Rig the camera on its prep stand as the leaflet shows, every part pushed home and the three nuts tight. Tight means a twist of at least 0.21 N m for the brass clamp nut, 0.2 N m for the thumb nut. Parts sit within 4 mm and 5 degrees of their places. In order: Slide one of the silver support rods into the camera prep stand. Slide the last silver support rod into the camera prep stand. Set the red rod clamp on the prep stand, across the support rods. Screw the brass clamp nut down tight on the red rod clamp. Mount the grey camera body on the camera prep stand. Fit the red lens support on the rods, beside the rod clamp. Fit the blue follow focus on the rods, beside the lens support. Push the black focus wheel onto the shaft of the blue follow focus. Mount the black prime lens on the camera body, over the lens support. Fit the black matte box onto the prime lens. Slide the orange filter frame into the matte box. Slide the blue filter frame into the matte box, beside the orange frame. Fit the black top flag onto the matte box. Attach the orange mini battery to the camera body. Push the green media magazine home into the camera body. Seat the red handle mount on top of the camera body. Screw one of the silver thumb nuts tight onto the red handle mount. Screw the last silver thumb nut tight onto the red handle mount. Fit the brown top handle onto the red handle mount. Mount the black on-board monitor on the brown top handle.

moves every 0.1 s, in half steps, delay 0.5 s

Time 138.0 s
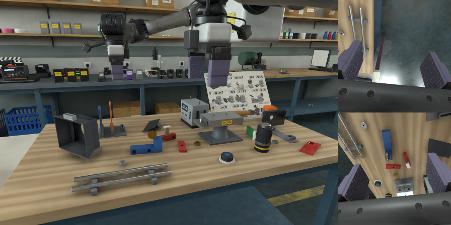C518 R453529444500600500473500596094e461484526 L521518363500600501528501404094e599477336

hold
B500503500
B500509500
B500519500
B499530500
B499539501
B499547501
B499554501
B499560500
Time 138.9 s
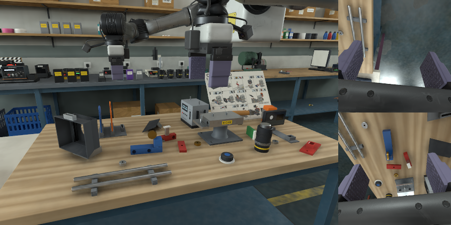C518 R454529442500600500473500596094e462484524 L522518361500600501528501404094e599477335

B499564500
B498568501
B498570501
B499571501
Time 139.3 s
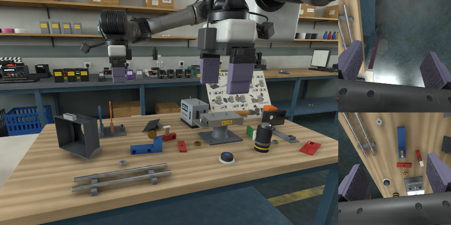C518 R459529425500600500473500596094e466484510 L527518344500600501528501404094e604477320

B499570501
B499567501
B499563500
B499558500
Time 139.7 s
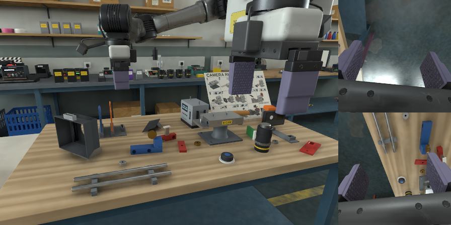C518 R467529399500600500473500596094e474484484 L536518318500600501528501404094e612477295

B499553501
B499545501
B500537500
B500528500
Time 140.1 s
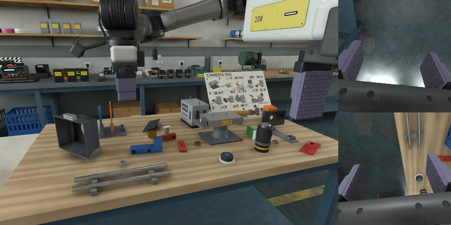C518 R476529370500600500473500596094e482484455 L545518289500600501528501404094e621477266

B500518500
B500508500
B500502498
B500500492
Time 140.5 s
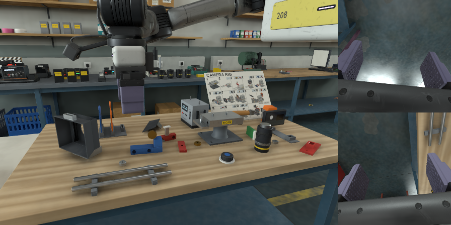C518 R483529349500600500472500596094e489484433 L551518268500600500529500404094e628477245

B500500485
B500500478
B500500471
B500500464
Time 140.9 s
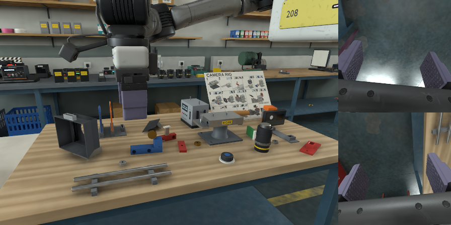C518 R484529343500600500472500596094e492484425 L553518262500600501529501404094e631477236

B500501458
B500501452
B500500446
B500500441
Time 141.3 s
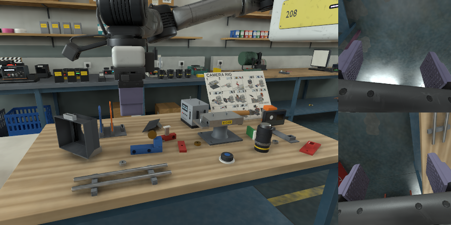C518 R482529350500600500477500597094e493484430 L547518265500600501524501403094e625477236

B500500436
B500500431
B500500427
B500500423
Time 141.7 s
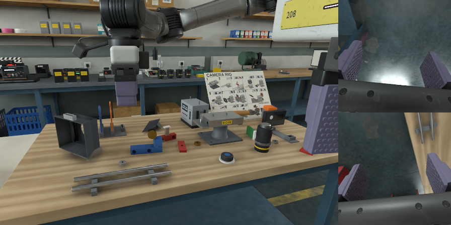C518 R479529366500600500490500600094e499484443 L532518274500600500511500401094e606477234

B500500420
B500500418
B500500416
B500500414
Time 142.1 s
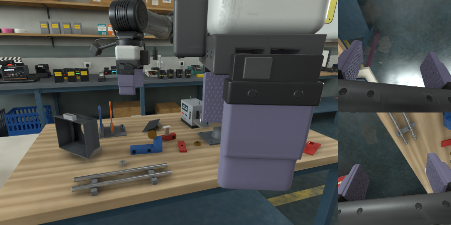C518 R477529391500600500509500600094e512484462 L512518290500600500492500400094e578477237

B500500413
B500500413
B500500414
B500500414
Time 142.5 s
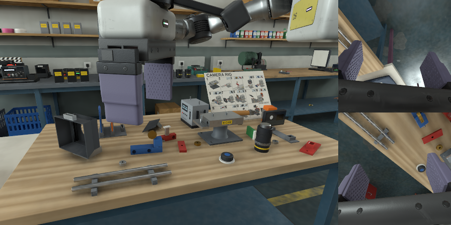C518 R482529421500600500533500595094e532484482 L492518316500600500468500405094e545477248

B500500415
B500500417
B500500420
B500500423
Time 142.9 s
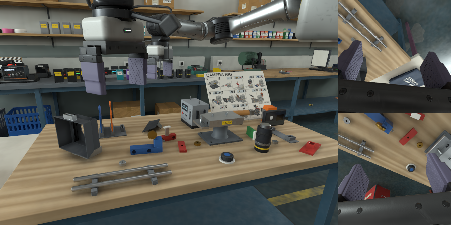C518 R495529452500600500556500583094e559484497 L478518347501600500445500416094e512477268

B500500426
B500500431
B500500435
B500500439
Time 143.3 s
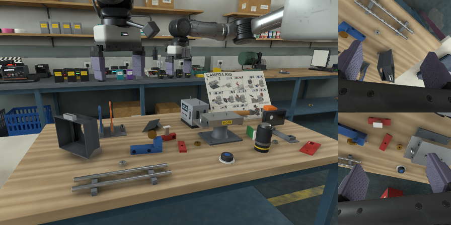C518 R515529477500600500574500567094e588484506 L472518380501600500426500432094e485477295

B500500445
B500500451
B500500457
B500500464
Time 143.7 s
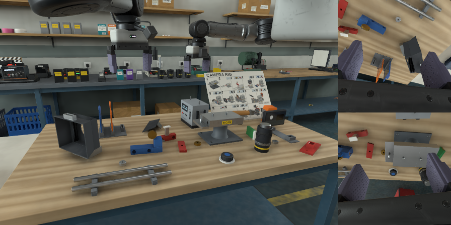C518 R536529494500600500587500550094e615484507 L474518408501600500414500450094e469477324

B500500470
B500500476
B500500483
B500500491
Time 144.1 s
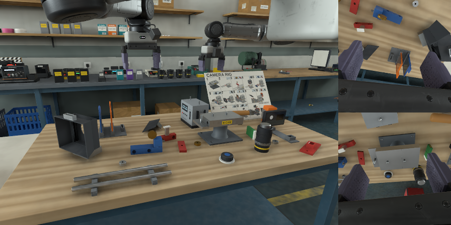C518 R554529504500600500594500535094e635484504 L479518429501600500407500464094e460477347

hold
hold
R507504502 L503504501500504500500
R516510503503498501500 L507508502502510499500
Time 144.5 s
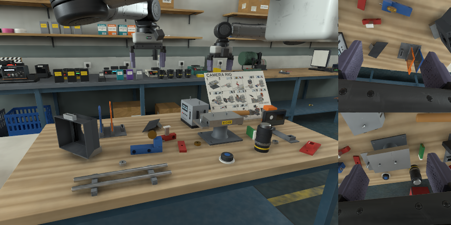C518 R565529508500600500596500527094e645484501 L483518440501600500404501472094e457477361

R530522507507494502500 L514516504502518499500
R543530510508492504500 L521524506501524497500
R556538512510490505500 L526530509503530497500
R563540514512490505500 L526532509505534496500
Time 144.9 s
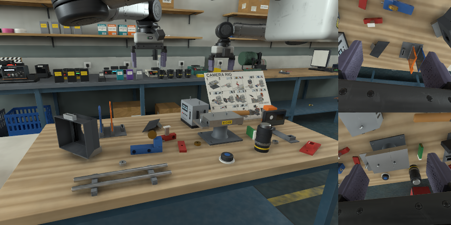C518 R566529508500600500596500526094e647484500 L484518441501600500404501473094e457477363

R566542511512490505500 L525530507505536496500
R569542512512488505500 L525528505503534497500
R569544514512488505500e576508489 L525528507504534499500
R570544516513488507500 L526532509504536499500
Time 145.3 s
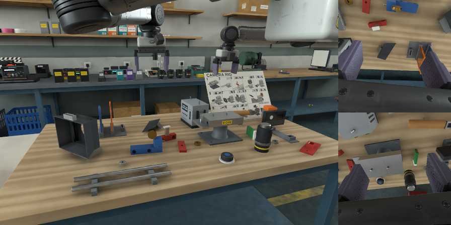C518 R573534510498600504595501531094e654486500 L487522442502600501401502487094e457480364

R570542516513488507500 L526532509505536496500
R571544513512490505500 L525532507505536496500
R562540510511490503500 L527532506503536497500
R550534507509492503500 L528532508503536497500
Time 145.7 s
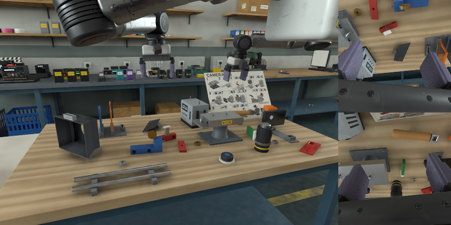C518 R587543513493599513592501539094e669490498 L492528443505600503401504513094e459486366

R536520508508494504500 L528532508506536498500
R525514505 L526532509506536498500
R511506501 L526532509503534497500
R504502501 L526532511503534497500
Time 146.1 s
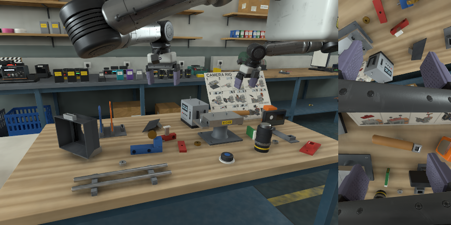C518 R602552516488597521589501546094e685492494 L498535444508600505408505539094e461492367

L528532508503536497500
L529530506505536496500
L529530506506536498500
L527530506504536499500
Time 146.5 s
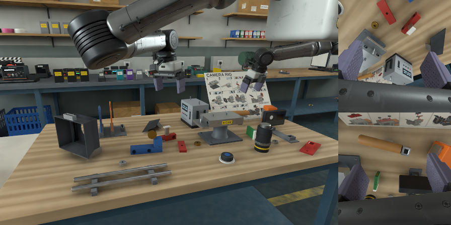C518 R609557517485596525587501549094e694493491 L504542446511599506422505562094e463497369

L526530504503534497500
L525528505503532497500
L525528505505534496500
L527528506505536496500
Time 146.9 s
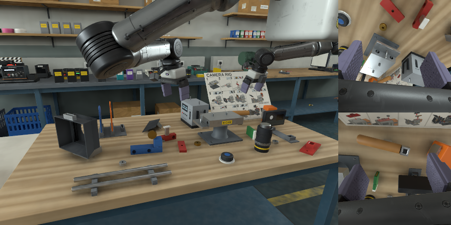C518 R609557517486596525587500549094e694493491 L510549448515599505441505580094e466503372

L525528505503532497500
L523524505504528499500
L514518504502520499500
L509512503502512499500
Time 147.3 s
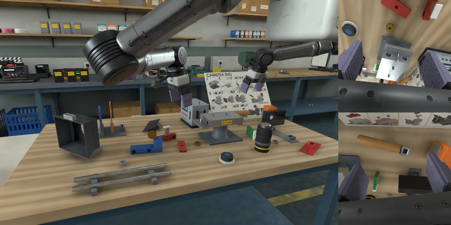C518 R609557517486596525587501549094e694493491 L515555449518598503463503593094e468507375

L503506501502506499500
hold
hold
hold
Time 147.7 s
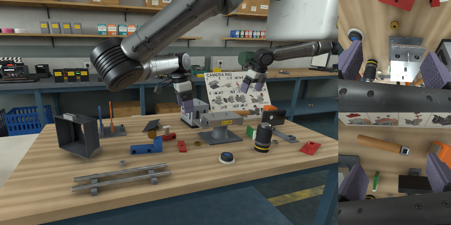C518 R609557517486596525587500549094e694493491 L520561450520598502485501599094e470511377

R508498504 L503500497498496501500
R518494509 L506500492499490503500
R533488519 L510500486497484503500
R544486528e534474494 L513498481497478505500
R554484538 L518500478496472508500e512516486
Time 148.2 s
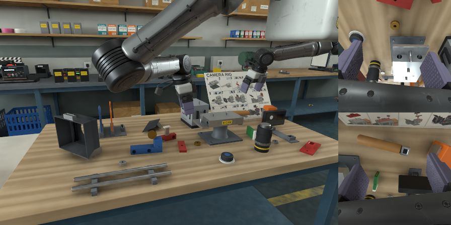C518 R609557517486596525587501549094e694493491 L521562450520598502489500599094e471512378

R562484545 L521502474494468508500
R571484545 L523504472494468508500
R570480543 L521502473496468508500
R567482540 L521500473496468508500
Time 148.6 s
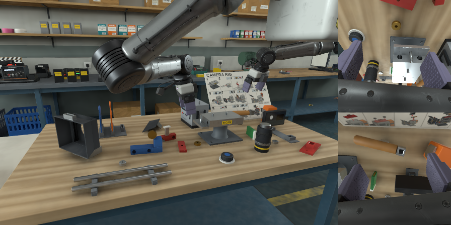C518 R613555519486596525587500549094e697492490 L522562448519598502483501598094e471512377

R566482538 L523500472494466508500
R561484535e531474486 L523500472494466508500
R553486534 L521502473494468508500
R537490524 L521502473495468510500
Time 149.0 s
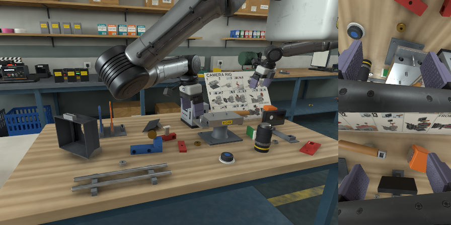C518 R626552528486596525587500549094e706486488 L526562443513599502461503592094e474516374

R525496513 L522502470495468510500
R513498507 L521500473496470508500
L516498476495474506500
L510498484497482505500
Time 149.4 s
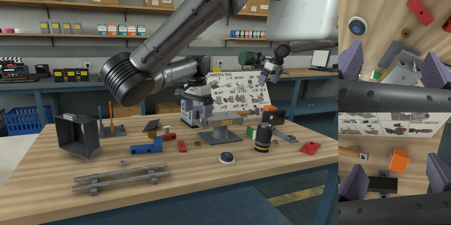C518 R639548536485596524587501549094e714481484 L531562437507600501440503580094e478520372

L510500491497488503500
hold
L502500499
R500500500
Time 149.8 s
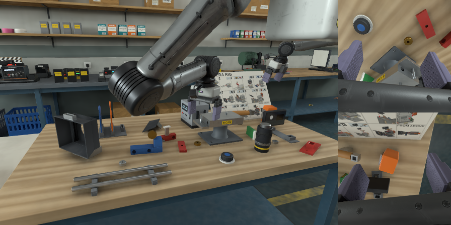C518 R645547539486596525587501549094e716479483 L535562431501600499423501563094e483524369

hold
hold
hold
R498508501 L492498496500502500500
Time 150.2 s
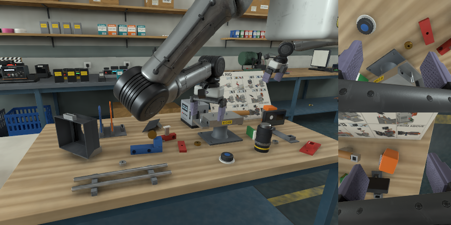C518 R645547539486596525587500549094e716479483 L537562429498600497417501555094e486527369

R499518503495500497500 L482496491500504500500
R497540503489498493500 L462494480502508499500
R495558506484500490500 L445492473502512499500
R494574502480500490500 L434490464500516500500
R494578502479500488500 L429488461501518497500
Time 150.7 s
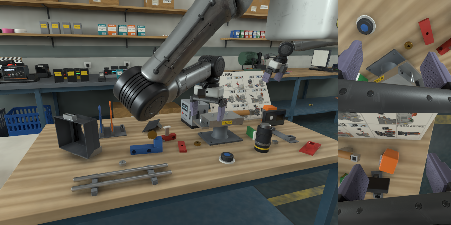C518 R645547539486596525587500549094e716479483 L537562429498600497417501556094e486527368

R495574504479500488500 L425490461501520497500
R493562504482500489500e446526521 L420492458502520499500
R497544503487500492500 L422492457502518499500
R499526503494500495500 L428492458501518497500
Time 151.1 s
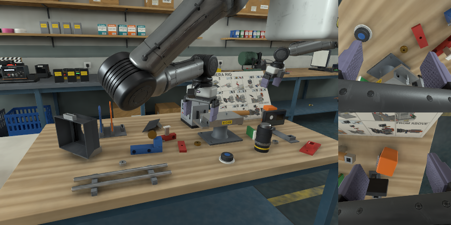C518 R645556540490598516587500549094e711483485 L528561425498600498421500561094e479519364

R500512500497500499500 L429492459501518497500
L427492462500518500500
R501500502 L423496463500518500500
L422504464499520498500
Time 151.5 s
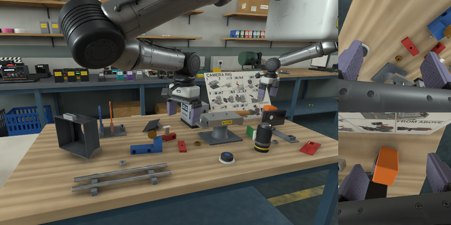C518 R644571541499600502587500550094e700490489 L512559416499600499431500572094e465495355

L420510464499520498500
L420514466500518500500
L419516462500518500500
L418518459500520500500
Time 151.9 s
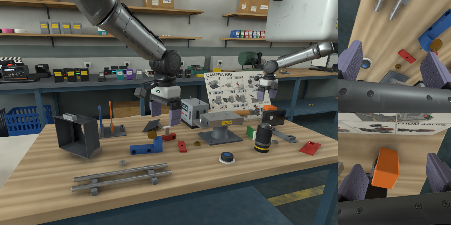C518 R643573541500600500587501550094e697491490 L497557407500600499441500581094e456462360

L421516462500520500500
L427514466500518500500
L434514468501516502500
L440512470501514502500
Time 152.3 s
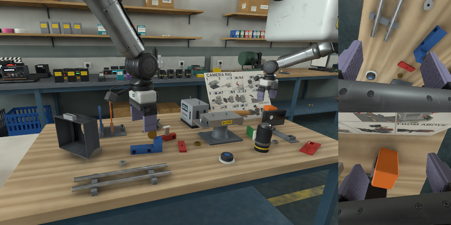C518 R644573541500600500587501550094e697492490 L480560400500600499453501588094e455443369

L457508478500510500500
L476504489500506500500
hold
hold
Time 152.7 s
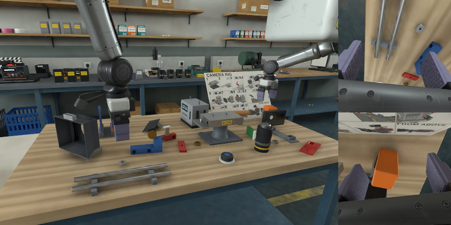C518 R644573541500600500587501550094e697492490 L463563392501600500466501594094e455438375

hold
L500500500
R499498498 L500502500
R495494491 L502508499
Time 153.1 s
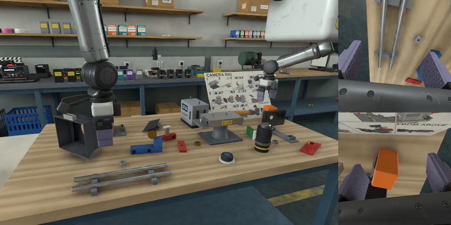C518 R644573541500600500587500550094e697492490 L456565388500600500472500596094e455437379

R491486484502498499500 L505518503500500500460
R486474469503498501500 L508534506500498500460
R482464455503496503500 L510548512500498500460
R478454442505496503500 L512560513
R474452437505496503500 L514562517500498500460e497576457
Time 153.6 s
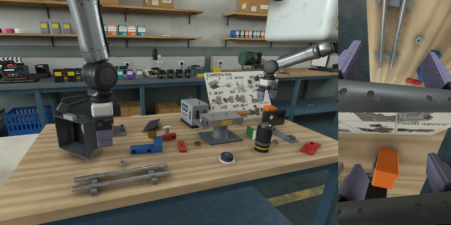C518 R643573541500600500587501550094e697491490 L456565388500600500472500596094e455438379

R477460446503496503500e523480493 L511550513500498500460
R484472461 L507532508500498500462e505552444
R487476471501498502500 L494516500501498504500e511536440
R485482471503496501500 L494520502501496502500
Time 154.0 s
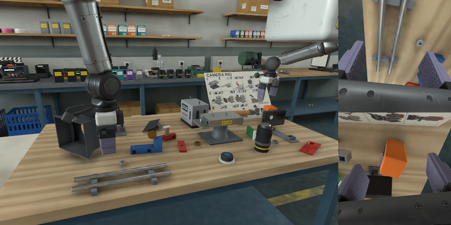C518 R640567533498600502586500551094e701489489 L457573390500600500471500596083e454445376

R482476464503496501500 L508524506e520556435
R477474446503496503500 L513528508499500498500e517554455
R466472433506496505500 L507522510
R458480427506496505500
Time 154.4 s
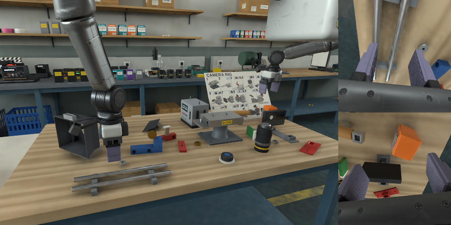C518 R636559523497600505585500553094e706485487 L459582392500600499470501595047e454458366

R453494423503496503500
R450500419503494503500e475516506
R448502416504494505500 L500500500e501498502
R451504417506496505500
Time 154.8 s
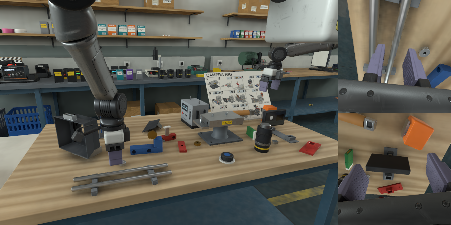C518 R631554513495600507583500556094e708485487 L460587393500600499469501595032e458469353

R451506419505496503500
R450502419503494503500
R451502419503494503500
R452500421506496505500e442536508
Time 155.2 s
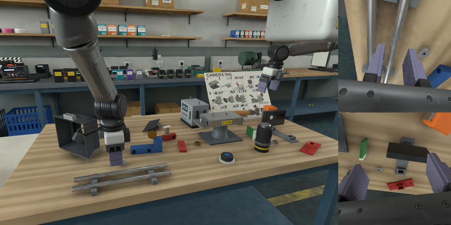C518 R621552497492599511581501559094e706487487 L460588393500600499469501595032e459472351

R452500421506496505500
R451500425504494505500
R449502426503494503500
R442504428503496503500
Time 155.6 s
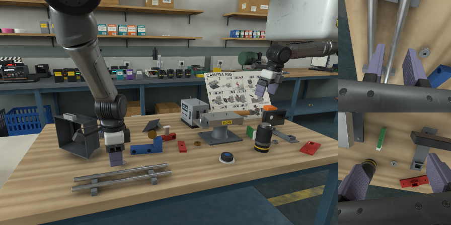C518 R611553480489598514579501562094e697494489 L460588393500600499469501595032e459472352

R432510436503496503500
R427516447505496503500e408536487
R425522454506496505500
R420522460504496505500
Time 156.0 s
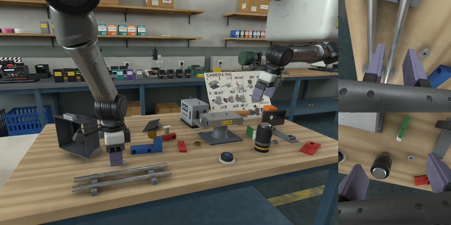C518 R601553463485597517577501564094e684503489 L460588393500600499469501595032e459472352

R420524458503494503500e414526474
R420524460503494503500
R425522463503496503500
R432520465503496503500
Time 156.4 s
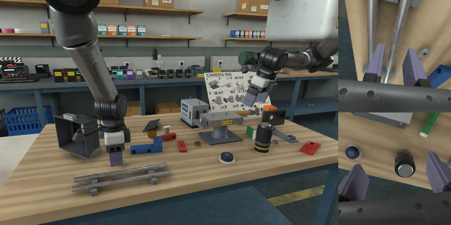C518 R586556450483597520575500566094e665512487 L460588393500600499469501595032e459472352

R440518469503496503500e442508474
R457514478501498504500
R475508487
R492504494
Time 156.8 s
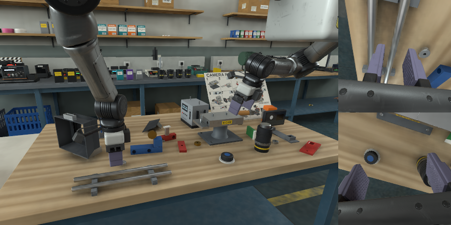C518 R569561442480596521572500569094e647518481 L460588393500600499469501595032e459472352

R497500499
hold
hold
hold
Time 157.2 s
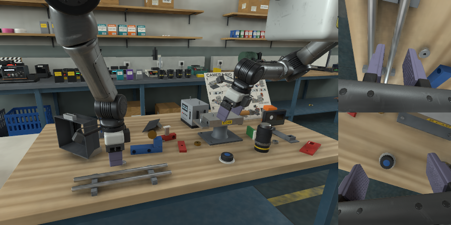C518 R558564436477595523571500570094e635520475 L460588393500600499469501595032e459472352

L497504499
L496510499
L493516498
L491522497
L489528497500502500500
L492532500
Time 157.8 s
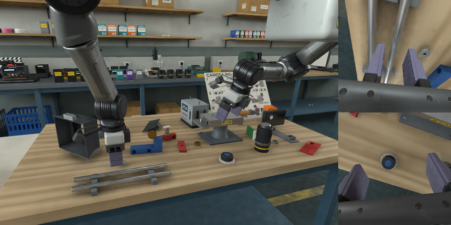C518 R558564436477595522571501570094e634521474 L460588393500600499469501595032e459472352

L496534501
L496532501
L496528501
L498524501
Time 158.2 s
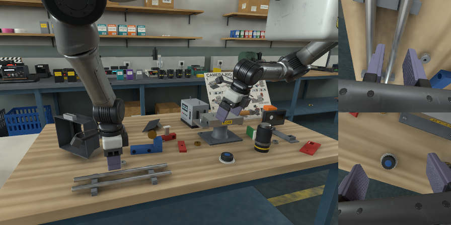C518 R558564436477595522571501570094e634521474 L458592393500600499469501595032e460476350

L500518500
L500512500
hold
hold
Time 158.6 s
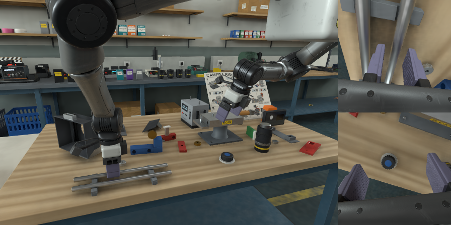C518 R558564436477595522571501570094e634521474 L457599393500600499470501595032e464485347

hold
L500500500503500501468
hold
L500500500500500500500
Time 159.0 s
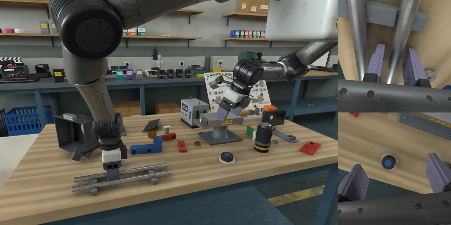C518 R558564436477595522571501570094e634521474 L457602393500600499470501595032e466490346

hold
hold
hold
hold
hold
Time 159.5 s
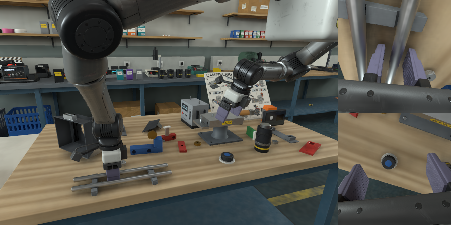C518 R558564436477595522571501570094e634521474 L457602393500600500470500595032e466490346

hold
hold
L501494502
L501488502
L500474500
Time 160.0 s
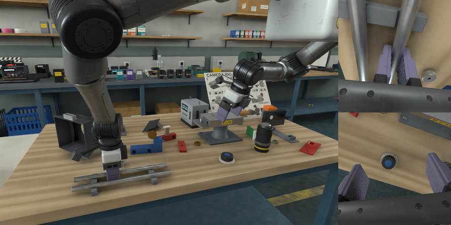C518 R558564436477595522571501570094e634521474 L457602393500600500470500595014e466490346

L499462498
L500452500
L503446503
L505438509
L507432517
L514432525
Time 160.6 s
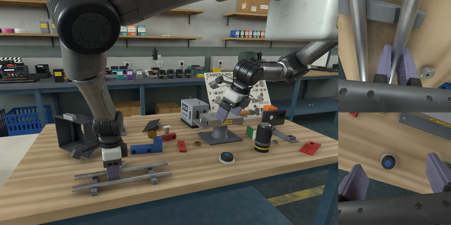C518 R558564436477595522571501570094e634521474 L457600393500600500470500595014e465487347

L519438534e480418576
L525448547
L529462560
L530478564
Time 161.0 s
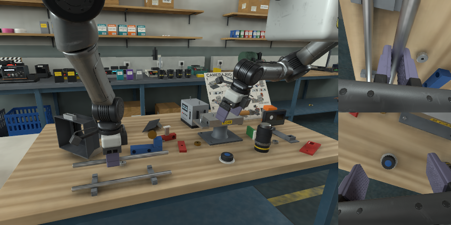C518 R558564436477595522571501570094e634521474 L458588394500600500470500595014e459472352

L529492560
L528498562
L531500572
L532500582
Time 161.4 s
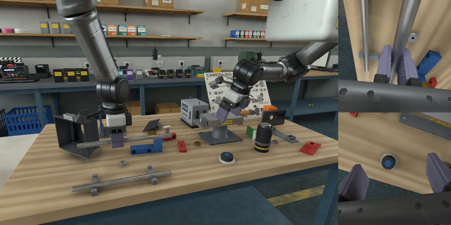C518 R558565436477595523571501570094e634521474 L462575401500600500470500595014e454456366

L530500583
L533502578
L537504577
L538502580
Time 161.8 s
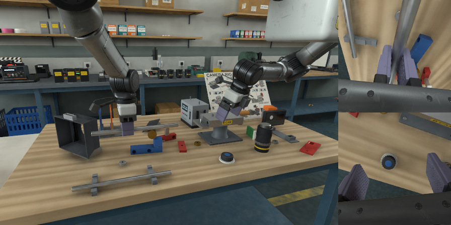C518 R557564436477595522571501570094e634521475 L468572414500600499470501595014e459473353

L537498585
L533500578
L529504564
L526514550
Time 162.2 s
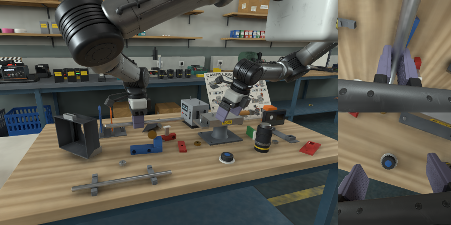C518 R558564436477595523571501570094e634521474 L475572431500600499470501595014e465496356

L525526540
L523532533
L518530524
L514526517
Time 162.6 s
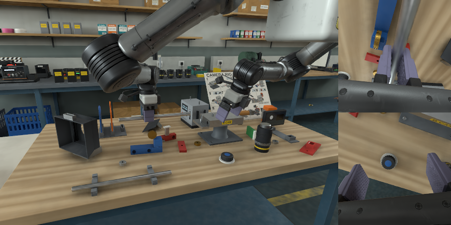C518 R558564436477595523571501570094e634521474 L482573448500600499470500595014e471511369

L511520509
L508514506
L503508501
L500504500
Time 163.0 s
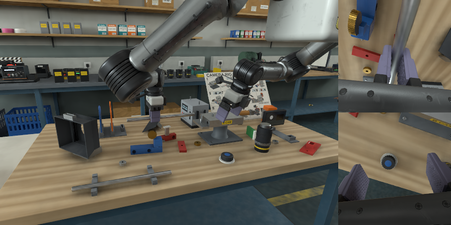C518 R558564436477595523571501570094e634521474 L488577457500600499470501595014e476518378

L500502500
hold
hold
hold
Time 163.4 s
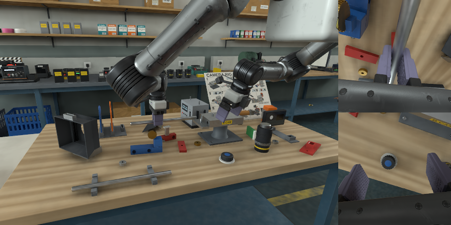C518 R558564436477595522571501570094e634521475 L490582460500600500470500595014e479522380

L502500499
L506500500
L511502503
L514504504
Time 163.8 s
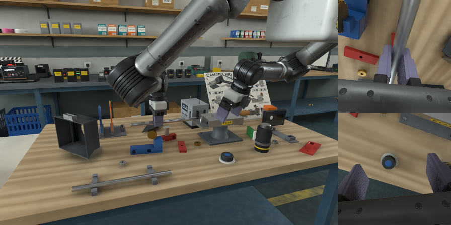C518 R558564436477595522571501570094e634521475 L490583460500600500470500595014e479522380

L514504504
L513502502
L513500502
L511500503499502498500
L509500503
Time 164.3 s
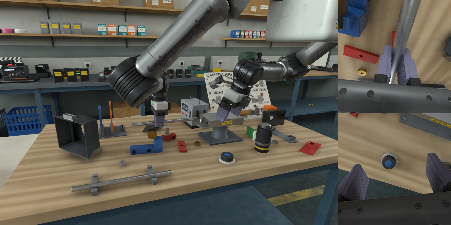C518 R558564436477595522571501570094e634521475 L492583460500600500470500595014e479522381

L505500503500500500500e509506501
hold
L502500499
hold
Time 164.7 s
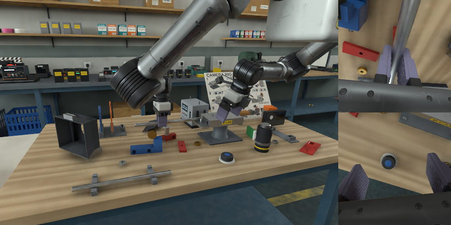C518 R558564436477595522571501570094e634521475 L495583461500600500470500595014e481523381

hold
L500500500
L503500501
L504500501
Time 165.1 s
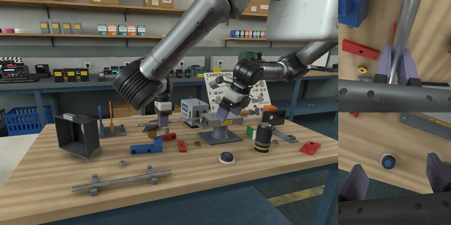C518 R558564436477595522571501570094e634521474 L496584461500600499470501595014e482524382

L507498502
L506498500
L504498501
hold
L503500501
hold
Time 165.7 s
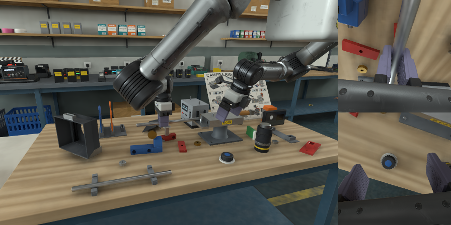C518 R558564436477595522571501570094e634521474 L496584461500600500470501595014e482525382

hold
hold
L501500502
L503500503
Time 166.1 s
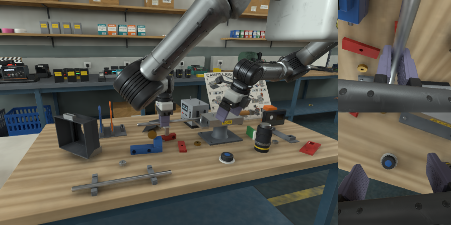C518 R558564436477595522571501570094e634521474 L497583461500600499470501595014e482525382

L505500503
L507500502
L507500502
hold
L503500501
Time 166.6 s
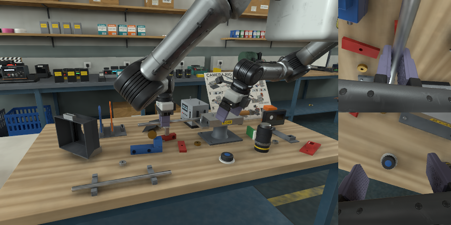C518 R558564436477595522571501570094e634521474 L497584462500600500470501595014e483525382

hold
hold
hold
L502500499
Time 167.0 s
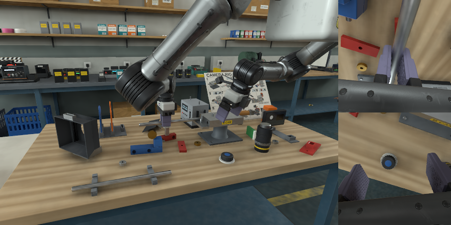C518 R558564436477595522571501570094e634521474 L499584462500600500470500596014e483526383

L506500500
L514500504
L519502507
L521500508
L521500506
L521500508
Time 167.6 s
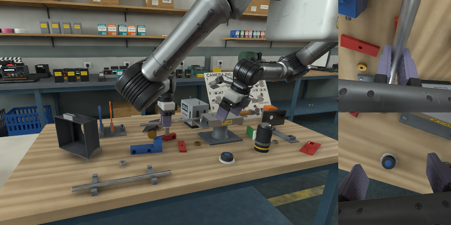C518 R558564436477595522571501570094e634521474 L499584462500600500470500596014e483526383

L521500508
L521500506
L523500505
L523500507
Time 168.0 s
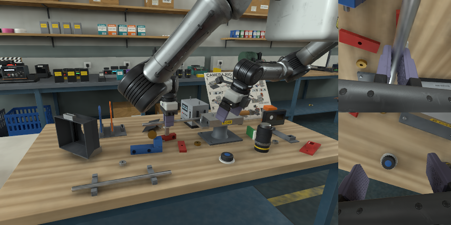C518 R558564436477595522571501570094e634521474 L502584463501600500470501595014e485527384

L524500509
L521500508
L521502506
L523500507
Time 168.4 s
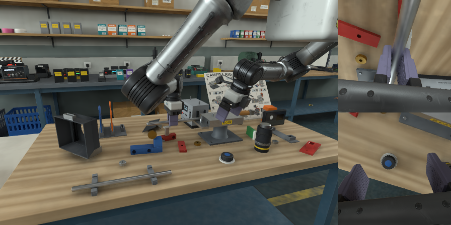C518 R558564436477595522571501570094e634521474 L507584465500600500470500596014e487528386

L525500507
L523500505
L518500505
L512500505
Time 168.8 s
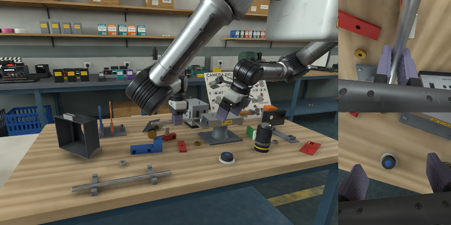C518 R558564436477595522571501570094e634521474 L512584466500600500471501596014e489530388

L508500504
L504500501
hold
hold
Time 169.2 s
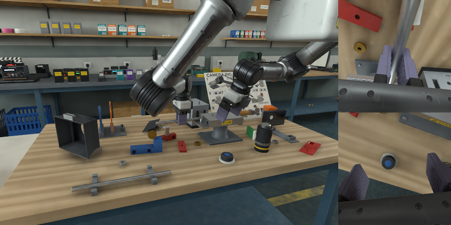C518 R558564436477595523571501570094e634521474 L517584467500600500470501595014e491532390

L500500500
hold
L503500501
L505502503
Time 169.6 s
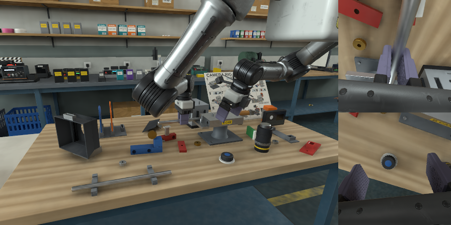C518 R558564436477595522571501570094e634521474 L519584468500600500470500595014e492532391

L507502502
L509502503
L511502503
L509502503
L509500503
hold
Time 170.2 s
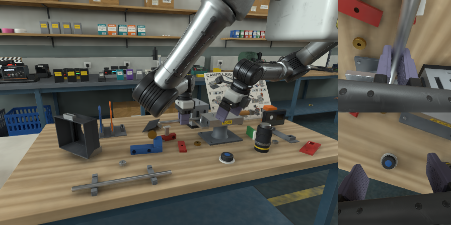C518 R558564436477595522571501570094e634521474 L519584468500600500470501596014e493532391

hold
L511500503
L514500504
L516500505
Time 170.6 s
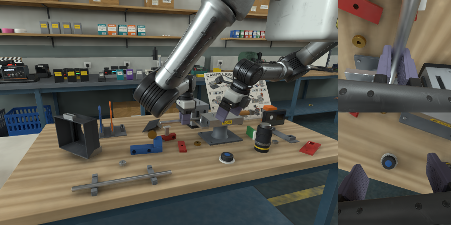C518 R557564436477595522571501570094e634521474 L520584469500600500470501596014e493533392

L516502505500498500500
hold
hold
hold
L514502504
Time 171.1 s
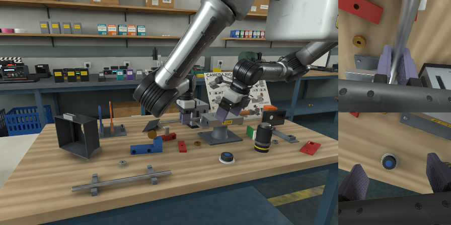C518 R557564436477595522571501570094e634521474 L520583469500600499470501596014e494533392

L509502503
L503502501
L500500500
L496500499
L494500500
L494502500
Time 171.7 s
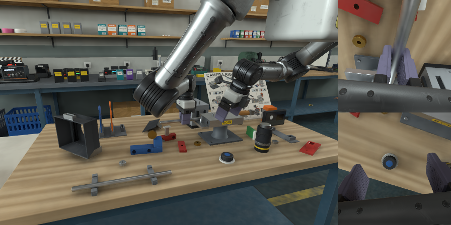C518 R557564436477595522571501570094e634521474 L520584469500600499470501595014e494533392

hold
hold
hold
L501502502
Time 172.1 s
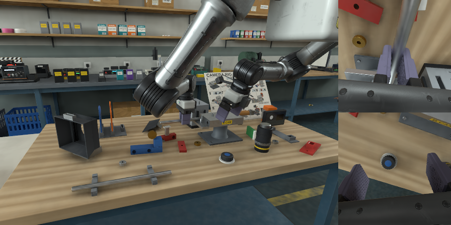C518 R558564436477595522571501570094e634521474 L520584469500600499470501595014e493533392

L505502503
L510502505
L512502505
L510502505
hold
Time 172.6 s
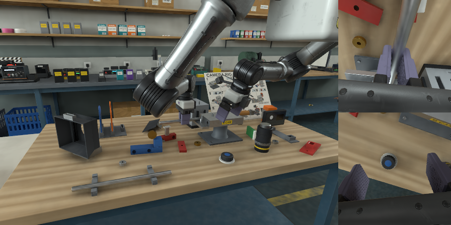C518 R558564436477595522571501570094e634521474 L520584468501600499470501595014e493533392

hold
hold
L510502505500500500518
hold
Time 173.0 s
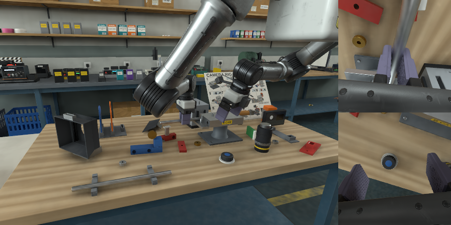C518 R557564436477595522571501570094e634521474 L520584469500600499470501595014e493533392

hold
hold
hold
hold
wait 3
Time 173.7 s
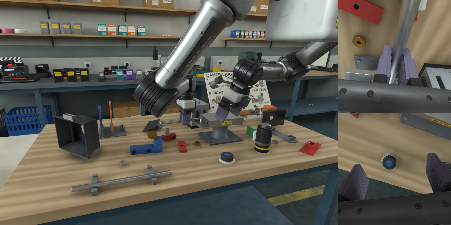C518 R557564436477595522571501570094e634521474 L521584469501600499471501596018e494533392

hold
L499498498
L499496498
L499490498
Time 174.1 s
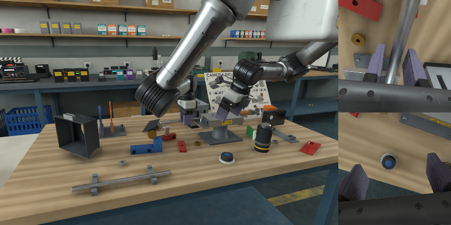C518 R558564436477595522571501570094e634521474 L522584469500600499470501595032e494533393

L498480501
L496468501
L495458497
L489454487e486492488
L481458472
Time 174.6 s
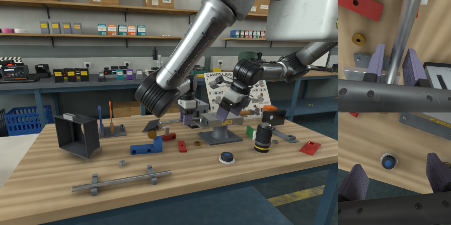C518 R558564436477595522571501570094e634521474 L522584469500600499470501595032e494533393

L469468455500498500500
L459476442
L452482433
L449484432
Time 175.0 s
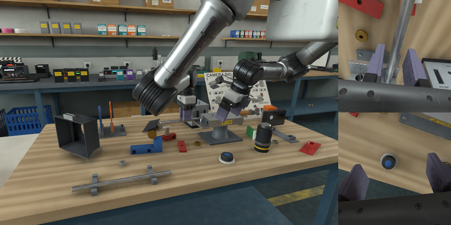C518 R558564436477595522571501570094e634521474 L521577469500600499470501595032e492532393

L447486431
L444486429
L442490428500498500500
L441496426e464430425
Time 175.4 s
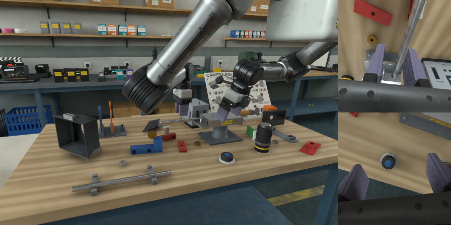C518 R558564436477595522571501570094e634521474 L515570460500600500469500595032e486528384

L445504425
L449512426
L449518426
L451522425
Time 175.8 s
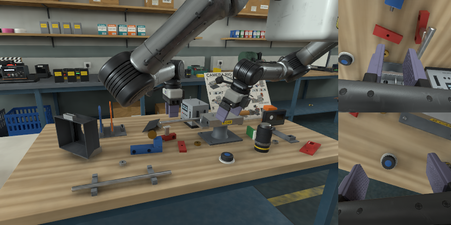C518 R558564436477595522571501570094e634521474 L504567446500600500469500595032e476517369

L453524423
L455522422e478414476
L455520424500502500500
L456522426e500454466
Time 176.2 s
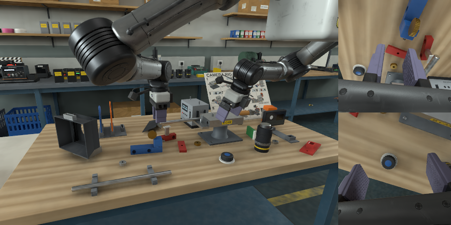C518 R558564436477595522571501570094e634521474 L492567430500600500469500595032e468501354

L454522428e532502429
L453522423e558532404
L453522425e568540410
L456528432e567546425
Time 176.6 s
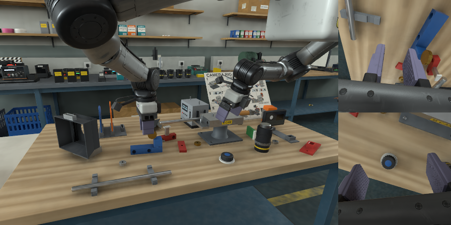C518 R558564436477595522571501570094e634521474 L482572414500600500469500595032e463483347

L466534444e560550445
L473538454e555552462
L481538466
L484540476e518528497
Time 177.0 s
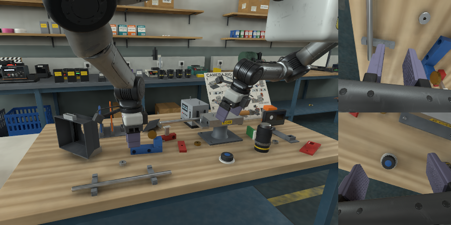C518 R558564436477595522571501570094e634521475 L472576398501600500470500595032e468480334

L486536483
L491528492
L495516497
L496506499
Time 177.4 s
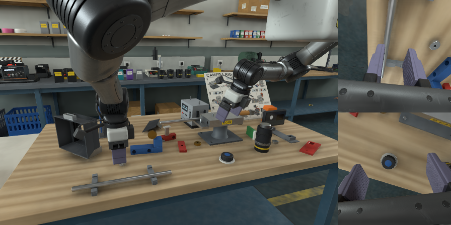C518 R558564436477595522571501570094e634521474 L464583386501600500469500595032e481489321

hold
hold
L500504500
L500506500
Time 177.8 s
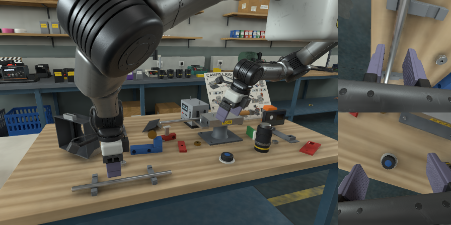C518 R558564436477595522571501570094e634521474 L461590382500600500469500595032e483494322

L500514500
L500520500
L502528499
L502532499
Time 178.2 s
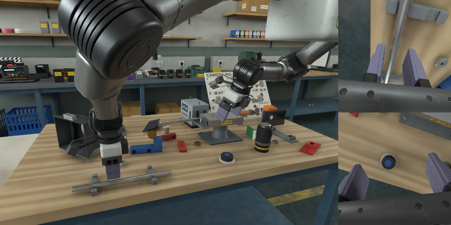C518 R558564436477595522571501570094e634521474 L461591382500600500469500595032e483495322

L500530500
L499526503
L499518503
L500510500
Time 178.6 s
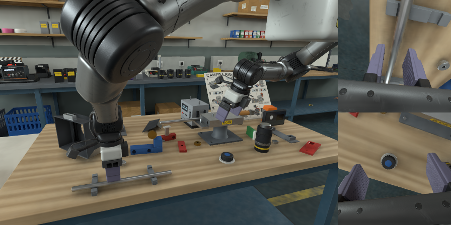C518 R558564436477595522571501570094e634521474 L461594382500600500469500595032e484496323

L499504498
hold
hold
hold
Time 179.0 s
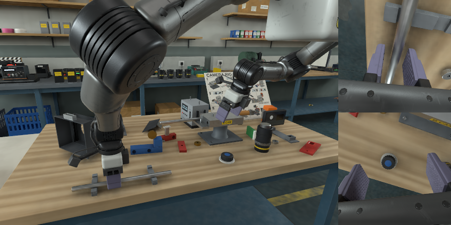C518 R558564436477595523571501570094e634521474 L461600382500600500469500595032e485501325

L500500500500500500468
hold
hold
hold
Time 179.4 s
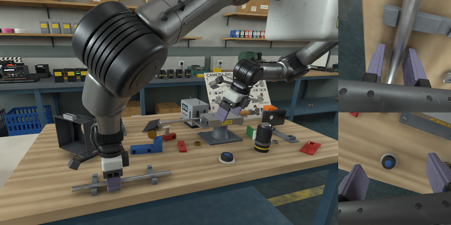C518 R558564436477595522571501570094e634521474 L461602382500600500469500595032e485502325

hold
hold
hold
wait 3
L500494500
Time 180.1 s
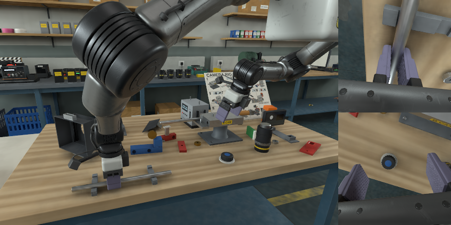C518 R558564436477595522571501570094e634521474 L461602382500600500469500595014e485502325

L500486500
L499474498
L499462498
L502450499
L506442505e493464483
L510434512e502472480
L512428519e518492476
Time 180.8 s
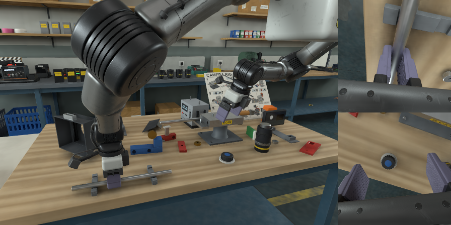C518 R558564436477595522571501570094e634521474 L461600382500600500469500595014e485501325

L513426529e529514478
L516432539e532532488
L522448552e521540506
L530466562500502500500
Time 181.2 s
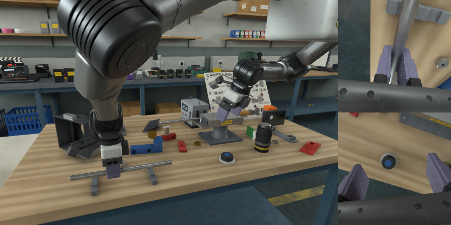C518 R558564436477595522571501570094e634521474 L461590382500600500469500595014e483494322

L535484573
L540494580e475536554
L542498587
L544496587e465528570
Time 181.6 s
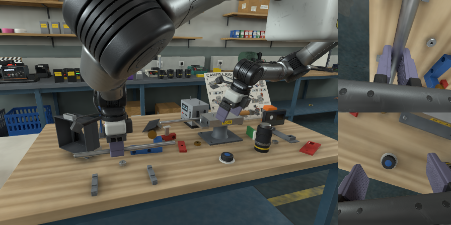C518 R558564436477595522571501570094e634521474 L464575387500600500470500595014e488495317

L538496582
L533496580
L540498580500500500500
L542498581
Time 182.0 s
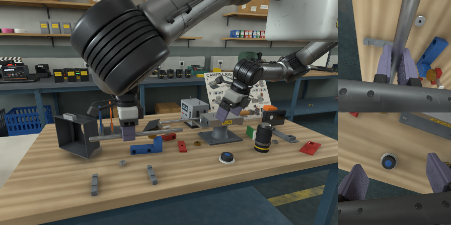C518 R557565436477595523571501570094e634521474 L471571402500600500470500595014e485502325

L545500582500502500500e514556577
L544504581
L540510569
L534518554
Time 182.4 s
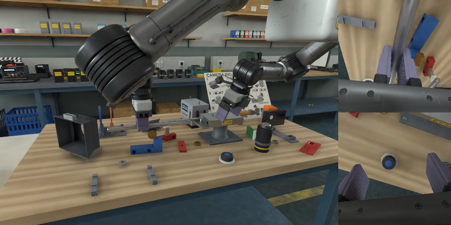C518 R557564436477595523571501570094e634521474 L480570420500600499470500595014e480509340

L528526537
L524532522
L516532512
L513528507
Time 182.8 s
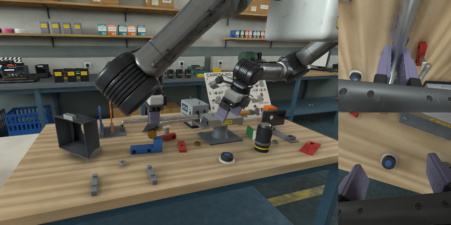C518 R558564436477595523571501570094e634521474 L489570437499600499471501596014e482520356

L507522502
L506516500
L504510499
L502506499
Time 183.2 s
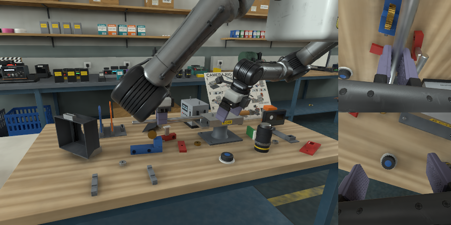C518 R558564436477595523571501570094e634521474 L495576446499600499471501596014e486527365

hold
hold
hold
L503502501
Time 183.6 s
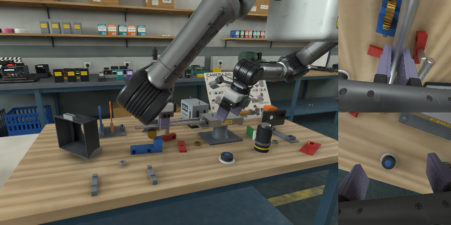C518 R558564436477595522571501570094e634521474 L497581447499600499471501596014e488529366

L503504501
L507506502
L509506503501500497500
L511504503
L508502500
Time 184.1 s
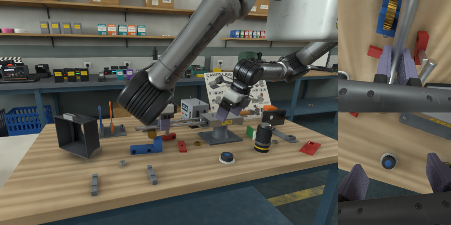C518 R558564436477595522571501570094e634521474 L497582446499600499471501596014e488529366

L508500500
L509500501
L509500503
L509500503
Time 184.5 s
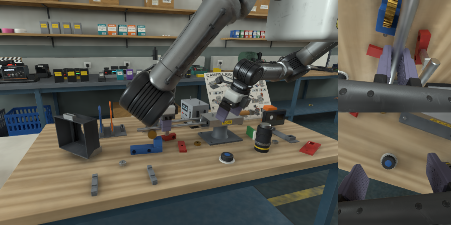C518 R558564436477595522571501570094e634521474 L499583447500600500471500596014e489530366

L509500503
L509500503
L507500502
hold
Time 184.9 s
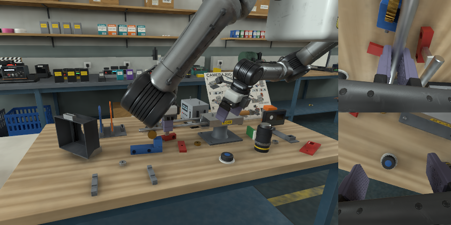C518 R558564436477595522571501570094e634521474 L501583447500600500471500596014e490530366

L501500502
hold
hold
hold
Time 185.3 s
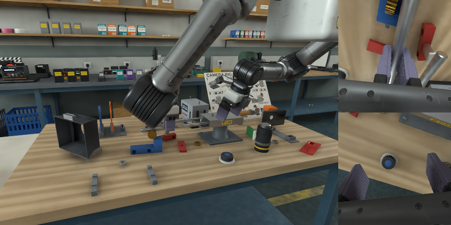C518 R558564436477595522571501570094e634521474 L503583448501600500471500596014e491531367

L504500501
L507500502e511508503
L514500506
L521500506
L523500505
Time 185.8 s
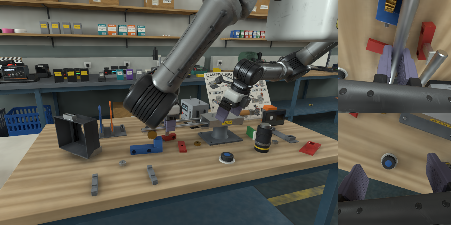C518 R558564436477595522571501570094e634521474 L503583448501600500471500596014e491531368

L521502506500498500500
L521502506
L521500506
L523500505
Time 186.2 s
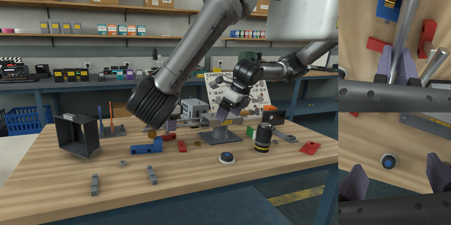C518 R558564436477595522571501570094e634521474 L505583449501600500471500596014e493532368

L523500505
L520500504
L520498504
L521500506
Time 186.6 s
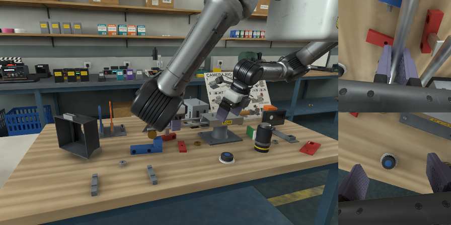C518 R558564436477595522571501570094e634521474 L509583450501600500471500596014e495534369

L523502507
L523502507
L523500505
L523502505
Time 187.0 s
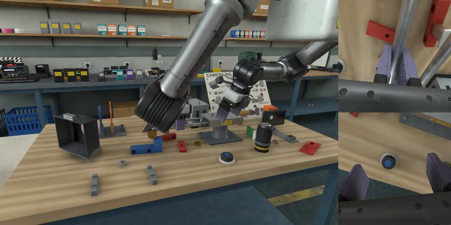C518 R558564436477595522571501570094e634521474 L514583451501600500470500596014e497536371

L521502508
L516500505
L514500504
L511500503
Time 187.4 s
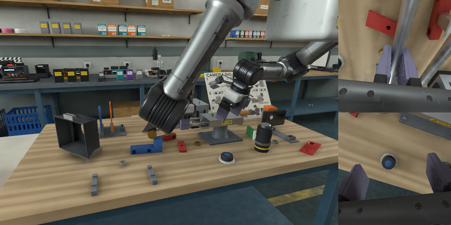C518 R558564436477595523571501570094e634521474 L518583452501600500470500596014e499537373

L511502503
L511502503
L511500503
L511500503
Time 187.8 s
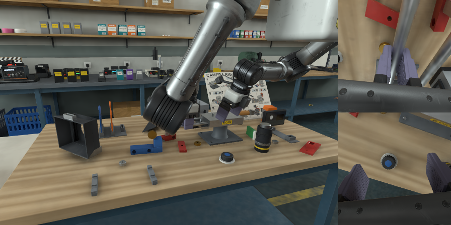C518 R558564436477595523571501570094e634521474 L523583454501600500470500596014e501539375

L514502504
hold
hold
hold
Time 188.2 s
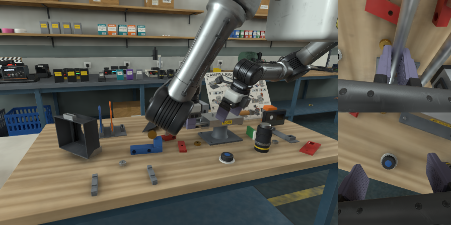C518 R557564436477595522571501570094e634521474 L525583454501600500470500596014e503539376

R508500506500496500500 L514502504500498500532
R514498510500492500500
R520492517499486498500
R526488521499480498500
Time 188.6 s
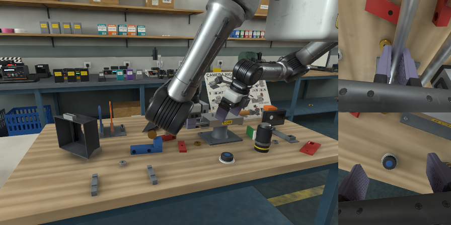C518 R557564436477595522571501570094e634521474 L525583454501600500470500596014e503540376

R530484528500472500500 L503500501499500503500
R533482532500466500500
R537480532499466498500e544454547
R537480532499468498500
R531484532499468498500 L498494501
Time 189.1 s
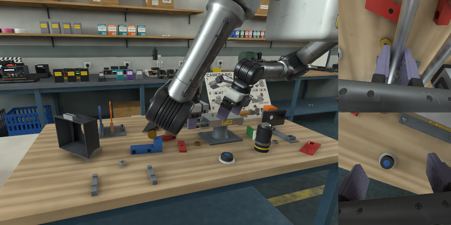C518 R559564437476595521567501574094e636519477 L526583455501600500470500595022e503540376

R527490533499468498500 L498486501
R524494536499468498500 L498472501
R523498539500468500500 L496460499
R521502542500468500500 L493454498500498500500e496498501
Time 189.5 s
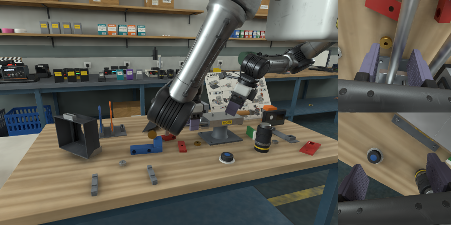C518 R566560444472595515549500587094e645512485 L527583455500600499470501596046e503540377

R521502542499466498500 L494454495500494500500
R522502543499466498500 L494462487501488497500
R520504544500466500500e527454519 L491472478503480497500
R518506536499470498500 L489484466503474495500
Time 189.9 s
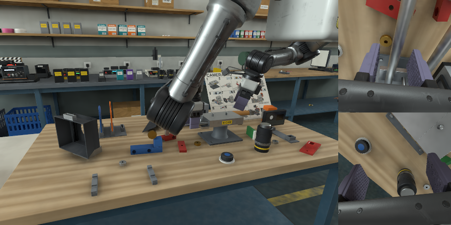C518 R572557451471595508527500596094e654503492 L526580455500600500470500595046e503540377

R513502529499476498500 L490492461503468495500
R510502520500484500500 L486496461503464495500
R506502513500490500500 L484496461505464494500
R504500505500494500500 L486496461505466494500
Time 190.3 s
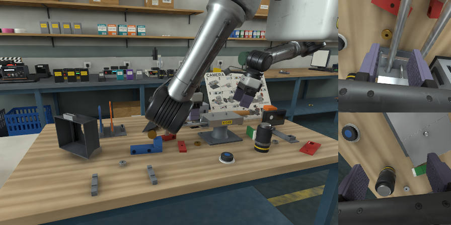C518 R577558460470595500502500600094e661495497 L525571454501600500466500594046e502539376

R501500502 L486498462503468497500
L489498464503466497500
L489498464503466495500e530498449
L487500464505464494500
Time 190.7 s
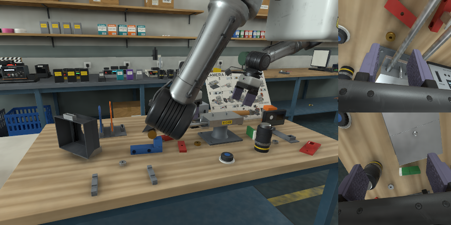C518 R580558466471596495484500599094e665488499 L523568446504600503446499584046e503539367

L486504469505464496500
L489512478505466496500
L495520489507466496500
L499530498510464497500
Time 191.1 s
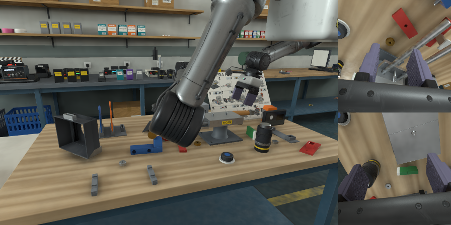C518 R581558467471596494481500598094e665487500 L520568438506600507427499568046e507538355

L501536504510464499500
L502538508510466499500
L502538508510466499500
L502536506510466497500e561514495
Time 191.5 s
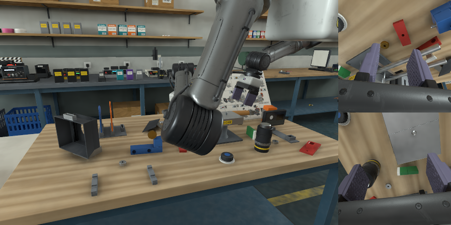C518 R581559467471596494481500598094e665487500 L517568432507599513412500547046e514538346

L499536504508466498500
L500538506508474500500
L499540509506482500500
L499538511502488499500
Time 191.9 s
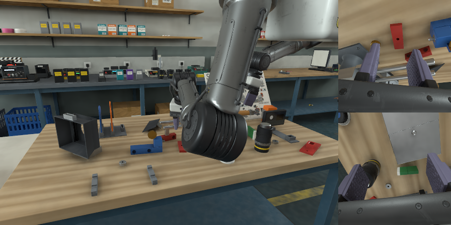C518 R581559467471596494481500598094e665487500 L517576432504598521403500522046e524540342

L497530511
L499522509
L497514505
hold
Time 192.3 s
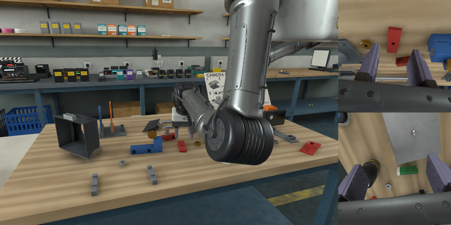C518 R581559467471596494481500598094e665487500 L517583434500596528400500499046e536542341

hold
hold
L500504500
L501508504
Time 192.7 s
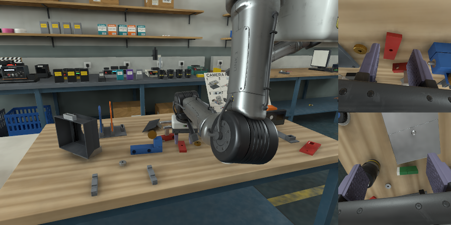C518 R581558467471596494481500598094e665487500 L517590436499596529400501494046e538543344

L502514508
L501518510
L500524513
L500526515
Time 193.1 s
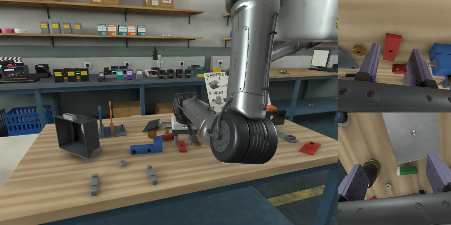C518 R581559467471596494481500598094e665487500 L516591436499596529400501494046e538543344

L502524514
L501522510
L500520506
L497516505
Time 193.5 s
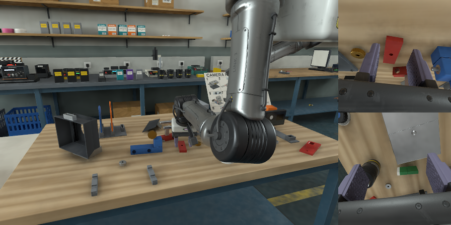C518 R581559467471596494481500598094e665487500 L517594438499596529400501494046e538544345

L499510504
L499508503
hold
hold
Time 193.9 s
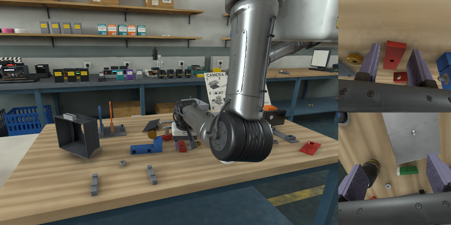C518 R581559467471596494481500598094e665487500 L517600440499596529400501494046e539545349

hold
L500500500502500499460
L500500500502500499460
L499500498500500500460
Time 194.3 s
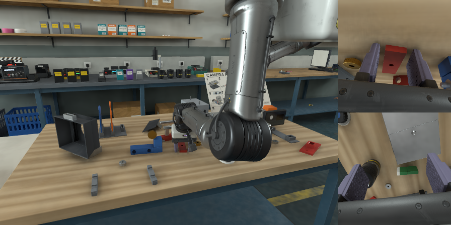C518 R581559467471596494481500598094e665487500 L517602441499596529400501494046e539546350

hold
hold
L500500500500500500463
hold
hold
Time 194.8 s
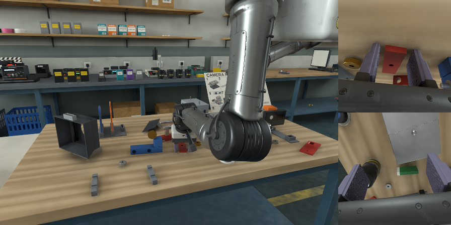C518 R581559467471596494481500598094e665487500 L517602441499596529400501494046e539546350

hold
hold
hold
hold
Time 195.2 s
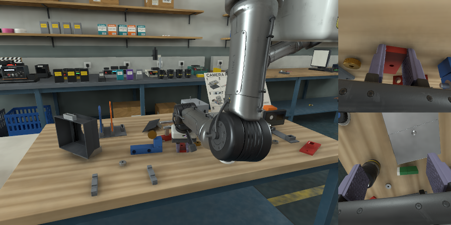C518 R581559467471596494481500598094e665487500 L517602441499596529400501494029e539546350

L500496500
L501494496
L500488487
L502484479
L505478469
L508474460
L510470457
L510464459
L513450467e516482464
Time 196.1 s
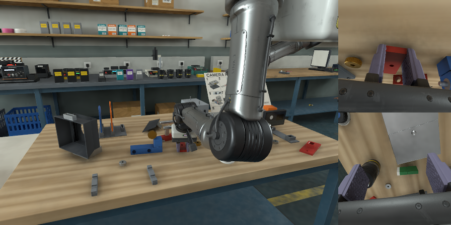C518 R581559467471596494481500598094e665487500 L517601440499596529400501494029e539545348

L513436475
L512426486
L510420497
L512424513500496500500
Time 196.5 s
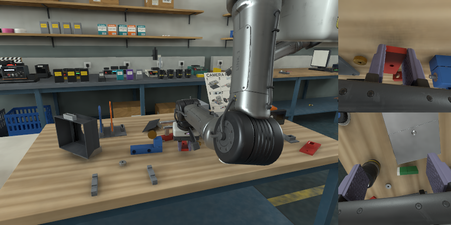C518 R581559467471596494481500598094e665487500 L518595432499596529400501494029e540542340

L520434529500494500500
L527452546500490500500
L530466556500486500500
L537478564500484500500
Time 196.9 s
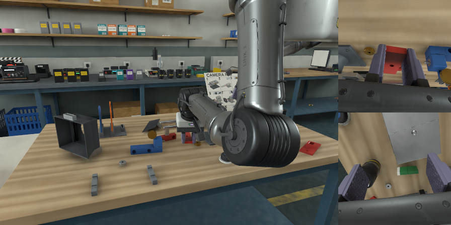C518 R581559467471596494481500598094e665487500 L521582426499596529400501494029e542539334

L543486570500482500500
L546490572500482500500
L543492570500484500500
L534500563502488499500
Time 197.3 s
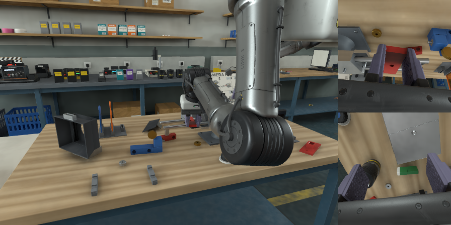C518 R581559467471596494481500598094e665487500 L525568432498596529401501490029e542542340

L527508552502492499500
L519516540
L515520527500498500500
L507518515
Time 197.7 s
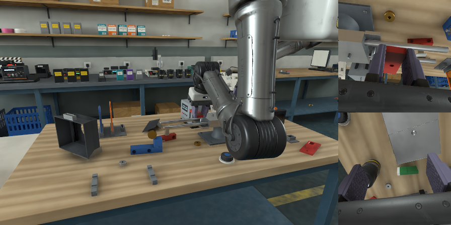C518 R581559467471596494481500598094e665487500 L533565446494596528403501477029e550548357

L504514507
L501510502
L498508501
hold
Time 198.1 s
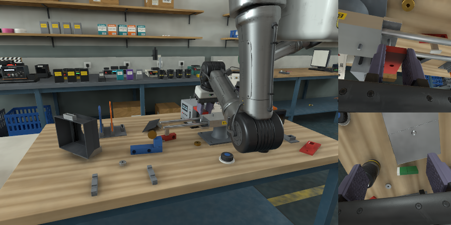C518 R581559467471596494481500598094e665487500 L539566457492596528404501471029e555550368

hold
hold
L502500499
L502502499
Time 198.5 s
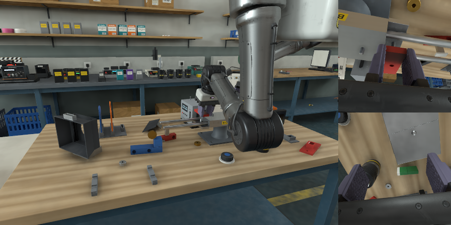C518 R581559467471596494481500598094e665487500 L540570460492596528405501470029e556550369

L502504499
L502506499
L500506500
L500506500
L498506501
L499508503
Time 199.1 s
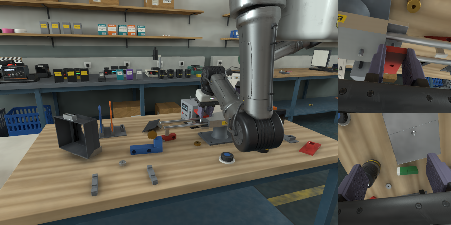C518 R581559467471596494481500598094e665487500 L540570460492596528405501470029e556550369

L499508503
L500506500
L500506500
L500506500498500501500
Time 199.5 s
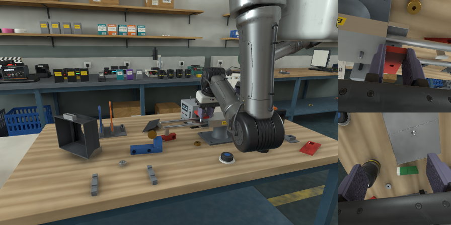C518 R581559467471596494481500598094e665487500 L541572460492596528405501470029e556550369

hold
hold
L501500502500500500514
L500500500500500500511
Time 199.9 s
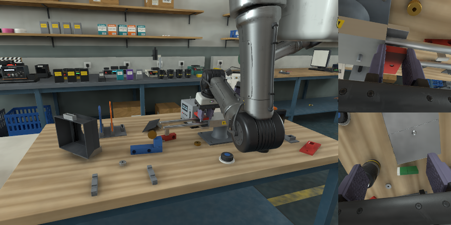C518 R581559467471596494481500598094e665487500 L540573460492596528405501470029e556550368

hold
hold
hold
hold
hold
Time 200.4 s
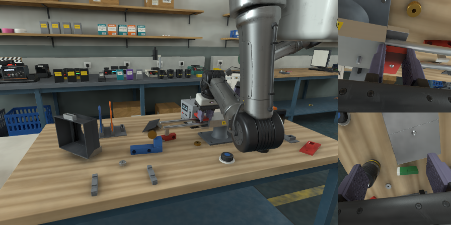C518 R581559467471596494481500598094e665487500 L540574460492596527405500470029e556550369

hold
R505500503 L503494501
R510500505 L503486501
R519498509 L503474501
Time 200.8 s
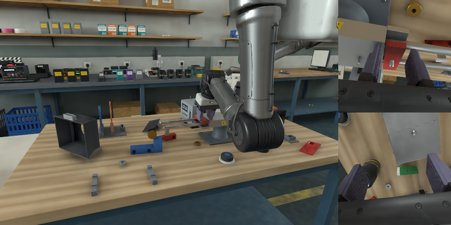C518 R581559467471596494481500598094e665487500 L540574460492596527405500470040e556550368

R521498508499498503500 L500468500
R516498505 L498476501e465504503
Le425504496
Le402500495
Le401496499
L502500499e403490503
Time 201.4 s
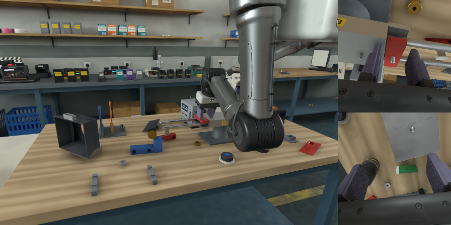C518 R583558468471596494481500598094e668487500 L541571460492596527405500470040e556550369

Le404486509
Le406482513
Le407478519
Le410472522
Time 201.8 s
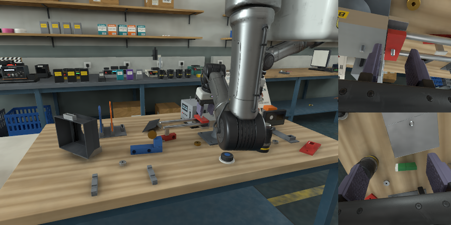C518 R585558469470595493480501598094e670486500 L540568460492596528405500470040e544550370

Le416468526
Le421466529
Le424464532
Le429460535
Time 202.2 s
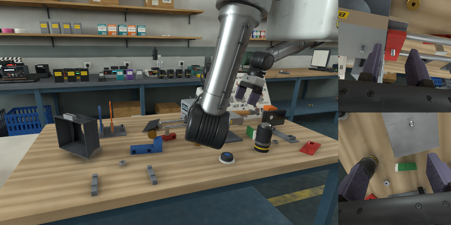C518 R585558469470595493481501598094e670486500 L541568460492596527405500470040e523547371

Le432458538
Le437456541
Le444456541
L500500500499500498504e450456541
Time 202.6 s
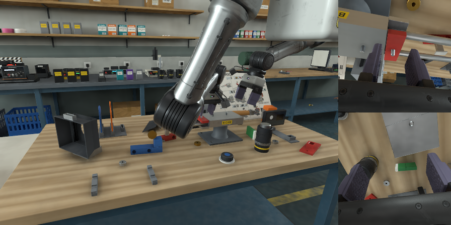C518 R585558469470595493481501598094e670486500 L541568460492596527405500470040e506541377

R512500505 L499490496499496498500e463466530
R528498510501498502500 L496474493499492498500e474474519
R540498515 L493472485496484495500
R543498516499498504500 L485478479494476494500
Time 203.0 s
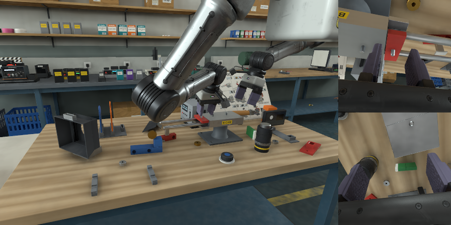C518 R585558469470595493481501598094e670486500 L541568460492596527405500470040e492532385

R538498515499498504500 L479486473494470494500
R536498514499498503500 L480488475494468494500e490492480
R526498511499498503500 L478492476492468494500
R517500507 L476492478492466494500
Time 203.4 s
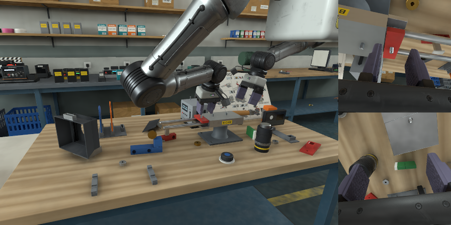C518 R587558470470595493480500598094e673485499 L540566459492596527406501467041e483525392

L477494474493466492500
L476492470493464492500
L474492470492466494500
L477494474494466494500
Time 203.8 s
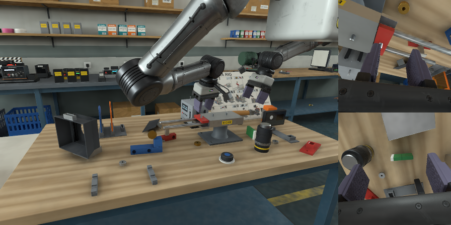C518 R596558473467594493479500598094e683483498 L536562454492597521414504449044e481523388

L480494475493466492500
L480494475493466492500
L482492476494468494500
L481492474492468494500
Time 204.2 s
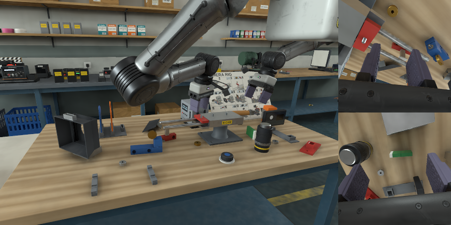C518 R598558474467594492478500598094e686482498 L531560449492599514430505429044e479522382

L483492474493466492500
L487496477495464491500
L492500480497466490500
L499504484499468490500
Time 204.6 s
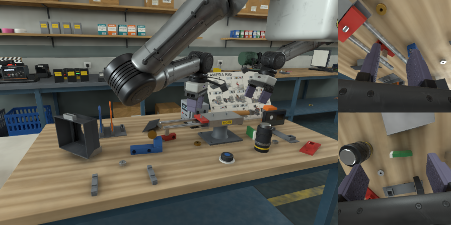C518 R598558474467594492478500598094e686482498 L527559443495600507450504413044e478520376

L504506486501468491500
L506508486503468491500e513506462
L507510487505466488500
L507512487505466488500
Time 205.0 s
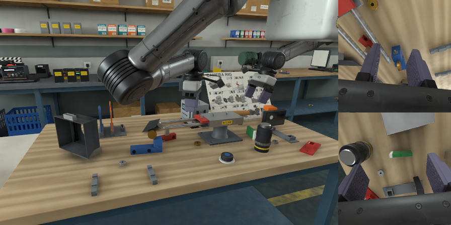C518 R598558474467594492478500598094e686482498 L523557438500600502474502404044e476518370

L507512487505466488500
L508512485505466488500
L508512487505466488500
L507510489503468489500
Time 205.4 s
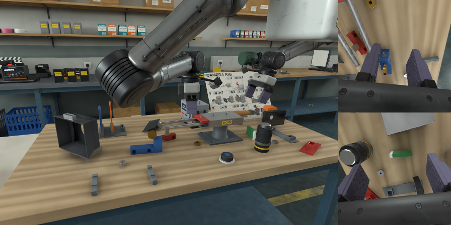C518 R598558474467594492478500598094e686482498 L523559435507600504498504400044e478518363

L507510489503468489500
L506510486505468490500
L507510483505466490500
L508508485505466488500
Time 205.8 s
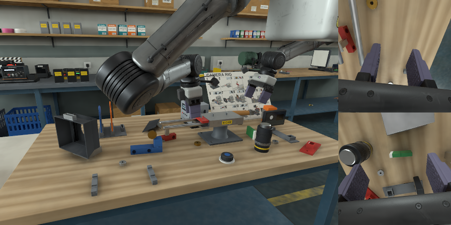C518 R598558474467594492478500598094e686482498 L524561432514599509523506403044e481518355

L507508487503466489500e525502461
L507510489503468489500
L508514491505470490500e548514458
L508516493507468489500e575526451
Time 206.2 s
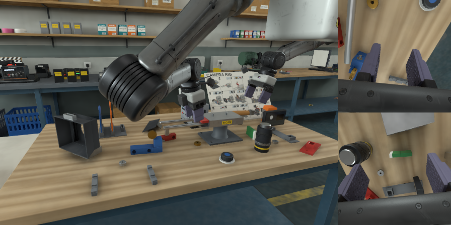C518 R598558474467594492478500598094e686482498 L526563429519597516546506412044e485519346

R502500499 L510522499512468490500
L509526508516470491500e589528462
L509528514518472492500e603532468
L512530517518472492500
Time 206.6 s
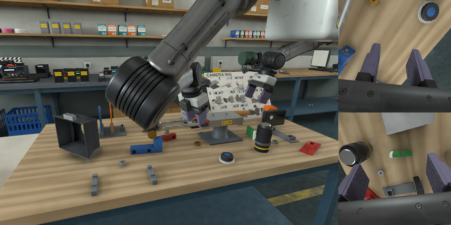C518 R598558474467594492478500598094e686482498 L527565426522595524567503426044e491520338

L510532518519472494500
L506534519519472494500
L508534520521472493500e587518491
L509532522521472493500e604520499
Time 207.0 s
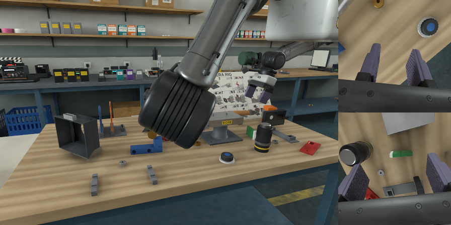C518 R598558474467594492478500598094e686482498 L529570426523590536582502443044e508525329

L508530520521472493500
L510530518519472494500
L507530517519474494500
L510530518518474492500
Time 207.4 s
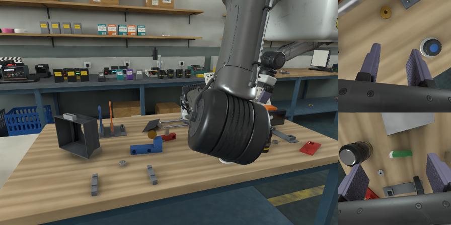C518 R598557474467594492478500598094e686482498 L531576430518583553592504462044e526530324

L507528523515480493500
L505526528511486496500
L500524534506492498500
L497524537502496499500
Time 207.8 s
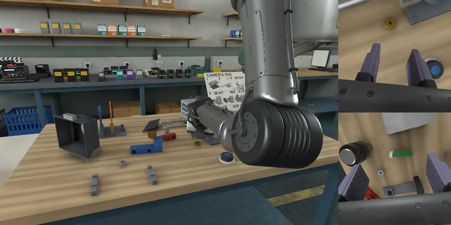C518 R598558474467594492478500598094e686482498 L533583434510573567598504482044e545533325

L496522535
L499518530
L498512521
L498508515
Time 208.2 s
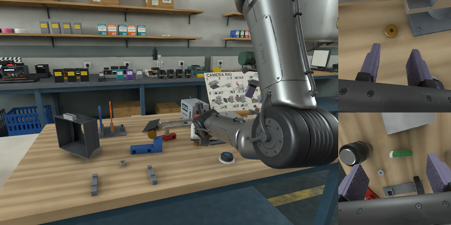C518 R598558474467594492478500598094e686482498 L534589439502565576600500497044e554535328

hold
L501502502
hold
hold
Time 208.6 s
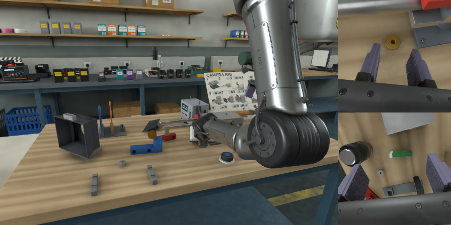C518 R598558474467594492478500598094e686482498 L534594446501564577600500499044e555540336

L499502503
L497504505
L497508511
L499510517
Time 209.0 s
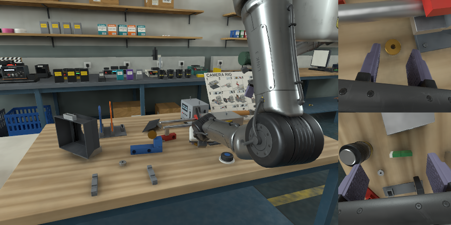C518 R598558474467594492478500598094e686482498 L534595448501564576600500499044e555541338

L498512521
L498514521
L496512520
L497512518
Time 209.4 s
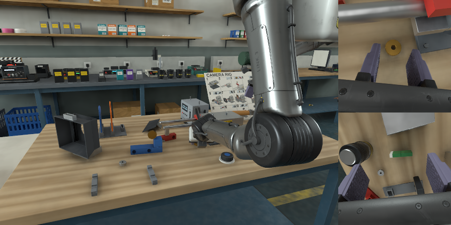C518 R598558474467594492478500598094e686482498 L534596449501564576600500499044e555541339

L500508513
L500504508
L501502504
hold
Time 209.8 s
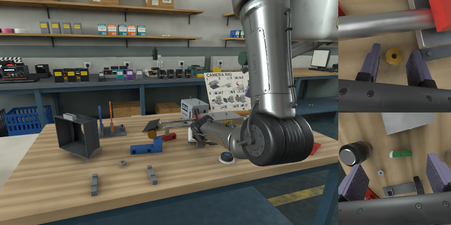C518 R598558474467594492478500598094e686482498 L533599453501564577600500499044e554543343

hold
L500500500500500500460
L500500500500500500460
L500500500500500500460
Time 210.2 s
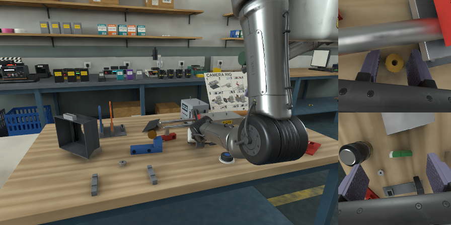C518 R598558474467594492478500598094e686482498 L533600456501564577600500499044e554544346

hold
L500500500500500500463
hold
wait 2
L499498498
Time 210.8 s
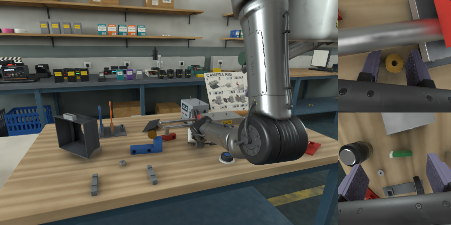C518 R598558474467594492478500598094e686482498 L533600456501564576600500499037e554544346

L499496496
L499494490
L501492483
L499492471
L499492463e488484462
L496490455500504500500
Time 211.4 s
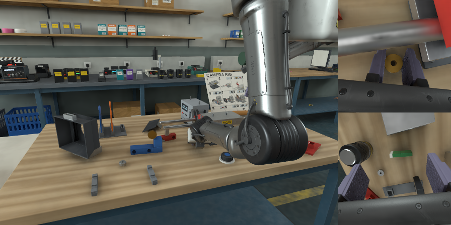C518 R598558474467594492478500598094e686482498 L533600456501564576600500499028e554544346

L494490454502508499500
L491496450500516500500
L486500448500524500500
L483500453500530500500
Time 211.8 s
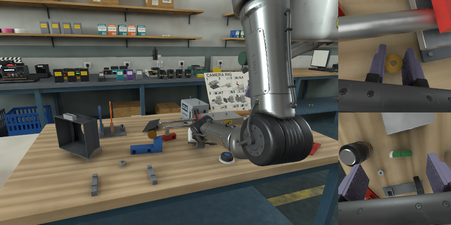C518 R598558474467594492478500598094e686482498 L533598452501564576600500499028e554543342

L483502459502532499500
L486504462500532500500
L484504463500530500500
L486506469500526500500
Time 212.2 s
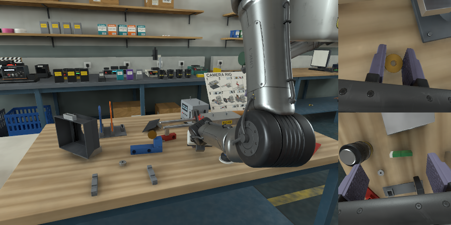C518 R598558474467594492478500598094e686482498 L532597442506564576600500493028e545538333

L487508477500520500500
L493508485
L498510492500504500500
L501508496
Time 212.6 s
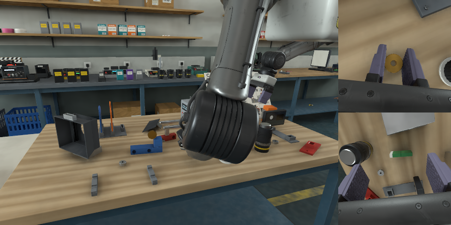C518 R598558474467594492478500598094e686482498 L529597433522564574596500471028e518529327

L498504501500502500500
hold
L500502500
hold
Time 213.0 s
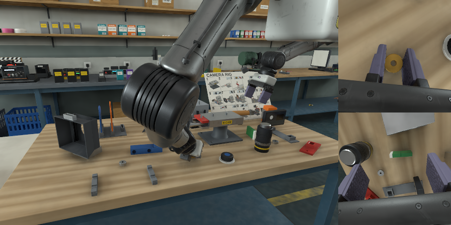C518 R598557474467594492478500598094e686482498 L526599428532564570591501458028e498521331

hold
L500500500500500500515
L500500500500500500514
hold
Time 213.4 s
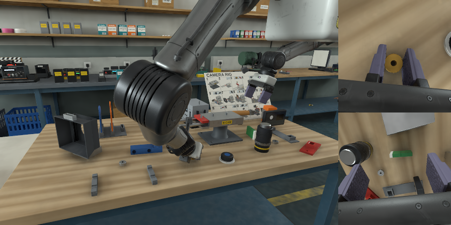C518 R598558474467594492478500598094e686482498 L526600428533564569590501457028e495520333

hold
hold
hold
hold
hold
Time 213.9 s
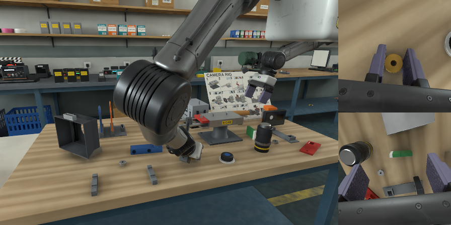C518 R598558474467594492478500598094e686482498 L526600427533564569590500457033e495520333

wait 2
L503498501498500501500
L503494501494504502500
L502494499489506505500
L497498499483510512500
L499502496477512513500
L501502496476512516500
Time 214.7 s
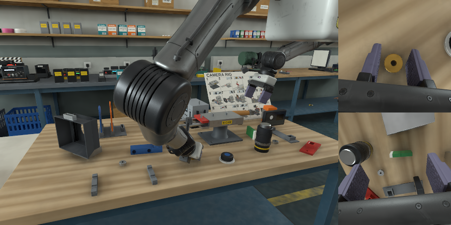C518 R598558474467594492478500598094e686482498 L526600427533564569590501457042e495520333

L499502498474514517500
L501504497474514517500
L499504498474514519500
L499504496472514519500
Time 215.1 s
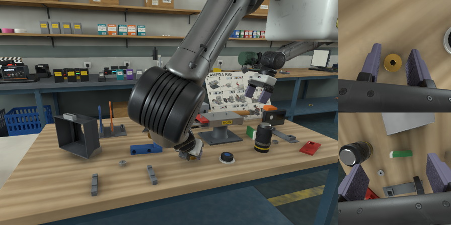C518 R598558474467594492478500598094e686482498 L526599427533572561587501451042e501522331

L497504497472516519500
L497502499475516520500
L496504499476514522500
L499504496477512522500e494514535
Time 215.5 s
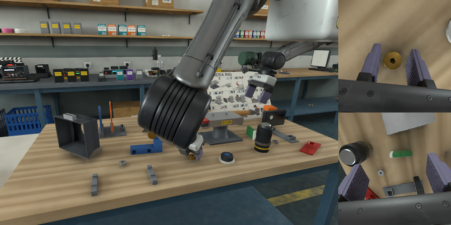C518 R598558474467594492478500598094e686482498 L526600427528586543582501443042e504526333

L497504497479512521500
L495502497479512519500
L497504497480512517500
L497502499485508513500
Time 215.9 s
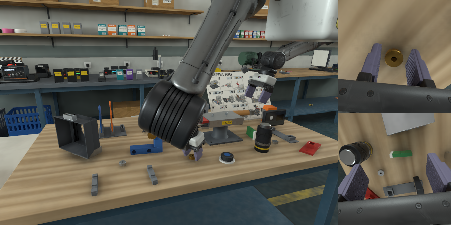C518 R598558474467594492478500598094e686482498 L525601426518596523575501434042e504529339

L498502501492506509500
hold
L502500499498500501500
hold
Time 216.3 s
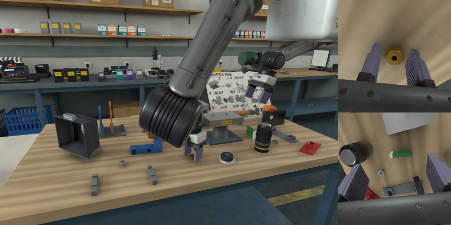C518 R598558474467594492478500598094e686482498 L525601425505600506569501427042e503532346

L500500500500500500500
hold
L499504498
L499506498
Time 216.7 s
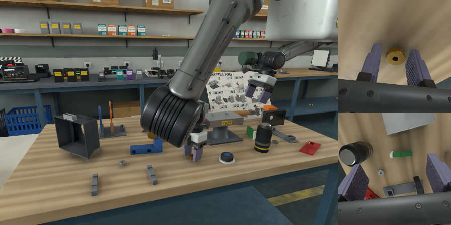C518 R598558474467594492478500598094e686482498 L524602425500600501566501425042e503534349

L499508498
L500506500
hold
hold
hold
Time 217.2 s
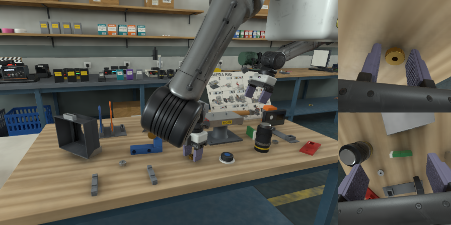C518 R598558474467594492478500598094e686482498 L524602425500600500566501425042e503534349

L500500500500500500460
L500500500500500500460
L500500500500500500460
hold
L500500500500500500468
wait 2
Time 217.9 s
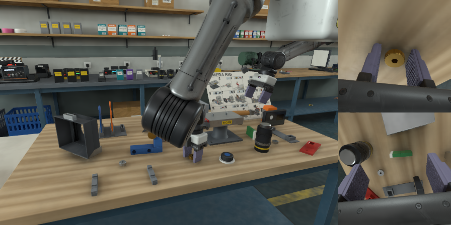C518 R598558474467594492478500598094e686482498 L524603425500600501566501425042e504534349

hold
L500494500
L499484498
L499468496
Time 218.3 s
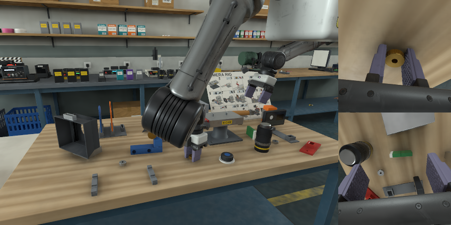C518 R598558474467594492478500598094e686482498 L524603425500600501566501425028e504534349

L501452496
L499436496e477484493
L497424499
L499416504
L506416513500498500500
L509424529500490500500e494508529
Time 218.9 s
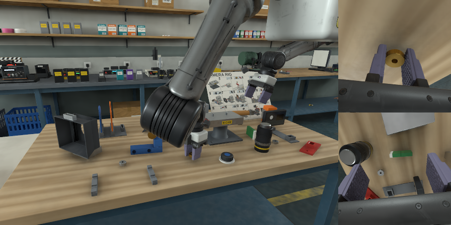C518 R598558474467594492478500598094e686482498 L524600425500600501566501425028e503533348

L509438543500482500500
L513456563500474500500
L522470577500470500500
L527478580500468500500
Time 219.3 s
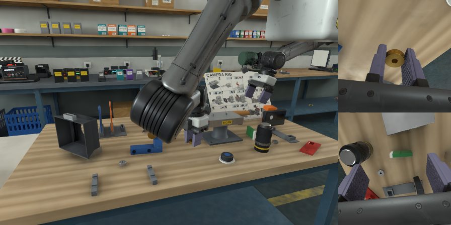C518 R598558474467594492478500598094e686482498 L524584424500600501566501425028e498530347

L526480576500466500500
L524482576500466500500e545530584
L523482581500468500500e553526588
L525490578500474500500e564524578
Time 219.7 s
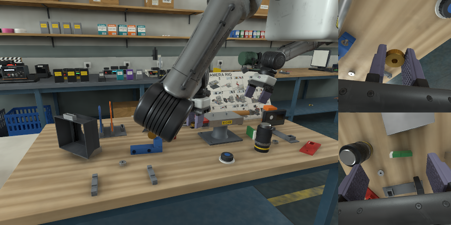C518 R598558474467594492478500598094e686482498 L526571433499600501574501433028e500535356

L525500568500480500500e568520563
L517514549500488500500e559514542
L511522534e549512522
L506524519e537508510
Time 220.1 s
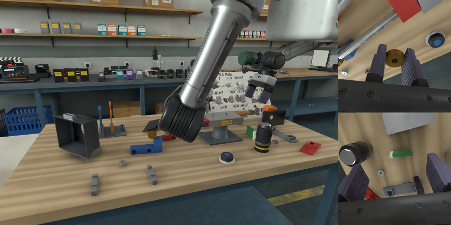C518 R598558474467594492478500598094e686482498 L532566449499600500589501454028e511543374

L505518509
L503512503e522504497
L500508500
Le515502495
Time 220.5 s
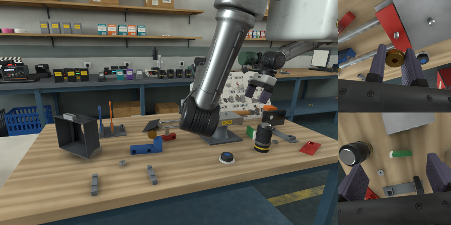C518 R598558474467594492478500598094e686482498 L536566464500600500595500468028e524548388

hold
L500500500
hold
hold
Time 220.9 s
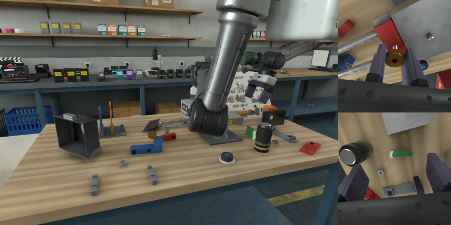C518 R598557474467594492478500598094e686482498 L537570467500600500595500468028e531549389

L500502500
Le514504498
L499504498e524506497
L501504497
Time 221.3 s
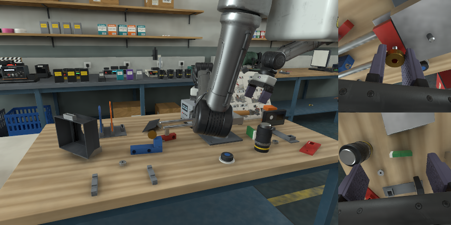C518 R598558474467594492478500598094e686482498 L538571466500600500595500468028e533549389

L502504499e520502498
L501506502501500502500e525502499
L503508501
L500506500e519502500
L498506501
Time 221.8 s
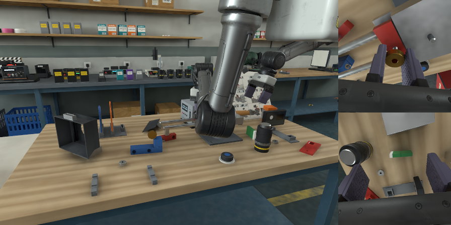C518 R598558474467594492478500598094e686482498 L537571466500600500595500468028e535550388

L503506501e523502501
L500504500e525500500
hold
L500502500
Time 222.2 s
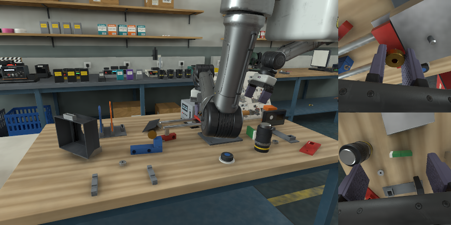C518 R598558474467594492478500598094e686482498 L538573466499600500595501468028e539550388

hold
hold
L501502502e517502501
L501504502
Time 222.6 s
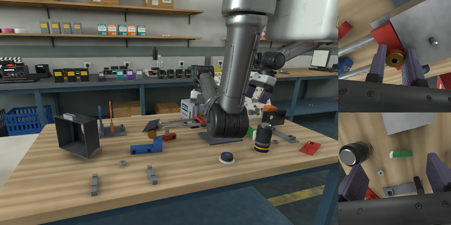C518 R598558474467594492478500598094e686482498 L538574466499600500595501468028e544550388

Le521500502
L501506502e523500501
L501508502e523500501
hold
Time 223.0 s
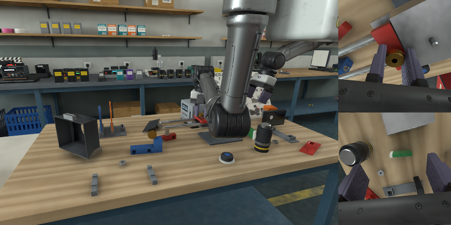C518 R598558474467594492478500598094e686482498 L538574466499600500595501468028e544550388

hold
L501508502500520500505
L501508502500544500500
L501508502500572500500
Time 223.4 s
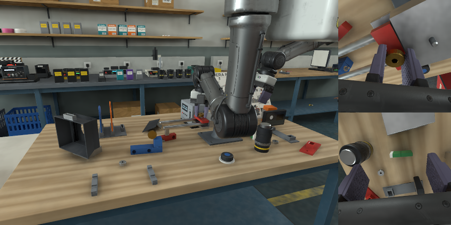C518 R598558474467594492478500598094e686482498 L538574466499600500595501468028e549550388

L501508502500594500500
L500508500500604500500
L502508499500604500500e411488498
L502506499500604500500
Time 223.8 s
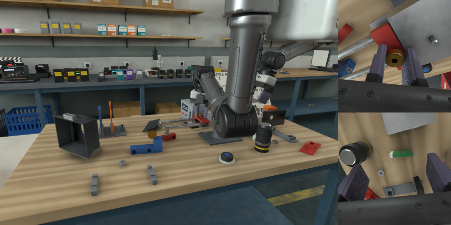C518 R598558474467594492478500598094e686482498 L538574466499600500591501459028e549550389

L502506499500604500500
L502506499500606500500
L502506499498606501500
L502506499498604501500
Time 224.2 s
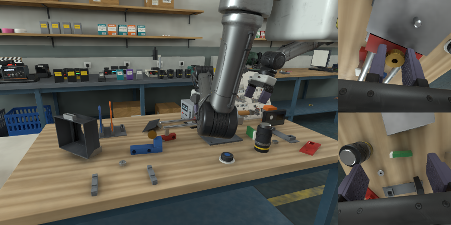C518 R598558474467594492478500598094e686482498 L538574467500600501546501411028e536550388

L502506499500604500500e426466519
L502506499500606500500
L501506497500606500500
L501506497498604501500
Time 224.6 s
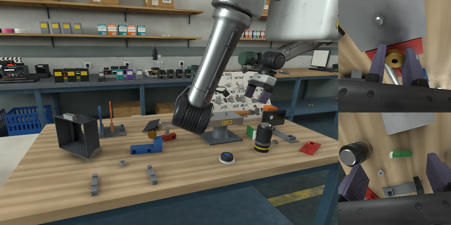C518 R598558474467594492478500598094e686482498 L538574467500600501473501404028e519546389

L501506497498604501500
L501506497498604501500
L501506497500606500500
L499506498500604500500
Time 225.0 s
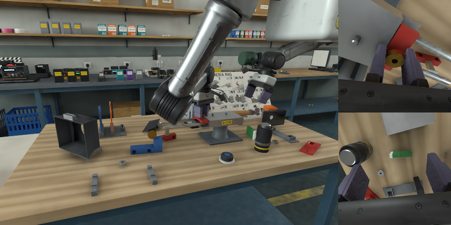C518 R598558474467594492478500598094e686482498 L538574467500600501414501449028e504539393

L499506498498604501500
L499506498498606501500
L499506498501606502500
L499506498501604502500
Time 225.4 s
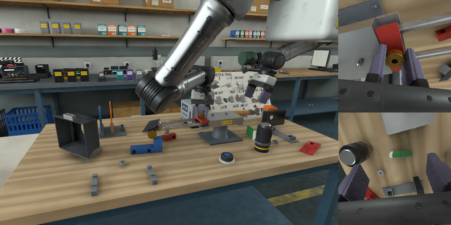C518 R598558474467594492478500598094e686482498 L538574467500600500402500522028e494532398

L499504498498604501500
L499504498498604501500
L499504498500604500500
L499504498500604500500
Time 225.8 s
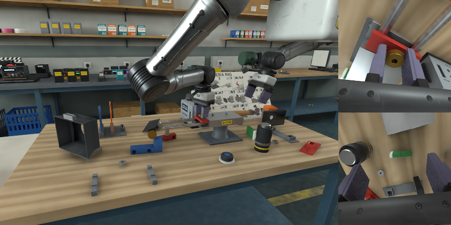C518 R598558474467594492478500598094e686482498 L538574466500600500444501583028e487525403

L499504498498600501500
L499504498500584500500
L499504498500562500500
L499504498500534500500
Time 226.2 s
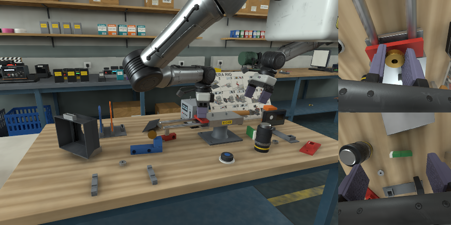C518 R598558474467594492478500598094e686482498 L538574466500600500516500599028e482518408

hold
hold
L500504500500516500500
L500504500500536500500
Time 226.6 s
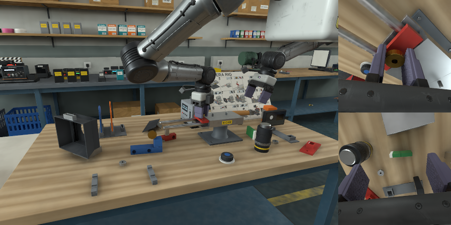C518 R598558474467594492478500598094e686482498 L538574466500600500573500568028e479513412

L500504500500558500500
L500502500501572502500
L500504500501580502500
L500504500498580501500
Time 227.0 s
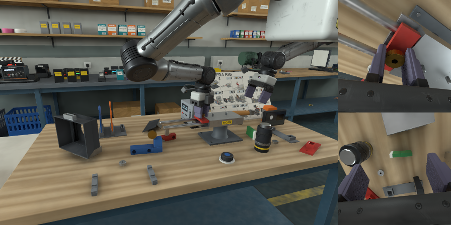C518 R598558474467594492478500598094e686482498 L538574466500600500580500560028e478511413

L500504500498566501500
L500502500500548500500
L500502500500526500500
hold
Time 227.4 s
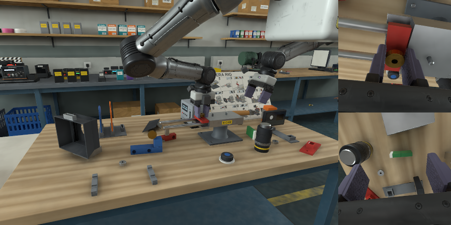C518 R598558474467594492478500598094e686482498 L538574466499600501598501520028e477508416

hold
L502504499500500500514
L502504499500500500509
hold
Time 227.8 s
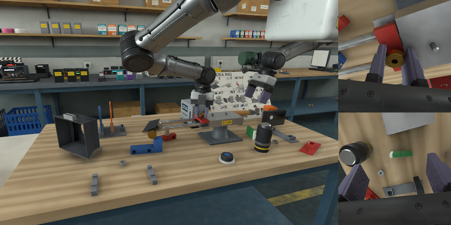C518 R598558474467594492478500598094e686482498 L538574466499600500597501477028e476505418

hold
L498500501500496500500
L498498501500476500500
L500498500500452500500
L500500500500424500500
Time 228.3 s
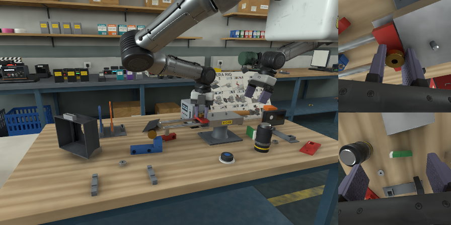C518 R598557474467594492478500598094e686482498 L538575466499600500597501475030e476505419

L497500499500402500500
L498500501500392500500
L500500500500390500500
L502502499500390500500
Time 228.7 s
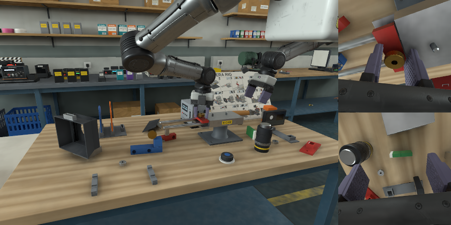C518 R598557474467594492478500598094e686482498 L538575466499600500598501482037e476505418

L502502499501388502500
L501500497501388502500
L502500499502390499500
L500500500502390499500
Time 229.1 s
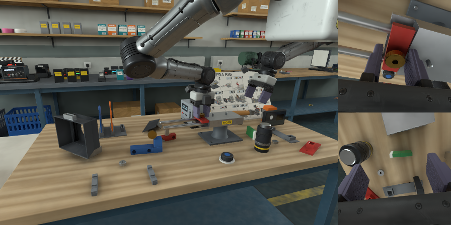C518 R598557474467594492478500598094e686482498 L538575466499600500589501546037e478510414

L498502501500388500500
L500502500500388500500
L502502499500390500500
L500500500500390500500
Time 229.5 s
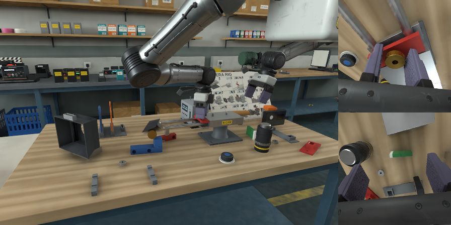C518 R598557474467594492478500598094e686482498 L538575466499600499527501596037e481516409

L501500502500390500500
L501500502500390500500
L500500500500390500500
L500500500500388500500
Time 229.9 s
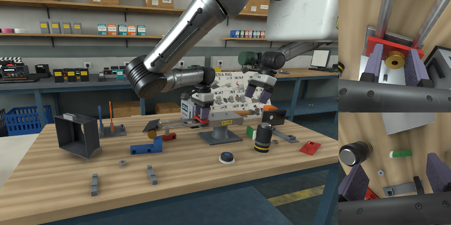C518 R598557474467594492478500598094e686482498 L538575466500600500448500586037e485523404

L502502499500390500500
L502502499501390502500
L501500497501388502500
L499498498500388500500
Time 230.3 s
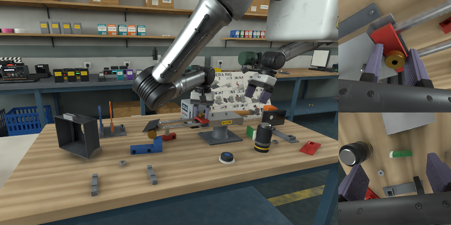C518 R598558474467594492478500598094e686482498 L539575467501600500402501522037e492531399

L500500500500390500500
L500502500500390500500
L502502499501390502500e577524484
L500500500501390502500
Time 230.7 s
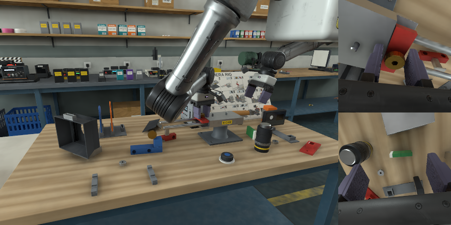C518 R598558474467594492478500598094e686482498 L538575467500600500417500444037e503539393

L499498503501394502500
L501500502500412500500
L503500501500436500500e548508500
L500500500501466502500
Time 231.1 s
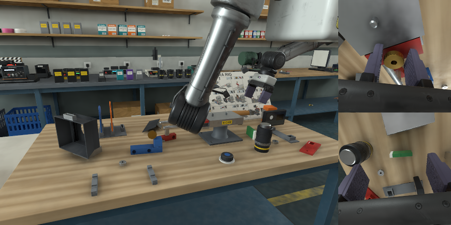C518 R598558474467594492478500598094e686482498 L538575466501600500484500401037e518546389

L498498501
hold
L501500502500500500495
L500500500
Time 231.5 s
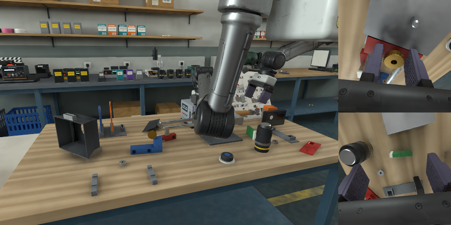C518 R598558474467594492478500598094e686482498 L538575466500600500556500417037e535550387

hold
hold
L500500500500502500495
hold
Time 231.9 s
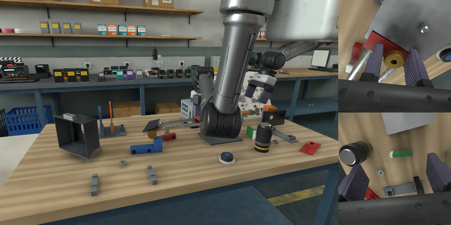C518 R598558474467594492478500598094e686482498 L538575466499600500568501427037e538550387

L502500499500500500495
hold
L502500499500504500500
L502500499500522500500
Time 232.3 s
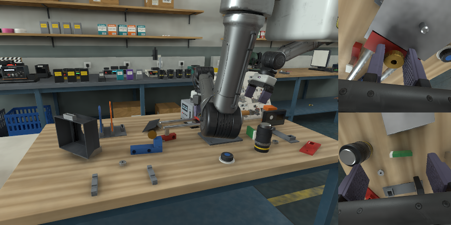C518 R598558474467594492478500598094e686482498 L538575466499600501568501427029e538550387

L502500499500546500500
L502500499500576500500
L502500499500600500500
L502500499500610500500e409478510
L501500497500610500500
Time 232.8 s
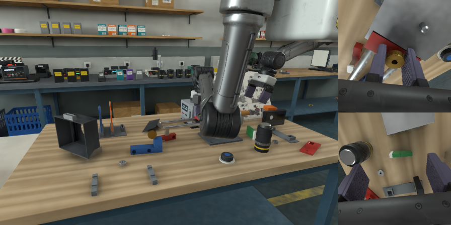C518 R598558474467594492478500598094e686482498 L538575466499600501566501425028e538550387

L501500497498610501500
L501500497498612501500
L501500497498612501500
L501500497498610501500
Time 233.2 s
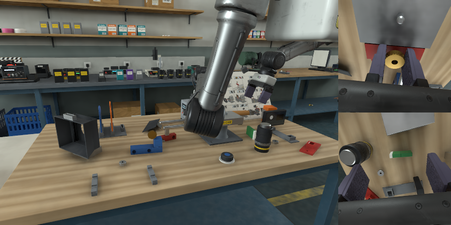C518 R598558474467594492478500598094e686482498 L538575467499600501512501401028e527548388

L501500497498610501500
L501500497498612501500
L501500497498612501500
L501500497498610501500
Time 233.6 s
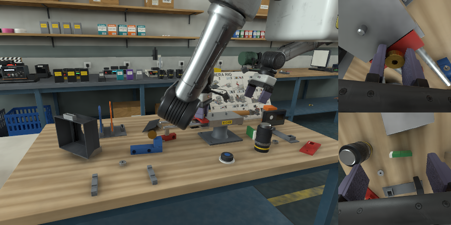C518 R598557474467594492478500598094e686482498 L538575467500600501436501423028e509542391

L501500497500610500500
L499500498500612500500
L499500498500612500500
L500500500498610501500
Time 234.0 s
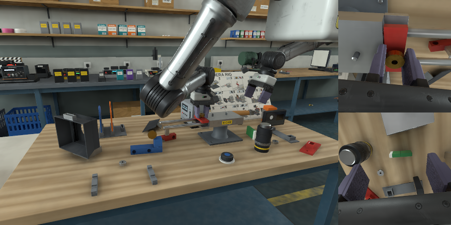C518 R598557474467594492478500598094e686482498 L538575467500600500400500494028e497535396

L500500500499610503500
L500500500500610500500
L499500498500610500500
L499498498500612500500
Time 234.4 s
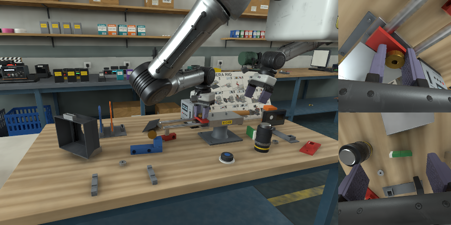C518 R598557474467594492478500598094e686482498 L539575466501600500427500569028e488527401

L499498498500612500500
L500498500500612500500
L500498500500612500500
L500498500500612500500
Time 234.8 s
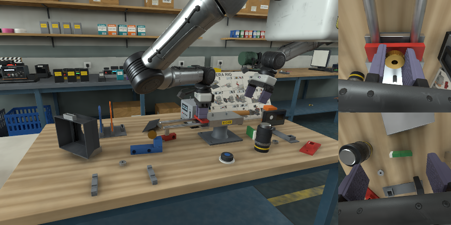C518 R598558474467594492478500598094e686482498 L538575466500600499499501600028e483520407

L500498500500610500500
L500498500500606500500
L500498500500588500500
L500498500500564500500
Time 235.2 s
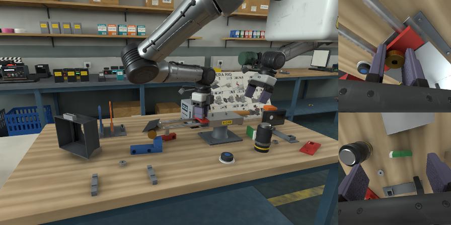C518 R598558474467594492478500598094e686482498 L538575466499600500572501569028e479513412

L500498500500536500500
hold
hold
hold
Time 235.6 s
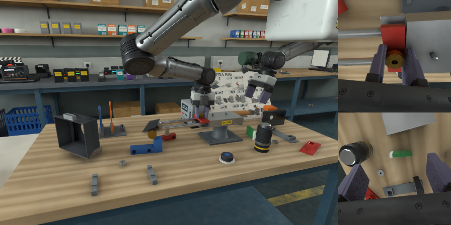C518 R598558474467594492478500598094e686482498 L538575466499600500600501498028e477507417

hold
hold
hold
hold
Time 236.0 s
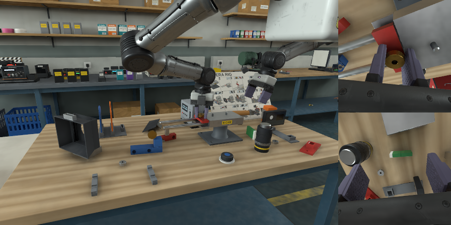C518 R598558474467594492478500598094e686482498 L538575466499600500597501476028e476505419

L500496500500500500515
L500496500500500500509
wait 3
L500500500
L500502500500488500500
L500500500500466500500
L500500500500438500500
L499500498500412500500
L501500497500396500500
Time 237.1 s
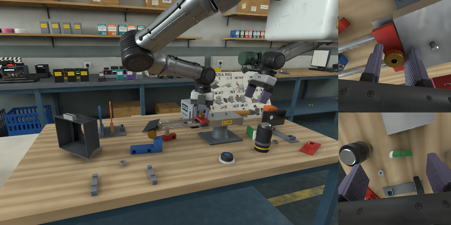C518 R598557474467594492478500598094e686482498 L538575466499600500597501476037e476504419

L499500498500390500500
L500500500500390500500
L500500500500388500500
L501500502500388500500
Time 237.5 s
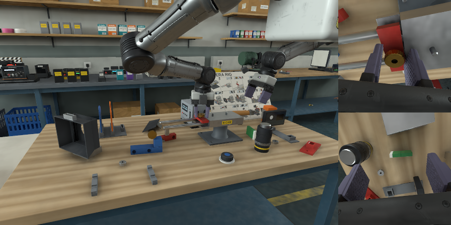C518 R598558474467594492478500598094e686482498 L538575466499600500600501500037e477506417

L501502502500390500500
L500502500500390500500
L502502499500388500500
L502502499501388502500
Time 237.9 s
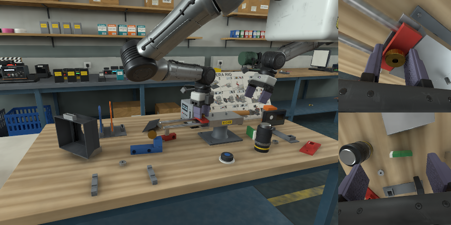C518 R598558474467594492478500598094e686482498 L538575466500600500571500570037e479512412

L500500500501390502500
L500500500500390500500
L500500500500390500500
L502500499500388500500
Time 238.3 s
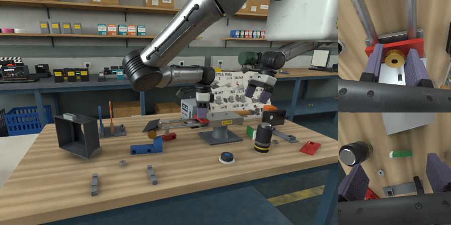C518 R598558474467594492478500598094e686482498 L538575466500600499497501600037e482519408

L502500499500390500500
L500500500500390500500
L498500501500388500500
L500500500501388502500
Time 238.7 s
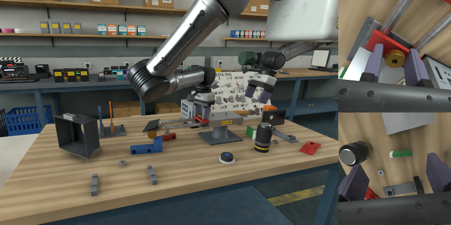C518 R598558474467594492478500598094e686482498 L538575466500600500425500567037e487526402

L500500500501390502500
L502500499502390499500e558532478
L500500500502390499500
L498500501500390500500
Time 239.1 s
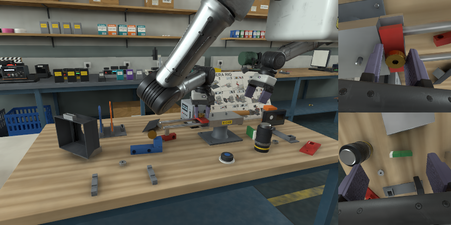C518 R598558474467594492478500598094e686482498 L539575466501600500400501492037e496534397

L501500502500390500500
L501500502501388502500
L502500499501390502500e581522491
L502500499500402500500
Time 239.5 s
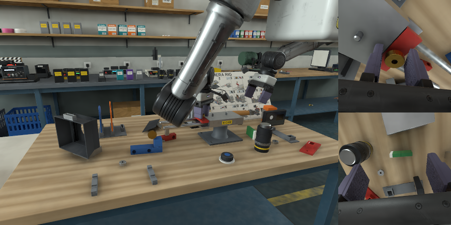C518 R598557474467594492478500598094e686482498 L538575467501600501438501422037e507541392

L500500500500422500500
L501500502500452500500
L500500500501480502500
hold
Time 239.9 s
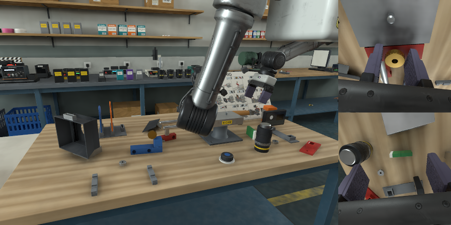C518 R598558474467594492478500598094e686482498 L538575467500600501515501401037e524548388

L500500500
L501500502500500500495
hold
L500500500
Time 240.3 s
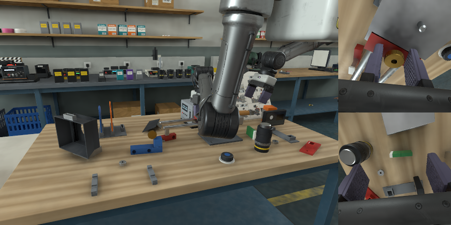C518 R598558474467594492478500598094e686482498 L538575467500600501566500425037e537550387

hold
L502500499500502500495
hold
L502500499500500500495
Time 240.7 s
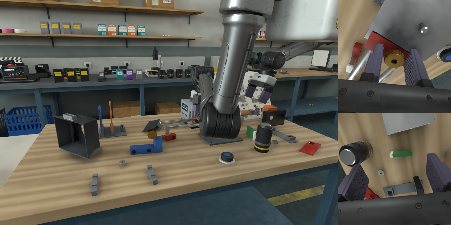C518 R598558474467594492478500598094e686482498 L538575466499600501568501427037e538550387

hold
hold
hold
L502500499500512500500
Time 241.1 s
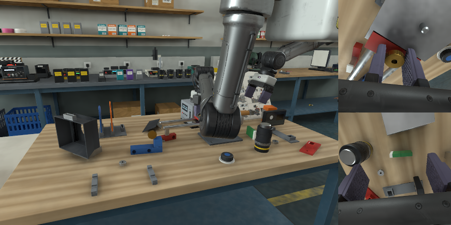C518 R598558474467594492478500598094e686482498 L538575467499600501568501426029e538550387

L502500499500534500505
L502500499500562500500e444490501
L500500500500590500500
L500500500500606500500
L502500499498610501500
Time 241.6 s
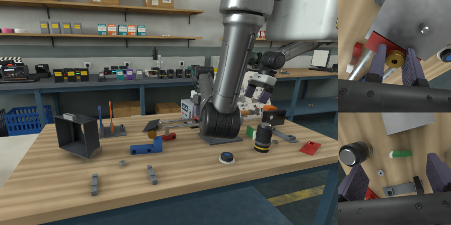C518 R598558474467594492478500598094e686482498 L538575467499600501568501426028e538550387

L502500499498612501500e416470518
L502500499500610500500
L502500499500610500500
L502498499500610500500
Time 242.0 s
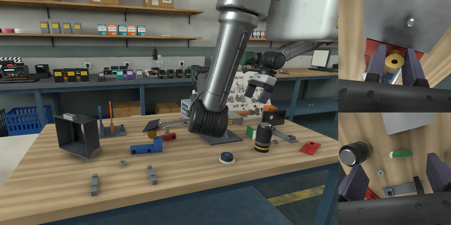C518 R598557474467594492478500598094e686482498 L538575467500600501532501405028e527548388

L502498499498610501500
L502498499498610501500
L500498500498612501500
L502498499500612500500
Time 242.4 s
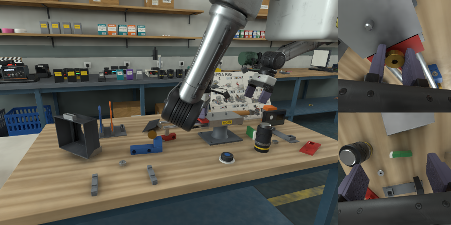C518 R598558474467594492478500598094e686482498 L538575467500600501453501412028e510542391

L502498499500610500500
L500498500500610500500
L501498502500612500500
L501498502498612501500
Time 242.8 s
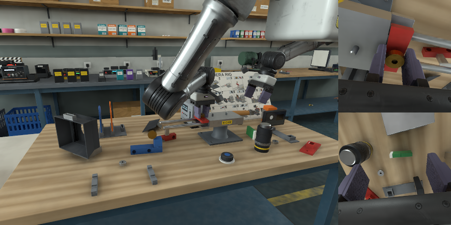C518 R598558474467594492478500598094e686482498 L538575467500600500404500474028e497535396

L503498501500610500500
L503498501500610500500
L503498501500612500500
L503498501500612500500
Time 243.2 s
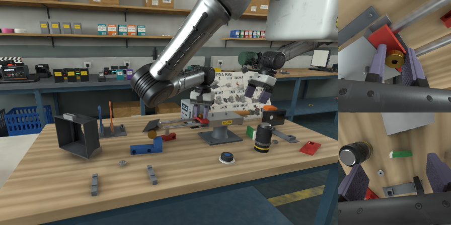C518 R598558474467594492478500598094e686482498 L538575466500600500415500552028e489527401

L502498499500610500500
L502496499500612500500
L502496499500612500500
L502496499500610500500
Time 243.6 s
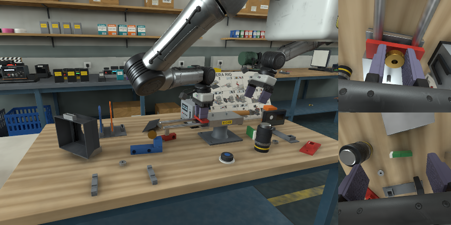C518 R598558474467594492478500598094e686482498 L538575466500600499479501598028e483520407

L502496499500610500500
L502496499498612501500
L500496500498598501500
L500496500500576500500
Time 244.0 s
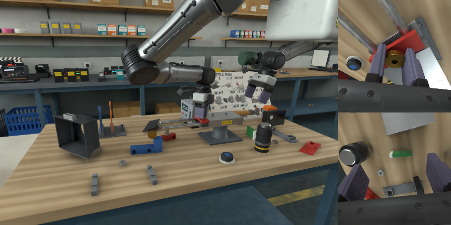C518 R598558474467594492478500598094e686482498 L538575466499600500557501582028e479513412

L500498500500550500500
L500496500500522500500
L500496500500506500500
hold
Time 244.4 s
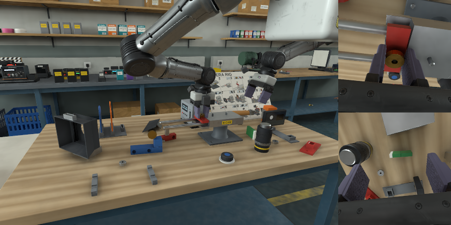C518 R598557474467594492478500598094e686482498 L538575466499600500599501515028e477507417

hold
L500496500500500500514
L500496500500500500509
hold
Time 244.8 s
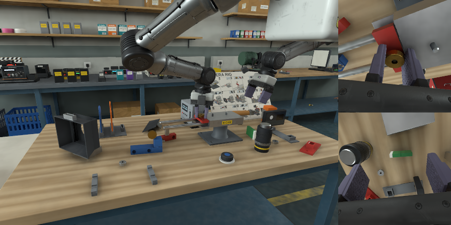C518 R598558474467594492478500598094e686482498 L538575466499600500597501476028e476504419

hold
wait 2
L499502498500486500500
L500502500500466500500
L500502500500438500500
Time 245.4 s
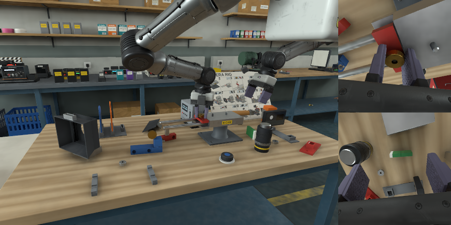C518 R598558474467594492478500598094e686482498 L538575466499600500597501475031e476504419

L501500502500412500500
L500500500500396500500
L500500500500390500500
L501500497500388500500
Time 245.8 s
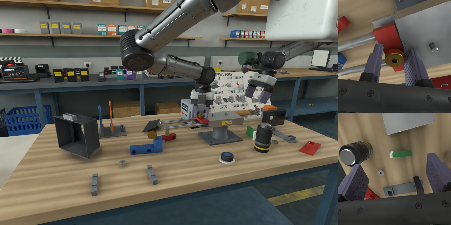C518 R598558474467594492478500598094e686482498 L538575466499600500598501482037e476504419

L500500500500388500500
L500500500500388500500
L500500500500390500500
L502500499501390502500
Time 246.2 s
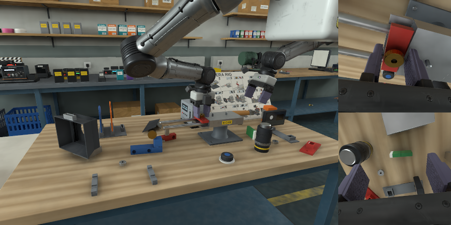C518 R598558474467594492478500598094e686482498 L538575466499600500589501546037e478508416

L502500499500388500500
L500502500500388500500
L500502500500390500500
L500500500501390502500
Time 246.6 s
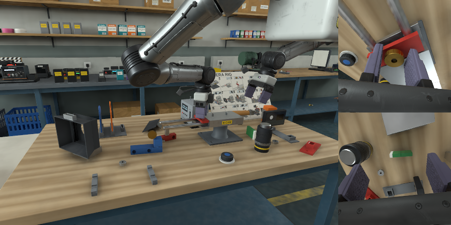C518 R598558474467594492478500598094e686482498 L538575466500600499527501596037e480515411

L500500500501390502500
L500500500500390500500
L500502500500390500500
L502500499500390500500
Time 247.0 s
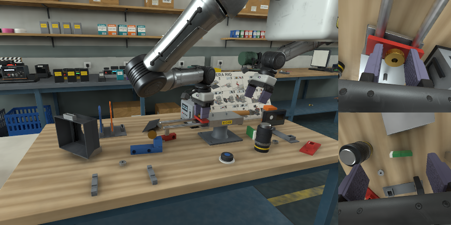C518 R598558474467594492478500598094e686482498 L538575466500600499448501586037e484522405

L502500499502388499500
L500500500503388501500
L497500499501390502500
L499500498500390500500e554532479
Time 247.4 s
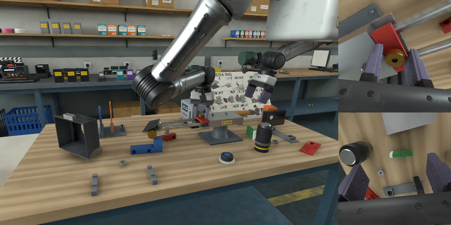C518 R598558474467594492478500598094e686482498 L538575467500600499402501522037e491529400

L500500500500390500500
L500500500500390500500
L500502500500390500500
L500502500500390500500
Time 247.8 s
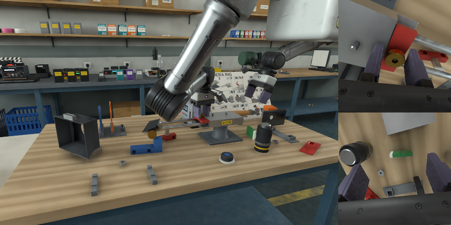C518 R598558474467594492478500598094e686482498 L538575467500600501417500444037e501537394

L501500502501390502500e581522491
L501500502501402502500
L500500500501424502500
L500500500500450500500
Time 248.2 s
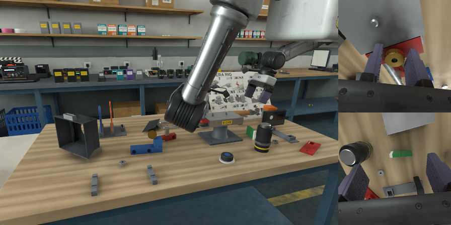C518 R598558474467594492478500598094e686482498 L538575467500600501484501401037e514544390

L500500500500478500500
hold
hold
L500500500500502500495
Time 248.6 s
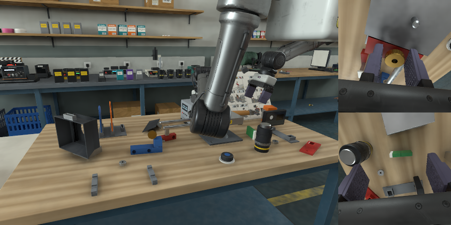C518 R598557474467594492478500598094e686482498 L538575467500600500556500417037e531549388

hold
hold
hold
L500500500500500500495
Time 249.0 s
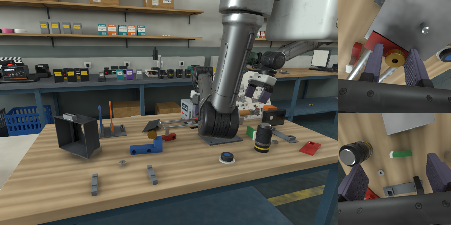C518 R598558474467594492478500598094e686482498 L538575466500600500568500427037e536550387

hold
L500498500500500500495
hold
hold
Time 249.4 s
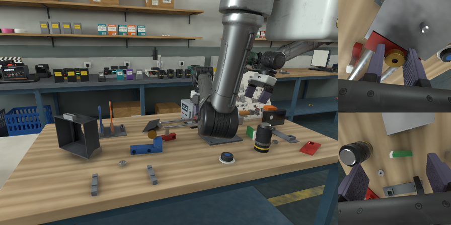C518 R598558474467594492478500598094e686482498 L538575466500600500568500426032e536550387

hold
L501498502500512500500
L501498502500534500500
L501498502500562500500e444492503
L501500502500588500500
L503500501500604500500
L503498501500610500500
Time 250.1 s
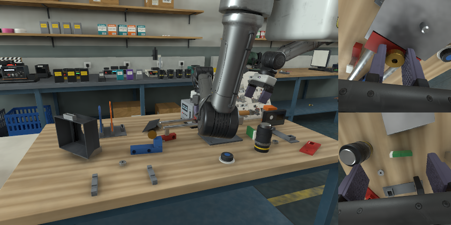C518 R598558474467594492478500598094e686482498 L538575466500600500567500426028e536550387

L503498501500612500500e415468516
L503498501500612500500
L500498500500610500500
L500498500500610500500
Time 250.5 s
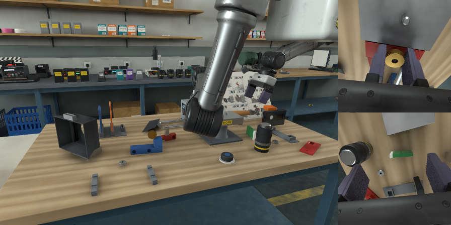C518 R598558474467594492478500598094e686482498 L538575467500600500522500403028e526548388

L500498500500610500500
L502498499500610500500
L502498499500610500500
L502496499498612501500
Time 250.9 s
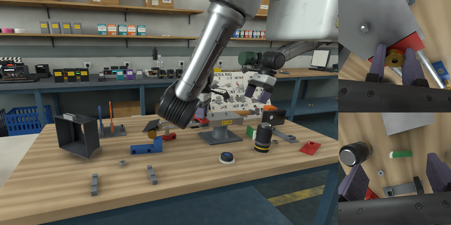C518 R598558474467594492478500598094e686482498 L538575467500600501444500417028e509542391

L502496499498612501500
L500496500500612500500
L500496500500610500500
L500496500500610500500
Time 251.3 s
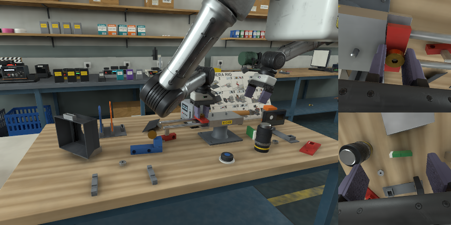C518 R598558474467594492478500598094e686482498 L538575467500600501401501483028e497534396

L500496500500612500500
L500498500500610500500
L500498500500610500500
L500498500500610500500
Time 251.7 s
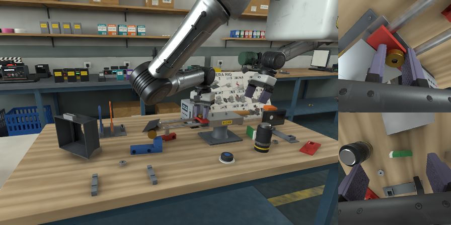C518 R598558474467594492478500598094e686482498 L539575466500600500420500561028e488527402

L500498500500612500500
L500498500500612500500
L500498500501610502500
L500498500501610502500
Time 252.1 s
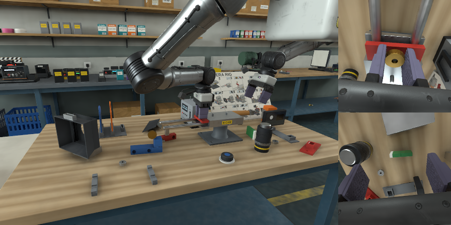C518 R598558474467594492478500598094e686482498 L538575466500600500489500599028e483519407

L501498502500612500500
L501498502498612501500
L501498502500598500500
L503498501500576500500
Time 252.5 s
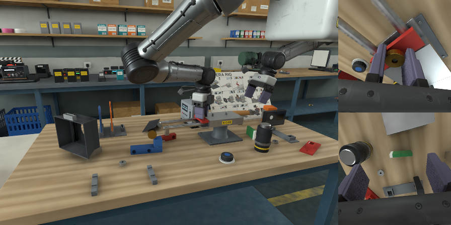C518 R598558474467594492478500598094e686482498 L538575466500600500565500576028e479513412

L503498503500550500500
L503496503500522500500
hold
hold
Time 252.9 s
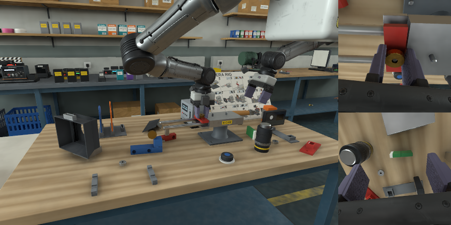C518 R598558474467594492478500598094e686482498 L538575466499600500600501506028e477507417

L503496503500500500514
L503496503500500500509
hold
hold
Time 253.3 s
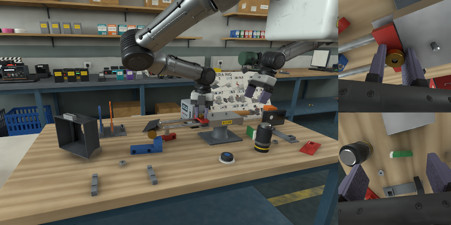C518 R598558474467594492478500598094e686482498 L538575466499600500597501476028e476504420

hold
hold
L499502498500486500500
L499502498500466500500
L499502498500438500500
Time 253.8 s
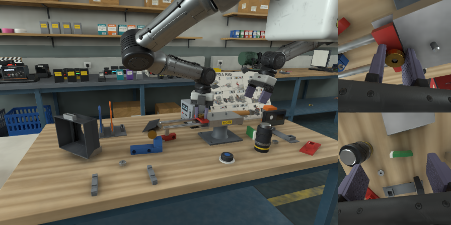C518 R598558474467594492478500598094e686482498 L538575466499600500597501475033e476504420

L497500499500410500500
L498500501502394499500
L500500500502390499500
L500500500500390500500
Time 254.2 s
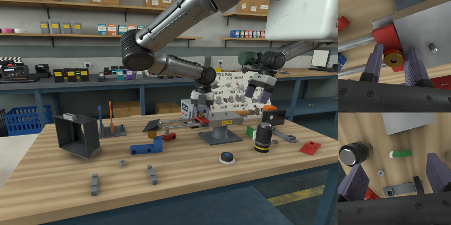C518 R598558474467594492478500598094e686482498 L538575467499600500598501482037e477504420

L500500500500390500500
L500500500500390500500
L499500498500390500500
L500500500500388500500
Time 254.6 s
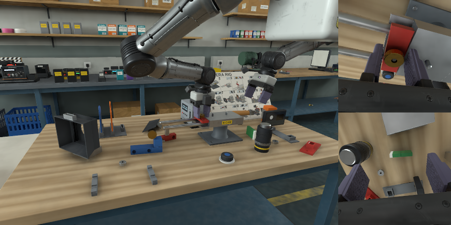C518 R598558474467594492478500598094e686482498 L538575466500600500589500546037e477508416

L502500499500388500500
L500500500500390500500
L500500500500390500500
L500500500500388500500
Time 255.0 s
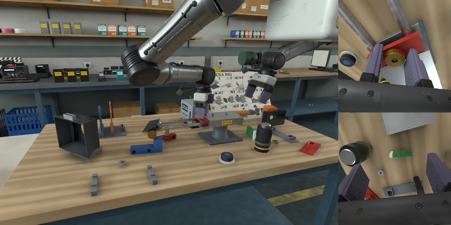C518 R598558474467594492478500598094e686482498 L538575466500600500527500596037e480515411

L500500500500388500500
L500500500500390500500
L500500500500390500500
L502500499500390500500
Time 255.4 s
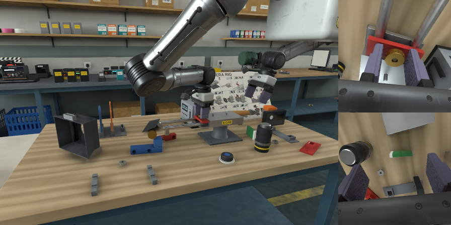C518 R598558474467594492478500598094e686482498 L538575466500600500449500586037e484521405

L502500499500390500500
L502500499500388500500e546534479
L500500500500390500500
L500500500501390502500
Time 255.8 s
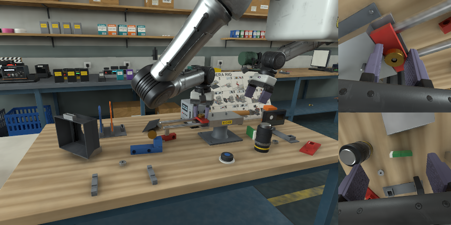C518 R598558474467594492478500598094e686482498 L538575467501600500402501522037e490529400

L501500502501390502500
L503500501500390500500
L500500500500388500500
L499502498500390500500
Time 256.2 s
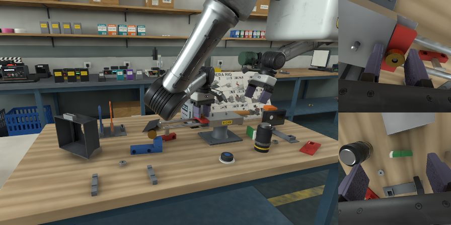C518 R598558474467594492478500598094e686482498 L538575467501600500417501444037e499536395

L500500500500390500500e578522488
L500500500501402502500
L500500500501424502500
L502500499500452500500
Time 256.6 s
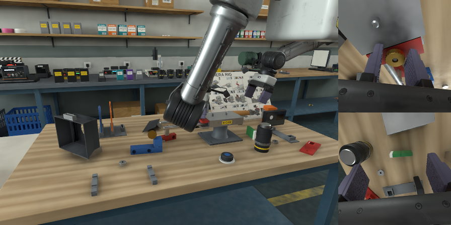C518 R598558474467594492478500598094e686482498 L538574467500600501484501401037e513544390

L503500501500478500500
hold
hold
L500498500500502500495
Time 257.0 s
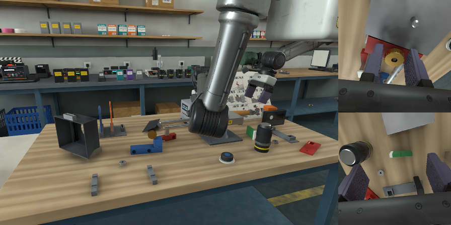C518 R598557474467594492478500598094e686482498 L538575466500600500556501417037e530549388

hold
hold
hold
L500500500500500500495
hold
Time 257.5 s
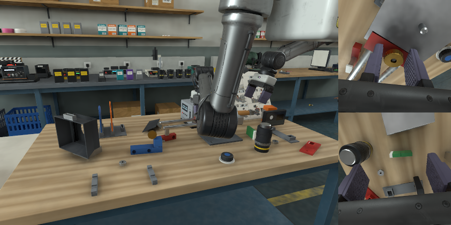C518 R598558474467594492478500598094e686482498 L538575466500600500568501427037e535550387

L501500497500500500495
hold
hold
hold
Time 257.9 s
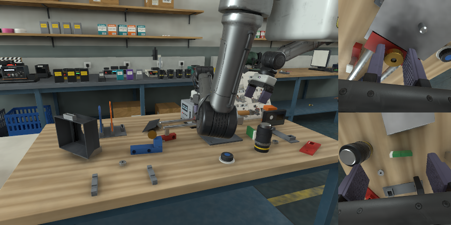C518 R598558474467594492478500598094e686482498 L538574466500600500568500426032e535550387

L499502498500512500500
L499502498500530500500
L499502498500556500500e450492501
L499502498500580500500
L499502498501596502500
L499502498501600502500e421476510
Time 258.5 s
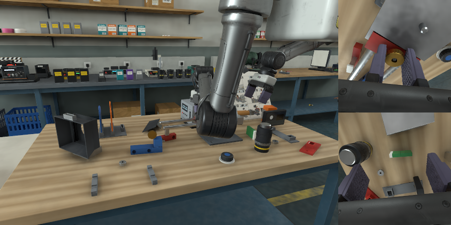C518 R598557474467594492478500598094e686482498 L538574467500600501568501426028e535550387

L499502498500600500500
L500502500498600501500
L500502500498600501500
L500502500500602500500
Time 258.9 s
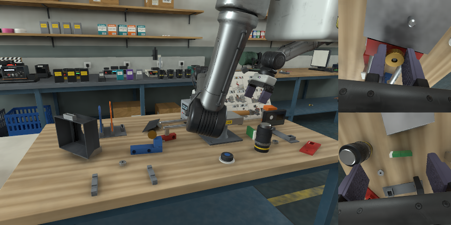C518 R598558474467594492478500598094e686482498 L538574467500600501536501407028e526548388

L500502500500602500500
L500502500500600500500
L500502500500600500500
L501500502500600500500
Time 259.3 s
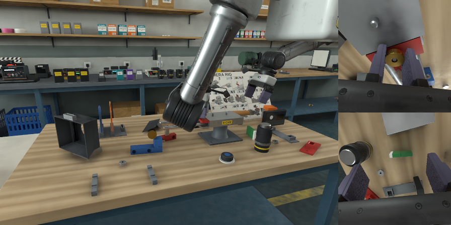C518 R598558474467594492478500598094e686482498 L538575467500600501465501406028e511543391

L501500502500600500500
L501500502500600500500
L501500502500600500500
L501500502500600500500
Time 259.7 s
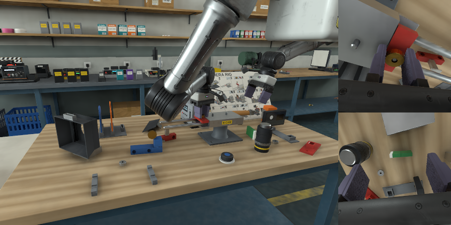C518 R598558474467594492478500598094e686482498 L538575467500600500411501454028e499536395

L501500502500590500500
L500500500500570500500
L500500500500546500500
hold
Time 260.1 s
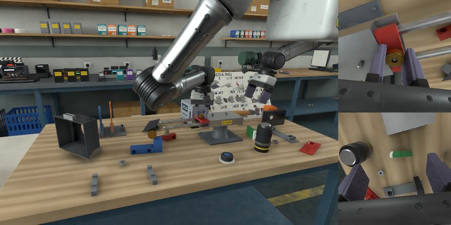C518 R598558474467594492478500598094e686482498 L538575466501600500403501526028e491529400

hold
hold
L500500500500500500505
hold
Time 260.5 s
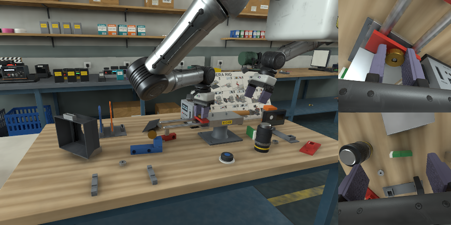C518 R598558474467594492478500598094e686482498 L538575466500600499437501578028e485523404

L500502500
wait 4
L500502500500544500500
L500500500500590500500
L500500500500610500500
L500500500500602500500
L500500500500566500500
hold
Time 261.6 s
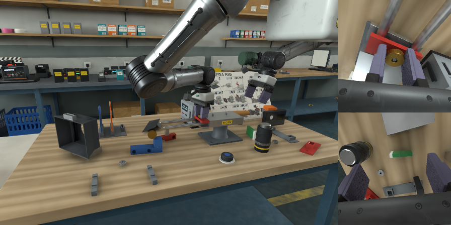C518 R598558474467594492478500598094e686482498 L538575466500600499445501583028e485522405

hold
hold
L501500497500540500500
L501500497500572500500
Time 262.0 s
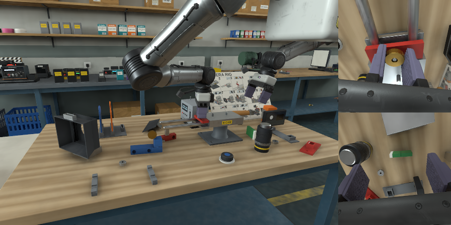C518 R598558474467594492478500598094e686482498 L538575466500600499510501599028e481517409

L501500497500556500500
L499500498500522500500
hold
hold
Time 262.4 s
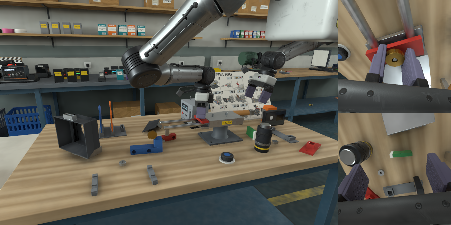C518 R598558474467594492478500598094e686482498 L538575466500600499521501598028e481516410

L499502498500540500500
L499502498500572500500
L499502498500556500500
hold
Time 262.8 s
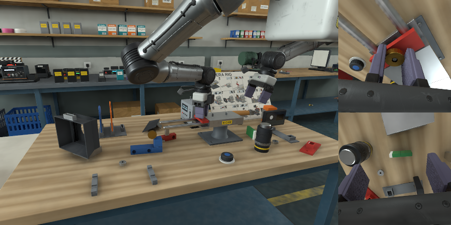C518 R598557474467594492478500598094e686482498 L538575466500600500553501585028e479513412

hold
hold
L499502498500540500500
L499502498500572500500
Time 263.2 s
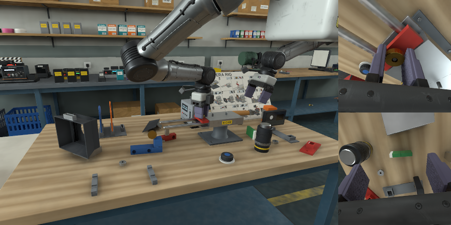C518 R598557474467594492478500598094e686482498 L538575466500600500573500568028e478511413

L499502498500558500500
L499500498500522500505
hold
L499500498498500501505
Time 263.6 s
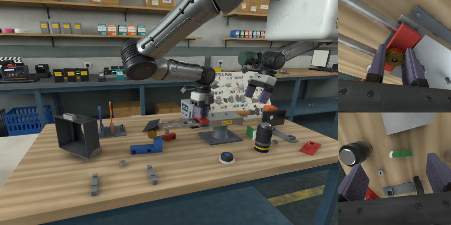C518 R598558474467594492478500598094e686482498 L538575466500600500579500562028e478510414

hold
hold
hold
hold
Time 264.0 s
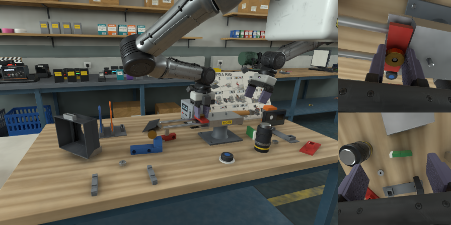C518 R598558474467594492478500598094e686482498 L538575466500600500595500530028e477508416

L499500498501538502500
L500500500501572502500
L500500500500556500500
L501500502500522500500
hold
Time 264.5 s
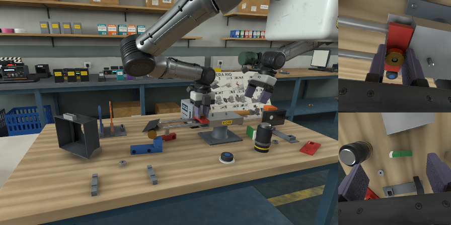C518 R598557474467594492478500598094e686482498 L538575466500600500595500530028e477508416

L500500500500502500500
hold
hold
hold
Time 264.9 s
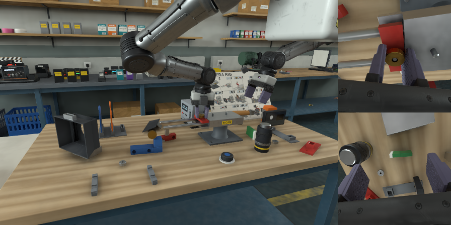C518 R598558474467594492478500598094e686482498 L538575466499600500600501497028e476505418

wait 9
L500500500500500500492
hold
hold
hold
hold
hold
L501500502500508500500
L501500502500514500500
L501500502500512500500
hold
hold
L500500500500502500490
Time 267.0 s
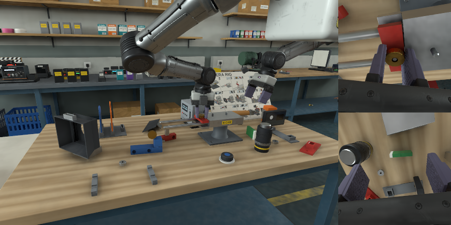C518 R598558474467594492478500598094e686482498 L538575466499600500600501496028e476505418

hold
hold
hold
hold
hold
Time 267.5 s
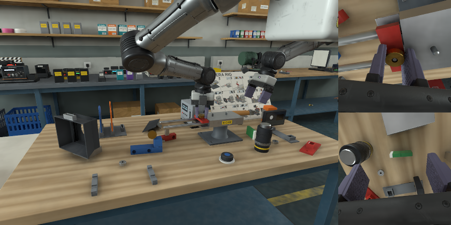C518 R598558474467594492478500598094e686482498 L538575466499600500599501489028e476505419

L502500499500544500500
L502500499500582500500
L502500499500566500500
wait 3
L502500499500502500515
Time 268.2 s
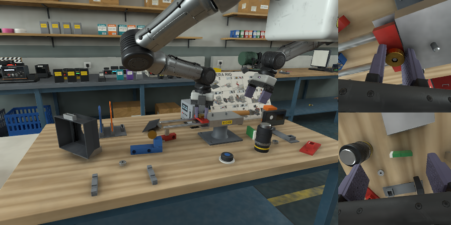C518 R598558474467594492478500598094e686482498 L538575466499600500595501470028e476504419

L502500499500502500513
hold
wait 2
L500500500500500500500
hold
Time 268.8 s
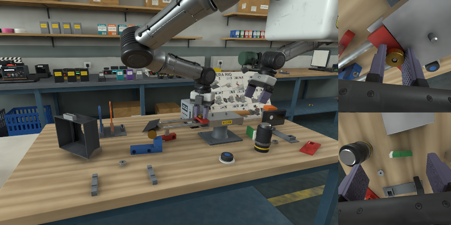C518 R598558474467594492478500598094e686482498 L538575466499600501588501452028e476502421

L500500500
hold
hold
hold
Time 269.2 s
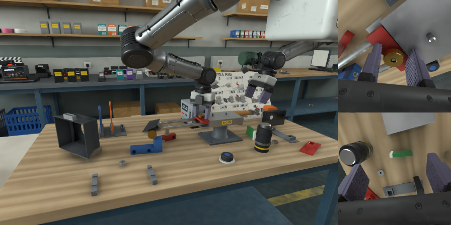C518 R598558474467594492478500598094e686482498 L538575466499600501587501451041e476502421

hold
L500496500
L499490498
L497480499
L498468501
L499460503500496500490
L497456503497490499500
L490462501496482499500
L484472503496474499500
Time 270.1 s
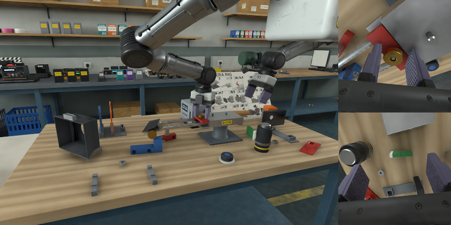C518 R598558474467594492478500598094e686482498 L538574466499600501587501451041e476501421

L484482501496468499500
L484486501494464500500
L484486501494464500500
L484484501493464498500
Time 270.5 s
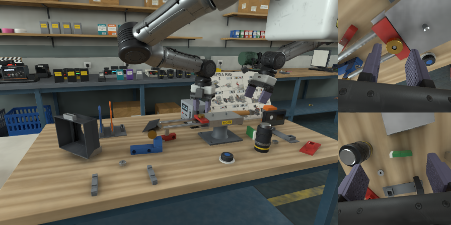C518 R598558474467594492478500598094e686482498 L538566466500600500589500454041e474498421

L484484501495464497500
L487484504496464499500
L487484504494464500500
L483482507494464500500e492488496
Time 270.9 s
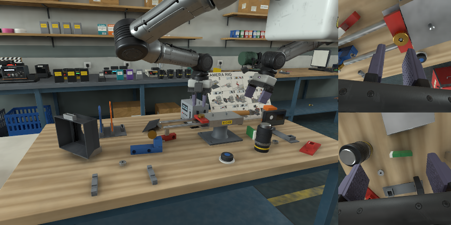C518 R598558474467594492478500598094e686482498 L534562466500600496597499475031e472496419

L481482506494464500500
L484482503495464497500
L485486500495464497500
L485486500494464500500
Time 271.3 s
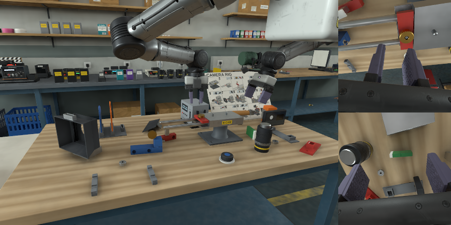C518 R598558474467594492478500598094e686482498 L531558467503600493600497502031e470495417

L485486505494464500500
L485484505495464497500
L484484503495464497500
L484482501494464500500
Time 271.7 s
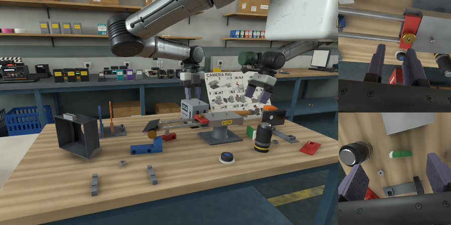C518 R598558474467594492478500598094e686482498 L527554468506599490596497528031e468493416

L484484503494466500500
L484486503496468499500
L488490502496474499500
L492492500497484499500
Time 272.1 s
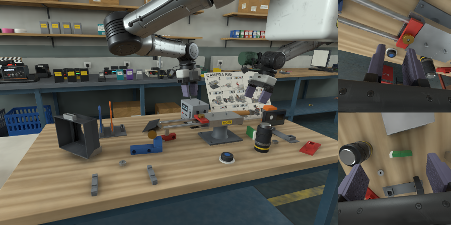C518 R598558474467594492478500598094e686482498 L524551468510599488585498553031e467492413

L498496501498492501500
hold
L500500500500500500500
hold
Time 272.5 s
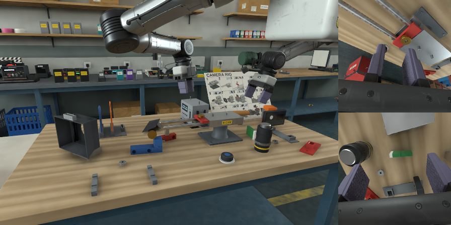C518 R598558474467594492478500598094e686482498 L521548469514598487569500573031e465490411

hold
B504500500
B516500500
B531501500
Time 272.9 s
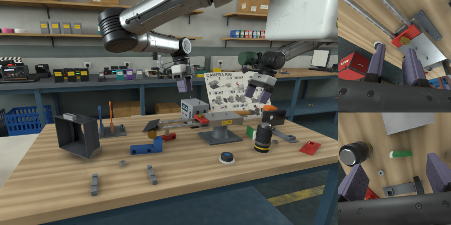C518 R598558474467594492478500598094e686482498 L520547469515598486563501578031e465490410

B545501500
B554501501
B556502501
B550502501
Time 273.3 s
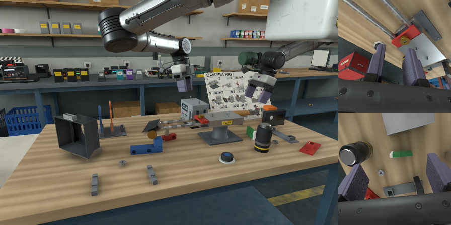C518 R598558474467594492478501598094e686482498 L520547469515598486563501578031e465490410

B539500500
B523500500
hold
hold
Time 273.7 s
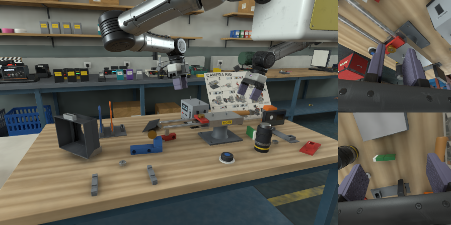C518 R593558490467594492478500598094e681482514 L515547485515598487563501578031e460490426

hold
hold
hold
L500500500
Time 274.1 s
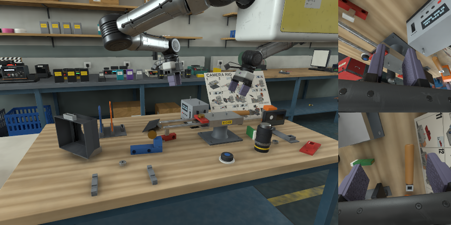C518 R588557508467594492478500598094e676482531 L510546503516598487563501578031e455490443

hold
hold
hold
hold
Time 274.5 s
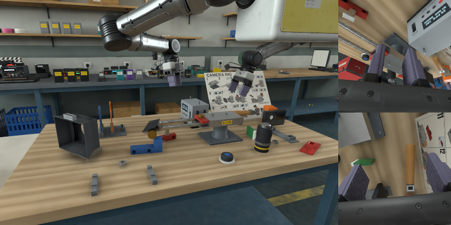C518 R588558507467594492478500598094e676482531 L510547501515598487563501578031e455490442

hold
R500502500 L500502500
Re497496499 Le502492499
Re497490497 Le504486501
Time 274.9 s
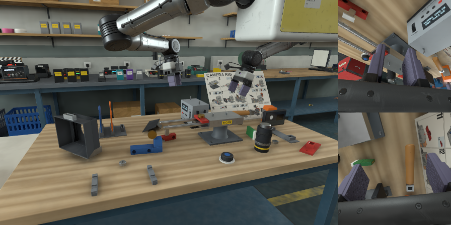C518 R588558507467594492478500598094e676482531 L510547501515598487563501578031e455490443

Re496488495 Le506482500
Re494488495 Le506482500
Re494486494 Le506478500
Re494484494 Le508476500
Re493482492 Le508476500
Re493484492 Le509476501
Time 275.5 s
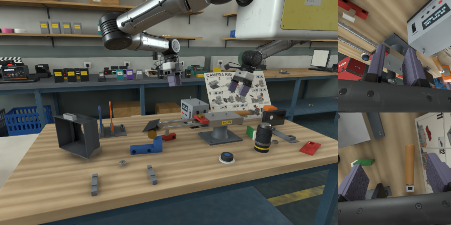C518 R588558507467594492478500598094e675481530 L510547501515598486563501578031e455488443

Re494484494 Le509476501
Re494484494 Le507478502
R500498500e494486495 Le506482500
Re496488495 L500498500e506486500
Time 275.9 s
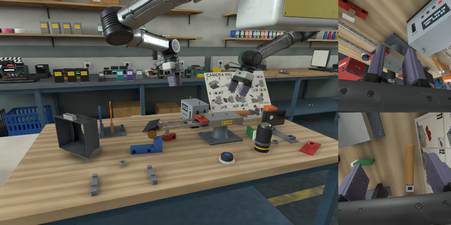C518 R588558507467594492478500598094e674478529 L510547502515598486563501578031e457484443

R500498500
Re497494499 Le502492499
hold
hold
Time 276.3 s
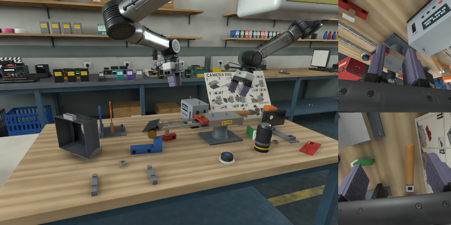C518 R588558507467594492478500598094e673474528 L510547501515598486563501578031e458479443

hold
hold
hold
R492498500500504500500 L503500510
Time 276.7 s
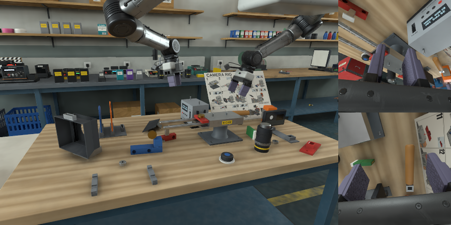C518 R588558507467594492478500598094e672473527 L510547501515598486563501578031e459477443

R484494501499508498460 L507500521500498500500
R468490499501514496460 L513502536500496500500
R455486497501520496460 L519504548500494500500
R438484496500526494500 L526504563500492500500
R429480501500530494500 L529504573500490500500
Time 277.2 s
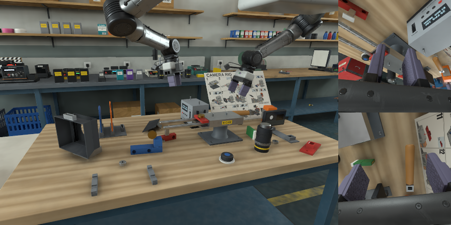C518 R588558507467594492478500598094e672473527 L510547501515598487563501578031e459477443

R425480501500532494460 L530506575500490500500
R430484497500532494460 L532512570500490500500
R432494498500530494464e431516492 L532516557500492500500
R436504503501528496500 L535522544502494499500
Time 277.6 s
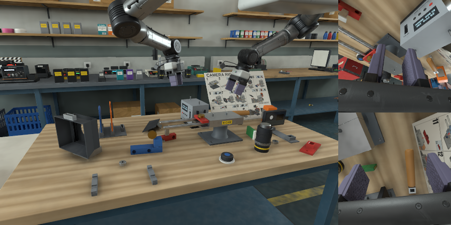C518 R582556506468595495488501599093e667475527 L512548508516598487561501580031e463479449

R441514506501528496500 L537530530502496499500
R445524505499528498500 L542536520
R445528507499528498500 L538534515500498500500
R445530507499528498500 L531528511500498500500
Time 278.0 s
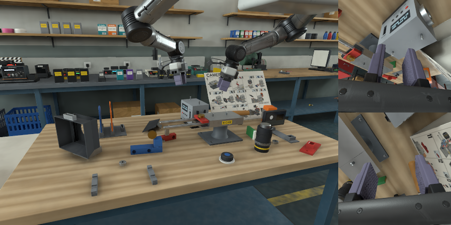C518 R566552506473596502511501599057e653479526 L519549523517598487555501584031e472482461

R451526505499526498500 L521522506
R461520502499520498500e456512480 L515514502
R473512502500514500500 L507508502
R482506503500510500500 L503502501499500498500
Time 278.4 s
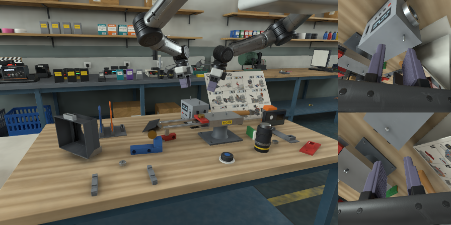C518 R553555507477597507531501595030e640484523 L527555531518598488552501585031e482486468

hold
R498500501
hold
hold
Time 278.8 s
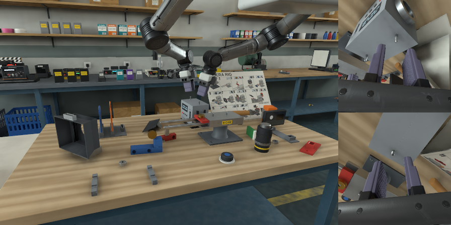C518 R543560508480598510548501588030e629489517 L532560532518598488551501586031e487489470

R500502500 L500502500
R501506502 L500504500
R501512502 L500510500
R501516502 L500516500
R500522500 L502520499
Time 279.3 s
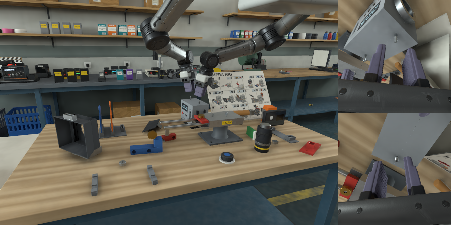C518 R541561508481598511552501585030e626489516 L532560532519597488551501586031e487489470

R501526502502500499500 L502522499
R499526503 L501524497
R499524503 L499526498
R501522502 L501524497
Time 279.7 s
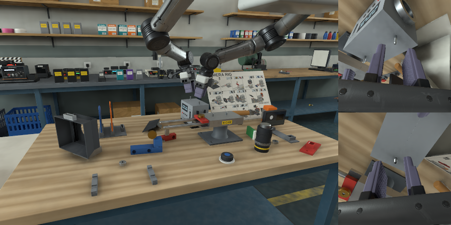C518 R541563509481598511552501585030e626490516 L532562533519597488551501586031e488489470

R501518502 L502520499
R498512501 L502514499
R498508501 L498510501
hold
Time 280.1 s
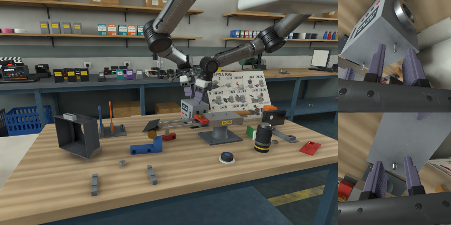C518 R541568509481597512552500585030e625492514 L532567532519597488551501586031e490491470

hold
hold
R501500502501500502470 L501500502500500500470
hold
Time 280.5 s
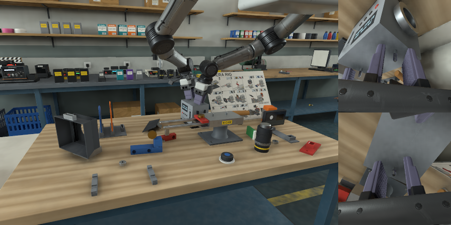C518 R541572510481598512552500585030e624494512 L533571532519597488551501586031e492493470

hold
hold
hold
R500500500
hold
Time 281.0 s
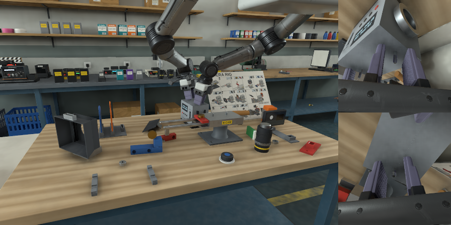C518 R541572510481597512552500586030e625494512 L532571532519597488551501586031e492493470

hold
hold
hold
R501498502 L500496500
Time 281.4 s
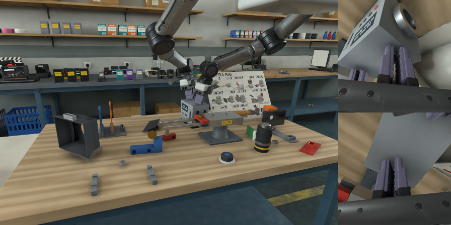C518 R541572509480597512552500586006e625494512 L533571532519597488551501586006e493493470

R503494501 L500492500
R503488501 L500486500
R499480503 L501480502
R495472506e500484515 L497474505
R497470505 L497474503
R497472503 L499474503
R498476501 L498476501
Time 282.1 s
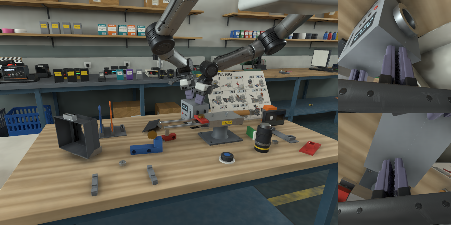C518 R541572509480597512552500586005e625494512 L533571532519597488551501586006e492493470

R496480501 L498482501
R497486503 L499488503
R497490503
hold
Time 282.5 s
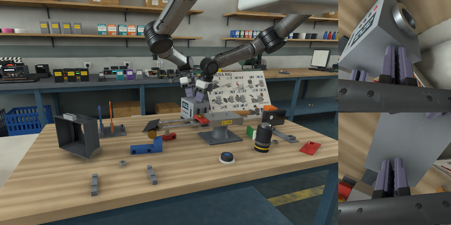C518 R541568509481597511552500585005e626492514 L533567532519597488551501586006e490492470

hold
R497486503 L501488502
R499478503 L501478502e486486502
R499462503 L498462501
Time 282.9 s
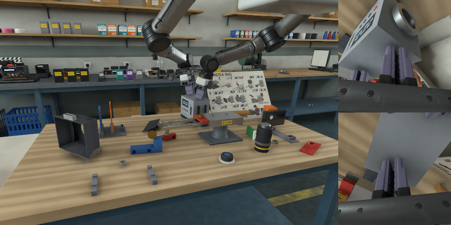C518 R541565509481597511552500585005e626491515 L532564532519597488551501586006e489491470

R499450503 L496450499
R497438503 L496438501
R499426503e503464524 L499428504
R499424504 L502424506
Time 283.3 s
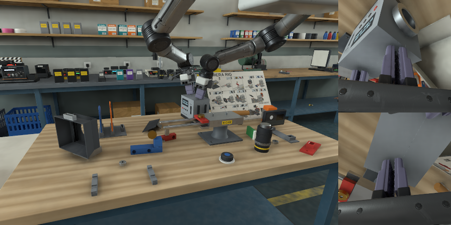C518 R541564509481597511552500585005e626491515 L533563532519597488552501586006e489491470

R501428502 L502428506
R504440499500496500500 L502440499500496500500
R510450493500492500500 L501450491500490500500
R515464487500486500500 L502462485502484499500
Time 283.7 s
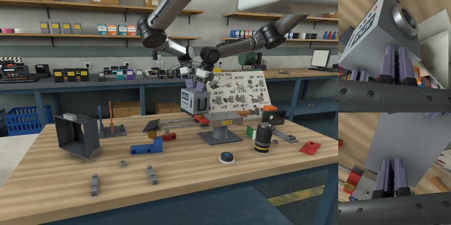C518 R541554509481597511552500585005e627487518 L532553532519597488551501586006e484487470

R517476480500480500500 L503474476502480499500
R521486474500476500500 L505482469500476500500
R525488471500472500500e516486512 L506486465500474500500
R525490473500470500500 L505488461499472498500
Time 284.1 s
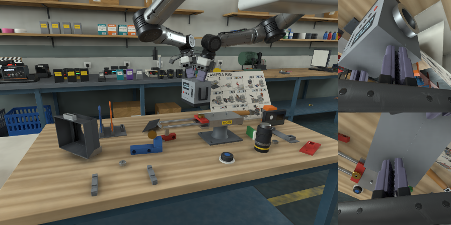C518 R542541509480597511551500586005e629481523 L533540531519597488550501587006e480481470

R526490475500470500500 L503492461499470498500
R526488477500472500500 L503492461500470500500
R526488475500472500500 L505492461500472500500
R526490475500472500500 L504490459500472500500
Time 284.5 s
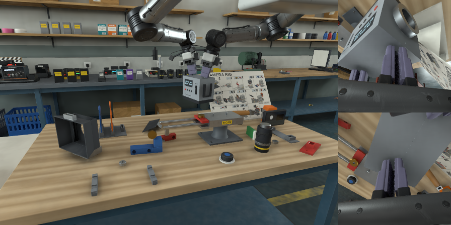C518 R546536504479597509537500593005e632478525 L534536525520598492536501593006e476481466

R526490475500470500500 L503490457500470500500
R526490477500470500500 L505488456500470500500
R524490478500472500500e509482510 L506490458500472500500
R523492478499472498500 L506490458500472500500
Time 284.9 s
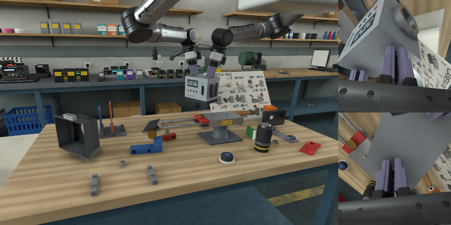C518 R552535499477597504516500599005e636476527 L535534517522598496515500599006e471482459

R521492479499470498500 L506492458500470500500
R521494479500470500500 L506494458500470500500
R521496481500472500500 L508498458500470500500
R521496481500472500500 L510500457500470500500
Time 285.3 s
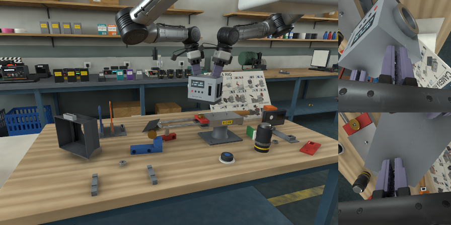C518 R557534494477597499494500600005e640474529 L537533507522597501493500600006e468484452

R521496481500470500500 L512500457500470500500
R519498479500470500500 L514498458501472502500e501510477
R517498480500470500500 L514498458501472502500
R515498483500472500500 L514498458500472500500
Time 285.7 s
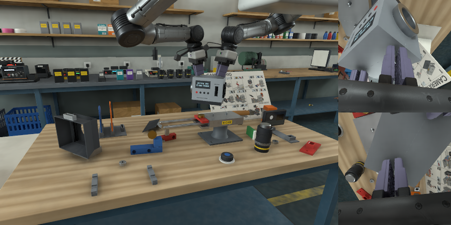C518 R561533489478597494473500596005e641471530 L539533498522597506472500596006e465486445

R515498483500474500500 L513500456500472500500
R513498481500474500500 L515500455500472500500
R510498480500472500500 L515500453500472500500
R511498482500472500500e487486504 L515498455500474500500
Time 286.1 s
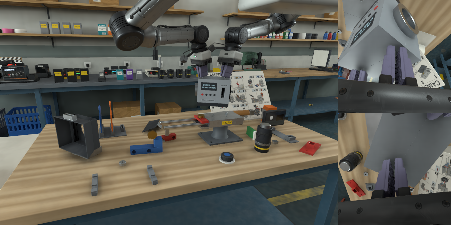C518 R566534484479597489453500588005e643469531 L542533489519598511452500588006e465488439

R511498482500472500500 L517498459500474500500
R508500487500478500500 L517502467500478500500
R505506490500484500500 L513506475500484500500
R500510494 L506510486
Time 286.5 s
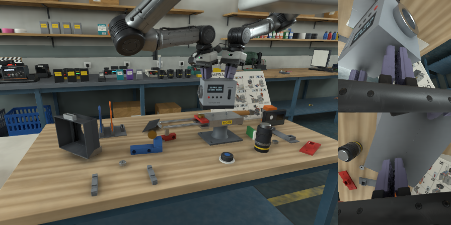C518 R569535480482597485436500576005e643468531 L545534480517598515434500575006e466492433

R499512496500496500500 L503512495500498500500
R498508501 L502508499
R498502501 L501502502
L501498502
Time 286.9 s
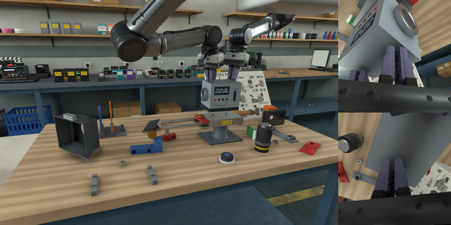C518 R572536477485597482423500563005e641466532 L548535472513598518422500562006e469497427

hold
hold
R498496501 L501496502
R498498501 L501498502500500500500
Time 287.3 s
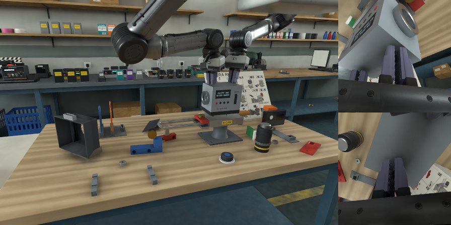C518 R572539476486597482421500561005e640467531 L548538470513598518420500560006e470498425

R496500501 L501500502
R496500501498500501500 L500502500498498501500
R496500501 L500502500
R498500501 L500502500
R498500501500498500500 L500502500500500500500
R498500501 L500502500
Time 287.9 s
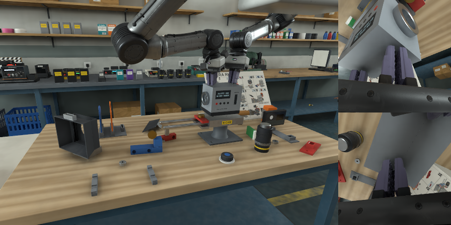C518 R572539476486597482421500561005e640468531 L549538470513598518420500560006e470499425

R498500501 L500502500
R498502501 L500502500
R498502501 L500502500
R499500503 L500502500
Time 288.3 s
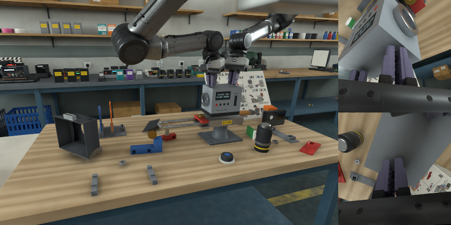C518 R572540476486597481420500561005e640468531 L548540470513598517420500559006e470499424

R499500503 L500502500
hold
R498496501
hold
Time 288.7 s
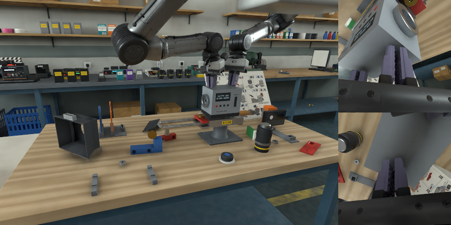C518 R572542476486597481420500560005e640469531 L548541470513598517419500559006e470499424

hold
R499496503 L498498501
R499498503
R499500503 L498500501
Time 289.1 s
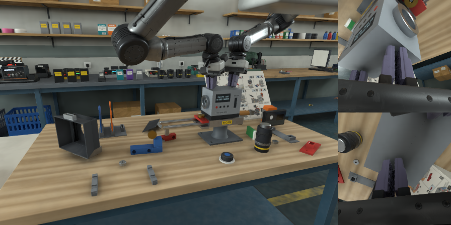C518 R572543476486597481420500560005e640470530 L548542470513598517419500559006e470499424

R499500503 L498502501
R499502503 L500504500
R496502501 L500504500
R496504501 L500506500
R498506501 L500508500
R498508501 L500510500
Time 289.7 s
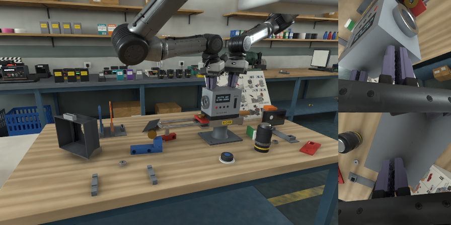C518 R572543476486597481420500560005e640470530 L548543470513598517420501559006e470499423

R498510501
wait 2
R498508501
R498506501 L500508500
R498502501 L500504500
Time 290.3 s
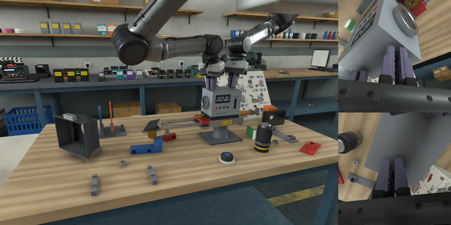C518 R572544476486597481420500560005e640470530 L548543470513598517420500560006e470499423

R498500501 L500502500
R498496501 L500498500
R498492501 L500494500
R497490503 L500492500
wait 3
L500496500
R499496503 L500498500
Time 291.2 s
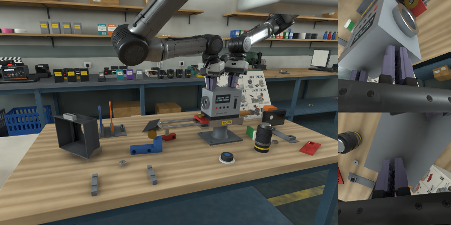C518 R572544476486597481420500560005e640470530 L548543470513598517420501559006e470500423

R499500503 L500502500
R499504503 L500504500
R499506503 L498506501
R497508503 L498510501e498496501
R499512503 L498514501
R498516501 L499518503
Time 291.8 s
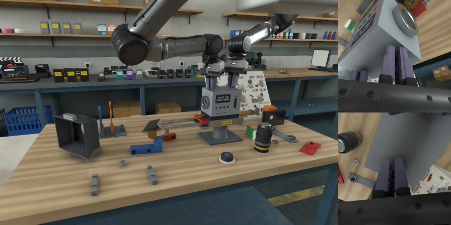C518 R572544476486597481420501560005e640470530 L548543470513598517420501559006e470499423

R498518501 L499520503
R498520501 L499522503
hold
hold
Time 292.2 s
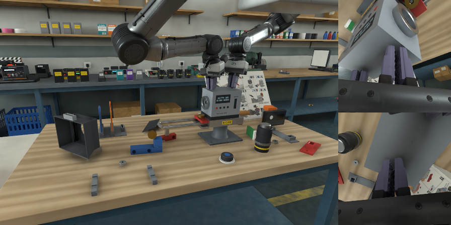C518 R572544476486597481420500560005e640470530 L548543470513598517420501560006e470499423

R498516501 L498516501
R499512503 L498514501
R498508501 L499508503
R498502501 L499504503
R498496501 L498498501
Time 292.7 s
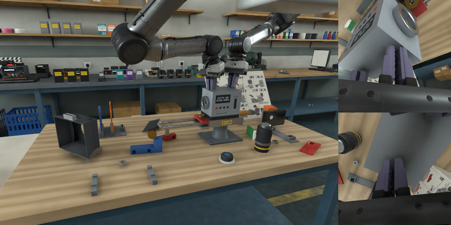C518 R572544476486597481420500560005e640470530 L549544470514598517420501560006e470499423

R496492501 L498494501
R498488501 L498490501
R498486501 L498488501
hold
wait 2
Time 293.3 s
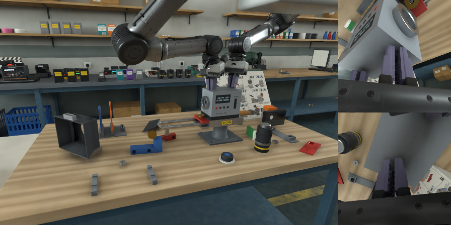C518 R572544476486597481420500560005e640471530 L549544470513598517420501560006e470499423

hold
R498498501 L500500500
R501502502 L500502500
R501502502 L500504500
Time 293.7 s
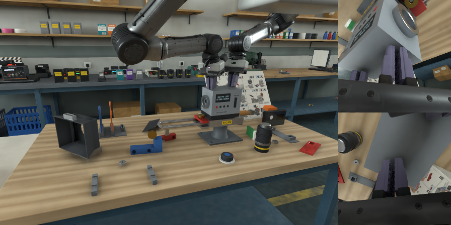C518 R572543476487597481420500560005e640470530 L548542470513598517420501559006e470499423

R501502502 L500502500
R498502501 L500502500
R498504501
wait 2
R498508501501500502524 L500506500500500500524
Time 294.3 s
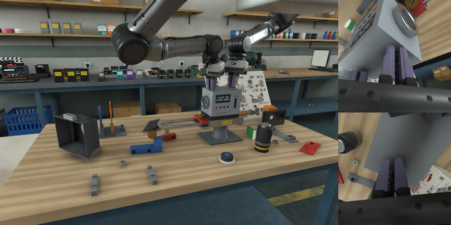C518 R572544476486597481420500560005e640470530 L549543470513598517420501559006e470499423

hold
hold
hold
hold
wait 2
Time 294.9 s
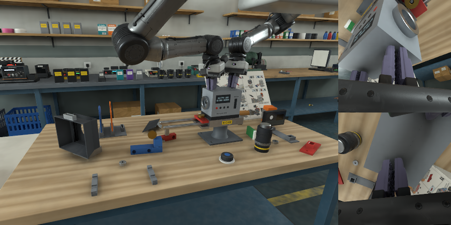C518 R572544476486597481420500560005e640471530 L549544470513598517420501559006e470499423

hold
L503506497
hold
hold
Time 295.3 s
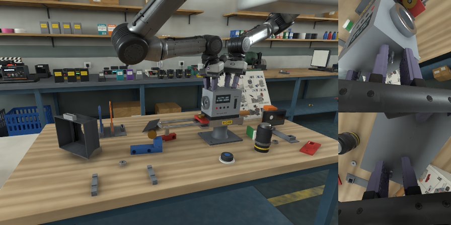C518 R571544477485597482420499560028e640471530 L548544470513598517420500559027e470499424

R505502494 L503500497
R505494494e497492503 L503490497
R503478495 L501478497
R500466500500502500540 L499466503500498500540
R503462501499506498540 L494462502498496501540
R508466498499508498540 L485462500496494501540
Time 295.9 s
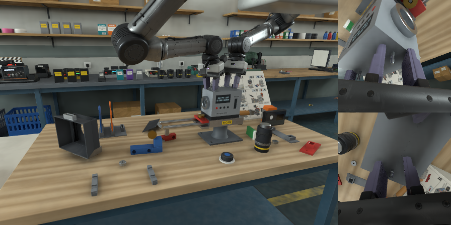C518 R571544477485597481420499560029e640471530 L548544470513598516420500560029e470499424

R509476495501516497540 L470470503491486505540
R512488490501524497540 L456482507487480506540
R516500484501532496540 L450490509485476505540
R517508482501536496540 L447494510483474505538
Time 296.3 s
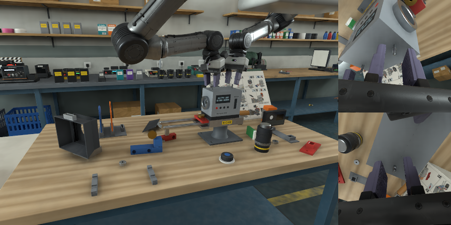C518 R571539476485597481420500561029e640468531 L548538470513598516419501559030e470499424

R517508482501534496534 L443496512482472508500
R519506486503534495500 L443498512480470508500
R519506486503534495500 L440500510480470508500
R519508486501534496500 L442498510482470508500
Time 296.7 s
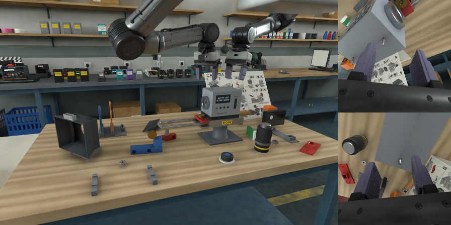C518 R574535474485597484430501571055e641467532 L542533471508599511413502549061e467495426

R519508486501536496500 L444500509481472506500
R519506486501536496500e508526487 L446506509480474504500
R518506484503534495500 L449516505478474503500
R519504486503532495500 L453526504477474501500
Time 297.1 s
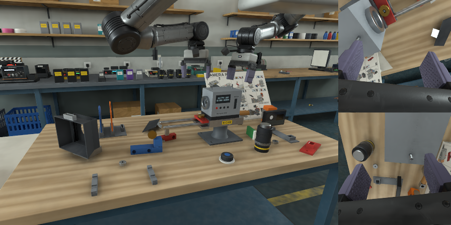C518 R578536471485598489450502587091e644473529 L530532473502600498405503530094e463491425

R521506485501534496500 L459538504475474500500
R523506487501536496500 L464546507474476498500
R524508484500536494500 L467552508474476496500
R522508483502536493500 L464552507474476496500
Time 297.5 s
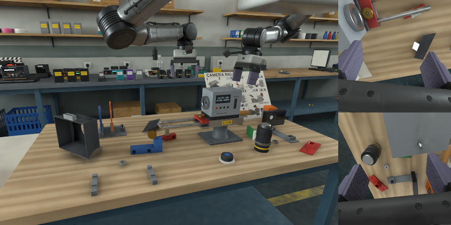C518 R581537468485599494475502597094e647480526 L518533475501599483400502509094e460487424

R520512483503536495500 L466552504475476495500e511510513
R522514483501534496500 L468550504475478495500
R520518483499534496500 L466550506475478495500
R514520485499534498500 L466550504475476495500
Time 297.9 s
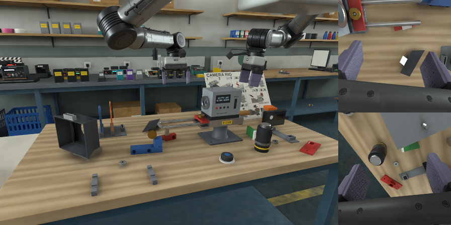C518 R586538464488599498500502600094e650486522 L509541477506594466401503490094e461487425

R512526484499534498500 L465552503478478496500
R511532482497534497500e516530470 L471556501480480498500
R510534480497536497500 L485558498485486498500
R510534478497536499500 L494560494489490499500
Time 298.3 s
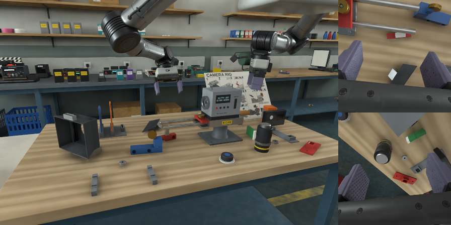C518 R590541461492600501526501597094e653493517 L502552478517585450404503472094e463490427

R511532476497534499500 L498564492495494497500
R512530477499534498500 L500566492497496499500
R512530479499534498500 L501566491497498499500
R514532479497534499500e520522464 L503566491497498499500
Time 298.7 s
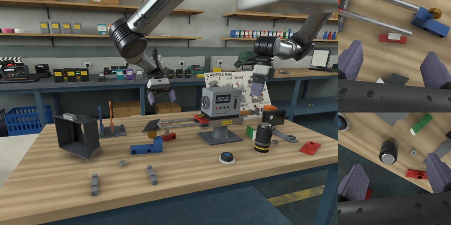C518 R593547457494600502550501587094e657500510 L495564478528576441410500457094e468494431

R516532478497536497500 L506560492497498499500
R514532479497536497500 L504550492498498501500
R512532479497536499500 L502536493
R514532483497534499500 L500522494
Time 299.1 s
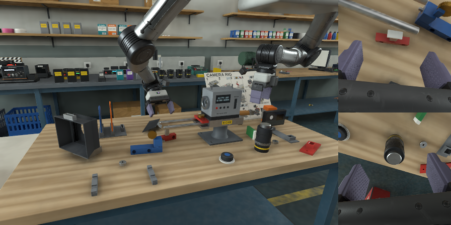C518 R595554452496600502570501571094e661507502 L495577477532572439412500453094e474500435

R510528486499530498500 L499510498
R507522487499526498500e511510476
R505514488499520498500
R504508492500512500500
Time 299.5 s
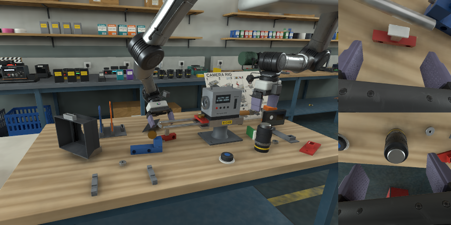C518 R598561448498600501586501550094e666512494 L496589475534571438412500452094e481505439

R501504497500506500500
R500502500
hold
hold
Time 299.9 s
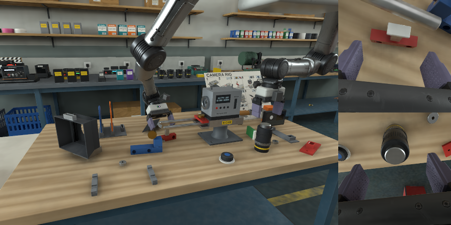C518 R600566445500600500595500531094e670515487 L496591474534571438412499452094e483506440

L501502497
L503504495
L505510490
L507516487
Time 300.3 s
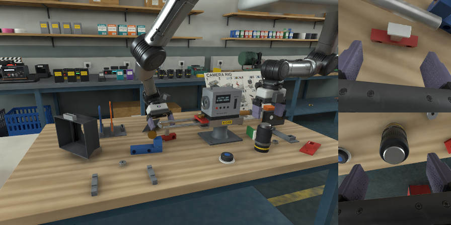C518 R600567444500600500596500526094e671516485 L496591474534571438412499452094e483506440

L510520484499498498500
L511522482
L510522480
L510520480
L508518485
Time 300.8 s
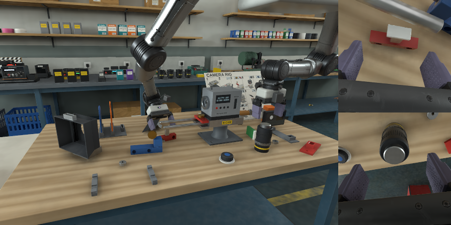C518 R600567444500600500596500527094e671516485 L496593473534571438412499452094e483506439

L507514487
L505510488
L503506491
L501504496
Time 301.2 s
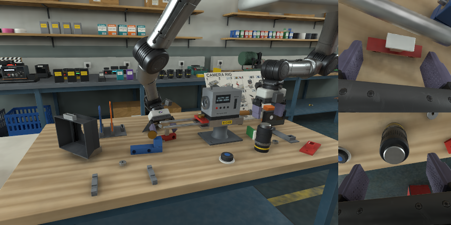C518 R600567444500600500596500527094e671516485 L499597469535570438413500451094e486508438

hold
hold
hold
L500500500500500500460
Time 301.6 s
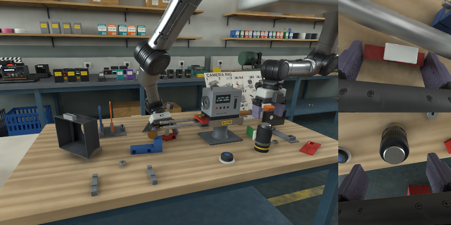C518 R600567444500600500596500527094e671516485 L500600466535571438413500451094e487510437

L500500500500500500460
L500500500500500500460
hold
L500500500500500500460
L500500500500500500490
L500500500500500500490
L500500500500500500490
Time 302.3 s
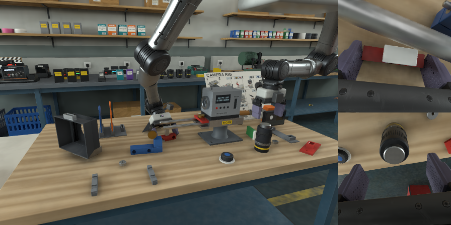C518 R600567444500600500596500527094e671516485 L500600466535571438413500451094e487510437

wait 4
L497498505
L495496510
L490494516
L488490521
L484482524500496500500
L483474526500490500500
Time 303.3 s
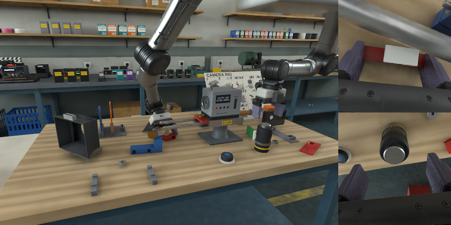C518 R600567444500600500596500527094e671516485 L500600466535571438413500451087e487510437

L479466526500480500500
L476460524500474500500
L477456520500470500500
L478452515500468500500
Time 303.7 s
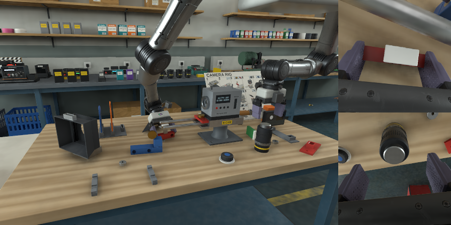C518 R600567444500600500596500527094e671516485 L498599470535570438413500451087e487509439

L478456511500466500500e461478468
L479460507500464500500
L482468497500464500500
L486476488500464500500
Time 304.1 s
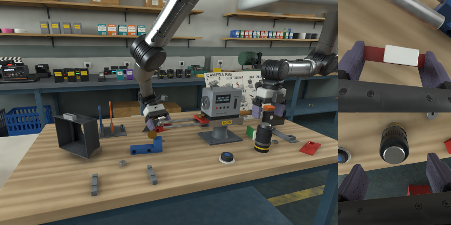C518 R600567444500600500596500527094e671516485 L493591475544571444421500438087e483506439

L488484481499464498500
L487486479499464498500
L487486479500464500500
L489486478500464500500
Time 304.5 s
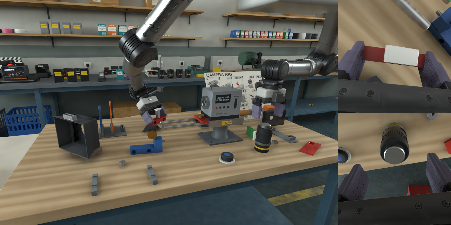C518 R600567444500600500596500527094e671516485 L489582477556571457440500420087e475502432

L490486480500464500500
L490486480500464500500
L490486476502464499500
L494488473502464499500
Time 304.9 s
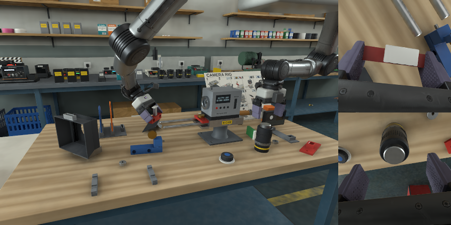C518 R600567444500600500596500527094e671516485 L486578473565571473462500407087e471500421

L500492466500466500500
L507496462500468500500
L515500460499470498500
L518504459499472498500
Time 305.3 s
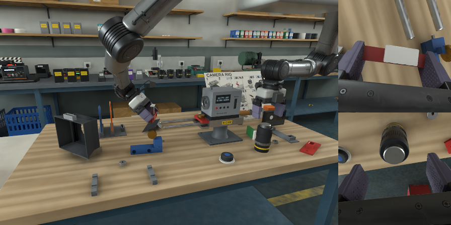C518 R600567444500600500596500527094e671516485 L484575469570571491488500401087e467496409

L516508464502478499500
L515510468502482499500e502486466
L514514479500488500500
L513516488500494500500
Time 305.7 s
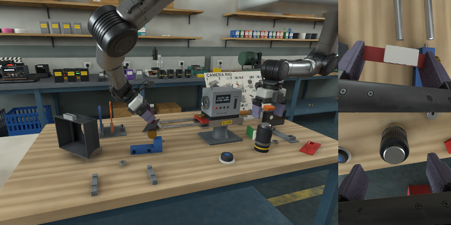C518 R600567444500600500596500527094e671516485 L484574461570571509513500401087e465492395

L511516495
L509514495
L505510496
L504508499
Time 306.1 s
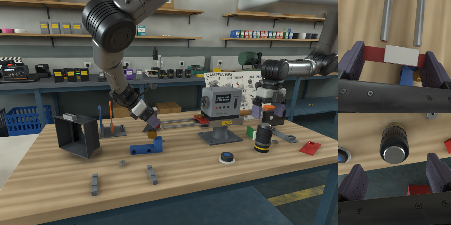C518 R600567444500600500596500527094e671516485 L488576454568571520529500404087e465488386

hold
hold
hold
hold
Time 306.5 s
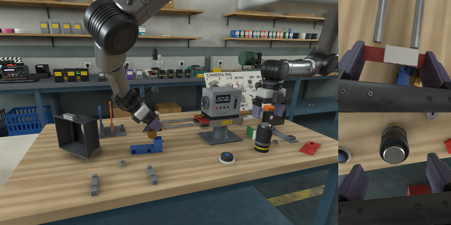C518 R600567444500600500596500527094e671516485 L490579453568571521530500405087e467490384

L502498499
hold
L502500499
L504500501500498500500
L505500503
L505500503
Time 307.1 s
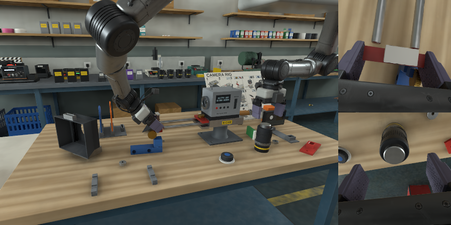C518 R600567444500600500596500527094e671516485 L490580452568571521530500405087e467490385

L505500503
L507498502
L507498502
L505498503
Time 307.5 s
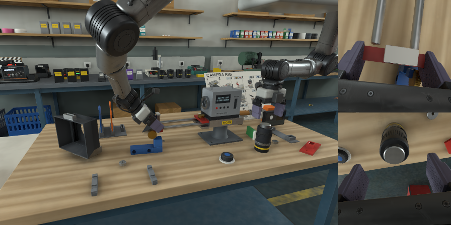C518 R600567444500600500596500527094e671516485 L491580453567571522530500405087e467490384

hold
L505498503
L507498502
L507500502
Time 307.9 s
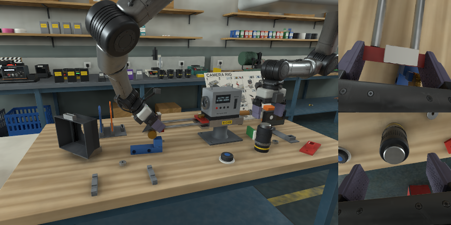C518 R600567444500600500596500527094e671516485 L492580453567571522531500405087e468490384

hold
hold
L507498502
hold
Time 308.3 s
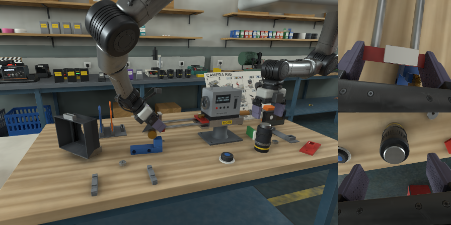C518 R600567444500600500596500527094e671516485 L492580453567571522530500405087e468490384

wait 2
L508496500
hold
L509496501
L511496501
L511496503
hold
L513496502
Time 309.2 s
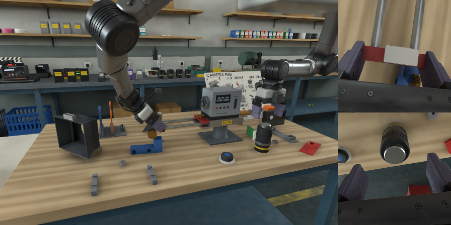C518 R600567444500600500596500527094e671516485 L493580453566572522531501405087e467490384

hold
hold
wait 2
L511498503
L509498501
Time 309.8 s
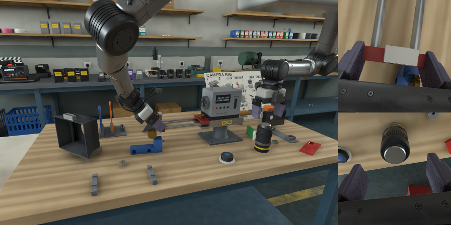C518 R600567444500600500596500527094e671516485 L493580453566572522531501405087e467490384

hold
L506498500
L505498503
hold
L503498503501500497500
L504498505
L502498506
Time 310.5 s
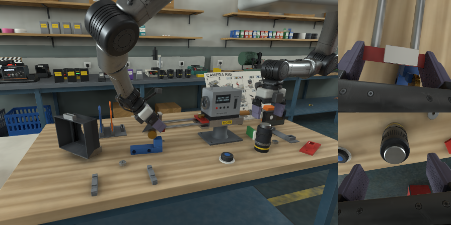C518 R600567444500600500596500527094e671516485 L493580453566572522531501405087e467490384

L502498506504500499500
hold
hold
L502498506
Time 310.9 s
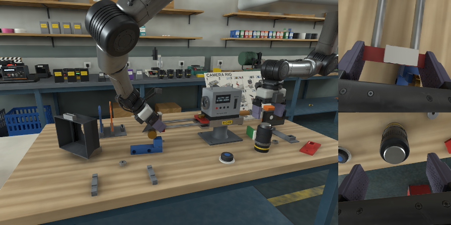C518 R600567444500600500596500527094e671516485 L493580453567571522531501405087e468490384

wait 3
L503498503
L503500503
L505500503
hold
L507500502499500498500
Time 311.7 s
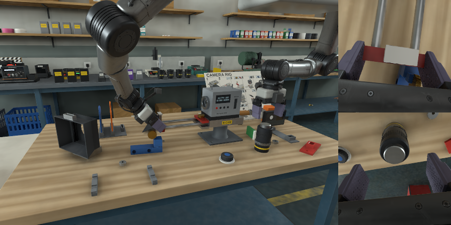C518 R600567444500600500596500527094e671516485 L492580453567571522531501405087e468491384

L507502502
hold
hold
L497502499
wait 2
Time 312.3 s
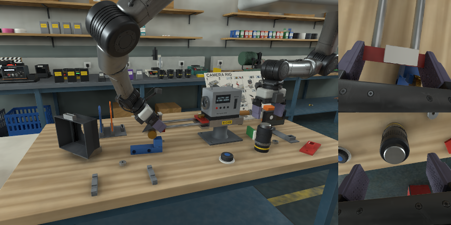C518 R600567444500600500596500527094e671516485 L493580453567571522531501405087e468491384

hold
L500502500
L503500501
L507500502
L511500503
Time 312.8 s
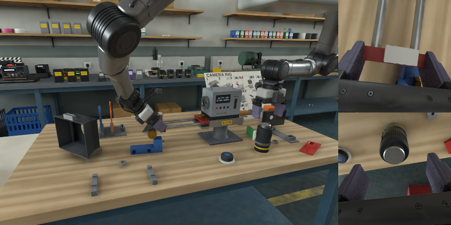C518 R600567444500600500596500527094e671516485 L493580454568570522531501405087e468491384

L513500502
L518498503
L523498505
L525500507
L528500508
L528500508
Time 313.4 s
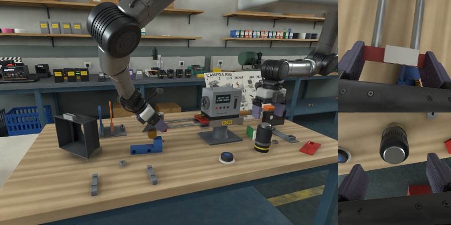C518 R600567444500600500596500527094e671516485 L495580454567570522530501405087e468491384

L527500506
L525498505498500501500
L525498505
L526498504
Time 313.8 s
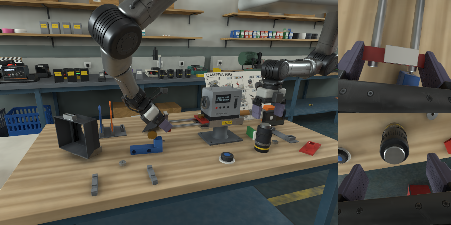C518 R600567444500600500596500527094e671516485 L499580455567570522531501405087e469492384

L529498506
L529498506
L526498504
L522500504
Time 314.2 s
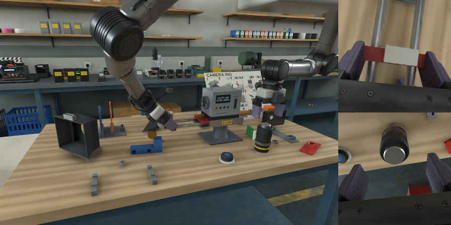C518 R600567444500600500596500527094e671516485 L505580457567571522531500405087e470493385

L517500501
L513500500
hold
hold
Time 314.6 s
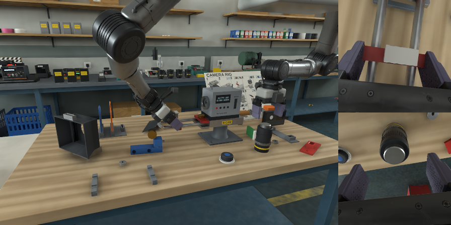C518 R600567444500600500596500527094e671516485 L510580458567571522531500405087e471495386

hold
L504500499
L509500501
L514500504
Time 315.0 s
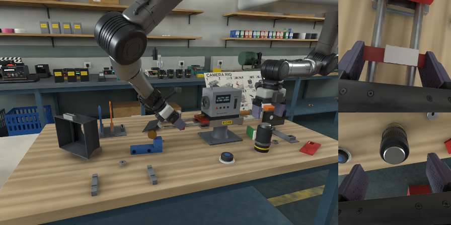C518 R600567444500600500596500527094e671516485 L513580459567571522531501405087e472496386

L519500507
L523500507
L528498510
L530498509
L530498507
L530500507
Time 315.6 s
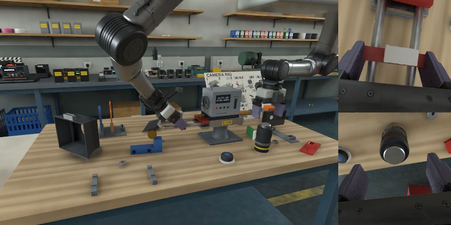C518 R600567444500600500596500527094e671516485 L515580460567571522531500405087e472497387

L529502506
L525500507
L521500506
L518500505
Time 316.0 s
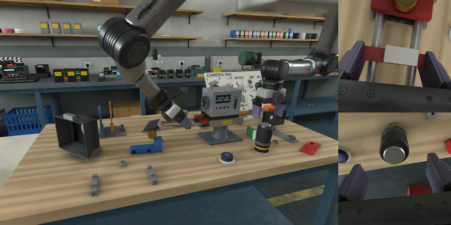C518 R600567444500600500596500527094e671516485 L521580462567571522530500405087e474499388

L516500503
L511500503
L507500502
L504500501
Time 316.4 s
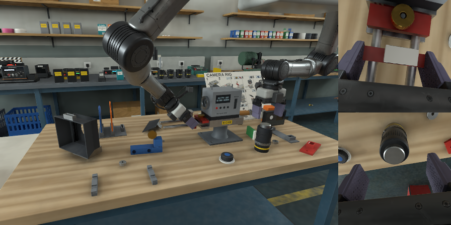C518 R600567444500600500596500527094e671516485 L526580463567571522531500405087e476501389

L504500501
hold
hold
L500502500
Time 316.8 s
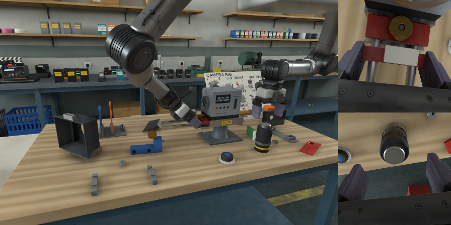C518 R600567444500600500596500527094e671516485 L530580464567571522531500405087e477502389

hold
L500502500500500500514
hold
hold
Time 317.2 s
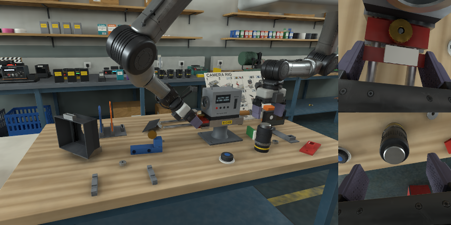C518 R600567444500600500596500527094e671516485 L530580464567571522531500405087e477503390

hold
hold
hold
L497496499
L493490498
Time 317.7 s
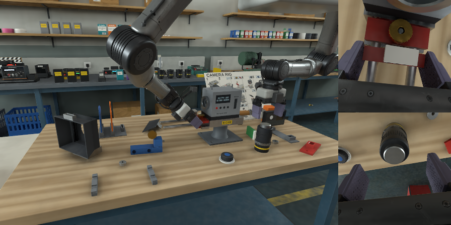C518 R600567444500600500596500527094e671516485 L530580464567571522531500405093e477503390

L484482495
L474474491
L467472487499500503500
L459474483498502507464
L456478480496502514500
L450484476495504523500
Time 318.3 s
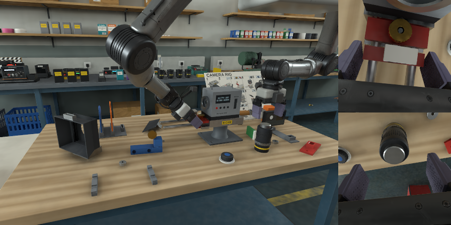C518 R600567444500600500596500527094e671516485 L530579464567571522531500405094e477502389

L447488471494504527500
L446490467493504530500
L443492465491504532500
L442496464490506535500
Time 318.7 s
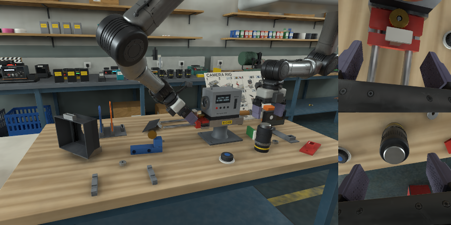C518 R600567444500600500596500527094e671516485 L523574462566572521530500405094e471496387

L446500467489506533500
L451504469491504532500
L450514467491504532500
L449526466493506532500
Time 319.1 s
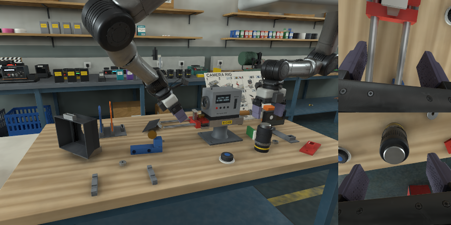C518 R600567444500600500596500527094e671516485 L512571456552584516528501404077e464486385

L452536469494506527500e501504497
L463542474495504523500
L474542483497502516500
L486538490499502509500
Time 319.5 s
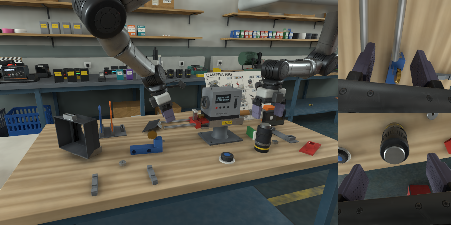C518 R600567444500600500596500527094e671516485 L501571449530595508524501403058e460480384

L494528495
L497518499
hold
hold
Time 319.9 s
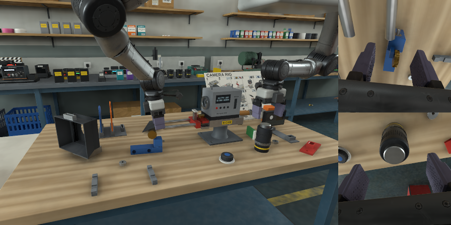C518 R600567444500600500596500527094e671516485 L491577442511599503520501402058e461480383

L501500502
hold
hold
L500502500
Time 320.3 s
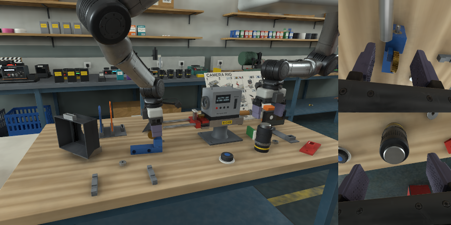C518 R600567444500600500596500527094e671516485 L489584441507600502519501402058e463484383

L502506499
L504514499
L504520501
L504524501
L503526501
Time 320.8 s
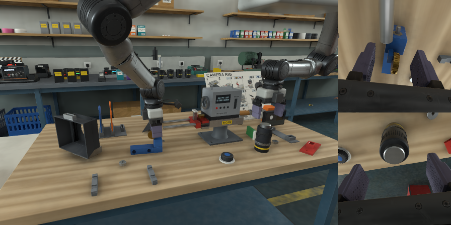C518 R600567444500600500596500527094e671516485 L489584441507600502519501402058e464484383

L503524501498502501500
L503522501
L500516500
L500512500
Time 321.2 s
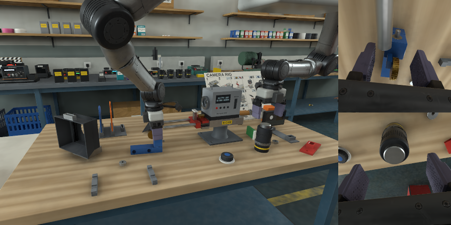C518 R600567444500600500596500527094e671516485 L490587441507600502519501402058e465487383

hold
hold
hold
hold
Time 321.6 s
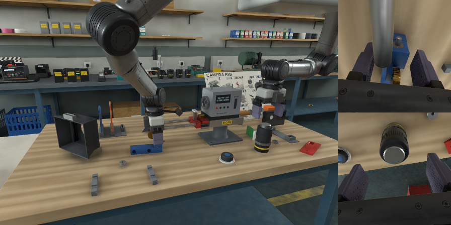C518 R600567444500600500596500527094e671516485 L490592441507600501518500402058e468491384

hold
L500500500500500500460
L500500500500500500460
L500500500500500500460
L500500500500500500460
L500500500500500500460
L500500500500500500462
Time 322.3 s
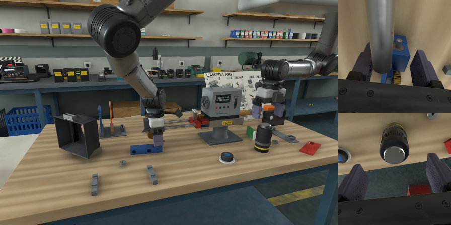C518 R600567444500600500596500527094e671516485 L490593441507600501518500402058e468492384

hold
hold
hold
hold
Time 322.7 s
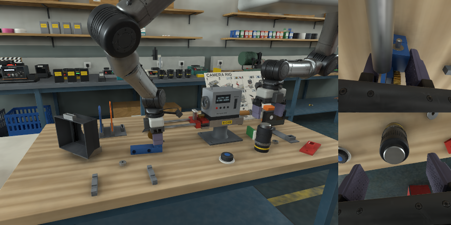C518 R600567444500600500596500527094e671516485 L490593441507600501518500402034e468492384

L497496499
L496492499
L494484500
L494478500
L491470497500506500500
L490464495500512500500
L489464493501518502500
R500500500 L491468492501524502500
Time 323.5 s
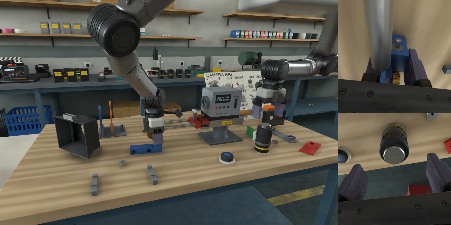C518 R600567444500600500596500527094e671516485 L490593441507600501518500402034e468491384

L491468490500532500500
L489466491500534500500
L489468493500534500500
L493472492500532500500
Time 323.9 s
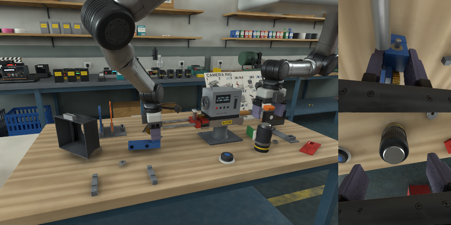C518 R600567444500600500596500527094e671516485 L488587440507600501514500401034e464486383

L496476493498532501500
L498482494498532501500
L501488497500532500500
L504492499501530502500
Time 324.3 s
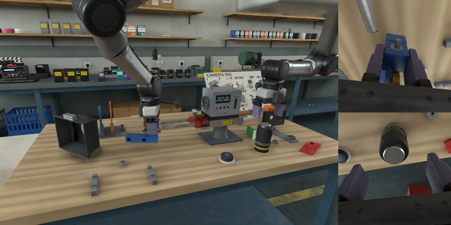C518 R600567444500600500596500527094e671516485 L486580439507600500493501400034e459479384

L504494499501530502500
L504494499500532500500
L504494499500532500500
L504494499500532500500
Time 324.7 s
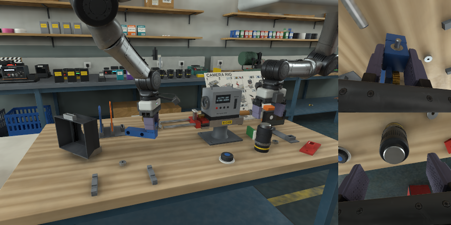C518 R600567444500600500596500527094e671516485 L486576437507600498469500405034e456473385

L505494496500530500500
L503494497501530502500
L501494497501530502500
L502494499500530500500
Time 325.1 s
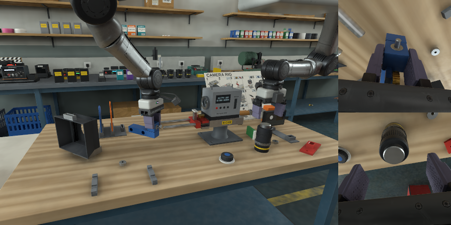C518 R600567444500600500596500527094e671516485 L487575437506600497448500415034e455472386

L503494497500530500500
L505494496500530500500
L506494498501530502500
L504494499501530502500
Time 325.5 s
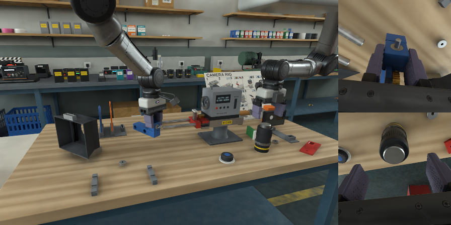C518 R600567444500600500596500527094e671516485 L488574436505600495430500429034e455472387

L504496499500528500500
L504496499500524500500
L509498501500518500500e499500509
L513500502500512500500
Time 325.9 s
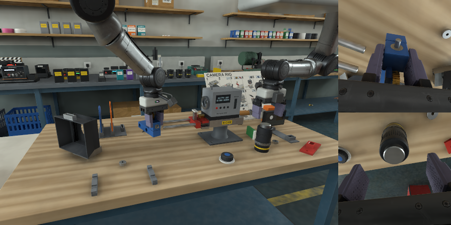C518 R600567444500600500596500527094e671516485 L489573435504600494416500446034e454471388

L514502504
L513504502502502499500
L509502503
L507500502
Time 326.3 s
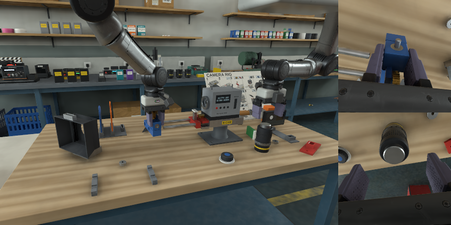C518 R600567444500600500596500527094e671516485 L490572435502600494407500464034e454471389

hold
hold
hold
hold
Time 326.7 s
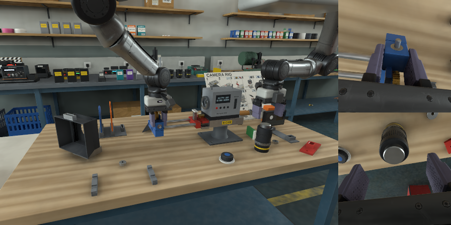C518 R600567444500600500596500527094e671516485 L492573436502600494405500470034e455473390

L501498502
L501498502500502500500
L503498503
L505498503
L507498502
L507498502
L507496502
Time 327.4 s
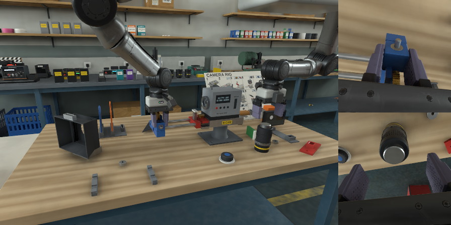C518 R600567444500600500596500527094e671516485 L493573436502600494405500470034e455473390

L507498502
L505500503
L505500503
L507498502
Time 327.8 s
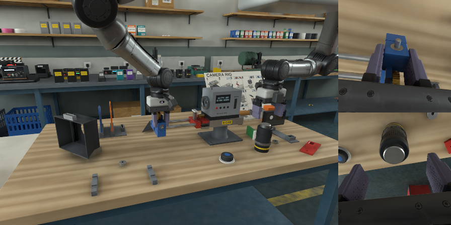C518 R600567444500600500596500527094e671516485 L494573436502600494404500470034e455474390

L509498501500500500500
hold
L507498502
hold
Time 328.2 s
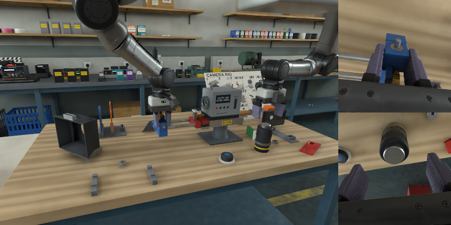C518 R600567444500600500596500527094e671516485 L496574437502600494404500470034e456475390

hold
hold
L503498501
L505500503
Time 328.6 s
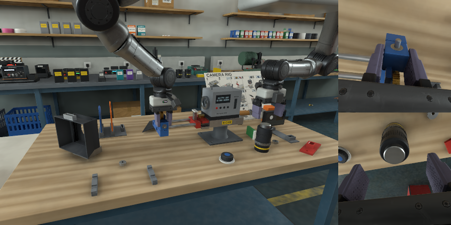C518 R600567444500600500596500527094e671516485 L497573437502600494405500470034e456476390

L509500503
L512500505
L519500507
L523500507
L528500508
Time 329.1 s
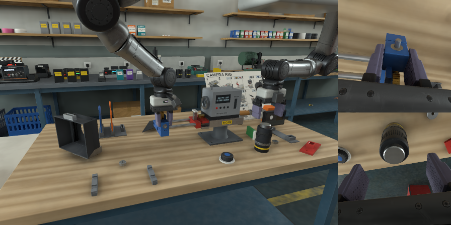C518 R600567444500600500596500527094e671516485 L498573437502600494405500470034e456476390

L528500510
L533500511
L535498510
L535500510
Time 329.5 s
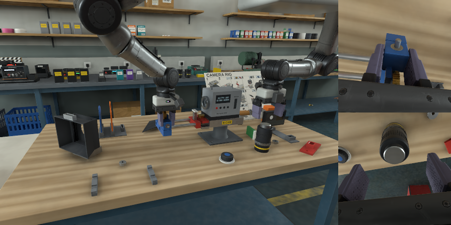C518 R600567444500600500596500527094e671516485 L500573438502600494405500470034e457478391

L530500509
L530500507
L530500509
L530500509
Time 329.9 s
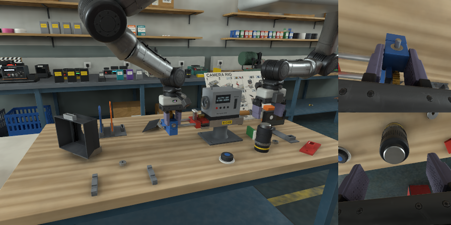C518 R600567444500600500596500527094e671516485 L507573440502600494405500470034e460483391

L530500509
L530500509
L531500511
L531498511
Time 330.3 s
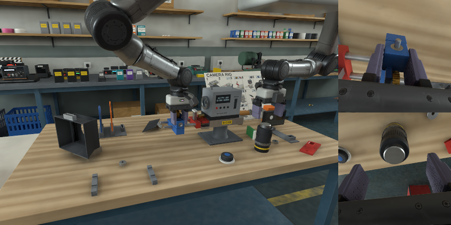C518 R600567444500600500596500527094e671516485 L513573442502600494405500470034e463488392

L529498512
L528500510
L524500509
L521500508
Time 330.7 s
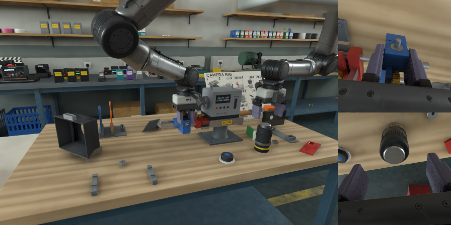C518 R600567444500600500596500527094e671516485 L520573444502600494405500470034e466493393

L516500505
L510500505
L505500503
L503500501
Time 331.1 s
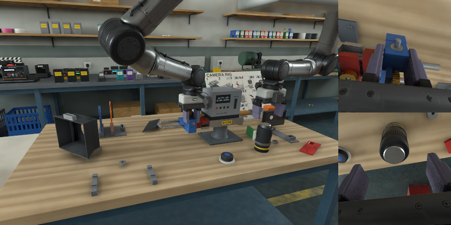C518 R600567444500600500596500527094e671516485 L526573446502600494405500470034e470497395

hold
hold
hold
hold
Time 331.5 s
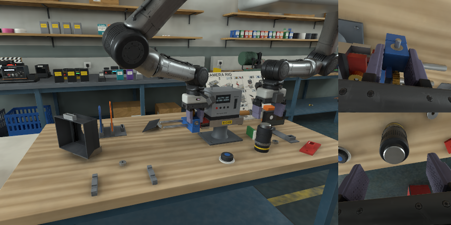C518 R600567444500600500596500527094e671516485 L529573447502600494405500470034e472500396

hold
L503500501
hold
L505500503
L505500503
L505500503
L505500503
L505500503
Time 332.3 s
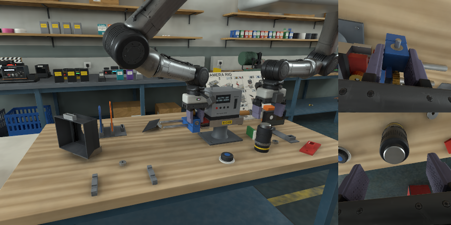C518 R600567444500600500596500527094e671516485 L529573447502600494405500470034e472500396

L507500502
L507500502
hold
L507500502
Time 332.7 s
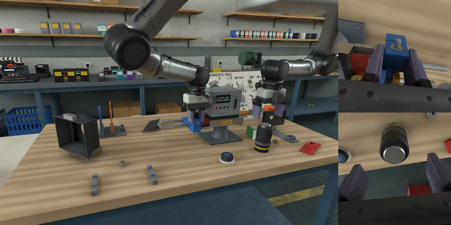C518 R600567444500600500596500527094e671516485 L530573447502600494405500470034e473501396

hold
hold
hold
L506500505
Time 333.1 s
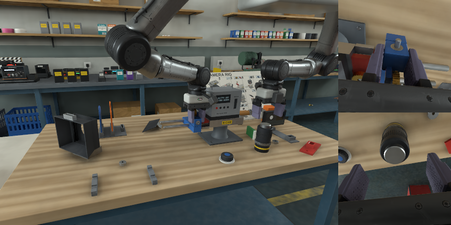C518 R600567444500600500596500527094e671516485 L530573447501600493405499470034e474501396

L505500503
L503500503
L503500501
L501500502
hold
L501500502
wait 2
L501500502500500500522
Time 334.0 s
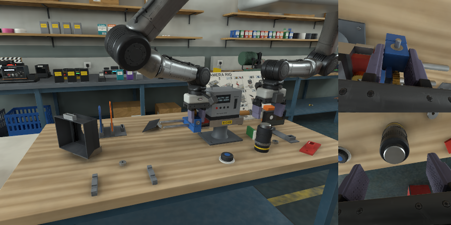C518 R600567444500600500596500527094e671516485 L530573447501600493405499470034e474501397

hold
hold
hold
hold
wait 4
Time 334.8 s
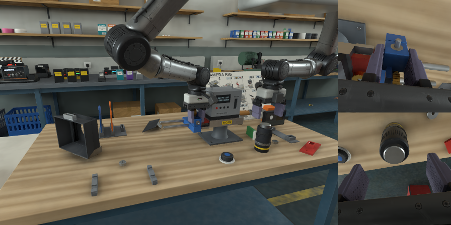C518 R600567444500600500596500527094e671516485 L530573447502600493405500470034e473501396

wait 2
L499494498
L501488496
L501478491
L500472487500502500508
L501470483500508500500
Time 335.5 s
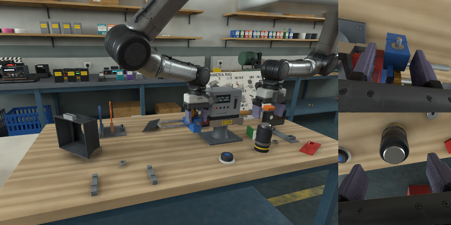C518 R600567444500600500596500527094e671516485 L530573447502600494405500470056e473501397

L502472480500514500500e483482499
L510482480502520499500
L514492479504526499500
L518498476504532499500
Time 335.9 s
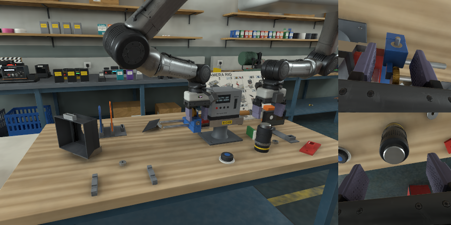C518 R600567444500600500596500527094e671516485 L530570446502600494404500470056e473500396

L517500474504534499500
L516502476504534501500
L518502478503534501500
L520502477502534499500
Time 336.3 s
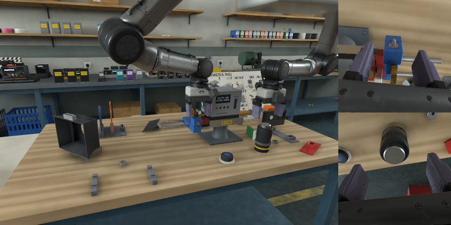C518 R600567444500600500596500527094e671516485 L531565442501600494402500482064e470497395

L519502479504536499500
L517506480504534499500
L519510481502534499500
L522518483500534500500
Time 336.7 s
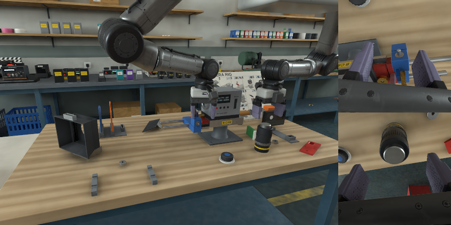C518 R600567444500600500596500527094e671516485 L535565436500600497400500507064e469497394

L525522486500534500500
L524524488500534500500
L522524489500534500500
L522524491500534500500
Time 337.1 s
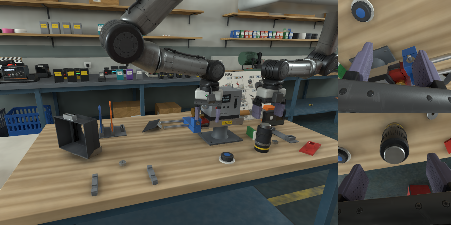C518 R600567444500600500596500527094e671516485 L539566432500600499405500532064e470497394

L524524490500534500500e513518521
L526522490500534500500
L524522490500534500500
L524522490500534500500
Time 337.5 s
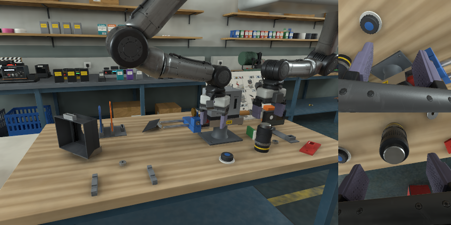C518 R600567444500600500596500527094e671516485 L544571429500600499416500555064e473500395

L524524490500534500500
L524526490500534500500
L520530490500530500500
L516536491500526500500
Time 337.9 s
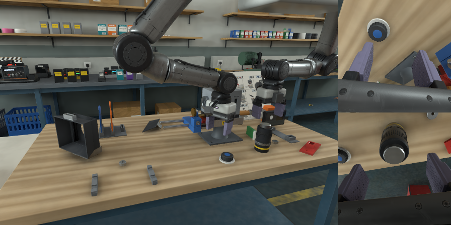C518 R600567444500600500596500527094e671516485 L549576427500600500433500574064e476504399

L510542493500524500500
L510542497499520498500
L508536500500516500500
L506526498500510500500
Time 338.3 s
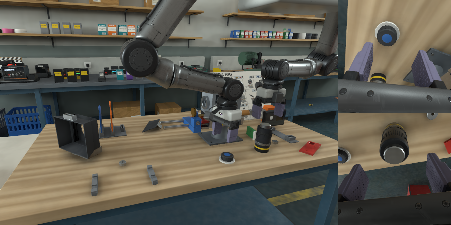C518 R600567444500600500596500527094e671516485 L554581425500600500453500588064e480508402

L505518496500506500500
L501510497
L500504500
hold
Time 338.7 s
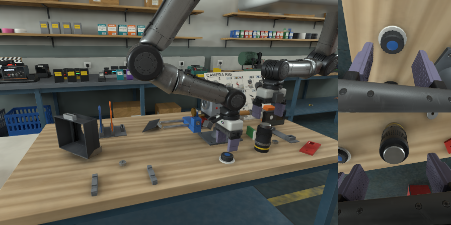C518 R600567444500600500596500527094e671516485 L556590423500600500468500595064e483511405

hold
L500502500
L500506500
L500514500
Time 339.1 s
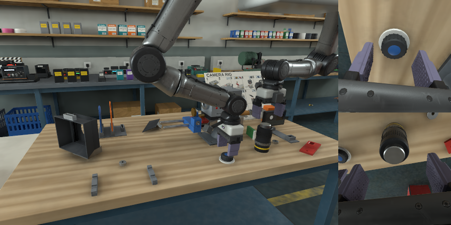C518 R600567444500600500596500527094e671516485 L557593423500600500472500596064e485512406

L502518499497500499500
L502522499
L503524501
L500526500
L500522500
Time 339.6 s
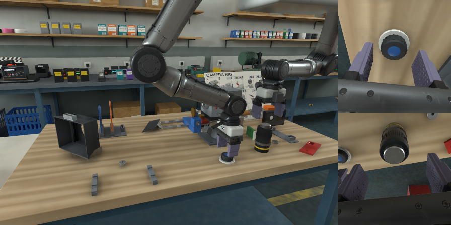C518 R600567444500600500596500527094e671516485 L557594423500600500472500596064e486512406

L500516500
L500508500
L502504499
hold
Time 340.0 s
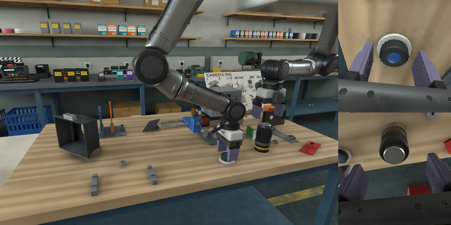C518 R600567444500600500596500527094e671516485 L558599423500600499472501596064e487514406

L500500500
hold
hold
hold
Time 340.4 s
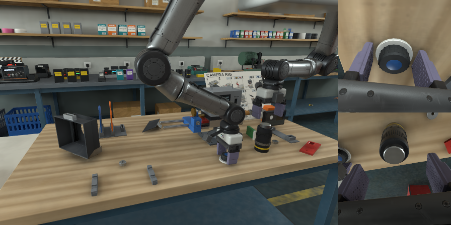C518 R600567444500600500596500527094e671516485 L558602423500600499472501596064e489515406

L500500500500502500460
L500500500500502500460
L500500500500500500460
L500500500500500500460
L500500500500500500460
L500500500500500500460
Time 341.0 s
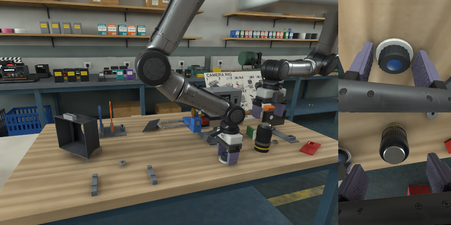C518 R600567444500600500596500527094e671516485 L558602423500600499472501596064e489515406

L500500500500500500490
L500500500500500500490
L500500500500500500490
hold
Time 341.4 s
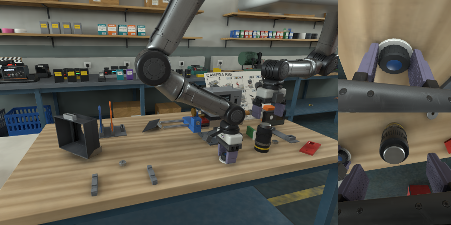C518 R600567444500600500596500527094e671516485 L558602423500600499473501596044e489515407

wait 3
L502494499
L502488499e495496506
L502478499
L498472501503500501500
L496470499507500502500
L492470500513500502500
L488474502521500506500
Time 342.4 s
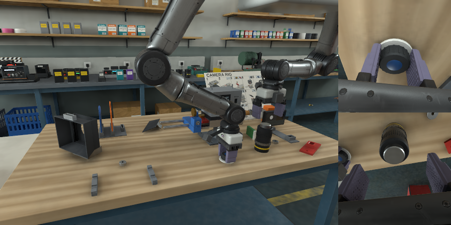C518 R600567444500600500596500527094e671516485 L558601423500600499473501596043e489515407

L484480503528500508500
L482482503533500511500
L480482504535500510500
L480482502537500510500
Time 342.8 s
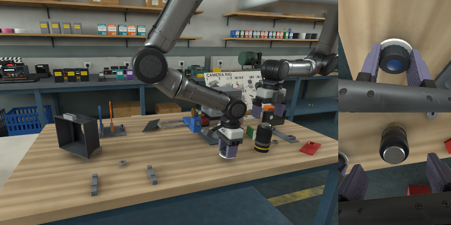C518 R600567444500600500596500527094e671516485 L557596423499600502473498596043e487513406

L479480500537500510500
L477480499537500510500e495492476
L477478501537500511500
L480478502535500510500
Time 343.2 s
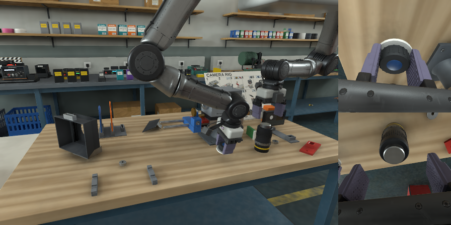C518 R600567444500600500596500527094e671516485 L554591424493597523474476593043e485511401

L480478502535500510500
L478478505535500510500
L480478502535500510500
L479480500535500510500
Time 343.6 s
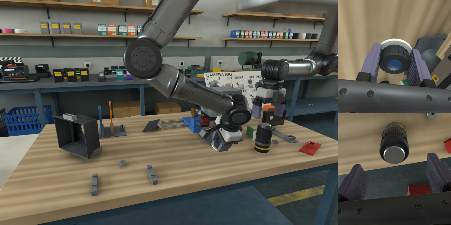C518 R600567444500600500596500527094e671516485 L549587424487587548476451584043e483509394

L479482500535500510500
L480484504535498510500e508506500
L483486507535498510500
L485488511535500510500
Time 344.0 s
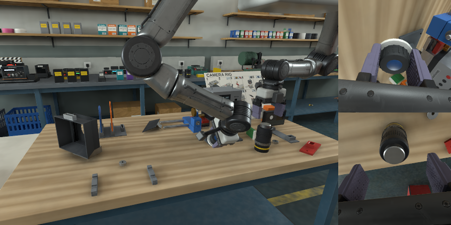C518 R600567444500600500596500527094e671516485 L545583425481571568481430568043e483508390

L483488514535500510500
L483488514535498510500
L483490514535498510500
L485490511533498511500
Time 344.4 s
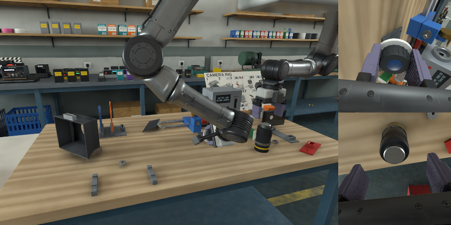C518 R600567444500600500596500527094e671516485 L541579425476550583486413548043e484508388

L485492511532498509500
L486492515525498507500
L489492518518498505500
L490494520509498503500e503500497
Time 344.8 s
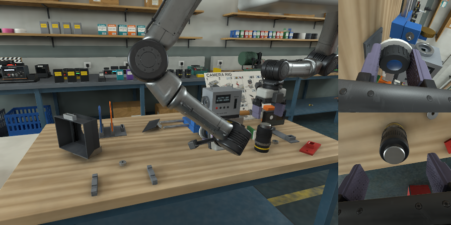C518 R600567444500600500596500527094e671516485 L537577428473525593493403524043e488510388

L491498518505500503500
L495500512
L497500509
hold
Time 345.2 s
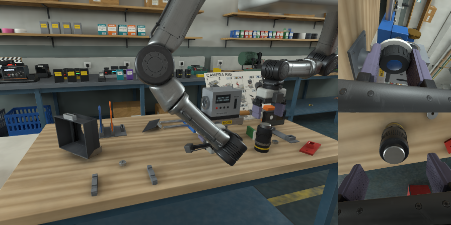C518 R600567444500600500596500527094e671516485 L534575431471504596498400504043e491513389

hold
hold
hold
L501500502
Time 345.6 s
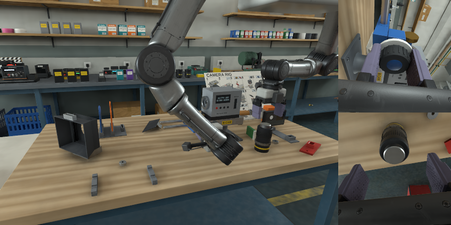C518 R600567444500600500596500527094e671516485 L533574434471500596500400500043e492513390

hold
L500498506
L500498508
L499498509
L500498508
L500498506
L499498504
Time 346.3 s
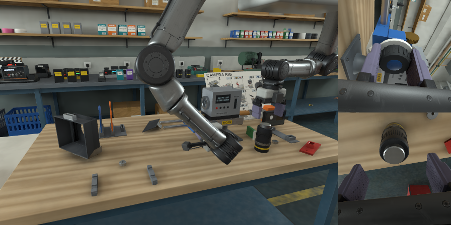C518 R600567444500600500596500527094e671516485 L533574435471500596500400500043e491513390

hold
hold
hold
hold
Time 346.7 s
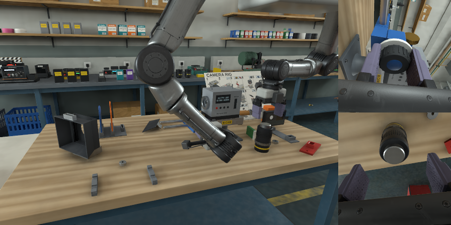C518 R600567444500600500596500527094e671516485 L533574436471500596500400500043e491513390

L498500501
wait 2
L498500501
L499500503
L497500505
L499500504
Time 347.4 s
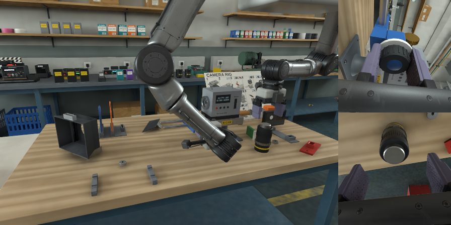C518 R600567444500600500596500527094e671516485 L532574437471500596500400500043e491513391

L500500506
L500500508
L500500506
L497500505
hold
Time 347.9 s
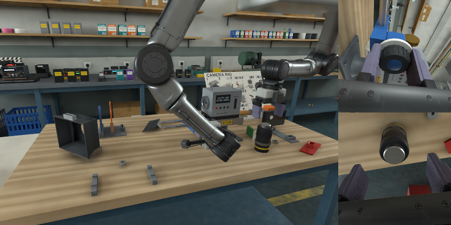C518 R600567444500600500596500527094e671516485 L532574438471500596500400500043e491513391

hold
hold
hold
hold
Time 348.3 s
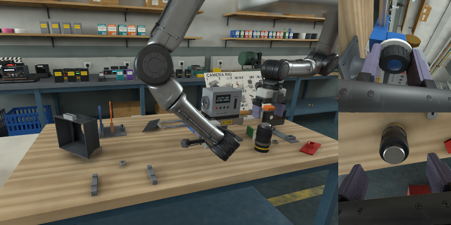C518 R600567444500600500596500527094e671516485 L532574439471500596500400500043e490513391

L498500501
hold
L497500503
L497500505
L497498505
L497498505
L497500505
L498500507
hold
L499498504
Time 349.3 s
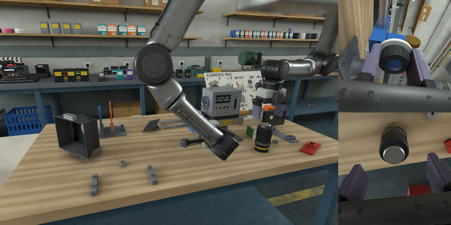C518 R600567444500600500596500527094e671516485 L531574440471500596500400500043e490513392

L497500505
hold
hold
L497500503500498500500
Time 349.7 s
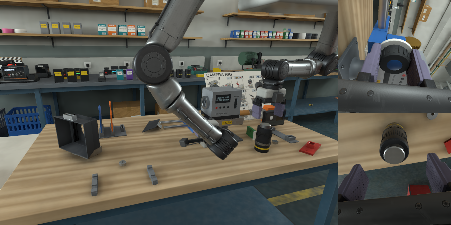C518 R600567444500600500596500527094e671516485 L531574441471500596500400500043e490513392

L499500503
L498500501
L499500498
hold
L501502496
L503502495
L503500495
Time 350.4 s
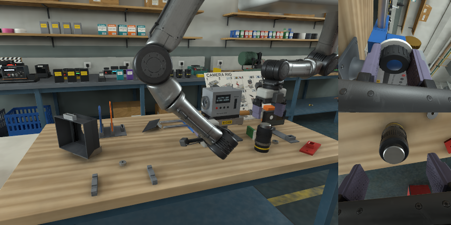C518 R600567444500600500596500527094e671516485 L531574441471500596500400500043e490513392

L502500493
L504500492
hold
hold
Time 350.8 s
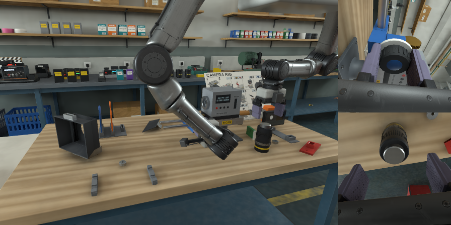C518 R600567444500600500596500527094e671516485 L531574440470500596500400500043e490513392

hold
hold
L503500495
hold
L501500497
hold
L502500499
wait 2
L502500499499500498519
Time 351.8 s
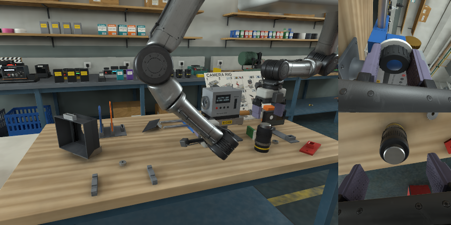C518 R600567444500600500596500527094e671516485 L531574440470500595500400500043e490513392

hold
hold
hold
hold
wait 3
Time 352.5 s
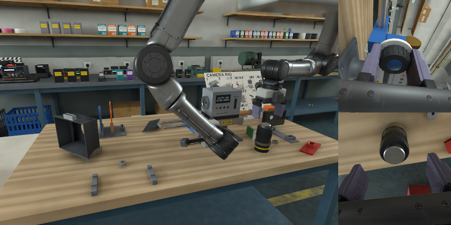C518 R600567444500600500596500527094e671516485 L531574440470500595500400500043e490513392

hold
hold
R500500500500500500482 L500500494
L500502487
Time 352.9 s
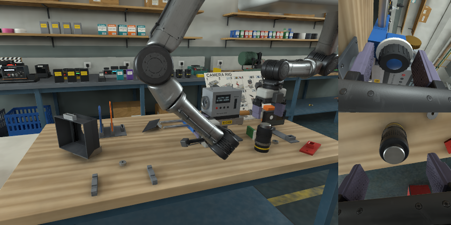C518 R600567444500600500596500527094e671516485 L531574440470500595499400500062e490513392

L504502478
L508502472
L513500467501502502500
L515498466501504504518
L512494471503508510500
L511490482503514516500
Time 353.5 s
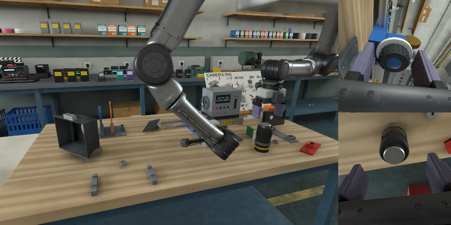C518 R600567444500600500596500527093e671516485 L531574439470501595499400500062e490513391

L508488491505518522500
L507486496506522525500
L506484500506524527500
L506484500506524527500
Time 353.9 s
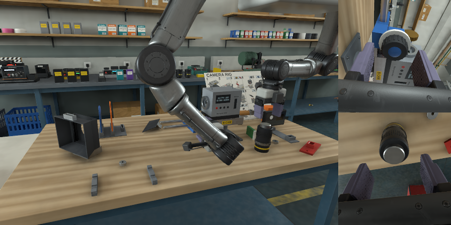C518 R600567444500600500596500527076e671516485 L534574432471500596501400500062e492513388

L508484498506524525500
L508486498506524525500
L508486500506524527500
L508488500506524527500
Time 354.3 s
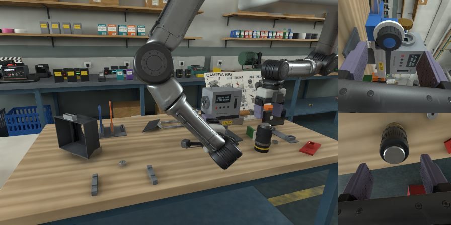C518 R600567444500600500596500527076e671516485 L536572430484493599515401496080e490512388

R500504500 L508488500506524527500
R498508501 L508488498506524527500
R498516501 L507488496506526527500
R500524500 L505488494506526527500
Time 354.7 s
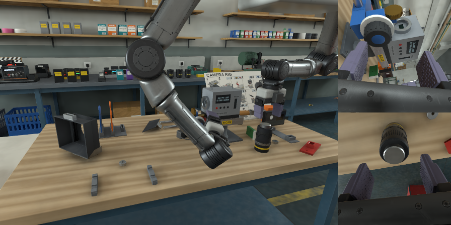C518 R600567444500600500596500527076e671516485 L537568429503488599532406487080e485509390

R502534499 L505490496506524527500
R500540500 L507490496506524527500
R500542500e495502497 L509490495506524525500e472478519
R499540498 L508490498506524525500
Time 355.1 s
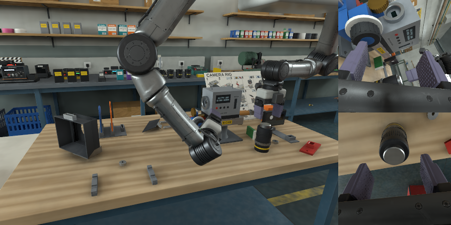C518 R600568444500600500596500527076e671516485 L539566429523486596547415476080e480506392

R498538501 L506490498506524527500
R497536499 L508490498506524527500
R498534501 L505490496506524527500
R499530503 L505490496506524527500
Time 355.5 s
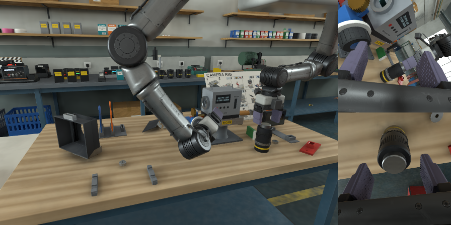C518 R600574444500600500596500527076e671517483 L540563428543489590558428463080e474501395

R498522501 L505490494505524528500
R499514498 L505492496505526528500
L505492496506526525500
L506490498506524525500
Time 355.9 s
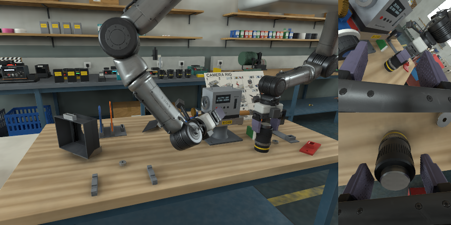C518 R600583444500600500596500527076e670518482 L541561428560495580563442449080e468496398

L505490494506524527500
R500502500 L506490492506524527500
L504492492506524527500
L505492494506524527500
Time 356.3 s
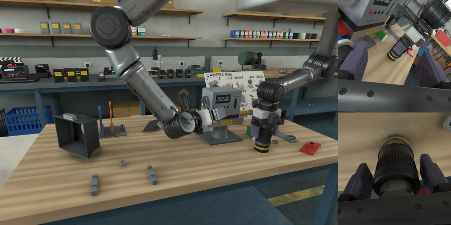C518 R599588444500600500596500527076e669518481 L542559427573506568563457436080e462489400

L503492495506524525500
L503492495506524525500
L501492496505524528500
L501492496505524528500
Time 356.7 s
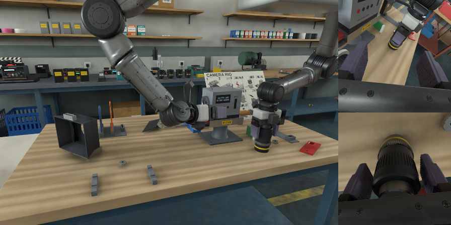C518 R599588444500600500596500527076e669518480 L544557426582518555558472423080e458483401

L501494496505522524500
L501496497507520521500
L502496499503514516500
L500496500501508510500
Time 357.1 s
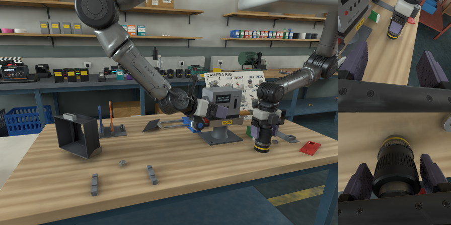C518 R599588444500600500596500527076e669518480 L544555425585532541547487413080e454477402

hold
hold
hold
R500500500500500500460
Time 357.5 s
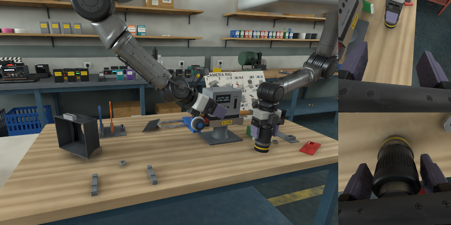C518 R599588444500600500596500527076e669518480 L545554424584547529534498406080e452472402

R500500500500500500460
R500500500500500500460
hold
R500500500500500500460
R500500500500500500460
R500498500500500500490
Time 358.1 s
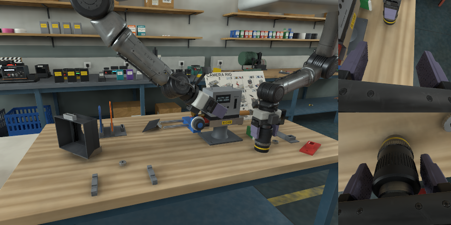C518 R599588444500600500596500527076e669518480 L545554424582550526531500405080e451471402

R500498500500500500490
R500498500500500500490
hold
hold
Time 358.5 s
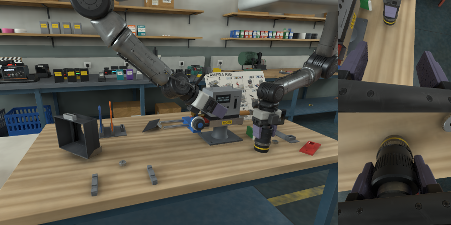C518 R600588444500600500596500527057e669518480 L545554424582550526531500405080e451471402

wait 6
R500492500
R500484500e499496511
R499474503
R499466504
R498460501499500503500
R495460497498500507500
R487462493496500514500
R482464489494500521500
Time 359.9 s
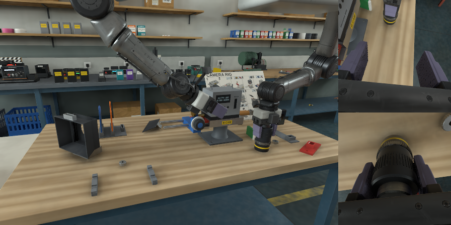C518 R600587444500600500596500527057e669518481 L545554424582550526531500405080e451471402

R479468488492500528500e523490507
R479472488491500532500
R477472488492500534500
R477470486490500535500
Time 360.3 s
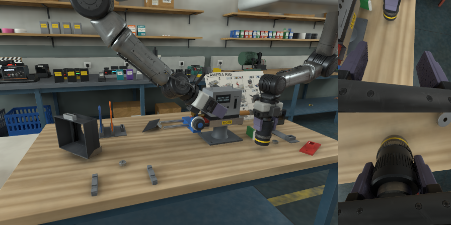C518 R599579444498600499596502527057e671517483 L545554424582550526531500405080e451471402

R476468484490500535500
R475468487490500535500e527492498
R474468485490500535500
R473470487490500537500
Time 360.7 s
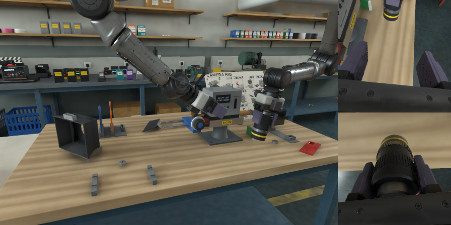C518 R595573442479598494594522526057e676515484 L545554424582550526531500405080e451471402

R475470487490500537500
R476470489490500535500
R476474489490500535500e517496488
R474480491490500535500
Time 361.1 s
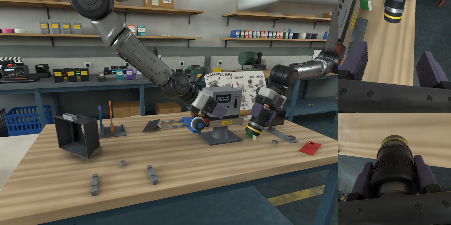C518 R590567439456589487585546523057e682514483 L545554424582550526531500405080e451471402

R476482491490498535500
R478484490490498535500
R479486492490500535500
R477486493490500535500
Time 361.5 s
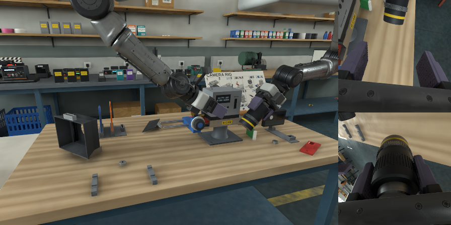C518 R584560436434573481570568519057e687513480 L545554424582550526531500405080e451471401

R474484491490500535500
R476484491490498535500
R478482490490498535500
R479482494489500533500
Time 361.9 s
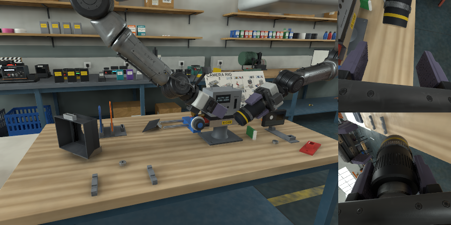C518 R579557434419553476551585514057e690513476 L545554424582550526531500405080e451471402

R481484493491500530500
R483486493492500528500
R486490496494500521500
R491494499496500514500
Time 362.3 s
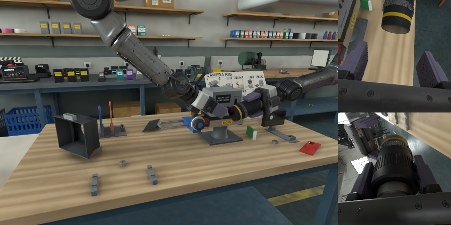C518 R574554432408529472528596508057e691515469 L545554424582550526531500405080e451471402

R496496499
hold
hold
L503500501
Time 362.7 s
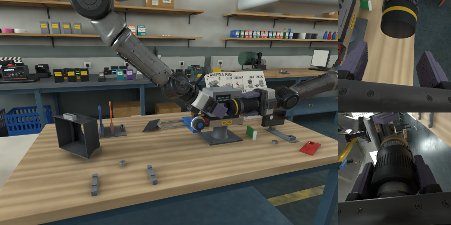C518 R570550431405506471506600501057e688518461 L545554424582550526531500405080e451471401

L507498502
L513498502
L520498504500502500500
L526500509
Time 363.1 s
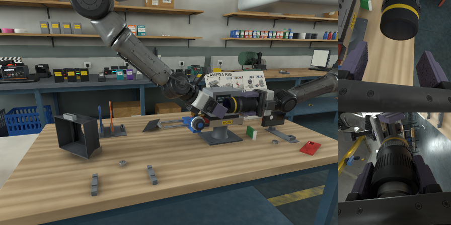C518 R568550431404500471500600500057e687519460 L545554424582550526531500405080e451471401

R500498500 L531500511
L533500511
L532500509
L528500508
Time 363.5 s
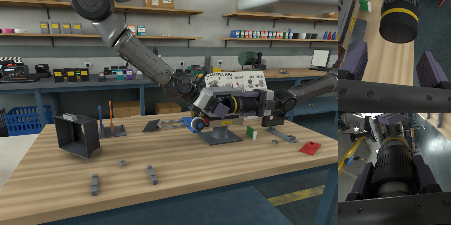C518 R568550431404500471500600500057e687519460 L547553424582550526531500405080e452472401

L525500507
L516500505
L509500503
hold
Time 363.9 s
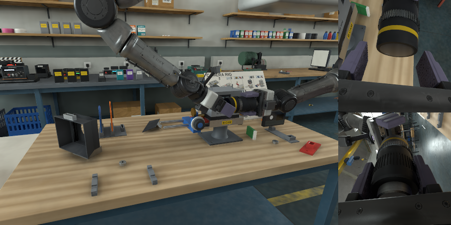C518 R568550431404500471500600500057e687519460 L553553427583550526530500405080e454476400

hold
hold
hold
hold
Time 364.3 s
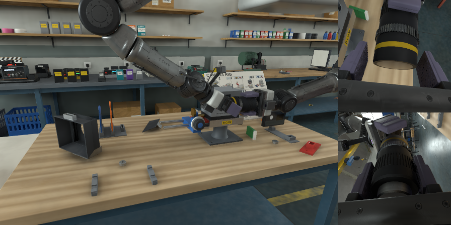C518 R568550431404500471500600500057e687519460 L558553428583550526530500405080e457481398

L499500498
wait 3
L500500500500500500460
L500500500500500500460
L500500500500500500460
L500500500500500500460
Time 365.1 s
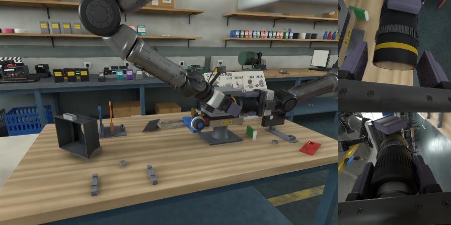C518 R568550431404500471500600500057e687519460 L558553428583550526530500405080e457481397

L500500500500500500460
L500500500500500500460
L500500500500502500490
L500500500500502500490
L500500500500500500490
hold
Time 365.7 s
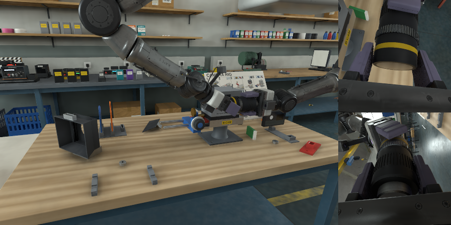C518 R568550431404500471500600500057e687519460 L558553428583550526530500405059e457481397

hold
hold
hold
hold
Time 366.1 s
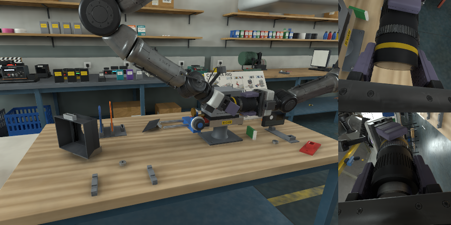C518 R568550431404500471500600499057e687519459 L558553428583550525529500404057e457481398

R500500500500500500537
hold
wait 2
R500500500 L502496499
L502496499501500497500
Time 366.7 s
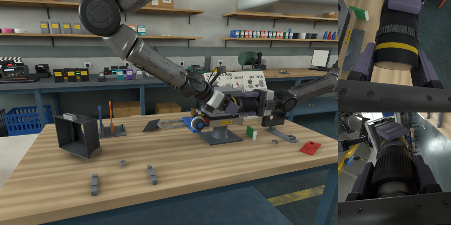C518 R568550431404500471500600500057e687519460 L558553428583550526530500405057e457481398

hold
hold
hold
hold
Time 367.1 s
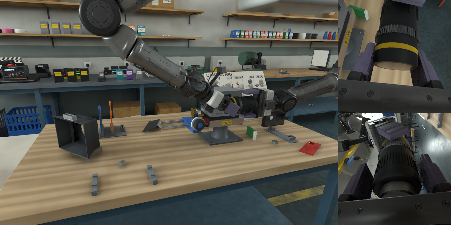C518 R568550431404500471500600500080e687519460 L558554428582551525529500404057e457481397

hold
hold
R500502500
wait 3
L493498498
L486498494
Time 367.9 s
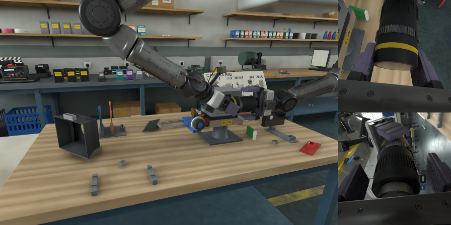C518 R568550431404500471500600500094e687519460 L558554428582550525529500404057e457481397

L475500493
L468500491
L461498489
L454498487
L450498486
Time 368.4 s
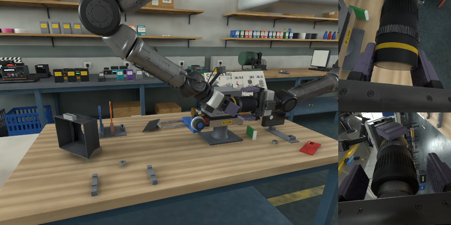C518 R569550431404500471500600500094e687519460 L557554427583550525529500404057e457481398

L445498490
L439498498
L434498510
L430498524500500500500
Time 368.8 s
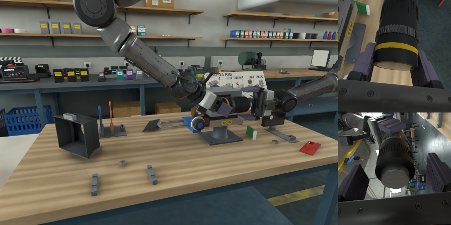C518 R568550431404500471500600500094e687519460 L550554425583550526529500404057e454476401

L429500533
L433498542500498500500
R498502501 L440496550
R497502503500504500500 L453498565
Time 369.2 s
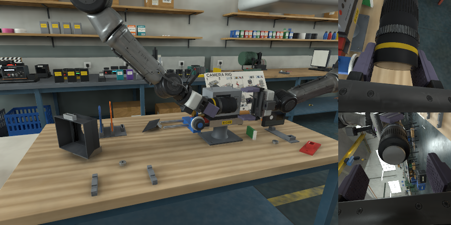C518 R568550430404500471500600500094e687519460 L537554424583550526529500404057e450467404

R492502509500508500500 L464500578
R489504512500512500500 L473502586
R485506513500516500500 L476504585
R480508517500520500500 L482506571
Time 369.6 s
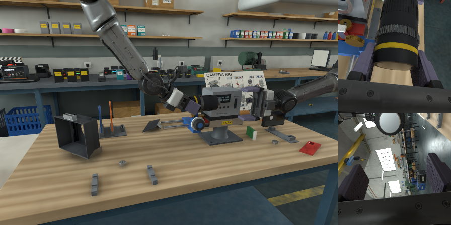C518 R568550431404500471500600500094e687519460 L523553431582551526530500405057e447459408

R479508519500524500500 L490510554
R479508521500524500500 L494512535
R481508521500524500500 L498514520
R481508525500524500500 L499516509
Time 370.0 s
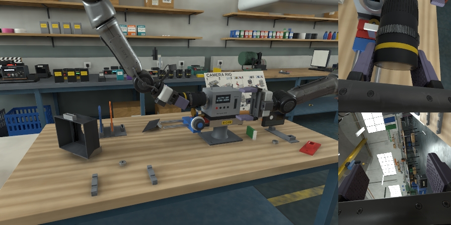C518 R567551432403500477500600500094e687520456 L515554448582551526530500405057e446457416

R480508523500526500500 L501518504
R479508521500526500500e470500424 L501518502
R483508518500524500500 L502516499
R483506518500520500500 L500510500
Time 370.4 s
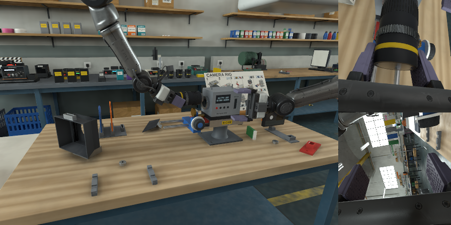C518 R562552437400500493500600499094e685522444 L513556458582551526530500405057e447459425

R486504515500518500500 L499504503
R489504512500514500500 L498500501
R495502504500508500500
R499500503500504500500
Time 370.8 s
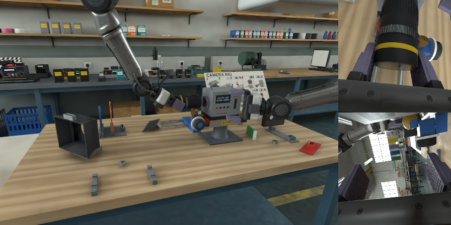C518 R558554442401500512500600499094e680522429 L514561459582551526530500405057e449462427

hold
hold
hold
hold
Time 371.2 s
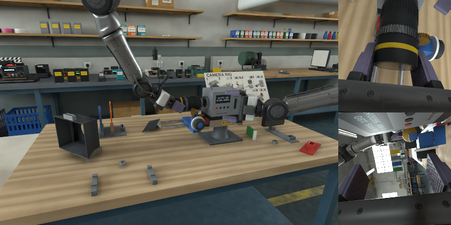C518 R555555444403500523500600500094e674522419 L513562459582551526530500405057e449463428

hold
L500496500
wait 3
L501498502
hold
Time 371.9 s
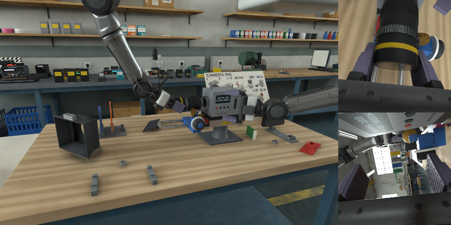C518 R555555444403500524500600500094e673521418 L513562459582551526530500405057e449463428

L503500503
L505502503
L507502502
L507500502501502497500
L505498503
L505498503
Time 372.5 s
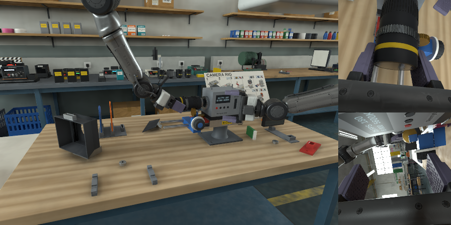C518 R555555444403500524500600500094e673521418 L514562459582551526530500405057e449463428

hold
L503498501
hold
hold
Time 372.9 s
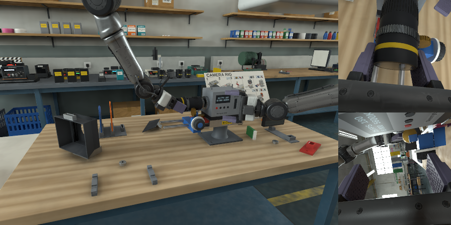C518 R555555444403500524500600500094e673521418 L515562460582551526530500405057e450464429

hold
hold
L501500502
hold
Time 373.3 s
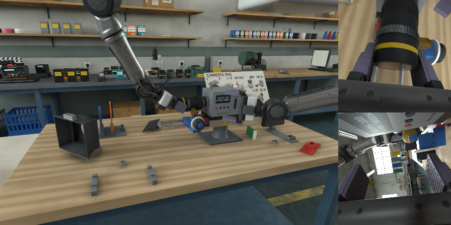C518 R555555444403500524500600500094e673521418 L516562460582551526529500404057e450465429

hold
L500500500
L502500499
L504498499
L504498499
hold
L503498501
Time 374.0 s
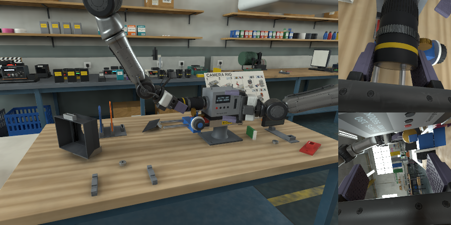C518 R555555444403500524500600500094e673521418 L516563461582551526529500404057e450465430

L504500501
L505500503
L507500502
L508498504
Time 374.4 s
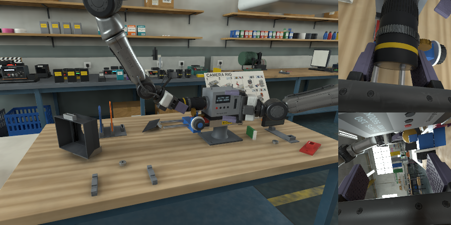C518 R555555444403500524500600500094e673521418 L517563460582551526530500404057e450465430

hold
L508500506
hold
hold
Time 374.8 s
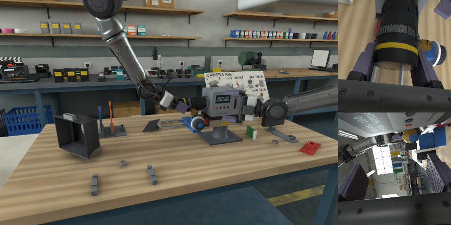C518 R555555444403500524500600500094e673521418 L517563460583550526530500404057e450466430

hold
L498498501
L500498500
hold
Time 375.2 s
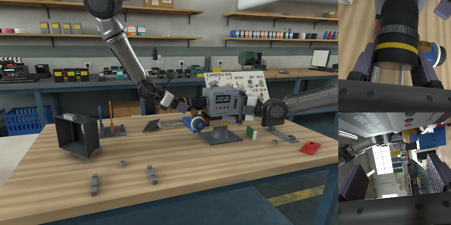C518 R555555444403500524500600500094e673521418 L518563461583550525529500404057e451466430

L501498502
L503498503
L503498503500498500500
L503498503
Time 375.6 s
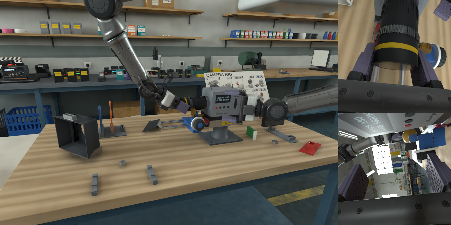C518 R555555444403500524500600500094e673521418 L518563461583550525529500404057e451466430

L503498503
L505498503
L505498503
L507500502
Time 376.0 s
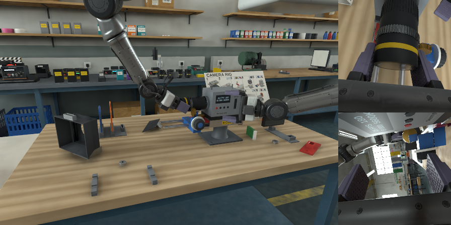C518 R555555444403500524500600500094e673521418 L519563461583550525529500404057e451466430

L508500504
hold
hold
hold
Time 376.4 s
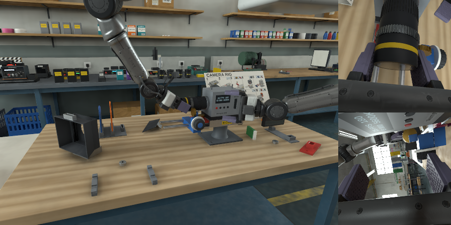C518 R555555444403500524500600500094e673521418 L519562461582551526530500405057e451466430

hold
L507500502
L505500503
L504500501
L503500501
L500500500
L497500499
L496500499
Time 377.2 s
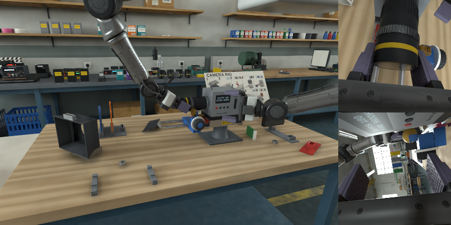C518 R555555444403500524499600499094e673521418 L519562461582551526530500405057e451466430

L494500500
L491500499
hold
hold
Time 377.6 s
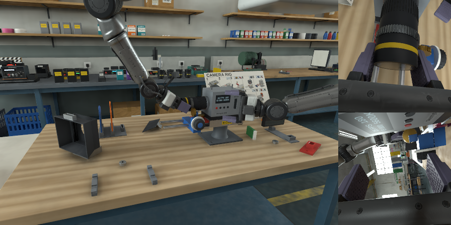C518 R555555444403500524500600500094e673521418 L519562461582551526530500405057e451466430

hold
hold
L493500498
hold
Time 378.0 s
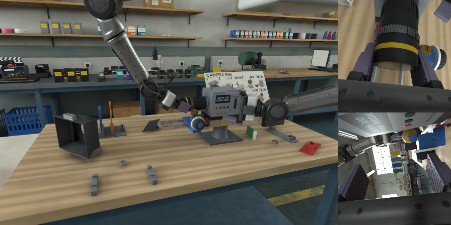C518 R556555444403500524500600500094e673521418 L519562461582550526530500404057e451466430

L496498499
hold
L498498501
hold
hold
hold
L498500501500498500521
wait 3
L500500500
hold
hold
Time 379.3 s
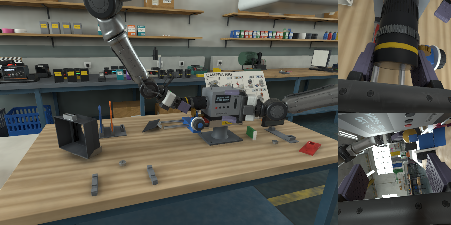C518 R555555444403500524500600500094e673521418 L519562461582550526530500405057e451466430

hold
hold
hold
hold
L500502500
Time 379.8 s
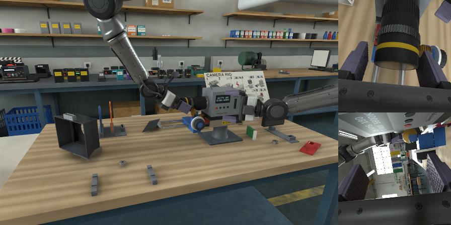C518 R555555444403500524500600500094e673521418 L519562461582550526530500405078e450466430

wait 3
L495496497
L486492496
L474488491
L465484488500498500500
L459478483500492500500
L458472480500486500500
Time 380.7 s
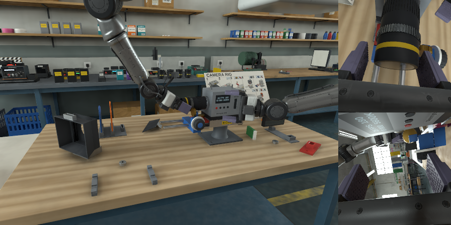C518 R555555444403500524500600500094e673521418 L519563461582550526530500405078e451466430

L457464478500478500500
L459460477500470500500
L465462475500470500500
L474466477500472500500
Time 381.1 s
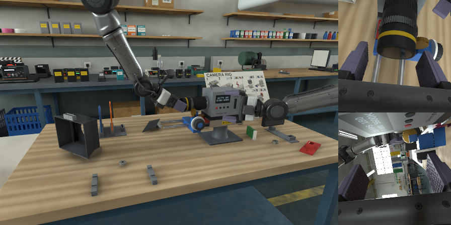C518 R555555444403500524500600500094e673521418 L513560459582551527532500405078e449462428

L484474484501480497500
L491482490501488497500
L495490497500494500500
hold
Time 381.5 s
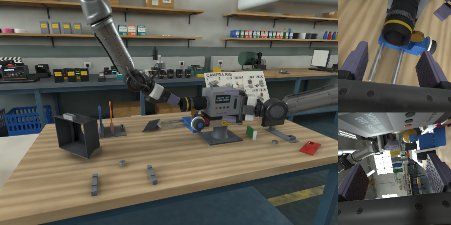C518 R555555444403500524500600500094e673521418 L504552454576551541548500412078e446455414

hold
hold
hold
L499500503499498498500
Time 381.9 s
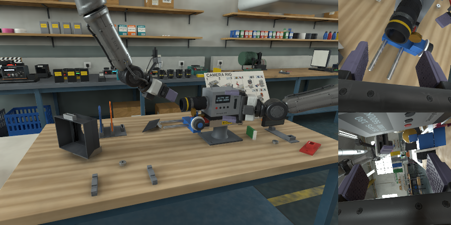C518 R555555444403500524500600500094e673521418 L501547451570550551559500419078e445450403

L497500505499494498500
L494500508497492497500
L492498509494488495500
L487498512494484494500
L486498515492480494500
L483498518491478492500
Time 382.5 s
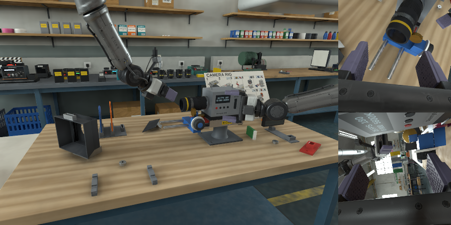C518 R555555444403500524500600500094e673521418 L501547452569550552560499420078e445450402

L479498519490474488500
L473498521489470487500
L470498524489466487500
L464496526488464487500
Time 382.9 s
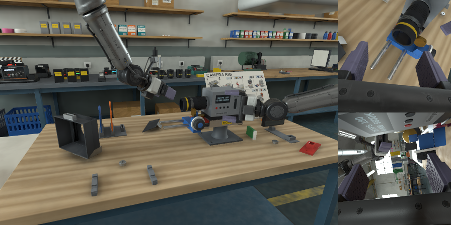C518 R555555444403500524500600500094e673521418 L499547454566550557568494427078e445450402

L462498525486462483500
L457498524486458481500
L452498521488454481500
L446498521487452479500
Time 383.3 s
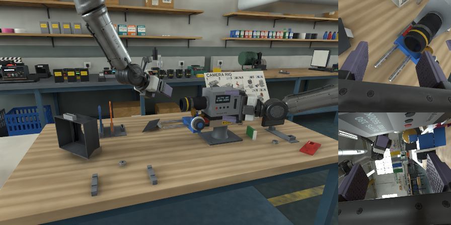C518 R555555444403500524500600500094e673521418 L494546458558549565580483442078e445450401

L441500519487450477500
L438498517487448477500e502498485
L435500512486444475500
L433500506487442473500
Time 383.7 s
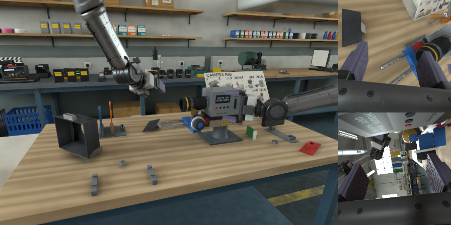C518 R555555444403500524500600500094e673521418 L485546463543550575590468470078e445449400

L430500503489442472500
L427502500489440472500
L425504494491438471500
L425504488493436471500
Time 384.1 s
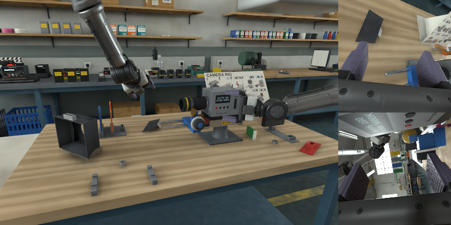C518 R555555444403500524500600500094e673522418 L473546467522552582587451508078e445448398

L427504481493434471500
L430502476493434471500
L433502473495434470500
L435502468497432470500
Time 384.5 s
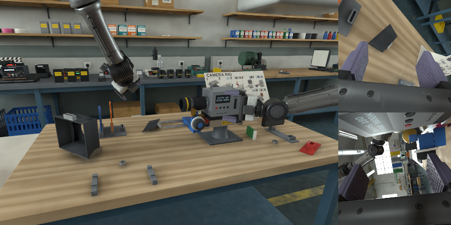C518 R555555444403500524500600500094e674522418 L458546467497557582563437546078e446447395

L441504466499432469500
L448504462501432468500
L454502460501432470500
L458500459501434470500
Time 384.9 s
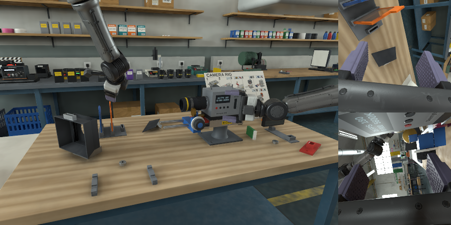C518 R555555444403500524500600500094e674522418 L443547463473564572519431569078e446445394

L465502461501434470500
L473502460502434472500e498486501
L480500462502436474500
L485498465502438474500
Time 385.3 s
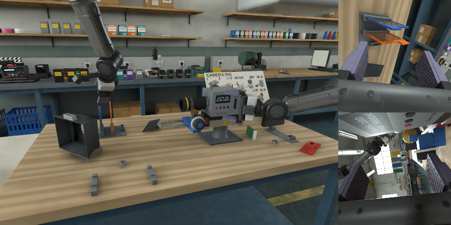C518 R555555444403500524500600500094e674522418 L431547456458573554468432566078e446443392

L490500468504438474500e498486501
Re502506493 L497496471505440475500
L501496477505442475500e497486505
Re505512496 L506496479505444475500
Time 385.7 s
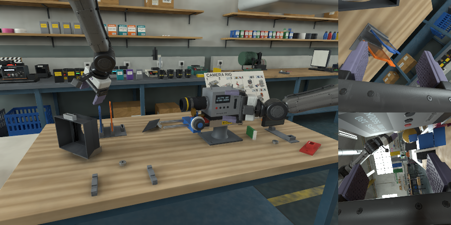C518 R555555444403500524500600500094e673521418 L424547448453582533428443539078e446440390

L508500479506438473500e496484514
Re504512499 L514502485506440473500
L513490489505442477500e499484509
Re504512499 L518496497504450478500
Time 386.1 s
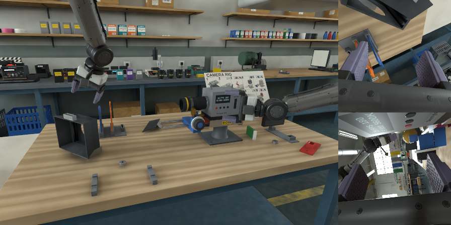C518 R555556445403500524500600500094e673520418 L422547442458589516410457501078e446437389

L515490500504458480500
L517494501505460482500e500492506
Re501498497 L516488503503462484500
L514492504502466485500
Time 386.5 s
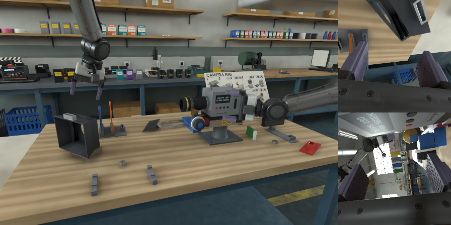C518 R555555444403500524500600500094e673520418 L424546438470595505411474464078e446434390

L517494507503470484500
L513488507504474486500e500486506
Re500500500 L511494507503476489500
L513494507501480489500
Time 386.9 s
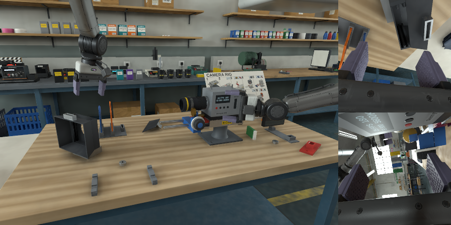C518 R556555444403500524500600500094e673520418 L428543438482598500424487437078e446432391

L509492508501482491500
L508498506502486493500
L508496504501488496500
L505496503501492496500
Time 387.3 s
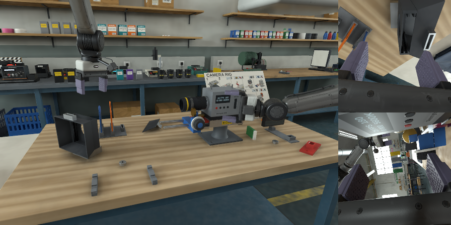C518 R555555444403500524499600500094e673522417 L430542439493600500438496421078e446431391

hold
hold
hold
R496500495 L496504499500500500460
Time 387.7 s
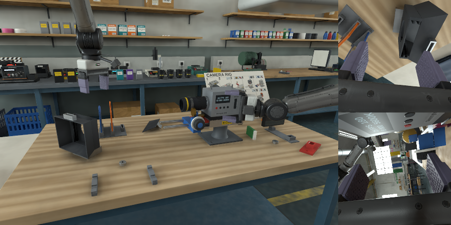C518 R555555444403500524500600500094e673521417 L432540441499600500449500414078e446430392

R493500490 L493510498500500500460
R488502476 L489516497500500500460
R484506467 L484522495500500500460
R478508457 L479528494500500500460
R473508454500498500500 L477530495500498500460
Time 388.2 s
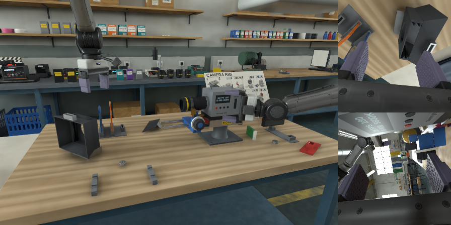C518 R555555444403500524500600500094e673521417 L433540441500600500451501413078e446430392

R470512457500494500500 L477534495500498500467
R467516462500488500500 L475534493
R461518468500482500500 L474536496
R457520469500476500500 L476536497
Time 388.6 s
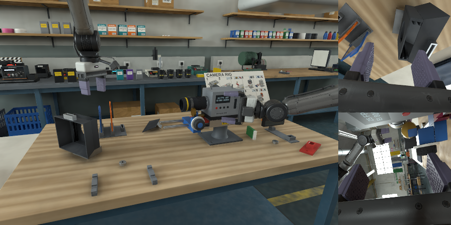C518 R553556440403500524500600500094e671521414 L431543441501600501451501413058e446433392

R454522475500472500500 L482534497
R457522476499472498500 L488532495
R459520477499474498500 L495530497
R464518478500476500500 L497526499
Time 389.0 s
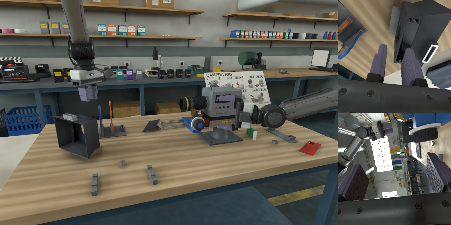C518 R547558431402499520499600500094e665521412 L426550439501600500452501413022e446440392

R474516485500482500500 L497518499
R485510492500488500500 L500512500
R494506494
hold
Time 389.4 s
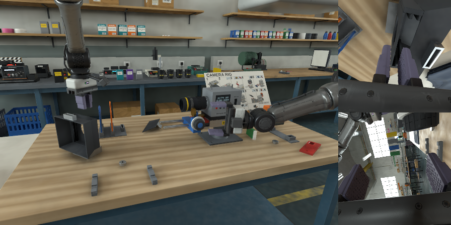C518 R538563425400499502499600499094e657526424 L422558438501600500452501412016e447449392

hold
R500498500
hold
L500504500
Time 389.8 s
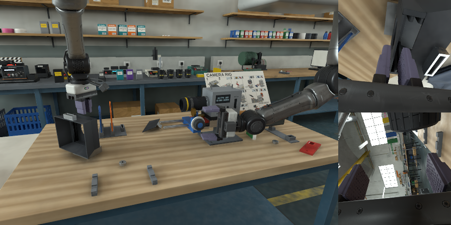C518 R532566421401499488499600499094e650527433 L421562438501600501452501413016e447453393

L499508498
L500514500
L500520500
L500524500
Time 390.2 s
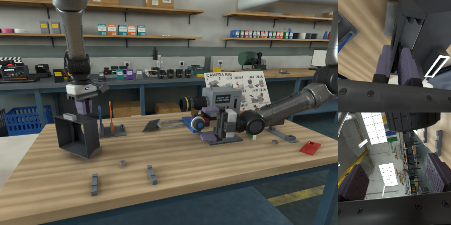C518 R531566421401499488499600499094e649527433 L421562438501600501452501413016e447453393

L499524498
L499524498
L499522498e508526498
L500516500
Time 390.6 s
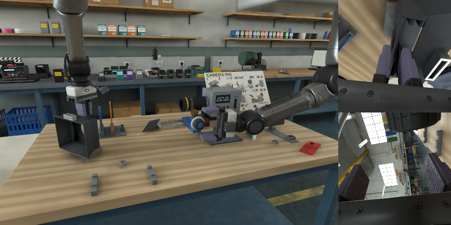C518 R531566421401499488499600499094e649527433 L421564438501600500452501413016e448454393

L499510498
hold
hold
hold
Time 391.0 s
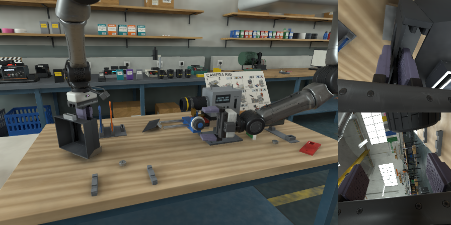C518 R531566421401499488499600499094e649527433 L421569438501600501452501413016e449460394

L500500500501500502484
hold
hold
hold
hold
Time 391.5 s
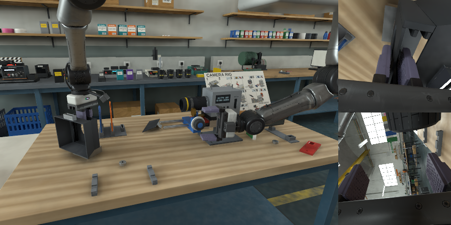C518 R532566421401499488499600499094e649528433 L421571438501600501452501413016e450462393

L500500500
hold
hold
L500496500
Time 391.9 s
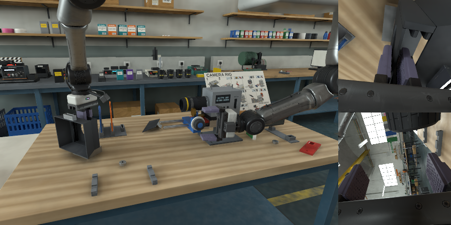C518 R532566421401499488499600499094e649528433 L421571438500600501452501413009e450462393

L500490500
L500480500
L499472503
L503468501
L509464501498504501500
L517462501498508501500
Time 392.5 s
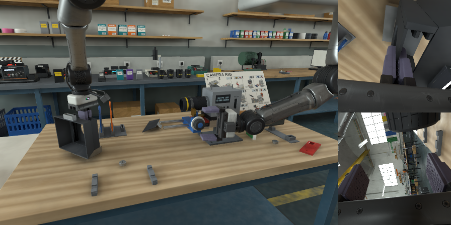C518 R532566421401499488500600499094e649528433 L421571438500600501451501413003e450462393

L528464504500512500500
L544470507499518498500
L554472510499524498500
L560472511500528500500
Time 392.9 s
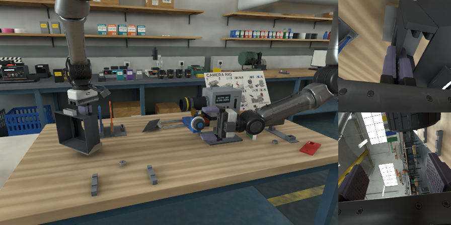C518 R532566421401499488500600499094e649528433 L422566438500600501451501413003e448457392

L561472508500528500500
L561474508500526500500
L557474509500526500500
L560476512500526500500
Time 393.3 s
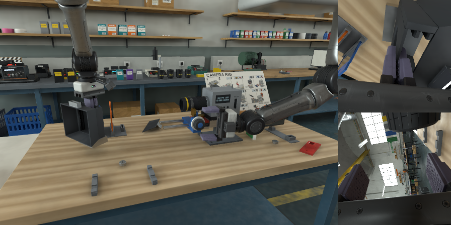C518 R532566421401499488499600499094e649528433 L429559439500600500442501419003e447449392

L565480513500524500500
L569488514500524500500
L569492514499524498500
L566496515499522498500
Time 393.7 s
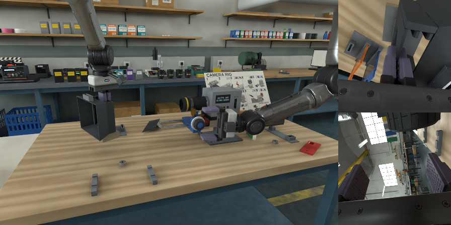C518 R532566421401499488499600499094e649528433 L443554441500600501427501432003e446443392

L562498516500520500500
L564498516500520500500
L566496517500520500500
L561496514500518500500
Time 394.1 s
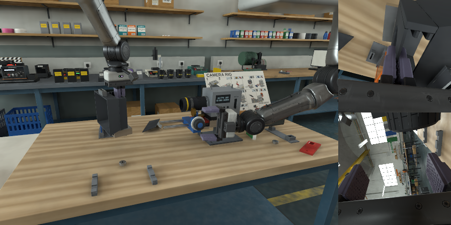C518 R532566421401499488499600499094e649528433 L457551443500600501415500447003e446441392

L554496512502516499500
L543496510500510500500
L534498508500506500500
L526498509
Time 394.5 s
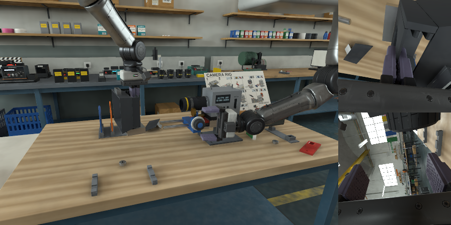C518 R532566421401499488500600499094e649528433 L470550447500600501408501460003e446447392

L521500506
L518500505
L516500503
L509498501
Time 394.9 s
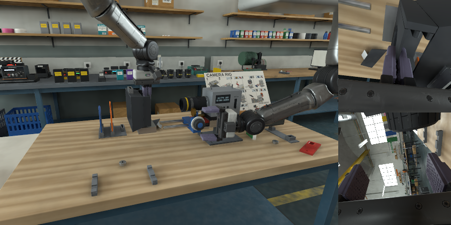C518 R532566421401499488500600499094e649528433 L481550449500600501405500469003e448454392

L504496501
hold
hold
hold
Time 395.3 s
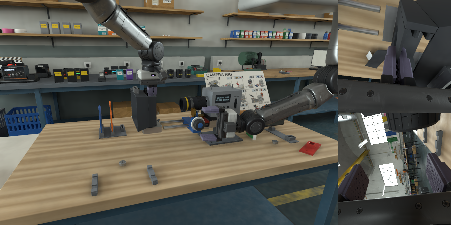C518 R532566421401499488500600499094e649528433 L486551450501600501405501470003e449459392

L501498502
hold
L503498503
L504498501
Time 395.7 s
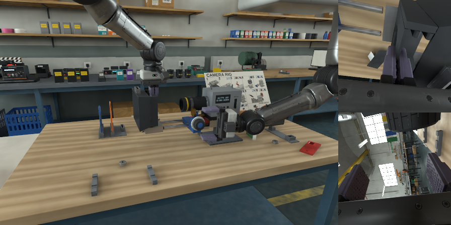C518 R532566421401499488500600499094e649528433 L487551451501600501405501470003e449460393

L507500502
L507500502
L505498503
L505496503
L508496504
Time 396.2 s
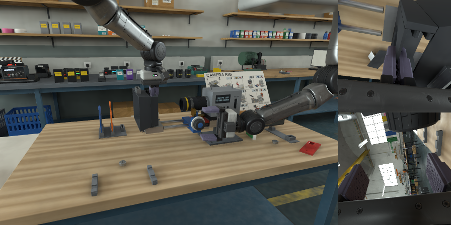C518 R532566421401499488499600499094e649528433 L487551451501600501405501470003e449460393

L508498504
hold
hold
hold
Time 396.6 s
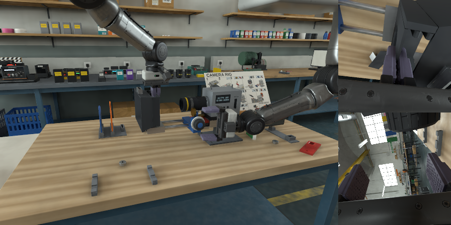C518 R532566421401499488500600499094e649528433 L489551451501600501405501470003e450462393

L503498501
L507498502
L511498503
L514496504
L516496505
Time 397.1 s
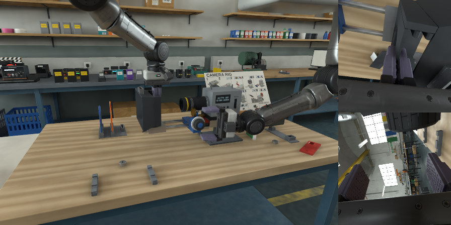C518 R532566421401499488499600499094e649528433 L490551452501600501405501470003e450463393

L519496507
L521496508
L520496510
L523498512
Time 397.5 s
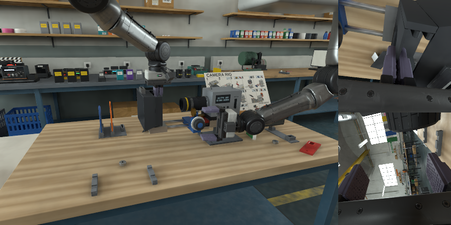C518 R532566421401499488499600499094e649528433 L492551452501600501405501470003e450464393

L524498511
L526498511
L526498509
L526498509
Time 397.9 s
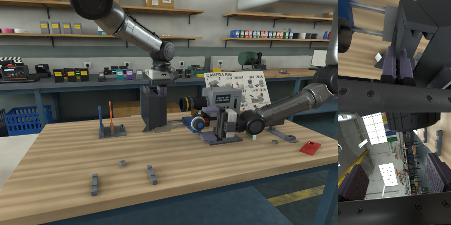C518 R532566421401499488500600499094e649528433 L496551454500600501405501470003e452468394

L526498509
L524496509
L522496510
L522498510
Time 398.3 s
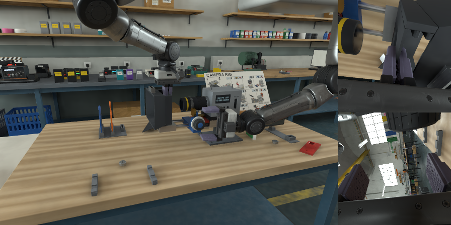C518 R532566421401499488500600499094e649528433 L501551455501600500405501470003e454474395

L524498509
L524496509502500499500
L521496508
L512498505
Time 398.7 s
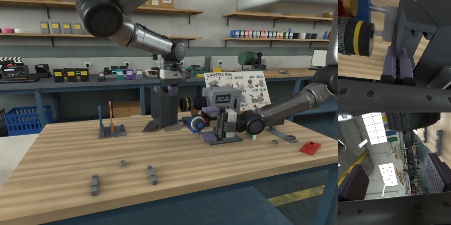C518 R532566421401499488500600499094e649528433 L506551457501600500405501470003e456479397

L507498502
hold
hold
hold
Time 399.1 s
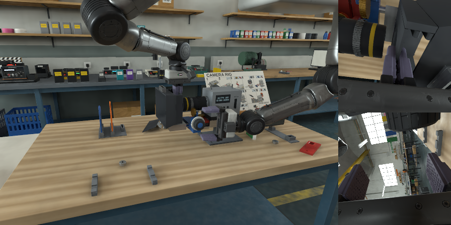C518 R532566421401499488500600499094e649528433 L511551459501600500405501470003e458484399

L500496500
L503496501
L506496500
L509496501
L509496501
L509496501
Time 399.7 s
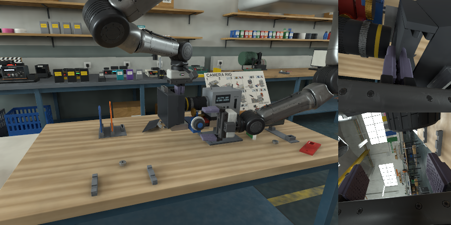C518 R532566421401499488499600499094e649528433 L513551459501600501405501470003e459485399

L509498501
L511498501
L509496501
hold
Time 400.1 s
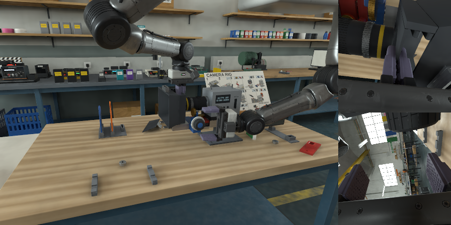C518 R532566421401499488500600499094e649528433 L514551459501600501405501470003e460486399

hold
L504496501
L504500501501500496515
L503500501501500497511
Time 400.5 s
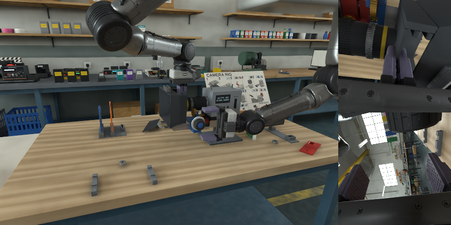C518 R531566421401499488499600499094e649528433 L515551459499600501405500470003e461488400

L500500500499500498500
hold
L496500499
hold
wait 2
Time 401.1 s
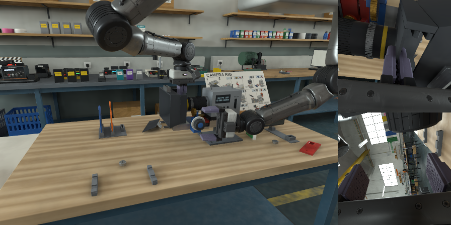C518 R531566421401499488499600499094e649528433 L515551459500600501405500470003e461488400

L500496500
L500490500
L500480500
L500470500
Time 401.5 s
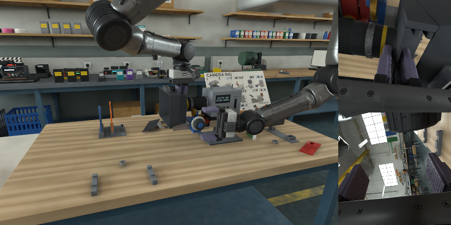C518 R531566421401499488499600499094e649528433 L515551460501600500405501470014e461487400

L494458502
L487452504
L476444512
L468442518500500500514
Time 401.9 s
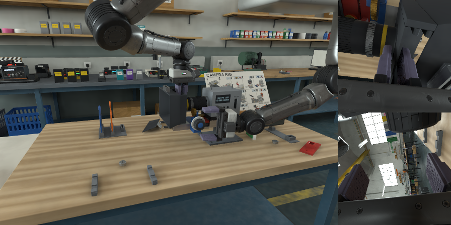C518 R532566421401499488499600499094e649528433 L515550459501600500405501470014e460487400

L451450524
L436466529
L422484533
L415496535
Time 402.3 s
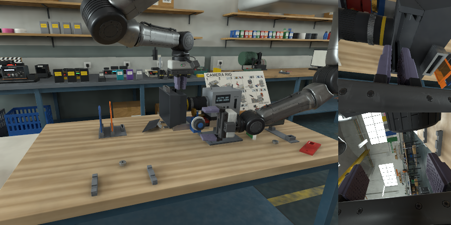C518 R532566421401499488499600499094e649528433 L513540460501600500405501470014e458483401

L408506539
L404510543
L406512540
L405512538
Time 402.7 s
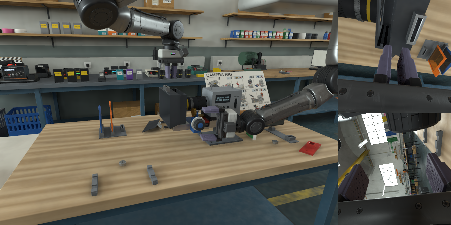C518 R531566421401499488499600499094e649528433 L502531465501600500405501470016e452473401

L403512537
L400512536
L404512534
L411514532
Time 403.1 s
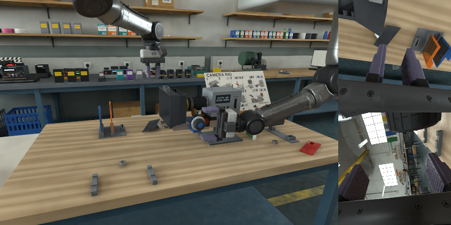C518 R532566421401499488499600499094e649528433 L482533474501600500405501470028e449466401

L417522530
L426530532
L434544531
L442558529
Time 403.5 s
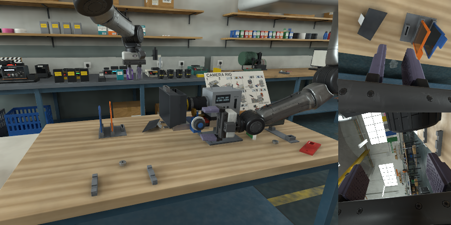C518 R531566421401499488499600499094e649528433 L461535482501600500405501470028e449465403

L451568524
L457570522
L463566522
L469558522
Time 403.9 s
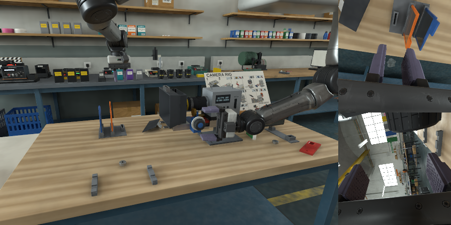C518 R531566421401499488500600499094e649528433 L444540488501600500405501470028e450470409

L478542517
L487524511
L493510504
hold
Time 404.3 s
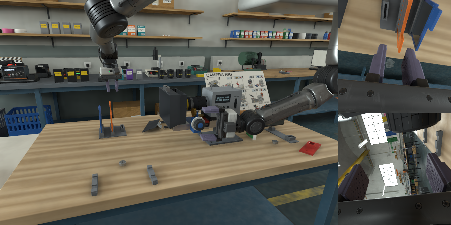C518 R532566421401499488500600499094e649528433 L434554493501600500405501470028e455479418

L500502500
hold
hold
L501504502
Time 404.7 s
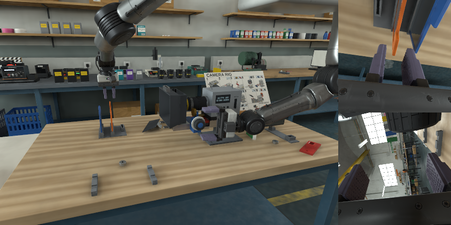C518 R532566421401499488499600499094e649528433 L429562496501600500405501470028e459484426

L499510503
L499516503
L500522500
L500528500498498501500
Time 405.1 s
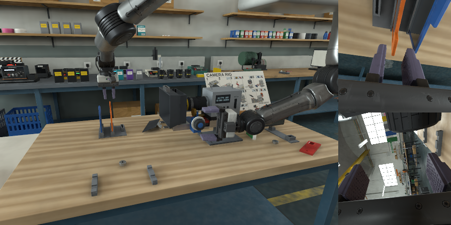C518 R532566421401499488499600499094e649528433 L429562496501600501405501470028e459485427

L500532500
L501530502
L498526501
L499520503
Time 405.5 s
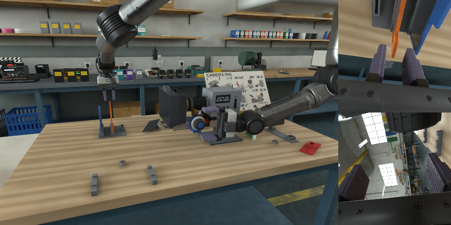C518 R532566421401499488499600499094e649528433 L429564497501600500405501470028e460486428

L499514503
hold
L500502500
hold
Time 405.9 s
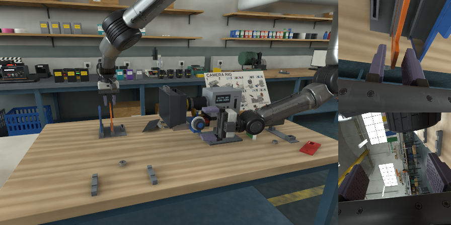C518 R532566421401499488500600499094e649528433 L429571497501600500405500469028e463489432

hold
L500500500500500500472
hold
hold
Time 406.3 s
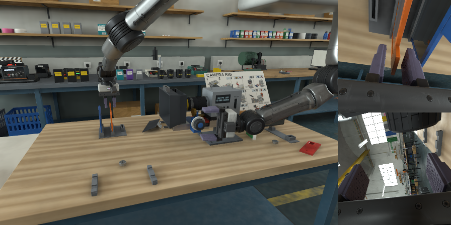C518 R532566421401499488499600499094e649528433 L429573497500600500405500469028e465490434

hold
hold
hold
hold
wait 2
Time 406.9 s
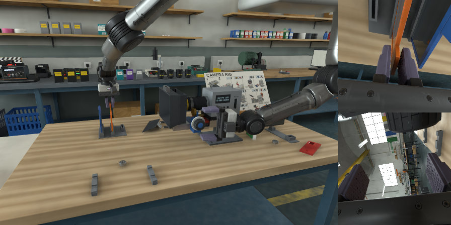C518 R532566421401499488499600499094e649528433 L429573497500600500405500469011e465490434

hold
R500496500 L500496500e496490501
R500482500e502482499 L500482500e496476501
R500466500e502466499 L500464500e498464501
R500454500e502458499 L500452500e499456498
R500454500e502456499 L500450500e497454499
R500460500e500456500 L500458500e501458502
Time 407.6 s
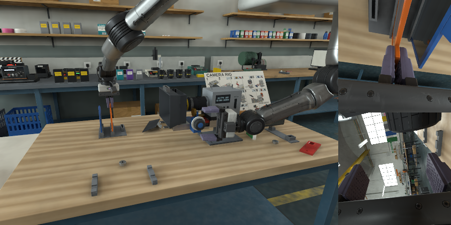C518 R532566421401499488499600499094e649528433 L429573497500600500405500469006e465490434

R500472500e496466499 L500472500e504468505
hold
hold
hold
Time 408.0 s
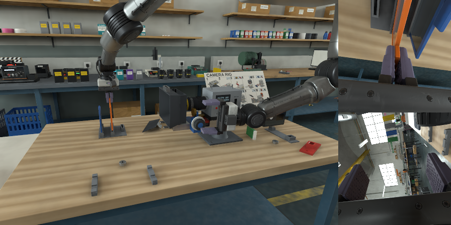C518 R532558421401499488499600499094e650522433 L429565497500600500405500469006e464483434

hold
hold
L505490503
L511478503
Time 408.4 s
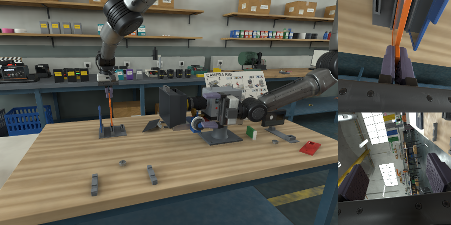C518 R532554421401499488500600499094e649515433 L429561497500600500405500469006e464477434

L518460503
L523446505
L528432510
L535422512
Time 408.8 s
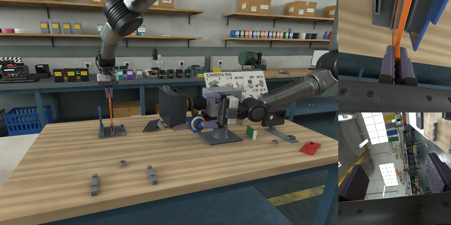C518 R532553421401499488499600499094e649515433 L429561497500600500405500469006e464477434

L545422509
L557424507
L570428503
L578430501
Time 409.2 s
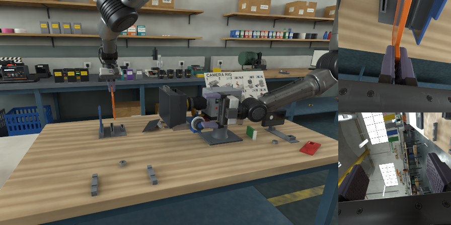C518 R532553421401499488499600499094e649515433 L433552498500600500405500469006e461474429

L580434496
L581436491
L584436493
L584436495
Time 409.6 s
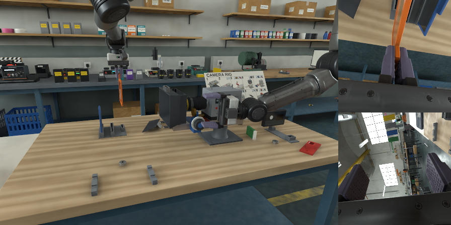C518 R532553421401499488499600499094e649515433 L444535500500600500405500469006e456468423

L586444492
L588454485
L586468475
L583480464e500500494
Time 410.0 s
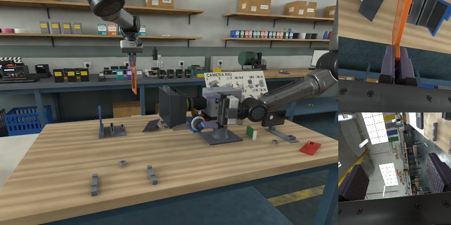C518 R532553421401499488499600499094e649515433 L461522499500600500405500469006e453464418

L574490456
L569496453
L568500449
L565502446
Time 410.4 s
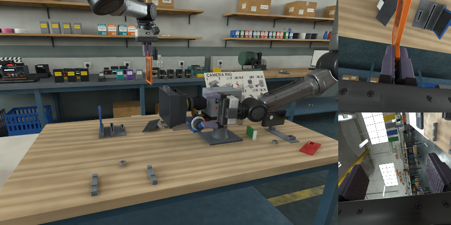C518 R532553421401499488499600499094e649515433 L479511496500600500405500469006e453463418

L554504445
L544506446
L531508452
L520510458
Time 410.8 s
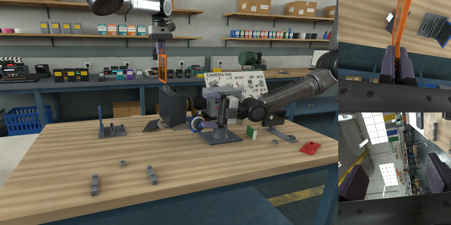C518 R532553421401499488499600499094e649515433 L494509487500600500405500469006e453463416

L513510462
L509508468
L505506477
L504504486
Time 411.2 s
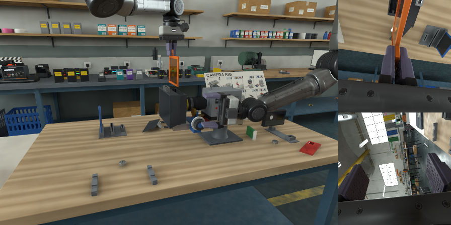C518 R532553421401499488499600499094e649515433 L505510475500600500405500469006e454465412

L502502493
hold
hold
hold
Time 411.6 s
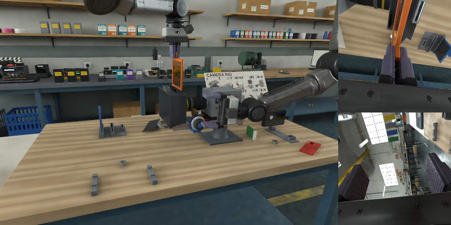C518 R532553421401499488499600499094e649515433 L508512468500600500405500469006e453463407

L500500500
L500502500
L498504501500502500500
L498506501
L498508501
L501510502
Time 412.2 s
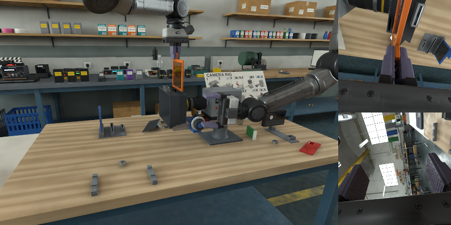C518 R532553421401499488499600499094e649515433 L508513467500600500405500469006e453463406

L499510503
L499510503
L498510501
L502512499
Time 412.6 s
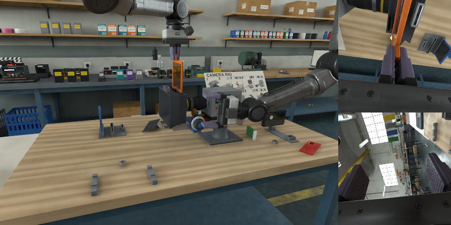C518 R532553421401499488499600499094e649515433 L508514467500600500405500470006e453463406

L501516497
L503518497
L503520497
L503522495
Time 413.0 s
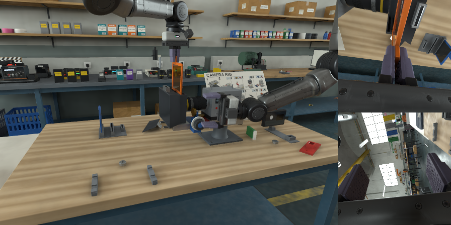C518 R532553421401499488499600499094e649515433 L508516467500600500405500470006e454464406

hold
R502500499
hold
hold
L503518497495500497500
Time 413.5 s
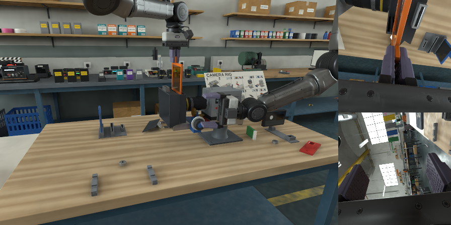C518 R531553421401499488499600499094e649515433 L507516468500600501405500470006e454464406

L502512499
L502506499
L502500499496500499500
L503496501493500498500
L501494502492500496500
L501498502495500497500
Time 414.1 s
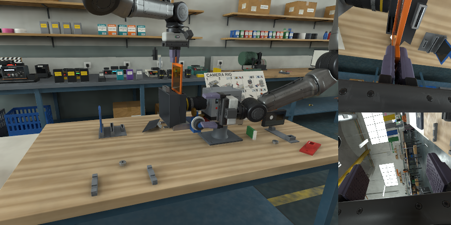C518 R531553421401499488499600499094e649515433 L507516467500600501404500470006e454464405

L498502501496500499500
L501506502
L499506503
L499504503
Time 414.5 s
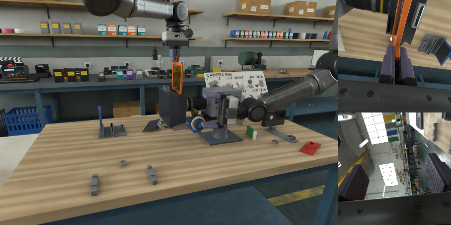C518 R532553421401499488499600499094e649515433 L508515468501600498404500470006e454465407

L499500504
L499500504
L499504503503500501500
L500506500
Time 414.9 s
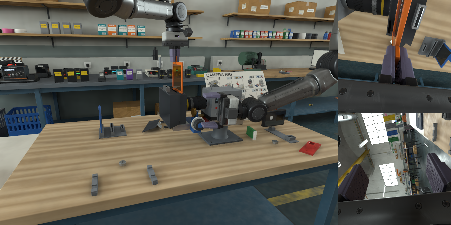C518 R532553421401499488500600499094e649515433 L508516468502600495404501470006e454465408

L501504497503500501500
L500502500
L500502500502500499500
L500500500
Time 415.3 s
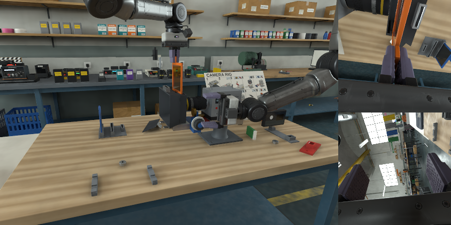C518 R532553421401499488499600499094e649515433 L507516468502600494404500470006e454466408

hold
hold
L501500502
L500504500
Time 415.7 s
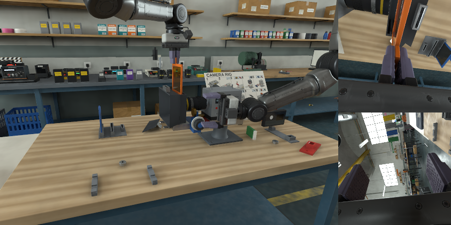C518 R532553421401499488499600499094e649515433 L508517468501600496404500470006e454466407

L501508497503500501500
L503510497504500501500
L503514497504500501500
L503518497504500501500
L501524496
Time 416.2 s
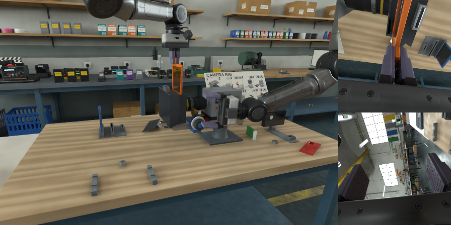C518 R532553421401499488499600499094e649515433 L508517468502600496404500470006e454466407

L501528497
L500532500
L498536501
L500536500
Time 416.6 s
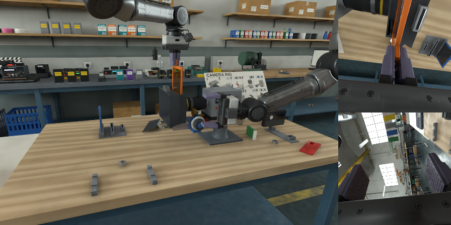C518 R532553421401499488499600499094e649515433 L508520468501600498404500471006e455466406

L500534500
L500532500
L500532500
L500532500
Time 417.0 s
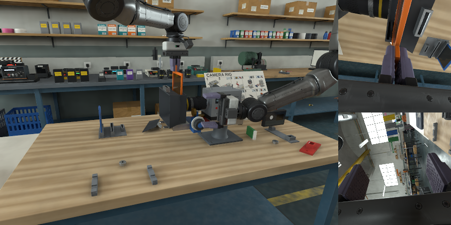C518 R532553421401499488499600499094e649515433 L508526467500600500404500471006e456468405

L498530501
L499526503
L501522502
L500516500
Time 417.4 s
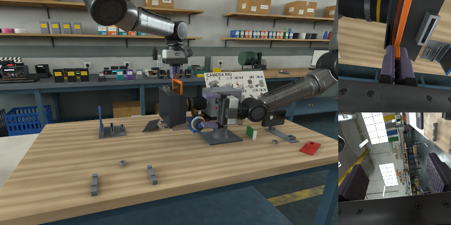C518 R532553421401499488500600499094e649515433 L508533467500600500404500471006e458471404

L500508500
L500504500
hold
hold
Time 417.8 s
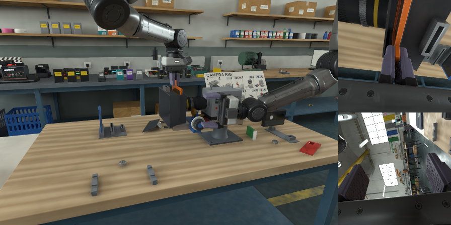C518 R532553421401499488500600499094e649515433 L508540467501600499404501471006e460474404

hold
hold
L500500500
L500502500
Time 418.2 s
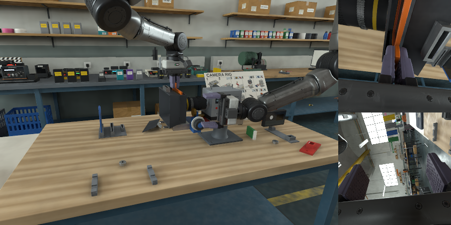C518 R532553421401499488499600499094e649515433 L508542467501600500404500471006e460475404

L500504500
L499506498
L499508498
L499506498
L500504500
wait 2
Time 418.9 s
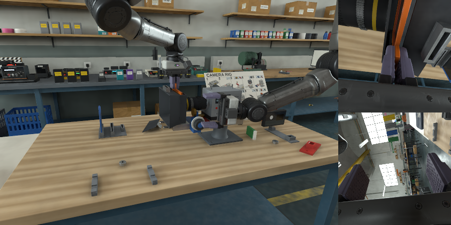C518 R532553421401499488499600499094e649515433 L508543467501600500404500470006e460475404

hold
L500504500
hold
L500506500
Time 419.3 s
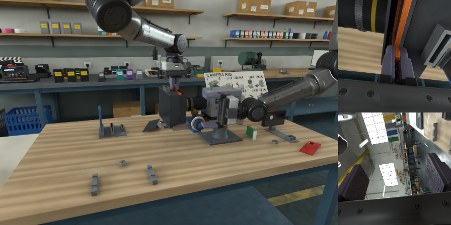C518 R532553421401499488499600499094e649515433 L508544467501600499404501470006e461475404

hold
hold
L502508499
hold
hold
L501506497
L501506497502500499514
L501504497
hold
L502502499
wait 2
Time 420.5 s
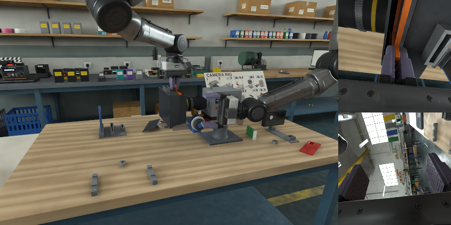C518 R531553421401499488499600499094e649515433 L508544467501600499404500471006e461476404

L498500501
hold
hold
hold
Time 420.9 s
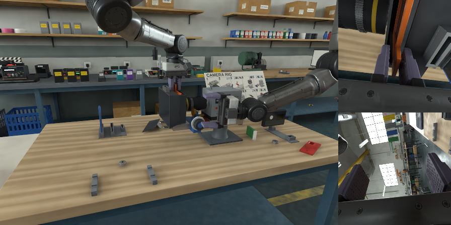C518 R532553421401499488500600499094e649515433 L508544467501600500404501471020e461476404

L502496499
L500488500
L497476503
L491464505
L480460510
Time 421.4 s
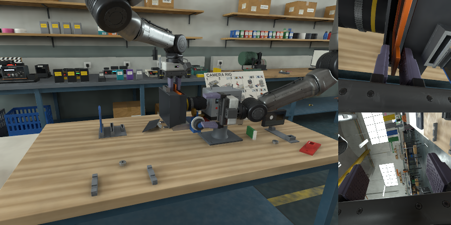C518 R532553421401499488499600499094e649515433 L508544467501600500404501470020e461475403

L466464517500500500508
L445472524
L428482525
L416494518
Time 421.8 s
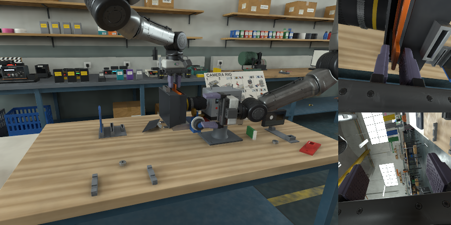C518 R532553421401499488499600499094e649515433 L508541467501600500404501471020e460474404

L409506512
L402514510
L399518511
L399520511
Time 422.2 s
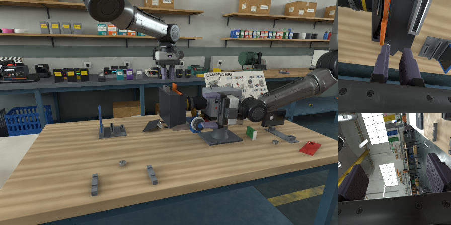C518 R532553421401499488499600499094e649515433 L498534471501600500404501471020e456468404

L402520508
L400520508
L396522510
L396524510
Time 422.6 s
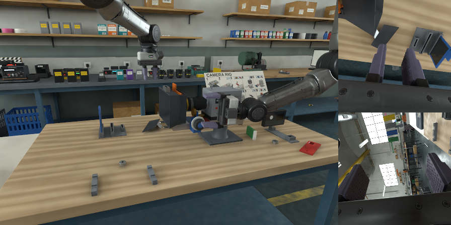C518 R532553421401499488499600499094e649515433 L479535474501600500404501471028e452460402

L402526508501498502500
L408530508
L417538509
L429550508
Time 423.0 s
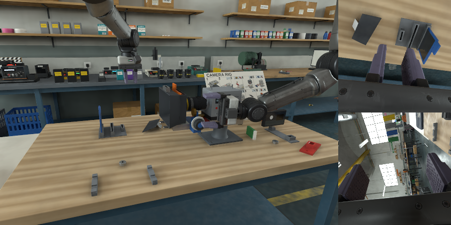C518 R532553421401499488499600499094e649515433 L457540476501600500404501471028e451457402

L444558507
L456558506
L464554505
L475540501
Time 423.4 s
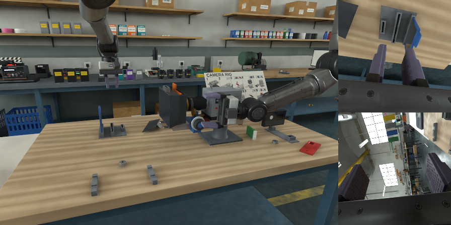C518 R532553421401499488500600499094e649515433 L437546477501600500405501470028e452460406

L486526502
L494512500
hold
hold
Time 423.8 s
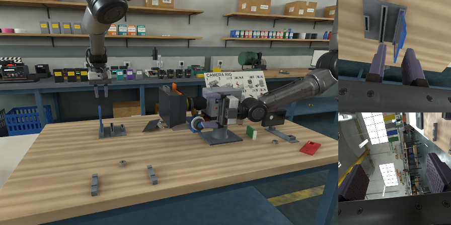C518 R532553421401499488500600499094e649515433 L425557479501600500405501470028e456469414

L500504500
L501512497
L499520498
L499526498
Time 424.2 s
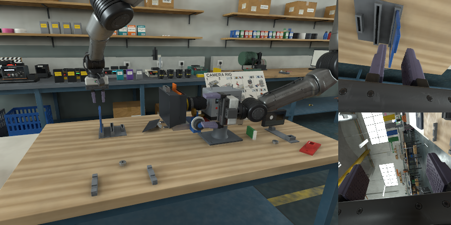C518 R532553421401499488499600499094e649515433 L422562479501600500405501470028e459473420

L500532500
L499534498
L499532498
L499526498
L499518498
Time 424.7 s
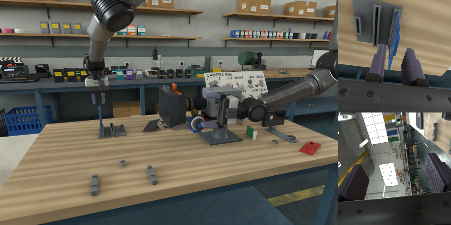C518 R532553421401499488499600499094e649515433 L422564478500600500405500470028e460474421

L500512500
hold
hold
hold
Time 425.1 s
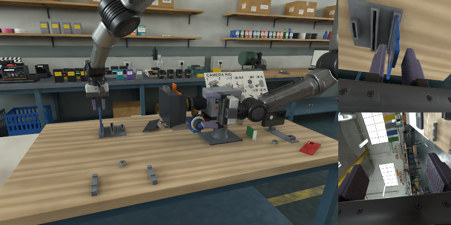C518 R532553421401499488500600499094e649515433 L422571478501600500405501470028e464478425

hold
L500500500500500500472
hold
hold
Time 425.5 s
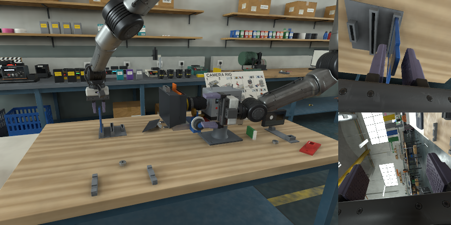C518 R532553421401499488499600499094e649515433 L422574478501600500405501470028e465480428

hold
hold
hold
hold
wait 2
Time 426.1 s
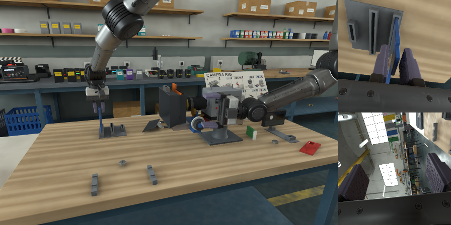C518 R532553421401499488499600499094e649515433 L422574478500600500405500470016e465480428

hold
R500496500 L500496500e496490499
R500482500e502484499 L500482500e496478499
R500466500e502468499 L500464500e497464499
R500454500e503458501 L500454500e497454497
R500452500e503456501 L499452498e496454495
R500460500e500458500 L500456500e500458500
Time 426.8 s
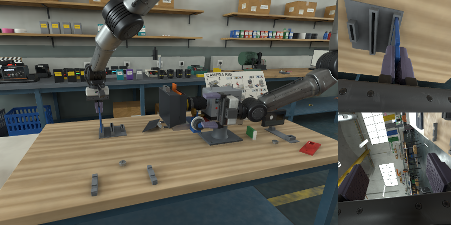C518 R532553421401499488499600499094e649515433 L422574478500600500405501470006e465480428

R500474500e496464499 L500472500e504470507
hold
hold
hold
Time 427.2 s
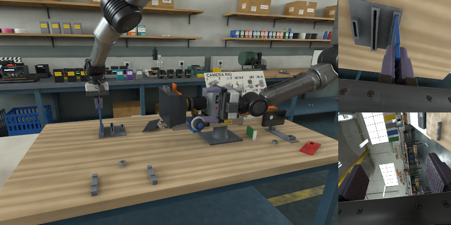C518 R532547421401499488499600499094e650509433 L422567478500600500405500470006e464473427

hold
hold
L503490503
L509478508
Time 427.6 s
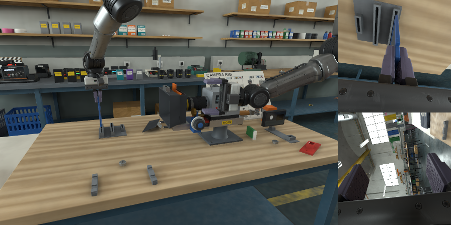C518 R532541421401499488499600499094e649502433 L422561478501600500405501470006e465467428

L521462514
L533452519
L543440522
L549432522
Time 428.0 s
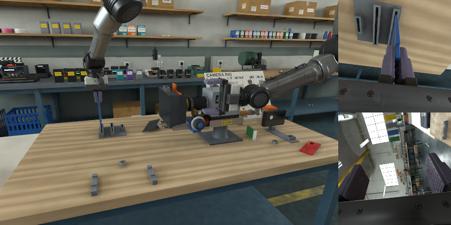C518 R532541421401499488499600499094e649502433 L422561478500600500405500470006e465467428

L558428519
L568428516
L576430514
L579430511
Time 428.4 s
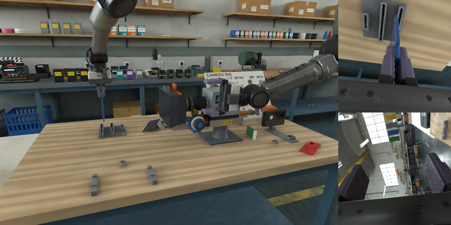C518 R532541421401499488499600499094e649502433 L426554481500600500405500470006e461463422

L582432508
L584434507
L583438512
L578440515
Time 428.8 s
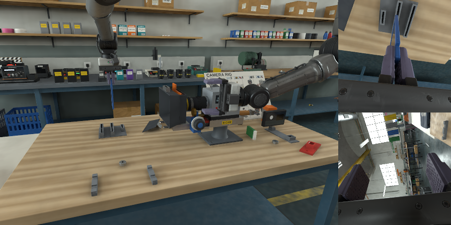C518 R532541421401499488499600499094e649502433 L438540484500600500405500470006e455455414

L578440513
L583444510
L586458507
L587474504499502498500
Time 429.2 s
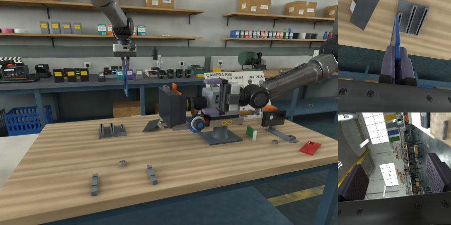C518 R532541421401499488499600499094e649502433 L455525486500600500405500470006e452449410

L590486501
L590494499497500499500e517532528
L589500495
L582502489
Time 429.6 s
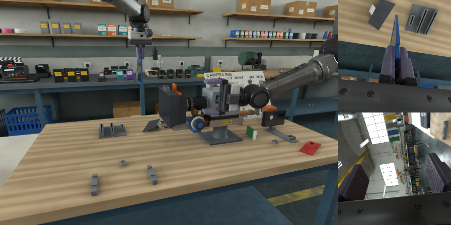C518 R532541421401499488499600499094e649502433 L472513488500600500405500470006e452448411

L573504473499500498500
L561504460
L547504441497500499500
L541504429
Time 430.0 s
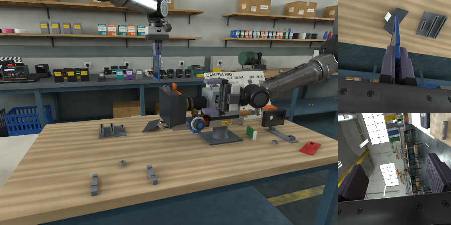C518 R532541421401499488499600499094e649503433 L491509489501600499405500470006e455454416

L530504423497500499500
L525504427497500499500
L520502435
L515502441497500499500
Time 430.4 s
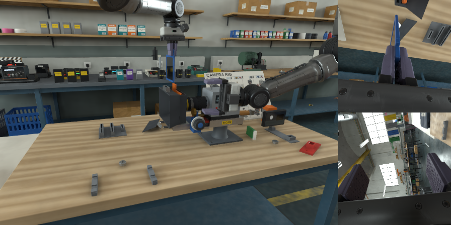C518 R532541421401499488499600499094e649503433 L507510483501600499405501470006e458460418

L512502450
L508504460
L506504467498500501500
L502502474
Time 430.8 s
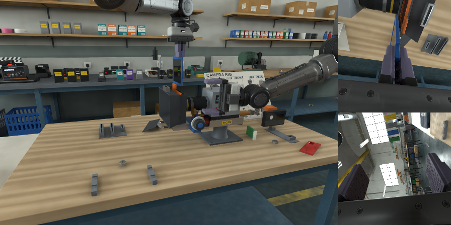C518 R532541421401499488499600499094e649503433 L514511468502600497405501470006e458459410

L498502482
L497502490
hold
hold
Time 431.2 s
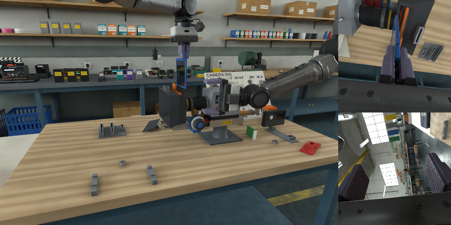C518 R532541421401499488499600499094e649503433 L517512457502600496405501470006e456456403

L496500499
L493502498
L491506499
L494508500502500499500
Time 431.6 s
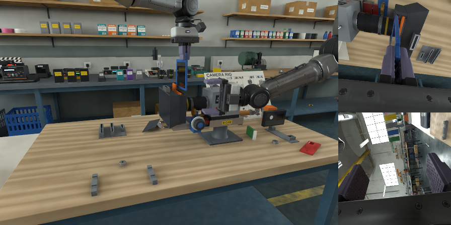C518 R532541421401499488499600499094e649503433 L517512453502600495405500470006e456455401

L496510499
L497510499
L498508501
L499506503
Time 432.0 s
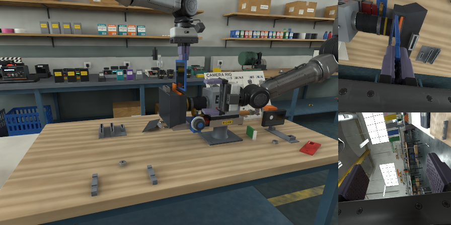C518 R532541421401499488499600499094e649503433 L516513453502600495405500470006e455454401

L497504503
L497504505
L499504504
L498504501503498501500
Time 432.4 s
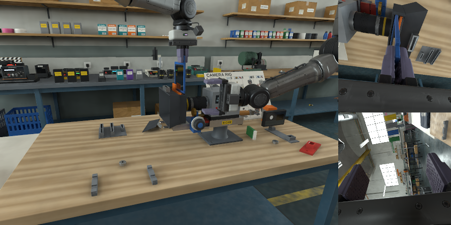C518 R532541421401499488499600499094e649503433 L515515453502600496405501470006e455453400

L497504499
L498504501
hold
L498500501501500502500
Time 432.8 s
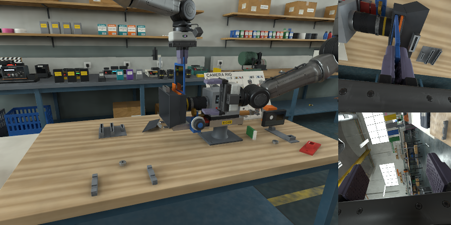C518 R532541421401499488500600499094e649503433 L515516454503600496405501470006e455454400

hold
hold
L500500500
L502502499503500503500
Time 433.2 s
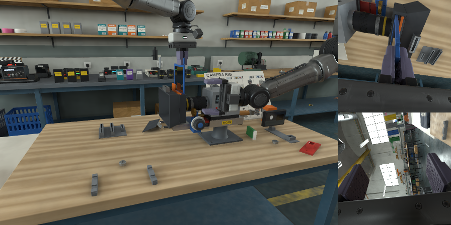C518 R532541421401499488499600499094e649503433 L515517453503600497405501469006e456454400

L503504497
L503506497503500501500
L501512497504500501500
L503518497
L503522497503500501500
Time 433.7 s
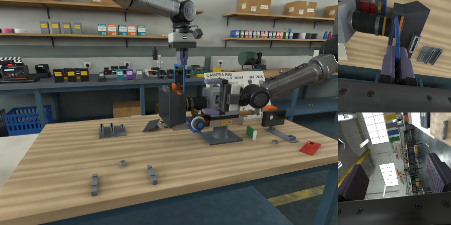C518 R532541421401499488500600499094e649503433 L515517453502600497405501470006e456454400

L502528499
L500532500
L498532501502500499500
L497532499
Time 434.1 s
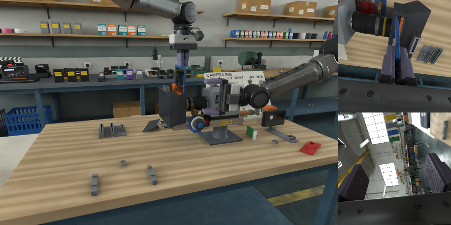C518 R532541421401499488499600499094e649503433 L515519453501600499405501470006e456455399

L499534498
L500534500
L500534500
L500534500e508512504
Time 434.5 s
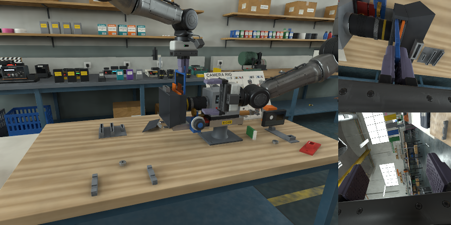C518 R532541421401499488500600499094e649503433 L516525452501600500405501470006e458458398

L500532500
L498530501
L498530501
L498526501
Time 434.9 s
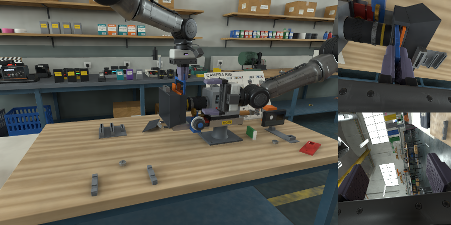C518 R532541421401499488500600499094e649503433 L515532452501600500405501470006e460460397

L498520501
L500512500
L500508500
hold
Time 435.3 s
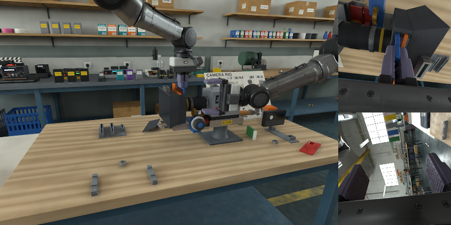C518 R532541421401499488499600499094e649503433 L515539452501600500405501470006e462463398

L501508502
hold
hold
L500506500
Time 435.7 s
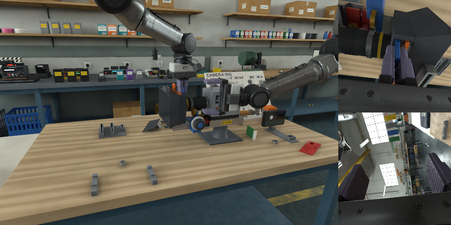C518 R532541421401499488500600499094e649502433 L515544452501600500405501470006e463465398

L500506500502498499515
L500504500500498500512
L500502500
hold
L497500499
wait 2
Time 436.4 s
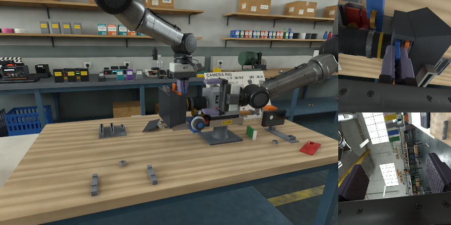C518 R532541421401499488499600499094e649503433 L515544452501600500405501470006e463465398

hold
hold
hold
L500492500
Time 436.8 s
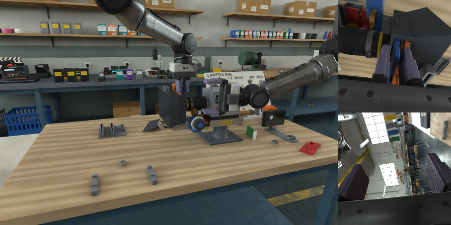C518 R532541421401499488499600499094e649503433 L515544452500600500405500470018e463465398

L500486500
L498476501
L497468505
L493460517
L484456530500500500540
L480464542499496498540
L476476550499490498540
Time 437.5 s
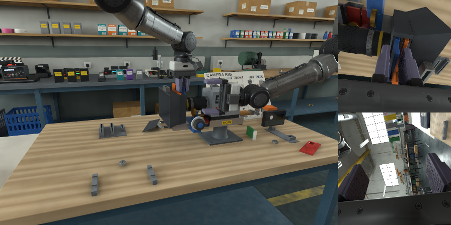C518 R532541421401499488499600499094e649503433 L515542452500600500405500469018e463465398

L477490553497480497540
L479500553494474495540
L481508552494468494540
L478512551496464493540
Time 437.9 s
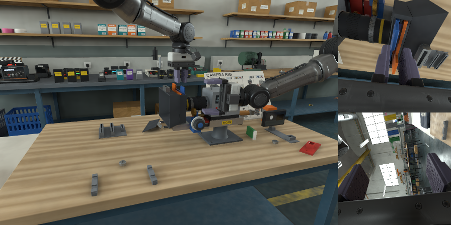C518 R532541421401499488499600499094e649503433 L513533456501600500405501469018e460461399

L480514548496464493535
L480512550494466494500
L480512550494466494500e510516532
L478514551494466494500
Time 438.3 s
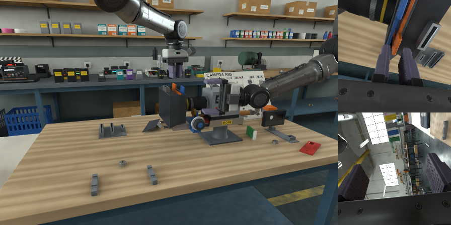C518 R532541421401499488499600499094e649503433 L508532468504600498411502455020e460462404

L478516549496466493500
L481518546496466493500
R500500500 L482524543494468494500
L484534543494470495500
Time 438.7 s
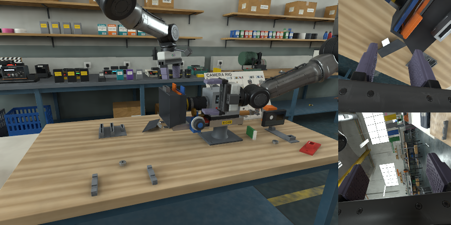C518 R532541421401499488500600499094e649503433 L504534478510599495426504433056e463467409

L487554538496470495500
L489570533496474495500
L490578528497476497500
L490578528497478497500
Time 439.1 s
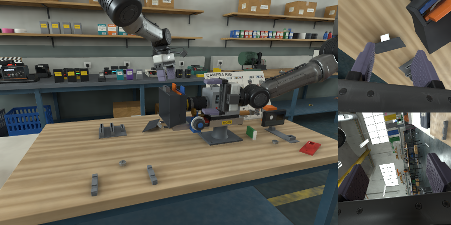C518 R532541421401499488499600499094e650503433 L499538488516598494445504417060e466470416

L489580526497480497500
L489582524497480497500
L493578519499480496500
L496566514499484498500
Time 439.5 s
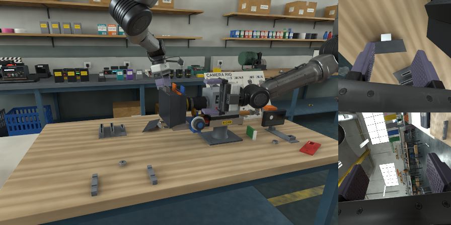C518 R532541421401499488499600499094e650503433 L496550496522597494463503407060e472477422

L497548509498488501500
L498530507500492500500
L499514503
hold
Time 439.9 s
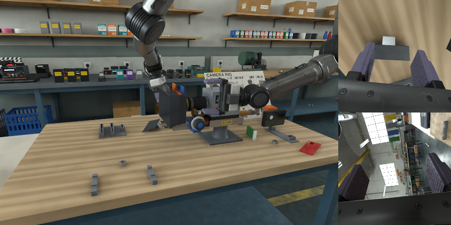C518 R532541421401499488499600499094e649503433 L494567502526597495479501402060e482483431

hold
hold
L500502500
R500510500e500508500 L500510500e499506504
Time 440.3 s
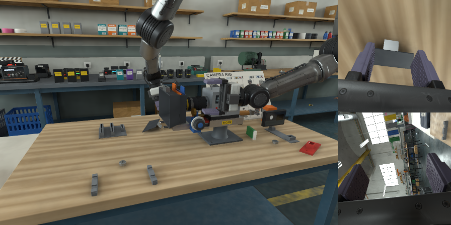C518 R532541421401499488499600499094e650503433 L494576504527596497486501401060e489486438

R500526500e500526500 L500526500e497522505
R500542500e499540498 L500542500e499538504
R500548500e497544499 L500548500e503546503
R500546500e500544500 L501544502e503544503
R498534501e504542501 L500534500e497540497
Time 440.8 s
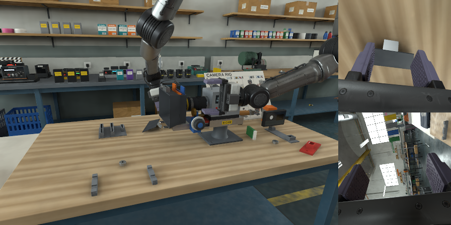C518 R532541421401499488499600499094e650503433 L494577503527596497486501401060e490486438

R500518500 L500518500
hold
R500500500
hold
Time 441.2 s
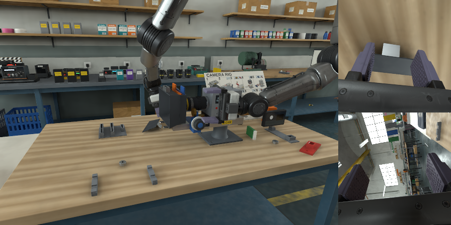C518 R532550421401499488499600499094e649509433 L494586503527596497486501401060e490493439

hold
L500504500
L498508501498500501490
L498514501
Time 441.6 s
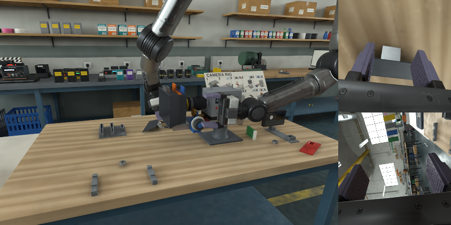C518 R532553421401499488499600499094e649515433 L494589503527596497486501401060e490498438

L499518503501500502500
L501524502
L500526500501500502500
L500526500
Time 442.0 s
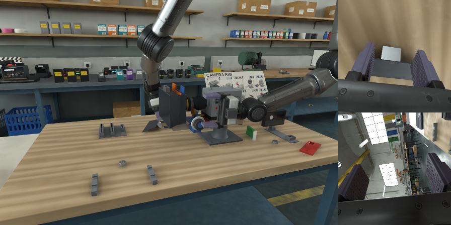C518 R532553421401499488499600499094e649515433 L494590503527596497486501401060e490498438

L497524499
L498518501501500502500
L501512502
L500508500
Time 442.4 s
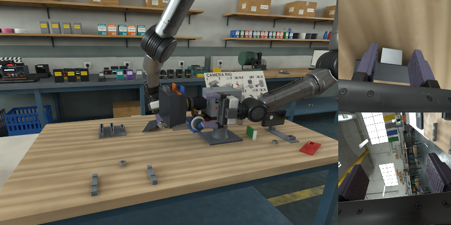C518 R531553421401499488499600499094e649515433 L493594504526596497486500401050e493499442

L500506500
L500504500
hold
hold
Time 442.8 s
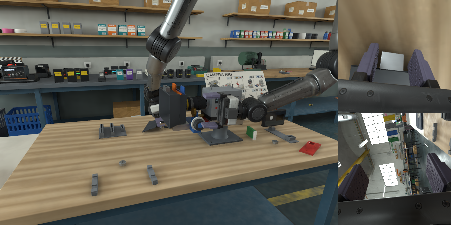C518 R532553421401499488499600499094e649515433 L493598504525597497486500401050e497499446

hold
L498500501500500500460
L500500500500500500460
L500500500500500500460
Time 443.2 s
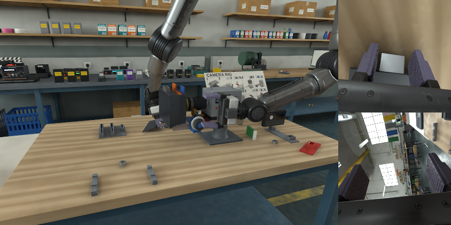C518 R532553421401499488499600499094e649515433 L493600504525597497486500401050e498499448

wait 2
L500500500500500500460
L500500500500500500490
L500500500500500500490
L500500500500500500490
hold
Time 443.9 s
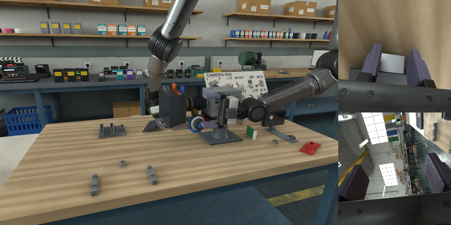C518 R532553421401499488499600499094e649515433 L493600504525597497486500401040e498499448

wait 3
R500494500 L500496500
R500482500e503486501 L500482500e497484497
R500466500e502466499 L500464500e497466499
R500454500e502456499 L498452501e497454499
R500454500e502456499 L500452500e497456497
R500460500e500458500 L502460499e503458501
R500474500e498468501 L502474499e507468508
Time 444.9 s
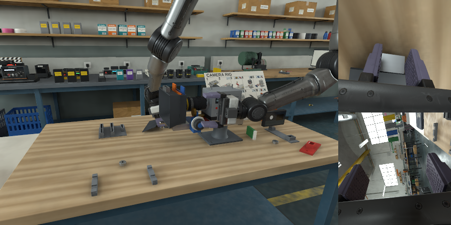C518 R532553421401499488500600499094e649515433 L493599504525597497486500401039e498499447

hold
hold
hold
R500498500 L498498501
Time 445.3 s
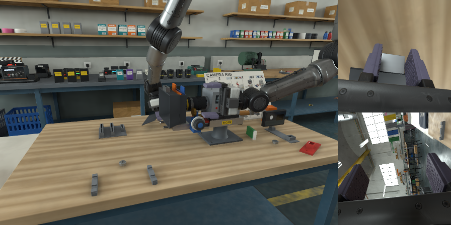C518 R532543421401499488500600499094e650507433 L493589504525597497486500401039e497491446

hold
L500496500
L500488500
L498472501
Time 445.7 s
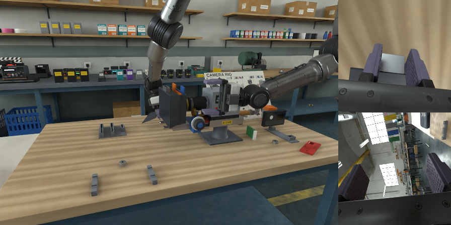C518 R532541421401499488500600499094e649502433 L493587504525597497486500401039e498487448

L497452499
L497436497
L499430496499498503500
L503428497500496506500
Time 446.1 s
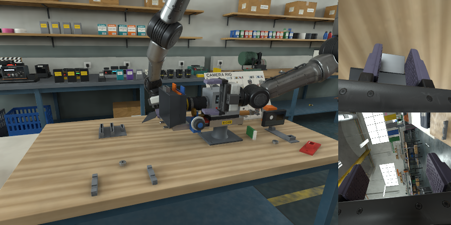C518 R532541421401499488499600499094e649503433 L493587504525597497486500401039e498487447

L503428495499492511500
L502432493497490518500
L498440492496486522500
L498444492498486526500e474484483
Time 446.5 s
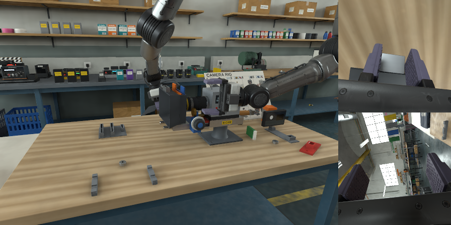C518 R532541421401499488499600499094e649503433 L493576503524597497486500401039e490486438

L498446492498484528500
L498444492498484528500
L499444490498484528500
L496444489496486528500
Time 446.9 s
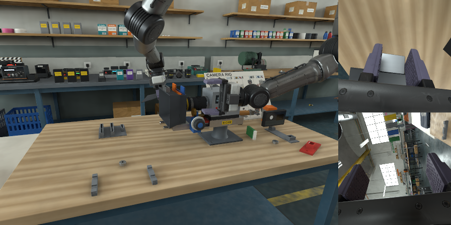C518 R532541421401499488499600499094e649503433 L493561502514599497493498400039e482483430

L498448486498486526500
L500450485498486526500
L501454477497486524500
L506458467497486524500
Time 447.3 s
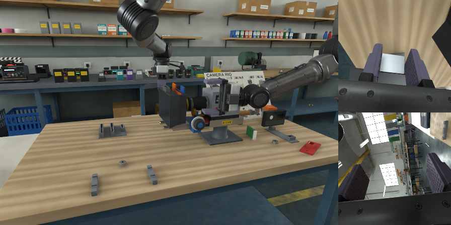C518 R532541421401499488499600499094e649503433 L493549500495600497505497400039e477480426

L511470448496488522500e492494480
L519480433498490520500
L522488422498492515500
L522494418498492513500
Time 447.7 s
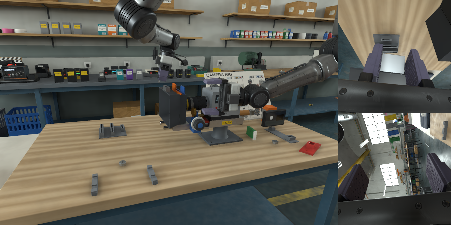C518 R532541421401499488499600499094e649503433 L493538497476597493516497401039e475479425

L517498421498492513500
L516502430499494509500
L512506440498496507500e493494464
L510508446
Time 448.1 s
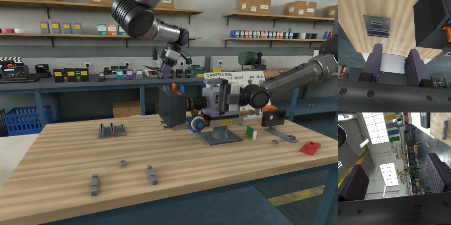C518 R532541421401499488499600499094e649502433 L495532486462592490525499403039e474478421

L509508455
L509510462
L510508465
L511508469
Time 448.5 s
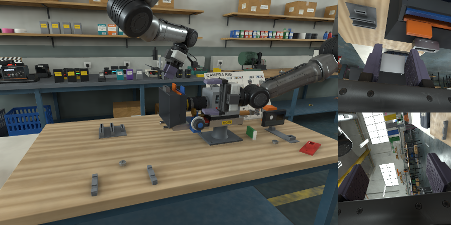C518 R532541421401499488499600499094e649502433 L499532470456589487529501404039e474478410

L507506477
L504502486
L501500496
hold
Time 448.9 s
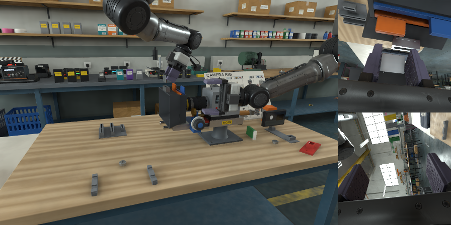C518 R532541421401499488499600499094e649502433 L501534460455588486530500405039e473477404

hold
hold
L498500501
L496502499
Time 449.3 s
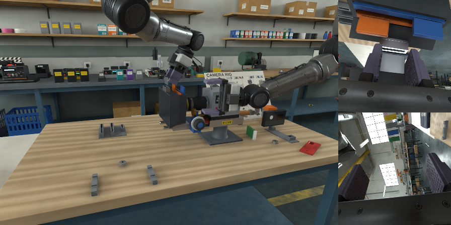C518 R532541421401499488499600499094e649502433 L503535456455588486530500405039e473477401

L494506502
L494508502
L496508501
L498506501
L499506498
L500508500
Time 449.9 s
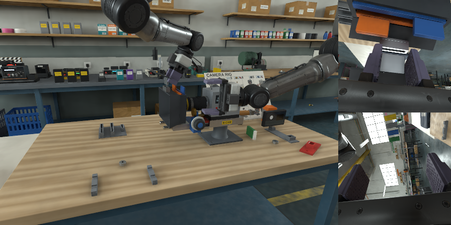C518 R532541421401499488499600499094e649502433 L502535456455588486530500405039e473476400

L499508498
L502508499
hold
hold
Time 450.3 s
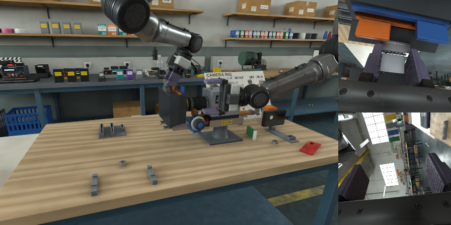C518 R532541421401499488499600499094e649502433 L501537456455588486530500405039e473477400

L504508499
hold
L506506498
hold
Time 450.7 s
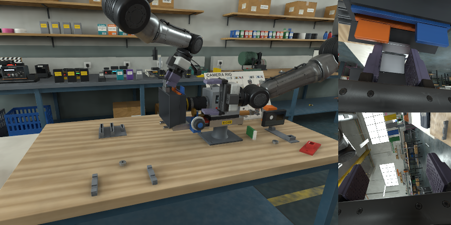C518 R531541421401499488499600499094e649502433 L501537456454588486530501405039e473477400

L506506500
hold
L506506500
hold
L500502500
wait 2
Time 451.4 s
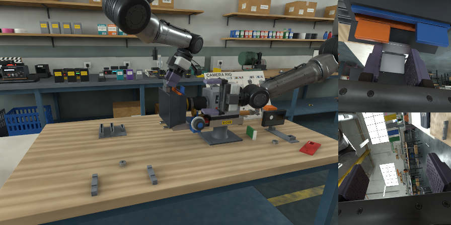C518 R531541421401499488499600499094e649502433 L501537456454588486530501405039e474477401

hold
L500500500
hold
L499502498
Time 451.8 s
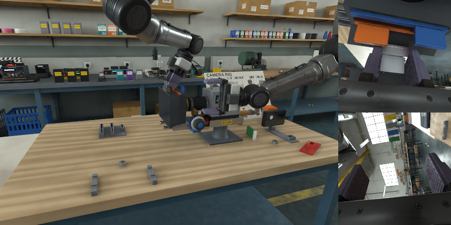C518 R532541421401499488499600499094e649503433 L502538456455588486530500405039e474477400

L497504499
hold
L500502500
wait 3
L500500500500500500514
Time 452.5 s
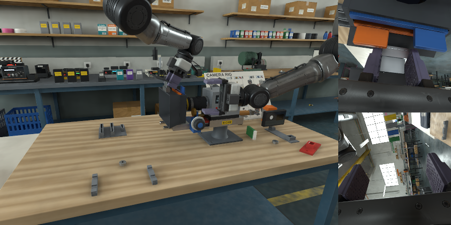C518 R532541421401499488500600499094e649502433 L502539456455588487530500404039e474477400

hold
hold
hold
hold
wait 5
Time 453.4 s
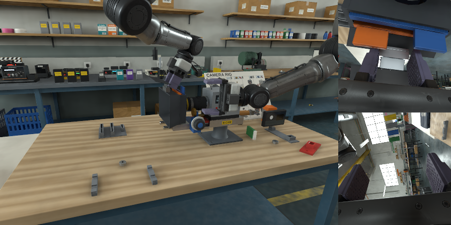C518 R532541421401499488499600499094e649502433 L502539456455588486530500404050e474478400

hold
L500498500
L502494499e495496506
L507486502
L509480503
L510476505
L508480504
L508486504
L507492502
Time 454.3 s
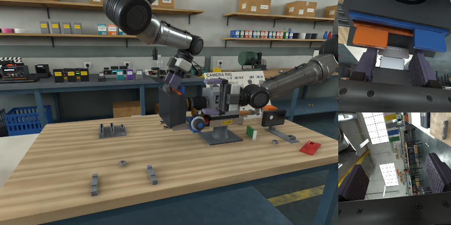C518 R532541421401499488500600499094e649502433 L502538456455588486530500405053e474477401

hold
hold
hold
L495496497
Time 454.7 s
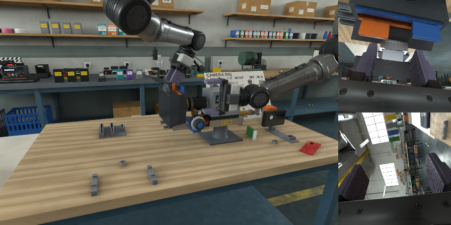C518 R532541421401499488499600499094e649502433 L504534457455588487530501404053e474477402

L491490497
L481488493
L474490491
L470494491
L472498492
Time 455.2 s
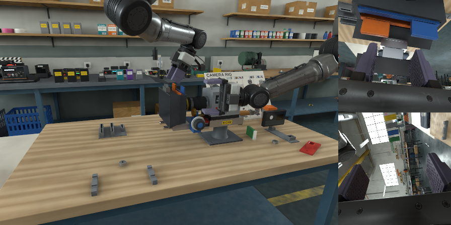C518 R532541421401499488499600499094e649502433 L505533457455588486530500404053e474478402

L482504495
L491508499
L500510500
L502510499
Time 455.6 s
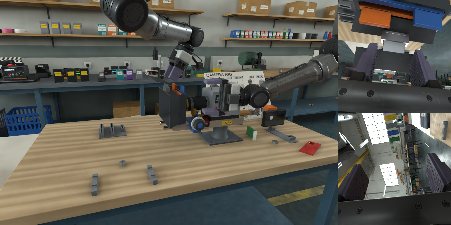C518 R532541421401499488499600499094e649502433 L502531456455588486530500404053e471475400

L502510499
L503508501
L503508501
hold
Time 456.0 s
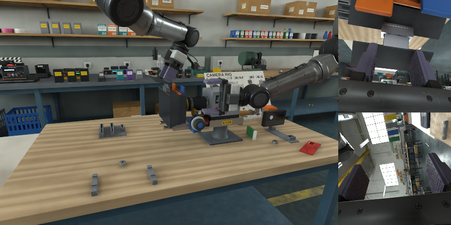C518 R532541421401499488499600499094e649502433 L498531455455588486530500404053e469472399

L502506499
hold
hold
hold
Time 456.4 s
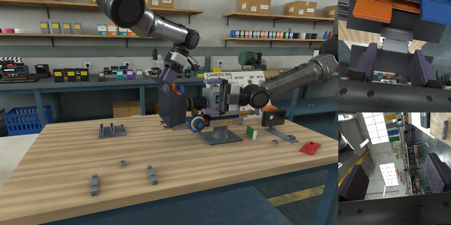C518 R532541421401499488499600499094e649502433 L498533455455588486530500405053e470473399

L502508499
L502510499
L504512499
hold
L504512499
hold
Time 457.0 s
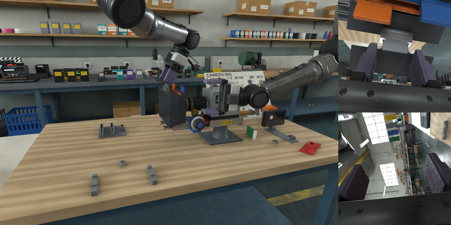C518 R531541421401499488499600499094e649502433 L498533455455588487530501404053e470473399

hold
R507498502503498497500 L504510499
R515494502506494494500 L504506499e497498505
R528492502512490490500 L504496499
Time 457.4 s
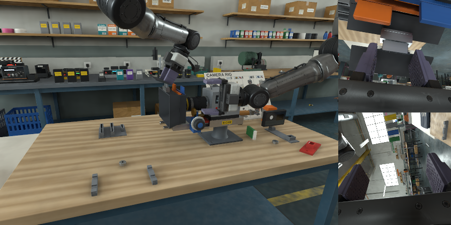C518 R531541421401499488499600499094e649502433 L498534455454588487530501405053e471474399

R536490501517486486500 L503482497
R540488502520482483500 L504466492
R541486504522480483500 L505456490500500500492
R545484505521480481500 L500450481499502498500
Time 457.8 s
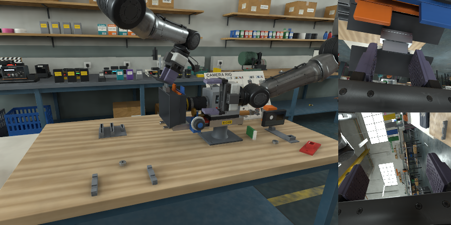C518 R532541421401501487501600501094e650503434 L498534455454588487530501405053e471474399

R552484505523480480500 L495452470500506494500
R556486505523478480500 L486462450501510489500
R561486506523478480500 L480476429502512485500e445406452
R564488516523478480500 L474488418500516481500
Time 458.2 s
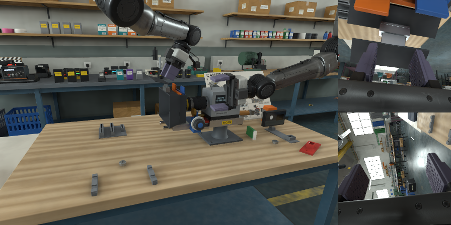C518 R540538422404514477511598514094e658503445 L499529454455588487530501404053e469472399

R565492526523478480500e497450618 L471494413502520479500
R568496535523478480500 L470496411501520477500
R567498540522480483500 L469496409501520477500
R569502547521480481500 L469504413502518479500
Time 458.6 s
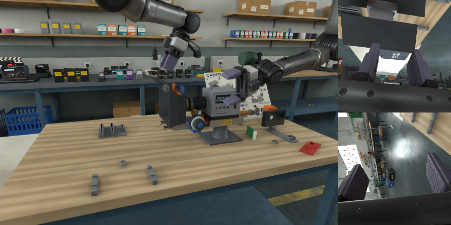C518 R551535423411532467521592532094e664499466 L498520446459591489524500403045e463464394

R569502554523478480500e487426598 L465512423500516481500
R569500558523478480500 L456528440501516483500
R570498556523478480500 L453544456501514483500
R573498553523478478500 L449564472500512485500
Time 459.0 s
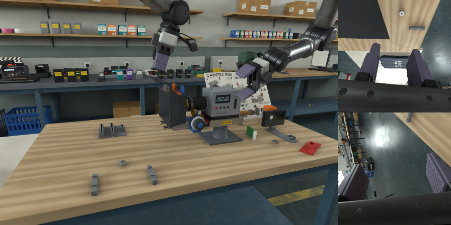C518 R565534428423551461528581551094e665490490 L492518427473596495511498401045e451436386

R571496553523478480500e499428557 L445578486500510487500
R571496553523478480500e515438541 L445584492501510489500
R568496550521478481500e528448529 L445584492501510489500
R569496552521478481500e538454520 L446584496501508491500
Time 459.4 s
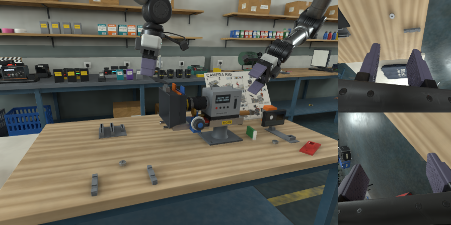C518 R581534440437567461529567568094e665475509 L483522413485599499498499400045e446413391

R570498556523480480500e548458512 L449584499501506491500
R573502559523480480500e558464503 L465584503500506494500
R572508561521480481486e565470494 L476584505
R568516571520482483500e567474487 L488580510500502500500
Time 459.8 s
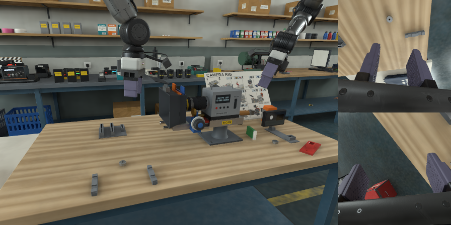C518 R596533451454582465527550582094e666460521 L472539409494600500490499401045e447418388

R562522579517486486500e568478483 L493572513
R554526584515488487500e564482478 L495564512
R550530585513488489500e557490474 L497558509
R546530586513488489500e550496472 L496544508
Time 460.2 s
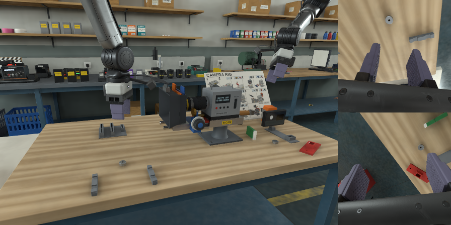C518 R611533463471592474519533593094e676451524 L463557409500600501485501401045e451432384

R547532590513488489500e542500474 L500528506
R546528593513488489500e527492485 L497510503
R546528594513490489500e522494489
R551528595513490489500 L500500500
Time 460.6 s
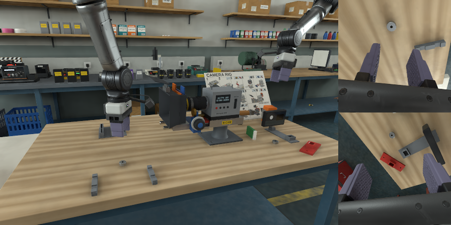C518 R624537479483597482512520597080e690446520 L461572411500600501485501401045e456447384

R553534590513490488500
R540538582512490490500
R525544568508494493500
R510550551
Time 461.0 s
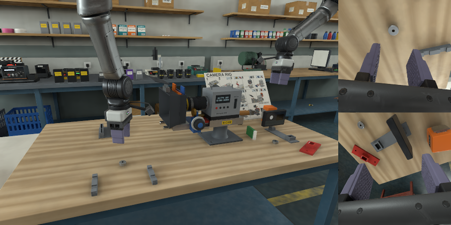C518 R634544499492599490504510599080e699445516 L461577412500600501485501401045e459454386

R500552540502498499500
R494542527
R495526516
R497512509
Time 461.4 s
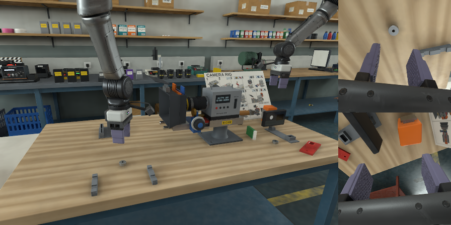C518 R644551517499600498498502600080e699444516 L461577413500600501485501401045e459454386

hold
hold
hold
R500504500 L500504500
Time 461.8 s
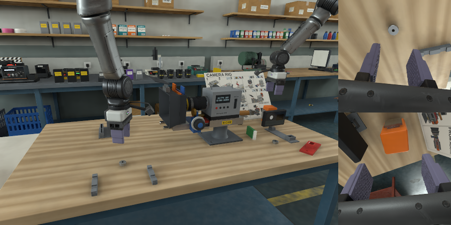C518 R644561525500600499496501600080e693449518 L461577412500600501485501401045e459454386

R500518500e498518501 L500518500e497516505
R499534498e500534500 L500536500e497534505
R499546498e500546500 L500546500e501546502
R500546500e498546501 L500546500e502546499
R500542500e500542500 L500540500e499542498
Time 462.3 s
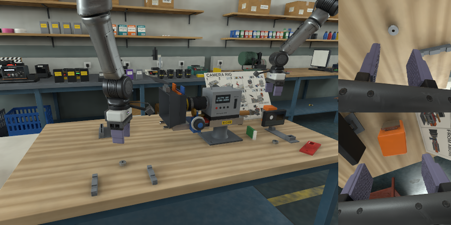C518 R644562525500600499496501600080e692450518 L461577412500600501485501401045e459454386

R500526500e503530501 L500526500e497528499
L500510500
hold
hold
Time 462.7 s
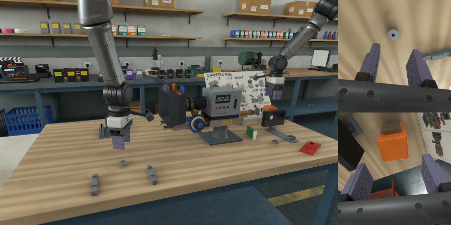C518 R644568525500600499496501600080e691456518 L461584412500600501485501401045e459460387

hold
hold
R500506500
R500510500
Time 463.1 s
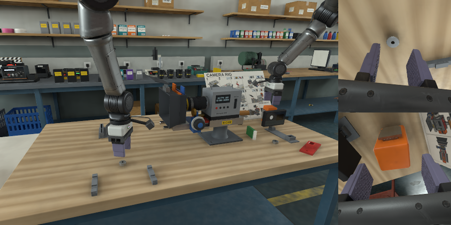C518 R644574525500600499496501600080e692462518 L461590412500600501485501401045e459466386

R500518500
R500526500502502499500
R500534500
R499538496
R497536497
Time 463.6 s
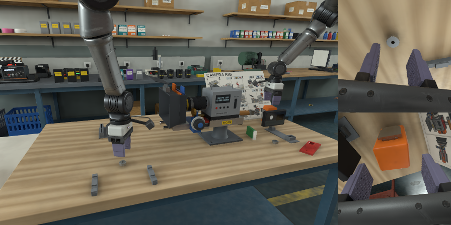C518 R644575525500600500496500600080e691462518 L461590412500600501485501401045e459466386

R497532499500502500500
R500524500
R502516499
hold
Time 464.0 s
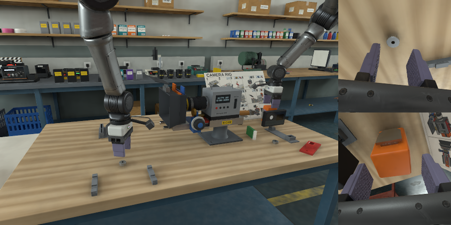C518 R644580525500600500497500600080e689466517 L461590412500600501485501401045e459466386

hold
hold
hold
R500500500500500500460
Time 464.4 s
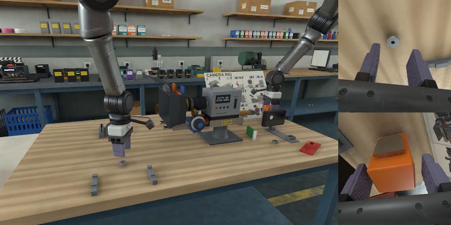C518 R644587525500600500498500600080e685471516 L461590412500600501485501401045e459466386

R500500500500500500460
R500500500500500500460
hold
R500500500500500500460
R500500500500500500460
R500500500500500500490
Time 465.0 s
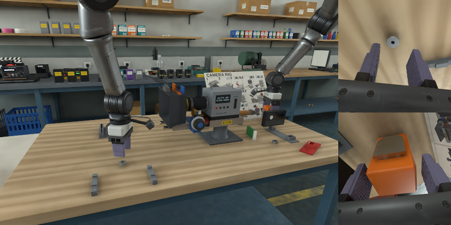C518 R644588525500600500498500600080e685471516 L461590412500600501485501401045e459466386

R500500500500500500490
R500500500500500500490
hold
hold
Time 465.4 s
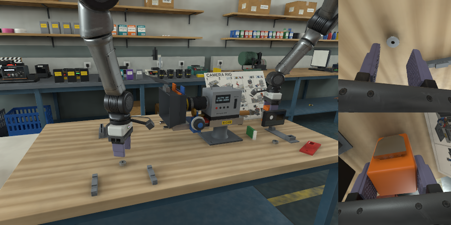C518 R644588525500600500498500600058e685471515 L461590412500600501485501401045e459466386

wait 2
R500492500
R500484500
R499472503
R499462503
R496448501e521464512
R494438500
R489428497
R484426495
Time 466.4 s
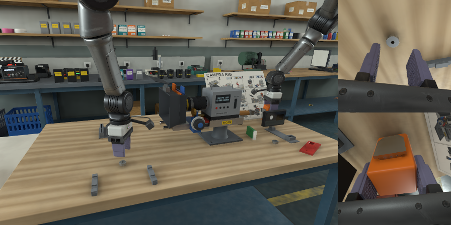C518 R644586525500600500498500600058e686470516 L461590412500600501485501401045e459466386

R475422495
R469420495
R462424487500498500500e502464514
R457432476500496500500
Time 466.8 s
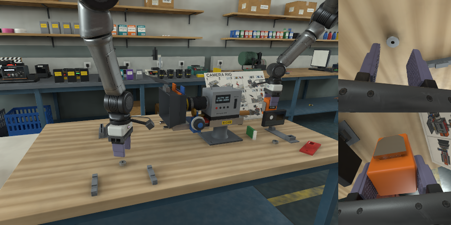C518 R643575525500600500498500600058e690464518 L461590412500600501485501401045e459466386

R447444464500492500500
R441454453500488500500
R436462443498486501500
R436466436498486501500e452510521
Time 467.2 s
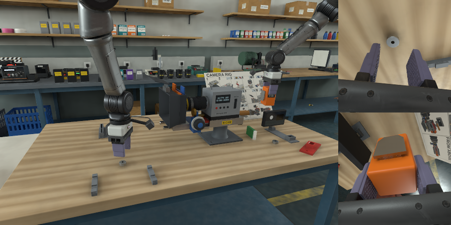C518 R637558523500600500498500600058e695455519 L461590412500600501485501401045e459466386

R435470432500484500500
R432470431500484500500
R432468431498484501500
R433468435498484501500
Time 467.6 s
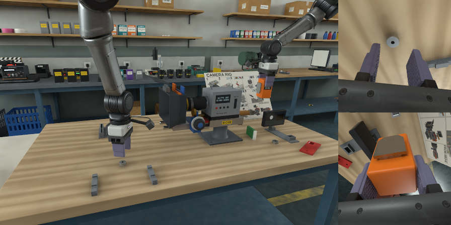C518 R626547515501600501491499600058e692452522 L461590412500600501485501401045e459466386

R438474444500488500500
R443482453501490502500e431516507
R450492461
R456500468
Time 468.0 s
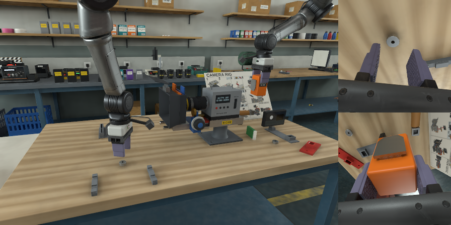C518 R612541500501600500480500598058e681455526 L461590412500600501485501401045e458466386

R459506471
R461506477
R467504481500498500500
R472502486
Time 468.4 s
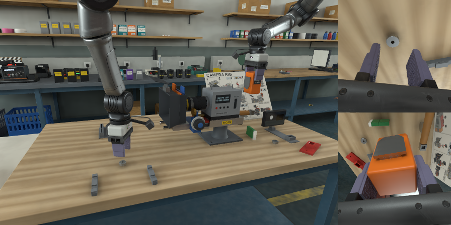C518 R599536489500600500472500596058e666460529 L461590412500600501485501401045e458466386

R482500491
R487500493
R494498495
hold
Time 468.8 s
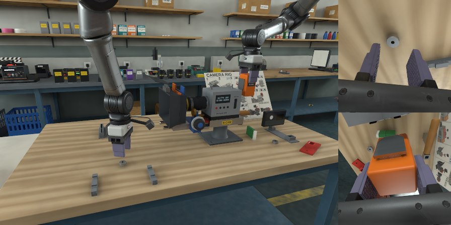C518 R591538483500600500471500596058e655465528 L461590412500600501485501401045e459466386

hold
hold
R496498501
R494500500
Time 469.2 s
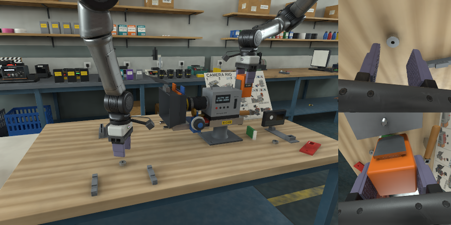C518 R587539481500600500471500596058e650467527 L461590412500600501485501401045e459466386

R491500499
R491502499
R491502499498502501500
R493504498
R493506498499500503500
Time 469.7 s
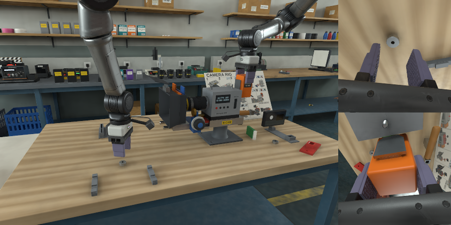C518 R587538481500600500471500596058e650467526 L461590412500600501485501401045e459466386

R493506498
R495508497
R495508497
R493508498
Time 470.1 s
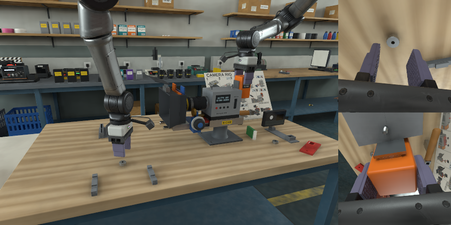C518 R585539481501600500472501596058e648468526 L461590412500600501485501401045e459466386

R493504498e494500500
R493502498
hold
hold
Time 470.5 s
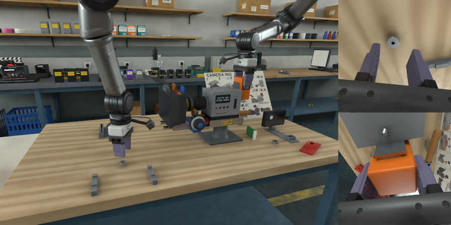C518 R585542481500600500471501596058e648469525 L461590412500600501485501401045e459466386

R495500497
R495502497501500502500
R496506499
R494506500
R494508500
R494506500500500500500
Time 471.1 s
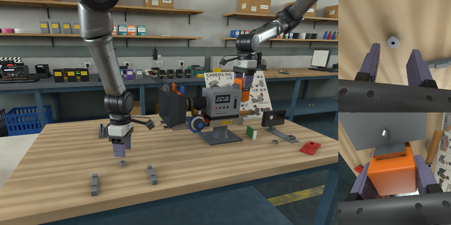C518 R585543481500600499471501596058e648469525 L461590412500600501485501401045e458466386

R494506500
hold
R494500500
hold
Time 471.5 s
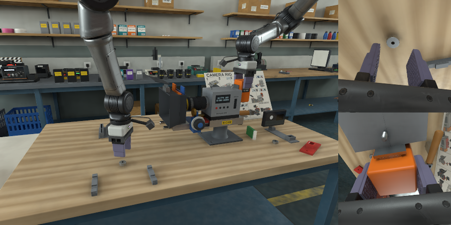C518 R585544481500600500471500596058e648470525 L461590412500600501485501401045e458466386

hold
R494500500
R494504500
R494508502
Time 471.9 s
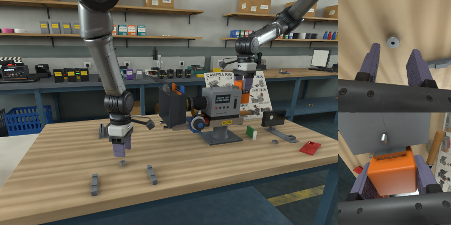C518 R585546481501600500471501596058e647470524 L461590412500600501485501401045e458466386

R494512502
R494516502
R494516502
R494516502
R494516500
R494516500
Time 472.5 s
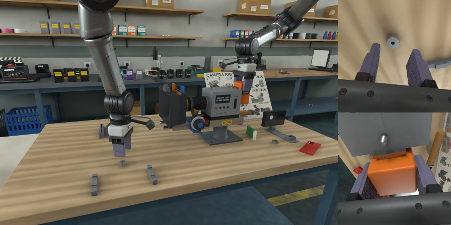C518 R585547481501600499471501596058e647471524 L461590412500600501485501401045e458466386

R494514500
R492510500
R491504499
R491500499
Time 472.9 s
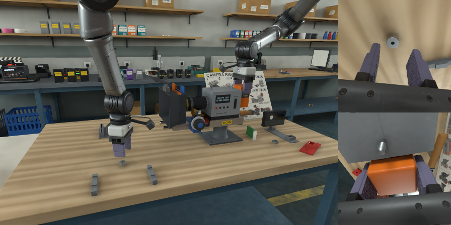C518 R585551481501600499471501596058e647473523 L461590412500600501485501401045e458466386

hold
hold
hold
R491500499
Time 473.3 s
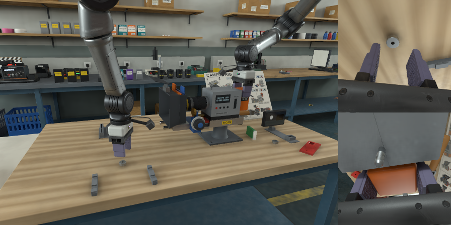C518 R585554481501600500471501596058e647475522 L461590412500600501485501401045e458466386

R491504499
R492506500
R494506500
R494504500
R494504500
R494506500
hold
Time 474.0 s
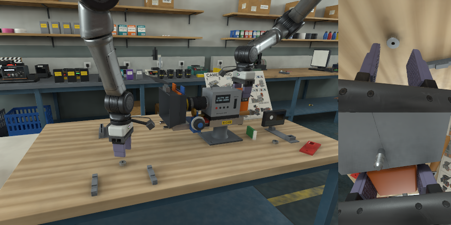C518 R585555481501600500471501596058e647475521 L461590412500600501485501401045e458466386

hold
hold
R496506499
R496508499
R496510499
hold
R496512499
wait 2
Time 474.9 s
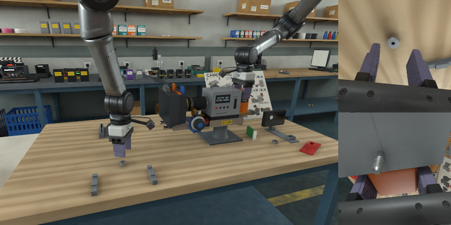C518 R585556481500600500471500596058e647475521 L461590413500600501485501401045e459466386

R496510499
R497508499
R497506499
R497502499
R498498501
R496496501
R496494501
R497492499
hold
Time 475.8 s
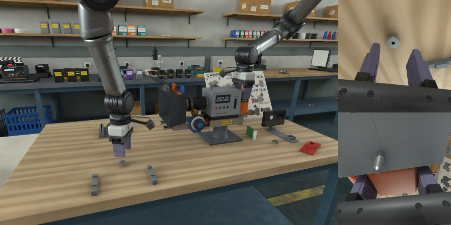C518 R585556481500600500471500596058e648476521 L461590413500600501485501401045e458466386

hold
R496496501
Re494494502
hold
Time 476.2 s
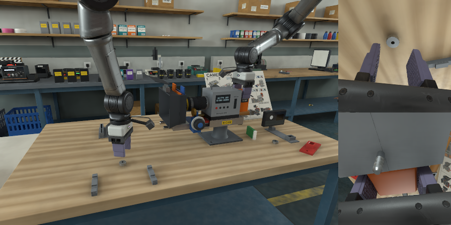C518 R585555481501600500471500596058e647475521 L461590412500600501485501401045e458466386

hold
R496498499
R497500499
R496504499
R496506499
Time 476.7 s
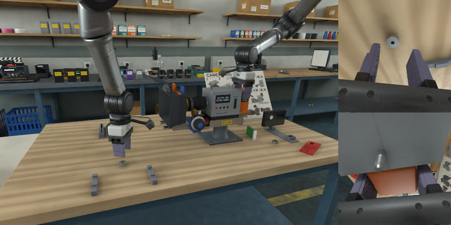C518 R585555480501600500471500596058e647475521 L461590412500600501485501401045e458466386

R496504499
R496504499
hold
hold
R496508499500500500518
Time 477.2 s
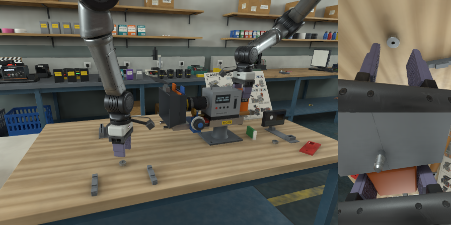C518 R585555481501600500471500596058e647475521 L461590412500600501485501401045e459466386

hold
hold
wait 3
R503498501
hold
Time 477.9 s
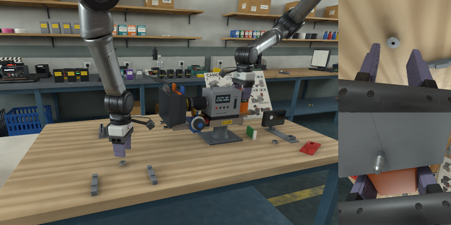C518 R585556481500600500471500596059e647475521 L461590413500600501485501401045e459466386

hold
R500498500
hold
R500498500
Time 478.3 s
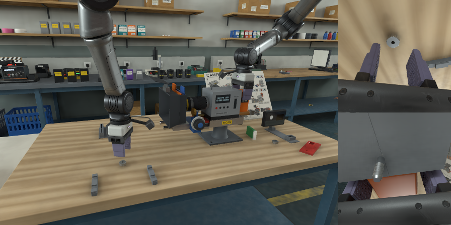C518 R585557480500600500471500596076e647476521 L461590412500600501485501401045e459466386

R500498500
hold
hold
hold
R501494502
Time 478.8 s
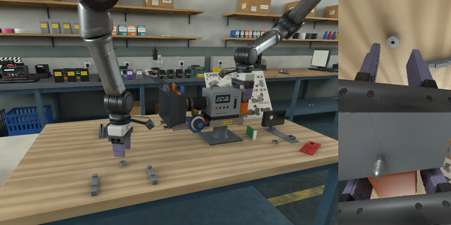C518 R585556481500600500471500596076e647475521 L461590412500600501485501401045e459466386

R503486501
R503476501
R504468501
R507460496500502500500
R509458489503506501500
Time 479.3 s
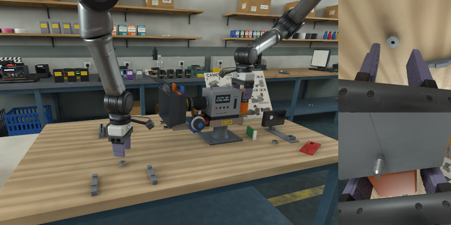C518 R585556481500600500471500596076e647475521 L461590412500600501485501401045e459466386

R516466478503514503500
R526476469504522505500
R534486462504526507500e533520485
R535494458505530509460
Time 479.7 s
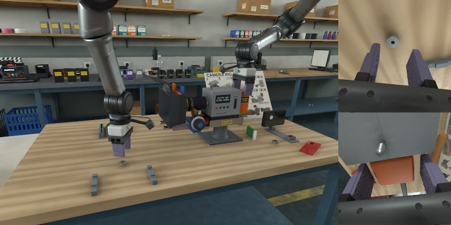C518 R586550481500600500471500596076e648473523 L461590412500600501485501401045e459466386

R535502458505532511500
R534506460507534510500
R528514468507536510500
R518522478507536510500
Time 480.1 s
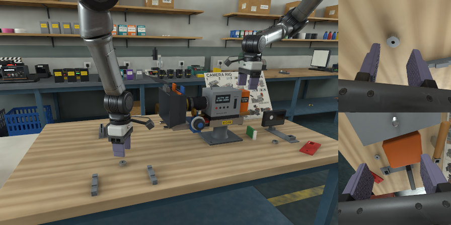C518 R590543476497600502483497598076e652473523 L461590412500600501485501401045e459466386

R510526486507534510500e525532467
R507526489507532510500
R508526491505532511500
R510528491505534511500
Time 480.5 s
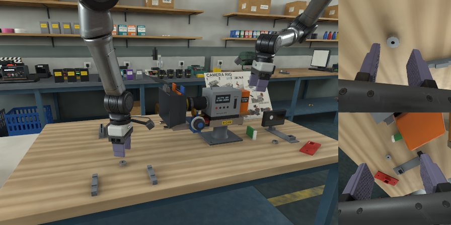C518 R597544467491599508507492599071e661480517 L461590412500600501485501401045e459466386

R512530490507536510500
R511530488507536510500e518528459
R510528486507534510500
R509528489505532511500
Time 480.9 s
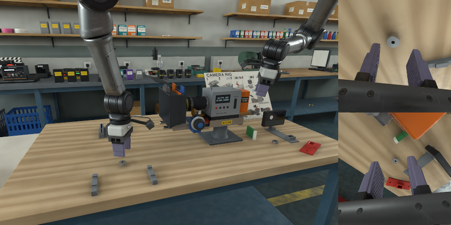C518 R599549464487598516533489594036e666488509 L461590412500600501485501401045e459466386

R509528489505532511500
R511526488507534510500
R511528488507536510500e510522459
R511532488507536510500
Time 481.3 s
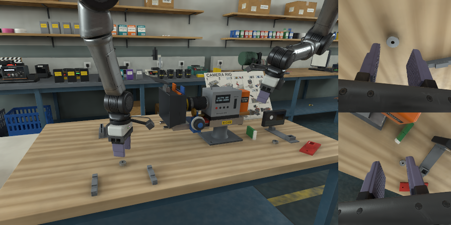C518 R601555462485596525557488581036e672494500 L461590412500600501485501401045e459466386

R506534494507532510500
R503536497505530509500
R499544503505530509500
R496552508505530509500e490518468
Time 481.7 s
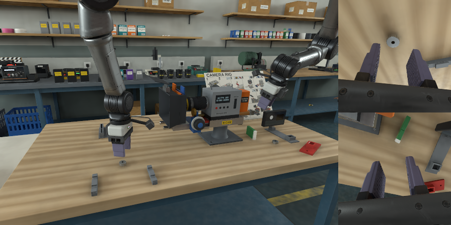C518 R603561459485593533576490564036e675499491 L461590412500600501485501401045e459466386

R494558508505530509500
R493560513507528508500
R493556511505524509500e478516471
R494548508504520507500
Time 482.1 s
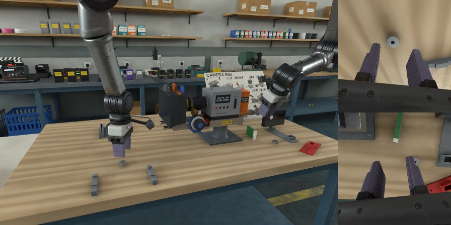C518 R604569459487591541590493544036e677503483 L461590412500600501485501401045e459466386

R495534506503516503500
R499522503501510504500
R500512500501504502500
hold
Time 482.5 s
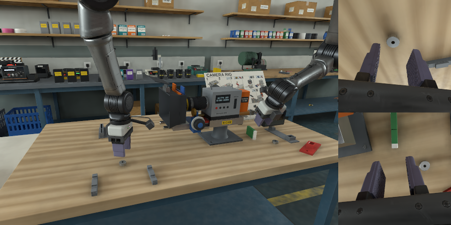C518 R603581461491588547597497523036e674507475 L461590412500600501485501401045e459466386

hold
hold
R499502503
R497506505500500500490
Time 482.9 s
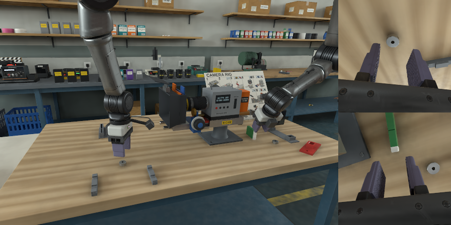C518 R602588462493587549599500514036e671509471 L461590412500600501485501401045e459466386

R499512509
R501518510
R500522515
R498526515e488500508
R499528517
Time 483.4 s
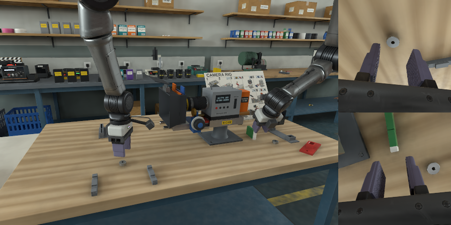C518 R602589462493587549599500514036e670510470 L461590412500600501485501401045e459466386

R500528515498500501500
R500526513
R498522513
R497516509
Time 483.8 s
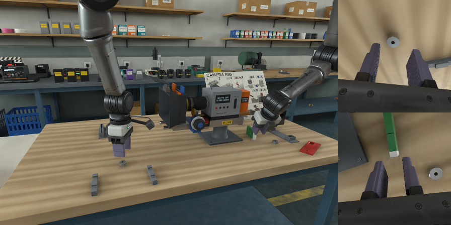C518 R602592464493587549599500514026e669510470 L461590412500600501485501401045e459466386

R498508507
hold
R500500500
hold
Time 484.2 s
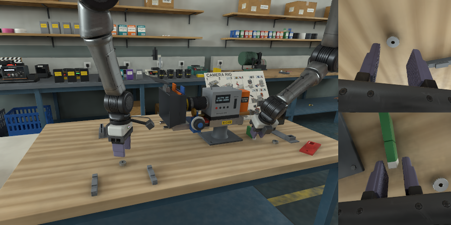C518 R602598467493587549599500513026e667510471 L461590412500600501485501401045e459466386

hold
R500500500500500500474
hold
hold
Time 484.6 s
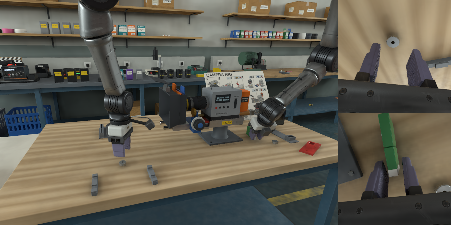C518 R601600469493587549599500513026e665510471 L461590412500600501485501401045e459466386

hold
hold
hold
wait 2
R499496498
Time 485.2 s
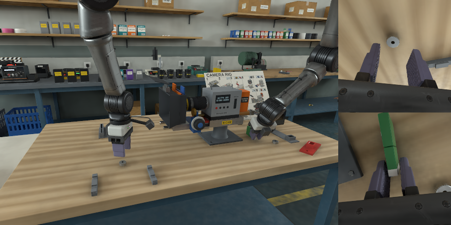C518 R602600469493587549599500513015e665510471 L461590412500600501485501401045e459466386

R499488496
R501478496
R502470493
R499460484500496500500e514494510
R495454472500494500500
R491450457502490499500
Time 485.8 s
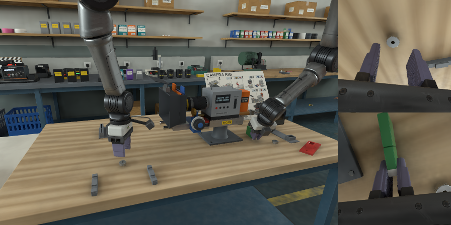C518 R601600469493587549599500513011e666510471 L461590412500600501485501401045e459466386

R491448444502488499500
R490444436500486500500e503502491
R489442438500486500500
R483444453502490499500
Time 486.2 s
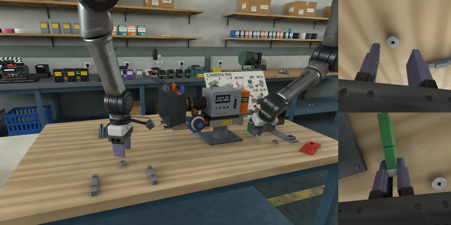C518 R601594467492587548599501514011e668509472 L461590412500600501485501401045e459466386

R477446465500494500500
R472448484500496500500e482502502
R470450497
R470456503
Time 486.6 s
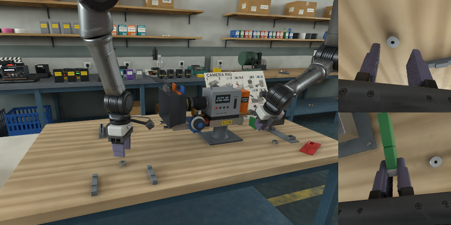C518 R600582455489587548597500523011e670509471 L461590412500600501485501401045e459466386

R473464502
R480474502
R487484504
R492492502
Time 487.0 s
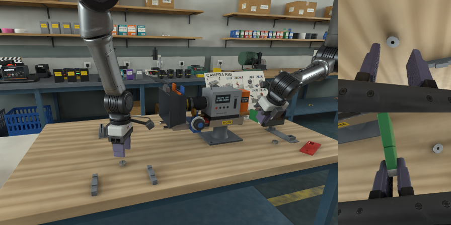C518 R595571448486587547596500528011e669510469 L461590412500600501485501401045e459466386

hold
hold
hold
R498500501
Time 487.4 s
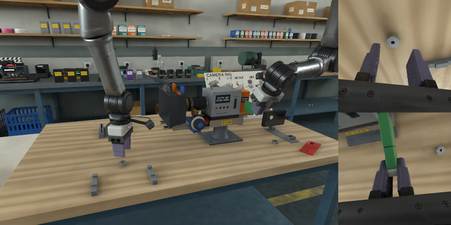C518 R590563448486587547596500529011e665511470 L461590412500600501485501401045e459466386

R496500499
R487500498e484502503
R480500496500498500500
R474498496
R474498496
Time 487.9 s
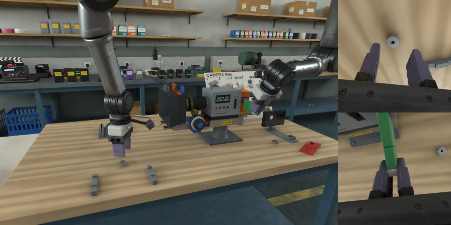C518 R589562449486587547596500529011e664511470 L461590412500600501485501401045e459466386

R474498498
R477498499
R482498502501500502500
R488500502
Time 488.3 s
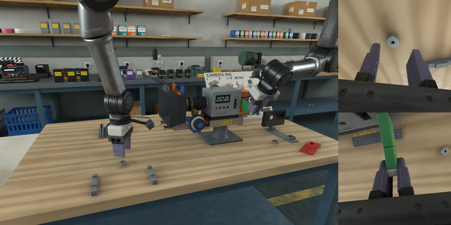C518 R586562448485587547596500529011e662511470 L461590412500600501485501401045e459466386

R492500502
R497498503
R499498503
hold
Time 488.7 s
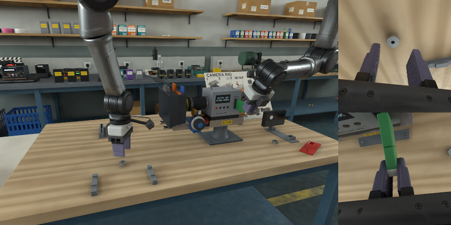C518 R580562448485587547596500529011e657512468 L461590412500600501485501401045e459466386

hold
hold
hold
R498498501
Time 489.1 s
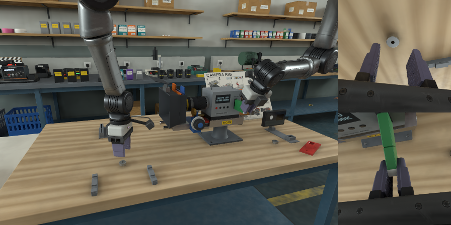C518 R579561448485587547596501529011e656512468 L461590412500600501485501401045e459466386

R497498503501500497500
R496498508
R498500507
R498500507
R498500507
hold
R501498502
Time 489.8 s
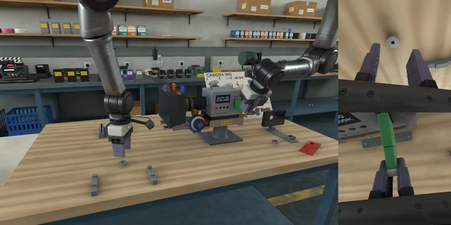C518 R579561449485587548596500529011e655512468 L461590412500600501485501401045e459466386

hold
hold
hold
R499500503e496498508
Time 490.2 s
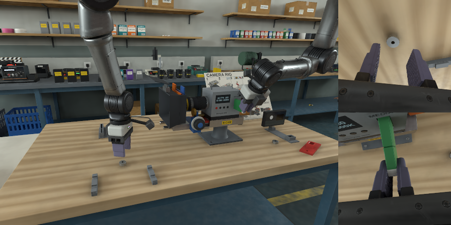C518 R578561450486587548596500529011e655512469 L461590412500600501485501401045e459466386

R497500505
R497500509
R497500511
R497500516
R493500519
R494500521
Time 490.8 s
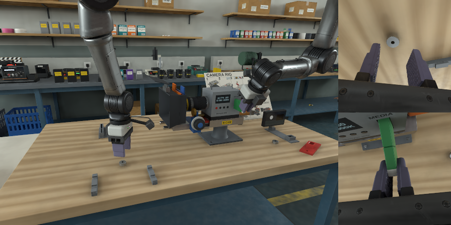C518 R578561450486587548596500529011e655512470 L461590412500600501485501401045e459466386

R492500521
R494500521
R493500517
R495502512
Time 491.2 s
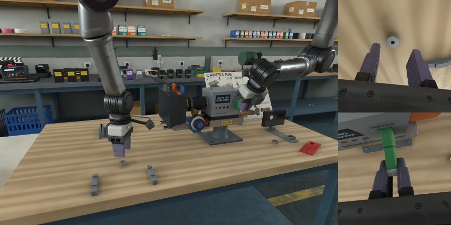C518 R577561453486587548596500529011e655511471 L461590412500600501485501401045e459466386

R498502507
hold
R499502503
hold
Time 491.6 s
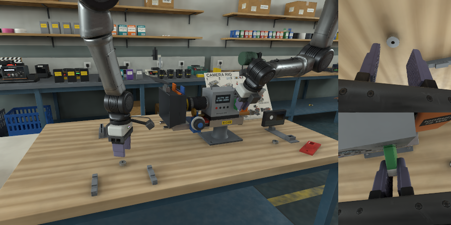C518 R576561457486587548596500529011e654511473 L461590412500600501485501401045e459466386

hold
R499500503
R499500504
R498500507498500501500e497496511
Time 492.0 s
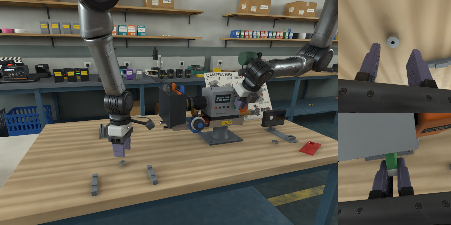C518 R575561459486587548596500529011e654510474 L461590412500600501485501401045e459466386

R498500507
R497500509
R497500509
hold
R497500509
L499500503
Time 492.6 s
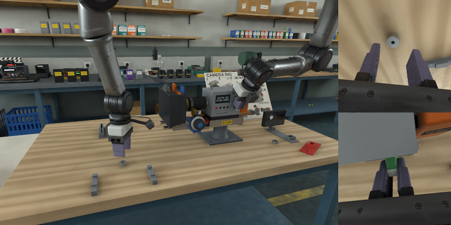C518 R575561460486587547596500529011e654510475 L461590412500600501485501401045e459466386

hold
hold
hold
R497500511500500500500
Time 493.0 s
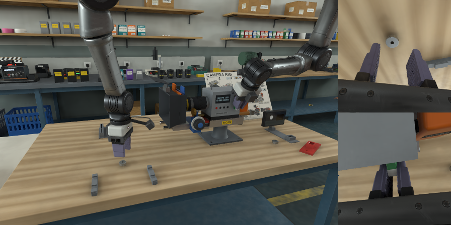C518 R575561460485587547596500529011e654510476 L461590412500600500485500401045e459466386

R495500512
R493500513
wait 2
R495500512
R497500509
R497500505
R498500501
R499500498
R501500497
R501500496502500499500
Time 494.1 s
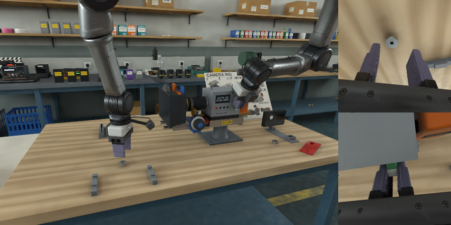C518 R575561460486587547596500529011e654510476 L461590412500600500485500401045e459466386

R503502495
hold
hold
hold
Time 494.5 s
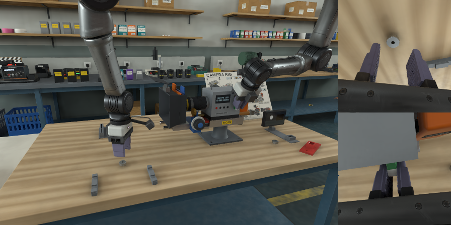C518 R575561460486587547596500529011e654510475 L461590412500600501485501401045e459466386

R500500500498500501514
R502500499498500501507
hold
hold
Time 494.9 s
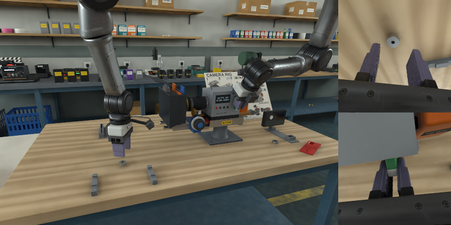C518 R575561460486587548596500529011e654510475 L461590412500600501485501401045e459466386

R498500501
hold
R497500499
R499500498
R501500496
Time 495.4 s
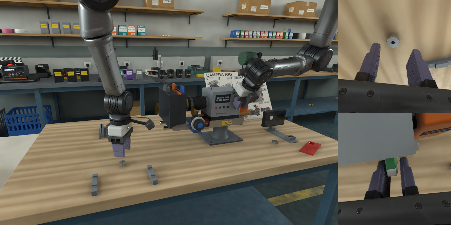C518 R576561460485587547596500529024e655510475 L461590412500600501485501401045e459466386

R503500495
R503498495
hold
hold
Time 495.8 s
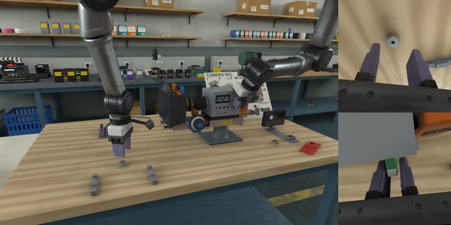C518 R575561460485587547596500529018e654510475 L461590412500600501485501401045e459466386

hold
R500500500500500500482
hold
hold
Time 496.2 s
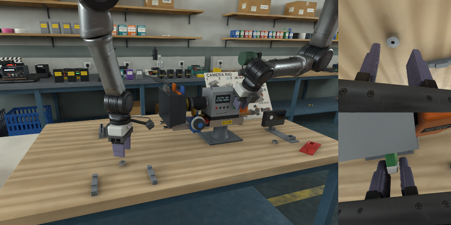C518 R576561459485587547596500529018e654510474 L461590412500600501485501401045e459466386

hold
hold
hold
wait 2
R498502501
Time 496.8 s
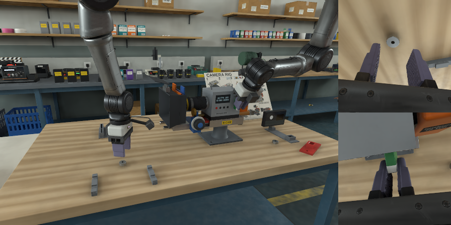C518 R576561459485587547596500529012e655510474 L461590412500600501485501401045e459466386

R499502503
R498502507
R499502509
R497502511
R497502511
hold
R498504513
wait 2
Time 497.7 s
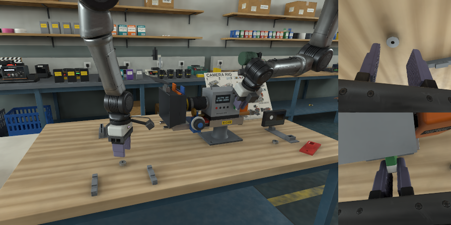C518 R575561459485587547596500529011e654510475 L461590412500600501485501401045e459466386

R498504513502500499514
R498504513502500499513
hold
R497504509500500500500
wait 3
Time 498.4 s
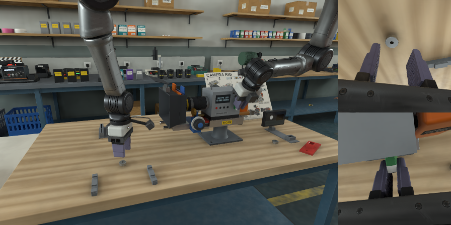C518 R575561459485587547596500529011e655510475 L461590412500600500485500401045e459466386

R500498500
hold
hold
hold
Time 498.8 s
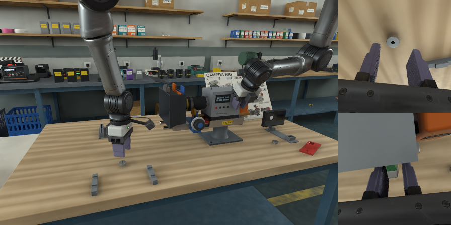C518 R575562461485587548596500529024e654510475 L461590412500600501485501401045e459466386

hold
R503500495
R503498491e498500501
R507498481
R511496474500500500532
R521494466497498499500
R533494465495496497500
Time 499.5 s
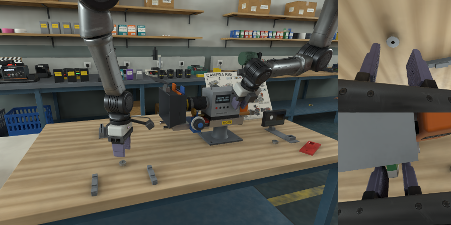C518 R575562461485587548596500529024e654510475 L461590412500600501485501401045e459466386

R551496467492492494500e539496503
R568498468487488493500
R578502474485486492500
R582508474484486490500e567482515
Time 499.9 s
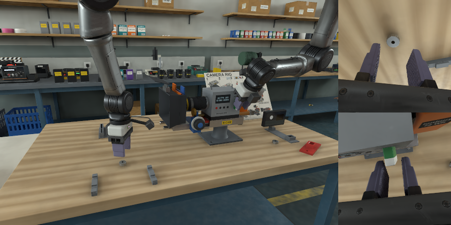C518 R577561456485587548596500529024e655511474 L461590412500600501485501401045e459466386

R584514480484486490500
R588520487484484490500e570472522
R596528491482484491500
R599536494480482490500e572460528
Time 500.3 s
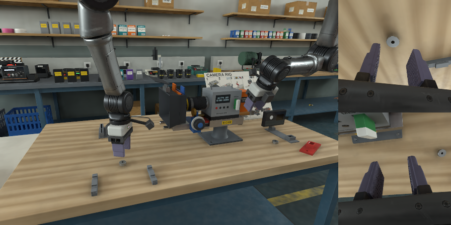C518 R588560449486591540593499536046e663510473 L461590412500600501485501401045e459466386

R600540498480482490500
R596540506482482489500
R597540503482484489500e556456524
R595538502482484489500
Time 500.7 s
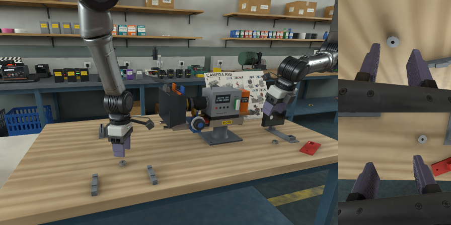C518 R607563445488595528588497547056e677505477 L461590412500600501485501401045e459466386

R589542504484484490500
R581548506485486492500
R565552507490492495500e516484510
R549550508494496495500
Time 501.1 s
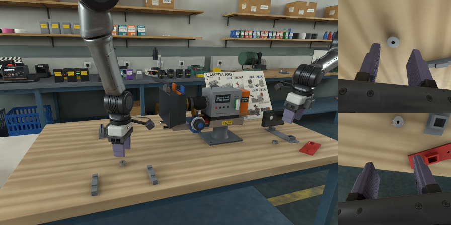C518 R628572445493599513581498558056e692497482 L461590412500600501485501401045e459466386

R533546506
R525540507
R517528507
R510516505
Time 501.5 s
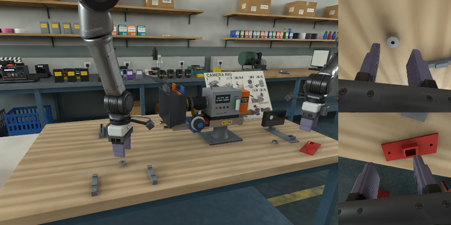C518 R646581446499600501575500566056e701489485 L461590412500600501485501401045e459466386

hold
R502502499
R500500500
hold
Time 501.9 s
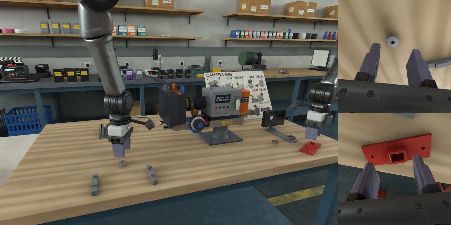C518 R653591448500600500574500567056e701489485 L461590412500600501485501401045e459466386

R500500500500500500490
R500504500 L500504500
R500508500 L500508500500500500491
R497512499 L498512501
R497516499 L499516503
R497524499 L499524504
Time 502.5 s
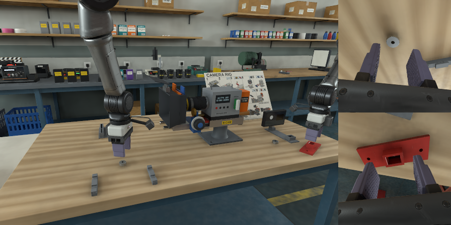C518 R654592448500600500574500567056e702489484 L461590412500600501485501401045e459466386

R499528498499498503500 L501530502
R501526497e485512498 L500532500
R502522499500500500500 L499528503
R498516501 L497524503
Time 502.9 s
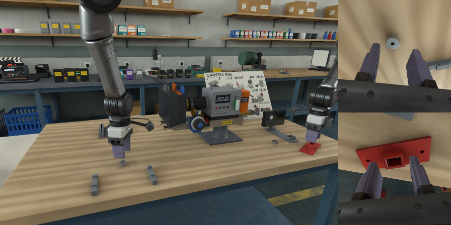C518 R654594448500600500574500567046e701490484 L461592412500600501485501401041e459467387

R500510500 L497520503
R502506499 L498518501
L502514499
L499508498
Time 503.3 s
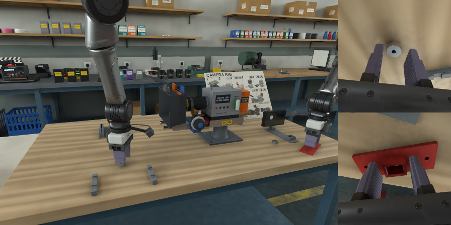C518 R654599447499600499573501568046e698493483 L461598413500600501485501401036e462473389

hold
L500502500
hold
hold
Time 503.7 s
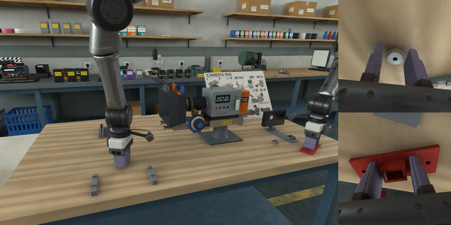C518 R654601448500600500574500568046e697494482 L460602413500600501485501401036e464477391

hold
L498500501
R500500500500500500460 L498500501500500500464
R500500500500500500460
R500500500500500500460
hold
R500500500500500500460
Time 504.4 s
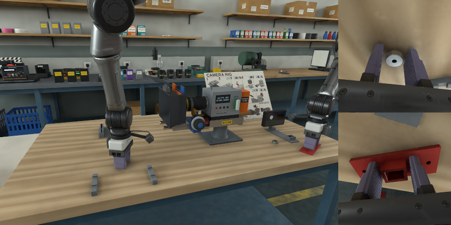C518 R654601447500600500574501568046e697494482 L460603413500600501485501401036e465478391

R500500500500500500465
hold
hold
hold
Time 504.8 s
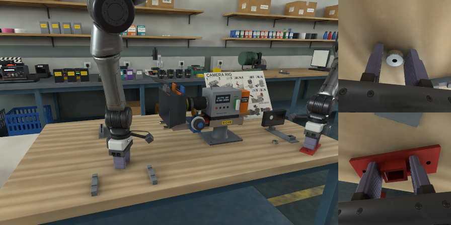C518 R654601447500600500574501568043e697494482 L460603413500600501485501401032e465478392

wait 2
R500492500
R497482499
R496466501 L500500500
R492450502500502500500
R481432506500504500500e519474521
R469420508500506500500
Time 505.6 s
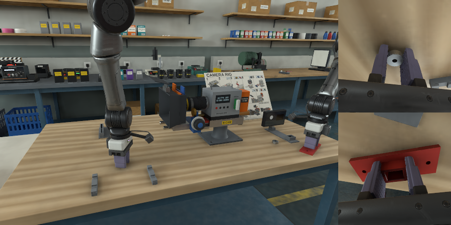C518 R654601447500600500574501568034e697494482 L460603413500600501485501401023e465478392

R455416510500508500500
R448416508500512500500e500486519
R439414506500512500500
R435412506500512500500
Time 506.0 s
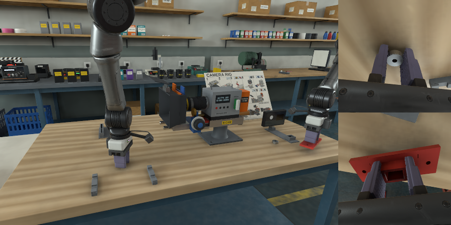C518 R653593448500600499574501567034e700491483 L460603413500600501485501401023e465478392

R436416503500514500500e478506515
R435420506500514500500
R429428514500514500500
R420434519500514500500
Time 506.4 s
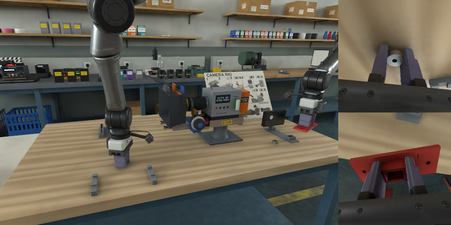C518 R643575449500600500579501562034e702487488 L460603413500600501485501401023e465478392

R411444524500514500500e428526525
R403448526500514500500
R406452527500514500500
R414452525500514500500
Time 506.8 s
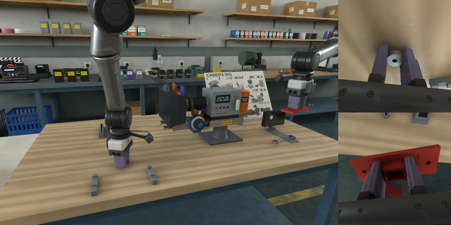C518 R629557451500600499584501554034e698487491 L460603413500600501485501401023e465478392

R413450523500514500500e416514518
R410446520500514500500
R408448520500514500500
R415456522500512500500
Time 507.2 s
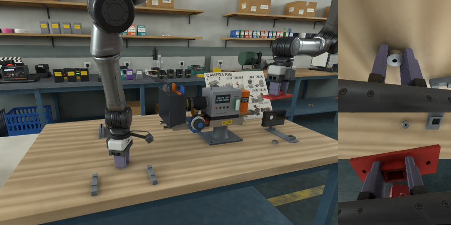C518 R610545456500600499590500544034e684493496 L460603413500600501485501401023e465478392

R422470525501508502500
R431484526501506502500e437494512
R439496525
R445502524
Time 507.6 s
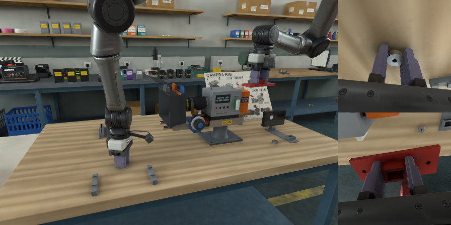C518 R591534461500600499594500535034e666496499 L460603413500600501485501401023e465478392

R448506521
R448508522
R453506523
R462504520
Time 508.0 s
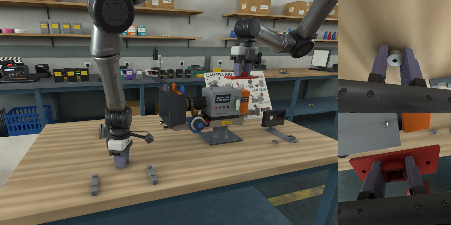C518 R575529466500600499596501529034e650497501 L460603413500600501485501401023e465478392

R474502517
R482500510
hold
hold
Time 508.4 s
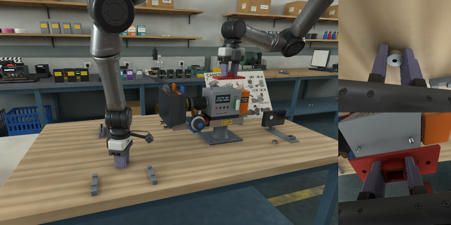C518 R564531471500600499596501529034e640496501 L460603413500600501485501401023e465478392

hold
R503502501
R503504501
R504510499
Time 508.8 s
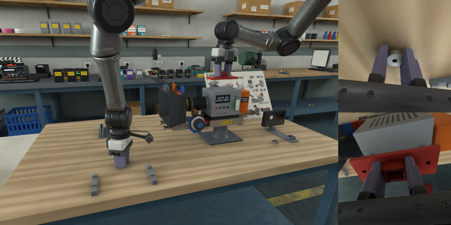C518 R559531474499600499596501529034e636495502 L460603413500600501485501401023e465478392

R504514499501500497500
R504516499
R503516497
R503516497
R501512497
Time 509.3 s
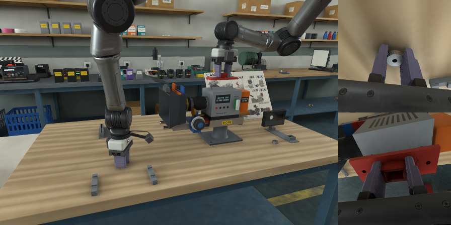C518 R559532474499600499596501529034e636495502 L460603413500600501485501401023e465478392

R500506500
R500504500
hold
hold
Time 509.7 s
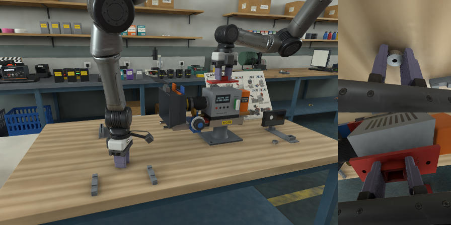C518 R560535473500600500596500529034e637496501 L460603413500600501485501401023e465478392

hold
R500500500
R499502503501500502500
R499504503
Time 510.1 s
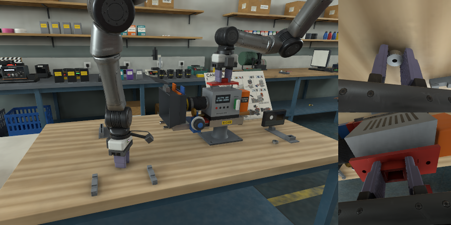C518 R560537473500600500596500529034e637496500 L460603413500600501485501401023e465478392

R498506501
R499506498
R499508498
R500506500
hold
R500500500
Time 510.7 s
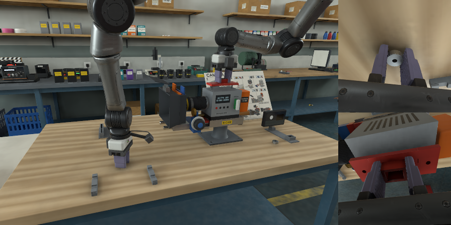C518 R560538473500600500596500529034e637496500 L460603413500600501485501401023e465478392

hold
hold
R500502500
R501508502e501496504
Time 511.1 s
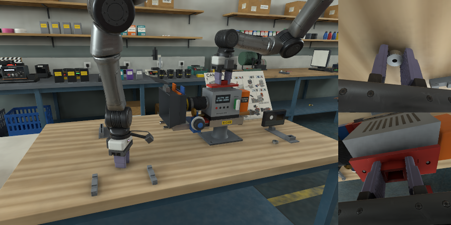C518 R560539473500600500596500529034e637497499 L460603413500600501485501401023e465478392

R501512502
R501514502
R500512500
R500510500
R500508500
R500508500500500500500
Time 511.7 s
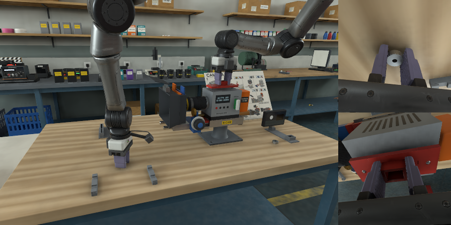C518 R560540473500600500596500529034e638496499 L460603413500600501485501401023e465478392

hold
hold
R500510500500500500514
R500510500500500500512
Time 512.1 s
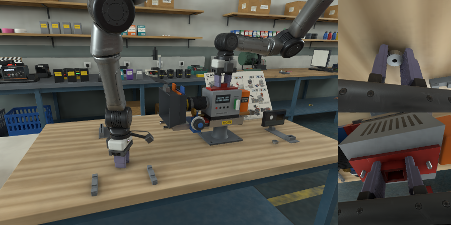C518 R560542473499600500596501529034e638497499 L460603413500600501485501401023e465478392

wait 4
R503502501
R500500500
R500498500
hold
R501498502
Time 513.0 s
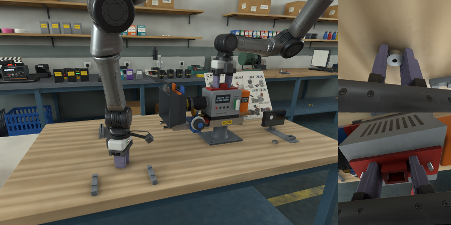C518 R559543473500600500596500529046e638497499 L460603413500600501485501401023e465478392

hold
hold
hold
R500496500 L500496500
R500482500e501482502 L500482500e499482503
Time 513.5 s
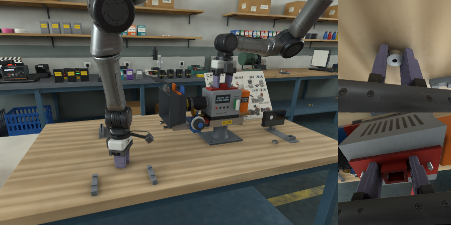C518 R560543473500600500596500529046e638497499 L460603413500600501485501401023e465478392

R500466500e501464502 L500466500e499464503
R498454501e501454502 L498454501e498454501
R500454500e500456500 L500452500e497454499
R499458498e500458500 L499458498e500458500
R500472500e501466497 L500472500e503472503
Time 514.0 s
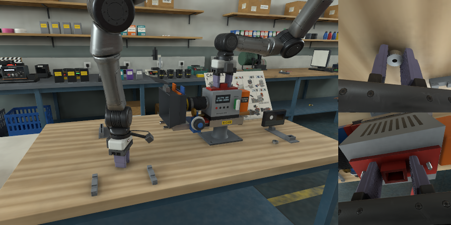C518 R560542473500600500596501529046e638497499 L460602413500600501485501401023e465478391

R500490500
hold
hold
hold
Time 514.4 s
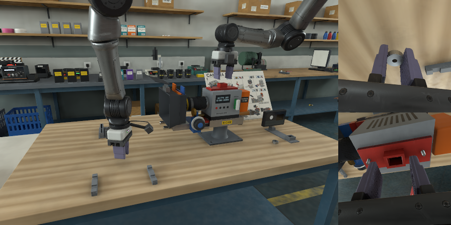C518 R560533473499600500596501529046e638488499 L460593413500600501485501401023e464469391

hold
R508498498500496500500 L505490494
R517498495500490500500 L510476491
R531500490500482500500 L518454484499496498500
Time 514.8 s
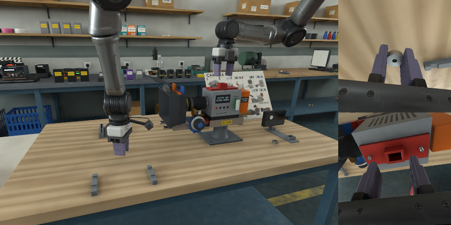C518 R560531473500600500596500529046e638484499 L460590413500600501485501401023e465466392

R541500489500476500500 L524436482499494498500
R554500485500470500500 L530422476500494500500
R563500480500466500500 L540418473500492500500
R565500480500464500500 L547418475502492499500
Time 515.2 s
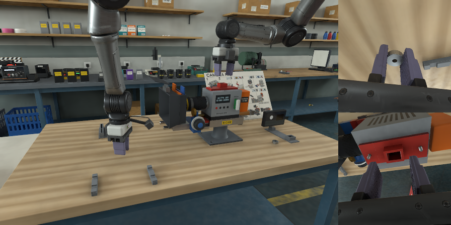C518 R561530473499600500595501531046e638484499 L461589412500600500485500401023e465465391

R562500483500466500500e542482520 L551424482502490499500
R562504483499464498500 L564432490500490500500
R562512483499464498500 L577438499500488500500
R560522483499462498500 L585442505499486498500
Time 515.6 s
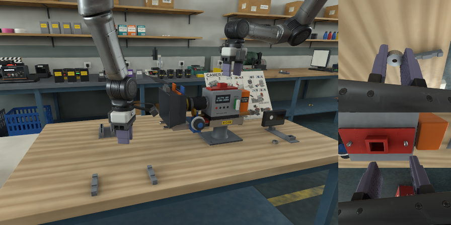C518 R570530470499600500587501549046e645483502 L466575408500600500489500401023e460454383

R552528486500462500500 L585444511499486498500
R548530485500464500500 L584446515500486500500e502498493
R545534484500466500500 L585450517500486500500
R545538484500466500500 L587456525500484500500
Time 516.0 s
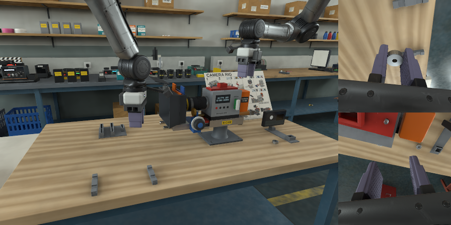C518 R584531466500600500572500570046e654480505 L478559405500600501496501400023e456441377

R546542486500464500500e519490507 L590464535500480500500
R548542485499462498500 L590470545500476500500
R548540487499464498500 L586472553500474500500
R546538488500466500500 L584476555500474500500
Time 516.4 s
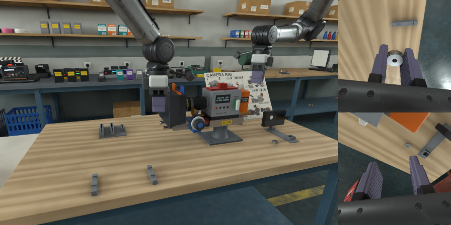C518 R595537463500600500550500586046e662478507 L496547408500600501506501400023e456438375

R544538488500466500500 L584480555500474500500e568592496
R543542489500464500500 L581482556500474500500e584594493
R539548492500464500500e529510480 L572482561502474499500e612596482
R536558493500468500500e541522462 L561488567500476500500e617592491
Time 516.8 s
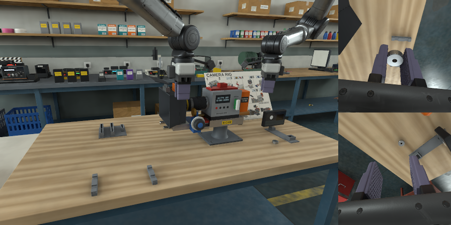C518 R605546460500600500525500597046e666476508 L514540415500600501521501402023e462447370

R530566495500470500500 L547494571500478500500
R516572503500472500500e505520475 L538496580500478500500
R508578506500476500500e501526468 L535498583500480500500e583570551
R509584501500476500500 L536498583500482500500e595564550
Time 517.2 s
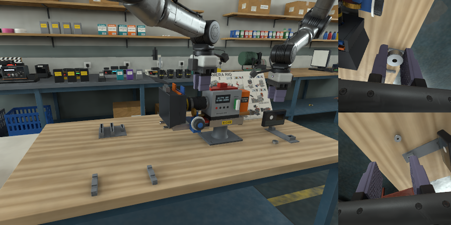C518 R614554457500600500499500600046e669475508 L531535427500600501540501408023e477466368

R507586502500476500500 L533500580500482500500
R502578508500478500500e484528467 L523504573500486500500
R504566505500482500500 L513508561502492499500
R505546503500488500500 L507512544502496499500
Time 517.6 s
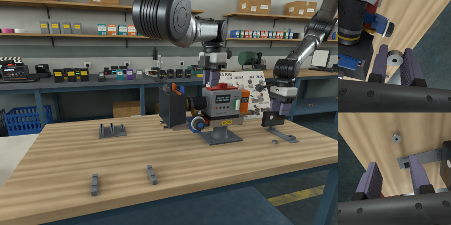C518 R619569457500600500478500598046e674480501 L541534443500600500555500416023e498484371

R502530506501492502500 L501514535
R501514504 L499514532
R503504501500498500500 L500510527
R500500500 L500506519
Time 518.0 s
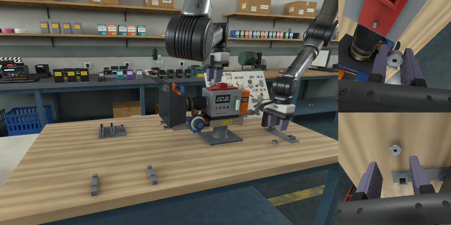C518 R621587458501600500462500593046e670485495 L547534459500600500564500423023e514495383

L497504511
hold
hold
hold
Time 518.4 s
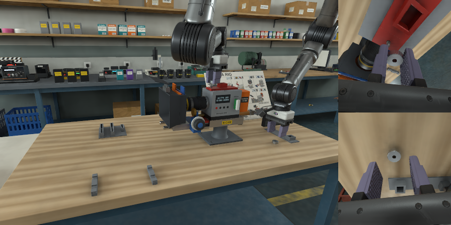C518 R621592459500600500457500590046e668488492 L548537467500600501564500424023e518498390

L500502500
L501504502
L499506504499500503500
L499506504
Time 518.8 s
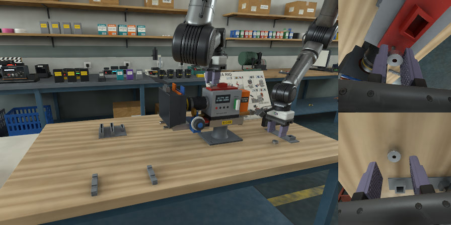C518 R621592459500600500457500590046e668488492 L548538469500600501564501424023e518499393

L499506503
L500508500
L500508500e492498500
L500508500
hold
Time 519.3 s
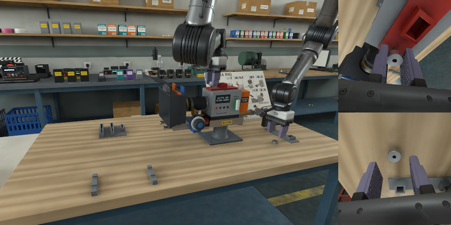C518 R621592459500600500457500590046e668488492 L548539470499600500564501424023e518499393

hold
hold
L503502501
L503504501
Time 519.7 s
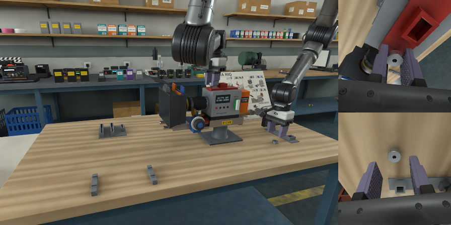C518 R621592459500600500457500590046e668488492 L547540470499600500564501424023e518499394

L503506501
hold
L503504501
hold
hold
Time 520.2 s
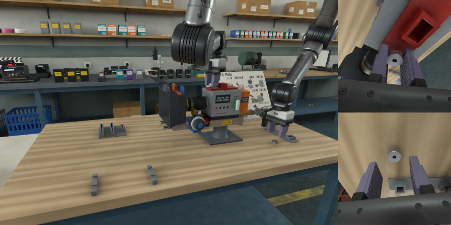C518 R621592459500600500457500590046e668488492 L547540470499600500564501424023e518499394

L503506501500522500500
L501504504499548498500
L501506504499576498500
L501506504500596500500e425484540
L501506504500606500500
L501506504499608498500
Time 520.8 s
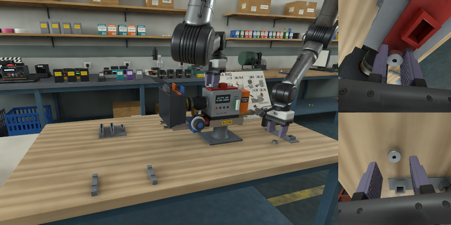C518 R621592459500600500457500590046e668488492 L547541469499600500563501423023e518499394

L503506501499608498500e433474553
L503506501500608500500
L503506501500608500500
L502506499500608500500
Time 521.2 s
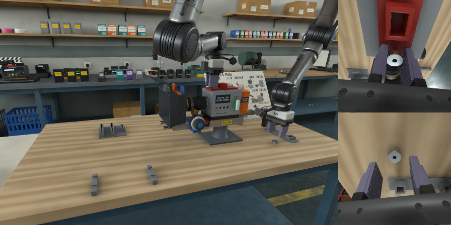C518 R621592458500600500457500590046e668488492 L547541470499600500510500401023e507497399

L502506499500608500500
L502504499498610501500e460470554
L503504501498610501500
L501504502498608501500
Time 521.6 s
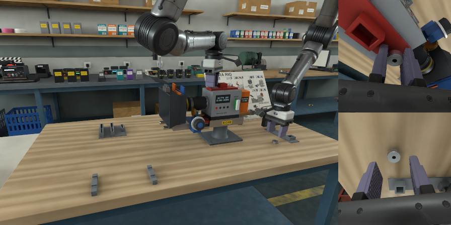C518 R621592459500600500457500590046e668488492 L548541470500600500437500422023e492492410

L500506500500608500500
L500506500500608500500
L500506500498608501500
L500506500498608501500e481468554
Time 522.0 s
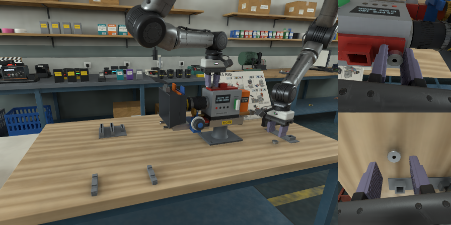C518 R621592459500600500457500590046e668488492 L548541470500600500401500490023e484486420

L500506500500608500500
L500506500500610500500
L498504501500610500500
L498504501500608500500
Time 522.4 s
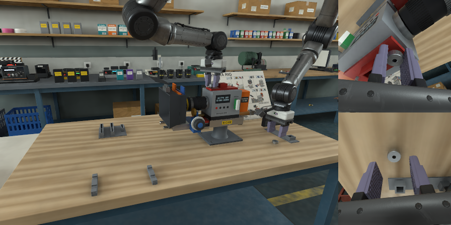C518 R621592459500600500457500590046e668488492 L548541470500600500422500563023e478480430

L498504501500608500500
L498504501498608501500
L498504501498608501500e503464558
L499504503500608500500
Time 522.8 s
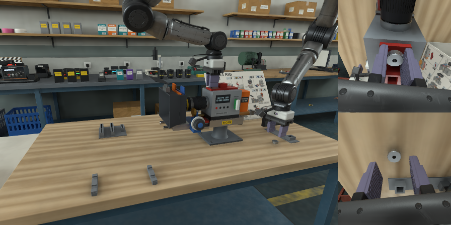C518 R621592459500600500457500590046e668488492 L548541469500600499490500599023e475473441

L499504503500608500500
L499504503501606502500
L499504503500588500500
L501504502500564500500
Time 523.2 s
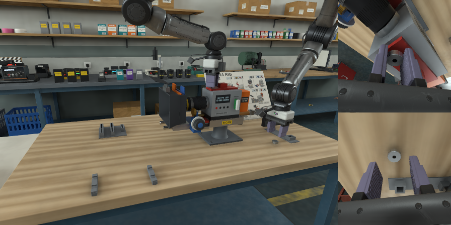C518 R621592459500600500457500590046e668488492 L548541469500600499563501578023e474467450

L501504502501534502500
hold
L501504502500504500500
hold
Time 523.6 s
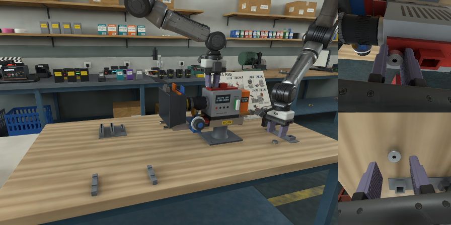C518 R621592459500600500457500590046e668488492 L548541469499600500599501513023e475459462

hold
L501504502500500500515
L501504502500500500507
hold
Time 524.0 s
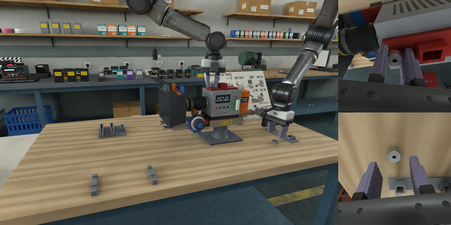C518 R621592459500600500457500590046e668488492 L547541469499600500600501492023e476456466

hold
L500500500500496500500
L500500500500478500500
L501500502500454500500
L500500500500426500500
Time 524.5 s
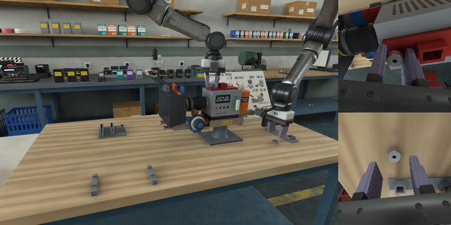C518 R621592459500600500457500590046e668488492 L547542469499600500600501491031e476456466

L501500502501406502500
L497500499501396502500
L500500500502392499500
L499502498502392499500e497532451
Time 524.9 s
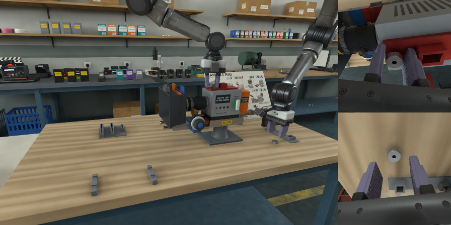C518 R621592459500600500457500590046e668488492 L547542469499600500600501502030e476457465

L500502500500392500500
L501500502501394502500
L500500500501394502500
L500500500500394500500
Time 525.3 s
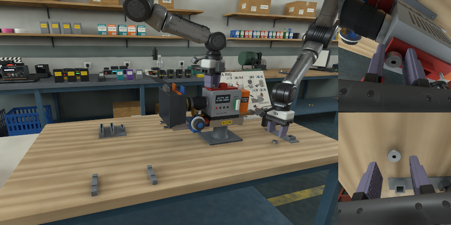C518 R621592459500600500457500590046e668488492 L548541469499600499576501565030e474464456

L500500500502392499500
L500500500502392499500
L501502497500394500500e516528457
L500502500500394500500
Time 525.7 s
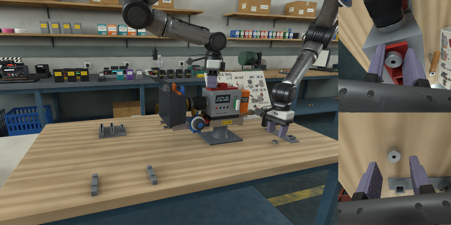C518 R621592459500600500457500590046e668488492 L548542469499600499507501600030e474470446

L500502500501394502500
L502502499501392502500
L502500499500392500500
L500500500502394499500e527526454
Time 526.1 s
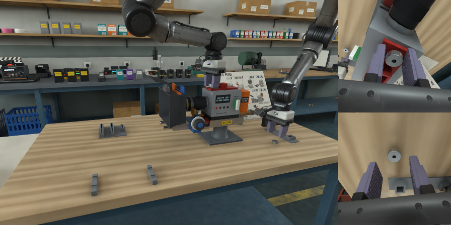C518 R621592459500600500457500590046e668488492 L548542470500600499434501575030e476477435

L498500501503394501500
L501500502501394502500
L502500499500392500500
L502500499502394499500e546524452
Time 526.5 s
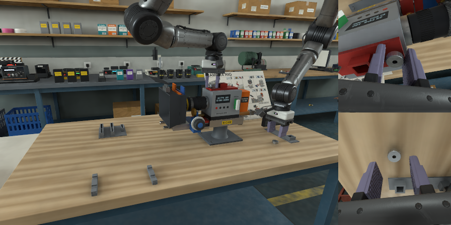C518 R621592459500600500457500590046e668488492 L548542470500600499400500507030e481483425

L500500500502394499500
L498500501501394502500
L500500500501392502500e565524452
L502500499500394500500
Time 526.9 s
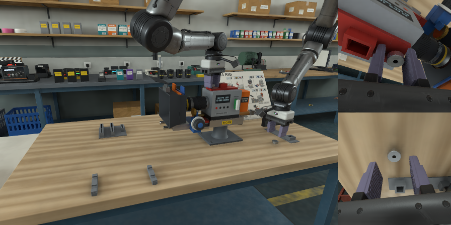C518 R621592459500600500457500590046e668488492 L548542470500600500424500435030e488489415

L502500499500394500500
L501500497501394502500
L502500499503396501500e631516451
L501500502503414501500e650510457
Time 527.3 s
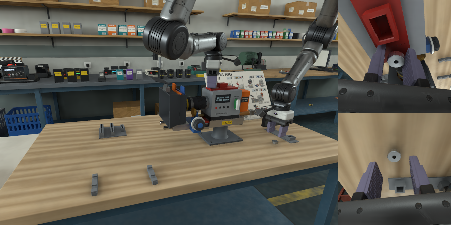C518 R621592459500600500457500590046e668488492 L548542470500600500493500400030e499495404

L504502499500438500500e634500473
L500500500499468503500
hold
hold
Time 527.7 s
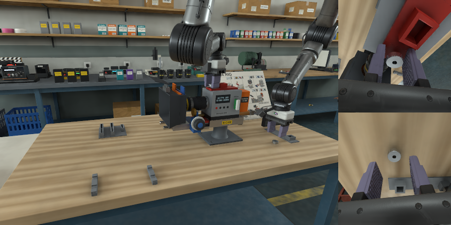C518 R621592459500600500457500590046e668488492 L547542470499600500565501424030e516499395

hold
L501500502502500499495
hold
hold
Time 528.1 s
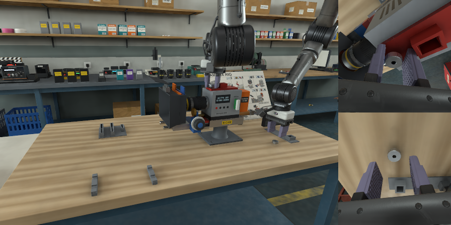C518 R621592459500600500457500590046e668488492 L548542469499600500589500455030e541500388

hold
L500500500500502500495
hold
L500500500500504500500e506500500
L500500500500522500500e511500501
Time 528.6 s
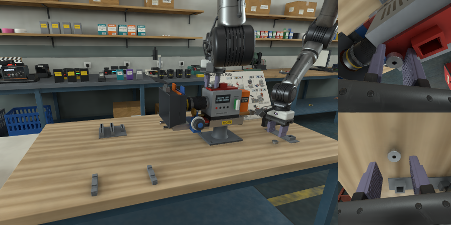C518 R621592459500600500457500590046e668488492 L548542470499600500589501455030e541500388

L500500500500544500495
L500500500500574500500
L500500500500596500500
L500500500498606501500
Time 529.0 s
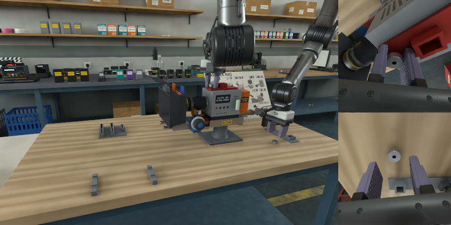C518 R621592459500600500457500590046e668488492 L548542470499600500589501454024e541500388

L501500502498608501500e399494532
L499500503500608500500
L499500503500608500500
L499498503500608500500
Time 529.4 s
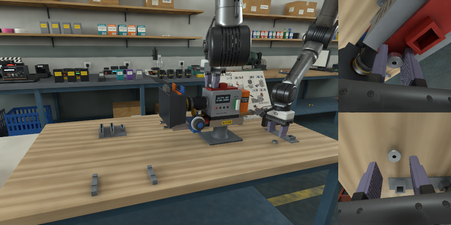C518 R621592459500600500457500590046e668488492 L548542470499600501571501429024e537500389

L499498503500608500500e416480547
L499498503500608500500
L499498503500608500500
L499498504500608500500
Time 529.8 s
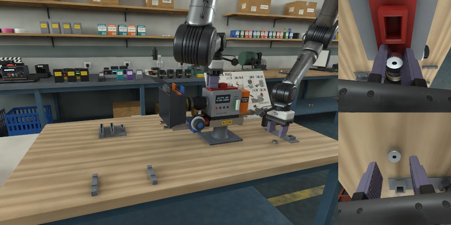C518 R621592459500600500457500590046e668488492 L548542470500600500500500400024e517499394

L501498504500608500500
L501498504500608500500e449470558
L501498504498608501500
L501498504498608501500
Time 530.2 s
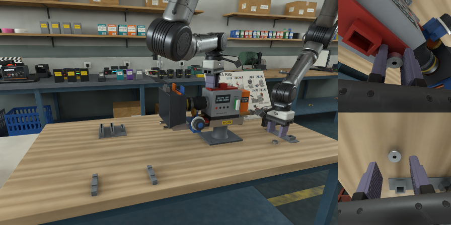C518 R621592459500600500457500590046e668488492 L548542470500600500429500429024e500495403

L501498504499608498500
L502500506499608498500
L504500505499606498500
L504500505500608500500
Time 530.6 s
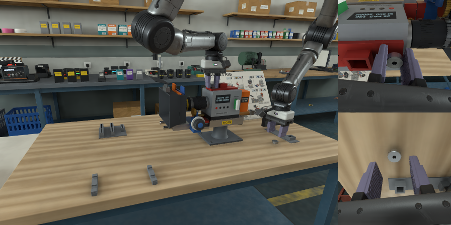C518 R621592459500600500457500590046e668488492 L548542469500600500400500500024e488489414

L504498505502608499500
L503498503501608497500
L505498503499608498500
L505498503499608498500e488466556
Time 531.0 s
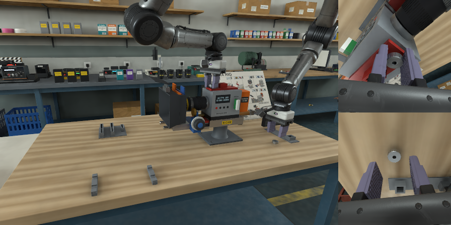C518 R621592459500600500457500590046e668488492 L548542469500600499430501571024e481483425

L504498501499608498500
L504498501499608498500
L503498501500608500500
L503498501500608500500
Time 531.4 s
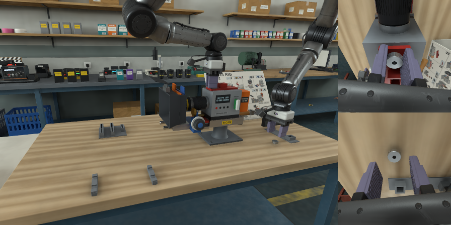C518 R621592459500600500457500590046e668488492 L548542469499600499501501600024e476477435

L503498501499608498500
L502498499500608500500
L502498499500608500500
L500498500498608501500
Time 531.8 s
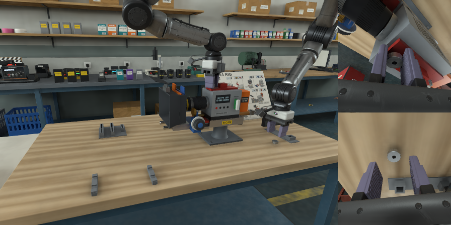C518 R621592459500600500457500590046e668488492 L547542469499600499571501570024e474470445

L500496500498608501500
L500496500500606500500
L498496501500602500500
L498496501500586500500
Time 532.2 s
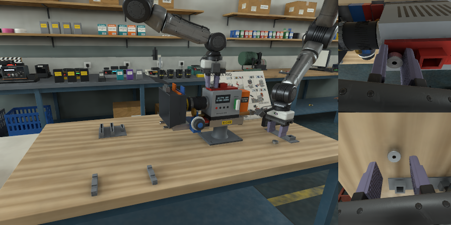C518 R621592459500600500457500590046e668488492 L547542470499600500600501498024e474464456

L498496501500562500500
L498494501500532500500
hold
L498494501498502501500
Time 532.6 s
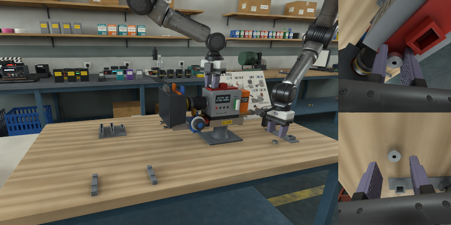C518 R621592459500600500457500590046e668488492 L548542470499600501569501428024e477456468

hold
hold
L499496503501498502515
L499496503501498502506
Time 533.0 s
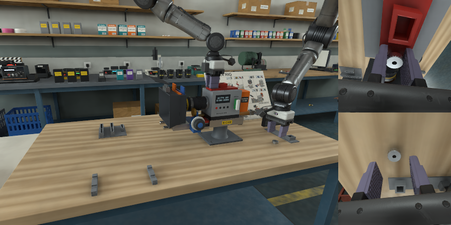C518 R621592459500600500457500590046e668488492 L548542470500600501529501404024e481450475

hold
L498496501
L499500498500496500495
L500502500500478500496
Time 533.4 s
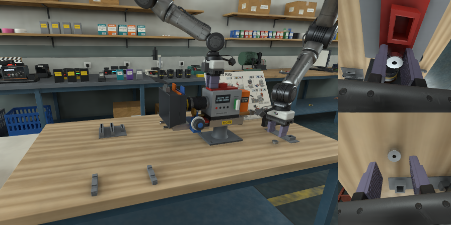C518 R621592459500600500457500590046e668488492 L548542470500600500527500404024e481450476

L500502500502454499500
L499500498502426499500
L499500498500404500500
L500500500500394500500
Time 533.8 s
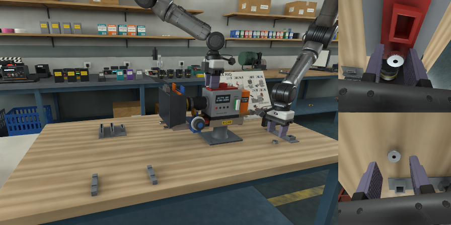C518 R621592459500600500457500590046e668488492 L548541470499600500528500404030e481449476

L500502500500392500500
L499502498502392499500
L500500500502394499500
L500500500500394500500
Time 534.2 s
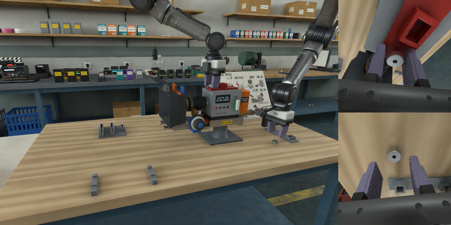C518 R621592459500600500457500590046e668488492 L547542470499600500564501423031e478453471

L500500500500392500500
L499500498501394502500
L499500498501394502500
L500500500500392500500
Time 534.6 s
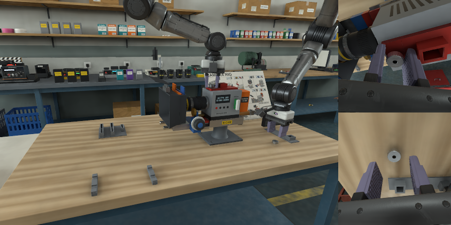C518 R621592459500600500457500590046e668488492 L547542469499600500600501491031e474462459

L501500502502392499500
L501500502503392501500
L502500499501392502500
L502500499500394500500
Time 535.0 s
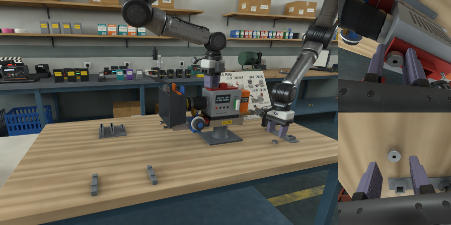C518 R621592459500600500457500590046e668488492 L547542469499600499577501564031e474469447

L500502500500394500500
L500502500500392500500
L500500500502392499500e522526457
L500500500503394501500
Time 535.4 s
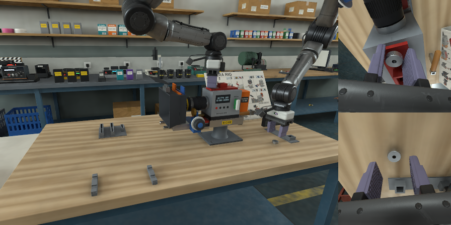C518 R621592459500600500457500590046e668488492 L548542469499600499508501600031e476476437

L500500500501394502500
L502500499500392500500
L502500499500394500500
L500502500500394500500
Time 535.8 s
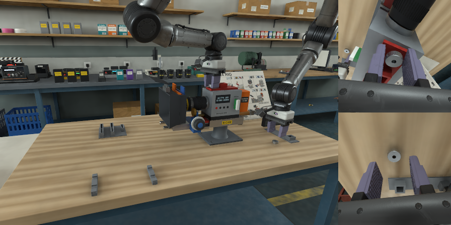C518 R621592459500600500457500590046e668488492 L548542469500600499435501576031e480482427

L501502502501392502500
L501500502501394502500
L500500500503394501500e557524455
L502500499503394501500
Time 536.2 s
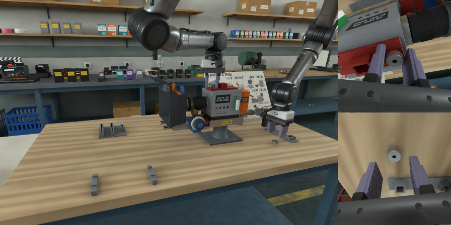C518 R621592459500600500457500590046e668488492 L548542470500600500400500508031e486488417

L502500499500392500500
L502500499500392500500
L497500499501394502500e582514460
L498500501503394501500
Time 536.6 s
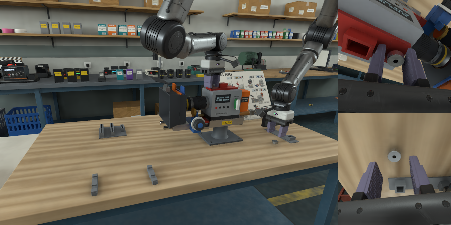C518 R621592459500600500457500590046e668488492 L548542470500600500424500435031e497494406

L501498502503392501500e593508469
L502500499500394500500
L501500502500398500500
L501500502501416502500
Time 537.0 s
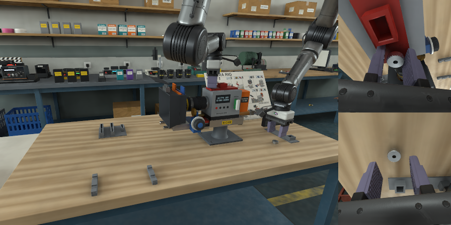C518 R621592459500600500457500590046e668488492 L548542470500600500493500400031e513499396

L503498501501438502500e591492495
L500498500501466502500
hold
hold
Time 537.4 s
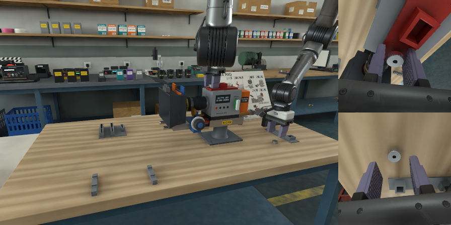C518 R621592459500600500457500590046e668488492 L547542470500600500566500425031e532500390

hold
L503500501500502500495
hold
L500500500
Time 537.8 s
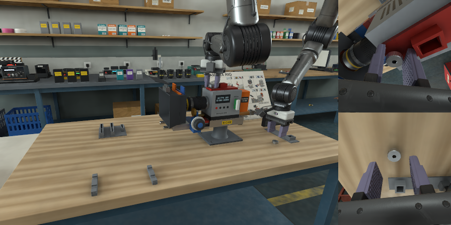C518 R621592459500600500457500590046e668488492 L547542470499600500589501455031e550499388

hold
L500500500500500500495
hold
L500500500500504500500
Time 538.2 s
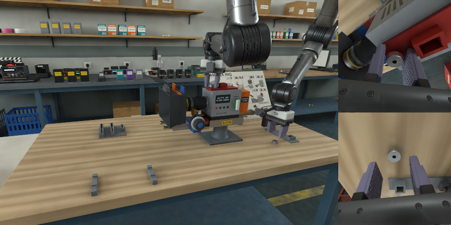C518 R621592459500600500457500590046e668488492 L547542470499600500589501455031e550499388

L498500501500522500500
L498500501500544500495
L498500501500572500500
L498500501500596500500
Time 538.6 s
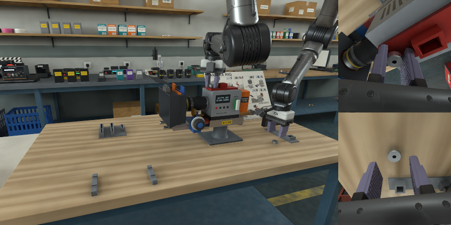C518 R621592459500600500457500590046e668488492 L548542470499600500589501454024e550499388

L498500501500606500500e390502518
L498500501500608500500
L498500501500610500500
L499500503500608500500e403488537
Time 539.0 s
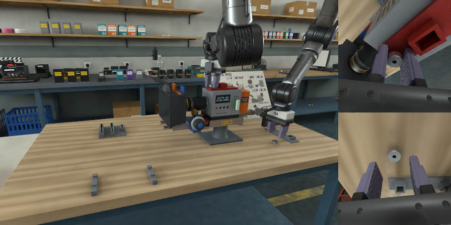C518 R621592459500600500457500590046e668488492 L548542470499600500577501436024e546500388

L499500503498608501500
L499498503498608501500
L499498503500608500500
L499498503500608500500
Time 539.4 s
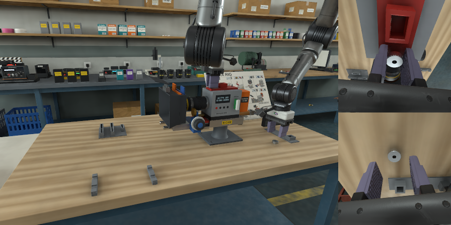C518 R621592459500600500457500590046e668488492 L548542470500600501511501401024e525500391

L499498503500610500500e429472556
L499498504500608500500
L499498504500608500500
L499498504500608500500
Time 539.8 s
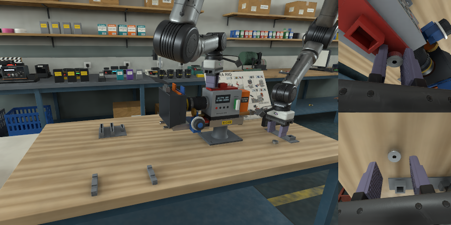C518 R621592459500600500457500590046e668488492 L548542470500600500437500422024e506497399

L501498504500610500500
L501500504500608500500
L501500504500608500500
L501500504500608500500
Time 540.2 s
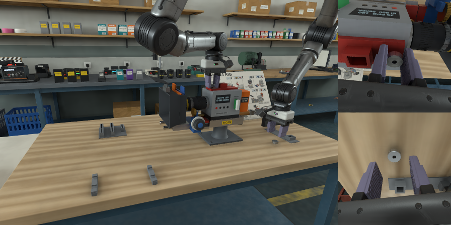C518 R621592459500600500457500590046e668488492 L548542469500600500401500490024e492492410

L501500504499610498500
L501500504499610498500
L501498504500608500500
L503498503500608500500
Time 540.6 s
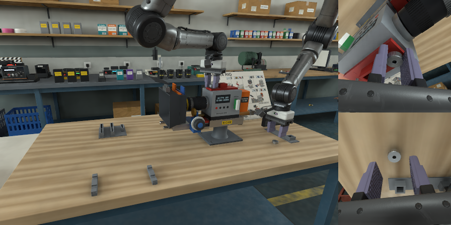C518 R621592459500600500457500590046e668488492 L548542469500600500423500563024e484486420

L503498501500608500500e486466555
L503498501500610500500
L503496501500610500500
L502496499498606501500
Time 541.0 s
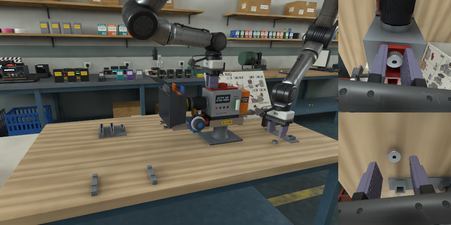C518 R621592459500600500457500590046e668488492 L548542469500600499491501600024e478480430

L502498499498606501500
L502498499500608500500
L502498499499608498500
L502498499497608499500
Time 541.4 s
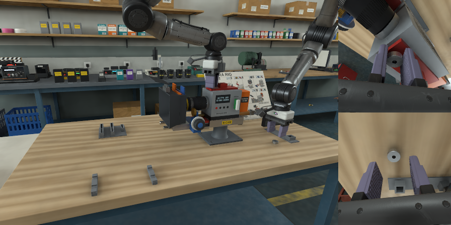C518 R621592459500600500457500590046e668488492 L548542469499600500565501576024e475473441

L502498499498608501500
L502498499500606500500
L500498500500606500500
L500498500500604500500
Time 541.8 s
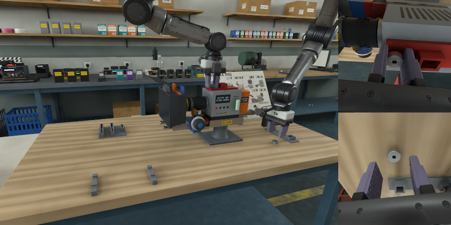C518 R621592459500600500457500590046e668488492 L547542470499600500600501508024e474467451

L500498500500586500500
L500498500500562500500
L500498500500532500500
L498498501498512501500
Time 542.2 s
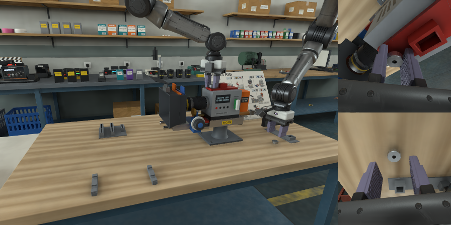C518 R621592459500600500457500590046e668488492 L548542470499600500576501435024e476459463

hold
hold
L500498500500498500514
L500498500500498500506
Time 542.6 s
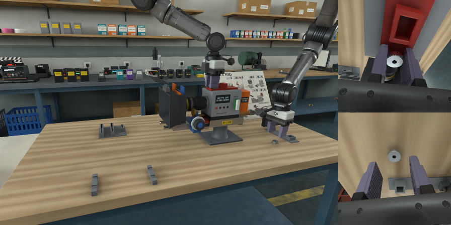C518 R621592459500600500457500590046e668488492 L548542470500600501530501404024e479452472

L500498500500500500500
hold
hold
hold
L500500500500496500500
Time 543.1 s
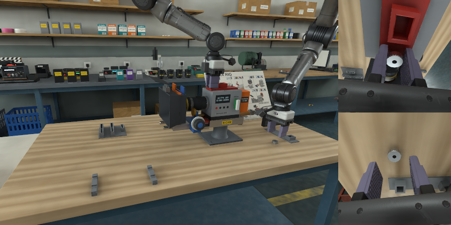C518 R621592459500600500457500590046e668488492 L548542470500600500528500404024e480451473

L500500500500478500500
L500500500500456500500
L500500500500428500500
L499500503501406502500
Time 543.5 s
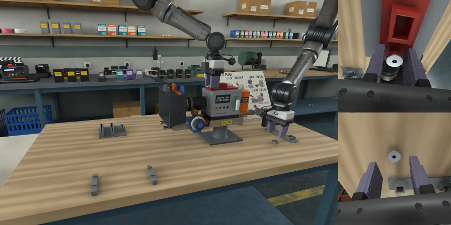C518 R621592459500600500457500590046e668488492 L548542470500600500528500404030e480451474

L498502501501396502500
L500502500502394499500
L500502500502394499500
L500500500500396500500
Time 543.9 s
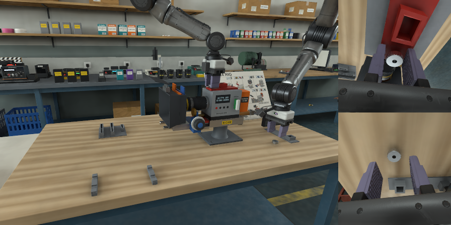C518 R621592459500600500457500590046e668488492 L548542470500600500543500410030e478453471

L500500500500394500500
L499500498501394502500
L499500498501394502500
L500500500503394501500
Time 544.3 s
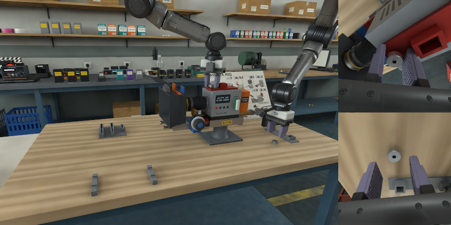C518 R621592459500600500457500590046e668488492 L548542470499600500592501461030e475461460

L500500500502394499500
L499500498502396499500
L500498500500394500500
L500498500500394500500
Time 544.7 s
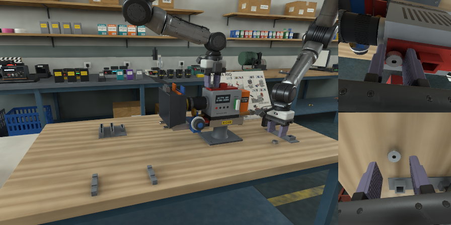C518 R621592459500600500457500590046e668488492 L548542469499600499593501537030e474468449

L501500502500394500500
L500502500501396502500
L503502501501396502500
L502500499500394500500
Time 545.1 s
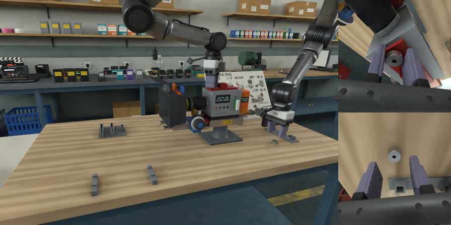C518 R621592459500600500457500590046e668488492 L548542469500600499540501592030e475475438

L500500500502394499500
L499500498503394501500
L502500499501394502500
L502500499500394500500e537526457
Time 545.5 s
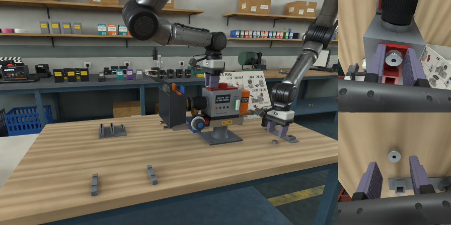C518 R621592459500600500457500590046e668488492 L548542470500600499465501594030e479481428

L500500500500394500500
L498500501500396500500
L502500499502394499500
L500500500503394501500
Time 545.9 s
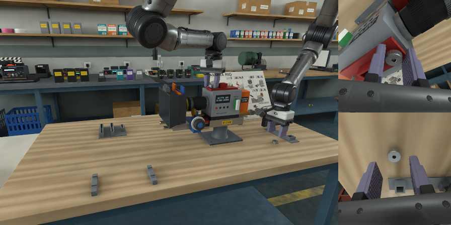C518 R621592459500600500457500590046e668488492 L548542470500600500409500542030e485487418

L500500500501396502500
L500500500500394500500
L502500499500394500500e577516459
L502500499501396502500
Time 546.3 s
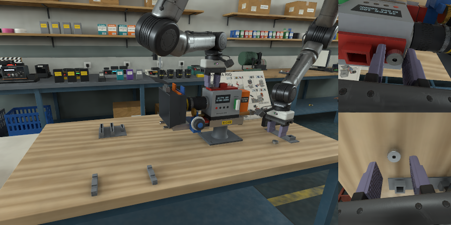C518 R621592459500600500457500590046e668488492 L548541470501600499406500466030e494493408

L501500502501396502500
L500502500501394502500e596508472
L500502500501394502500
L500502500501398502500
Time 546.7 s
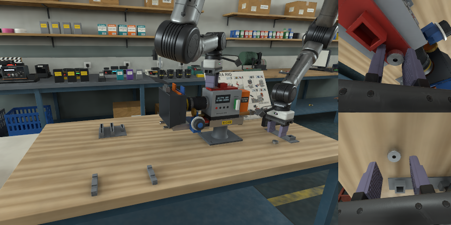C518 R621592459500600500457500590046e668488492 L548541470501600500457500410030e510498397

L502500499502418499500e582496489
L503498501503440501500
L499498503501468502500
hold
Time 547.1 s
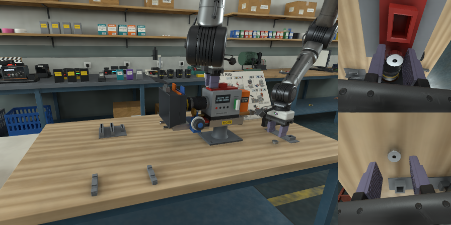C518 R621592459500600500457500590046e668488492 L548542470500600500533500406030e528500391

hold
L500500500500500500500
L502500499500500500495
hold
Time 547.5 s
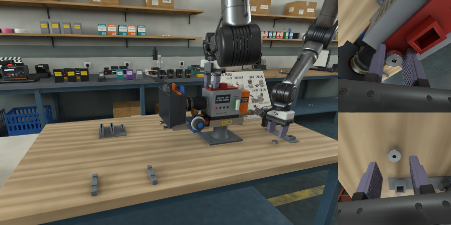C518 R621592459500600500457500590046e668488492 L547542469499600500581501442030e546499388

hold
hold
hold
L500500500500500500495
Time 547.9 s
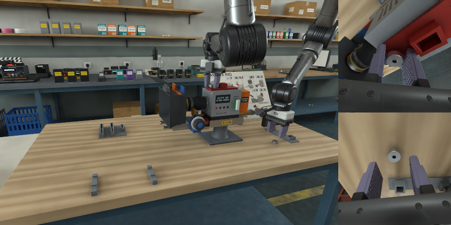C518 R621592459500600500457500590046e668488492 L547542470499600500584501446030e548499388

hold
L500500500500500500495
L500500500500504500500
L500500500500522500500
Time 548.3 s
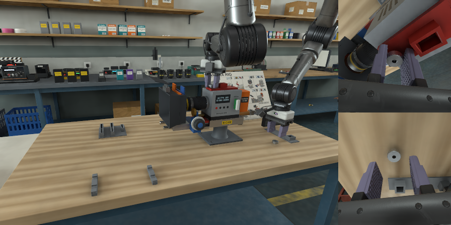C518 R621592459500600500457500590046e668488492 L548542470499600500584501446025e548499388

L500500500500544500500e450504501
L500498500500572500500
L500498500500594500500
L500498500500604500500e396500522
L500498500500606500500
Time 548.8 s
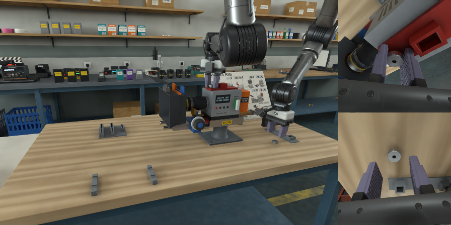C518 R621592459500600500457500590046e668488492 L547542470499600500584501445024e548499388

L500498500500606500500
L501498502498606501500e408486539
L501498502498606501500
L501500502497606499500
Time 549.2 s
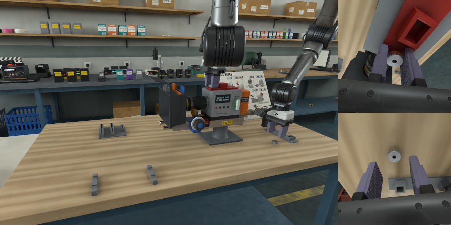C518 R621592459500600500457500590046e668488492 L548542470499600501548501412024e534500389

L501500502499606498500
L501500502500606500500
L501500504500604500500e437474553
L501500504500606500500
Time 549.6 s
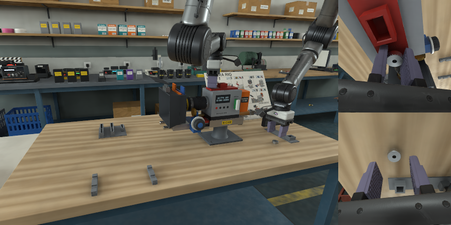C518 R621592459500600500457500590046e668488492 L548542470499600501473501404024e513498396

L501500504500606500500
L501498504500606500500
L501498504500606500500
L501500504500606500500
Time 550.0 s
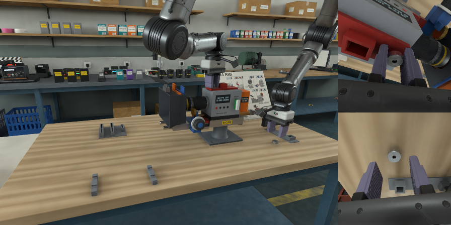C518 R621592459500600500457500590046e668488492 L548542470500600500413500451024e498494405

L503500503500606500500
L503500503499604498500
L503498503499606498500
L503498503499606498500
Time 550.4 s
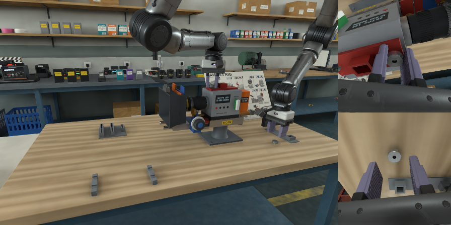C518 R621592459500600500457500590046e668488492 L548542469500600499403500526024e487488416

L503498503500606500500
L503498503500606500500e483468553
L503498501499606498500
L503498501499606498500
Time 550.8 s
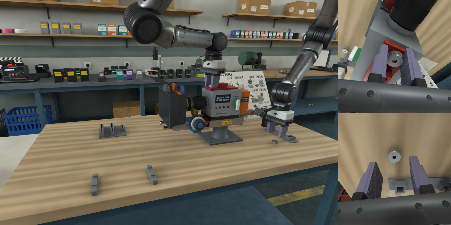C518 R621592459500600500457500590046e668488492 L548542469499600499449500586024e480482426

L503498501500606500500
L503496501500606500500
L503496501500606500500
L503496501500608500500
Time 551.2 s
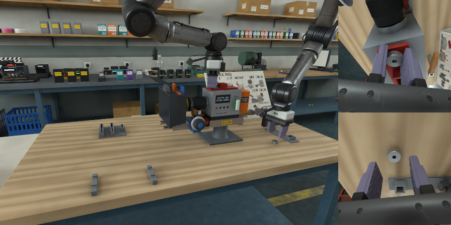C518 R621592459500600500457500590046e668488492 L548542469499600499524501597024e476476436

L503496501500608500500
L503496501499606498500
L501496502497606499500
L501498502498606501500
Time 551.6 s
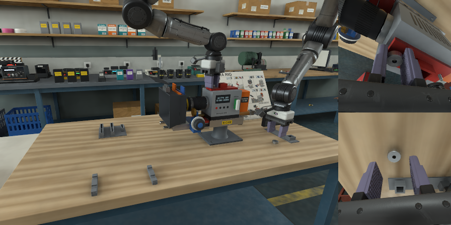C518 R621592459500600500457500590046e668488492 L548542469499600500585501553024e474470446

L500498500500608500500
L500498500500604500500
L500498500500586500500
L500500500500562500500
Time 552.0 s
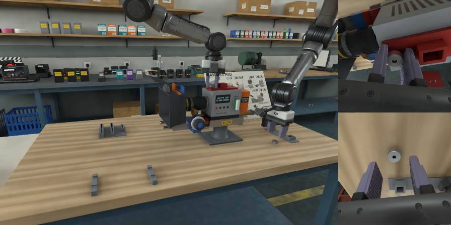C518 R621592459500600500457500590046e668488492 L547542470499600500597501478024e474463457

L498500501500534500500
hold
hold
hold
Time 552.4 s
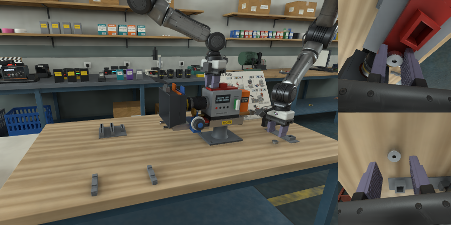C518 R621592459500600500457500590046e668488492 L548542470499600500555501416025e477455469

L498500501500500500515
L498500501500500500506
hold
hold
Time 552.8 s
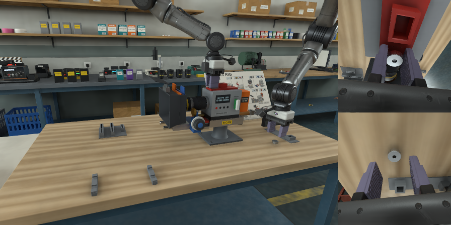C518 R621592459500600500457500590046e668488492 L548542470500600501528501404024e480451473

hold
hold
L502500499500488500500
L502500499500468500500
L500500500500442500500
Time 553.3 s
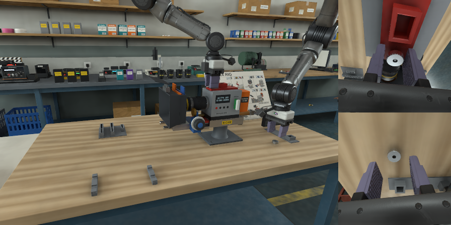C518 R621592459500600500457500590046e668488492 L547542470500600501528501404030e479451473

L497500499500416500500
L497500499500400500500
L500500500500394500500
L500500500501394502500
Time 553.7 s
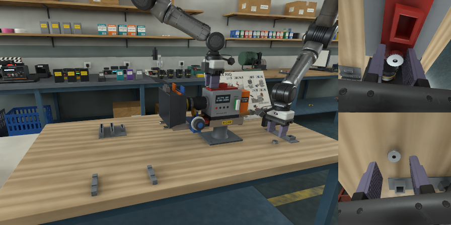C518 R621592459500600500457500590046e668488492 L548542470500600501534501406030e479451473

L500500500501394502500
L502500499502394499500
L500500500502394499500
L499500498500396500500
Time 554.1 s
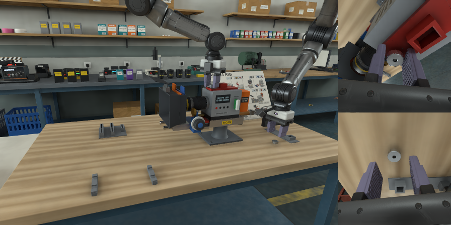C518 R621592459500600500457500590046e668488492 L547542470500600500583500444030e476458464

L498502501501396502500
L500502500501394502500
L502500499500394500500
L500500500502396499500
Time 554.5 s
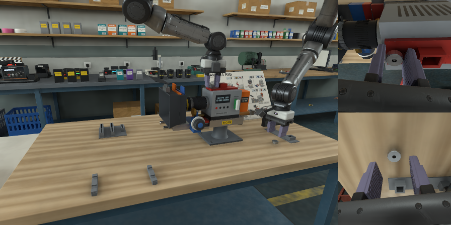C518 R621592459500600500457500590046e668488492 L548541469499600500598501519030e474465453

L500500500502394499500
L500500500501394502500
L502500499500394500500
L503502501500396500500
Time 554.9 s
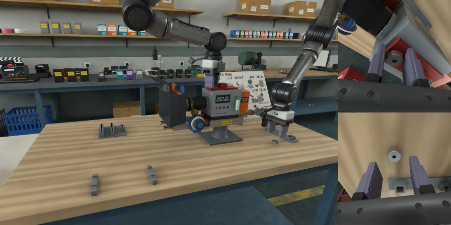C518 R621592459500600500457500590046e668488492 L548542469499600499557501582030e475472442

L502502499500394500500
L502500499501394502500
L500498500501394502500e527526458
L500498500503394501500
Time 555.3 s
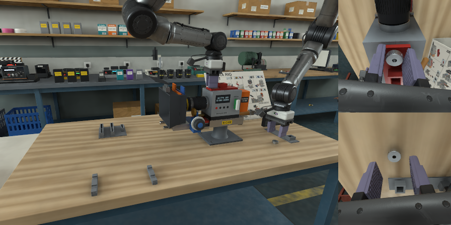C518 R621592459500600500457500590046e668488492 L548542469500600499483501599030e477479432

L500500500502394499500
L499502498500396500500
L498502501500396500500
L500500500501394502500
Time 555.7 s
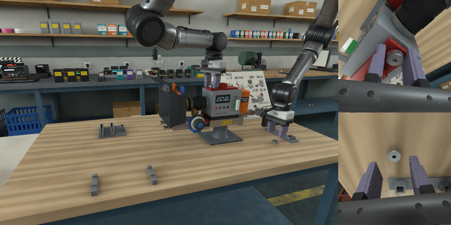C518 R621592459500600500457500590046e668488492 L548542469500600499419501558030e483485422

L500500500501394502500
L500500500502394499500e562522456
L500500500502396499500
L500500500501394502500
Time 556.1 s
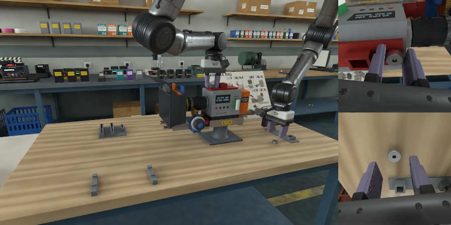C518 R621592459500600500457500590046e668488492 L548542470500600499401500485030e490491412

L502500499501394502500
L500500500500394500500e587512464
L500500500500396500500
L501500502501396502500
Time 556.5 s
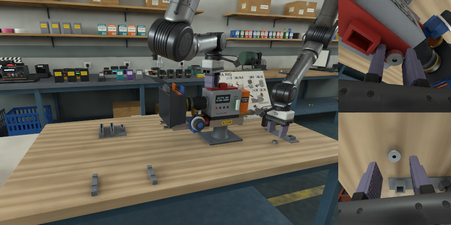C518 R621592459500600500457500590046e668488492 L548542470501600500440501420030e503496401

L503500501501396502500e601502481
L503500501501406502500
L501500502501426502500
L503500501501454502500
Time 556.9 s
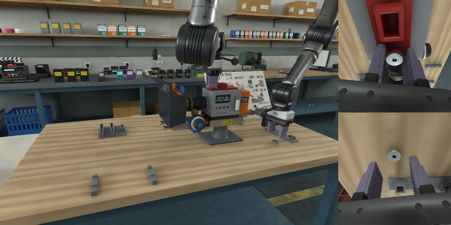C518 R621592459500600500457500590046e668488492 L547542470500600500514500401030e520499393

L500500500501480502500
Le497500499
hold
hold
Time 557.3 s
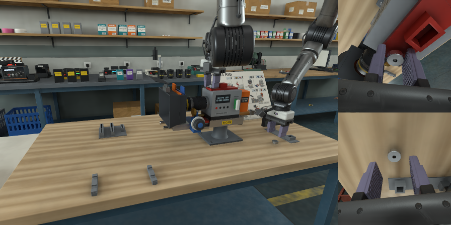C518 R621592459500600500457500590046e668488492 L547542470500600500576500435030e541500388

hold
L501500502500500500495
hold
L500500500
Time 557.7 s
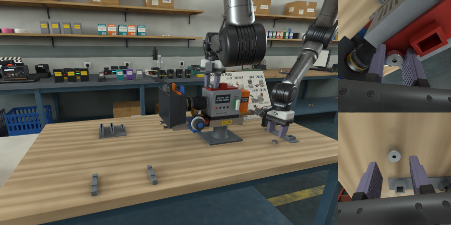C518 R621592459500600500457500590046e668488492 L547542470499600500584501446030e547499388

hold
L500500500500500500495
hold
L498500501500500500495
hold
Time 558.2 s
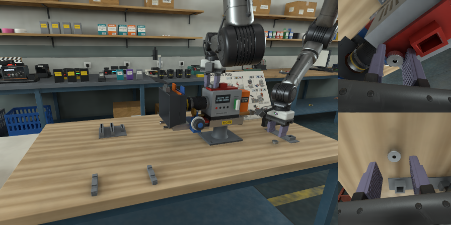C518 R621592459500600500457500590046e668488492 L547542470499600500584501446030e547499388

L498500501500512500500
L498500501500532500500
L498500501500560500500e436504503
L498498501500586500500
L498498501500604500500
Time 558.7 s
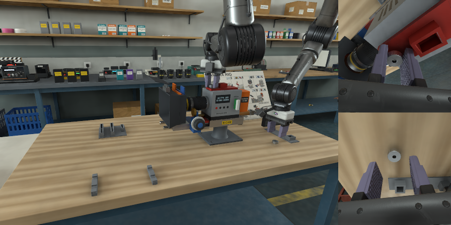C518 R621592459500600500457500590046e668488492 L548542470499600500584501446024e547499388

L500500500500608500500e393498525
L501500502499608498500
L501500502499610498500
L501500502499608498500
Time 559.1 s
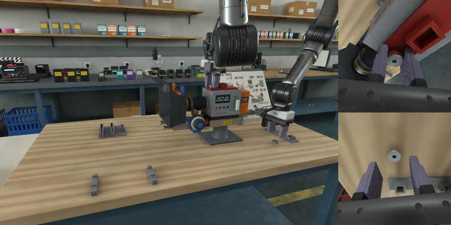C518 R621592459500600500457500590046e668488492 L548542470499600500570501429024e541500389

L499498503500608500500e414480546
L499498503500610500500
L499498504499608498500
L501500504499608498500
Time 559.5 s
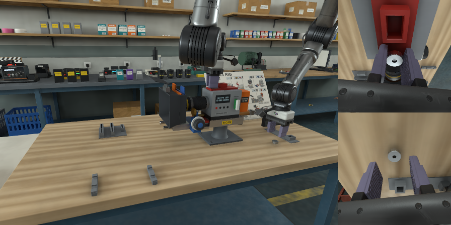C518 R621592459500600500457500590046e668488492 L548542470499600500503500400024e520500393

L501500504499608498500
L503500501499610498500
L503500501498608501500
L502500499498608501500e455470556
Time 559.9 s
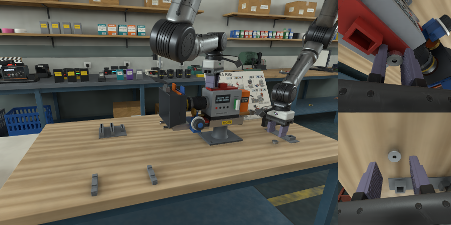C518 R621592459500600500457500590046e668488492 L548542470499600500432500427025e502496402

L502500499500606500500
L500500500500608500500
L499498498498608501500
L499498498498606501500
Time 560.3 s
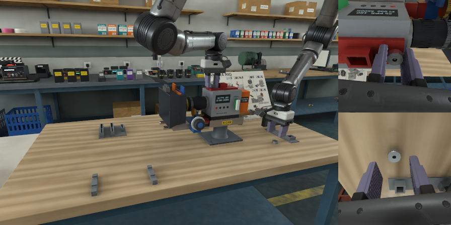C518 R621592459500600500457500590046e668488492 L548542470500600500400500496025e490491412

L500500500500606500500
L501500502500606500500
L498500501500606500500
L498500501500608500500
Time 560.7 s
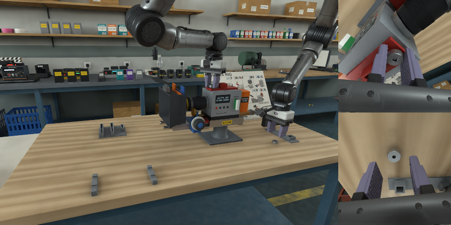C518 R621592459500600500457500590046e668488492 L548542470500600500426500568025e482484423

L499500503500608500500
L501500502500606500500
L499500503500606500500
L501498502498608501500
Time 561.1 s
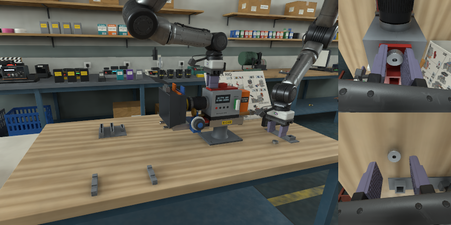C518 R621592459500600500457500590046e668488492 L548542469499600499495501600025e477479433

L501498502497608499500e497462558
L503498501499606498500
L501498502500606500500
L502498499500608500500
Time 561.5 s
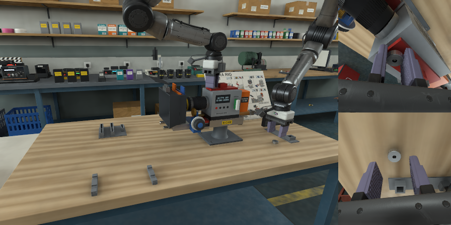C518 R621592459500600500457500590046e668488492 L548542469499600500566501575025e475472442

L500498500498608501500
L500498500498606501500
L501498502500606500500
L500498500500594500500
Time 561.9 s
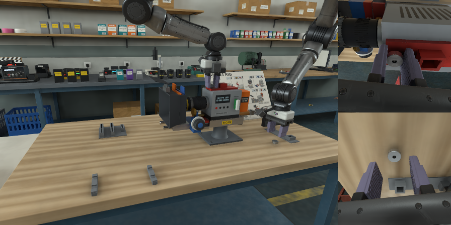C518 R621592459500600500457500590046e668488492 L547542470499600500600501507025e474465454

L498500501500574500500
L498500501500548500500
hold
L501500502500506500500
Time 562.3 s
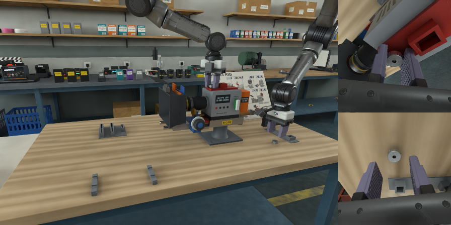C518 R621592459500600500457500590046e668488492 L548542470499600500575501434025e476457465

hold
hold
L501500502500500500490
hold
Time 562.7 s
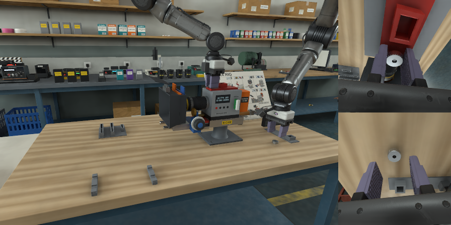C518 R621592459500600500457500590046e668488492 L548542470500600501530501405025e479451474

hold
hold
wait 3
L499500503500508500500
L499500503500516500500
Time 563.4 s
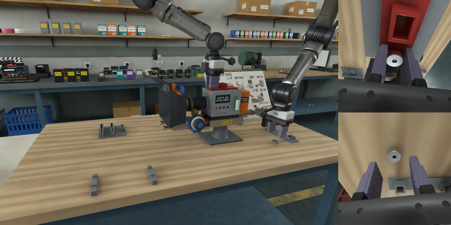C518 R621592459500600500457500590046e668488492 L548542470500600500528500404024e480451474

L499498503501528502500
L499498503501536502500
L501498502500538500500
L501498502500538500500
L501498502500532500500
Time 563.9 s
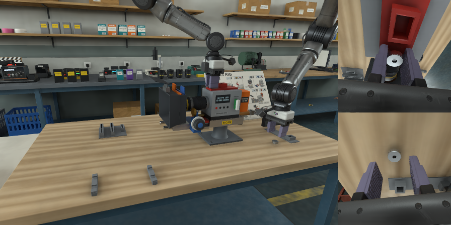C518 R621592459500600500457500590046e668488492 L548542470500600500526500404024e480451474

L501498502500524500500e515482522
L501498502500514500500
hold
hold
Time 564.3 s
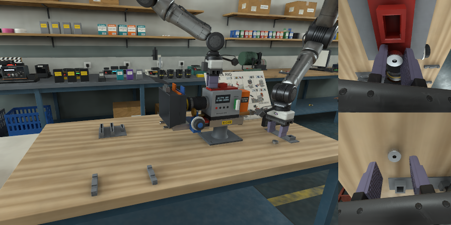C518 R621592459500600500457500590046e668488492 L548542470500600500504500400024e482448478

L501498502500502500514
L501498502500502500507
hold
hold
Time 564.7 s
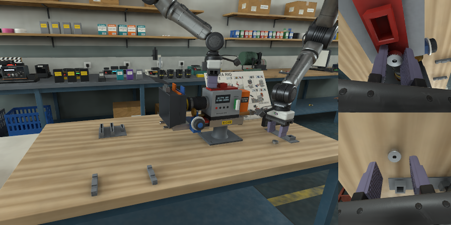C518 R621592459500600500457500590046e668488492 L548542470500600500488500401024e485445482

L500500500500498500500
L499502498500478500500
L500500500500454500500
L498500501500426500500
L500502500500404500500
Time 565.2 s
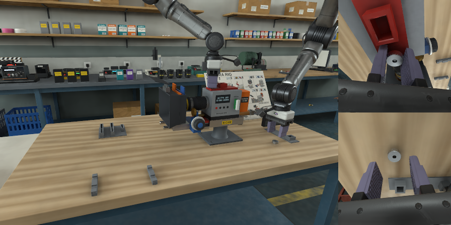C518 R621592459500600500457500590046e668488492 L548542470500600500487500401030e485445482

L499502498500394500500
L500500500502392499500
L500500500503390501500
L501500497501394502500
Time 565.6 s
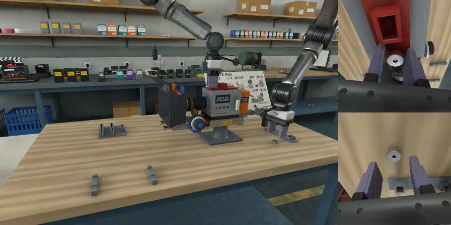C518 R621592459500600500457500590046e668488492 L548542470499600500503500400030e484447480

L502500499500414500500
L500502500502438499500
L498502501502466499500
L500500500500488500500
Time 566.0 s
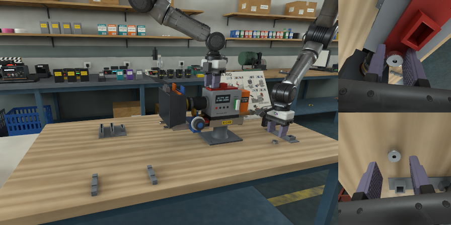C518 R621592459500600500457500590046e668488492 L548542470500600500570500428030e477455468

hold
hold
L499502498500502500470
hold
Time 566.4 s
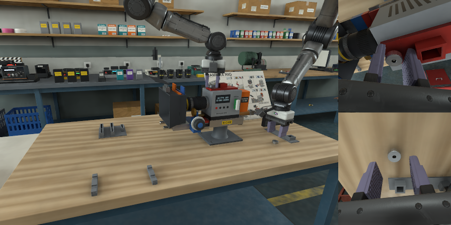C518 R621592459500600500457500590046e668488492 L548542470499600500599501484030e475462458

L500500500
hold
hold
hold
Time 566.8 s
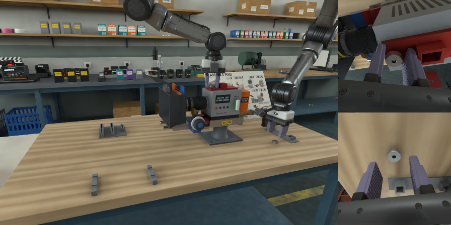C518 R621592459500600500457500590046e668488492 L548542470499600500599501490030e474463458

hold
L502500499500510500500
L500500500500524500500
L500500500500540500500
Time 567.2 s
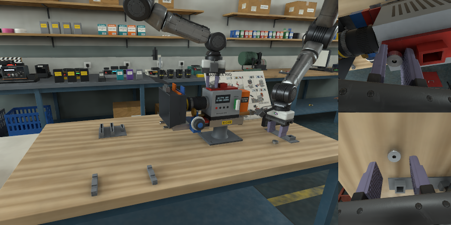C518 R621592459500600500457500590046e668488492 L547542470499600500599501489024e474463458

L500500500500550500500
L500500500500554500500
L500500500500556500500
L500500500500558500500
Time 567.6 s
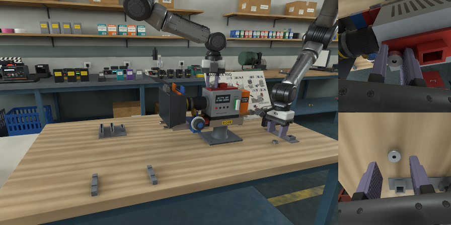C518 R621592459500600500457500590046e668488492 L547542470499600500599501485023e474462458

L500500500500554500500
L500500500500544500500
L500500500498534501500
L500500500498520501500
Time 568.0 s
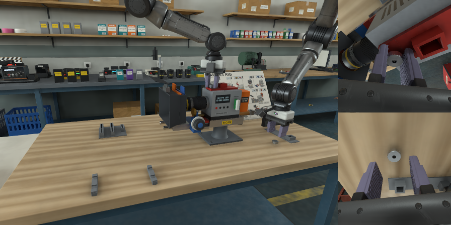C518 R621592459500600500457500590046e668488492 L548542470499600500588501452023e475459463

hold
hold
L498498501500514500500
L498498501500526500500
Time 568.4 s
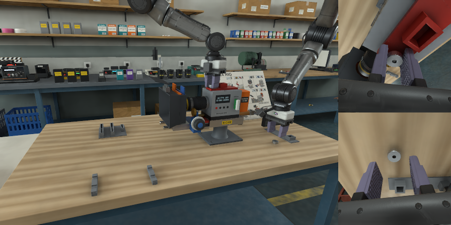C518 R621592459500600500457500590046e668488492 L548542470500600501566501425024e477455468

L498498501500522500500
hold
hold
L499500503500520500500e502496506
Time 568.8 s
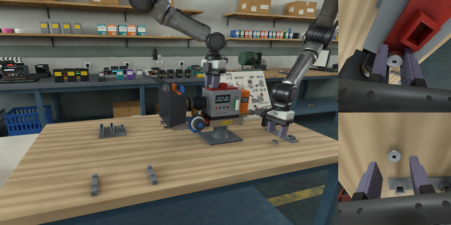C518 R621592459500600500457500590046e668488492 L548542470499600500561500421024e478454470

L498500501502536499500
L498498501502542499500
L498498501500540500500
L500498500500528500500
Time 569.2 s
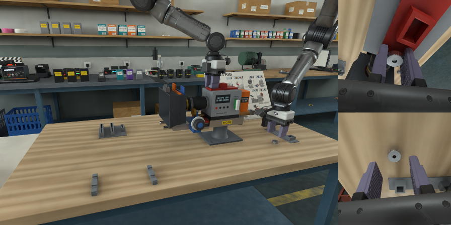C518 R621592459500600500457500590046e668488492 L548542470499600500552500414024e479453472

L501498502
hold
hold
hold
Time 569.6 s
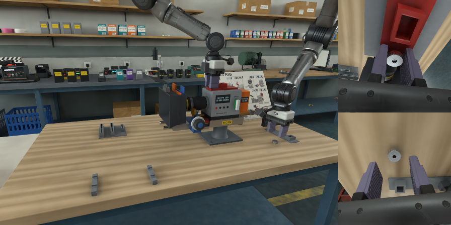C518 R621592459500600500457500590046e668488492 L548542470500600501531500405024e480451474

hold
hold
hold
hold
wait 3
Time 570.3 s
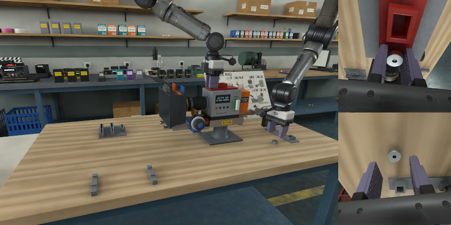C518 R621592459500600500457500590046e668488492 L548542470500600501523501403024e481449476

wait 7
L500498500500518500500
L500498500500536500500
L500498500500546500500
L498498501501544502500
L500498500501528502500
L500498500500512500500
hold
hold
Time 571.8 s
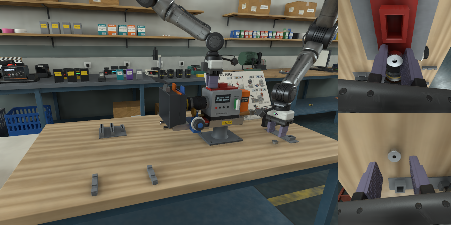C518 R621592459500600500457500590046e668488492 L548542470500600501507501400024e482448478

hold
hold
L500496500
hold
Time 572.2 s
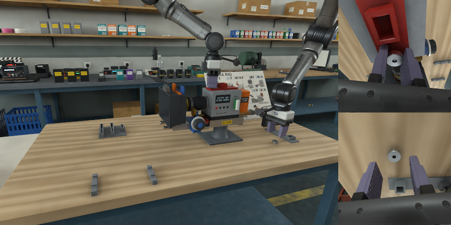C518 R621592459500600500457500590046e668488492 L548542470500600501491501400023e485445482

hold
L501496502500500500515
L501496502500500500507
hold
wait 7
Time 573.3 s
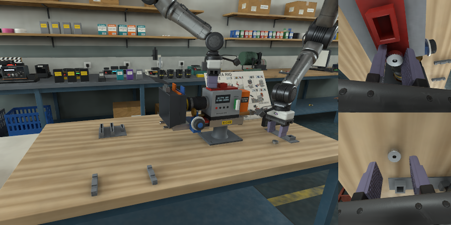C518 R621592459500600500457500590046e668488492 L548541470500600501491501400031e485445482

hold
hold
L499502498
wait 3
R500502500 L501494502
R500504500 L501488502
R500508500 L501478502
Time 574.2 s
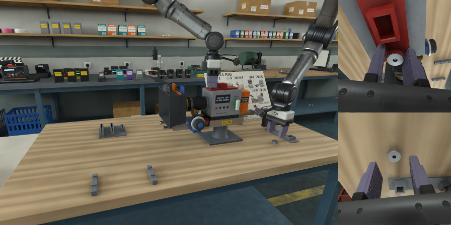C518 R621592459500600500457500590046e668488492 L548541470500600501491501400030e485445482

R502512499 L503470501500500500520
R503516501 L501466504500496500500
R501516502 L500470506500490500500
R499516503 L496478508500480500500
R498518501 L493484511500474500500e480498483
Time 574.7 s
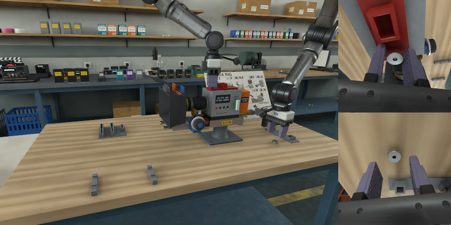C518 R621593459500600500457500590046e668488492 L548540470500600501491501400030e485444482

R500518500 L492488513500468500500
R499518498 L492492515500464500500
R503518501 L494494514500464500500
R503516503 L492494515500464500500
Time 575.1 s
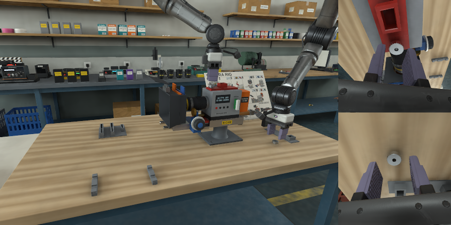C518 R622596459500600500457500590046e667489490 L548534471500600501494501400033e483440483

R501514502 L490494514500464500500
R500512500 L492494515500466500500
R499510498 L494494514500466500500
R502506499 L495494516500466500500
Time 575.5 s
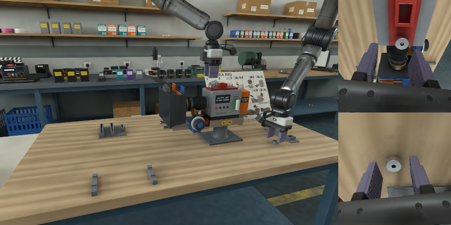C518 R621600459500600500457500590046e665491488 L546531473500600501517501401050e479440479

L495496516500464500500
L493494517500464500540
L492494515500464500500
L492492515498464501500
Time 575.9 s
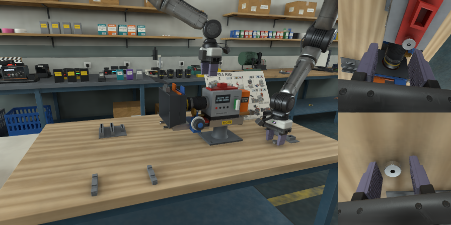C518 R622603459500600500457500590046e664492487 L544530476500600500542500409050e476440476

L494494514496466499500
L492496515492468500500
L490498516492468500500
L490498516492466500500
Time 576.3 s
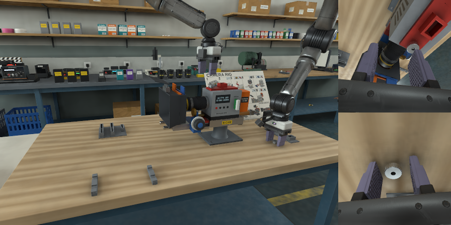C518 R622603459500600500457500590046e663492486 L543529480500600500564500423050e473441473

L490498514492464500500
L490498516490464503500
L490498516490464501500
L491498518492466500500
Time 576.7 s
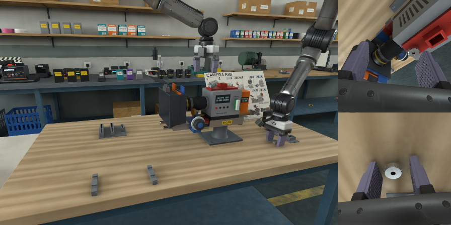C518 R622603459500600500457500590046e663492486 L542527483500600497581498442081e472442472

L490496516492466500500
L492496515492468500500
L492496515492468500500
L491498518492466502500
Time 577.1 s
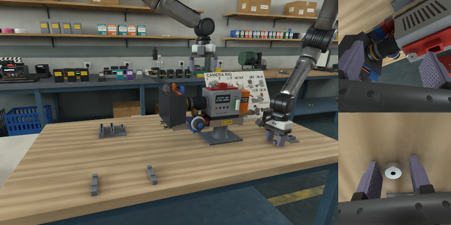C518 R622603459500600500457500590046e663492486 L539527486500600490593496465090e471442470

L491498518492464502500
L489498518490464501500
L488498516490466501500
L490498516492466500500
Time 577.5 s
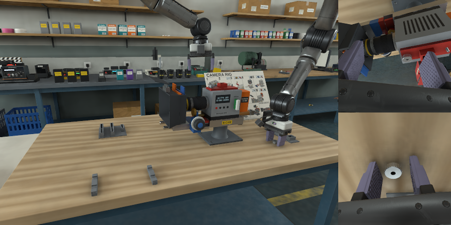C518 R622603459500600500457500590046e663492486 L538526489504599484599495489090e470442469

L492498515492466500500
L492498515492468500500
L495498516492470500500
L496498514494474500500
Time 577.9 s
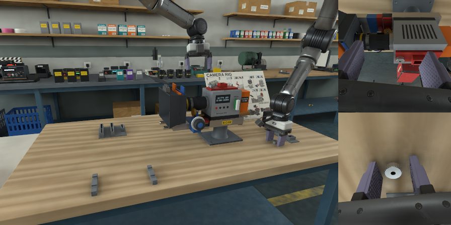C518 R622603459500600500457500590046e663492486 L536526493507598479599496516090e469443468

L497500511496480501500
L498500507496486501500
hold
hold
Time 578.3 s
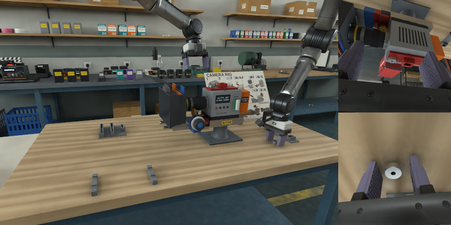C518 R622603459500600500457500590046e663492486 L534525496512596475592498540090e468443467

L500500500
hold
R500500500500500500494
hold
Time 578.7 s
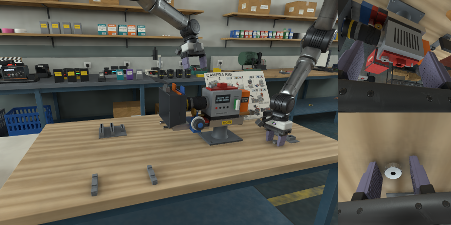C518 R622603459500600500457500590046e663492486 L533525498516595474585501553090e468444466

hold
R500502500500500500494
R500502500500500500494
R500500500500500500494
hold
R500500500
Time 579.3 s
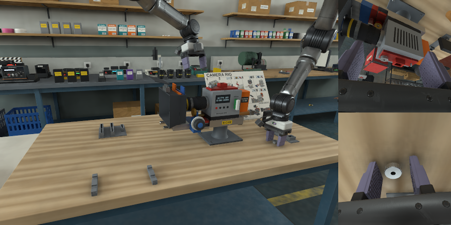C518 R622603459500600500457500590042e663492486 L533525499516595473584501554090e468444466

R501500497
hold
R499500498
R499500498
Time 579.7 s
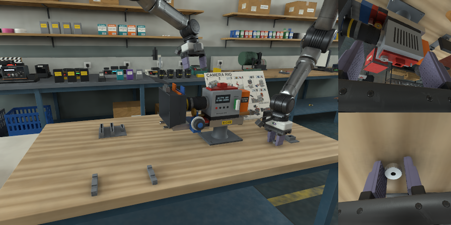C518 R622604459500600500457500590030e663492486 L533525499516595473584501554090e468444466

hold
R499498498
hold
hold
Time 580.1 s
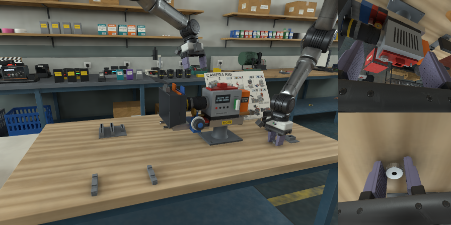C518 R622604459500600500457500590030e663492486 L533525499516595473584501554090e468444466

hold
R500500500500500500494
hold
hold
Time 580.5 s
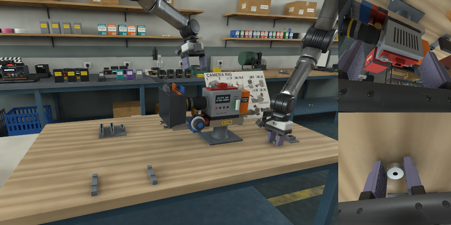C518 R622603458500600500457500590030e663492486 L533525499516595473584501554090e468444466

hold
hold
R500500500500500500494
hold
R500500500500500500494
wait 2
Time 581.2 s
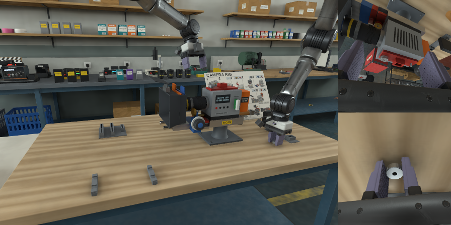C518 R622603458500600500457500590024e663492486 L533525499516595473584501554090e468444466

R499490503
R499478503500498500500
R497456503
R496438501500498500500
R492428502500496500500
R490426503500494500500e517470541
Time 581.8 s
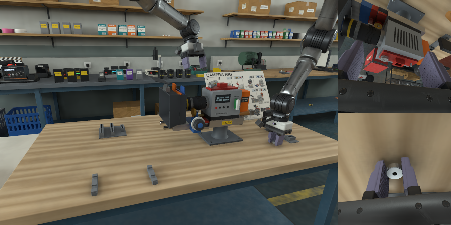C518 R622603458500600500457500590024e663492486 L533525499516595473584501554090e468444466

R487428504500488500500
R485432507500480500500e510474532
R482440508499474498500e509482522
R480450508499468498500
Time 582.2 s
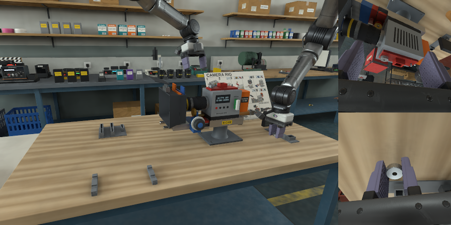C518 R621593459500600500456500590024e668489490 L533525499516595473584501554090e468444466

R480454510500464500500
R482456510500464500500e491480526
R482456510500466500500e499486517
R483458505500466500500
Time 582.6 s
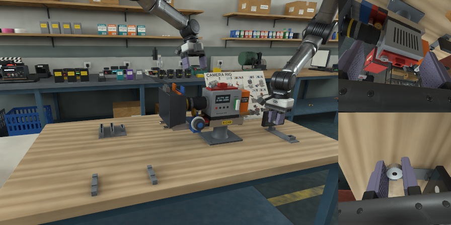C518 R618578460500600500446500584024e671483498 L533525499516595473584501554090e468444466

R482456508500466500500
R478454511500464500500
R478452511500464500500e483478526
R478450509500464500500e491482518
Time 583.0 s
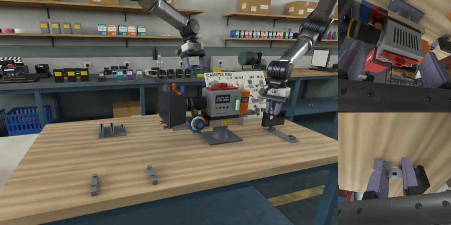C518 R614568462501600500426500568024e669479504 L533525499516595473584501554090e468444466

R480452508500464500500
R480456510500464500500
R480462508500464500500
R479468507499466498500
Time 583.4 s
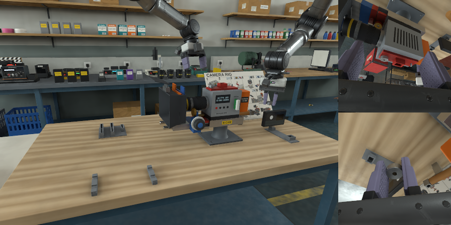C518 R610558464500600501412500547024e666475509 L533525499516595473584501554090e468444466

R478474505499466498500
R479480507500464500500e477488513
R481486506500464500500e489496505
R481490506500464500500
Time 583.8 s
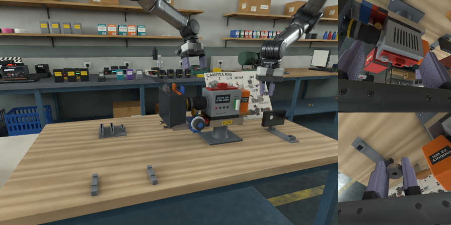C518 R606548466500600501402500522024e663470515 L533525499516595473584501554090e468444466

R479490507500464500500
R479492507500464500500
R481492506498466501500e481492506 L500500500
R482492508500466500500e494500500
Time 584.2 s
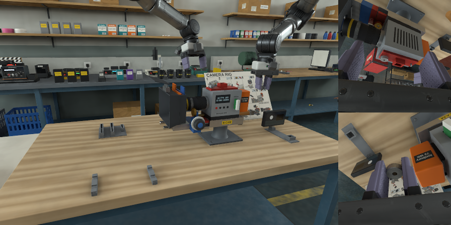C518 R601543468500600501400500496024e656465519 L533525499516595473584501554090e468444466

R483494507500466500500
R478494505500464500500
R477492507500464500500
R480492508500464500500
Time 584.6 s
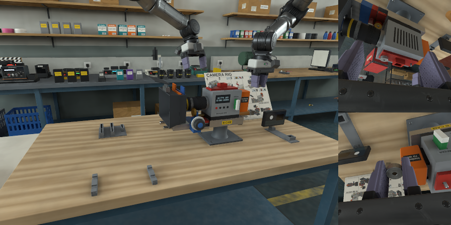C518 R597541469500600501405501469024e650462522 L533525499516595473584501554090e468444466

R482492508500464500500e481488506
R479492507500464500500e491498499
R480494504500466500500
R481496506500466500500
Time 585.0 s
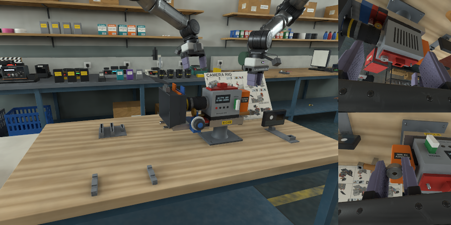C518 R593540470500600501416500446024e646460523 L533525499516595473584501554090e468444466

R481494506500466500500
R482492508500464500500
R482492508500464500500e482490503
R479492507500464500500e494500500
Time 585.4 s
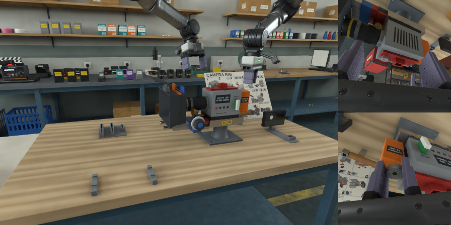C518 R588538472500600500433500426024e641458524 L533525499516595473584501554090e468444466

R480492504500464500500
R479492507500464500500
R480494508500466500500
R481494506500466500500
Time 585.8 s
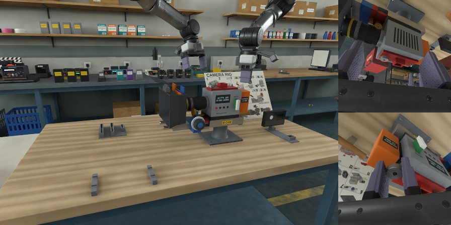C518 R584537473500600501455501411024e634453525 L533525499516595473584501554090e469444466

R480494504500466500500
R481494506500464500500
R483498505498464501500
R487504504500464500500
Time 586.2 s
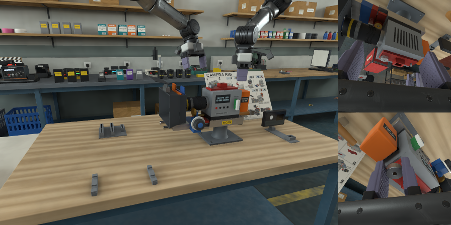C518 R580535475500600501480501402024e631451526 L533525499516595473584501554090e468444466

R489508505500464500500
R489510505500464500500
R492512507500466500500e482494495
R491512505500466500500
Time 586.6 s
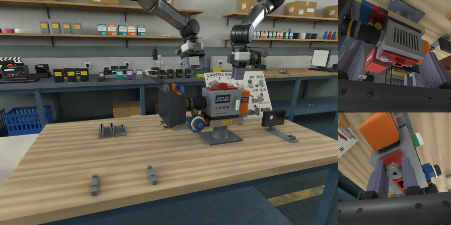C518 R576534476500600501506501400024e624446526 L533525499516595473584501554090e468444466

R492512502500468500500
R492510502500472500500
R494506502500480500500
R497502503500488500500
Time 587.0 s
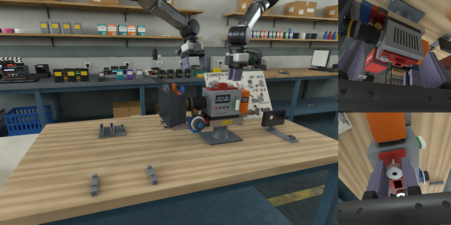C518 R573536477500600500532500405024e618442526 L533525499516595473584501554090e468444466

R499500503500494500500
R500500500
hold
hold
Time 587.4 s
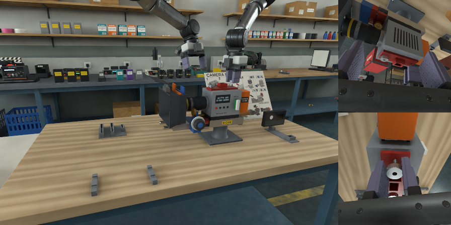C518 R572538477500600500552500414024e614441525 L533525499516595473584501554090e468444466

hold
hold
hold
R502502499
R504502499
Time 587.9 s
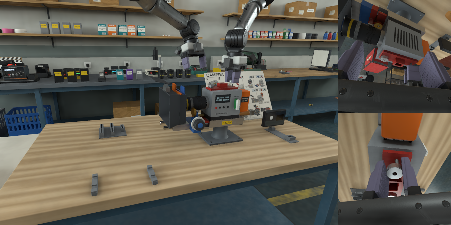C518 R571539478500600500555500417024e613440525 L533525499516595473584501554090e468444466

R504502499
R504502499
R504502499
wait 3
R497500499
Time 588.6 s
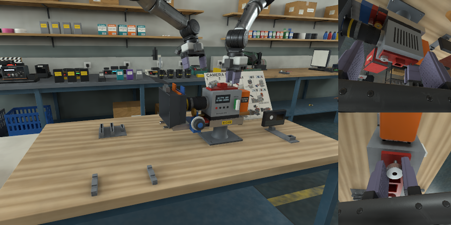C518 R572539477500600500555500417024e614440525 L533525499516595473584501554090e468444466

R497502499
hold
R500502500
R500502500
R500504500
R500504500
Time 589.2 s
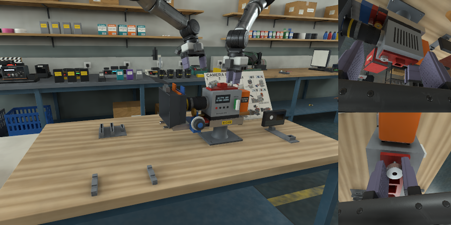C518 R572539477500600500555500416024e614441525 L533525499516595473584501554090e468444466

R501504502
R501504502
R500504500
R500502500
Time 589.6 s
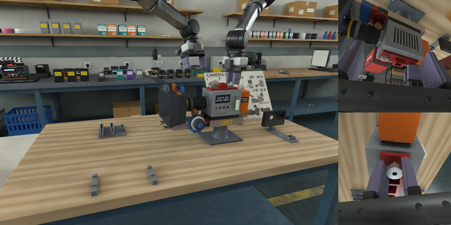C518 R572540477500600500555500416024e614441524 L533525499516595473584501554090e468444466

hold
hold
R500502500
hold
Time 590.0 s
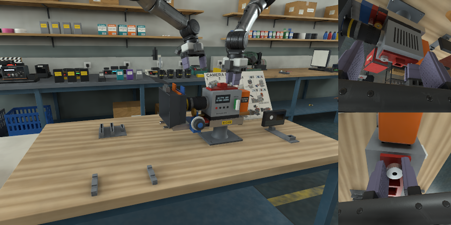C518 R572541477500600500555500417024e614442524 L533525499516595473584501554090e468444466

R498504501
R498504501
hold
R497506499
hold
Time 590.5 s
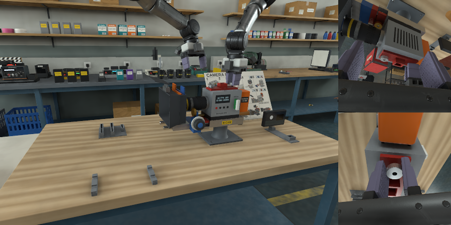C518 R572541477500600500555500416024e614442524 L533525499516595473584501554090e468444466

hold
R498506501500522500500
R498506501500546500500
R497506499500574500500
R496506499500596500500e570572491
R496506499501608502500e581584483
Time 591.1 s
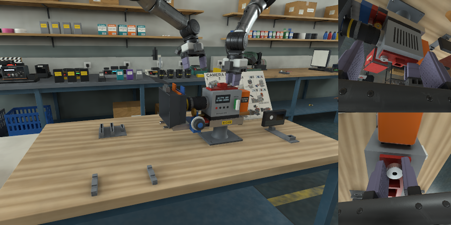C518 R572541477500600500555500417024e613442524 L533525499516595473584501554090e468444466

R498506501501608502500
R498506501501608502500
R498506501500610500500
R498506501500610500500
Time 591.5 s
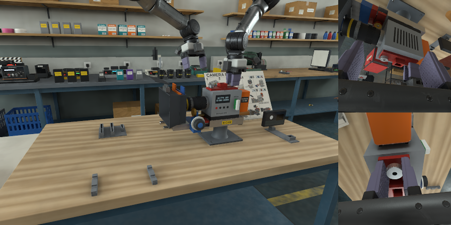C518 R572541477500600500528500404024e618446524 L533525499516595473584501554090e468444466

R498504501500610500500
R498504501501608502500
R499504503501608502500
R499504503500610500500
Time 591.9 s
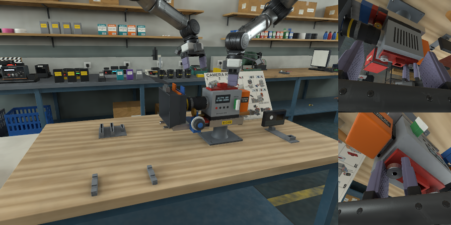C518 R572541477500600501453501412024e632460521 L533525499516595473584501554090e468444466

R501504502500610500500
R501504502500608500500
R501504502500608500500
R501504502500610500500
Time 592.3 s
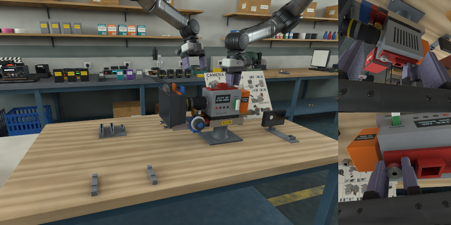C518 R572541477500600500404500472024e641471514 L533525499516595473584501554090e468444466

R503504501500610500500
R503504501500608500500e518534450
R503504501500608500500
R503504501500610500500
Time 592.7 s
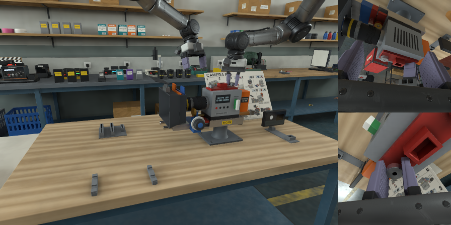C518 R572541477500600500412500548024e647480505 L533525499516595473584501554090e468444466

R503504501500610500500e509532436
R503504501500608500500
R502504499500608500500
R502504499500610500500
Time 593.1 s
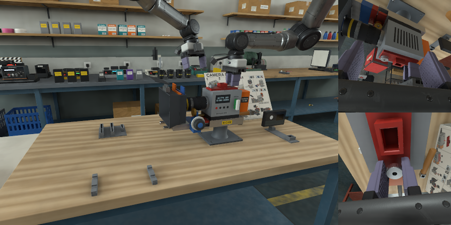C518 R572542477500600500472500596024e652489494 L533525499516595473584501554090e468444466

R502504499500608500500
R502504499500610500500e491520425
R502504499500606500500
R502504499500588500500
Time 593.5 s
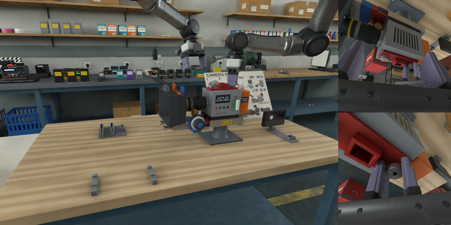C518 R572542477500600500548500588024e654495481 L533525499516595473584501554090e468444466

R500504500500564500500
R500504500498534501500
R500504500498512501500
hold
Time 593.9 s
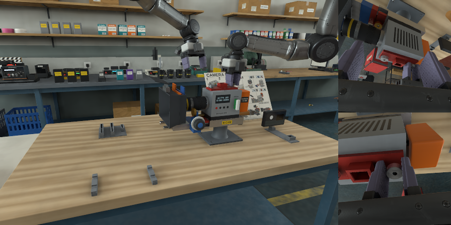C518 R572542477500600500596500528024e653501465 L533525499516595473584501554090e468444466

hold
R498504501500524500500
R498504501500546500500
R498504501500552500500e487504464
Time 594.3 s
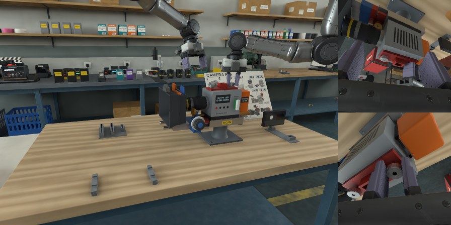C518 R572542477500600500598500481024e650502455 L533525499516595473584501554090e468444466

R498504501500554500500
R496502501500572500500
R496502501500590500500e469498434
R497502503500598500500
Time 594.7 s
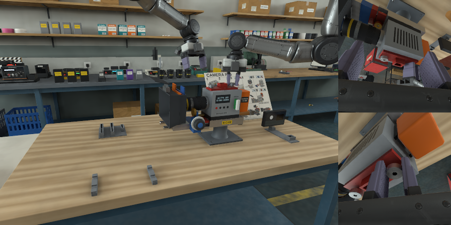C518 R572542477500600500597500474024e650503453 L533525499516595473584501554090e468444466

R497502503501598502500
R497502503503582501500e466490444
R497502503502560499500
R497502503500532500500
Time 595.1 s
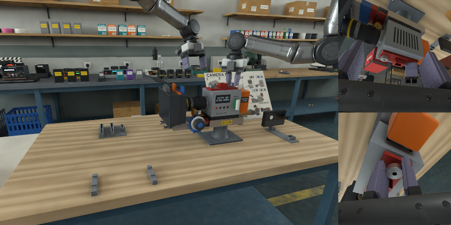C518 R572542477500600500577500436024e646503444 L533525499516595473584501554090e468444466

R497502503501512502500
hold
hold
R497502503500500500514
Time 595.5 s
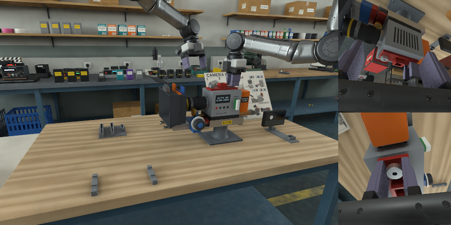C518 R572542477500600500521500402024e639501430 L533525498516595473584501554090e468444466

R497502503500500500506
hold
hold
hold
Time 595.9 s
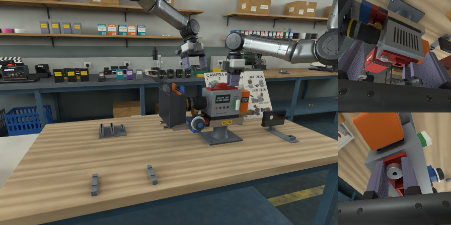C518 R572542477500600500507500400024e637501428 L533525498516595473584501554090e468444466

hold
R500500500500490500500
R500500500500468500500
R500500500501440502500
R502500499501412502500e543510564
R500500500500396500500
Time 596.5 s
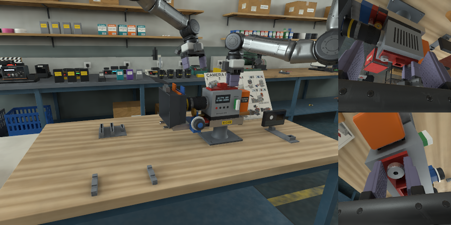C518 R572542478500600500507500400030e636501428 L533525499516595473584501554090e468444466

R501502502500392500500
R500502500500392500500e537502585
R502500499500392500500
R501498502499392498500
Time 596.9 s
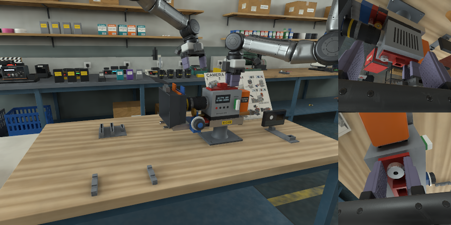C518 R572542478500600500530500405030e639502432 L533525499516595473584501554090e468444466

R500500500497390499500
R500502500498390501500e519482586
R502500499498392501500
R500500500500392500500
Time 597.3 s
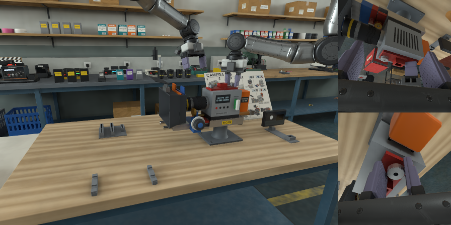C518 R571542477500600500588501453030e648503449 L533525498516595473584501554090e468444466

R497500499500392500500
R500500500498390501500
R500498500498390501500
R498498501500392500500e489462573
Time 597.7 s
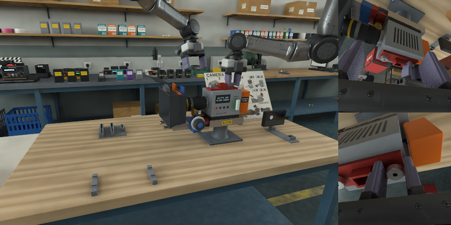C518 R572542477500600500595500531030e653501466 L533525499516595473584501554090e468444466

R498500501500392500500
R501500502499392498500
R500500500499392498500
R497498499498392501500
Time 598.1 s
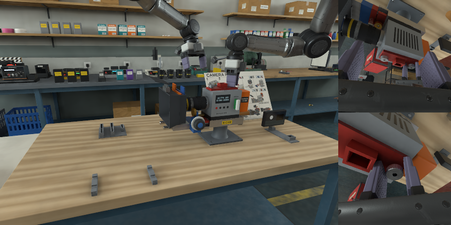C518 R572542477500600500544500590030e654495482 L533525499516595473584501554090e468444466

R498500501498392501500
R500500500500390500500
R500500500500390500500
R500498500500392500500
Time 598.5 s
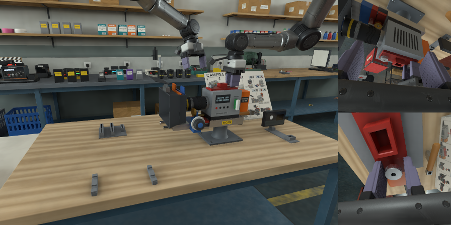C518 R572542477500600500467500594030e651487496 L533525499516595473584501554090e468444466

R501498502500392500500
R501498502500392500500
R500500500499392498500
R500500500499392498500
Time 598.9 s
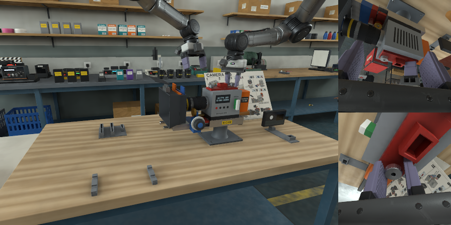C518 R572542477500600500409500542030e646479507 L533525499516595473584501554090e468444466

R498498501498390501500
R500498500498390501500
R500500500500392500500
R499500498500392500500
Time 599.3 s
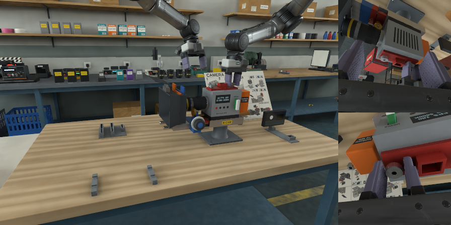C518 R572542478500600501407500464030e639469516 L533525499516595473584501554090e468444466

R500500500500392500500
R500500500500404500500
R500500500499426498500
R502500499499452498500
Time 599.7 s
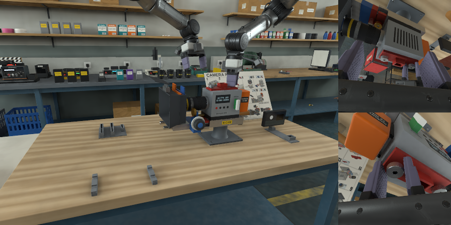C518 R572542478500600500461500408030e630458521 L533525499516595473584501554090e468444466

R501500502500478500500
R500500500
hold
hold
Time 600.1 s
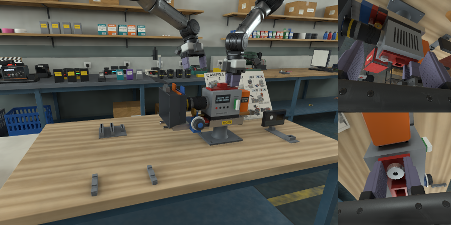C518 R572542477499600500536501407030e619448524 L533525499516595473584501554090e468444466

hold
R502502499500500500495
hold
hold
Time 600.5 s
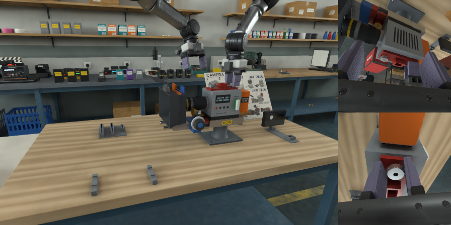C518 R572542477500600500555500417030e616445524 L533525499516595473584501554090e468444466

hold
R498500501500500500495
hold
R498500501500504500500
R498500501500522500505
R498500501500546500500
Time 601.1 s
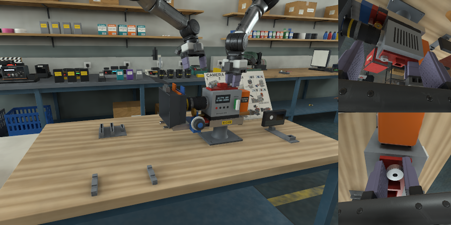C518 R572542477500600500555500417025e616445524 L533525499516595473584501554090e468444466

R498500501500574500500
R498500501500596500500
R498500501500606500500
R497500503500608500500
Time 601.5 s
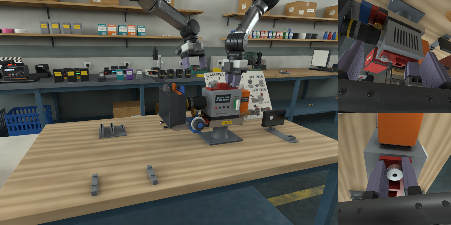C518 R572542477500600500555500416024e616445524 L533525499516595473584501554090e468444466

R497500503501608502500
R499500503501606502500
R499498503501606502500
R499498503500608500500
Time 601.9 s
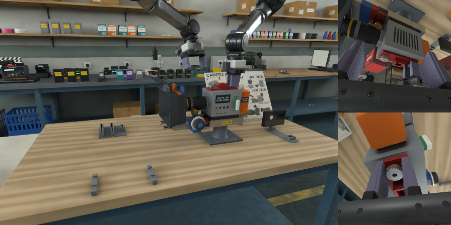C518 R572542477500600500508500400024e623452523 L533525498516595473584501554090e468444466

R499498503500608500500
R499500503500608500500
R499500504500608500500
R499500504500606500500
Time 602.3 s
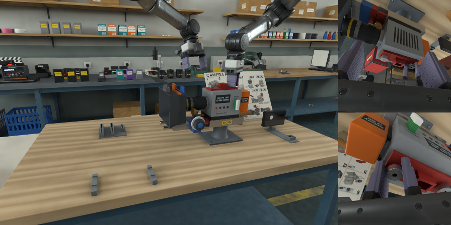C518 R572542477500600500435500424024e633462520 L533525498516595473584501554090e468444466

R499500504502606499500
R501500502502608499500
R501498502500608500500
R499498503500606500500
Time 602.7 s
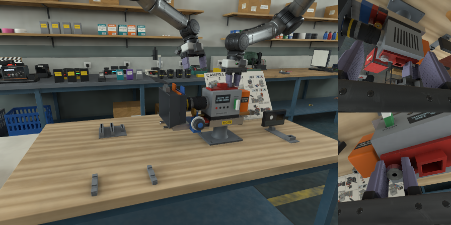C518 R572542477500600500400500493024e642472513 L533525498516595473584501554090e468444466

R499498503500608500500
R499498503500608500500
R499498503500606500500
R499498503500606500500e507530441
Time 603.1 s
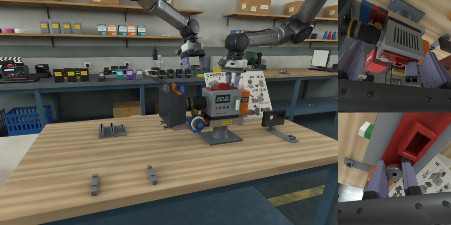C518 R573542477500600500424500566024e648482503 L533525498516595473584501554090e468444466

R499498503500608500500
R499498503500608500500
R499498503500608500500
R499500503500606500500
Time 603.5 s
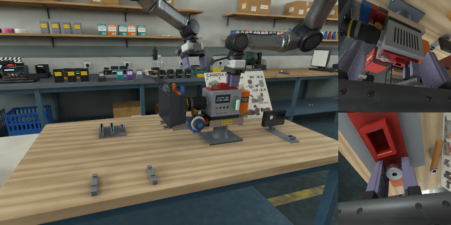C518 R572542477500600500493500600024e653490491 L533525498516595473584501554090e468444466

R499498503503606501500e492520427
R501498502503606501500
R501498502500608500500
R501498502500608500500e477510421
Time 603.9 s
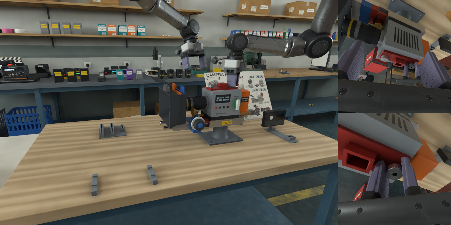C518 R572542476500600499566500575024e654497477 L533525498516595473584501554090e468444466

R501498502500608500500
R501498502500606500500
R501498502500606500500e463498422
R501498502502602499500
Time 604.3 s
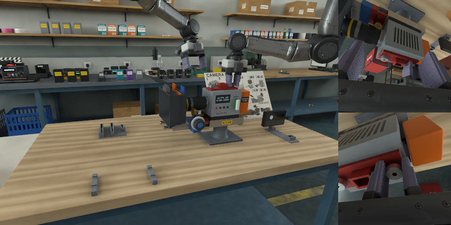C518 R572542477500600500600500506024e652501461 L533525498516595473584501554090e468444466

R501500502502584499500
R501500502500562500500e472492458
R501498502500534500500
hold
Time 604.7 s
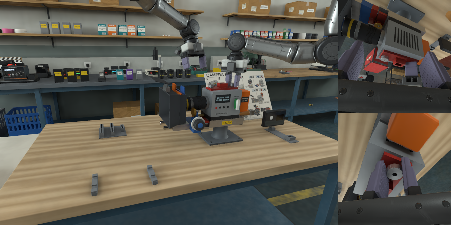C518 R572542477500600500575500433024e646503443 L533525498516595473584501554090e468444466

hold
R501498502500498500515
R501498502500498500506
hold
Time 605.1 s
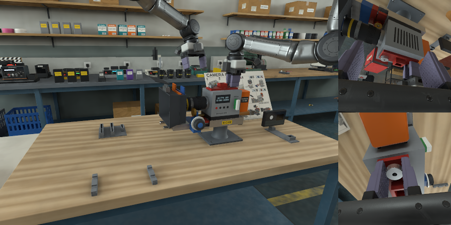C518 R572542477500600500522500402024e639501430 L533525498516595473584501554090e468444466

hold
R497502499500496500500
R499502498500478500495
R500500500500454500500
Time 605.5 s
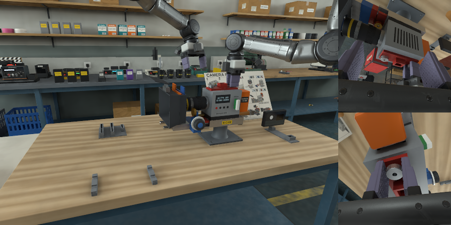C518 R572542477500600500516500401024e638501429 L533525498516595473584501554090e468444466

R500498500500426500500e534510556
R500500500500404500500
R500500500500394500500
R500500500498392501500e535500583
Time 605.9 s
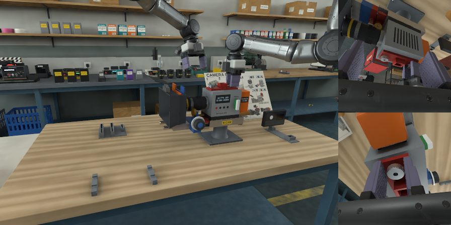C518 R572542478500600500519500402030e638501430 L533525499516595473584501554090e468444466

R500500500498392501500
R501502502500392500500
R499500498500392500503e520486584
R500500500497394499500
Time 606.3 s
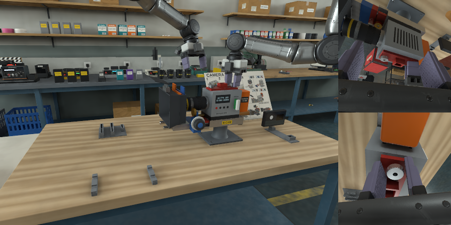C518 R572542477500600501569501428032e645503440 L533525499516595473584501554090e468444466

R501498502497394499500
R500498500498394501495
R500500500500392500500
R500500500500394500500e499470576
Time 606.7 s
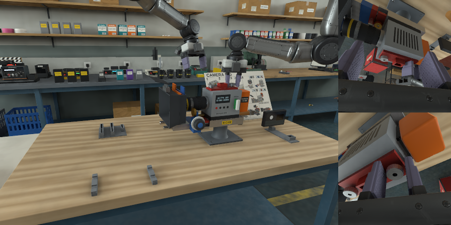C518 R572543477500600501600500499032e651502457 L533525499516595473584501554090e468444466

R500500500500394500500
R500500500498392501500
R500500500498394501500
R498498501500394500500
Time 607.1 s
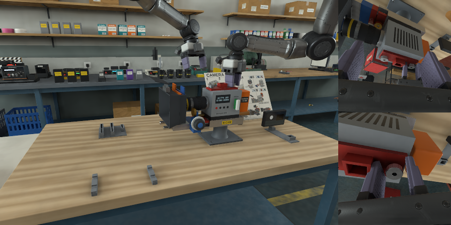C518 R572542477500600500571500570035e654498474 L533525499516595473584501554090e468444466

R498498501500392500500
R498500501499392498500
R501500502499394498500
R500498500498394501500
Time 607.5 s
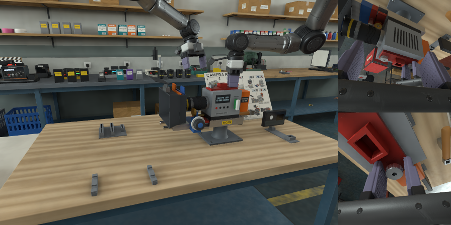C518 R572543477500600500500500600030e653492489 L533525499516595473584501554090e468444466

R500498500498394501500e472452551
R499500498500394500500
R500498500500392500500
R500498500500392500500
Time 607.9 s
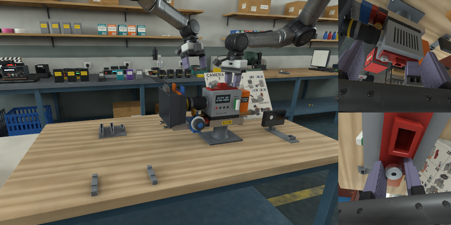C518 R572542477501600501429500571030e649484501 L533525499516595473584501554090e468444466

R501498502500394500500
R500500500499394498500
R500500500499394498500
R498500501498392501500
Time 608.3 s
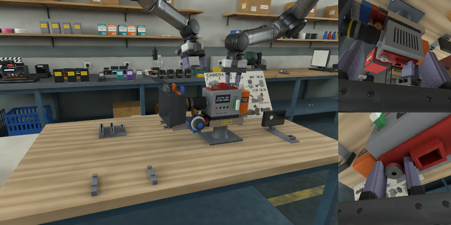C518 R572542477500600501400500500030e643474511 L533525499516595473584501554090e468444466

R500498500498392501500
R500500500500394500500
R500500500500394500500
R500500500500396500500
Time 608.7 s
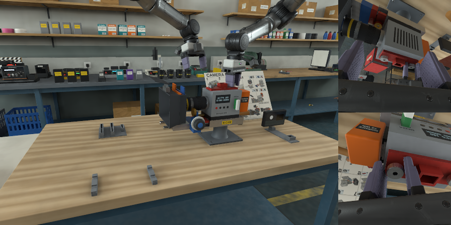C518 R572542478500600501430501429030e635464518 L533525499516595473584501554090e468444466

R500500500499414498500
R500500500500438500500
R500500500500468500500
hold
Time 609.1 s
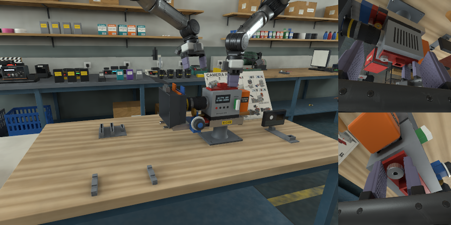C518 R572542478500600500500500400030e625454523 L533525499516595473584501554090e468444466

hold
R500500500500500500500
hold
hold
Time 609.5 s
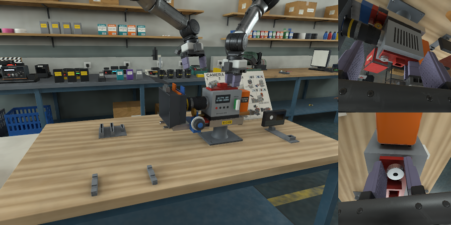C518 R572542477499600500554501416030e616445524 L533525499516595473584501554090e468444466

R502500499500500500495
hold
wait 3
R500500500500500500495
hold
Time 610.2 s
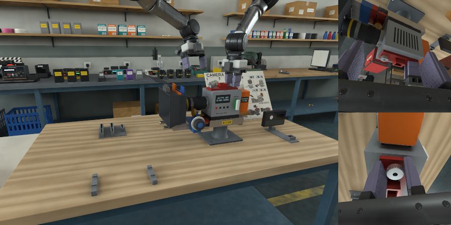C518 R572542477500600500555500417030e615444524 L533525499516595473584501554090e468444466

hold
R500500500500504500500
R500500500500522500495
R500500500500546500500
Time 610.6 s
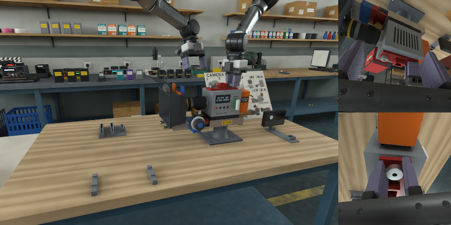C518 R572542477500600500555500417025e615444524 L533525499516595473584501554090e468444466

R500498500500574500500
R500498500500596500500
R499498503500604500500
R499498503500606500500
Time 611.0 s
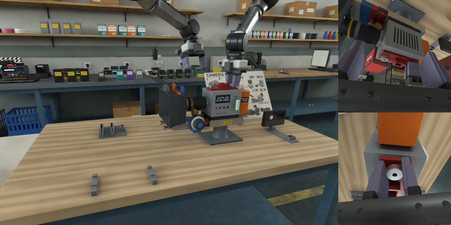C518 R572542477500600500553500415024e616444524 L533525499516595473584501554090e468444466

R499498503500608500500
R499498504501608502500
R499498504501608502500
R499498504500608500500
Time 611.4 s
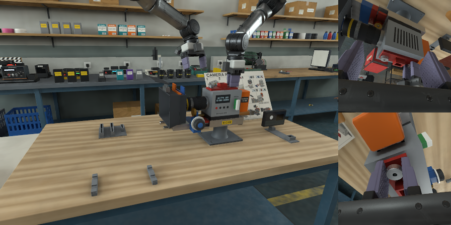C518 R572542477500600501498501400024e623451523 L533525498516595473584501554090e468444466

R499498504500606500500
R500498506502608499500
R502498506502608499500
R502498506502608499500
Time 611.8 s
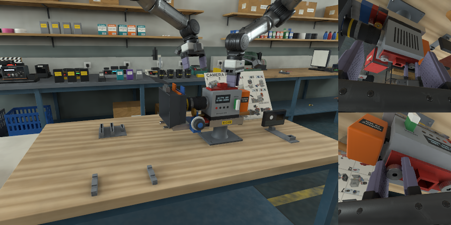C518 R572542477500600500428500431024e633462520 L533525498516595473584501554090e468444466

R504498505502608499500
R504498505502608499500
R503498503500606500500
R503498503500608500500
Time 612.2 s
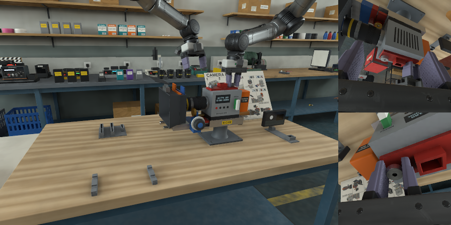C518 R573542477500600500400500502024e642472513 L533525498516595473584501554090e468444466

R503498503500608500500
R503498501500608500500
R503498501500606500500
R503498501499606498500
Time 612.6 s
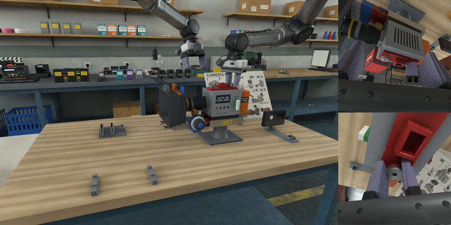C518 R573542477500600500431500573024e648481504 L533525498516595473584501554090e468444466

R503500501499606498500
R503500501500608500500e502530434
R503500501500608500500
R503500501500608500500
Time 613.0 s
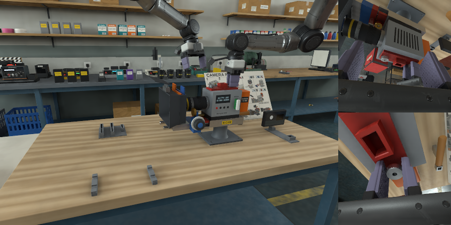C518 R572542477500600500503500600024e653490491 L533525498516595473584501554090e468444466

R503498501500606500500
R503498501500606500500
R501498502500606500500e482512424
R501498502502608499500
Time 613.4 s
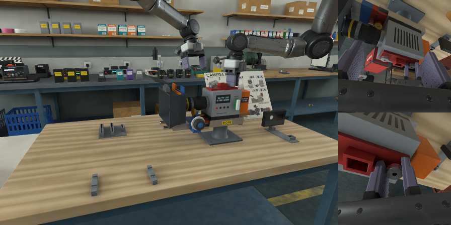C518 R572542477500600499573501568024e654497477 L533525498516595473584501554090e468444466

R501498502502608499500
R501498502500608500500e469504420
R501498502500606500500
R500498500500602500500
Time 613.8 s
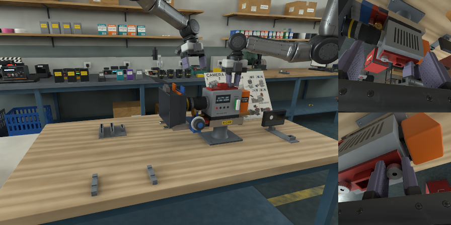C518 R572542477499600499600501497024e652502461 L533525498516595473584501554090e468444466

R500498500500586500500e464492438
R500498500500562500500
R500498500500534500500
hold
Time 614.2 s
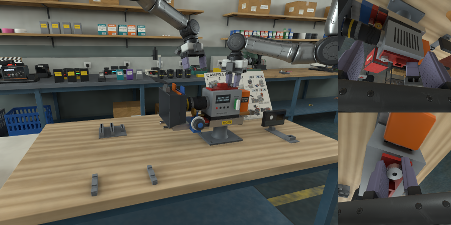C518 R572542477500600500568500427024e647503444 L533525498516595473584501554090e468444466

hold
R500498500500498500515
R500498500500498500506
hold
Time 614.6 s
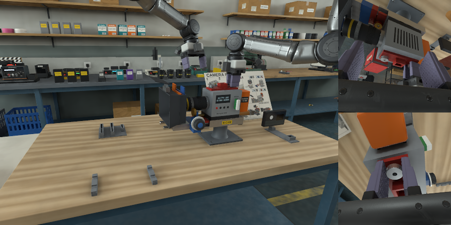C518 R572542477500600500519500402024e640502431 L533525499516595473584501554090e468444466

hold
R500500500500496500500
R500500500500478500500
R498500501500454500500
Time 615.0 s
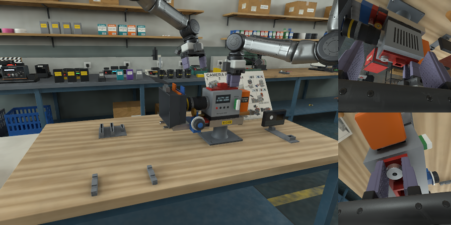C518 R572542477500600500517500401024e639501430 L533525499516595473584501554090e468444466

R498500501500426500500e533508559
R500502500500404500500
R503500501500394500500
R500500500500390500500e535500585
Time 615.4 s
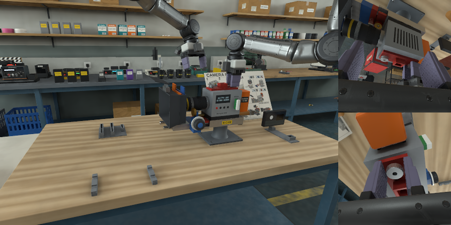C518 R572542477500600500520500402030e639501430 L533525499516595473584501554090e468444466

R500500500500390500500
R500500500497392499500
R499500498497392499500
R498500501498392501500e514482586
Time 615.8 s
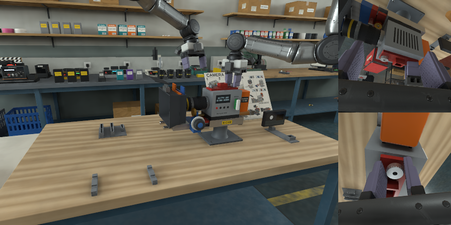C518 R572542477500600501570501429030e645503440 L533525499516595473584501554090e468444466

R501500502500392500500
R501500504500392500500
R500500500498390501500
R500500500498390501500
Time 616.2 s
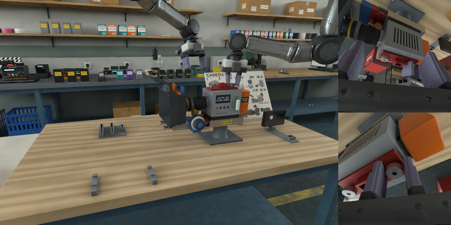C518 R572542477500600500600500501030e651502458 L533525499516595473584501554090e468444466

R498500501500392500500
R500500500500392500500e489464573
R500500500499392498500
R500498500499392498500
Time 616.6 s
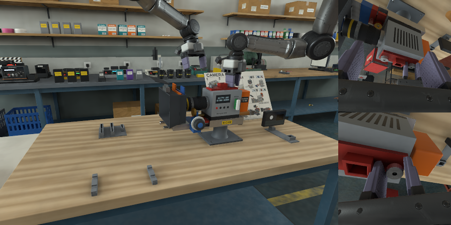C518 R572542477500600500569500573030e654498475 L533525499516595473584501554090e468444466

R499498498498392501500
R502498499498392501500
R501498502500392500500
R498498501500392500500
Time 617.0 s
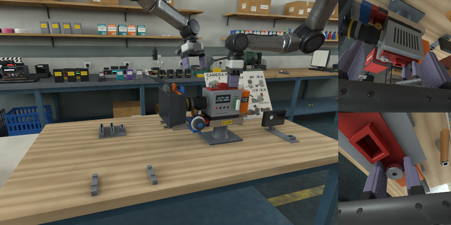C518 R573543477500600500496500600030e653491490 L533525499516595473584501554090e468444466

R500500500500392500500
R501500502499390498500
R500498500499390498500
R500498500498390501500
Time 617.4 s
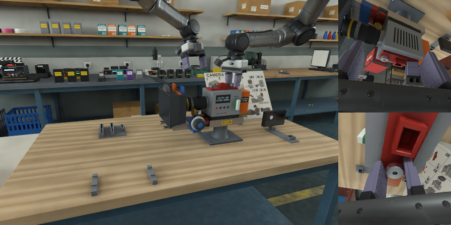C518 R573542477500600500426500567030e649483502 L533525499516595473584501554090e468444466

R500500500498392501500
R500500500500392500500
R497500499500392500500
R500500500500392500500
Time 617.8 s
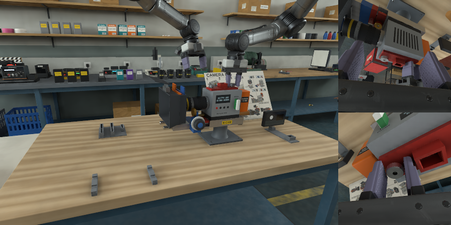C518 R573542477501600501400501493030e643474512 L533525499516595473584501554090e468444466

R500500500500392500500
R500498500500390500500
R498500501499390498500
R498500501499396498500
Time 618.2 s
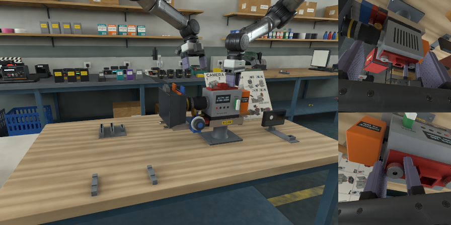C518 R572542477500600501436500424030e635464519 L533525499516595473584501554090e468444466

R500500500500414500500
R500500500500438500500
R500500500500466500500
hold
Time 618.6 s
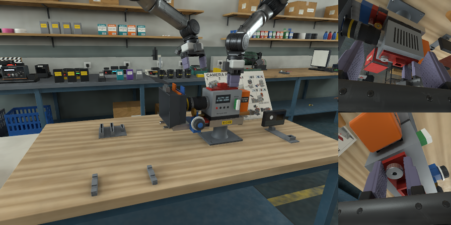C518 R572542477499600501510501401030e624453523 L533525499516595473584501554090e468444466

hold
hold
hold
R501500497500500500470
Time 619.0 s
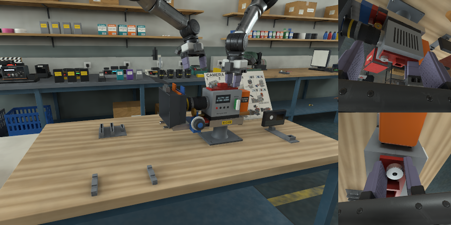C518 R572542477500600501562501421030e615444524 L533525499516595473584501554090e468444466

hold
hold
hold
hold
hold
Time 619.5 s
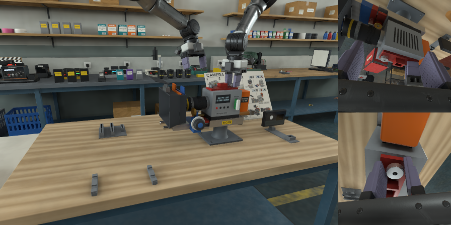C518 R572542477500600500563501423030e614443524 L533525499516595473584501554090e468444466

R500500500499504498500
R502500499499522498500
R502502499500544500500
R502502499498572501500
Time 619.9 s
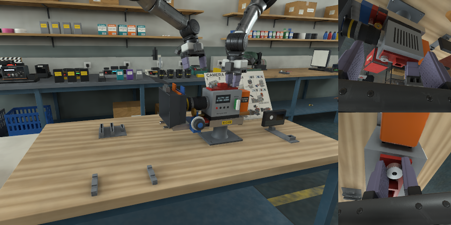C518 R572542477499600501563501423024e614443524 L533525499516595473584501554090e468444466

R502502499498592501500
R501502502500602500500
R501502502500606500500
R501500502500606500500
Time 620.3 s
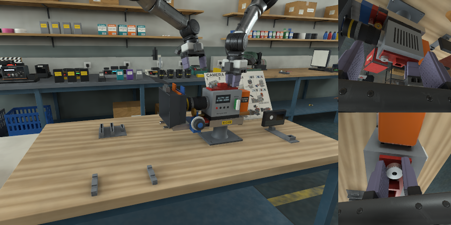C518 R572542477500600501555500416024e615444524 L533525499516595473584501554090e468444466

R501500502500606500500
R501500502500606500500
R501500502500604500500
R501500502500604500500
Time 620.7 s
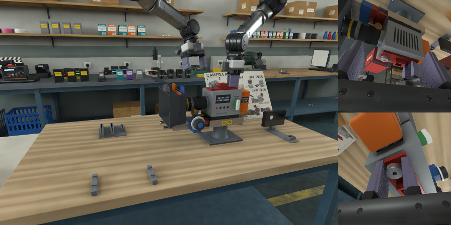C518 R572542477500600500492500400024e624452523 L533525499516595473584501554090e468444466

R501502502500604500500
R501502502500604500500
R501502502500604500500
R501500502500606500500
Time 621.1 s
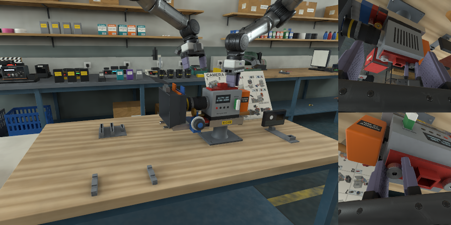C518 R572542477500600500424500435024e634463520 L533525498516595473584501554090e468444466

R503500501500604500500
R501500502500604500500
R501500502500604500500
R501500502500604500500
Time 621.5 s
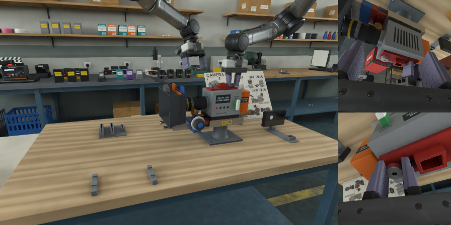C518 R573542477500600500400500505024e642472513 L533525498516595473584501554090e468444466

R501502502500604500500
R501502502500604500500
R501502502500604500500
R501502502500604500500
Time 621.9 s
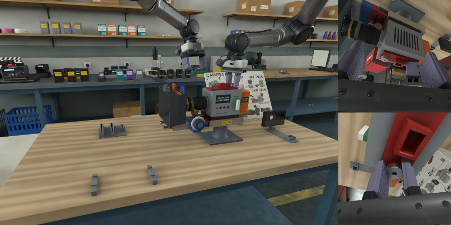C518 R573543477500600500432500573024e648482504 L533525498516595473584501554090e468444466

R501502502500602500500e507528441
R501502502500584500500
R501502502500560500500
R501502502500532500500
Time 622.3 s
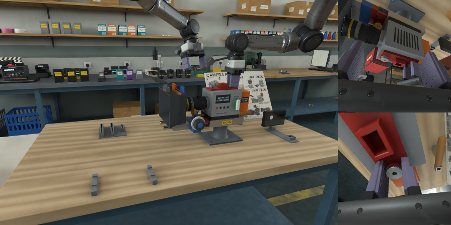C518 R573543477500600500501500600024e653490492 L533525498516595473584501554090e468444466

hold
hold
R501502502500522500500
R501502502500544500500
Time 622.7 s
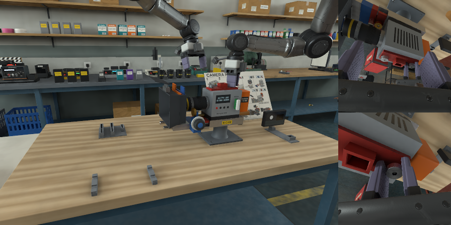C518 R572543477500600500563500578024e654496480 L533525498516595473584501554090e468444466

R501502502500554500500
R501500502500554500500
R501500502500554500500
R501502502500550500500
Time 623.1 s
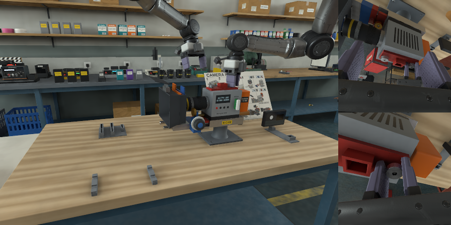C518 R572543477500600500571500570024e654497477 L533525498516595473584501554090e468444466

R503502501500532500500
hold
hold
hold
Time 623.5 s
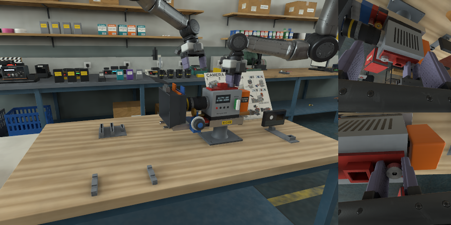C518 R572543477500600500592500538024e654500469 L533525498516595473584501554090e468444466

R501502502500520500500e498500494
R501502504500536500500
R503502503500528500500
R503502501
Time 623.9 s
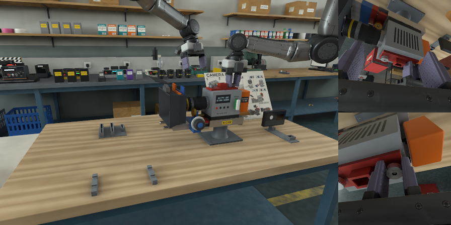C518 R572543477500600500598500520024e653501464 L533525499516595473584501554090e468444466

hold
hold
R503500501502544499500
R501500502502588499500
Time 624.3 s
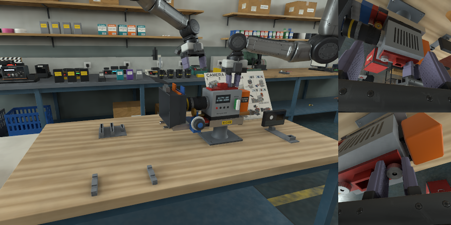C518 R572543477500600499600500504024e653501462 L533525498516595473584501554090e468444466

R500500500500608500500
R500500500500610500500e469504420
R498500501500610500500
R498500501500602500500
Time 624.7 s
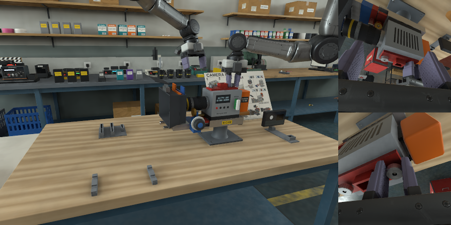C518 R572543477500600500600500499024e652502461 L533525499516595473584501554090e468444466

R498500501500566500500
R496500501500526500500
hold
R496500501
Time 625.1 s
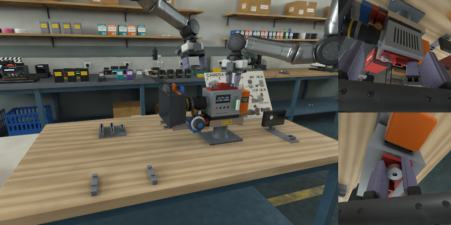C518 R572543477500600500571500429023e647503445 L533525499516595473584501554090e468444466

R496500501501504502500
R496500501501522502500e493498490
R496500501500538500500
R496500501500530500500
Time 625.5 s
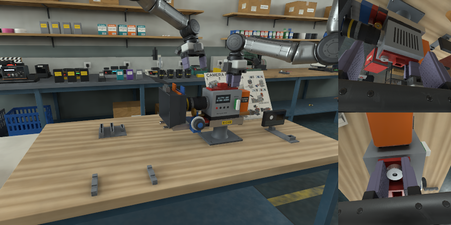C518 R572543477500600500538500408023e642502434 L533525499516595473584501554090e468444466

R496500501501514502500
hold
hold
hold
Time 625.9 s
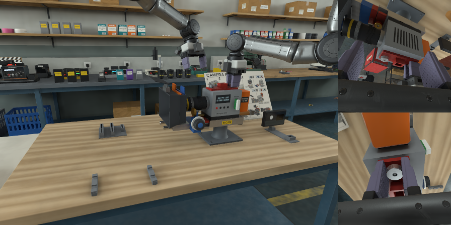C518 R572543477500600500529500404023e641502433 L533525499516595473584501554090e468444466

hold
hold
hold
hold
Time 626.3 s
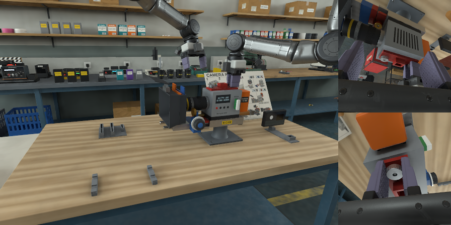C518 R572543477500600500519500402023e639502430 L533525499516595473584501554090e468444466

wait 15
R496500501500500500515
R496500501500500500507
hold
hold
hold
R500500500500484500500
R500500500500464500500
R502498499500436500500e531508547
R501498497500410500500
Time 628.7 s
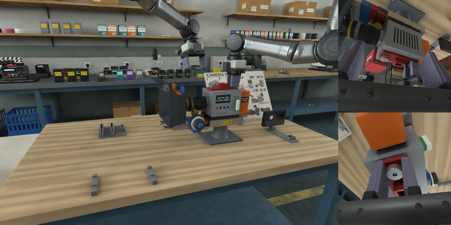C518 R572543477500600500518500402028e639501430 L533525499516595473584501554090e468444466

R502500499500394500500
R500502500500392500500e539500584
R500502500498392501500
R501500502498390501500
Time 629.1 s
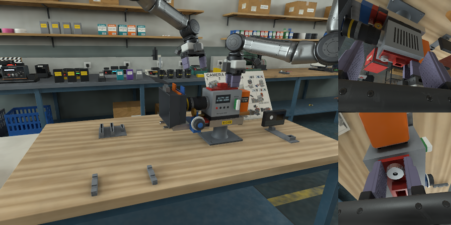C518 R572543478500600500530500405030e640502433 L533525499516595473584501554090e468444466

R500500500498390501500
R500500500500392500500e518484584
R500500500500392500500
R500500500500392500500
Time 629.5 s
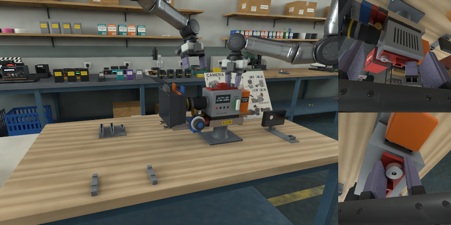C518 R572543477500600500585500448030e648503448 L533525499516595473584501554090e468444466

R500500500498392501500
R500500500497392499500
R501498502500392500500e492466576
R500498500500392500500
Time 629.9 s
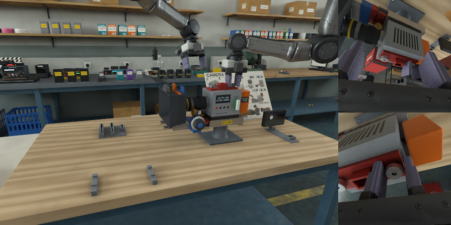C518 R572543477500600500597500525030e653501465 L533525499516595473584501554090e468444466

R501500502500392500500
R500500500497392499500
R500498500497392499500
R500498500500390500500
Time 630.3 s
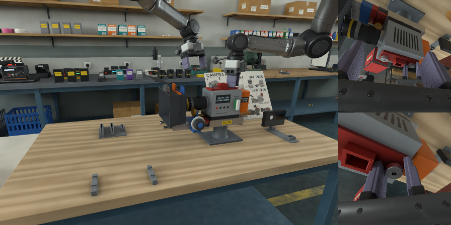C518 R573543477500600500550500587030e654495481 L533525499516595473584501554090e468444466

R499500498500390500500
R500500500500392500500
R499500503498392501500
R500500500498392501500
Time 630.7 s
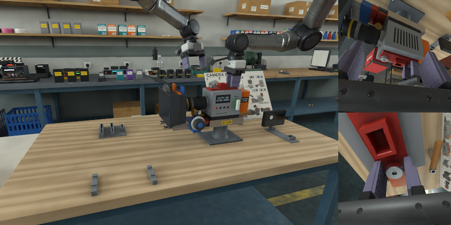C518 R573543477500600500473500596030e652488495 L533525499516595473584501554090e468444466

R499500498500392500500e461450544
R498500501500392500500
R499500503500406500500
R501500502499426498500
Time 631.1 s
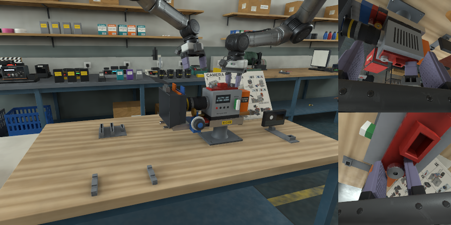C518 R573543477500600501412500547030e647479506 L533525499516595473584501554090e468444466

R500500500499454498500
hold
hold
R501500497
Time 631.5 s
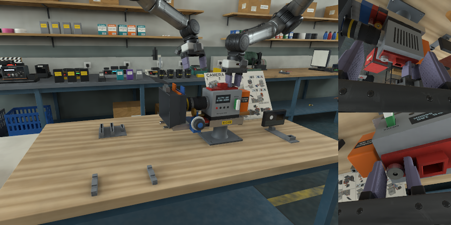C518 R573543477500600501405500470030e639469516 L533525499516595473584501554090e468444466

hold
R501500496
R501500497500500500470
hold
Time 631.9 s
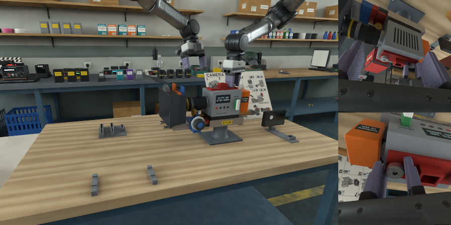C518 R572543478501600501422501437030e635464519 L533525499516595473584501554090e468444466

hold
R500500500
R500500500500504500500
R500500500500522500500
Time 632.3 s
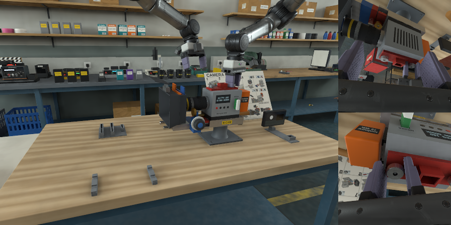C518 R573543477501600501422501438030e635464518 L533525499516595473584501554090e468444466

R500500500500546500500
R500500500500576500500
R501500502500600500500
R501500502500610500500
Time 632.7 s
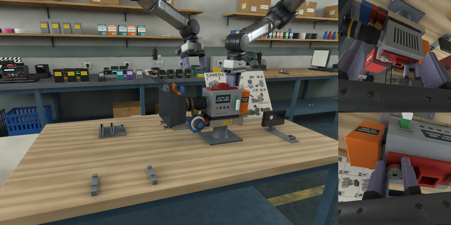C518 R573543477500600500422501437024e635464518 L533525499516595473584501554090e468444466

R501500504500610500500
R503500501502610499500
R503500501502612499500
R502502499500612500500
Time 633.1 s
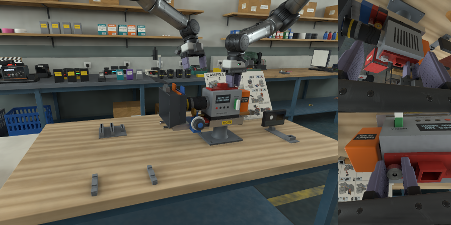C518 R573543477500600500407501464024e638468516 L533525499516595473584501554090e468444466

R500502500500608500500
R500502500500590500500
R497502499502564499500
R500502500500536500500
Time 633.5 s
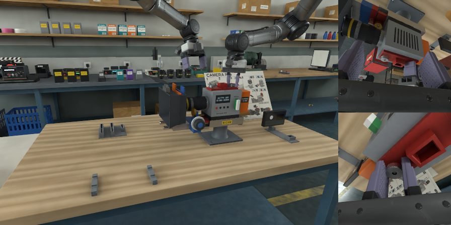C518 R573543477500600500409500541024e646478508 L533525499516595473584501554090e468444466

hold
R498502501500502500500
hold
R498502501500504500500
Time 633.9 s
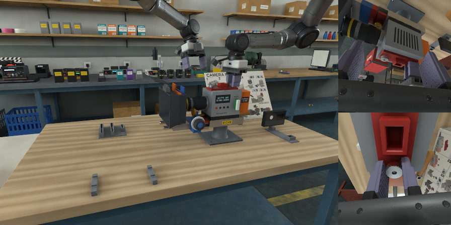C518 R573543477500600500460500592024e651487497 L533525498516595473584501554090e468444466

R498502501500522500500
R498500501500538500500
R498500501500532500500
hold
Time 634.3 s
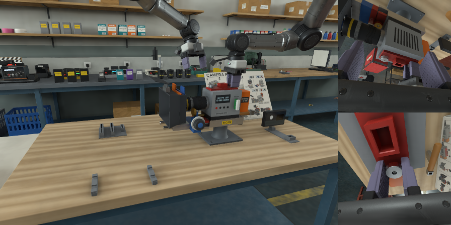C518 R573543477500600500475500597023e652488494 L533525499516595473584501554090e468444466

hold
hold
hold
hold
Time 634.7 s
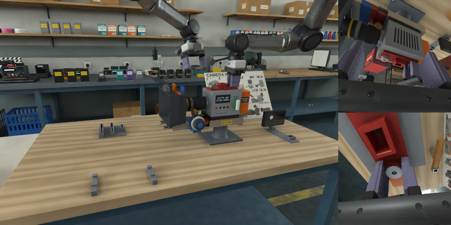C518 R573543476501600500489501599024e653490492 L533525499516595473584501554090e468444466

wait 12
R498500501500546500500e504512480
R498502501500592500500
R501502502502612499500
R503502501502612499500
R503500501500614500500
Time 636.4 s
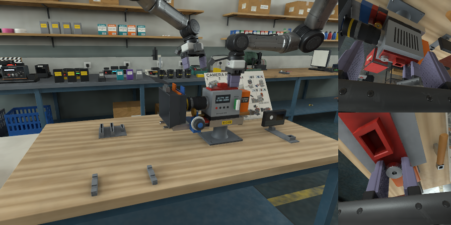C518 R573543476501600499495501600024e653490491 L533525499516595473584501554090e468444466

R501500502500614500500
R501500502500616500500e493522423
R501500502502614499500
R503500501502614499500
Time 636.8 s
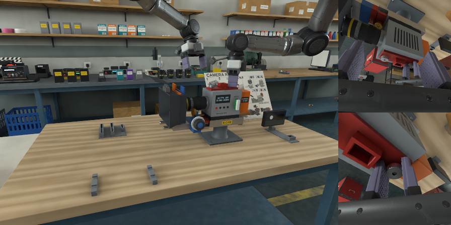C518 R573543476500600500545500590024e654495483 L533525498516595473584501554090e468444466

R502502499500606500500
R502502499500568500500
R502502499502526499500
hold
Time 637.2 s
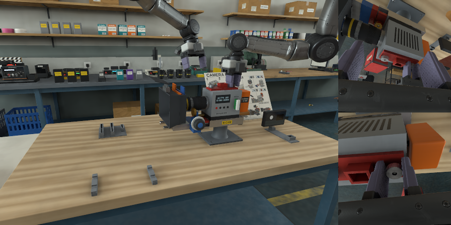C518 R572543476500600499596500528024e653500466 L533525498516595473584501554090e468444466

hold
R502500499500522500500
R502500499500540500500e492502475
R502500499500532500500
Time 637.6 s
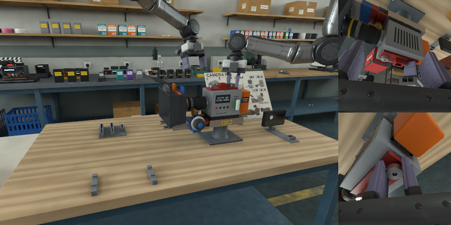C518 R572543477500600499592500460024e650503451 L533525499516595473584501554090e468444466

R502500499
hold
hold
R501500497500522500500
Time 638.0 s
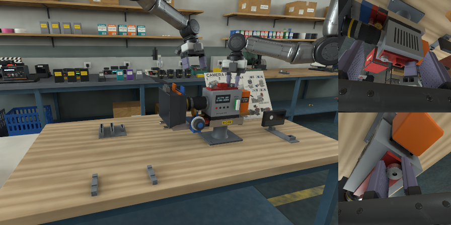C518 R572543477500600500588500453024e649503449 L533525499516595473584501554090e468444466

R501500497500542500500
R501500497500532500500
hold
R501500497500504500500
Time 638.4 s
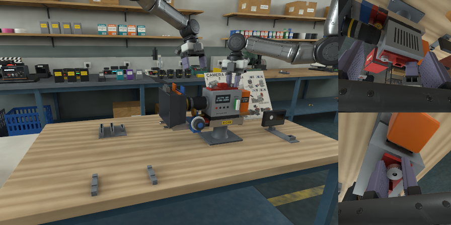C518 R572543477500600500581500441023e648503447 L533525499516595473584501554090e468444466

hold
hold
R501500497500500500514
R501500497500500500506
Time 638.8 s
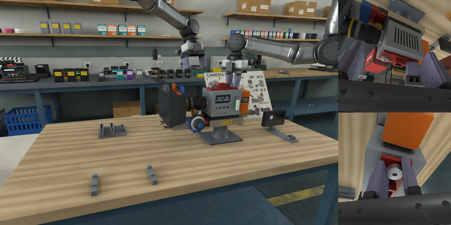C518 R572543477500600500569500427024e646503442 L533525499516595473584501554090e468444466

R499500498
hold
hold
hold
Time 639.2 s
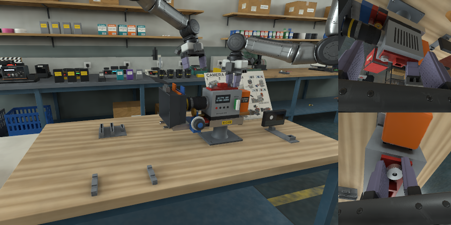C518 R572543477500600500567500426023e646503442 L533525499516595473584501554090e468444466

hold
hold
R499500503
hold
R499500503
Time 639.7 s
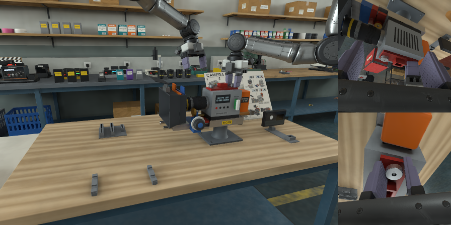C518 R572543477500600500567500426029e646503442 L533525499516595473584501554090e468444466

R498500501
hold
R498500501
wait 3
R500494500
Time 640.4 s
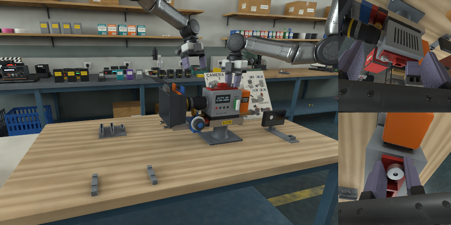C518 R572543477500600500567500426029e646503442 L533525499516595473584501554090e468444466

R500488500
R497480499500498500500
R497476499500494500500
R496474499500488500500
R496478499500480500500
R493486498500472500500e503500529
R491494499500466500500
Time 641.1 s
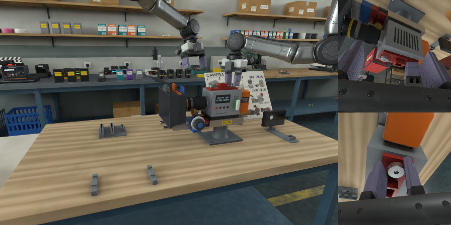C518 R572541477500600500567500426029e645503442 L533525499516595473584501554090e468444466

R491500499499464498500
R489500497498464501500
R491500497498466501500
R491500497500466500500
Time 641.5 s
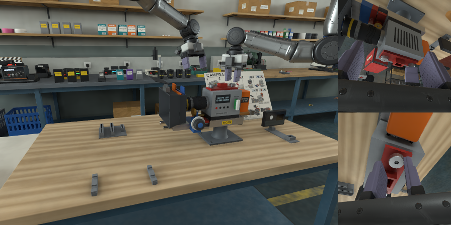C518 R571536477500600500574501432029e645503444 L533525499516595473584501554090e468444466

R490502495500466500500
R490502495500464500500
R491502497500464500500
R489500497500464500500e498494534
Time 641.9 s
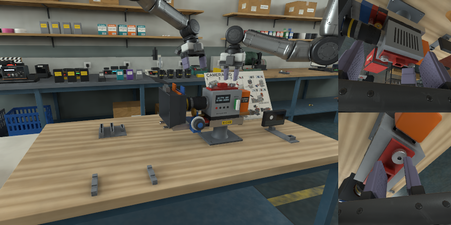C518 R569536476500600500588500453029e645503450 L533525499516595473584501554090e468444466

R489500497500464500500
R489500499500466500500
R491500497498466501500
R491500497498466501500
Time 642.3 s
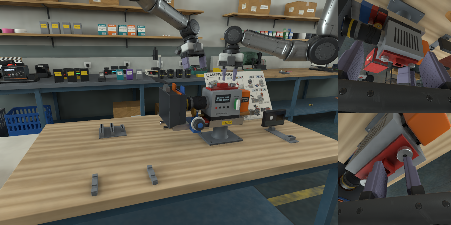C518 R567536475500600500597500477029e645502455 L533525499516595473584501554090e468444466

R491500497500464500500
R491500497500464500500
R491500499500466500500
R491498499500466500500
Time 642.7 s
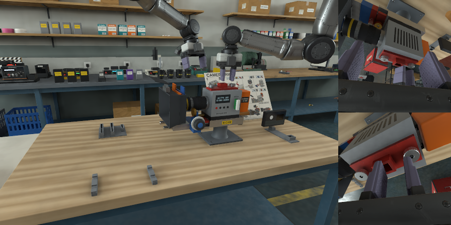C518 R565536475500600500600500503029e645501461 L533525499516595473584501554090e468444466

R491498497500466500500
R491498497500464500500
R491500499500464500500
R491500499500464500500
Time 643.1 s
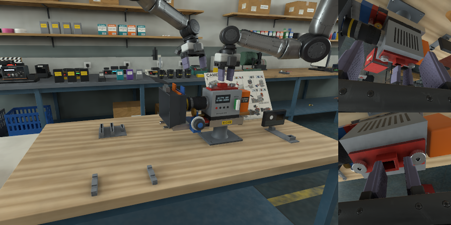C518 R563536474500600500596500529029e644500466 L533525499516595473584501554090e468444466

R491500497500464500500e491488530
R489500497500464500500
R489500499500466500500
R491502497498466501500
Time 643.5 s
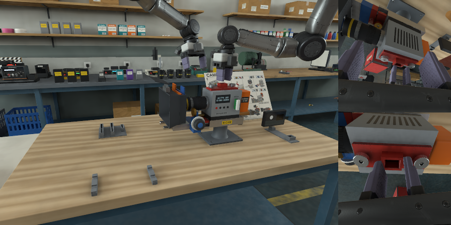C518 R561536473500600500585500553029e642499471 L533525499516595473584501554090e468444466

R490500495498466501500
R488500495500464500500
R489500497500464500500
R489502497500464500500
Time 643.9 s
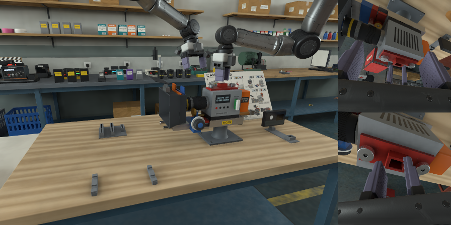C518 R559536473500600500568500573029e640496477 L533525499516595473584501554090e468444466

R491500497500466500500
R490498495500466500500
R491500497500466500500
R489502497500464500500
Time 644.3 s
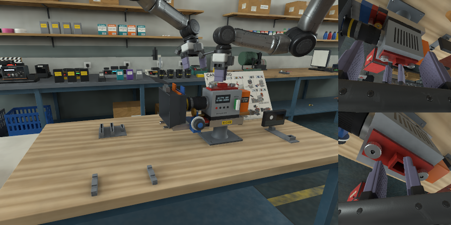C518 R557536472500600500547500588029e638494481 L533525499516595473584501554090e468444466

R489502497500464500500
R489500497500464500500
R489500497500466500500
R489500497500466500500
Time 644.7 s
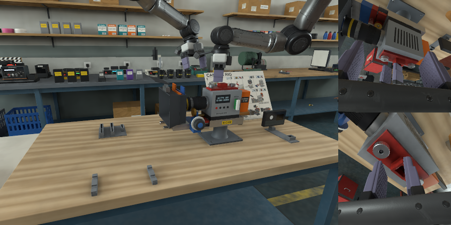C518 R555536471500600500523500597029e635492485 L533525499516595473584501554090e468444466

R489500497500466500500
R489500497500464500500
R489500497498464501500
R491502497500464500500
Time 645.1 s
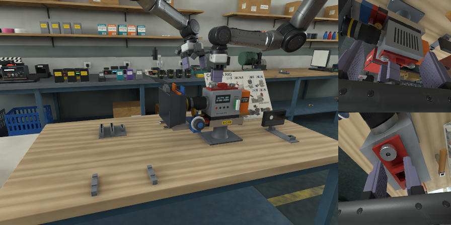C518 R552537471500600500497500600029e632490489 L533525499516595473584501554090e468444466

R493504498500464500500
R495506497500466500500
R496506499500470500500
R495508497500474500500
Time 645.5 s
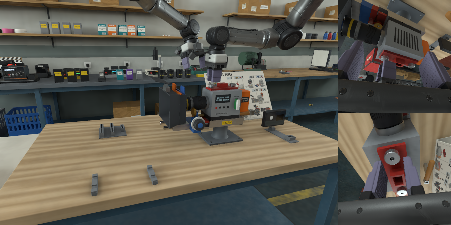C518 R550537470500600500471500596029e629487492 L533525499516595473584501554090e468444466

R496506499500482500500
R498504501500488500500
hold
hold
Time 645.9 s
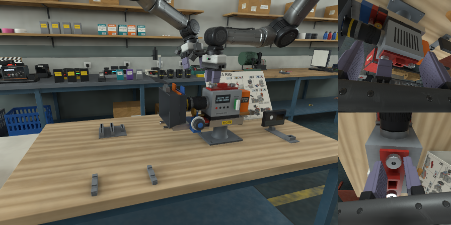C518 R548537470500600500447500585029e626485494 L533525499516595473584501554090e468444466

hold
R500500500500500500503
R501500497
R501502497e497496505
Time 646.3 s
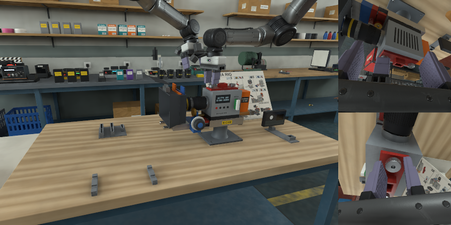C518 R548539470500600500435500576029e624483496 L533525499516595473584501554090e468444466

R503502497
R503504501
R503508501
R503512501
R500514500
R499514498
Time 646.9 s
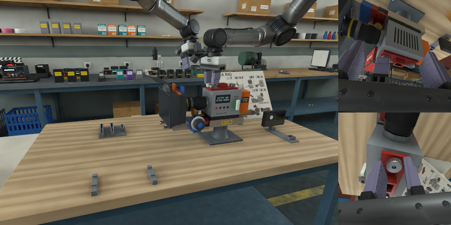C518 R548539469500600500435500576029e624483496 L533525499516595473584501554090e468444466

R499510498
hold
hold
R500500500
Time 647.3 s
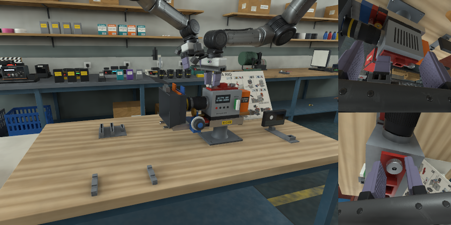C518 R548540470500600500435500576032e625483496 L533525499516595473584501554090e468444466

hold
hold
hold
R498500501500500500467
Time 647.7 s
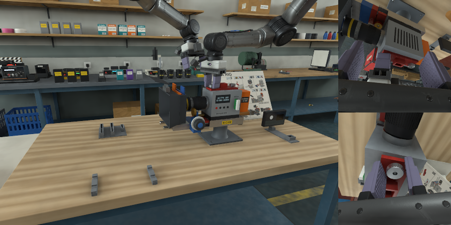C518 R548543469500600500435500576032e625484495 L533525499516595473584501554090e468444466

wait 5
R500500500500504500500
R500500500500520500500
R500500500500542500500
R500500500500570500500
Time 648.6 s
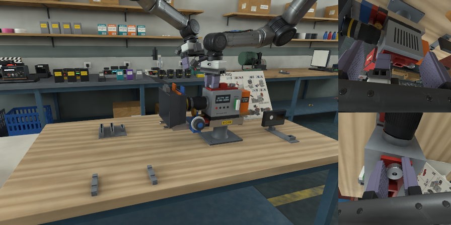C518 R548543469500600500435500576024e624484495 L533525499516595473584501554090e468444466

R500500500500590500500
R500500500500598500500
R500500500500600500500
R500500500500602500500
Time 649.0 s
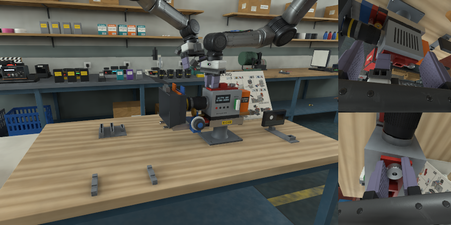C518 R548543469500600500439500579024e625484495 L533525499516595473584501554090e468444466

R500502500500600500500
R500502500500602500500e506522446
R500502500500602500500
R500502500500602500500
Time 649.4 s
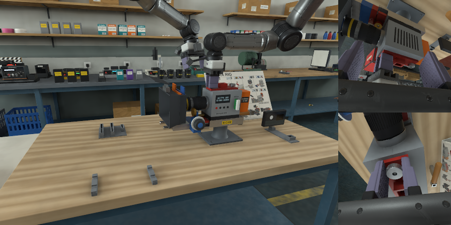C518 R548543469500600500492500600024e628490486 L533525499516595473584501554090e468444466

R499502498500600500500
R501500497500600500500
R501500497501600502500e496512434
R500500500501600502500
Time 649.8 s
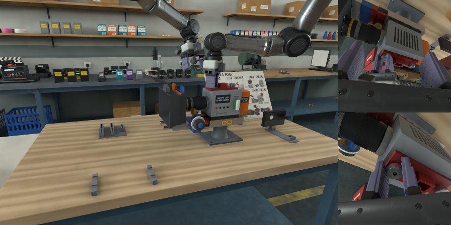C518 R548543469500600500561500580024e629495475 L533525499516595473584501554090e468444466

R500500500500598500500
R500500500500582500500e490500455
R500500500502558499500e497500490
R501500502502532499500
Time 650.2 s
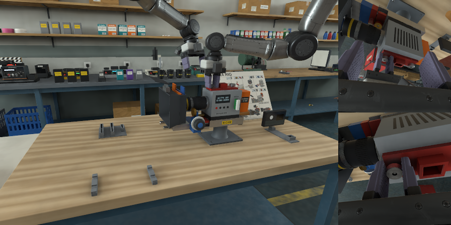C518 R548543469500600500598500519024e629499461 L533525499516595473584501554090e468444466

R500500500500512500500
hold
hold
R499500498500524500500e499500498
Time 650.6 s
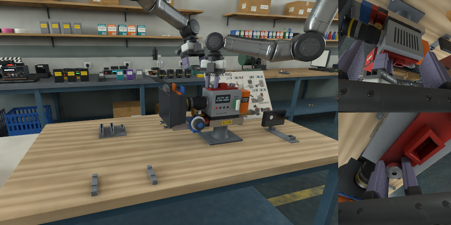C518 R547543469500600500589500454024e627500449 L533525498516595473584501554090e468444466

R499500498500542500500e501500502
R500500500500534500500
hold
hold
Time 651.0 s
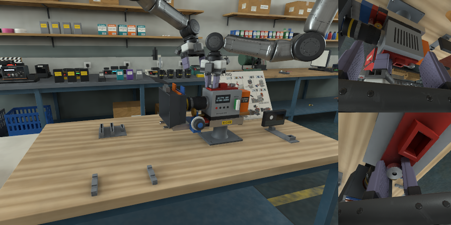C518 R548543470500600500582500442023e627500449 L533525499516595473584501554090e468444466

R500500500500524500500e499500496
R500500500500542500500e500500500
R500500500500534500500
hold
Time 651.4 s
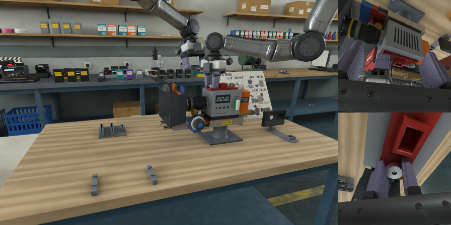C518 R547543469500600500569500428024e627500449 L533525499516595473584501554090e468444466

hold
R500500500500500500514
R500500500500500500507
hold
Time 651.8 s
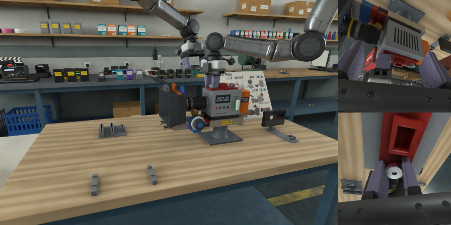C518 R547543470500600500557500418024e627500449 L533525499516595473584501554090e468444466

hold
hold
hold
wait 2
R500494500
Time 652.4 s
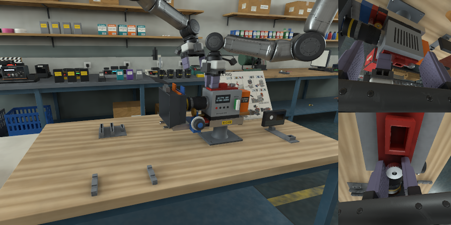C518 R547543470500600500553500415024e627500449 L533525499516595473584501554090e468444466

R500486500
R502476499
R504472501500498500519e503500510
R509470503500490500500
R518472509500482500500
R524480511500474500500
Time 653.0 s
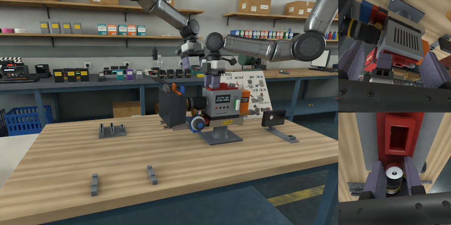C518 R547542470500600500553500415031e627500448 L533525499516595473584501554090e468444466

R530490516500468500500
R533494517500466500500
R535496518499464498500
R534496515499464498500
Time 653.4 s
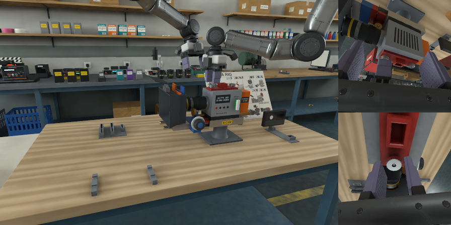C518 R548537470500600500555500417033e628500450 L533525499516595473584501554090e468444466

R533496513500466500500
R533496513500466500500e537498537
R534498516500464500500
R533496519500464500500
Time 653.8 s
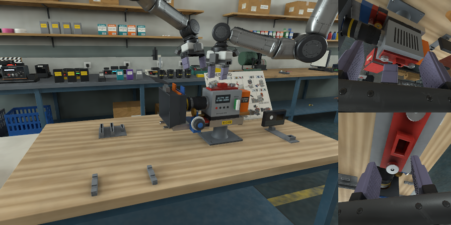C518 R554533473499600500572501430050e634501455 L533525499516595473584501554090e468444466

R533496519500464500500
R533498519499464498500
R533500519499464498500
R532504521500466500500
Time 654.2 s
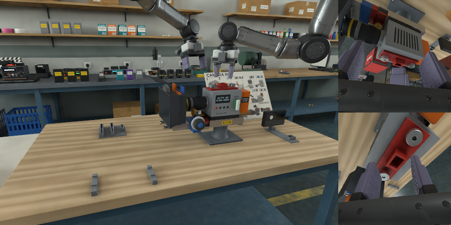C518 R562533475500600500587500451050e641501462 L533525498516595473584501554090e468444466

R531506524498466501500
R529508526498466501500e533484540
R528508529500464500500
R526510530500464500500
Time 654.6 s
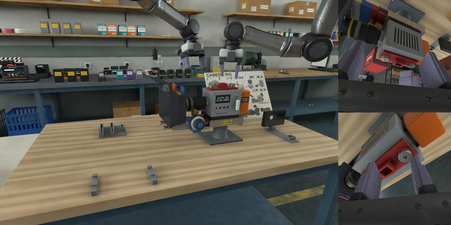C518 R569532479500600500597500476050e649500470 L533525499516595473584501554090e468444466

R524512530500464500500
R525512532500466500500
R528512529500466500500
R528512529500466500500
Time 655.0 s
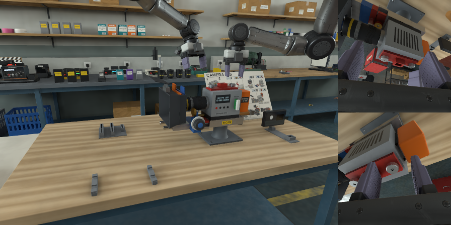C518 R575533484500600500600500502050e656497477 L533525499516595473584501554090e468444466

R529514531500464500500
R527514533500464500500
R529512533500464500500
R529512531500464500500
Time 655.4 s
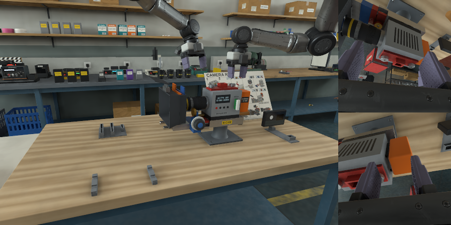C518 R581535491500600500596500528050e662493485 L533525499516595473584501554090e468444466

R528512529500464500500
R525512526500466500500e521474527
R525514526500466500500
R521520527500466500500
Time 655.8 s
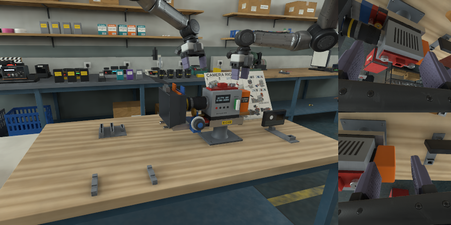C518 R587538497500600500585500552050e668489490 L533525499516595473584501554090e468444466

R519528526500464500500
R513536523500464500500
R511544522500464500500
R508548520500464500500
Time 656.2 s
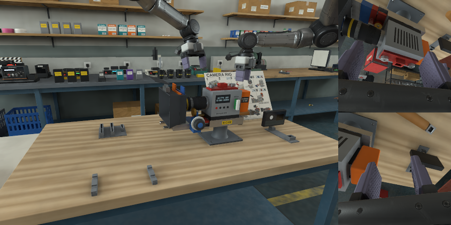C518 R593541503500600500569500572050e674484496 L533525499516595473584501554090e468444466

R507550517500464500500
R505548517500466500500
R506546519500466500500
R506546519500466500500
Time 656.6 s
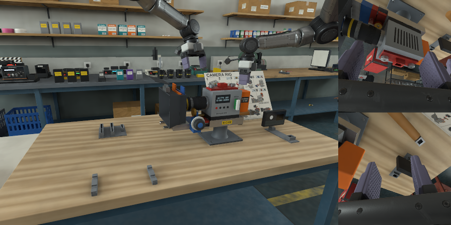C518 R597547508500600500548500588050e676480499 L533525499516595473584501554090e468444466

R506548519500466500500
R502550514500468500500
R502548512500474500500
R504550505500484500500
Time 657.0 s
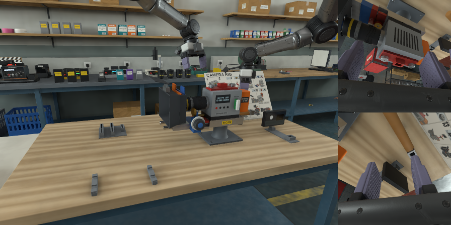C518 R599557512500600500523500597050e673480501 L533525499516595473584501554090e468444466

R503550501501490502500
R504546499
R504538499
R504526499
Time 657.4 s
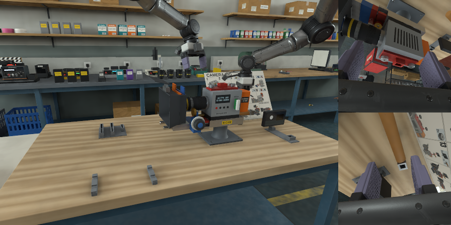C518 R600567516500600499498501600050e669481502 L533525499516595473584501554090e468444466

R502516499
R500508500
R500504500
hold
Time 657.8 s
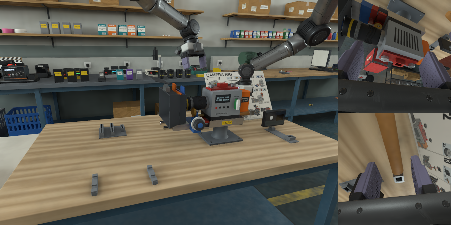C518 R600578517500600499489501599050e664483500 L533525499516595473584501554090e468444466

hold
R500502500
R500506500501500497490
R500512500
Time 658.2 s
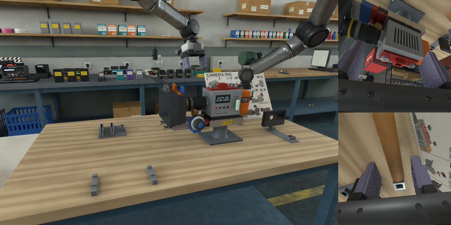C518 R601582517500600500490500599050e662485498 L533525499516595473584501554090e468444466

R500516500500500500500
R502520499
R499524498
R499526498
R500524500
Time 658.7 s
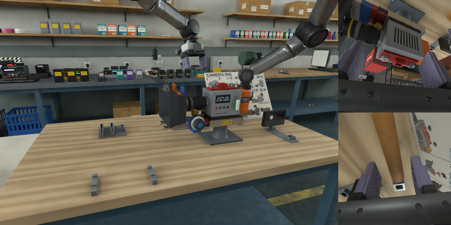C518 R601583517500600500490500599050e661485498 L533525499516595473584501554090e468444466

R500520500
R502516499
R502512499
R502508499
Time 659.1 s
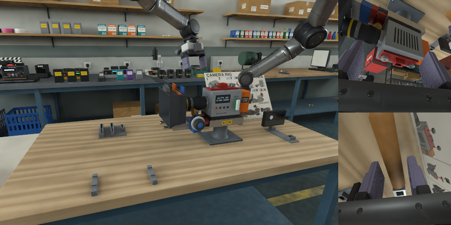C518 R601587517500600500490500599040e658487496 L533525499516595473584501554090e468444466

hold
hold
hold
R500500500500500500491
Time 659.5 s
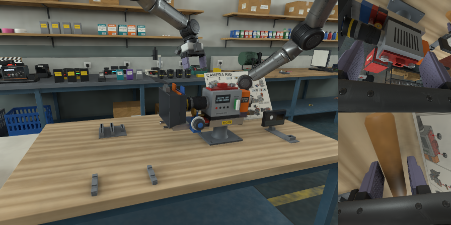C518 R601591517500600500490500599040e655488495 L533525499516595473584501554090e468444466

hold
hold
hold
hold
hold
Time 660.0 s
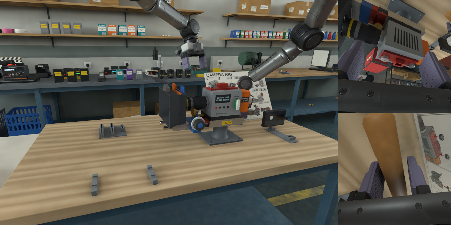C518 R601592517500600500490500599040e654488494 L533525499516595473584501554090e468444466

R498502501
hold
R498500501
R498498501
hold
R498500501500498500500
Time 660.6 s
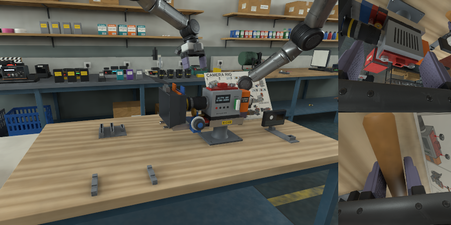C518 R601593517500600500490500599031e654488494 L533525499516595473584501554090e468444466

R500500500
hold
hold
R500500500500500500469
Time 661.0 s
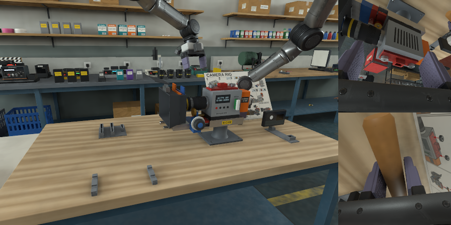C518 R601593517500600500490500599031e654488494 L533525499516595473584501554090e468444466

hold
hold
hold
hold
hold
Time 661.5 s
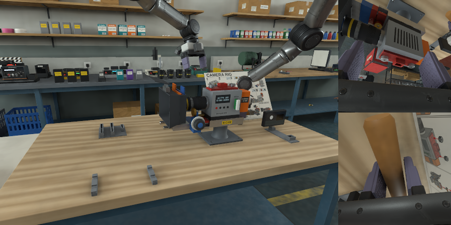C518 R601593517500600500489500599031e654488494 L533525499516595473584501554090e468444466

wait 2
R501492502e505494511
R501482502
R501466502
R497452499
R497438497500494500500
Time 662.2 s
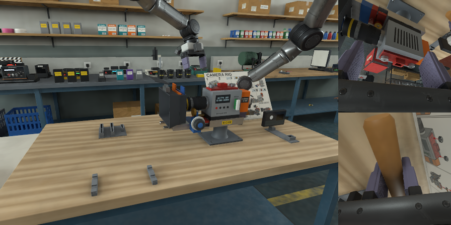C518 R601593517500600500489500599025e654488494 L533525499516595473584501554090e468444466

R499432496500488500500
R503426491500480500500
R504422486500474500500
R503416482497468499500
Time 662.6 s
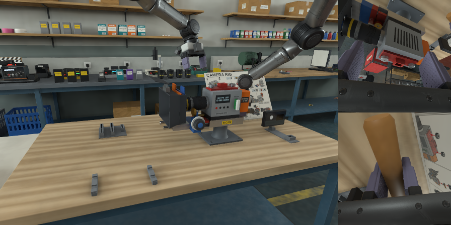C518 R601589517500600500489500599025e657487496 L533525499516595473584501554090e468444466

R498414482498464501500e532460534
R497418484500464500500
R499426484500464500500
R498440486497462499500
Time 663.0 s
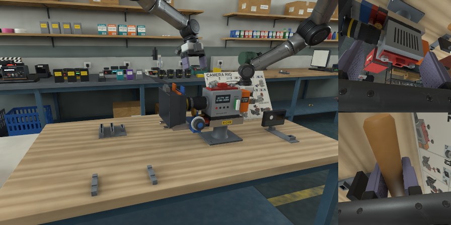C518 R601575516500600501481500598025e666482501 L533525499516595473584501554090e468444466

R498454488497464499500
R497466490500466500500
R496472489500466500500
R494474487500464500500
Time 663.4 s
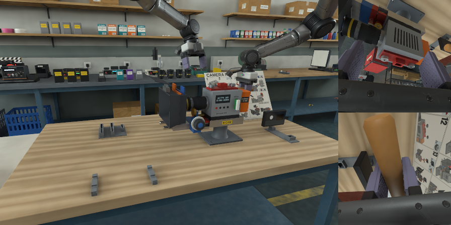C518 R601557512500600501457499590025e674474508 L533525499516595473584501554090e468444466

R493472483500464500500
R493472485500464500500
R496472487500464500500
R496470487500464500500
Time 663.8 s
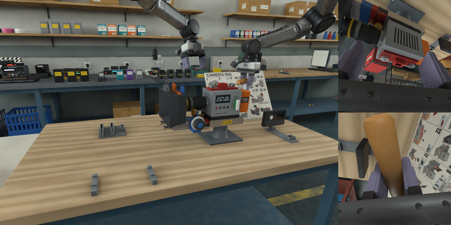C518 R601546509501600500435500576025e676469512 L533525499516595473584501554090e468444466

R495470485500464500500
R495470485498464501500
R495472485498464501500
R498474486499464498500
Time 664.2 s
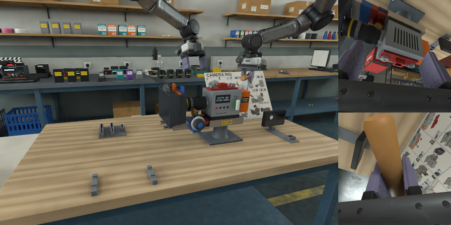C518 R599541506500600501417500556025e675465515 L533525499516595473584501554090e468444466

R495474485500466500500e487478519
R495472485500466500500
R495472485500464500500
R495474483500464500500
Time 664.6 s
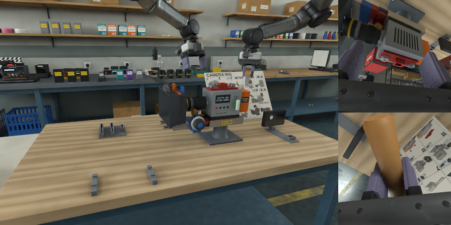C518 R598535503500600500405500532025e674461518 L533525499516595473584501554090e468444466

R493476483500464500500
R489482485500464500500
R484486484500464500500
R482490483500464500500
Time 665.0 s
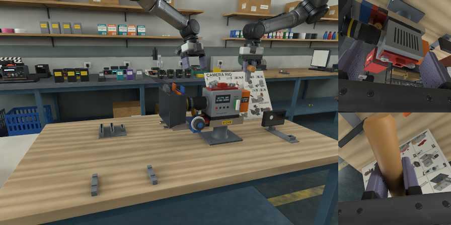C518 R598529500500600500400500507025e672457522 L533525499516595473584501554090e468444466

R479492481499464498500
R479496481499464498500
R480496483500466500500
R481496485498466501500
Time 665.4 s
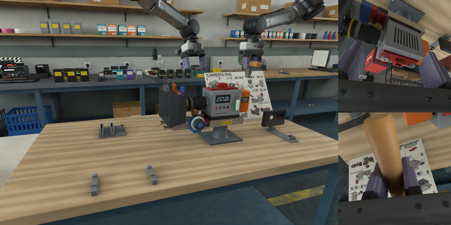C518 R596524497500600501402500480025e668453525 L533525499516595473584501554090e468444466

R479494486498466501500
R479492486500464500500
R480492483500464500500
R479494479500464500500
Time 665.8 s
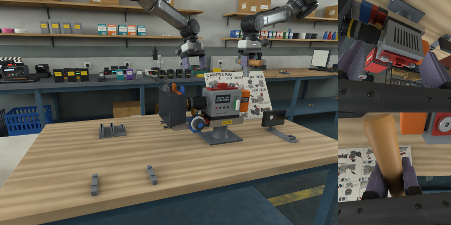C518 R592523493501600501411501455025e661452527 L533525499516595473584501554090e468444466

R479496479500464500500
R478496482500464500500
R478494484500464500500
R478494484500464500500
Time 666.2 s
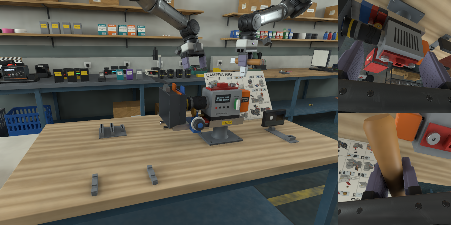C518 R587522490500600500425501433025e655450528 L533525499516595473584501554090e468444466

R480494483500466500500
R480492483498466501500
R479492481498466501500
R478494482500464500500
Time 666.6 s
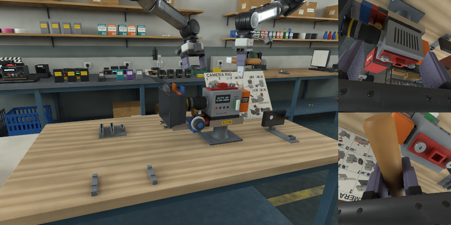C518 R583521486500600500446501416025e646448529 L533525499516595473584501554090e468444466

R474498483500464500500
R468500485500464500500
R464502484500464500500
R457506482500464500500
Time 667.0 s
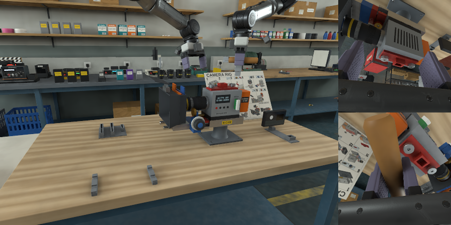C518 R578520482500600500469500405025e639446530 L533525499516595473584501554090e468444466

R456510480498466501500
R460512481498470501500
R469514487500476500500
R477514493500482500500
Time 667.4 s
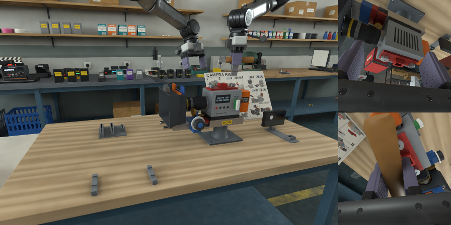C518 R573519479500600500495500400025e630443529 L533525499516595473584501554090e468444466

R484514495500490500500
R492512496500496500500
R497508499
R500504500
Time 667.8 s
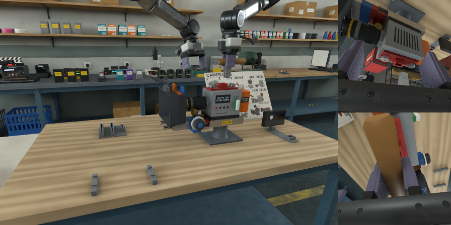C518 R564521475500600499520499402025e619443526 L533525499516595473584501554090e468444466

hold
hold
hold
R500500500
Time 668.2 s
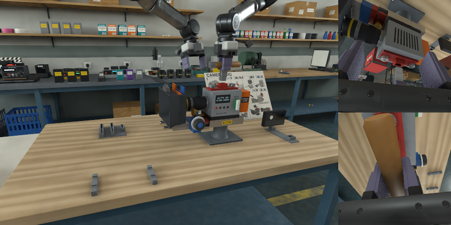C518 R560525473501600500529499404025e615444524 L533525499516595473584501554090e468444466

R501502502
hold
R501502502
R501504502
R501504502
R501502502
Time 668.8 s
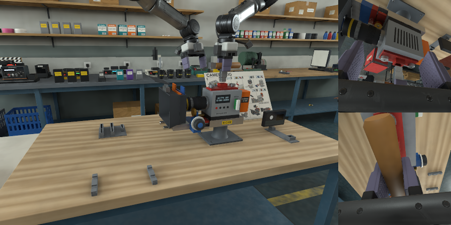C518 R560525473500600500529499404025e615444524 L533525499516595473584501554090e468444466

R501502502
hold
hold
hold
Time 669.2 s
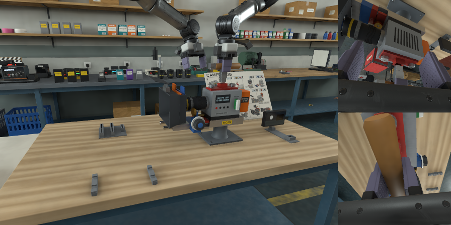C518 R560526474501600499529499404025e615445523 L533525499516595473584501554090e468444466

R498498501
R498500501
R497500499
R499502498
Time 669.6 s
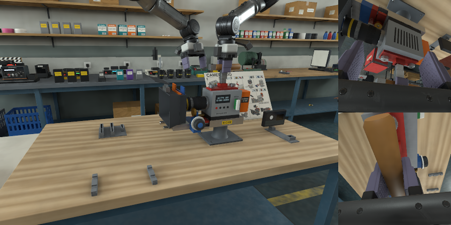C518 R560527474501600499529499404025e615445523 L533525499516595473584501554090e468444466

R499502498
R500504500
hold
R500502500
R499504498
hold
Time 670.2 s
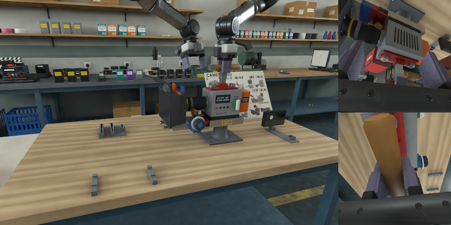C518 R560527474501600499529499404025e615445523 L533525499516595473584501554090e468444466

hold
R500500500
hold
hold
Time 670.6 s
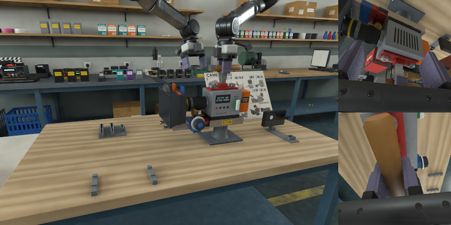C518 R560528474501600500529499404025e615446523 L533525499516595473584501554090e468444466

R498502501
R500506500
R499508498
R499510498
R500510500
R500510500
R500510500
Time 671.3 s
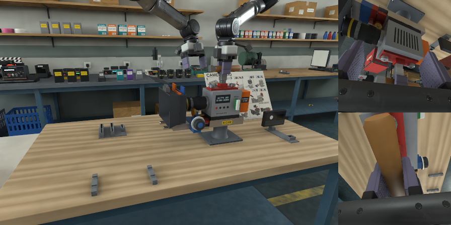C518 R560529474501600500529499404025e615446523 L533525499516595473584501554090e468444466

R500510500
R500510500
R498514501
hold
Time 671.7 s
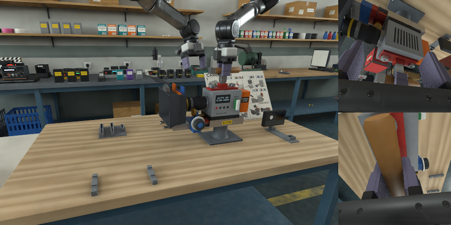C518 R560531474501600500529500404025e615447522 L533525499516595473584501554090e468444466

hold
hold
R498512501
R498508501
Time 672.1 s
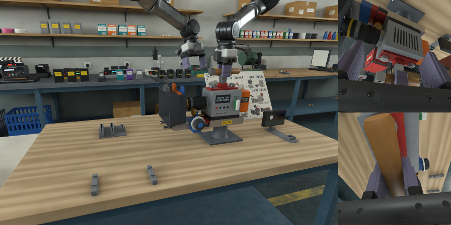C518 R560532474500600500529500404025e615448522 L533525499516595473584501554090e468444466

R497506499
R497506499500498500521
R498504501
R498502501
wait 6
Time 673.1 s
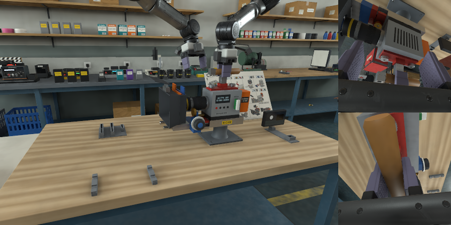C518 R560532474500600500529500404028e615448522 L533525499516595473584501554090e468444466

hold
R502494499 L500498500
R504486501 L499496498
R509472501 L497492499
R516462503 L497488497
R532460509 L497482499
R548468514 L496480499
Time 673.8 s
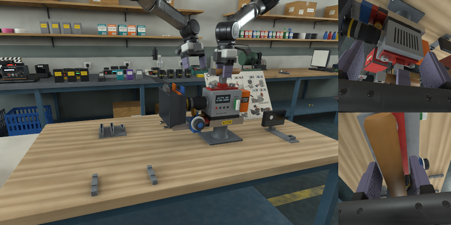C518 R560532474500600500530500405046e615448522 L533525499516595473584501554090e468444466

R563482522 L496478499
R573492525500502500500 L496478499
R580498527 L497480499
R582498527 L495480497
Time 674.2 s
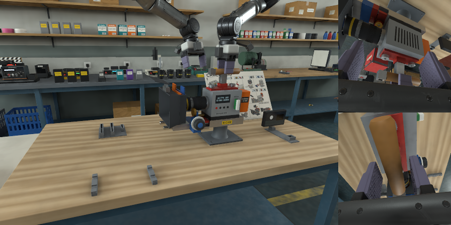C518 R562526474500600500530500405046e616444524 L533523498516595473584501554090e468443466

R584502526 L495482497
R586506526e585490511 L495486497
R587516523 L499490498
R586524521 L499494498
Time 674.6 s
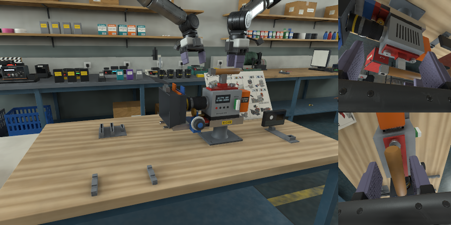C518 R574522478500600500529500404046e627439530 L532519498516595473584501554090e466440465

R580536521502500499500
R574548521
R569556518
R567560521
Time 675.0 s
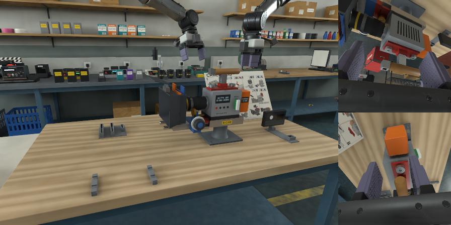C518 R592522484499600500529500404046e644436534 L531515498516595474584501554090e464438464

R565562520
R562562518e551524482
R557566520
R550572520
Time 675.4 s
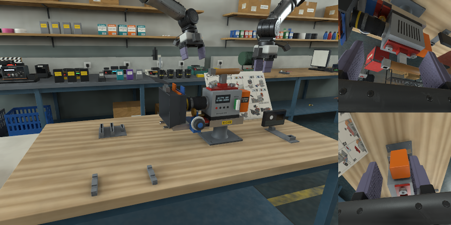C518 R609529488500600500529500404046e660437533 L531514497516595473584501554090e464438464

R541574517
R533576511
R525576507
R518574505
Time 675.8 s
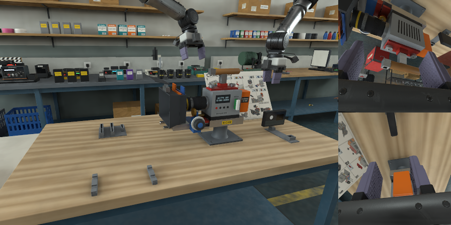C518 R623542492500600500529500404046e671441530 L531514497516595473584501554090e464438464

R509564503
R505550503
R500532500
R499520498
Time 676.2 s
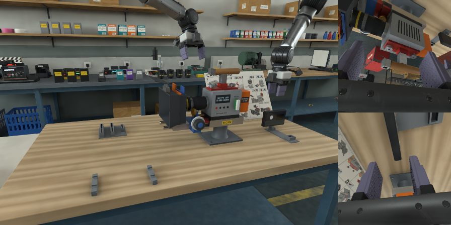C518 R632558496500600500529500404046e675449526 L531514497516595473584501554090e464438464

hold
R498502501
hold
hold
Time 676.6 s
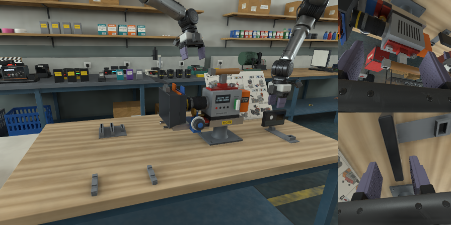C518 R635572496500600500529500404046e672457522 L531514497516595473584501554090e464438464

R500504500500500500488
R502508499
R502514499
R502518499e499512490
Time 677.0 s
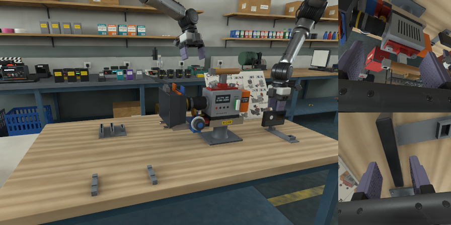C518 R635575496500600500529500404046e671459521 L531514497516595473584501554090e464438464

R500522500
R502526499
R500526500
R500524500
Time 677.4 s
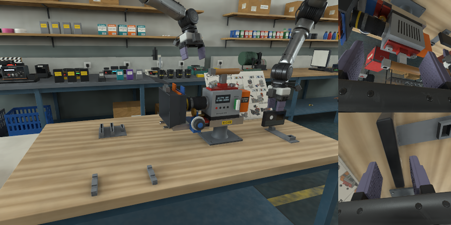C518 R635575496500600500529501404046e671460521 L531514497516595473584501554090e464438464

R499522503
R501520502
R503512501
R501506502
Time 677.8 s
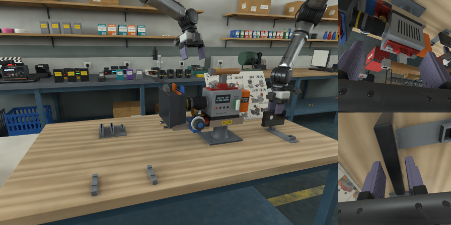C518 R635580496500600500529500404034e670463519 L531514497516595473584501554090e464438464

R501504502
hold
hold
hold
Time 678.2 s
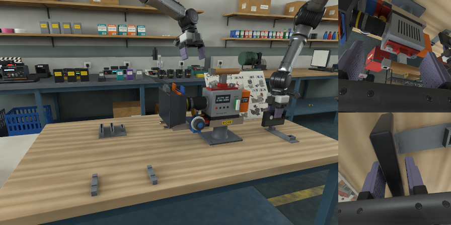C518 R635585496500600500529500404034e667466517 L531514497516595473584501554090e464438464

R500500500500500500493
hold
hold
hold
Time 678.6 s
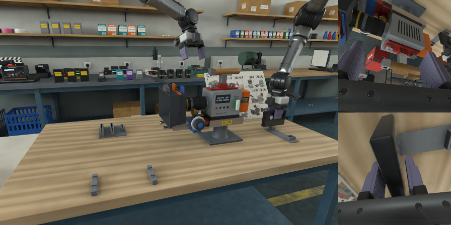C518 R635586497500600500529500404034e667467516 L531514497516595473584501554090e464438464

R500500500500500500493
hold
R500500500500500500493
hold
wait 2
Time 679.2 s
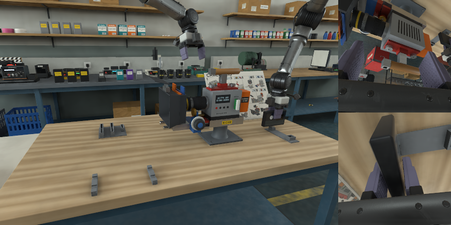C518 R635586497500600500529500404027e667467516 L531514497516595473584501554090e464438464

R500500500500500500493
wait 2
R498494501
R498488501
R498482501
R498478501
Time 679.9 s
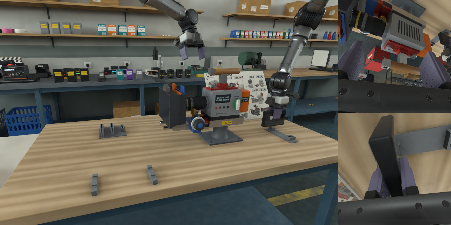C518 R635586497500600500529500404020e667467516 L531514497516595473584501554090e464438464

R498478501
R500480500
R503484501
R500486500
R498492501
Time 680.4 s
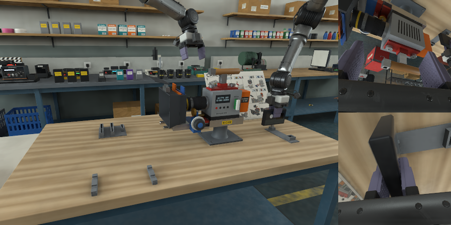C518 R635584497500600500529500404020e668465517 L531514497516595473584501554090e464438464

hold
R500498500
hold
R500496500
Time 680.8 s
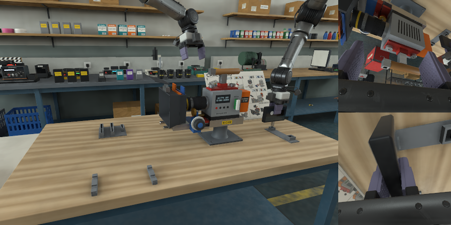C518 R635580497500600500529500404020e669462519 L531514497516595473584501554090e464438464

R500490500
R498478501
R494460500e514476512
R489444499
R485428500
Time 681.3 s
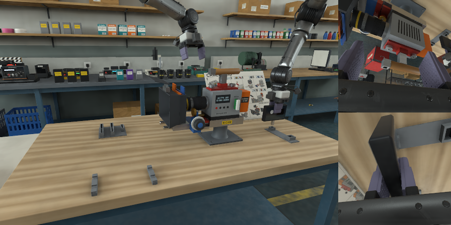C518 R635579497500600500529500404020e669462519 L531514497516595473584501554090e464438464

R478418503
R475414501
R472414498
R470414497e500450521
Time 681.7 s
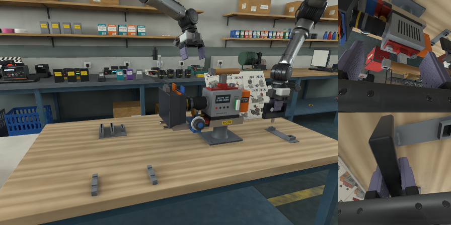C518 R634574497500600500529500404020e671459521 L531514497516595473584501554090e464438464

R467416496
R467420494
R464422492
R462422493
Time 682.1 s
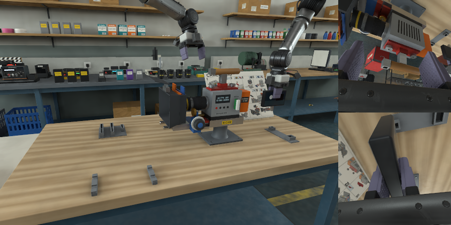C518 R630558497500600500529500404020e673448526 L531514497516595473584501554090e464438464

R462420491
R458422488
R457426482e466468513
R449432478 Le499496503
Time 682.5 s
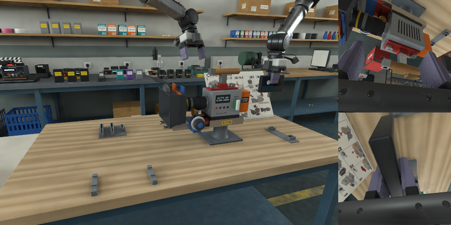C518 R623540496500600500529500404020e672438531 L531514497516595473584501554090e464438464

R447436477
R441440479
R439446479
R433446475
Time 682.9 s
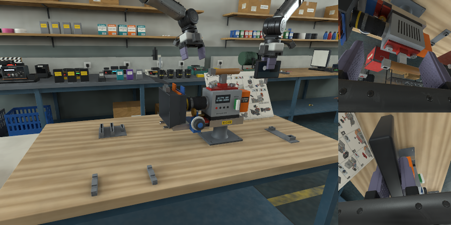C518 R615523494500600500529500404020e667428534 L531514497516595473584501554090e464438464

R429446474
R426456471
R422468472
R416484474
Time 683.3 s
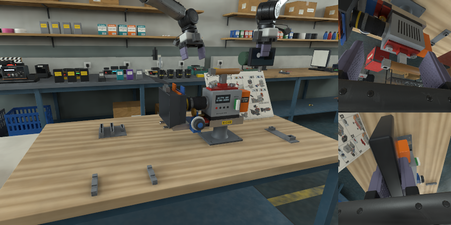C518 R604509489500600500529500404020e656422537 L531514497516595473584501554090e464437464

R413494475e419516481
R413500477
R413502477
R416502474
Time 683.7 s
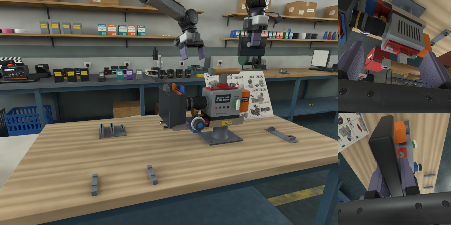C518 R589499484500600500529500404020e640417537 L531514497516595473584501554090e464438464

R423506470
R437508474
R450512482
R463516489
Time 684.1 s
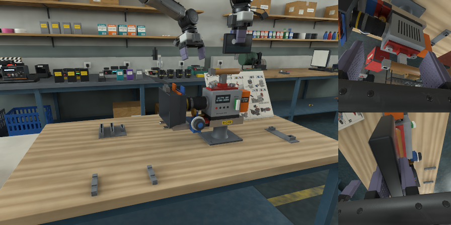C518 R571497478500600500529500404020e623419533 L531515497516595473584501554090e464438464

R470516493
R479514494
R484512495
R488510495
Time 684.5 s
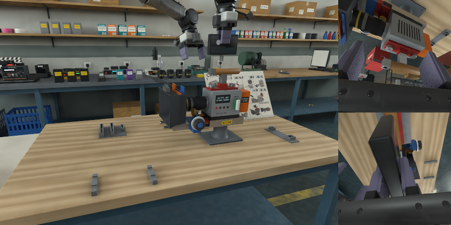C518 R555498472500600500529500404020e608422527 L531514497516595473584501554090e464438464

R491508499
hold
hold
R500498500
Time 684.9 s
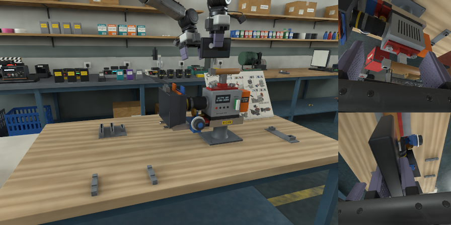C518 R549502470500600500529500404020e603425524 L531514497516595473584501554090e464438464

hold
hold
R499498498
R501500497
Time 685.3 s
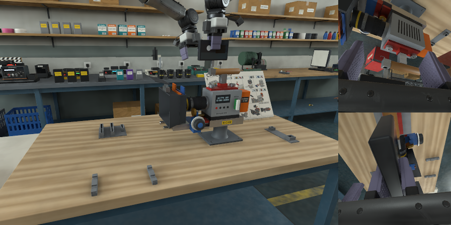C518 R547504470500600500529500404020e601427523 L531514497516595473584501554090e464438464

hold
R500502500
R498502501
R499504498
hold
R499502498
hold
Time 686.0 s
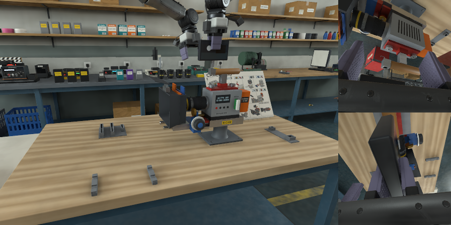C518 R547504469500600500529500404020e601427523 L531514497516595473584501554090e464438464

hold
hold
hold
hold
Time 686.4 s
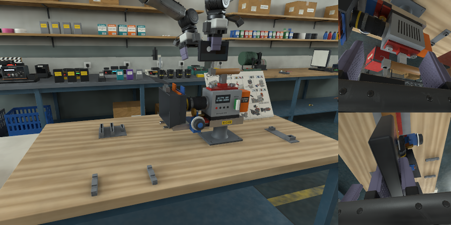C518 R547504469500600500529500404020e601427522 L531514497516595473584501554090e464438464

R498500501
hold
R501500502
R501502502
hold
R500500500
R503500501
R501502502
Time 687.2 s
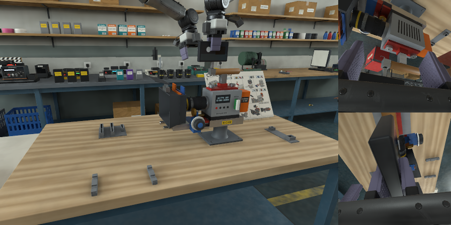C518 R546505469500600500529500404020e601428522 L531514497516595473584501554090e464438464

R500502500
R499502498
hold
hold
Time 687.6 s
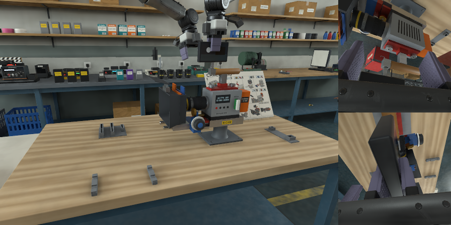C518 R546505469500600500529500404020e601428522 L531514497516595473584501554090e464438464

hold
R499502503
R499504503
R498504501
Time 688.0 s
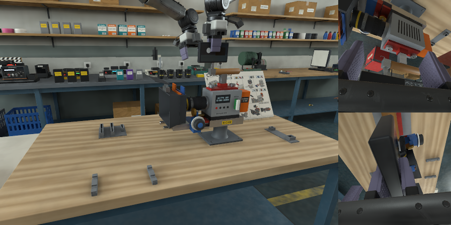C518 R547506469500600500529500404020e601428522 L531514497516595473584501554090e464438464

R498504501
R499504503
R499504503
hold
hold
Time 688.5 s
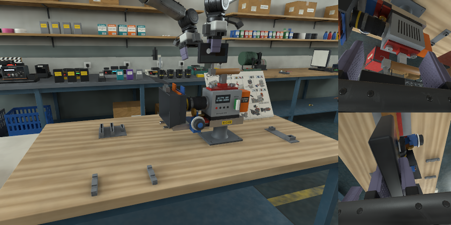C518 R547506470500600500529500404020e601429522 L531514497516595473584501554090e464438464

R498500501
hold
hold
R498500501
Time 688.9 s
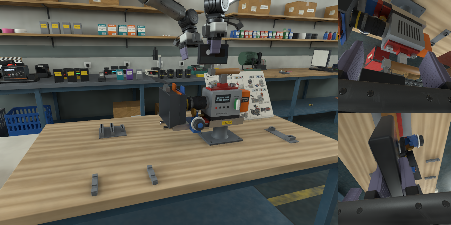C518 R547507470500600500529500404020e601429522 L531514497516595473584501554090e464438464

R498502501
R498506501
R497508499
R497508499
R497508499
R497508499
hold
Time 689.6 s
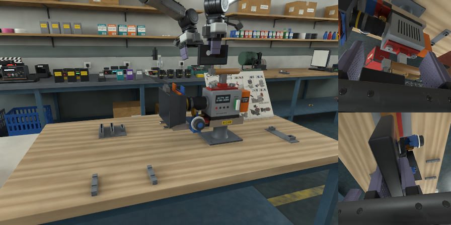C518 R547508470500600500529500404020e601430522 L531514497516595473584501554090e464438464

R499510498
hold
hold
R497508499
R497506499
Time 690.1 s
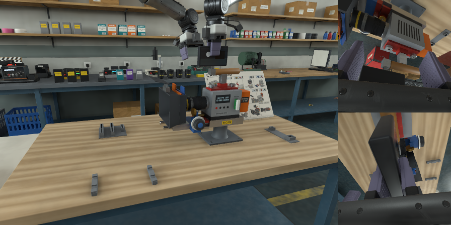C518 R547509470501600500529500404020e600431521 L531514497516595473584501554090e464438464

R499504498
R500502500501500502526
hold
hold
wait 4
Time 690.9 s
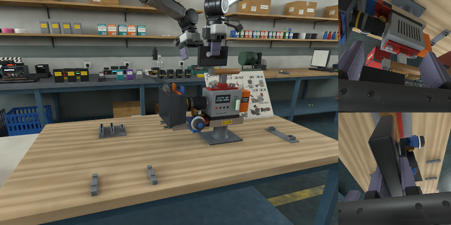C518 R547509469500600501529501404020e601430521 L531514497516595473584501554090e464438464

hold
hold
hold
hold
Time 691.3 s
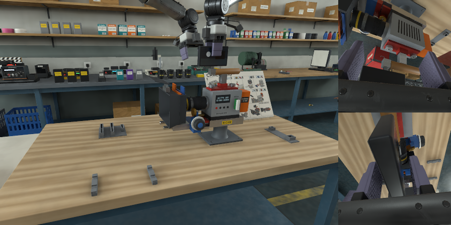C518 R547510470500600501529501404046e601431521 L531514497516595473584501554090e464438464

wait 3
R500492500
R500484500
R500474500
R500468500
R505460503
R512456505
R528458510
R543468518
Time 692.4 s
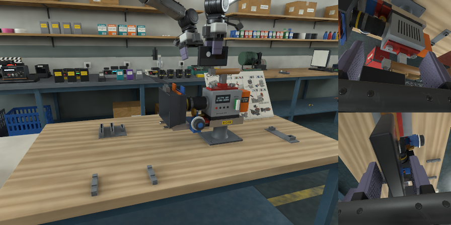C518 R547507469500600501529501404046e601430522 L531514497516595473584501554090e464438464

R563476528
R578480534
R581486538
R579494538
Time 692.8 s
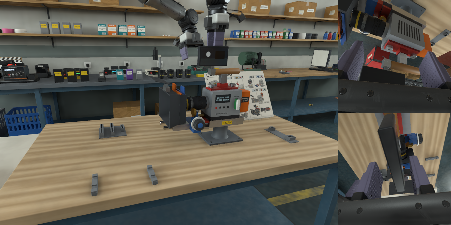C518 R548499470500600501529501404046e602424524 L531514497516595473584501554090e464438464

R576502535
R575510533
R576518535
R577524539
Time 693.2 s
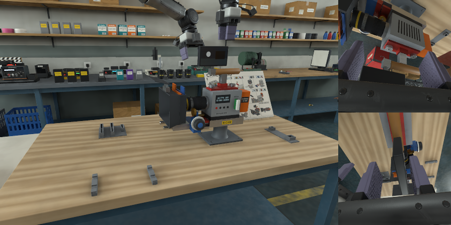C518 R562493476499600501529501404046e613419530 L531514497516595473584501554090e464438464

R568522535
R554520531
R538514522
R527508513
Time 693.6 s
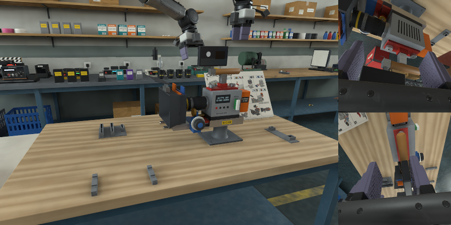C518 R578494484499600501529501404046e630416536 L531514497516595473584501554090e464438464

R514502506
hold
R500500500
hold
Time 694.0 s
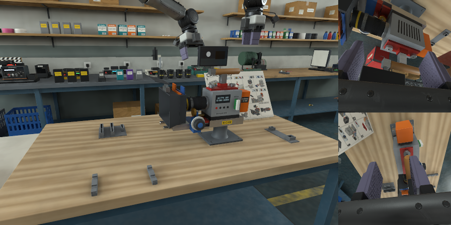C518 R592499491500600501529501404046e646416538 L531514497516595473584501554090e464438464

L498500501
L490502501500502500500
L477506501497506499500
L461510502495510497500e495490489
L444514503493516498500
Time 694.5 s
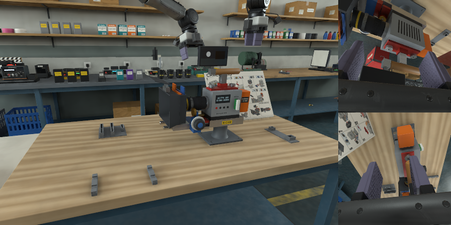C518 R594500492500600501529501404046e651416538 L531514497516595473584501554090e464438464

L426518504493520498500
L415522504491522497500
L417522503491522497500
L425524502493520498500
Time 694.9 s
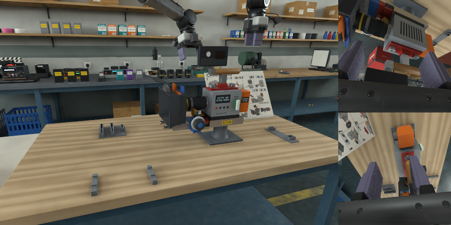C518 R594500492500600501529501404046e651416538 L527515497516595472586501551090e463438463

L435528499493518498500
L437532499493518498500
L439534498493518498500
L442532495493518498500e506508505
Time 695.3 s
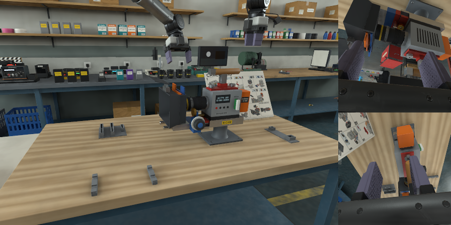C518 R594500492500600501529501404046e650415538 L512519498513592464592502538090e461437460

L446528496493516498500
L456522499496512499500
L468516499496508499500
L479510500498506501500
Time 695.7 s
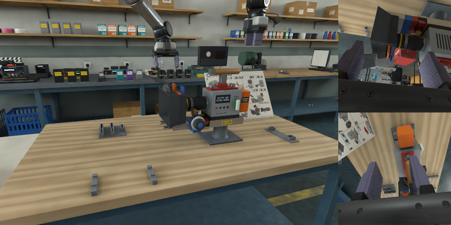C518 R594500492500600501529501404046e651415538 L497525499510590458597501525090e461438458

L490504501500504500500
hold
hold
L500500500
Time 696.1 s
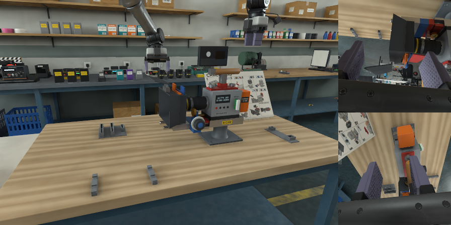C518 R594500492500600501529501404046e650415538 L487531498507588453599501515090e462440459

hold
hold
hold
hold
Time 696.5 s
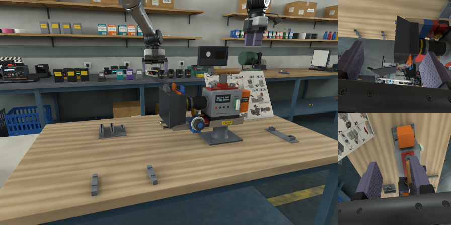C518 R594500492500600501529501404046e650415538 L485532498506587452599500512090e462441459

hold
hold
hold
hold
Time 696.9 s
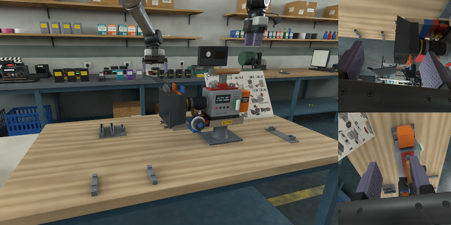C518 R594500492500600501529501404046e650415538 L485532498506588452599501513090e462441459

hold
hold
hold
hold
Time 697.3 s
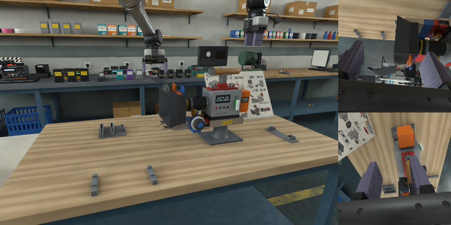C518 R594500492500600501529501404046e650415538 L485532498506588452599501513090e462441459

done
